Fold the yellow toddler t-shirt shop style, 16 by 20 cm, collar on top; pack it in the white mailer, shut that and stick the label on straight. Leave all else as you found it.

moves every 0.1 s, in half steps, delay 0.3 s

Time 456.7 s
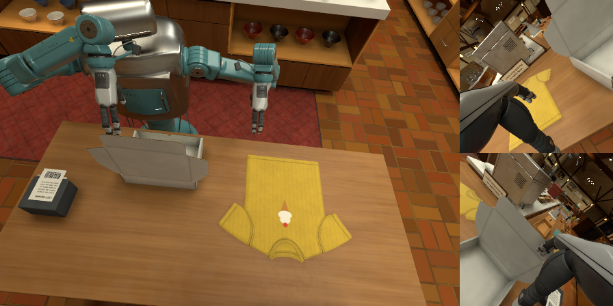C558 R430646369501600500504500400096t515488623i521606624m504606625e363628387 L536677399501600500495500600096t515512623i521394624m504394625e554685462

hold
R500498500
R500496500
R500492502e500492502 L500502500e499498504
R500488502e501488504 Le497496508
R500484502e501486506 Le495494511
R500482500e501484506 Le495494511
R500478500e501482506 Le494494513
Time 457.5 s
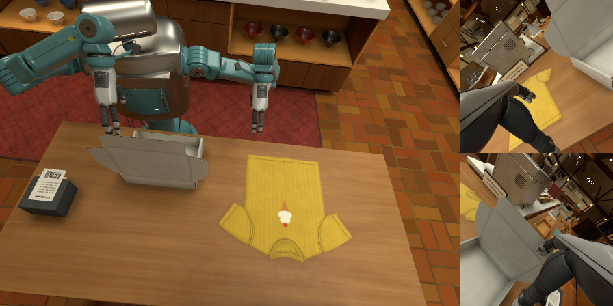C558 R430645369501600500504500400096t515488623i521606624m504606625e364627387 L536677398501600500495500600096t515512623i521394624m504394625e553685462

R500474500e501480508 Le494492515
R500470502e501476510 L500502500e492490517
R500470500e501474510 Le490490517
R500466500498500500500e501472510 Le490486519
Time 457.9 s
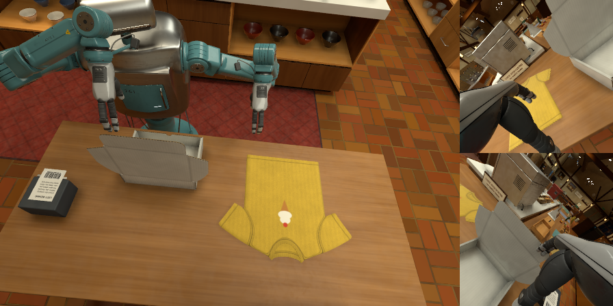C558 R430641369501600500504500400096t515488623i521606624m504606625e364624389 L536677399501600500495500600096t515512623i521394624m504394625e552684465

R500464500e501470510 Le489486522
R500462500e502468512 Le489484522
R500460500e504468512 Le489482522
R500458500e504468512 Le489482522
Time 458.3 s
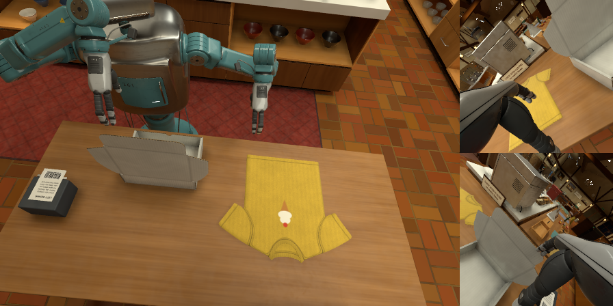C558 R430633370501600499504499400096t515488623i521606624m504606625e364618391 L536677399501600500495500600096t515512623i521394624m504394625e551681469

R500456500e504466512 Le487482522
R500456502e504464512 Le487480522
R500456500e504462514 Le487478522
R500454498e504462514 Le487478522
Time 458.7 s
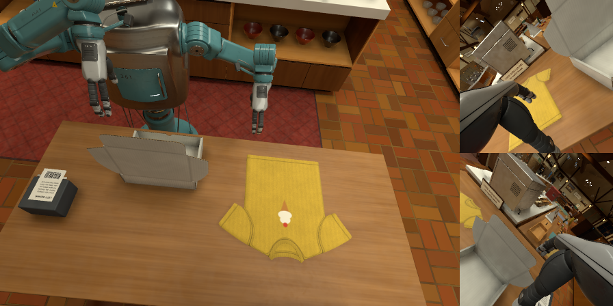C558 R430625370500600499504499400096t515488623i521606624m504606625e365611393 L536677398501600500495500600096t515512623i521394624m504394625e548677474

R500456500e504462512 Le486478520
R500458500e504464512 Le486478520
R500460500e503466510 Le486476520
R500458500e503464510 Le486474520
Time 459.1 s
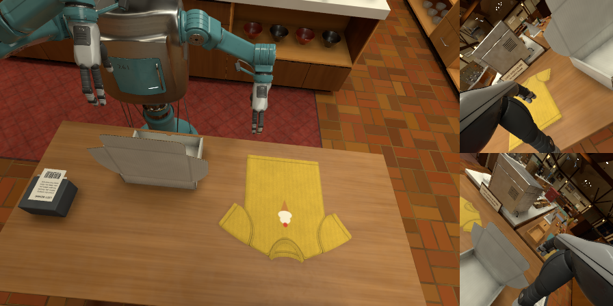C558 R430615370500600499504499400096t515488623i521606624m504606625e366603396 L536677398501600500495500600096t515512623i521394624m504394625e546673478

R500456498e503462510 Le486474520
R500460500e503464510 Le486474518
R500462500e503466510 L500500500e486474516
R500464498e503468508 Le488474516
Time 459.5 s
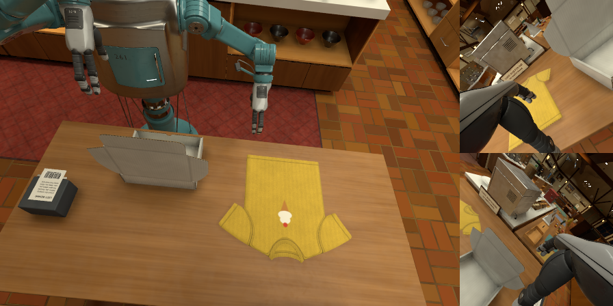C558 R430605370500600499504499400096t515488623i521606624m504606625e367595399 L536677398501600500495500600096t515512623i521394624m504394625e543667483

R500464498e505470507 Le488474516
R500468500e503470506 Le488474514
R500470500e503472506 L500498500e489476511
R500474498e503478506 Le491482509
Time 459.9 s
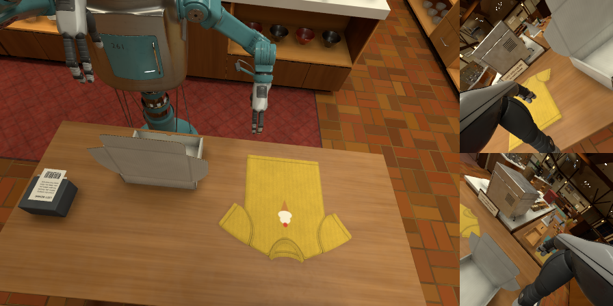C558 R430597370501600499504499400096t515488623i521606624m504606625e368587401 L536677398501600500495500600096t515512623i521394624m504394625e540662486

R500476498e504480503 Le491484507
R502478500e502482504 L500498500e493486505
R500482500e502484504 Le495488505
R500488500502500500500e502490502
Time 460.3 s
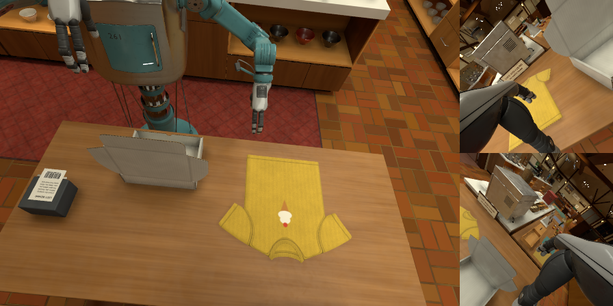C558 R430590369500600499504499400096t515488623i521606624m504606625e368581402 L536677399501600500495500600096t515512623i521394624m504394625e538657489

R500490500e502492502 L500498500
R500494500e500494502
hold
hold
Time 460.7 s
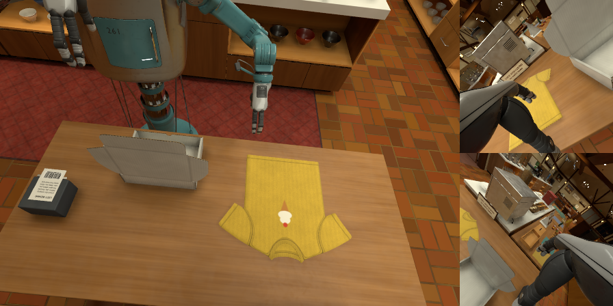C558 R430587369501600499504499400096t515488623i521606624m504606625e369578402 L536677399501600500495500600096t515512623i521394624m504394625e536654490

hold
hold
B500501499
B499505497
B498511493
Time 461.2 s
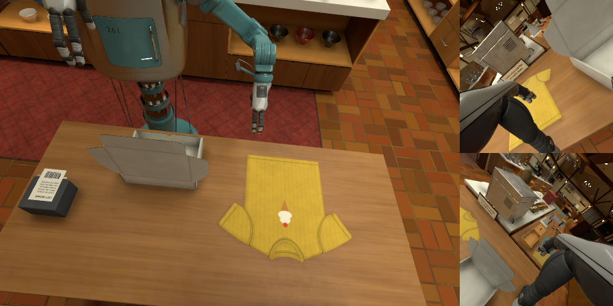C558 R430586369501600500504500400096t515488623i521606624m504606625e369577403 L536677399501600500495500600096t515512623i521394624m504394625e536654490

B497517490
B496522486
B495526483
B494531480
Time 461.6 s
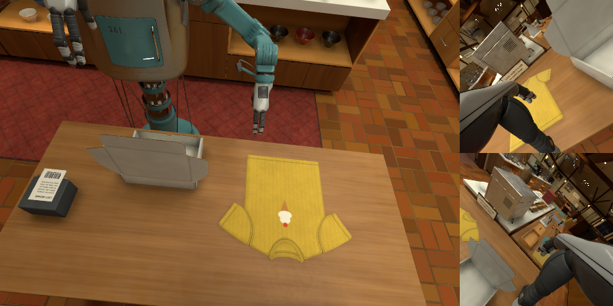C558 R431586369501600500503500400096t515488623i521606624m504606625e370577404 L537677398501600500496500600096t515512623i521394624m504394625e539653489

B493536477
B492541474
B492545472
B492548469
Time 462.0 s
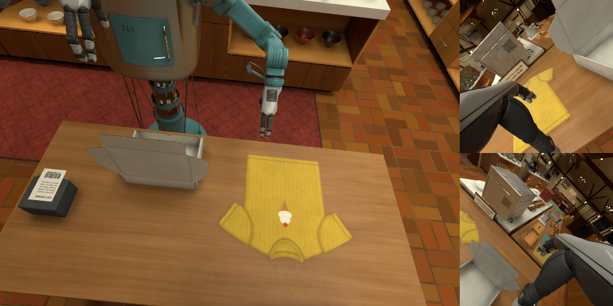C558 R437586372501600500497500400096t515488623i521606624m504606625e378577409 L545677394501600500502500600096t515512623i521394624m504394625e550653485

B491552467
B490556465
B490559462
B490562460
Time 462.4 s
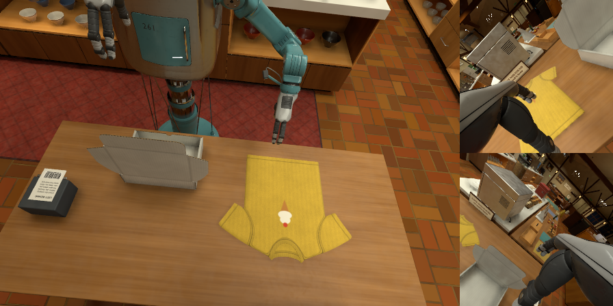C558 R448586375501600500488500401096t515488623i521606624m504606625e391577417 L556677387501600500512500599096t515512623i521394624m504394625e569653478

B489564459
B489566458
B489568457
B489569456
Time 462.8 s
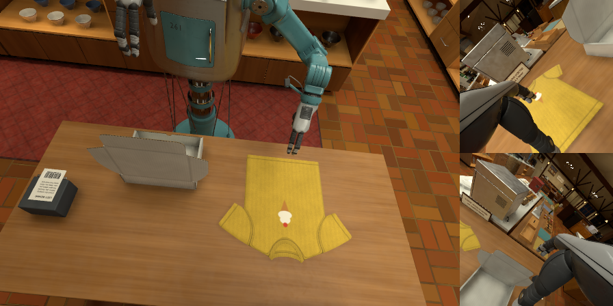C558 R461586377501600500476500403096t515488623i521606624m504606625e409577426 L570677376501600500524500597096t515512623i521394624m504394625e594653465

B488570456
R500500498 B488571455
B489571455
B489570455
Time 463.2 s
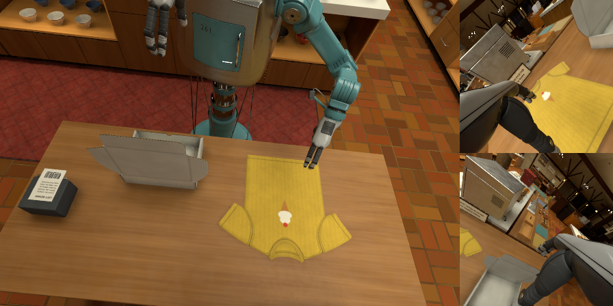C558 R476586378501600499463500407096t515488623i521606624m504606625e431577433 L585677362501600500537500593096t515512623i521394624m504394625e619653447

B488570456
B488569457
B489567458
B490565458
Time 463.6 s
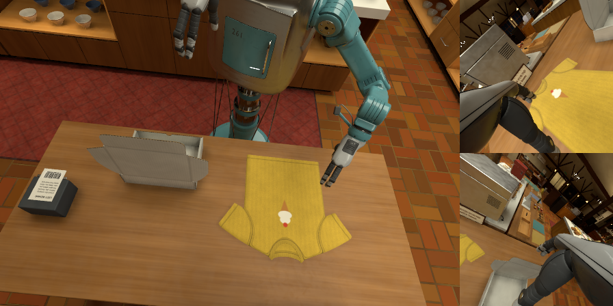C558 R492586376501600499450500413096t515488623i521606624m504606625e455577437 L597677345501600500549500587096t515512623i521394624m504394625e644653425

B490563460
B490560462
B490557464
B490554465
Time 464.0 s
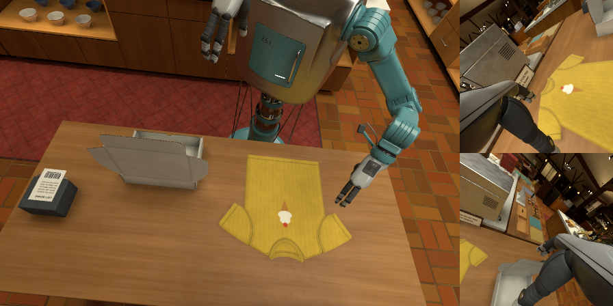C558 R507586373500600499439500421096t515488623i521606624m504606625e479577438 L607677328501600500560500580096t515512623i521394624m504394625e664653401

B491550468
B492546471
B493542473
B493538476
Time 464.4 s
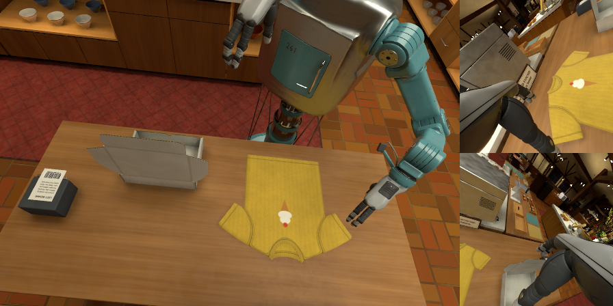C558 R519586369500600499431500428096t515488623i521606624m504606625e499577437 L613677313500600500569500572096t515512623i521394624m504394625e678653378

B494533479
B495528482
B495523485
B496518488
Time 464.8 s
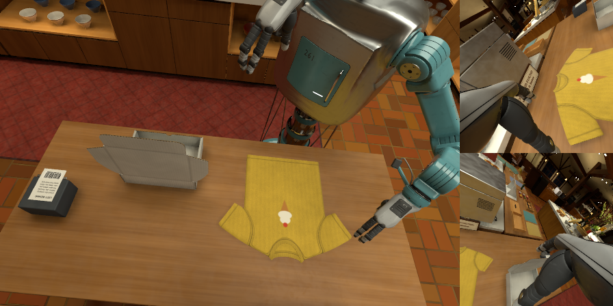C558 R527586365500600499425500434096t515488623i521606624m504606625e513577434 L617677301500600500575500567096t515512623i521394624m504394625e687653360

B497513491
B499508495
hold
hold
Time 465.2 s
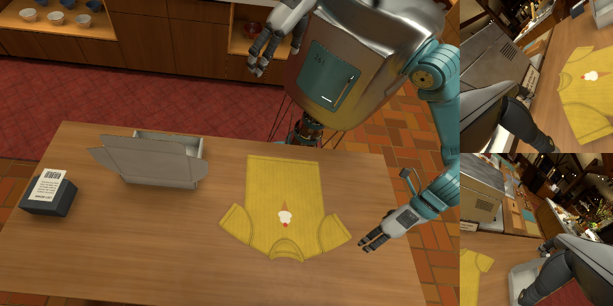C558 R532586362500600499422500437096t515488623i521606624m504606625e521577432 L618677295500600499577500563096t515512623i521394624m504394625e691653350

hold
hold
hold
hold
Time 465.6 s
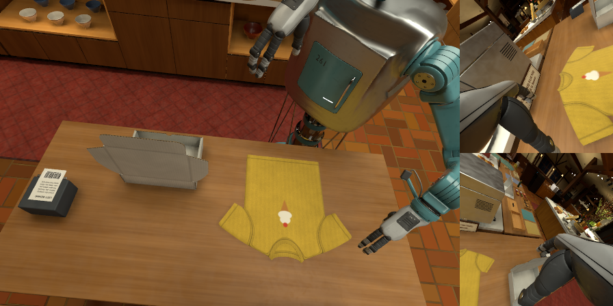C558 R532586362500600499422500438096t515488623i521606624m504606625e522577431 L618677295500600499578500563096t515512623i521394624m504394625e692653348

hold
R500502502 L498500500m500501500
R504516503500504500500t500506501i500494501m500494500e493502507 L488500500500504500500t500494501i500506501m500506500
R507532505500508500500t500511501i500489501m500488500e487502512 L474500499500508500500t500489501i500511501m500512500
R507546507500510500500t500511501i500488501m500488500e486500516 L466500500500510500500t500488501i500512501m500512500
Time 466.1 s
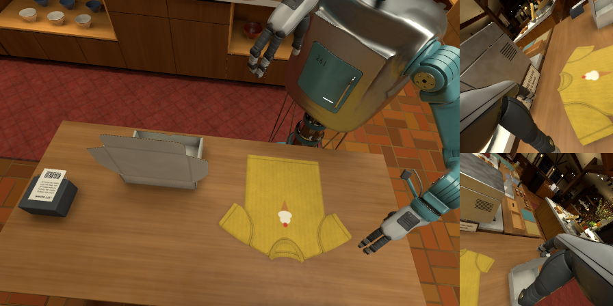C558 R532586362500600499422500438096t515488623i521606624m504606625e522577431 L618677295500600499578500563096t515512623i521394624m504394625e692653348

R507554507500510500500t500512500i500489500m500488500e486498518 L464502503500510500500t500488500i500512500m500512500
R509562505500512500500t500512500i500489500m500488500e488498516 L458502501500512500500t500488500i500511500m500512500
R511568505500514500500t500512500i500490500m500488500e490496513 L451502498500514500500t500488500i500510500m500512500
R513580510500516498500t500505500i500498500m500498500e492492513 L447504499500516500500t500495500i500502500m500502500
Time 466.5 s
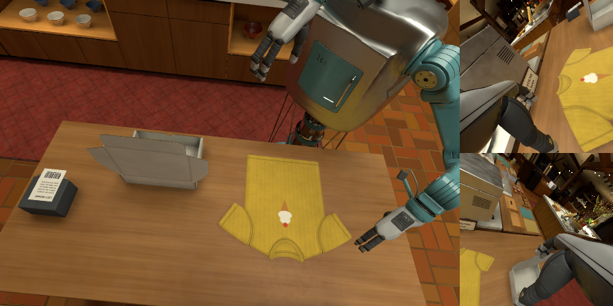C558 R533592363500600499419499441082t515498624i521595626m504595625e520578434 L613677295500600499581500559082t515502624i521405626m504405625e690653345

R514588514500518498500t501516498i500491499m500496499e496488513 L444506501500518502500t501484498i500509499m500504499
R512592515500518500500t500502500i500497500m500498500e501488508 L440510502500518502500t500498500i500503500m500502500
R512592513500518500500t500509499i500492499m500494499e501506496 L440514502500518502500t500491499i500508499m500506499
R514592512500520498500t499495500i500502500m500499500e500528484 L438514502500518500500t499505500i500498500m500501500
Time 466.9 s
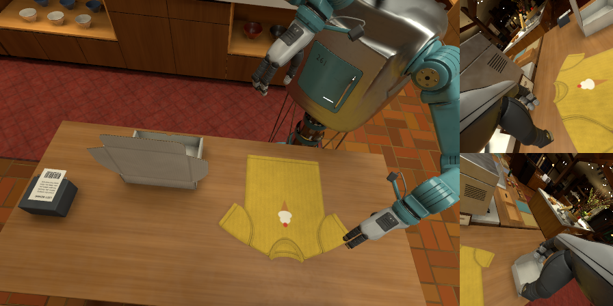C558 R535607365500600499413499450057t515511625i521583626m504583625e518577437 L603678295501600500586499550056t515489624i521417626m504417625e684651339

R518596512500520498500t500496500i500502500e501540476 L436514504498520500500t500505500
R520596512500518500500 L436514502498520502500
R522596511500518500500 L436514502500518502500
R524594511502518500500 L438518502500518500500
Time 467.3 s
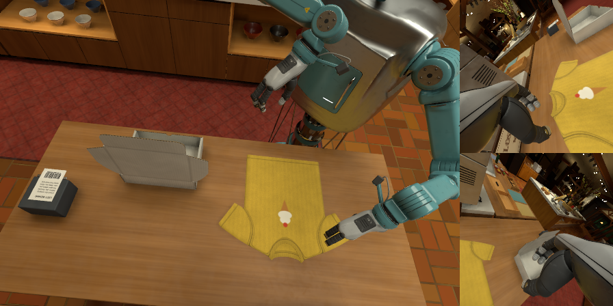C558 R538627368500600499407500463044t515519624i521577625m504579625e518578436 L590680295501600500593499538044t515481624i521423625m504421625e673653333

R521590509500518500500 L439522500500518500500
R517590510500518500500 L443526499500518502500
R514590512500518500500e508592481 L446528503500518502500
R512590515500520500500e505614489 L444528503500518500500
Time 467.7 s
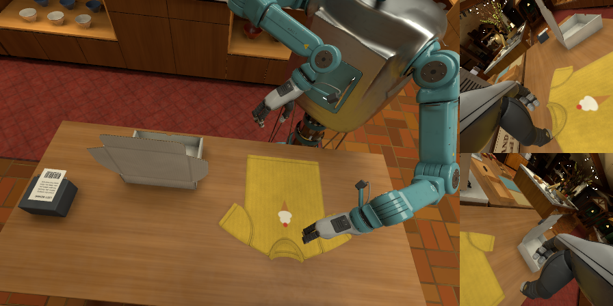C558 R543648370500600499403500476051t515514624i521580625m504580625e519589430 L576684296501600499597500524052t515487624i521420625m504420625e661654330

R514590514500520500500e512612496 L442528503498520500500
R513588510500518500500e520600499 L448534503498520500500
R513586508500518500500e525594503 L454538500500518502500
R513588504500518500500e531592504 L458542499500516502500
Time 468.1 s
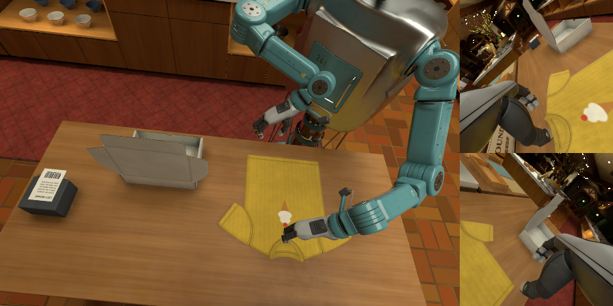C558 R546668373500600499400500491051t515514624i521580625m504580625e521607426 L563690296500600500599500511052t515487624i521420625m504420625e648655330

R514586500500516500500e535584506 L457544497500516500500
R512582502e534574512 L464544499498510500500
R509578505e529570519 L472542500
R507568505498500500500e527564523 L478538501
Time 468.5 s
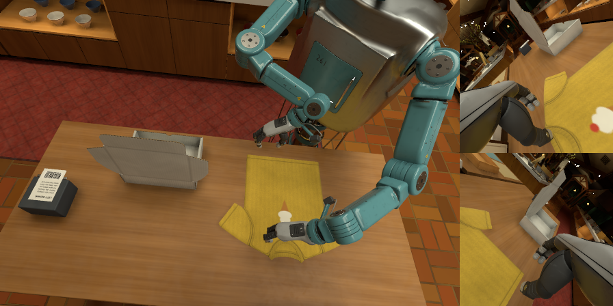C558 R549687374500600500400500505051t515514624i521580625m504580625e526628426 L553698296500600500600500496052t515487624i521420625m504420625e636654330

R504558503e527556523 L482534498500500500500
R500548502e525544519 L486528498
R498542502e518530512 L490526499
R500524500
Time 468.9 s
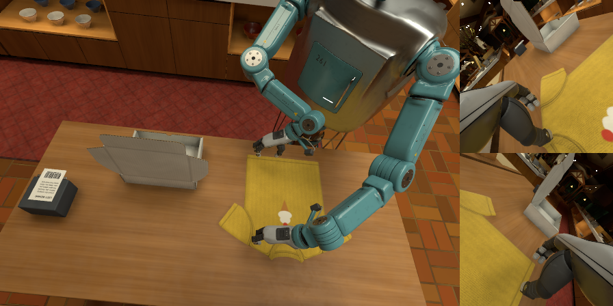C558 R551704375500600500400500509051t515514624i521580625m504580625e533644429 L546707296500600499600500492052t515487624i521420625m504420625e627654332

R500508500 L498504500
R500500500
hold
R500502500 L500502502
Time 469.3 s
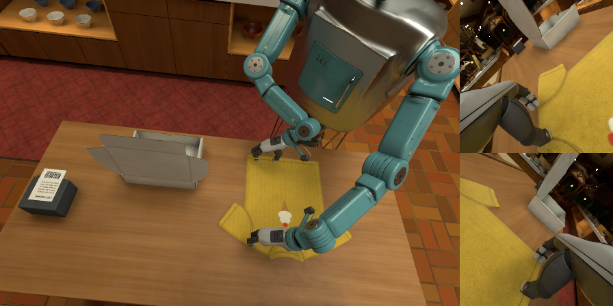C558 R551713375500600500400500509051t515514624i521580625m504580625e537650432 L544712296500600500600500492052t515487624i521420625m504420625e622652334

R500510502 L503512506
R501520504 L503520510
R500518502 L501516508
R500510500 L500510502
R500506500 L500508500
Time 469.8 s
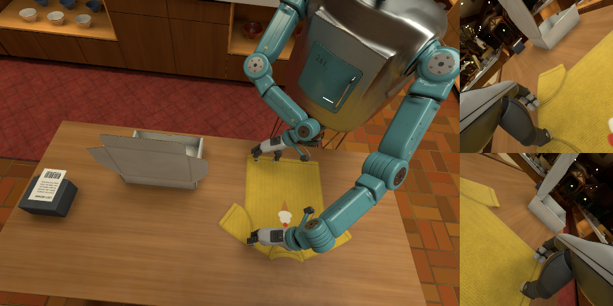C558 R551714375500600499400500509051t515514624i521580625m504580625e537651433 L544713296500600499600500492052t515487624i521420625m504420625e623653334

R500506500 L500506500
R500506500 L500506500
R500506500 L500506500
hold
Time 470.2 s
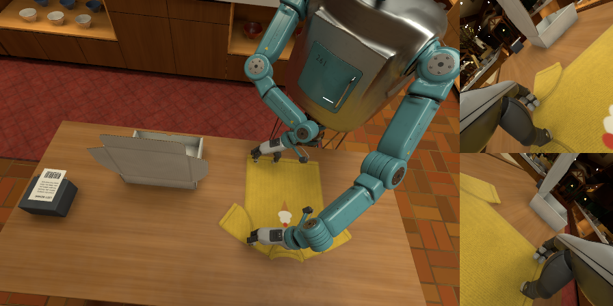C558 R551716376500600499400500509051t515514624i521580625m504580625e538652433 L544716297500600499600500492052t515487624i521420625m504420625e622654335

hold
hold
R500500500 L502502500
R500504500 L502504500
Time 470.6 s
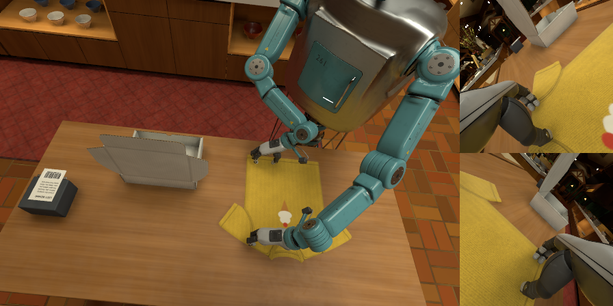C558 R551717376500600499400500509051t515514624i521580625m504580625e538652433 L544717297500600499600500492052t515487624i521420625m504420625e622654335

R500506500 L504506499
R500506500 L502508500
R500506500 L502510500
R500508500 Lm500500501
Rm500500501 Lt499500501
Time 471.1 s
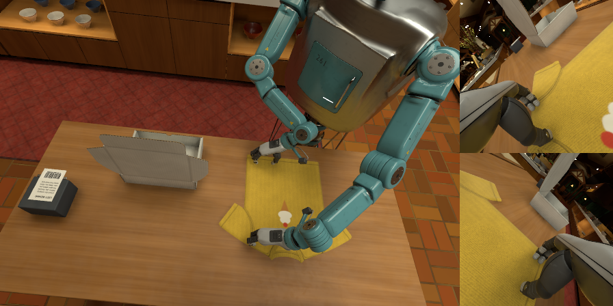C558 R551718376500600499400500509051t515514624i521580625m504580625e539653433 L544718297499600499600500492052t515487624i521419625m504420625e622654335

R500506500i500501500
Rt500499501
L502508500m500499500
R500506500
hold
Li500500501
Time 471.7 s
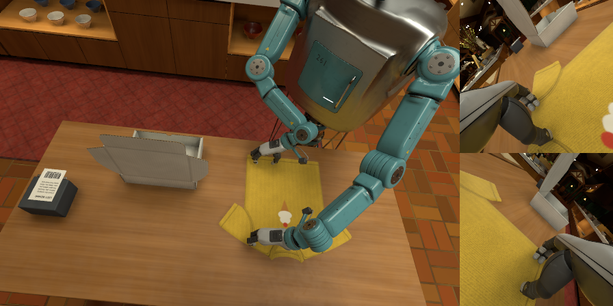C558 R551718376499600499400499509051t515514624i521580625m504580625e539653433 L544718297499600499600501492052t515487625i521420625m504420625e622654335

Ri500501501
Rm500501501
R500506500t500498500 Lt499500499
Lm499499500
Rt500505500i500494500m500495500 Lt500495499i500506499m500505500
Lt500495500
Ri500494500m500495500 Lm500505500
Rt500505500i500493500m500495500 Lt500496500i500505500m500505500
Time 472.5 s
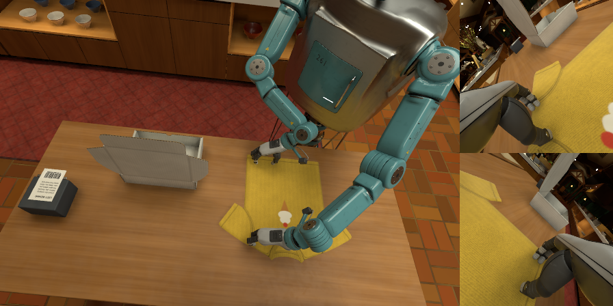C558 R551718376499600499400499509052t515513625i521580626m504580626e539653433 L544718297499600499600501492052t515487624i521420626m504420625e622654335

R500506502t500505500i500492500m500495500 Lm500505500
Rt500505499i500492499m500495500 Lt500496500i500504500m500505500
Rt500506499i500491499m500495500 Lt500496500i500505500m500505500
Rt500505500m500495500 Lt500496500m500505500
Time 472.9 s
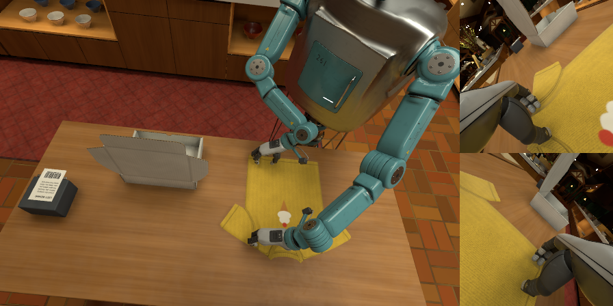C558 R551718375499600499400500509042t515517625i521574626m504575625e539653433 L544718297499600499600501492043t515483624i521426625m504426625e622654335

Rt500504500i500494500m500495500 Lt500496500i500504500m500505500
Rt500504500i500495500m500495500 Lt500496500i500505500m500505500
Rt500505500i500495500m500495500 L502510500t500495500m500505500
Rt500505500i500494500m500496500 Lt500495500i500505500m500505500
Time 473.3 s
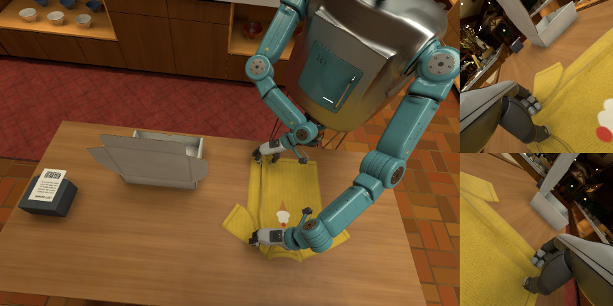C558 R551718376500600499400500509028t515523624i521565625m504568625e539653433 L544718297499600499600501492034t515480624i521430625m504432625e622654335

R500506500t500506500i500494500m500496500 L502508500t500495500i500505500m500505500
Rt500506500i500494500m500496501 Lt500495500i500505500m500505500
Rt500506499i500493499m500496500 Lt500494500i500505500m500505500
Rt500506500i500493499m500495500 Lt500494500i500505500m500505500
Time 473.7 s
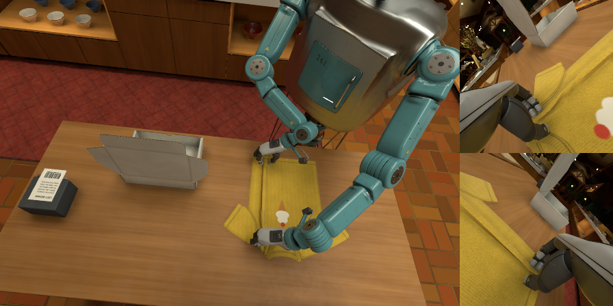C558 R551718376500600499400500509019t516527625i521559626m504562625e539653433 L544718297499600499600501492025t515477624i521436625m504438625e622654335

Rt499506500i500493499m500495500 Lt500494500i500505500m500505500
Ri500494499m500495500 Lt500494500i500505500m500505500
Rt500502499m500495500 Lt500493500i500505500m500505500
Ri500497499m500494500 Lt500493500i500505500m500506500
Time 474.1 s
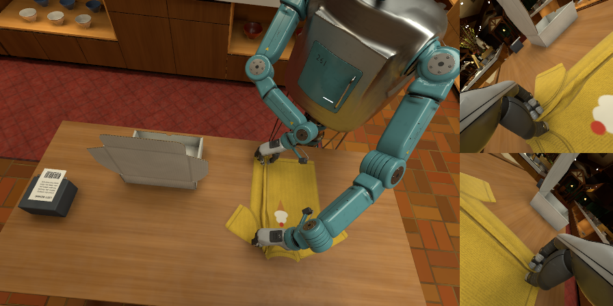C558 R551718376500600499400500509007t516532625i521553626m504556625e539653433 L544718297500600499600500492014t515472625i521442625m504444625e622654335

Rm500494499 Lt500496499i500506499m500506499
Rt500507499i499496499m500500499 L502510502i500506498m500505499
Rt500511498i499494498m500500499 Lt500490498i500504499m500502499
Rt500514496i499492497m500499498 Lt501486497i499505498m500503498
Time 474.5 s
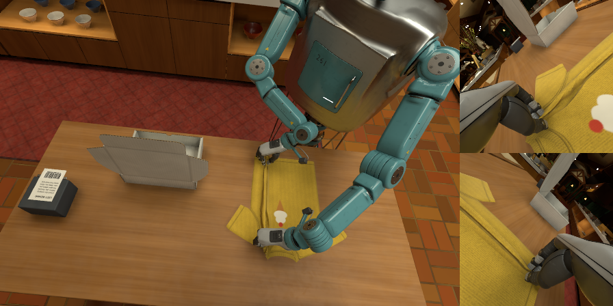C558 R551718375500600499400500509003t516532625i522550626m504551626e539653433 L544718297500600499600500492006t515468626i521447626m504449626e622654335

Rt501521493i498488495m500495497 Lt502478494i499510496m501505497
Rt503531487i497480491m501491495 Lt503468487i498518492m501510495
Rt504537482i497475487m501489494 Lt505462482i497523488m501513493
Lt504461481
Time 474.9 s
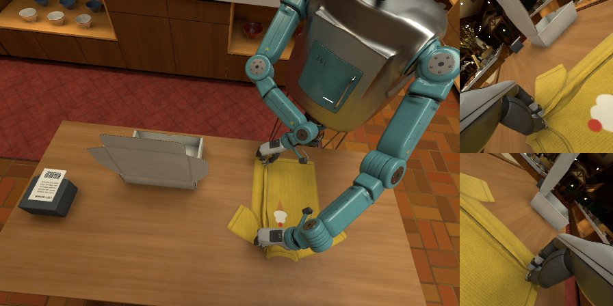C558 R551718375500600499400500509002t516534625i521550626m504551625e539653433 L544718297500600499600500492001t515467625i521450625m504451626e622654335

R498504502 L500506500i497523488
R498498500t504537482m503490495 L500500502
R498490500e503508506 L500492502m501513492
R500478500t504537482i496475487e503510508 L504480501
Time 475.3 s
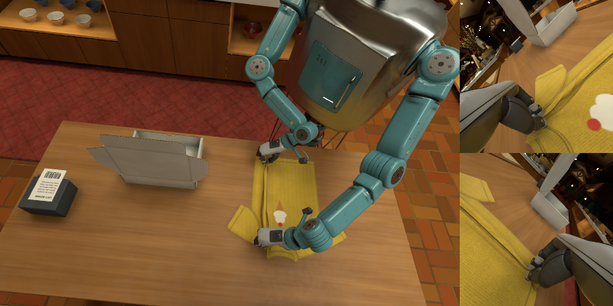C558 R551718376500600499400500509000t516535625i522550625m502549624e539653433 L544718297500600499600500492000t515466625i521451625m505451626e622654335

R506464501m502491495 L508466501
R510452499t503538482 L510454499m502513493
R510442499m502490495e488476485 L512442496
R510436497e474446469 L512432498
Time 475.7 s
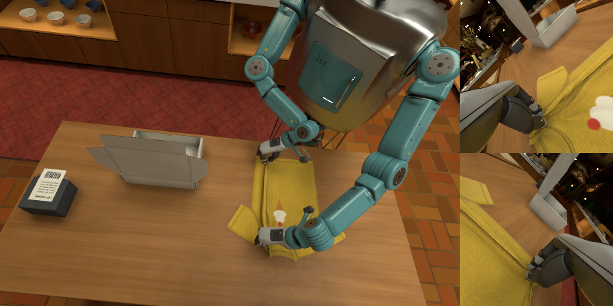C558 R551715376500600499400500509000t516535625i522550625m503547624e539654434 L545714297500600499600500492000t515465625i522450625m503452625e624654335

R510436497e469426460 L510434501
R508446499t503538481e477430465 L508446501t504461481
R506462501e487450477 L504462501
R502482502e495476489 L500480500
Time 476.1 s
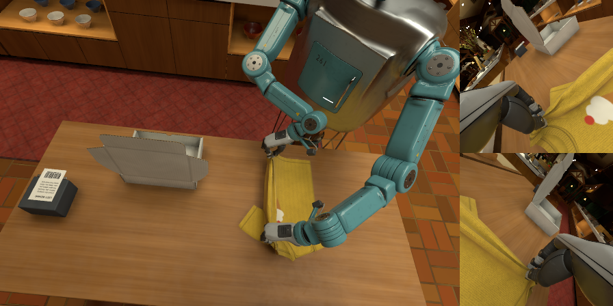C558 R554702375500600499400500509000t516535625i522550626m503546624e535648431 L547701297500600499600500492000t516465625i522450625m504452626e630654332

hold
R500500500 L500500500
hold
hold
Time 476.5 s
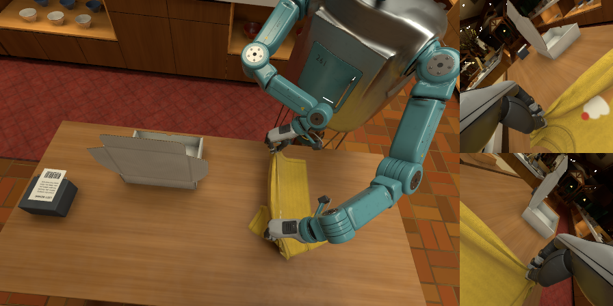C558 R555695375500600499400500509000t516535625i522550626m503546624e532637426 L548694297500600499600500492000t516465625i522450625m504452626e632652330

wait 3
R502490498501500504500e503484490 L500490498501500504500
R502482498501500508500e503466479 L498478496501500506500
R500474498501500510500e503458475 L497472494501500508500
R500470498501500510500e505454475 L497468494501500510500
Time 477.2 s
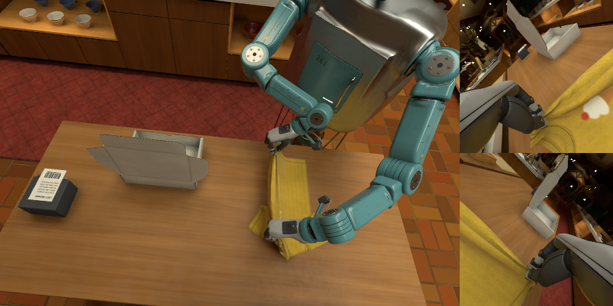C558 R555695375500600499400500509000t516535625i522550626m503546624e532637426 L548695297500600499600500492000t516465625i522450625m504452626e632653330

R501462496502500512500i496474486e511444472 L497462494502500512500
R501456496502500514500e515436472 L499458494500500514500
R501450496502500516500e519432471 L501454496500500516500
R502446498502500516500e521430473 L503450496502500516500
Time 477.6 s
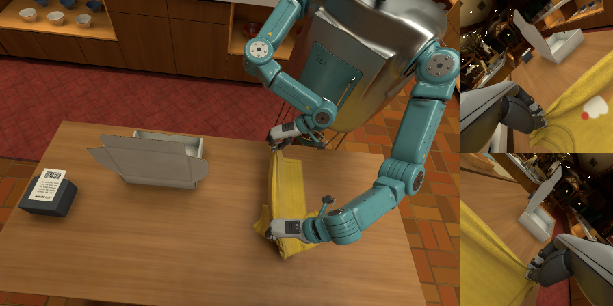C558 R555690375493600500401493509000t516536625i522550626m503546624e532629421 L547689296494600500599506492000t516465625i522450626m504451626e633652329

R496446499502496516500e516432480 L506448497502496516500
R488446498502490516500e507436491 L512448496500490516500
R477444497502484516500e496442501 L520450497500484516500
R469444496500480516500 L530450496500478518500
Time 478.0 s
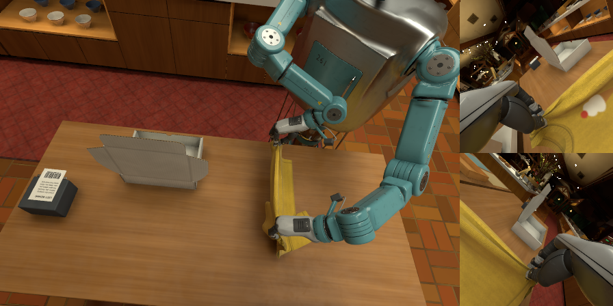C558 R554679374482598501402482509000t516536625i522551626m503546624e536614415 L547679295483598501598517492000t516465625i522450626m504451626e636651328

R463448497500476516500 L536450499500474518500
R461448495500472516500e469464522 L538448501500472516500
R459448491498468518500e461474529 L541448505498470516500
R456448489496468517500e458478534 L543448507496468517500
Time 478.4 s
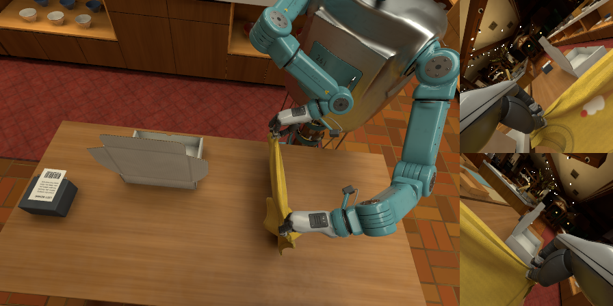C558 R549667373470595499405470498000t517536625i522551626m503546624e535601415 L551668294470596498595530503000t515465625i522450626m504451626e644654329

R456450489496468517500e453478540 L544448511496468515500
R458452489494468515500e451484545 L542450515496468515500
R458450487494468513500e456470548 L540446515496468513500
R460450485497470508500e462460549 L538448515497470506500e507510509
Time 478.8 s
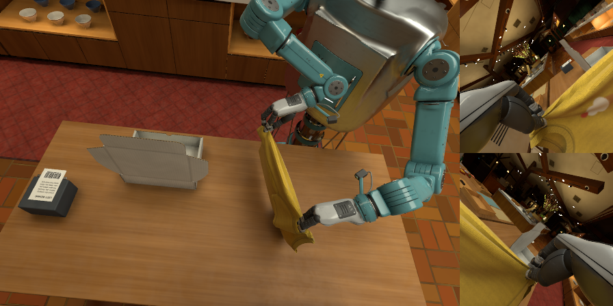C558 R540655371460591489412459477000t517536625i522551626m503545624e527594421 L560656295460591489588542524000t515465625i522450626m504451626e656657332

R465450480499474504500 L530450512498474502500e490506499
R471454480498476500500 L524454511500478500500
R476460483500480500500e475482542 L518460512500482500500
R480462486500486500500 L513466510500486500500
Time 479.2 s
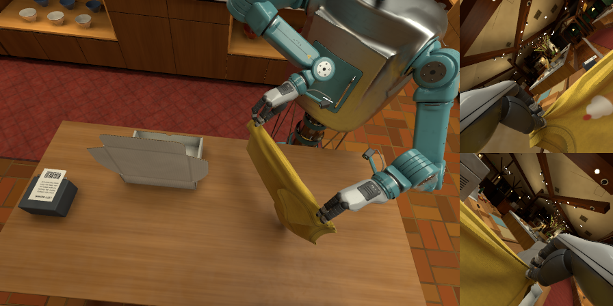C558 R531644368456587476424450459000t517537625i522551626m503545624e518588431 L568644298456587476576550542000t514465625i522450626m504451626e661660336

R485468490500490500500 L509470507500490500500
R491474491498492500500 L506476503500492498500
R496486497 L504486501
L502494500500498500500
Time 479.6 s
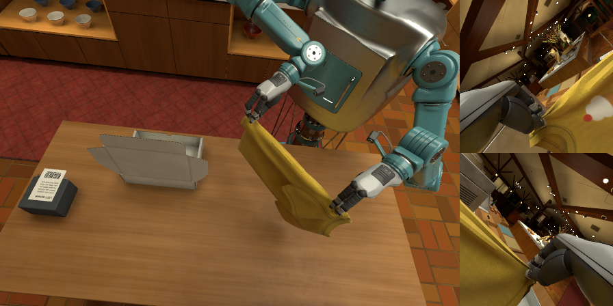C558 R526635364459586470431449449000t518537625i522551626m503545624e513583440 L573635300459586470569551552000t514465625i522450625m504451626e657660334

L500500500
R500500500
hold
hold
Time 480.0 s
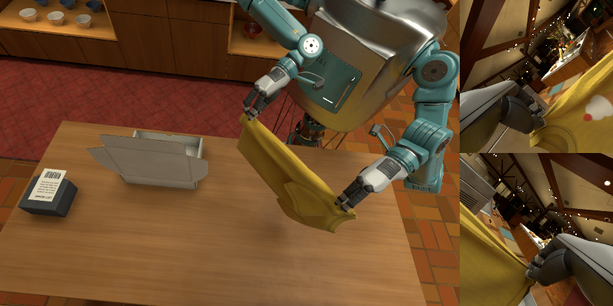C558 R524632363460586468433449446000t518537625i522551626m503545624e512581443 L574632301461586468567550555000t514465625i522450625m504451626e655658332

hold
B501498506
B501494516
B502489527
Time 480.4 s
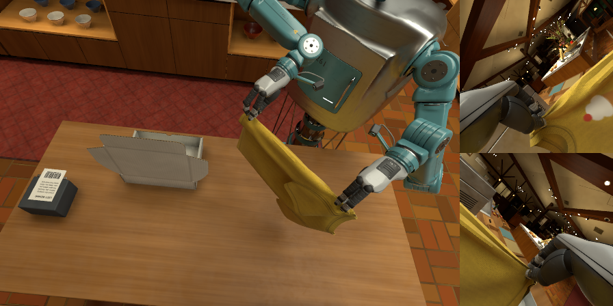C558 R524632363460586468433449447000t518537625i522551626m503545624e512582443 L574632301461586468567550555000t514465625i522450625m504451626e655658332

B504485538
B505482548
B505479556
B506476563
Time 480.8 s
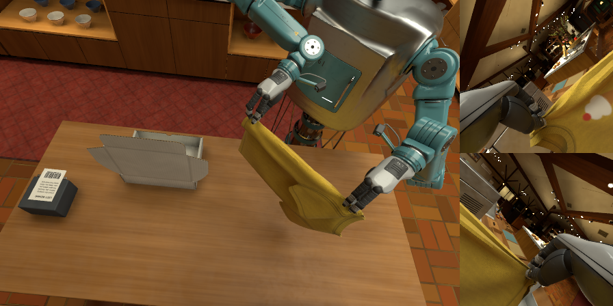C558 R527632359462586466436449443000t518537625i522551626m503545624e510582439 L580632300463586466564550559000t514465625i522450625m504451627e658658336

B507474568
B508473572
B508472575
B508472576
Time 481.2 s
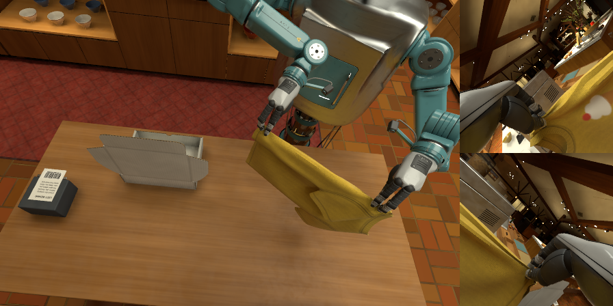C558 R535632349469586459448449432000t518537625i522551626m503545623e504582426 L598632301470586460552550569000t514465625i522451625m504451627e668658349

B508472575
B508473572
B508475568
B507477562
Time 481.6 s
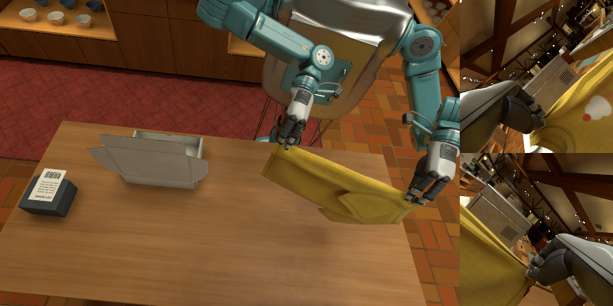C558 R547632339479586453465449421000t518537625i522551626m503544623e500582406 L620632307480586454534550579000t513465625i522451625m504450627e677658370

B505479555
B504483546
B503486537
B502490527
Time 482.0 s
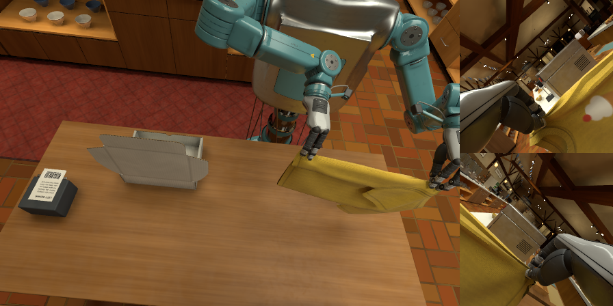C558 R559632333488586450480449416000t518537625i522551626m503544623e500582388 L636632314489586451519550584000t513465625i522451625m504450627e680658390

B502494515
hold
Lm501515491
hold
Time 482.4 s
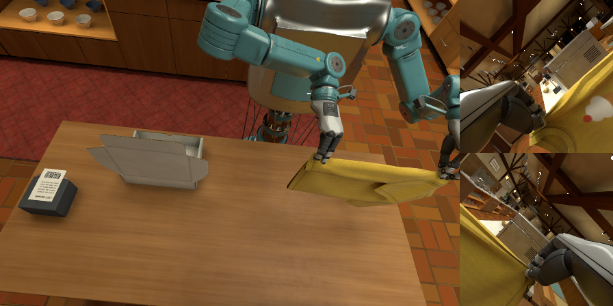C558 R567632330495586449491449415000t518537625i522551626m503544623e502582378 L646632322495586450508550586000t513465625i522451625m504450627e681658401

hold
hold
hold
hold
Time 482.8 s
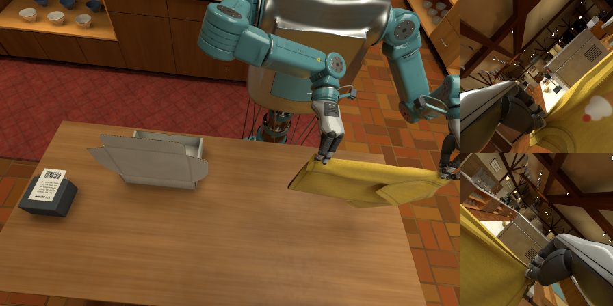C558 R567632330495586449491449415000t518537625i522551626m503544623e502582377 L646632322495586450508550586000t513465625i522451625m504450627e681658402

hold
hold
hold
hold
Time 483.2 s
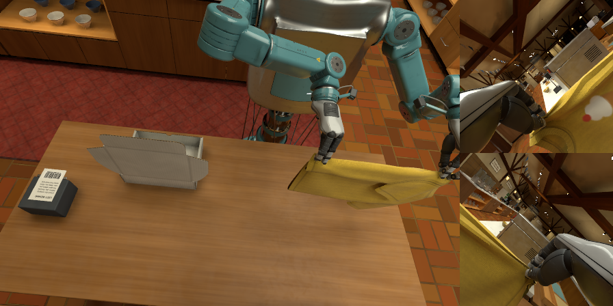C558 R567632330495586449491449415000t518537625i522551626m503544623e502582377 L646632322495586450508550586000t512465625i522451625m504450627e681658402

hold
hold
hold
hold
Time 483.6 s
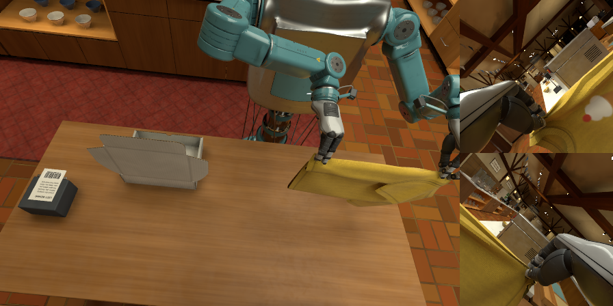C558 R567632330495586449491449415000t518537625i522551626m503544623e502582377 L646632322495586450508550586000t512465625i522451625m504450627e681658402

hold
hold
hold
R487500475500498500500 L490496481500498500500
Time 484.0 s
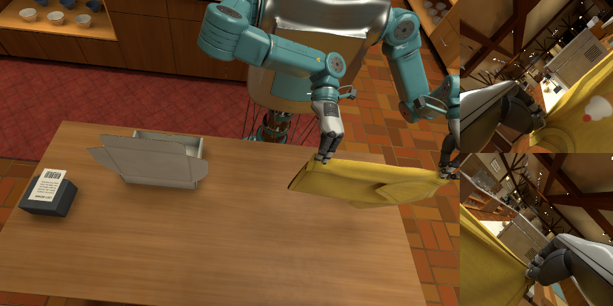C558 R567632330495586449491449415000t518537625i522551626m503544623e502582377 L646632322495586450508550586000t512465625i522451625m504450627e681658402

R471500449502496500500 L477492459
R459500431 L464494440
R454500423e463508509 L458498427
R453498415e471506508 L455498419
R454496409e478508505 L451498414
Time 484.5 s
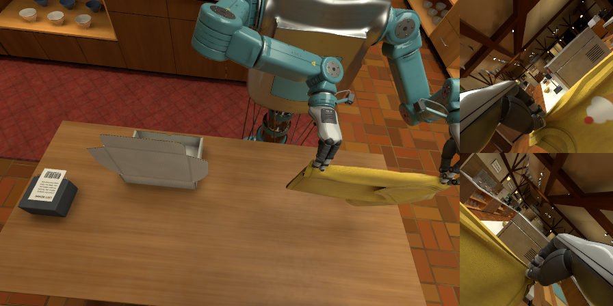C558 R564632323496586450492450414000t518537625i522551626m503544623e498582378 L643631316496587450507550586000t512465625i522451625m504450627e679657398

R456502409e488516500 L453500415
R459504415e494516499 L459502419
R464506422e499518496 L466504424e454480459
R467506428e505518493 L469502429e458474469
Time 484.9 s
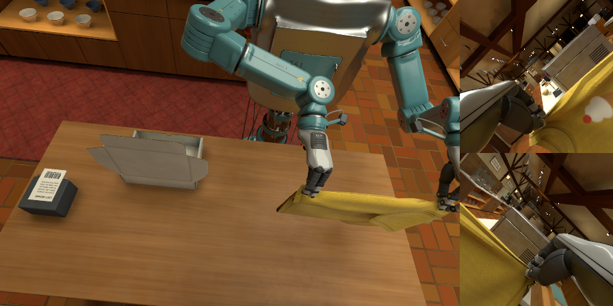C558 R554631305496587450492450414000t518537625i522551626m503544623e493584379 L633631298496587450507550586000t512465625i522451625m504450627e669653385

R472508439e509516491 L472502439
R477514448e511520493 L475512447
R482514456e509516495 L482516454
R485516466 L488520467
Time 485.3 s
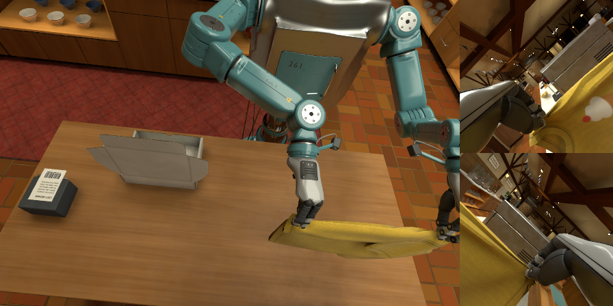C558 R546633288496587450492450414000t518537625i522551626m503544623e493588378 L625631282496587451507550586000t512465625i522451625m504450627e659648376

R489516477 L492518483
R495518489 L495520493
R498516496 L498520496
R498514502 L498516500
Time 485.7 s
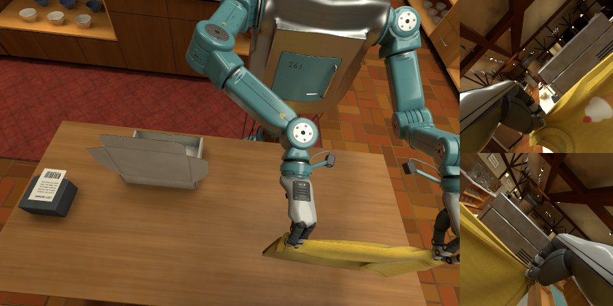C558 R543636280496587450492450414000t518537625i522551626m503544623e495591376 L622635273496587450507550586000t512465625i522451625m504450627e653645372

L498508502
R498502502
hold
hold
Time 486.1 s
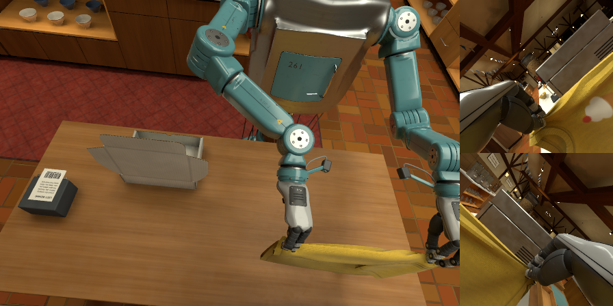C558 R542639279496586450492450414000t518537625i522551626m503544623e496594376 L621638273496586450507550586000t512465625i522451625m504450627e652647373

R501520522 L503520522
R502540546 L504540544
R501546554e473514508 L505548552
R503546552498500500500e479514507 L506548550
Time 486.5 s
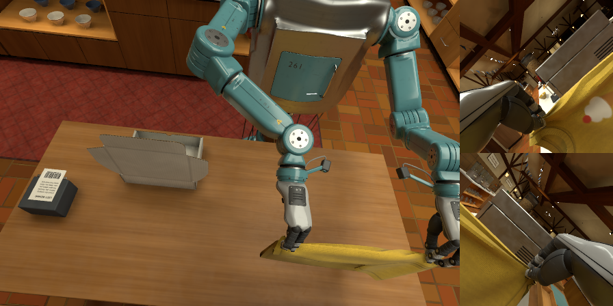C558 R542640280496586450492450414000t518537625i522551626m503544623e495594376 L621639273496586450507550586000t512465625i522451625m504450627e652647373

R505546552e481518507 L504548550
R505546552e483520506 L504546550498500500500
R504548550500500500500e486522504 L504546550
R504548548e488524504 L504546548
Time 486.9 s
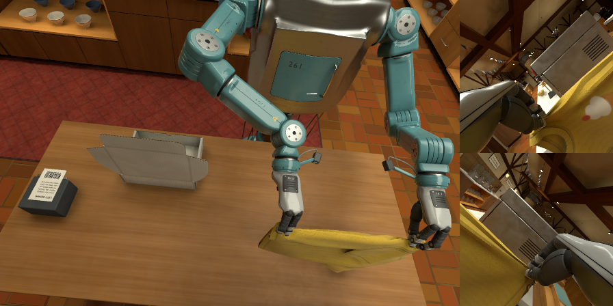C558 R543650291496586449492449415000t518537625i522551626m503544623e490597377 L622649284496586450507550586000t512465625i522451625m504450627e657656382

R504550546500500500500e490528503 L504548546500500500500
R504548548498500500500e494528503 L504548546
R502548548e496528502 L504548548498500500500
R502546548e496528502 L506546548
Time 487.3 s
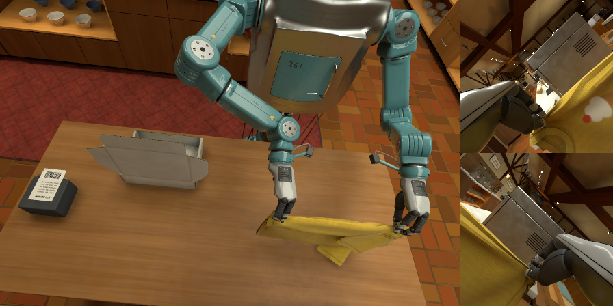C558 R544660302496586448492448415000t518537625i522551626m503544623e487602378 L623659295495586449507552585000t512465625i522451625m504450627e660664393

R502548546e498532502 L506546546
R501546542498500500500e500532502 L503542542
R501528526 L503526526
R501510510
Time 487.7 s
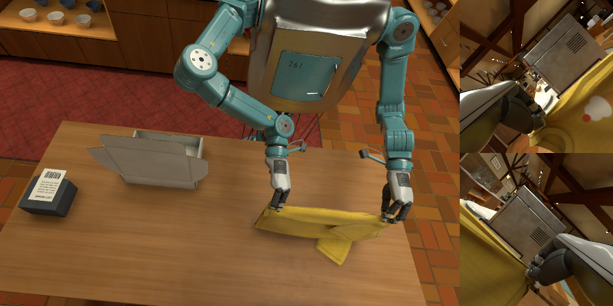C558 R544670312496585448492447415000t518537625i522551626m503544623e486609379 L624670305495585448507552585000t513465625i522451625m503450627e663670406

hold
hold
hold
hold
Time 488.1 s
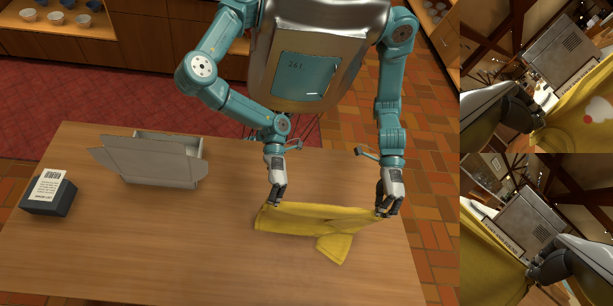C558 R545675317496584447492446416000t518537625i522551626m503544623e486613379 L624674310495585448507553585000t513465625i522451625m503450627e665672413

L500500500
hold
hold
hold
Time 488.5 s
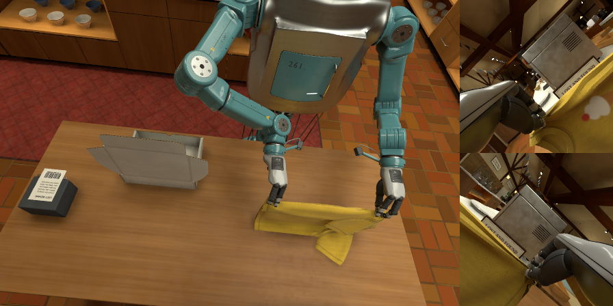C558 R545675317496585447492447416000t518537625i522551626m503544623e486613379 L624674310495585448507552585000t513465625i522451625m503450627e665672413

hold
hold
hold
hold
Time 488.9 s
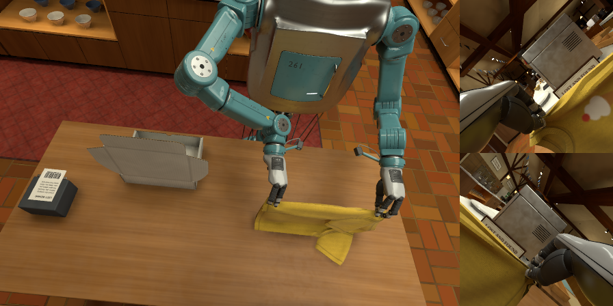C558 R545675317496585447492447416000t518537625i522551626m503544623e486613379 L624674310495585448507552585000t513465625i522451625m503450627e665672413

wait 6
R502514518 L503516520498498498500
R505528536 L505534542
R506538544500500502500 L506540548
R506542544e510530501 L506540546498500500500
R505546542498500500500e510530503 L502542544
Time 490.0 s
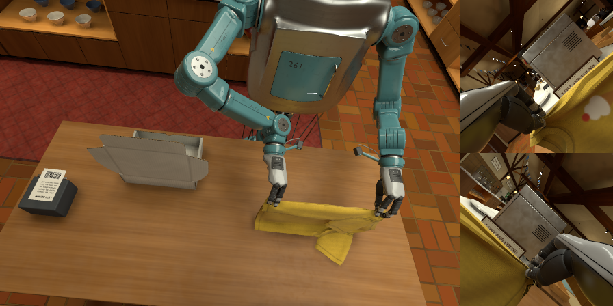C558 R545676318496585447492447416000t518537625i522551626m503544623e486614379 L625676311496585447507553585000t513465625i522451625m503450627e664673415

R506542544e511534505 L502542546498500500500
R504540546e509534505 L502540548
R504540546e507538507 L504542548
R504540546e498550516 L504542544
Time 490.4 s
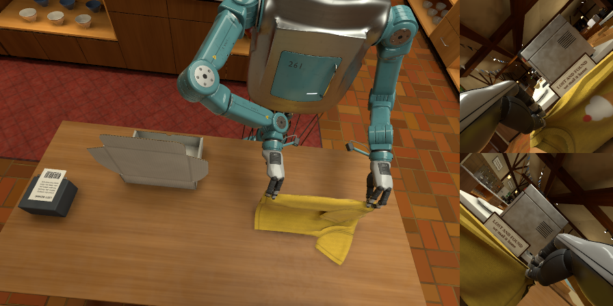C558 R546685327496584446493446416000t518537625i522551626m503544623e487621380 L626684321496584446507554584000t513465625i522451625m503450627e665675428

R504536546498500500500e497554523 L501542540498500500500
R504536544e497552525 L501540540
R503538542e497554527 L501540540
R501538540498500500500e496554531 L503540538
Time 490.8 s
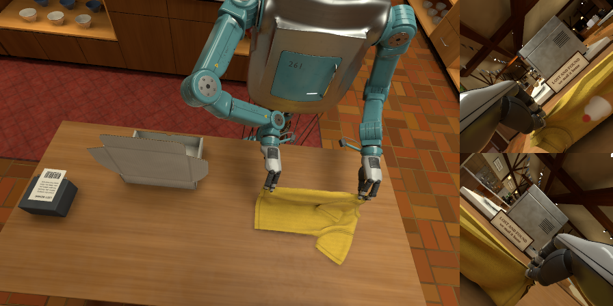C558 R547694337496584446493446416000t518537625i522551626m503544623e488629382 L626693332496584446507554584000t513465625i522451625m503450627e664676441

R501536538e494550535 L505538538498500500500
R501536538e497548537 L505536540
R503538538e498546534 L503536542
R505536536498500500500e504540530 L501536538
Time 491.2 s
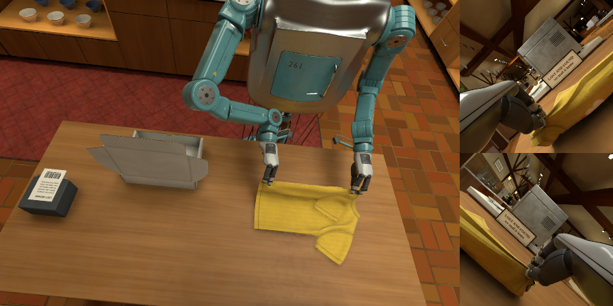C558 R548702347495583445492445417000t518537625i522551626m503544623e488641388 L627702340496583445507555583000t513465625i522451625m503450627e661675453

R504534534e506536530 L502534534498498500500
R504530532498498500500e502536532 L502530532
R504526528e503528526 L502528532
R502516516 L501518520
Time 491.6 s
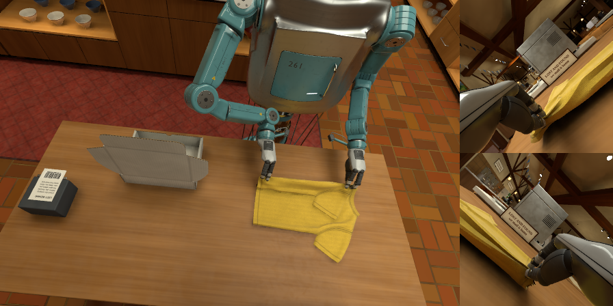C558 R549709355495583444492444418000t518537625i522551626m503544623e488651395 L627710349496583444507556583000t513465625i522451625m503450627e656673463

R501506506500500500500
hold
hold
hold
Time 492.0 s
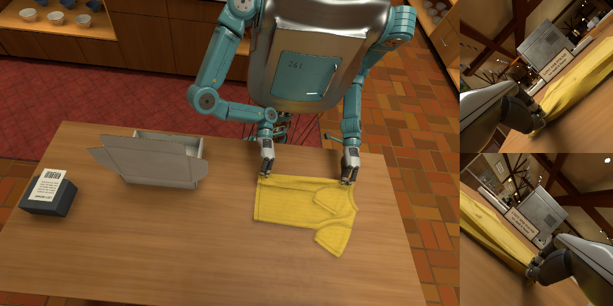C558 R549715360496582443493443418000t518537625i522551626m503544623e489656400 L628715355496582443506557582000t512464625i522451625m503450627e649671469

hold
Rt501533484i497476488m502496497 Lt506465484i497520490m502512493
Rt499516493i499494497m501506500 Lt504482493i499505497m501500497
Rt497496499i500509500m500519503 Lt503502498i500488500m501487499
Rt496489500i500514499m499515501 Lt503510500i500483501m502485500
Rt496485501i499515499m500517501 Lt503513501i499482500m502485500
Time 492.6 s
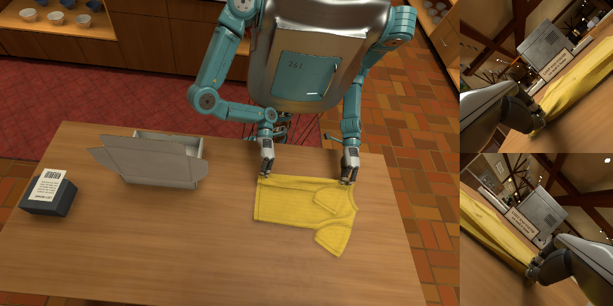C558 R549715360495582443493443418000t518537625i522552626m504544623e489657400 L628715355496582443506557582000t512464625i522451625m502451626e649671469

Rt498490500i499510499m500509500 Lt501509501i499490500m501492500
Rt500497500i500503500m500505500 Lt500503500i500497499
Ri500499500 Li500501500m499500500
Lm500501500
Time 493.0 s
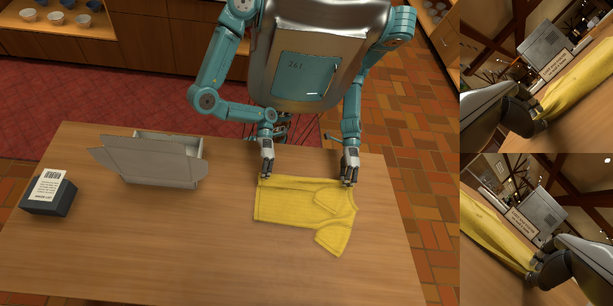C558 R549715360495582443493443418020t515529624i521565625m504563625e489657400 L628715355496582443506557582021t515471624i521435626m504435626e649671469

hold
R500500502 L501500504
R501500508e497508510 L501502508
R500500516e494514519 L502500514
R499498524e493514521 L503496522t499500500
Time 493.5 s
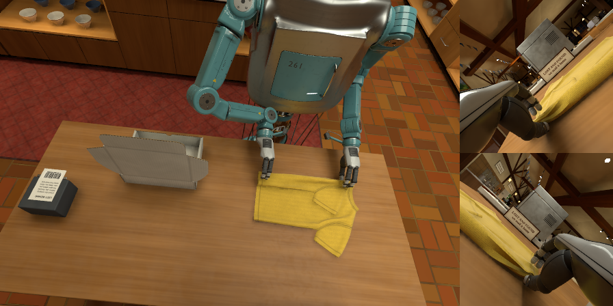C558 R549715360495582443493443418026t515526624i521567625m504568625e489657400 L628715355496582443506557582026t515474624i521432626m504433625e649671469

R499494526e491514523 L503492526
R501488524e489514528 L501486524
R502488518e493512523 L500486518
hold
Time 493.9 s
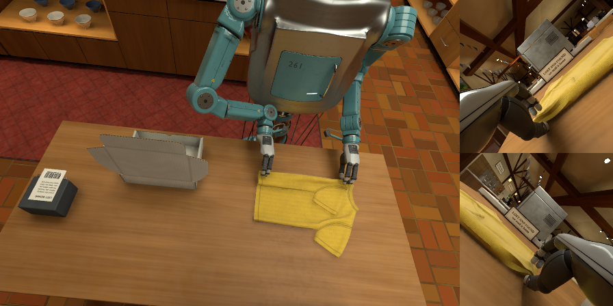C558 R549714364495582443493443418026t515526624i521567625m504568625e487659403 L628715359496582444506557582026t515474624i521432626m504433625e649670472

Lt501500500
hold
hold
R502486500504500499500t500494500i500506500m500506500 L500486498502500500500t500506500i500495500m500494500
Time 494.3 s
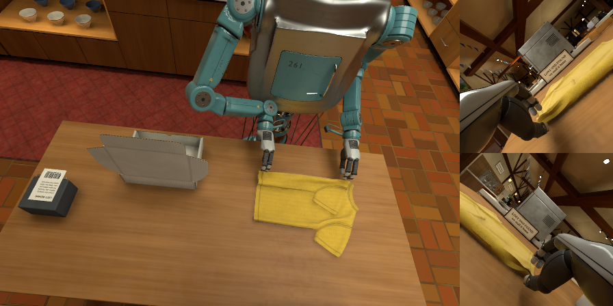C558 R550713367495582443493443418026t515526624i521567625m504568625e486661408 L628713362496582443506557582026t515474624i521432626m504433625e649668476

R502470498508500499500t500491500i500509500m500509500 L499470494508500499500t500509500i500491500m500491500
R499462492512500498500 L498458488512500498500
R498456486516500500500 L497454480516502498500e578504452
R497448476518500500500 L496450472520502497500e576508432
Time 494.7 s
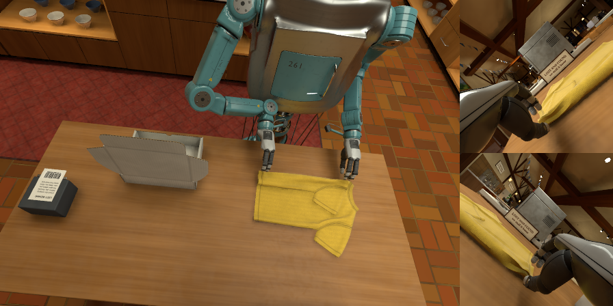C558 R550712367495583444493444417029t515525624i521569625m504569625e485661407 L628712361496583444506556582029t515475624i521431626m504431625e650668475

R498444468520500497500 L498448466520500497500e560512418
R499448462522500497500 L497450460520500499500e543516410
R498454456522500499500 L496454456522500499500
R496458450520500499500 L498460450522500497500
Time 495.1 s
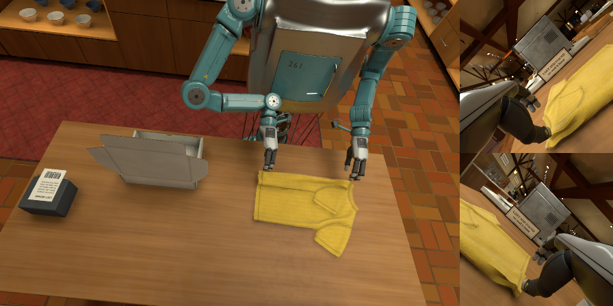C558 R549701364496589455492455411044t515517624i521576625m504577625e482655404 L628701357497589455507545589044t515482624i521424626m504424625e665668466

R493462448520500497500e490456471 L497464446522500497500
R493466444520500497500 L497466442522500499500
R494470440522500497500 L494468438522502499500
R494476438522500497500 L496472436520502497500
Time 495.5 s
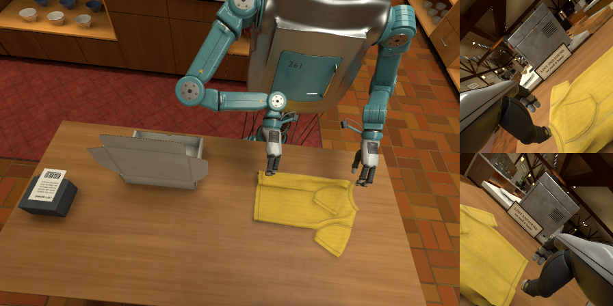C558 R549691355497595470492470405044t515517624i521576625m504577625e479647398 L627691347499595470508530595044t515482624i521423626m504424625e671672445

R494478438520500497500 L498476436520500497500
R495484442518500498500 L499484442520500499500
R495490448516500498500e511474478 L497492448516500500500
R496496456514500498500 L497498458512500498500
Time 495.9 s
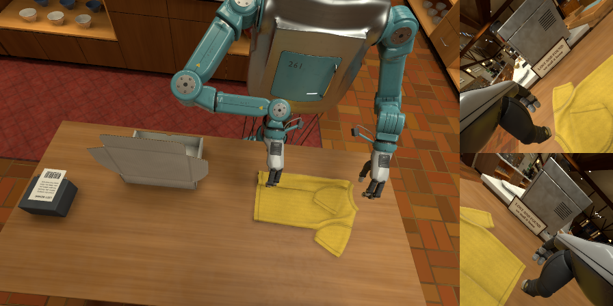C558 R547685342499599486491486401044t515517624i521576625m504577625e478639392 L626685334500599485509515599044t515482624i521423626m504424625e668673421

R498498466510500499500 L496500468510500499500
R500500482 L498500482
L499500494
R500500500500500500500 L500500500500500500500
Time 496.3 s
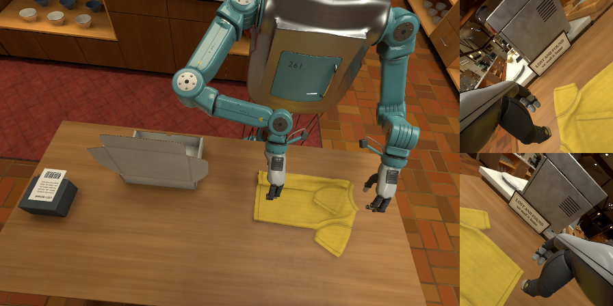C558 R547684332501600498491498400044t515517624i521576625m504577625e481634388 L626684324501600497509503600044t515482624i521423626m504424625e663670405

hold
hold
R497508494t500504500i500498500m500498500 L493506489t500496500i500504500m500503500
R496516486t500506500i500495500m500496500 L483512478t500495500m500502500
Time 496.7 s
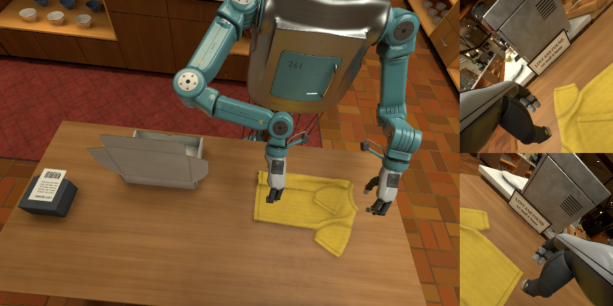C558 R547684331501600499491499400044t515517624i521576625m504577625e482633387 L625684323501600499509501600044t515482624i521423626m504424625e662669402

R497526480m500496500 L476518469t501485497i500510498m500505498
R497532476t500504500i500496500m500496500 L471520461t500497500i500503500m500502500
R497538474t500500499i501500500m500501500 L466524456t500503500i500499500
R495542474t501508498i500495499m500498499 L464530454
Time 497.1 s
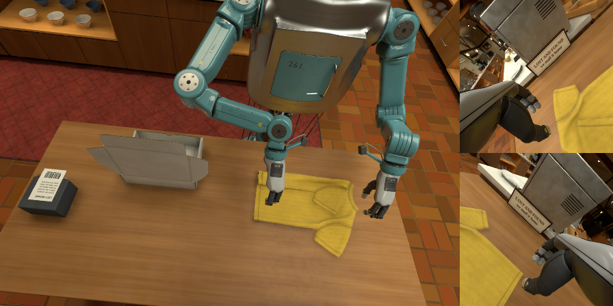C558 R546686329501600499491499400037t515521624i521573625m504574625e482634387 L623685320501600499509501600037t515478624i521427626m504426625e660669400

R495542476t500501500i500498500m500498500 L466534452500498500500t500504501
R495542476t500505500i500496500m500498500 L468536452
R495544478t501515496i499490497m500494499e516510498 L468540454
R495546480t500499500i499500500m500501500 L472544457e478482473
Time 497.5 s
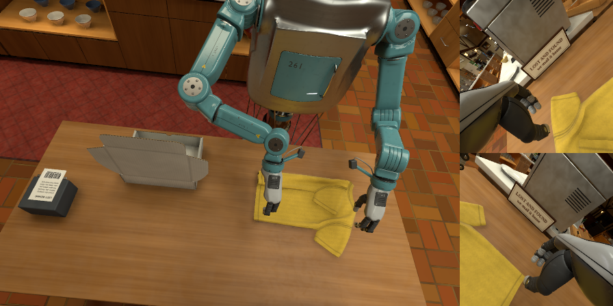C558 R545694323501600500491500400029t516527623i521569625m504572624e485637387 L616691310501600500509500600035t515478624i521428625m504428625e653667394

R496546484t499493502i500505501m500500501 L475548463e488480473
R497550490 L478552469e491480475
R499546494 L483554478e492484483
R500540498500502502500 L490552485e491492491
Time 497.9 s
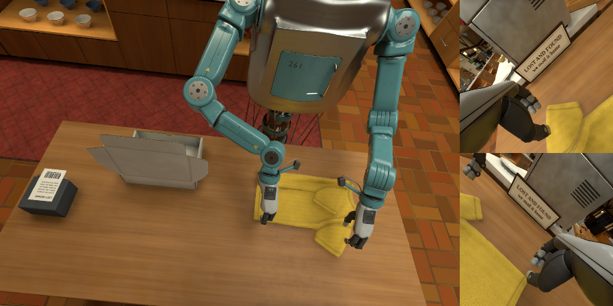C558 R544704319501600500491500400020t516532622i520565624m504569624e488640387 L609700301501600500508500600036t515479625i521428625m504428625e646664388

R502534500 L493546493
R500526500500500500500 L496538497
R498514500 L498522498
hold
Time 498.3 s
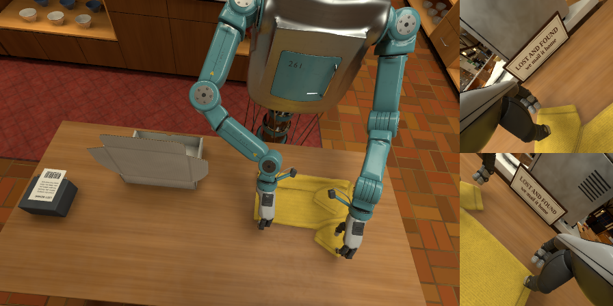C558 R544714318500600500491500400030t515525625i521569625m504569625e492643388 L606712296501600500508500600036t515479625i521428625m504428625e644661384

hold
hold
R500502500 L500504500
R500508500 L500510500
R502510500 L500512500
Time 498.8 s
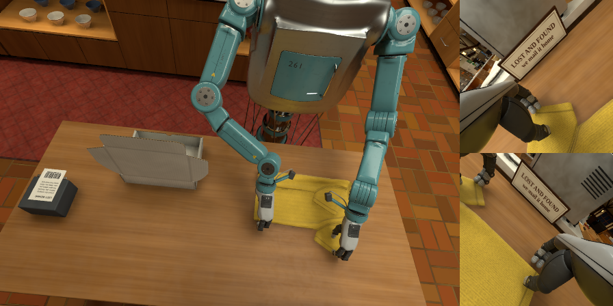C558 R544716318500600500491500400030t515525625i521569625m504569625e493645388 L605716296501600500508500600036t515479625i521428625m504428625e642661384

R500510500 L500510500
R500508498 L500508500
R500508500 L500508500
hold
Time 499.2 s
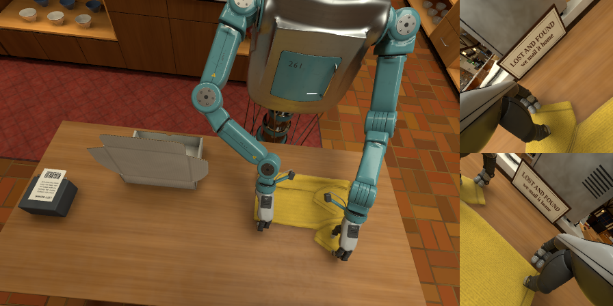C558 R544718318500600500491500400030t515525625i521569625m504569625e494646388 L605717296501600500508500600036t515479625i521428625m504428625e641661384

L500508502
Rt501500500 Lt500499500i500499501
Lm500499500
L502510500
Rt502499500
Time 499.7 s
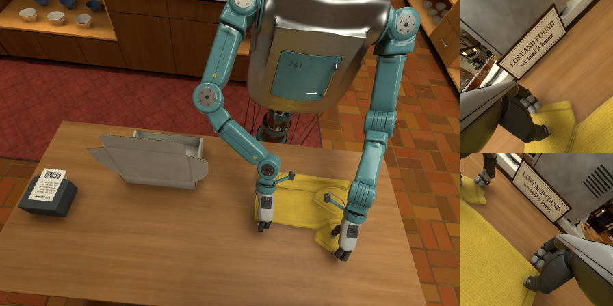C558 R544718318500600500491500400030t514525624i521569625m504569625e494646388 L605718296501600499508501600036t515479625i521428625m504428625e641661384

Li501498500
L500510502t500499499
hold
Li500498500
Lt500499500
Rt501502500i500497500m500496500 Lt500498500i500502500m500503500
Rt501504500i500496500m500495500 L501508504t500496500i500504500m500504500
R498506502i500496500m500495500 L501508506m500504500
R499506504t501504500i500496500m500495500 L503510506t500497500i500504500m500504500
R499506504t500504500i500496500m500495500 L503510506t500497500i500504500m500504500
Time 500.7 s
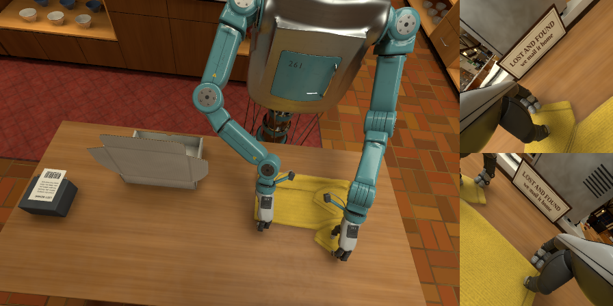C558 R544718318500600500491500400028t515525624i521568625m504567625e494646388 L605718296501600499508501600034t515478624i521429625m504429625e641661384

R499506504t500504500i500496500m500495500 L503510508i500504500m500504500
R499506504t500504500i500495500m500495500 L503510508t500497500i500504500m500504500
R499508504t501504500i500495500m500495500 L503510508t500497500i500504500m500504500
R499508504t500504500i500495500m500494500 L503510508i500504500m500504500
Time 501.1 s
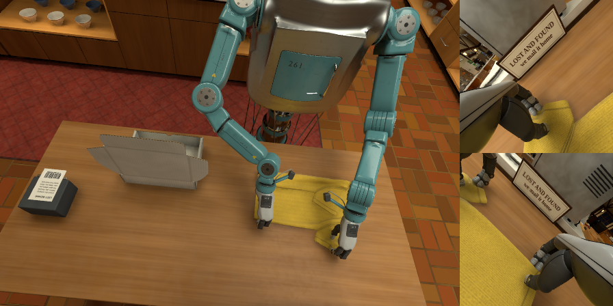C558 R544718319500600500491500400019t515528624i521563625m504561626e494646389 L605718297501600499508501600026t515475624i521433625m504434625e642662385

Rt500505500i500495500m500494500 L503510508t500497500i500504500m500504500
Rt500505500i500495500m500494500 Li500504500m500504500
Rt501505500i500495500m500494500 L503510506t500497500i500504500m500504500
Rt501506500i500494500m500495500 Lt500497500i500504500m500504500
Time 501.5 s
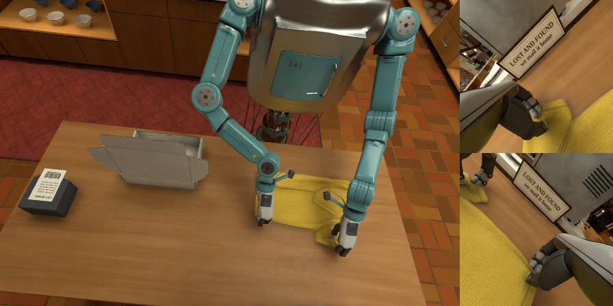C558 R544718319500600500491500400009t515532624i521557625m504554626e493646389 L605718298501600498508501600018t515471624i521438625m504439625e642662385

R498506500t501501500i500494499m500496499 Lt500497500i500505500m500505500
Rt501504499i500498499 Lt500497500i500505500m500505500
Rt501509498i500496498m500497498 Lt500496500i500505500m500505500
Rt501513497i499494498m500496498 Li500505500m500505500
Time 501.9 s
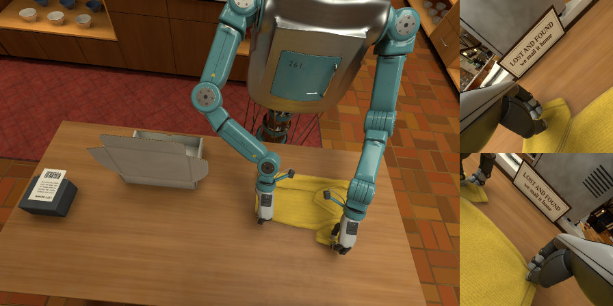C558 R544718320500600500491500400001t515534625i521552626m504549626e493646389 L605718298501600499508501600011t515468624i521442625m504443625e643663386

Rt501513496i499495498 Lt500496500i500505500m500505500
Rt501513496i499494498m501496498 Lt500496500i500505499m500505500
Lt500495500i500505499
Lt500497499i500503499m500501499
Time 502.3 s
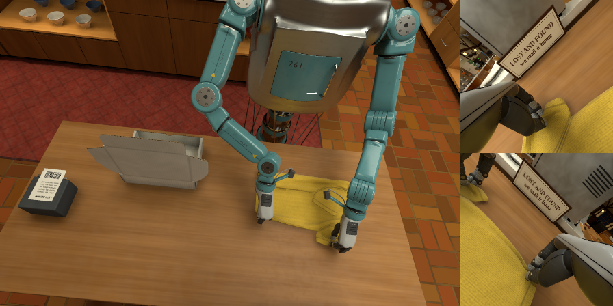C558 R544718320500600500491500400000t515535625i521549625m503547626e493646389 L606718298501600499508501600002t516465624i521448626m504450625e643663386

Lt500493498i499505498m500502499
Lt500489496i499507497m500504498
Lt501487496i499508497
hold
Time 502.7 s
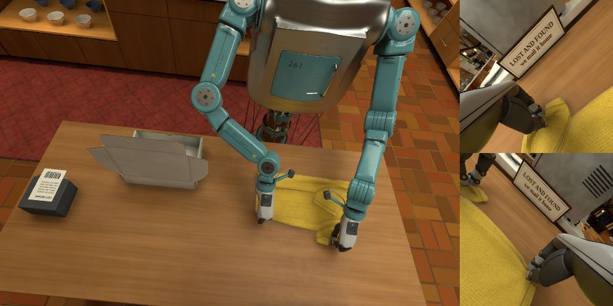C558 R544718320500600500491500400000t515536625i521550625m504547626e493646389 L606718298501600499508501600000t516465625i521451625m504452625e643663386

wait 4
Rt502516495i500491496m500495497 Lt501484495i499509496m501504498
Rt503526490i499484493m501492495 Lt502474490i498516493m501508496
Rt505536482i497477488m501488493 Lt504463483i497523488m501512494
L500508502t504463482m501511493
R498504500498500500500 L501502504t504463482m501512493
R498502500494500501500m500488493 L501494504498500500500i496524487
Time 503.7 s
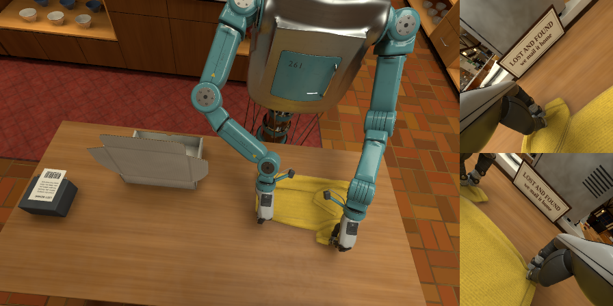C558 R544718320500600500491500400000t515537625i521550625m505547626e493646389 L606718298501600499508501600000t515465625i521452625m505453625e643663386

R498498502492500501500t504536482 L502484504496500501500m502511494
R499494504492500501500 L503474506494500501500t504463482
R499492506492500501500 L503468508492500501500
R501488506492500501500 L502466514492500501500
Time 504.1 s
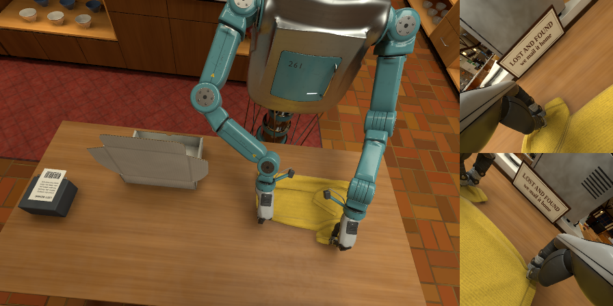C558 R544718319500600498491498400000t515537625i522549625m505546625e492647389 L606717299501600499508501600000t515464625i522451625m503454625e643663386

R501486508490500501500 L501464520490500501500m501511493
R502486512490500501500 L503466526488500502500
R502488514488500502500 L502468534488500502500
R502490514488500502500 L503470540490500499500
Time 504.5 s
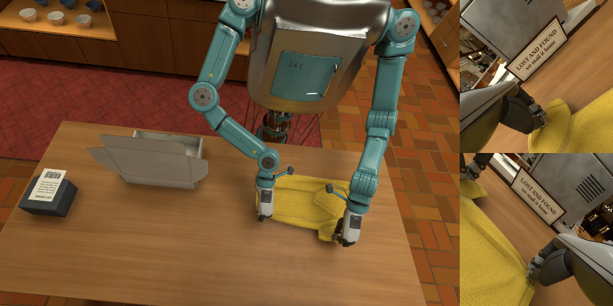C558 R544716320500600492491492401000t515537625i522550625m505546625e490647391 L606711300500600493508507599000t516464625i522451625m504454625e647665389

R502490516488500500500 L504472544490500499500
R502490516488500500500 L504476546488500502500
R502494518488500502500 L504482548488500502500
R501496520490500501500 L504488550490500501500
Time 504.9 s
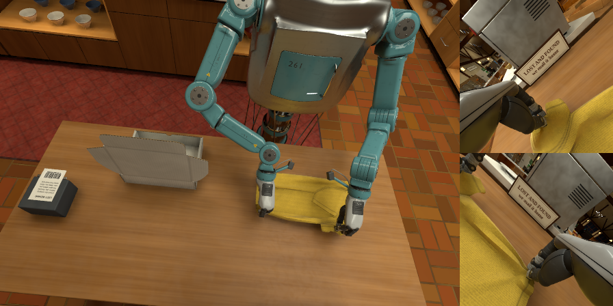C558 R544713323499599483491483402000t515537625i522549625m505546625e488649393 L607703307499599485508515598000t516464625i522451625m505454625e652669397

R501498520490500501500 L505494552490500501500
R501500520488500502500e493506511 L505498554488500502500e527510551
R503502520488500502500 L505502554488500500500
R504500518488500502500 L505508552490500499500
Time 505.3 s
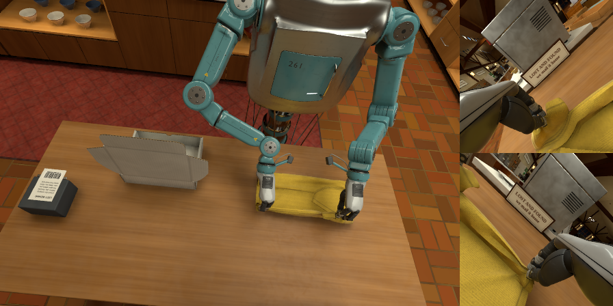C558 R545711326498597475491475404000t515537625i522549625m505545625e485651396 L608699317498597476508524597000t516464625i522451625m505454625e658672406

R502504518488500502500 L504514548490500501500
R500504518488500502500 L504518546488500502500
R500504516488500502500 L506522544488500502500
R500508516488500502500 L505526540488500502500
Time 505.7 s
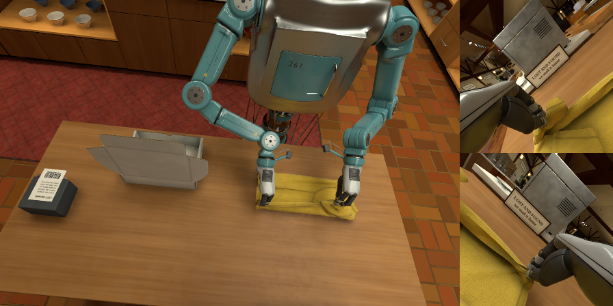C558 R545711330497594466492466406000t515537625i522549625m505545625e484652399 L609699329498595468508532594000t516464625i522451625m505454625e663674418

R500510514488500500500 L504530534488500500500
R500508512490500499500 L502532530490500499500
R501508508490500501500 L499530526490500501500
R503508506490500501500 L499528520490500501500e496500533
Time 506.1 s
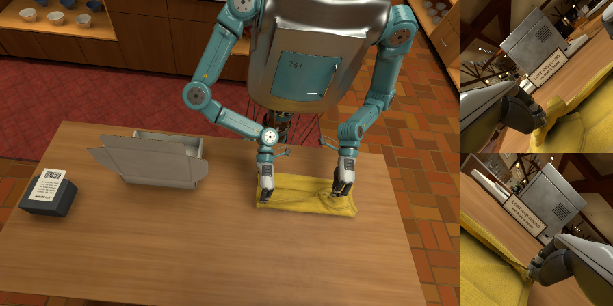C558 R545712333496591458492458410000t515537625i522549625m505545625e484655402 L610703338497591459507541591000t516464625i522451625m505454625e665675431

R502508504492500501500 L500526512492500501500
R502508502492500501500 L501524508492500501500
R500508502494500501500 L501522504494500501500
R500506502496500501500 L500518502496500501500
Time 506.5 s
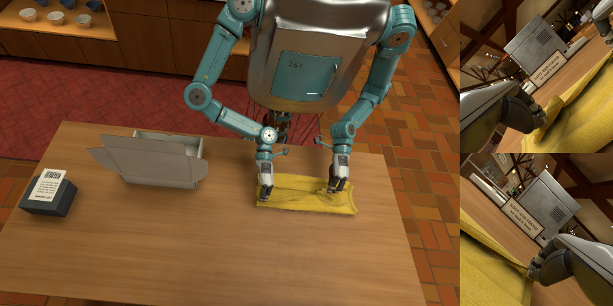C558 R546714335496587451492451413000t515537625i522549625m505545625e485658404 L610710343496588452507548588000t516464625i522451625m505454625e664676440

L498510500
R500502500498500500500
hold
L500500500
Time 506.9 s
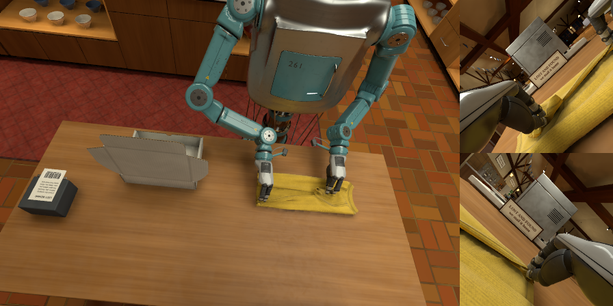C558 R546715335496585447493447416000t515537625i522549625m505545625e486659405 L610714344496586448507552585000t516464625i522451625m505454625e662676444

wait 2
L501500496
R500500498 L501502492
L501502490
L499502490
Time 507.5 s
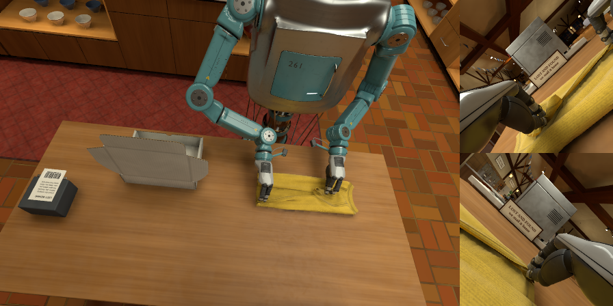C558 R546715335495584446493446416000t515537625i522549625m505545625e486660406 L610715344496586448507552585000t516464625i522451625m505454625e662676444

L499502494
hold
hold
hold
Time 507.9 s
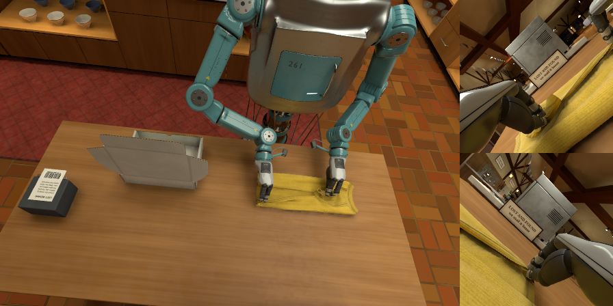C558 R546715335495584446493446416000t515537625i522549625m505545625e486660406 L610715342496586448507552585000t516464625i522451625m505454625e661676442

Rt503528487i498483492m500495496 Lt503470487i497518491m500506495
Rt501510495i499499498m499508499 Lt501489495i499500499m499493499
Rt500494500i500513501m500517501 Lt500505499i499488500m500485500
Rt500490500i501515500m500515501 Lt500510500i499485501m500487500
Rt500487501i501515499m500514501 Lt499513501i499486499m500486500
Rt500494500i500507499m500506500 Lt499507501i500493499m500493500
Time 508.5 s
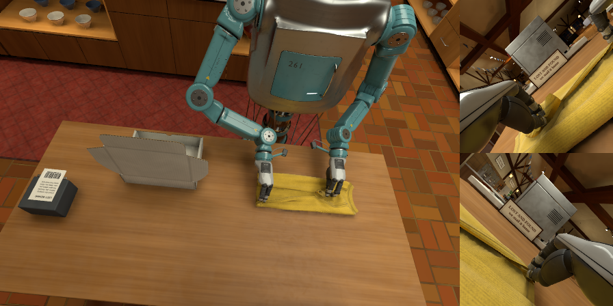C558 R546715335495584446493446416000t515538624i520551626m504547624e486660405 L610715342496586448507552585000t516462624i522449626m504451625e661677442

Ri500501500 Lt500502500i500499499
Lm500500501
hold
Lm500501500
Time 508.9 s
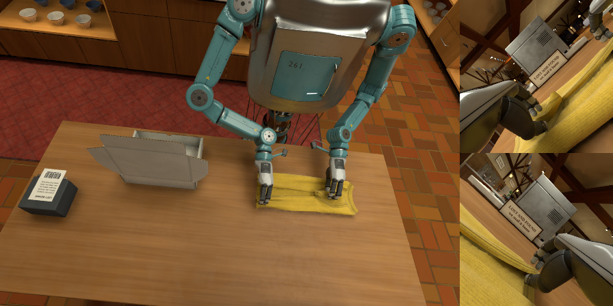C558 R546715335495584446493446416023t515528624i521566625m504565625e486660406 L610715342496586448507552585023t515472624i521434625m504434625e661677442

R501498506 L501500504
R500496512 L501498510
R500494518e492498501 L502494518t500500501
R501492524e492498503 L503490524
R502484528e489498507 L501484526
R500478528e487498508 L500478528
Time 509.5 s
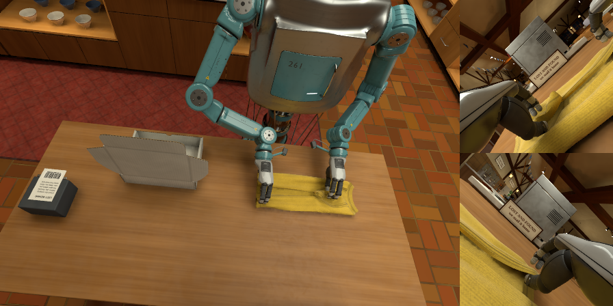C558 R546715336495584446493446416022t515528624i521565625m504565625e486660406 L610715343496586448507552585022t515472624i521434625m504435625e661676443

R499474520e486494504 L501470522
R500470512 L502468514
R501478504 L503476508
hold
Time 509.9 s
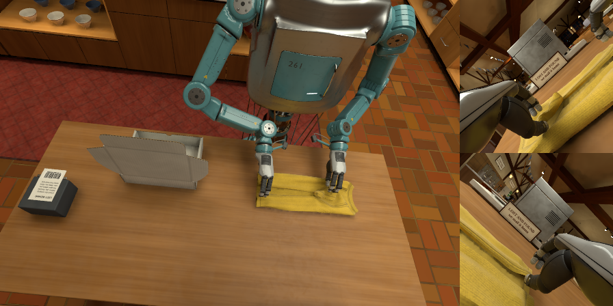C558 R546711342496584446493446416022t515528624i521565625m504565625e483659407 L610711348496585448507552585022t515472625i521434625m504435625e664675447

L500500500
R500500500
Rt500498500i500503500m500503500 Lt500501499i500499500m500499500
R502490502504496499500t500492500i500508500m500508500 L502494498502504498500t500507499i500493500m500493500
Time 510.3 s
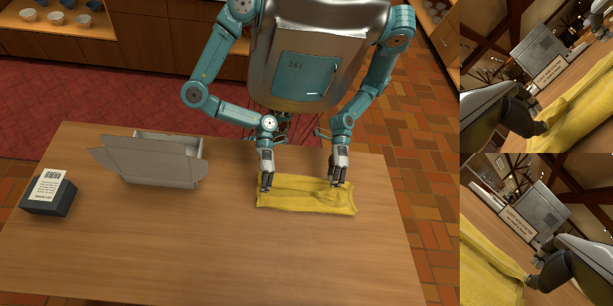C558 R546707344495584446493446416022t515528624i521565625m504565625e482658407 L611706351496586448507552585022t515472625i521434625m504435625e665674449

R506480503506490501500t500490500i500510500m500510500 L504486498504510498500t500511500i500489500m500489500
R513470504508486503500 L506478497507514495500
R519464506511482505500i500504500 L509474495511518495500
R527458509515478506500 L513470490513522492500
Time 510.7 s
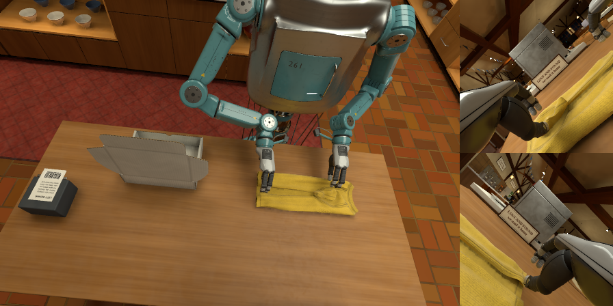C558 R546706344497585448494448415032t515523624i521571625m504571625e481657407 L611706350496586449509551586030t515475624i521430625m504430625e666674448

R534456514517476506500e490464471 L517466488515526492500
R537458517517474506500 L520466485515526492500
R540464517517472506500 L524466483515526492500
R545470518519472506500 L523468479515528492500
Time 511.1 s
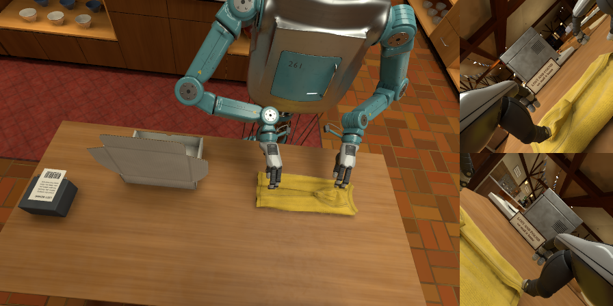C558 R551698346500590456509456411043t515518624i521576625m504576625e478653404 L613700349493590457524543587044t515482625i521423625m504424625e677669439

R549472518519474506500 L523470475517528492500
R553476517517474506500 L527474474517526492500
R555482517517474506500e527474462 L527478474515526492500
R555484521517474506500e531474462 L527480472515526492500
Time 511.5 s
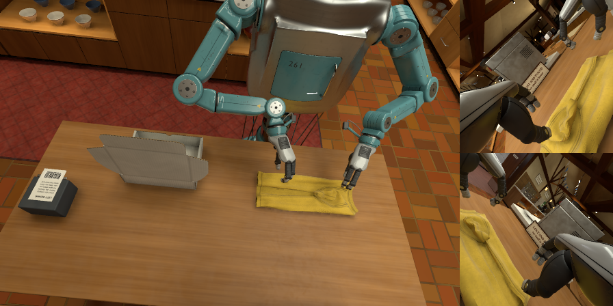C558 R560690350504595468529469410043t515518624i521576625m504576625e478646398 L618693345492595469544531584044t515483625i521423625m504424625e691657424

R553488523517474506500e532476466 L526480470517526492500
R555490521517474506500 L526482470517526492500
R557492519519474506500 L529484472515526492500
R553492517517476504500 L527488474515524494500
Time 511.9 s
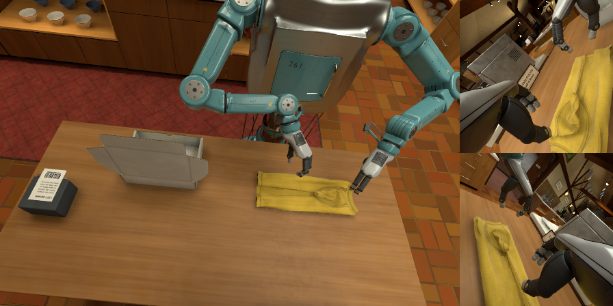C558 R572687355504598481548481414043t515518624i521576625m504576625e484641390 L624688340494598482562518576044t515483625i521423625m504424625e699643412

R544494516513478504500 L521492477513522494500
R536496516510482503500 L516494480511518495500
R528500511510486503500 L512496482507514495500
R517502506506492501500 L507498489504510498500
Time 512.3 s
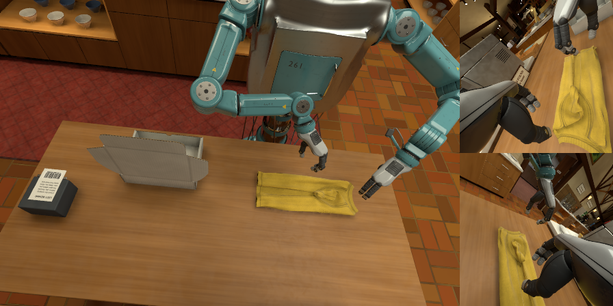C558 R583685359503600493562493422043t515518624i521576625m504576625e493637383 L629685334497600492574507567044t515483625i521423625m504424625e700635404

L502500498502504500500
R500500500
R500500500500500500500
hold
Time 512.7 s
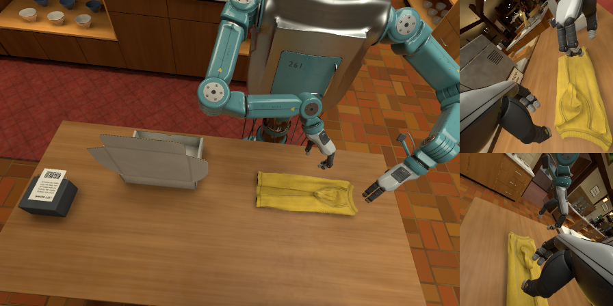C558 R589685362501600500570499429043t515518624i521576625m504576625e498635381 L632684331500600499582501558044t515483625i521423625m504424625e697635399

B505505501
B515512502
B521517503
B519516503
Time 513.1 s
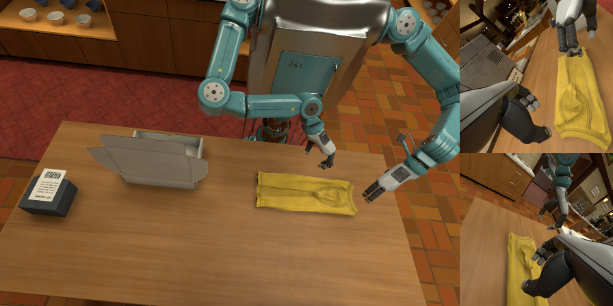C558 R589685362501600500570499429043t515518624i521576625m504576625e498635381 L632684331500600499582501558044t515483625i521423625m504424625e697635399

B510508502
hold
hold
hold
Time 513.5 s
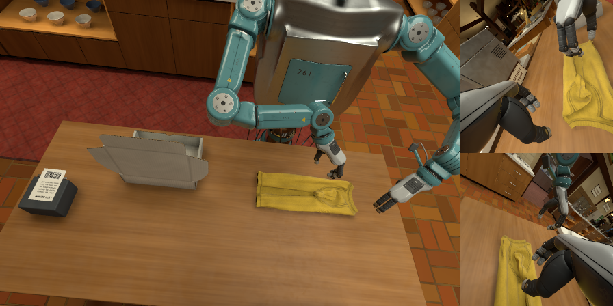C558 R596686353501600500571500429043t515518624i521576625m504576625e504635372 L639685322500600499581501559044t515483625i521423625m504424625e703635392

hold
hold
hold
R505506489500496500500t500502500i500497500m500497500
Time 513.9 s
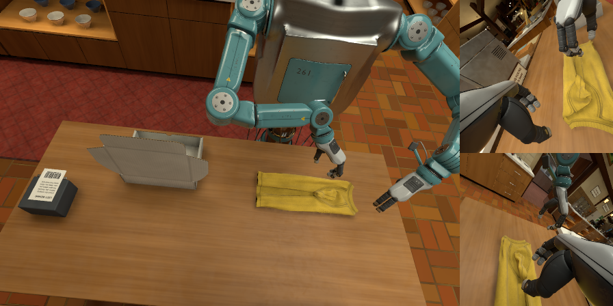C558 R595685354501600500571499430043t515518624i521576625m504576625e504635371 L639685323500600499581501559044t515483625i521423625m504424625e703635392

R513514474500490500500t500505500i500495500m500495500
R517522463500486500500
R517528460500484500500i500497500m500497500
R517534458500482500500t501506499i500495499m500498499
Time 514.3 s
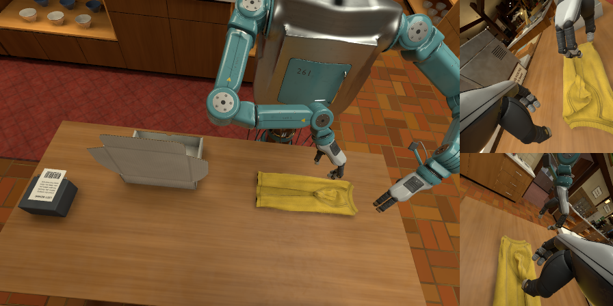C558 R596686352501600500572499431041t515519624i521575625m504574625e504635371 L639685323500600499581501559044t515483625i521423625m504424625e703635392

R516538456500480498500t500500501i500499500m500499500
R517542458500480498500t500504500i500497500m500498500
R515544462500480500500t501513497i499491498m500495499
R514546468500480500500t500499500i500501500m500501500
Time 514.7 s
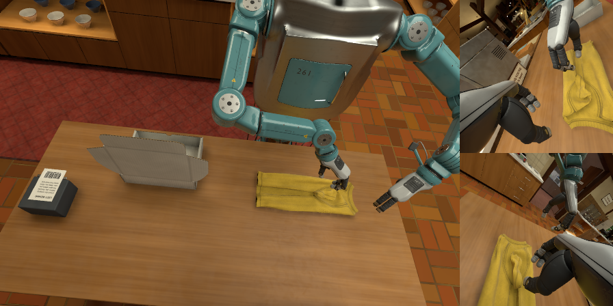C558 R600693343500600500581500441030t515525623i521569625m504570625e508634370 L639685323500600499581501559044t515483625i521423625m504424625e704635392

R512550470498482498500
R509552477498484498500m500503501
R506552483500488500500e531514504
R503546492500494500500e523514505
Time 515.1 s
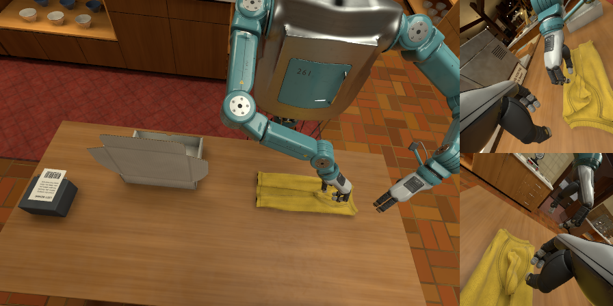C558 R603703335500600501589500454024t516529623i521566624m504569625e515635369 L639685323500600499581501559044t515483625i521423625m504424625e704635392

R500538498
R499522504
R499506510
R500500516
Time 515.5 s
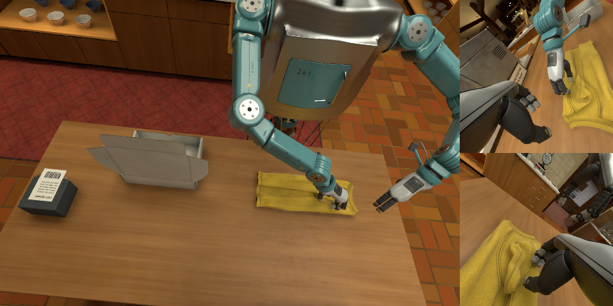C558 R604713332501600501592500460031t515524624i521570625m504571625e521639370 L639685323500600499581501559044t515483625i521423625m504424625e704635392

R499500520
R499498524
R502498528
R504500530
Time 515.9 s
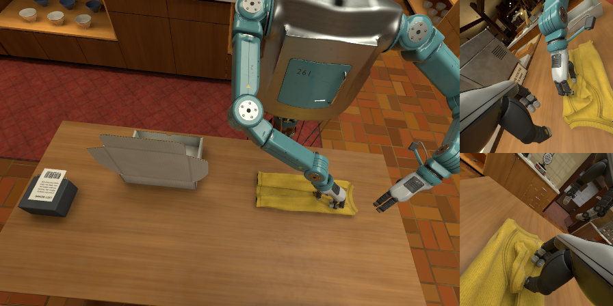C558 R604715335501600500592499460032t515524624i521570625m504571625e521640371 L639685323500600499581501559044t515483625i521423625m504424625e704635392

R504500528
R504500528
R504498528
R501498526
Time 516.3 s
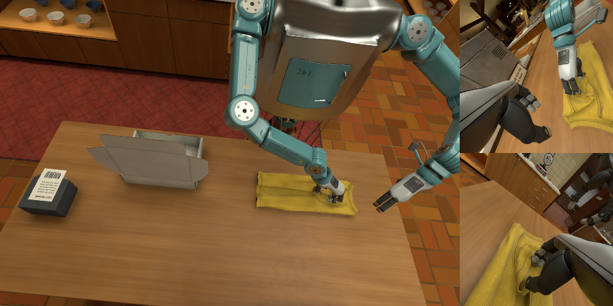C558 R604715341501600500592499460032t515524624i521570625m504571625e518642372 L639685323500600499581501559044t515483625i521423625m504424625e704635392

R501498524
R501498526e494500501
R502496528
R501496526
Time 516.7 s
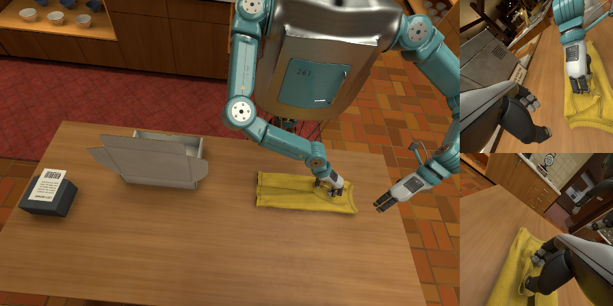C558 R605714346501600500592499460032t515524624i521570625m504571625e516643373 L639685323500600499581501559044t515483625i521423625m504424625e704635392

R503496524
R503494520
R504492516
R508484515
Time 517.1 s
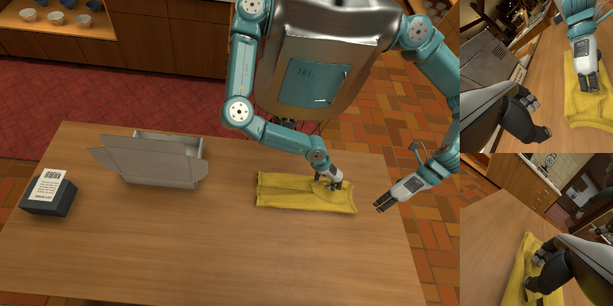C558 R605714352501600500592499460032t515524624i521570625m504571625e515644374 L639685323500600499581501559044t515483625i521423625m504424625e704635392

R514474514
R524464511
R529462508
R521476505
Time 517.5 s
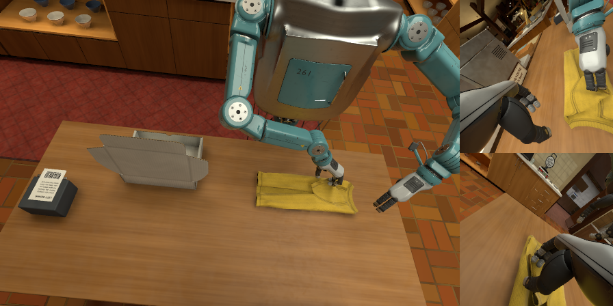C558 R607711356501600500592499460032t515524624i521570625m504571625e514645374 L639685323500600499581501559044t515483625i521423625m504424625e704635392

hold
R500498500
hold
hold
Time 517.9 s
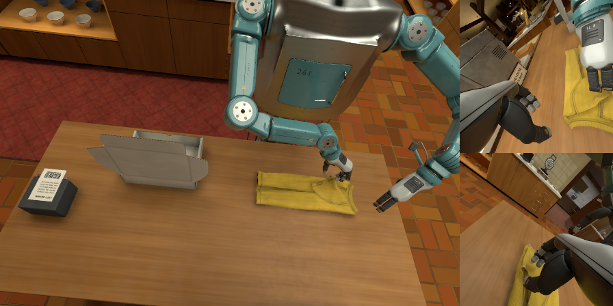C558 R611705357501600500592499460032t515524624i521570625m504571625e517643373 L639685323500600499581501559044t515483625i521423625m504424625e704635392

hold
R494500497500506500500t500496500i500504500m500504500
R485498494500514500500
R479496493500520500500
R475496491500524500500
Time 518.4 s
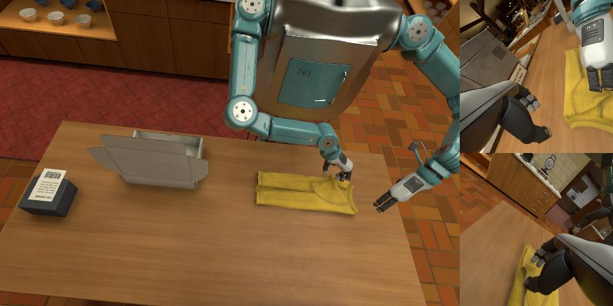C558 R611705357501600500592499460032t515523624i521570625m504571625e518643373 L639685323500600499581501559044t515483625i521423625m504424625e704635392

R472496487500528500500
R470496488500530500500
R468496490500534500500e481512510
R464498488500536500500e481512512
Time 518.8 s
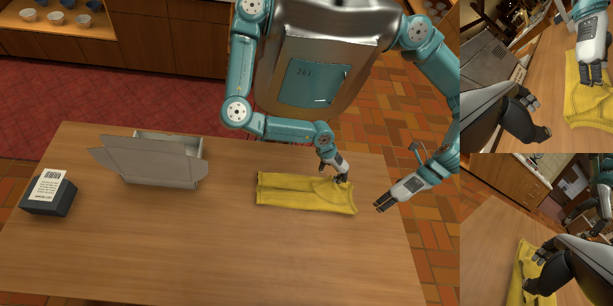C558 R606704355501600500584499446039t515520624i521574625m504574625e514645374 L639685323500600499581501559044t515483625i521423625m504424625e704635392

R464500486500536500500e484514514
R464502486500536502500
R466502484500536502500
R468500484500536500500
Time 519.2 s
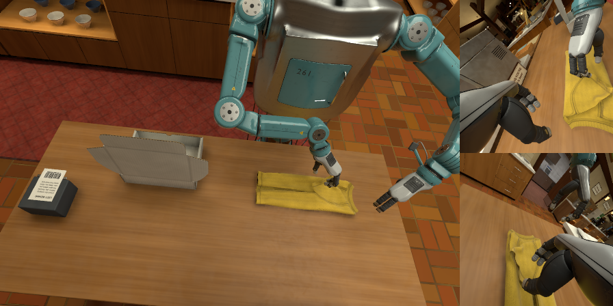C558 R599703353501600500567499426039t515520624i521574625m504574625e510648377 L639684323500600499581501559044t515483625i521423625m504424625e704635392

R466502486498536500500
R464504486498536502500
R464508486500536500500
R464512486500536500500e495510511
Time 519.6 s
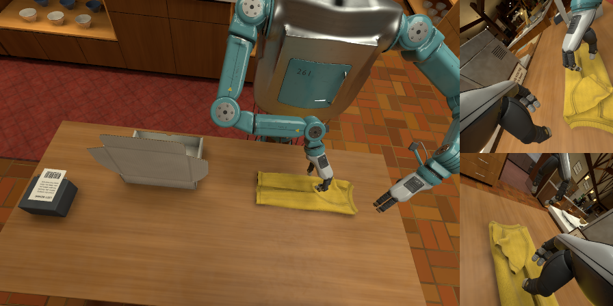C558 R592703349501600500545499411039t515520624i521574625m504574625e507651380 L639685323500600499581501559044t515483625i521423625m504424625e704635392

R466518488500536502500e501510510
R468522488500536502500e506514513
R475526491500536500500e510518515
R481528492500532500500
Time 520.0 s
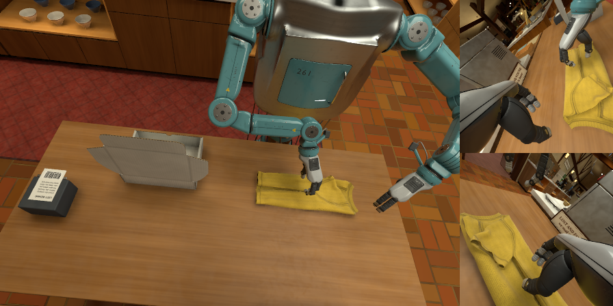C558 R584705347501600500519499402039t515520624i521574625m504574625e506654383 L639685323500600499581501559044t515483625i521423625m504424625e704635392

R489528493500520500500
R496524497498510500500
R498520498
R498518500
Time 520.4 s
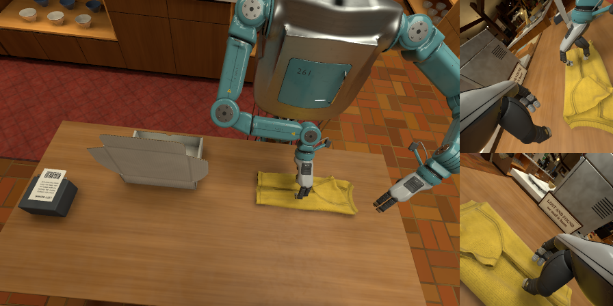C558 R579711345501600500494500400039t515520624i521574625m504574625e508658386 L639685323500600499581501559044t515483625i521423625m504424625e703635392

hold
hold
R500500500
hold
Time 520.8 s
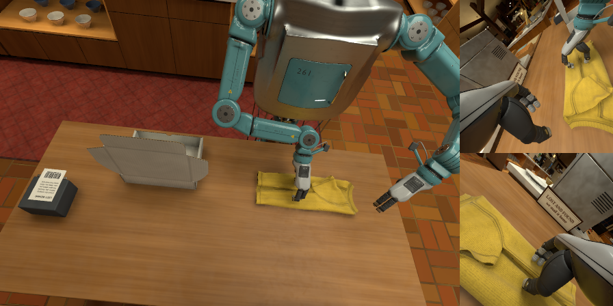C558 R578715344501600499492499400039t515520624i521574625m504574625e509659388 L639685323500600499581501559044t515483625i521423625m504424625e704635392

hold
R500504500
R500508500
R500506500
hold
R500502500
hold
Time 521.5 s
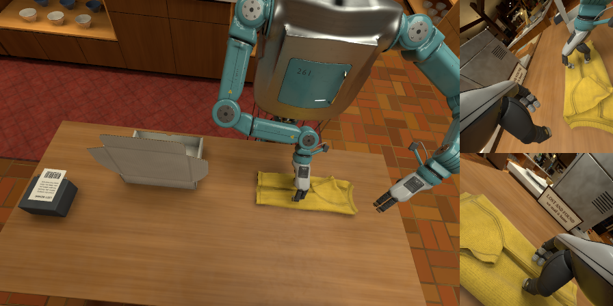C558 R578716344501600499492499400039t515520624i521574625m504574625e509660388 L639685323500600499581501559044t515483625i521423625m504424625e704635392

R500502500
R500502500
R500502500
R500502500
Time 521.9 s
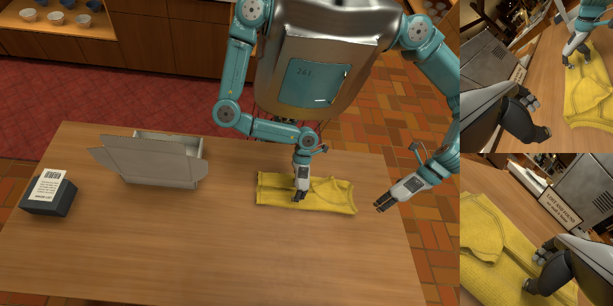C558 R578717344501600499492499400039t515520624i521574625m504574625e509660388 L639685323500600499581501559044t515483625i521423625m504424625e704635392

hold
hold
R500502500
R500506500
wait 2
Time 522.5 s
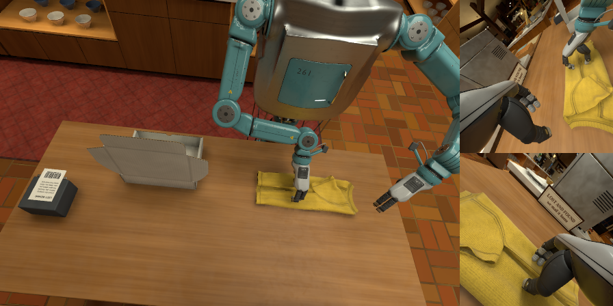C558 R578717344501600499492499400039t515520624i521574625m504574625e509660389 L639685323500600499581501559044t515483625i521423625m504424625e704635392

hold
Rt500495500i500505500m500505500
Rt500488500i500512500m500512500
Rt501482500i500518500m500517500
Rt501483499i500517499m500516499
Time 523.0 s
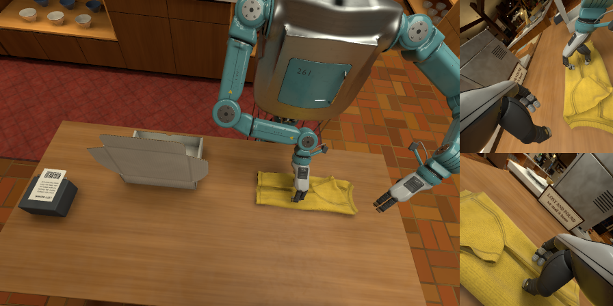C558 R578718344501600499492499400040t515519624i521574625m504575625e509660389 L639685323500600499581501559044t515483625i521423625m504424625e704635392

Rt500487499i500511499m500511499
Rt500493499i500504499
Rt500506501i500494501m500499501
Rt500523501i499484502m500491501
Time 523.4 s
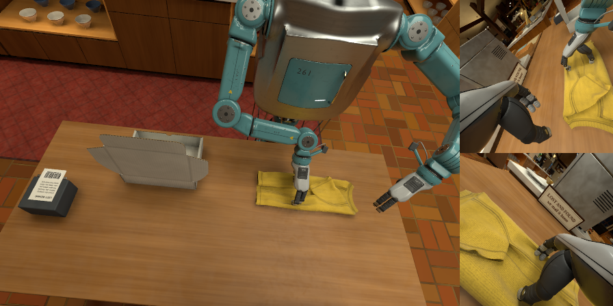C558 R578718344501600499492499400076t516502624i521593625m504592625e509660389 L639685323500600499581501559044t515483625i521423625m504424625e704635392

Rt501535498i499477500m500486500
Rt502534495i499478498m500486499
Rt502524494i500482496m500486498
Rt500509497i500489498m500488499
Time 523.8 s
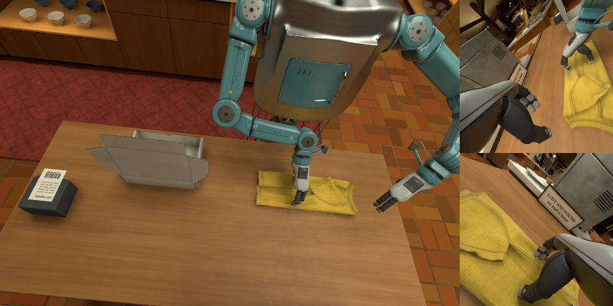C558 R578718344501600499492499400060t515512625i521584626m504589625e509660389 L639685323500600499581501559044t515483625i521423625m504424625e704635392

Rt499497501i501496500m500492500
Rt499492503i500501501m500497501
Rm500498501
Rt499495502i500501501
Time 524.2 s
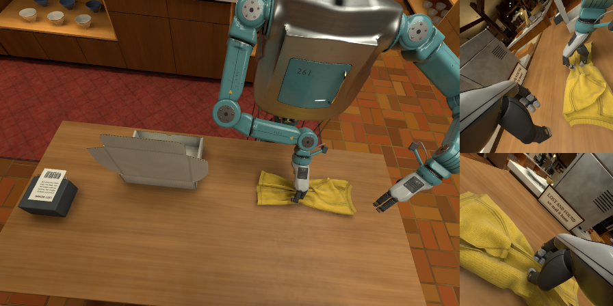C558 R578718344501600499492499400014t517538620i520564623m504572623e509660389 L639685323500600499581501559044t515483625i521423625m504424625e704635392

Rt499496501
hold
Rt500498501i500501501
hold
hold
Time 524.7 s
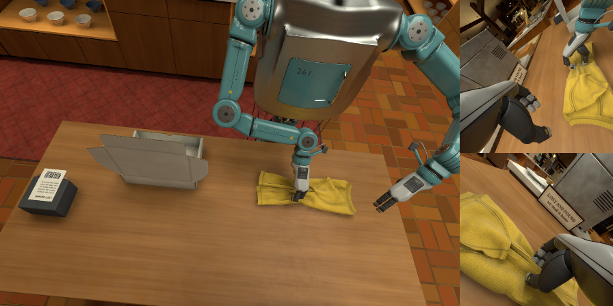C558 R578718344501600499492499400023t515530623i521566625m504569625e509660389 L639685323500600499581501559044t515483625i521423625m504424625e704635392

hold
Rm500499501
Rt500499500
Rm500499500
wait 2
R500498500
R500494502
R500490500
R500488500
R500482498
R498476498
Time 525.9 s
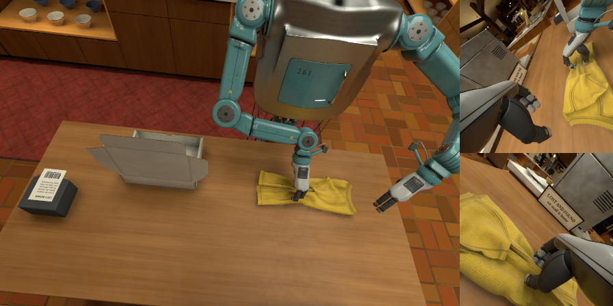C558 R578717344501600499492499400024t515528624i521566625m504568625e509660389 L639685323500600499581501559044t515483625i521423625m504424625e704635392

R500470500
R500464500t500495500i500504500m500502500
R500460500t500490500i500509500m500508500
R500464500t500485500i500514500m500513500
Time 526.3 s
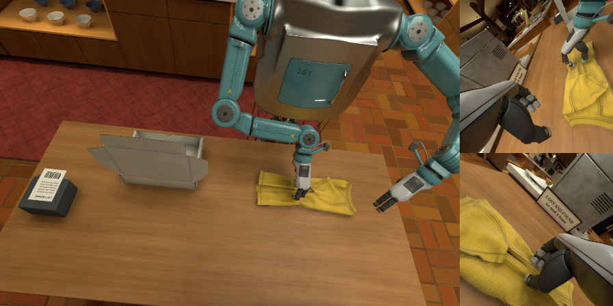C558 R578713344501600499492499400024t515528624i521566625m504568625e508659388 L639685323500600499581501559044t515483625i521423625m504424625e704635392

R500476500t500483500i500516500m500516500
R500488500t500486500i500513500m500513500e499492490
Rt500492500
Rm500503500
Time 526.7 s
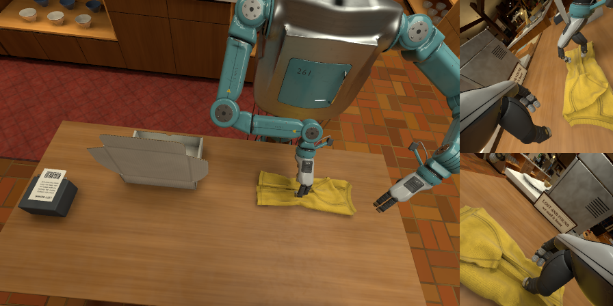C558 R578705344501600499492499400042t515519624i521575626m504576625e508658386 L639685323500600499581501559044t515483625i521423625m504424625e704635392

Rt500503500m500499500 Li500501500
R500500502500496500500t500507500i500495500m500493500 L494500501500502500500t500501500i500499500m500499500
R501500506500488502500i500489500m500489500 L486502500500506500500
R503498508500482502500t500505500m500495500 L478502499502510500500
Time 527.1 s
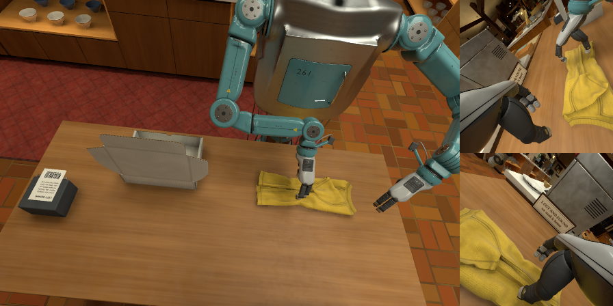C558 R578704344501600499492499400068t515505624i521588626m504588625e508657385 L639685323500600499581501559044t515483625i521423625m504424625e704635392

R503498510500478500500t500504500i500496500m500496500 L473502497502512500500
R503498510500476500500t500504500i500498500m500498500 L469502498500512500500
R504496512500472500500t500508499i500494499m500496499 L466504500502514500500
R504496514498468502500t500501500i500499500m500499500 L464502499502516502500
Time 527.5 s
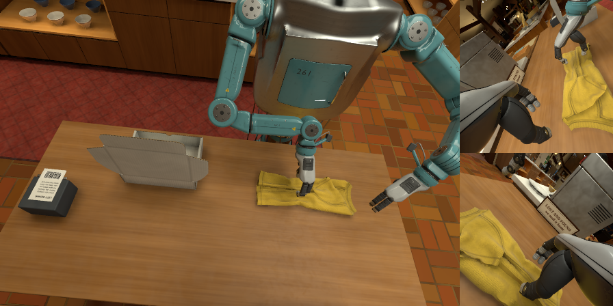C558 R578703346500600499501499400051t515513624i521578626m504580625e506656385 L635685323500600500584500554046t515483625i521423625m504423625e702636390

R502498516498464502500t500506500i500496500m500497500 L461502497502516502500
R504498518500462500500t500498500i500503500m500501500e471480496 L458504499502518500500
R502498518500464500500t500498500m500501500e473478493 L452504502502520500500
R502502518500464502500 L450508502502520500500
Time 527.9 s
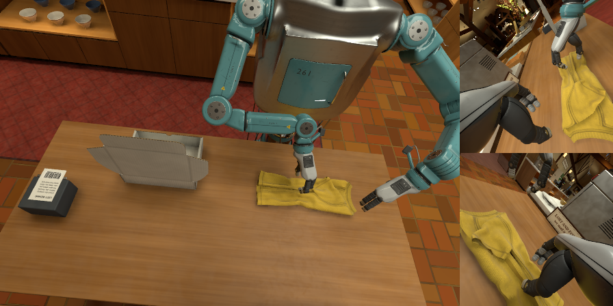C558 R579703348499600498524498403043t515518624i521575625m504577625e501654385 L628685323499600501589500545046t515483625i521422625m504423625e697639386

R504504518498462502500 L450510504502520500500
R504508514498462500500 L452510504502522502500
R503512510500462500500 L452508502502522502500
R501514506500462502500 L454508502502520500500
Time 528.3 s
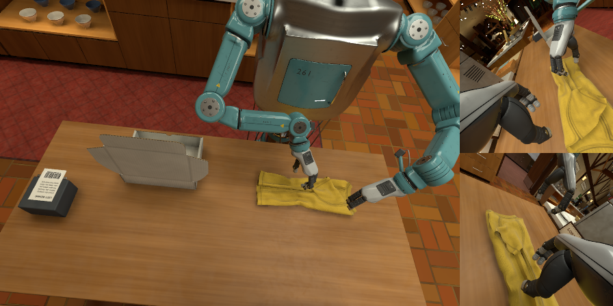C558 R580703352499600497550498413046t515517624i521577625m504577625e496650384 L617687323500600502595499531046t515483625i521422625m504423625e690642380

R501516504498464502500 L454510504502520500500
R502516504498464500500e492474487 L454512506502520502500
R502516502500462500500e496468482 L452514506502520502500
R500516498500462502500 L454516506502520500500
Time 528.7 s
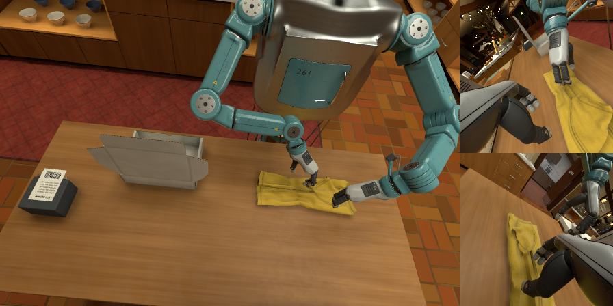C558 R580706354498600495573498431046t515517624i521578625m504577625e492646383 L607689324500600504599499515046t515483625i521422625m504423625e681644374

R500516498500464502500 L457518508502520500500
R500516500500462502500 L457520510500514500500
R498516500498462502500 L457520512500506500500
R498516500498472500500 L459522513
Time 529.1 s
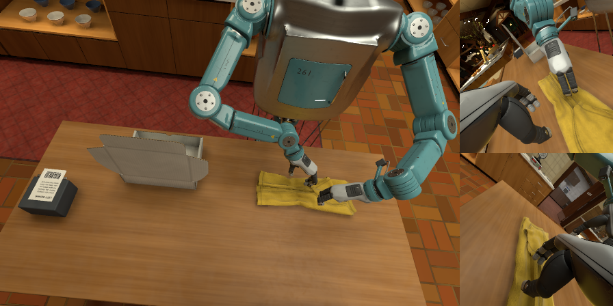C558 R580709354499600494589499454046t515517624i521578625m504577625e491641380 L597692325501600506600499500046t515483625i521422625m504423625e672646370

R500514498500486500500 L461524513
R502514500502494500500 L464526515
R502514502 L470530514
R502510502500500500500 L474534515
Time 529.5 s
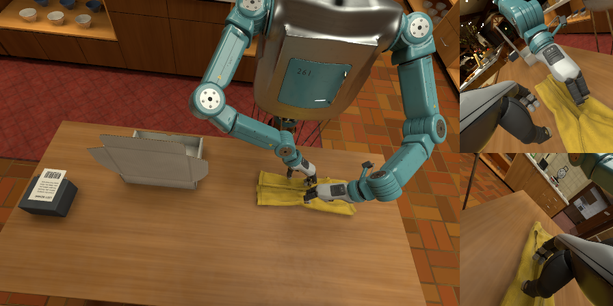C558 R580713354499600493597499476046t515516624i521578625m504577625e493634376 L588697328501600507600500495046t515483625i521422625m504423625e664648368

R500508500 L478538515
R500506500 L484536514
L492532513
L493530511
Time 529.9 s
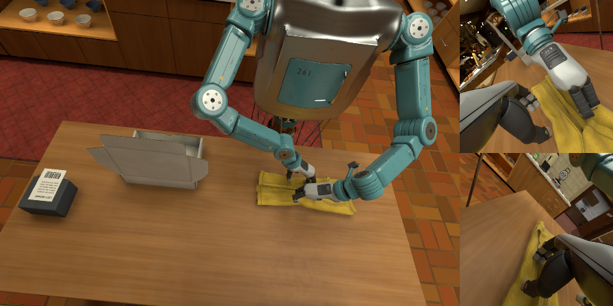C558 R581715354499600493597499478046t515516624i521578625m504577625e494635375 L581704331501600507600500495046t515483625i521422625m504423625e659651369

L493530511
L495526509
L499524508
L501516504
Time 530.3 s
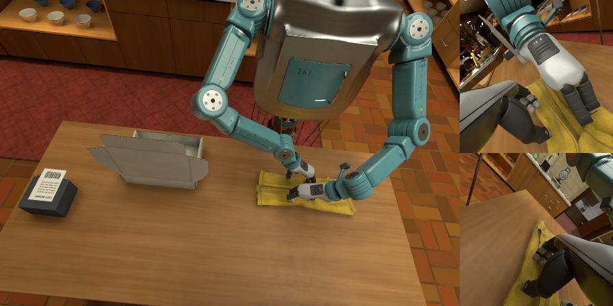C558 R581716354499600493597499478046t515516624i521578625m504577625e494635375 L579711334501600506600500495046t515483625i521422625m504423625e657654371

hold
hold
hold
R500504500 L500504500
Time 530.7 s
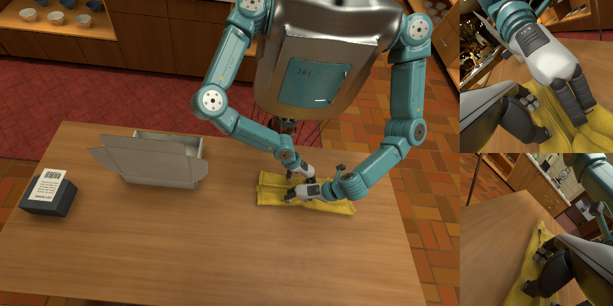C558 R581716354499600493597499478046t515516624i521578625m504577625e494635375 L579715335501600506600500495046t515483625i521422625m504423625e656656373

R500508500 L500508500
R500508500 L500510502
R500506500
R500504500 L500504500
R500504498
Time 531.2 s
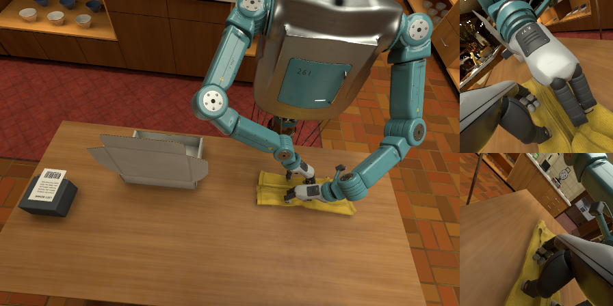C558 R581717354499600493597499477046t515516624i521578625m504577625e495636375 L579716335501600506600500496046t515483625i521422625m504423625e656657373

L500502500
L500504500
R498502500i501500500
Rt500500501
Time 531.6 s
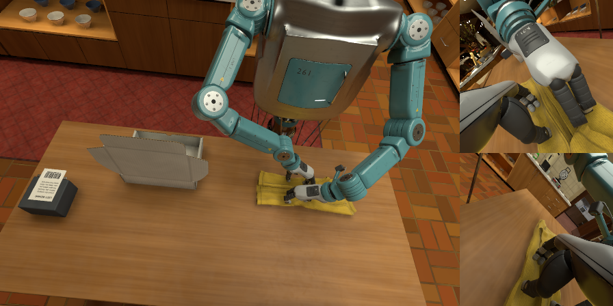C558 R581717354500600493597499477046t515516624i521577625m504577625e495636376 L579717335501600506600500495046t515483625i521422625m504423625e656657373

hold
hold
hold
R500504502i500499501 L500502498
R501504504 L499502494i501500501
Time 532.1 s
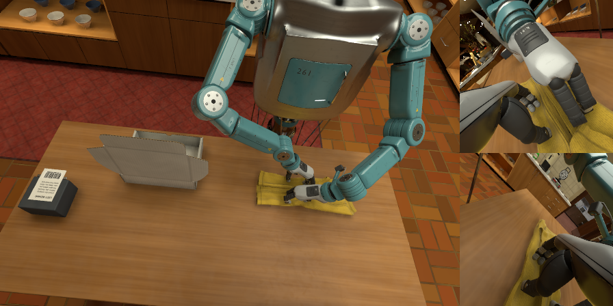C558 R581717354499600493597499477046t515517625i522577625m504577625e495636376 L579717335500600506600500495046t515484625i521422625m504423625e656657373

R501502508 L499502492
R499502508 L501502492m500499501
R499504508 L501502492i500501500
R501504510t500499499i500500499 L501502490
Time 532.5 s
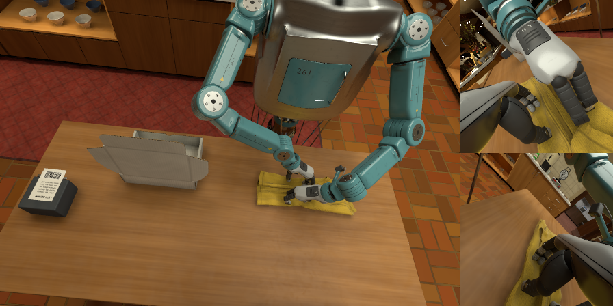C558 R581717355499600493597499478045t515517625i521577626m504577625e495636376 L579717335500600506600500495046t515483625i521422626m504423625e655657373

R501504510 L499502490t500501499
R501502510 L499502490
R501502508t501500500i499501500 L501502490
R501504508 L501502490i499500499
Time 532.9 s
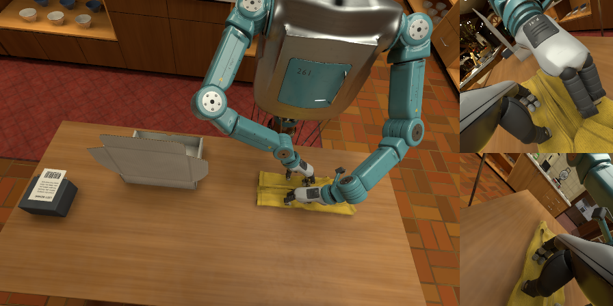C558 R581717356500600493597499477046t515516624i521577625m504577625e494637376 L579717333500600506600500495045t515483625i522423626m504423625e654657372

R501502508 L499502490
R499502510 L499502490t500499501i499499500
Ri501500500 L501502492i500499500
hold
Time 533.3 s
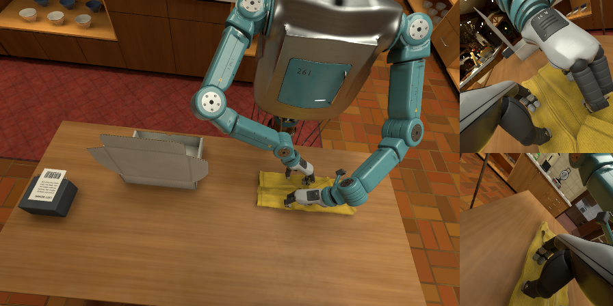C558 R581718358499600493597499477046t514516624i520577625m504577625e494638377 L579717331500600507600500495046t515484624i521424625m504423625e653656372

hold
L500502498m499499500
R500500502t502500501 L500498498t499500500
R502490502 L502488500
R504478501i501499501 L504476499
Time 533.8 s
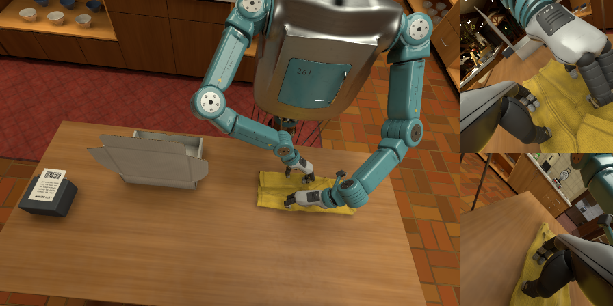C558 R581718359499600493597499477046t515516624i521578625m504577625e493639378 L578717330500600506600500495046t516483625i521423625m504423626e652656371

R506468499502502500500t500501500 L506468497498498500500
R508462499 L510462497m501501500
R514458498502502500500i499500499 L518456498498498500500
R524456497502502500500 L526452497
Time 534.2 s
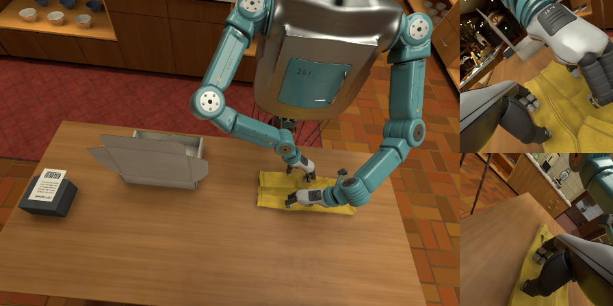C558 R581715359499600493597499477046t516516625i521578625m504577625e493638377 L579715330501600506600500495046t515483625i521423625m503422625e653655371

R536458495502502500500t499500500 L536456495498498500500
R544464496504502499500 L543464492
R548472496504502499500 L550476494498500500500
R550478496502502500500 L554484493498498500500
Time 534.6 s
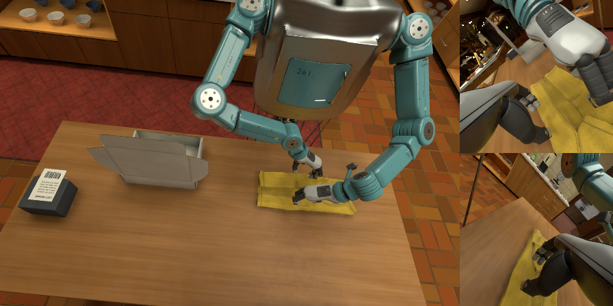C558 R585705359500600495597499476045t516517625i521577625m504577625e494634375 L584704330500600504600500497046t515483625i521423625m504423625e659653370

R550484498502502500500 L556490493498498500500
R552488497502504500500e547498486 L556494493498498500500
R552494497e549498488 L558496493
R554498495502502498500 L558500493498498500500
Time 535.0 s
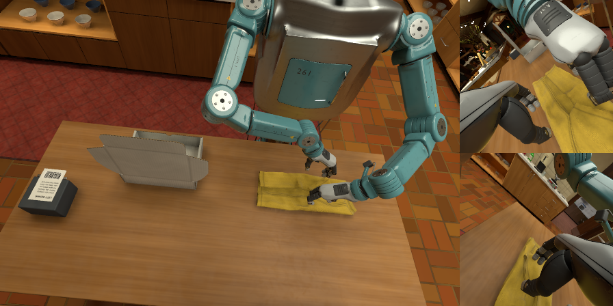C558 R596700358500600498597500474045t515517625i521577625m504577625e502633371 L594699328500600502600500499046t515483625i521423625m504423625e669650372

R554502493502502498500 L557502491
R552506493502502500500 L555502491498498500500
R552504493502502500500 L556502493
R550502496 L554504493
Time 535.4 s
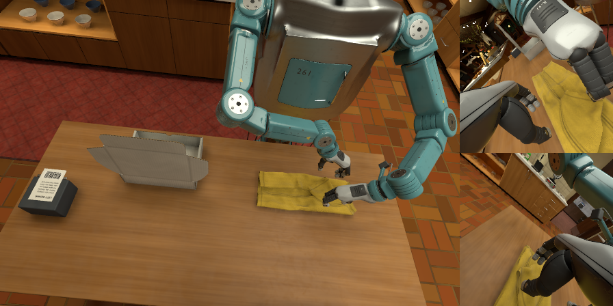C558 R607698357500600499596500472045t515517625i521577625m504577625e512633369 L607698326500600501600500500046t515483625i521423625m504423625e677649375

R544504496 L547506492
R538504497e535514508 L541504493
R530504498e528518511 L534504496
R522504501e521516509 L526504497498500500500
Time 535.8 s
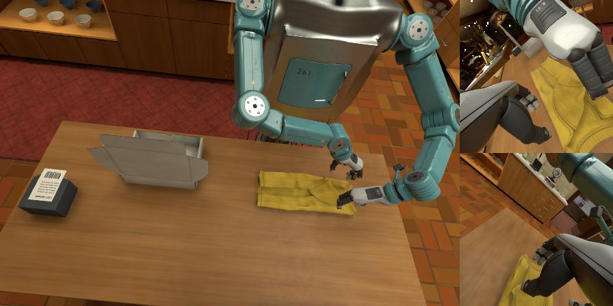C558 R618699356500600501596500471045t515517625i521577625m504577625e524634368 L619699324499600500600501501046t515483625i521423625m504423625e683647378

R512500500 L514502498
R504500499
hold
hold
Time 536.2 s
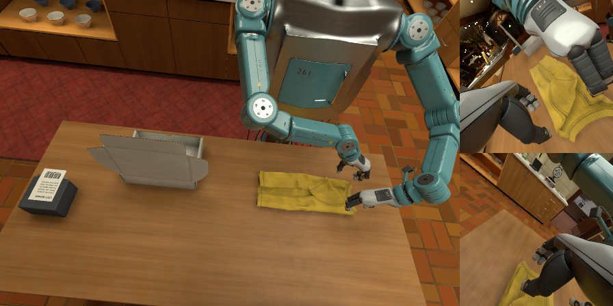C558 R624700356500600501596500471045t515517625i521577625m504577625e530637370 L625700323499600499600501501046t515483625i521423625m504423625e686646380

R508506497t500505499i500497500m500497500 L502508502t500496500i500503501m500504500
R516512496500500502500i500496500m500496500e519516510 L508518503t500495500i500504501m500505500
R523522493t500505500i500496500m500496500e531528518 L513528504500502502500t500495500i500505500m500505500
R525528493501498504500t500502500i500499500m500500501e535532524 L513532506501504504500t501496499m500502499
R524534495t501512498i500493499m500497499e538530525 L511534505501504504500t501487497i500508498m500504498
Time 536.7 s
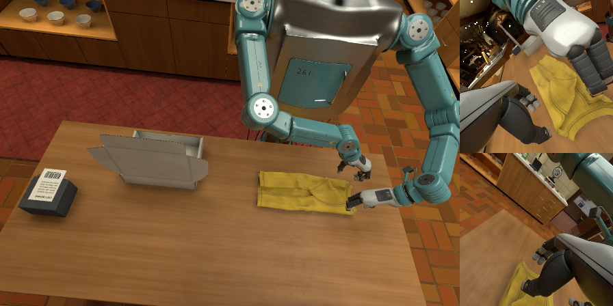C558 R625701355500600500596500471044t515518625i521576625m504577625e532637370 L626700323499600499600501501044t515483625i521423625m504424625e687646381

R520538495500498502500t500501500i500499500m500499500e534530528 L509536505t500498500i500503500m500501500
R515538494500498502500t500510498i500493499m500495499e532528528 L506536503500502502500t500503501i500499501m500499501
R509536495501498504500t499495501i500502501m500499501e529520520 L504534503501502504500i500497501
R505532495 L502528502500502502500
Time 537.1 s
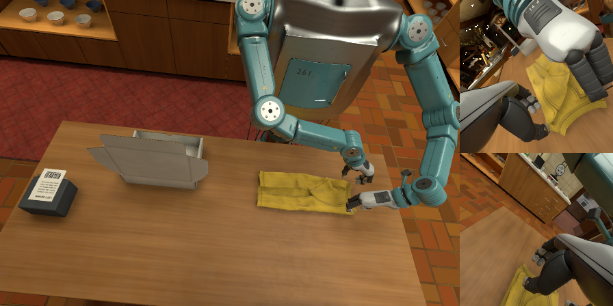C558 R630706354498600501596503472033t516525624i521572625m504573625e539644375 L628707325497600500600503498030t516475624i521430625m504429624e686648382

R502524498 L500520500
R500514500 L498510500
hold
hold
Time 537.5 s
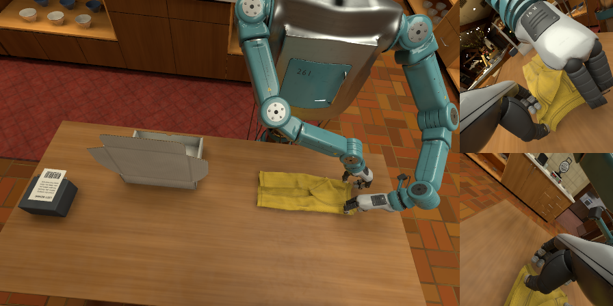C558 R632714353495600502596505473030t515525624i521570625m504571625e545648380 L629714325495600500600505497033t515477624i521429626m504428625e685651383

hold
R498504498 L500504500
R496512499 L498510500
R496516501 L498512500
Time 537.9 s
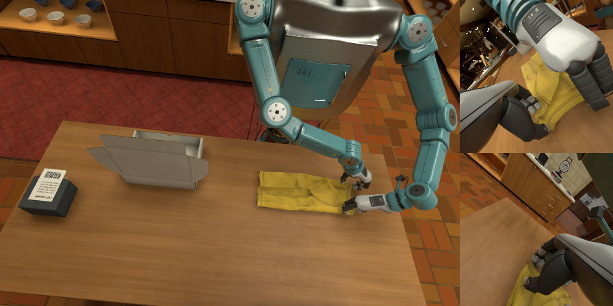C558 R632716353496600501596505473033t515523624i521571626m504571626e545649380 L629716325495600500600505497034t515477624i521429626m504428625e684652383

R496512501 L498510500
R498508502 L500508500
R498508500t500499500 L500508500
Ri501500500
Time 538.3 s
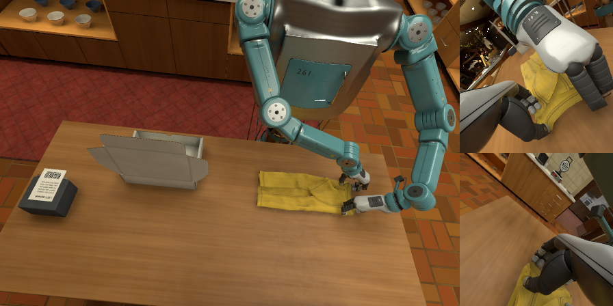C558 R632718353496600501596504473033t515523624i521571625m504571626e545649381 L629717325495600500600505497033t515477624i521429626m504428625e683652383

Li501499500m499500500
Rt501498501 Li501498500
hold
Lm500499501
Rt501498500 Li500498500
Lt499501500
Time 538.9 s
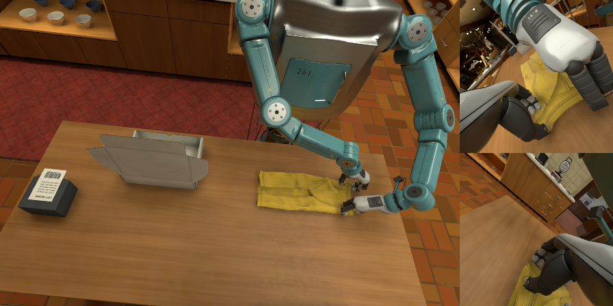C558 R632718353496600501596504473033t515523624i521571625m504571626e546649381 L628718325495600500600505497033t516477624i521430625m504429625e683652383

Ri500501500 Li500497501
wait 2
Rt501502500i500497500m500495499 Lt500496500i500502500m500504500
R496506501t500504500i500496500 L500508500t500495500i500505500m500505500
R494506501i500496500m500495500 L498508500t500495500m500505500
Rt500504500i500496500m500496500 L500506502t500495500i500505500m500505500
R496508501t500504500i500495500m500496500 L500508502t500495500i500505500m500505500
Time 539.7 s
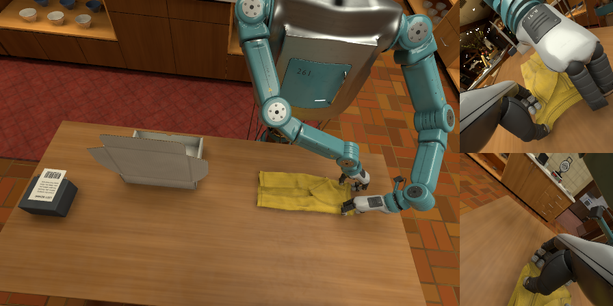C558 R632718353496600501596504473031t515523624i521570625m504568625e546649381 L628718325495600500600505497031t515476624i521430625m504430625e683652383

R496508501i500495500m500495500 Lt500495500i500505500m500505500
R494506501t500504500i500495500m500495500 L500508500t500496500i500505500m500505500
R494508501t500505500i500495500m500495500 Lt500495500i500505500m500505500
Ri500494500m500495500 L502508502t500495500i500505500m500505500
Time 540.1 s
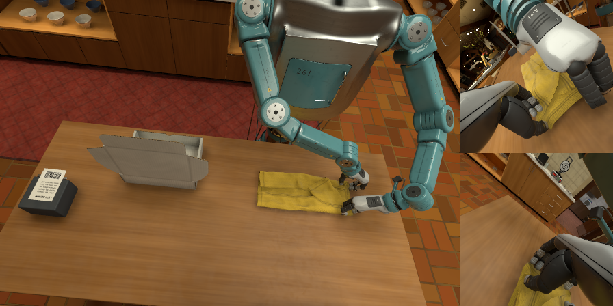C558 R631718353496600501596504473023t515526624i521565625m504563625e545650381 L627718325495600500600505497019t515470625i521436625m504436625e682653383

R496508501t500505500i500494500m500495500 L502508502t500494500i500506500m500505500
Rt501506500i500493499m500495500 Lt500494500i500506500m500505500
R498506498t501506500i500492499m500495500 Lt500494500i500507500m500505500
Rt501501500i500493500m500495500 Lt500493499i500507499m500506500
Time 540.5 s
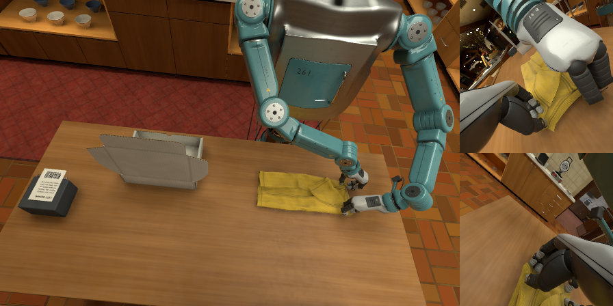C558 R631718353496600501596504473015t515529625i521561626m504558625e544650381 L627717325495600500600505497010t515466625i521440626m504441625e682653383

Ri500494500m500495500 L506508501t500492499i500508498m500506499
Ri499492498m500495500 Lt500492499i500503499m500506499
Rt500508498i499495498m500499499 Lt501495499m500506499
Rt500513497i499494498m500499498 Lt501494497i499506498m500501499
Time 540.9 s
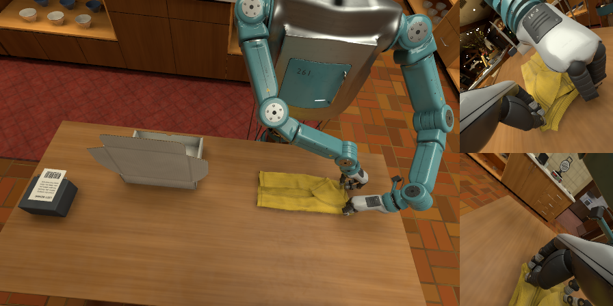C558 R630718353496600501596505473006t515531625i522554627m504551626e544650380 L626717325495600500600505497000t515461625i522446626m504447626e682653383

Rt501515497i499495498m500498498 Lt501490496i499510497m501502499
Lt502488496i499511497m501502499
Lt501491497
Ri500493498
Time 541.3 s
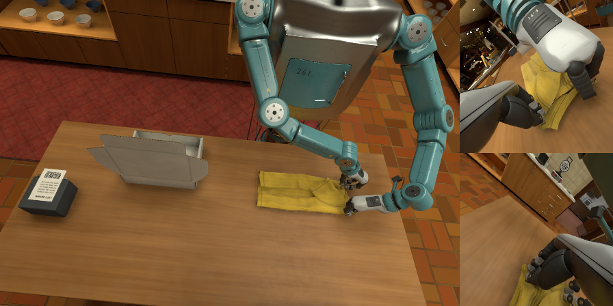C558 R630718353496600501596505473001t515532625i521548625m504549625e544650381 L627717325495600500600505497000t515457624i522447626m504451625e682653383

Rt501512496
Rt501512496m501496499
Rt501514496i499493497 Lt502491497m500502499
Rt502524491i498487494m501493496 Lt503482492i497515493m500505497
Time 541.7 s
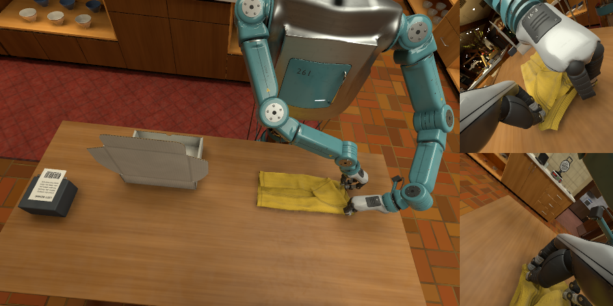C558 R630718353496600501596505473000t515534625i521549625m504549625e544650380 L627717325495600500600505497000t514455624i522449626m504452625e682653383

Rt504535485i497480490m501489494 Lt505471485i496522489m500509495
Rt505538482i497478488m500488493 Lt506469483i498525487m501510494
Lt507469483
R500502500t505537482m502491495 L502502500m503509495
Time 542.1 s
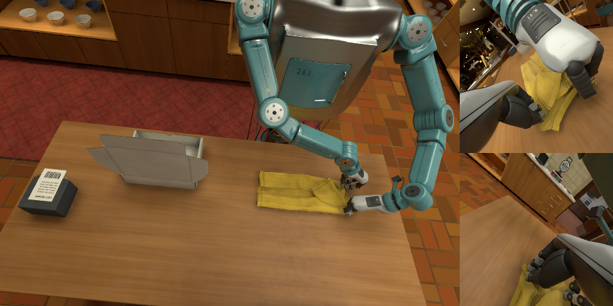C558 R630718353496600501596505473000t514534625i520547624m505548625e544650380 L627717326495600500600505497000t513454623i519449626m504452625e682653383

R500496500 L504496499
R502488500m500489494 L506488499
R506478499t504537482 L506478501i497522488
R508472499 L506470501
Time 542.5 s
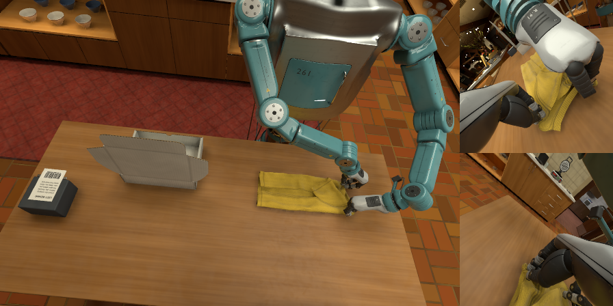C558 R630718353495600501596505473000t515535625i521548625m505546625e544650380 L627717325495600500600505497000t513451622i521451625m502452624e682653383

R506468501 L506468499
R504470501i496476487 L504472498
R500476500 L502478498
R500484500 L502486498t503503501i499500500m502498500
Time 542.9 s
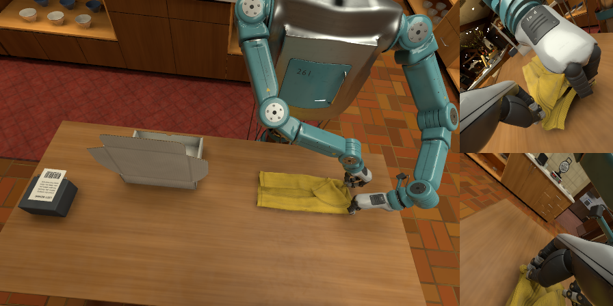C558 R631713353496600501596505473000t515536625i522548625m505546625e544648379 L628712325496600500600504497000t513451622i521452625m502452625e685651383

hold
Lt503499499i499504498m502500499
Lt503484493i498515493m501505497
Lt504476488i498520490m501508496
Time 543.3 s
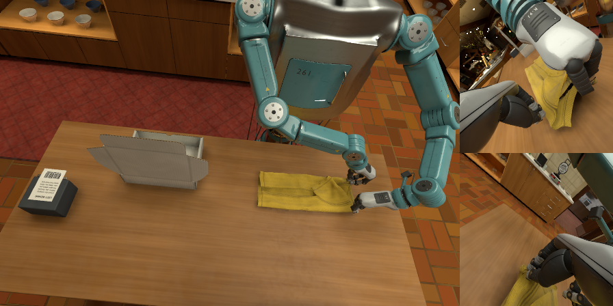C558 R632708353496600501596505473000t515536625i522548625m505546625e543647378 L629708325495600500600505497000t513453623i521448626m503451625e686649383

R500500500 Lt506471484i498524488m501510495
Lt506474486i499523489
Lt505477488i498520490m500509495
Lt504480490i497517492m500508496
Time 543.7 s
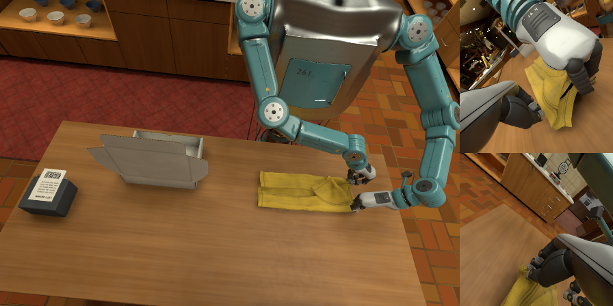C558 R632708353496600501596505473000t515536625i522548625m505546625e543647378 L629708325495600500600505497000t513452622i520448626m504451625e686649383

Lt504482491i498516492m500507496
Lt504483492i497514493m501506496
Lt504481491i497516493m500507496
Lt505479490i497518492m501508496
Lt503482491i495514493m501507496
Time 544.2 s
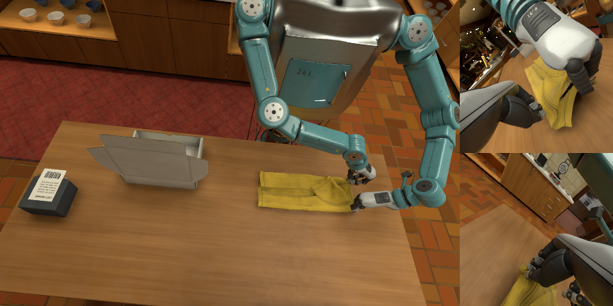C558 R632708353496600501596505473000t515536625i522548625m505546625e543647378 L629708325495600500600505497000t514451622i522450625m504451625e686649383

Lt503489495i496509496m501505498
Lt503488494i496509495m500506497
Lt503486494i496511495
Lt504486493i498512494
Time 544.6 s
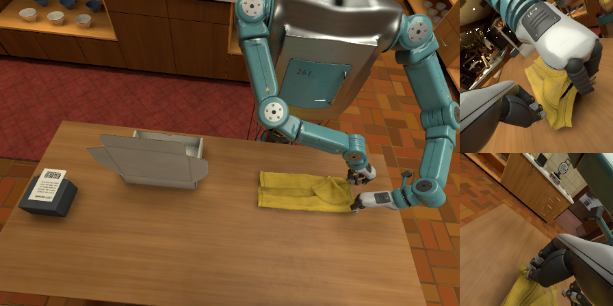C558 R632708353496600501596505473000t515536625i522548625m505546625e543647378 L629708325495600500600505497000t514450622i524452625m504450625e686649383

Lt505485493i499513494
Lt505487494i499512495
Lt505486493i498512494
Lt504487495i498511495m502506497
Li500511495
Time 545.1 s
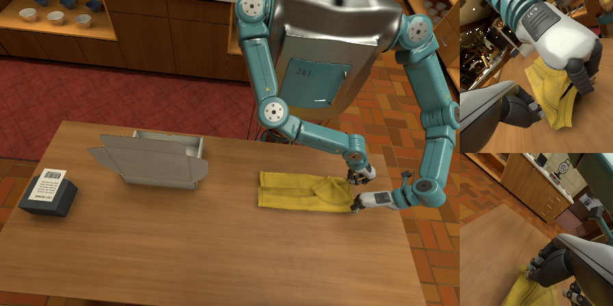C558 R632708353496600501596505473000t515536625i522548625m505546625e543647378 L629708325495600500600505497000t513450622i521452625m503450625e686649383

Lt506484493i501512495m502508496
Lt505488494i500510495m501507496
Lt504491496i500509496m501506497
Lt505488495i500510496m501507497
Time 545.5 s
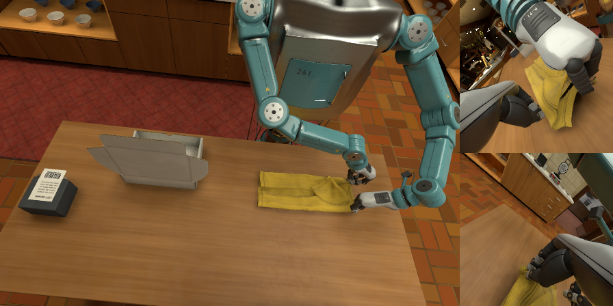C558 R632708353496600501596505473000t515536625i522548625m505546625e543647378 L629708325495600500600505497000t512450622i521452625m504449626e686649383

Lt505483491i498513493m501509495
Lt504486494i498512495m501508496
Lt504488495i498509496m501507497
Lt504488494i497509495m501507496
Lt503498498i498502498m501499498
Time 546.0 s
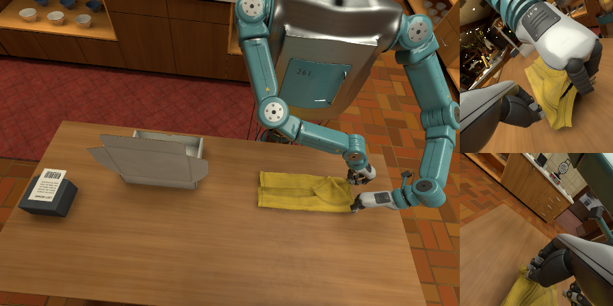C558 R632708353496600501596505473000t515536625i522548625m505546625e543647378 L629708325495600500600505497000t513449622i522453624m503449626e686649383

Lt502517502i500488501m500490500
Lt502525503i499478502m500481501
Li500479502m500483501
Lt502519502i499485501m501489500
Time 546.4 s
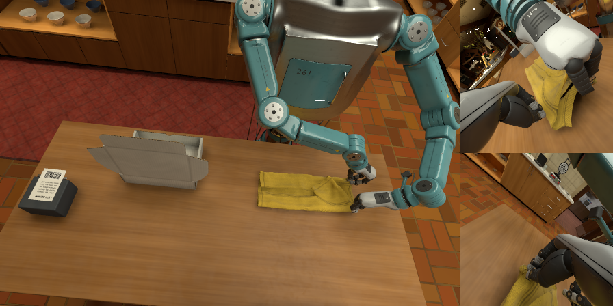C558 R632708353496600501596505473000t515536625i522548625m505546625e543647378 L629708325495600500600505497000t513449621i522452624m503447625e686649383

hold
Lt500505500
Lm500499500
hold
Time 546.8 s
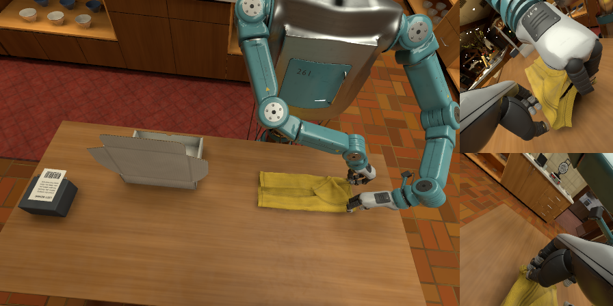C558 R632708353496600501596505473000t515536625i522548625m505546625e543647378 L629708325495600500600505497028t515473624i522431626m504430625e686649383

L500500502
L503498506500500502500
L505498509501500504500
L507504511501500506500
L507512511501500506500
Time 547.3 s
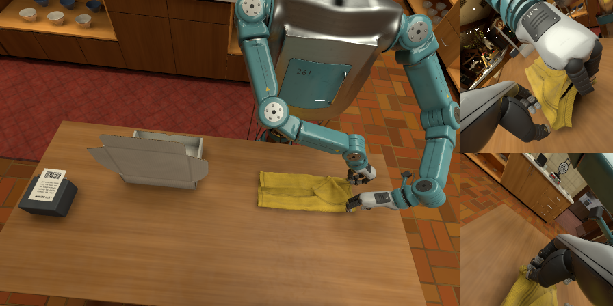C558 R632708353496600501596505473000t515536625i522548625m505546625e543647378 L629708325495600500600505497035t515478624i521428626m504428625e686649383

L507516509501500508500
L505520505499500506500
L500520502
L500520500
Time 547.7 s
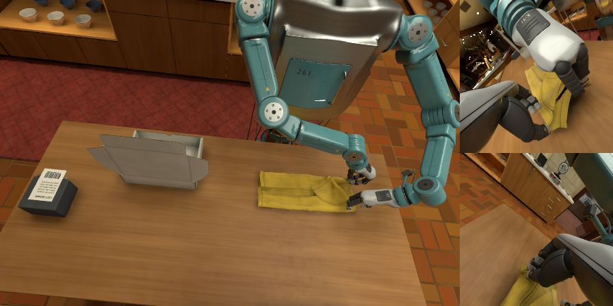C558 R632708353496600501596505473000t515536625i522548625m505546625e543647378 L630709327492600500600508497035t515478624i521428626m504428625e688650385

L500516500
L500512502
L500508502
hold
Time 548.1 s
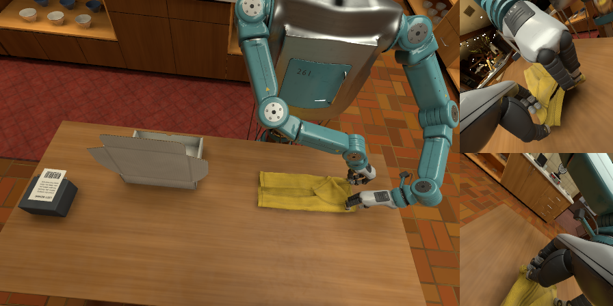C558 R632708353496600501596505473000t515536625i522548625m505546625e543647378 L631713328489599500599511497035t515478624i521428626m504428625e687652386

hold
hold
L500504500
L500512500
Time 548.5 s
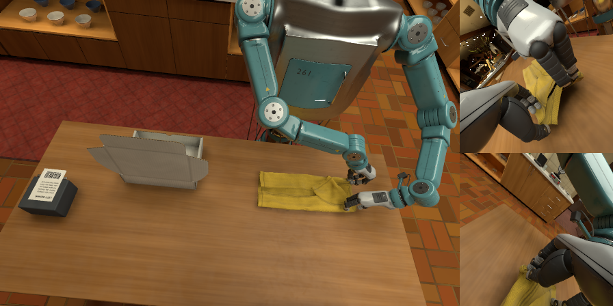C558 R632708353496600501596505473000t515536625i522548625m505546625e543647378 L630715328489599500599511497035t515478624i521428626m504428625e687652387

L500514500
L498512500
L498510500
L498508500
L500510500i500500499
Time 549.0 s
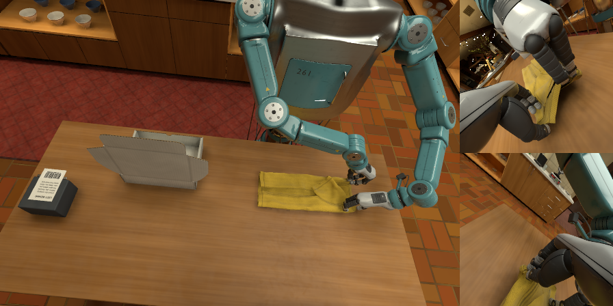C558 R632708353496600501596505473000t515536625i522548625m505546625e543647378 L630717328489599500599511497035t515478624i521428626m504428625e686653387

L500508500
Lt499500500
hold
hold
L498506502t498500500
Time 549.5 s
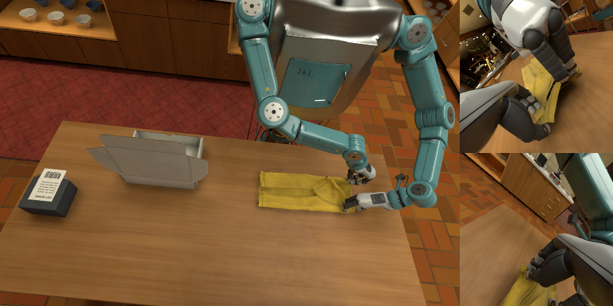C558 R632708353496600501596505473000t515536625i522548625m505546625e543647378 L630717328489599500599511497035t516478624i521428625m504428625e686653386

R500500498
hold
L500506500
hold
Lt498500501
L500506500500500502500
hold
Lt498500500
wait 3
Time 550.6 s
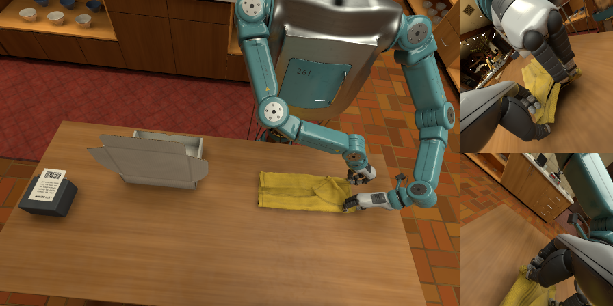C558 R632708353496600501596505473000t515536625i522548625m505546625e543647378 L630717328489599500599511497035t515478625i521428625m504428625e686653386

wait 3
Lt497501500
hold
Lt498498500m500501500
L498506500t499494500i500504501m500505500
L496506501
Lt500494500i500505500m500505500
L494506503t500494500i500507500m500505500
L494506503t500493500i500507500m500505500
L494506503i500506500m500505500
L494506501t500493499i500507499m500505500
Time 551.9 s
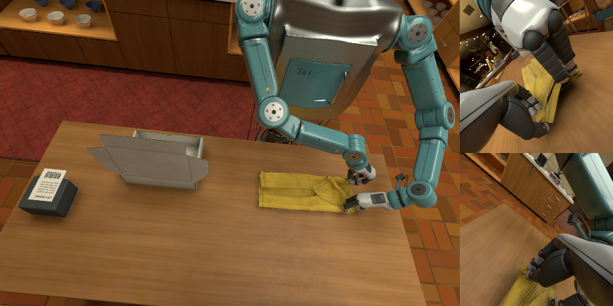C558 R632708353496600501596505473000t515536625i522548625m505546625e543647378 L630717328489599500599511497027t515475625i521432626m504433625e686653386

Lt500493499i500507499m500505500
L496508502t500493499i500507499m500506499
Lt500494500i500506500m500506500
Lt500493500i500507500m500505500
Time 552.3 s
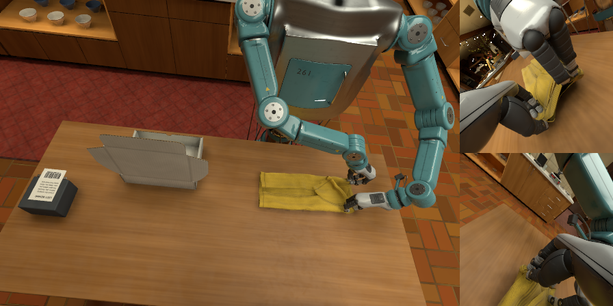C558 R632708353496600501596505473000t515536625i522548625m505546625e543647378 L629717328489599500599511497015t515469625i521439626m504439626e685653386

Lt500493499i500507499m500505500
Lt500491499i500509498m500506500
Lt500494499i500504499m500506500
L502508502t500493498i499505498m500502499
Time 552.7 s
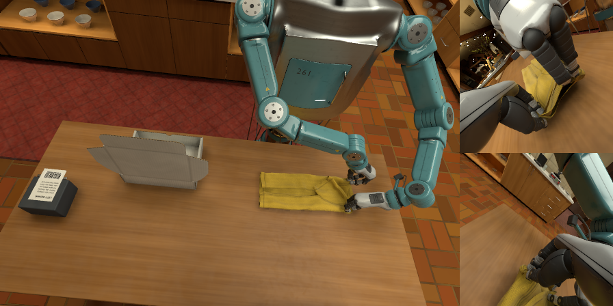C558 R632708353496600501596505473000t515536625i522548625m505546625e543647378 L629717328489599500599511497006t515465626i521444627m504446626e685654386

Lt500488496i499508497m500504497
Lt501483495i499510496m501505497
hold
hold
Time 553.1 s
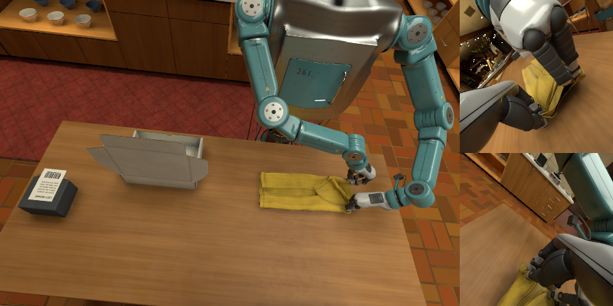C558 R632708353496600501596505473000t515536625i522548625m505546625e543647378 L628717328488599500599512497002t515465626i522448626m504449627e685654386

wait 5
Lt501475491i498513495m500508496
Lt503464484i497520490m500512494
Lt504459480i496524488m501513493
Lt504459479
L500502502i496525487
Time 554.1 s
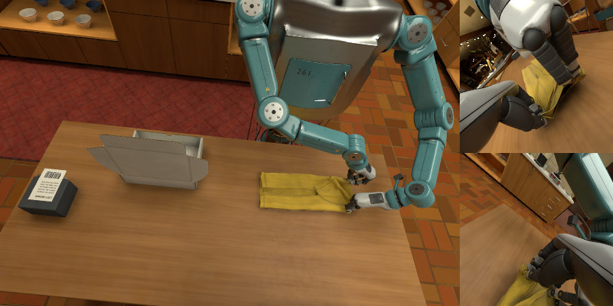C558 R632708353496600501596505473000t515536625i522548625m505546625e543647378 L629717328488599500599512497000t516464626i523450625m504449626e685654386

L500496500
L501486496
L501476490
L500470488500500498500
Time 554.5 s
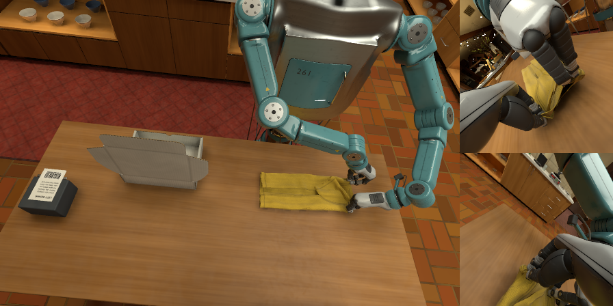C558 R632708353496600501596505473000t515536625i522548625m505546625e543647378 L629717328489599500599511497000t516463626i522450626m502453624e685654386

L500466488501500494500i496525487
L501470490501500492500
L501474490499500492500
L501486494
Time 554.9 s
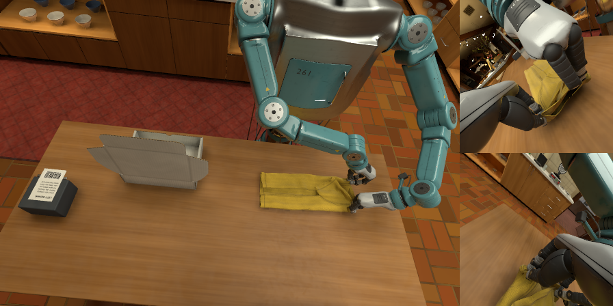C558 R632708353496600501596505473000t515536625i522548625m505546625e543647378 L629712326490599500599510497000t516463626i522450626m502453624e686652385

L502494498500500498500
L500500500
hold
hold
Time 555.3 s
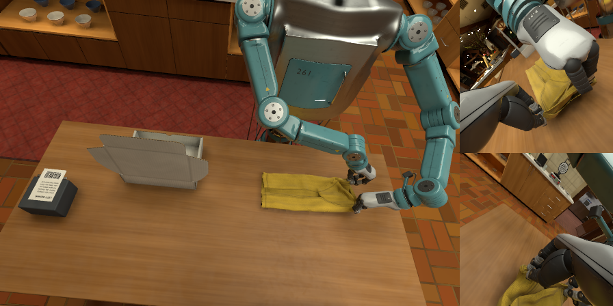C558 R632708353496600501596505473000t515536625i522548625m505546625e543646378 L629707325494600500600506497000t516463626i522450626m502453624e686649383

R496492502500498498500 L494490501500500498500
R490480503 L486480502499500496500
R482470504499498496500 L480472501499500494500
R478466505499500494500 L476466501499500494500
R472462504499500492500 L472462502499500494500
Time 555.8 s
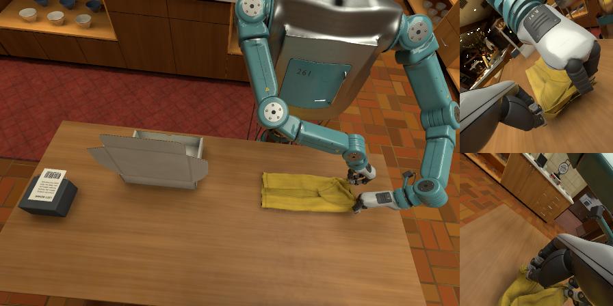C558 R631707353496600501596504474000t515536625i522548625m505546625e542647377 L629707325495600500600505497000t516463626i522450626m502453624e687649383

R468460502499500492500 L470464504499500494500
R466460502501500494500 L466462504499500492500
R466462502501500494500e452488490 L462462505501500492500
R464462501501500492500e450488490 L460462505501500492500
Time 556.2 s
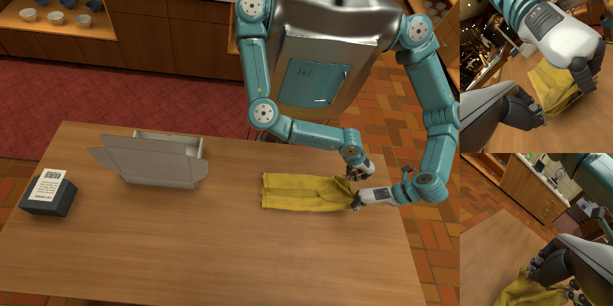C558 R627700354500600500597500474000t515536625i522548625m505546625e534646375 L624700325500600499600500497000t516463626i522450626m502453624e686647381

R462464499499500492500 L458462505499502494500
R460466501499500494500 L458462505499500494500
R460468503501500494500 L458464505499500492500
R462472503501500494500 L460470503499500492500
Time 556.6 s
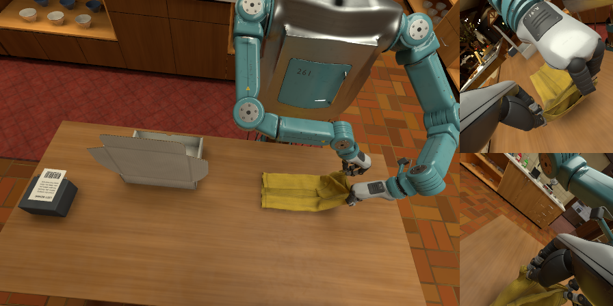C558 R620692354506600500596494474000t515536625i522548625m505546625e523644373 L616691326506600499600494497000t515463626i522450626m502453624e683645376

R464474503499500494500 L462474503501500494500
R468480504499500494500 L468478502499500496500m503509495
R474486503 L476484501499500496500
R486492504 L486492500
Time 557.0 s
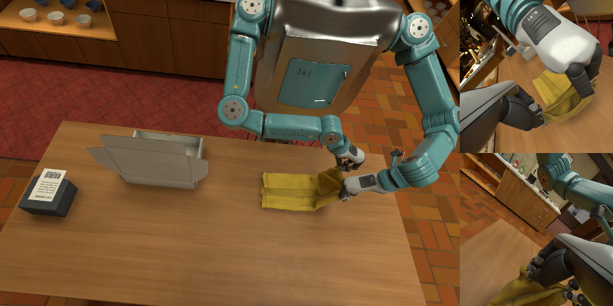C558 R611685354511599500596489474000t515536625i522548625m505546625e512643374 L608684327511599498599489497000t515463626i522450626m502453624e678643371

R496498501
hold
hold
hold
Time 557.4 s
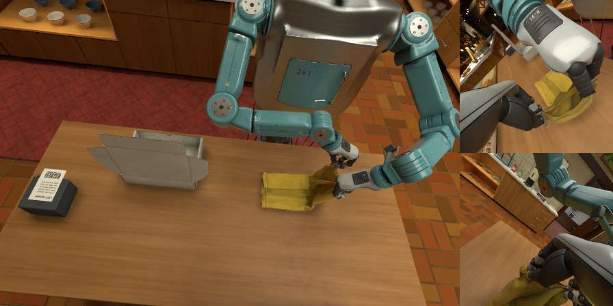C558 R606681355514599499596486474000t515536625i522548625m505546625e506642375 L602680327514599498599486497000t516463626i522450626m502453624e674642368

B500494500
B500480500
R496500501500500498500 B500465501
B500457501
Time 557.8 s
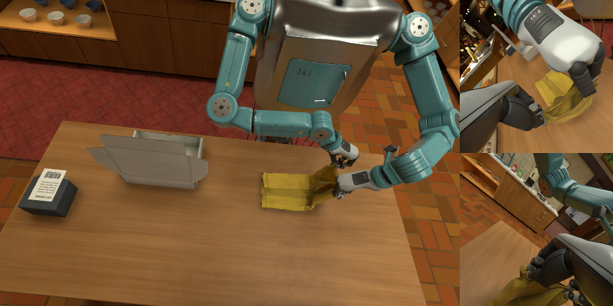C558 R606681355514599499596487474000t515536625i522548625m505546625e506642375 L602680327514599498599486497000t516463626i522450626m502453624e674642368

B500459500
B500470500
B500487500
hold
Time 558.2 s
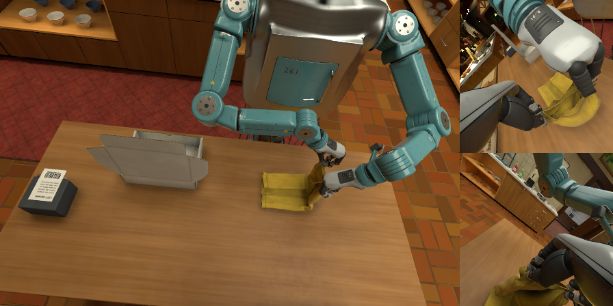C558 R593681356514599499596486474000t515536625i522548625m505546625e492642376 L589680329514599498599486497000t516463626i522450626m502453624e661642369

hold
B500499500
hold
hold
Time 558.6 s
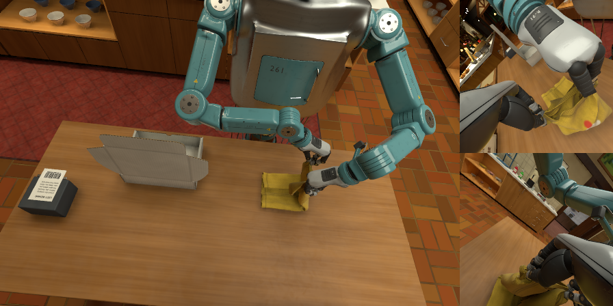C558 R584681357515599499596486474000t515536625i522548625m505546625e484643377 L581680329514599498599486497000t516463626i522450626m502453624e652642370

hold
hold
hold
hold
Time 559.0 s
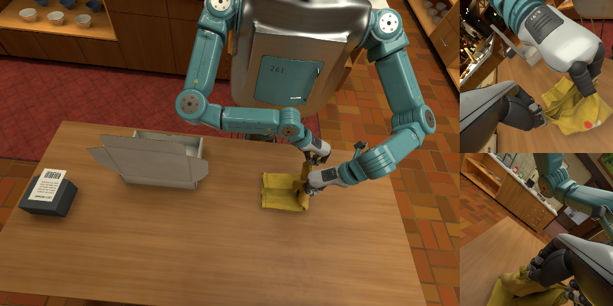C558 R584681357514599499596486474000t515536625i522548625m505546625e484642377 L581680329514599498599486497000t516463626i522450626m502453624e652642370

hold
hold
hold
hold
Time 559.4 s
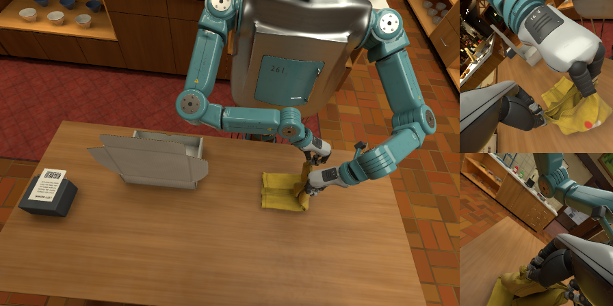C558 R584681357514599499596486474000t515536625i522548625m505546625e484642377 L581680329514599498599486497000t516463626i522450626m502453624e652642370

hold
hold
hold
hold
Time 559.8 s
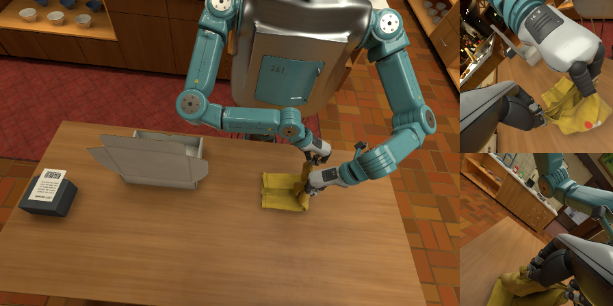C558 R584681357514599499596486474000t515536625i522548625m505546625e484642377 L581680329514599498599486497000t515463626i522450626m502453624e652642370

hold
hold
hold
hold
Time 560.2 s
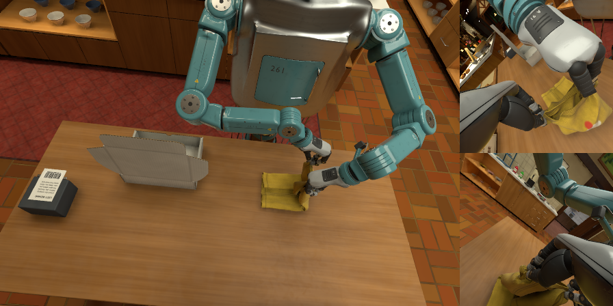C558 R584681357514599499596486474000t515536625i522548625m505546625e484642377 L581680329514599498599486497000t515463626i522450626m502453624e652642370

hold
hold
hold
hold
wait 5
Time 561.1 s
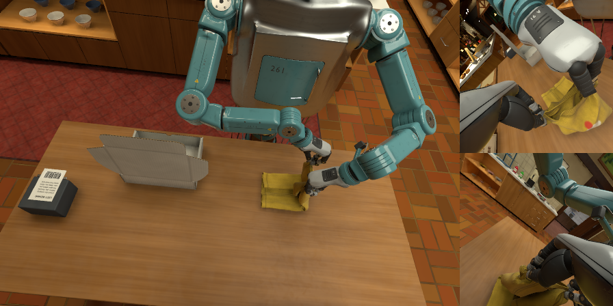C558 R584681357514599499596486474000t515536625i522548625m505546625e484642377 L581680329514599498599486497000t515463626i522450626m502453624e652642370

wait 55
R490504501500500498500 L494506501
R480508501 L486512500500500498500
R472512502499500496500 L478516501499500496500
R470516502499500494500 L474516499499500494500
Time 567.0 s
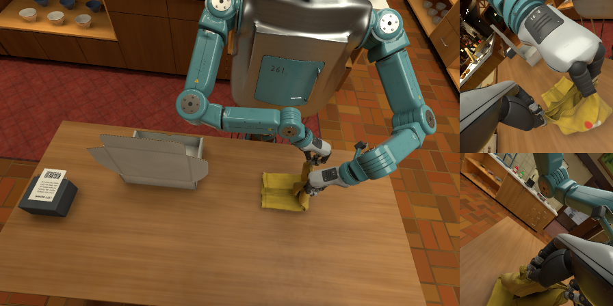C558 R584681357515599499596486474000t515536625i522548625m505546625e484642377 L581680329514599498599486497000t515463626i522450626m502453624e652642370

R468520502499500494500 L468522500499500494500
R468522504501500492500 L464524501499500494500
R466526504501500492500 L464526503499500492500
R464528503499500492500 L466524502499500492500
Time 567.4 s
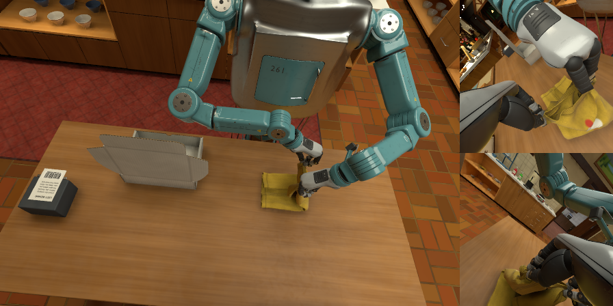C558 R578684358518598499595482474000t515536625i522548625m505546625e478644380 L576684329517598498598483497000t515463626i522450626m502453624e648643369

R462530503499500492500 L466526502499500492500
R462530505499500492500 L466526500499500492500
R464530505499500492500 L464528501499500492500
R464530503501500492500 L462528501499500492500
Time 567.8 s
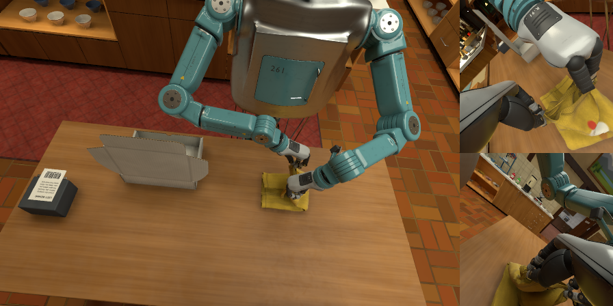C558 R571690358524597498594477474000t515536625i522548625m505546625e470647386 L569690330523597498597477498000t515463626i522450626m502453624e640645367

R464530503501500492500 L464528503499500492500
R464532503499500492500 L466528502499500492500
R466534502499500492500 L466530502499500494500
R466534502501500492500 L466532500499500494500
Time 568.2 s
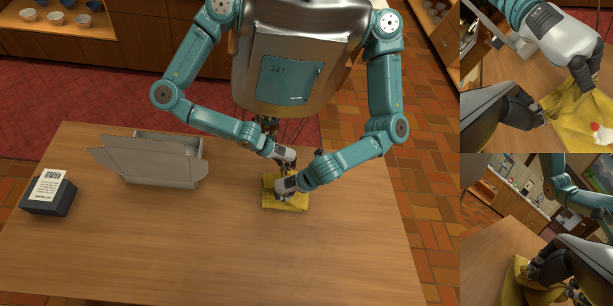C558 R563696359530595498592471474000t515536625i522548625m505546625e462648392 L561696330529596497596471498000t515463626i522450626m502453624e631646366

R468534504499500492500 L468532502499500492500
R470534506499500494500 L470532504499500492500
R472532506499500494500 L474530503499500494500
R476528503499500494500 L478528503497502494500
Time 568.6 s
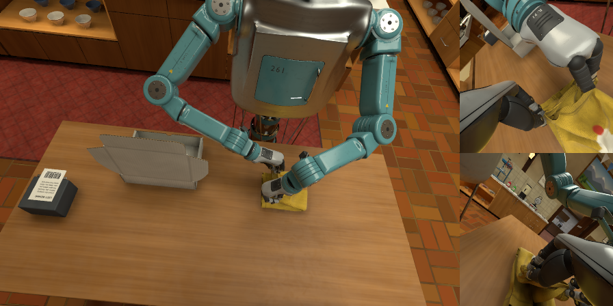C558 R556703360535593498590465475000t515536625i522548625m505546625e457647396 L554702331534594497594466498000t515463626i522450626m502453624e621647366

R478524503499500496500 L480522503
R482518504499500496500 L482518502499500496500
R490510503 L490510501
hold
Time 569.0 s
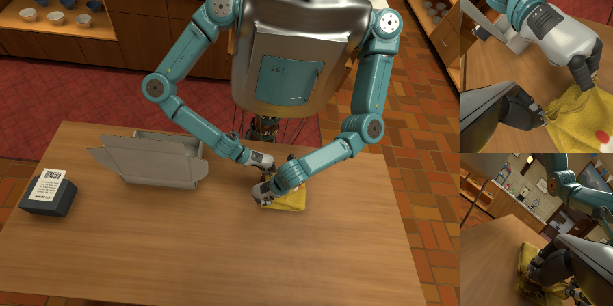C558 R551710361540592497588461475000t515536625i522548625m505546625e454649402 L548709331539592496592461497000t515463626i522450626m502453624e613647367

hold
hold
R498498500 L494502499
R496498501 L488504498
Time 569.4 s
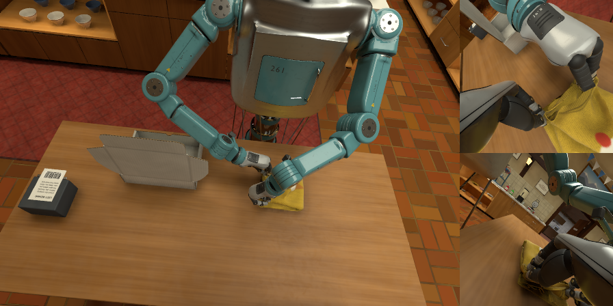C558 R549712361541591497588460475000t515536625i522548625m505546625e453651405 L547710332540592496592460498000t515463626i522450626m502453624e609647367

R492498501 L488502498
R488500504 L490502497e489488495
R489500505 L488502498e489486493
R489502505 L488502498e489488495
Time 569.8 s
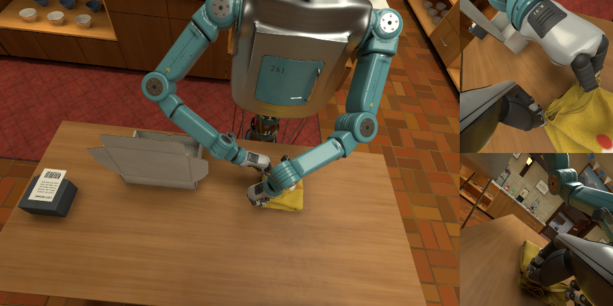C558 R548711361541591497588460475000t515536625i522548625m505546625e453651405 L545711331540592496592460498000t515463626i522450626m502453624e607647367

R489504505 L490502497e489490495
R489504505 L490500497e490488497
R489504505 L490500499e488490498
R491502505 L492500499e490490497
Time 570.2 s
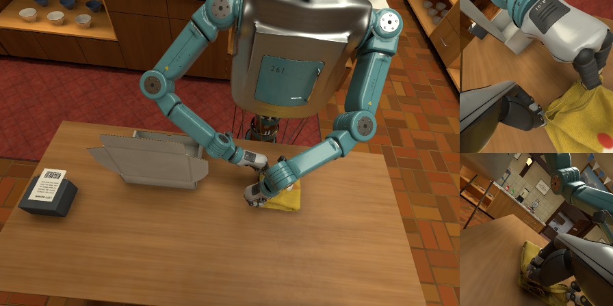C558 R546711362541591497588460475000t515536625i522548625m505546625e452651407 L543711331540592496592460498000t515463626i522450626m502453624e605645366

L496502497
hold
hold
hold
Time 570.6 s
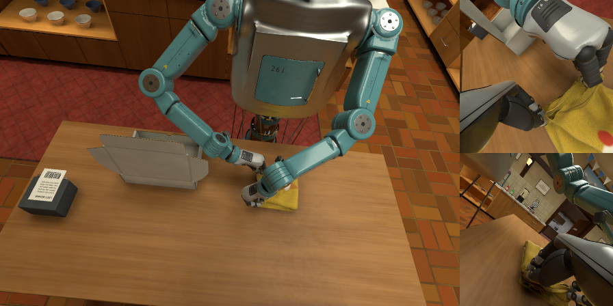C558 R544712363541591496588460475000t515536625i522548625m505546625e450651409 L541711331540592496592460498000t515463626i522450626m502453624e602642366

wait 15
R500502500502500500500i496477487 L502500504t504460480
Rt503527488i498485492m500496496 L503498506498500498500t503470487i498516492m502504497
R502500500t501509497i499504500m499509500 Lt501491495i499499498m502492500e507494495
Rt500495500i500510500m499518502 L500500502500500500500t500507499i500487501m501485501
R496500501t501491500i501515500m500516500 L494500501501500504500t500510499i501487499m501485501
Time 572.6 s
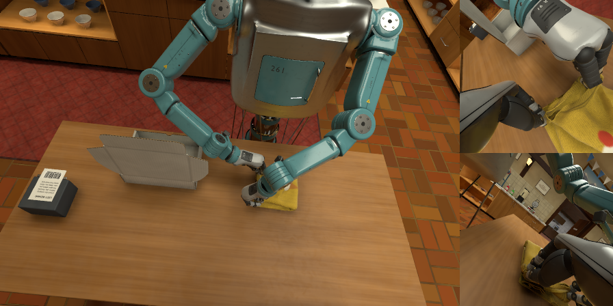C558 R544712362541591497588460475000t515536625i522548625m505546625e450651409 L541711331540592496592460498000t515462626i521449626m502453624e602642366

R488500500t501489501i501514500m501511500 L488500504501500508500t500512500i501488499m501488501e502498498
R482500500t500495500i500507500m500503499 L482502504502500512500t500505500i500496499m500496500e502496498
R478500501500500502500t500499500i500501500 L478502503502500514500e500498498
R474502501501500504500i500498500m500499500 L474504503502500514500i500502500m500501500e496500501
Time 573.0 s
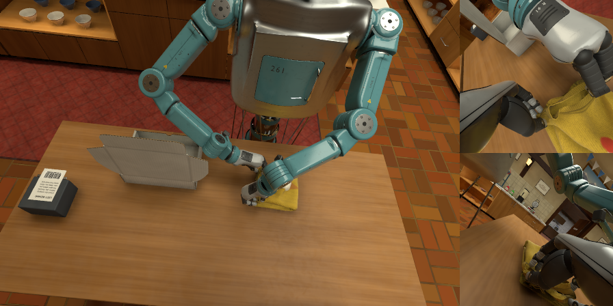C558 R543712363541591497588460474016t515532624i521561625m504563625e450651409 L540711332539592496592461498016t515468624i521437625m504437625e603642365

R472502500501500506500 L474502501500500514500e494502501
R472500500501500508500 L474500501500500514500e494504503
R472498502501500510500 L474498501502500514500e494504503
R476498505501500510500 L476496501502500514500e498502500
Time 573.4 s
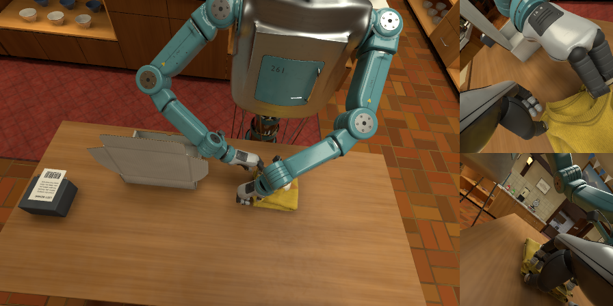C558 R538712363539592498589461474021t515529624i521565625m504565625e448650411 L535712332530595496595470498021t515471624i521435625m504435625e603641365

R480494503502500512500e486472488 L480492501502500514500e504500498
R486486500502500514500e488466481 L486484500500500514500e513494494
R490476497502500514500 L492476501500500514500e523494491
R500468500502498516500 L500470502502500514500
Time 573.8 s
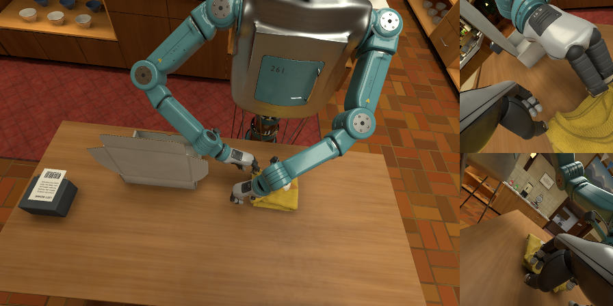C558 R532712364533595498591468474020t515529624i521564625m504564625e445646411 L529711333520598497598480497021t515471624i521436625m504435625e602642365

R506466501502498516500 L506468501502500514500
R506478501502500512500 L506478499
hold
R500500500500500500500
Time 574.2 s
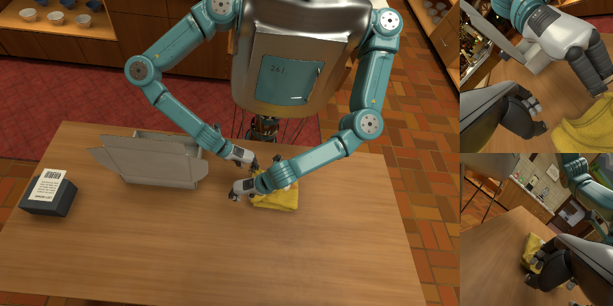C558 R530706363522598499594479474020t515529624i521564625m504564625e443639407 L527706333509600498600491497021t515471624i521436625m504435625e607641364

hold
R500500500
R500498500t500497500i500503500m500503500 L502498500t500504500i500496500m500496500
R500496500500502502500t500492500i500509500m500509500 L506490499t500506500i500494500m500494500
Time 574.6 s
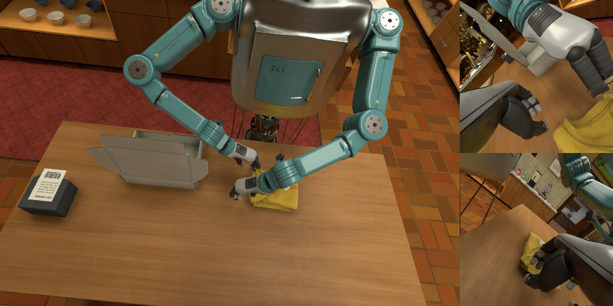C558 R531705364518598500595482474020t515529624i521564625m504564625e443637405 L528704333507600498600493497021t515471624i521436625m504435625e610641363

R502492498500506502500t500489500i500511500m500511500 L514478498500498502500
R504490498501508504500 L526470501
R504488498501508504500i500504500m500504500 L536468501500498502500
R505486495501508506500 L545468504500496502500
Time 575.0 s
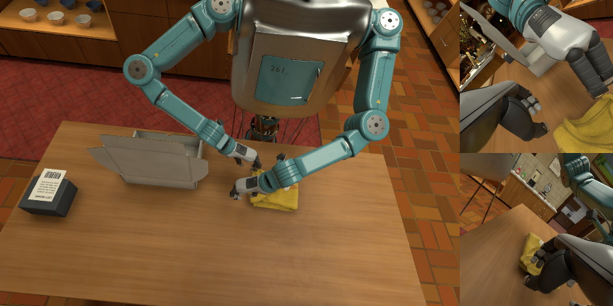C558 R531704363517598500595483473031t515524624i521570625m504570625e443637405 L529703333507600498600493498029t515475624i521431625m504431625e611640363

R505484493501510506500 L555470507502496504500
R509482491501512506500 L562474508502496504500
R511484491503512506500 L564478510502496502500
R511486491503512508500 L562484510500496502500
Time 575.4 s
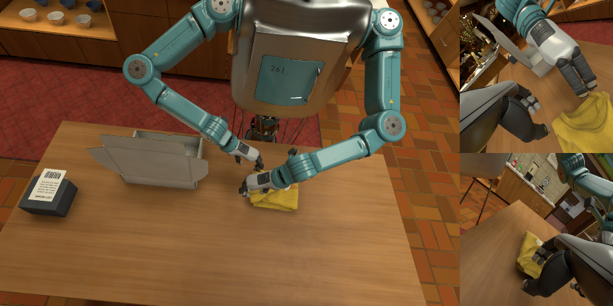C558 R532701363514599499593487467043t515518624i521576625m504576625e443636405 L537696333505600498600495500032t515477624i521430625m504429625e621639361

R509488489501512508500 L564490510500496502500e568490511
R511488491501512506500 L564494510502496502500
R513490490501510506500 L564494512502496502500
R511494489501510506500 L562498514500496502500
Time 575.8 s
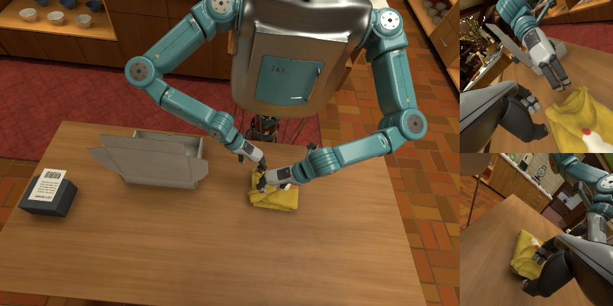C558 R533698360509600500590492458043t515518624i521576625m504576625e445637403 L551691335503600498600497503032t515477624i521430625m504429625e637638362

R510494487501512506500 L560502514501496504500
R512494486501512506500e516502480 L561508516502496504500
R514494486501510506500 L561512516502496502500
R510496487501506504500 L556514515
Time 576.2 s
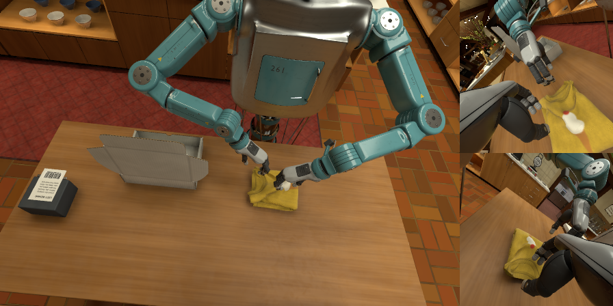C558 R536696358504600500587496451043t515517624i521576625m504576625e447638400 L565690338501600499600499506032t515477624i521430625m504429625e651637367

R507498489 L548512514
R505500491 L538512511
R507500493 L528510511
L515506506
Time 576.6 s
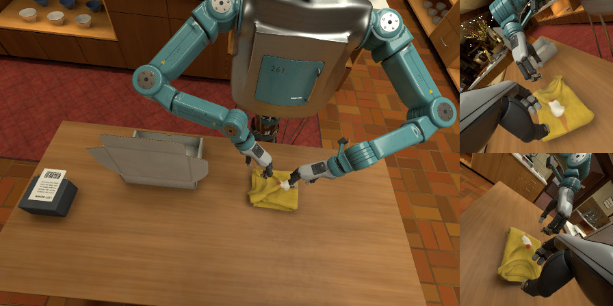C558 R538695355501600501584499445043t515517624i521576625m504576625e451639396 L577693342499600500600501509032t515477624i521430625m504429625e663636373

hold
hold
hold
R500500500 L498508500500500502500
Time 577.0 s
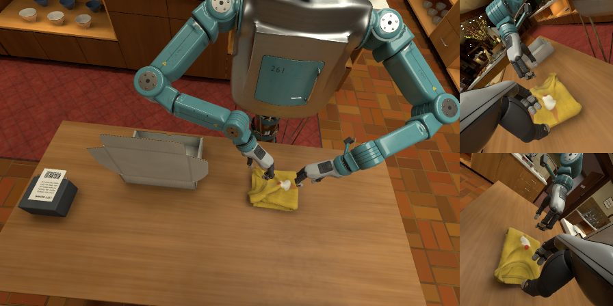C558 R539695354501600500584499446043t515517624i521576625m504576625e452639395 L582695343499600500600501509032t515477624i521430625m504429625e668636377

L496518499499502506500
L496528499499504510500
L494534501500504512500
L496538501502506512500
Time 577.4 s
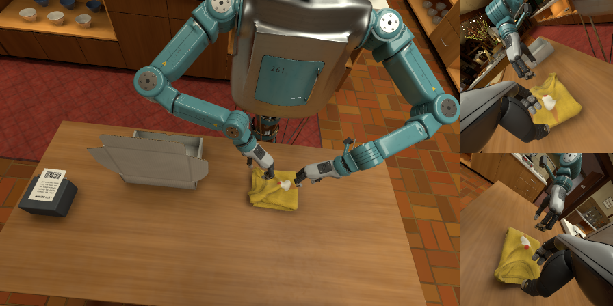C558 R539695354501600500584499446043t515517624i521576625m504576625e452639395 L582696343498600500600502508032t515477624i521430625m504429625e668636377

L496538499502506512500
L498538496500504512500
L499540496500504512500
L500540498500504512500e489520507
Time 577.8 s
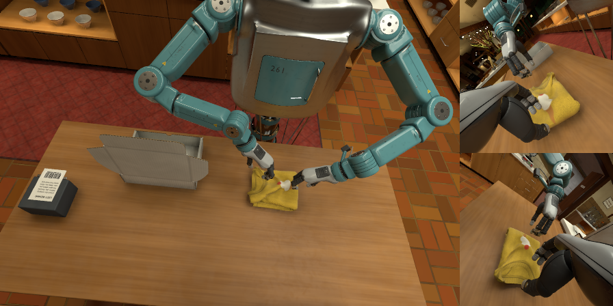C558 R539695354501600500584499446043t515517624i521576625m504576625e452639395 L580703343490599501599510504032t515477624i521430625m504429625e667641379

L498538498499504510500
L498530500
R500500500 L498522502
L500512500500500500500
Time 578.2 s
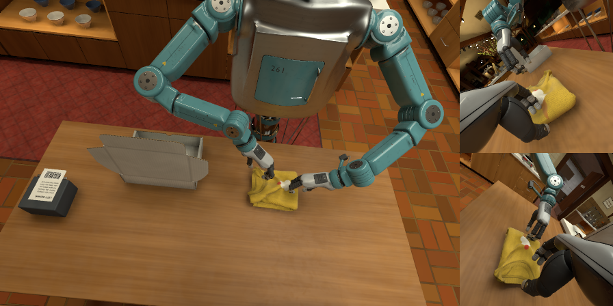C558 R539695354501600500584499445043t515517624i521576625m504576625e452639395 L580712343481598501598519501032t515477624i521430625m504429625e665646382

hold
L500500500
hold
hold
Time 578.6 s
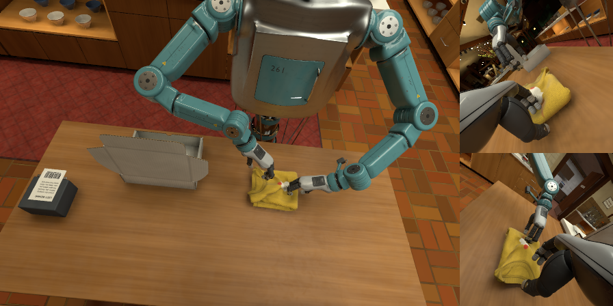C558 R539695354501600500584499446043t515517624i521576625m504576625e452639395 L579716343479598501598521501032t515477624i521430625m504429625e663648382

L500504500
L500510500
L498510500
L498508500
L498508500
Li500500501
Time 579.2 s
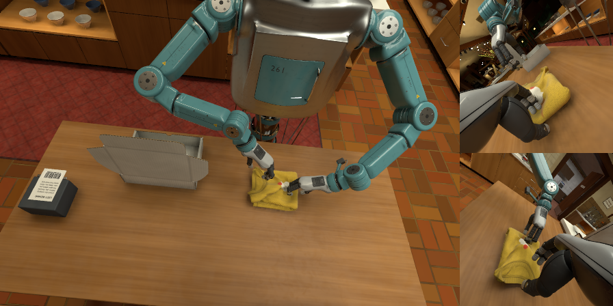C558 R539695354501600500584499446043t515517624i521576625m504576625e452639395 L579717343480598501598520500032t515477624i521430625m504429625e662649383

Lt499499501
L500506502
Lm500500501
L500506500
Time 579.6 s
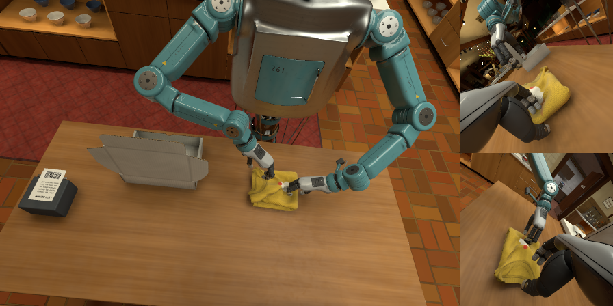C558 R539695354501600500584499446043t515517624i521576625m504576625e452639395 L579717343480598501598520501033t516477624i521430625m504429625e662649382

hold
hold
Lt498500500m500500499
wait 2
Lt498497500i500503500m500501500
L498506500t499494500i500506500m500504501
Li500507500
L496506502t500494500i500507500m500505500
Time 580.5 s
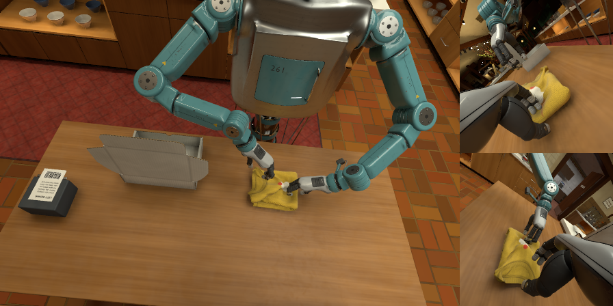C558 R539695354501600500584499446043t515517624i521576625m504576625e452639395 L579717343480598501598520501032t516477625i521430626m504429625e662649382

L496504502t500494500i500507500m500506500
Lt500494499i500507499m500506499
L498504500t500494499i500507499m500506499
L498506500t500495500i500507500m500506500
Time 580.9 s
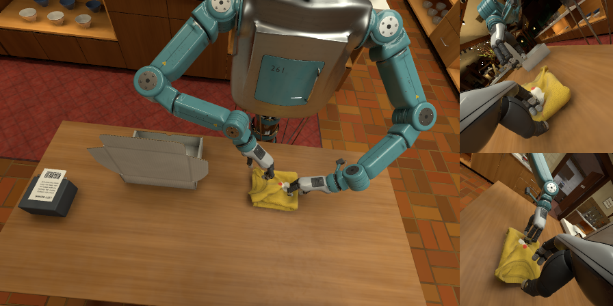C558 R539695354501600500584499446043t515517624i521576625m504576625e452639395 L579717343480598501598520501021t515471625i521437626m504433626e662649382

L498506500
Lt500496500i500507499m500505500
Lt500493500i500508498m500506500
L500508500t500492499m500501499
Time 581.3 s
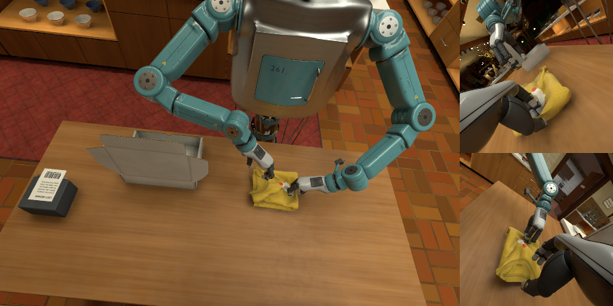C558 R539695354501600500584499446043t515517624i521576625m504576625e452639395 L578717343479598501598521500008t515465624i522444626m504440625e661650382

Lt500492498i499507498m500503499
Lt501488496i498510497m500505498
L502508500t501486495i498511496m500507498
L502506502m500506498
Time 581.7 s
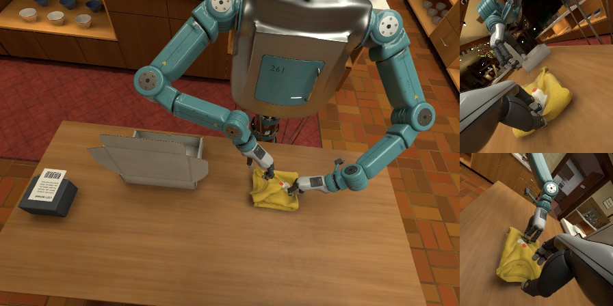C558 R539695354501600500584499446043t515517624i521576625m504576625e452639395 L578717343479598501598521500004t515464626i522447626m504442626e661650382

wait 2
R510502499t500502500i500498500m500499500
R520506497500498498500t500505500
R528510494499496494500t500509499i500496500m500498500
R533512492499496492500t499500500i500499500
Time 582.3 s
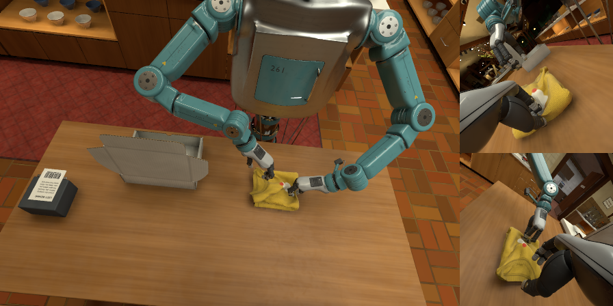C558 R539695354501600500584499446043t515517624i521576625m504576625e452639395 L578717343479598501598521500003t515464625i522448626m504444625e661650382

R535516489499496494500t500497500i500501500
R535522491499494494500
R531528494497494492500
R526532495497494492500
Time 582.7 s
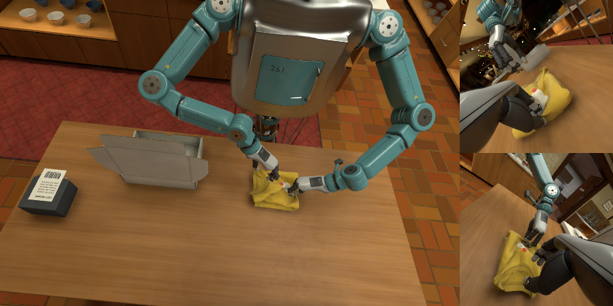C558 R544697353504600500585496447035t515523624i521573625m504574625e456642393 L578717343479598501598521500003t515464625i522448626m504444625e661650382

R521534493499494492500
R517538494499496492500
R511540495499496494500
R506538497499496496500
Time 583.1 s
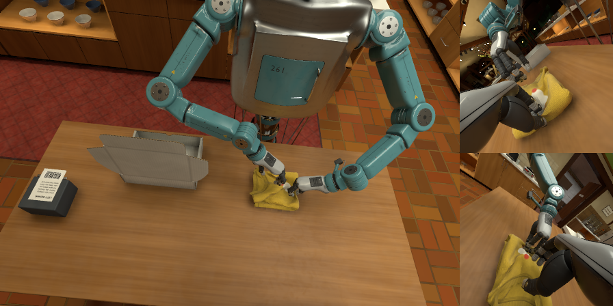C558 R551703351509600499587491451040t515519624i521574625m504574625e461646392 L578717343479598501598521500003t515464625i522448626m504444625e661650382

R502532498
R500526498
R496516499
R490508499
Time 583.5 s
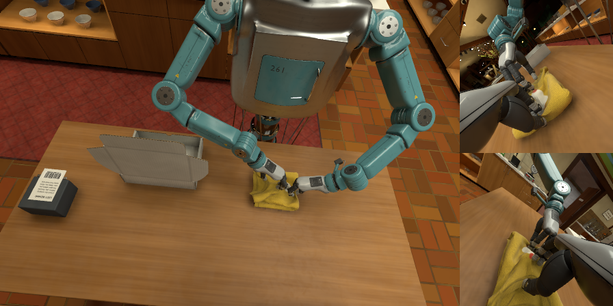C558 R554711350514599499588487454040t515519624i521574625m504574625e464649392 L578717343479598501598521500003t515464625i522448626m504444625e661650382

R484504500
R482502500 L502506500
R482502498
R480502499
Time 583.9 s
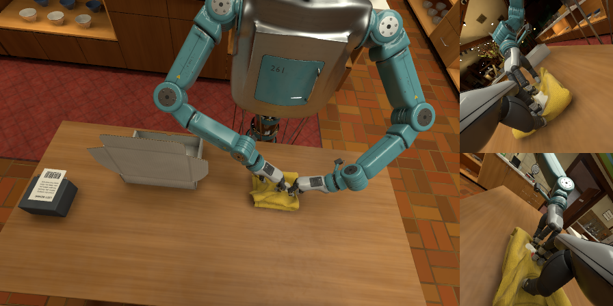C558 R553714350514599499588487454040t515519624i521574625m504574625e464650392 L578717343479598501598521500003t515464625i522448626m504444625e661650382

R478502499
R480502501
R480502501
R480502499
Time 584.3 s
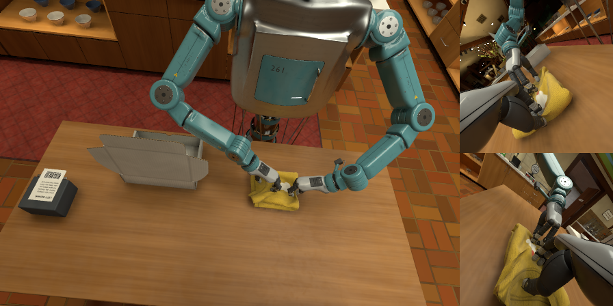C558 R549715350514599499588487454040t515520624i521575625m504574625e461649394 L578717343479598501598521500003t515464625i522448626m504444625e661650382

R482502498
R482502498
R486502500
R490500499
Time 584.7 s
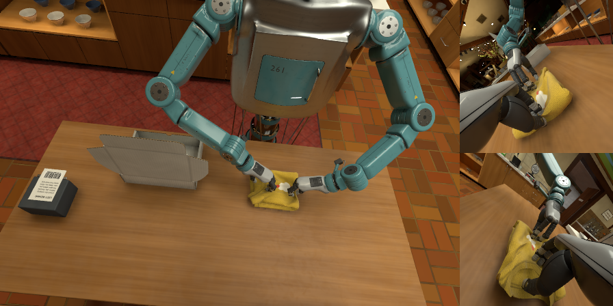C558 R545715350514599499588487454040t515519624i521575625m504574625e458647395 L578717343479598501598521500002t515464625i522448626m504444625e661650382

R492492499
R494486499
R496482499
R496482499
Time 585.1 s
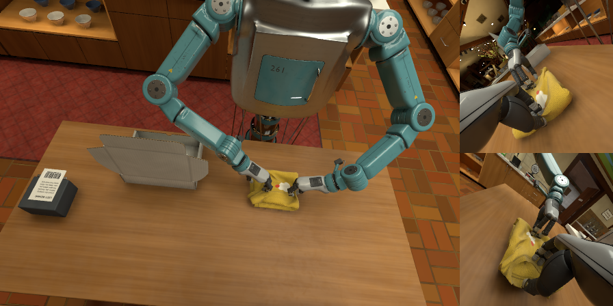C558 R542715350514599499588487454040t515519624i521575625m504574625e456646396 L577717343479598501598521500002t515464625i522448626m504444625e661650382

R498488498
Re498492496
hold
hold
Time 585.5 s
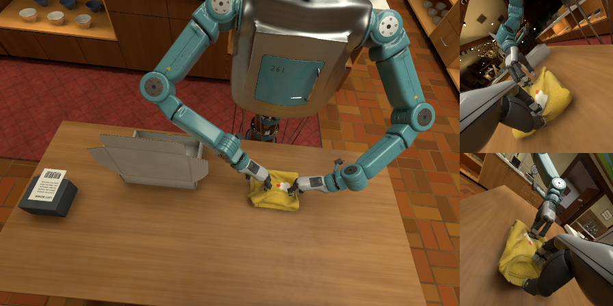C558 R540712350514599499588487454040t515519624i521575625m504574625e454644396 L578717343479598501598521500002t515464625i522448626m504444625e661650382

R502502498500496500500t500497500i500503500m500503500
R504504498500492502500t500494500i500506500m500506500
R504510498i500505500
R504516499
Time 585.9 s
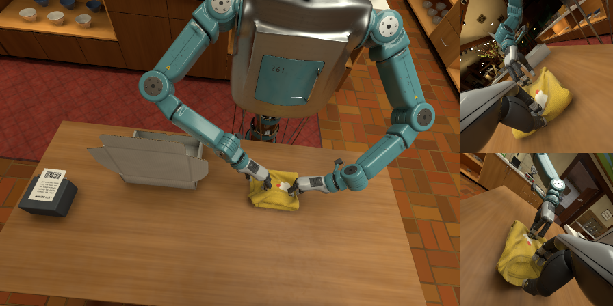C558 R540711350514599499588487454040t515519624i521575625m504574625e454643395 L578717343479598501598521500002t515464625i522448626m504444625e661650382

R502518500
R500518500
hold
R500504498
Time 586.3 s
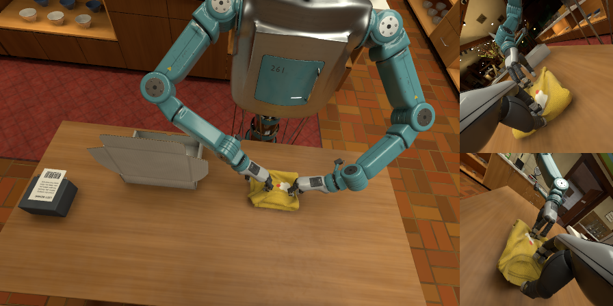C558 R541713350513599500590488458051t515514624i521580625m504580625e456643394 L578717343479598501598521500002t515464625i522448626m504444625e661650382

hold
hold
hold
R502506500
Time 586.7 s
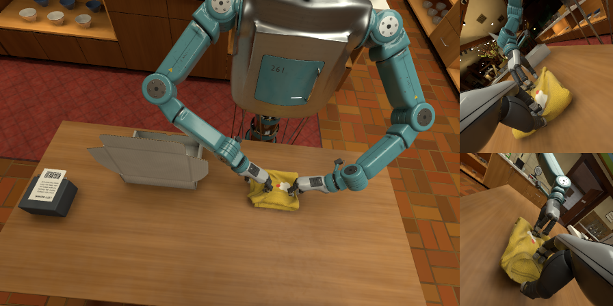C558 R541716350513599500590488457051t515514624i521580625m504580625e456644394 L578717343479598501598521500002t515464625i522448626m504444625e661650382

R502510500
R500510500
R500508500
R502508500
R502506500500500500500
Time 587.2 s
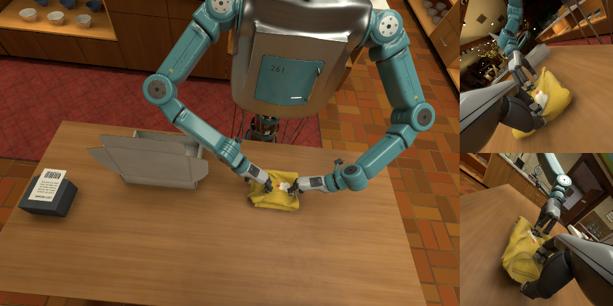C558 R541717349513599500590488457051t515514624i521580625m504580625e457645394 L578717343479598501598521500002t515464625i522448626m504444625e661650382

hold
R500506500m500501501
Ri499501500
hold
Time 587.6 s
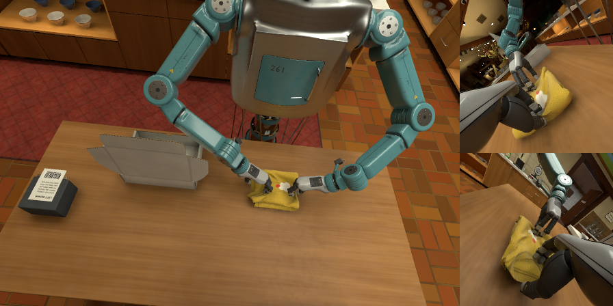C558 R541717349514599499590487458051t515514624i521580625m504580625e457645394 L578717343479598501598521500002t515464625i522448626m504444625e661650382

R500508500
Rm500502500
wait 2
Rm500502501
Rt500505500i500496500m500497500
R502506500i500495500m500496500
R504508499t500505500m500496500
R504508498t500504500i500495500m500496500
R504508498t500504500i500496500m500496500
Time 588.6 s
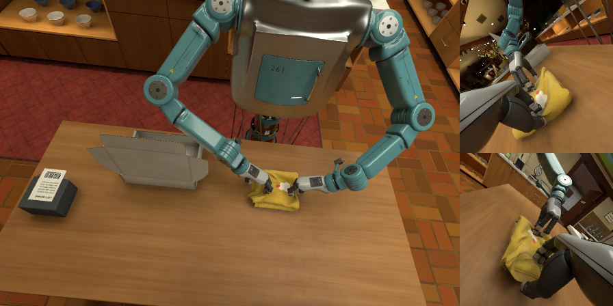C558 R542717349514599499590487458048t515516624i521579625m504579625e457645394 L578717343479598501598521500002t515464625i522448626m504444625e661650382

R504508499i500496500m500496500
R502508500t500503500i500496500m500496501
R504508499t500503500i500496500m500497501
R504510498t500504500i500496500m500496500
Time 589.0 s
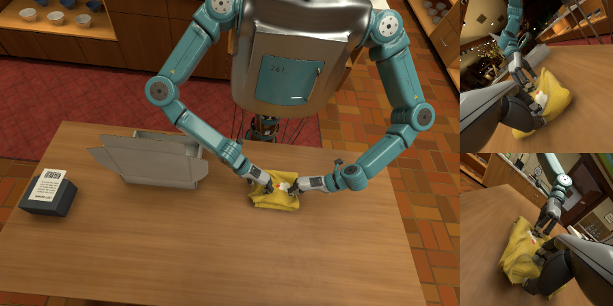C558 R543717349514599499590486458038t515521624i521573625m504573624e458645393 L578717343479598501598521500002t515464625i522448626m504444625e661650382

R504510498t500504500i500496500m500496500
R502508500t500504500i500497500m500496500
R502508500t500504500i500497501m500497501
R504508499t500504500i500497501m500497501
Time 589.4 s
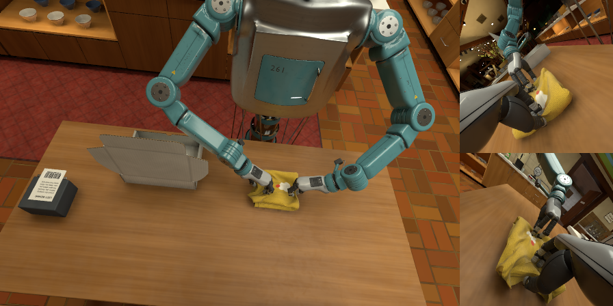C558 R544717348514599499590486458029t515524624i521569625m504568624e459646393 L578717343479598501598521500002t515464625i522448626m504444625e661650382

R504510498t500504500i500496500m500496501
R504510498t500505500i500495500m500496500
R502510500t500505500i500495500m500496500
R502508500t500505500m500496501
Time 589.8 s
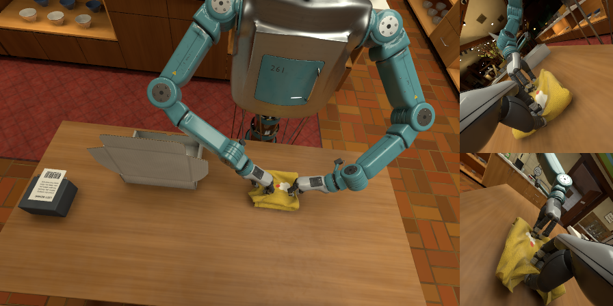C558 R545717347514599499590486458021t515528624i521564625m504564625e460646392 L578717343479598501598521500002t515464625i522448626m504444625e661650382

Rt500506500i500495500m500496501
Rt500506499i500495500m500495500
Rt500508499i500495500m500494500
Rt500508499i500493499
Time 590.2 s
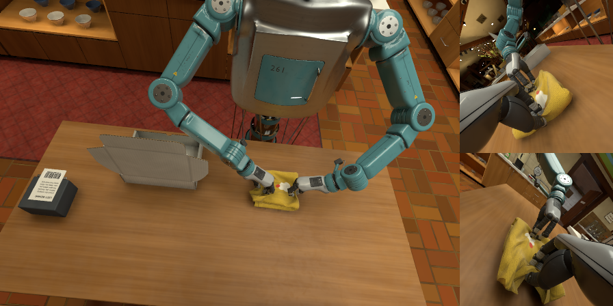C558 R546717347514599499590487458012t515532625i521559625m504559625e461646392 L578717343479598501598521500002t515464625i522448626m504444625e661650382

Rt500502499i500498499m500494499
Rt501507498i500495498m500497498
Rt501511497i499492498m500496498
Rt501514496i499491497m500496498
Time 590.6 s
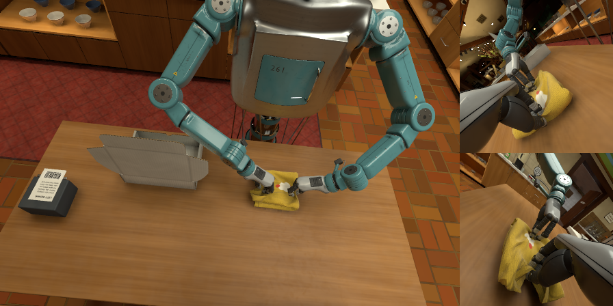C558 R546717347514599499590486458006t515535625i521555626m504555626e461646392 L578717343479598501598521500002t515464625i522448626m504444625e661650382

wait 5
Rt502514495i499490496m501495498 Lt501483494i498513495m500505498
Rt503525490i499484493m501492496 Lt503472489i497519492m500509496
Rt505535483i498477489m501488494 Lt505462481i496526487m501512494
Li496526487m501512494
R499506504t504534483 L504500499
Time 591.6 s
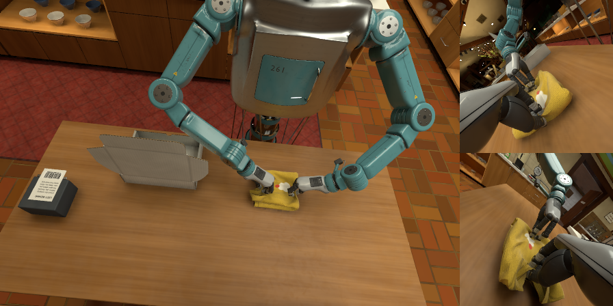C558 R546717347514599499590487458002t515537625i521554626m504554625e461646392 L578717343479598501598521500002t515463625i522448626m504444625e661650382

R496498502i497477488 L504492499
R498490500m501488494 L502482500
R498482500 L500474500
R500472500 L498468500i496526486
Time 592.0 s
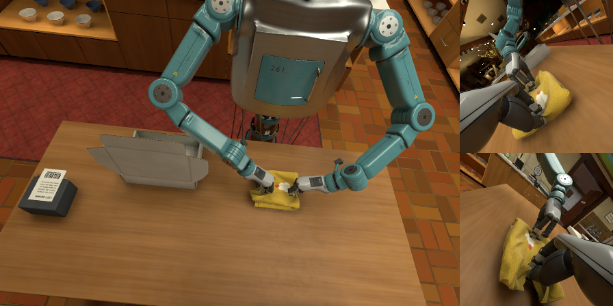C558 R546717347514599499590487458000t514538624i521553626m504553625e461646392 L578717343479598501598521501001t515463625i522449626m504446625e661650382

R502468498 L496464501
R504464498 L496464499
R504466498 L496468499
R504480499 L498478498
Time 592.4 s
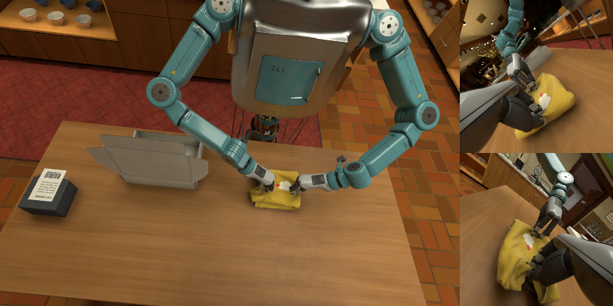C558 R546713347513599499590488458000t514539624i521553626m505553625e460645392 L578712343480598501598520501000t515463625i522449626m504446625e663647382

R502494500
hold
hold
hold
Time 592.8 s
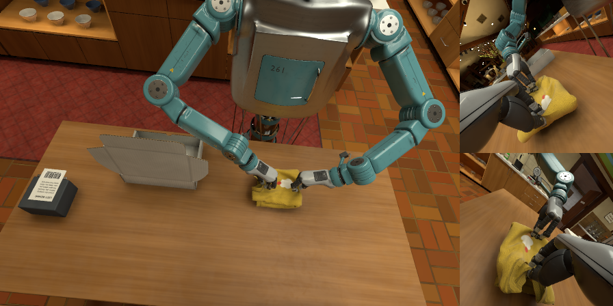C558 R547706347513599499590488458000t514539624i521553626m505553625e458642391 L577705343480598501598520501000t515463625i522448626m504446625e665644381

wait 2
R498512500 L500516500
R496526501 L502530500
R496534501 L502534500
R496534499 L504532498
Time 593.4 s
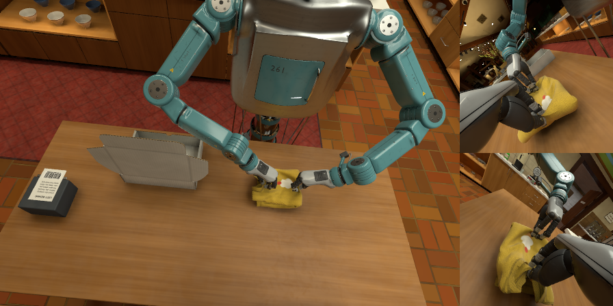C558 R547706347513599499590488458000t514539624i521553626m505553625e459642391 L577705343480598501598520501000t515463625i522448626m504446625e665644381

R496528501 L504528499
R496520501 L502522500
R498514500 L502516500
R500510500 L502512500
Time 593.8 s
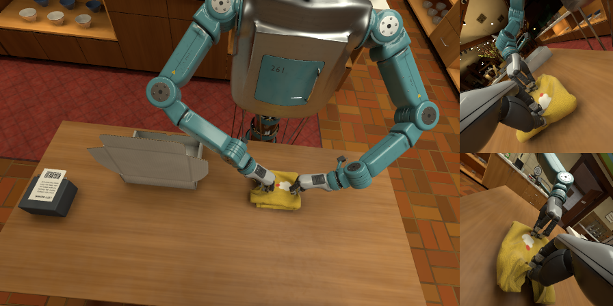C558 R546713347513599500590488458000t514539624i521553626m505553625e460645391 L578713342480598501598520501000t515463625i522448626m504446625e663648382

L502508500
hold
hold
R500502500
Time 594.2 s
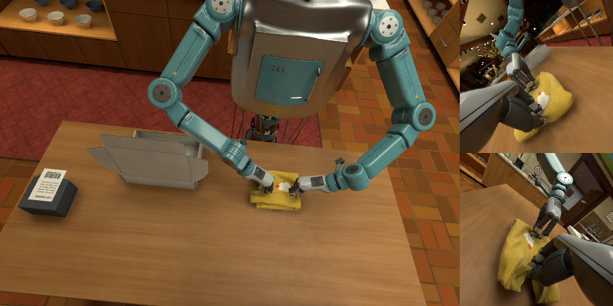C558 R546716347513599499590488458000t514538624i521553626m505553625e460646392 L578716342479598501598521501000t515463625i522448626m504446625e662649382

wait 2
R500492502
R498486502
R498490500 L500500500
R498496500
hold
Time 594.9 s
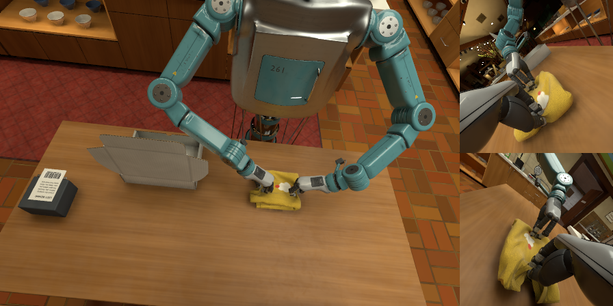C558 R546715347513599499590488458000t514539624i521553626m505553625e460646392 L578716342479598501598521501000t515463625i522448626m504446625e662650382

hold
R500496500500496500500
R502492500498494502500t503522490i498488494m500496497
R502494500498496502500t501497499i500509500m499512500
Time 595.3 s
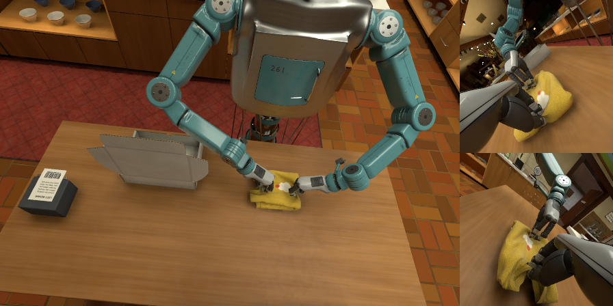C558 R546714347513599499590488458000t514539624i521553626m505553625e460645392 L578716342480598501598520501000t515463625i522448626m504446625e662650382

R502496504t501479500i500519500m499519500
R502500504t501475501i501523500m500517500
R502502502m500514500
R502508502t500493500i500508500
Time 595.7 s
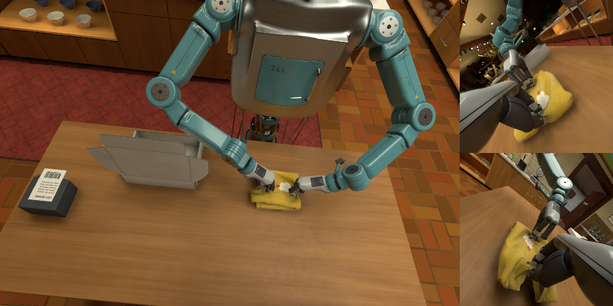C558 R546713347512599499591488460006t514538623i521558625m504560625e460644391 L578716342480598501598520501000t515463625i522448626m504446625e662649382

R500512500i500502500m500504500
R498514500
R500512500
R500508500
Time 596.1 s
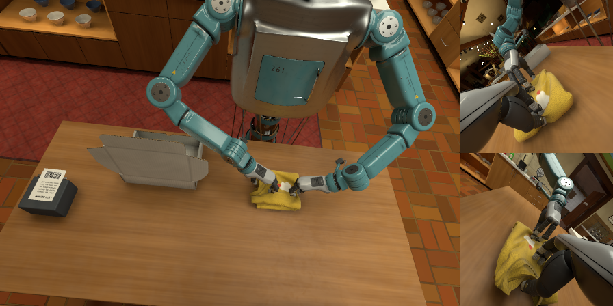C558 R546714348512599499591488460047t515516624i521578625m504577625e460645391 L578716342480598501598520501000t515463625i522448626m504446625e662649382

hold
hold
R500502500i500499500
R500506500
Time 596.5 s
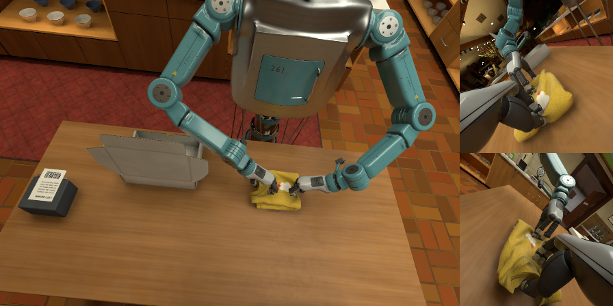C558 R546716348513599499591488460047t515516624i521578625m504577625e460646392 L578716342480598501598520501000t515463625i522448626m504446625e662649382

R500512500
R500512500
R500510500
hold
Rm500500501
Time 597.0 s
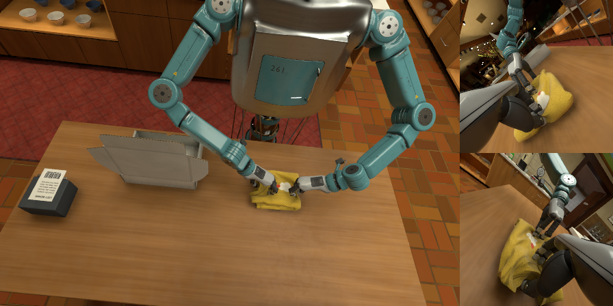C558 R546717348513599499591488460046t515516624i521577625m504577625e461646392 L578716342480598501598520501000t515463625i522448626m504446625e662649382

hold
Ri500501500
hold
Rm500501501
R500508502
Ri500501500
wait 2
R500510500t500505500i500496500m500495500
R502510500502500500500
R502510500500500498500t500505500i500496500m500495500
R500510500500500498500t500504500i500496500m500496500
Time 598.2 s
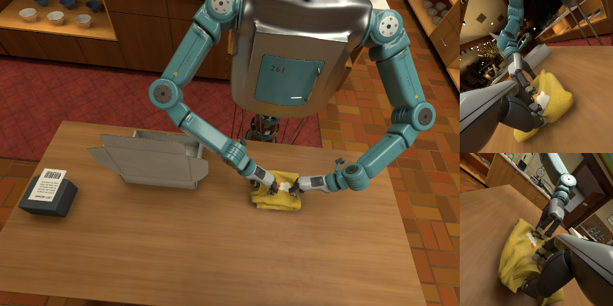C558 R546717348513599498591487460046t515516624i521577625m504577625e461647392 L578716342480598501598520501000t515463625i522448626m504446625e662650382

R500510500500500498500t500504500i500496500m500496500
R502510500500500498500t500504500i500496500m500496500
R502508500499500496500t500504500i500496500m500496501
R502510500499500494500t500505500i500496500m500496501
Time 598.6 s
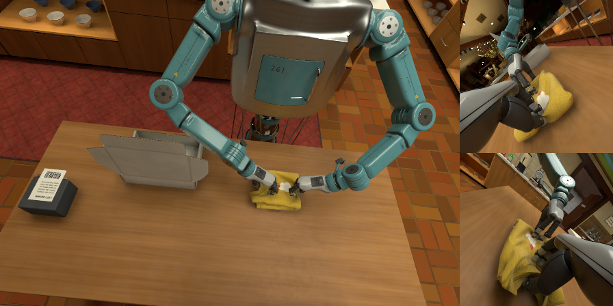C558 R547717347516599497591484461035t515521624i521571625m504571625e461647392 L578716342480598501598520501000t515463625i522448626m504446625e662650382

R500510500499500494500t500505500i500496501m500496501
R500510502497500492500t500505500i500496501m500496501
R502510502497500490500t500505500i500495500m500495500
R502510502496500488500t500505500i500493500m500495500
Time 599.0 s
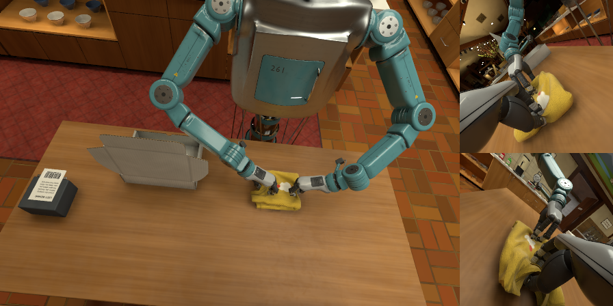C558 R549717347520598496590480461026t515525625i521567625m504567625e461648393 L578716342480598501598520501000t515463625i522448626m504446625e662650382

R502510502494500485500t500506500i500493500m500495500
R500510502494502483500t500506499i500493499m500495500
R502510500494502485500t500506500i500491499m500495500
R504510499497500490500t500502500m500494500
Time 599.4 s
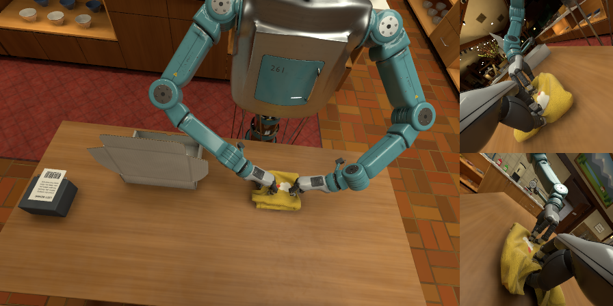C558 R549717346528596493588471462017t515530625i521562626m504562625e460648394 L578716342480598501598520501000t515463625i522448626m504446625e662649382

R504508499498500496500i499497499m500493500
Rt500501499m500493499
R500510502m500492499
R500508502t500508498i500493498m500496498
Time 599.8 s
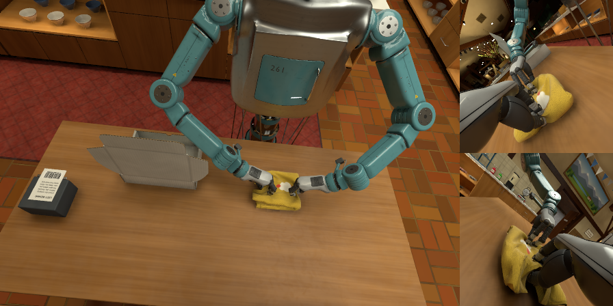C558 R550717346538592488584461463010t515533625i522557627m504558626e460653399 L578716343480598501598520501000t515463625i522448626m504446625e662650382

Rt501512497i500490497m500496497
Rt501514497i499489497m500495497
hold
hold
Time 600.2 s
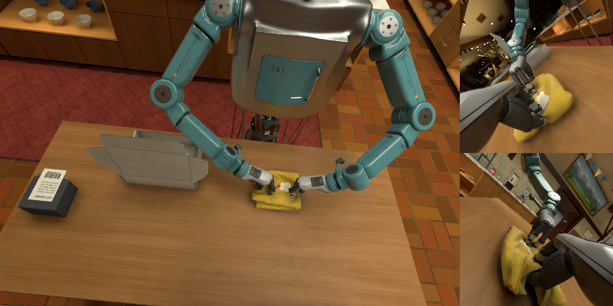C558 R550717346538592487584460463009t515531625i521556626m504556627e460653399 L578716343480598501598520501000t515463625i522448626m504446625e662650382

Rt501513496m501494497
Rt502522493i499485494m501491496
Rt504532487i498478490m501488494
Rt505537482i498474487m501486492
Rt505537482
R500504500 L500498500
R498498500m501486493 L500492500
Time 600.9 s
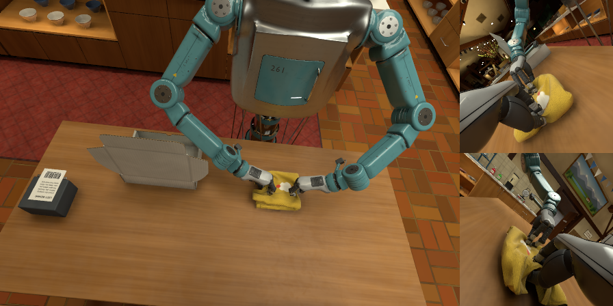C558 R550717346538591487584460463006t515534625i522554626m504556626e460653400 L578716342480598501598520501000t515463625i522448626m504446625e662649382

R498488500 L498486500
R500478502i497474487 L496480501e507486493
R502470502 L496474502
R502464502m500486493 L498466502
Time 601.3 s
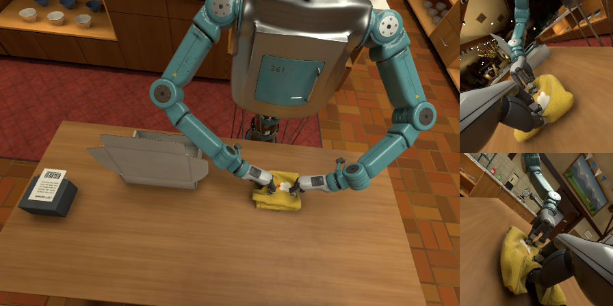C558 R550716346538592488584460463005t515535625i522554626m505555626e460653399 L578715342480598501598520501000t515463625i522448626m504446625e662649382

R502462500 L500462500
R502460498 L498460500
R502468498 L498468500
R500484500 L500484500
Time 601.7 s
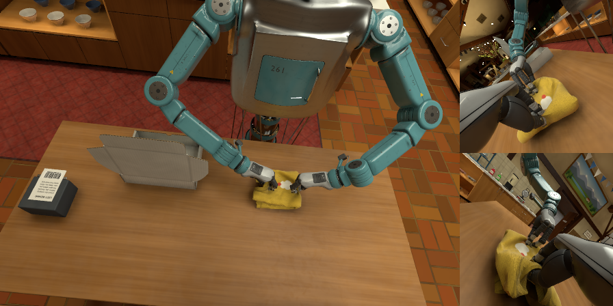C558 R550709346538592488584460463005t515535625i522554626m506555626e457648397 L578708343480598501598520501000t515463625i522448626m504446625e664646381

L500496500
hold
hold
hold
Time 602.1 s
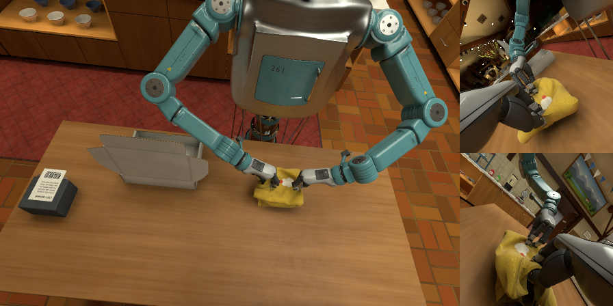C558 R550704346538592488584460463005t515534625i522554626m506555626e455644395 L577703343480598501598520501000t515463625i522448626m504446625e666643381

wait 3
R502512500502500502500 L502516500
R502526500503500506500 L502530500
R500532502503500508500e511504491 L502536498
R496530502503500508500 L500534498
R496524501503500508500 L500530500
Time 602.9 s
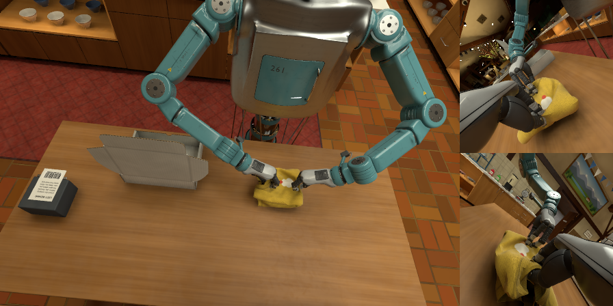C558 R551706346537592489584461462005t515534625i522554626m506555626e456644395 L577705343480598501598520501000t515463625i522448626m504446625e665644381

R496520501503500510500 L504526499
R496516501503500510500 L504522499
R496512501503500508500 L502516500
L500508500
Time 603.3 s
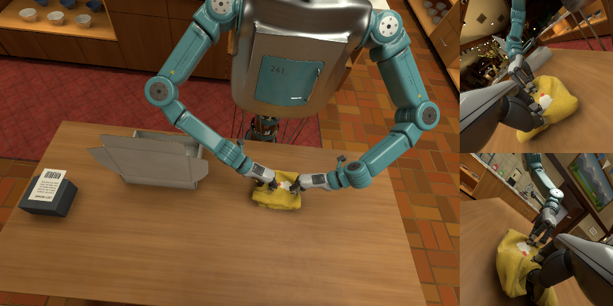C558 R550712347532594491586467462005t515534625i522553626m506554626e458646394 L578712343479598501598521500000t515463625i522448626m504446625e663648382

R500502500t505537482
L500502500
hold
hold
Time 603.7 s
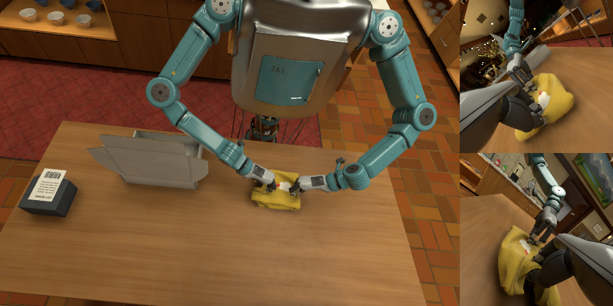C558 R549714347527596492588472461005t515534625i522553626m506554626e459646393 L578715342479598501598521501000t515463625i522448626m504446625e662649382

hold
Li496526487
Rt503526489i498484493m498493496 Lt503474488i498516492m500504497
Rt501505497i499506500m498507499 Lt501497497i499497499m500492500
Rt500490499i500516500m499513499 Lt501513500i502483500m500483501
Rt501487500i500519500m500515500 Lt503517500i503481500m501484501
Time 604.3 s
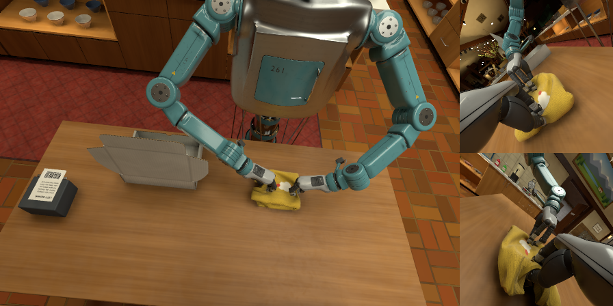C558 R549714347527596492588472461005t515534625i522553626m506554626e459646393 L578715343480598501598520501000t515463625i521448626m504446625e662649382

Rt500486500i500514498m500512500 Lt501516500i502483499m500489500
Rt500494500i500505498m500505500 Lt500507500i501494499m500496500
Rt500499500i500499499 Lt500501500m500499500
Li500501500
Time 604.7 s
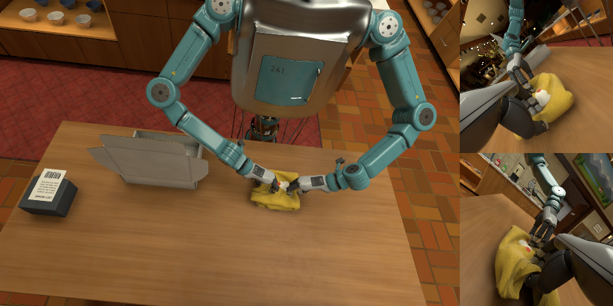C558 R549714347527596492588472461025t515527624i521568626m504567625e459646393 L578715342480598501598520501024t515472625i521434626m504432625e662649382

Rt500502500i500501501
R498500500t500507499i500499500m500498500 L500498500
R492498503t501512498i500495499m500497499 L502496500
R487496506t501512498i500494499m500496499 L506492501
R479496509t500506499 L508486499
R475496509t500500501i500499500m500498500 L508482497
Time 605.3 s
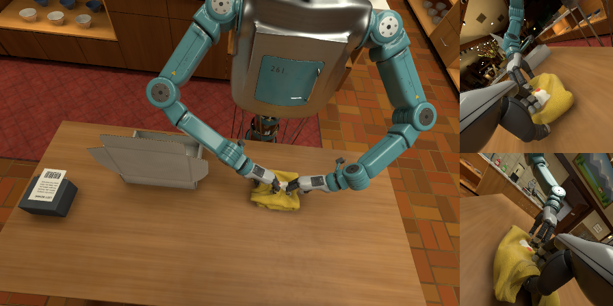C558 R549714347527596492588472461033t515524624i521573625m504571625e459646393 L578715343480598501598520501035t515478624i521428625m504428625e662649382

R477494509502500504500t500497501i500501500 L506480497500500502500
R481490509503500506500 L504482498e507486495
R485482512503498510500t500498501i500501501 L503480494
R490472515505498511500t499498501m500500501 L501474490
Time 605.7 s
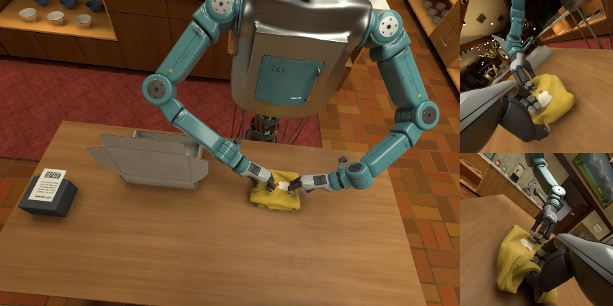C558 R545713348527596492588472461019t516533623i521567624m504567624e455645395 L579712342480598501598520500035t515478624i521428625m504428625e664648382

R498466516505500511500 L500474488
R504466518505500511500m500499500 L500476486
R512468519506498513500t500493500i500503500m500504500 L502478482
R518470516504498514500 L501480478
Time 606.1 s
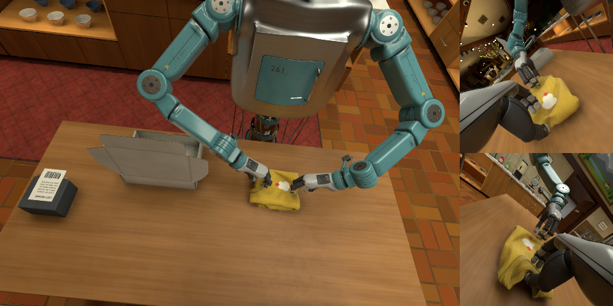C558 R541710351521598495590479461023t516530624i521569625m504567625e452642396 L580708341479598501598521501035t515478624i521428625m504428625e665645381

R524474515504500512500 L499484476
R526480517503500510500 L497488478
R524486515 L497494480
R519492510 L500498484
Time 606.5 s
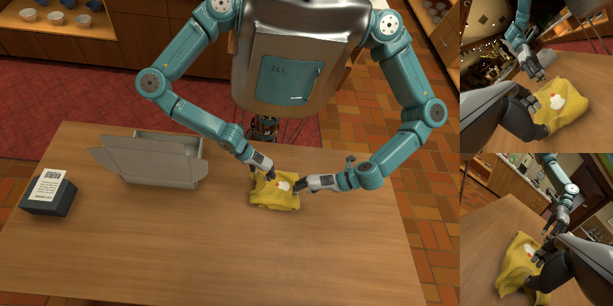C558 R543703355512599499591489461031t515525624i521571625m504570625e453640395 L580703337479598501598521501035t515478624i521428625m504428625e665643379

R511496507 L501500490
hold
hold
hold
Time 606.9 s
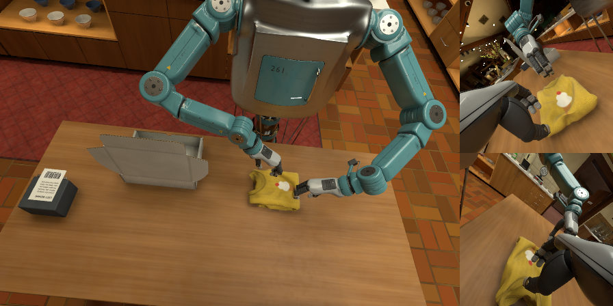C558 R548699358507600500592493461033t515523624i521571625m504571625e456641392 L580701333479598501598521501035t515478624i521428625m504428625e663643377

R512500498502498502500t500498500i500501500m500502500 Lt500501500i500499500m500499500
R526500499502496504500
R536498497501496506500i500501500
R540496495499496506500 L500500500
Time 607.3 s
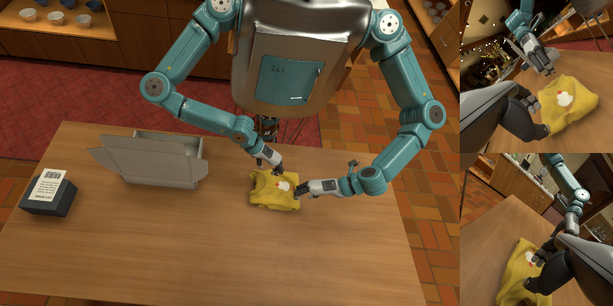C558 R549699358507600500592493461033t515523624i521571625m504571625e456641392 L580701332479598501598521501035t515478624i521428625m504428625e662643377

R546496494501494506500
R550498496501492506500
R554502497501492508500e556498467 L500506498500500498500
R552504497501494508500e558496468 L498512498499502496500
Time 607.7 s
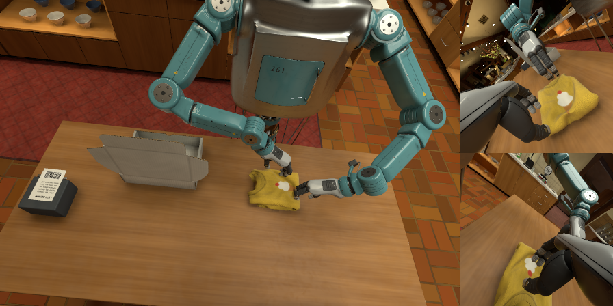C558 R556699357503600501593497464037t515521624i521572625m504573625e463642387 L580701332479598501598521501036t515479624i521427625m504427625e662643377

R550506500501494508500 L494518497499502496500
R548510500499492508500 L491522495499502496500
R548516498499492508500 L494524497499502494500
R546524496501494508500 L496524499499502494500
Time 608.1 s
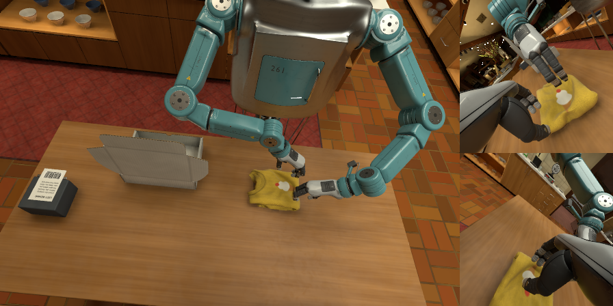C558 R566699357498600502595502469037t515521624i521573625m504573625e475642380 L580702332480598501598520500036t515479624i521427625m504427625e662643377

R538536497501494506500 L498526498499502494500
R528544498501494506500 L496526501497502494500
R516546496499494504500 L496526501497502494500
R508542497 L498526498
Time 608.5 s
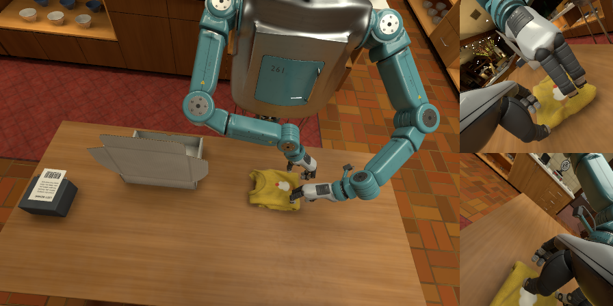C558 R577704356491600503596509474037t515521624i521573625m504573625e488643376 L578708331484599501599516498036t515479624i521427625m504427625e658645376

R504534499 L500522498500500498500
R502526500500500500500 L500516500
R500516500
R500506500
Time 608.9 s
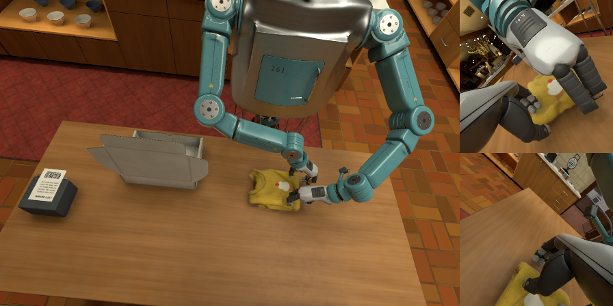C558 R581713356488599502597512478037t515521624i521573625m504573625e495646377 L578714331487599500599513497036t515479624i521427625m504427625e655647375

L500500500
R500500500
L500502500
R500506500 L500506500
R500510500 L498510500
R500510500 L498510500
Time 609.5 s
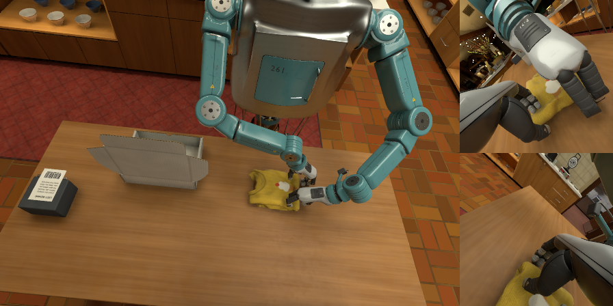C558 R581716356488599502597512478037t515521624i521573625m504573625e496648378 L578715331488599500599512497036t515479624i521427625m504427625e654648375

R498508500 L500508500
R498508500 L500508500
hold
Rt500499501 Li500500501m500499501
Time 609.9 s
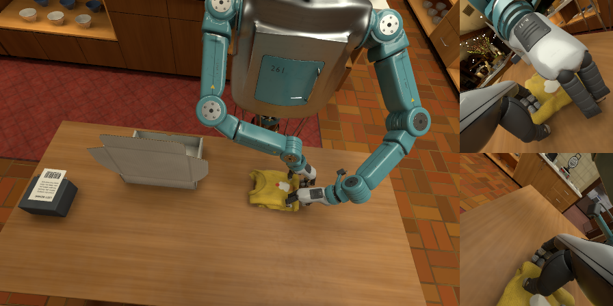C558 R581717356488599502597512478037t515521624i521573625m504573625e496649378 L578717331488599500599512497036t515479624i521427625m504427625e653648375

R498506500 L500506500
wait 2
Li500499500
Lt499501500
Li499498500
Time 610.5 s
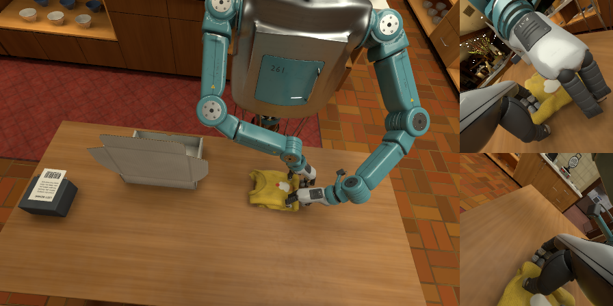C558 R581718356488599502597512478036t515521625i521572625m504573625e496649378 L578717331487599500599513497036t515479624i521428626m504428625e653649376

Rt501499500 Lm500498501
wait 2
Li500499500
hold
Li501499500
Rt501500500i500499500m500499500 Lt500499500i501500500m500500501
Rt500505500i500495500m500495500 Lt500495500i500505500m500505500
R496508501500500502500 L498506500500500500500
R494508501i500495500m500495500 L498506500502500502500t500496500i500505500m500505500
R496506501500500502500t500505500i500495500m500495500 L500508500502500502500t500496500i500505500m500505500
R496506499501502504500t500505500i500495500m500495500 L500508500500500502500t500496500i500505500m500505500
R496506499t500505500i500495500m500495500 L502508500500500502500t500496500i500505500m500505500
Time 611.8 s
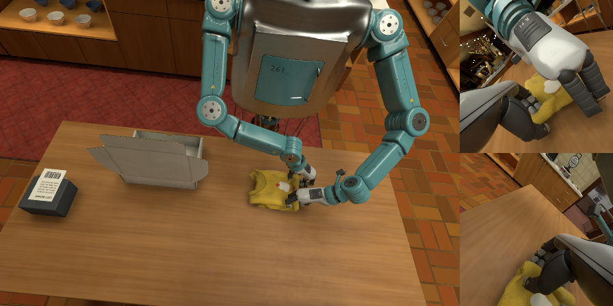C558 R580718356487599502597513478031t515523624i521569625m504569625e497649378 L577717331487599500599513497030t515476624i521430625m504431625e653649376

R496506499501500504500t500506500i500495500m500495500 L502508500501500504500t500496500i500506500m500505500
R494508499501500506500t500506500i500495500m500495500 L502508500501500504500t500496500i500506500m500505500
R496508499501500508500t500506500i500494500m500495500 L502510500501500506500t500496500i500507499m500505500
R496506499501500508500t500502500i500494500m500495500 L502510500501500506500t499496500i500508499m500505500
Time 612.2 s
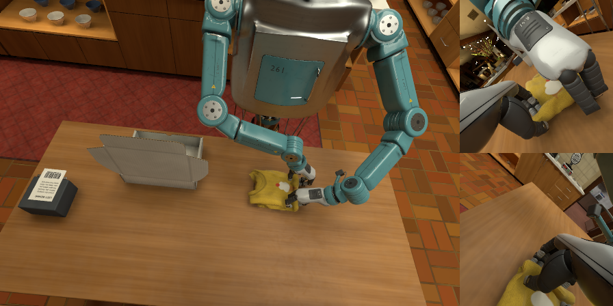C558 R580718356485599503596515477023t515526625i521563625m504564625e497648378 L576717331484599500599516497022t515472624i521434626m504435625e653650376

R496506499501500508500t500501499i500494499m500494499 L502508502503500506500t499495500i500507499m500505500
R496508499501500508500i500493499m500494499 L502510502503500506500t500495500i500507500m500506500
Ri500493499m500494499 L500510500501500504500t500494499i500507499m500501499
Rm500495500 Lt500493499i500509499
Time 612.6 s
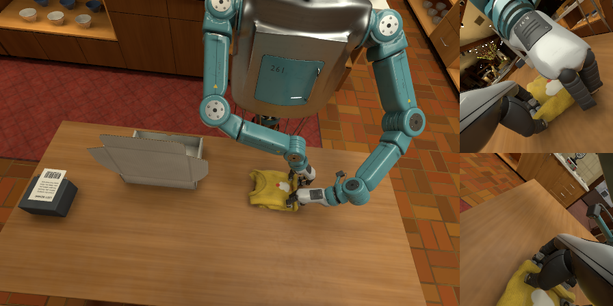C558 R579718356480598503595520477013t515529625i521557626m504558626e499647377 L576717331479598500598521497013t516468625i521440626m504440626e652651377

R496506501i500494499m500495500 L502510502t500495499i500506498m500503499
Rm500494500 L502508502t500492497i499508497m500505499
Rt501508499m500498499 Lt501488496i499510496m500506499
Rt501514498i499494498m500497498
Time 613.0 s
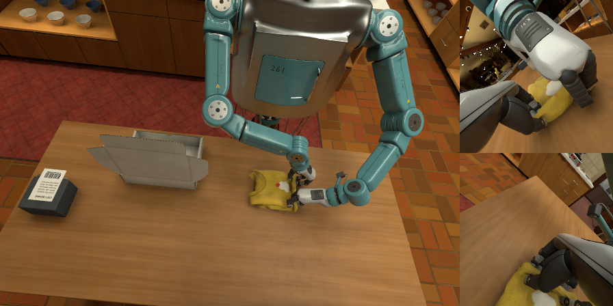C558 R579718356476597504594524478010t515527625i521552626m504552626e501647377 L575717331475597501597525497009t515466625i522444627m504441625e652652378

R496506499t501516497i499493498m500497498
Rt501516496m500496498
Ri499493497m500495498
Rt502522494i498489495m501493497 Lt502482494i498513495m501506497
Rt504533488i497482491m501490494 Lt503471488i497520491m501510495
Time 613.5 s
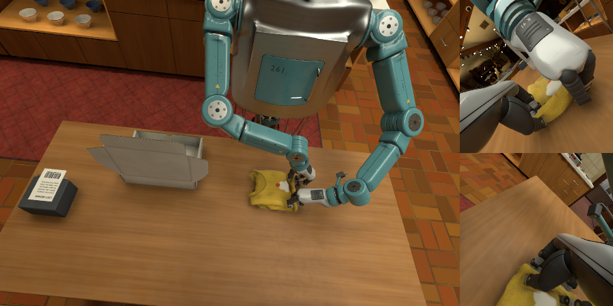C558 R579718356476597504595524478006t514527625i522548625m504550626e500647377 L575717331475597501597525497006t515465625i522445626m504443626e652652378

Rt505540483i497478488m501488493 Lt504464483i497525488m501513494
hold
R496504499t505540483 L502506502
R494494499498500498500m501488493 L502498502501502496500t505464482i497525487
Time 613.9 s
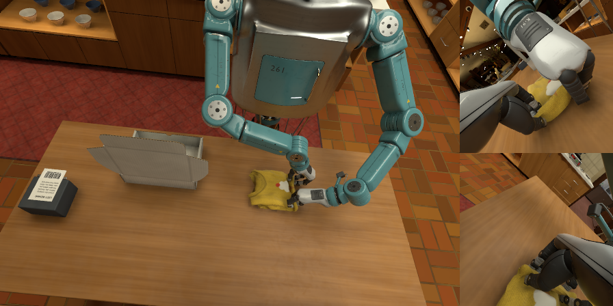C558 R579718356476597504594524478004t514528625i521547624m503548625e500647377 L575717331475597501597525498004t515464625i524446626m505444625e652652378

R494482499t505540483 L500488500
R494474499498500496500m501487493 L496478501499500496500
R494468501499498494500t505540482 L494468501499500494500
R490462501 L494462501499500494500
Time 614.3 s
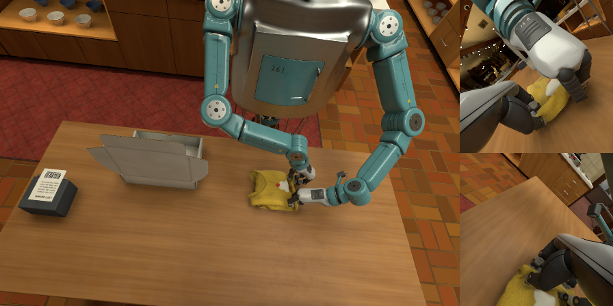C558 R578716356477597503595524477003t514529625i521547624m504548625e499647377 L576716332477597502597524497003t515464625i521446626m505445625e653652378

R488460502499500496500 L490460499499500496500
R488458502499500494500 L488460502499500496500
R486458502 L484458502501500496500
R482458502501500496500 L482460502501500496500
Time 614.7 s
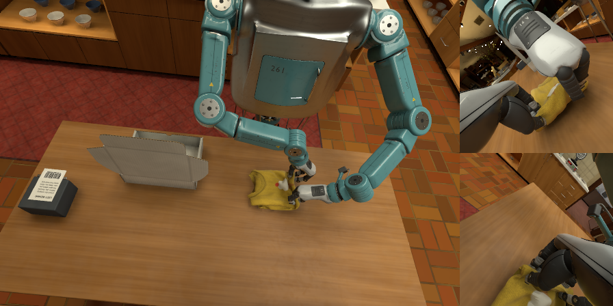C558 R576709356480598502595520478003t514530625i521547625m504548626e495644376 L574709332480598501598520497003t515464625i521446626m505445625e655648376

R480460505501500494500 L480462503499500496500
R480460505 L478462503499500494500
R478462503499500496500 L478460505499500494500e493474481
R478464501499500494500 L478460503499500496500e493474479
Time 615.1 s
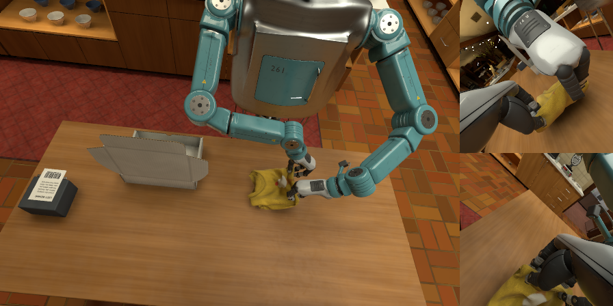C558 R573700357484599502596516478003t514530625i521547625m504548626e489641375 L571700332483599501599517497003t515464625i521446626m505445625e655644373

R478468499 L478464501499500496500
R478472499499500496500 L476470501499500496500
R478472499e472482502 L478476499499500496500
R480478501502500498500e476482501 L482480500
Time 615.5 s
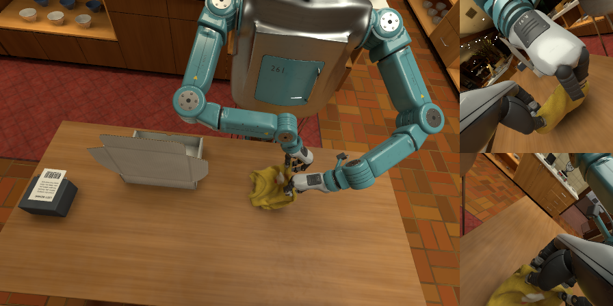C558 R568692357487599501597513478003t514530625i521547625m504548626e482638375 L566692333487599501599513497003t515464625i521446626m505446625e654639370

R484486502502500498500 L486484500500500498500
R492494501 L494492501
hold
R502500500
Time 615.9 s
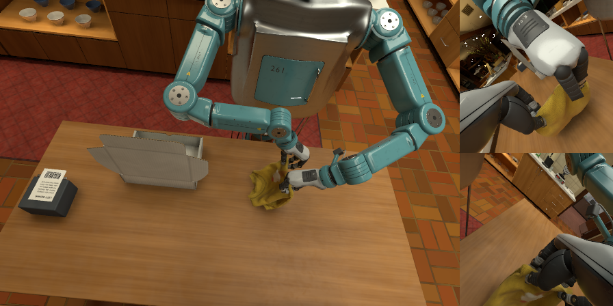C558 R564686357489599501597511478003t514530625i521547625m504548626e476635375 L562687333490599500599510497003t515464625i521446626m505446625e651637367

L500500500
hold
hold
R498494500 L496492499
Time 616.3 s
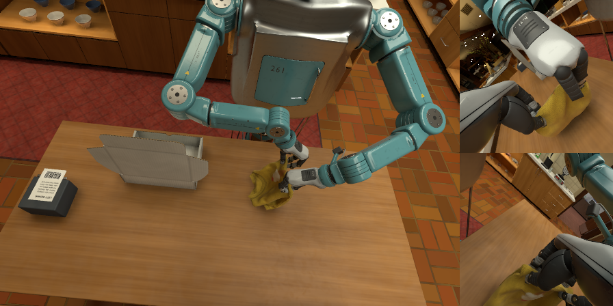C558 R564686357490599501597510478003t514530625i521547625m504548626e475634376 L562686333490600500599510497003t515464625i521446626m505446625e651636366

R496486501500502498500 L489484495
R494478501499502496500 L487476496500500498500
R490474501499500496500 L488474500499500496500
R486468502499500496500 L488470502499500496500
R486464504499500494500 L488464502499500496500
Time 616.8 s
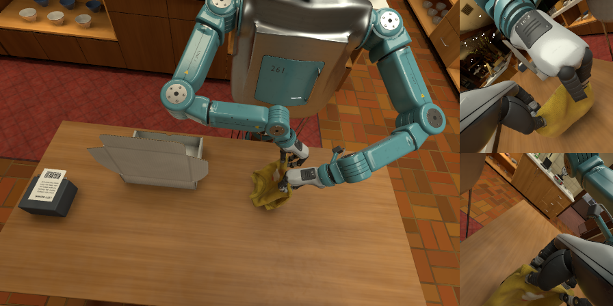C558 R563684357491600501597509477003t514530625i521547625m504548626e474634376 L560684332490600500599510497003t515464625i521446626m505446625e650635365

R487462506497500494500 L488460504498500496500
R487460510496500497500 L489458505495500495500
R488458514494500497500 L489458509493500495500
R490456515491500495500 L489458511491500495500
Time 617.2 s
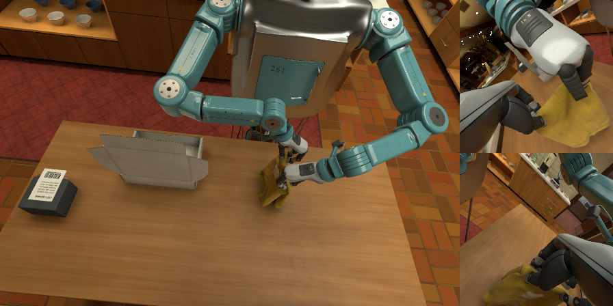C558 R561677358495600500597505477003t514530625i521547625m504548626e470631377 L558677332493600500600507497003t515464625i521446626m505446625e648632363

R490456515491498495500 L490458515491500495500
R492456515492498497500 L488456520492500497500
R494456515492500497500 L490454517490500497500
R494454517491500495500 L490454515489500495500e495466491
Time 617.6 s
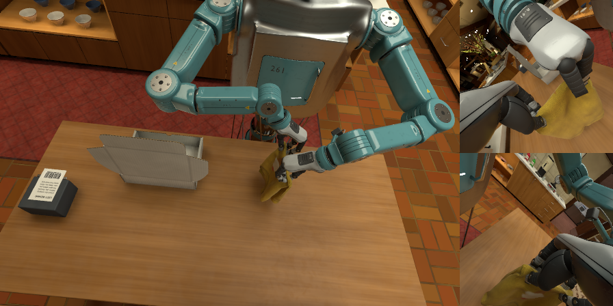C558 R558668361498600495597501477003t514530625i521547625m504549626e466628378 L556668335497600494600503497003t515464625i521446626m505446625e647627361

R492456515492500497500 L492458515491500495500e495466491
R492462513492500497500 L494462515494500497500
R495468511494500497500 L496466513494500499500
R497474508494498499500 L497470510496498499500
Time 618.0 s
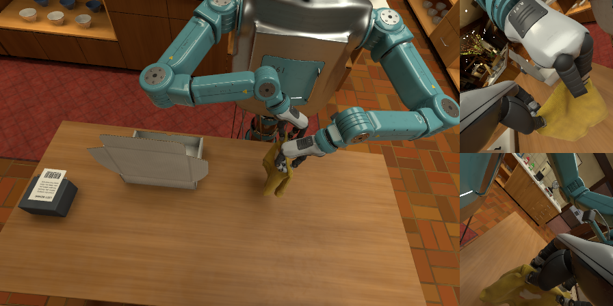C558 R557658364501599488597496477003t514530625i521548625m504549626e462624378 L554658338500599486600500497003t515464625i521447626m505446625e646621359

R499484504 L499484508498500498500
L498494502
R500500500
hold
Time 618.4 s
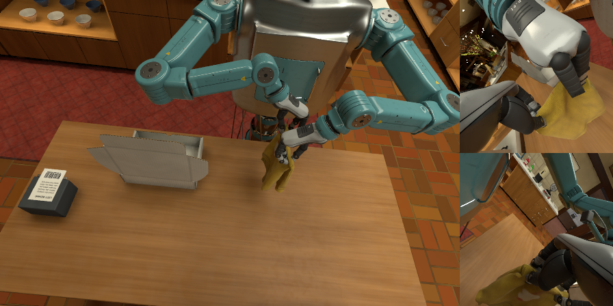C558 R556651366502598483597494478003t514530625i521548625m504549626e461620378 L553651341501598482600498498003t515464625i521447626m505446625e645616358

R500500500500500498500
R500500500
hold
hold
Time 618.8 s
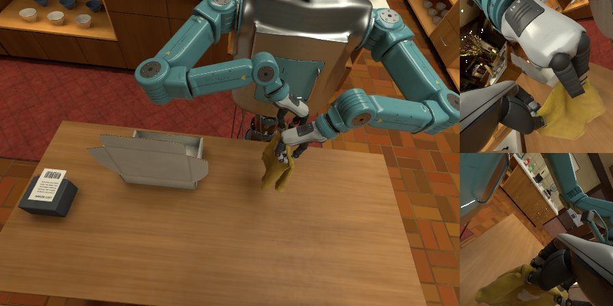C558 R556651366502598483597494478003t514530625i521548625m504549626e461620378 L553651341501598482600498497003t515464625i521447626m505446625e645616358

hold
hold
hold
hold
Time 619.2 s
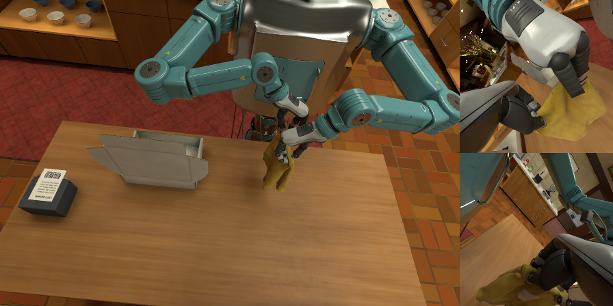C558 R556651366503598483597493478003t514530625i521548625m504549626e460620379 L553651341501598482600498497003t515464625i521447626m505446625e645616358

hold
hold
hold
hold
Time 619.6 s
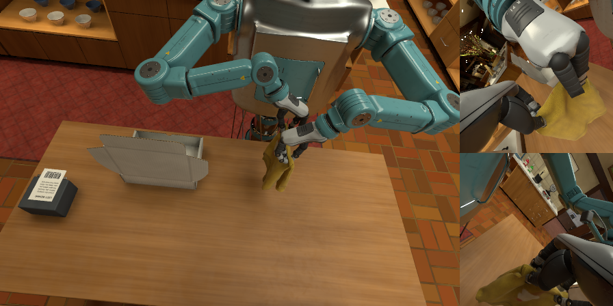C558 R556651366503598483597493478003t514530625i521548625m504549626e460620379 L553651341501598482600498497003t515464625i521447626m505446625e645616358

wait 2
B498495500
B494483501
B489469502
B486457502
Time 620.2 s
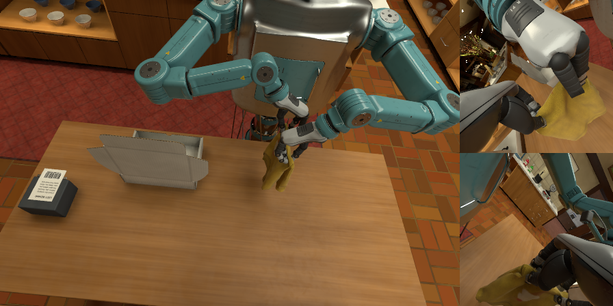C558 R556651366503598483597493478003t514530625i521548625m504549626e460620379 L553651341501598482600498497003t515464625i521447626m505446625e645616358

B484452502
B484453502
B486461501
L504500499 B491473501
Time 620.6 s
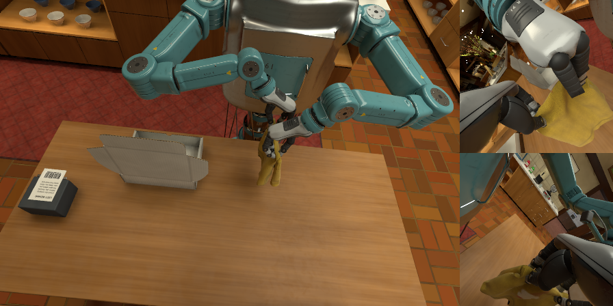C558 R544651371503598483598494479003t514530625i521548625m504549626e449620383 L541651346501598482600498497003t515464625i521447626m505446625e634616363

B496488501
L507502495500498500500 B500494500
B501487499
L498500500 B500473499
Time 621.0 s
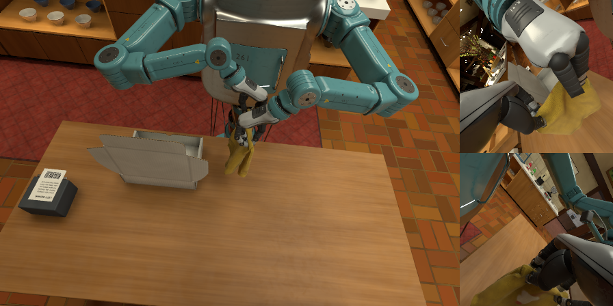C558 R527651379503598482598493479003t514530625i521548625m504549626e432620391 L524650354502598482600498498003t515464625i521447626m505446625e617616371

B500461499
B500451499
B500444499
B500440499
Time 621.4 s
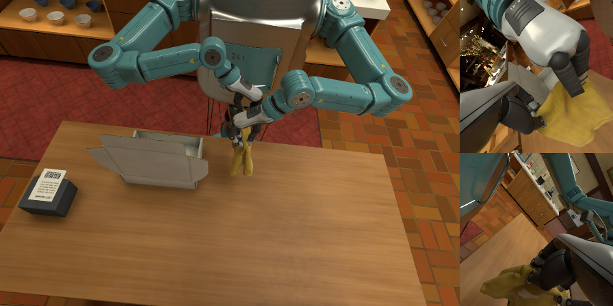C558 R522651379503598483598494479003t514530625i521548625m504549626e425620391 L519651354502598482600498499003t515464625i521447626m505446625e610616372

B499437499
B499437499
B500440499
B500445499
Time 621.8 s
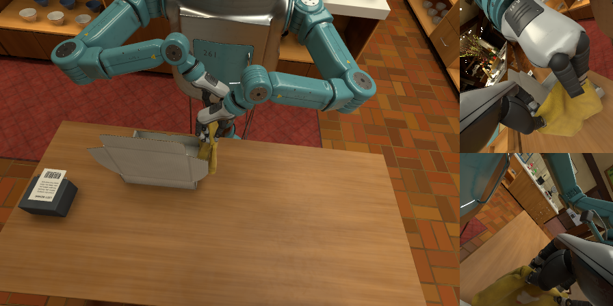C558 R497651381503598483598494479003t514530625i521548625m504549626e401620394 L494651356502598482600498498003t515464625i521447626m505446625e586616374

B500452499
B500461499
B500471499
B500483499
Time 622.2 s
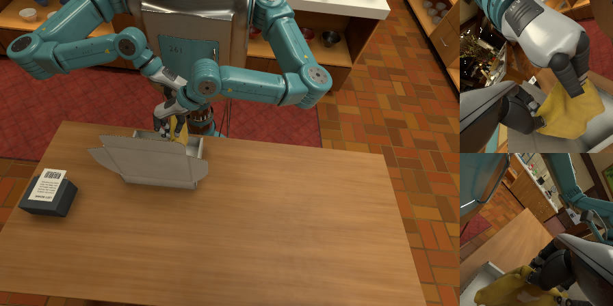C558 R469651384503598483597493478003t514530625i521548625m504549626e374620397 L466651359502598482600498498003t515464625i521447626m505446625e558616376

B500494500
hold
hold
hold
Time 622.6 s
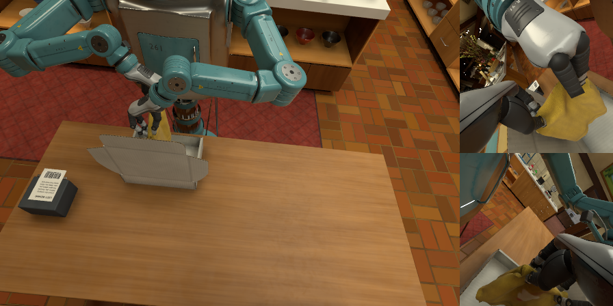C558 R455651385503598483597493478003t514530625i521548625m504549626e360620398 L452651360502598482600497498003t515464625i521447626m505446625e544616377

hold
hold
hold
hold
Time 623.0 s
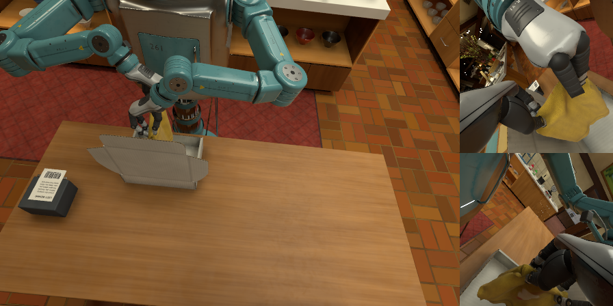C558 R455651385503598483597493478003t514530625i521548625m504549626e360620398 L453651360502598482600498498003t515464625i521447626m505446625e545616377

hold
hold
hold
hold
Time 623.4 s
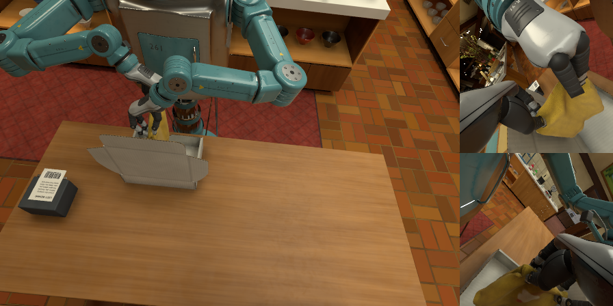C558 R455651385503598483597493478003t514530625i521548625m504549626e360620398 L452651360502598482600498498003t515464625i521447626m505446625e545616377

hold
hold
hold
hold
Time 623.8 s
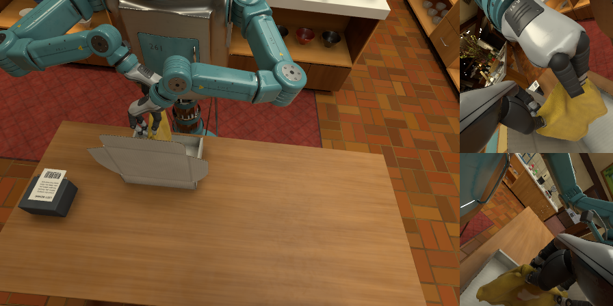C558 R455651385503598483597493478003t514530625i521548625m504549626e360620398 L452651360502598482600498498003t515464625i521447626m505446625e544616377

hold
hold
hold
hold
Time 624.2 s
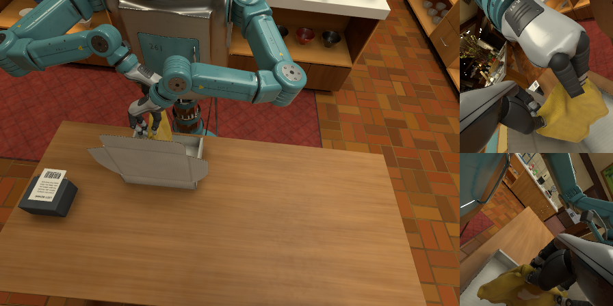C558 R455651385503598483597493478003t514530625i521548625m504549626e360620398 L452651360502598482600498498003t515464625i521447626m505446625e544616377

hold
hold
hold
hold
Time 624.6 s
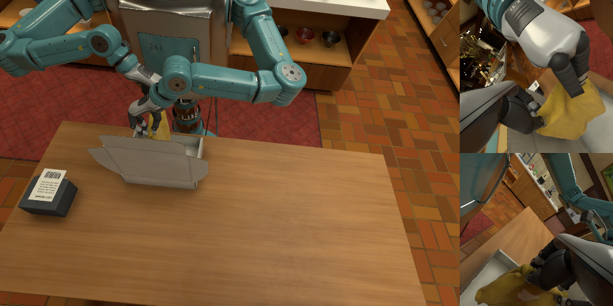C558 R455651385503598483597493478003t514530625i521548625m504549626e360620398 L452651360502598482600498498003t515464625i521447626m505446625e544616377

hold
hold
R494504501 L494504501
R486508502 L488508502
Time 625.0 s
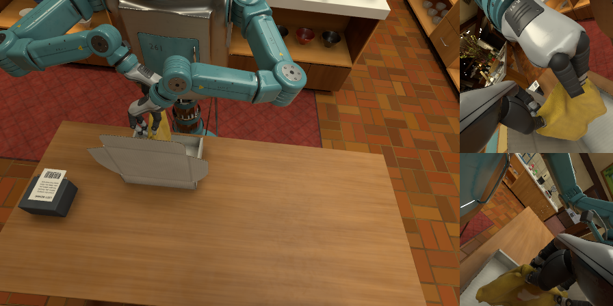C558 R455651385503598483597493478003t514530625i521548625m504549626e360620398 L452651360502598482600498498003t515464625i521447626m505446625e544616377

R482512500 L482512502
R480514501 L480512503
R478516501 L478516503
R476518503 L478520501
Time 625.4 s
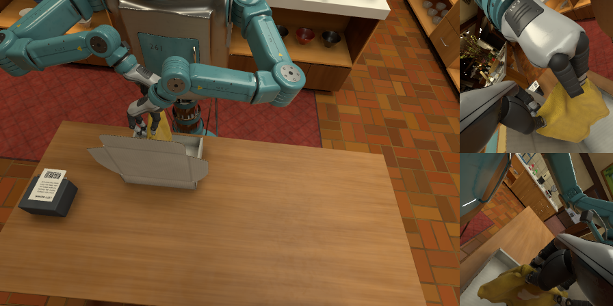C558 R454652385503598483597493478003t514530625i521548625m504549626e358621399 L451651360502598482600498498003t515464625i521447626m505446625e543616377

R474520505 L474522501
R472522504 L472522502
R470524502 L472522504
R472524502 L472522504
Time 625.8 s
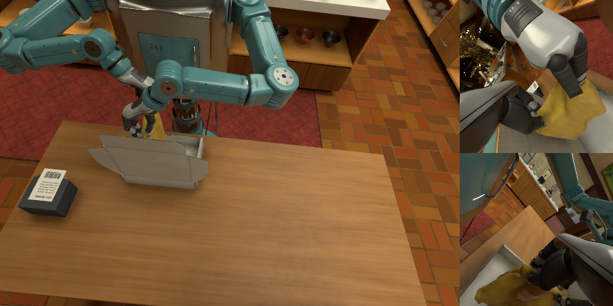C558 R449655386503598483597493478003t514530625i521548625m504549626e354622404 L447655361502598482600498498003t515464625i521447626m505446625e539618376

R472524504 L472524504
R474524503 L472528502
R474524503 L474528503
R476526501 L476528503
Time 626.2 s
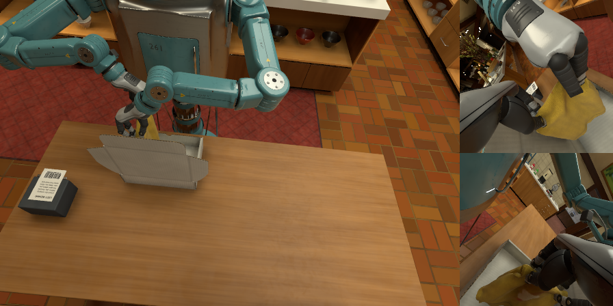C558 R443660386503598483597493478003t514530625i521548625m504549626e348624410 L440660361502598482600498498003t515464625i521447626m505446625e534621375

R476526501500500502500 L476526501
R476528499 L476524499
R474528499 L478524499
R474526501 L476524501
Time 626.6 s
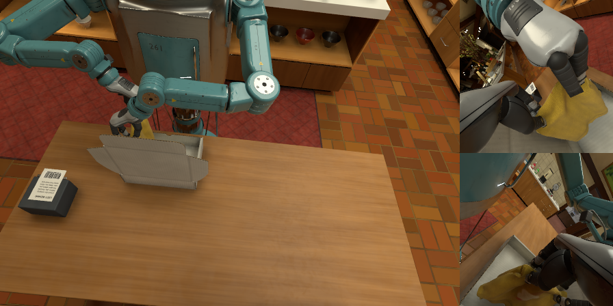C558 R437666387503598483597493478003t514530625i521548625m504549626e343626416 L435666362502598482600498498003t515464625i521447626m505446625e528624375

R476524503 L476522503
R478522503 L478522505
R482520500 L482520504
R484518500 L482518502
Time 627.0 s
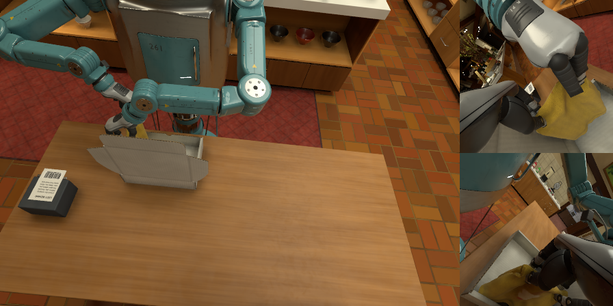C558 R432672387502598483597494478003t514530625i521548625m504549626e339626422 L430671362502598482600497498003t515464625i521447626m505446625e523627376

R486514500 L484516500
R488510502 L488512500
R494506501 L494506501
L498502500
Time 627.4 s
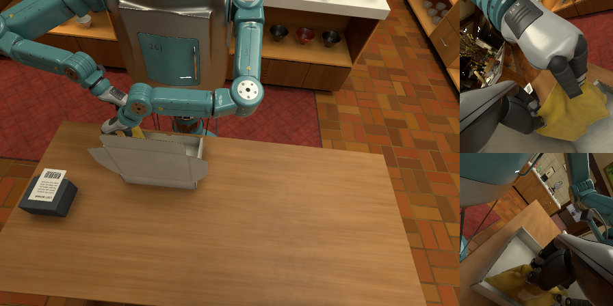C558 R428676387502598483597494478003t514530625i521548625m504549626e337627427 L425676363502598482600498498003t515464625i521447626m505446625e519629377

hold
hold
hold
hold
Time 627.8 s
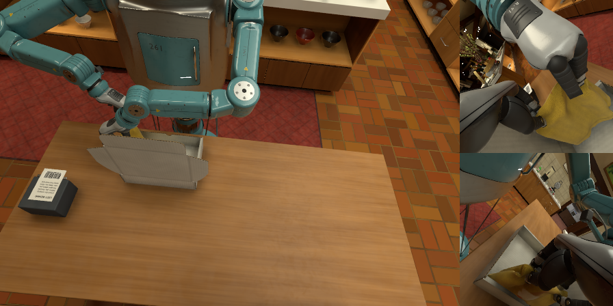C558 R426678387502599483597494478003t514530625i521548625m504549626e336626428 L423677363502598482600498498003t515464625i521447626m505446625e517630377

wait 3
R501508504500500498500 L500508502
R501516506 L502514502498500500500
R503518506 L502518502
R504518503 L504518501
R506518501 L508518501
R510516501 L510516499
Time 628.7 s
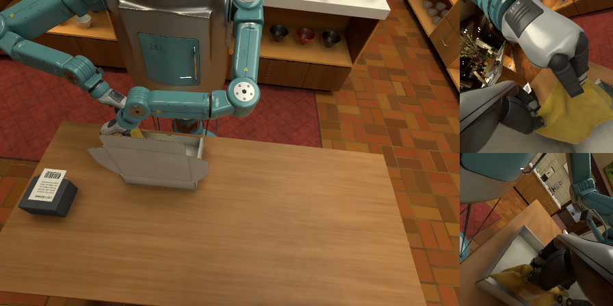C558 R426680388503598483597493478003t514530625i521548625m504549626e336627429 L424679363502598481600498498003t515464625i521447626m505446625e518631377

R516514498 L516516498
R520514497 L522516497e522502501
R526514497 L528516498e526500501
R530516496 L530516498
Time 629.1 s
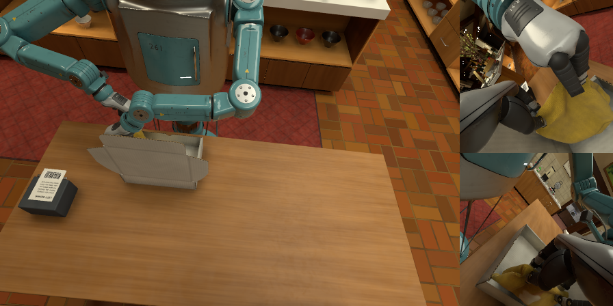C558 R428684388503598483597493478003t514530625i521548625m504549626e337630428 L425683363502598481600498498003t515464625i521447626m505446625e519633378

R530516494 L530518500
R530518496 L528518500
R528518500500500498500 L528518498500500498500
R528518500 L526520499
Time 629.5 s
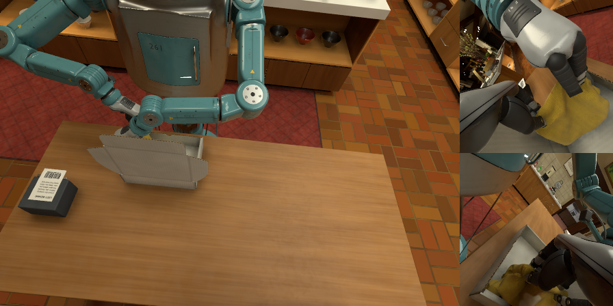C558 R434687388503598483597494478003t514530625i521548625m504549626e341634424 L431687363502598481600498498003t515464625i521447626m505446625e525634378

R528518500499500496500 L528520498501500496500
R526520499499500494500 L530520498501500494500
R524520499499498494500 L528522496499498494500
R526518499499498494500e515512490 L526522495499498494500
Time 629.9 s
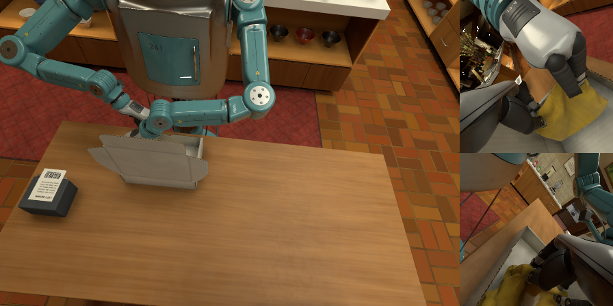C558 R440691387504598483597493478003t514530625i521548625m504549626e346639421 L437691362503598481600497498003t515464625i521447626m505446625e530635380

R526518497499498494500e517512490 L526520495499500494500
R526520497499500494500 L528520494499500494500
R524522499499500494500 L526518497
R524522501499500494500 L524518497499498494500
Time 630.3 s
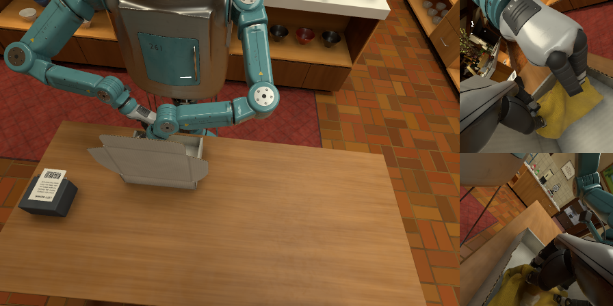C558 R446695387508598483597488479003t514530625i521548625m504549626e350643420 L444695362507598481600492499003t515464625i521447626m505446625e533636380

R524520501499498494500 L524520499
R524518501499498494500 L526522501499500494500
R524520499499500496500 L526522499499500494500
R526520497499500494500 L524522497499498494500
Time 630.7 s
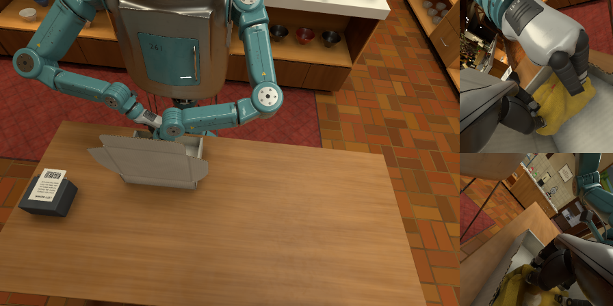C558 R452700387512598482597484480003t514530625i521548625m504549626e354647419 L449699361511597481599489499003t515464625i521447626m505446625e536637381

R524522497499498494500 L524520497499498494500m499511495
R524522497499498494500 L524520497
R524520495 L524520497501500496500
R526520497499500496500 L524520497501500494500t505463482i498525488
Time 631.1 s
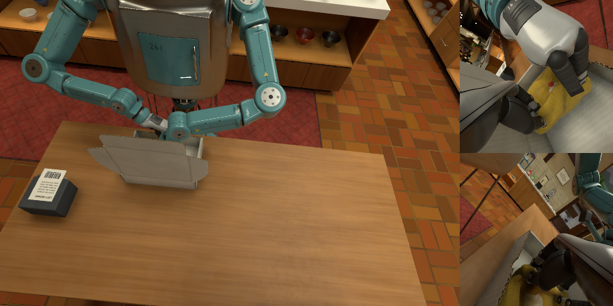C558 R457704386516597482596480480003t514531625i521548625m504549626e358651419 L455704360515597480599485500003t515464625i521447626m505446625e539638383

R524522499499500494500 L524520497499500494500
R522520499499500494500 L524518497499498496500
R522518499 L524516497499498496500i497525487
R520516497499498496500 L522516497
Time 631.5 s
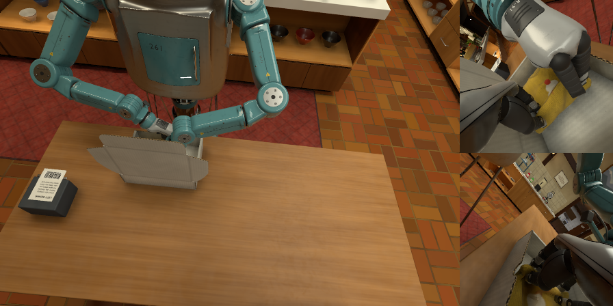C558 R463709385520596482596477481003t514531625i521548625m504549627e362655418 L460708360519596481598481500003t515465625i521447626m503447625e541639384

R518514498 L520516499499500496500i497525487
R516512498499500496500 L518514500499500496500
R516512500 L516514500
R514512498500500498500 L514512498500500498500
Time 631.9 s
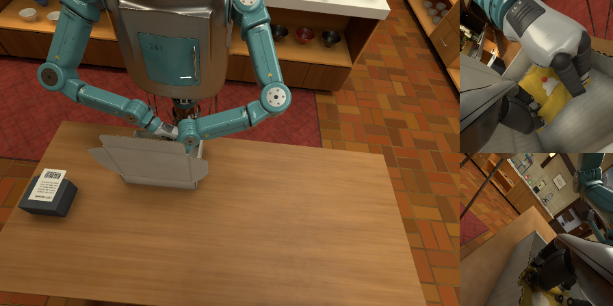C558 R467713385523596482595474482003t514531625i521548625m504549627e366658418 L465712359521596480598479501003t515465625i522448626m503447625e544640385

R512512498500500498500 L512510498
R512510500 L510510499500500498500
R508510501500500498500 L508508499
hold
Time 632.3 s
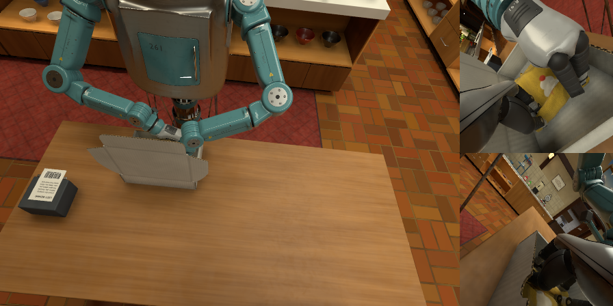C558 R471715384524595482594472482003t514531625i521548625m504549627e369659418 L468714359523595480597477501003t515465625i522448626m503447625e546640386

L506508499
hold
R500508500 L506506499
R502504500 L508500501e501492496
R504498499 L508494501
hold
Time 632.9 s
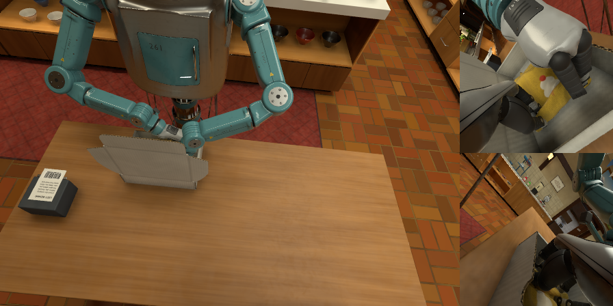C558 R472715384525595481594471482003t514531625i521548625m504549627e370660418 L469715359523595480597477501003t515465625i521448626m503447625e546640386

hold
hold
Rt505538484 Li497524488
Rt504527490i498487493m501494495 Lt503473488i498515493m502504497
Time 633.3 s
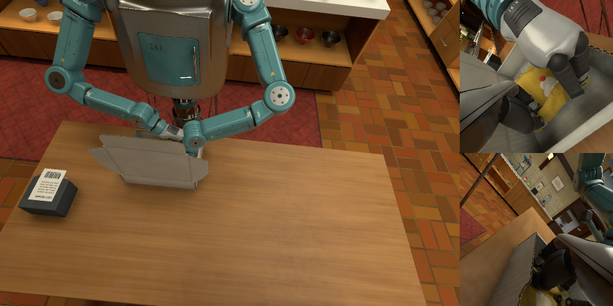C558 R473714384525595482594472482003t514531625i521548625m504549627e371660418 L470714359523595480597476501003t515465625i521448626m503447625e547639386

Rt502506497i500507500m500511498 Lt501496497i499495499m501491500
Rt501491500i499521501m501518499 Lt501512499i500482499m501486500
Rt501488500i498521500m501521500 Lt501515500i502481500m500484501
Rt501486501i497519499m501515500 Lt501516501i501482500m500486501
Rt501489500i499508499m500506499 L500500500t500506500i501487499m500493500
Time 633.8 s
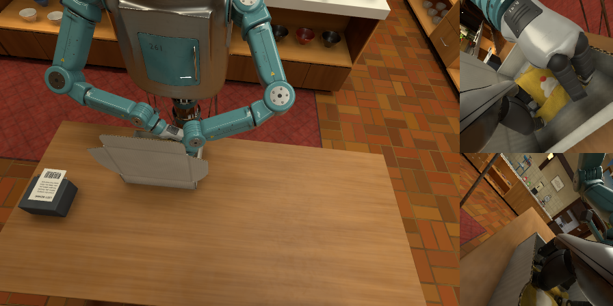C558 R472714384525595482594472482004t514532624i524551625m504553626e371660418 L470714359524595480597476501005t514465624i520446626m504444624e547639386

Rt501491500i500502500 Lt500501500m500498500
Rt501492500m500499500
R500502500t501493501 L500500500
R500500500i500499500 L500498500i500497501m501501500
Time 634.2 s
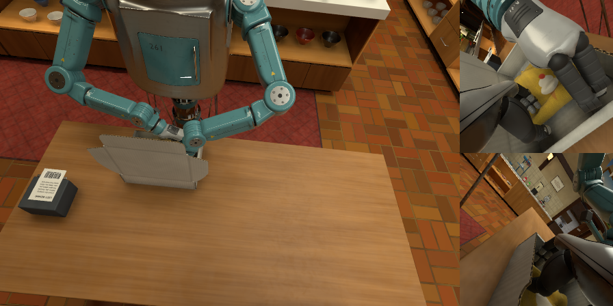C558 R473714384525595482594471482036t515522623i521574625m504573625e371660418 L470714359524595480597476501038t515480624i521426624m504427625e547639386

R500498500 L500496500i500498501
R498498498t501497501 L498496500i500500502m500501500
R498496498t501498501 L498492498i500501501
R498492500t501499501 L498490498i500502501
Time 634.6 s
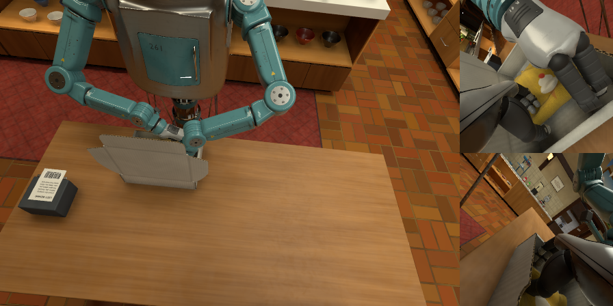C558 R473714384525595482594471482039t515518624i521573625m504573625e371660418 L470713359524595480597476501039t515479624i521423624m504427625e547639386

R496488501t500500501 L496486499i500502500
R496482499t500501500 L496484501i500503500
R496476499t500503500 L494478501
R496472501t499503499 L494474501i500502500
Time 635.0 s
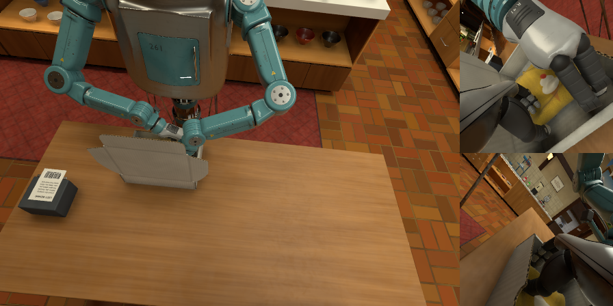C558 R472712384525595482594472482040t516517625i521572625m504573625e370660418 L470712359524595480597476501038t515479624i521425626m504428625e547638385

R494470503t499503499 L490470501
R490466503 L490468501
R490466501t500501500 L490466501
R492468501 L492466501
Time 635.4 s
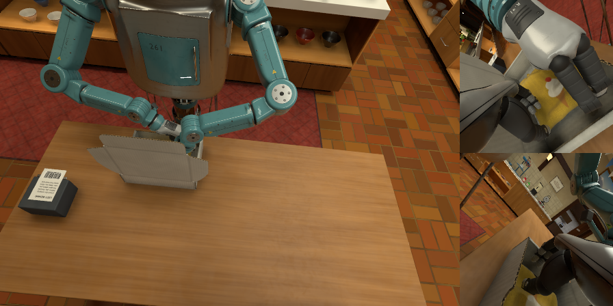C558 R471707384525595482594471482037t515520624i521572625m504573625e369658417 L469706359523595480597476501036t515479624i521427626m504428625e547636384

R492472499 L494470501
R494478501 L494476503
R496488501
L500496500
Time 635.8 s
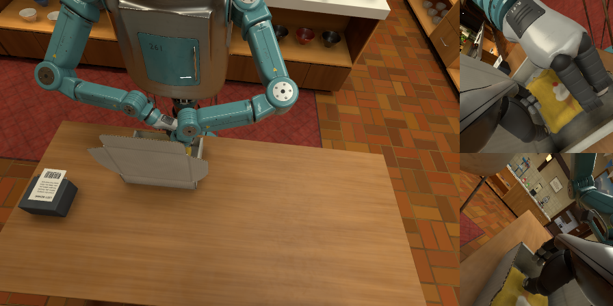C558 R469700385525595481594471482036t515521624i521572625m504572625e366656416 L467699359523595480597476501036t515479624i521428626m504428625e547633383

hold
hold
R494500499500500502500 L494502499
R488500498501500506500 L485502496499500504500
R480500499501498508500 L477504495497502506500
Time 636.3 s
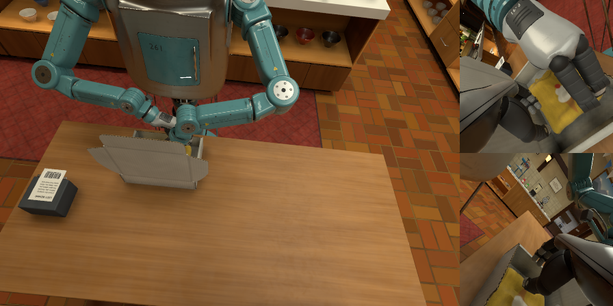C558 R469698385525595482594471482036t515521624i521572625m504572625e364654416 L466697360524595480597476501036t515479624i521428626m504428625e547632382

R476500499503498508500 L475504495497502508500
R472502500503500510500 L471504498497502508500
R470502502501500510500 L467504498495502511500
R468504500502500512500 L467504498495504511500
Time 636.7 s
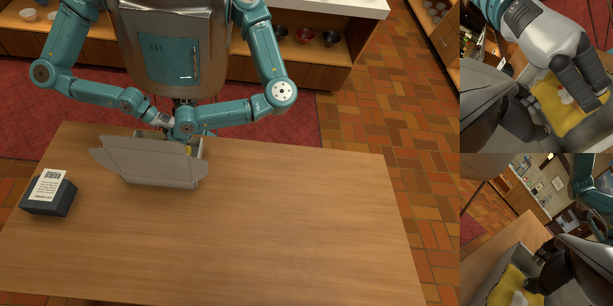C558 R466698384522596482595475482036t515521624i521572625m504572625e363653415 L463697359521595479598479501036t515479624i521428626m504428625e545633382

R468504500502500512500 L467504498495504511500
R468504500504500512500 L467504498495502511500
R468504500503498510500 L467506498497502510500
R466504500502498512500 L467504498497504510500
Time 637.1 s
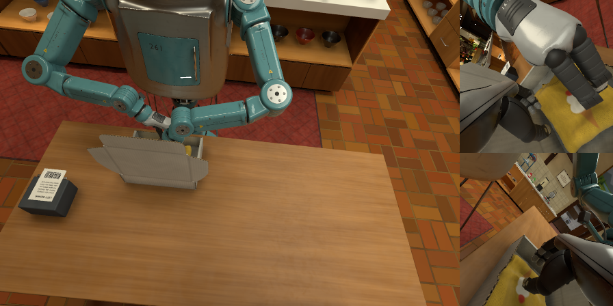C558 R459698385515598484597482482036t515521624i521572625m504572625e360650415 L457698358514596476599486499036t515479624i521428626m504428625e542635382

R466502500502500512500 L467502496495504511500
R468502502504500512500 L467502496495502511500
R466504502503500510500e484480498 L469504498495502511500e488506500
R470504500501500506500 L473504497497502508500
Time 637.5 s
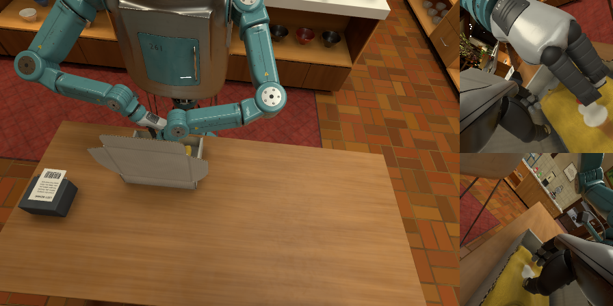C558 R452699385507599485598491483036t515521624i521572625m504572625e356646415 L449699358506596473600493497036t515479624i521428626m504428625e539638383

R474502501501500504500 L473502497
R478502501 L475502497
R482502500 L481502494
R490502499
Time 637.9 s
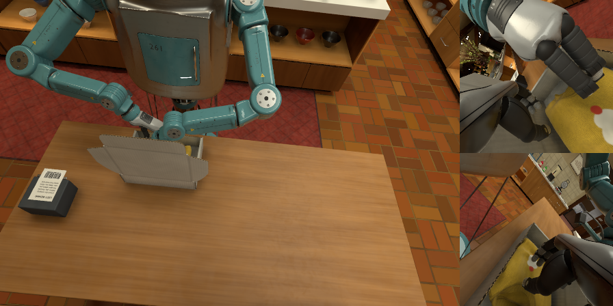C558 R444700385500599487598498482036t515521624i521572625m504572625e353642415 L442700357499596470600500496036t515479624i521428626m504428625e536640382

hold
hold
hold
R500506502 L498506500
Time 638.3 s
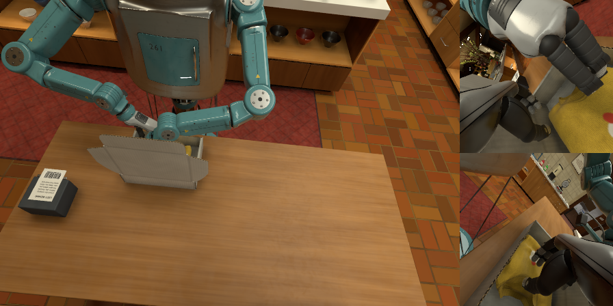C558 R440700385499599487598498483036t515521624i521572625m504572625e350641417 L438700356498596471600501496036t515479624i521428626m504428625e532640382

R500512502 L498512500
R500518502 L498518500
R500522502 L498520500
R500524502 L498524500
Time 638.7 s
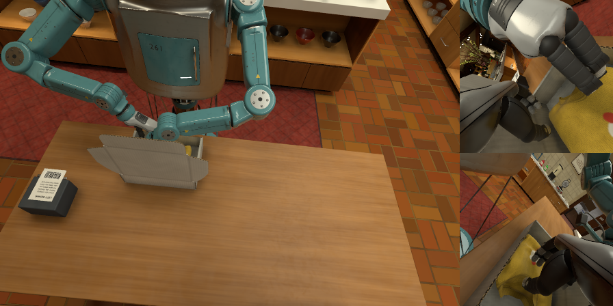C558 R440701385499599487598498483036t515521624i521572625m504572625e350641417 L438700356498596471600501496036t515479624i521428626m504428625e532640382

R500524502 L498524500500502502500
R500522502 L500522500
R500522502 L500520500498500500500
R500522502 L500522500
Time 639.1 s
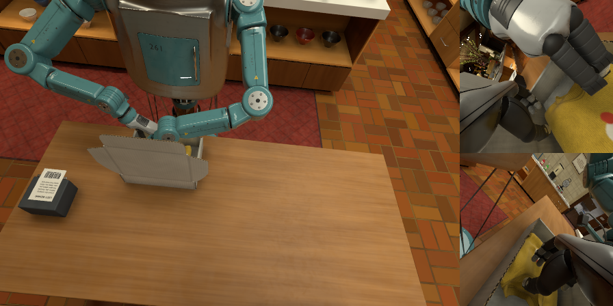C558 R440705386499599487598498483036t515521624i521572625m504572625e351643418 L438705356498596471600501496036t515479624i521428626m504428625e530643383

R498524502 L498524502
R500520502 L498520502
R500514502 L498514502
R500508500
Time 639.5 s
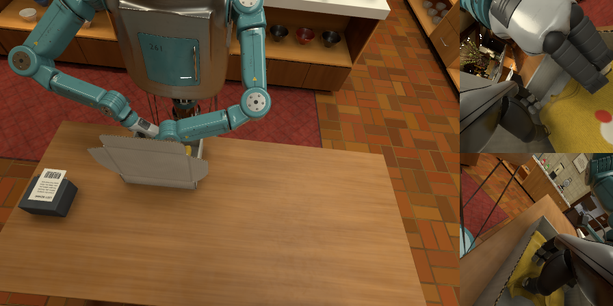C558 R440710386499599487598498483036t515521624i521572625m504572625e352645419 L438710356497595470600501495036t515479624i521428626m504428625e530645384

L500502500
hold
hold
hold
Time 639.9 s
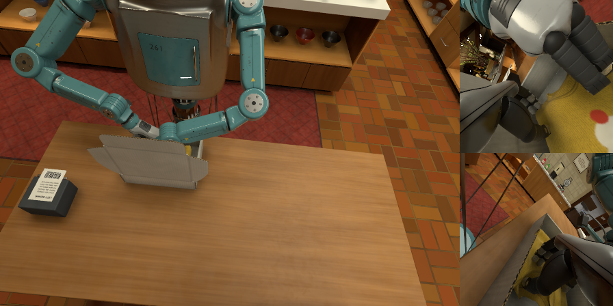C558 R440713386499599487598498483036t515521624i521572625m504572625e352647420 L437713357497595470600501495036t515479624i521428626m504428625e529646385

L500502500
R500502500
L500502500
R500502500 L500502500
R500502500 L500502500
R500502500 L500502498
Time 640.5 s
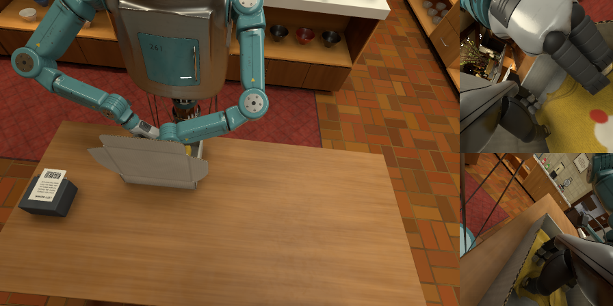C558 R440714386499599487598498483036t515521624i521572625m504572625e352647420 L437713357497595470600501495036t515479624i521428626m504428625e529646385

R500502500 L500502498
R500502500 L500502500
R500504498 L500504502
hold
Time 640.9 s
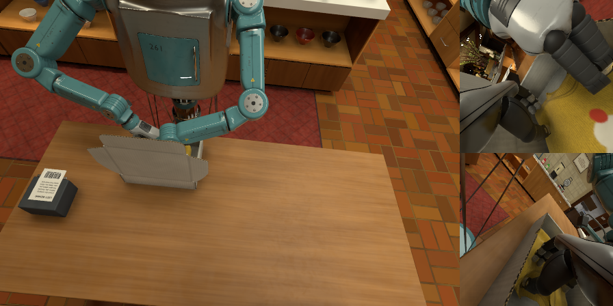C558 R440714386499599487598498483036t515521624i521572625m504572625e352647420 L437713356497595470600501495036t515479624i521428626m504428625e528647385

R500502498 L501502504
R500502498 L501502506
R500502498 L501502508
R500502498 L501502508t500499500
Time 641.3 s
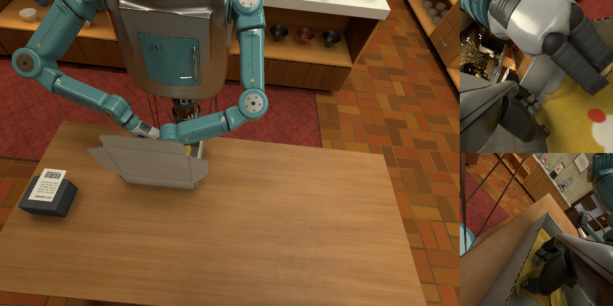C558 R440715386499599487598498483036t515521624i521572625m504572625e353647420 L437714357497595470600501495036t515479624i521428626m504428625e528647385

R501502496 L501502508
L501502508
R500502498 L501502508
L501502508
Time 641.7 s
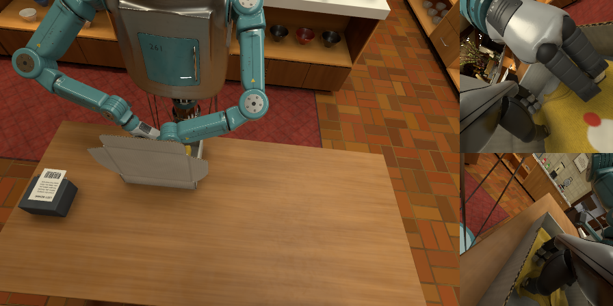C558 R440715386499599487598498483036t515521624i521572625m505572625e353647420 L437714358497595470600501495036t515479624i521428626m504428625e529648386

R500502498 L501504506
L501504504
R500502500i499500501
hold
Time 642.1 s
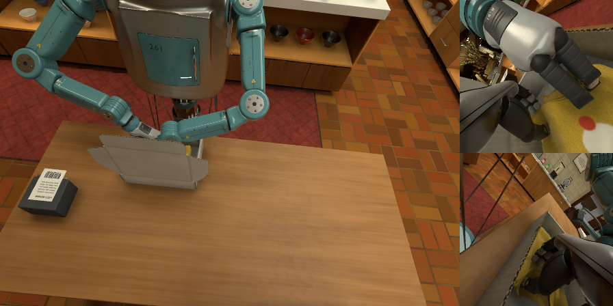C558 R440715385499599487598498483036t515521624i521572625m505572625e353647419 L438715360497595470600501495035t515478624i521428626m504428625e530648387

L500502500t501500500
hold
Lt501501500
hold
Ri501500499
L500502500
R500500498 L500500500
R502486498i500501500 L500488500
R502472498 L502472500
R498460500 L504460499500500502500
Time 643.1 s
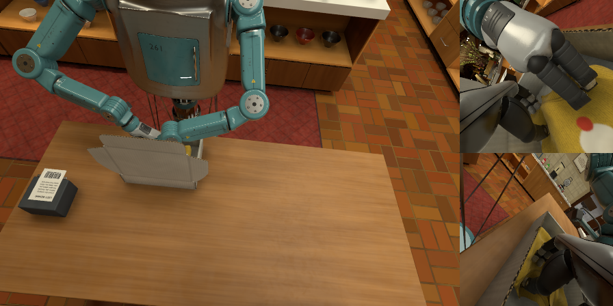C558 R440715385499599487598498483036t515521624i521572625m505572625e353647419 L438715360497595470600501495036t515479624i521428626m504428625e530649387

R494454501 L508454501
R494450499 L512452502
R494452499 L515454506502500500500
R492458499 L515462506
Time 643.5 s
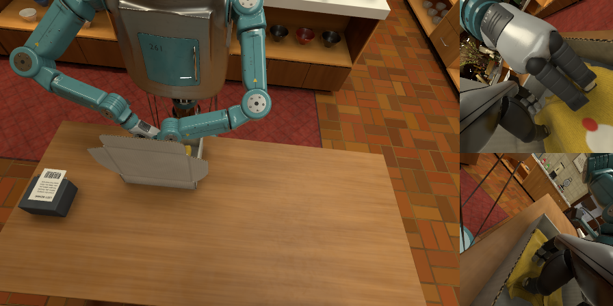C558 R440710385499599487598498483036t515521624i521573625m505572625e352645419 L438710360497595470600502495036t515479624i521428626m504428625e531647386

R492468499 L511470505
R496482499 L506484503
hold
R500500500
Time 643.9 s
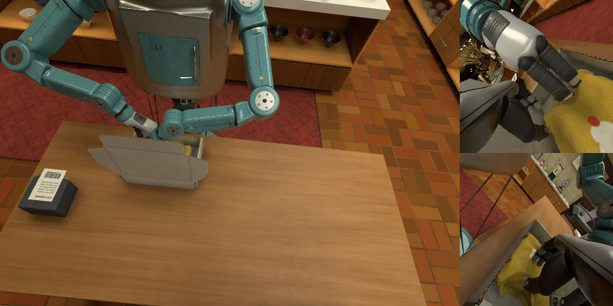C558 R439700385499599487598498483036t515521624i521573625m505572625e349640418 L441701361497595470600502495036t515479624i521428626m504428625e536643384

hold
R498500500t500497500i500503500m500503500 L500498500t500503500i500497500m500497500
R496494499t500491500i500509500m500509500 L506492499t500508500i500492500m500491500
R494486497t500486500i500513500m500514500 L514484500t500513500i500487500m500486500
R490480497t500486500i500513500m500513500 L520478501t500514500i500487500m500486500
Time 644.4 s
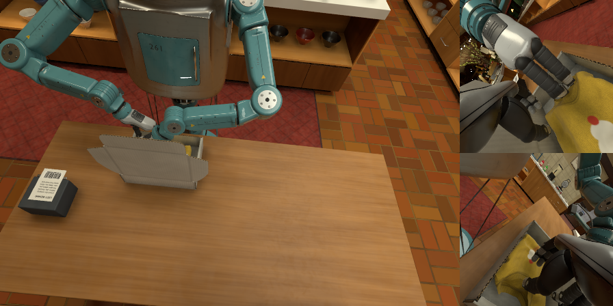C558 R438698385499599487598498483036t515521624i521573625m505572625e348639418 L442698362497596471600502495036t515479624i521428626m504428625e537642384

R487478496498498500500 L523476503
R483474494496494501500 L527474503500504500500
R481472492494488499500 L530470500500506500500
R480468488494484499500 L536468495498510500500i500499500
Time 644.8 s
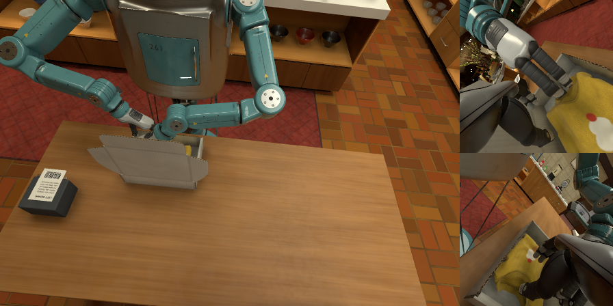C558 R437695384499599487598498483062t515509624i521586625m504586625e347637418 L444695362497595470600502495061t515491624i521415626m504414625e540640384

R478466485494484499500 L538468495498514500500
R476466485494482501500 L542470497498516500500e541460503
R474468487492482501500 L546472496498516500500
R474470485492484499500 L546474496496518501500
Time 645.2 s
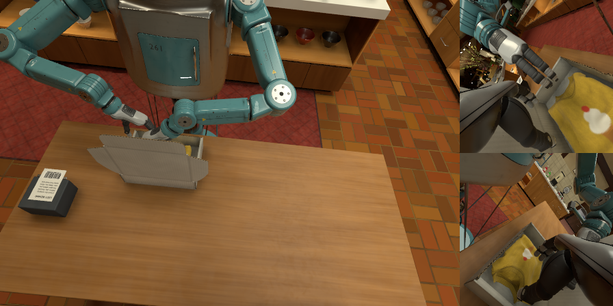C558 R433689382501599483600497491070t515504624i521589625m504589625e343632419 L451689362495595470600502490070t515496624i521411626m504411625e547636384

R474472485494484499500 L544476496496518501500
R473472481494482499500 L544474494498516500500
R471474480492482501500 L546472494498516500500
R471476478492484501500 L546472494498516500500
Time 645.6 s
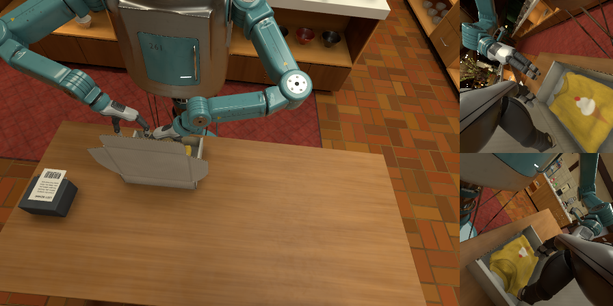C558 R428682379504597477600497504070t515504624i521589625m504589625e340626421 L460683361491594468598502478070t515496624i521411626m504411625e556628385

R471478478494484499500 L545472492498518500500
R471480476494482499500 L545474492498518498500
R473480475492482501500 L545476492498516498500
R474480473492482501500 L547478488498516500500
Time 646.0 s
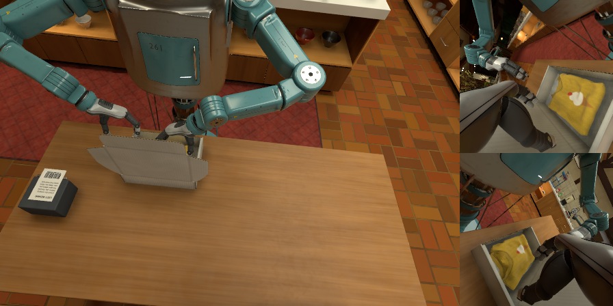C558 R421676375507596473599497517070t515504624i521589625m504589625e338622423 L470677360486594468594502466070t515496624i521411626m504411625e564623389

R474482473492484499500 L547482486498516500500
R476486471494484499500 L541486487496516501500
R478490473494486501500 L537486487498514500500
R485492474496492501500 L534488485500508500500
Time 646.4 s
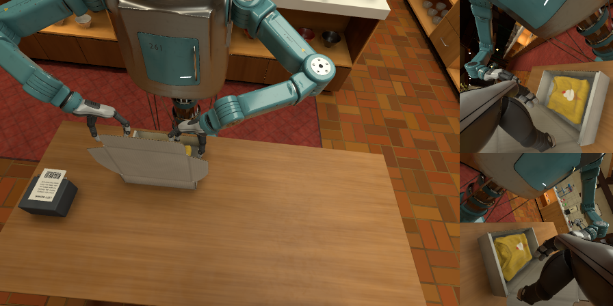C558 R416671369511594469595498530070t515504624i521589625m504589625e337621423 L480671358482593468589501454070t515496624i521411626m504411625e570620393

R491494475e506492487 L530492484
R493496477 L522494483500500498500
R493498481 L516496484
R496500488 L509498489
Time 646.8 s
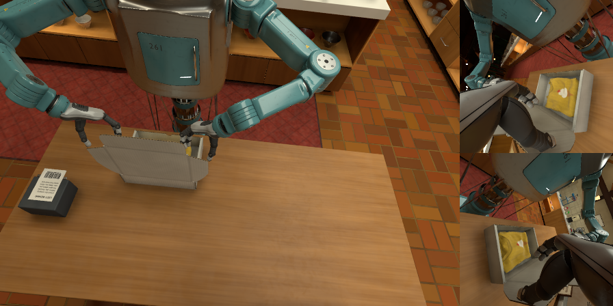C558 R411669363515593466592499539070t515504624i521589625m504589625e338620422 L488668355478592468584501446070t515496624i521411626m504411625e574619396

hold
hold
hold
R501498496498500500500 L501500496498500502500
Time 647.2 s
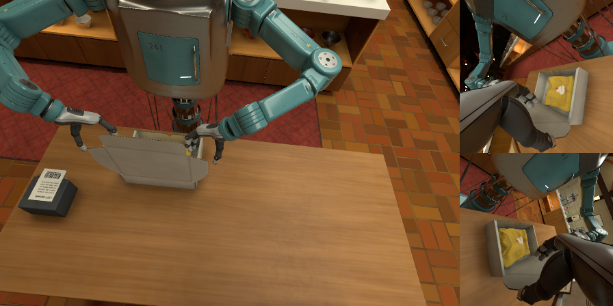C558 R410668359515593466592499539070t515504624i521589625m504589625e339620419 L492667352479593468584500446070t515496624i521411626m504411625e574619396

R501498492496502501500 L503502492496498502500
R500498488 L505502489
R496500486 L502502488
R498502482 L498502482e493496489
R503502479 L491502481e488496485
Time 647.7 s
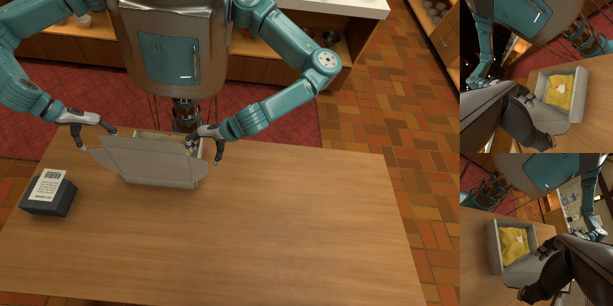C558 R410668358515592465592500539070t515504624i521589625m504589625e339619419 L492667351478592467584501446070t515496624i521411626m504411625e574619396

R514500482 L484500484
R520498485 L478500487
R525498491 L475502493
R527498492 L471502498500498500500
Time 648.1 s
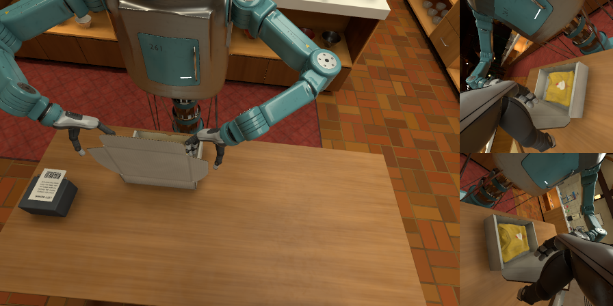C558 R410668355515592465592500538070t515504624i521589625m504589625e341620417 L491668347478592467584500446070t515496624i521411626m504411625e573618394

R528500496500508500500 L472500504500492500500
R526500501500514500500 L477498507498486500500
R519500508500520498500 L483498510498480500500
R511500509500526498500e487488512 L491500511500476500500t500499500
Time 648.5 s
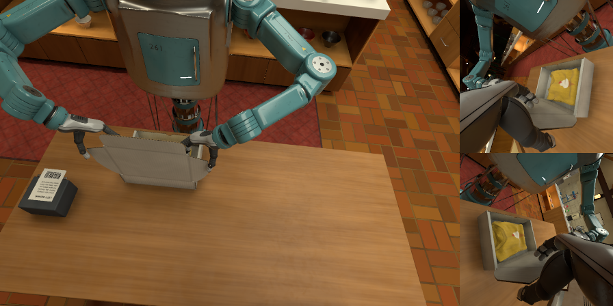C558 R415668352515592465592500538070t515504624i521589625m504589625e344621413 L486668345479592467585500447070t515496624i521411626m504411625e569619391

R507500511500526500500 L495500511500474502500
R507498509498526500500m499501500 L495500511500474502500
R507500509500528500500t501502500 L495500511500472500500
R509500509500530500500m498501500 L493500511500470500500
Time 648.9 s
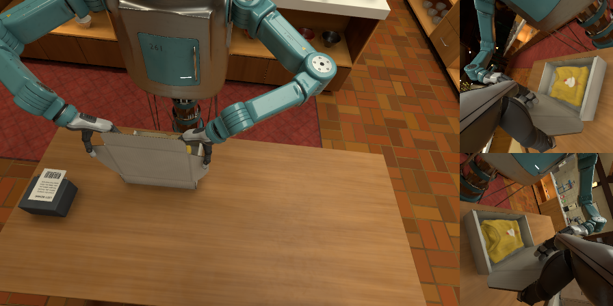C558 R419668353510592463597500524071t514503624i521589625m505589625e343620414 L483668347484592464591500459071t515497624i521411626m504411625e570618392

R511500511500530500500t503503501 L489498511500470500500t502497501e504488501
R513500510500528500500m498501501 L488498514500472500500
R513500508498528500500t504504501m498502501 L485498512500472500500m498499501
R515500508498526500500m498503501 L483500512500474500500t503496501
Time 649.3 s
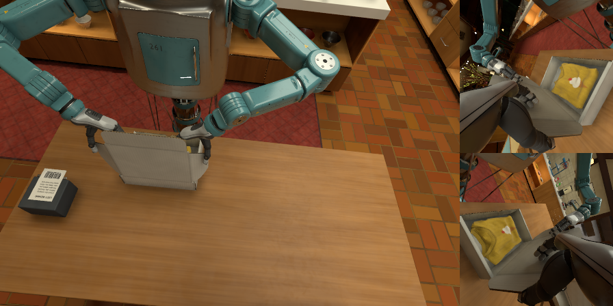C558 R420668355502592462600500505071t513503624i521589625m505589625e342618415 L482668349491592461598500478071t514497624i521411626m505411625e572617393

R517498508500524498500 L483500508498476500500t502496500i500501500m499501500
R517498506500522498500t504503500m498504500 L483500506498478500500t501492500i500504500m500503499
R517500504500518500500 L484498504500482500500t501487500i499507500m500504499
R516502502500516502500m499504500 L486498504500486500500t501491500i500505500m500502500
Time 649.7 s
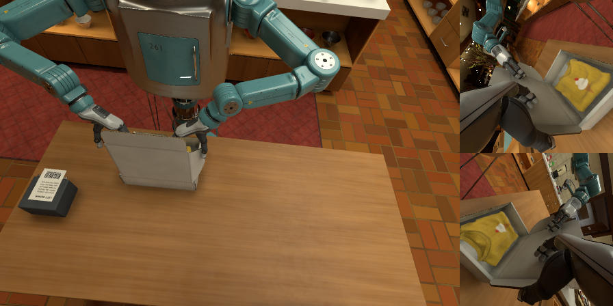C558 R423668357494592462599500485069t514504625i521589625m504587625e342618416 L480668352499592461600500498070t514497625i521411626m504412626e571617393

R514502502498512502500t503501500m499504500 L488500504500490498500t501493500i500504500m500504500
R512500500498510500500m499504500 L491502505500492498500t500507500i500494500m500495501
R508500501 L493500505500494500500t500509500
R504500499500504500500 L494500503t501508499
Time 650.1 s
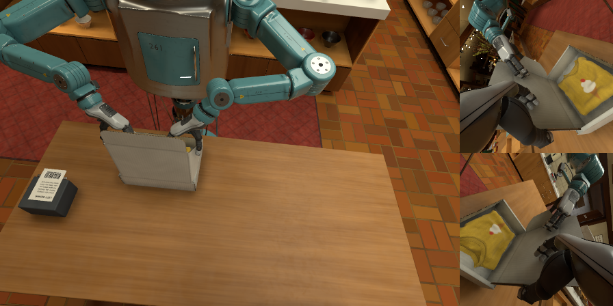C558 R426668358489592463596500472068t515505624i521589625m503588625e344620413 L477667353504592460599501511058t515489625i521417626m504416625e569619391

R502500500m500503500 Lt502504500
Lt502501500m500498500
Lt502499500
Rt502501501 Lt502497500m500497499
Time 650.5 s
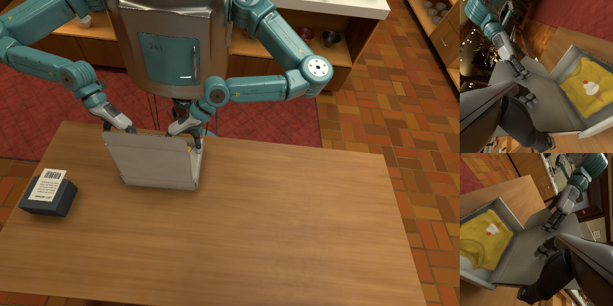C558 R427668359488592464595500468070t515505624i521589625m503590625e345621412 L476668354505592461599501516071t514498624i521411626m504412626e567620390

Rt501501500i500497500m500499500 L498500500t502497500
R501498508500498500500t500501500i500491500m500492500 L497500506t502496501
R502498516t499500500i500488500m500488500 L498498512
R504498512500498500500i500488500m500488500 L497498510500500498500t502496501
R507498505t500501500i500495500m500493500 L495498505m499499501
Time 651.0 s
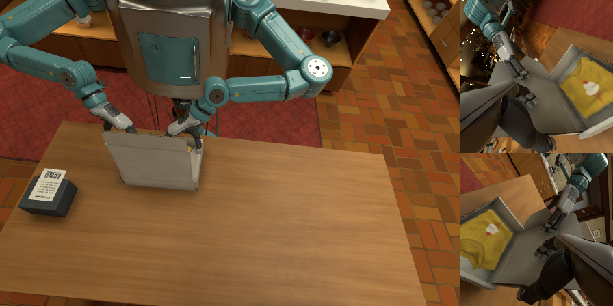C558 R427668359488592463595500468070t516504624i521587625m504590625e345621412 L476668354506592461599501515073t515499624i521411626m504411625e567620390

R508500499t501501500i500496500m500495500 L492500501500500500500t502496500
R510500497t501508501i500497500m500499500 L490500499
R512500498t501522500i499488498m500495499 L486500502t502496500
R514500498t502535496i499482495m500492497 L484500500
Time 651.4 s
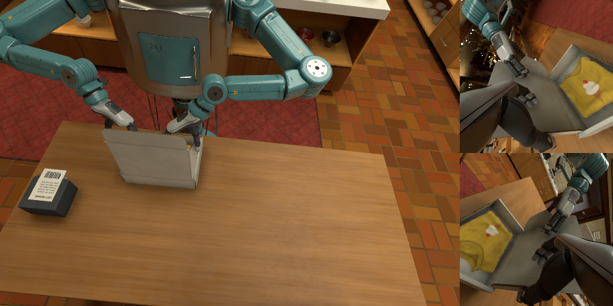C558 R428668361489592463595499469059t515502624i521575625m504577625e345621413 L475667356506592461599500515072t515497624i521411626m504410625e567620390

R514502496t503535494i499482494m500491497 L486500498
R515502494t503531491i500485495m500489497 L488500498m500501500
R513500494t499492502i501517505m500505503 L488500498
R507498495t498481504i501521506m500508503 L490498497t501496501
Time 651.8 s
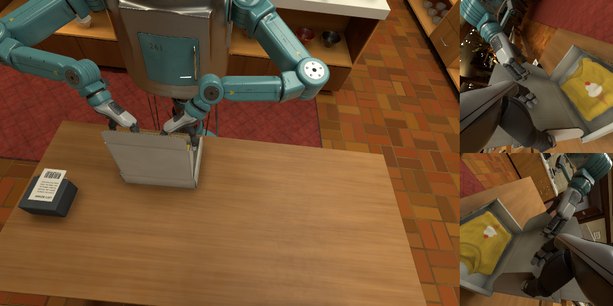C558 R431668360488592463595500469027t515522624i520560622m504570623e346622411 L472667356506592461599500515071t516496624i521411626m504410626e565621388

R503498496t498478504
R504500498t500493501 L496500499t499499500
Rt500501500 Lt499501500
R500500500
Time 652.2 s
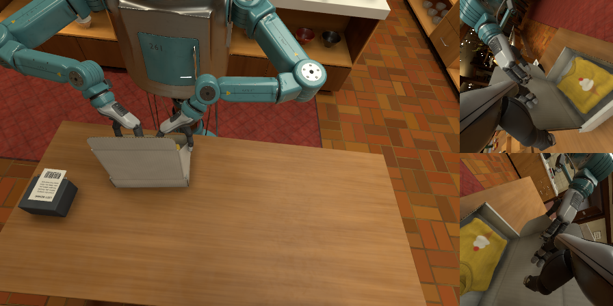C558 R433668359488592463595500469034t515522624i521571625m504572625e348623409 L470667355506592461599500515068t516494625i521411626m504410626e562621387

Lt499502500
hold
hold
hold
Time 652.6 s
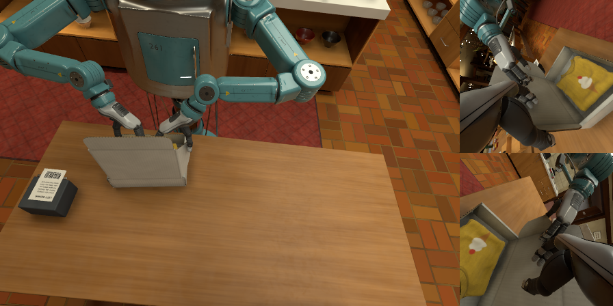C558 R433668359488592463595500469038t515520625i521573625m504573625e349623408 L470667355506592461599500515069t515495625i521411626m504411626e562621387

R495500505500494500500 L500502500500504500500
R489498509502490500500 L502502500500506500500t500501499
R486498514504486499500 L502500502502508500500
R482498516502482502500 L504498501502510500500
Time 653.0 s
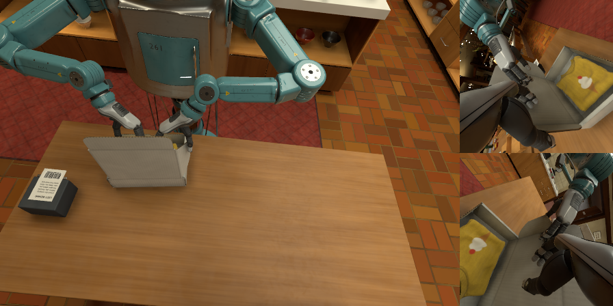C558 R433668359489592463595500470038t515520624i521573625m504573625e349623409 L470667355506592461599500515070t515496625i521411626m504411626e562621387

R478496515502480502500 L504498499502512500500t500499501
R474496513504478499500 L506500499502514500500t500499501
R470498514506474499500 L506502501504516499500
R466498516506472501500 L508502501504516499500
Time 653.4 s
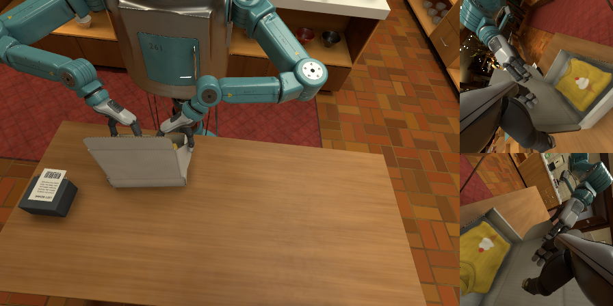C558 R430667362492593464598501481038t515520624i521573625m504573625e345621412 L470667355503592461600500508071t515497624i521411626m504411626e563620387

R464498515504472501500 L508500501504516499500e506484501
R465496513504472499500 L508500503504516499500
R463496511504472501500 L508500501504516499500
R463498509504470501500 L506500501502518498500
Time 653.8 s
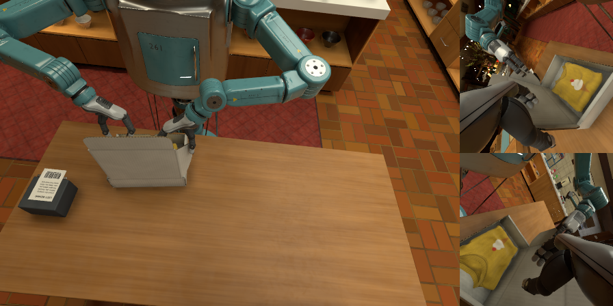C558 R423666366499594466600501500038t515520624i521573625m504573625e340617417 L472668355499593463600500496070t515496625i521411626m504411626e565619388

R464498505506470501500e493492509 L506500501502518500500
R464498503506472501500e496492502 L506502501504516499500
R462498501504472501500 L506502501504516499500
R462500499504472501500 L506500501504516499500
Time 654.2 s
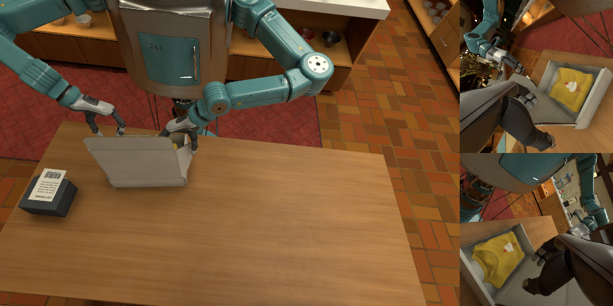C558 R417666368505595469598501519038t515520624i521573625m504573625e337616421 L473667356496594465599499485070t515496625i521411626m504411626e566616388

R463498497504474499500 L506500501504518499500
R467498494504478499500 L506502501504518498500
R468504486502486502500 L506500499502516500500
R473508479 L508500499502516500500
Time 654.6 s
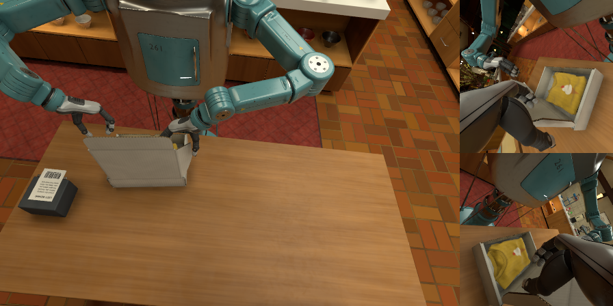C558 R408665368512596475591500542038t515520624i521573625m504573625e337615422 L474668356491595469596499471070t515496625i521411626m504411626e566616388

R484508472 L508500501504516499500
R498508468 L504500501504516499500e493496495
R508510469 L504502501504514499500
R513508472 L504502501502512500500
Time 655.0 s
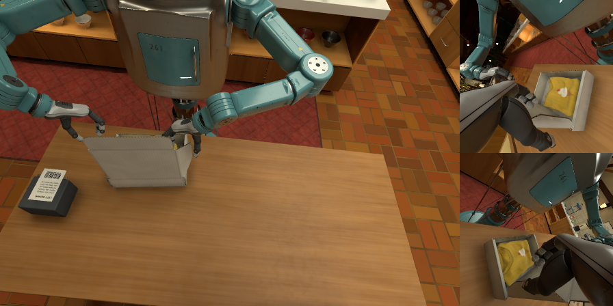C558 R401666365514596477587499550038t515520624i521573625m504573625e338616421 L476668356488595472591500459070t515496625i521411626m504411626e566617388

R511506476 L504502501502508500500
R510504481 L504500499
R510504485 L504500499
R510502487
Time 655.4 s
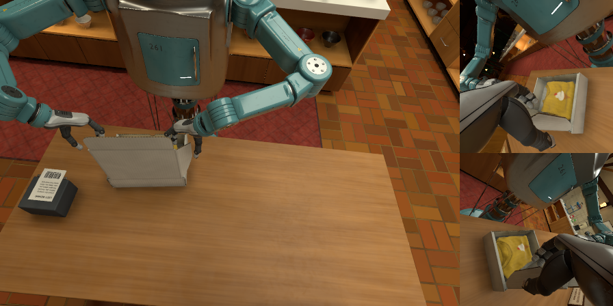C558 R403668359514596477587500550038t515520624i521573625m504573625e341617416 L476668357485596476587501450070t515496625i521411626m504411626e565617387

R507502491
hold
hold
hold
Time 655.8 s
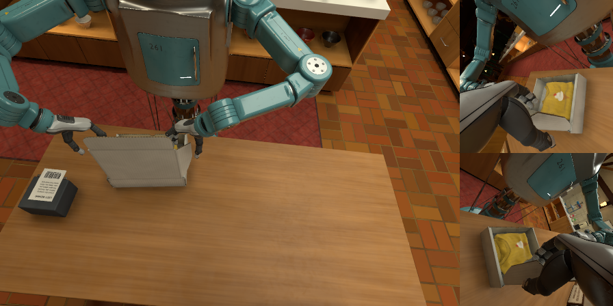C558 R405668355513596477587500550038t515520624i521573625m504573625e344618412 L477668357485596476586501449070t515496625i521411626m504411626e565617388

Rt500506500i500495500m500495500 Lt500497500i500503500m500505500
hold
Rt500505500i500495500m500495500 Li500503500m500505500
Rt500505500i500495500m500495500 Lt500497500i500503500m500505500
Rt500504500i500495500m500495500 Li500504500m500505500
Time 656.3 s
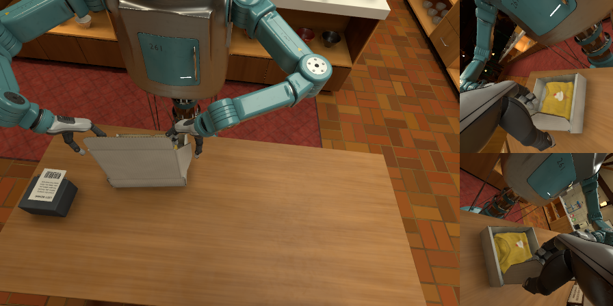C558 R405669355513596477587500549033t515523625i521571625m504570625e344618412 L477668357485596476586501449066t515494625i521412626m504413626e565617388

Rt500505500i500495500m500495500 Lt500497500m500505500
Rt500504500i500495500m500495500 Lt500497500i500504500m500505500
Rt500504500i500495500m500495500 Lt500497500i500504500m500506500
Rt500505500i500495500m500495500 Lt500497500i500504500m500506500
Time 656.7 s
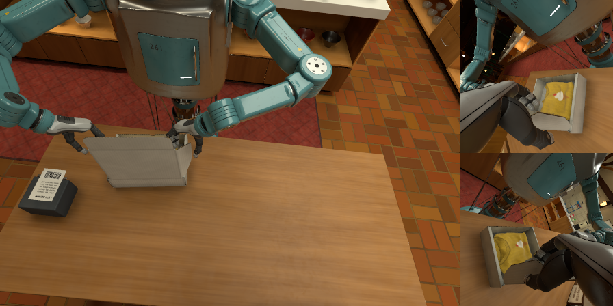C558 R405669355513596477587500549020t515529625i521564625m504564625e344618412 L477668357485596476586501449058t515491625i521417626m504419626e565617388

Rt500505500i500495500m500495500 Lt500496500i500505500m500506500
Rt500505500i500494500m500495500 Lt500496500i500505500m500506500
Rt500505500i500494500m500495500 Lt500496500i500506500m500506500
Rt500505500i500494500m500495500 Lt500495500i500506500m500506500
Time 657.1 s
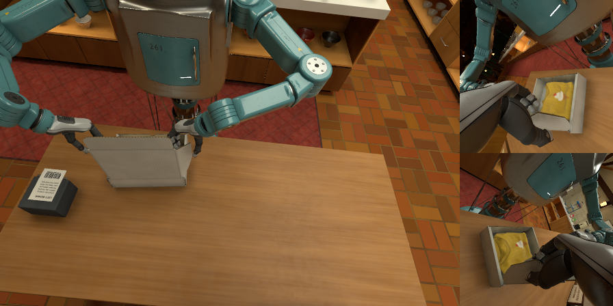C558 R405669355513596477587500549009t515534625i521558626m504558625e344618412 L477668357485596476586501449049t515488625i521421626m504427626e565617388

Rt500501499i500498499m500499499 Lt500495500i500506500m500506500
R500500500t501513495i499491496m501496498 Lt500494500i500506500m500506500
Rt503526488i498484492m501492495 Lt500494500i500506500m500506500
Rt504534482i498479489m501489494 Lt500494500i500507500m500506500
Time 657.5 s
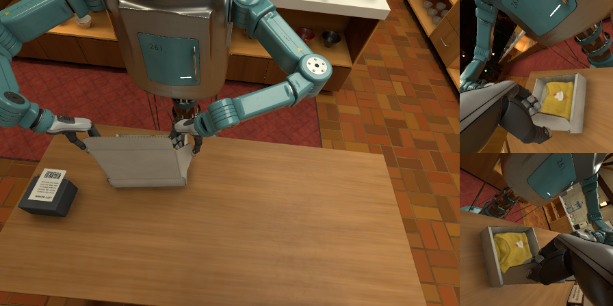C558 R405669355513596477587500549000t515538625i521553626m504553626e344618412 L477668357485596476586501449036t515482625i521429626m504434626e565617388

Lt500493500i500507500m500506500
Rt505532484i501478489 Lt500493500i500507500m500506500
Lt500493499i500507499m500506499
Ri499479489 Lt500493499i500507499m500505499
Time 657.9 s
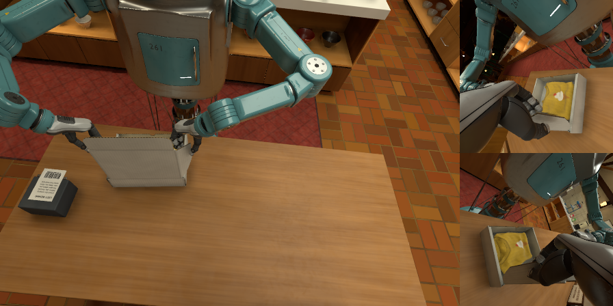C558 R405669355513596477587500549000t515540624i518552625m505553625e344618412 L477668357485596476586501449023t515476625i521436626m504441626e565617388

Lt500494500i500506500
Li500505500
Lt500495498i500503498m500502499
Lt502483493i499510494m501507496
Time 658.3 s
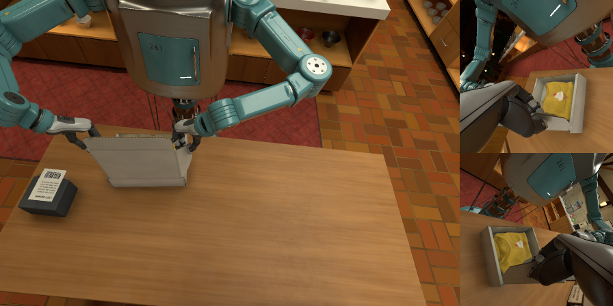C558 R405669355513596477587500549000t516540624i520552625m505553625e344618412 L477668357485596476586501449005t515467624i521445625m504448625e565617388

Lt503472487i499515491m501511494
Lt504470486i499516492m501513493
Li499516492m501513493
Lm501513493
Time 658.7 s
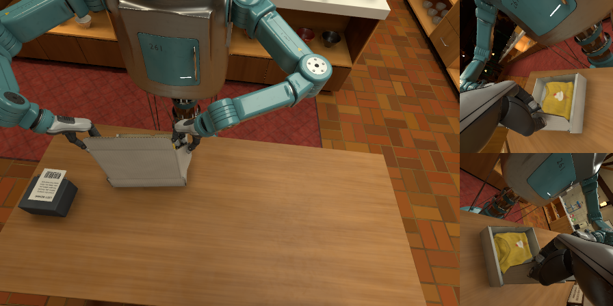C558 R405669355513596477587500549000t516540624i520552625m505553625e344618412 L477668357485596476586501449000t515463623i520451623m504449625e565617388

hold
hold
hold
hold
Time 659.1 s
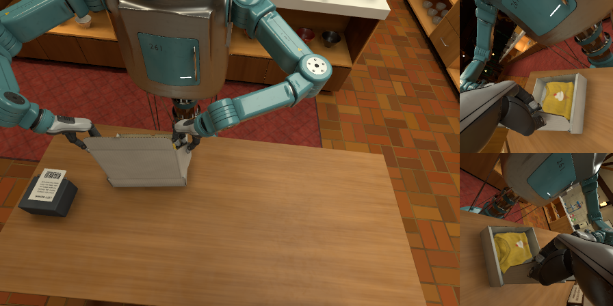C558 R405669355513596477587500550000t516540624i520552625m505553625e344618412 L477668357485596476586501449000t515463623i521452623m503449625e565617388

R502500502500504500500 L502500500498496498500
R504498503500508500500 L504500499498494498500
R507498505498510500500 L504498501500492500500
R509498505498510500500 L502498500500490500500
R509500505500512500500 L502500500498488500500
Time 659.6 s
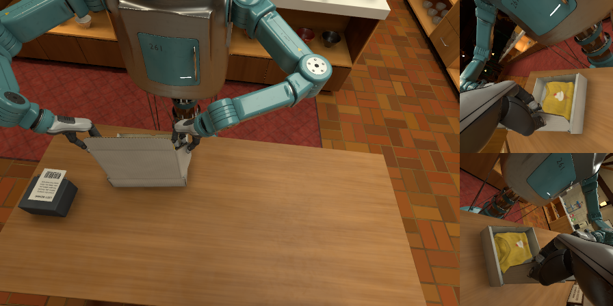C558 R406669355513596477587500549000t515540624i520552625m505553625e344618412 L477668357486596476587500450000t515463623i521452623m502450625e565617388

R511500505500514500500e491492509 L504500501498488500500
R511500507498516500500 L504500501500486500500
R513498506498518500500 L504500501500484500500m503513492
R513498506498518500500 L502500502498484502500
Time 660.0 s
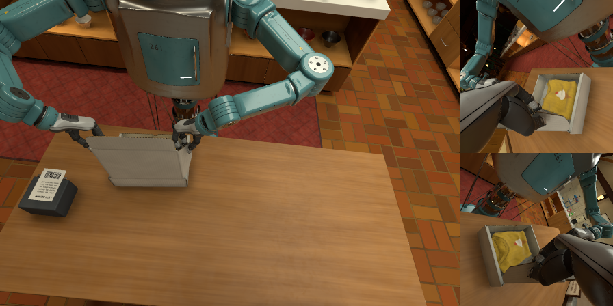C558 R407668356511596475591500542000t515540624i520552625m505553625e343618414 L478668357488596474590500456000t515463623i521452623m502450625e566617389

R513500506498518498500 L502500502498484502500
R515500506500518498500 L502500500498484500500
R515500506500518500500i499479489m499488493 L502500498498486500500
R515500506498518500500 L502500498500486500500
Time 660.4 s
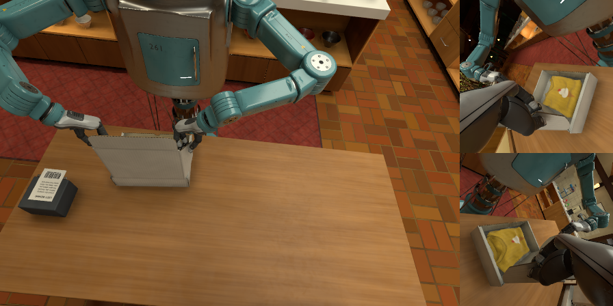C558 R410668357508596473595501530000t515540624i520552625m505553625e341617416 L478668357490596472594500466000t516463623i522452623m506449625e568616390

R515500506498518500500m501489494 L502500500500484500500
R515500506498518500500m503491495 L502500500498484500500
R513500506498518498500 L504500499498484500500e506492503
R513500506498518498500t505532483i498480489m501489494e496492502 L504502499498484500500e504492503
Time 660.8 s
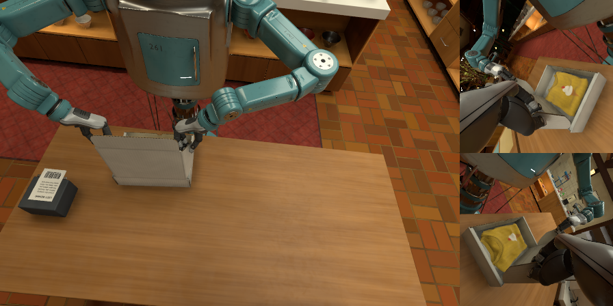C558 R413668359504596472599500516000t515540624i521551625m502552625e340617418 L479668357493595471597500476000t516463623i522452623m507449625e570616391

R515500504500518500500 L504502499498484500500
R517500504500518500500 L502502500500486500500
R517502504498518498500 L502500500500486502500
R517502504498516498500 L502500498498484502500
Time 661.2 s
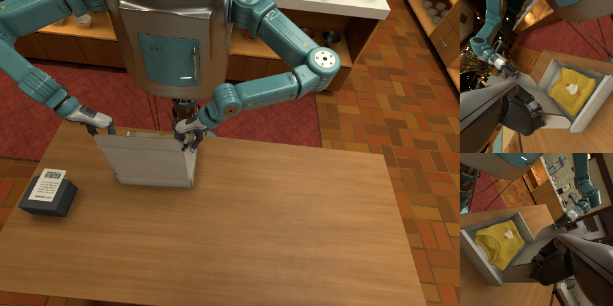C558 R416669360501595470600500503000t515540624i521551625m504553625e339616418 L480668357496595469599500488000t516463624i522452623m507449625e571615392

R517502506498516500500 L504500498498484500500
R515500504498516500500 L503500496498486500500
R511500505500516498500 L501500496498488502500t505470485m498514492
R509500505500514498500 L500500498500488500500
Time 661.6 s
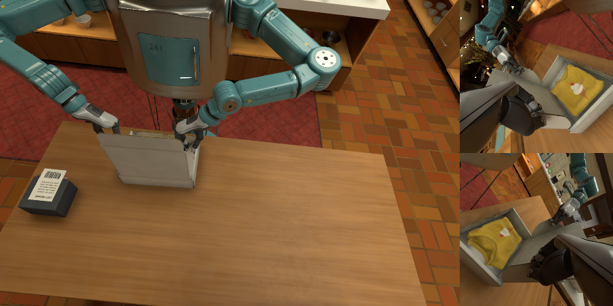C558 R419669361497595469599499489000t516540624i522551625m505553625e339615418 L480668357499595468600501499000t516463624i522452623m507449625e572615393

R508500503498512500500 L502502498500490500500
R510500501498510500500 L502502498500492500500
R508500499500508500500i497481490 L502502498500492500500
hold
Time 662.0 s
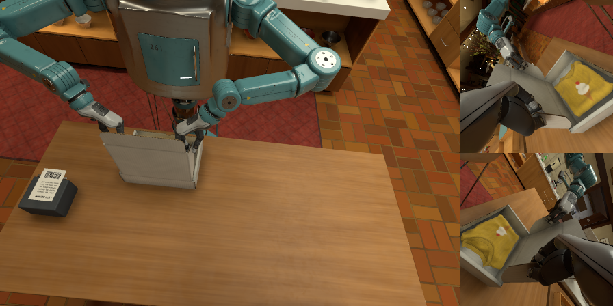C558 R421669362494595469597499478000t516540624i522551625m505553625e340616417 L481668356502595467600501509000t515463623i522452623m506449625e572616393

R502500500
Li498514492m499515491
hold
R500502502 L500502500498498500500
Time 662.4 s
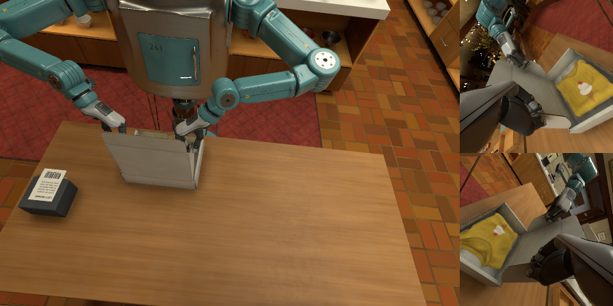C558 R423669362493595469596499472000t516540624i523551625m505553625e341617416 L481668356503595467599501514000t515463623i522452623m506449625e572616393

R501502506496500501500 L501504504496498501500
R501504510492500501500 L501504510494498501500
R501506510492500501500 L504506512492498501500
R499506510492500501500 L504506512490498501500
R500506512490500501500 L502506512490498501500
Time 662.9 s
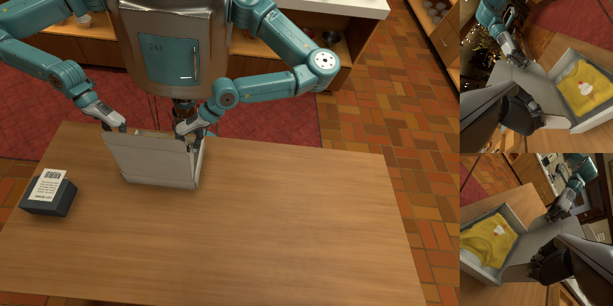C558 R423669362492594468596498472000t516540624i523551625m505553625e340617417 L481669356503594466599501514000t515463623i520452623m505449625e572617393

R502506512490500501500 L501506510490498501500
R502508512492500501500 L501506510492498501500
R504508512492500501500 L501506510492498501500
R502508512492500501500 L501506508490498501500
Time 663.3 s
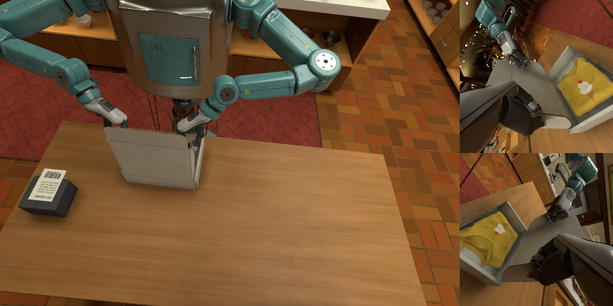C558 R423670365492592462596497473000t516540624i523551625m505553625e339619419 L482669359503592460599503515000t515463623i520452623m505449625e574619395

R501506510492500501500t506532483i496482491m499488493 L499506508490498501500
R501508510492500501500 L499508510490498501500t507470485i499513493
R499508510490500501500m501489494 L499508510492498501500
R497508510490502501500i496482491m504492496 L501508510492498501500
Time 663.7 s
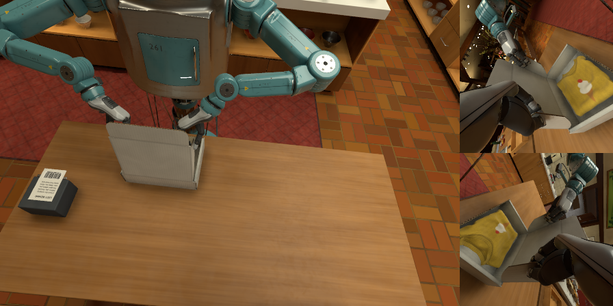C558 R423671367491589455596496473000t516540624i523551625m505553625e338621421 L482670361503589454599505515000t515463623i520452623m505449625e575621397

R499508510492502501500 L501508510490498501500
R499508510492500501500m501489494 L501508510490498501500
R499508510490500501500 L501508510492500501500
R499510510490500501500 L501510510492500501500
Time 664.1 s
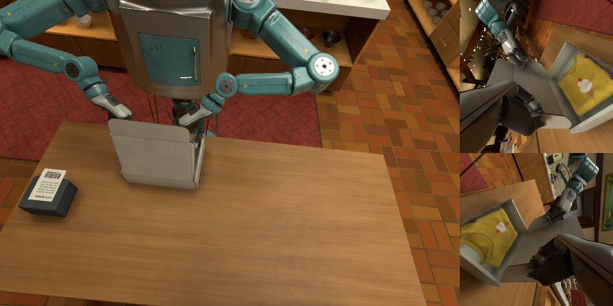C558 R424672369491586449596495473000t516540624i523551625m503553625e338624424 L482671363502585448598507516000t515463623i522452623m505449625e576624399

R499510510492500501500 L501510510492500501500
R499510510492500501500e499506508 L501510510492500501500
R499510508490502501500 L501510508490500501500
R499510508490502501500 L501510510490498501500
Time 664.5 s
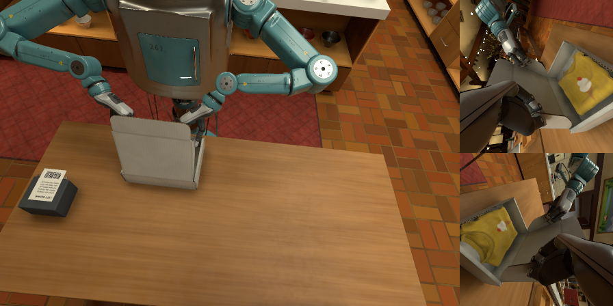C558 R424673371490582444596494474000t516540624i522551625m502553625e337626426 L482673365502582442598509516000t515463623i522452623m505449625e576627401

R499510510492500501500 L501512510492498501500t507470485m500516490
R497510508492500501500i497480490 L499510510492500501500
R497510508490502501500 L501510510490500501500
R497510508490502501500 L501512510490500501500
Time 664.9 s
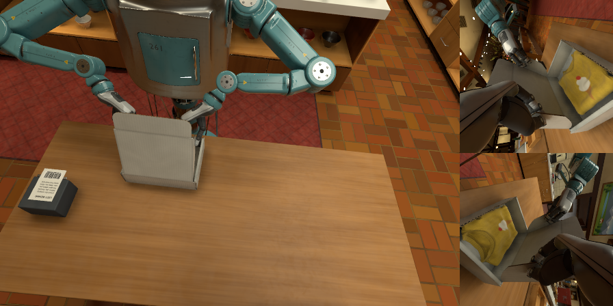C558 R424674373489578438596493474000t516540624i522552625m502554625e337628428 L482674367501577437598511515000t515463623i522452623m505449625e577630404

R499510506492500501500 L501512510492500501500
R499510506492500501500 L501510508492500501500e501510508
R499510506490502501500 L501512508490498501500e501510508
R501512506490502501500 L501512508490498501500e500514512
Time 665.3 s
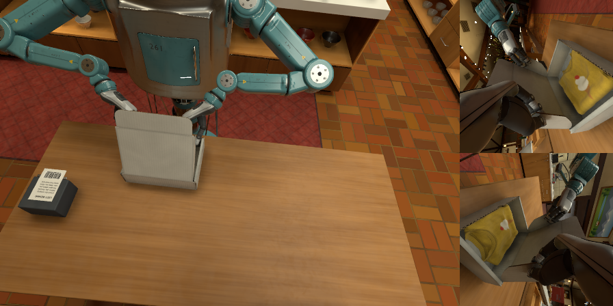C558 R424676375489573433596492475000t515541624i520552625m502554625e337631431 L482676369500573431598513514000t515463623i522452623m505449625e578634406

R501512506490500499500 L501512510492500501500
R499512508490500499500 L503512508492500501500
R499510508492502501500 L503512508490498501500
R499510510492502501500 L503512508490498501500
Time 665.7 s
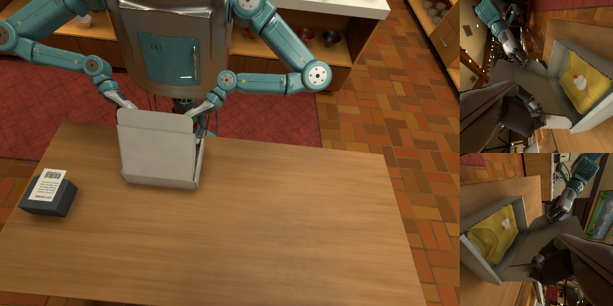C558 R424678377488569428596491475000t515541624i520552625m502554625e337634433 L482677371500568427598514513000t515463623i522452623m505449625e578636409

R501510510490500501500t506531484m503487494 L501512506492500501500t508470485i498512494
R501510510490500501500 L501512506492500501500
R501510508492500501500 L501512506490498501500
R501510508492500501500 L501510506490498501500
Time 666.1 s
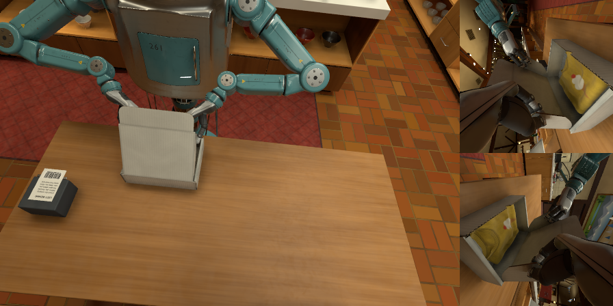C558 R424680379488564424596489476000t515541624i520552625m502554625e337637436 L483679373500563422598516512000t515463623i522453623m505449625e578639412

R501510508490502501500 L501510506490500501500
R501512508490502499500 L501510506490500501500
R503512508492500499500 L501512506490498501500
R503512508492500501500m501487493 L501512506492498503500
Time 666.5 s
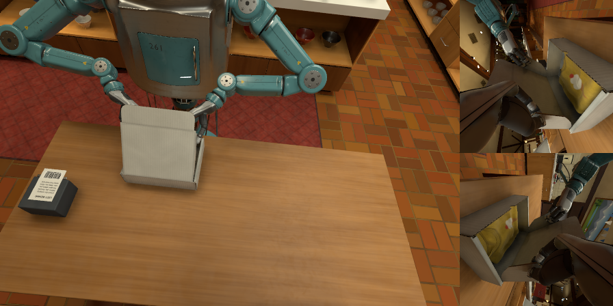C558 R424681380488558420597489477000t515541624i520552625m503554625e338640439 L483681374499557418598517511000t515463623i517452623m505449625e578642414

R503512506492500501500 L501510506492500503500
R501512506490500501500 L501510506490500501500i502514493
R501512504490502501500 L501512506490500501500
R501512504490502501500 L501512506490498501500
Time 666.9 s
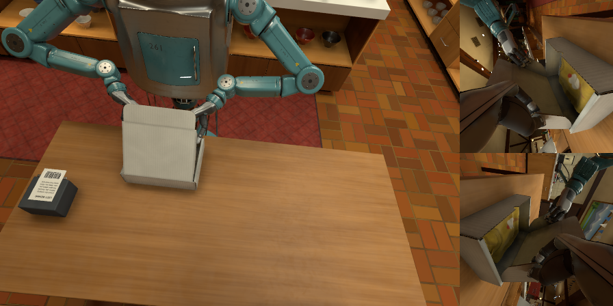C558 R425684382487552416597488478000t515540624i520552625m503554625e339643442 L483683376499552415598519510000t515463623i517452623m505449625e578645417

R501512504490500501500 L501512506492498501500i499513494
R501512506492500501500 L501512506492500501500
R501512504492500499500 L501512506490500501500
R501512506490500499500 L501512506490500501500t507470485i497511494m501517489
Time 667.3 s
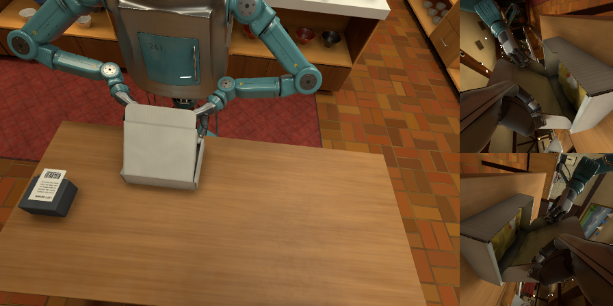C558 R425686383486546412597487478000t515540624i520552625m501553625e340646444 L483685377499545411598520509000t516463623i521452623m505449625e577647419

R499512506490500501500 L503512506492500503500
R499510506492500501500 L502510504492500503500
R501506504 L502506502
Rt505531484m504487493
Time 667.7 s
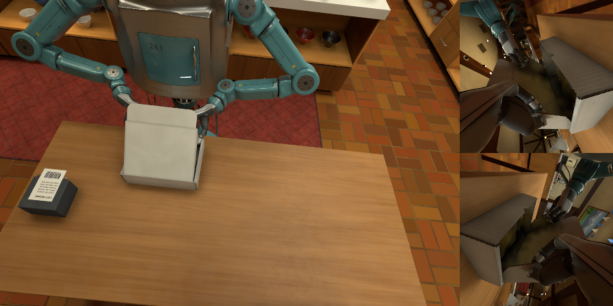C558 R425688384487540409597486479000t515540624i520552625m501553625e341648446 L483687378498539408598521507000t516463623i523452624m504449625e577649421

L502500500500498500500
hold
hold
L500500498
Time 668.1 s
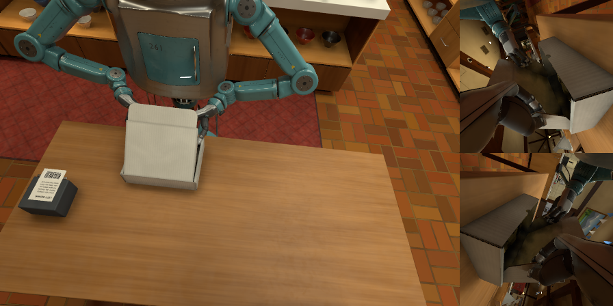C558 R425689385487537408597486480000t515540624i520552625m501553625e341649447 L483689379497536407597522506000t516463623i523452623m504449625e576650423

R500500498 L499500496 B499500500
R499500494 L499500494 B497500500
R499500490 L499500490 B495500500
R498500486 L500500486 B494500500
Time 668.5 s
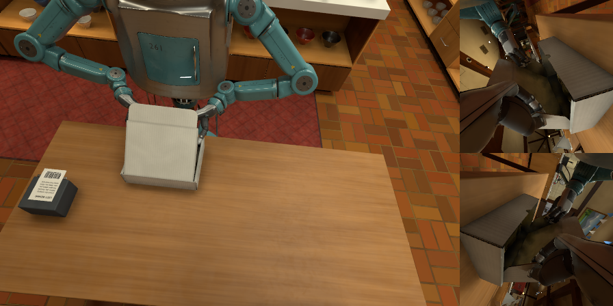C558 R425689385487537408597486480000t515540624i520552625m502553625e341649447 L483689379498536407597522506000t516463623i523452623m504449625e576650423

R498500482 L500500482 B492500500
R497500478 L499500478 B490500500
R497500474m503486492 L497500474 B488500501
R496500472e502498482 L498500472e496496482 B487500501
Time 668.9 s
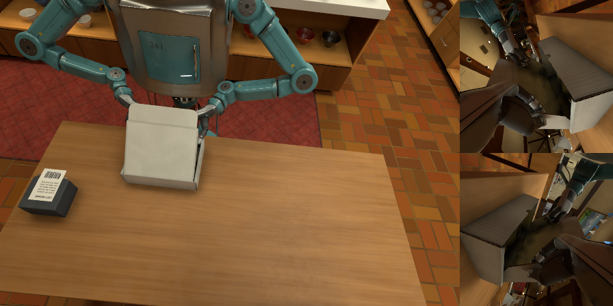C558 R425689385487537408597486480000t515540624i520552625m502553625e342649448 L483689379498536407597522506000t516463623i523452623m504449625e576650424

R496500470e501498480 L498500470 B486500500
R498502470e504498483 L498500468 B485500500
R498500468 L498500468 B485500500
R496500468 L498500468 B485500501
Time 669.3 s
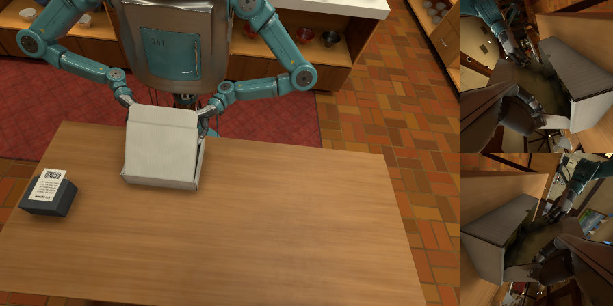C558 R425689384487537408597486480000t515540624i520552625m502553625e342648451 L483689379498536407597522507000t516463623i523452623m504449625e576649426

R496500468 L498500468 B485500501
R496500470t504530484 L498500470 B485500500
R498500472 L498500472 B486500500
R499500474 L499500474 B487500500
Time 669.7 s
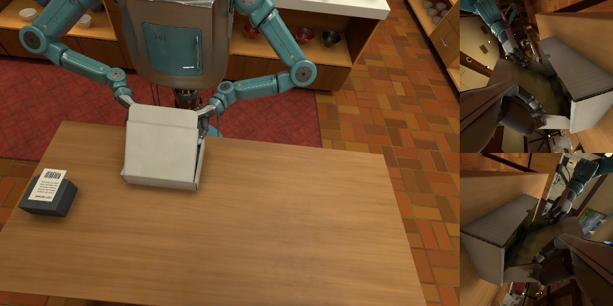C558 R425689384487537408597486481000t515540624i520552625m502553625e344648454 L484689379498536407597522507000t516463623i523452623m504449625e575649430

R497500476 L499500476 B489500500
R497500478 L499500478 B490500501
R498500482 L500500482 B492500501
R498500486 L498500488 B494500500
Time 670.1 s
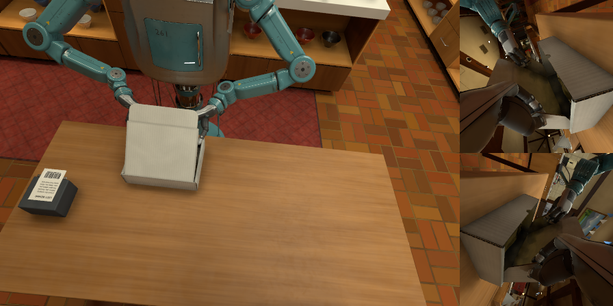C558 R426689384487537408597486480000t514540624i520551625m502553625e345648457 L484689379498536407597522507000t516463623i523452623m504449625e575648434

R499502490 L499502492 B496500500
L499502494 B497500500
R500500498 Li497512493
hold
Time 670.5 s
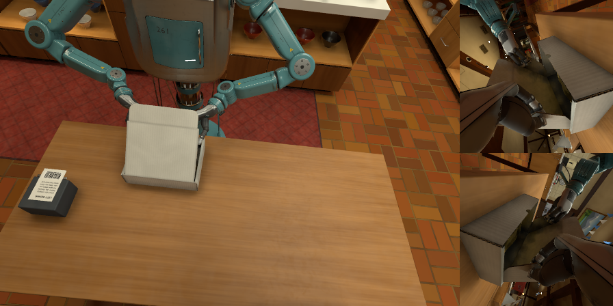C558 R426689384487537408597486481000t514540624i520551625m502553625e346648459 L484689379499536407597522507000t516463623i523452623m504449625e575648437

hold
Rm503485491
hold
hold
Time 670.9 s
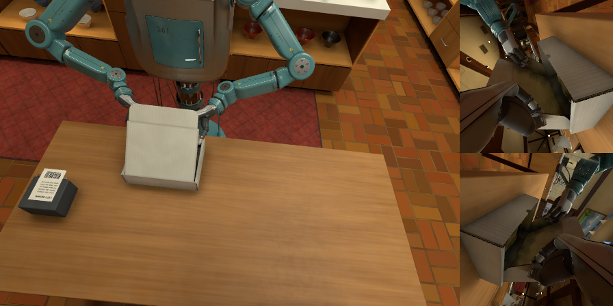C558 R426689384487537408597486481000t514540624i520551625m502553625e346648460 L484689379499536407597522507000t515463623i519452623m504449625e574648437

R498500500501496504500 L502500500499502496500
R496500501501494508500 L504502501499506494500
R494500501501492510500 L506502501499508492500
R492502501501492510500 L506502501499508492500
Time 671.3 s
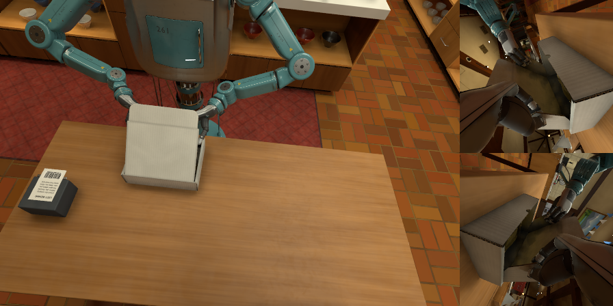C558 R426689384487537408597486481000t514540624i520551625m505553625e346648460 L484689379499536407598521507000t515463623i519452623m504449625e574648437

R494500499501492508500 L506500501499506492500
R496500499501494508500 L504500499499506494500
hold
hold
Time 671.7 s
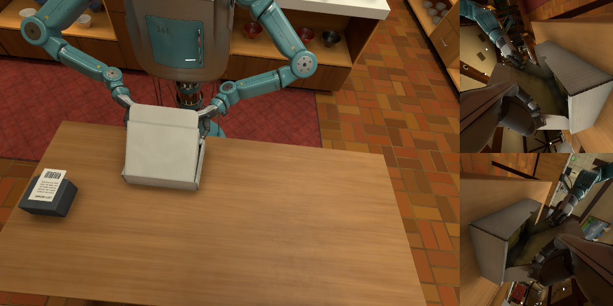C558 R425689384490537407599493487000t514540624i520551625m506553625e344645459 L485689379495536407599515501000t515463623i519452623m504449625e576646437

R498502500500500500500
hold
hold
Lt505478491i501510496m501513492
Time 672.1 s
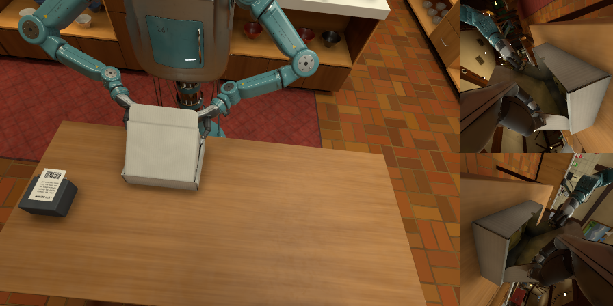C558 R424689384491537407599496489000t515540624i520551625m506553625e344643459 L485689379494535407599512498000t515463623i519452623m504449625e577645436

Lt502492498i500503499m501505498
Lt500501500i499500500m499500500
Rt505531485m500486492 Lt500501500i499499500m498499500
Lt500501499i500498499m499498499
Lt501501499i500497499m500498499
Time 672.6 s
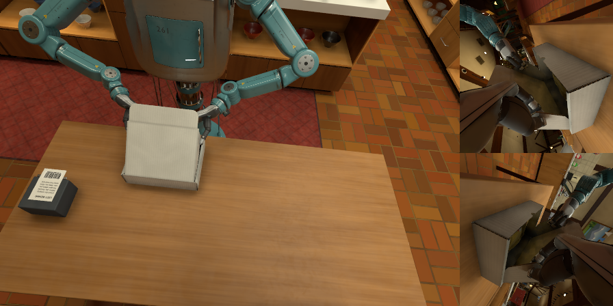C558 R424689384492537407599496490000t515540624i520551625m506553625e344643459 L485689379494535407599513499000t516464624i521451623m506449625e577644436

Rt506532484i499481490m504487493 Lt500505500i499493501m500493500
Lt500510501i500485502m500485500
Lt500507501i501487502m500487500
Lm500493500
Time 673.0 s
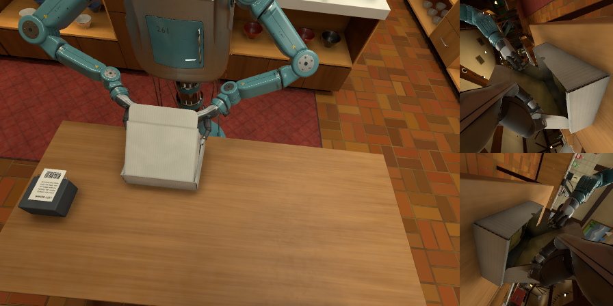C558 R424690384492537407599496489000t514540624i520551625m501553624e344643459 L485689379494535407599513499003t515466623i519449623m504446625e577645436

Li502497500
hold
Li501499500
hold
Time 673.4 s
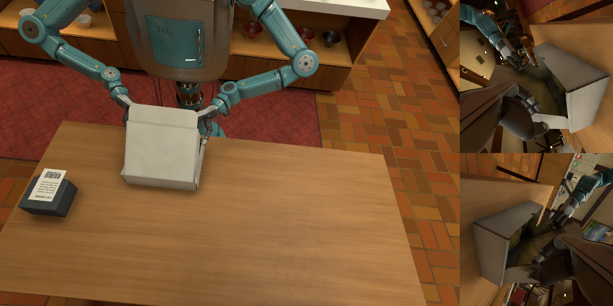C558 R424689384491537407599496489000t514540624i521551625m501553625e344643459 L485689379494535407599513499025t515474624i520435625m504432625e577645436

hold
L500498502
L501496506
L500496512
L500496516
L501494522
L503490526
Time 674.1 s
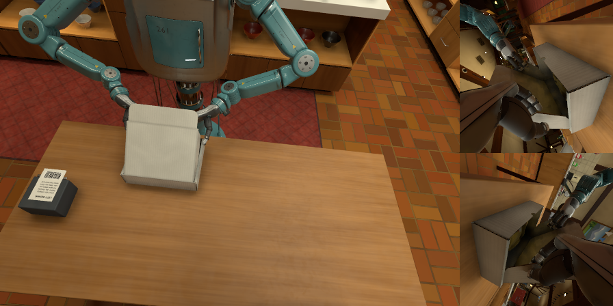C558 R424689384491537407599496489000t514540624i521551625m501552625e344643459 L485689379494535407599513499027t515474624i521433625m504432625e577644437

L510488531
L516488534502500498500
L519488526506502497500
L520486516510506497500
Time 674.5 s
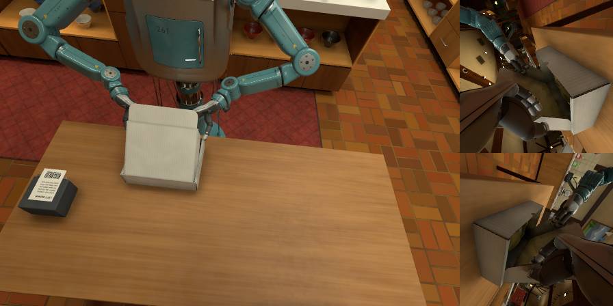C558 R424689384491537407599496489000t514540624i521551625m501552625e344643459 L485687384494535407599513499027t515474624i521433625m504432625e578644438

Rm504486492 L526484511513508494500
L530484510517510492500
L534480510519512491500
L537476507521512491500
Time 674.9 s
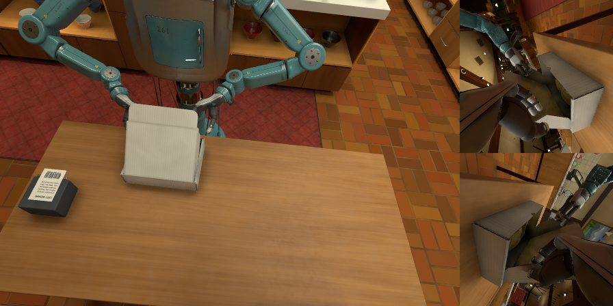C558 R424689384492537407599496489000t514540624i521551625m501552625e344643459 L489684390493539408599511497027t515474624i521433625m504432625e583640442

L537468503525512491500
L534460502525514489500
L526458501523512491500
L518462498521510493500
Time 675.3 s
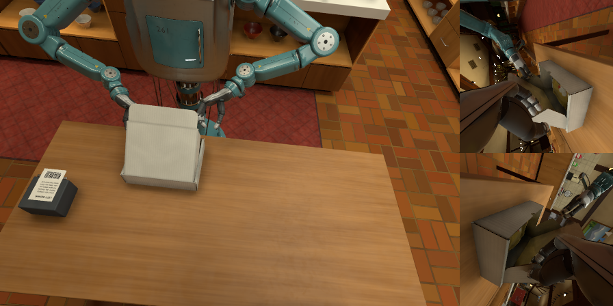C558 R424689384491537407599496489000t514540624i521551625m502552625e344643459 L496681392489552415599505490027t515474624i521433625m504432625e590627444

L514464496519510493500
L507462493519510491500
L499458492521512491500e493450477
L495456493521512491500e488448471
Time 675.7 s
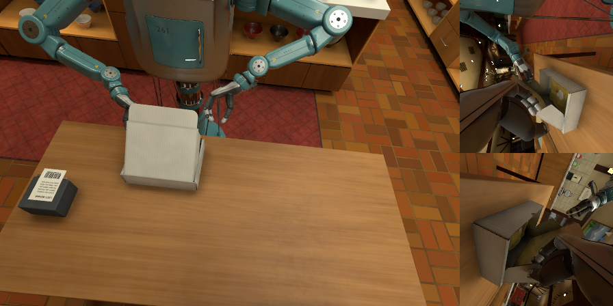C558 R424689384491537407599496489000t514540624i521551625m502552625e344643459 L502673392486566427598501482027t515474624i521433625m504432625e594613446

L489454489523512491500e483456464
L476452489529514488500e473464449
L462452489531516488500
L454458488531516488500
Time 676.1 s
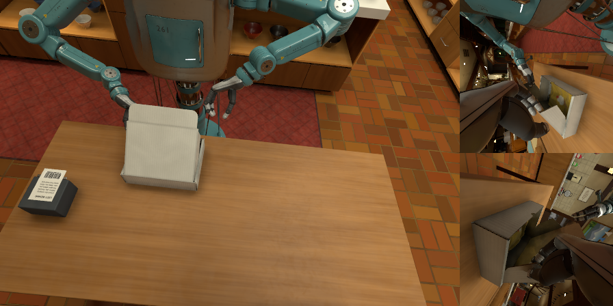C558 R424689384491537407599496489000t514540624i521551625m502552625e344643459 L503664391484577438596498473027t515474624i521433625m504432625e593602443

L448466489531516488500
L442472489529516488500
L440480488529516488500
L440486488529516488500e419486432
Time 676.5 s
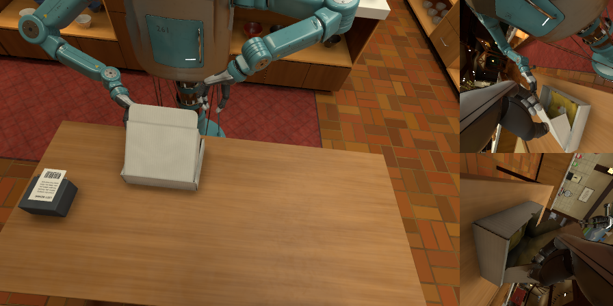C558 R424689385491537407599496489000t514540624i521551625m502552625e344643459 L496655389486590458592496462027t515474624i521433625m504432625e585594430

L440490490527514490500e418490440
L440494492521512491500e421496450
L441502495513508494500e433498462
L443506497
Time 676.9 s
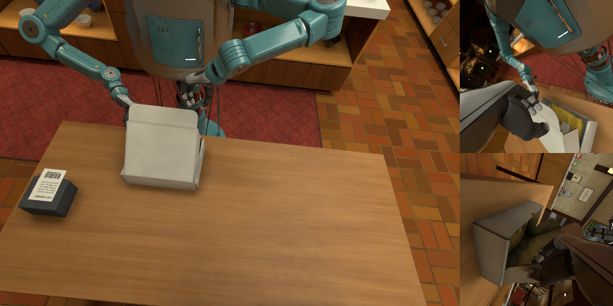C558 R424689384491537407599496489000t514540624i521551625m502552625e344643459 L483650388491598480587498450027t515474624i521433625m504432625e569590414

L447508495
L449512494
L451518494
L457522495
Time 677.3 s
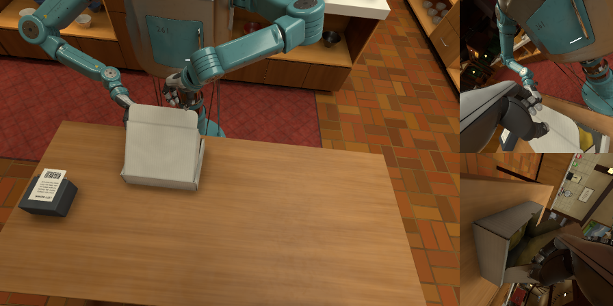C558 R424690384491537407599496489000t514540624i521551625m502552625e344643459 L470650387495599492583500444027t515474624i521433625m504432625e554589405

L466524498e470508490
L474524499e473506491
L480524499
Rt507532483 L486524500
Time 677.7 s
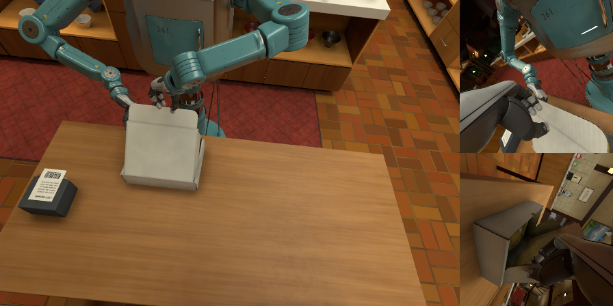C558 R424689384491537407599496489000t514540624i521551625m502552625e344643459 L460654386495599491583500445027t515474624i521433625m504432625e544592402

L492516501
hold
L500500500
hold
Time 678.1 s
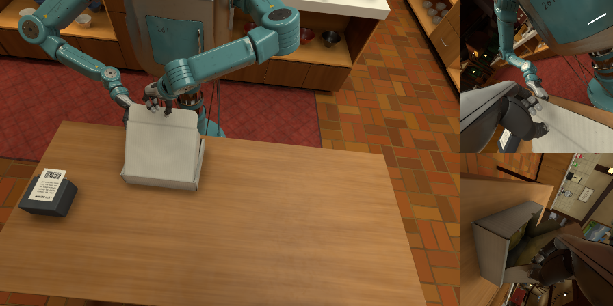C558 R424689384491537407599496489000t514540624i521551625m502552625e344643459 L455659386494599491583500445027t515474624i521433625m504432625e540594400

hold
Lt509495500i500491501m500498501
Lt535479494i501472500m500479505
Lt549461480i504443487m500456502
Lt539446464i505438474m501432485
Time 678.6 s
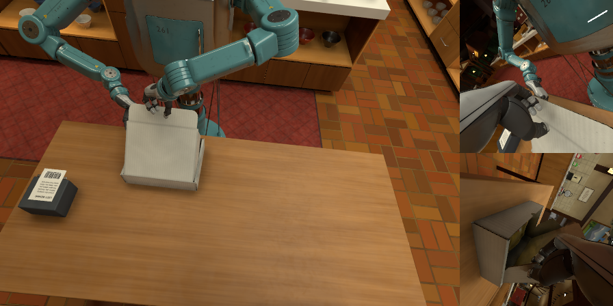C558 R424689384491537407599496489000t515540624i521551625m502552625e344643459 L455660386494599491583500445027t516474624i521433625m504432625e539594400

Lt506442456i503460478m501440475
Lt489458466m501468481
Lt491481484i501494493m500489491
Lt494495498i498503503m500499499
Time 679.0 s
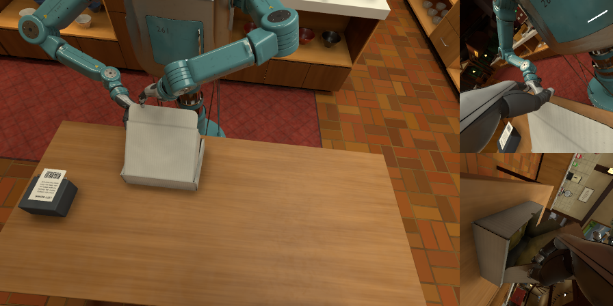C558 R424689384491537407599496489000t515540624i521551625m502552625e344643459 L455660386494599491583500445042t570427598i526369609m504372622e539594400

Lt498511508i492530521m499527515
Lt491525513i491565528m500580511
Lt481539510i494577517m502597472
Lt469545498i499559502m502567451
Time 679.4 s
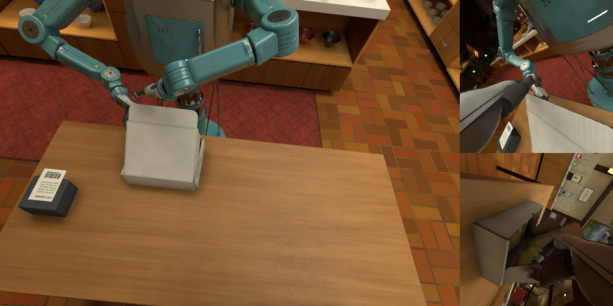C558 R424689384491537407599496489000t515540624i521551625m502552625e344643459 L455660386494599491583500445025t559398576i525363604m504353609e539594400

Lt476533494m502523460
Lt485519495i500510498
Li500506498m500501495
Rt505528487i499484492m503487492 Lt498502499i500504499
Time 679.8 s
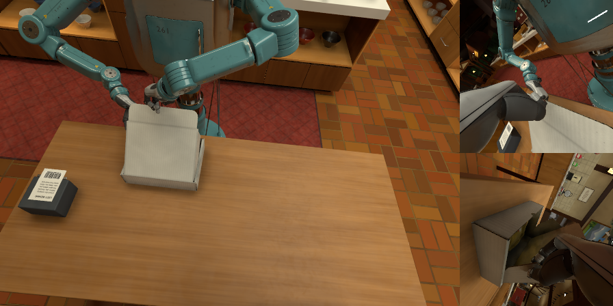C558 R424689384491537407599496489000t515540624i521551625m502552625e344643459 L455660386494599491583500445000t533442585i517445626m506455583e539594400

Rt502512496i499493497m501495497 Lt498502499i500502499m500500499
Rt501500500i501500500m501500500
Rt501499500i502501500m501501500
Rt501499500i501501500m500502500
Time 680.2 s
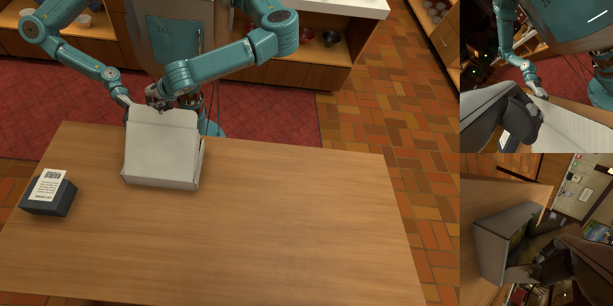C558 R424690384491537407599496489000t514540624i519551625m501552624e344643459 L455660386494599491583500445000t523455581i517452624m506456574e539594400

Rt501499500i500502500m500502500
Rt501497500i500505500m500505500 Li500498501
Rt501490499i500511500m501510500
Rt501487499i500512500m501511500
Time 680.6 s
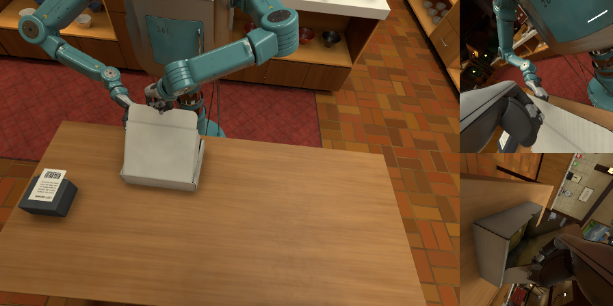C558 R424690384491537407599496489002t514537624i521553625m502554625e344643459 L455660386494599491583500445000t522456581i518454624m506456574e539594400

Rt501491500m502508501 Li499498501
Rt500498500i500505500 Lt499500500
hold
Rt500502500
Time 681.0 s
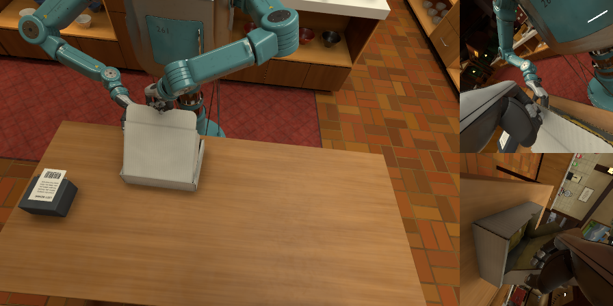C558 R424690384491537407599496489023t515526624i521564625m503565625e344643459 L455660386494599491583500445000t522456581i518453624m506456574e539594400

hold
Li499498501
R500498502
R501498504 Li499497501
R501496508 Li500498501
R502494516
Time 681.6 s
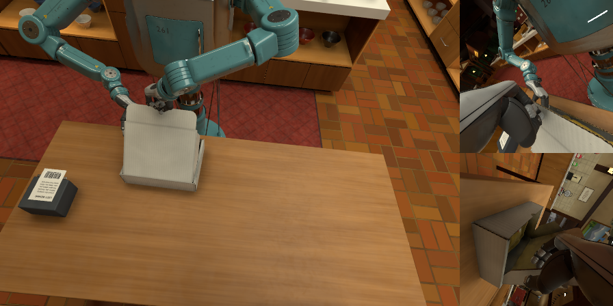C558 R424690384491537407599496489026t515526624i521567625m504567626e344643459 L455660386494599491583500445000t521456581i517453624m506456574e539594400

R501490524
R502488528
R498486533
R490488536
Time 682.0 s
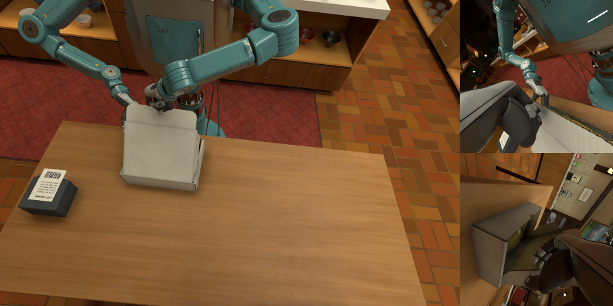C558 R425689386491537407599496489026t515526624i521567625m504567626e343643460 L455660386494599491583500445000t521456581i517452625m506456574e539594400

R480490529 Li499500500
R468492518
R457494512
R449496509
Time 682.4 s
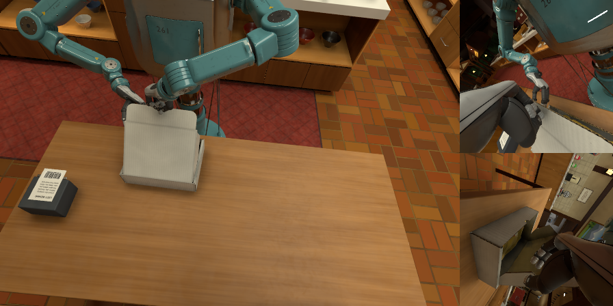C558 R424686393491537407599496489026t515526624i521567625m504567626e341641464 L455660386494599491583500445000t521456581i517451625m506456574e539594400

R444498503
R441498497
R459500497500500502500
R484500498
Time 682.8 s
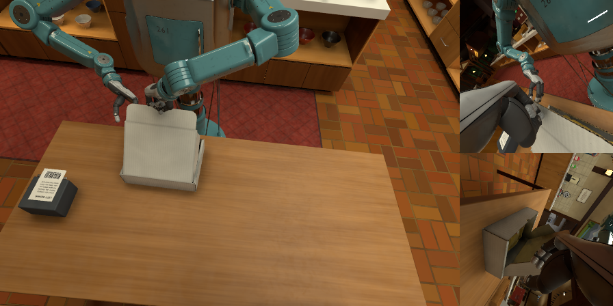C558 R415685397491537407599496489026t515526624i521567625m504567626e336635471 L455660386494599491583500445000t521456581i517452625m506456574e539594400

hold
hold
R491498495504500499500t500498500i500502500m500502499 L502502504498498502500
R485494490510500499500t500492500i500508500m500508499 L507504507497498504500
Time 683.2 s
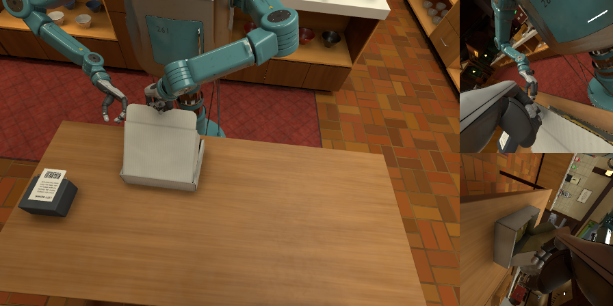C558 R407684396491537407599497490026t515526624i521567625m504567626e333630475 L455660386494599491583500445000t521456581i517452625m506456574e539594400

R480488486514500498500t500487500i500513500m500513500 L507508509496498502500i500501500
R480486482516500498500t500483500i500516500m500516500 L505512511496500502500
R475484477518500498500t500482500i500517500m500517500 L504514514494502503500
R474482469520502497500t500482500i500517500m500517500 L504516514494500503500
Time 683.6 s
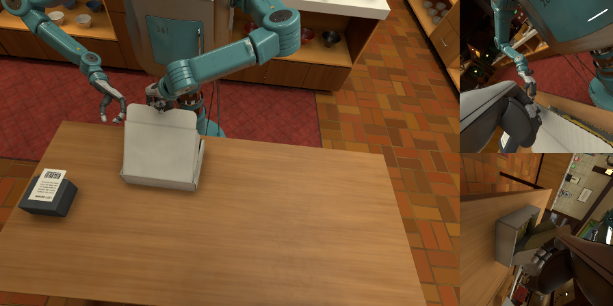C558 R405684395491540409599497489031t515524624i521570625m504570625e332628475 L455660387493599490584500446000t521456581i517451625m506456574e541594400

R481480462522502497500t500486501i500515500m500517500 L504518516495500505500
R494482456524500497500t500489500m500511500 L504522518493502505500
R504482451526500497500i500505500 L505522520493502505500
R510482450528500496500 L502522518493500505500e508496503
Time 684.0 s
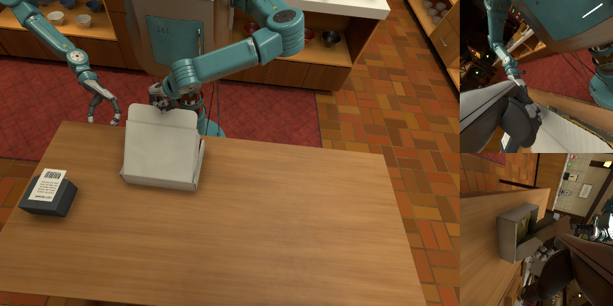C558 R400681390492552415599497488074t515502624i521592625m504591625e331621474 L456663389491599486584500446000t521456581i517453624m506456574e544594401

R518482449528500496500 L500522518493500505500e504494501
R526484448530502498500 L501522520493502505500e504496501
R530488452530502498500e543428408 L503526520493502505500e502500502
R533490455528502496500 L500526518493502505500
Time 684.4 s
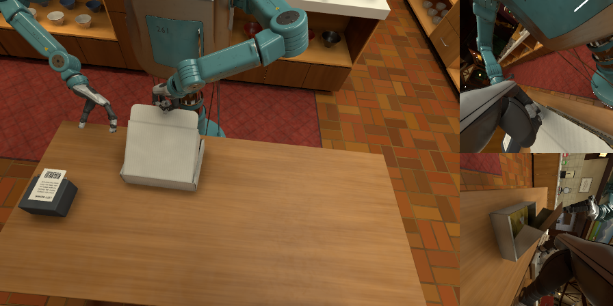C558 R400678381493567426599496488096t515492624i521603625m504602625e332613462 L457667393487597481584500445000t521456581i517453624m506456574e546595402

R530496466524502497500 L500522514495500505500
R524494469518502500500 L501514508495500505500
R522496469512506500500e526498468 L503512506
R523498475516502500500e491564495 L501512508496502502500
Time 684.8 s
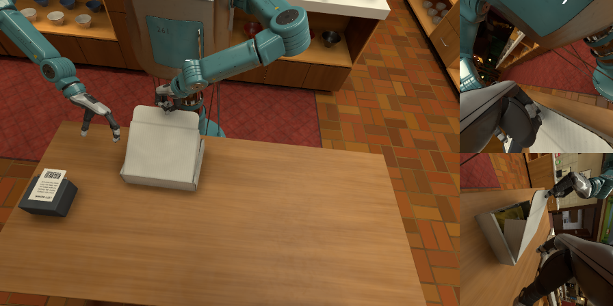C558 R406676371495581442599497487096t515492624i521603625m504602625e341598443 L457673397483595475583500444000t521456581i517454624m506456574e546594402

R530504480524498497500e502566486 L502520512494500503500i500499500
R543504472528498494500 L504524514493500505500e492494499
R550504467528500494500 L505526511493502505500i500499500e496502499
R551506469528500496500 L505528511493502505500i499498501e498506498
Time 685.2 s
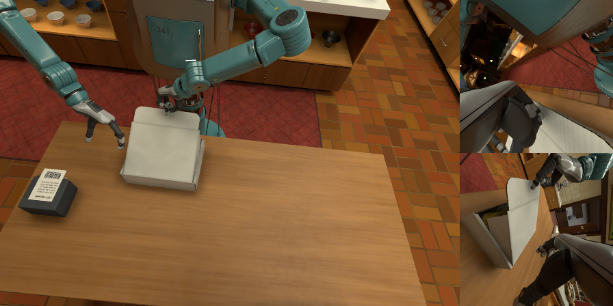C558 R411675365493588452599499484096t515492624i521603625m504602625e347596434 L457676398481594472583500444000t521456581i517453624m506456574e546594402

R547506470528502496500 L502526514493502505500e502518498
R547512474526502497500 L500528516493502505500e514538498
R549514474520500497500 L501526510493502507500e529556504
R551512475510500499500 L503524506493500507500e536564510
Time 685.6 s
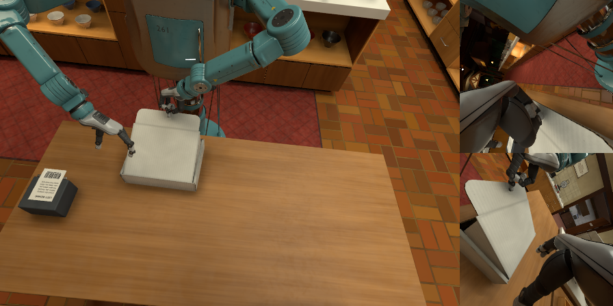C558 R421676359497596471599499485096t515492624i521603625m504602625e356603425 L458681400477591467582500443000t521456581i517453624m506456574e545593401

R552522483504500499500 L505528507493500505500e532568512
R550526483 L503530508491500505500e526562513
R546524480 L503528506491500505500e520554514
R540524483 L502528504493500505500e518548514
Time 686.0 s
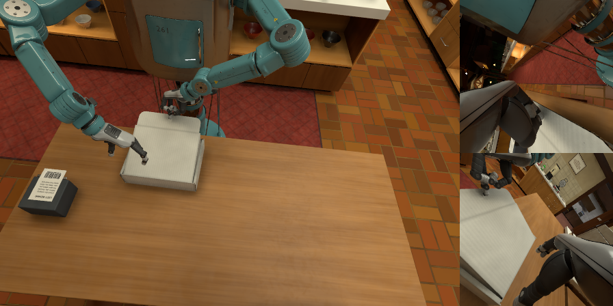C558 R432679354498599486599499484096t515492624i521603625m504602625e369608417 L458686403473589463582501442000t521456581i517452625m506456574e549604402

R536524485 L501526504495502505500e514542512
R531526490 L501524504495502505500e512538513
R523528491 L500522502494500503500e510532513
R517528494 L502520502494500503500
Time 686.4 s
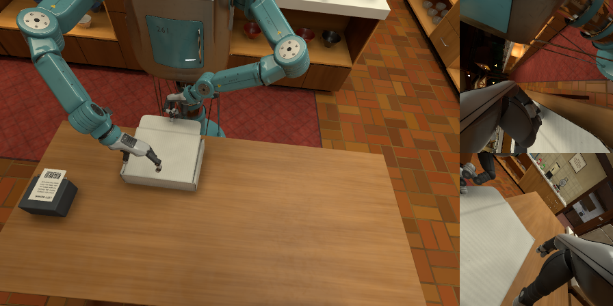C558 R442685351499599487599499484096t515492624i521603625m504602625e380613413 L458692404469585457582500442000t521456581i517451625m506456574e554616405

R512526496 L502516502496500502500
R506524497 L502512500498500502500
L500506500i500501499
R500504500
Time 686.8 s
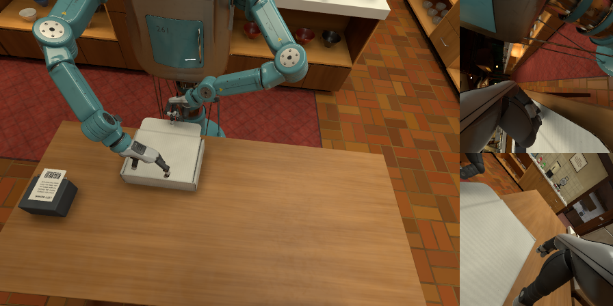C558 R447691349499599487599499484096t515492624i521603625m504602625e387618411 L458697405467582454581500442000t521456581i517451625m506456574e556623407

Li500502499
Li499496501
Li499500500
R500504502 Li499496501
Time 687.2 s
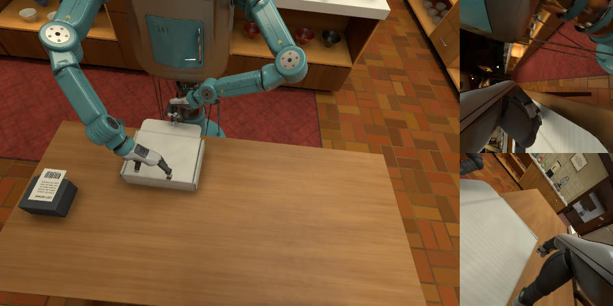C558 R448694348499599487599499484096t515492624i521603625m504602625e389620411 L459698405466582453581501442000t521456581i517452624m506456574e557625408

R499510504
R499516504 Li500503499
R498516502 Li501505498
R501518504 Li501506498
R501518504 Li499497502
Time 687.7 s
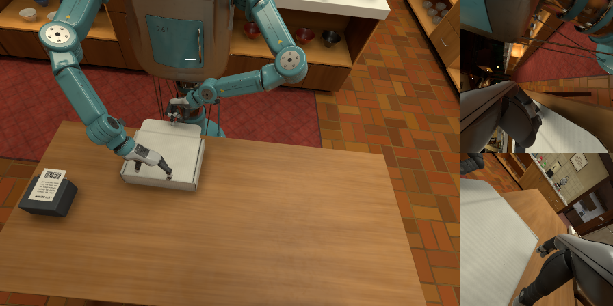C558 R448695349499599486599499484096t515492624i521603625m504602625e389621412 L459698405466582453581501442000t521456581i517450624m506456574e557625408

R500516502
R498512502 Li499497502
hold
R500502500 Li500501500
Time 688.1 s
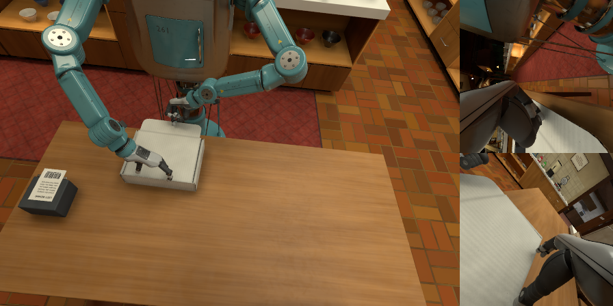C558 R448699350499599487599499484096t515492624i521603625m504602625e389623412 L459698405466582453581501442000t521456581i518455623m506456574e557625408

hold
hold
hold
R500504500
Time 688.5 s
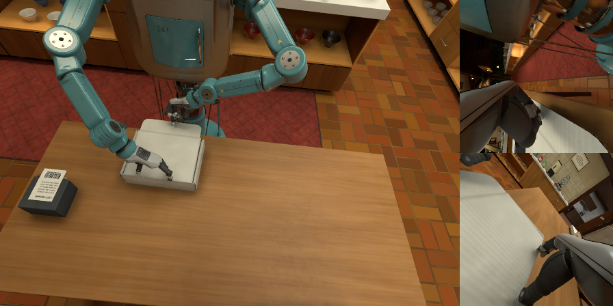C558 R448700350499599486599499484096t515492624i521603625m504602625e389624412 L459698405466582453581501442000t521456581i517452624m506456574e557625408

R500506498
R500506498
R500506500
R500508500
R500508500i500499500
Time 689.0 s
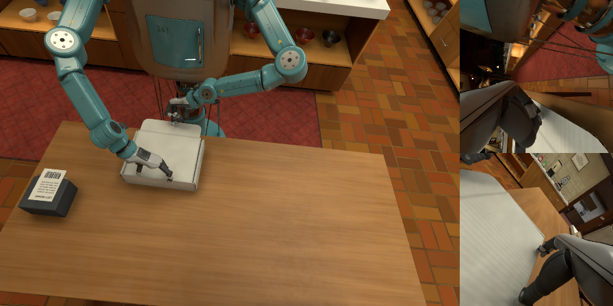C558 R448701350499599486599499484096t515492624i521603625m504602625e390625413 L459698405466582453581501442000t521456581i517452625m506456574e557625408

hold
hold
R498508500
hold
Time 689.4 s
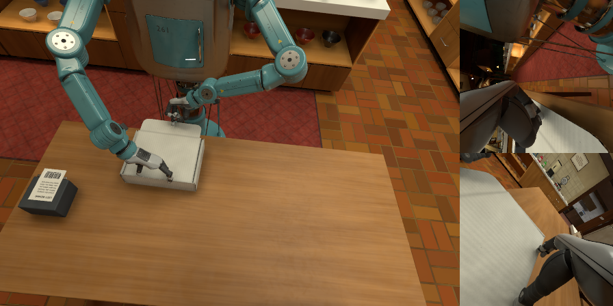C558 R448701349499599486599499484096t515491624i521603625m504602625e390626413 L459698405466582453581501442000t521456581i517452625m506456574e557625408

hold
L500502498
Ri501498501 L500504498
Rt500501500 L500506500498502500500
L500508500
L500508500
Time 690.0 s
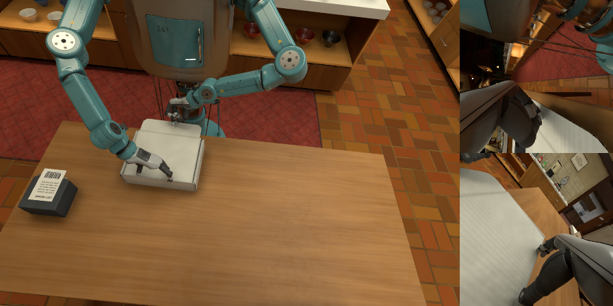C558 R448701349499599486599499484096t515491624i521603625m504602625e390626413 L459698405466582453581501442000t521456581i517452624m506456574e557625408

Rt500502501 L500510500500500502500
L500512500
L502512500498500502500
L502512500
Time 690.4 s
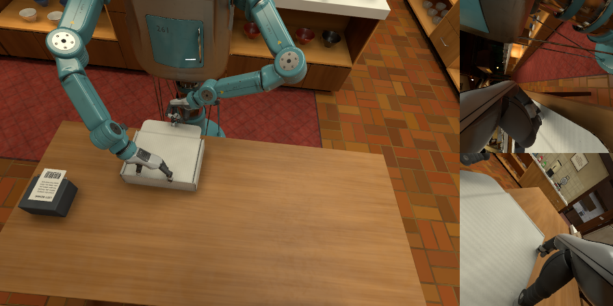C558 R448701349499599486599499484096t515491624i521602625m504602625e390626413 L458700405465581453581500441000t521456581i517453624m506456574e557626409

L502514500498500500500i500499500
Ri500498500 L502518498498500500500
L502518498496498501500
L501520496496498502500i499497501
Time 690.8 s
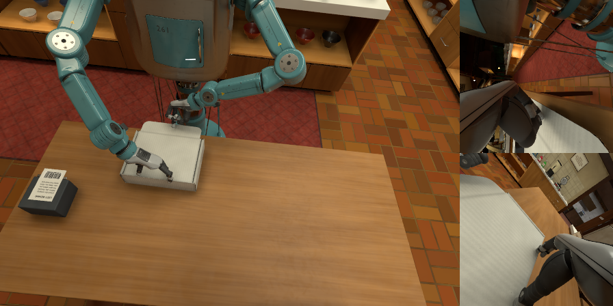C558 R448701349499599486599499484096t515491624i521602625m504602625e390626413 L458701405464580452580501441000t521456581i517453624m506456574e557629410

Ri500498501 L501520494498500502500i499496501
Rt501502500 L503520492496500501500
L501520490494500501500i499495501
R500508500 L500518488494500503500i499495501
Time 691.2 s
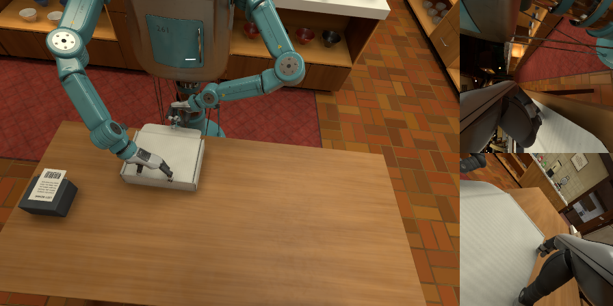C558 R448701349499599486599499484096t515491624i521603625m504602625e390626413 L458704405462578450581501441000t521456581i517453624m506456574e558632412

L500514486495500505500i500501500
L500512484493498505500i500502500
Rt501502500 L500510484493498505500i501505499
Rt502503500 L502506484492500503500i501506498
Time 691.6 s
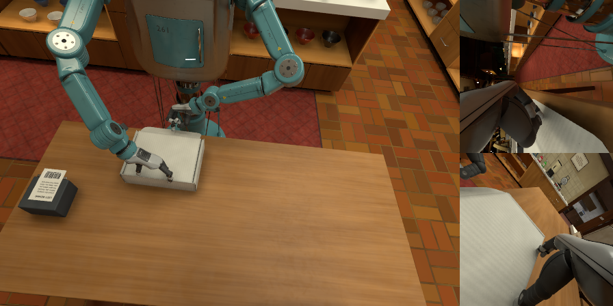C558 R448701349499599486599499484096t515491624i521602625m504602625e390626413 L458706404460575447580501440000t521456581i517451624m506456574e559635413

R498510500 L501502480492500503500i501504498
Rt502504501 L502498482494498503500i501505498
Rt503503501 L502496484494498503500i501504498
L500494486
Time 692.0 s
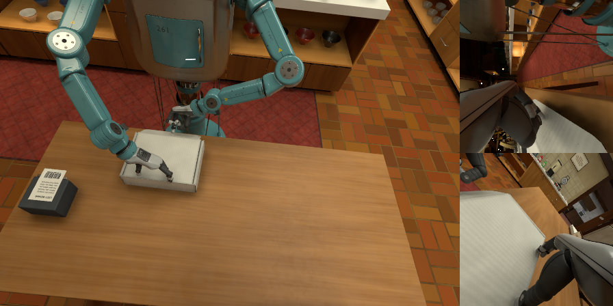C558 R448701349499599486599499484095t514493623i520602625m504602625e391626413 L458706402457571444580501440000t521456581i518455623m506456574e560638416

L500494486496500501500i501505498
Ri502498500 L502492486496500501500
L502492488496498502500i500505498
L502492488
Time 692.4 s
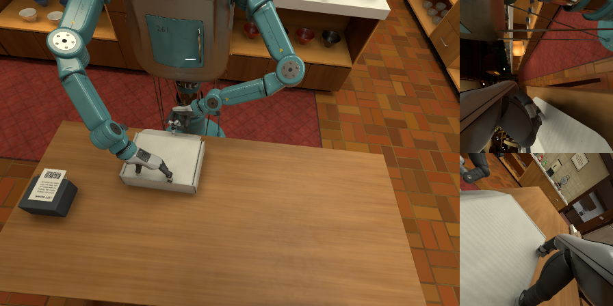C558 R448701349499599486599499484094t514493624i520602625m504602625e391626413 L458705400456568442580501441000t521456581i518457622m506456574e561639417

Rt503503501 L500492488i500502499
R499510504 L501492490
Ri502497501 L501492492
Rt504503500 L501490494i500499500
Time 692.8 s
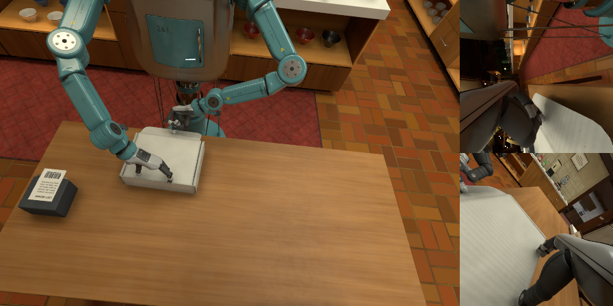C558 R448701349499599486599499484094t515493624i521603625m504602625e391626413 L458702399455567440581501441000t521456581i519460621m506456574e562638417

L499488494i499496502
L499488494i499493503
L499490496i499493503
Rt503503501 L499490496
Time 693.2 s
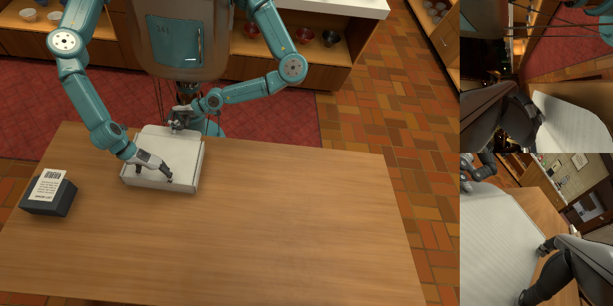C558 R448701349499599486599499484094t515493623i521603625m504602625e391626413 L458700397456567440581501441000t521456581i519460621m506456574e562636416

L498488496
R501508504 L498488498
Rt503502500 L500490498
R501510504 L499490494
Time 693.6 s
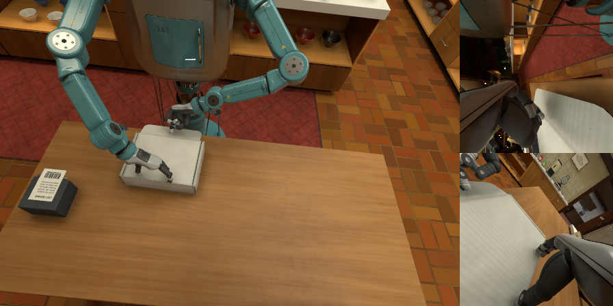C558 R448701349499599486599499484094t515494623i521603625m504602625e391626413 L458698396456567440581501441000t521456581i518453624m506456574e562634415

Ri501496501 L499490494
Rt503502501i501495502 L499490496
Ri501494502 L499492496
Ri501493502 L499494496
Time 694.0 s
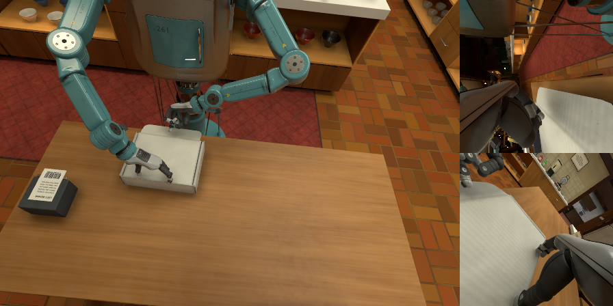C558 R448701349499599486599499484094t516494623i521602625m504602625e391626413 L458695395456566440581501441000t521456581i518452624m506456574e562632414

Rt503503501
R499510504502500502500t502503500
hold
hold
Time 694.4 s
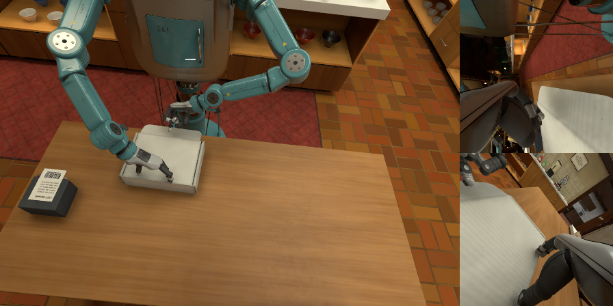C558 R448701349499599486599499484093t516493624i521601626m504602625e391626413 L458694395456567440581501441000t521456581i518452624m506456574e562631413

R497510504t501503501
Rt501502501i501495501
hold
Rt501502500
L498500502500502500500
Rt500502500i500495501 L497502506500502498500
L496506513502502498500
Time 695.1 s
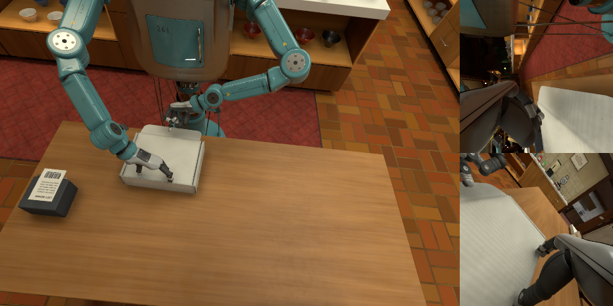C558 R448701349499599486599499484092t516494624i521600626m504602625e391626413 L458694395456567440581501441000t521456581i518452624m506456574e562631413

Ri500494501 L496508519506502497500
L499508520505502495500
Ri501493502 L502510518505500495500
R498508502i501492502 L504512518507500495500
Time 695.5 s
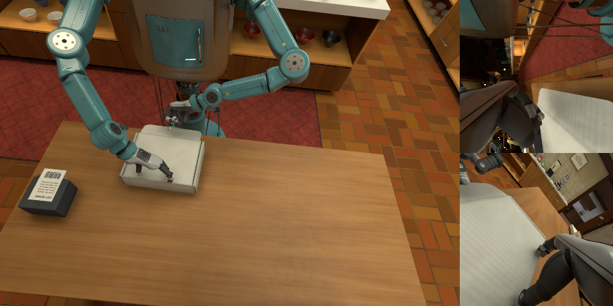C558 R448701349499599487599499484092t516494624i521601626m504602625e391626413 L457694396455567441580500440000t521456581i518452624m506456574e562631413

R498502502i501491502 L502514518507500495500
R500498500500500502500 L500514518507500495500
R499494494t499498500 L502516516507500495500
R502492488t499496500 L502516512507500495500
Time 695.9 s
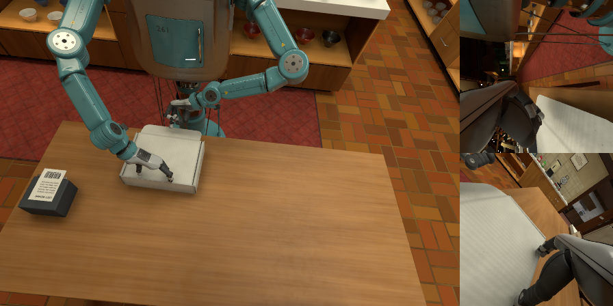C558 R448701349499599487599499484091t516495624i521599626m504602625e391626413 L458697401458572445580500440000t521456581i518452624m506456574e561631413

R504492481i500502500 L501520508505500495500
R503496479i500508498 L501520504503500496500
R503502479i499509498 L498518502503500496500
R504510481 L498512500504500498500
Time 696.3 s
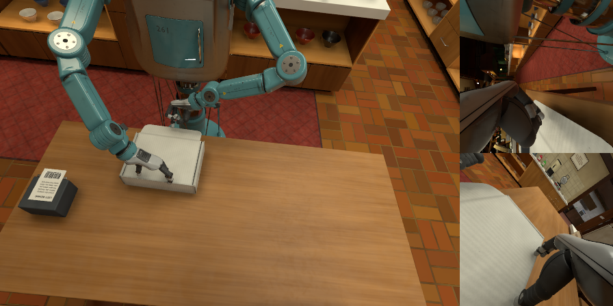C558 R449700347498599487599499484090t515493624i522592627m504602625e392625412 L458701405460576449580501440000t521456581i518452624m506456574e559631412

R502516486500502502500
R500518488i500501500
R499520492e543516505
R499522496e543516507
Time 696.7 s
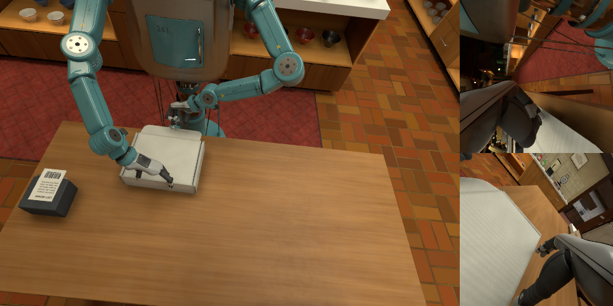C558 R449701343498599487599500484095t515492624i521602625m504602625e400627412 L458704405462578450580500440000t521456581i518453624m506456574e557632411

R500520498e552514509
R498518502e544512511
R499514506e513508504 Li499500500
R501510506e488504500
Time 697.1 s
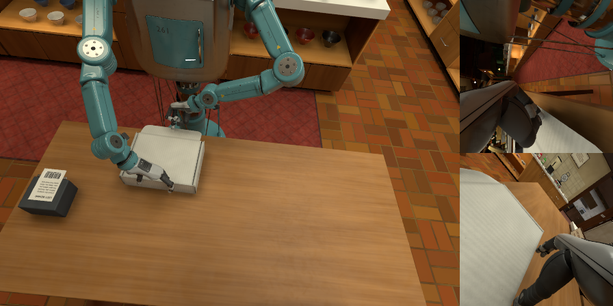C558 R449705342498599487599500483096t515492624i521603625m504602625e409631413 L458704405462578451580500440000t521456581i518453624m506456574e557632411

R501506504e482502498
Re479502497
R501504504
Ri501499500
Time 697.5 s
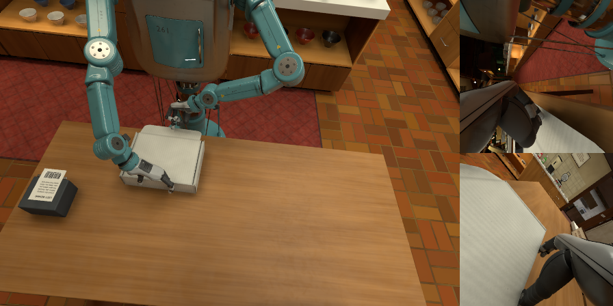C558 R449707343498599487599500483096t515492624i520603625m504602625e413632414 L458704405462578450580500440000t521456581i517453624m506456574e557632411

Ri502499500
Rt502499500
hold
R500502502
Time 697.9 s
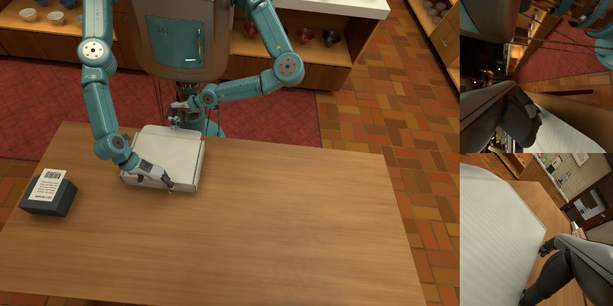C558 R449707343497599487599500483095t514492624i520602625m504602625e409632414 L458704405462578451580500440000t521456581i517453624m506456574e557632411

Ri501501500 Li500499500
Rt502500499
Ri501501500 L500502498
Rt502500499 L500506498498498500500i499498501
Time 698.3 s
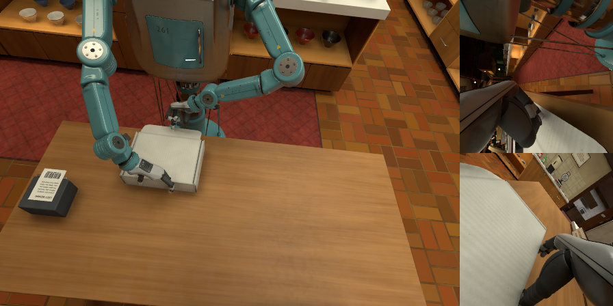C558 R449707343497599487599500483096t515491624i521601625m504602625e408632414 L458704405462578451580500440000t521456581i517452625m506456574e557632411

Rt501502501 L500508498498496502500i499497501
Rt502504501 L502508498498498502500i500498501
L502508498496500502500i500501500
L501510496496500502500i500501500
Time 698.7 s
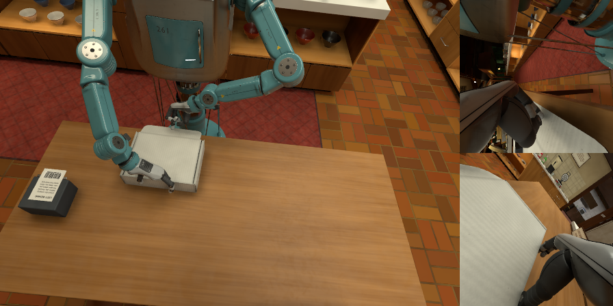C558 R449708343498599487599500483095t516493623i521603625m504602625e408632414 L458705405462578450580500440000t521456581i517451625m506456574e557633411

L501510494496500502500i500502499
L501512494494500503500
Rt501501500 L501512492494498503500
L502512488494498503500i500499500
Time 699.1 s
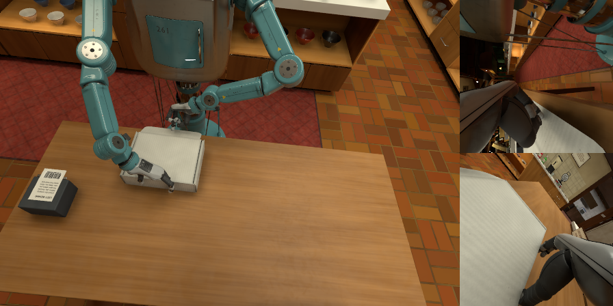C558 R449707343497599487599500483092t516495624i521603625m504602625e408632414 L458706404461576448581501441000t521456581i517451625m506456574e558635413

Rt501500500 L502510486494500503500
Ri501499500 L502508484494500503500
L500506484494498503500
Rt502500500 L500504482494498503500
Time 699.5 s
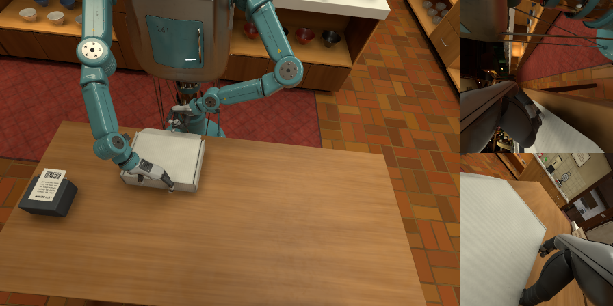C558 R449707343497599487599500483092t515496624i521603625m504602625e408632414 L458707403459573445581501441000t521456581i517453624m506456574e559638415

Ri501499500 L499502480494500503500
L501500480494500503500
Rt504500500 L502498482494498503500i499498501
L500496484494498503500
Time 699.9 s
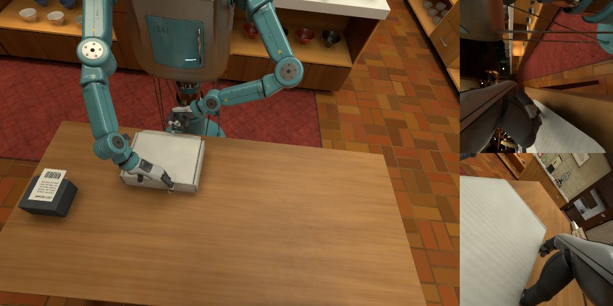C558 R449707343497599487598500483091t514496624i521602625m504602625e408632414 L457707401457570443581501441000t521456581i518453624m506456574e560640417

Rt504500501i503501500 L500494484494498501500
Rt505500501i503500500 L498494484
Ri503499501 L498494486i500501500
Rt505500500i503497501 L498492486498500500500
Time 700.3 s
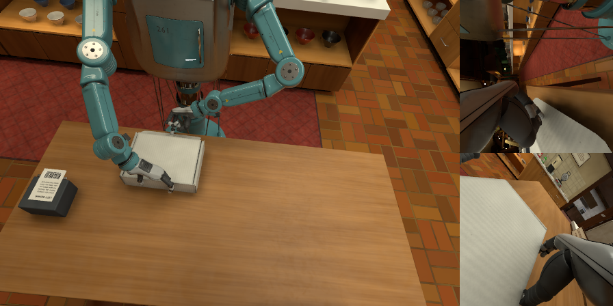C558 R449707343497599487598500483090t514497624i520601625m504602625e408632414 L457706400455567441580502441000t521456581i517451625m506456574e561640418

Ri502496501 L500494488i500502499
Rt505500500i502495501 L501496490i500503499
Rt505500500i502496501 L501496492i500503499
Ri502496501 L501498492i500502499
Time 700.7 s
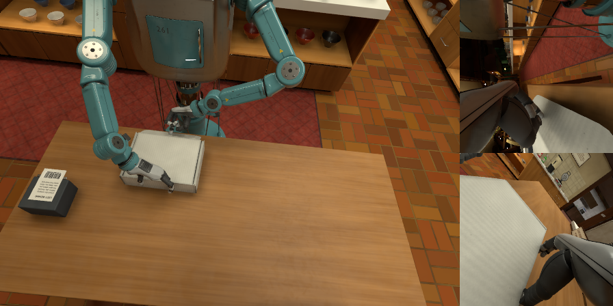C558 R449707343497599487598500483091t515496624i521601625m504602625e408632414 L457704399455566440580501440000t521456581i517450625m506456574e561639417

Rt505501500i502496501 Li500504499
Ri502496501
Ri502495501 Li500502500
Li500504499
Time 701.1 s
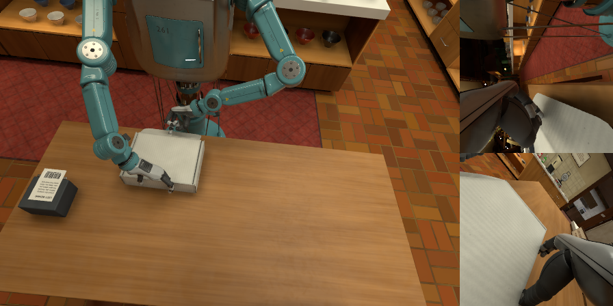C558 R449707343497599487598500483090t515495624i521598626m504602625e408632414 L457703398455566440580501440000t521456581i517450625m506456574e561638416

Ri502495502 Li501505498
Ri502495502 Li501506498
hold
Ri502495501
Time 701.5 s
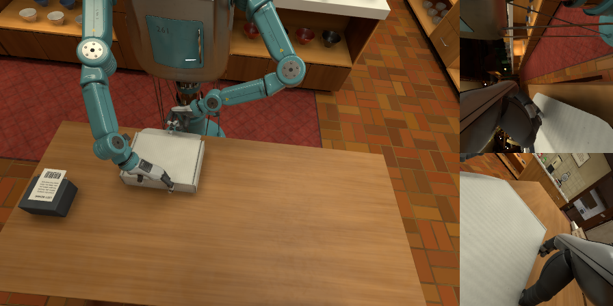C558 R449707343498599487598500483089t516495624i521597626m504602625e408632414 L457703398455566440580501440000t521456581i517450625m506456574e561638416

Ri502497500
Ri502499500 Li501505498
Ri502502500 Li501505498
Ri502503499
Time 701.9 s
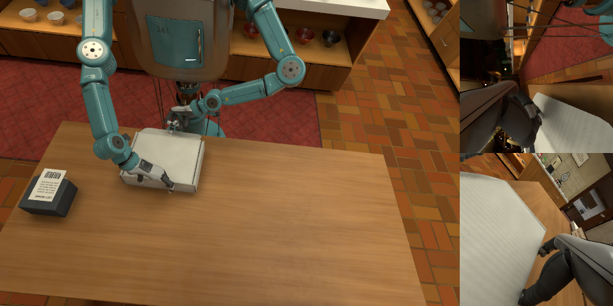C558 R449707343498599487598500483088t516495624i521595627m504602625e408632414 L457703398455566440580501440000t521456581i517452625m506456574e561638416

Li501507498
Rt503500500i502500499 Li501505498
Ri502502499 Li501506498
Ri503504499 Li500504499
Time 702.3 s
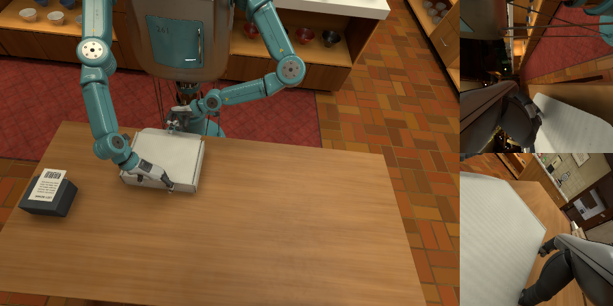C558 R449707343498599487598500483089t516496624i521598627m504602625e408632414 L457703398455566440580501440000t521456581i517451625m506456574e561638416

Ri503505499 Li501504498
Rt502500500i503505498 Li500503499
Ri502505498
Ri502505498
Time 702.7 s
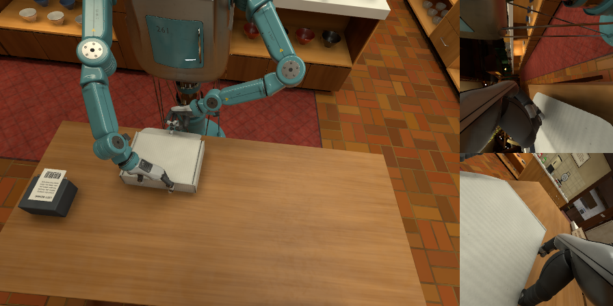C558 R449707343498599487598500483090t517496624i521598627m504602625e408632414 L457703398455566440580501440000t521456581i517454624m506456574e561638416

Li500502499
Ri502506498
hold
Rt501500500i502506498
Ri502506498
Li500501500
Ri501506498
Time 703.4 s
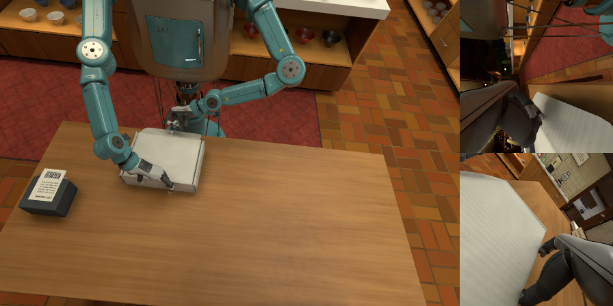C558 R449707343497599487598500482090t516497624i522601626m504602625e408632414 L457703398455566440580501440000t521457581i518454624m506456574e561638416

hold
Li500501500
hold
Li500501500
hold
Ri502503499 Li500501500
hold
Rt502499500i502502499 L501504496
Rt503499500 L500500498i499500500
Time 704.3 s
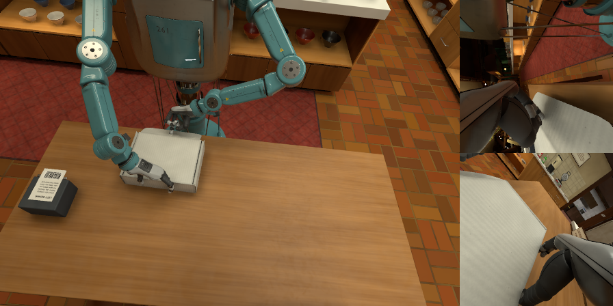C558 R449707343497599487598500483091t516497624i521604625m504602625e408632414 L457703398455566440580501440000t521456581i517453624m506456574e561638416

Ri502502499 L500496500
L502492502
Ri502503498 L501488504502496502500
Ri501503498 L499486506504490503500i500501500
Ri501504498 L499484506507482507500
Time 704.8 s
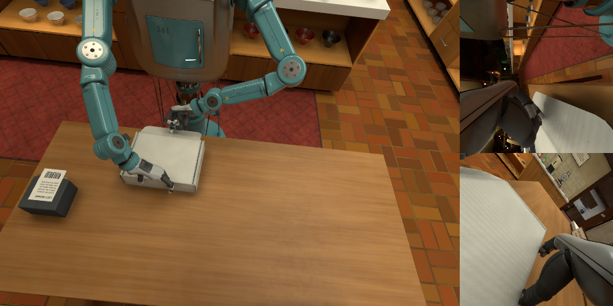C558 R449707343497599487598500483091t516496624i521602625m504602625e408632414 L457702399455566440581501441000t521456581i517452625m506456574e561638417

Ri501505497 L499482506511476509500i500499500
Ri500506497 L499478504513474510500
Ri500507497 L498474500513472510500
Ri500507496 L498474498513468510500i500501500
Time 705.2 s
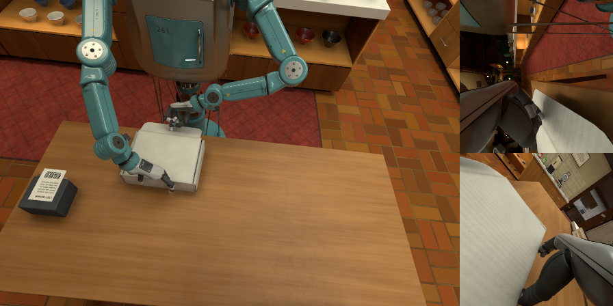C558 R449708343497599487599500483091t518496624i522601626m504602625e408632414 L457699400459568439586506449000t521456581i517453624m506456574e564641420

Ri500507496 L498474498514468512500i500502500
Ri500507496 L498474498516470512500i500501500
Ri500506497 L496474497516470512500i500499500
Ri500500499 L493476495514468512500
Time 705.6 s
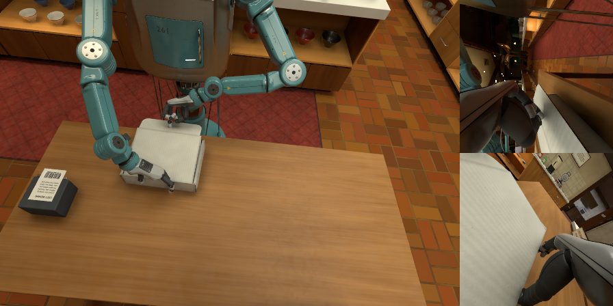C558 R449708343497599487599500483093t518496624i522604625m504602625e408632414 L457694400467571438594517470000t521456581i517452624m506456574e565650428

Ri500497501 L493478493513468510500
Ri500497501 L495480491513470510500i500498501
L496480488514468512500i500498501
L495478489514468512500
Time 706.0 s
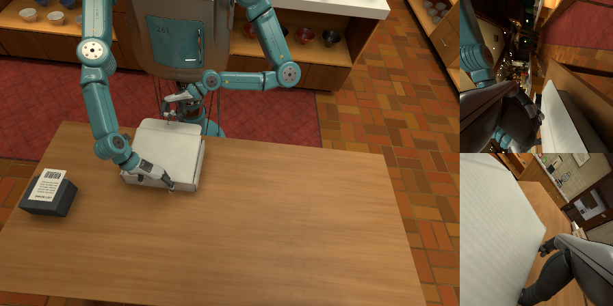C558 R449708343497599487599500483092t518496624i521604625m504602625e408632414 L457688399475576440596528495000t521456581i518454624m506456574e563657435

Rt500500499 L492480487515470510500
L492482485515470510500
L494482485514468512500
Rt498497501 L494482487514468512500
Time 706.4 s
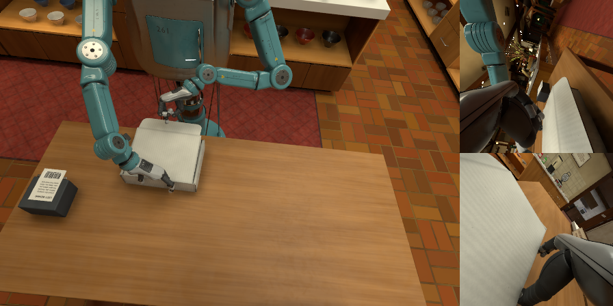C558 R449708343497599487599500483090t518496624i521600626m504602625e408632414 L456684397482581444591535521000t521456581i518453624m506456574e558664440

Rt497496501 L492484485513470510500e454520506
L490484481513470510500e452518502
L491484479513468510500e450516502
L495486478515468510500e450514504
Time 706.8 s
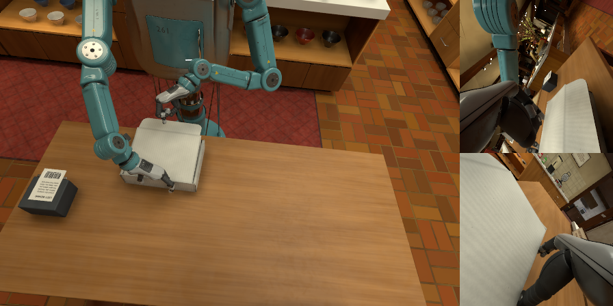C558 R449708343497599487599500483093t517494624i521600626m504602625e408632414 L455681394487586450580539545000t521456581i518453624m506456574e549670444

L495488478516470512500e450512504
L495490478513470510500
L493492479513472508500
L493492481511474509500
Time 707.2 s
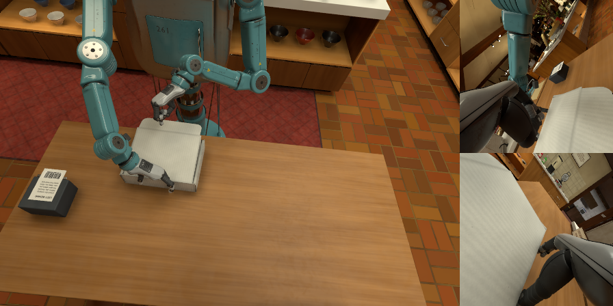C558 R449708343497599487599500483094t515492624i521600626m504602625e409632414 L453677389491590458564538567000t521456581i518453624m506456574e539673444

L493492481511476509500
L496494482509480509500e470498488
L496494484509482507500e485490476
L496496486507484505500e487490477
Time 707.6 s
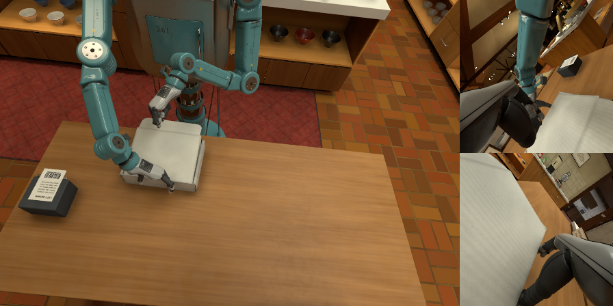C558 R449708343497599487599500483094t515492624i521600626m504602625e408632414 L452676385492593465546535582000t521456581i518453624m506456574e528675445

L496496488507486505500e482494488
L499498494504490503500
hold
hold
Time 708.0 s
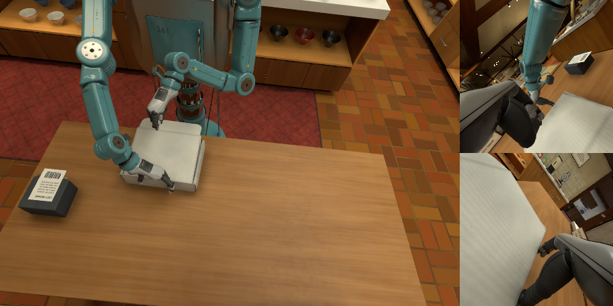C558 R449708343497599487599500483094t515492624i521600626m504602625e408632414 L451675382492595470533531589000t521456581i518453624m506456574e523674441

L500500500i499498500
Lt499500511i498484504m500499506
Lt497515533i498455502m499488524
Lt497544540i500433491m498451540
Lt496571518i505435480m498428529
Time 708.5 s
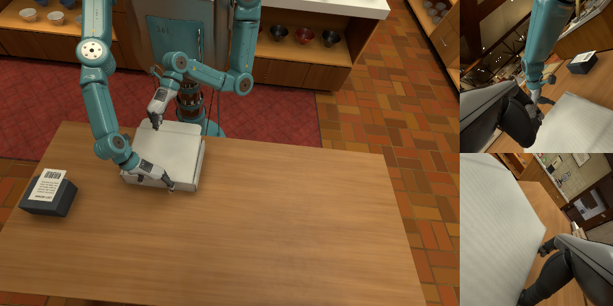C558 R449708343497599487599500483094t515492624i521600626m504602625e408633413 L451675382491595471529530591000t521456581i517453624m506456574e521673441

Lt497564494i504461480m499433508
Li504483488m500462494
Lt499515489i502495495m501482493
hold
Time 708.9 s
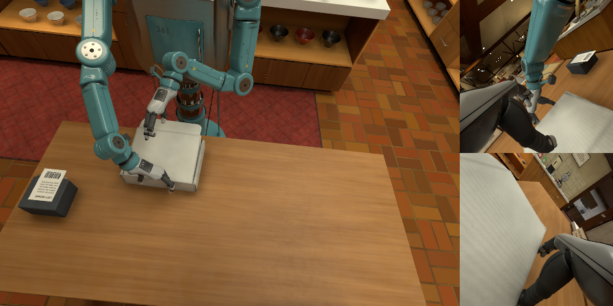C558 R449708343497599487599500483094t515492624i521600626m504602625e408633414 L451675382491595471530530591096t516512622i518380615m504398617e521673441

Lm500496498
L501506504t500501499
L499512510
L498518514498500502500
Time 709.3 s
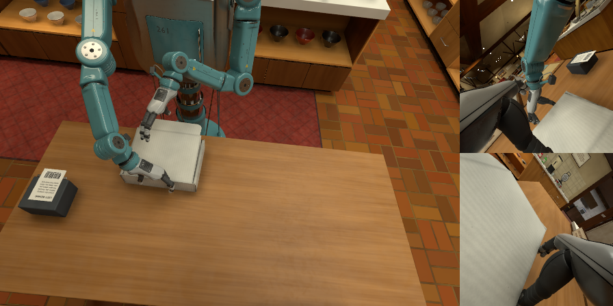C558 R449708343497599487599500483094t515492624i521600626m504602625e408633414 L451675382491595471530530591096t515536607i521371607m504371609e521673441

L500524516
L500530516498500500500
L500532514498500500500
L502536512498500500500
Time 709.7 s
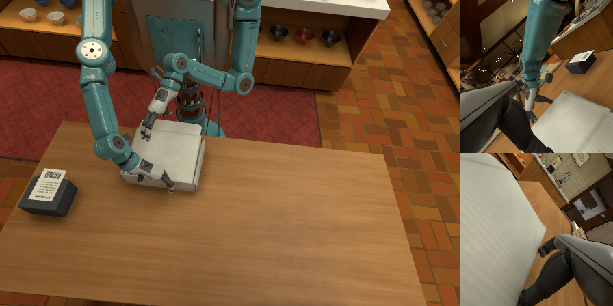C558 R449708343497599487599500483094t515492624i521600626m504602625e408633414 L451677384491595470529531590096t515537606i521371607m504370608e522674443

L503538508498500500500
L503540506498500502500
L501542506498500502500
L501540504498500500500
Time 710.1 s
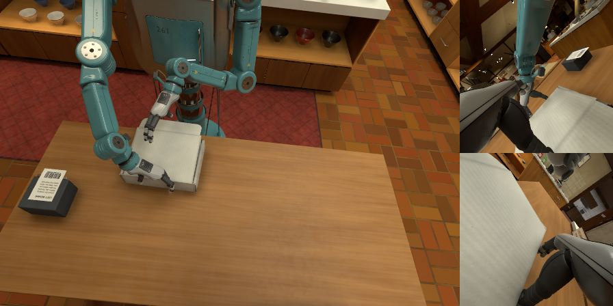C558 R449708343497599487599500483094t515492624i521600626m504602625e408633414 L451685387491595469529533590096t515537606i521371607m504370608e525676448

L500538500
L502534498e510500503
L502534500
L500528498t499499500
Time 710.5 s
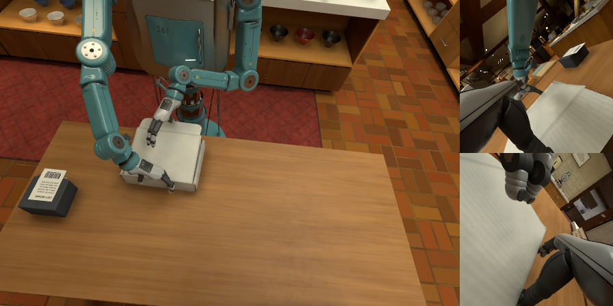C558 R449708343497599487599500483094t515492624i521600626m504602625e408633414 L451694388490594468529534590096t515537606i521371607m504370608e528678452

L500524498
L500516500t500499500
hold
Lt500499501
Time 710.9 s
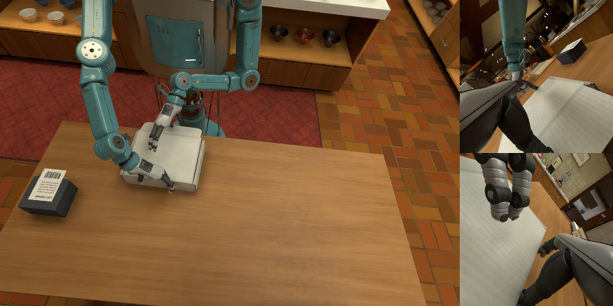C558 R449708343497599487599500483094t515492624i521600626m504602625e408633414 L452700387490594468529534590096t515537606i521371607m504370608e530678453

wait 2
L498502500
L496506502498502500500
L498508502
L500510500
L500510498t501500501
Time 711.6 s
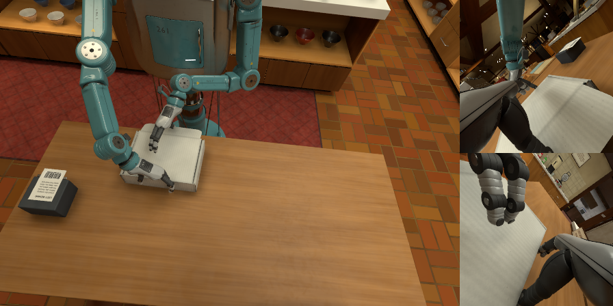C558 R449708343497599487599500483094t515492624i521600626m504602625e408633414 L452702388490594468529534590096t515536606i521371607m504370608e530678454

L498508496
L499508494
L499510492
L499510492496498502500
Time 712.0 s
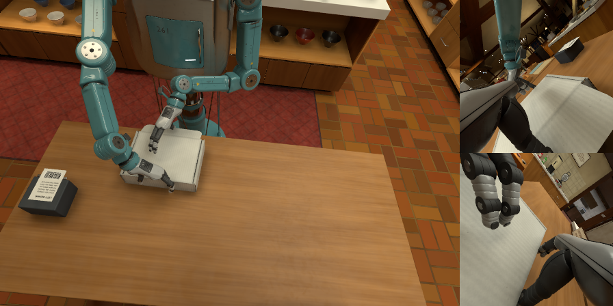C558 R449708343497599487599500483094t515492624i521600626m504602625e408633414 L451703388490594467530534589096t515536606i521371607m504370608e530678454

L499506492492498503500t501499500
L499502494488500504500
L499498496482500504500t501499500
Ri500503499 L499494496479500507500
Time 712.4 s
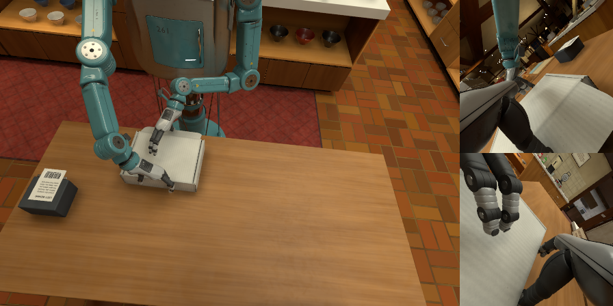C558 R449708343497599487599500483094t515492624i521600626m504602625e408633414 L451705386490594467529535589096t515536607i521371607m504370608e530678454

L501492496481500507500
Rt501499500 L501492494481500507500
Ri501503499 L501490494481500507500t500498502
L501490496481500507500
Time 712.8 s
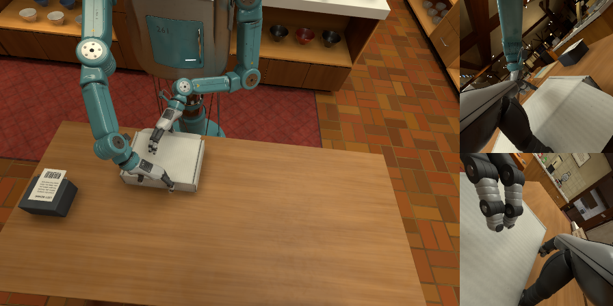C558 R449708343497599487599500483094t514492624i521600626m504602625e408633414 L451704386487590458528544585096t515537605i521371607m504370608e531679456

Rt503500500i502504498 L501490496481500507500t499497503e509500507
L503490494482500504500
Rt504500500 L503488494482500504500
Ri502504498 L503490496484500504500t498497503
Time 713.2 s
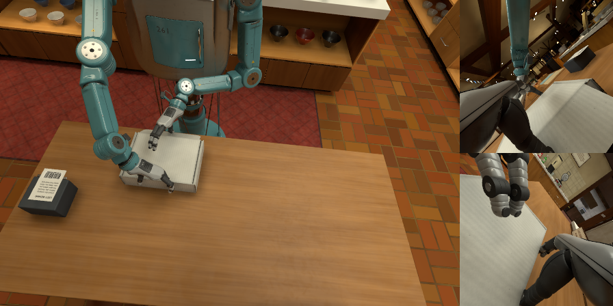C558 R449708343497599487599500483095t513491624i520601626m504602625e408632413 L451702385483584448526555579096t516538605i521371607m504370608e533679459

Ri502504498 L503490496484500504500t498496503
Rt504500500i503504498 L503488494484500504500
Ri503505497 L503488492486500504500t497496504
Rt505502500i503506497 L501488492486500504500t497496504
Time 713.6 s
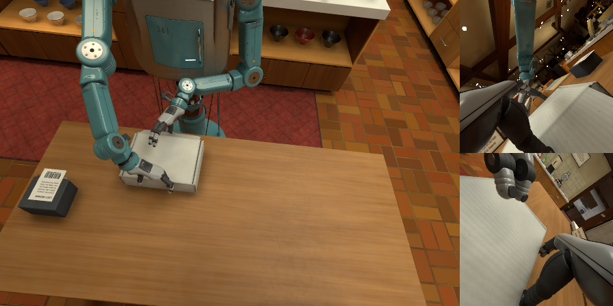C558 R449707343497599487598500483095t514492624i520601626m504602625e408632413 L451700385480578440524563574096t517537605i521371607m504370608e534679461

Rt505503500i503507496 L503488494486500504500
Ri503507496 L503490494488500504500t497496503
Rt505501500 L503490494490500503500t497496503
L503488494490500501500t496496503
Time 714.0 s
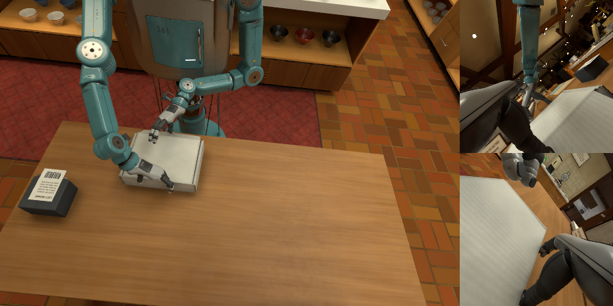C558 R449707343497599487598500483094t514493624i521602625m504602625e408632413 L451697385478572434522569569096t516537605i521371607m504370608e535679462

Ri502503500 L503486494490500501500
Ri501501501 L501488494
Ri501499501 L501492494492500501500
Ri501497502 L501494494
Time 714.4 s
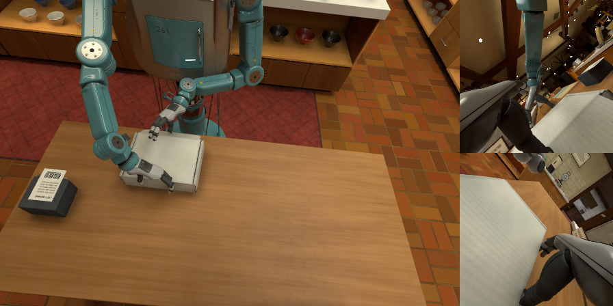C558 R449707343497599487599500483092t515497624i522606622m504602625e408632413 L451695385477569431521572566096t516537606i521371607m504370608e535679463

Ri501496502 L501496496
Ri501495502 L501496494t499496503
Ri501494502
Ri501495502
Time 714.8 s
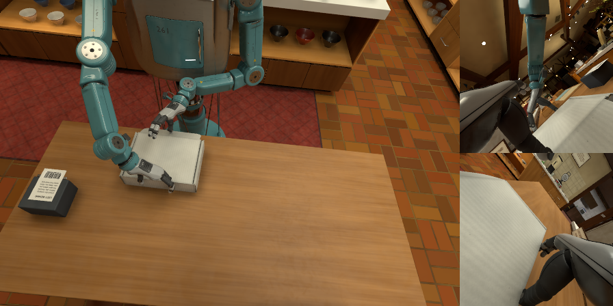C558 R449707343497599487599500483094t516496624i522607623m504602625e408632413 L451693384477566429521575563096t514537606i521371607m504370608e535679463

Ri501496501
Ri501496501 Lt500496503
hold
hold
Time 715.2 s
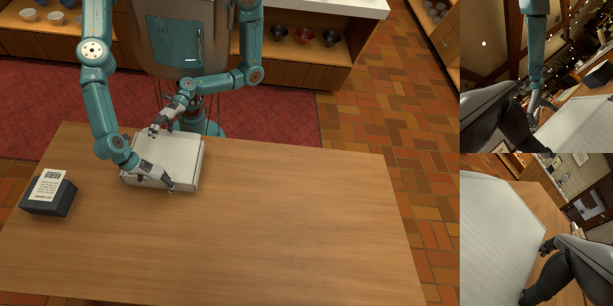C558 R449707343498599487599500483093t516495624i521604625m504602625e408632413 L451692384477566429521575563096t514537606i521371607m504370608e535679463

Rt503500500i501503499
Ri501504499
Ri501505498 L501500496t500496504
Rt502500500i501505498
Ri501505498 Lt501496504
hold
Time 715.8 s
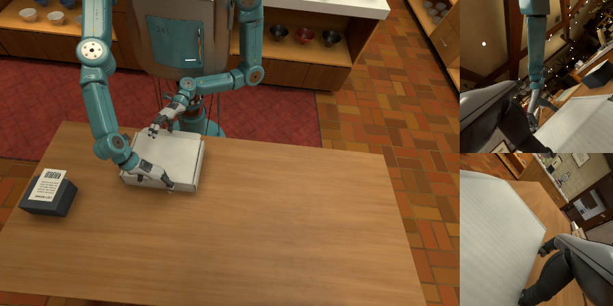C558 R449707343498599487599500483090t516496624i521599626m504602625e408632413 L451692384477566429521575563096t514537606i521371607m504370608e535679463

Ri501506498 Lt500496503
hold
Ri502506497
Ri502506497
Rt502500500i502506497
Ri501506497
Ri501507496
Ri501508496
Rt502500500i502506496
Ri501504498 Lt501496503
Ri501499501
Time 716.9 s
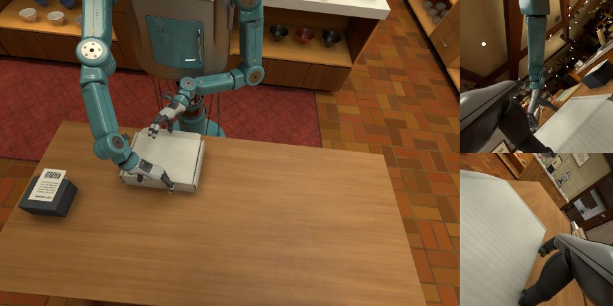C558 R449707343497599487599500483092t516496624i521603625m504602625e408632413 L451692384477566429521575563096t515537606i521371607m504370608e535679463

Ri501497502
Ri501496502
Ri501498502
Rt502500500i501498502 Lt500496503
Ri501497502
Ri501495502
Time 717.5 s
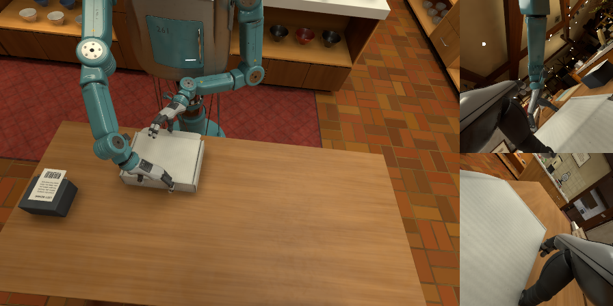C558 R449707343497599487599500483093t516496623i521606623m504602625e408632413 L452692384477566429521575563096t515537606i521371607m504370608e536679463

Ri501495501
Ri501496501
Ri501496501 Lt500497503
L500498498
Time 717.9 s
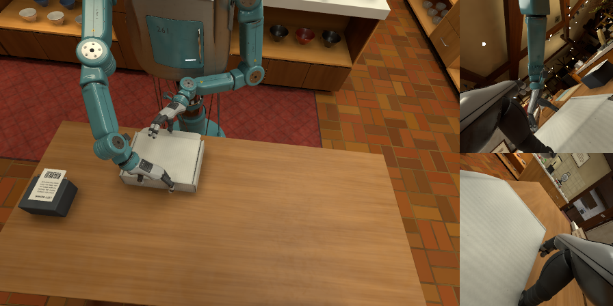C558 R449707343498599487599500483093t515495623i521605625m504602625e408632413 L452692384477566429521575563096t515536606i521371607m504370608e536679463

hold
Ri501498501 L500498502498502502500
L501498504
L501498506
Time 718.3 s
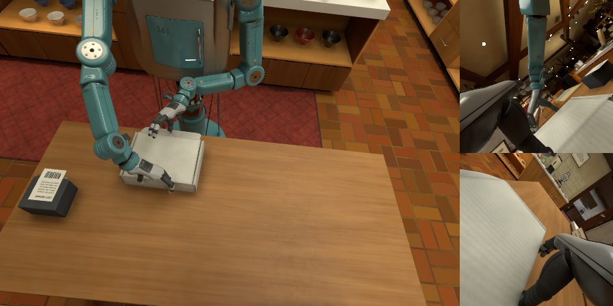C558 R449707343498599487599500483092t515495623i521602625m504602625e408632413 L452692385477566429521575563096t515537606i521371607m504370608e536679463

L499498508t500497502
Rt502500500 L499500510
L501500510t500499501
L501500510t501500500
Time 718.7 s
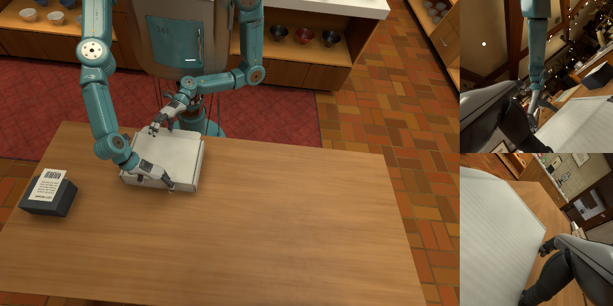C558 R449707343498599487599500483091t516495623i521602626m504602625e408632413 L452692386476566429521575563096t515535607i521371607m504370608e536679463

L501502510500500500500t501502499
Ri500501500 L501504510502500498500t501502498
L501504510t500503498
L501506508t500502498
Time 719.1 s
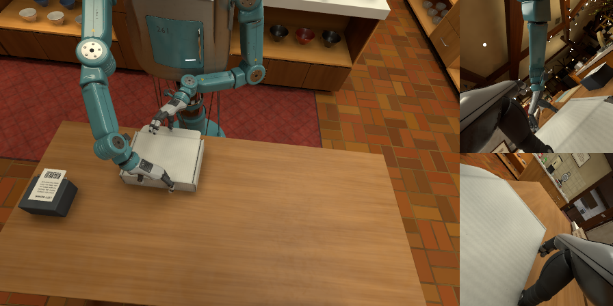C558 R449708343497599487599500483091t517495623i522601626m504602625e408632413 L452691388475566429521575562096t515533609i521371607m504370608e537679465

L501508504t500502498
L500512502502500500500
Ri500502499 L500514502
L502514500
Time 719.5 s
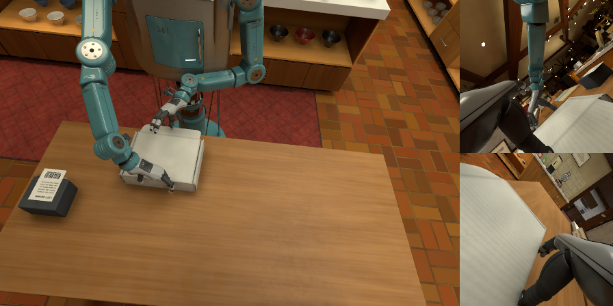C558 R449708343497599487599500483091t517495623i522601626m504602625e408632413 L452693390476567429522575563096t515536607i521371607m504370608e537679466

L502514498t500502499e501498494
Ri500504499 L501514496498500500500e501498492
L499512492496500501500
Ri500505498 L499510490494500503500t499501499
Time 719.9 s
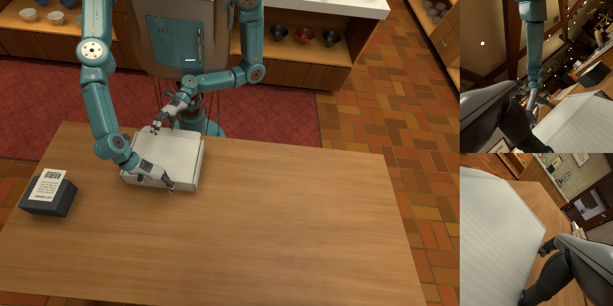C558 R449708343497599487599500483090t517495623i521599626m504602625e408632414 L452695390476567430522574564096t515536606i521371607m504370608e537679467

L498510488494500503500t499501499
L498508488492500501500t499501499
L498506488490500503500t498500499
L500504488486500504500t499500499
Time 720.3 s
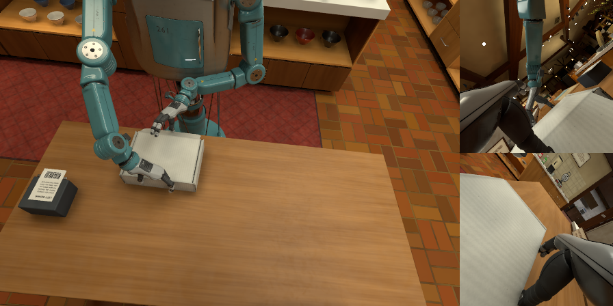C558 R449708343497599487599500483092t517495623i521602625m504602625e408632414 L452696389475566429521575563096t515537605i521371607m504370608e537679465

L502502488486500504500t499500499
Ri501505498 L502500488484500504500
L502500488485500506500
Ri502505498 L504498487484500504500
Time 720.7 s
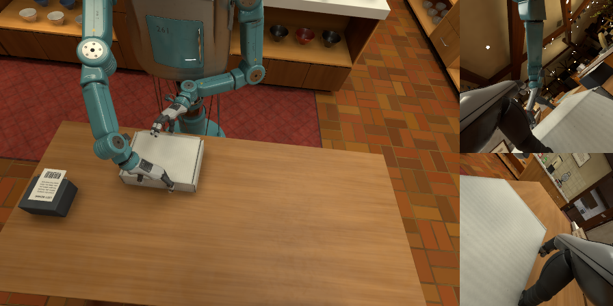C558 R449708343497599487599500483091t516495623i520601626m504602625e408632414 L452697387475562426520578559096t515537605i521371607m504370608e537679465

Ri502505497 L504496487484500504500
Rt504500500i503505497 L502496486484498504500
Ri503506497 L502496486484498504500
R500500500500500500500i504506497 L500500500500500500500t498499500
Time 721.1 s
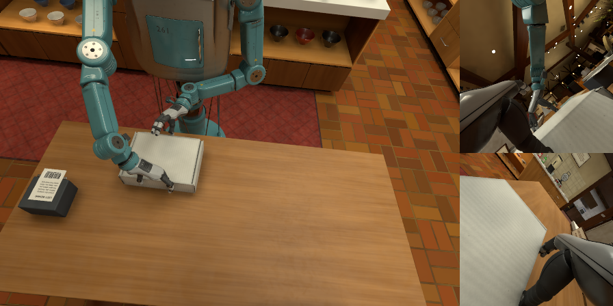C558 R449707343497599487598500483091t515496623i520601626m504602625e408632414 L452696387473557422518582554096t516538604i521371607m504370608e537679464

Ri504507496
Ri504507496
hold
Ri502503499
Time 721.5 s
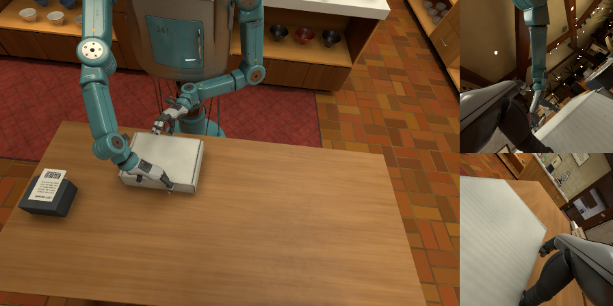C558 R448707343497599487598500482091t515496623i521603625m504602625e408632413 L452696387473556422517583554096t515537605i521371607m504370608e537679464

hold
Ri501500501
Ri501499501
Ri501498502
Ri501497502
Ri501496502
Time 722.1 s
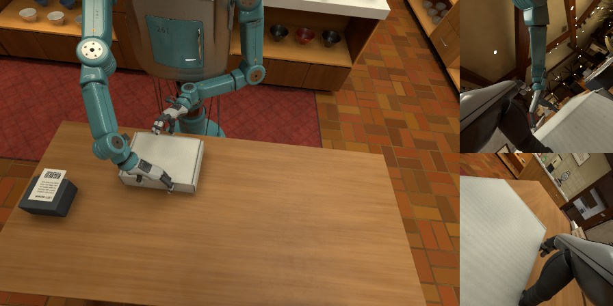C558 R448707343497599487598500482093t516497623i522607623m504602625e408632413 L452696387473556422517583553096t514537605i521371607m504370608e537679464

Ri501494502
Ri501494502
Ri501495502 L501498494
hold
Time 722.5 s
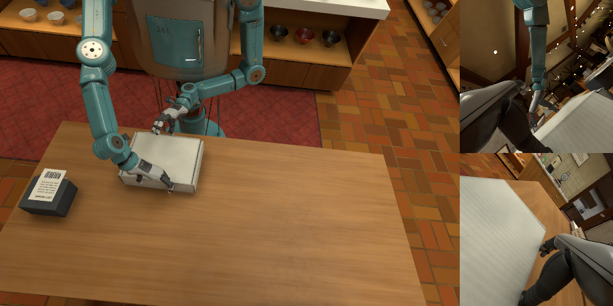C558 R449707343498599487598500482093t516495623i521605624m504602625e408632413 L452696387473556422517583553096t514537605i521371607m504370608e537679464

Ri501496501 L501496494494500501500
Ri501497501 L503492492492500501500
L503492492492500501500t500499500
L501492492492500501500
Ri502501500 L501492492490500503500
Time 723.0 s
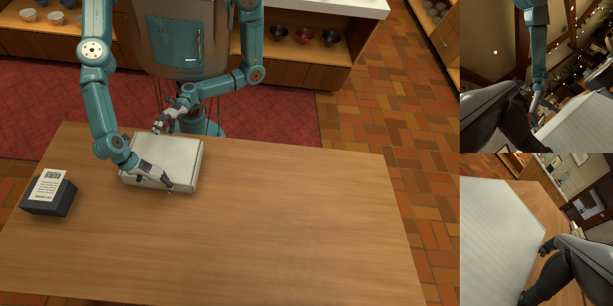C558 R448707343498599487598500482092t516495623i521601626m504602625e408632413 L452696387473556422517583553096t514537605i521371607m504370608e537679464

L501490492490500503500
L501490492490500501500
Ri502501499 L501490492490500501500
L501490492488500504500
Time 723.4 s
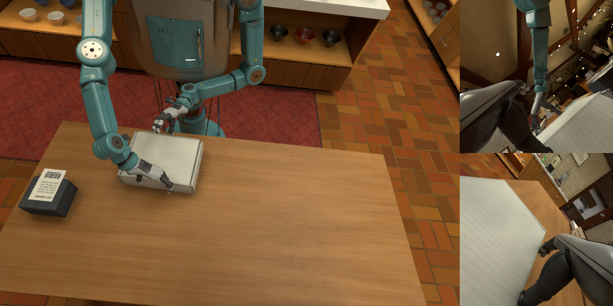C558 R448707343497599487598500482091t517495623i520600626m504602625e408632413 L452694387472553420516585550096t515537605i521371607m504370608e537679464

Ri503501499 L501492492488500504500
Ri503502499 L501492492
L501494492492500501500
hold
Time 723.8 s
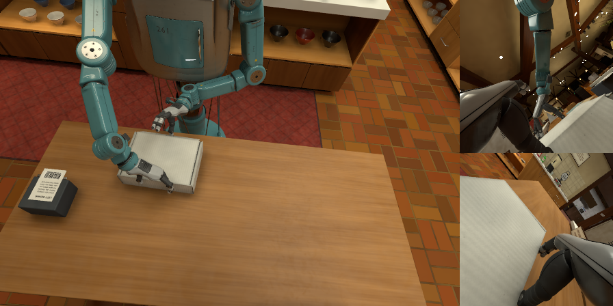C558 R448707342497599487598500482091t516495623i520600626m504602625e408632413 L452693387471549418515587547096t515537605i521371607m504370608e537679463

Ri503503498
Ri503504498
Ri503504498
Ri503504498 Lt499499501
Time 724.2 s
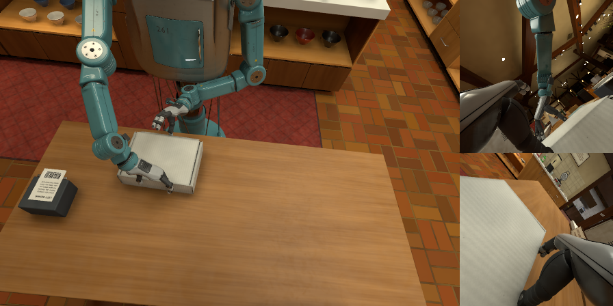C558 R448707342497599487598500482091t516495623i521601626m504602625e408632413 L452692387471547416514589544096t515537605i521371607m504370608e537679463

Ri504505497
Ri504506497 Lt498499501
Ri504507497
Ri503507496
Ri503507496
Ri503507496
Ri503507496 Lt498498501
Ri503507496
Ri503507496 L501496494
Ri503507496 L501494496494500501500
Ri503507496 L500490498
Ri503506496 L501486504492500501500t498498501
L503486506t498498501
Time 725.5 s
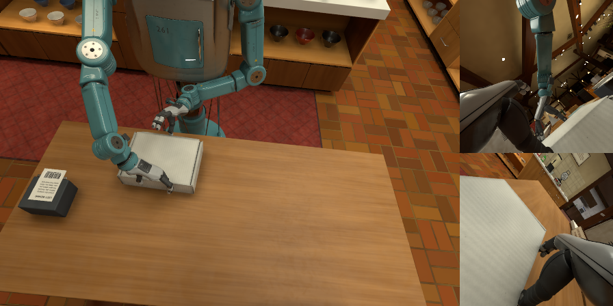C558 R448707342497599487598501482092t516497623i521605624m504602625e408632413 L452692387471547416514589544096t515537605i521371607m504370608e538679463

L503486510492500503500
Ri501501499 L504484512
Ri500499501 L504484514492500501500
Ri500497502 L502486516
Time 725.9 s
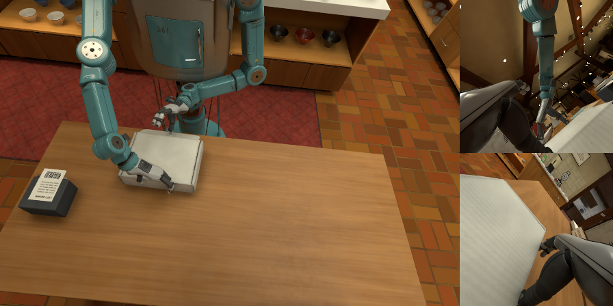C558 R448707343497599487598501482094t517497623i523609622m504602625e408632413 L453689388471544415514590542096t514537605i521371607m504370608e538679463

Ri499495503 L503490520494500503500t502501500
Ri499493503 L503490524494500503500
Ri499494503 L503492524494500503500
Ri499497502 L503494524494500501500
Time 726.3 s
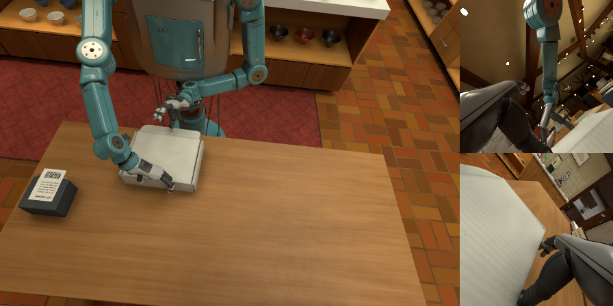C558 R449707343497599487598500483095t518496623i523610622m504602625e408632413 L453686391470541414513591539096t513535606i521371607m504370608e540679465

Rt500500501 L503494524494500501500
Rt499500500 L503494524494500503500
L503496522
Rt499499500 L502498518496500501500
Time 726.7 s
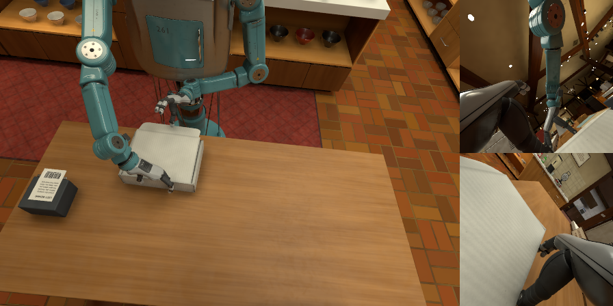C558 R449707343497599487598500483092t518496623i522603625m504602625e408632414 L454684396470537412511593535096t515536606i521371607m504370608e541678467

Rt498496501 L502498514496500501500
L501500510496500501500
L501500506
hold
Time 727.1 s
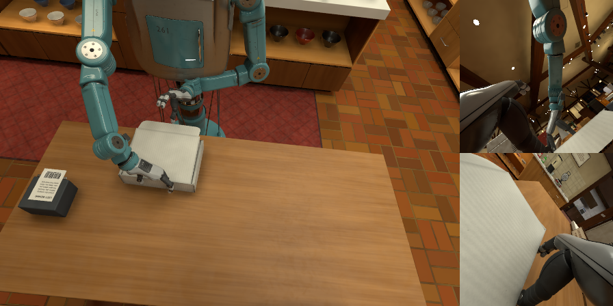C558 R449707343497599487598500483091t517495623i521601626m504602625e408632414 L455683401469533411510594532096t515536606i521371607m504370608e542678469

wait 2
L500502498
L500504498
L500506498502500500500
L500510498
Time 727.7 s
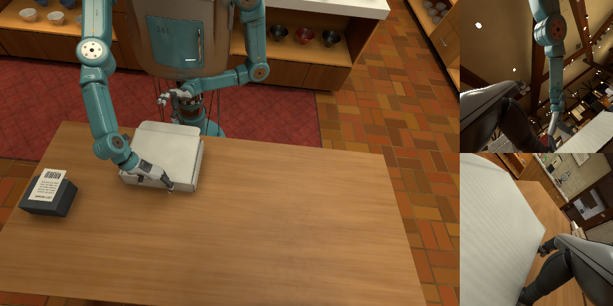C558 R449707343497599487598500483095t515492624i521601626m504602625e408632414 L455683402469532410510595530096t515536606i521371607m504370608e542678469

L499510496502500500500
L499510496504500499500
L499510494
L499506492
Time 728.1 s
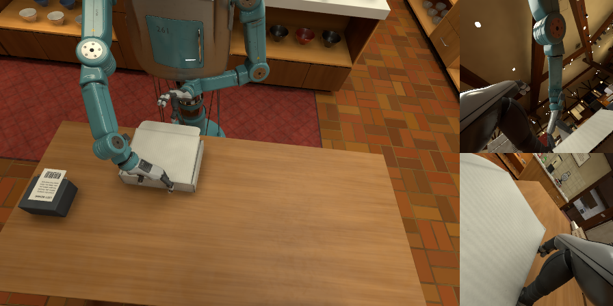C558 R448707343497599487598500483095t515492624i521601626m504602625e408632414 L455684402469532411510595531096t515536606i521371607m504370608e542678469

L499502490502500500500
L498502488
L498500488
L498500488
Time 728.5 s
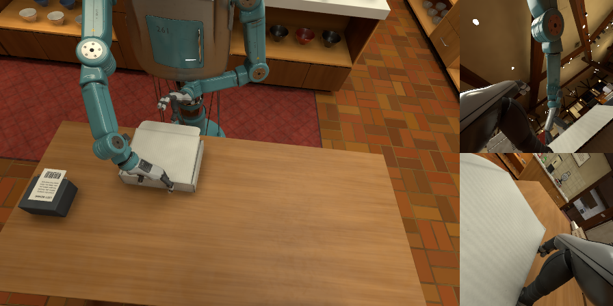C558 R449707343497599487598500483095t515492624i521601626m504602625e408632414 L455686400469534411510594533096t515536606i521371607m504370608e541678468

Rt500499500 L498500486
Ri500502499 L500500486
L500498484t500499501
Ri501503499 L500498484
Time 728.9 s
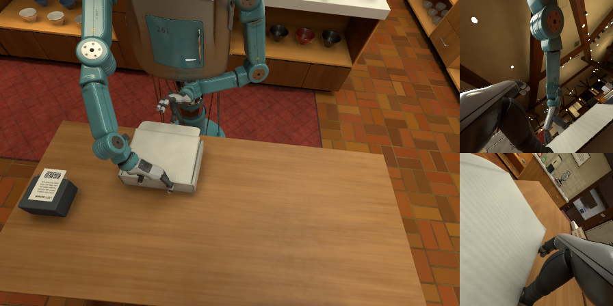C558 R448707343497599487598500482095t515492624i521601626m504602625e408632414 L454687398469535412510594534096t515537605i521371607m504370608e541678467

Rt502500500 L498498484496500501500
Ri502505498 L498498484
L498496484t499499502
Rt503499500 L500496484496500501500
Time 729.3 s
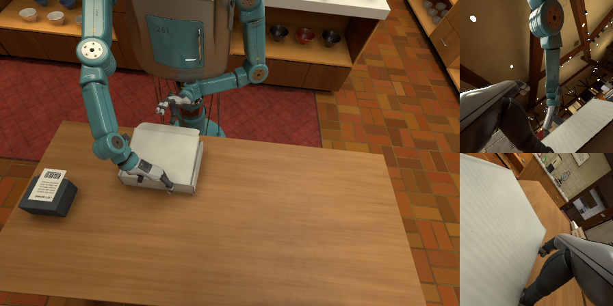C558 R448707343497599487598500482095t514491624i520600626m504602625e408632413 L454687396469536412510593534096t516537605i521371607m504370608e541678466

Ri503505498 L500498486t498499502
Ri503505498 L500498486t497499501
Rt504499500i503505498 L498498488
Ri503505497 L499498490496500501500t496499500
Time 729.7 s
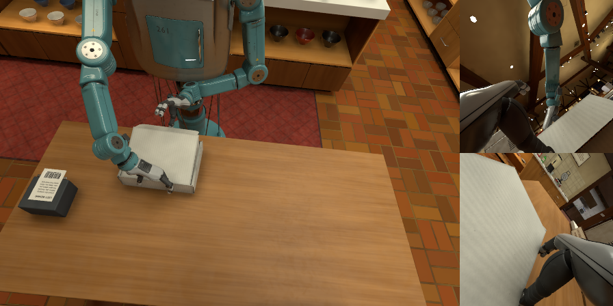C558 R448707342497599486598500482094t514492624i520600626m504602625e408632413 L454686394469535412510594534096t517537606i521371607m504370608e540678465

Ri503505497
Rt504499500i503506497
Ri503507496 L501498496t497499500
Ri503508496
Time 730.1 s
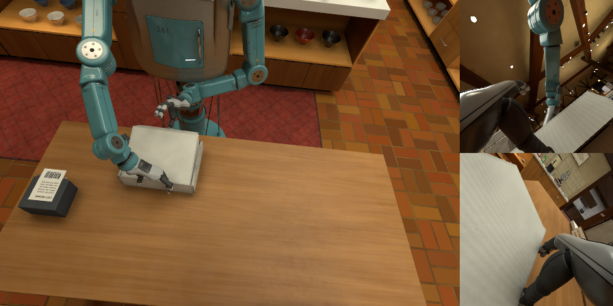C558 R448707342497599486598500482095t514491624i521601626m504602625e408632413 L453686392469535412510594533096t516536607i521371607m504370608e539678464

hold
Ri502504498
Ri501502500
Ri501501500
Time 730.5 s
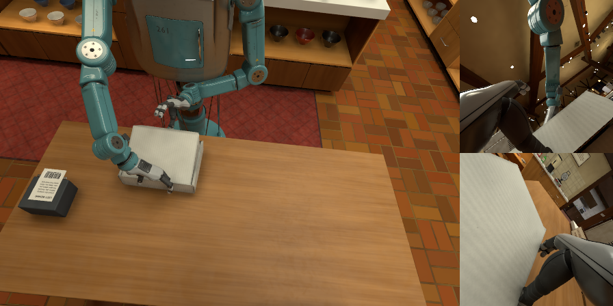C558 R448707343497599487598500482096t515492624i522605624m504602625e408632413 L453686392469535411510594533096t514537606i521371607m504370608e540678464

Ri501499501 L499500494t499498502
Rt502498499i501498501 L499498490
Ri500497502 L498494488496500501500t500498502
L498492488
Ri501496502 L498494486496500501500
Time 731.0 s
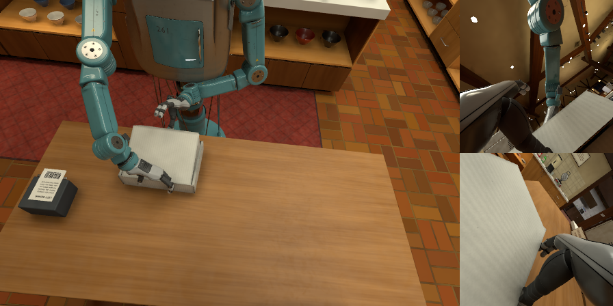C558 R448707343497599487598500482096t516492624i522607623m504602625e408632413 L453686392469535411510594533096t514537606i521371607m504370608e539678464

Ri501495502 L500494484494500501500
Ri501495502 L502494484
L502494486
Rt503501500i501496501 L500494486494500501500
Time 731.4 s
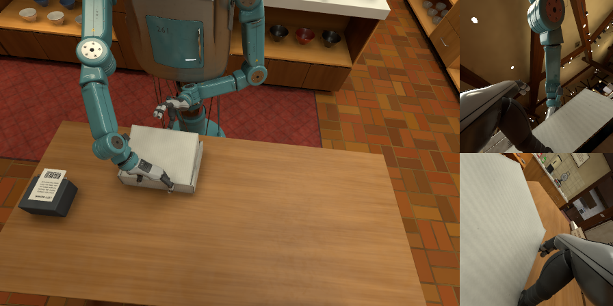C558 R449707343498599486598500482096t515490623i521605624m504602625e408632413 L453685390469534411510594532096t515536606i521371607m504370608e539678463

Rt503502500 L500494486492500503500
Rt503504500 L500494486492500503500
Rt502505501i502498501 L500496486
Rt502504501 L500496486494500501500
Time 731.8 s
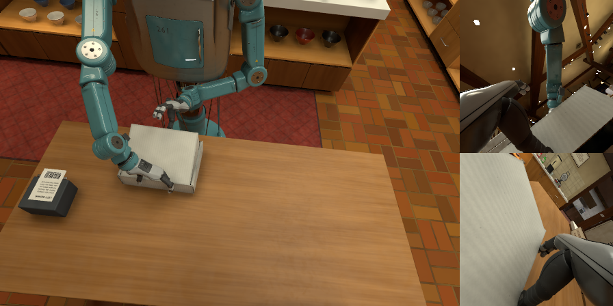C558 R449707343498599486598500482096t516491623i521602625m504602625e408632413 L453684388469531410509595530096t516536606i521371607m504370608e539678461

Rt502503501 L500496486492498501500
Rt502503501 L500496486
L500496488494500501500
Rt502502500 L501498490
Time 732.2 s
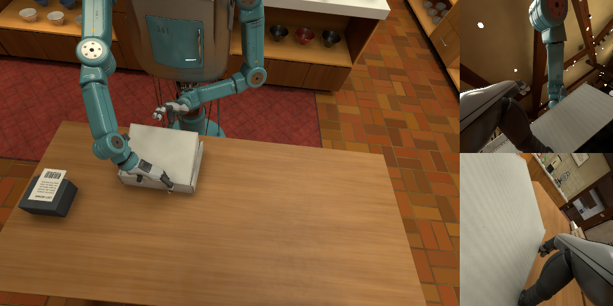C558 R449707343498599487598500482093t516494624i521603625m504602625e408632413 L453683386468528410508596527096t516536606i521371607m504370608e538678459

R500504502t502501500
hold
Rt501500500 L501498496498500500500
Lt498499501
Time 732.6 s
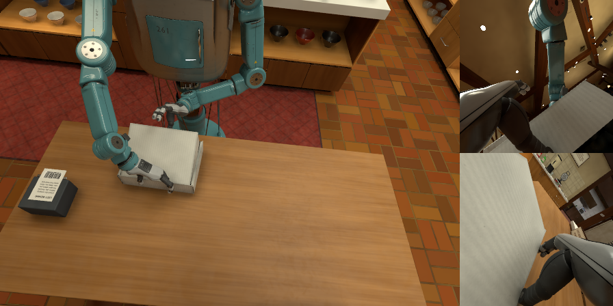C558 R448707343497599487598500482091t516496624i521602626m504602625e408632413 L453682384469526409507597525096t516536606i521371607m504370608e537678457

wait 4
Ri501499500
hold
Lt497499500
hold
Rt500501500i501503499
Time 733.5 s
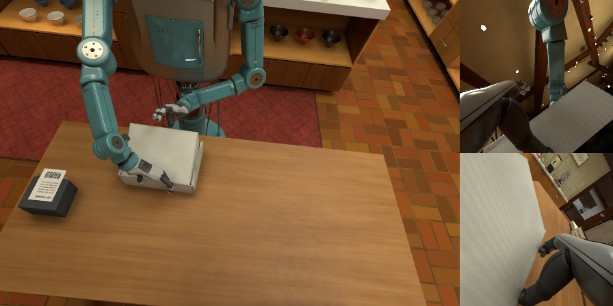C558 R449707343497599487598500482091t516496624i521601626m504602625e409632414 L453682383468526409507597525096t516536606i521371607m504370608e537678457

hold
Ri502504498
Ri502505498 Lt499498501
Ri502505497
Ri502505497
Ri502506497
Ri502507496
Ri502508496
Lt500499502
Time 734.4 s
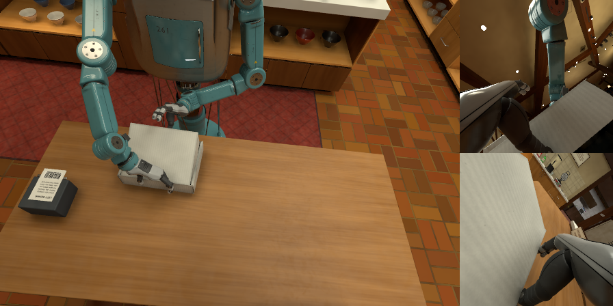C558 R448707343497599487598500482090t516496624i521600626m504602625e409632414 L453682383468526409507597525096t514536605i521371607m504370608e537678457

hold
Ri501499500
Ri500497501
Rt501499500i500497502
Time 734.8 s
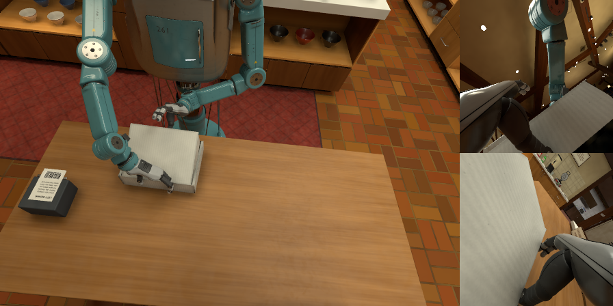C558 R448707343497599487598500482092t515497624i522606623m504602625e409632414 L453682383468526409507597525096t514536606i521371607m504370608e537678457

Ri500497502 Lt500499501
Rt502499500
Ri501498501
hold
Ri501498501 Lt500499500
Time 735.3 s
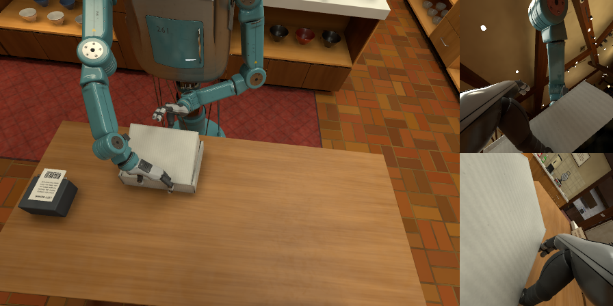C558 R449707343497599487598500482092t515496624i521604624m504602625e409632414 L453682383468526409507597525096t515536607i521371607m504370608e537678457

hold
Ri501497501 L500500500
Ri501497501 L501500504
Ri501497501 L501500508
Rt502500500 L499498510
L500498512
Ri501498501 L502496516
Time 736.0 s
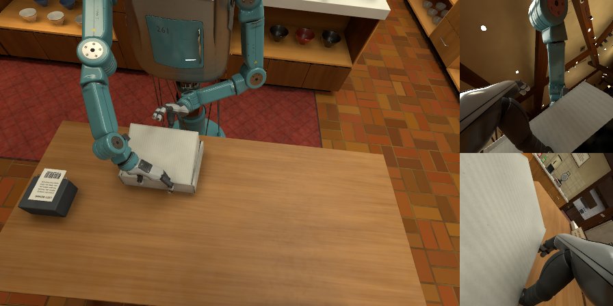C558 R449707343497599487598500482091t515496624i521603625m504602625e409632414 L453682384468525409507597524096t515536606i521371607m504370608e537678457

Rt502500500i501497501 L502494518
L502494518
L502494516
Ri500499500 L502494516
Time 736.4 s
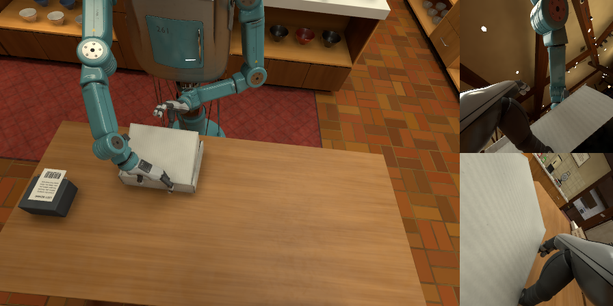C558 R448707343497599487598500482091t516496624i521602625m504602625e409632414 L453681387469525409507597524096t515536606i521371607m504370608e538678459

L500492518
L500490518
Rt501500500i500499500 L500488516t500500501
L502486512
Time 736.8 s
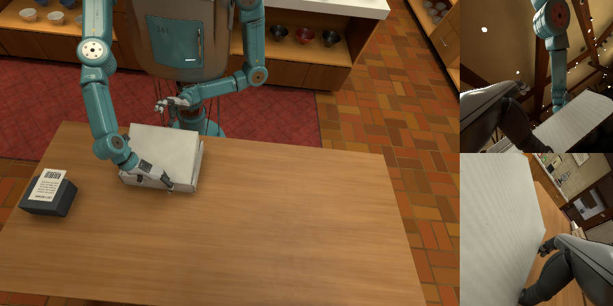C558 R448707343497599487598500482090t516496624i521600626m504602625e409632414 L454680391469525409507597524096t515536606i521371607m504370608e539678461

Ri500499500 L501486506t500501500
L500482502t500501499
Rt500499500i500498501 L500480500
L502480498
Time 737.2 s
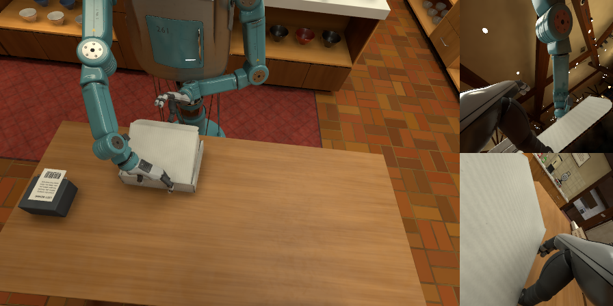C558 R448707343497599487598500483089t517496624i521599626m504602625e408632414 L454677394469525408507597524096t515536607i521371607m504370608e541678463

Ri500497501 L502482498
Rt500501500i500498500 L501484494
Ri500499500 L499486492
Ri500501500 L499488492
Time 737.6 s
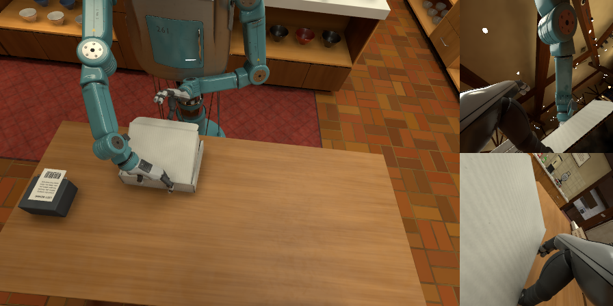C558 R449707343497599487598500483090t516495624i521598626m504602625e408632414 L454674394468525408507597524096t515537606i521371607m504370608e541678464

L501492492
Rt499499500
Rt499497500i501501500
Rt499496500i501501499
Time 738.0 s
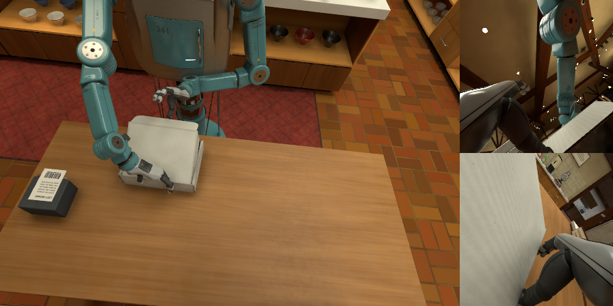C558 R448707343497599487598500483088t516496624i521597627m504602625e409632414 L454670393468525408507597524096t515537606i521371607m504370608e541678463

Ri501502499
Rt500498500 Lt499500500
Ri501505498
Ri501506498 L498500502
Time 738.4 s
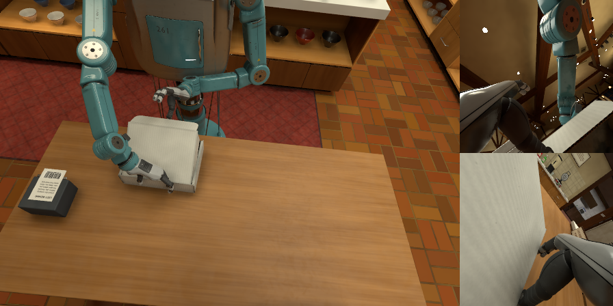C558 R449707343497599487598500482092t515493624i521597627m504602625e409632414 L454670392469525408507597524096t516537606i521371607m504370608e541678463

Ri501507498 L499502508
Ri500507498 L500502512
Ri500507498 L500502516
Ri500506498 L502500518
L504500518
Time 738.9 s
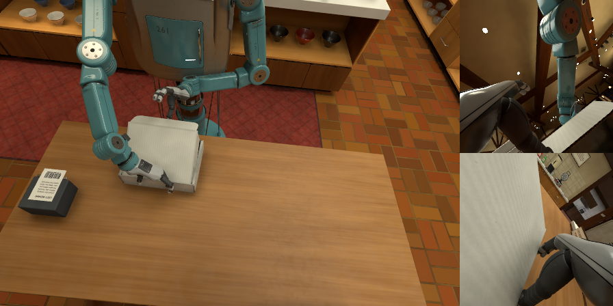C558 R448707343497599487598500482094t515491624i521599626m504602625e408632414 L454671393469525408507597524096t515537606i521371607m504370608e541678463

L502496516
Ri500501500 L502492512
L501490508
L501490506
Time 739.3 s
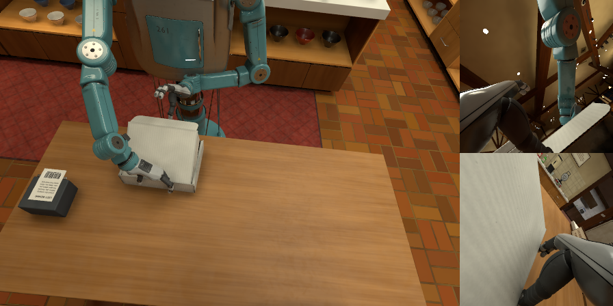C558 R448707343497599487598500483096t515491624i521604625m504602625e408632414 L455671397468525408507597524096t515537606i521371607m504370608e542678465

Ri500498500 L498492502
Ri500498501
hold
hold
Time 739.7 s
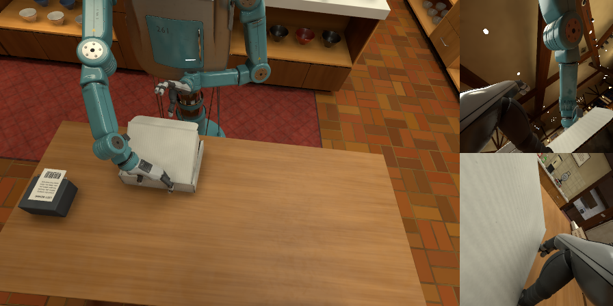C558 R448707343497599487598500483096t515491624i521605625m504602625e408632414 L455668399468525408507597524096t515537606i521371607m504370608e543678467

Ri500499500 L500496500502500500500
L500492498504500499500
L499488496504500499500
L501486494504500498500
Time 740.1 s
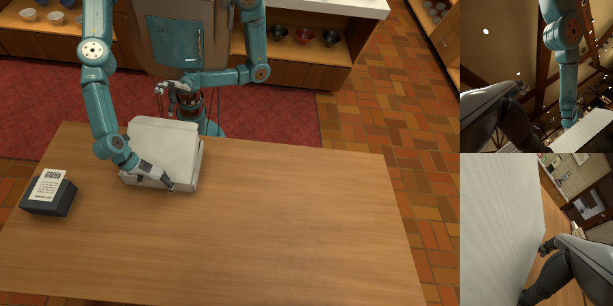C558 R449707343497599487598500482096t515491624i521603625m504602625e408632414 L455668399469525408507597524096t515537606i521371607m504370608e543678467

L499486494506500497500
L499488492506500499500
L497488492506500499500
L499490490506500497500
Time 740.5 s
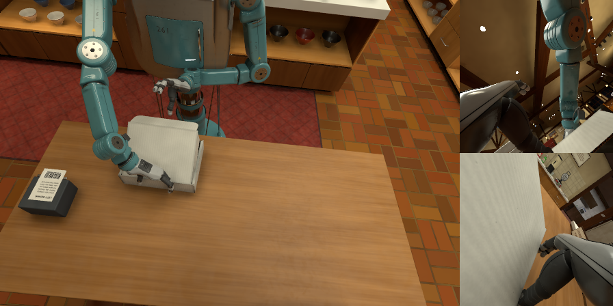C558 R448707343497599487598500483096t515491624i521602625m504602625e408632414 L455666398469528409509596527096t515537606i521371607m504370608e543678467

L498492486508500497500
L498494482508500497500
L497496476506500497500
L496496472506500499500
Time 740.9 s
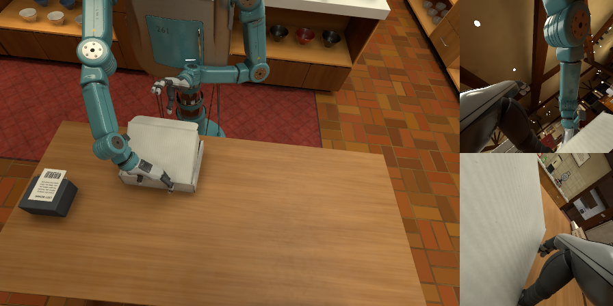C558 R448707343497599487598500483096t515491624i521602625m504602625e408632414 L454663396469533411510594532096t515537606i521371607m504370608e542678468

L494496472506500499500
L497498474504500498500
L497502480504500498500
L496506486504500499500
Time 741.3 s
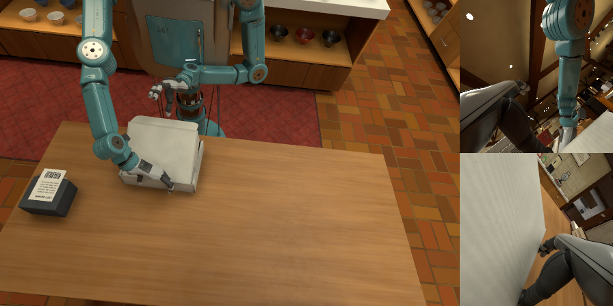C558 R449707343497599487598500482096t515491624i521602625m504602625e408632414 L453663390470538413511592537096t515537606i521371607m504370608e539679466

L497514492504500499500
L499522494
L500524498
L500524500
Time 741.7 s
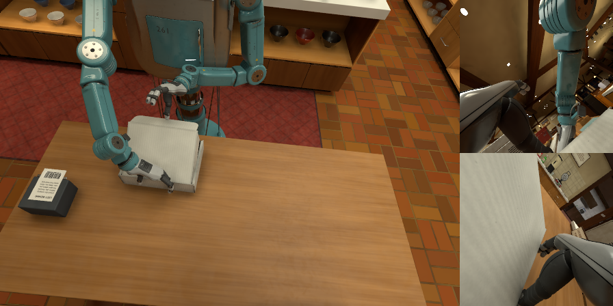C558 R449707343497599487598500483096t515491624i521602625m504602625e408632414 L453664387470541414512591539096t515537606i521371607m504370608e538679464

L501520504
L502520504t501500500
L502520502
L502522500
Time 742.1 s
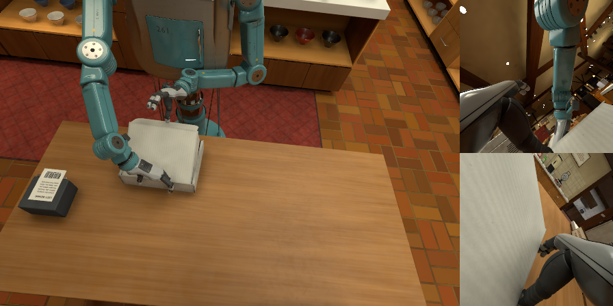C558 R448707343497599487598500482096t515491624i521602625m504602625e408632414 L453668386470542414512591540096t515537606i521371607m504370608e538679464

L500522498496500501500
L500520498492500501500t499499500
L499518496492500503500
L499516496492500503500t499499501
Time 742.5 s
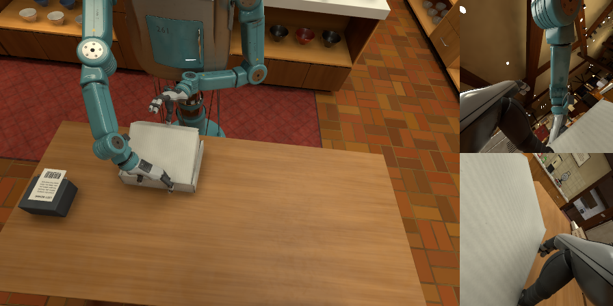C558 R448707343497599487598500482096t515491624i521602625m504602625e408632414 L453673387470542414512591540096t516537606i521371607m504370608e539679465

L501514494488500504500
L501512494486500504500
L501508494488500504500t499499501
L501504494488500504500
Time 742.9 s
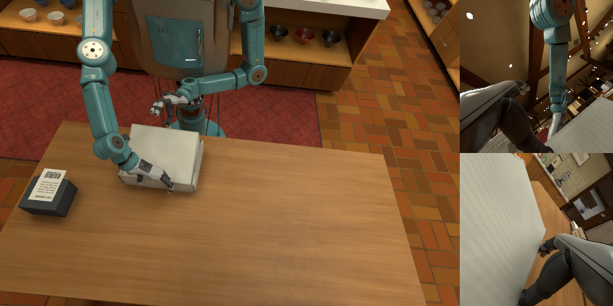C558 R448707343497599487598500482096t515491624i521602625m504602625e408632414 L453676387470536412511593535096t515537605i521371607m504370608e539679464

Ri501499500 L501502492488500504500
Rt501500500 L501502492488500504500t499499501
L501502494488500504500
L501502494490500503500
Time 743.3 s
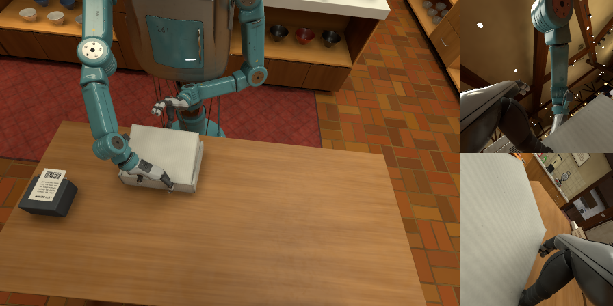C558 R448707343497599487598500482096t514492624i521602625m504602625e409632414 L453678386469528409508596527096t515537606i521371607m504370608e538678461

Ri501499501
Rt502500499i501498501 L499500496496500501500
Rt502501499i501496501 L499500496
Rt502502500i501495501
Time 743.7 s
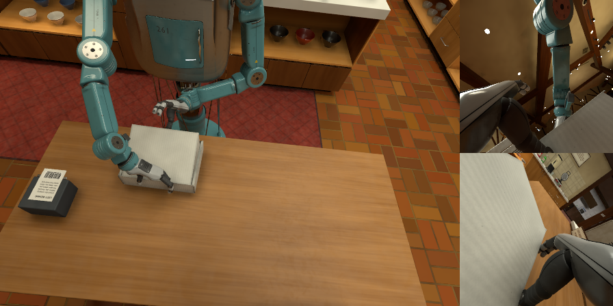C558 R448707343497599487598500482095t514492624i521601625m504602625e409632414 L453678385468522408506598521096t515537606i521371607m504370608e538678459

Rt502504501 Lt498499501
Ri502497501
Ri502497501
Ri502496501
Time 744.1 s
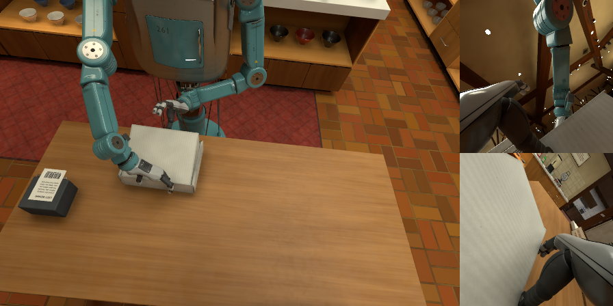C558 R449707343497599487598500482092t515494623i520599626m504602625e409632414 L453678385468522408506598521096t515537606i521371607m504370608e538678458

Rt503501501
Ri501496501
Rt502500500
hold
Ri501497501 L499502496
L499504496
L500508498
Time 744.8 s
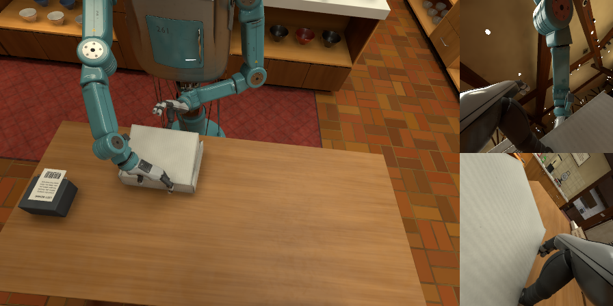C558 R448707343497599487598500482089t516495624i521597626m504602625e409632414 L453678385468522408506598521096t515536606i521371607m504370608e538678458

Rt502501500 L502510498
Ri501498500 L502510498
Ri501499500 L500510498
Ri501500500 L500510500
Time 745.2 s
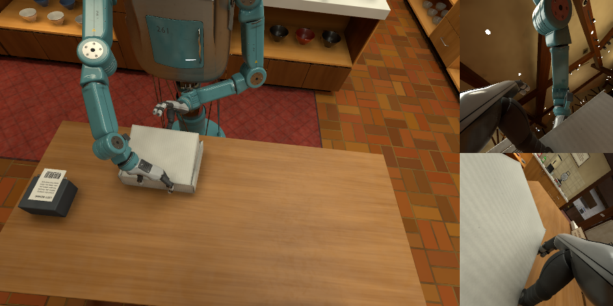C558 R449707343497599487598500482089t516495624i521597627m504602625e409632414 L453679385468522408506598521096t515536606i521371607m504370608e537678458

L500510500496500501500
L502512500
L502510502
L502508502496500501500
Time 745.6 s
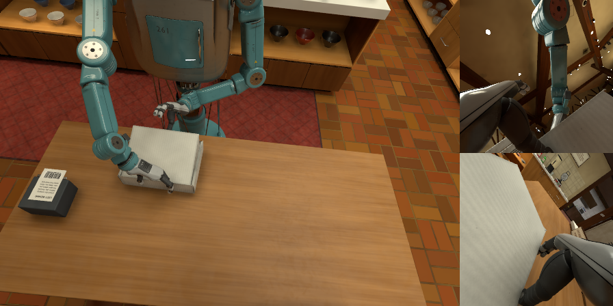C558 R448707343497599487598500482088t516496624i521597627m504602625e409632414 L453681385468521408506598521096t515536606i521371607m504370608e537678458

Ri501500500 L500506500
L500504498
hold
hold
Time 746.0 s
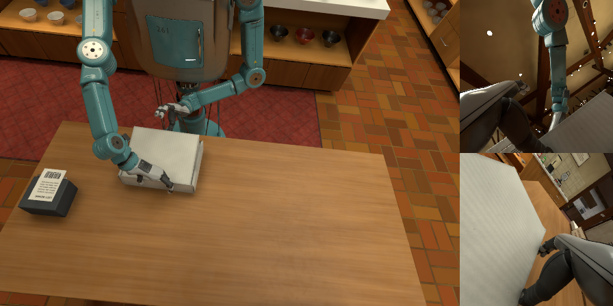C558 R448707343497599487598500482088t516496624i521597627m504602625e409632414 L454683386468520407505598519096t515536606i521371607m504370608e537678458

hold
Lt498499500
hold
hold
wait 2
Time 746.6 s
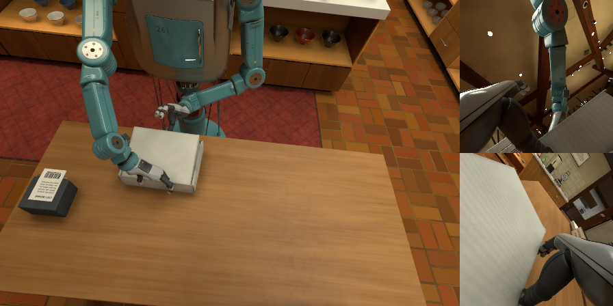C558 R448707343497599487598500482089t516496624i521597626m504602625e409632414 L454684386468520407505598519096t515536606i521371607m504370608e537678458

Ri501500500
Lt499498502
hold
L502500498
L502500502
L501500508
L502500512
L502498512
L500488512500500498500
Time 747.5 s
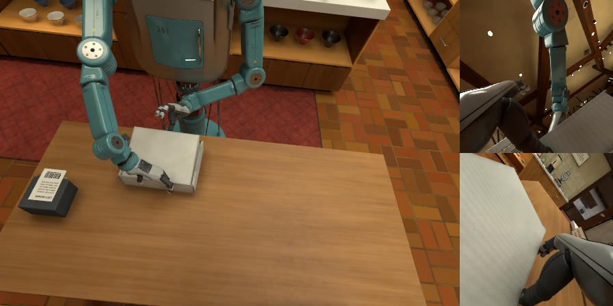C558 R448707343497599487598500482089t516496624i521598626m504602625e409632414 L454684387468520407505598519096t515536606i521371607m504370608e537678458

L497478510502500498500t501501500
L497472506504500499500t501501499
Rt500499500 L498472502506500499500
Rt500501500i500499500 L499472496506500497500
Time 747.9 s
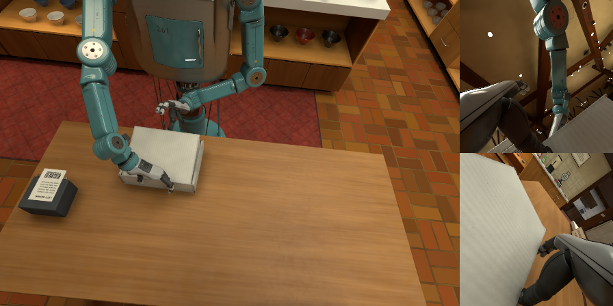C558 R449707343497599487598500482089t517496624i522598626m504602625e409632414 L454682390468520407506598519096t514535607i521371607m504370608e538678460

Rt500501500 L499470490504500498500
Rt499501500 L498472486504500499500
Rt499497500i499500500 L496474486506500499500
Rt499495500 L496478482506500497500
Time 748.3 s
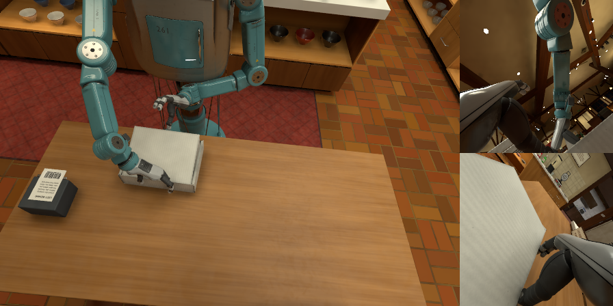C558 R449707343497599487598500483088t517496624i521597626m504602625e408632414 L454676389468524408507597523096t515536606i521371607m504370608e539678462

Ri500499500 L497482478506500497500
Ri500503500 L498486472506500497500
Ri500505499 L496492470508500497500
L496498472506500499500
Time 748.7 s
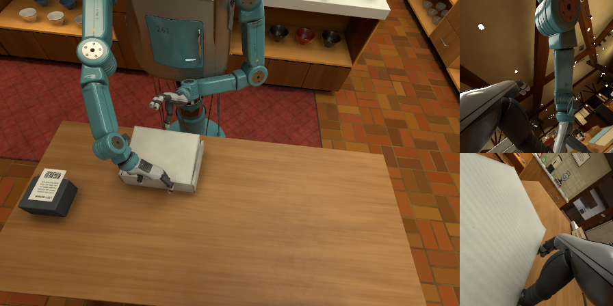C558 R449707343497599487598500483092t516493624i521597626m504602625e408632414 L453671386469528409508596527096t515536606i521371607m504370608e539678461

Ri500502499 L499506478504500499500
L500512482
L498514486502500500500
L499510492
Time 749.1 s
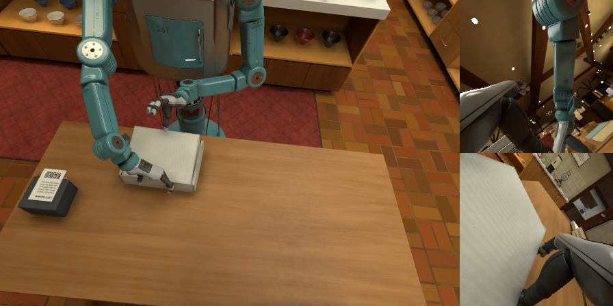C558 R448707343497599487598500483094t515492624i520598626m504602625e408632414 L452670380469533411510595531096t515536606i521371607m504370608e537678459

hold
hold
hold
L500502500
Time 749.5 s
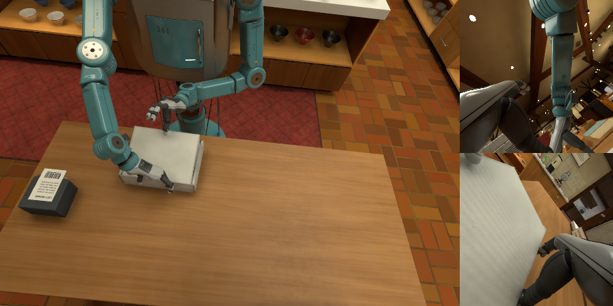C558 R448707343497599487598500483094t515492624i520598626m504602625e408632414 L452672377469534411510594532096t515536606i521371607m504370608e536678458

L500506500
L500510500
L500510502
L500512502
L498514502
L498512500t500502499
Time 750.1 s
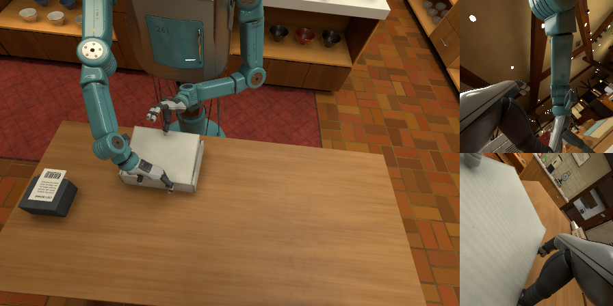C558 R449707343497599487598500483094t515492624i520598626m504602625e408632414 L452673377469534411510594532096t515536606i521371607m504370608e536678457

L498510500
L500512500
L500514500t500501499
L500514500t499501500
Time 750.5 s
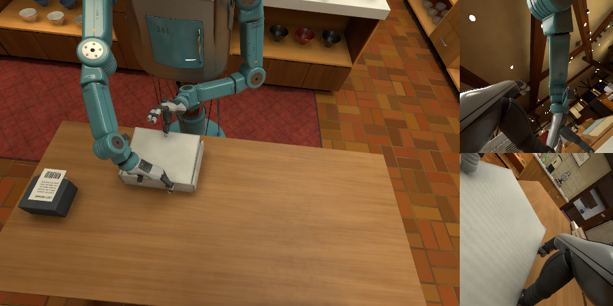C558 R449707343497599487598500483094t515492624i520598626m504602625e408632414 L452676378469534411510594533096t515536607i521371607m504370608e536678458

L500512500
L500512500
L500512500
L500512500t501500499
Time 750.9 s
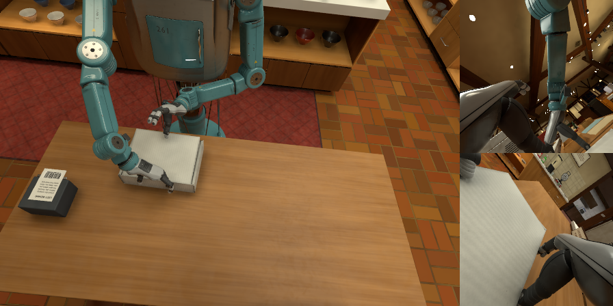C558 R449707343497599487598500483094t515492624i520598626m504602625e408632414 L452678378469534411510594533096t515537606i521371607m504370608e536678457

L502514502
L502512502t500500499
L500512500t500501498
L500510500
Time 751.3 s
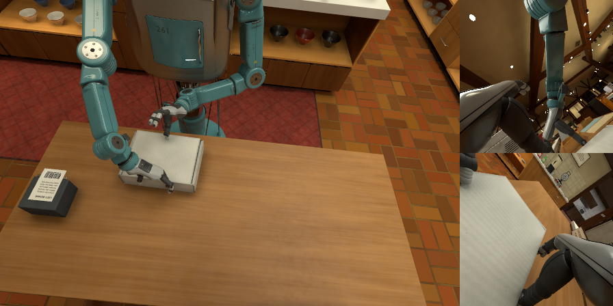C558 R449707343497599487598500483094t515492624i520598626m504602625e408632414 L452681378469534411510594533096t514537607i521371607m504370608e536678457

L500508502
L500506502
Lt500502498
hold
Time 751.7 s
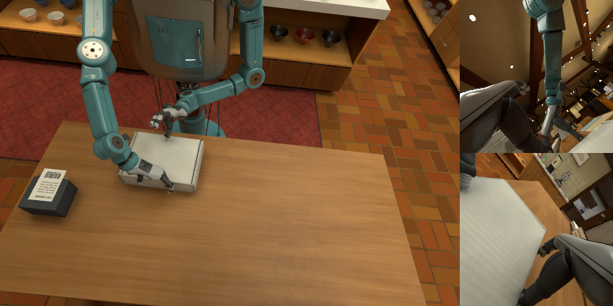C558 R448707343497599487598500483094t515492624i520598626m504602625e408632414 L452683378469534411510594533096t515535606i521371607m504370608e536678457

hold
Lt501503498
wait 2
Lt501503497
Lt500504497
L500502502t500504497
L500504500t500504497
L500506500
L500504498
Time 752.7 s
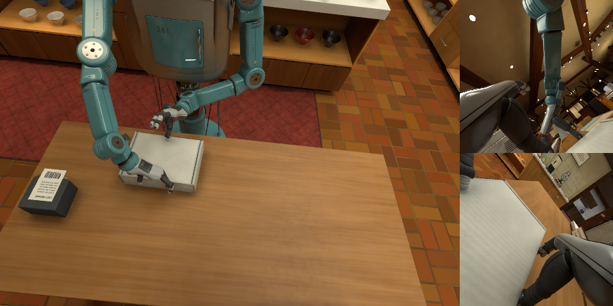C558 R449707343497599487598500483094t515492624i520598626m504602625e408632414 L452684379469534411510594532096t515536606i521371607m504370608e536678457

L500506498t500503496
hold
L500506500t497503496
Lt497503496
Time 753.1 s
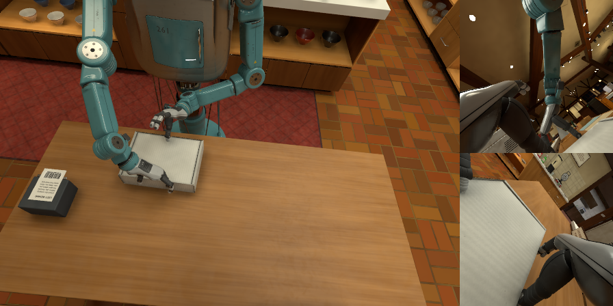C558 R449707343497599487598500483094t515492624i520598626m504602625e408632414 L452685379469534411510594533096t515537606i521371607m504370608e536678457

L500506500
L502506500
L500500500500500500500
Lt500504496
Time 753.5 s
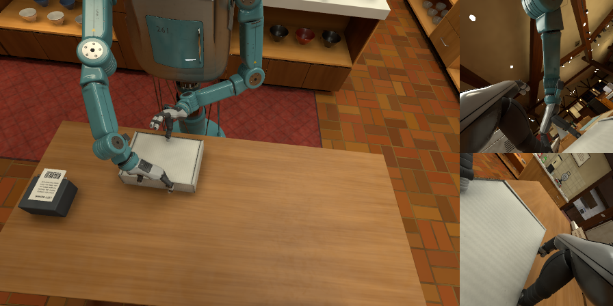C558 R448707343497599487598500482094t515492624i520598626m504602625e408632414 L452685379469534411510594533096t514537605i521371607m504370608e535678457

hold
Lt501504496
Lt502504496
hold
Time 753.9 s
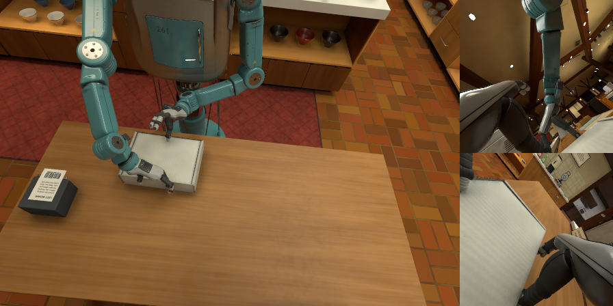C558 R449707343497599487598500483094t515492624i520598626m504602625e408632414 L452685379469534411510594533096t512537605i521371607m504370608e535678457

Ri501505498m500499500 Lt503504496
R500494500t500508501i501500499m500494500 L500500498
R500484498t500514501i501494499m500488500 L500496498
R498476498t500513500i500495499m500488500 L500492498
R498472500t499510499i500496498m500488500 L500490500t501501499
R496468501t499510500i500493499m500488500 L502488502t500500501
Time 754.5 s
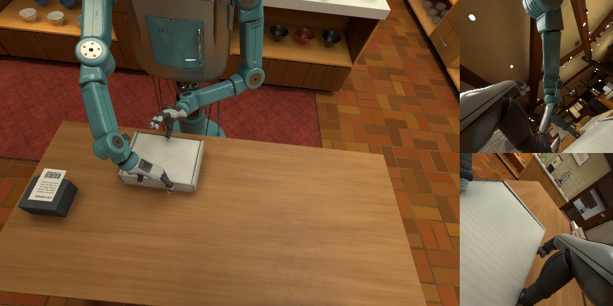C558 R449706343497599487598500482086t516496625i521596627m504598625e408632413 L452685379469534411510594533096t514537605i521371607m504370608e535678457

R494464501t500512500i500490500m500488500 L502488502t500499501
R490464501t500511500i500488500m500488500 L502488500t500499501
R486462502t500509500i500488500m500493500 L502490500500502498500
R484460504498498502500t500502500i500488500m500495500 L504488498503506494500
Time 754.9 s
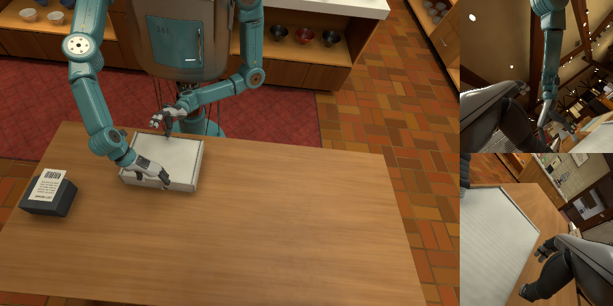C558 R448700343497599486598500482059t515511624i521588625m504582625e401628412 L452682379469534411510594533096t515537605i521371607m504370608e536678457

R483456506495494509500t500502500i500494500m500497500 L505484495506510487500
R477456513490486515500t500499500i500499500m500499500e459448497 L505482495508514485500
R468458520487482522500t501509498i500495498m500497499e456440500 L505484495508516483500
R461464523485480524500t500502500i500498500m500499500e456442504 L507484495508518481500
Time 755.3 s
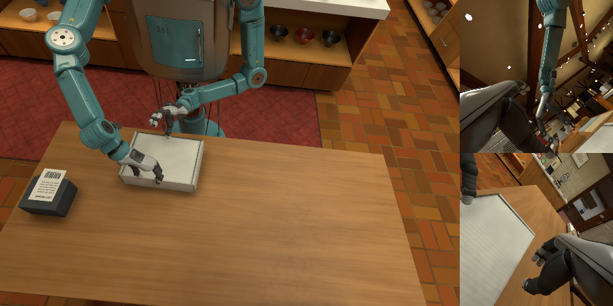C558 R445691343496599485599502484037t515520625i521572626m504572625e392622411 L453680378468537413514593534096t515537606i521371607m504370608e538678457

R458472521483478526500t500505499i500496499m500498499 L509484495510518481500
R456478522483478526500t501512497i500491498m500495499 L509484493510518481500
R455480524485478526500t500499500i500501500m500501500 L507484493508518481500
R453482526485478526500m500502501 L509486491508518481500
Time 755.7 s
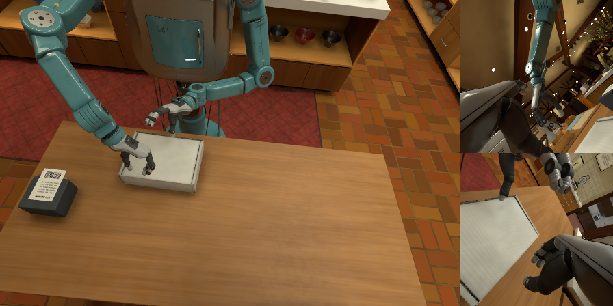C558 R437683347482595473598517496030t515524624i521569625m504570625e383610411 L454677377463547420531588537096t515537606i521371607m504370608e545676456

R453486526483478526500 L511488491510518481500
R453490526483478526500e476454515 L511488489510518481500
R453494528483478526500e474460517 L510490487510518481500
R451494530483480526500e464480521 L510490487510516481500
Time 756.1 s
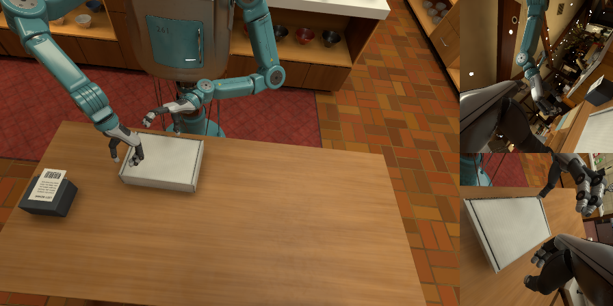C558 R427678352470586458593537509029t515525624i521569625m504570625e375601414 L456674376461557428548579537096t515536606i521371607m504370608e553670447

R450496533483480526500e459494523 L510492485510516481500
R449498531483478526500e455504526 L508494485512518480500
R449502529483478526500e459506525 L510496485512518480500
R447506527483480526500e461512525 L510496485510518481500
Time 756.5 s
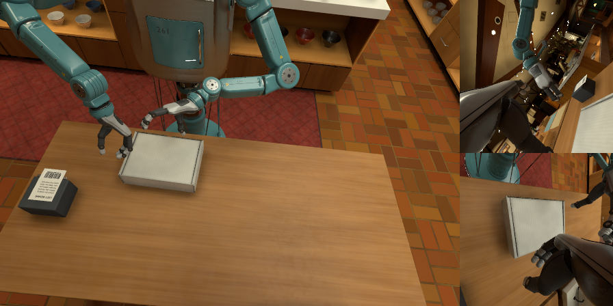C558 R416676357463572441581556517031t515524624i521570625m504570625e368593418 L458672373461567437564569534096t515536606i521371607m504370608e561657433

R447506527483480526500e457516530 L510494483510518483500
R447510527483478526500e461520529 L508498483510518481500
R448512523483478526500e460528531 L506496481510518481500
R445518523483480528500e458536536 L506500481512516480500
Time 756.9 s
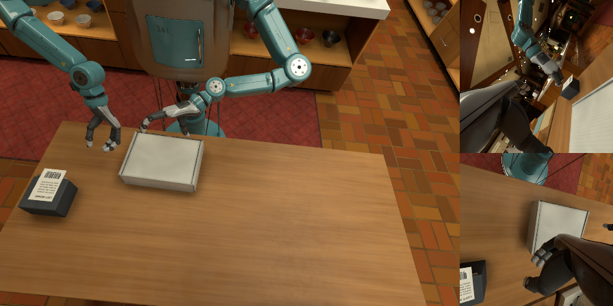C558 R404676363461556427566573520031t515524624i521570625m504570625e359594424 L460671370464577447577556529096t515536606i521371607m504370608e565642422

R443516524483478526500e454540546 L504500481512516480500
R443516524481478527500e456538548 L500500484510518481500
R445522523481478527500e460542550 L498506486510518481500
R448522517483478526500e464540551 L498504484510518481500
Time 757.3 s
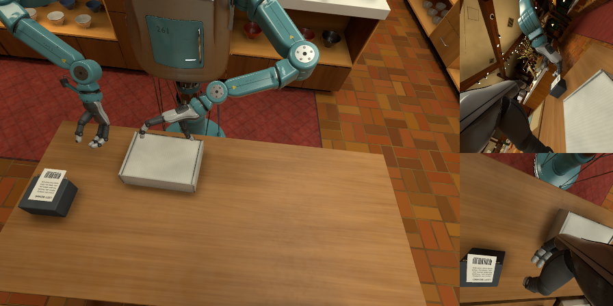C558 R393678367464538415546587519031t515524624i521570625m504570625e350601431 L462671366470585457588542522096t515536606i521371607m504370608e565624413

R448524517483480526500e468540552 L498502484510518481500
R449528513483480526500e476538547 L498504482510516481500
R454530506483480524500e481532541 L497504480510514481500
R458532503485482522500e486530536 L498504482508512483500e401428497
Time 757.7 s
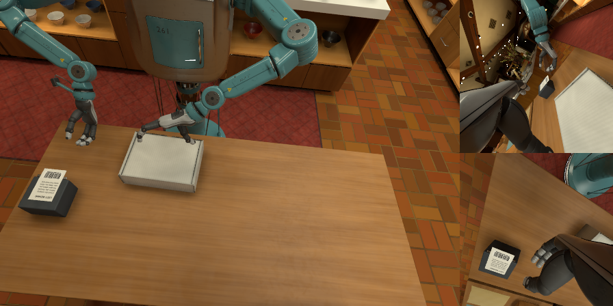C558 R381682372474520406525596514031t515524624i521570625m504570625e341609443 L461672364477591466595528512096t515536606i521371607m504370608e556603405

R464532505486482520500e490528532 L496502484506512483500e435468498
R470530504490486515500 L495502489506514485500e461494497
R476532501493492509500 L497506490508512485500e471506496
R479530497 L497508490506510487500e473508495
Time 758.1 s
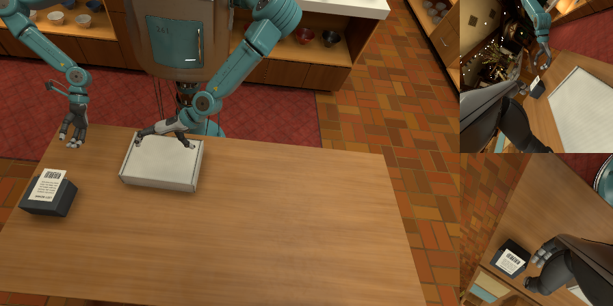C558 R372688373485505401506600504031t515524624i521570625m504570625e336616452 L461673360486595474599516503096t515536606i521371607m504370608e535583402

R483528492 L495506491504508487500e471506496
R487524492 L495504493505508489500e473504497
R491524491 L495504495505508491500e477508497
R495516493 L496502497e486506498
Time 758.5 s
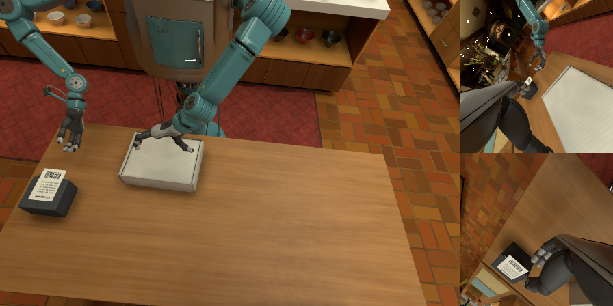C558 R367694373490500400500600500031t515524624i521570625m504570625e336621454 L460674358494598479600505494096t515536606i521371607m504370608e528583401

L498502498502502498500e494502501
Le498500500
hold
hold
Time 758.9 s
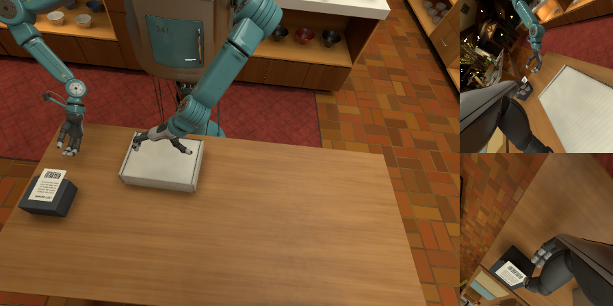C558 R365698371490500400500600500031t515524624i521570625m504570625e337623453 L459675357498598482599500489096t515536606i521371607m504370608e523584400

R500502500 Lt500499501i500501501
L500500500t500494506i500506507m500504504
Lt501487512i500515513m500509509
Lt498480514i500519514m500519514
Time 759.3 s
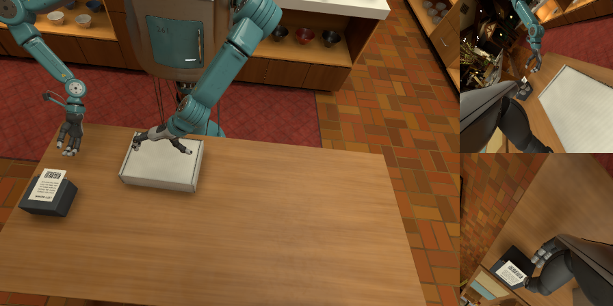C558 R365698371490500400500600500031t515524624i521570625m504570625e337623453 L459675357498598482599500489096t515536606i521371607m504370608e523584400

Lt499482511i500513509m500515511
Lt501488506i500511505m500513507
Lt501495502m500508503
hold
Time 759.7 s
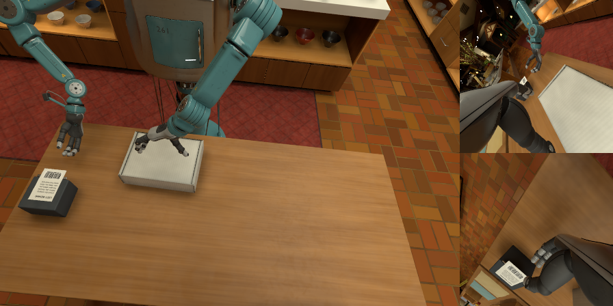C558 R365698371490500400500600500031t515524624i521570625m504570625e337623453 L459675357498598482599500489096t514520619i521386621m504383620e523584400

Lm500502501
R500502498
R499504494
R498508488
R498510484
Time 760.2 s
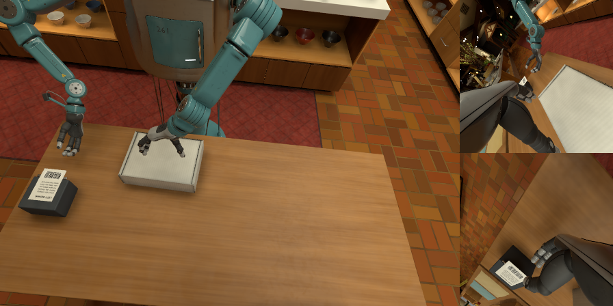C558 R365698371490500400500600500031t515524624i521570625m504570625e337623453 L459675357498598482599500489096t515512623i521394624m504394625e523584400

R494510483
R491508481
R491506479
R493506477
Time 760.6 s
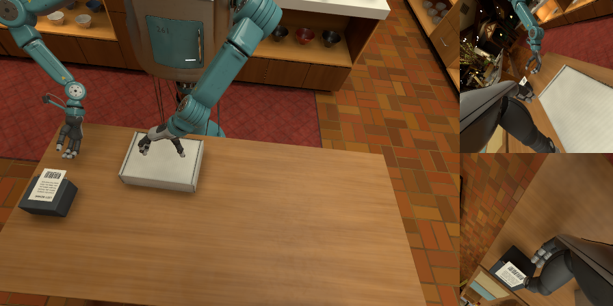C558 R365699369490500400500600500031t515524624i521570625m504570625e338624451 L459675357498598482599500489096t515512623i521394624m504394625e523584400

R495504476
R495504476
R495504474
R497502474
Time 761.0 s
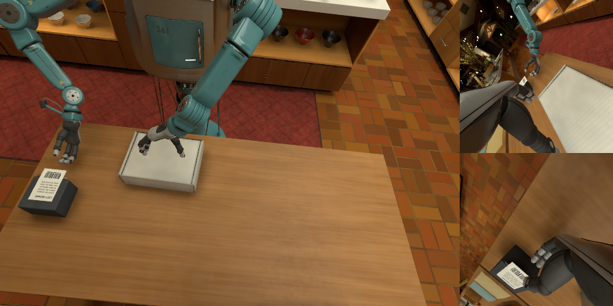C558 R363701364490500400500600500031t515524624i521570625m504570625e340625449 L459675357498598482599500489096t515512623i521394624m504394625e523584400

R499502476
R499502476
R497502476
R497502478
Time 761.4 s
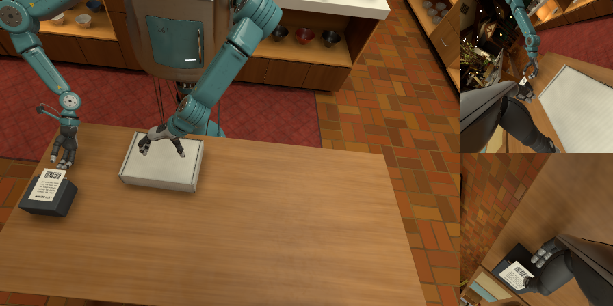C558 R362702360490500400500600500031t515524624i521570625m504570625e342625446 L459675357498598482599500489096t515512623i521394624m504394625e523584400

R498502482502500502500
R498500486
R501500490500500500500
hold
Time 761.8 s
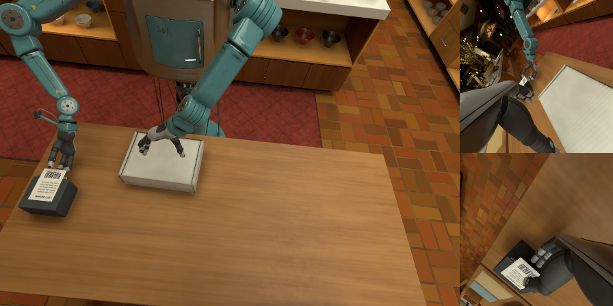C558 R362702354490500400500600500031t515524624i521570625m504570625e344626443 L459675357498598482599500489096t515512623i521394624m504394625e523584400

hold
hold
hold
hold
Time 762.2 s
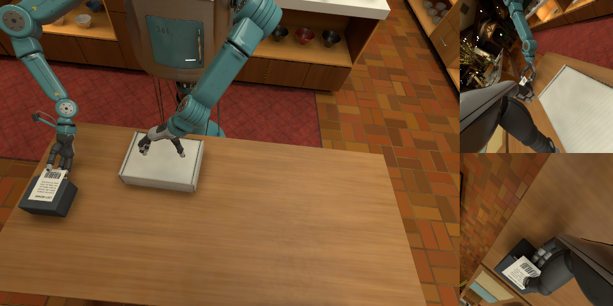C558 R362703352490501400500600501031t515524624i521570625m504570625e345626441 L459675357498598482599500489096t515512623i521394624m504394625e523584400

hold
Rt500504500i500497500m500495500
hold
Ri500496500m500495500
Rt500503500i500496500m500495500
Rm500495500
Rt500503501i500496501m500495500
Rt500503500i500496500m500495500
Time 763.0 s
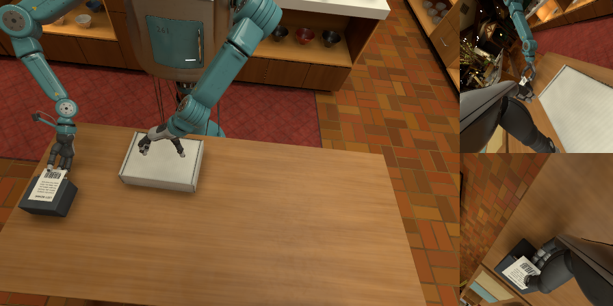C558 R362703352490501400500600501023t515527624i521566625m504565625e345626441 L459675357498598482599500489096t515512623i521394624m504394625e523584400

Rt500504500i500495500m500495500
Rt500505500i500494500m500495500
Ri500495500m500495500
Rt499504500i500494500m500495500
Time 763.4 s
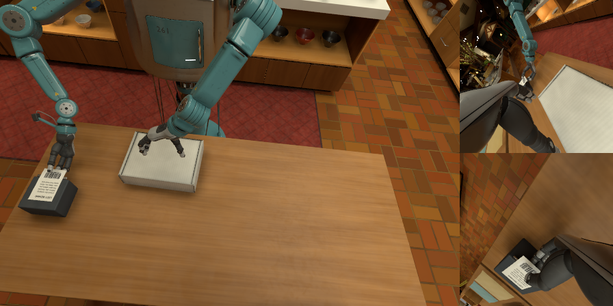C558 R362703352490501400500600501014t516531624i521561625m504558625e345626441 L459675357498598482599500489096t515512623i521394624m504394625e523584400

Rt499505500i500494500m500496500
Rt500505500i500495500
Rt500505500
Rt501504499i500496499m500498499
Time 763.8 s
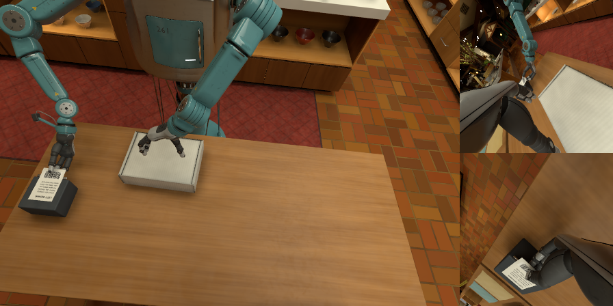C558 R362703352490501400500600501002t515536624i521555626m504552626e345626441 L459675357498598482599500489096t515512623i521394624m504394625e523584400

Rt501510496i499492497m500495498
Rt502517493i499488495m501493496
Ri499489494
R500498500t502518493i498487495m501492497
Ri498488495
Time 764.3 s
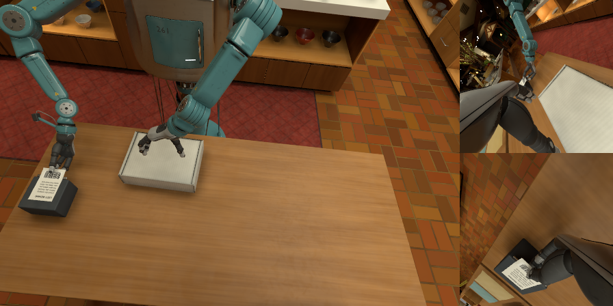C558 R362703352490501400500600501000t515538625i521551626m504551626e345626442 L459675357498598482599500489096t515512623i521394624m504394625e523584400

hold
hold
R498500502
hold
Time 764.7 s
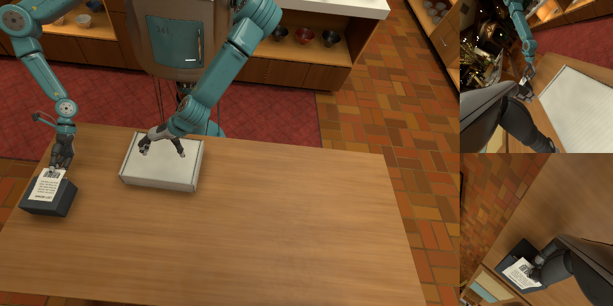C558 R362702352490501400500600501000t515539624i521549625m505550626e345626441 L459675357498598482599500489096t515512623i521394624m504394625e523584400

hold
hold
hold
hold
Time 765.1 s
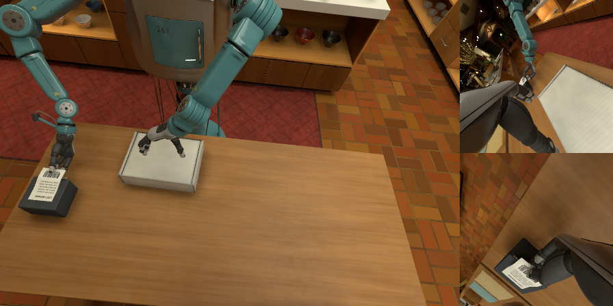C558 R362702351490501400500600501000t516539624i523549625m505549626e345626441 L459675357498598482599500489096t515512623i521394624m504394625e523584400

hold
R498496502
R498492502502500500500
R498488502
R500488500504500499500
R500488498
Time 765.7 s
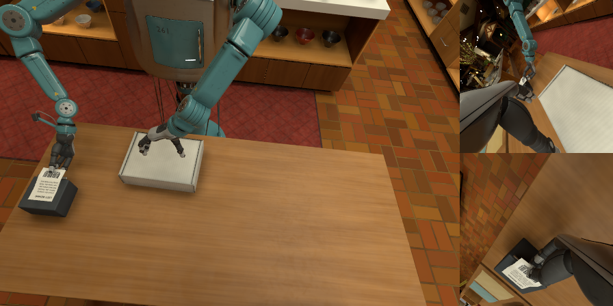C558 R362702352490501400500600501000t516539624i523549625m505549626e345626442 L459675357498598482599500489096t515512623i521394624m504394625e523584400

R500488498502500500500
R500488498502500500500
R500488498504500499500
R500488500
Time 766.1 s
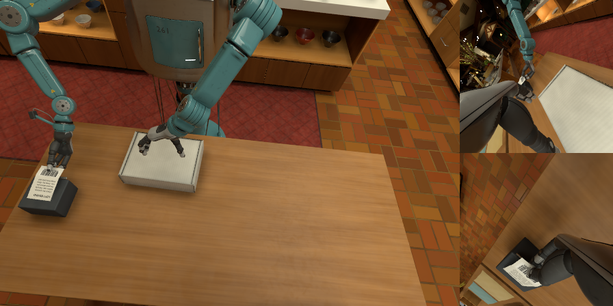C558 R361700352490503401500600503000t516539624i523549625m505549626e344623442 L459675357498598482599500489096t515512623i521394624m504394625e523584400

R500488500502500500500t502519493i497490495m499493495
R500490500504500499500
R500488500
R500488500502502500500
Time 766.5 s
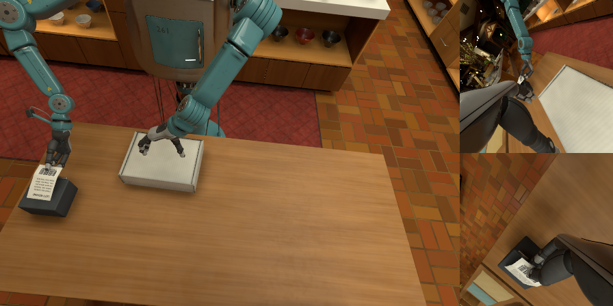C558 R361697352491505401501600505000t516539624i523549625m505549626e343620442 L459675357498598482599500489096t515512623i521394624m504394625e523584400

R500490498502502500500
R500490498504500499500
R502488498
R500488500502500502500
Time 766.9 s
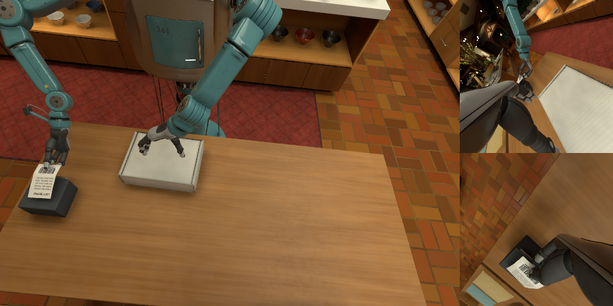C558 R361695352490507401501600507000t515540624i521550625m503549625e342618441 L459675357498598482599500489096t515512623i521394624m504394625e523584400

R500488502504500501500e497494504
R502488500
R502490500
R500488500
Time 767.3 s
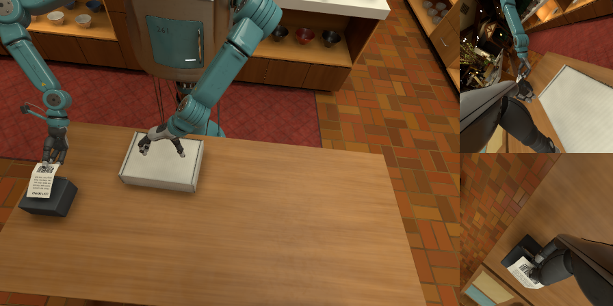C558 R361693351490509401501600509000t515540624i521550625m503549625e342615441 L459675357498598482599500489096t515512623i521394624m504394625e523584400

R500488500e493500509
R500490502e493504511
hold
hold
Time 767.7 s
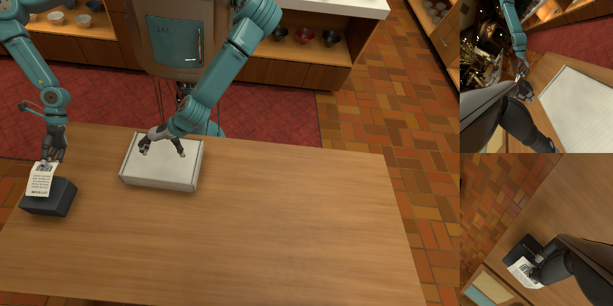C558 R362690351490511401500599511000t515540624i521550625m503549625e342614442 L459675357498598482599500489096t515512623i521394624m504394625e523584400

hold
hold
hold
hold
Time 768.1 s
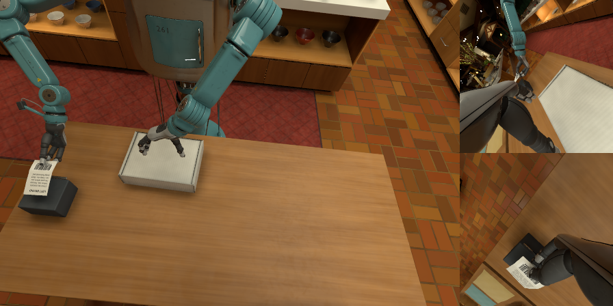C558 R362689352490511401500599511000t515540624i521550625m503549625e341614443 L459675357498598482599500489096t515512623i521394624m504394625e523584400

R500500498
hold
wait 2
Rt501517493i498487495
hold
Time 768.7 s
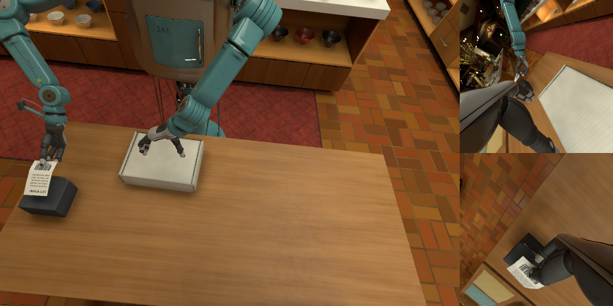C558 R362689352490511401500599511000t515540624i521550625m503549625e341614443 L459675357498598482599500489096t515512623i521394624m504394625e523584400

hold
hold
hold
hold
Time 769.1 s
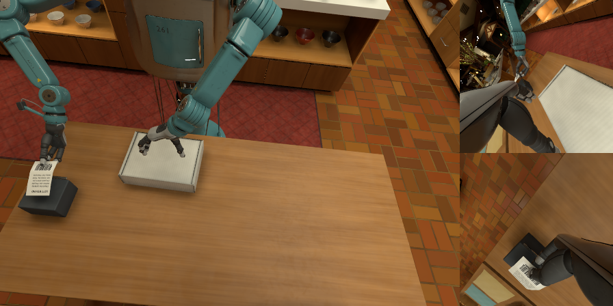C558 R362689351490511401500599511000t514540624i518550625m503549625e341614443 L459675357498598482599500489096t515512623i521394624m504394625e523584400

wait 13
Rt501518493m502494497
hold
hold
hold
hold
hold
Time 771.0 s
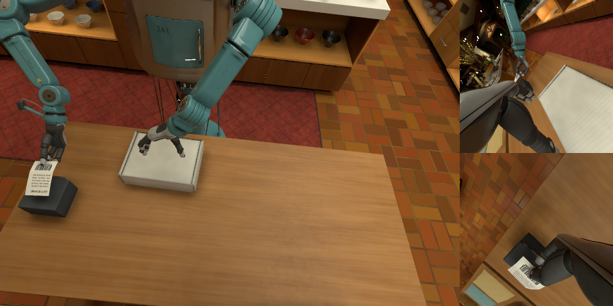C558 R362689351490511401500599511000t514539624i518550625m505549625e341614443 L459675357498598482599500489096t515512623i521394624m504394625e523584400

R509496511
R517492520
R521488523
R527488525
R533490524502500500500
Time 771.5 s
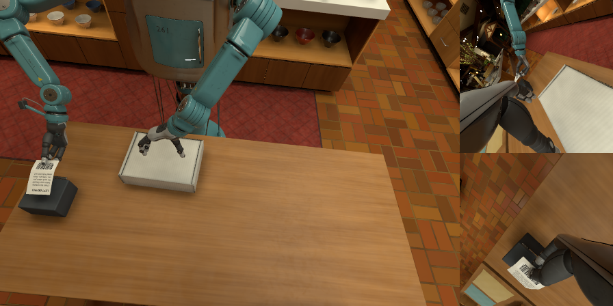C558 R363688353490511401500599511000t514539624i518550625m505549625e341614444 L459675357498598482599500489096t515512623i521394624m504394625e523584400

R540490525504500499500
R546492526506500499500
R552492526506500499500
R556492525508500499500
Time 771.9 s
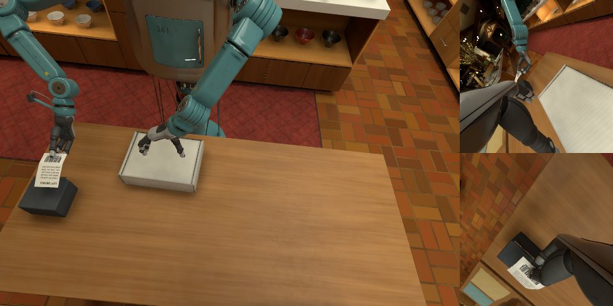C558 R369686358490512401501599512000t514539624i518550625m505549625e339613445 L459675357498598482599500489096t515512623i521394624m504394625e523584400

R560490525508500499500
R564488524508500499500
R564488524508500499500
R563492522508500499500
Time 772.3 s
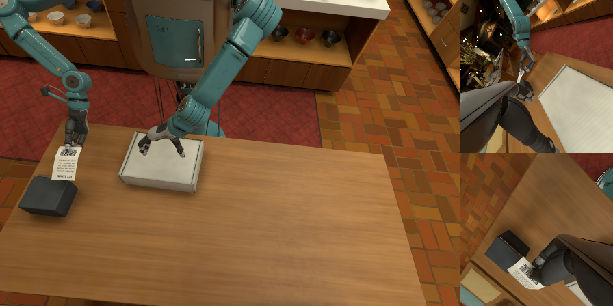C558 R381684364490517402501599517000t514539624i518550625m505549625e341613443 L459675357498598482599500489096t515512623i521394624m504394625e523584400

R563496522508502499500e531498462
R565498522508502499500e537498459
R567498520508500499500e539502459
R565500518508500499500
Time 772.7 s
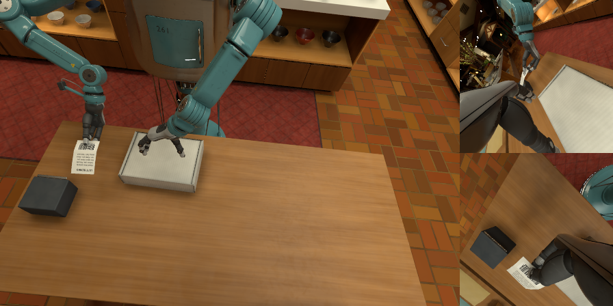C558 R395682369490523403502597523000t514539624i518550625m505549625e346613436 L459675357498598482599500489096t515512623i521394624m504394625e523584400

R565500518508500499500
R564500514510500499500
R564500512510502499500
R566500508508502499500
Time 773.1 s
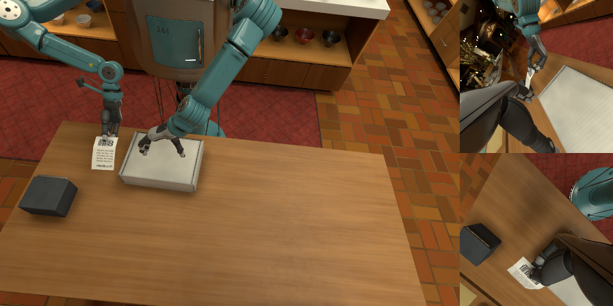C558 R409682374490529405503596528000t514539624i518550625m505549625e354613428 L459675357498598482599500489096t515512623i521394624m504394625e523584400

R567498505508500499500
R567498505508500499500
R568498507508500499500
R566500508508500497500
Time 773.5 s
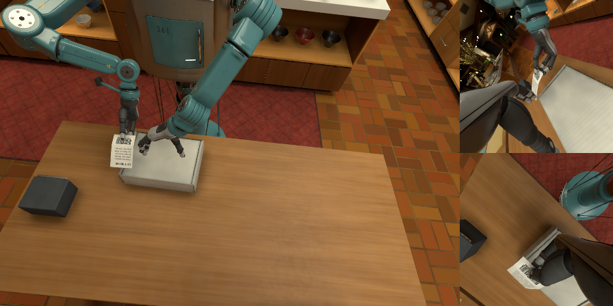C558 R423683376489535407504594535000t514539624i518550625m505549625e365615420 L459675357498598482599500489096t515512623i521394624m504394625e523584400

R561502506508500499500
R557504503506500499500
R550504500506500499500
R544504496
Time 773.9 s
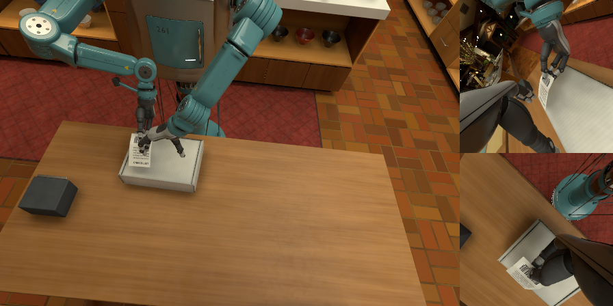C558 R437683377489541409505591540000t514539624i518550625m505549625e377616414 L459675357498598482599500489096t515512623i521394624m504394625e523584400

R540504497504500499500
R534502498
R528502498
R516502500
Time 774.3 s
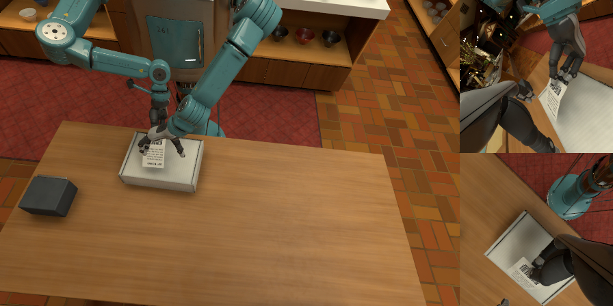C558 R448684377489544411505590544000t514539624i518550625m505549625e388618411 L459675357498598482599500489096t515512623i521394624m504394625e523584400

hold
hold
hold
hold
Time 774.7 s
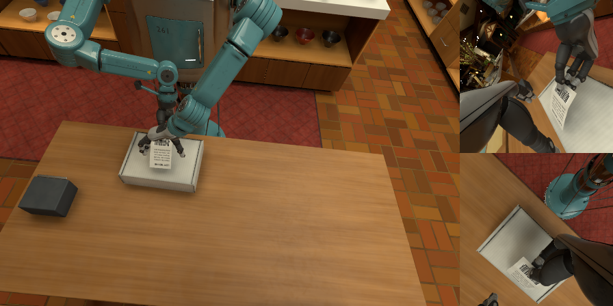C558 R453684377489545411505589544000t514539624i518550625m505549625e393619410 L459675357498598482599500489096t515512623i521394624m504394625e523584400

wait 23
Rt502518493i502487494
hold
Ri500489495
Rt499518493i496496498
hold
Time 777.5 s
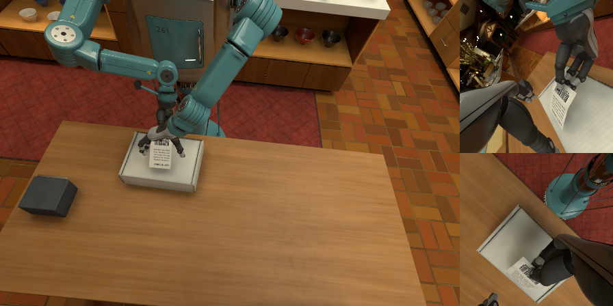C558 R453684377489545411505589544000t514539624i518550625m505549625e393619410 L459675357498598482599500489096t515512623i521394624m504394625e523584400

Rt500518493i497492497
Ri498488495
hold
hold
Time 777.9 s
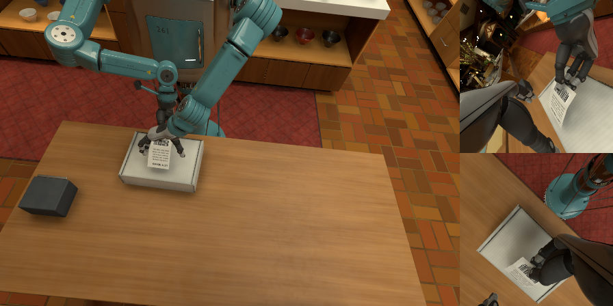C558 R453684377489545411505589544000t515540624i522550625m505550626e393619410 L459675357498598482599500489096t515512623i521394624m504394625e523584400

hold
hold
hold
hold
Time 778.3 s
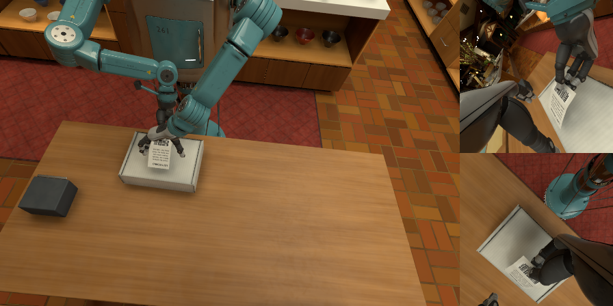C558 R453684377489545411505589544000t515540624i521551626m505550626e393619410 L459675357498598482599500489096t515512623i521394624m504394625e523584400

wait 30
R500504500
R502508500500498502500
R502512502501498504500
R504514501501498506500
R504516503501498506500e518500500
R502516504501498506500
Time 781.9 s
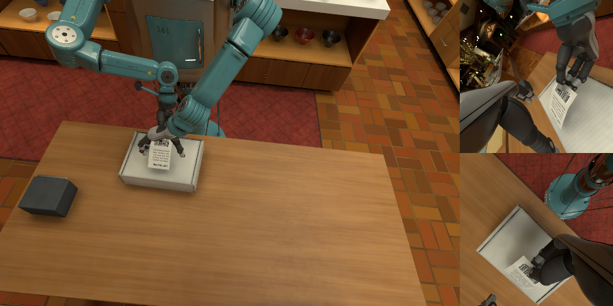C558 R453685377489545411504589545000t515540624i521551626m505550626e394620410 L459675357498598482599500489096t515512623i521394624m504394625e523584400

R501514504
R501514504500500502500
hold
hold
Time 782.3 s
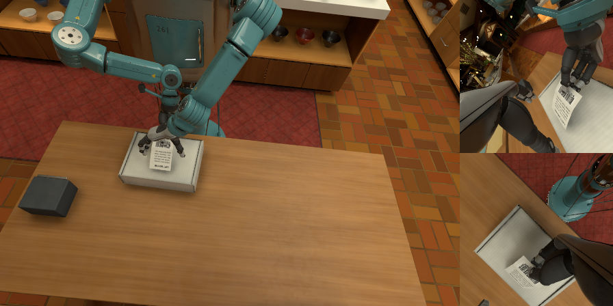C558 R454688378489545411499589545000t515540624i521551626m505550626e397620410 L459675357498598482599500489096t515512623i521394624m504394625e523584400

hold
hold
hold
hold
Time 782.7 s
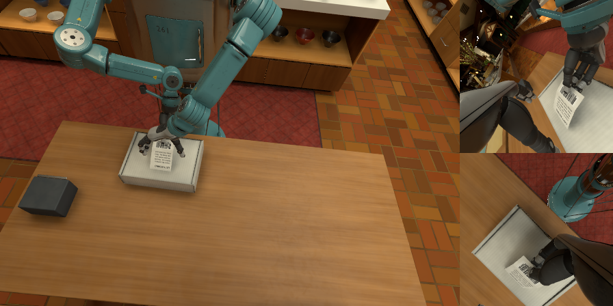C558 R454690378488545411499589545000t515540624i521551626m505550626e397621410 L459675357498598482599500489096t515512623i521394624m504394625e523584400

hold
Rt501516494i499487495m500492496
hold
hold
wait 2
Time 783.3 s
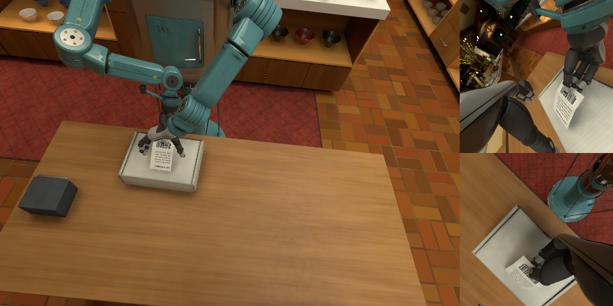C558 R454690378488545411499589545000t515540624i521551626m505550625e397621410 L459675357498598482599500489096t515512623i521394624m504394625e523584400

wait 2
R500502500 L494508501t500491501i500508501m500504500
R500504500 L488516502t500485501i500514501m500510500
R498506500 L486522502t500484501i500514501m500512500e499524494
R498506500 L484526504t500487500i500512500m500512500e501528492
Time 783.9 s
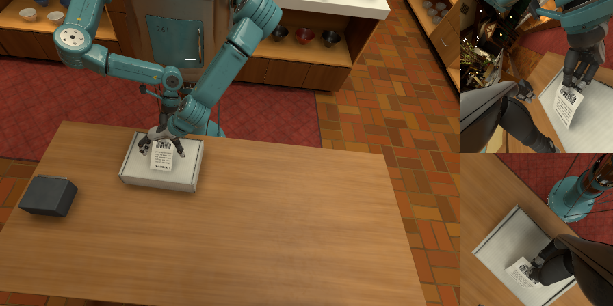C558 R454690378488545411499589545000t515539624i520549625m505549625e397621410 L459675357498598482599500489096t515512623i521395624m504394625e523584400

R498508502 L486530502t500486500i500512500m500512500e499532494
R500508502502500500500 L486530502t500486500i500512500m500512500e497532494
R500508502504500501500 L488530500t500488500i500512500m500512500e497534494
R501508504504498501500 L490532501t500497500i500505500m500512500e499536494
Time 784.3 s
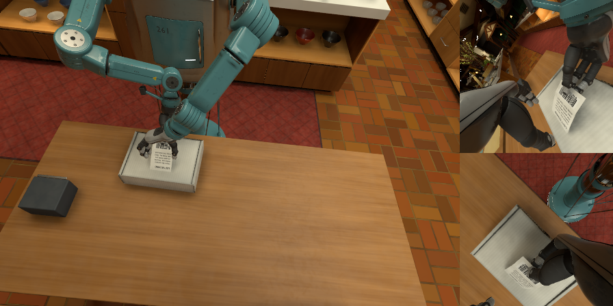C558 R453691378488545411499589545000t515539624i520549625m505549625e397622410 L456680357498598482599500489067t515493624i521413625m504408625e522588399

R501508504504500499500 L492534501t500498500i500505500m500505500e501536496
R498506502504500499500 L494532503t500498500m500505500e502532498
R498504502504500499500 L494530503t500501500i500501500m500501500e502530500
R501504504504500499500 L494530503t501493499i500505499m500504499e502530500
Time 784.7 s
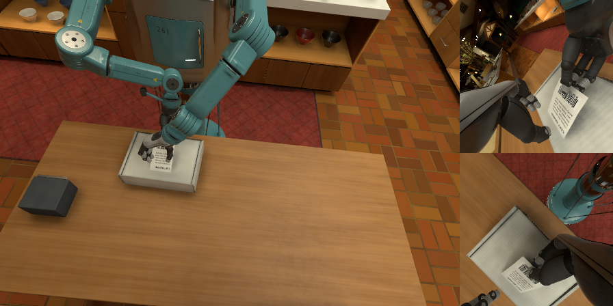C558 R453693379489547412498588547000t515539624i520549625m505549625e398623411 L454687358498598482599500489042t515481624i521425625m504424625e521596398

R502504504504500499500 L496526502t500499500i500501500m500502500e502526500
R502504502504500499500 L498518500t500494499i500504499m500502499e502518500
L498508500t500501500i500498500m500500501e502510500
hold
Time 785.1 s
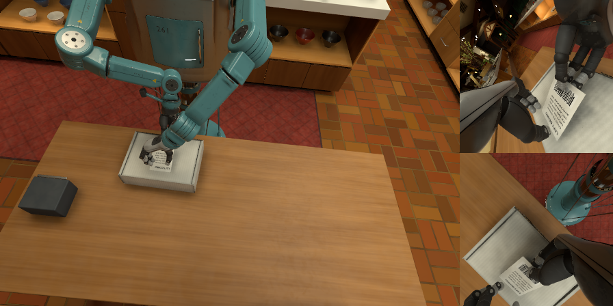C558 R453694380489549414499587550000t515539624i520549625m505549625e397623411 L452694358498598482599500489035t515478624i521430625m504427625e521603398

L500500500
L500500500500498500500
hold
hold
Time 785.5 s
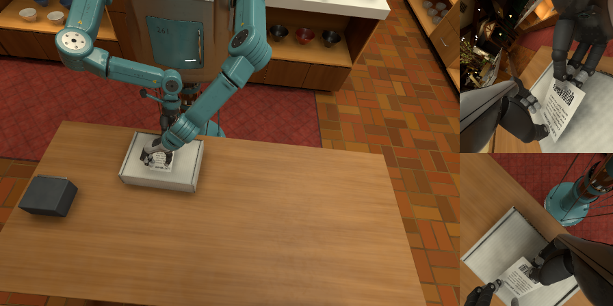C558 R454694380489551414499586551000t515539624i520549625m505549625e397624411 L452695358498598482599500489035t515478624i521428625m504427626e521606397

R500502500 L500504500504502501500
R500502498500502500500 L502508500510502501500
R502502498 L502510500512502500500
R502502498500502500500 L500510502512502500500e498534502
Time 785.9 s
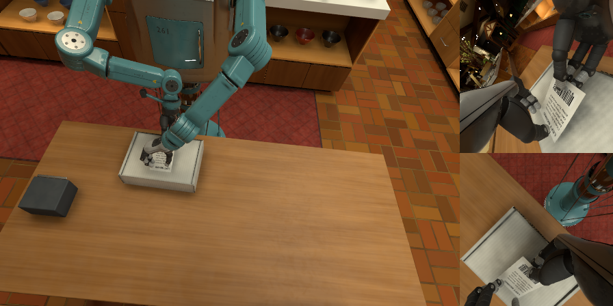C558 R454694380489551414499586551000t515539624i520549625m505549625e397624411 L452695358498598482599500490035t515478624i521428625m504427626e521606397

R502502498 L500510502514500502500
R501502496 L504508501512500502500
hold
L500502500502500500500
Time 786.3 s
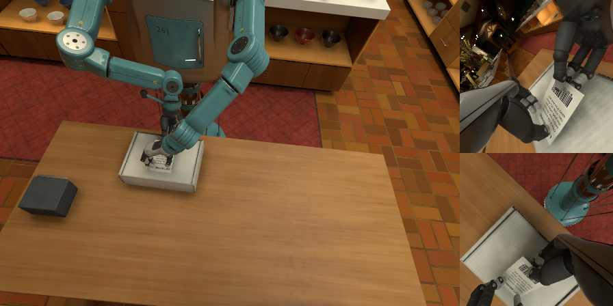C558 R454695379488551415500586551000t515539624i520549625m505549625e398624411 L452697359497600492599502488035t515478624i521428625m504427626e521611398

R500500500 L500500500
L500500500
hold
L500502500
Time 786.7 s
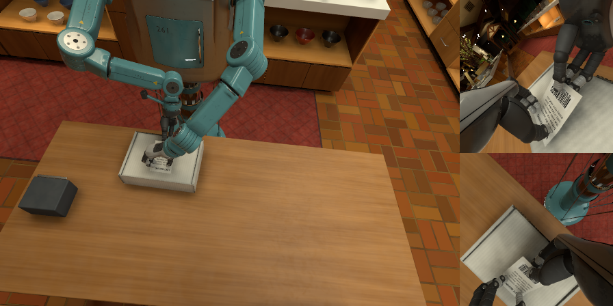C558 R454695379488551415500586551000t515539624i520549625m505549625e398624411 L453698359497600496599503488035t515478624i521428625m504428626e520614398

L500504500
L500504500
L500504500
hold
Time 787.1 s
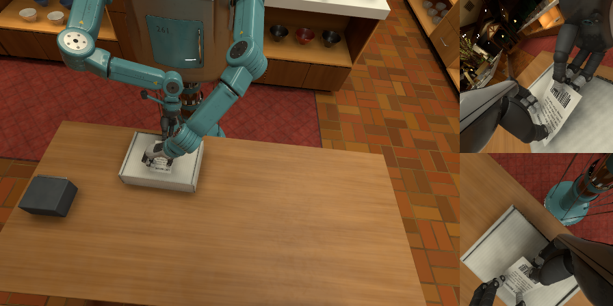C558 R454695379488551415500586551000t515539624i520549625m505549625e398624411 L453699359497600496599503488035t515478624i521428625m504428626e520615398

L500504500
hold
L500504500
L500504498
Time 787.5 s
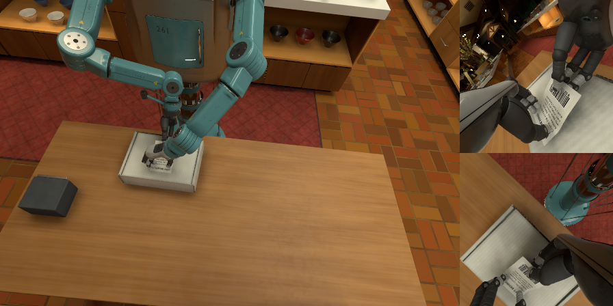C558 R454695379488551415500586551000t515539624i520549625m505549625e398624411 L453699359497600496599503488035t515478624i521428625m504428626e520615398

L500504500
L500504500
L500504500t499501501
Lt499501501
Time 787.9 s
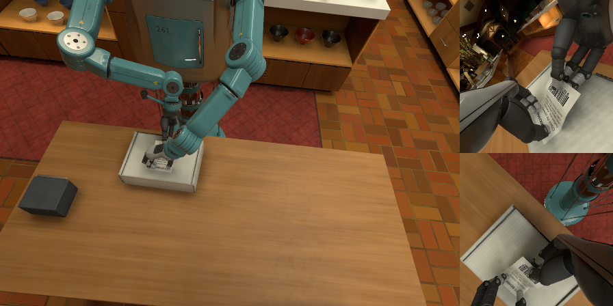C558 R454695379488551415500586551000t515539624i520549625m505549625e398624411 L453700359497600496599503489035t516478624i521428625m504428626e520616398

hold
hold
Rt501514495i500492497m500495497
Rt500505498i500497499m500498499 Lt498501500
Rt500499500i500501500m500501500
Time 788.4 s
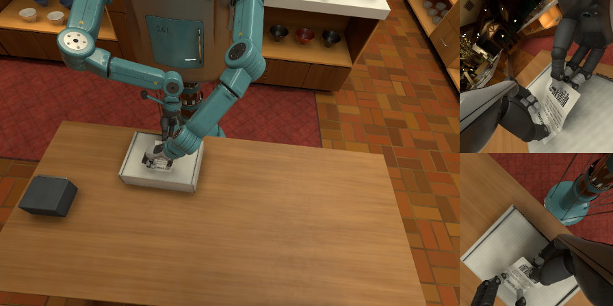C558 R454695379488551415500586551000t515539624i520549625m505549625e398624411 L453700359497600496599503489035t516478625i521428625m504428626e520616398

Rt500499500m500501500 Lt498502500
Rt500499500i500503501m500502500
Rt500499500i500507502m500503500
Rt500495499i500511501m500507500
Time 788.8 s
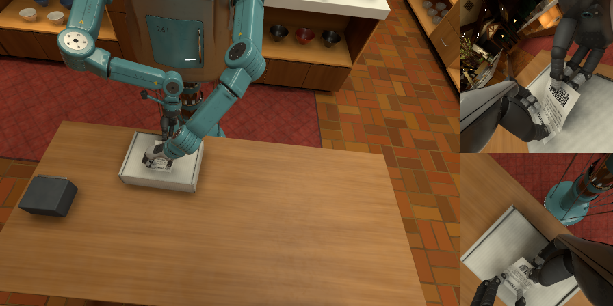C558 R454695379488551415500586551000t515537625i521549625m505550626e398624411 L453700359497600496599502489035t516478625i521428625m504428626e520616398

Rt500495500i500512500m500508500
Rt500497500i500515499m499507500
Rt500501500i501509497m499505499 Lt498502500
Rt500501500i501500499
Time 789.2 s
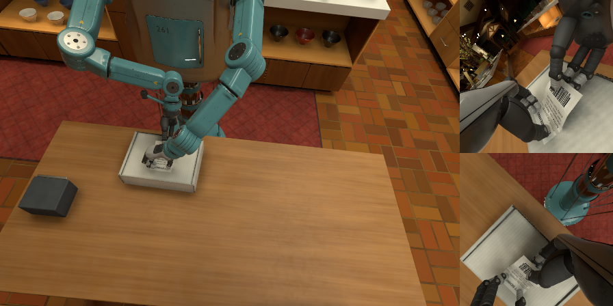C558 R454695379488551415500586551007t515534624i520556626m505556626e398624411 L452700359497600496599503489036t515478624i521428625m504428626e519616398

Ri500495500
R500500502i500495501
R501500508m500499500
R500500514i500497500m500498500
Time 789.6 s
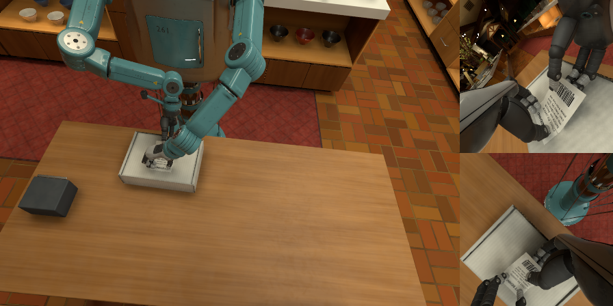C558 R454695379488550415500586551015t515533624i521565625m504563625e398624411 L452700359497600496599503489036t515479624i521428625m504428626e519616398

R501500522 Lt499501500
R502500528m500499500
R502496528
R501494526
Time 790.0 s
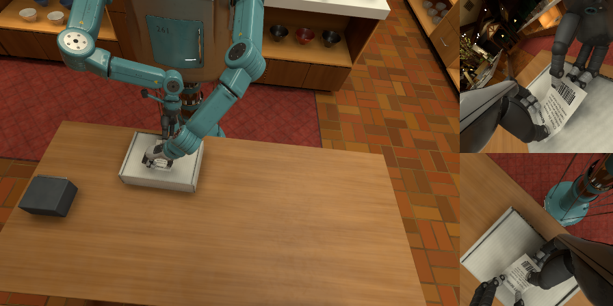C558 R454695381488550415500586551013t515533624i521561626m504561625e398624411 L453700359497600496599503489036t515479624i521428625m504428626e519616398

R501492526500502500500i500501500
R499490526
R499490522
R498492514
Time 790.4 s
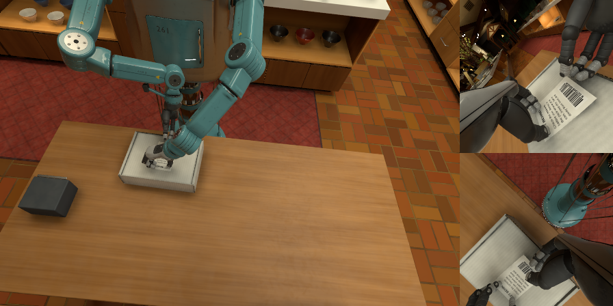C558 R454694387488550415500586551012t515533624i521560625m504561625e398625411 L453700359497600496599503489036t515479624i521428625m504428626e519616398

R499496508
R498498502 Lt500500501
hold
hold
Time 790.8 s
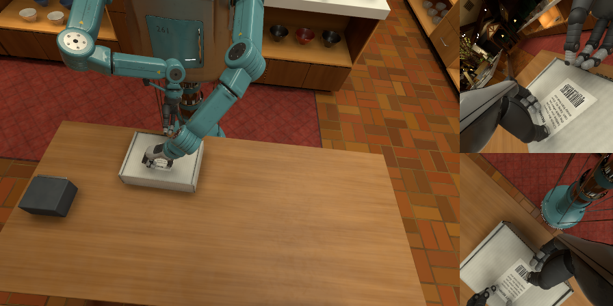C558 R454692391487550415500586551012t515533624i521560625m504561625e398624411 L453700359497600496599502489036t515479624i521428625m504428626e519616398

R494486501502500500500t500497500i500503500m500503500
R488470502504500499500t500491500i500509500m500508500
R476460501506500499500t500486500i500513500m500513500 Lt500501500
R466456500506500501500t500483500i500516500m500516500
R454454502506500501500t500483500i500517500m500517500
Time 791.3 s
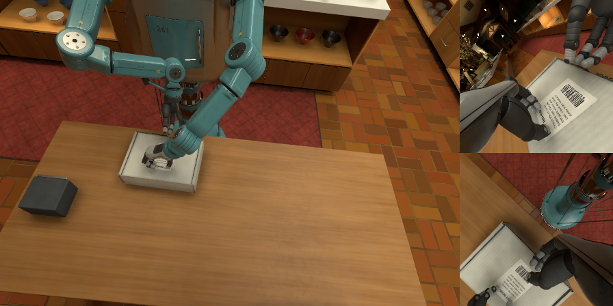C558 R454691392487551415500586551014t515533624i521561625m504561625e397624411 L453700359497600496599502489036t515478625i521428625m504428626e520616398

R444456503508500499500t500482500i500517500m500518500 Lt500501499
R436462502510500499500t500482500i500517500m500517500
R434470500508500499500t500483499i500514500m500517500 L500502500
R431478499508500501500t501485498i500514499m500515500 L500502500
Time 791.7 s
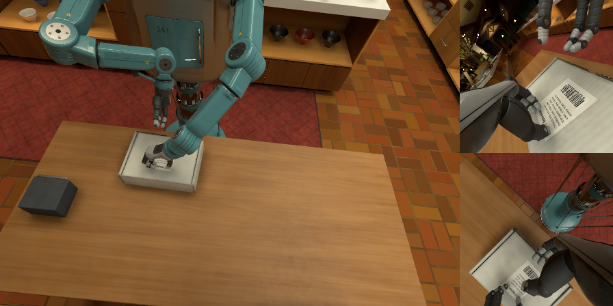C558 R446682392487555417500583555050t515514625i521580625m504580625e389617411 L453700359497600496599502489036t515479625i521428625m504428626e519616398

R431480499508500501500
R433480497508502499500t500495499i500505499 L500504500
R431480495510502499500
R429484495510500501500 Lt500500501
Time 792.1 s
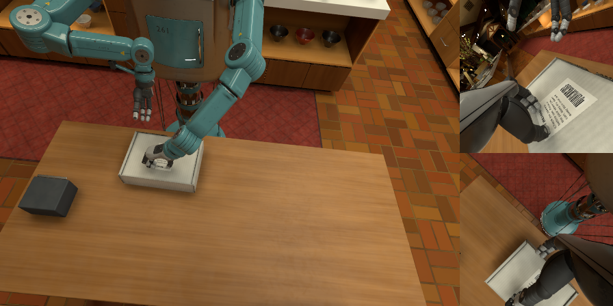C558 R434676393488559420501580560089t515495624i521598626m504599625e373611415 L453700359497600496599502488036t515479624i521428625m504428626e520616398

R429486497508500501500
R434490500
R442494503502500500500e455486542
R452496500
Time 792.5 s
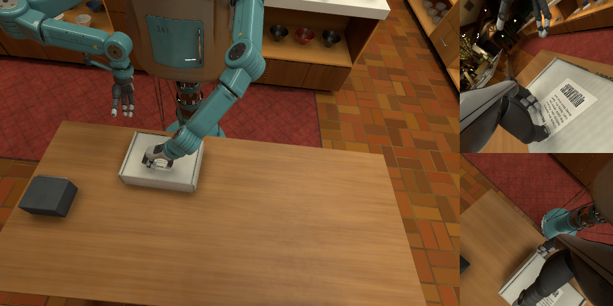C558 R417671393488565425501575566096t515487623i521606624m504606625e358607424 L452700359497600496599503489036t515479624i521428625m504428626e519616398

R461498497 L502504500
R477498497
hold
hold
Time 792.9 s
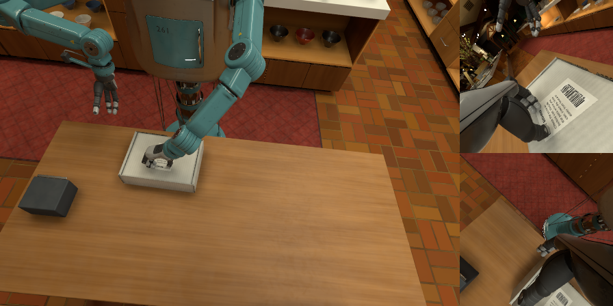C558 R404670393489567427501574567096t515487623i521606624m504606625e348605433 L452700359497600496599502489036t515479625i521428625m504428626e519616398

L500502500
L500504500500500500500
L500504500500500498500
L500506500499500496500
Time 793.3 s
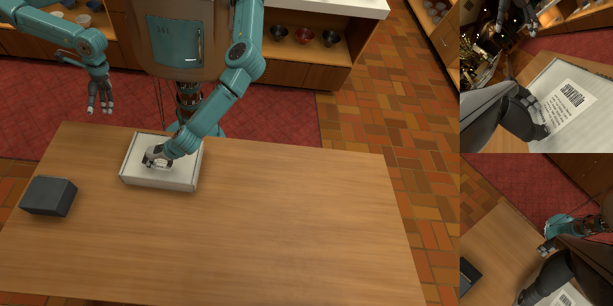C558 R401669393488567427501574567096t515487623i521606624m504606625e346604435 L453700359497600496599502489036t515478625i521428625m504428626e520616398

L500506500499500494500
L500506500
L500508500
L502508502500500498500
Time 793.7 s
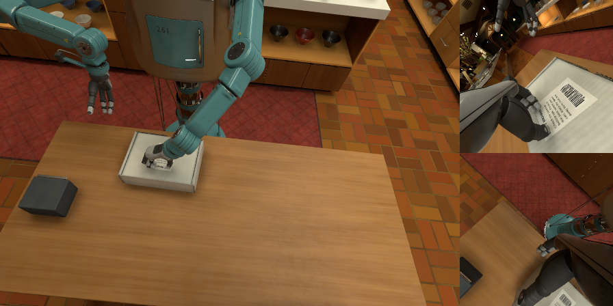C558 R401669393488567427501574567096t515487623i521606624m504606625e346604435 L453700359499600496599501489036t515478625i521428625m504428626e519616398

hold
hold
L502508500i500499501m500499500
R500500500
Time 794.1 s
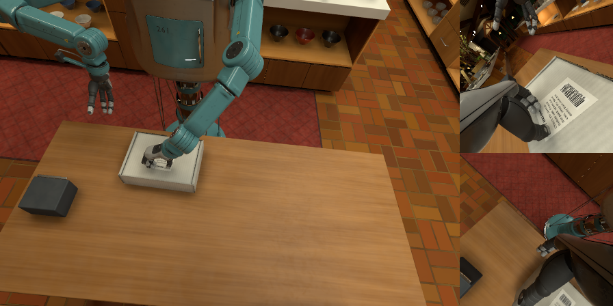C558 R401669393488567427501574567096t515487623i521606624m504606625e346604435 L452700359500600495599499489036t515479625i521428625m504428625e518615398

hold
Li501499501
Lm500501500
hold
L502510502i500498500
hold
L500500500500500500500
L502498502
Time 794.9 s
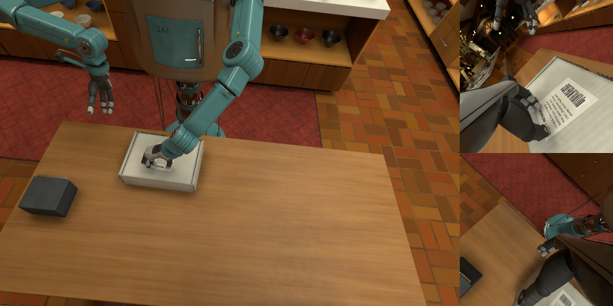C558 R401669393488567427501574567096t515487623i521606624m504606625e346604435 L452700359500600496599499489036t515479625i521429626m504428625e518615398

L503496506500500498500
L504492516i500501500e518492498
L505490524500500502500e532494498
L507494537e538490499
L506498546e536486499
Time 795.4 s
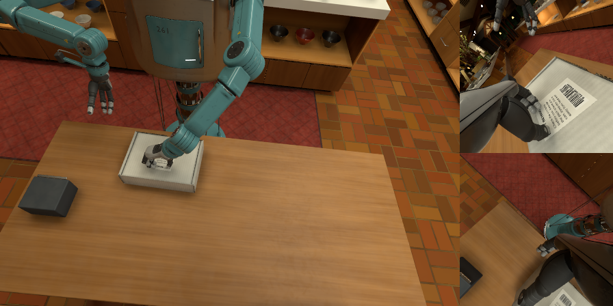C558 R401669393488567427501574568096t515487623i521606624m504606625e346604435 L453700359500600496599499489037t515479625i521427626m504428625e519614398

L505506540e526494499
L505512526
L504510512
hold
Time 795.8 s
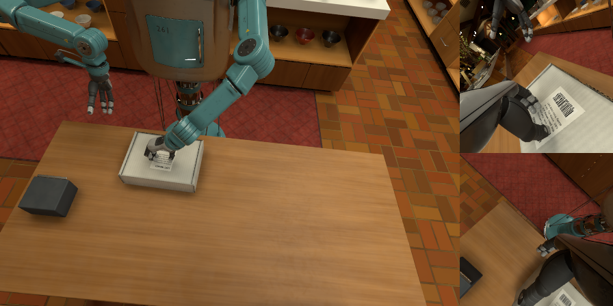C558 R401669393488567427501574567096t515487623i521606624m504606625e346604435 L454699367500600496599500489036t515479625i521428626m504428625e526612398

hold
hold
hold
L500504500
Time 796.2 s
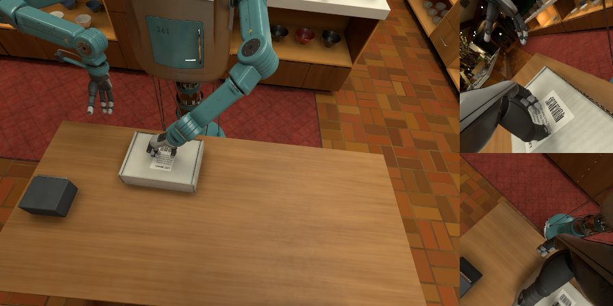C558 R401669393488567427501574567096t515487623i521606624m504606625e346604435 L455700370500600496599500489036t515479625i521428626m504428625e528612398

L500508500
L500510500
hold
hold
Lt500499499i500499500
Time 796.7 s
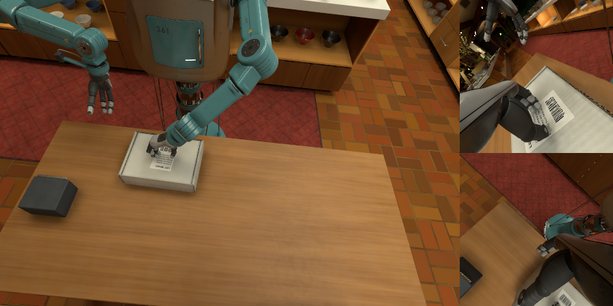C558 R401669393488567427501574567096t515487623i521606624m504606625e346604435 L455701370499600496599500489036t515479625i521428626m504428625e528612398

L502508500t500498499
Li499498500
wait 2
L500508500
Lt500500501m500499500
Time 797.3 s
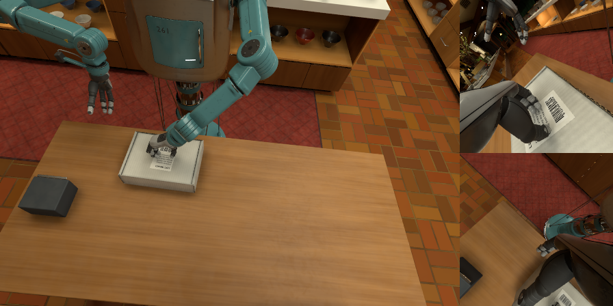C558 R401669393488567427501574567096t515487623i521606624m504606625e346605435 L454701370499600496599500489035t515478624i521428625m504428625e528613398

hold
hold
Lt499501500i500498500
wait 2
Li501498501m500501500
L500500500
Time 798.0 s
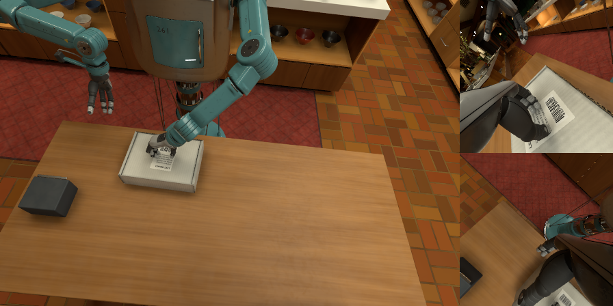C558 R401669393488567427501574567096t515487623i521606624m504606625e346604435 L454701370500600496599500489036t516478624i521428625m504427625e527612398

L502496502
L501496508
L500494516i500501500
L500494528
L501498536
L503506536
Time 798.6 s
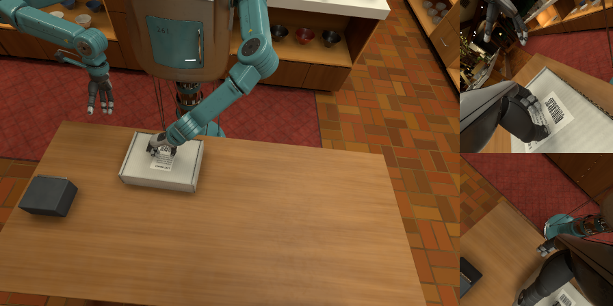C558 R401669393488567427501574568096t515487623i521606624m504606625e346605435 L454700371500600496599500489037t515479624i521426626m504428625e528612398

L504510530
L505508520
L503504508
Li500501499
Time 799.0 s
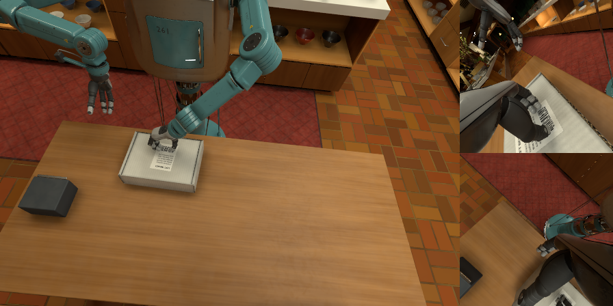C558 R401669393488567427501574567096t515487623i521606624m504606625e346604435 L455700378500600496599500489036t515479624i521427626m504428625e529608398

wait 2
L500504500t501500500
hold
L500506500
Li500500501
Lm500499500
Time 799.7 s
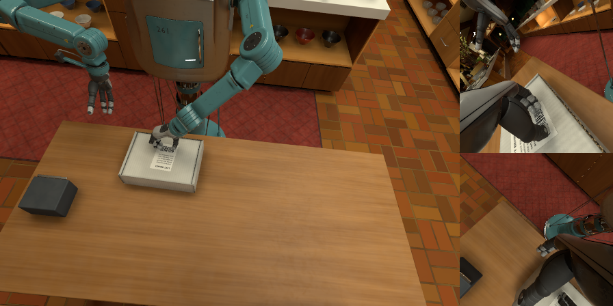C558 R401669393488567427501574567096t515487623i521606624m504606625e346604435 L455701380500600496599500489036t515479624i521428625m504428625e529607398

L500508500
Li500499500
Li499498500
L502506500
Li499498500
hold
L502508500i500498501
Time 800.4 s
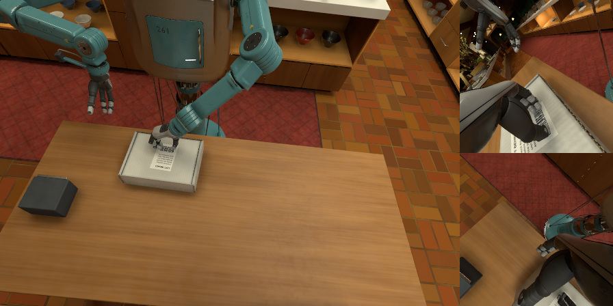C558 R401669393488567427501574567096t515487623i521606624m504606625e346604435 L455701380499600496599500489036t515479624i521429625m504427625e529607398

Lt501500500i500498501
L500506500
hold
Li501497500
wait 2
L500494500
L500488500t500500501i500497501
L502476498i500500501
L504470498t499500500i500502500
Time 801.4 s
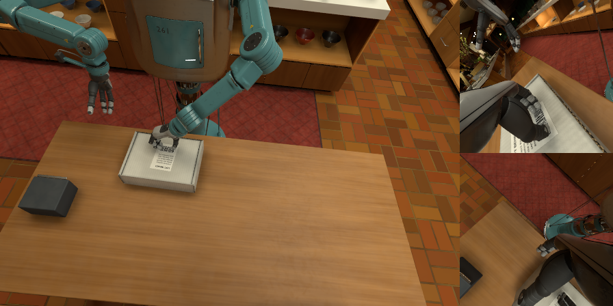C558 R401669393488567427501574567096t515487623i521606624m504606625e346604435 L455701380499600496599500489036t516478624i521428625m504427625e529607398

L502476498
L500492500
hold
hold
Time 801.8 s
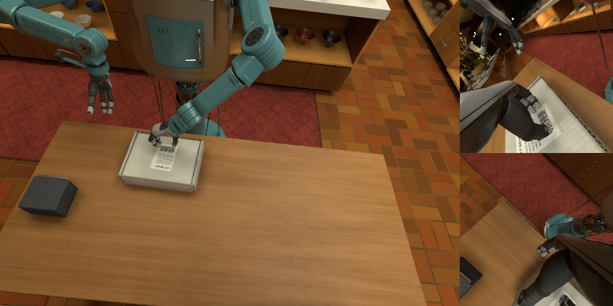C558 R401669393488567427501574567096t515487623i521606624m504606625e346604435 L456696380500600496599500489037t516479625i521426626m504427625e530603398

L504484499498498500500t500506500i500495500m500495500
L510466501496496501500t500511500i500489500m500489500
L516456500496494501500t500516500i500485500m500485500
L524452497496492501500t500517500i500483500m500483500
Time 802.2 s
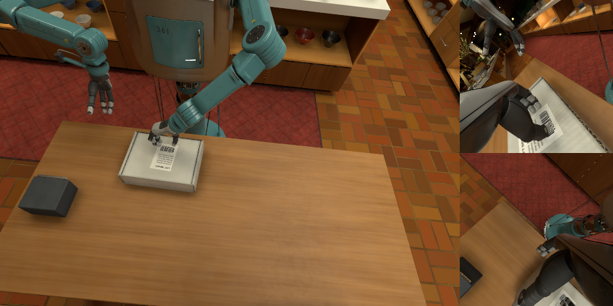C558 R401669393488567427501574568096t515487623i521606624m504606625e346604435 L456695380500600496599500489037t515479624i521427626m504427625e530602398

L535448493494490503500t500518500i500483500m500483500
L545448492494488503500t500517499i500487500m500483500
L558454493494488501500t501511498i500491499m500488500
L565460492494488501500i500494499
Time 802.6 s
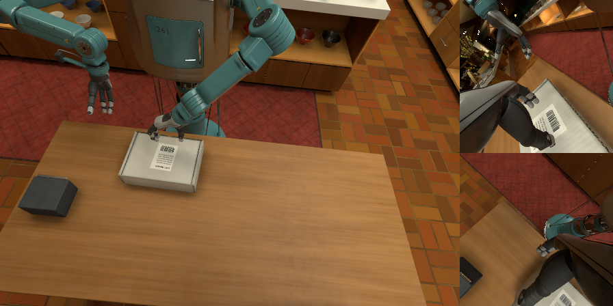C558 R401669393488567427501574567096t515487623i521606624m504606625e346604435 L460685379499600492600500494074t515497625i522408626m504408625e534593399

L569462491492488503500
L573466489492488503500
L573472489494488501500
L573480489494488501500e567494536
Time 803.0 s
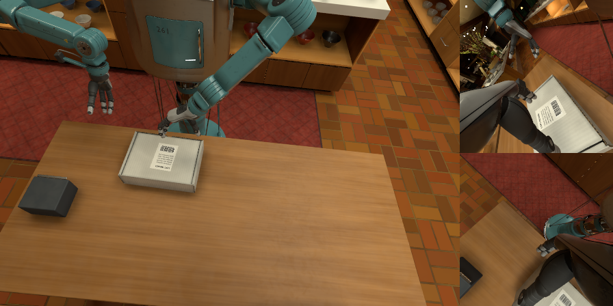C558 R401669393488567427501574567096t515487623i521606624m504606625e346604435 L473675377498599487600502503096t516511623i522396625m504394626e544581404

L573484489494488501500e576510541
L575484490494490501500e579520546
L571486491496492501500e579532548
L561486492e572544545
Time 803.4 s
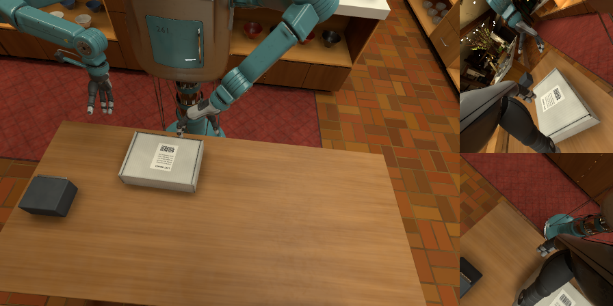C558 R401669393488567427501574567096t515487623i521606624m504606625e346604435 L489669375498598481599505512096t516512623i522394624m504394626e558577412

L552494493e555544537
L539498493e538538527
L521500493
hold
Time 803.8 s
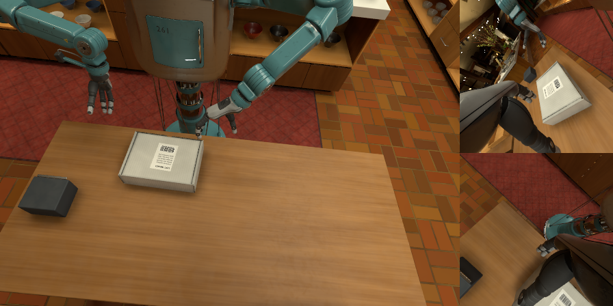C558 R401669393488567427501574567096t515487623i521606624m504606625e346604435 L503666373498598479598506517096t516512623i522394624m504394626e575584422

hold
hold
hold
hold
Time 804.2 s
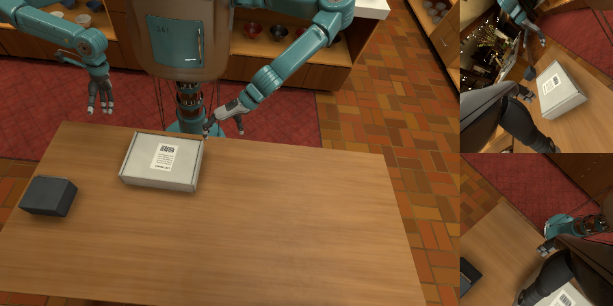C558 R401669393488567427501574567096t515487623i521606624m504606625e346604435 L507666372498598479598505517096t516512623i522394624m504394626e581589426

hold
hold
hold
hold
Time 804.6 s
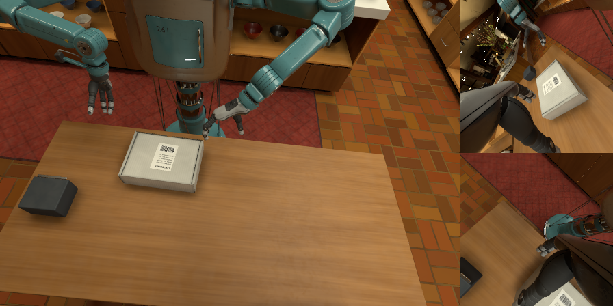C558 R401669393488567427501574568096t515487623i521606624m504606625e346604435 L507666372498598479598505517096t516512623i522394624m504394626e580589426

hold
hold
hold
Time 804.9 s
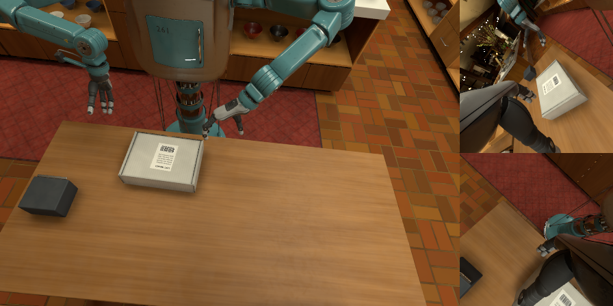C558 R401669393488567427501574568096t515487623i521606624m504606625e346604435 L507666372498598479598505517096t516512623i522394624m504394626e580589426

hold
hold
hold
hold
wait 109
done
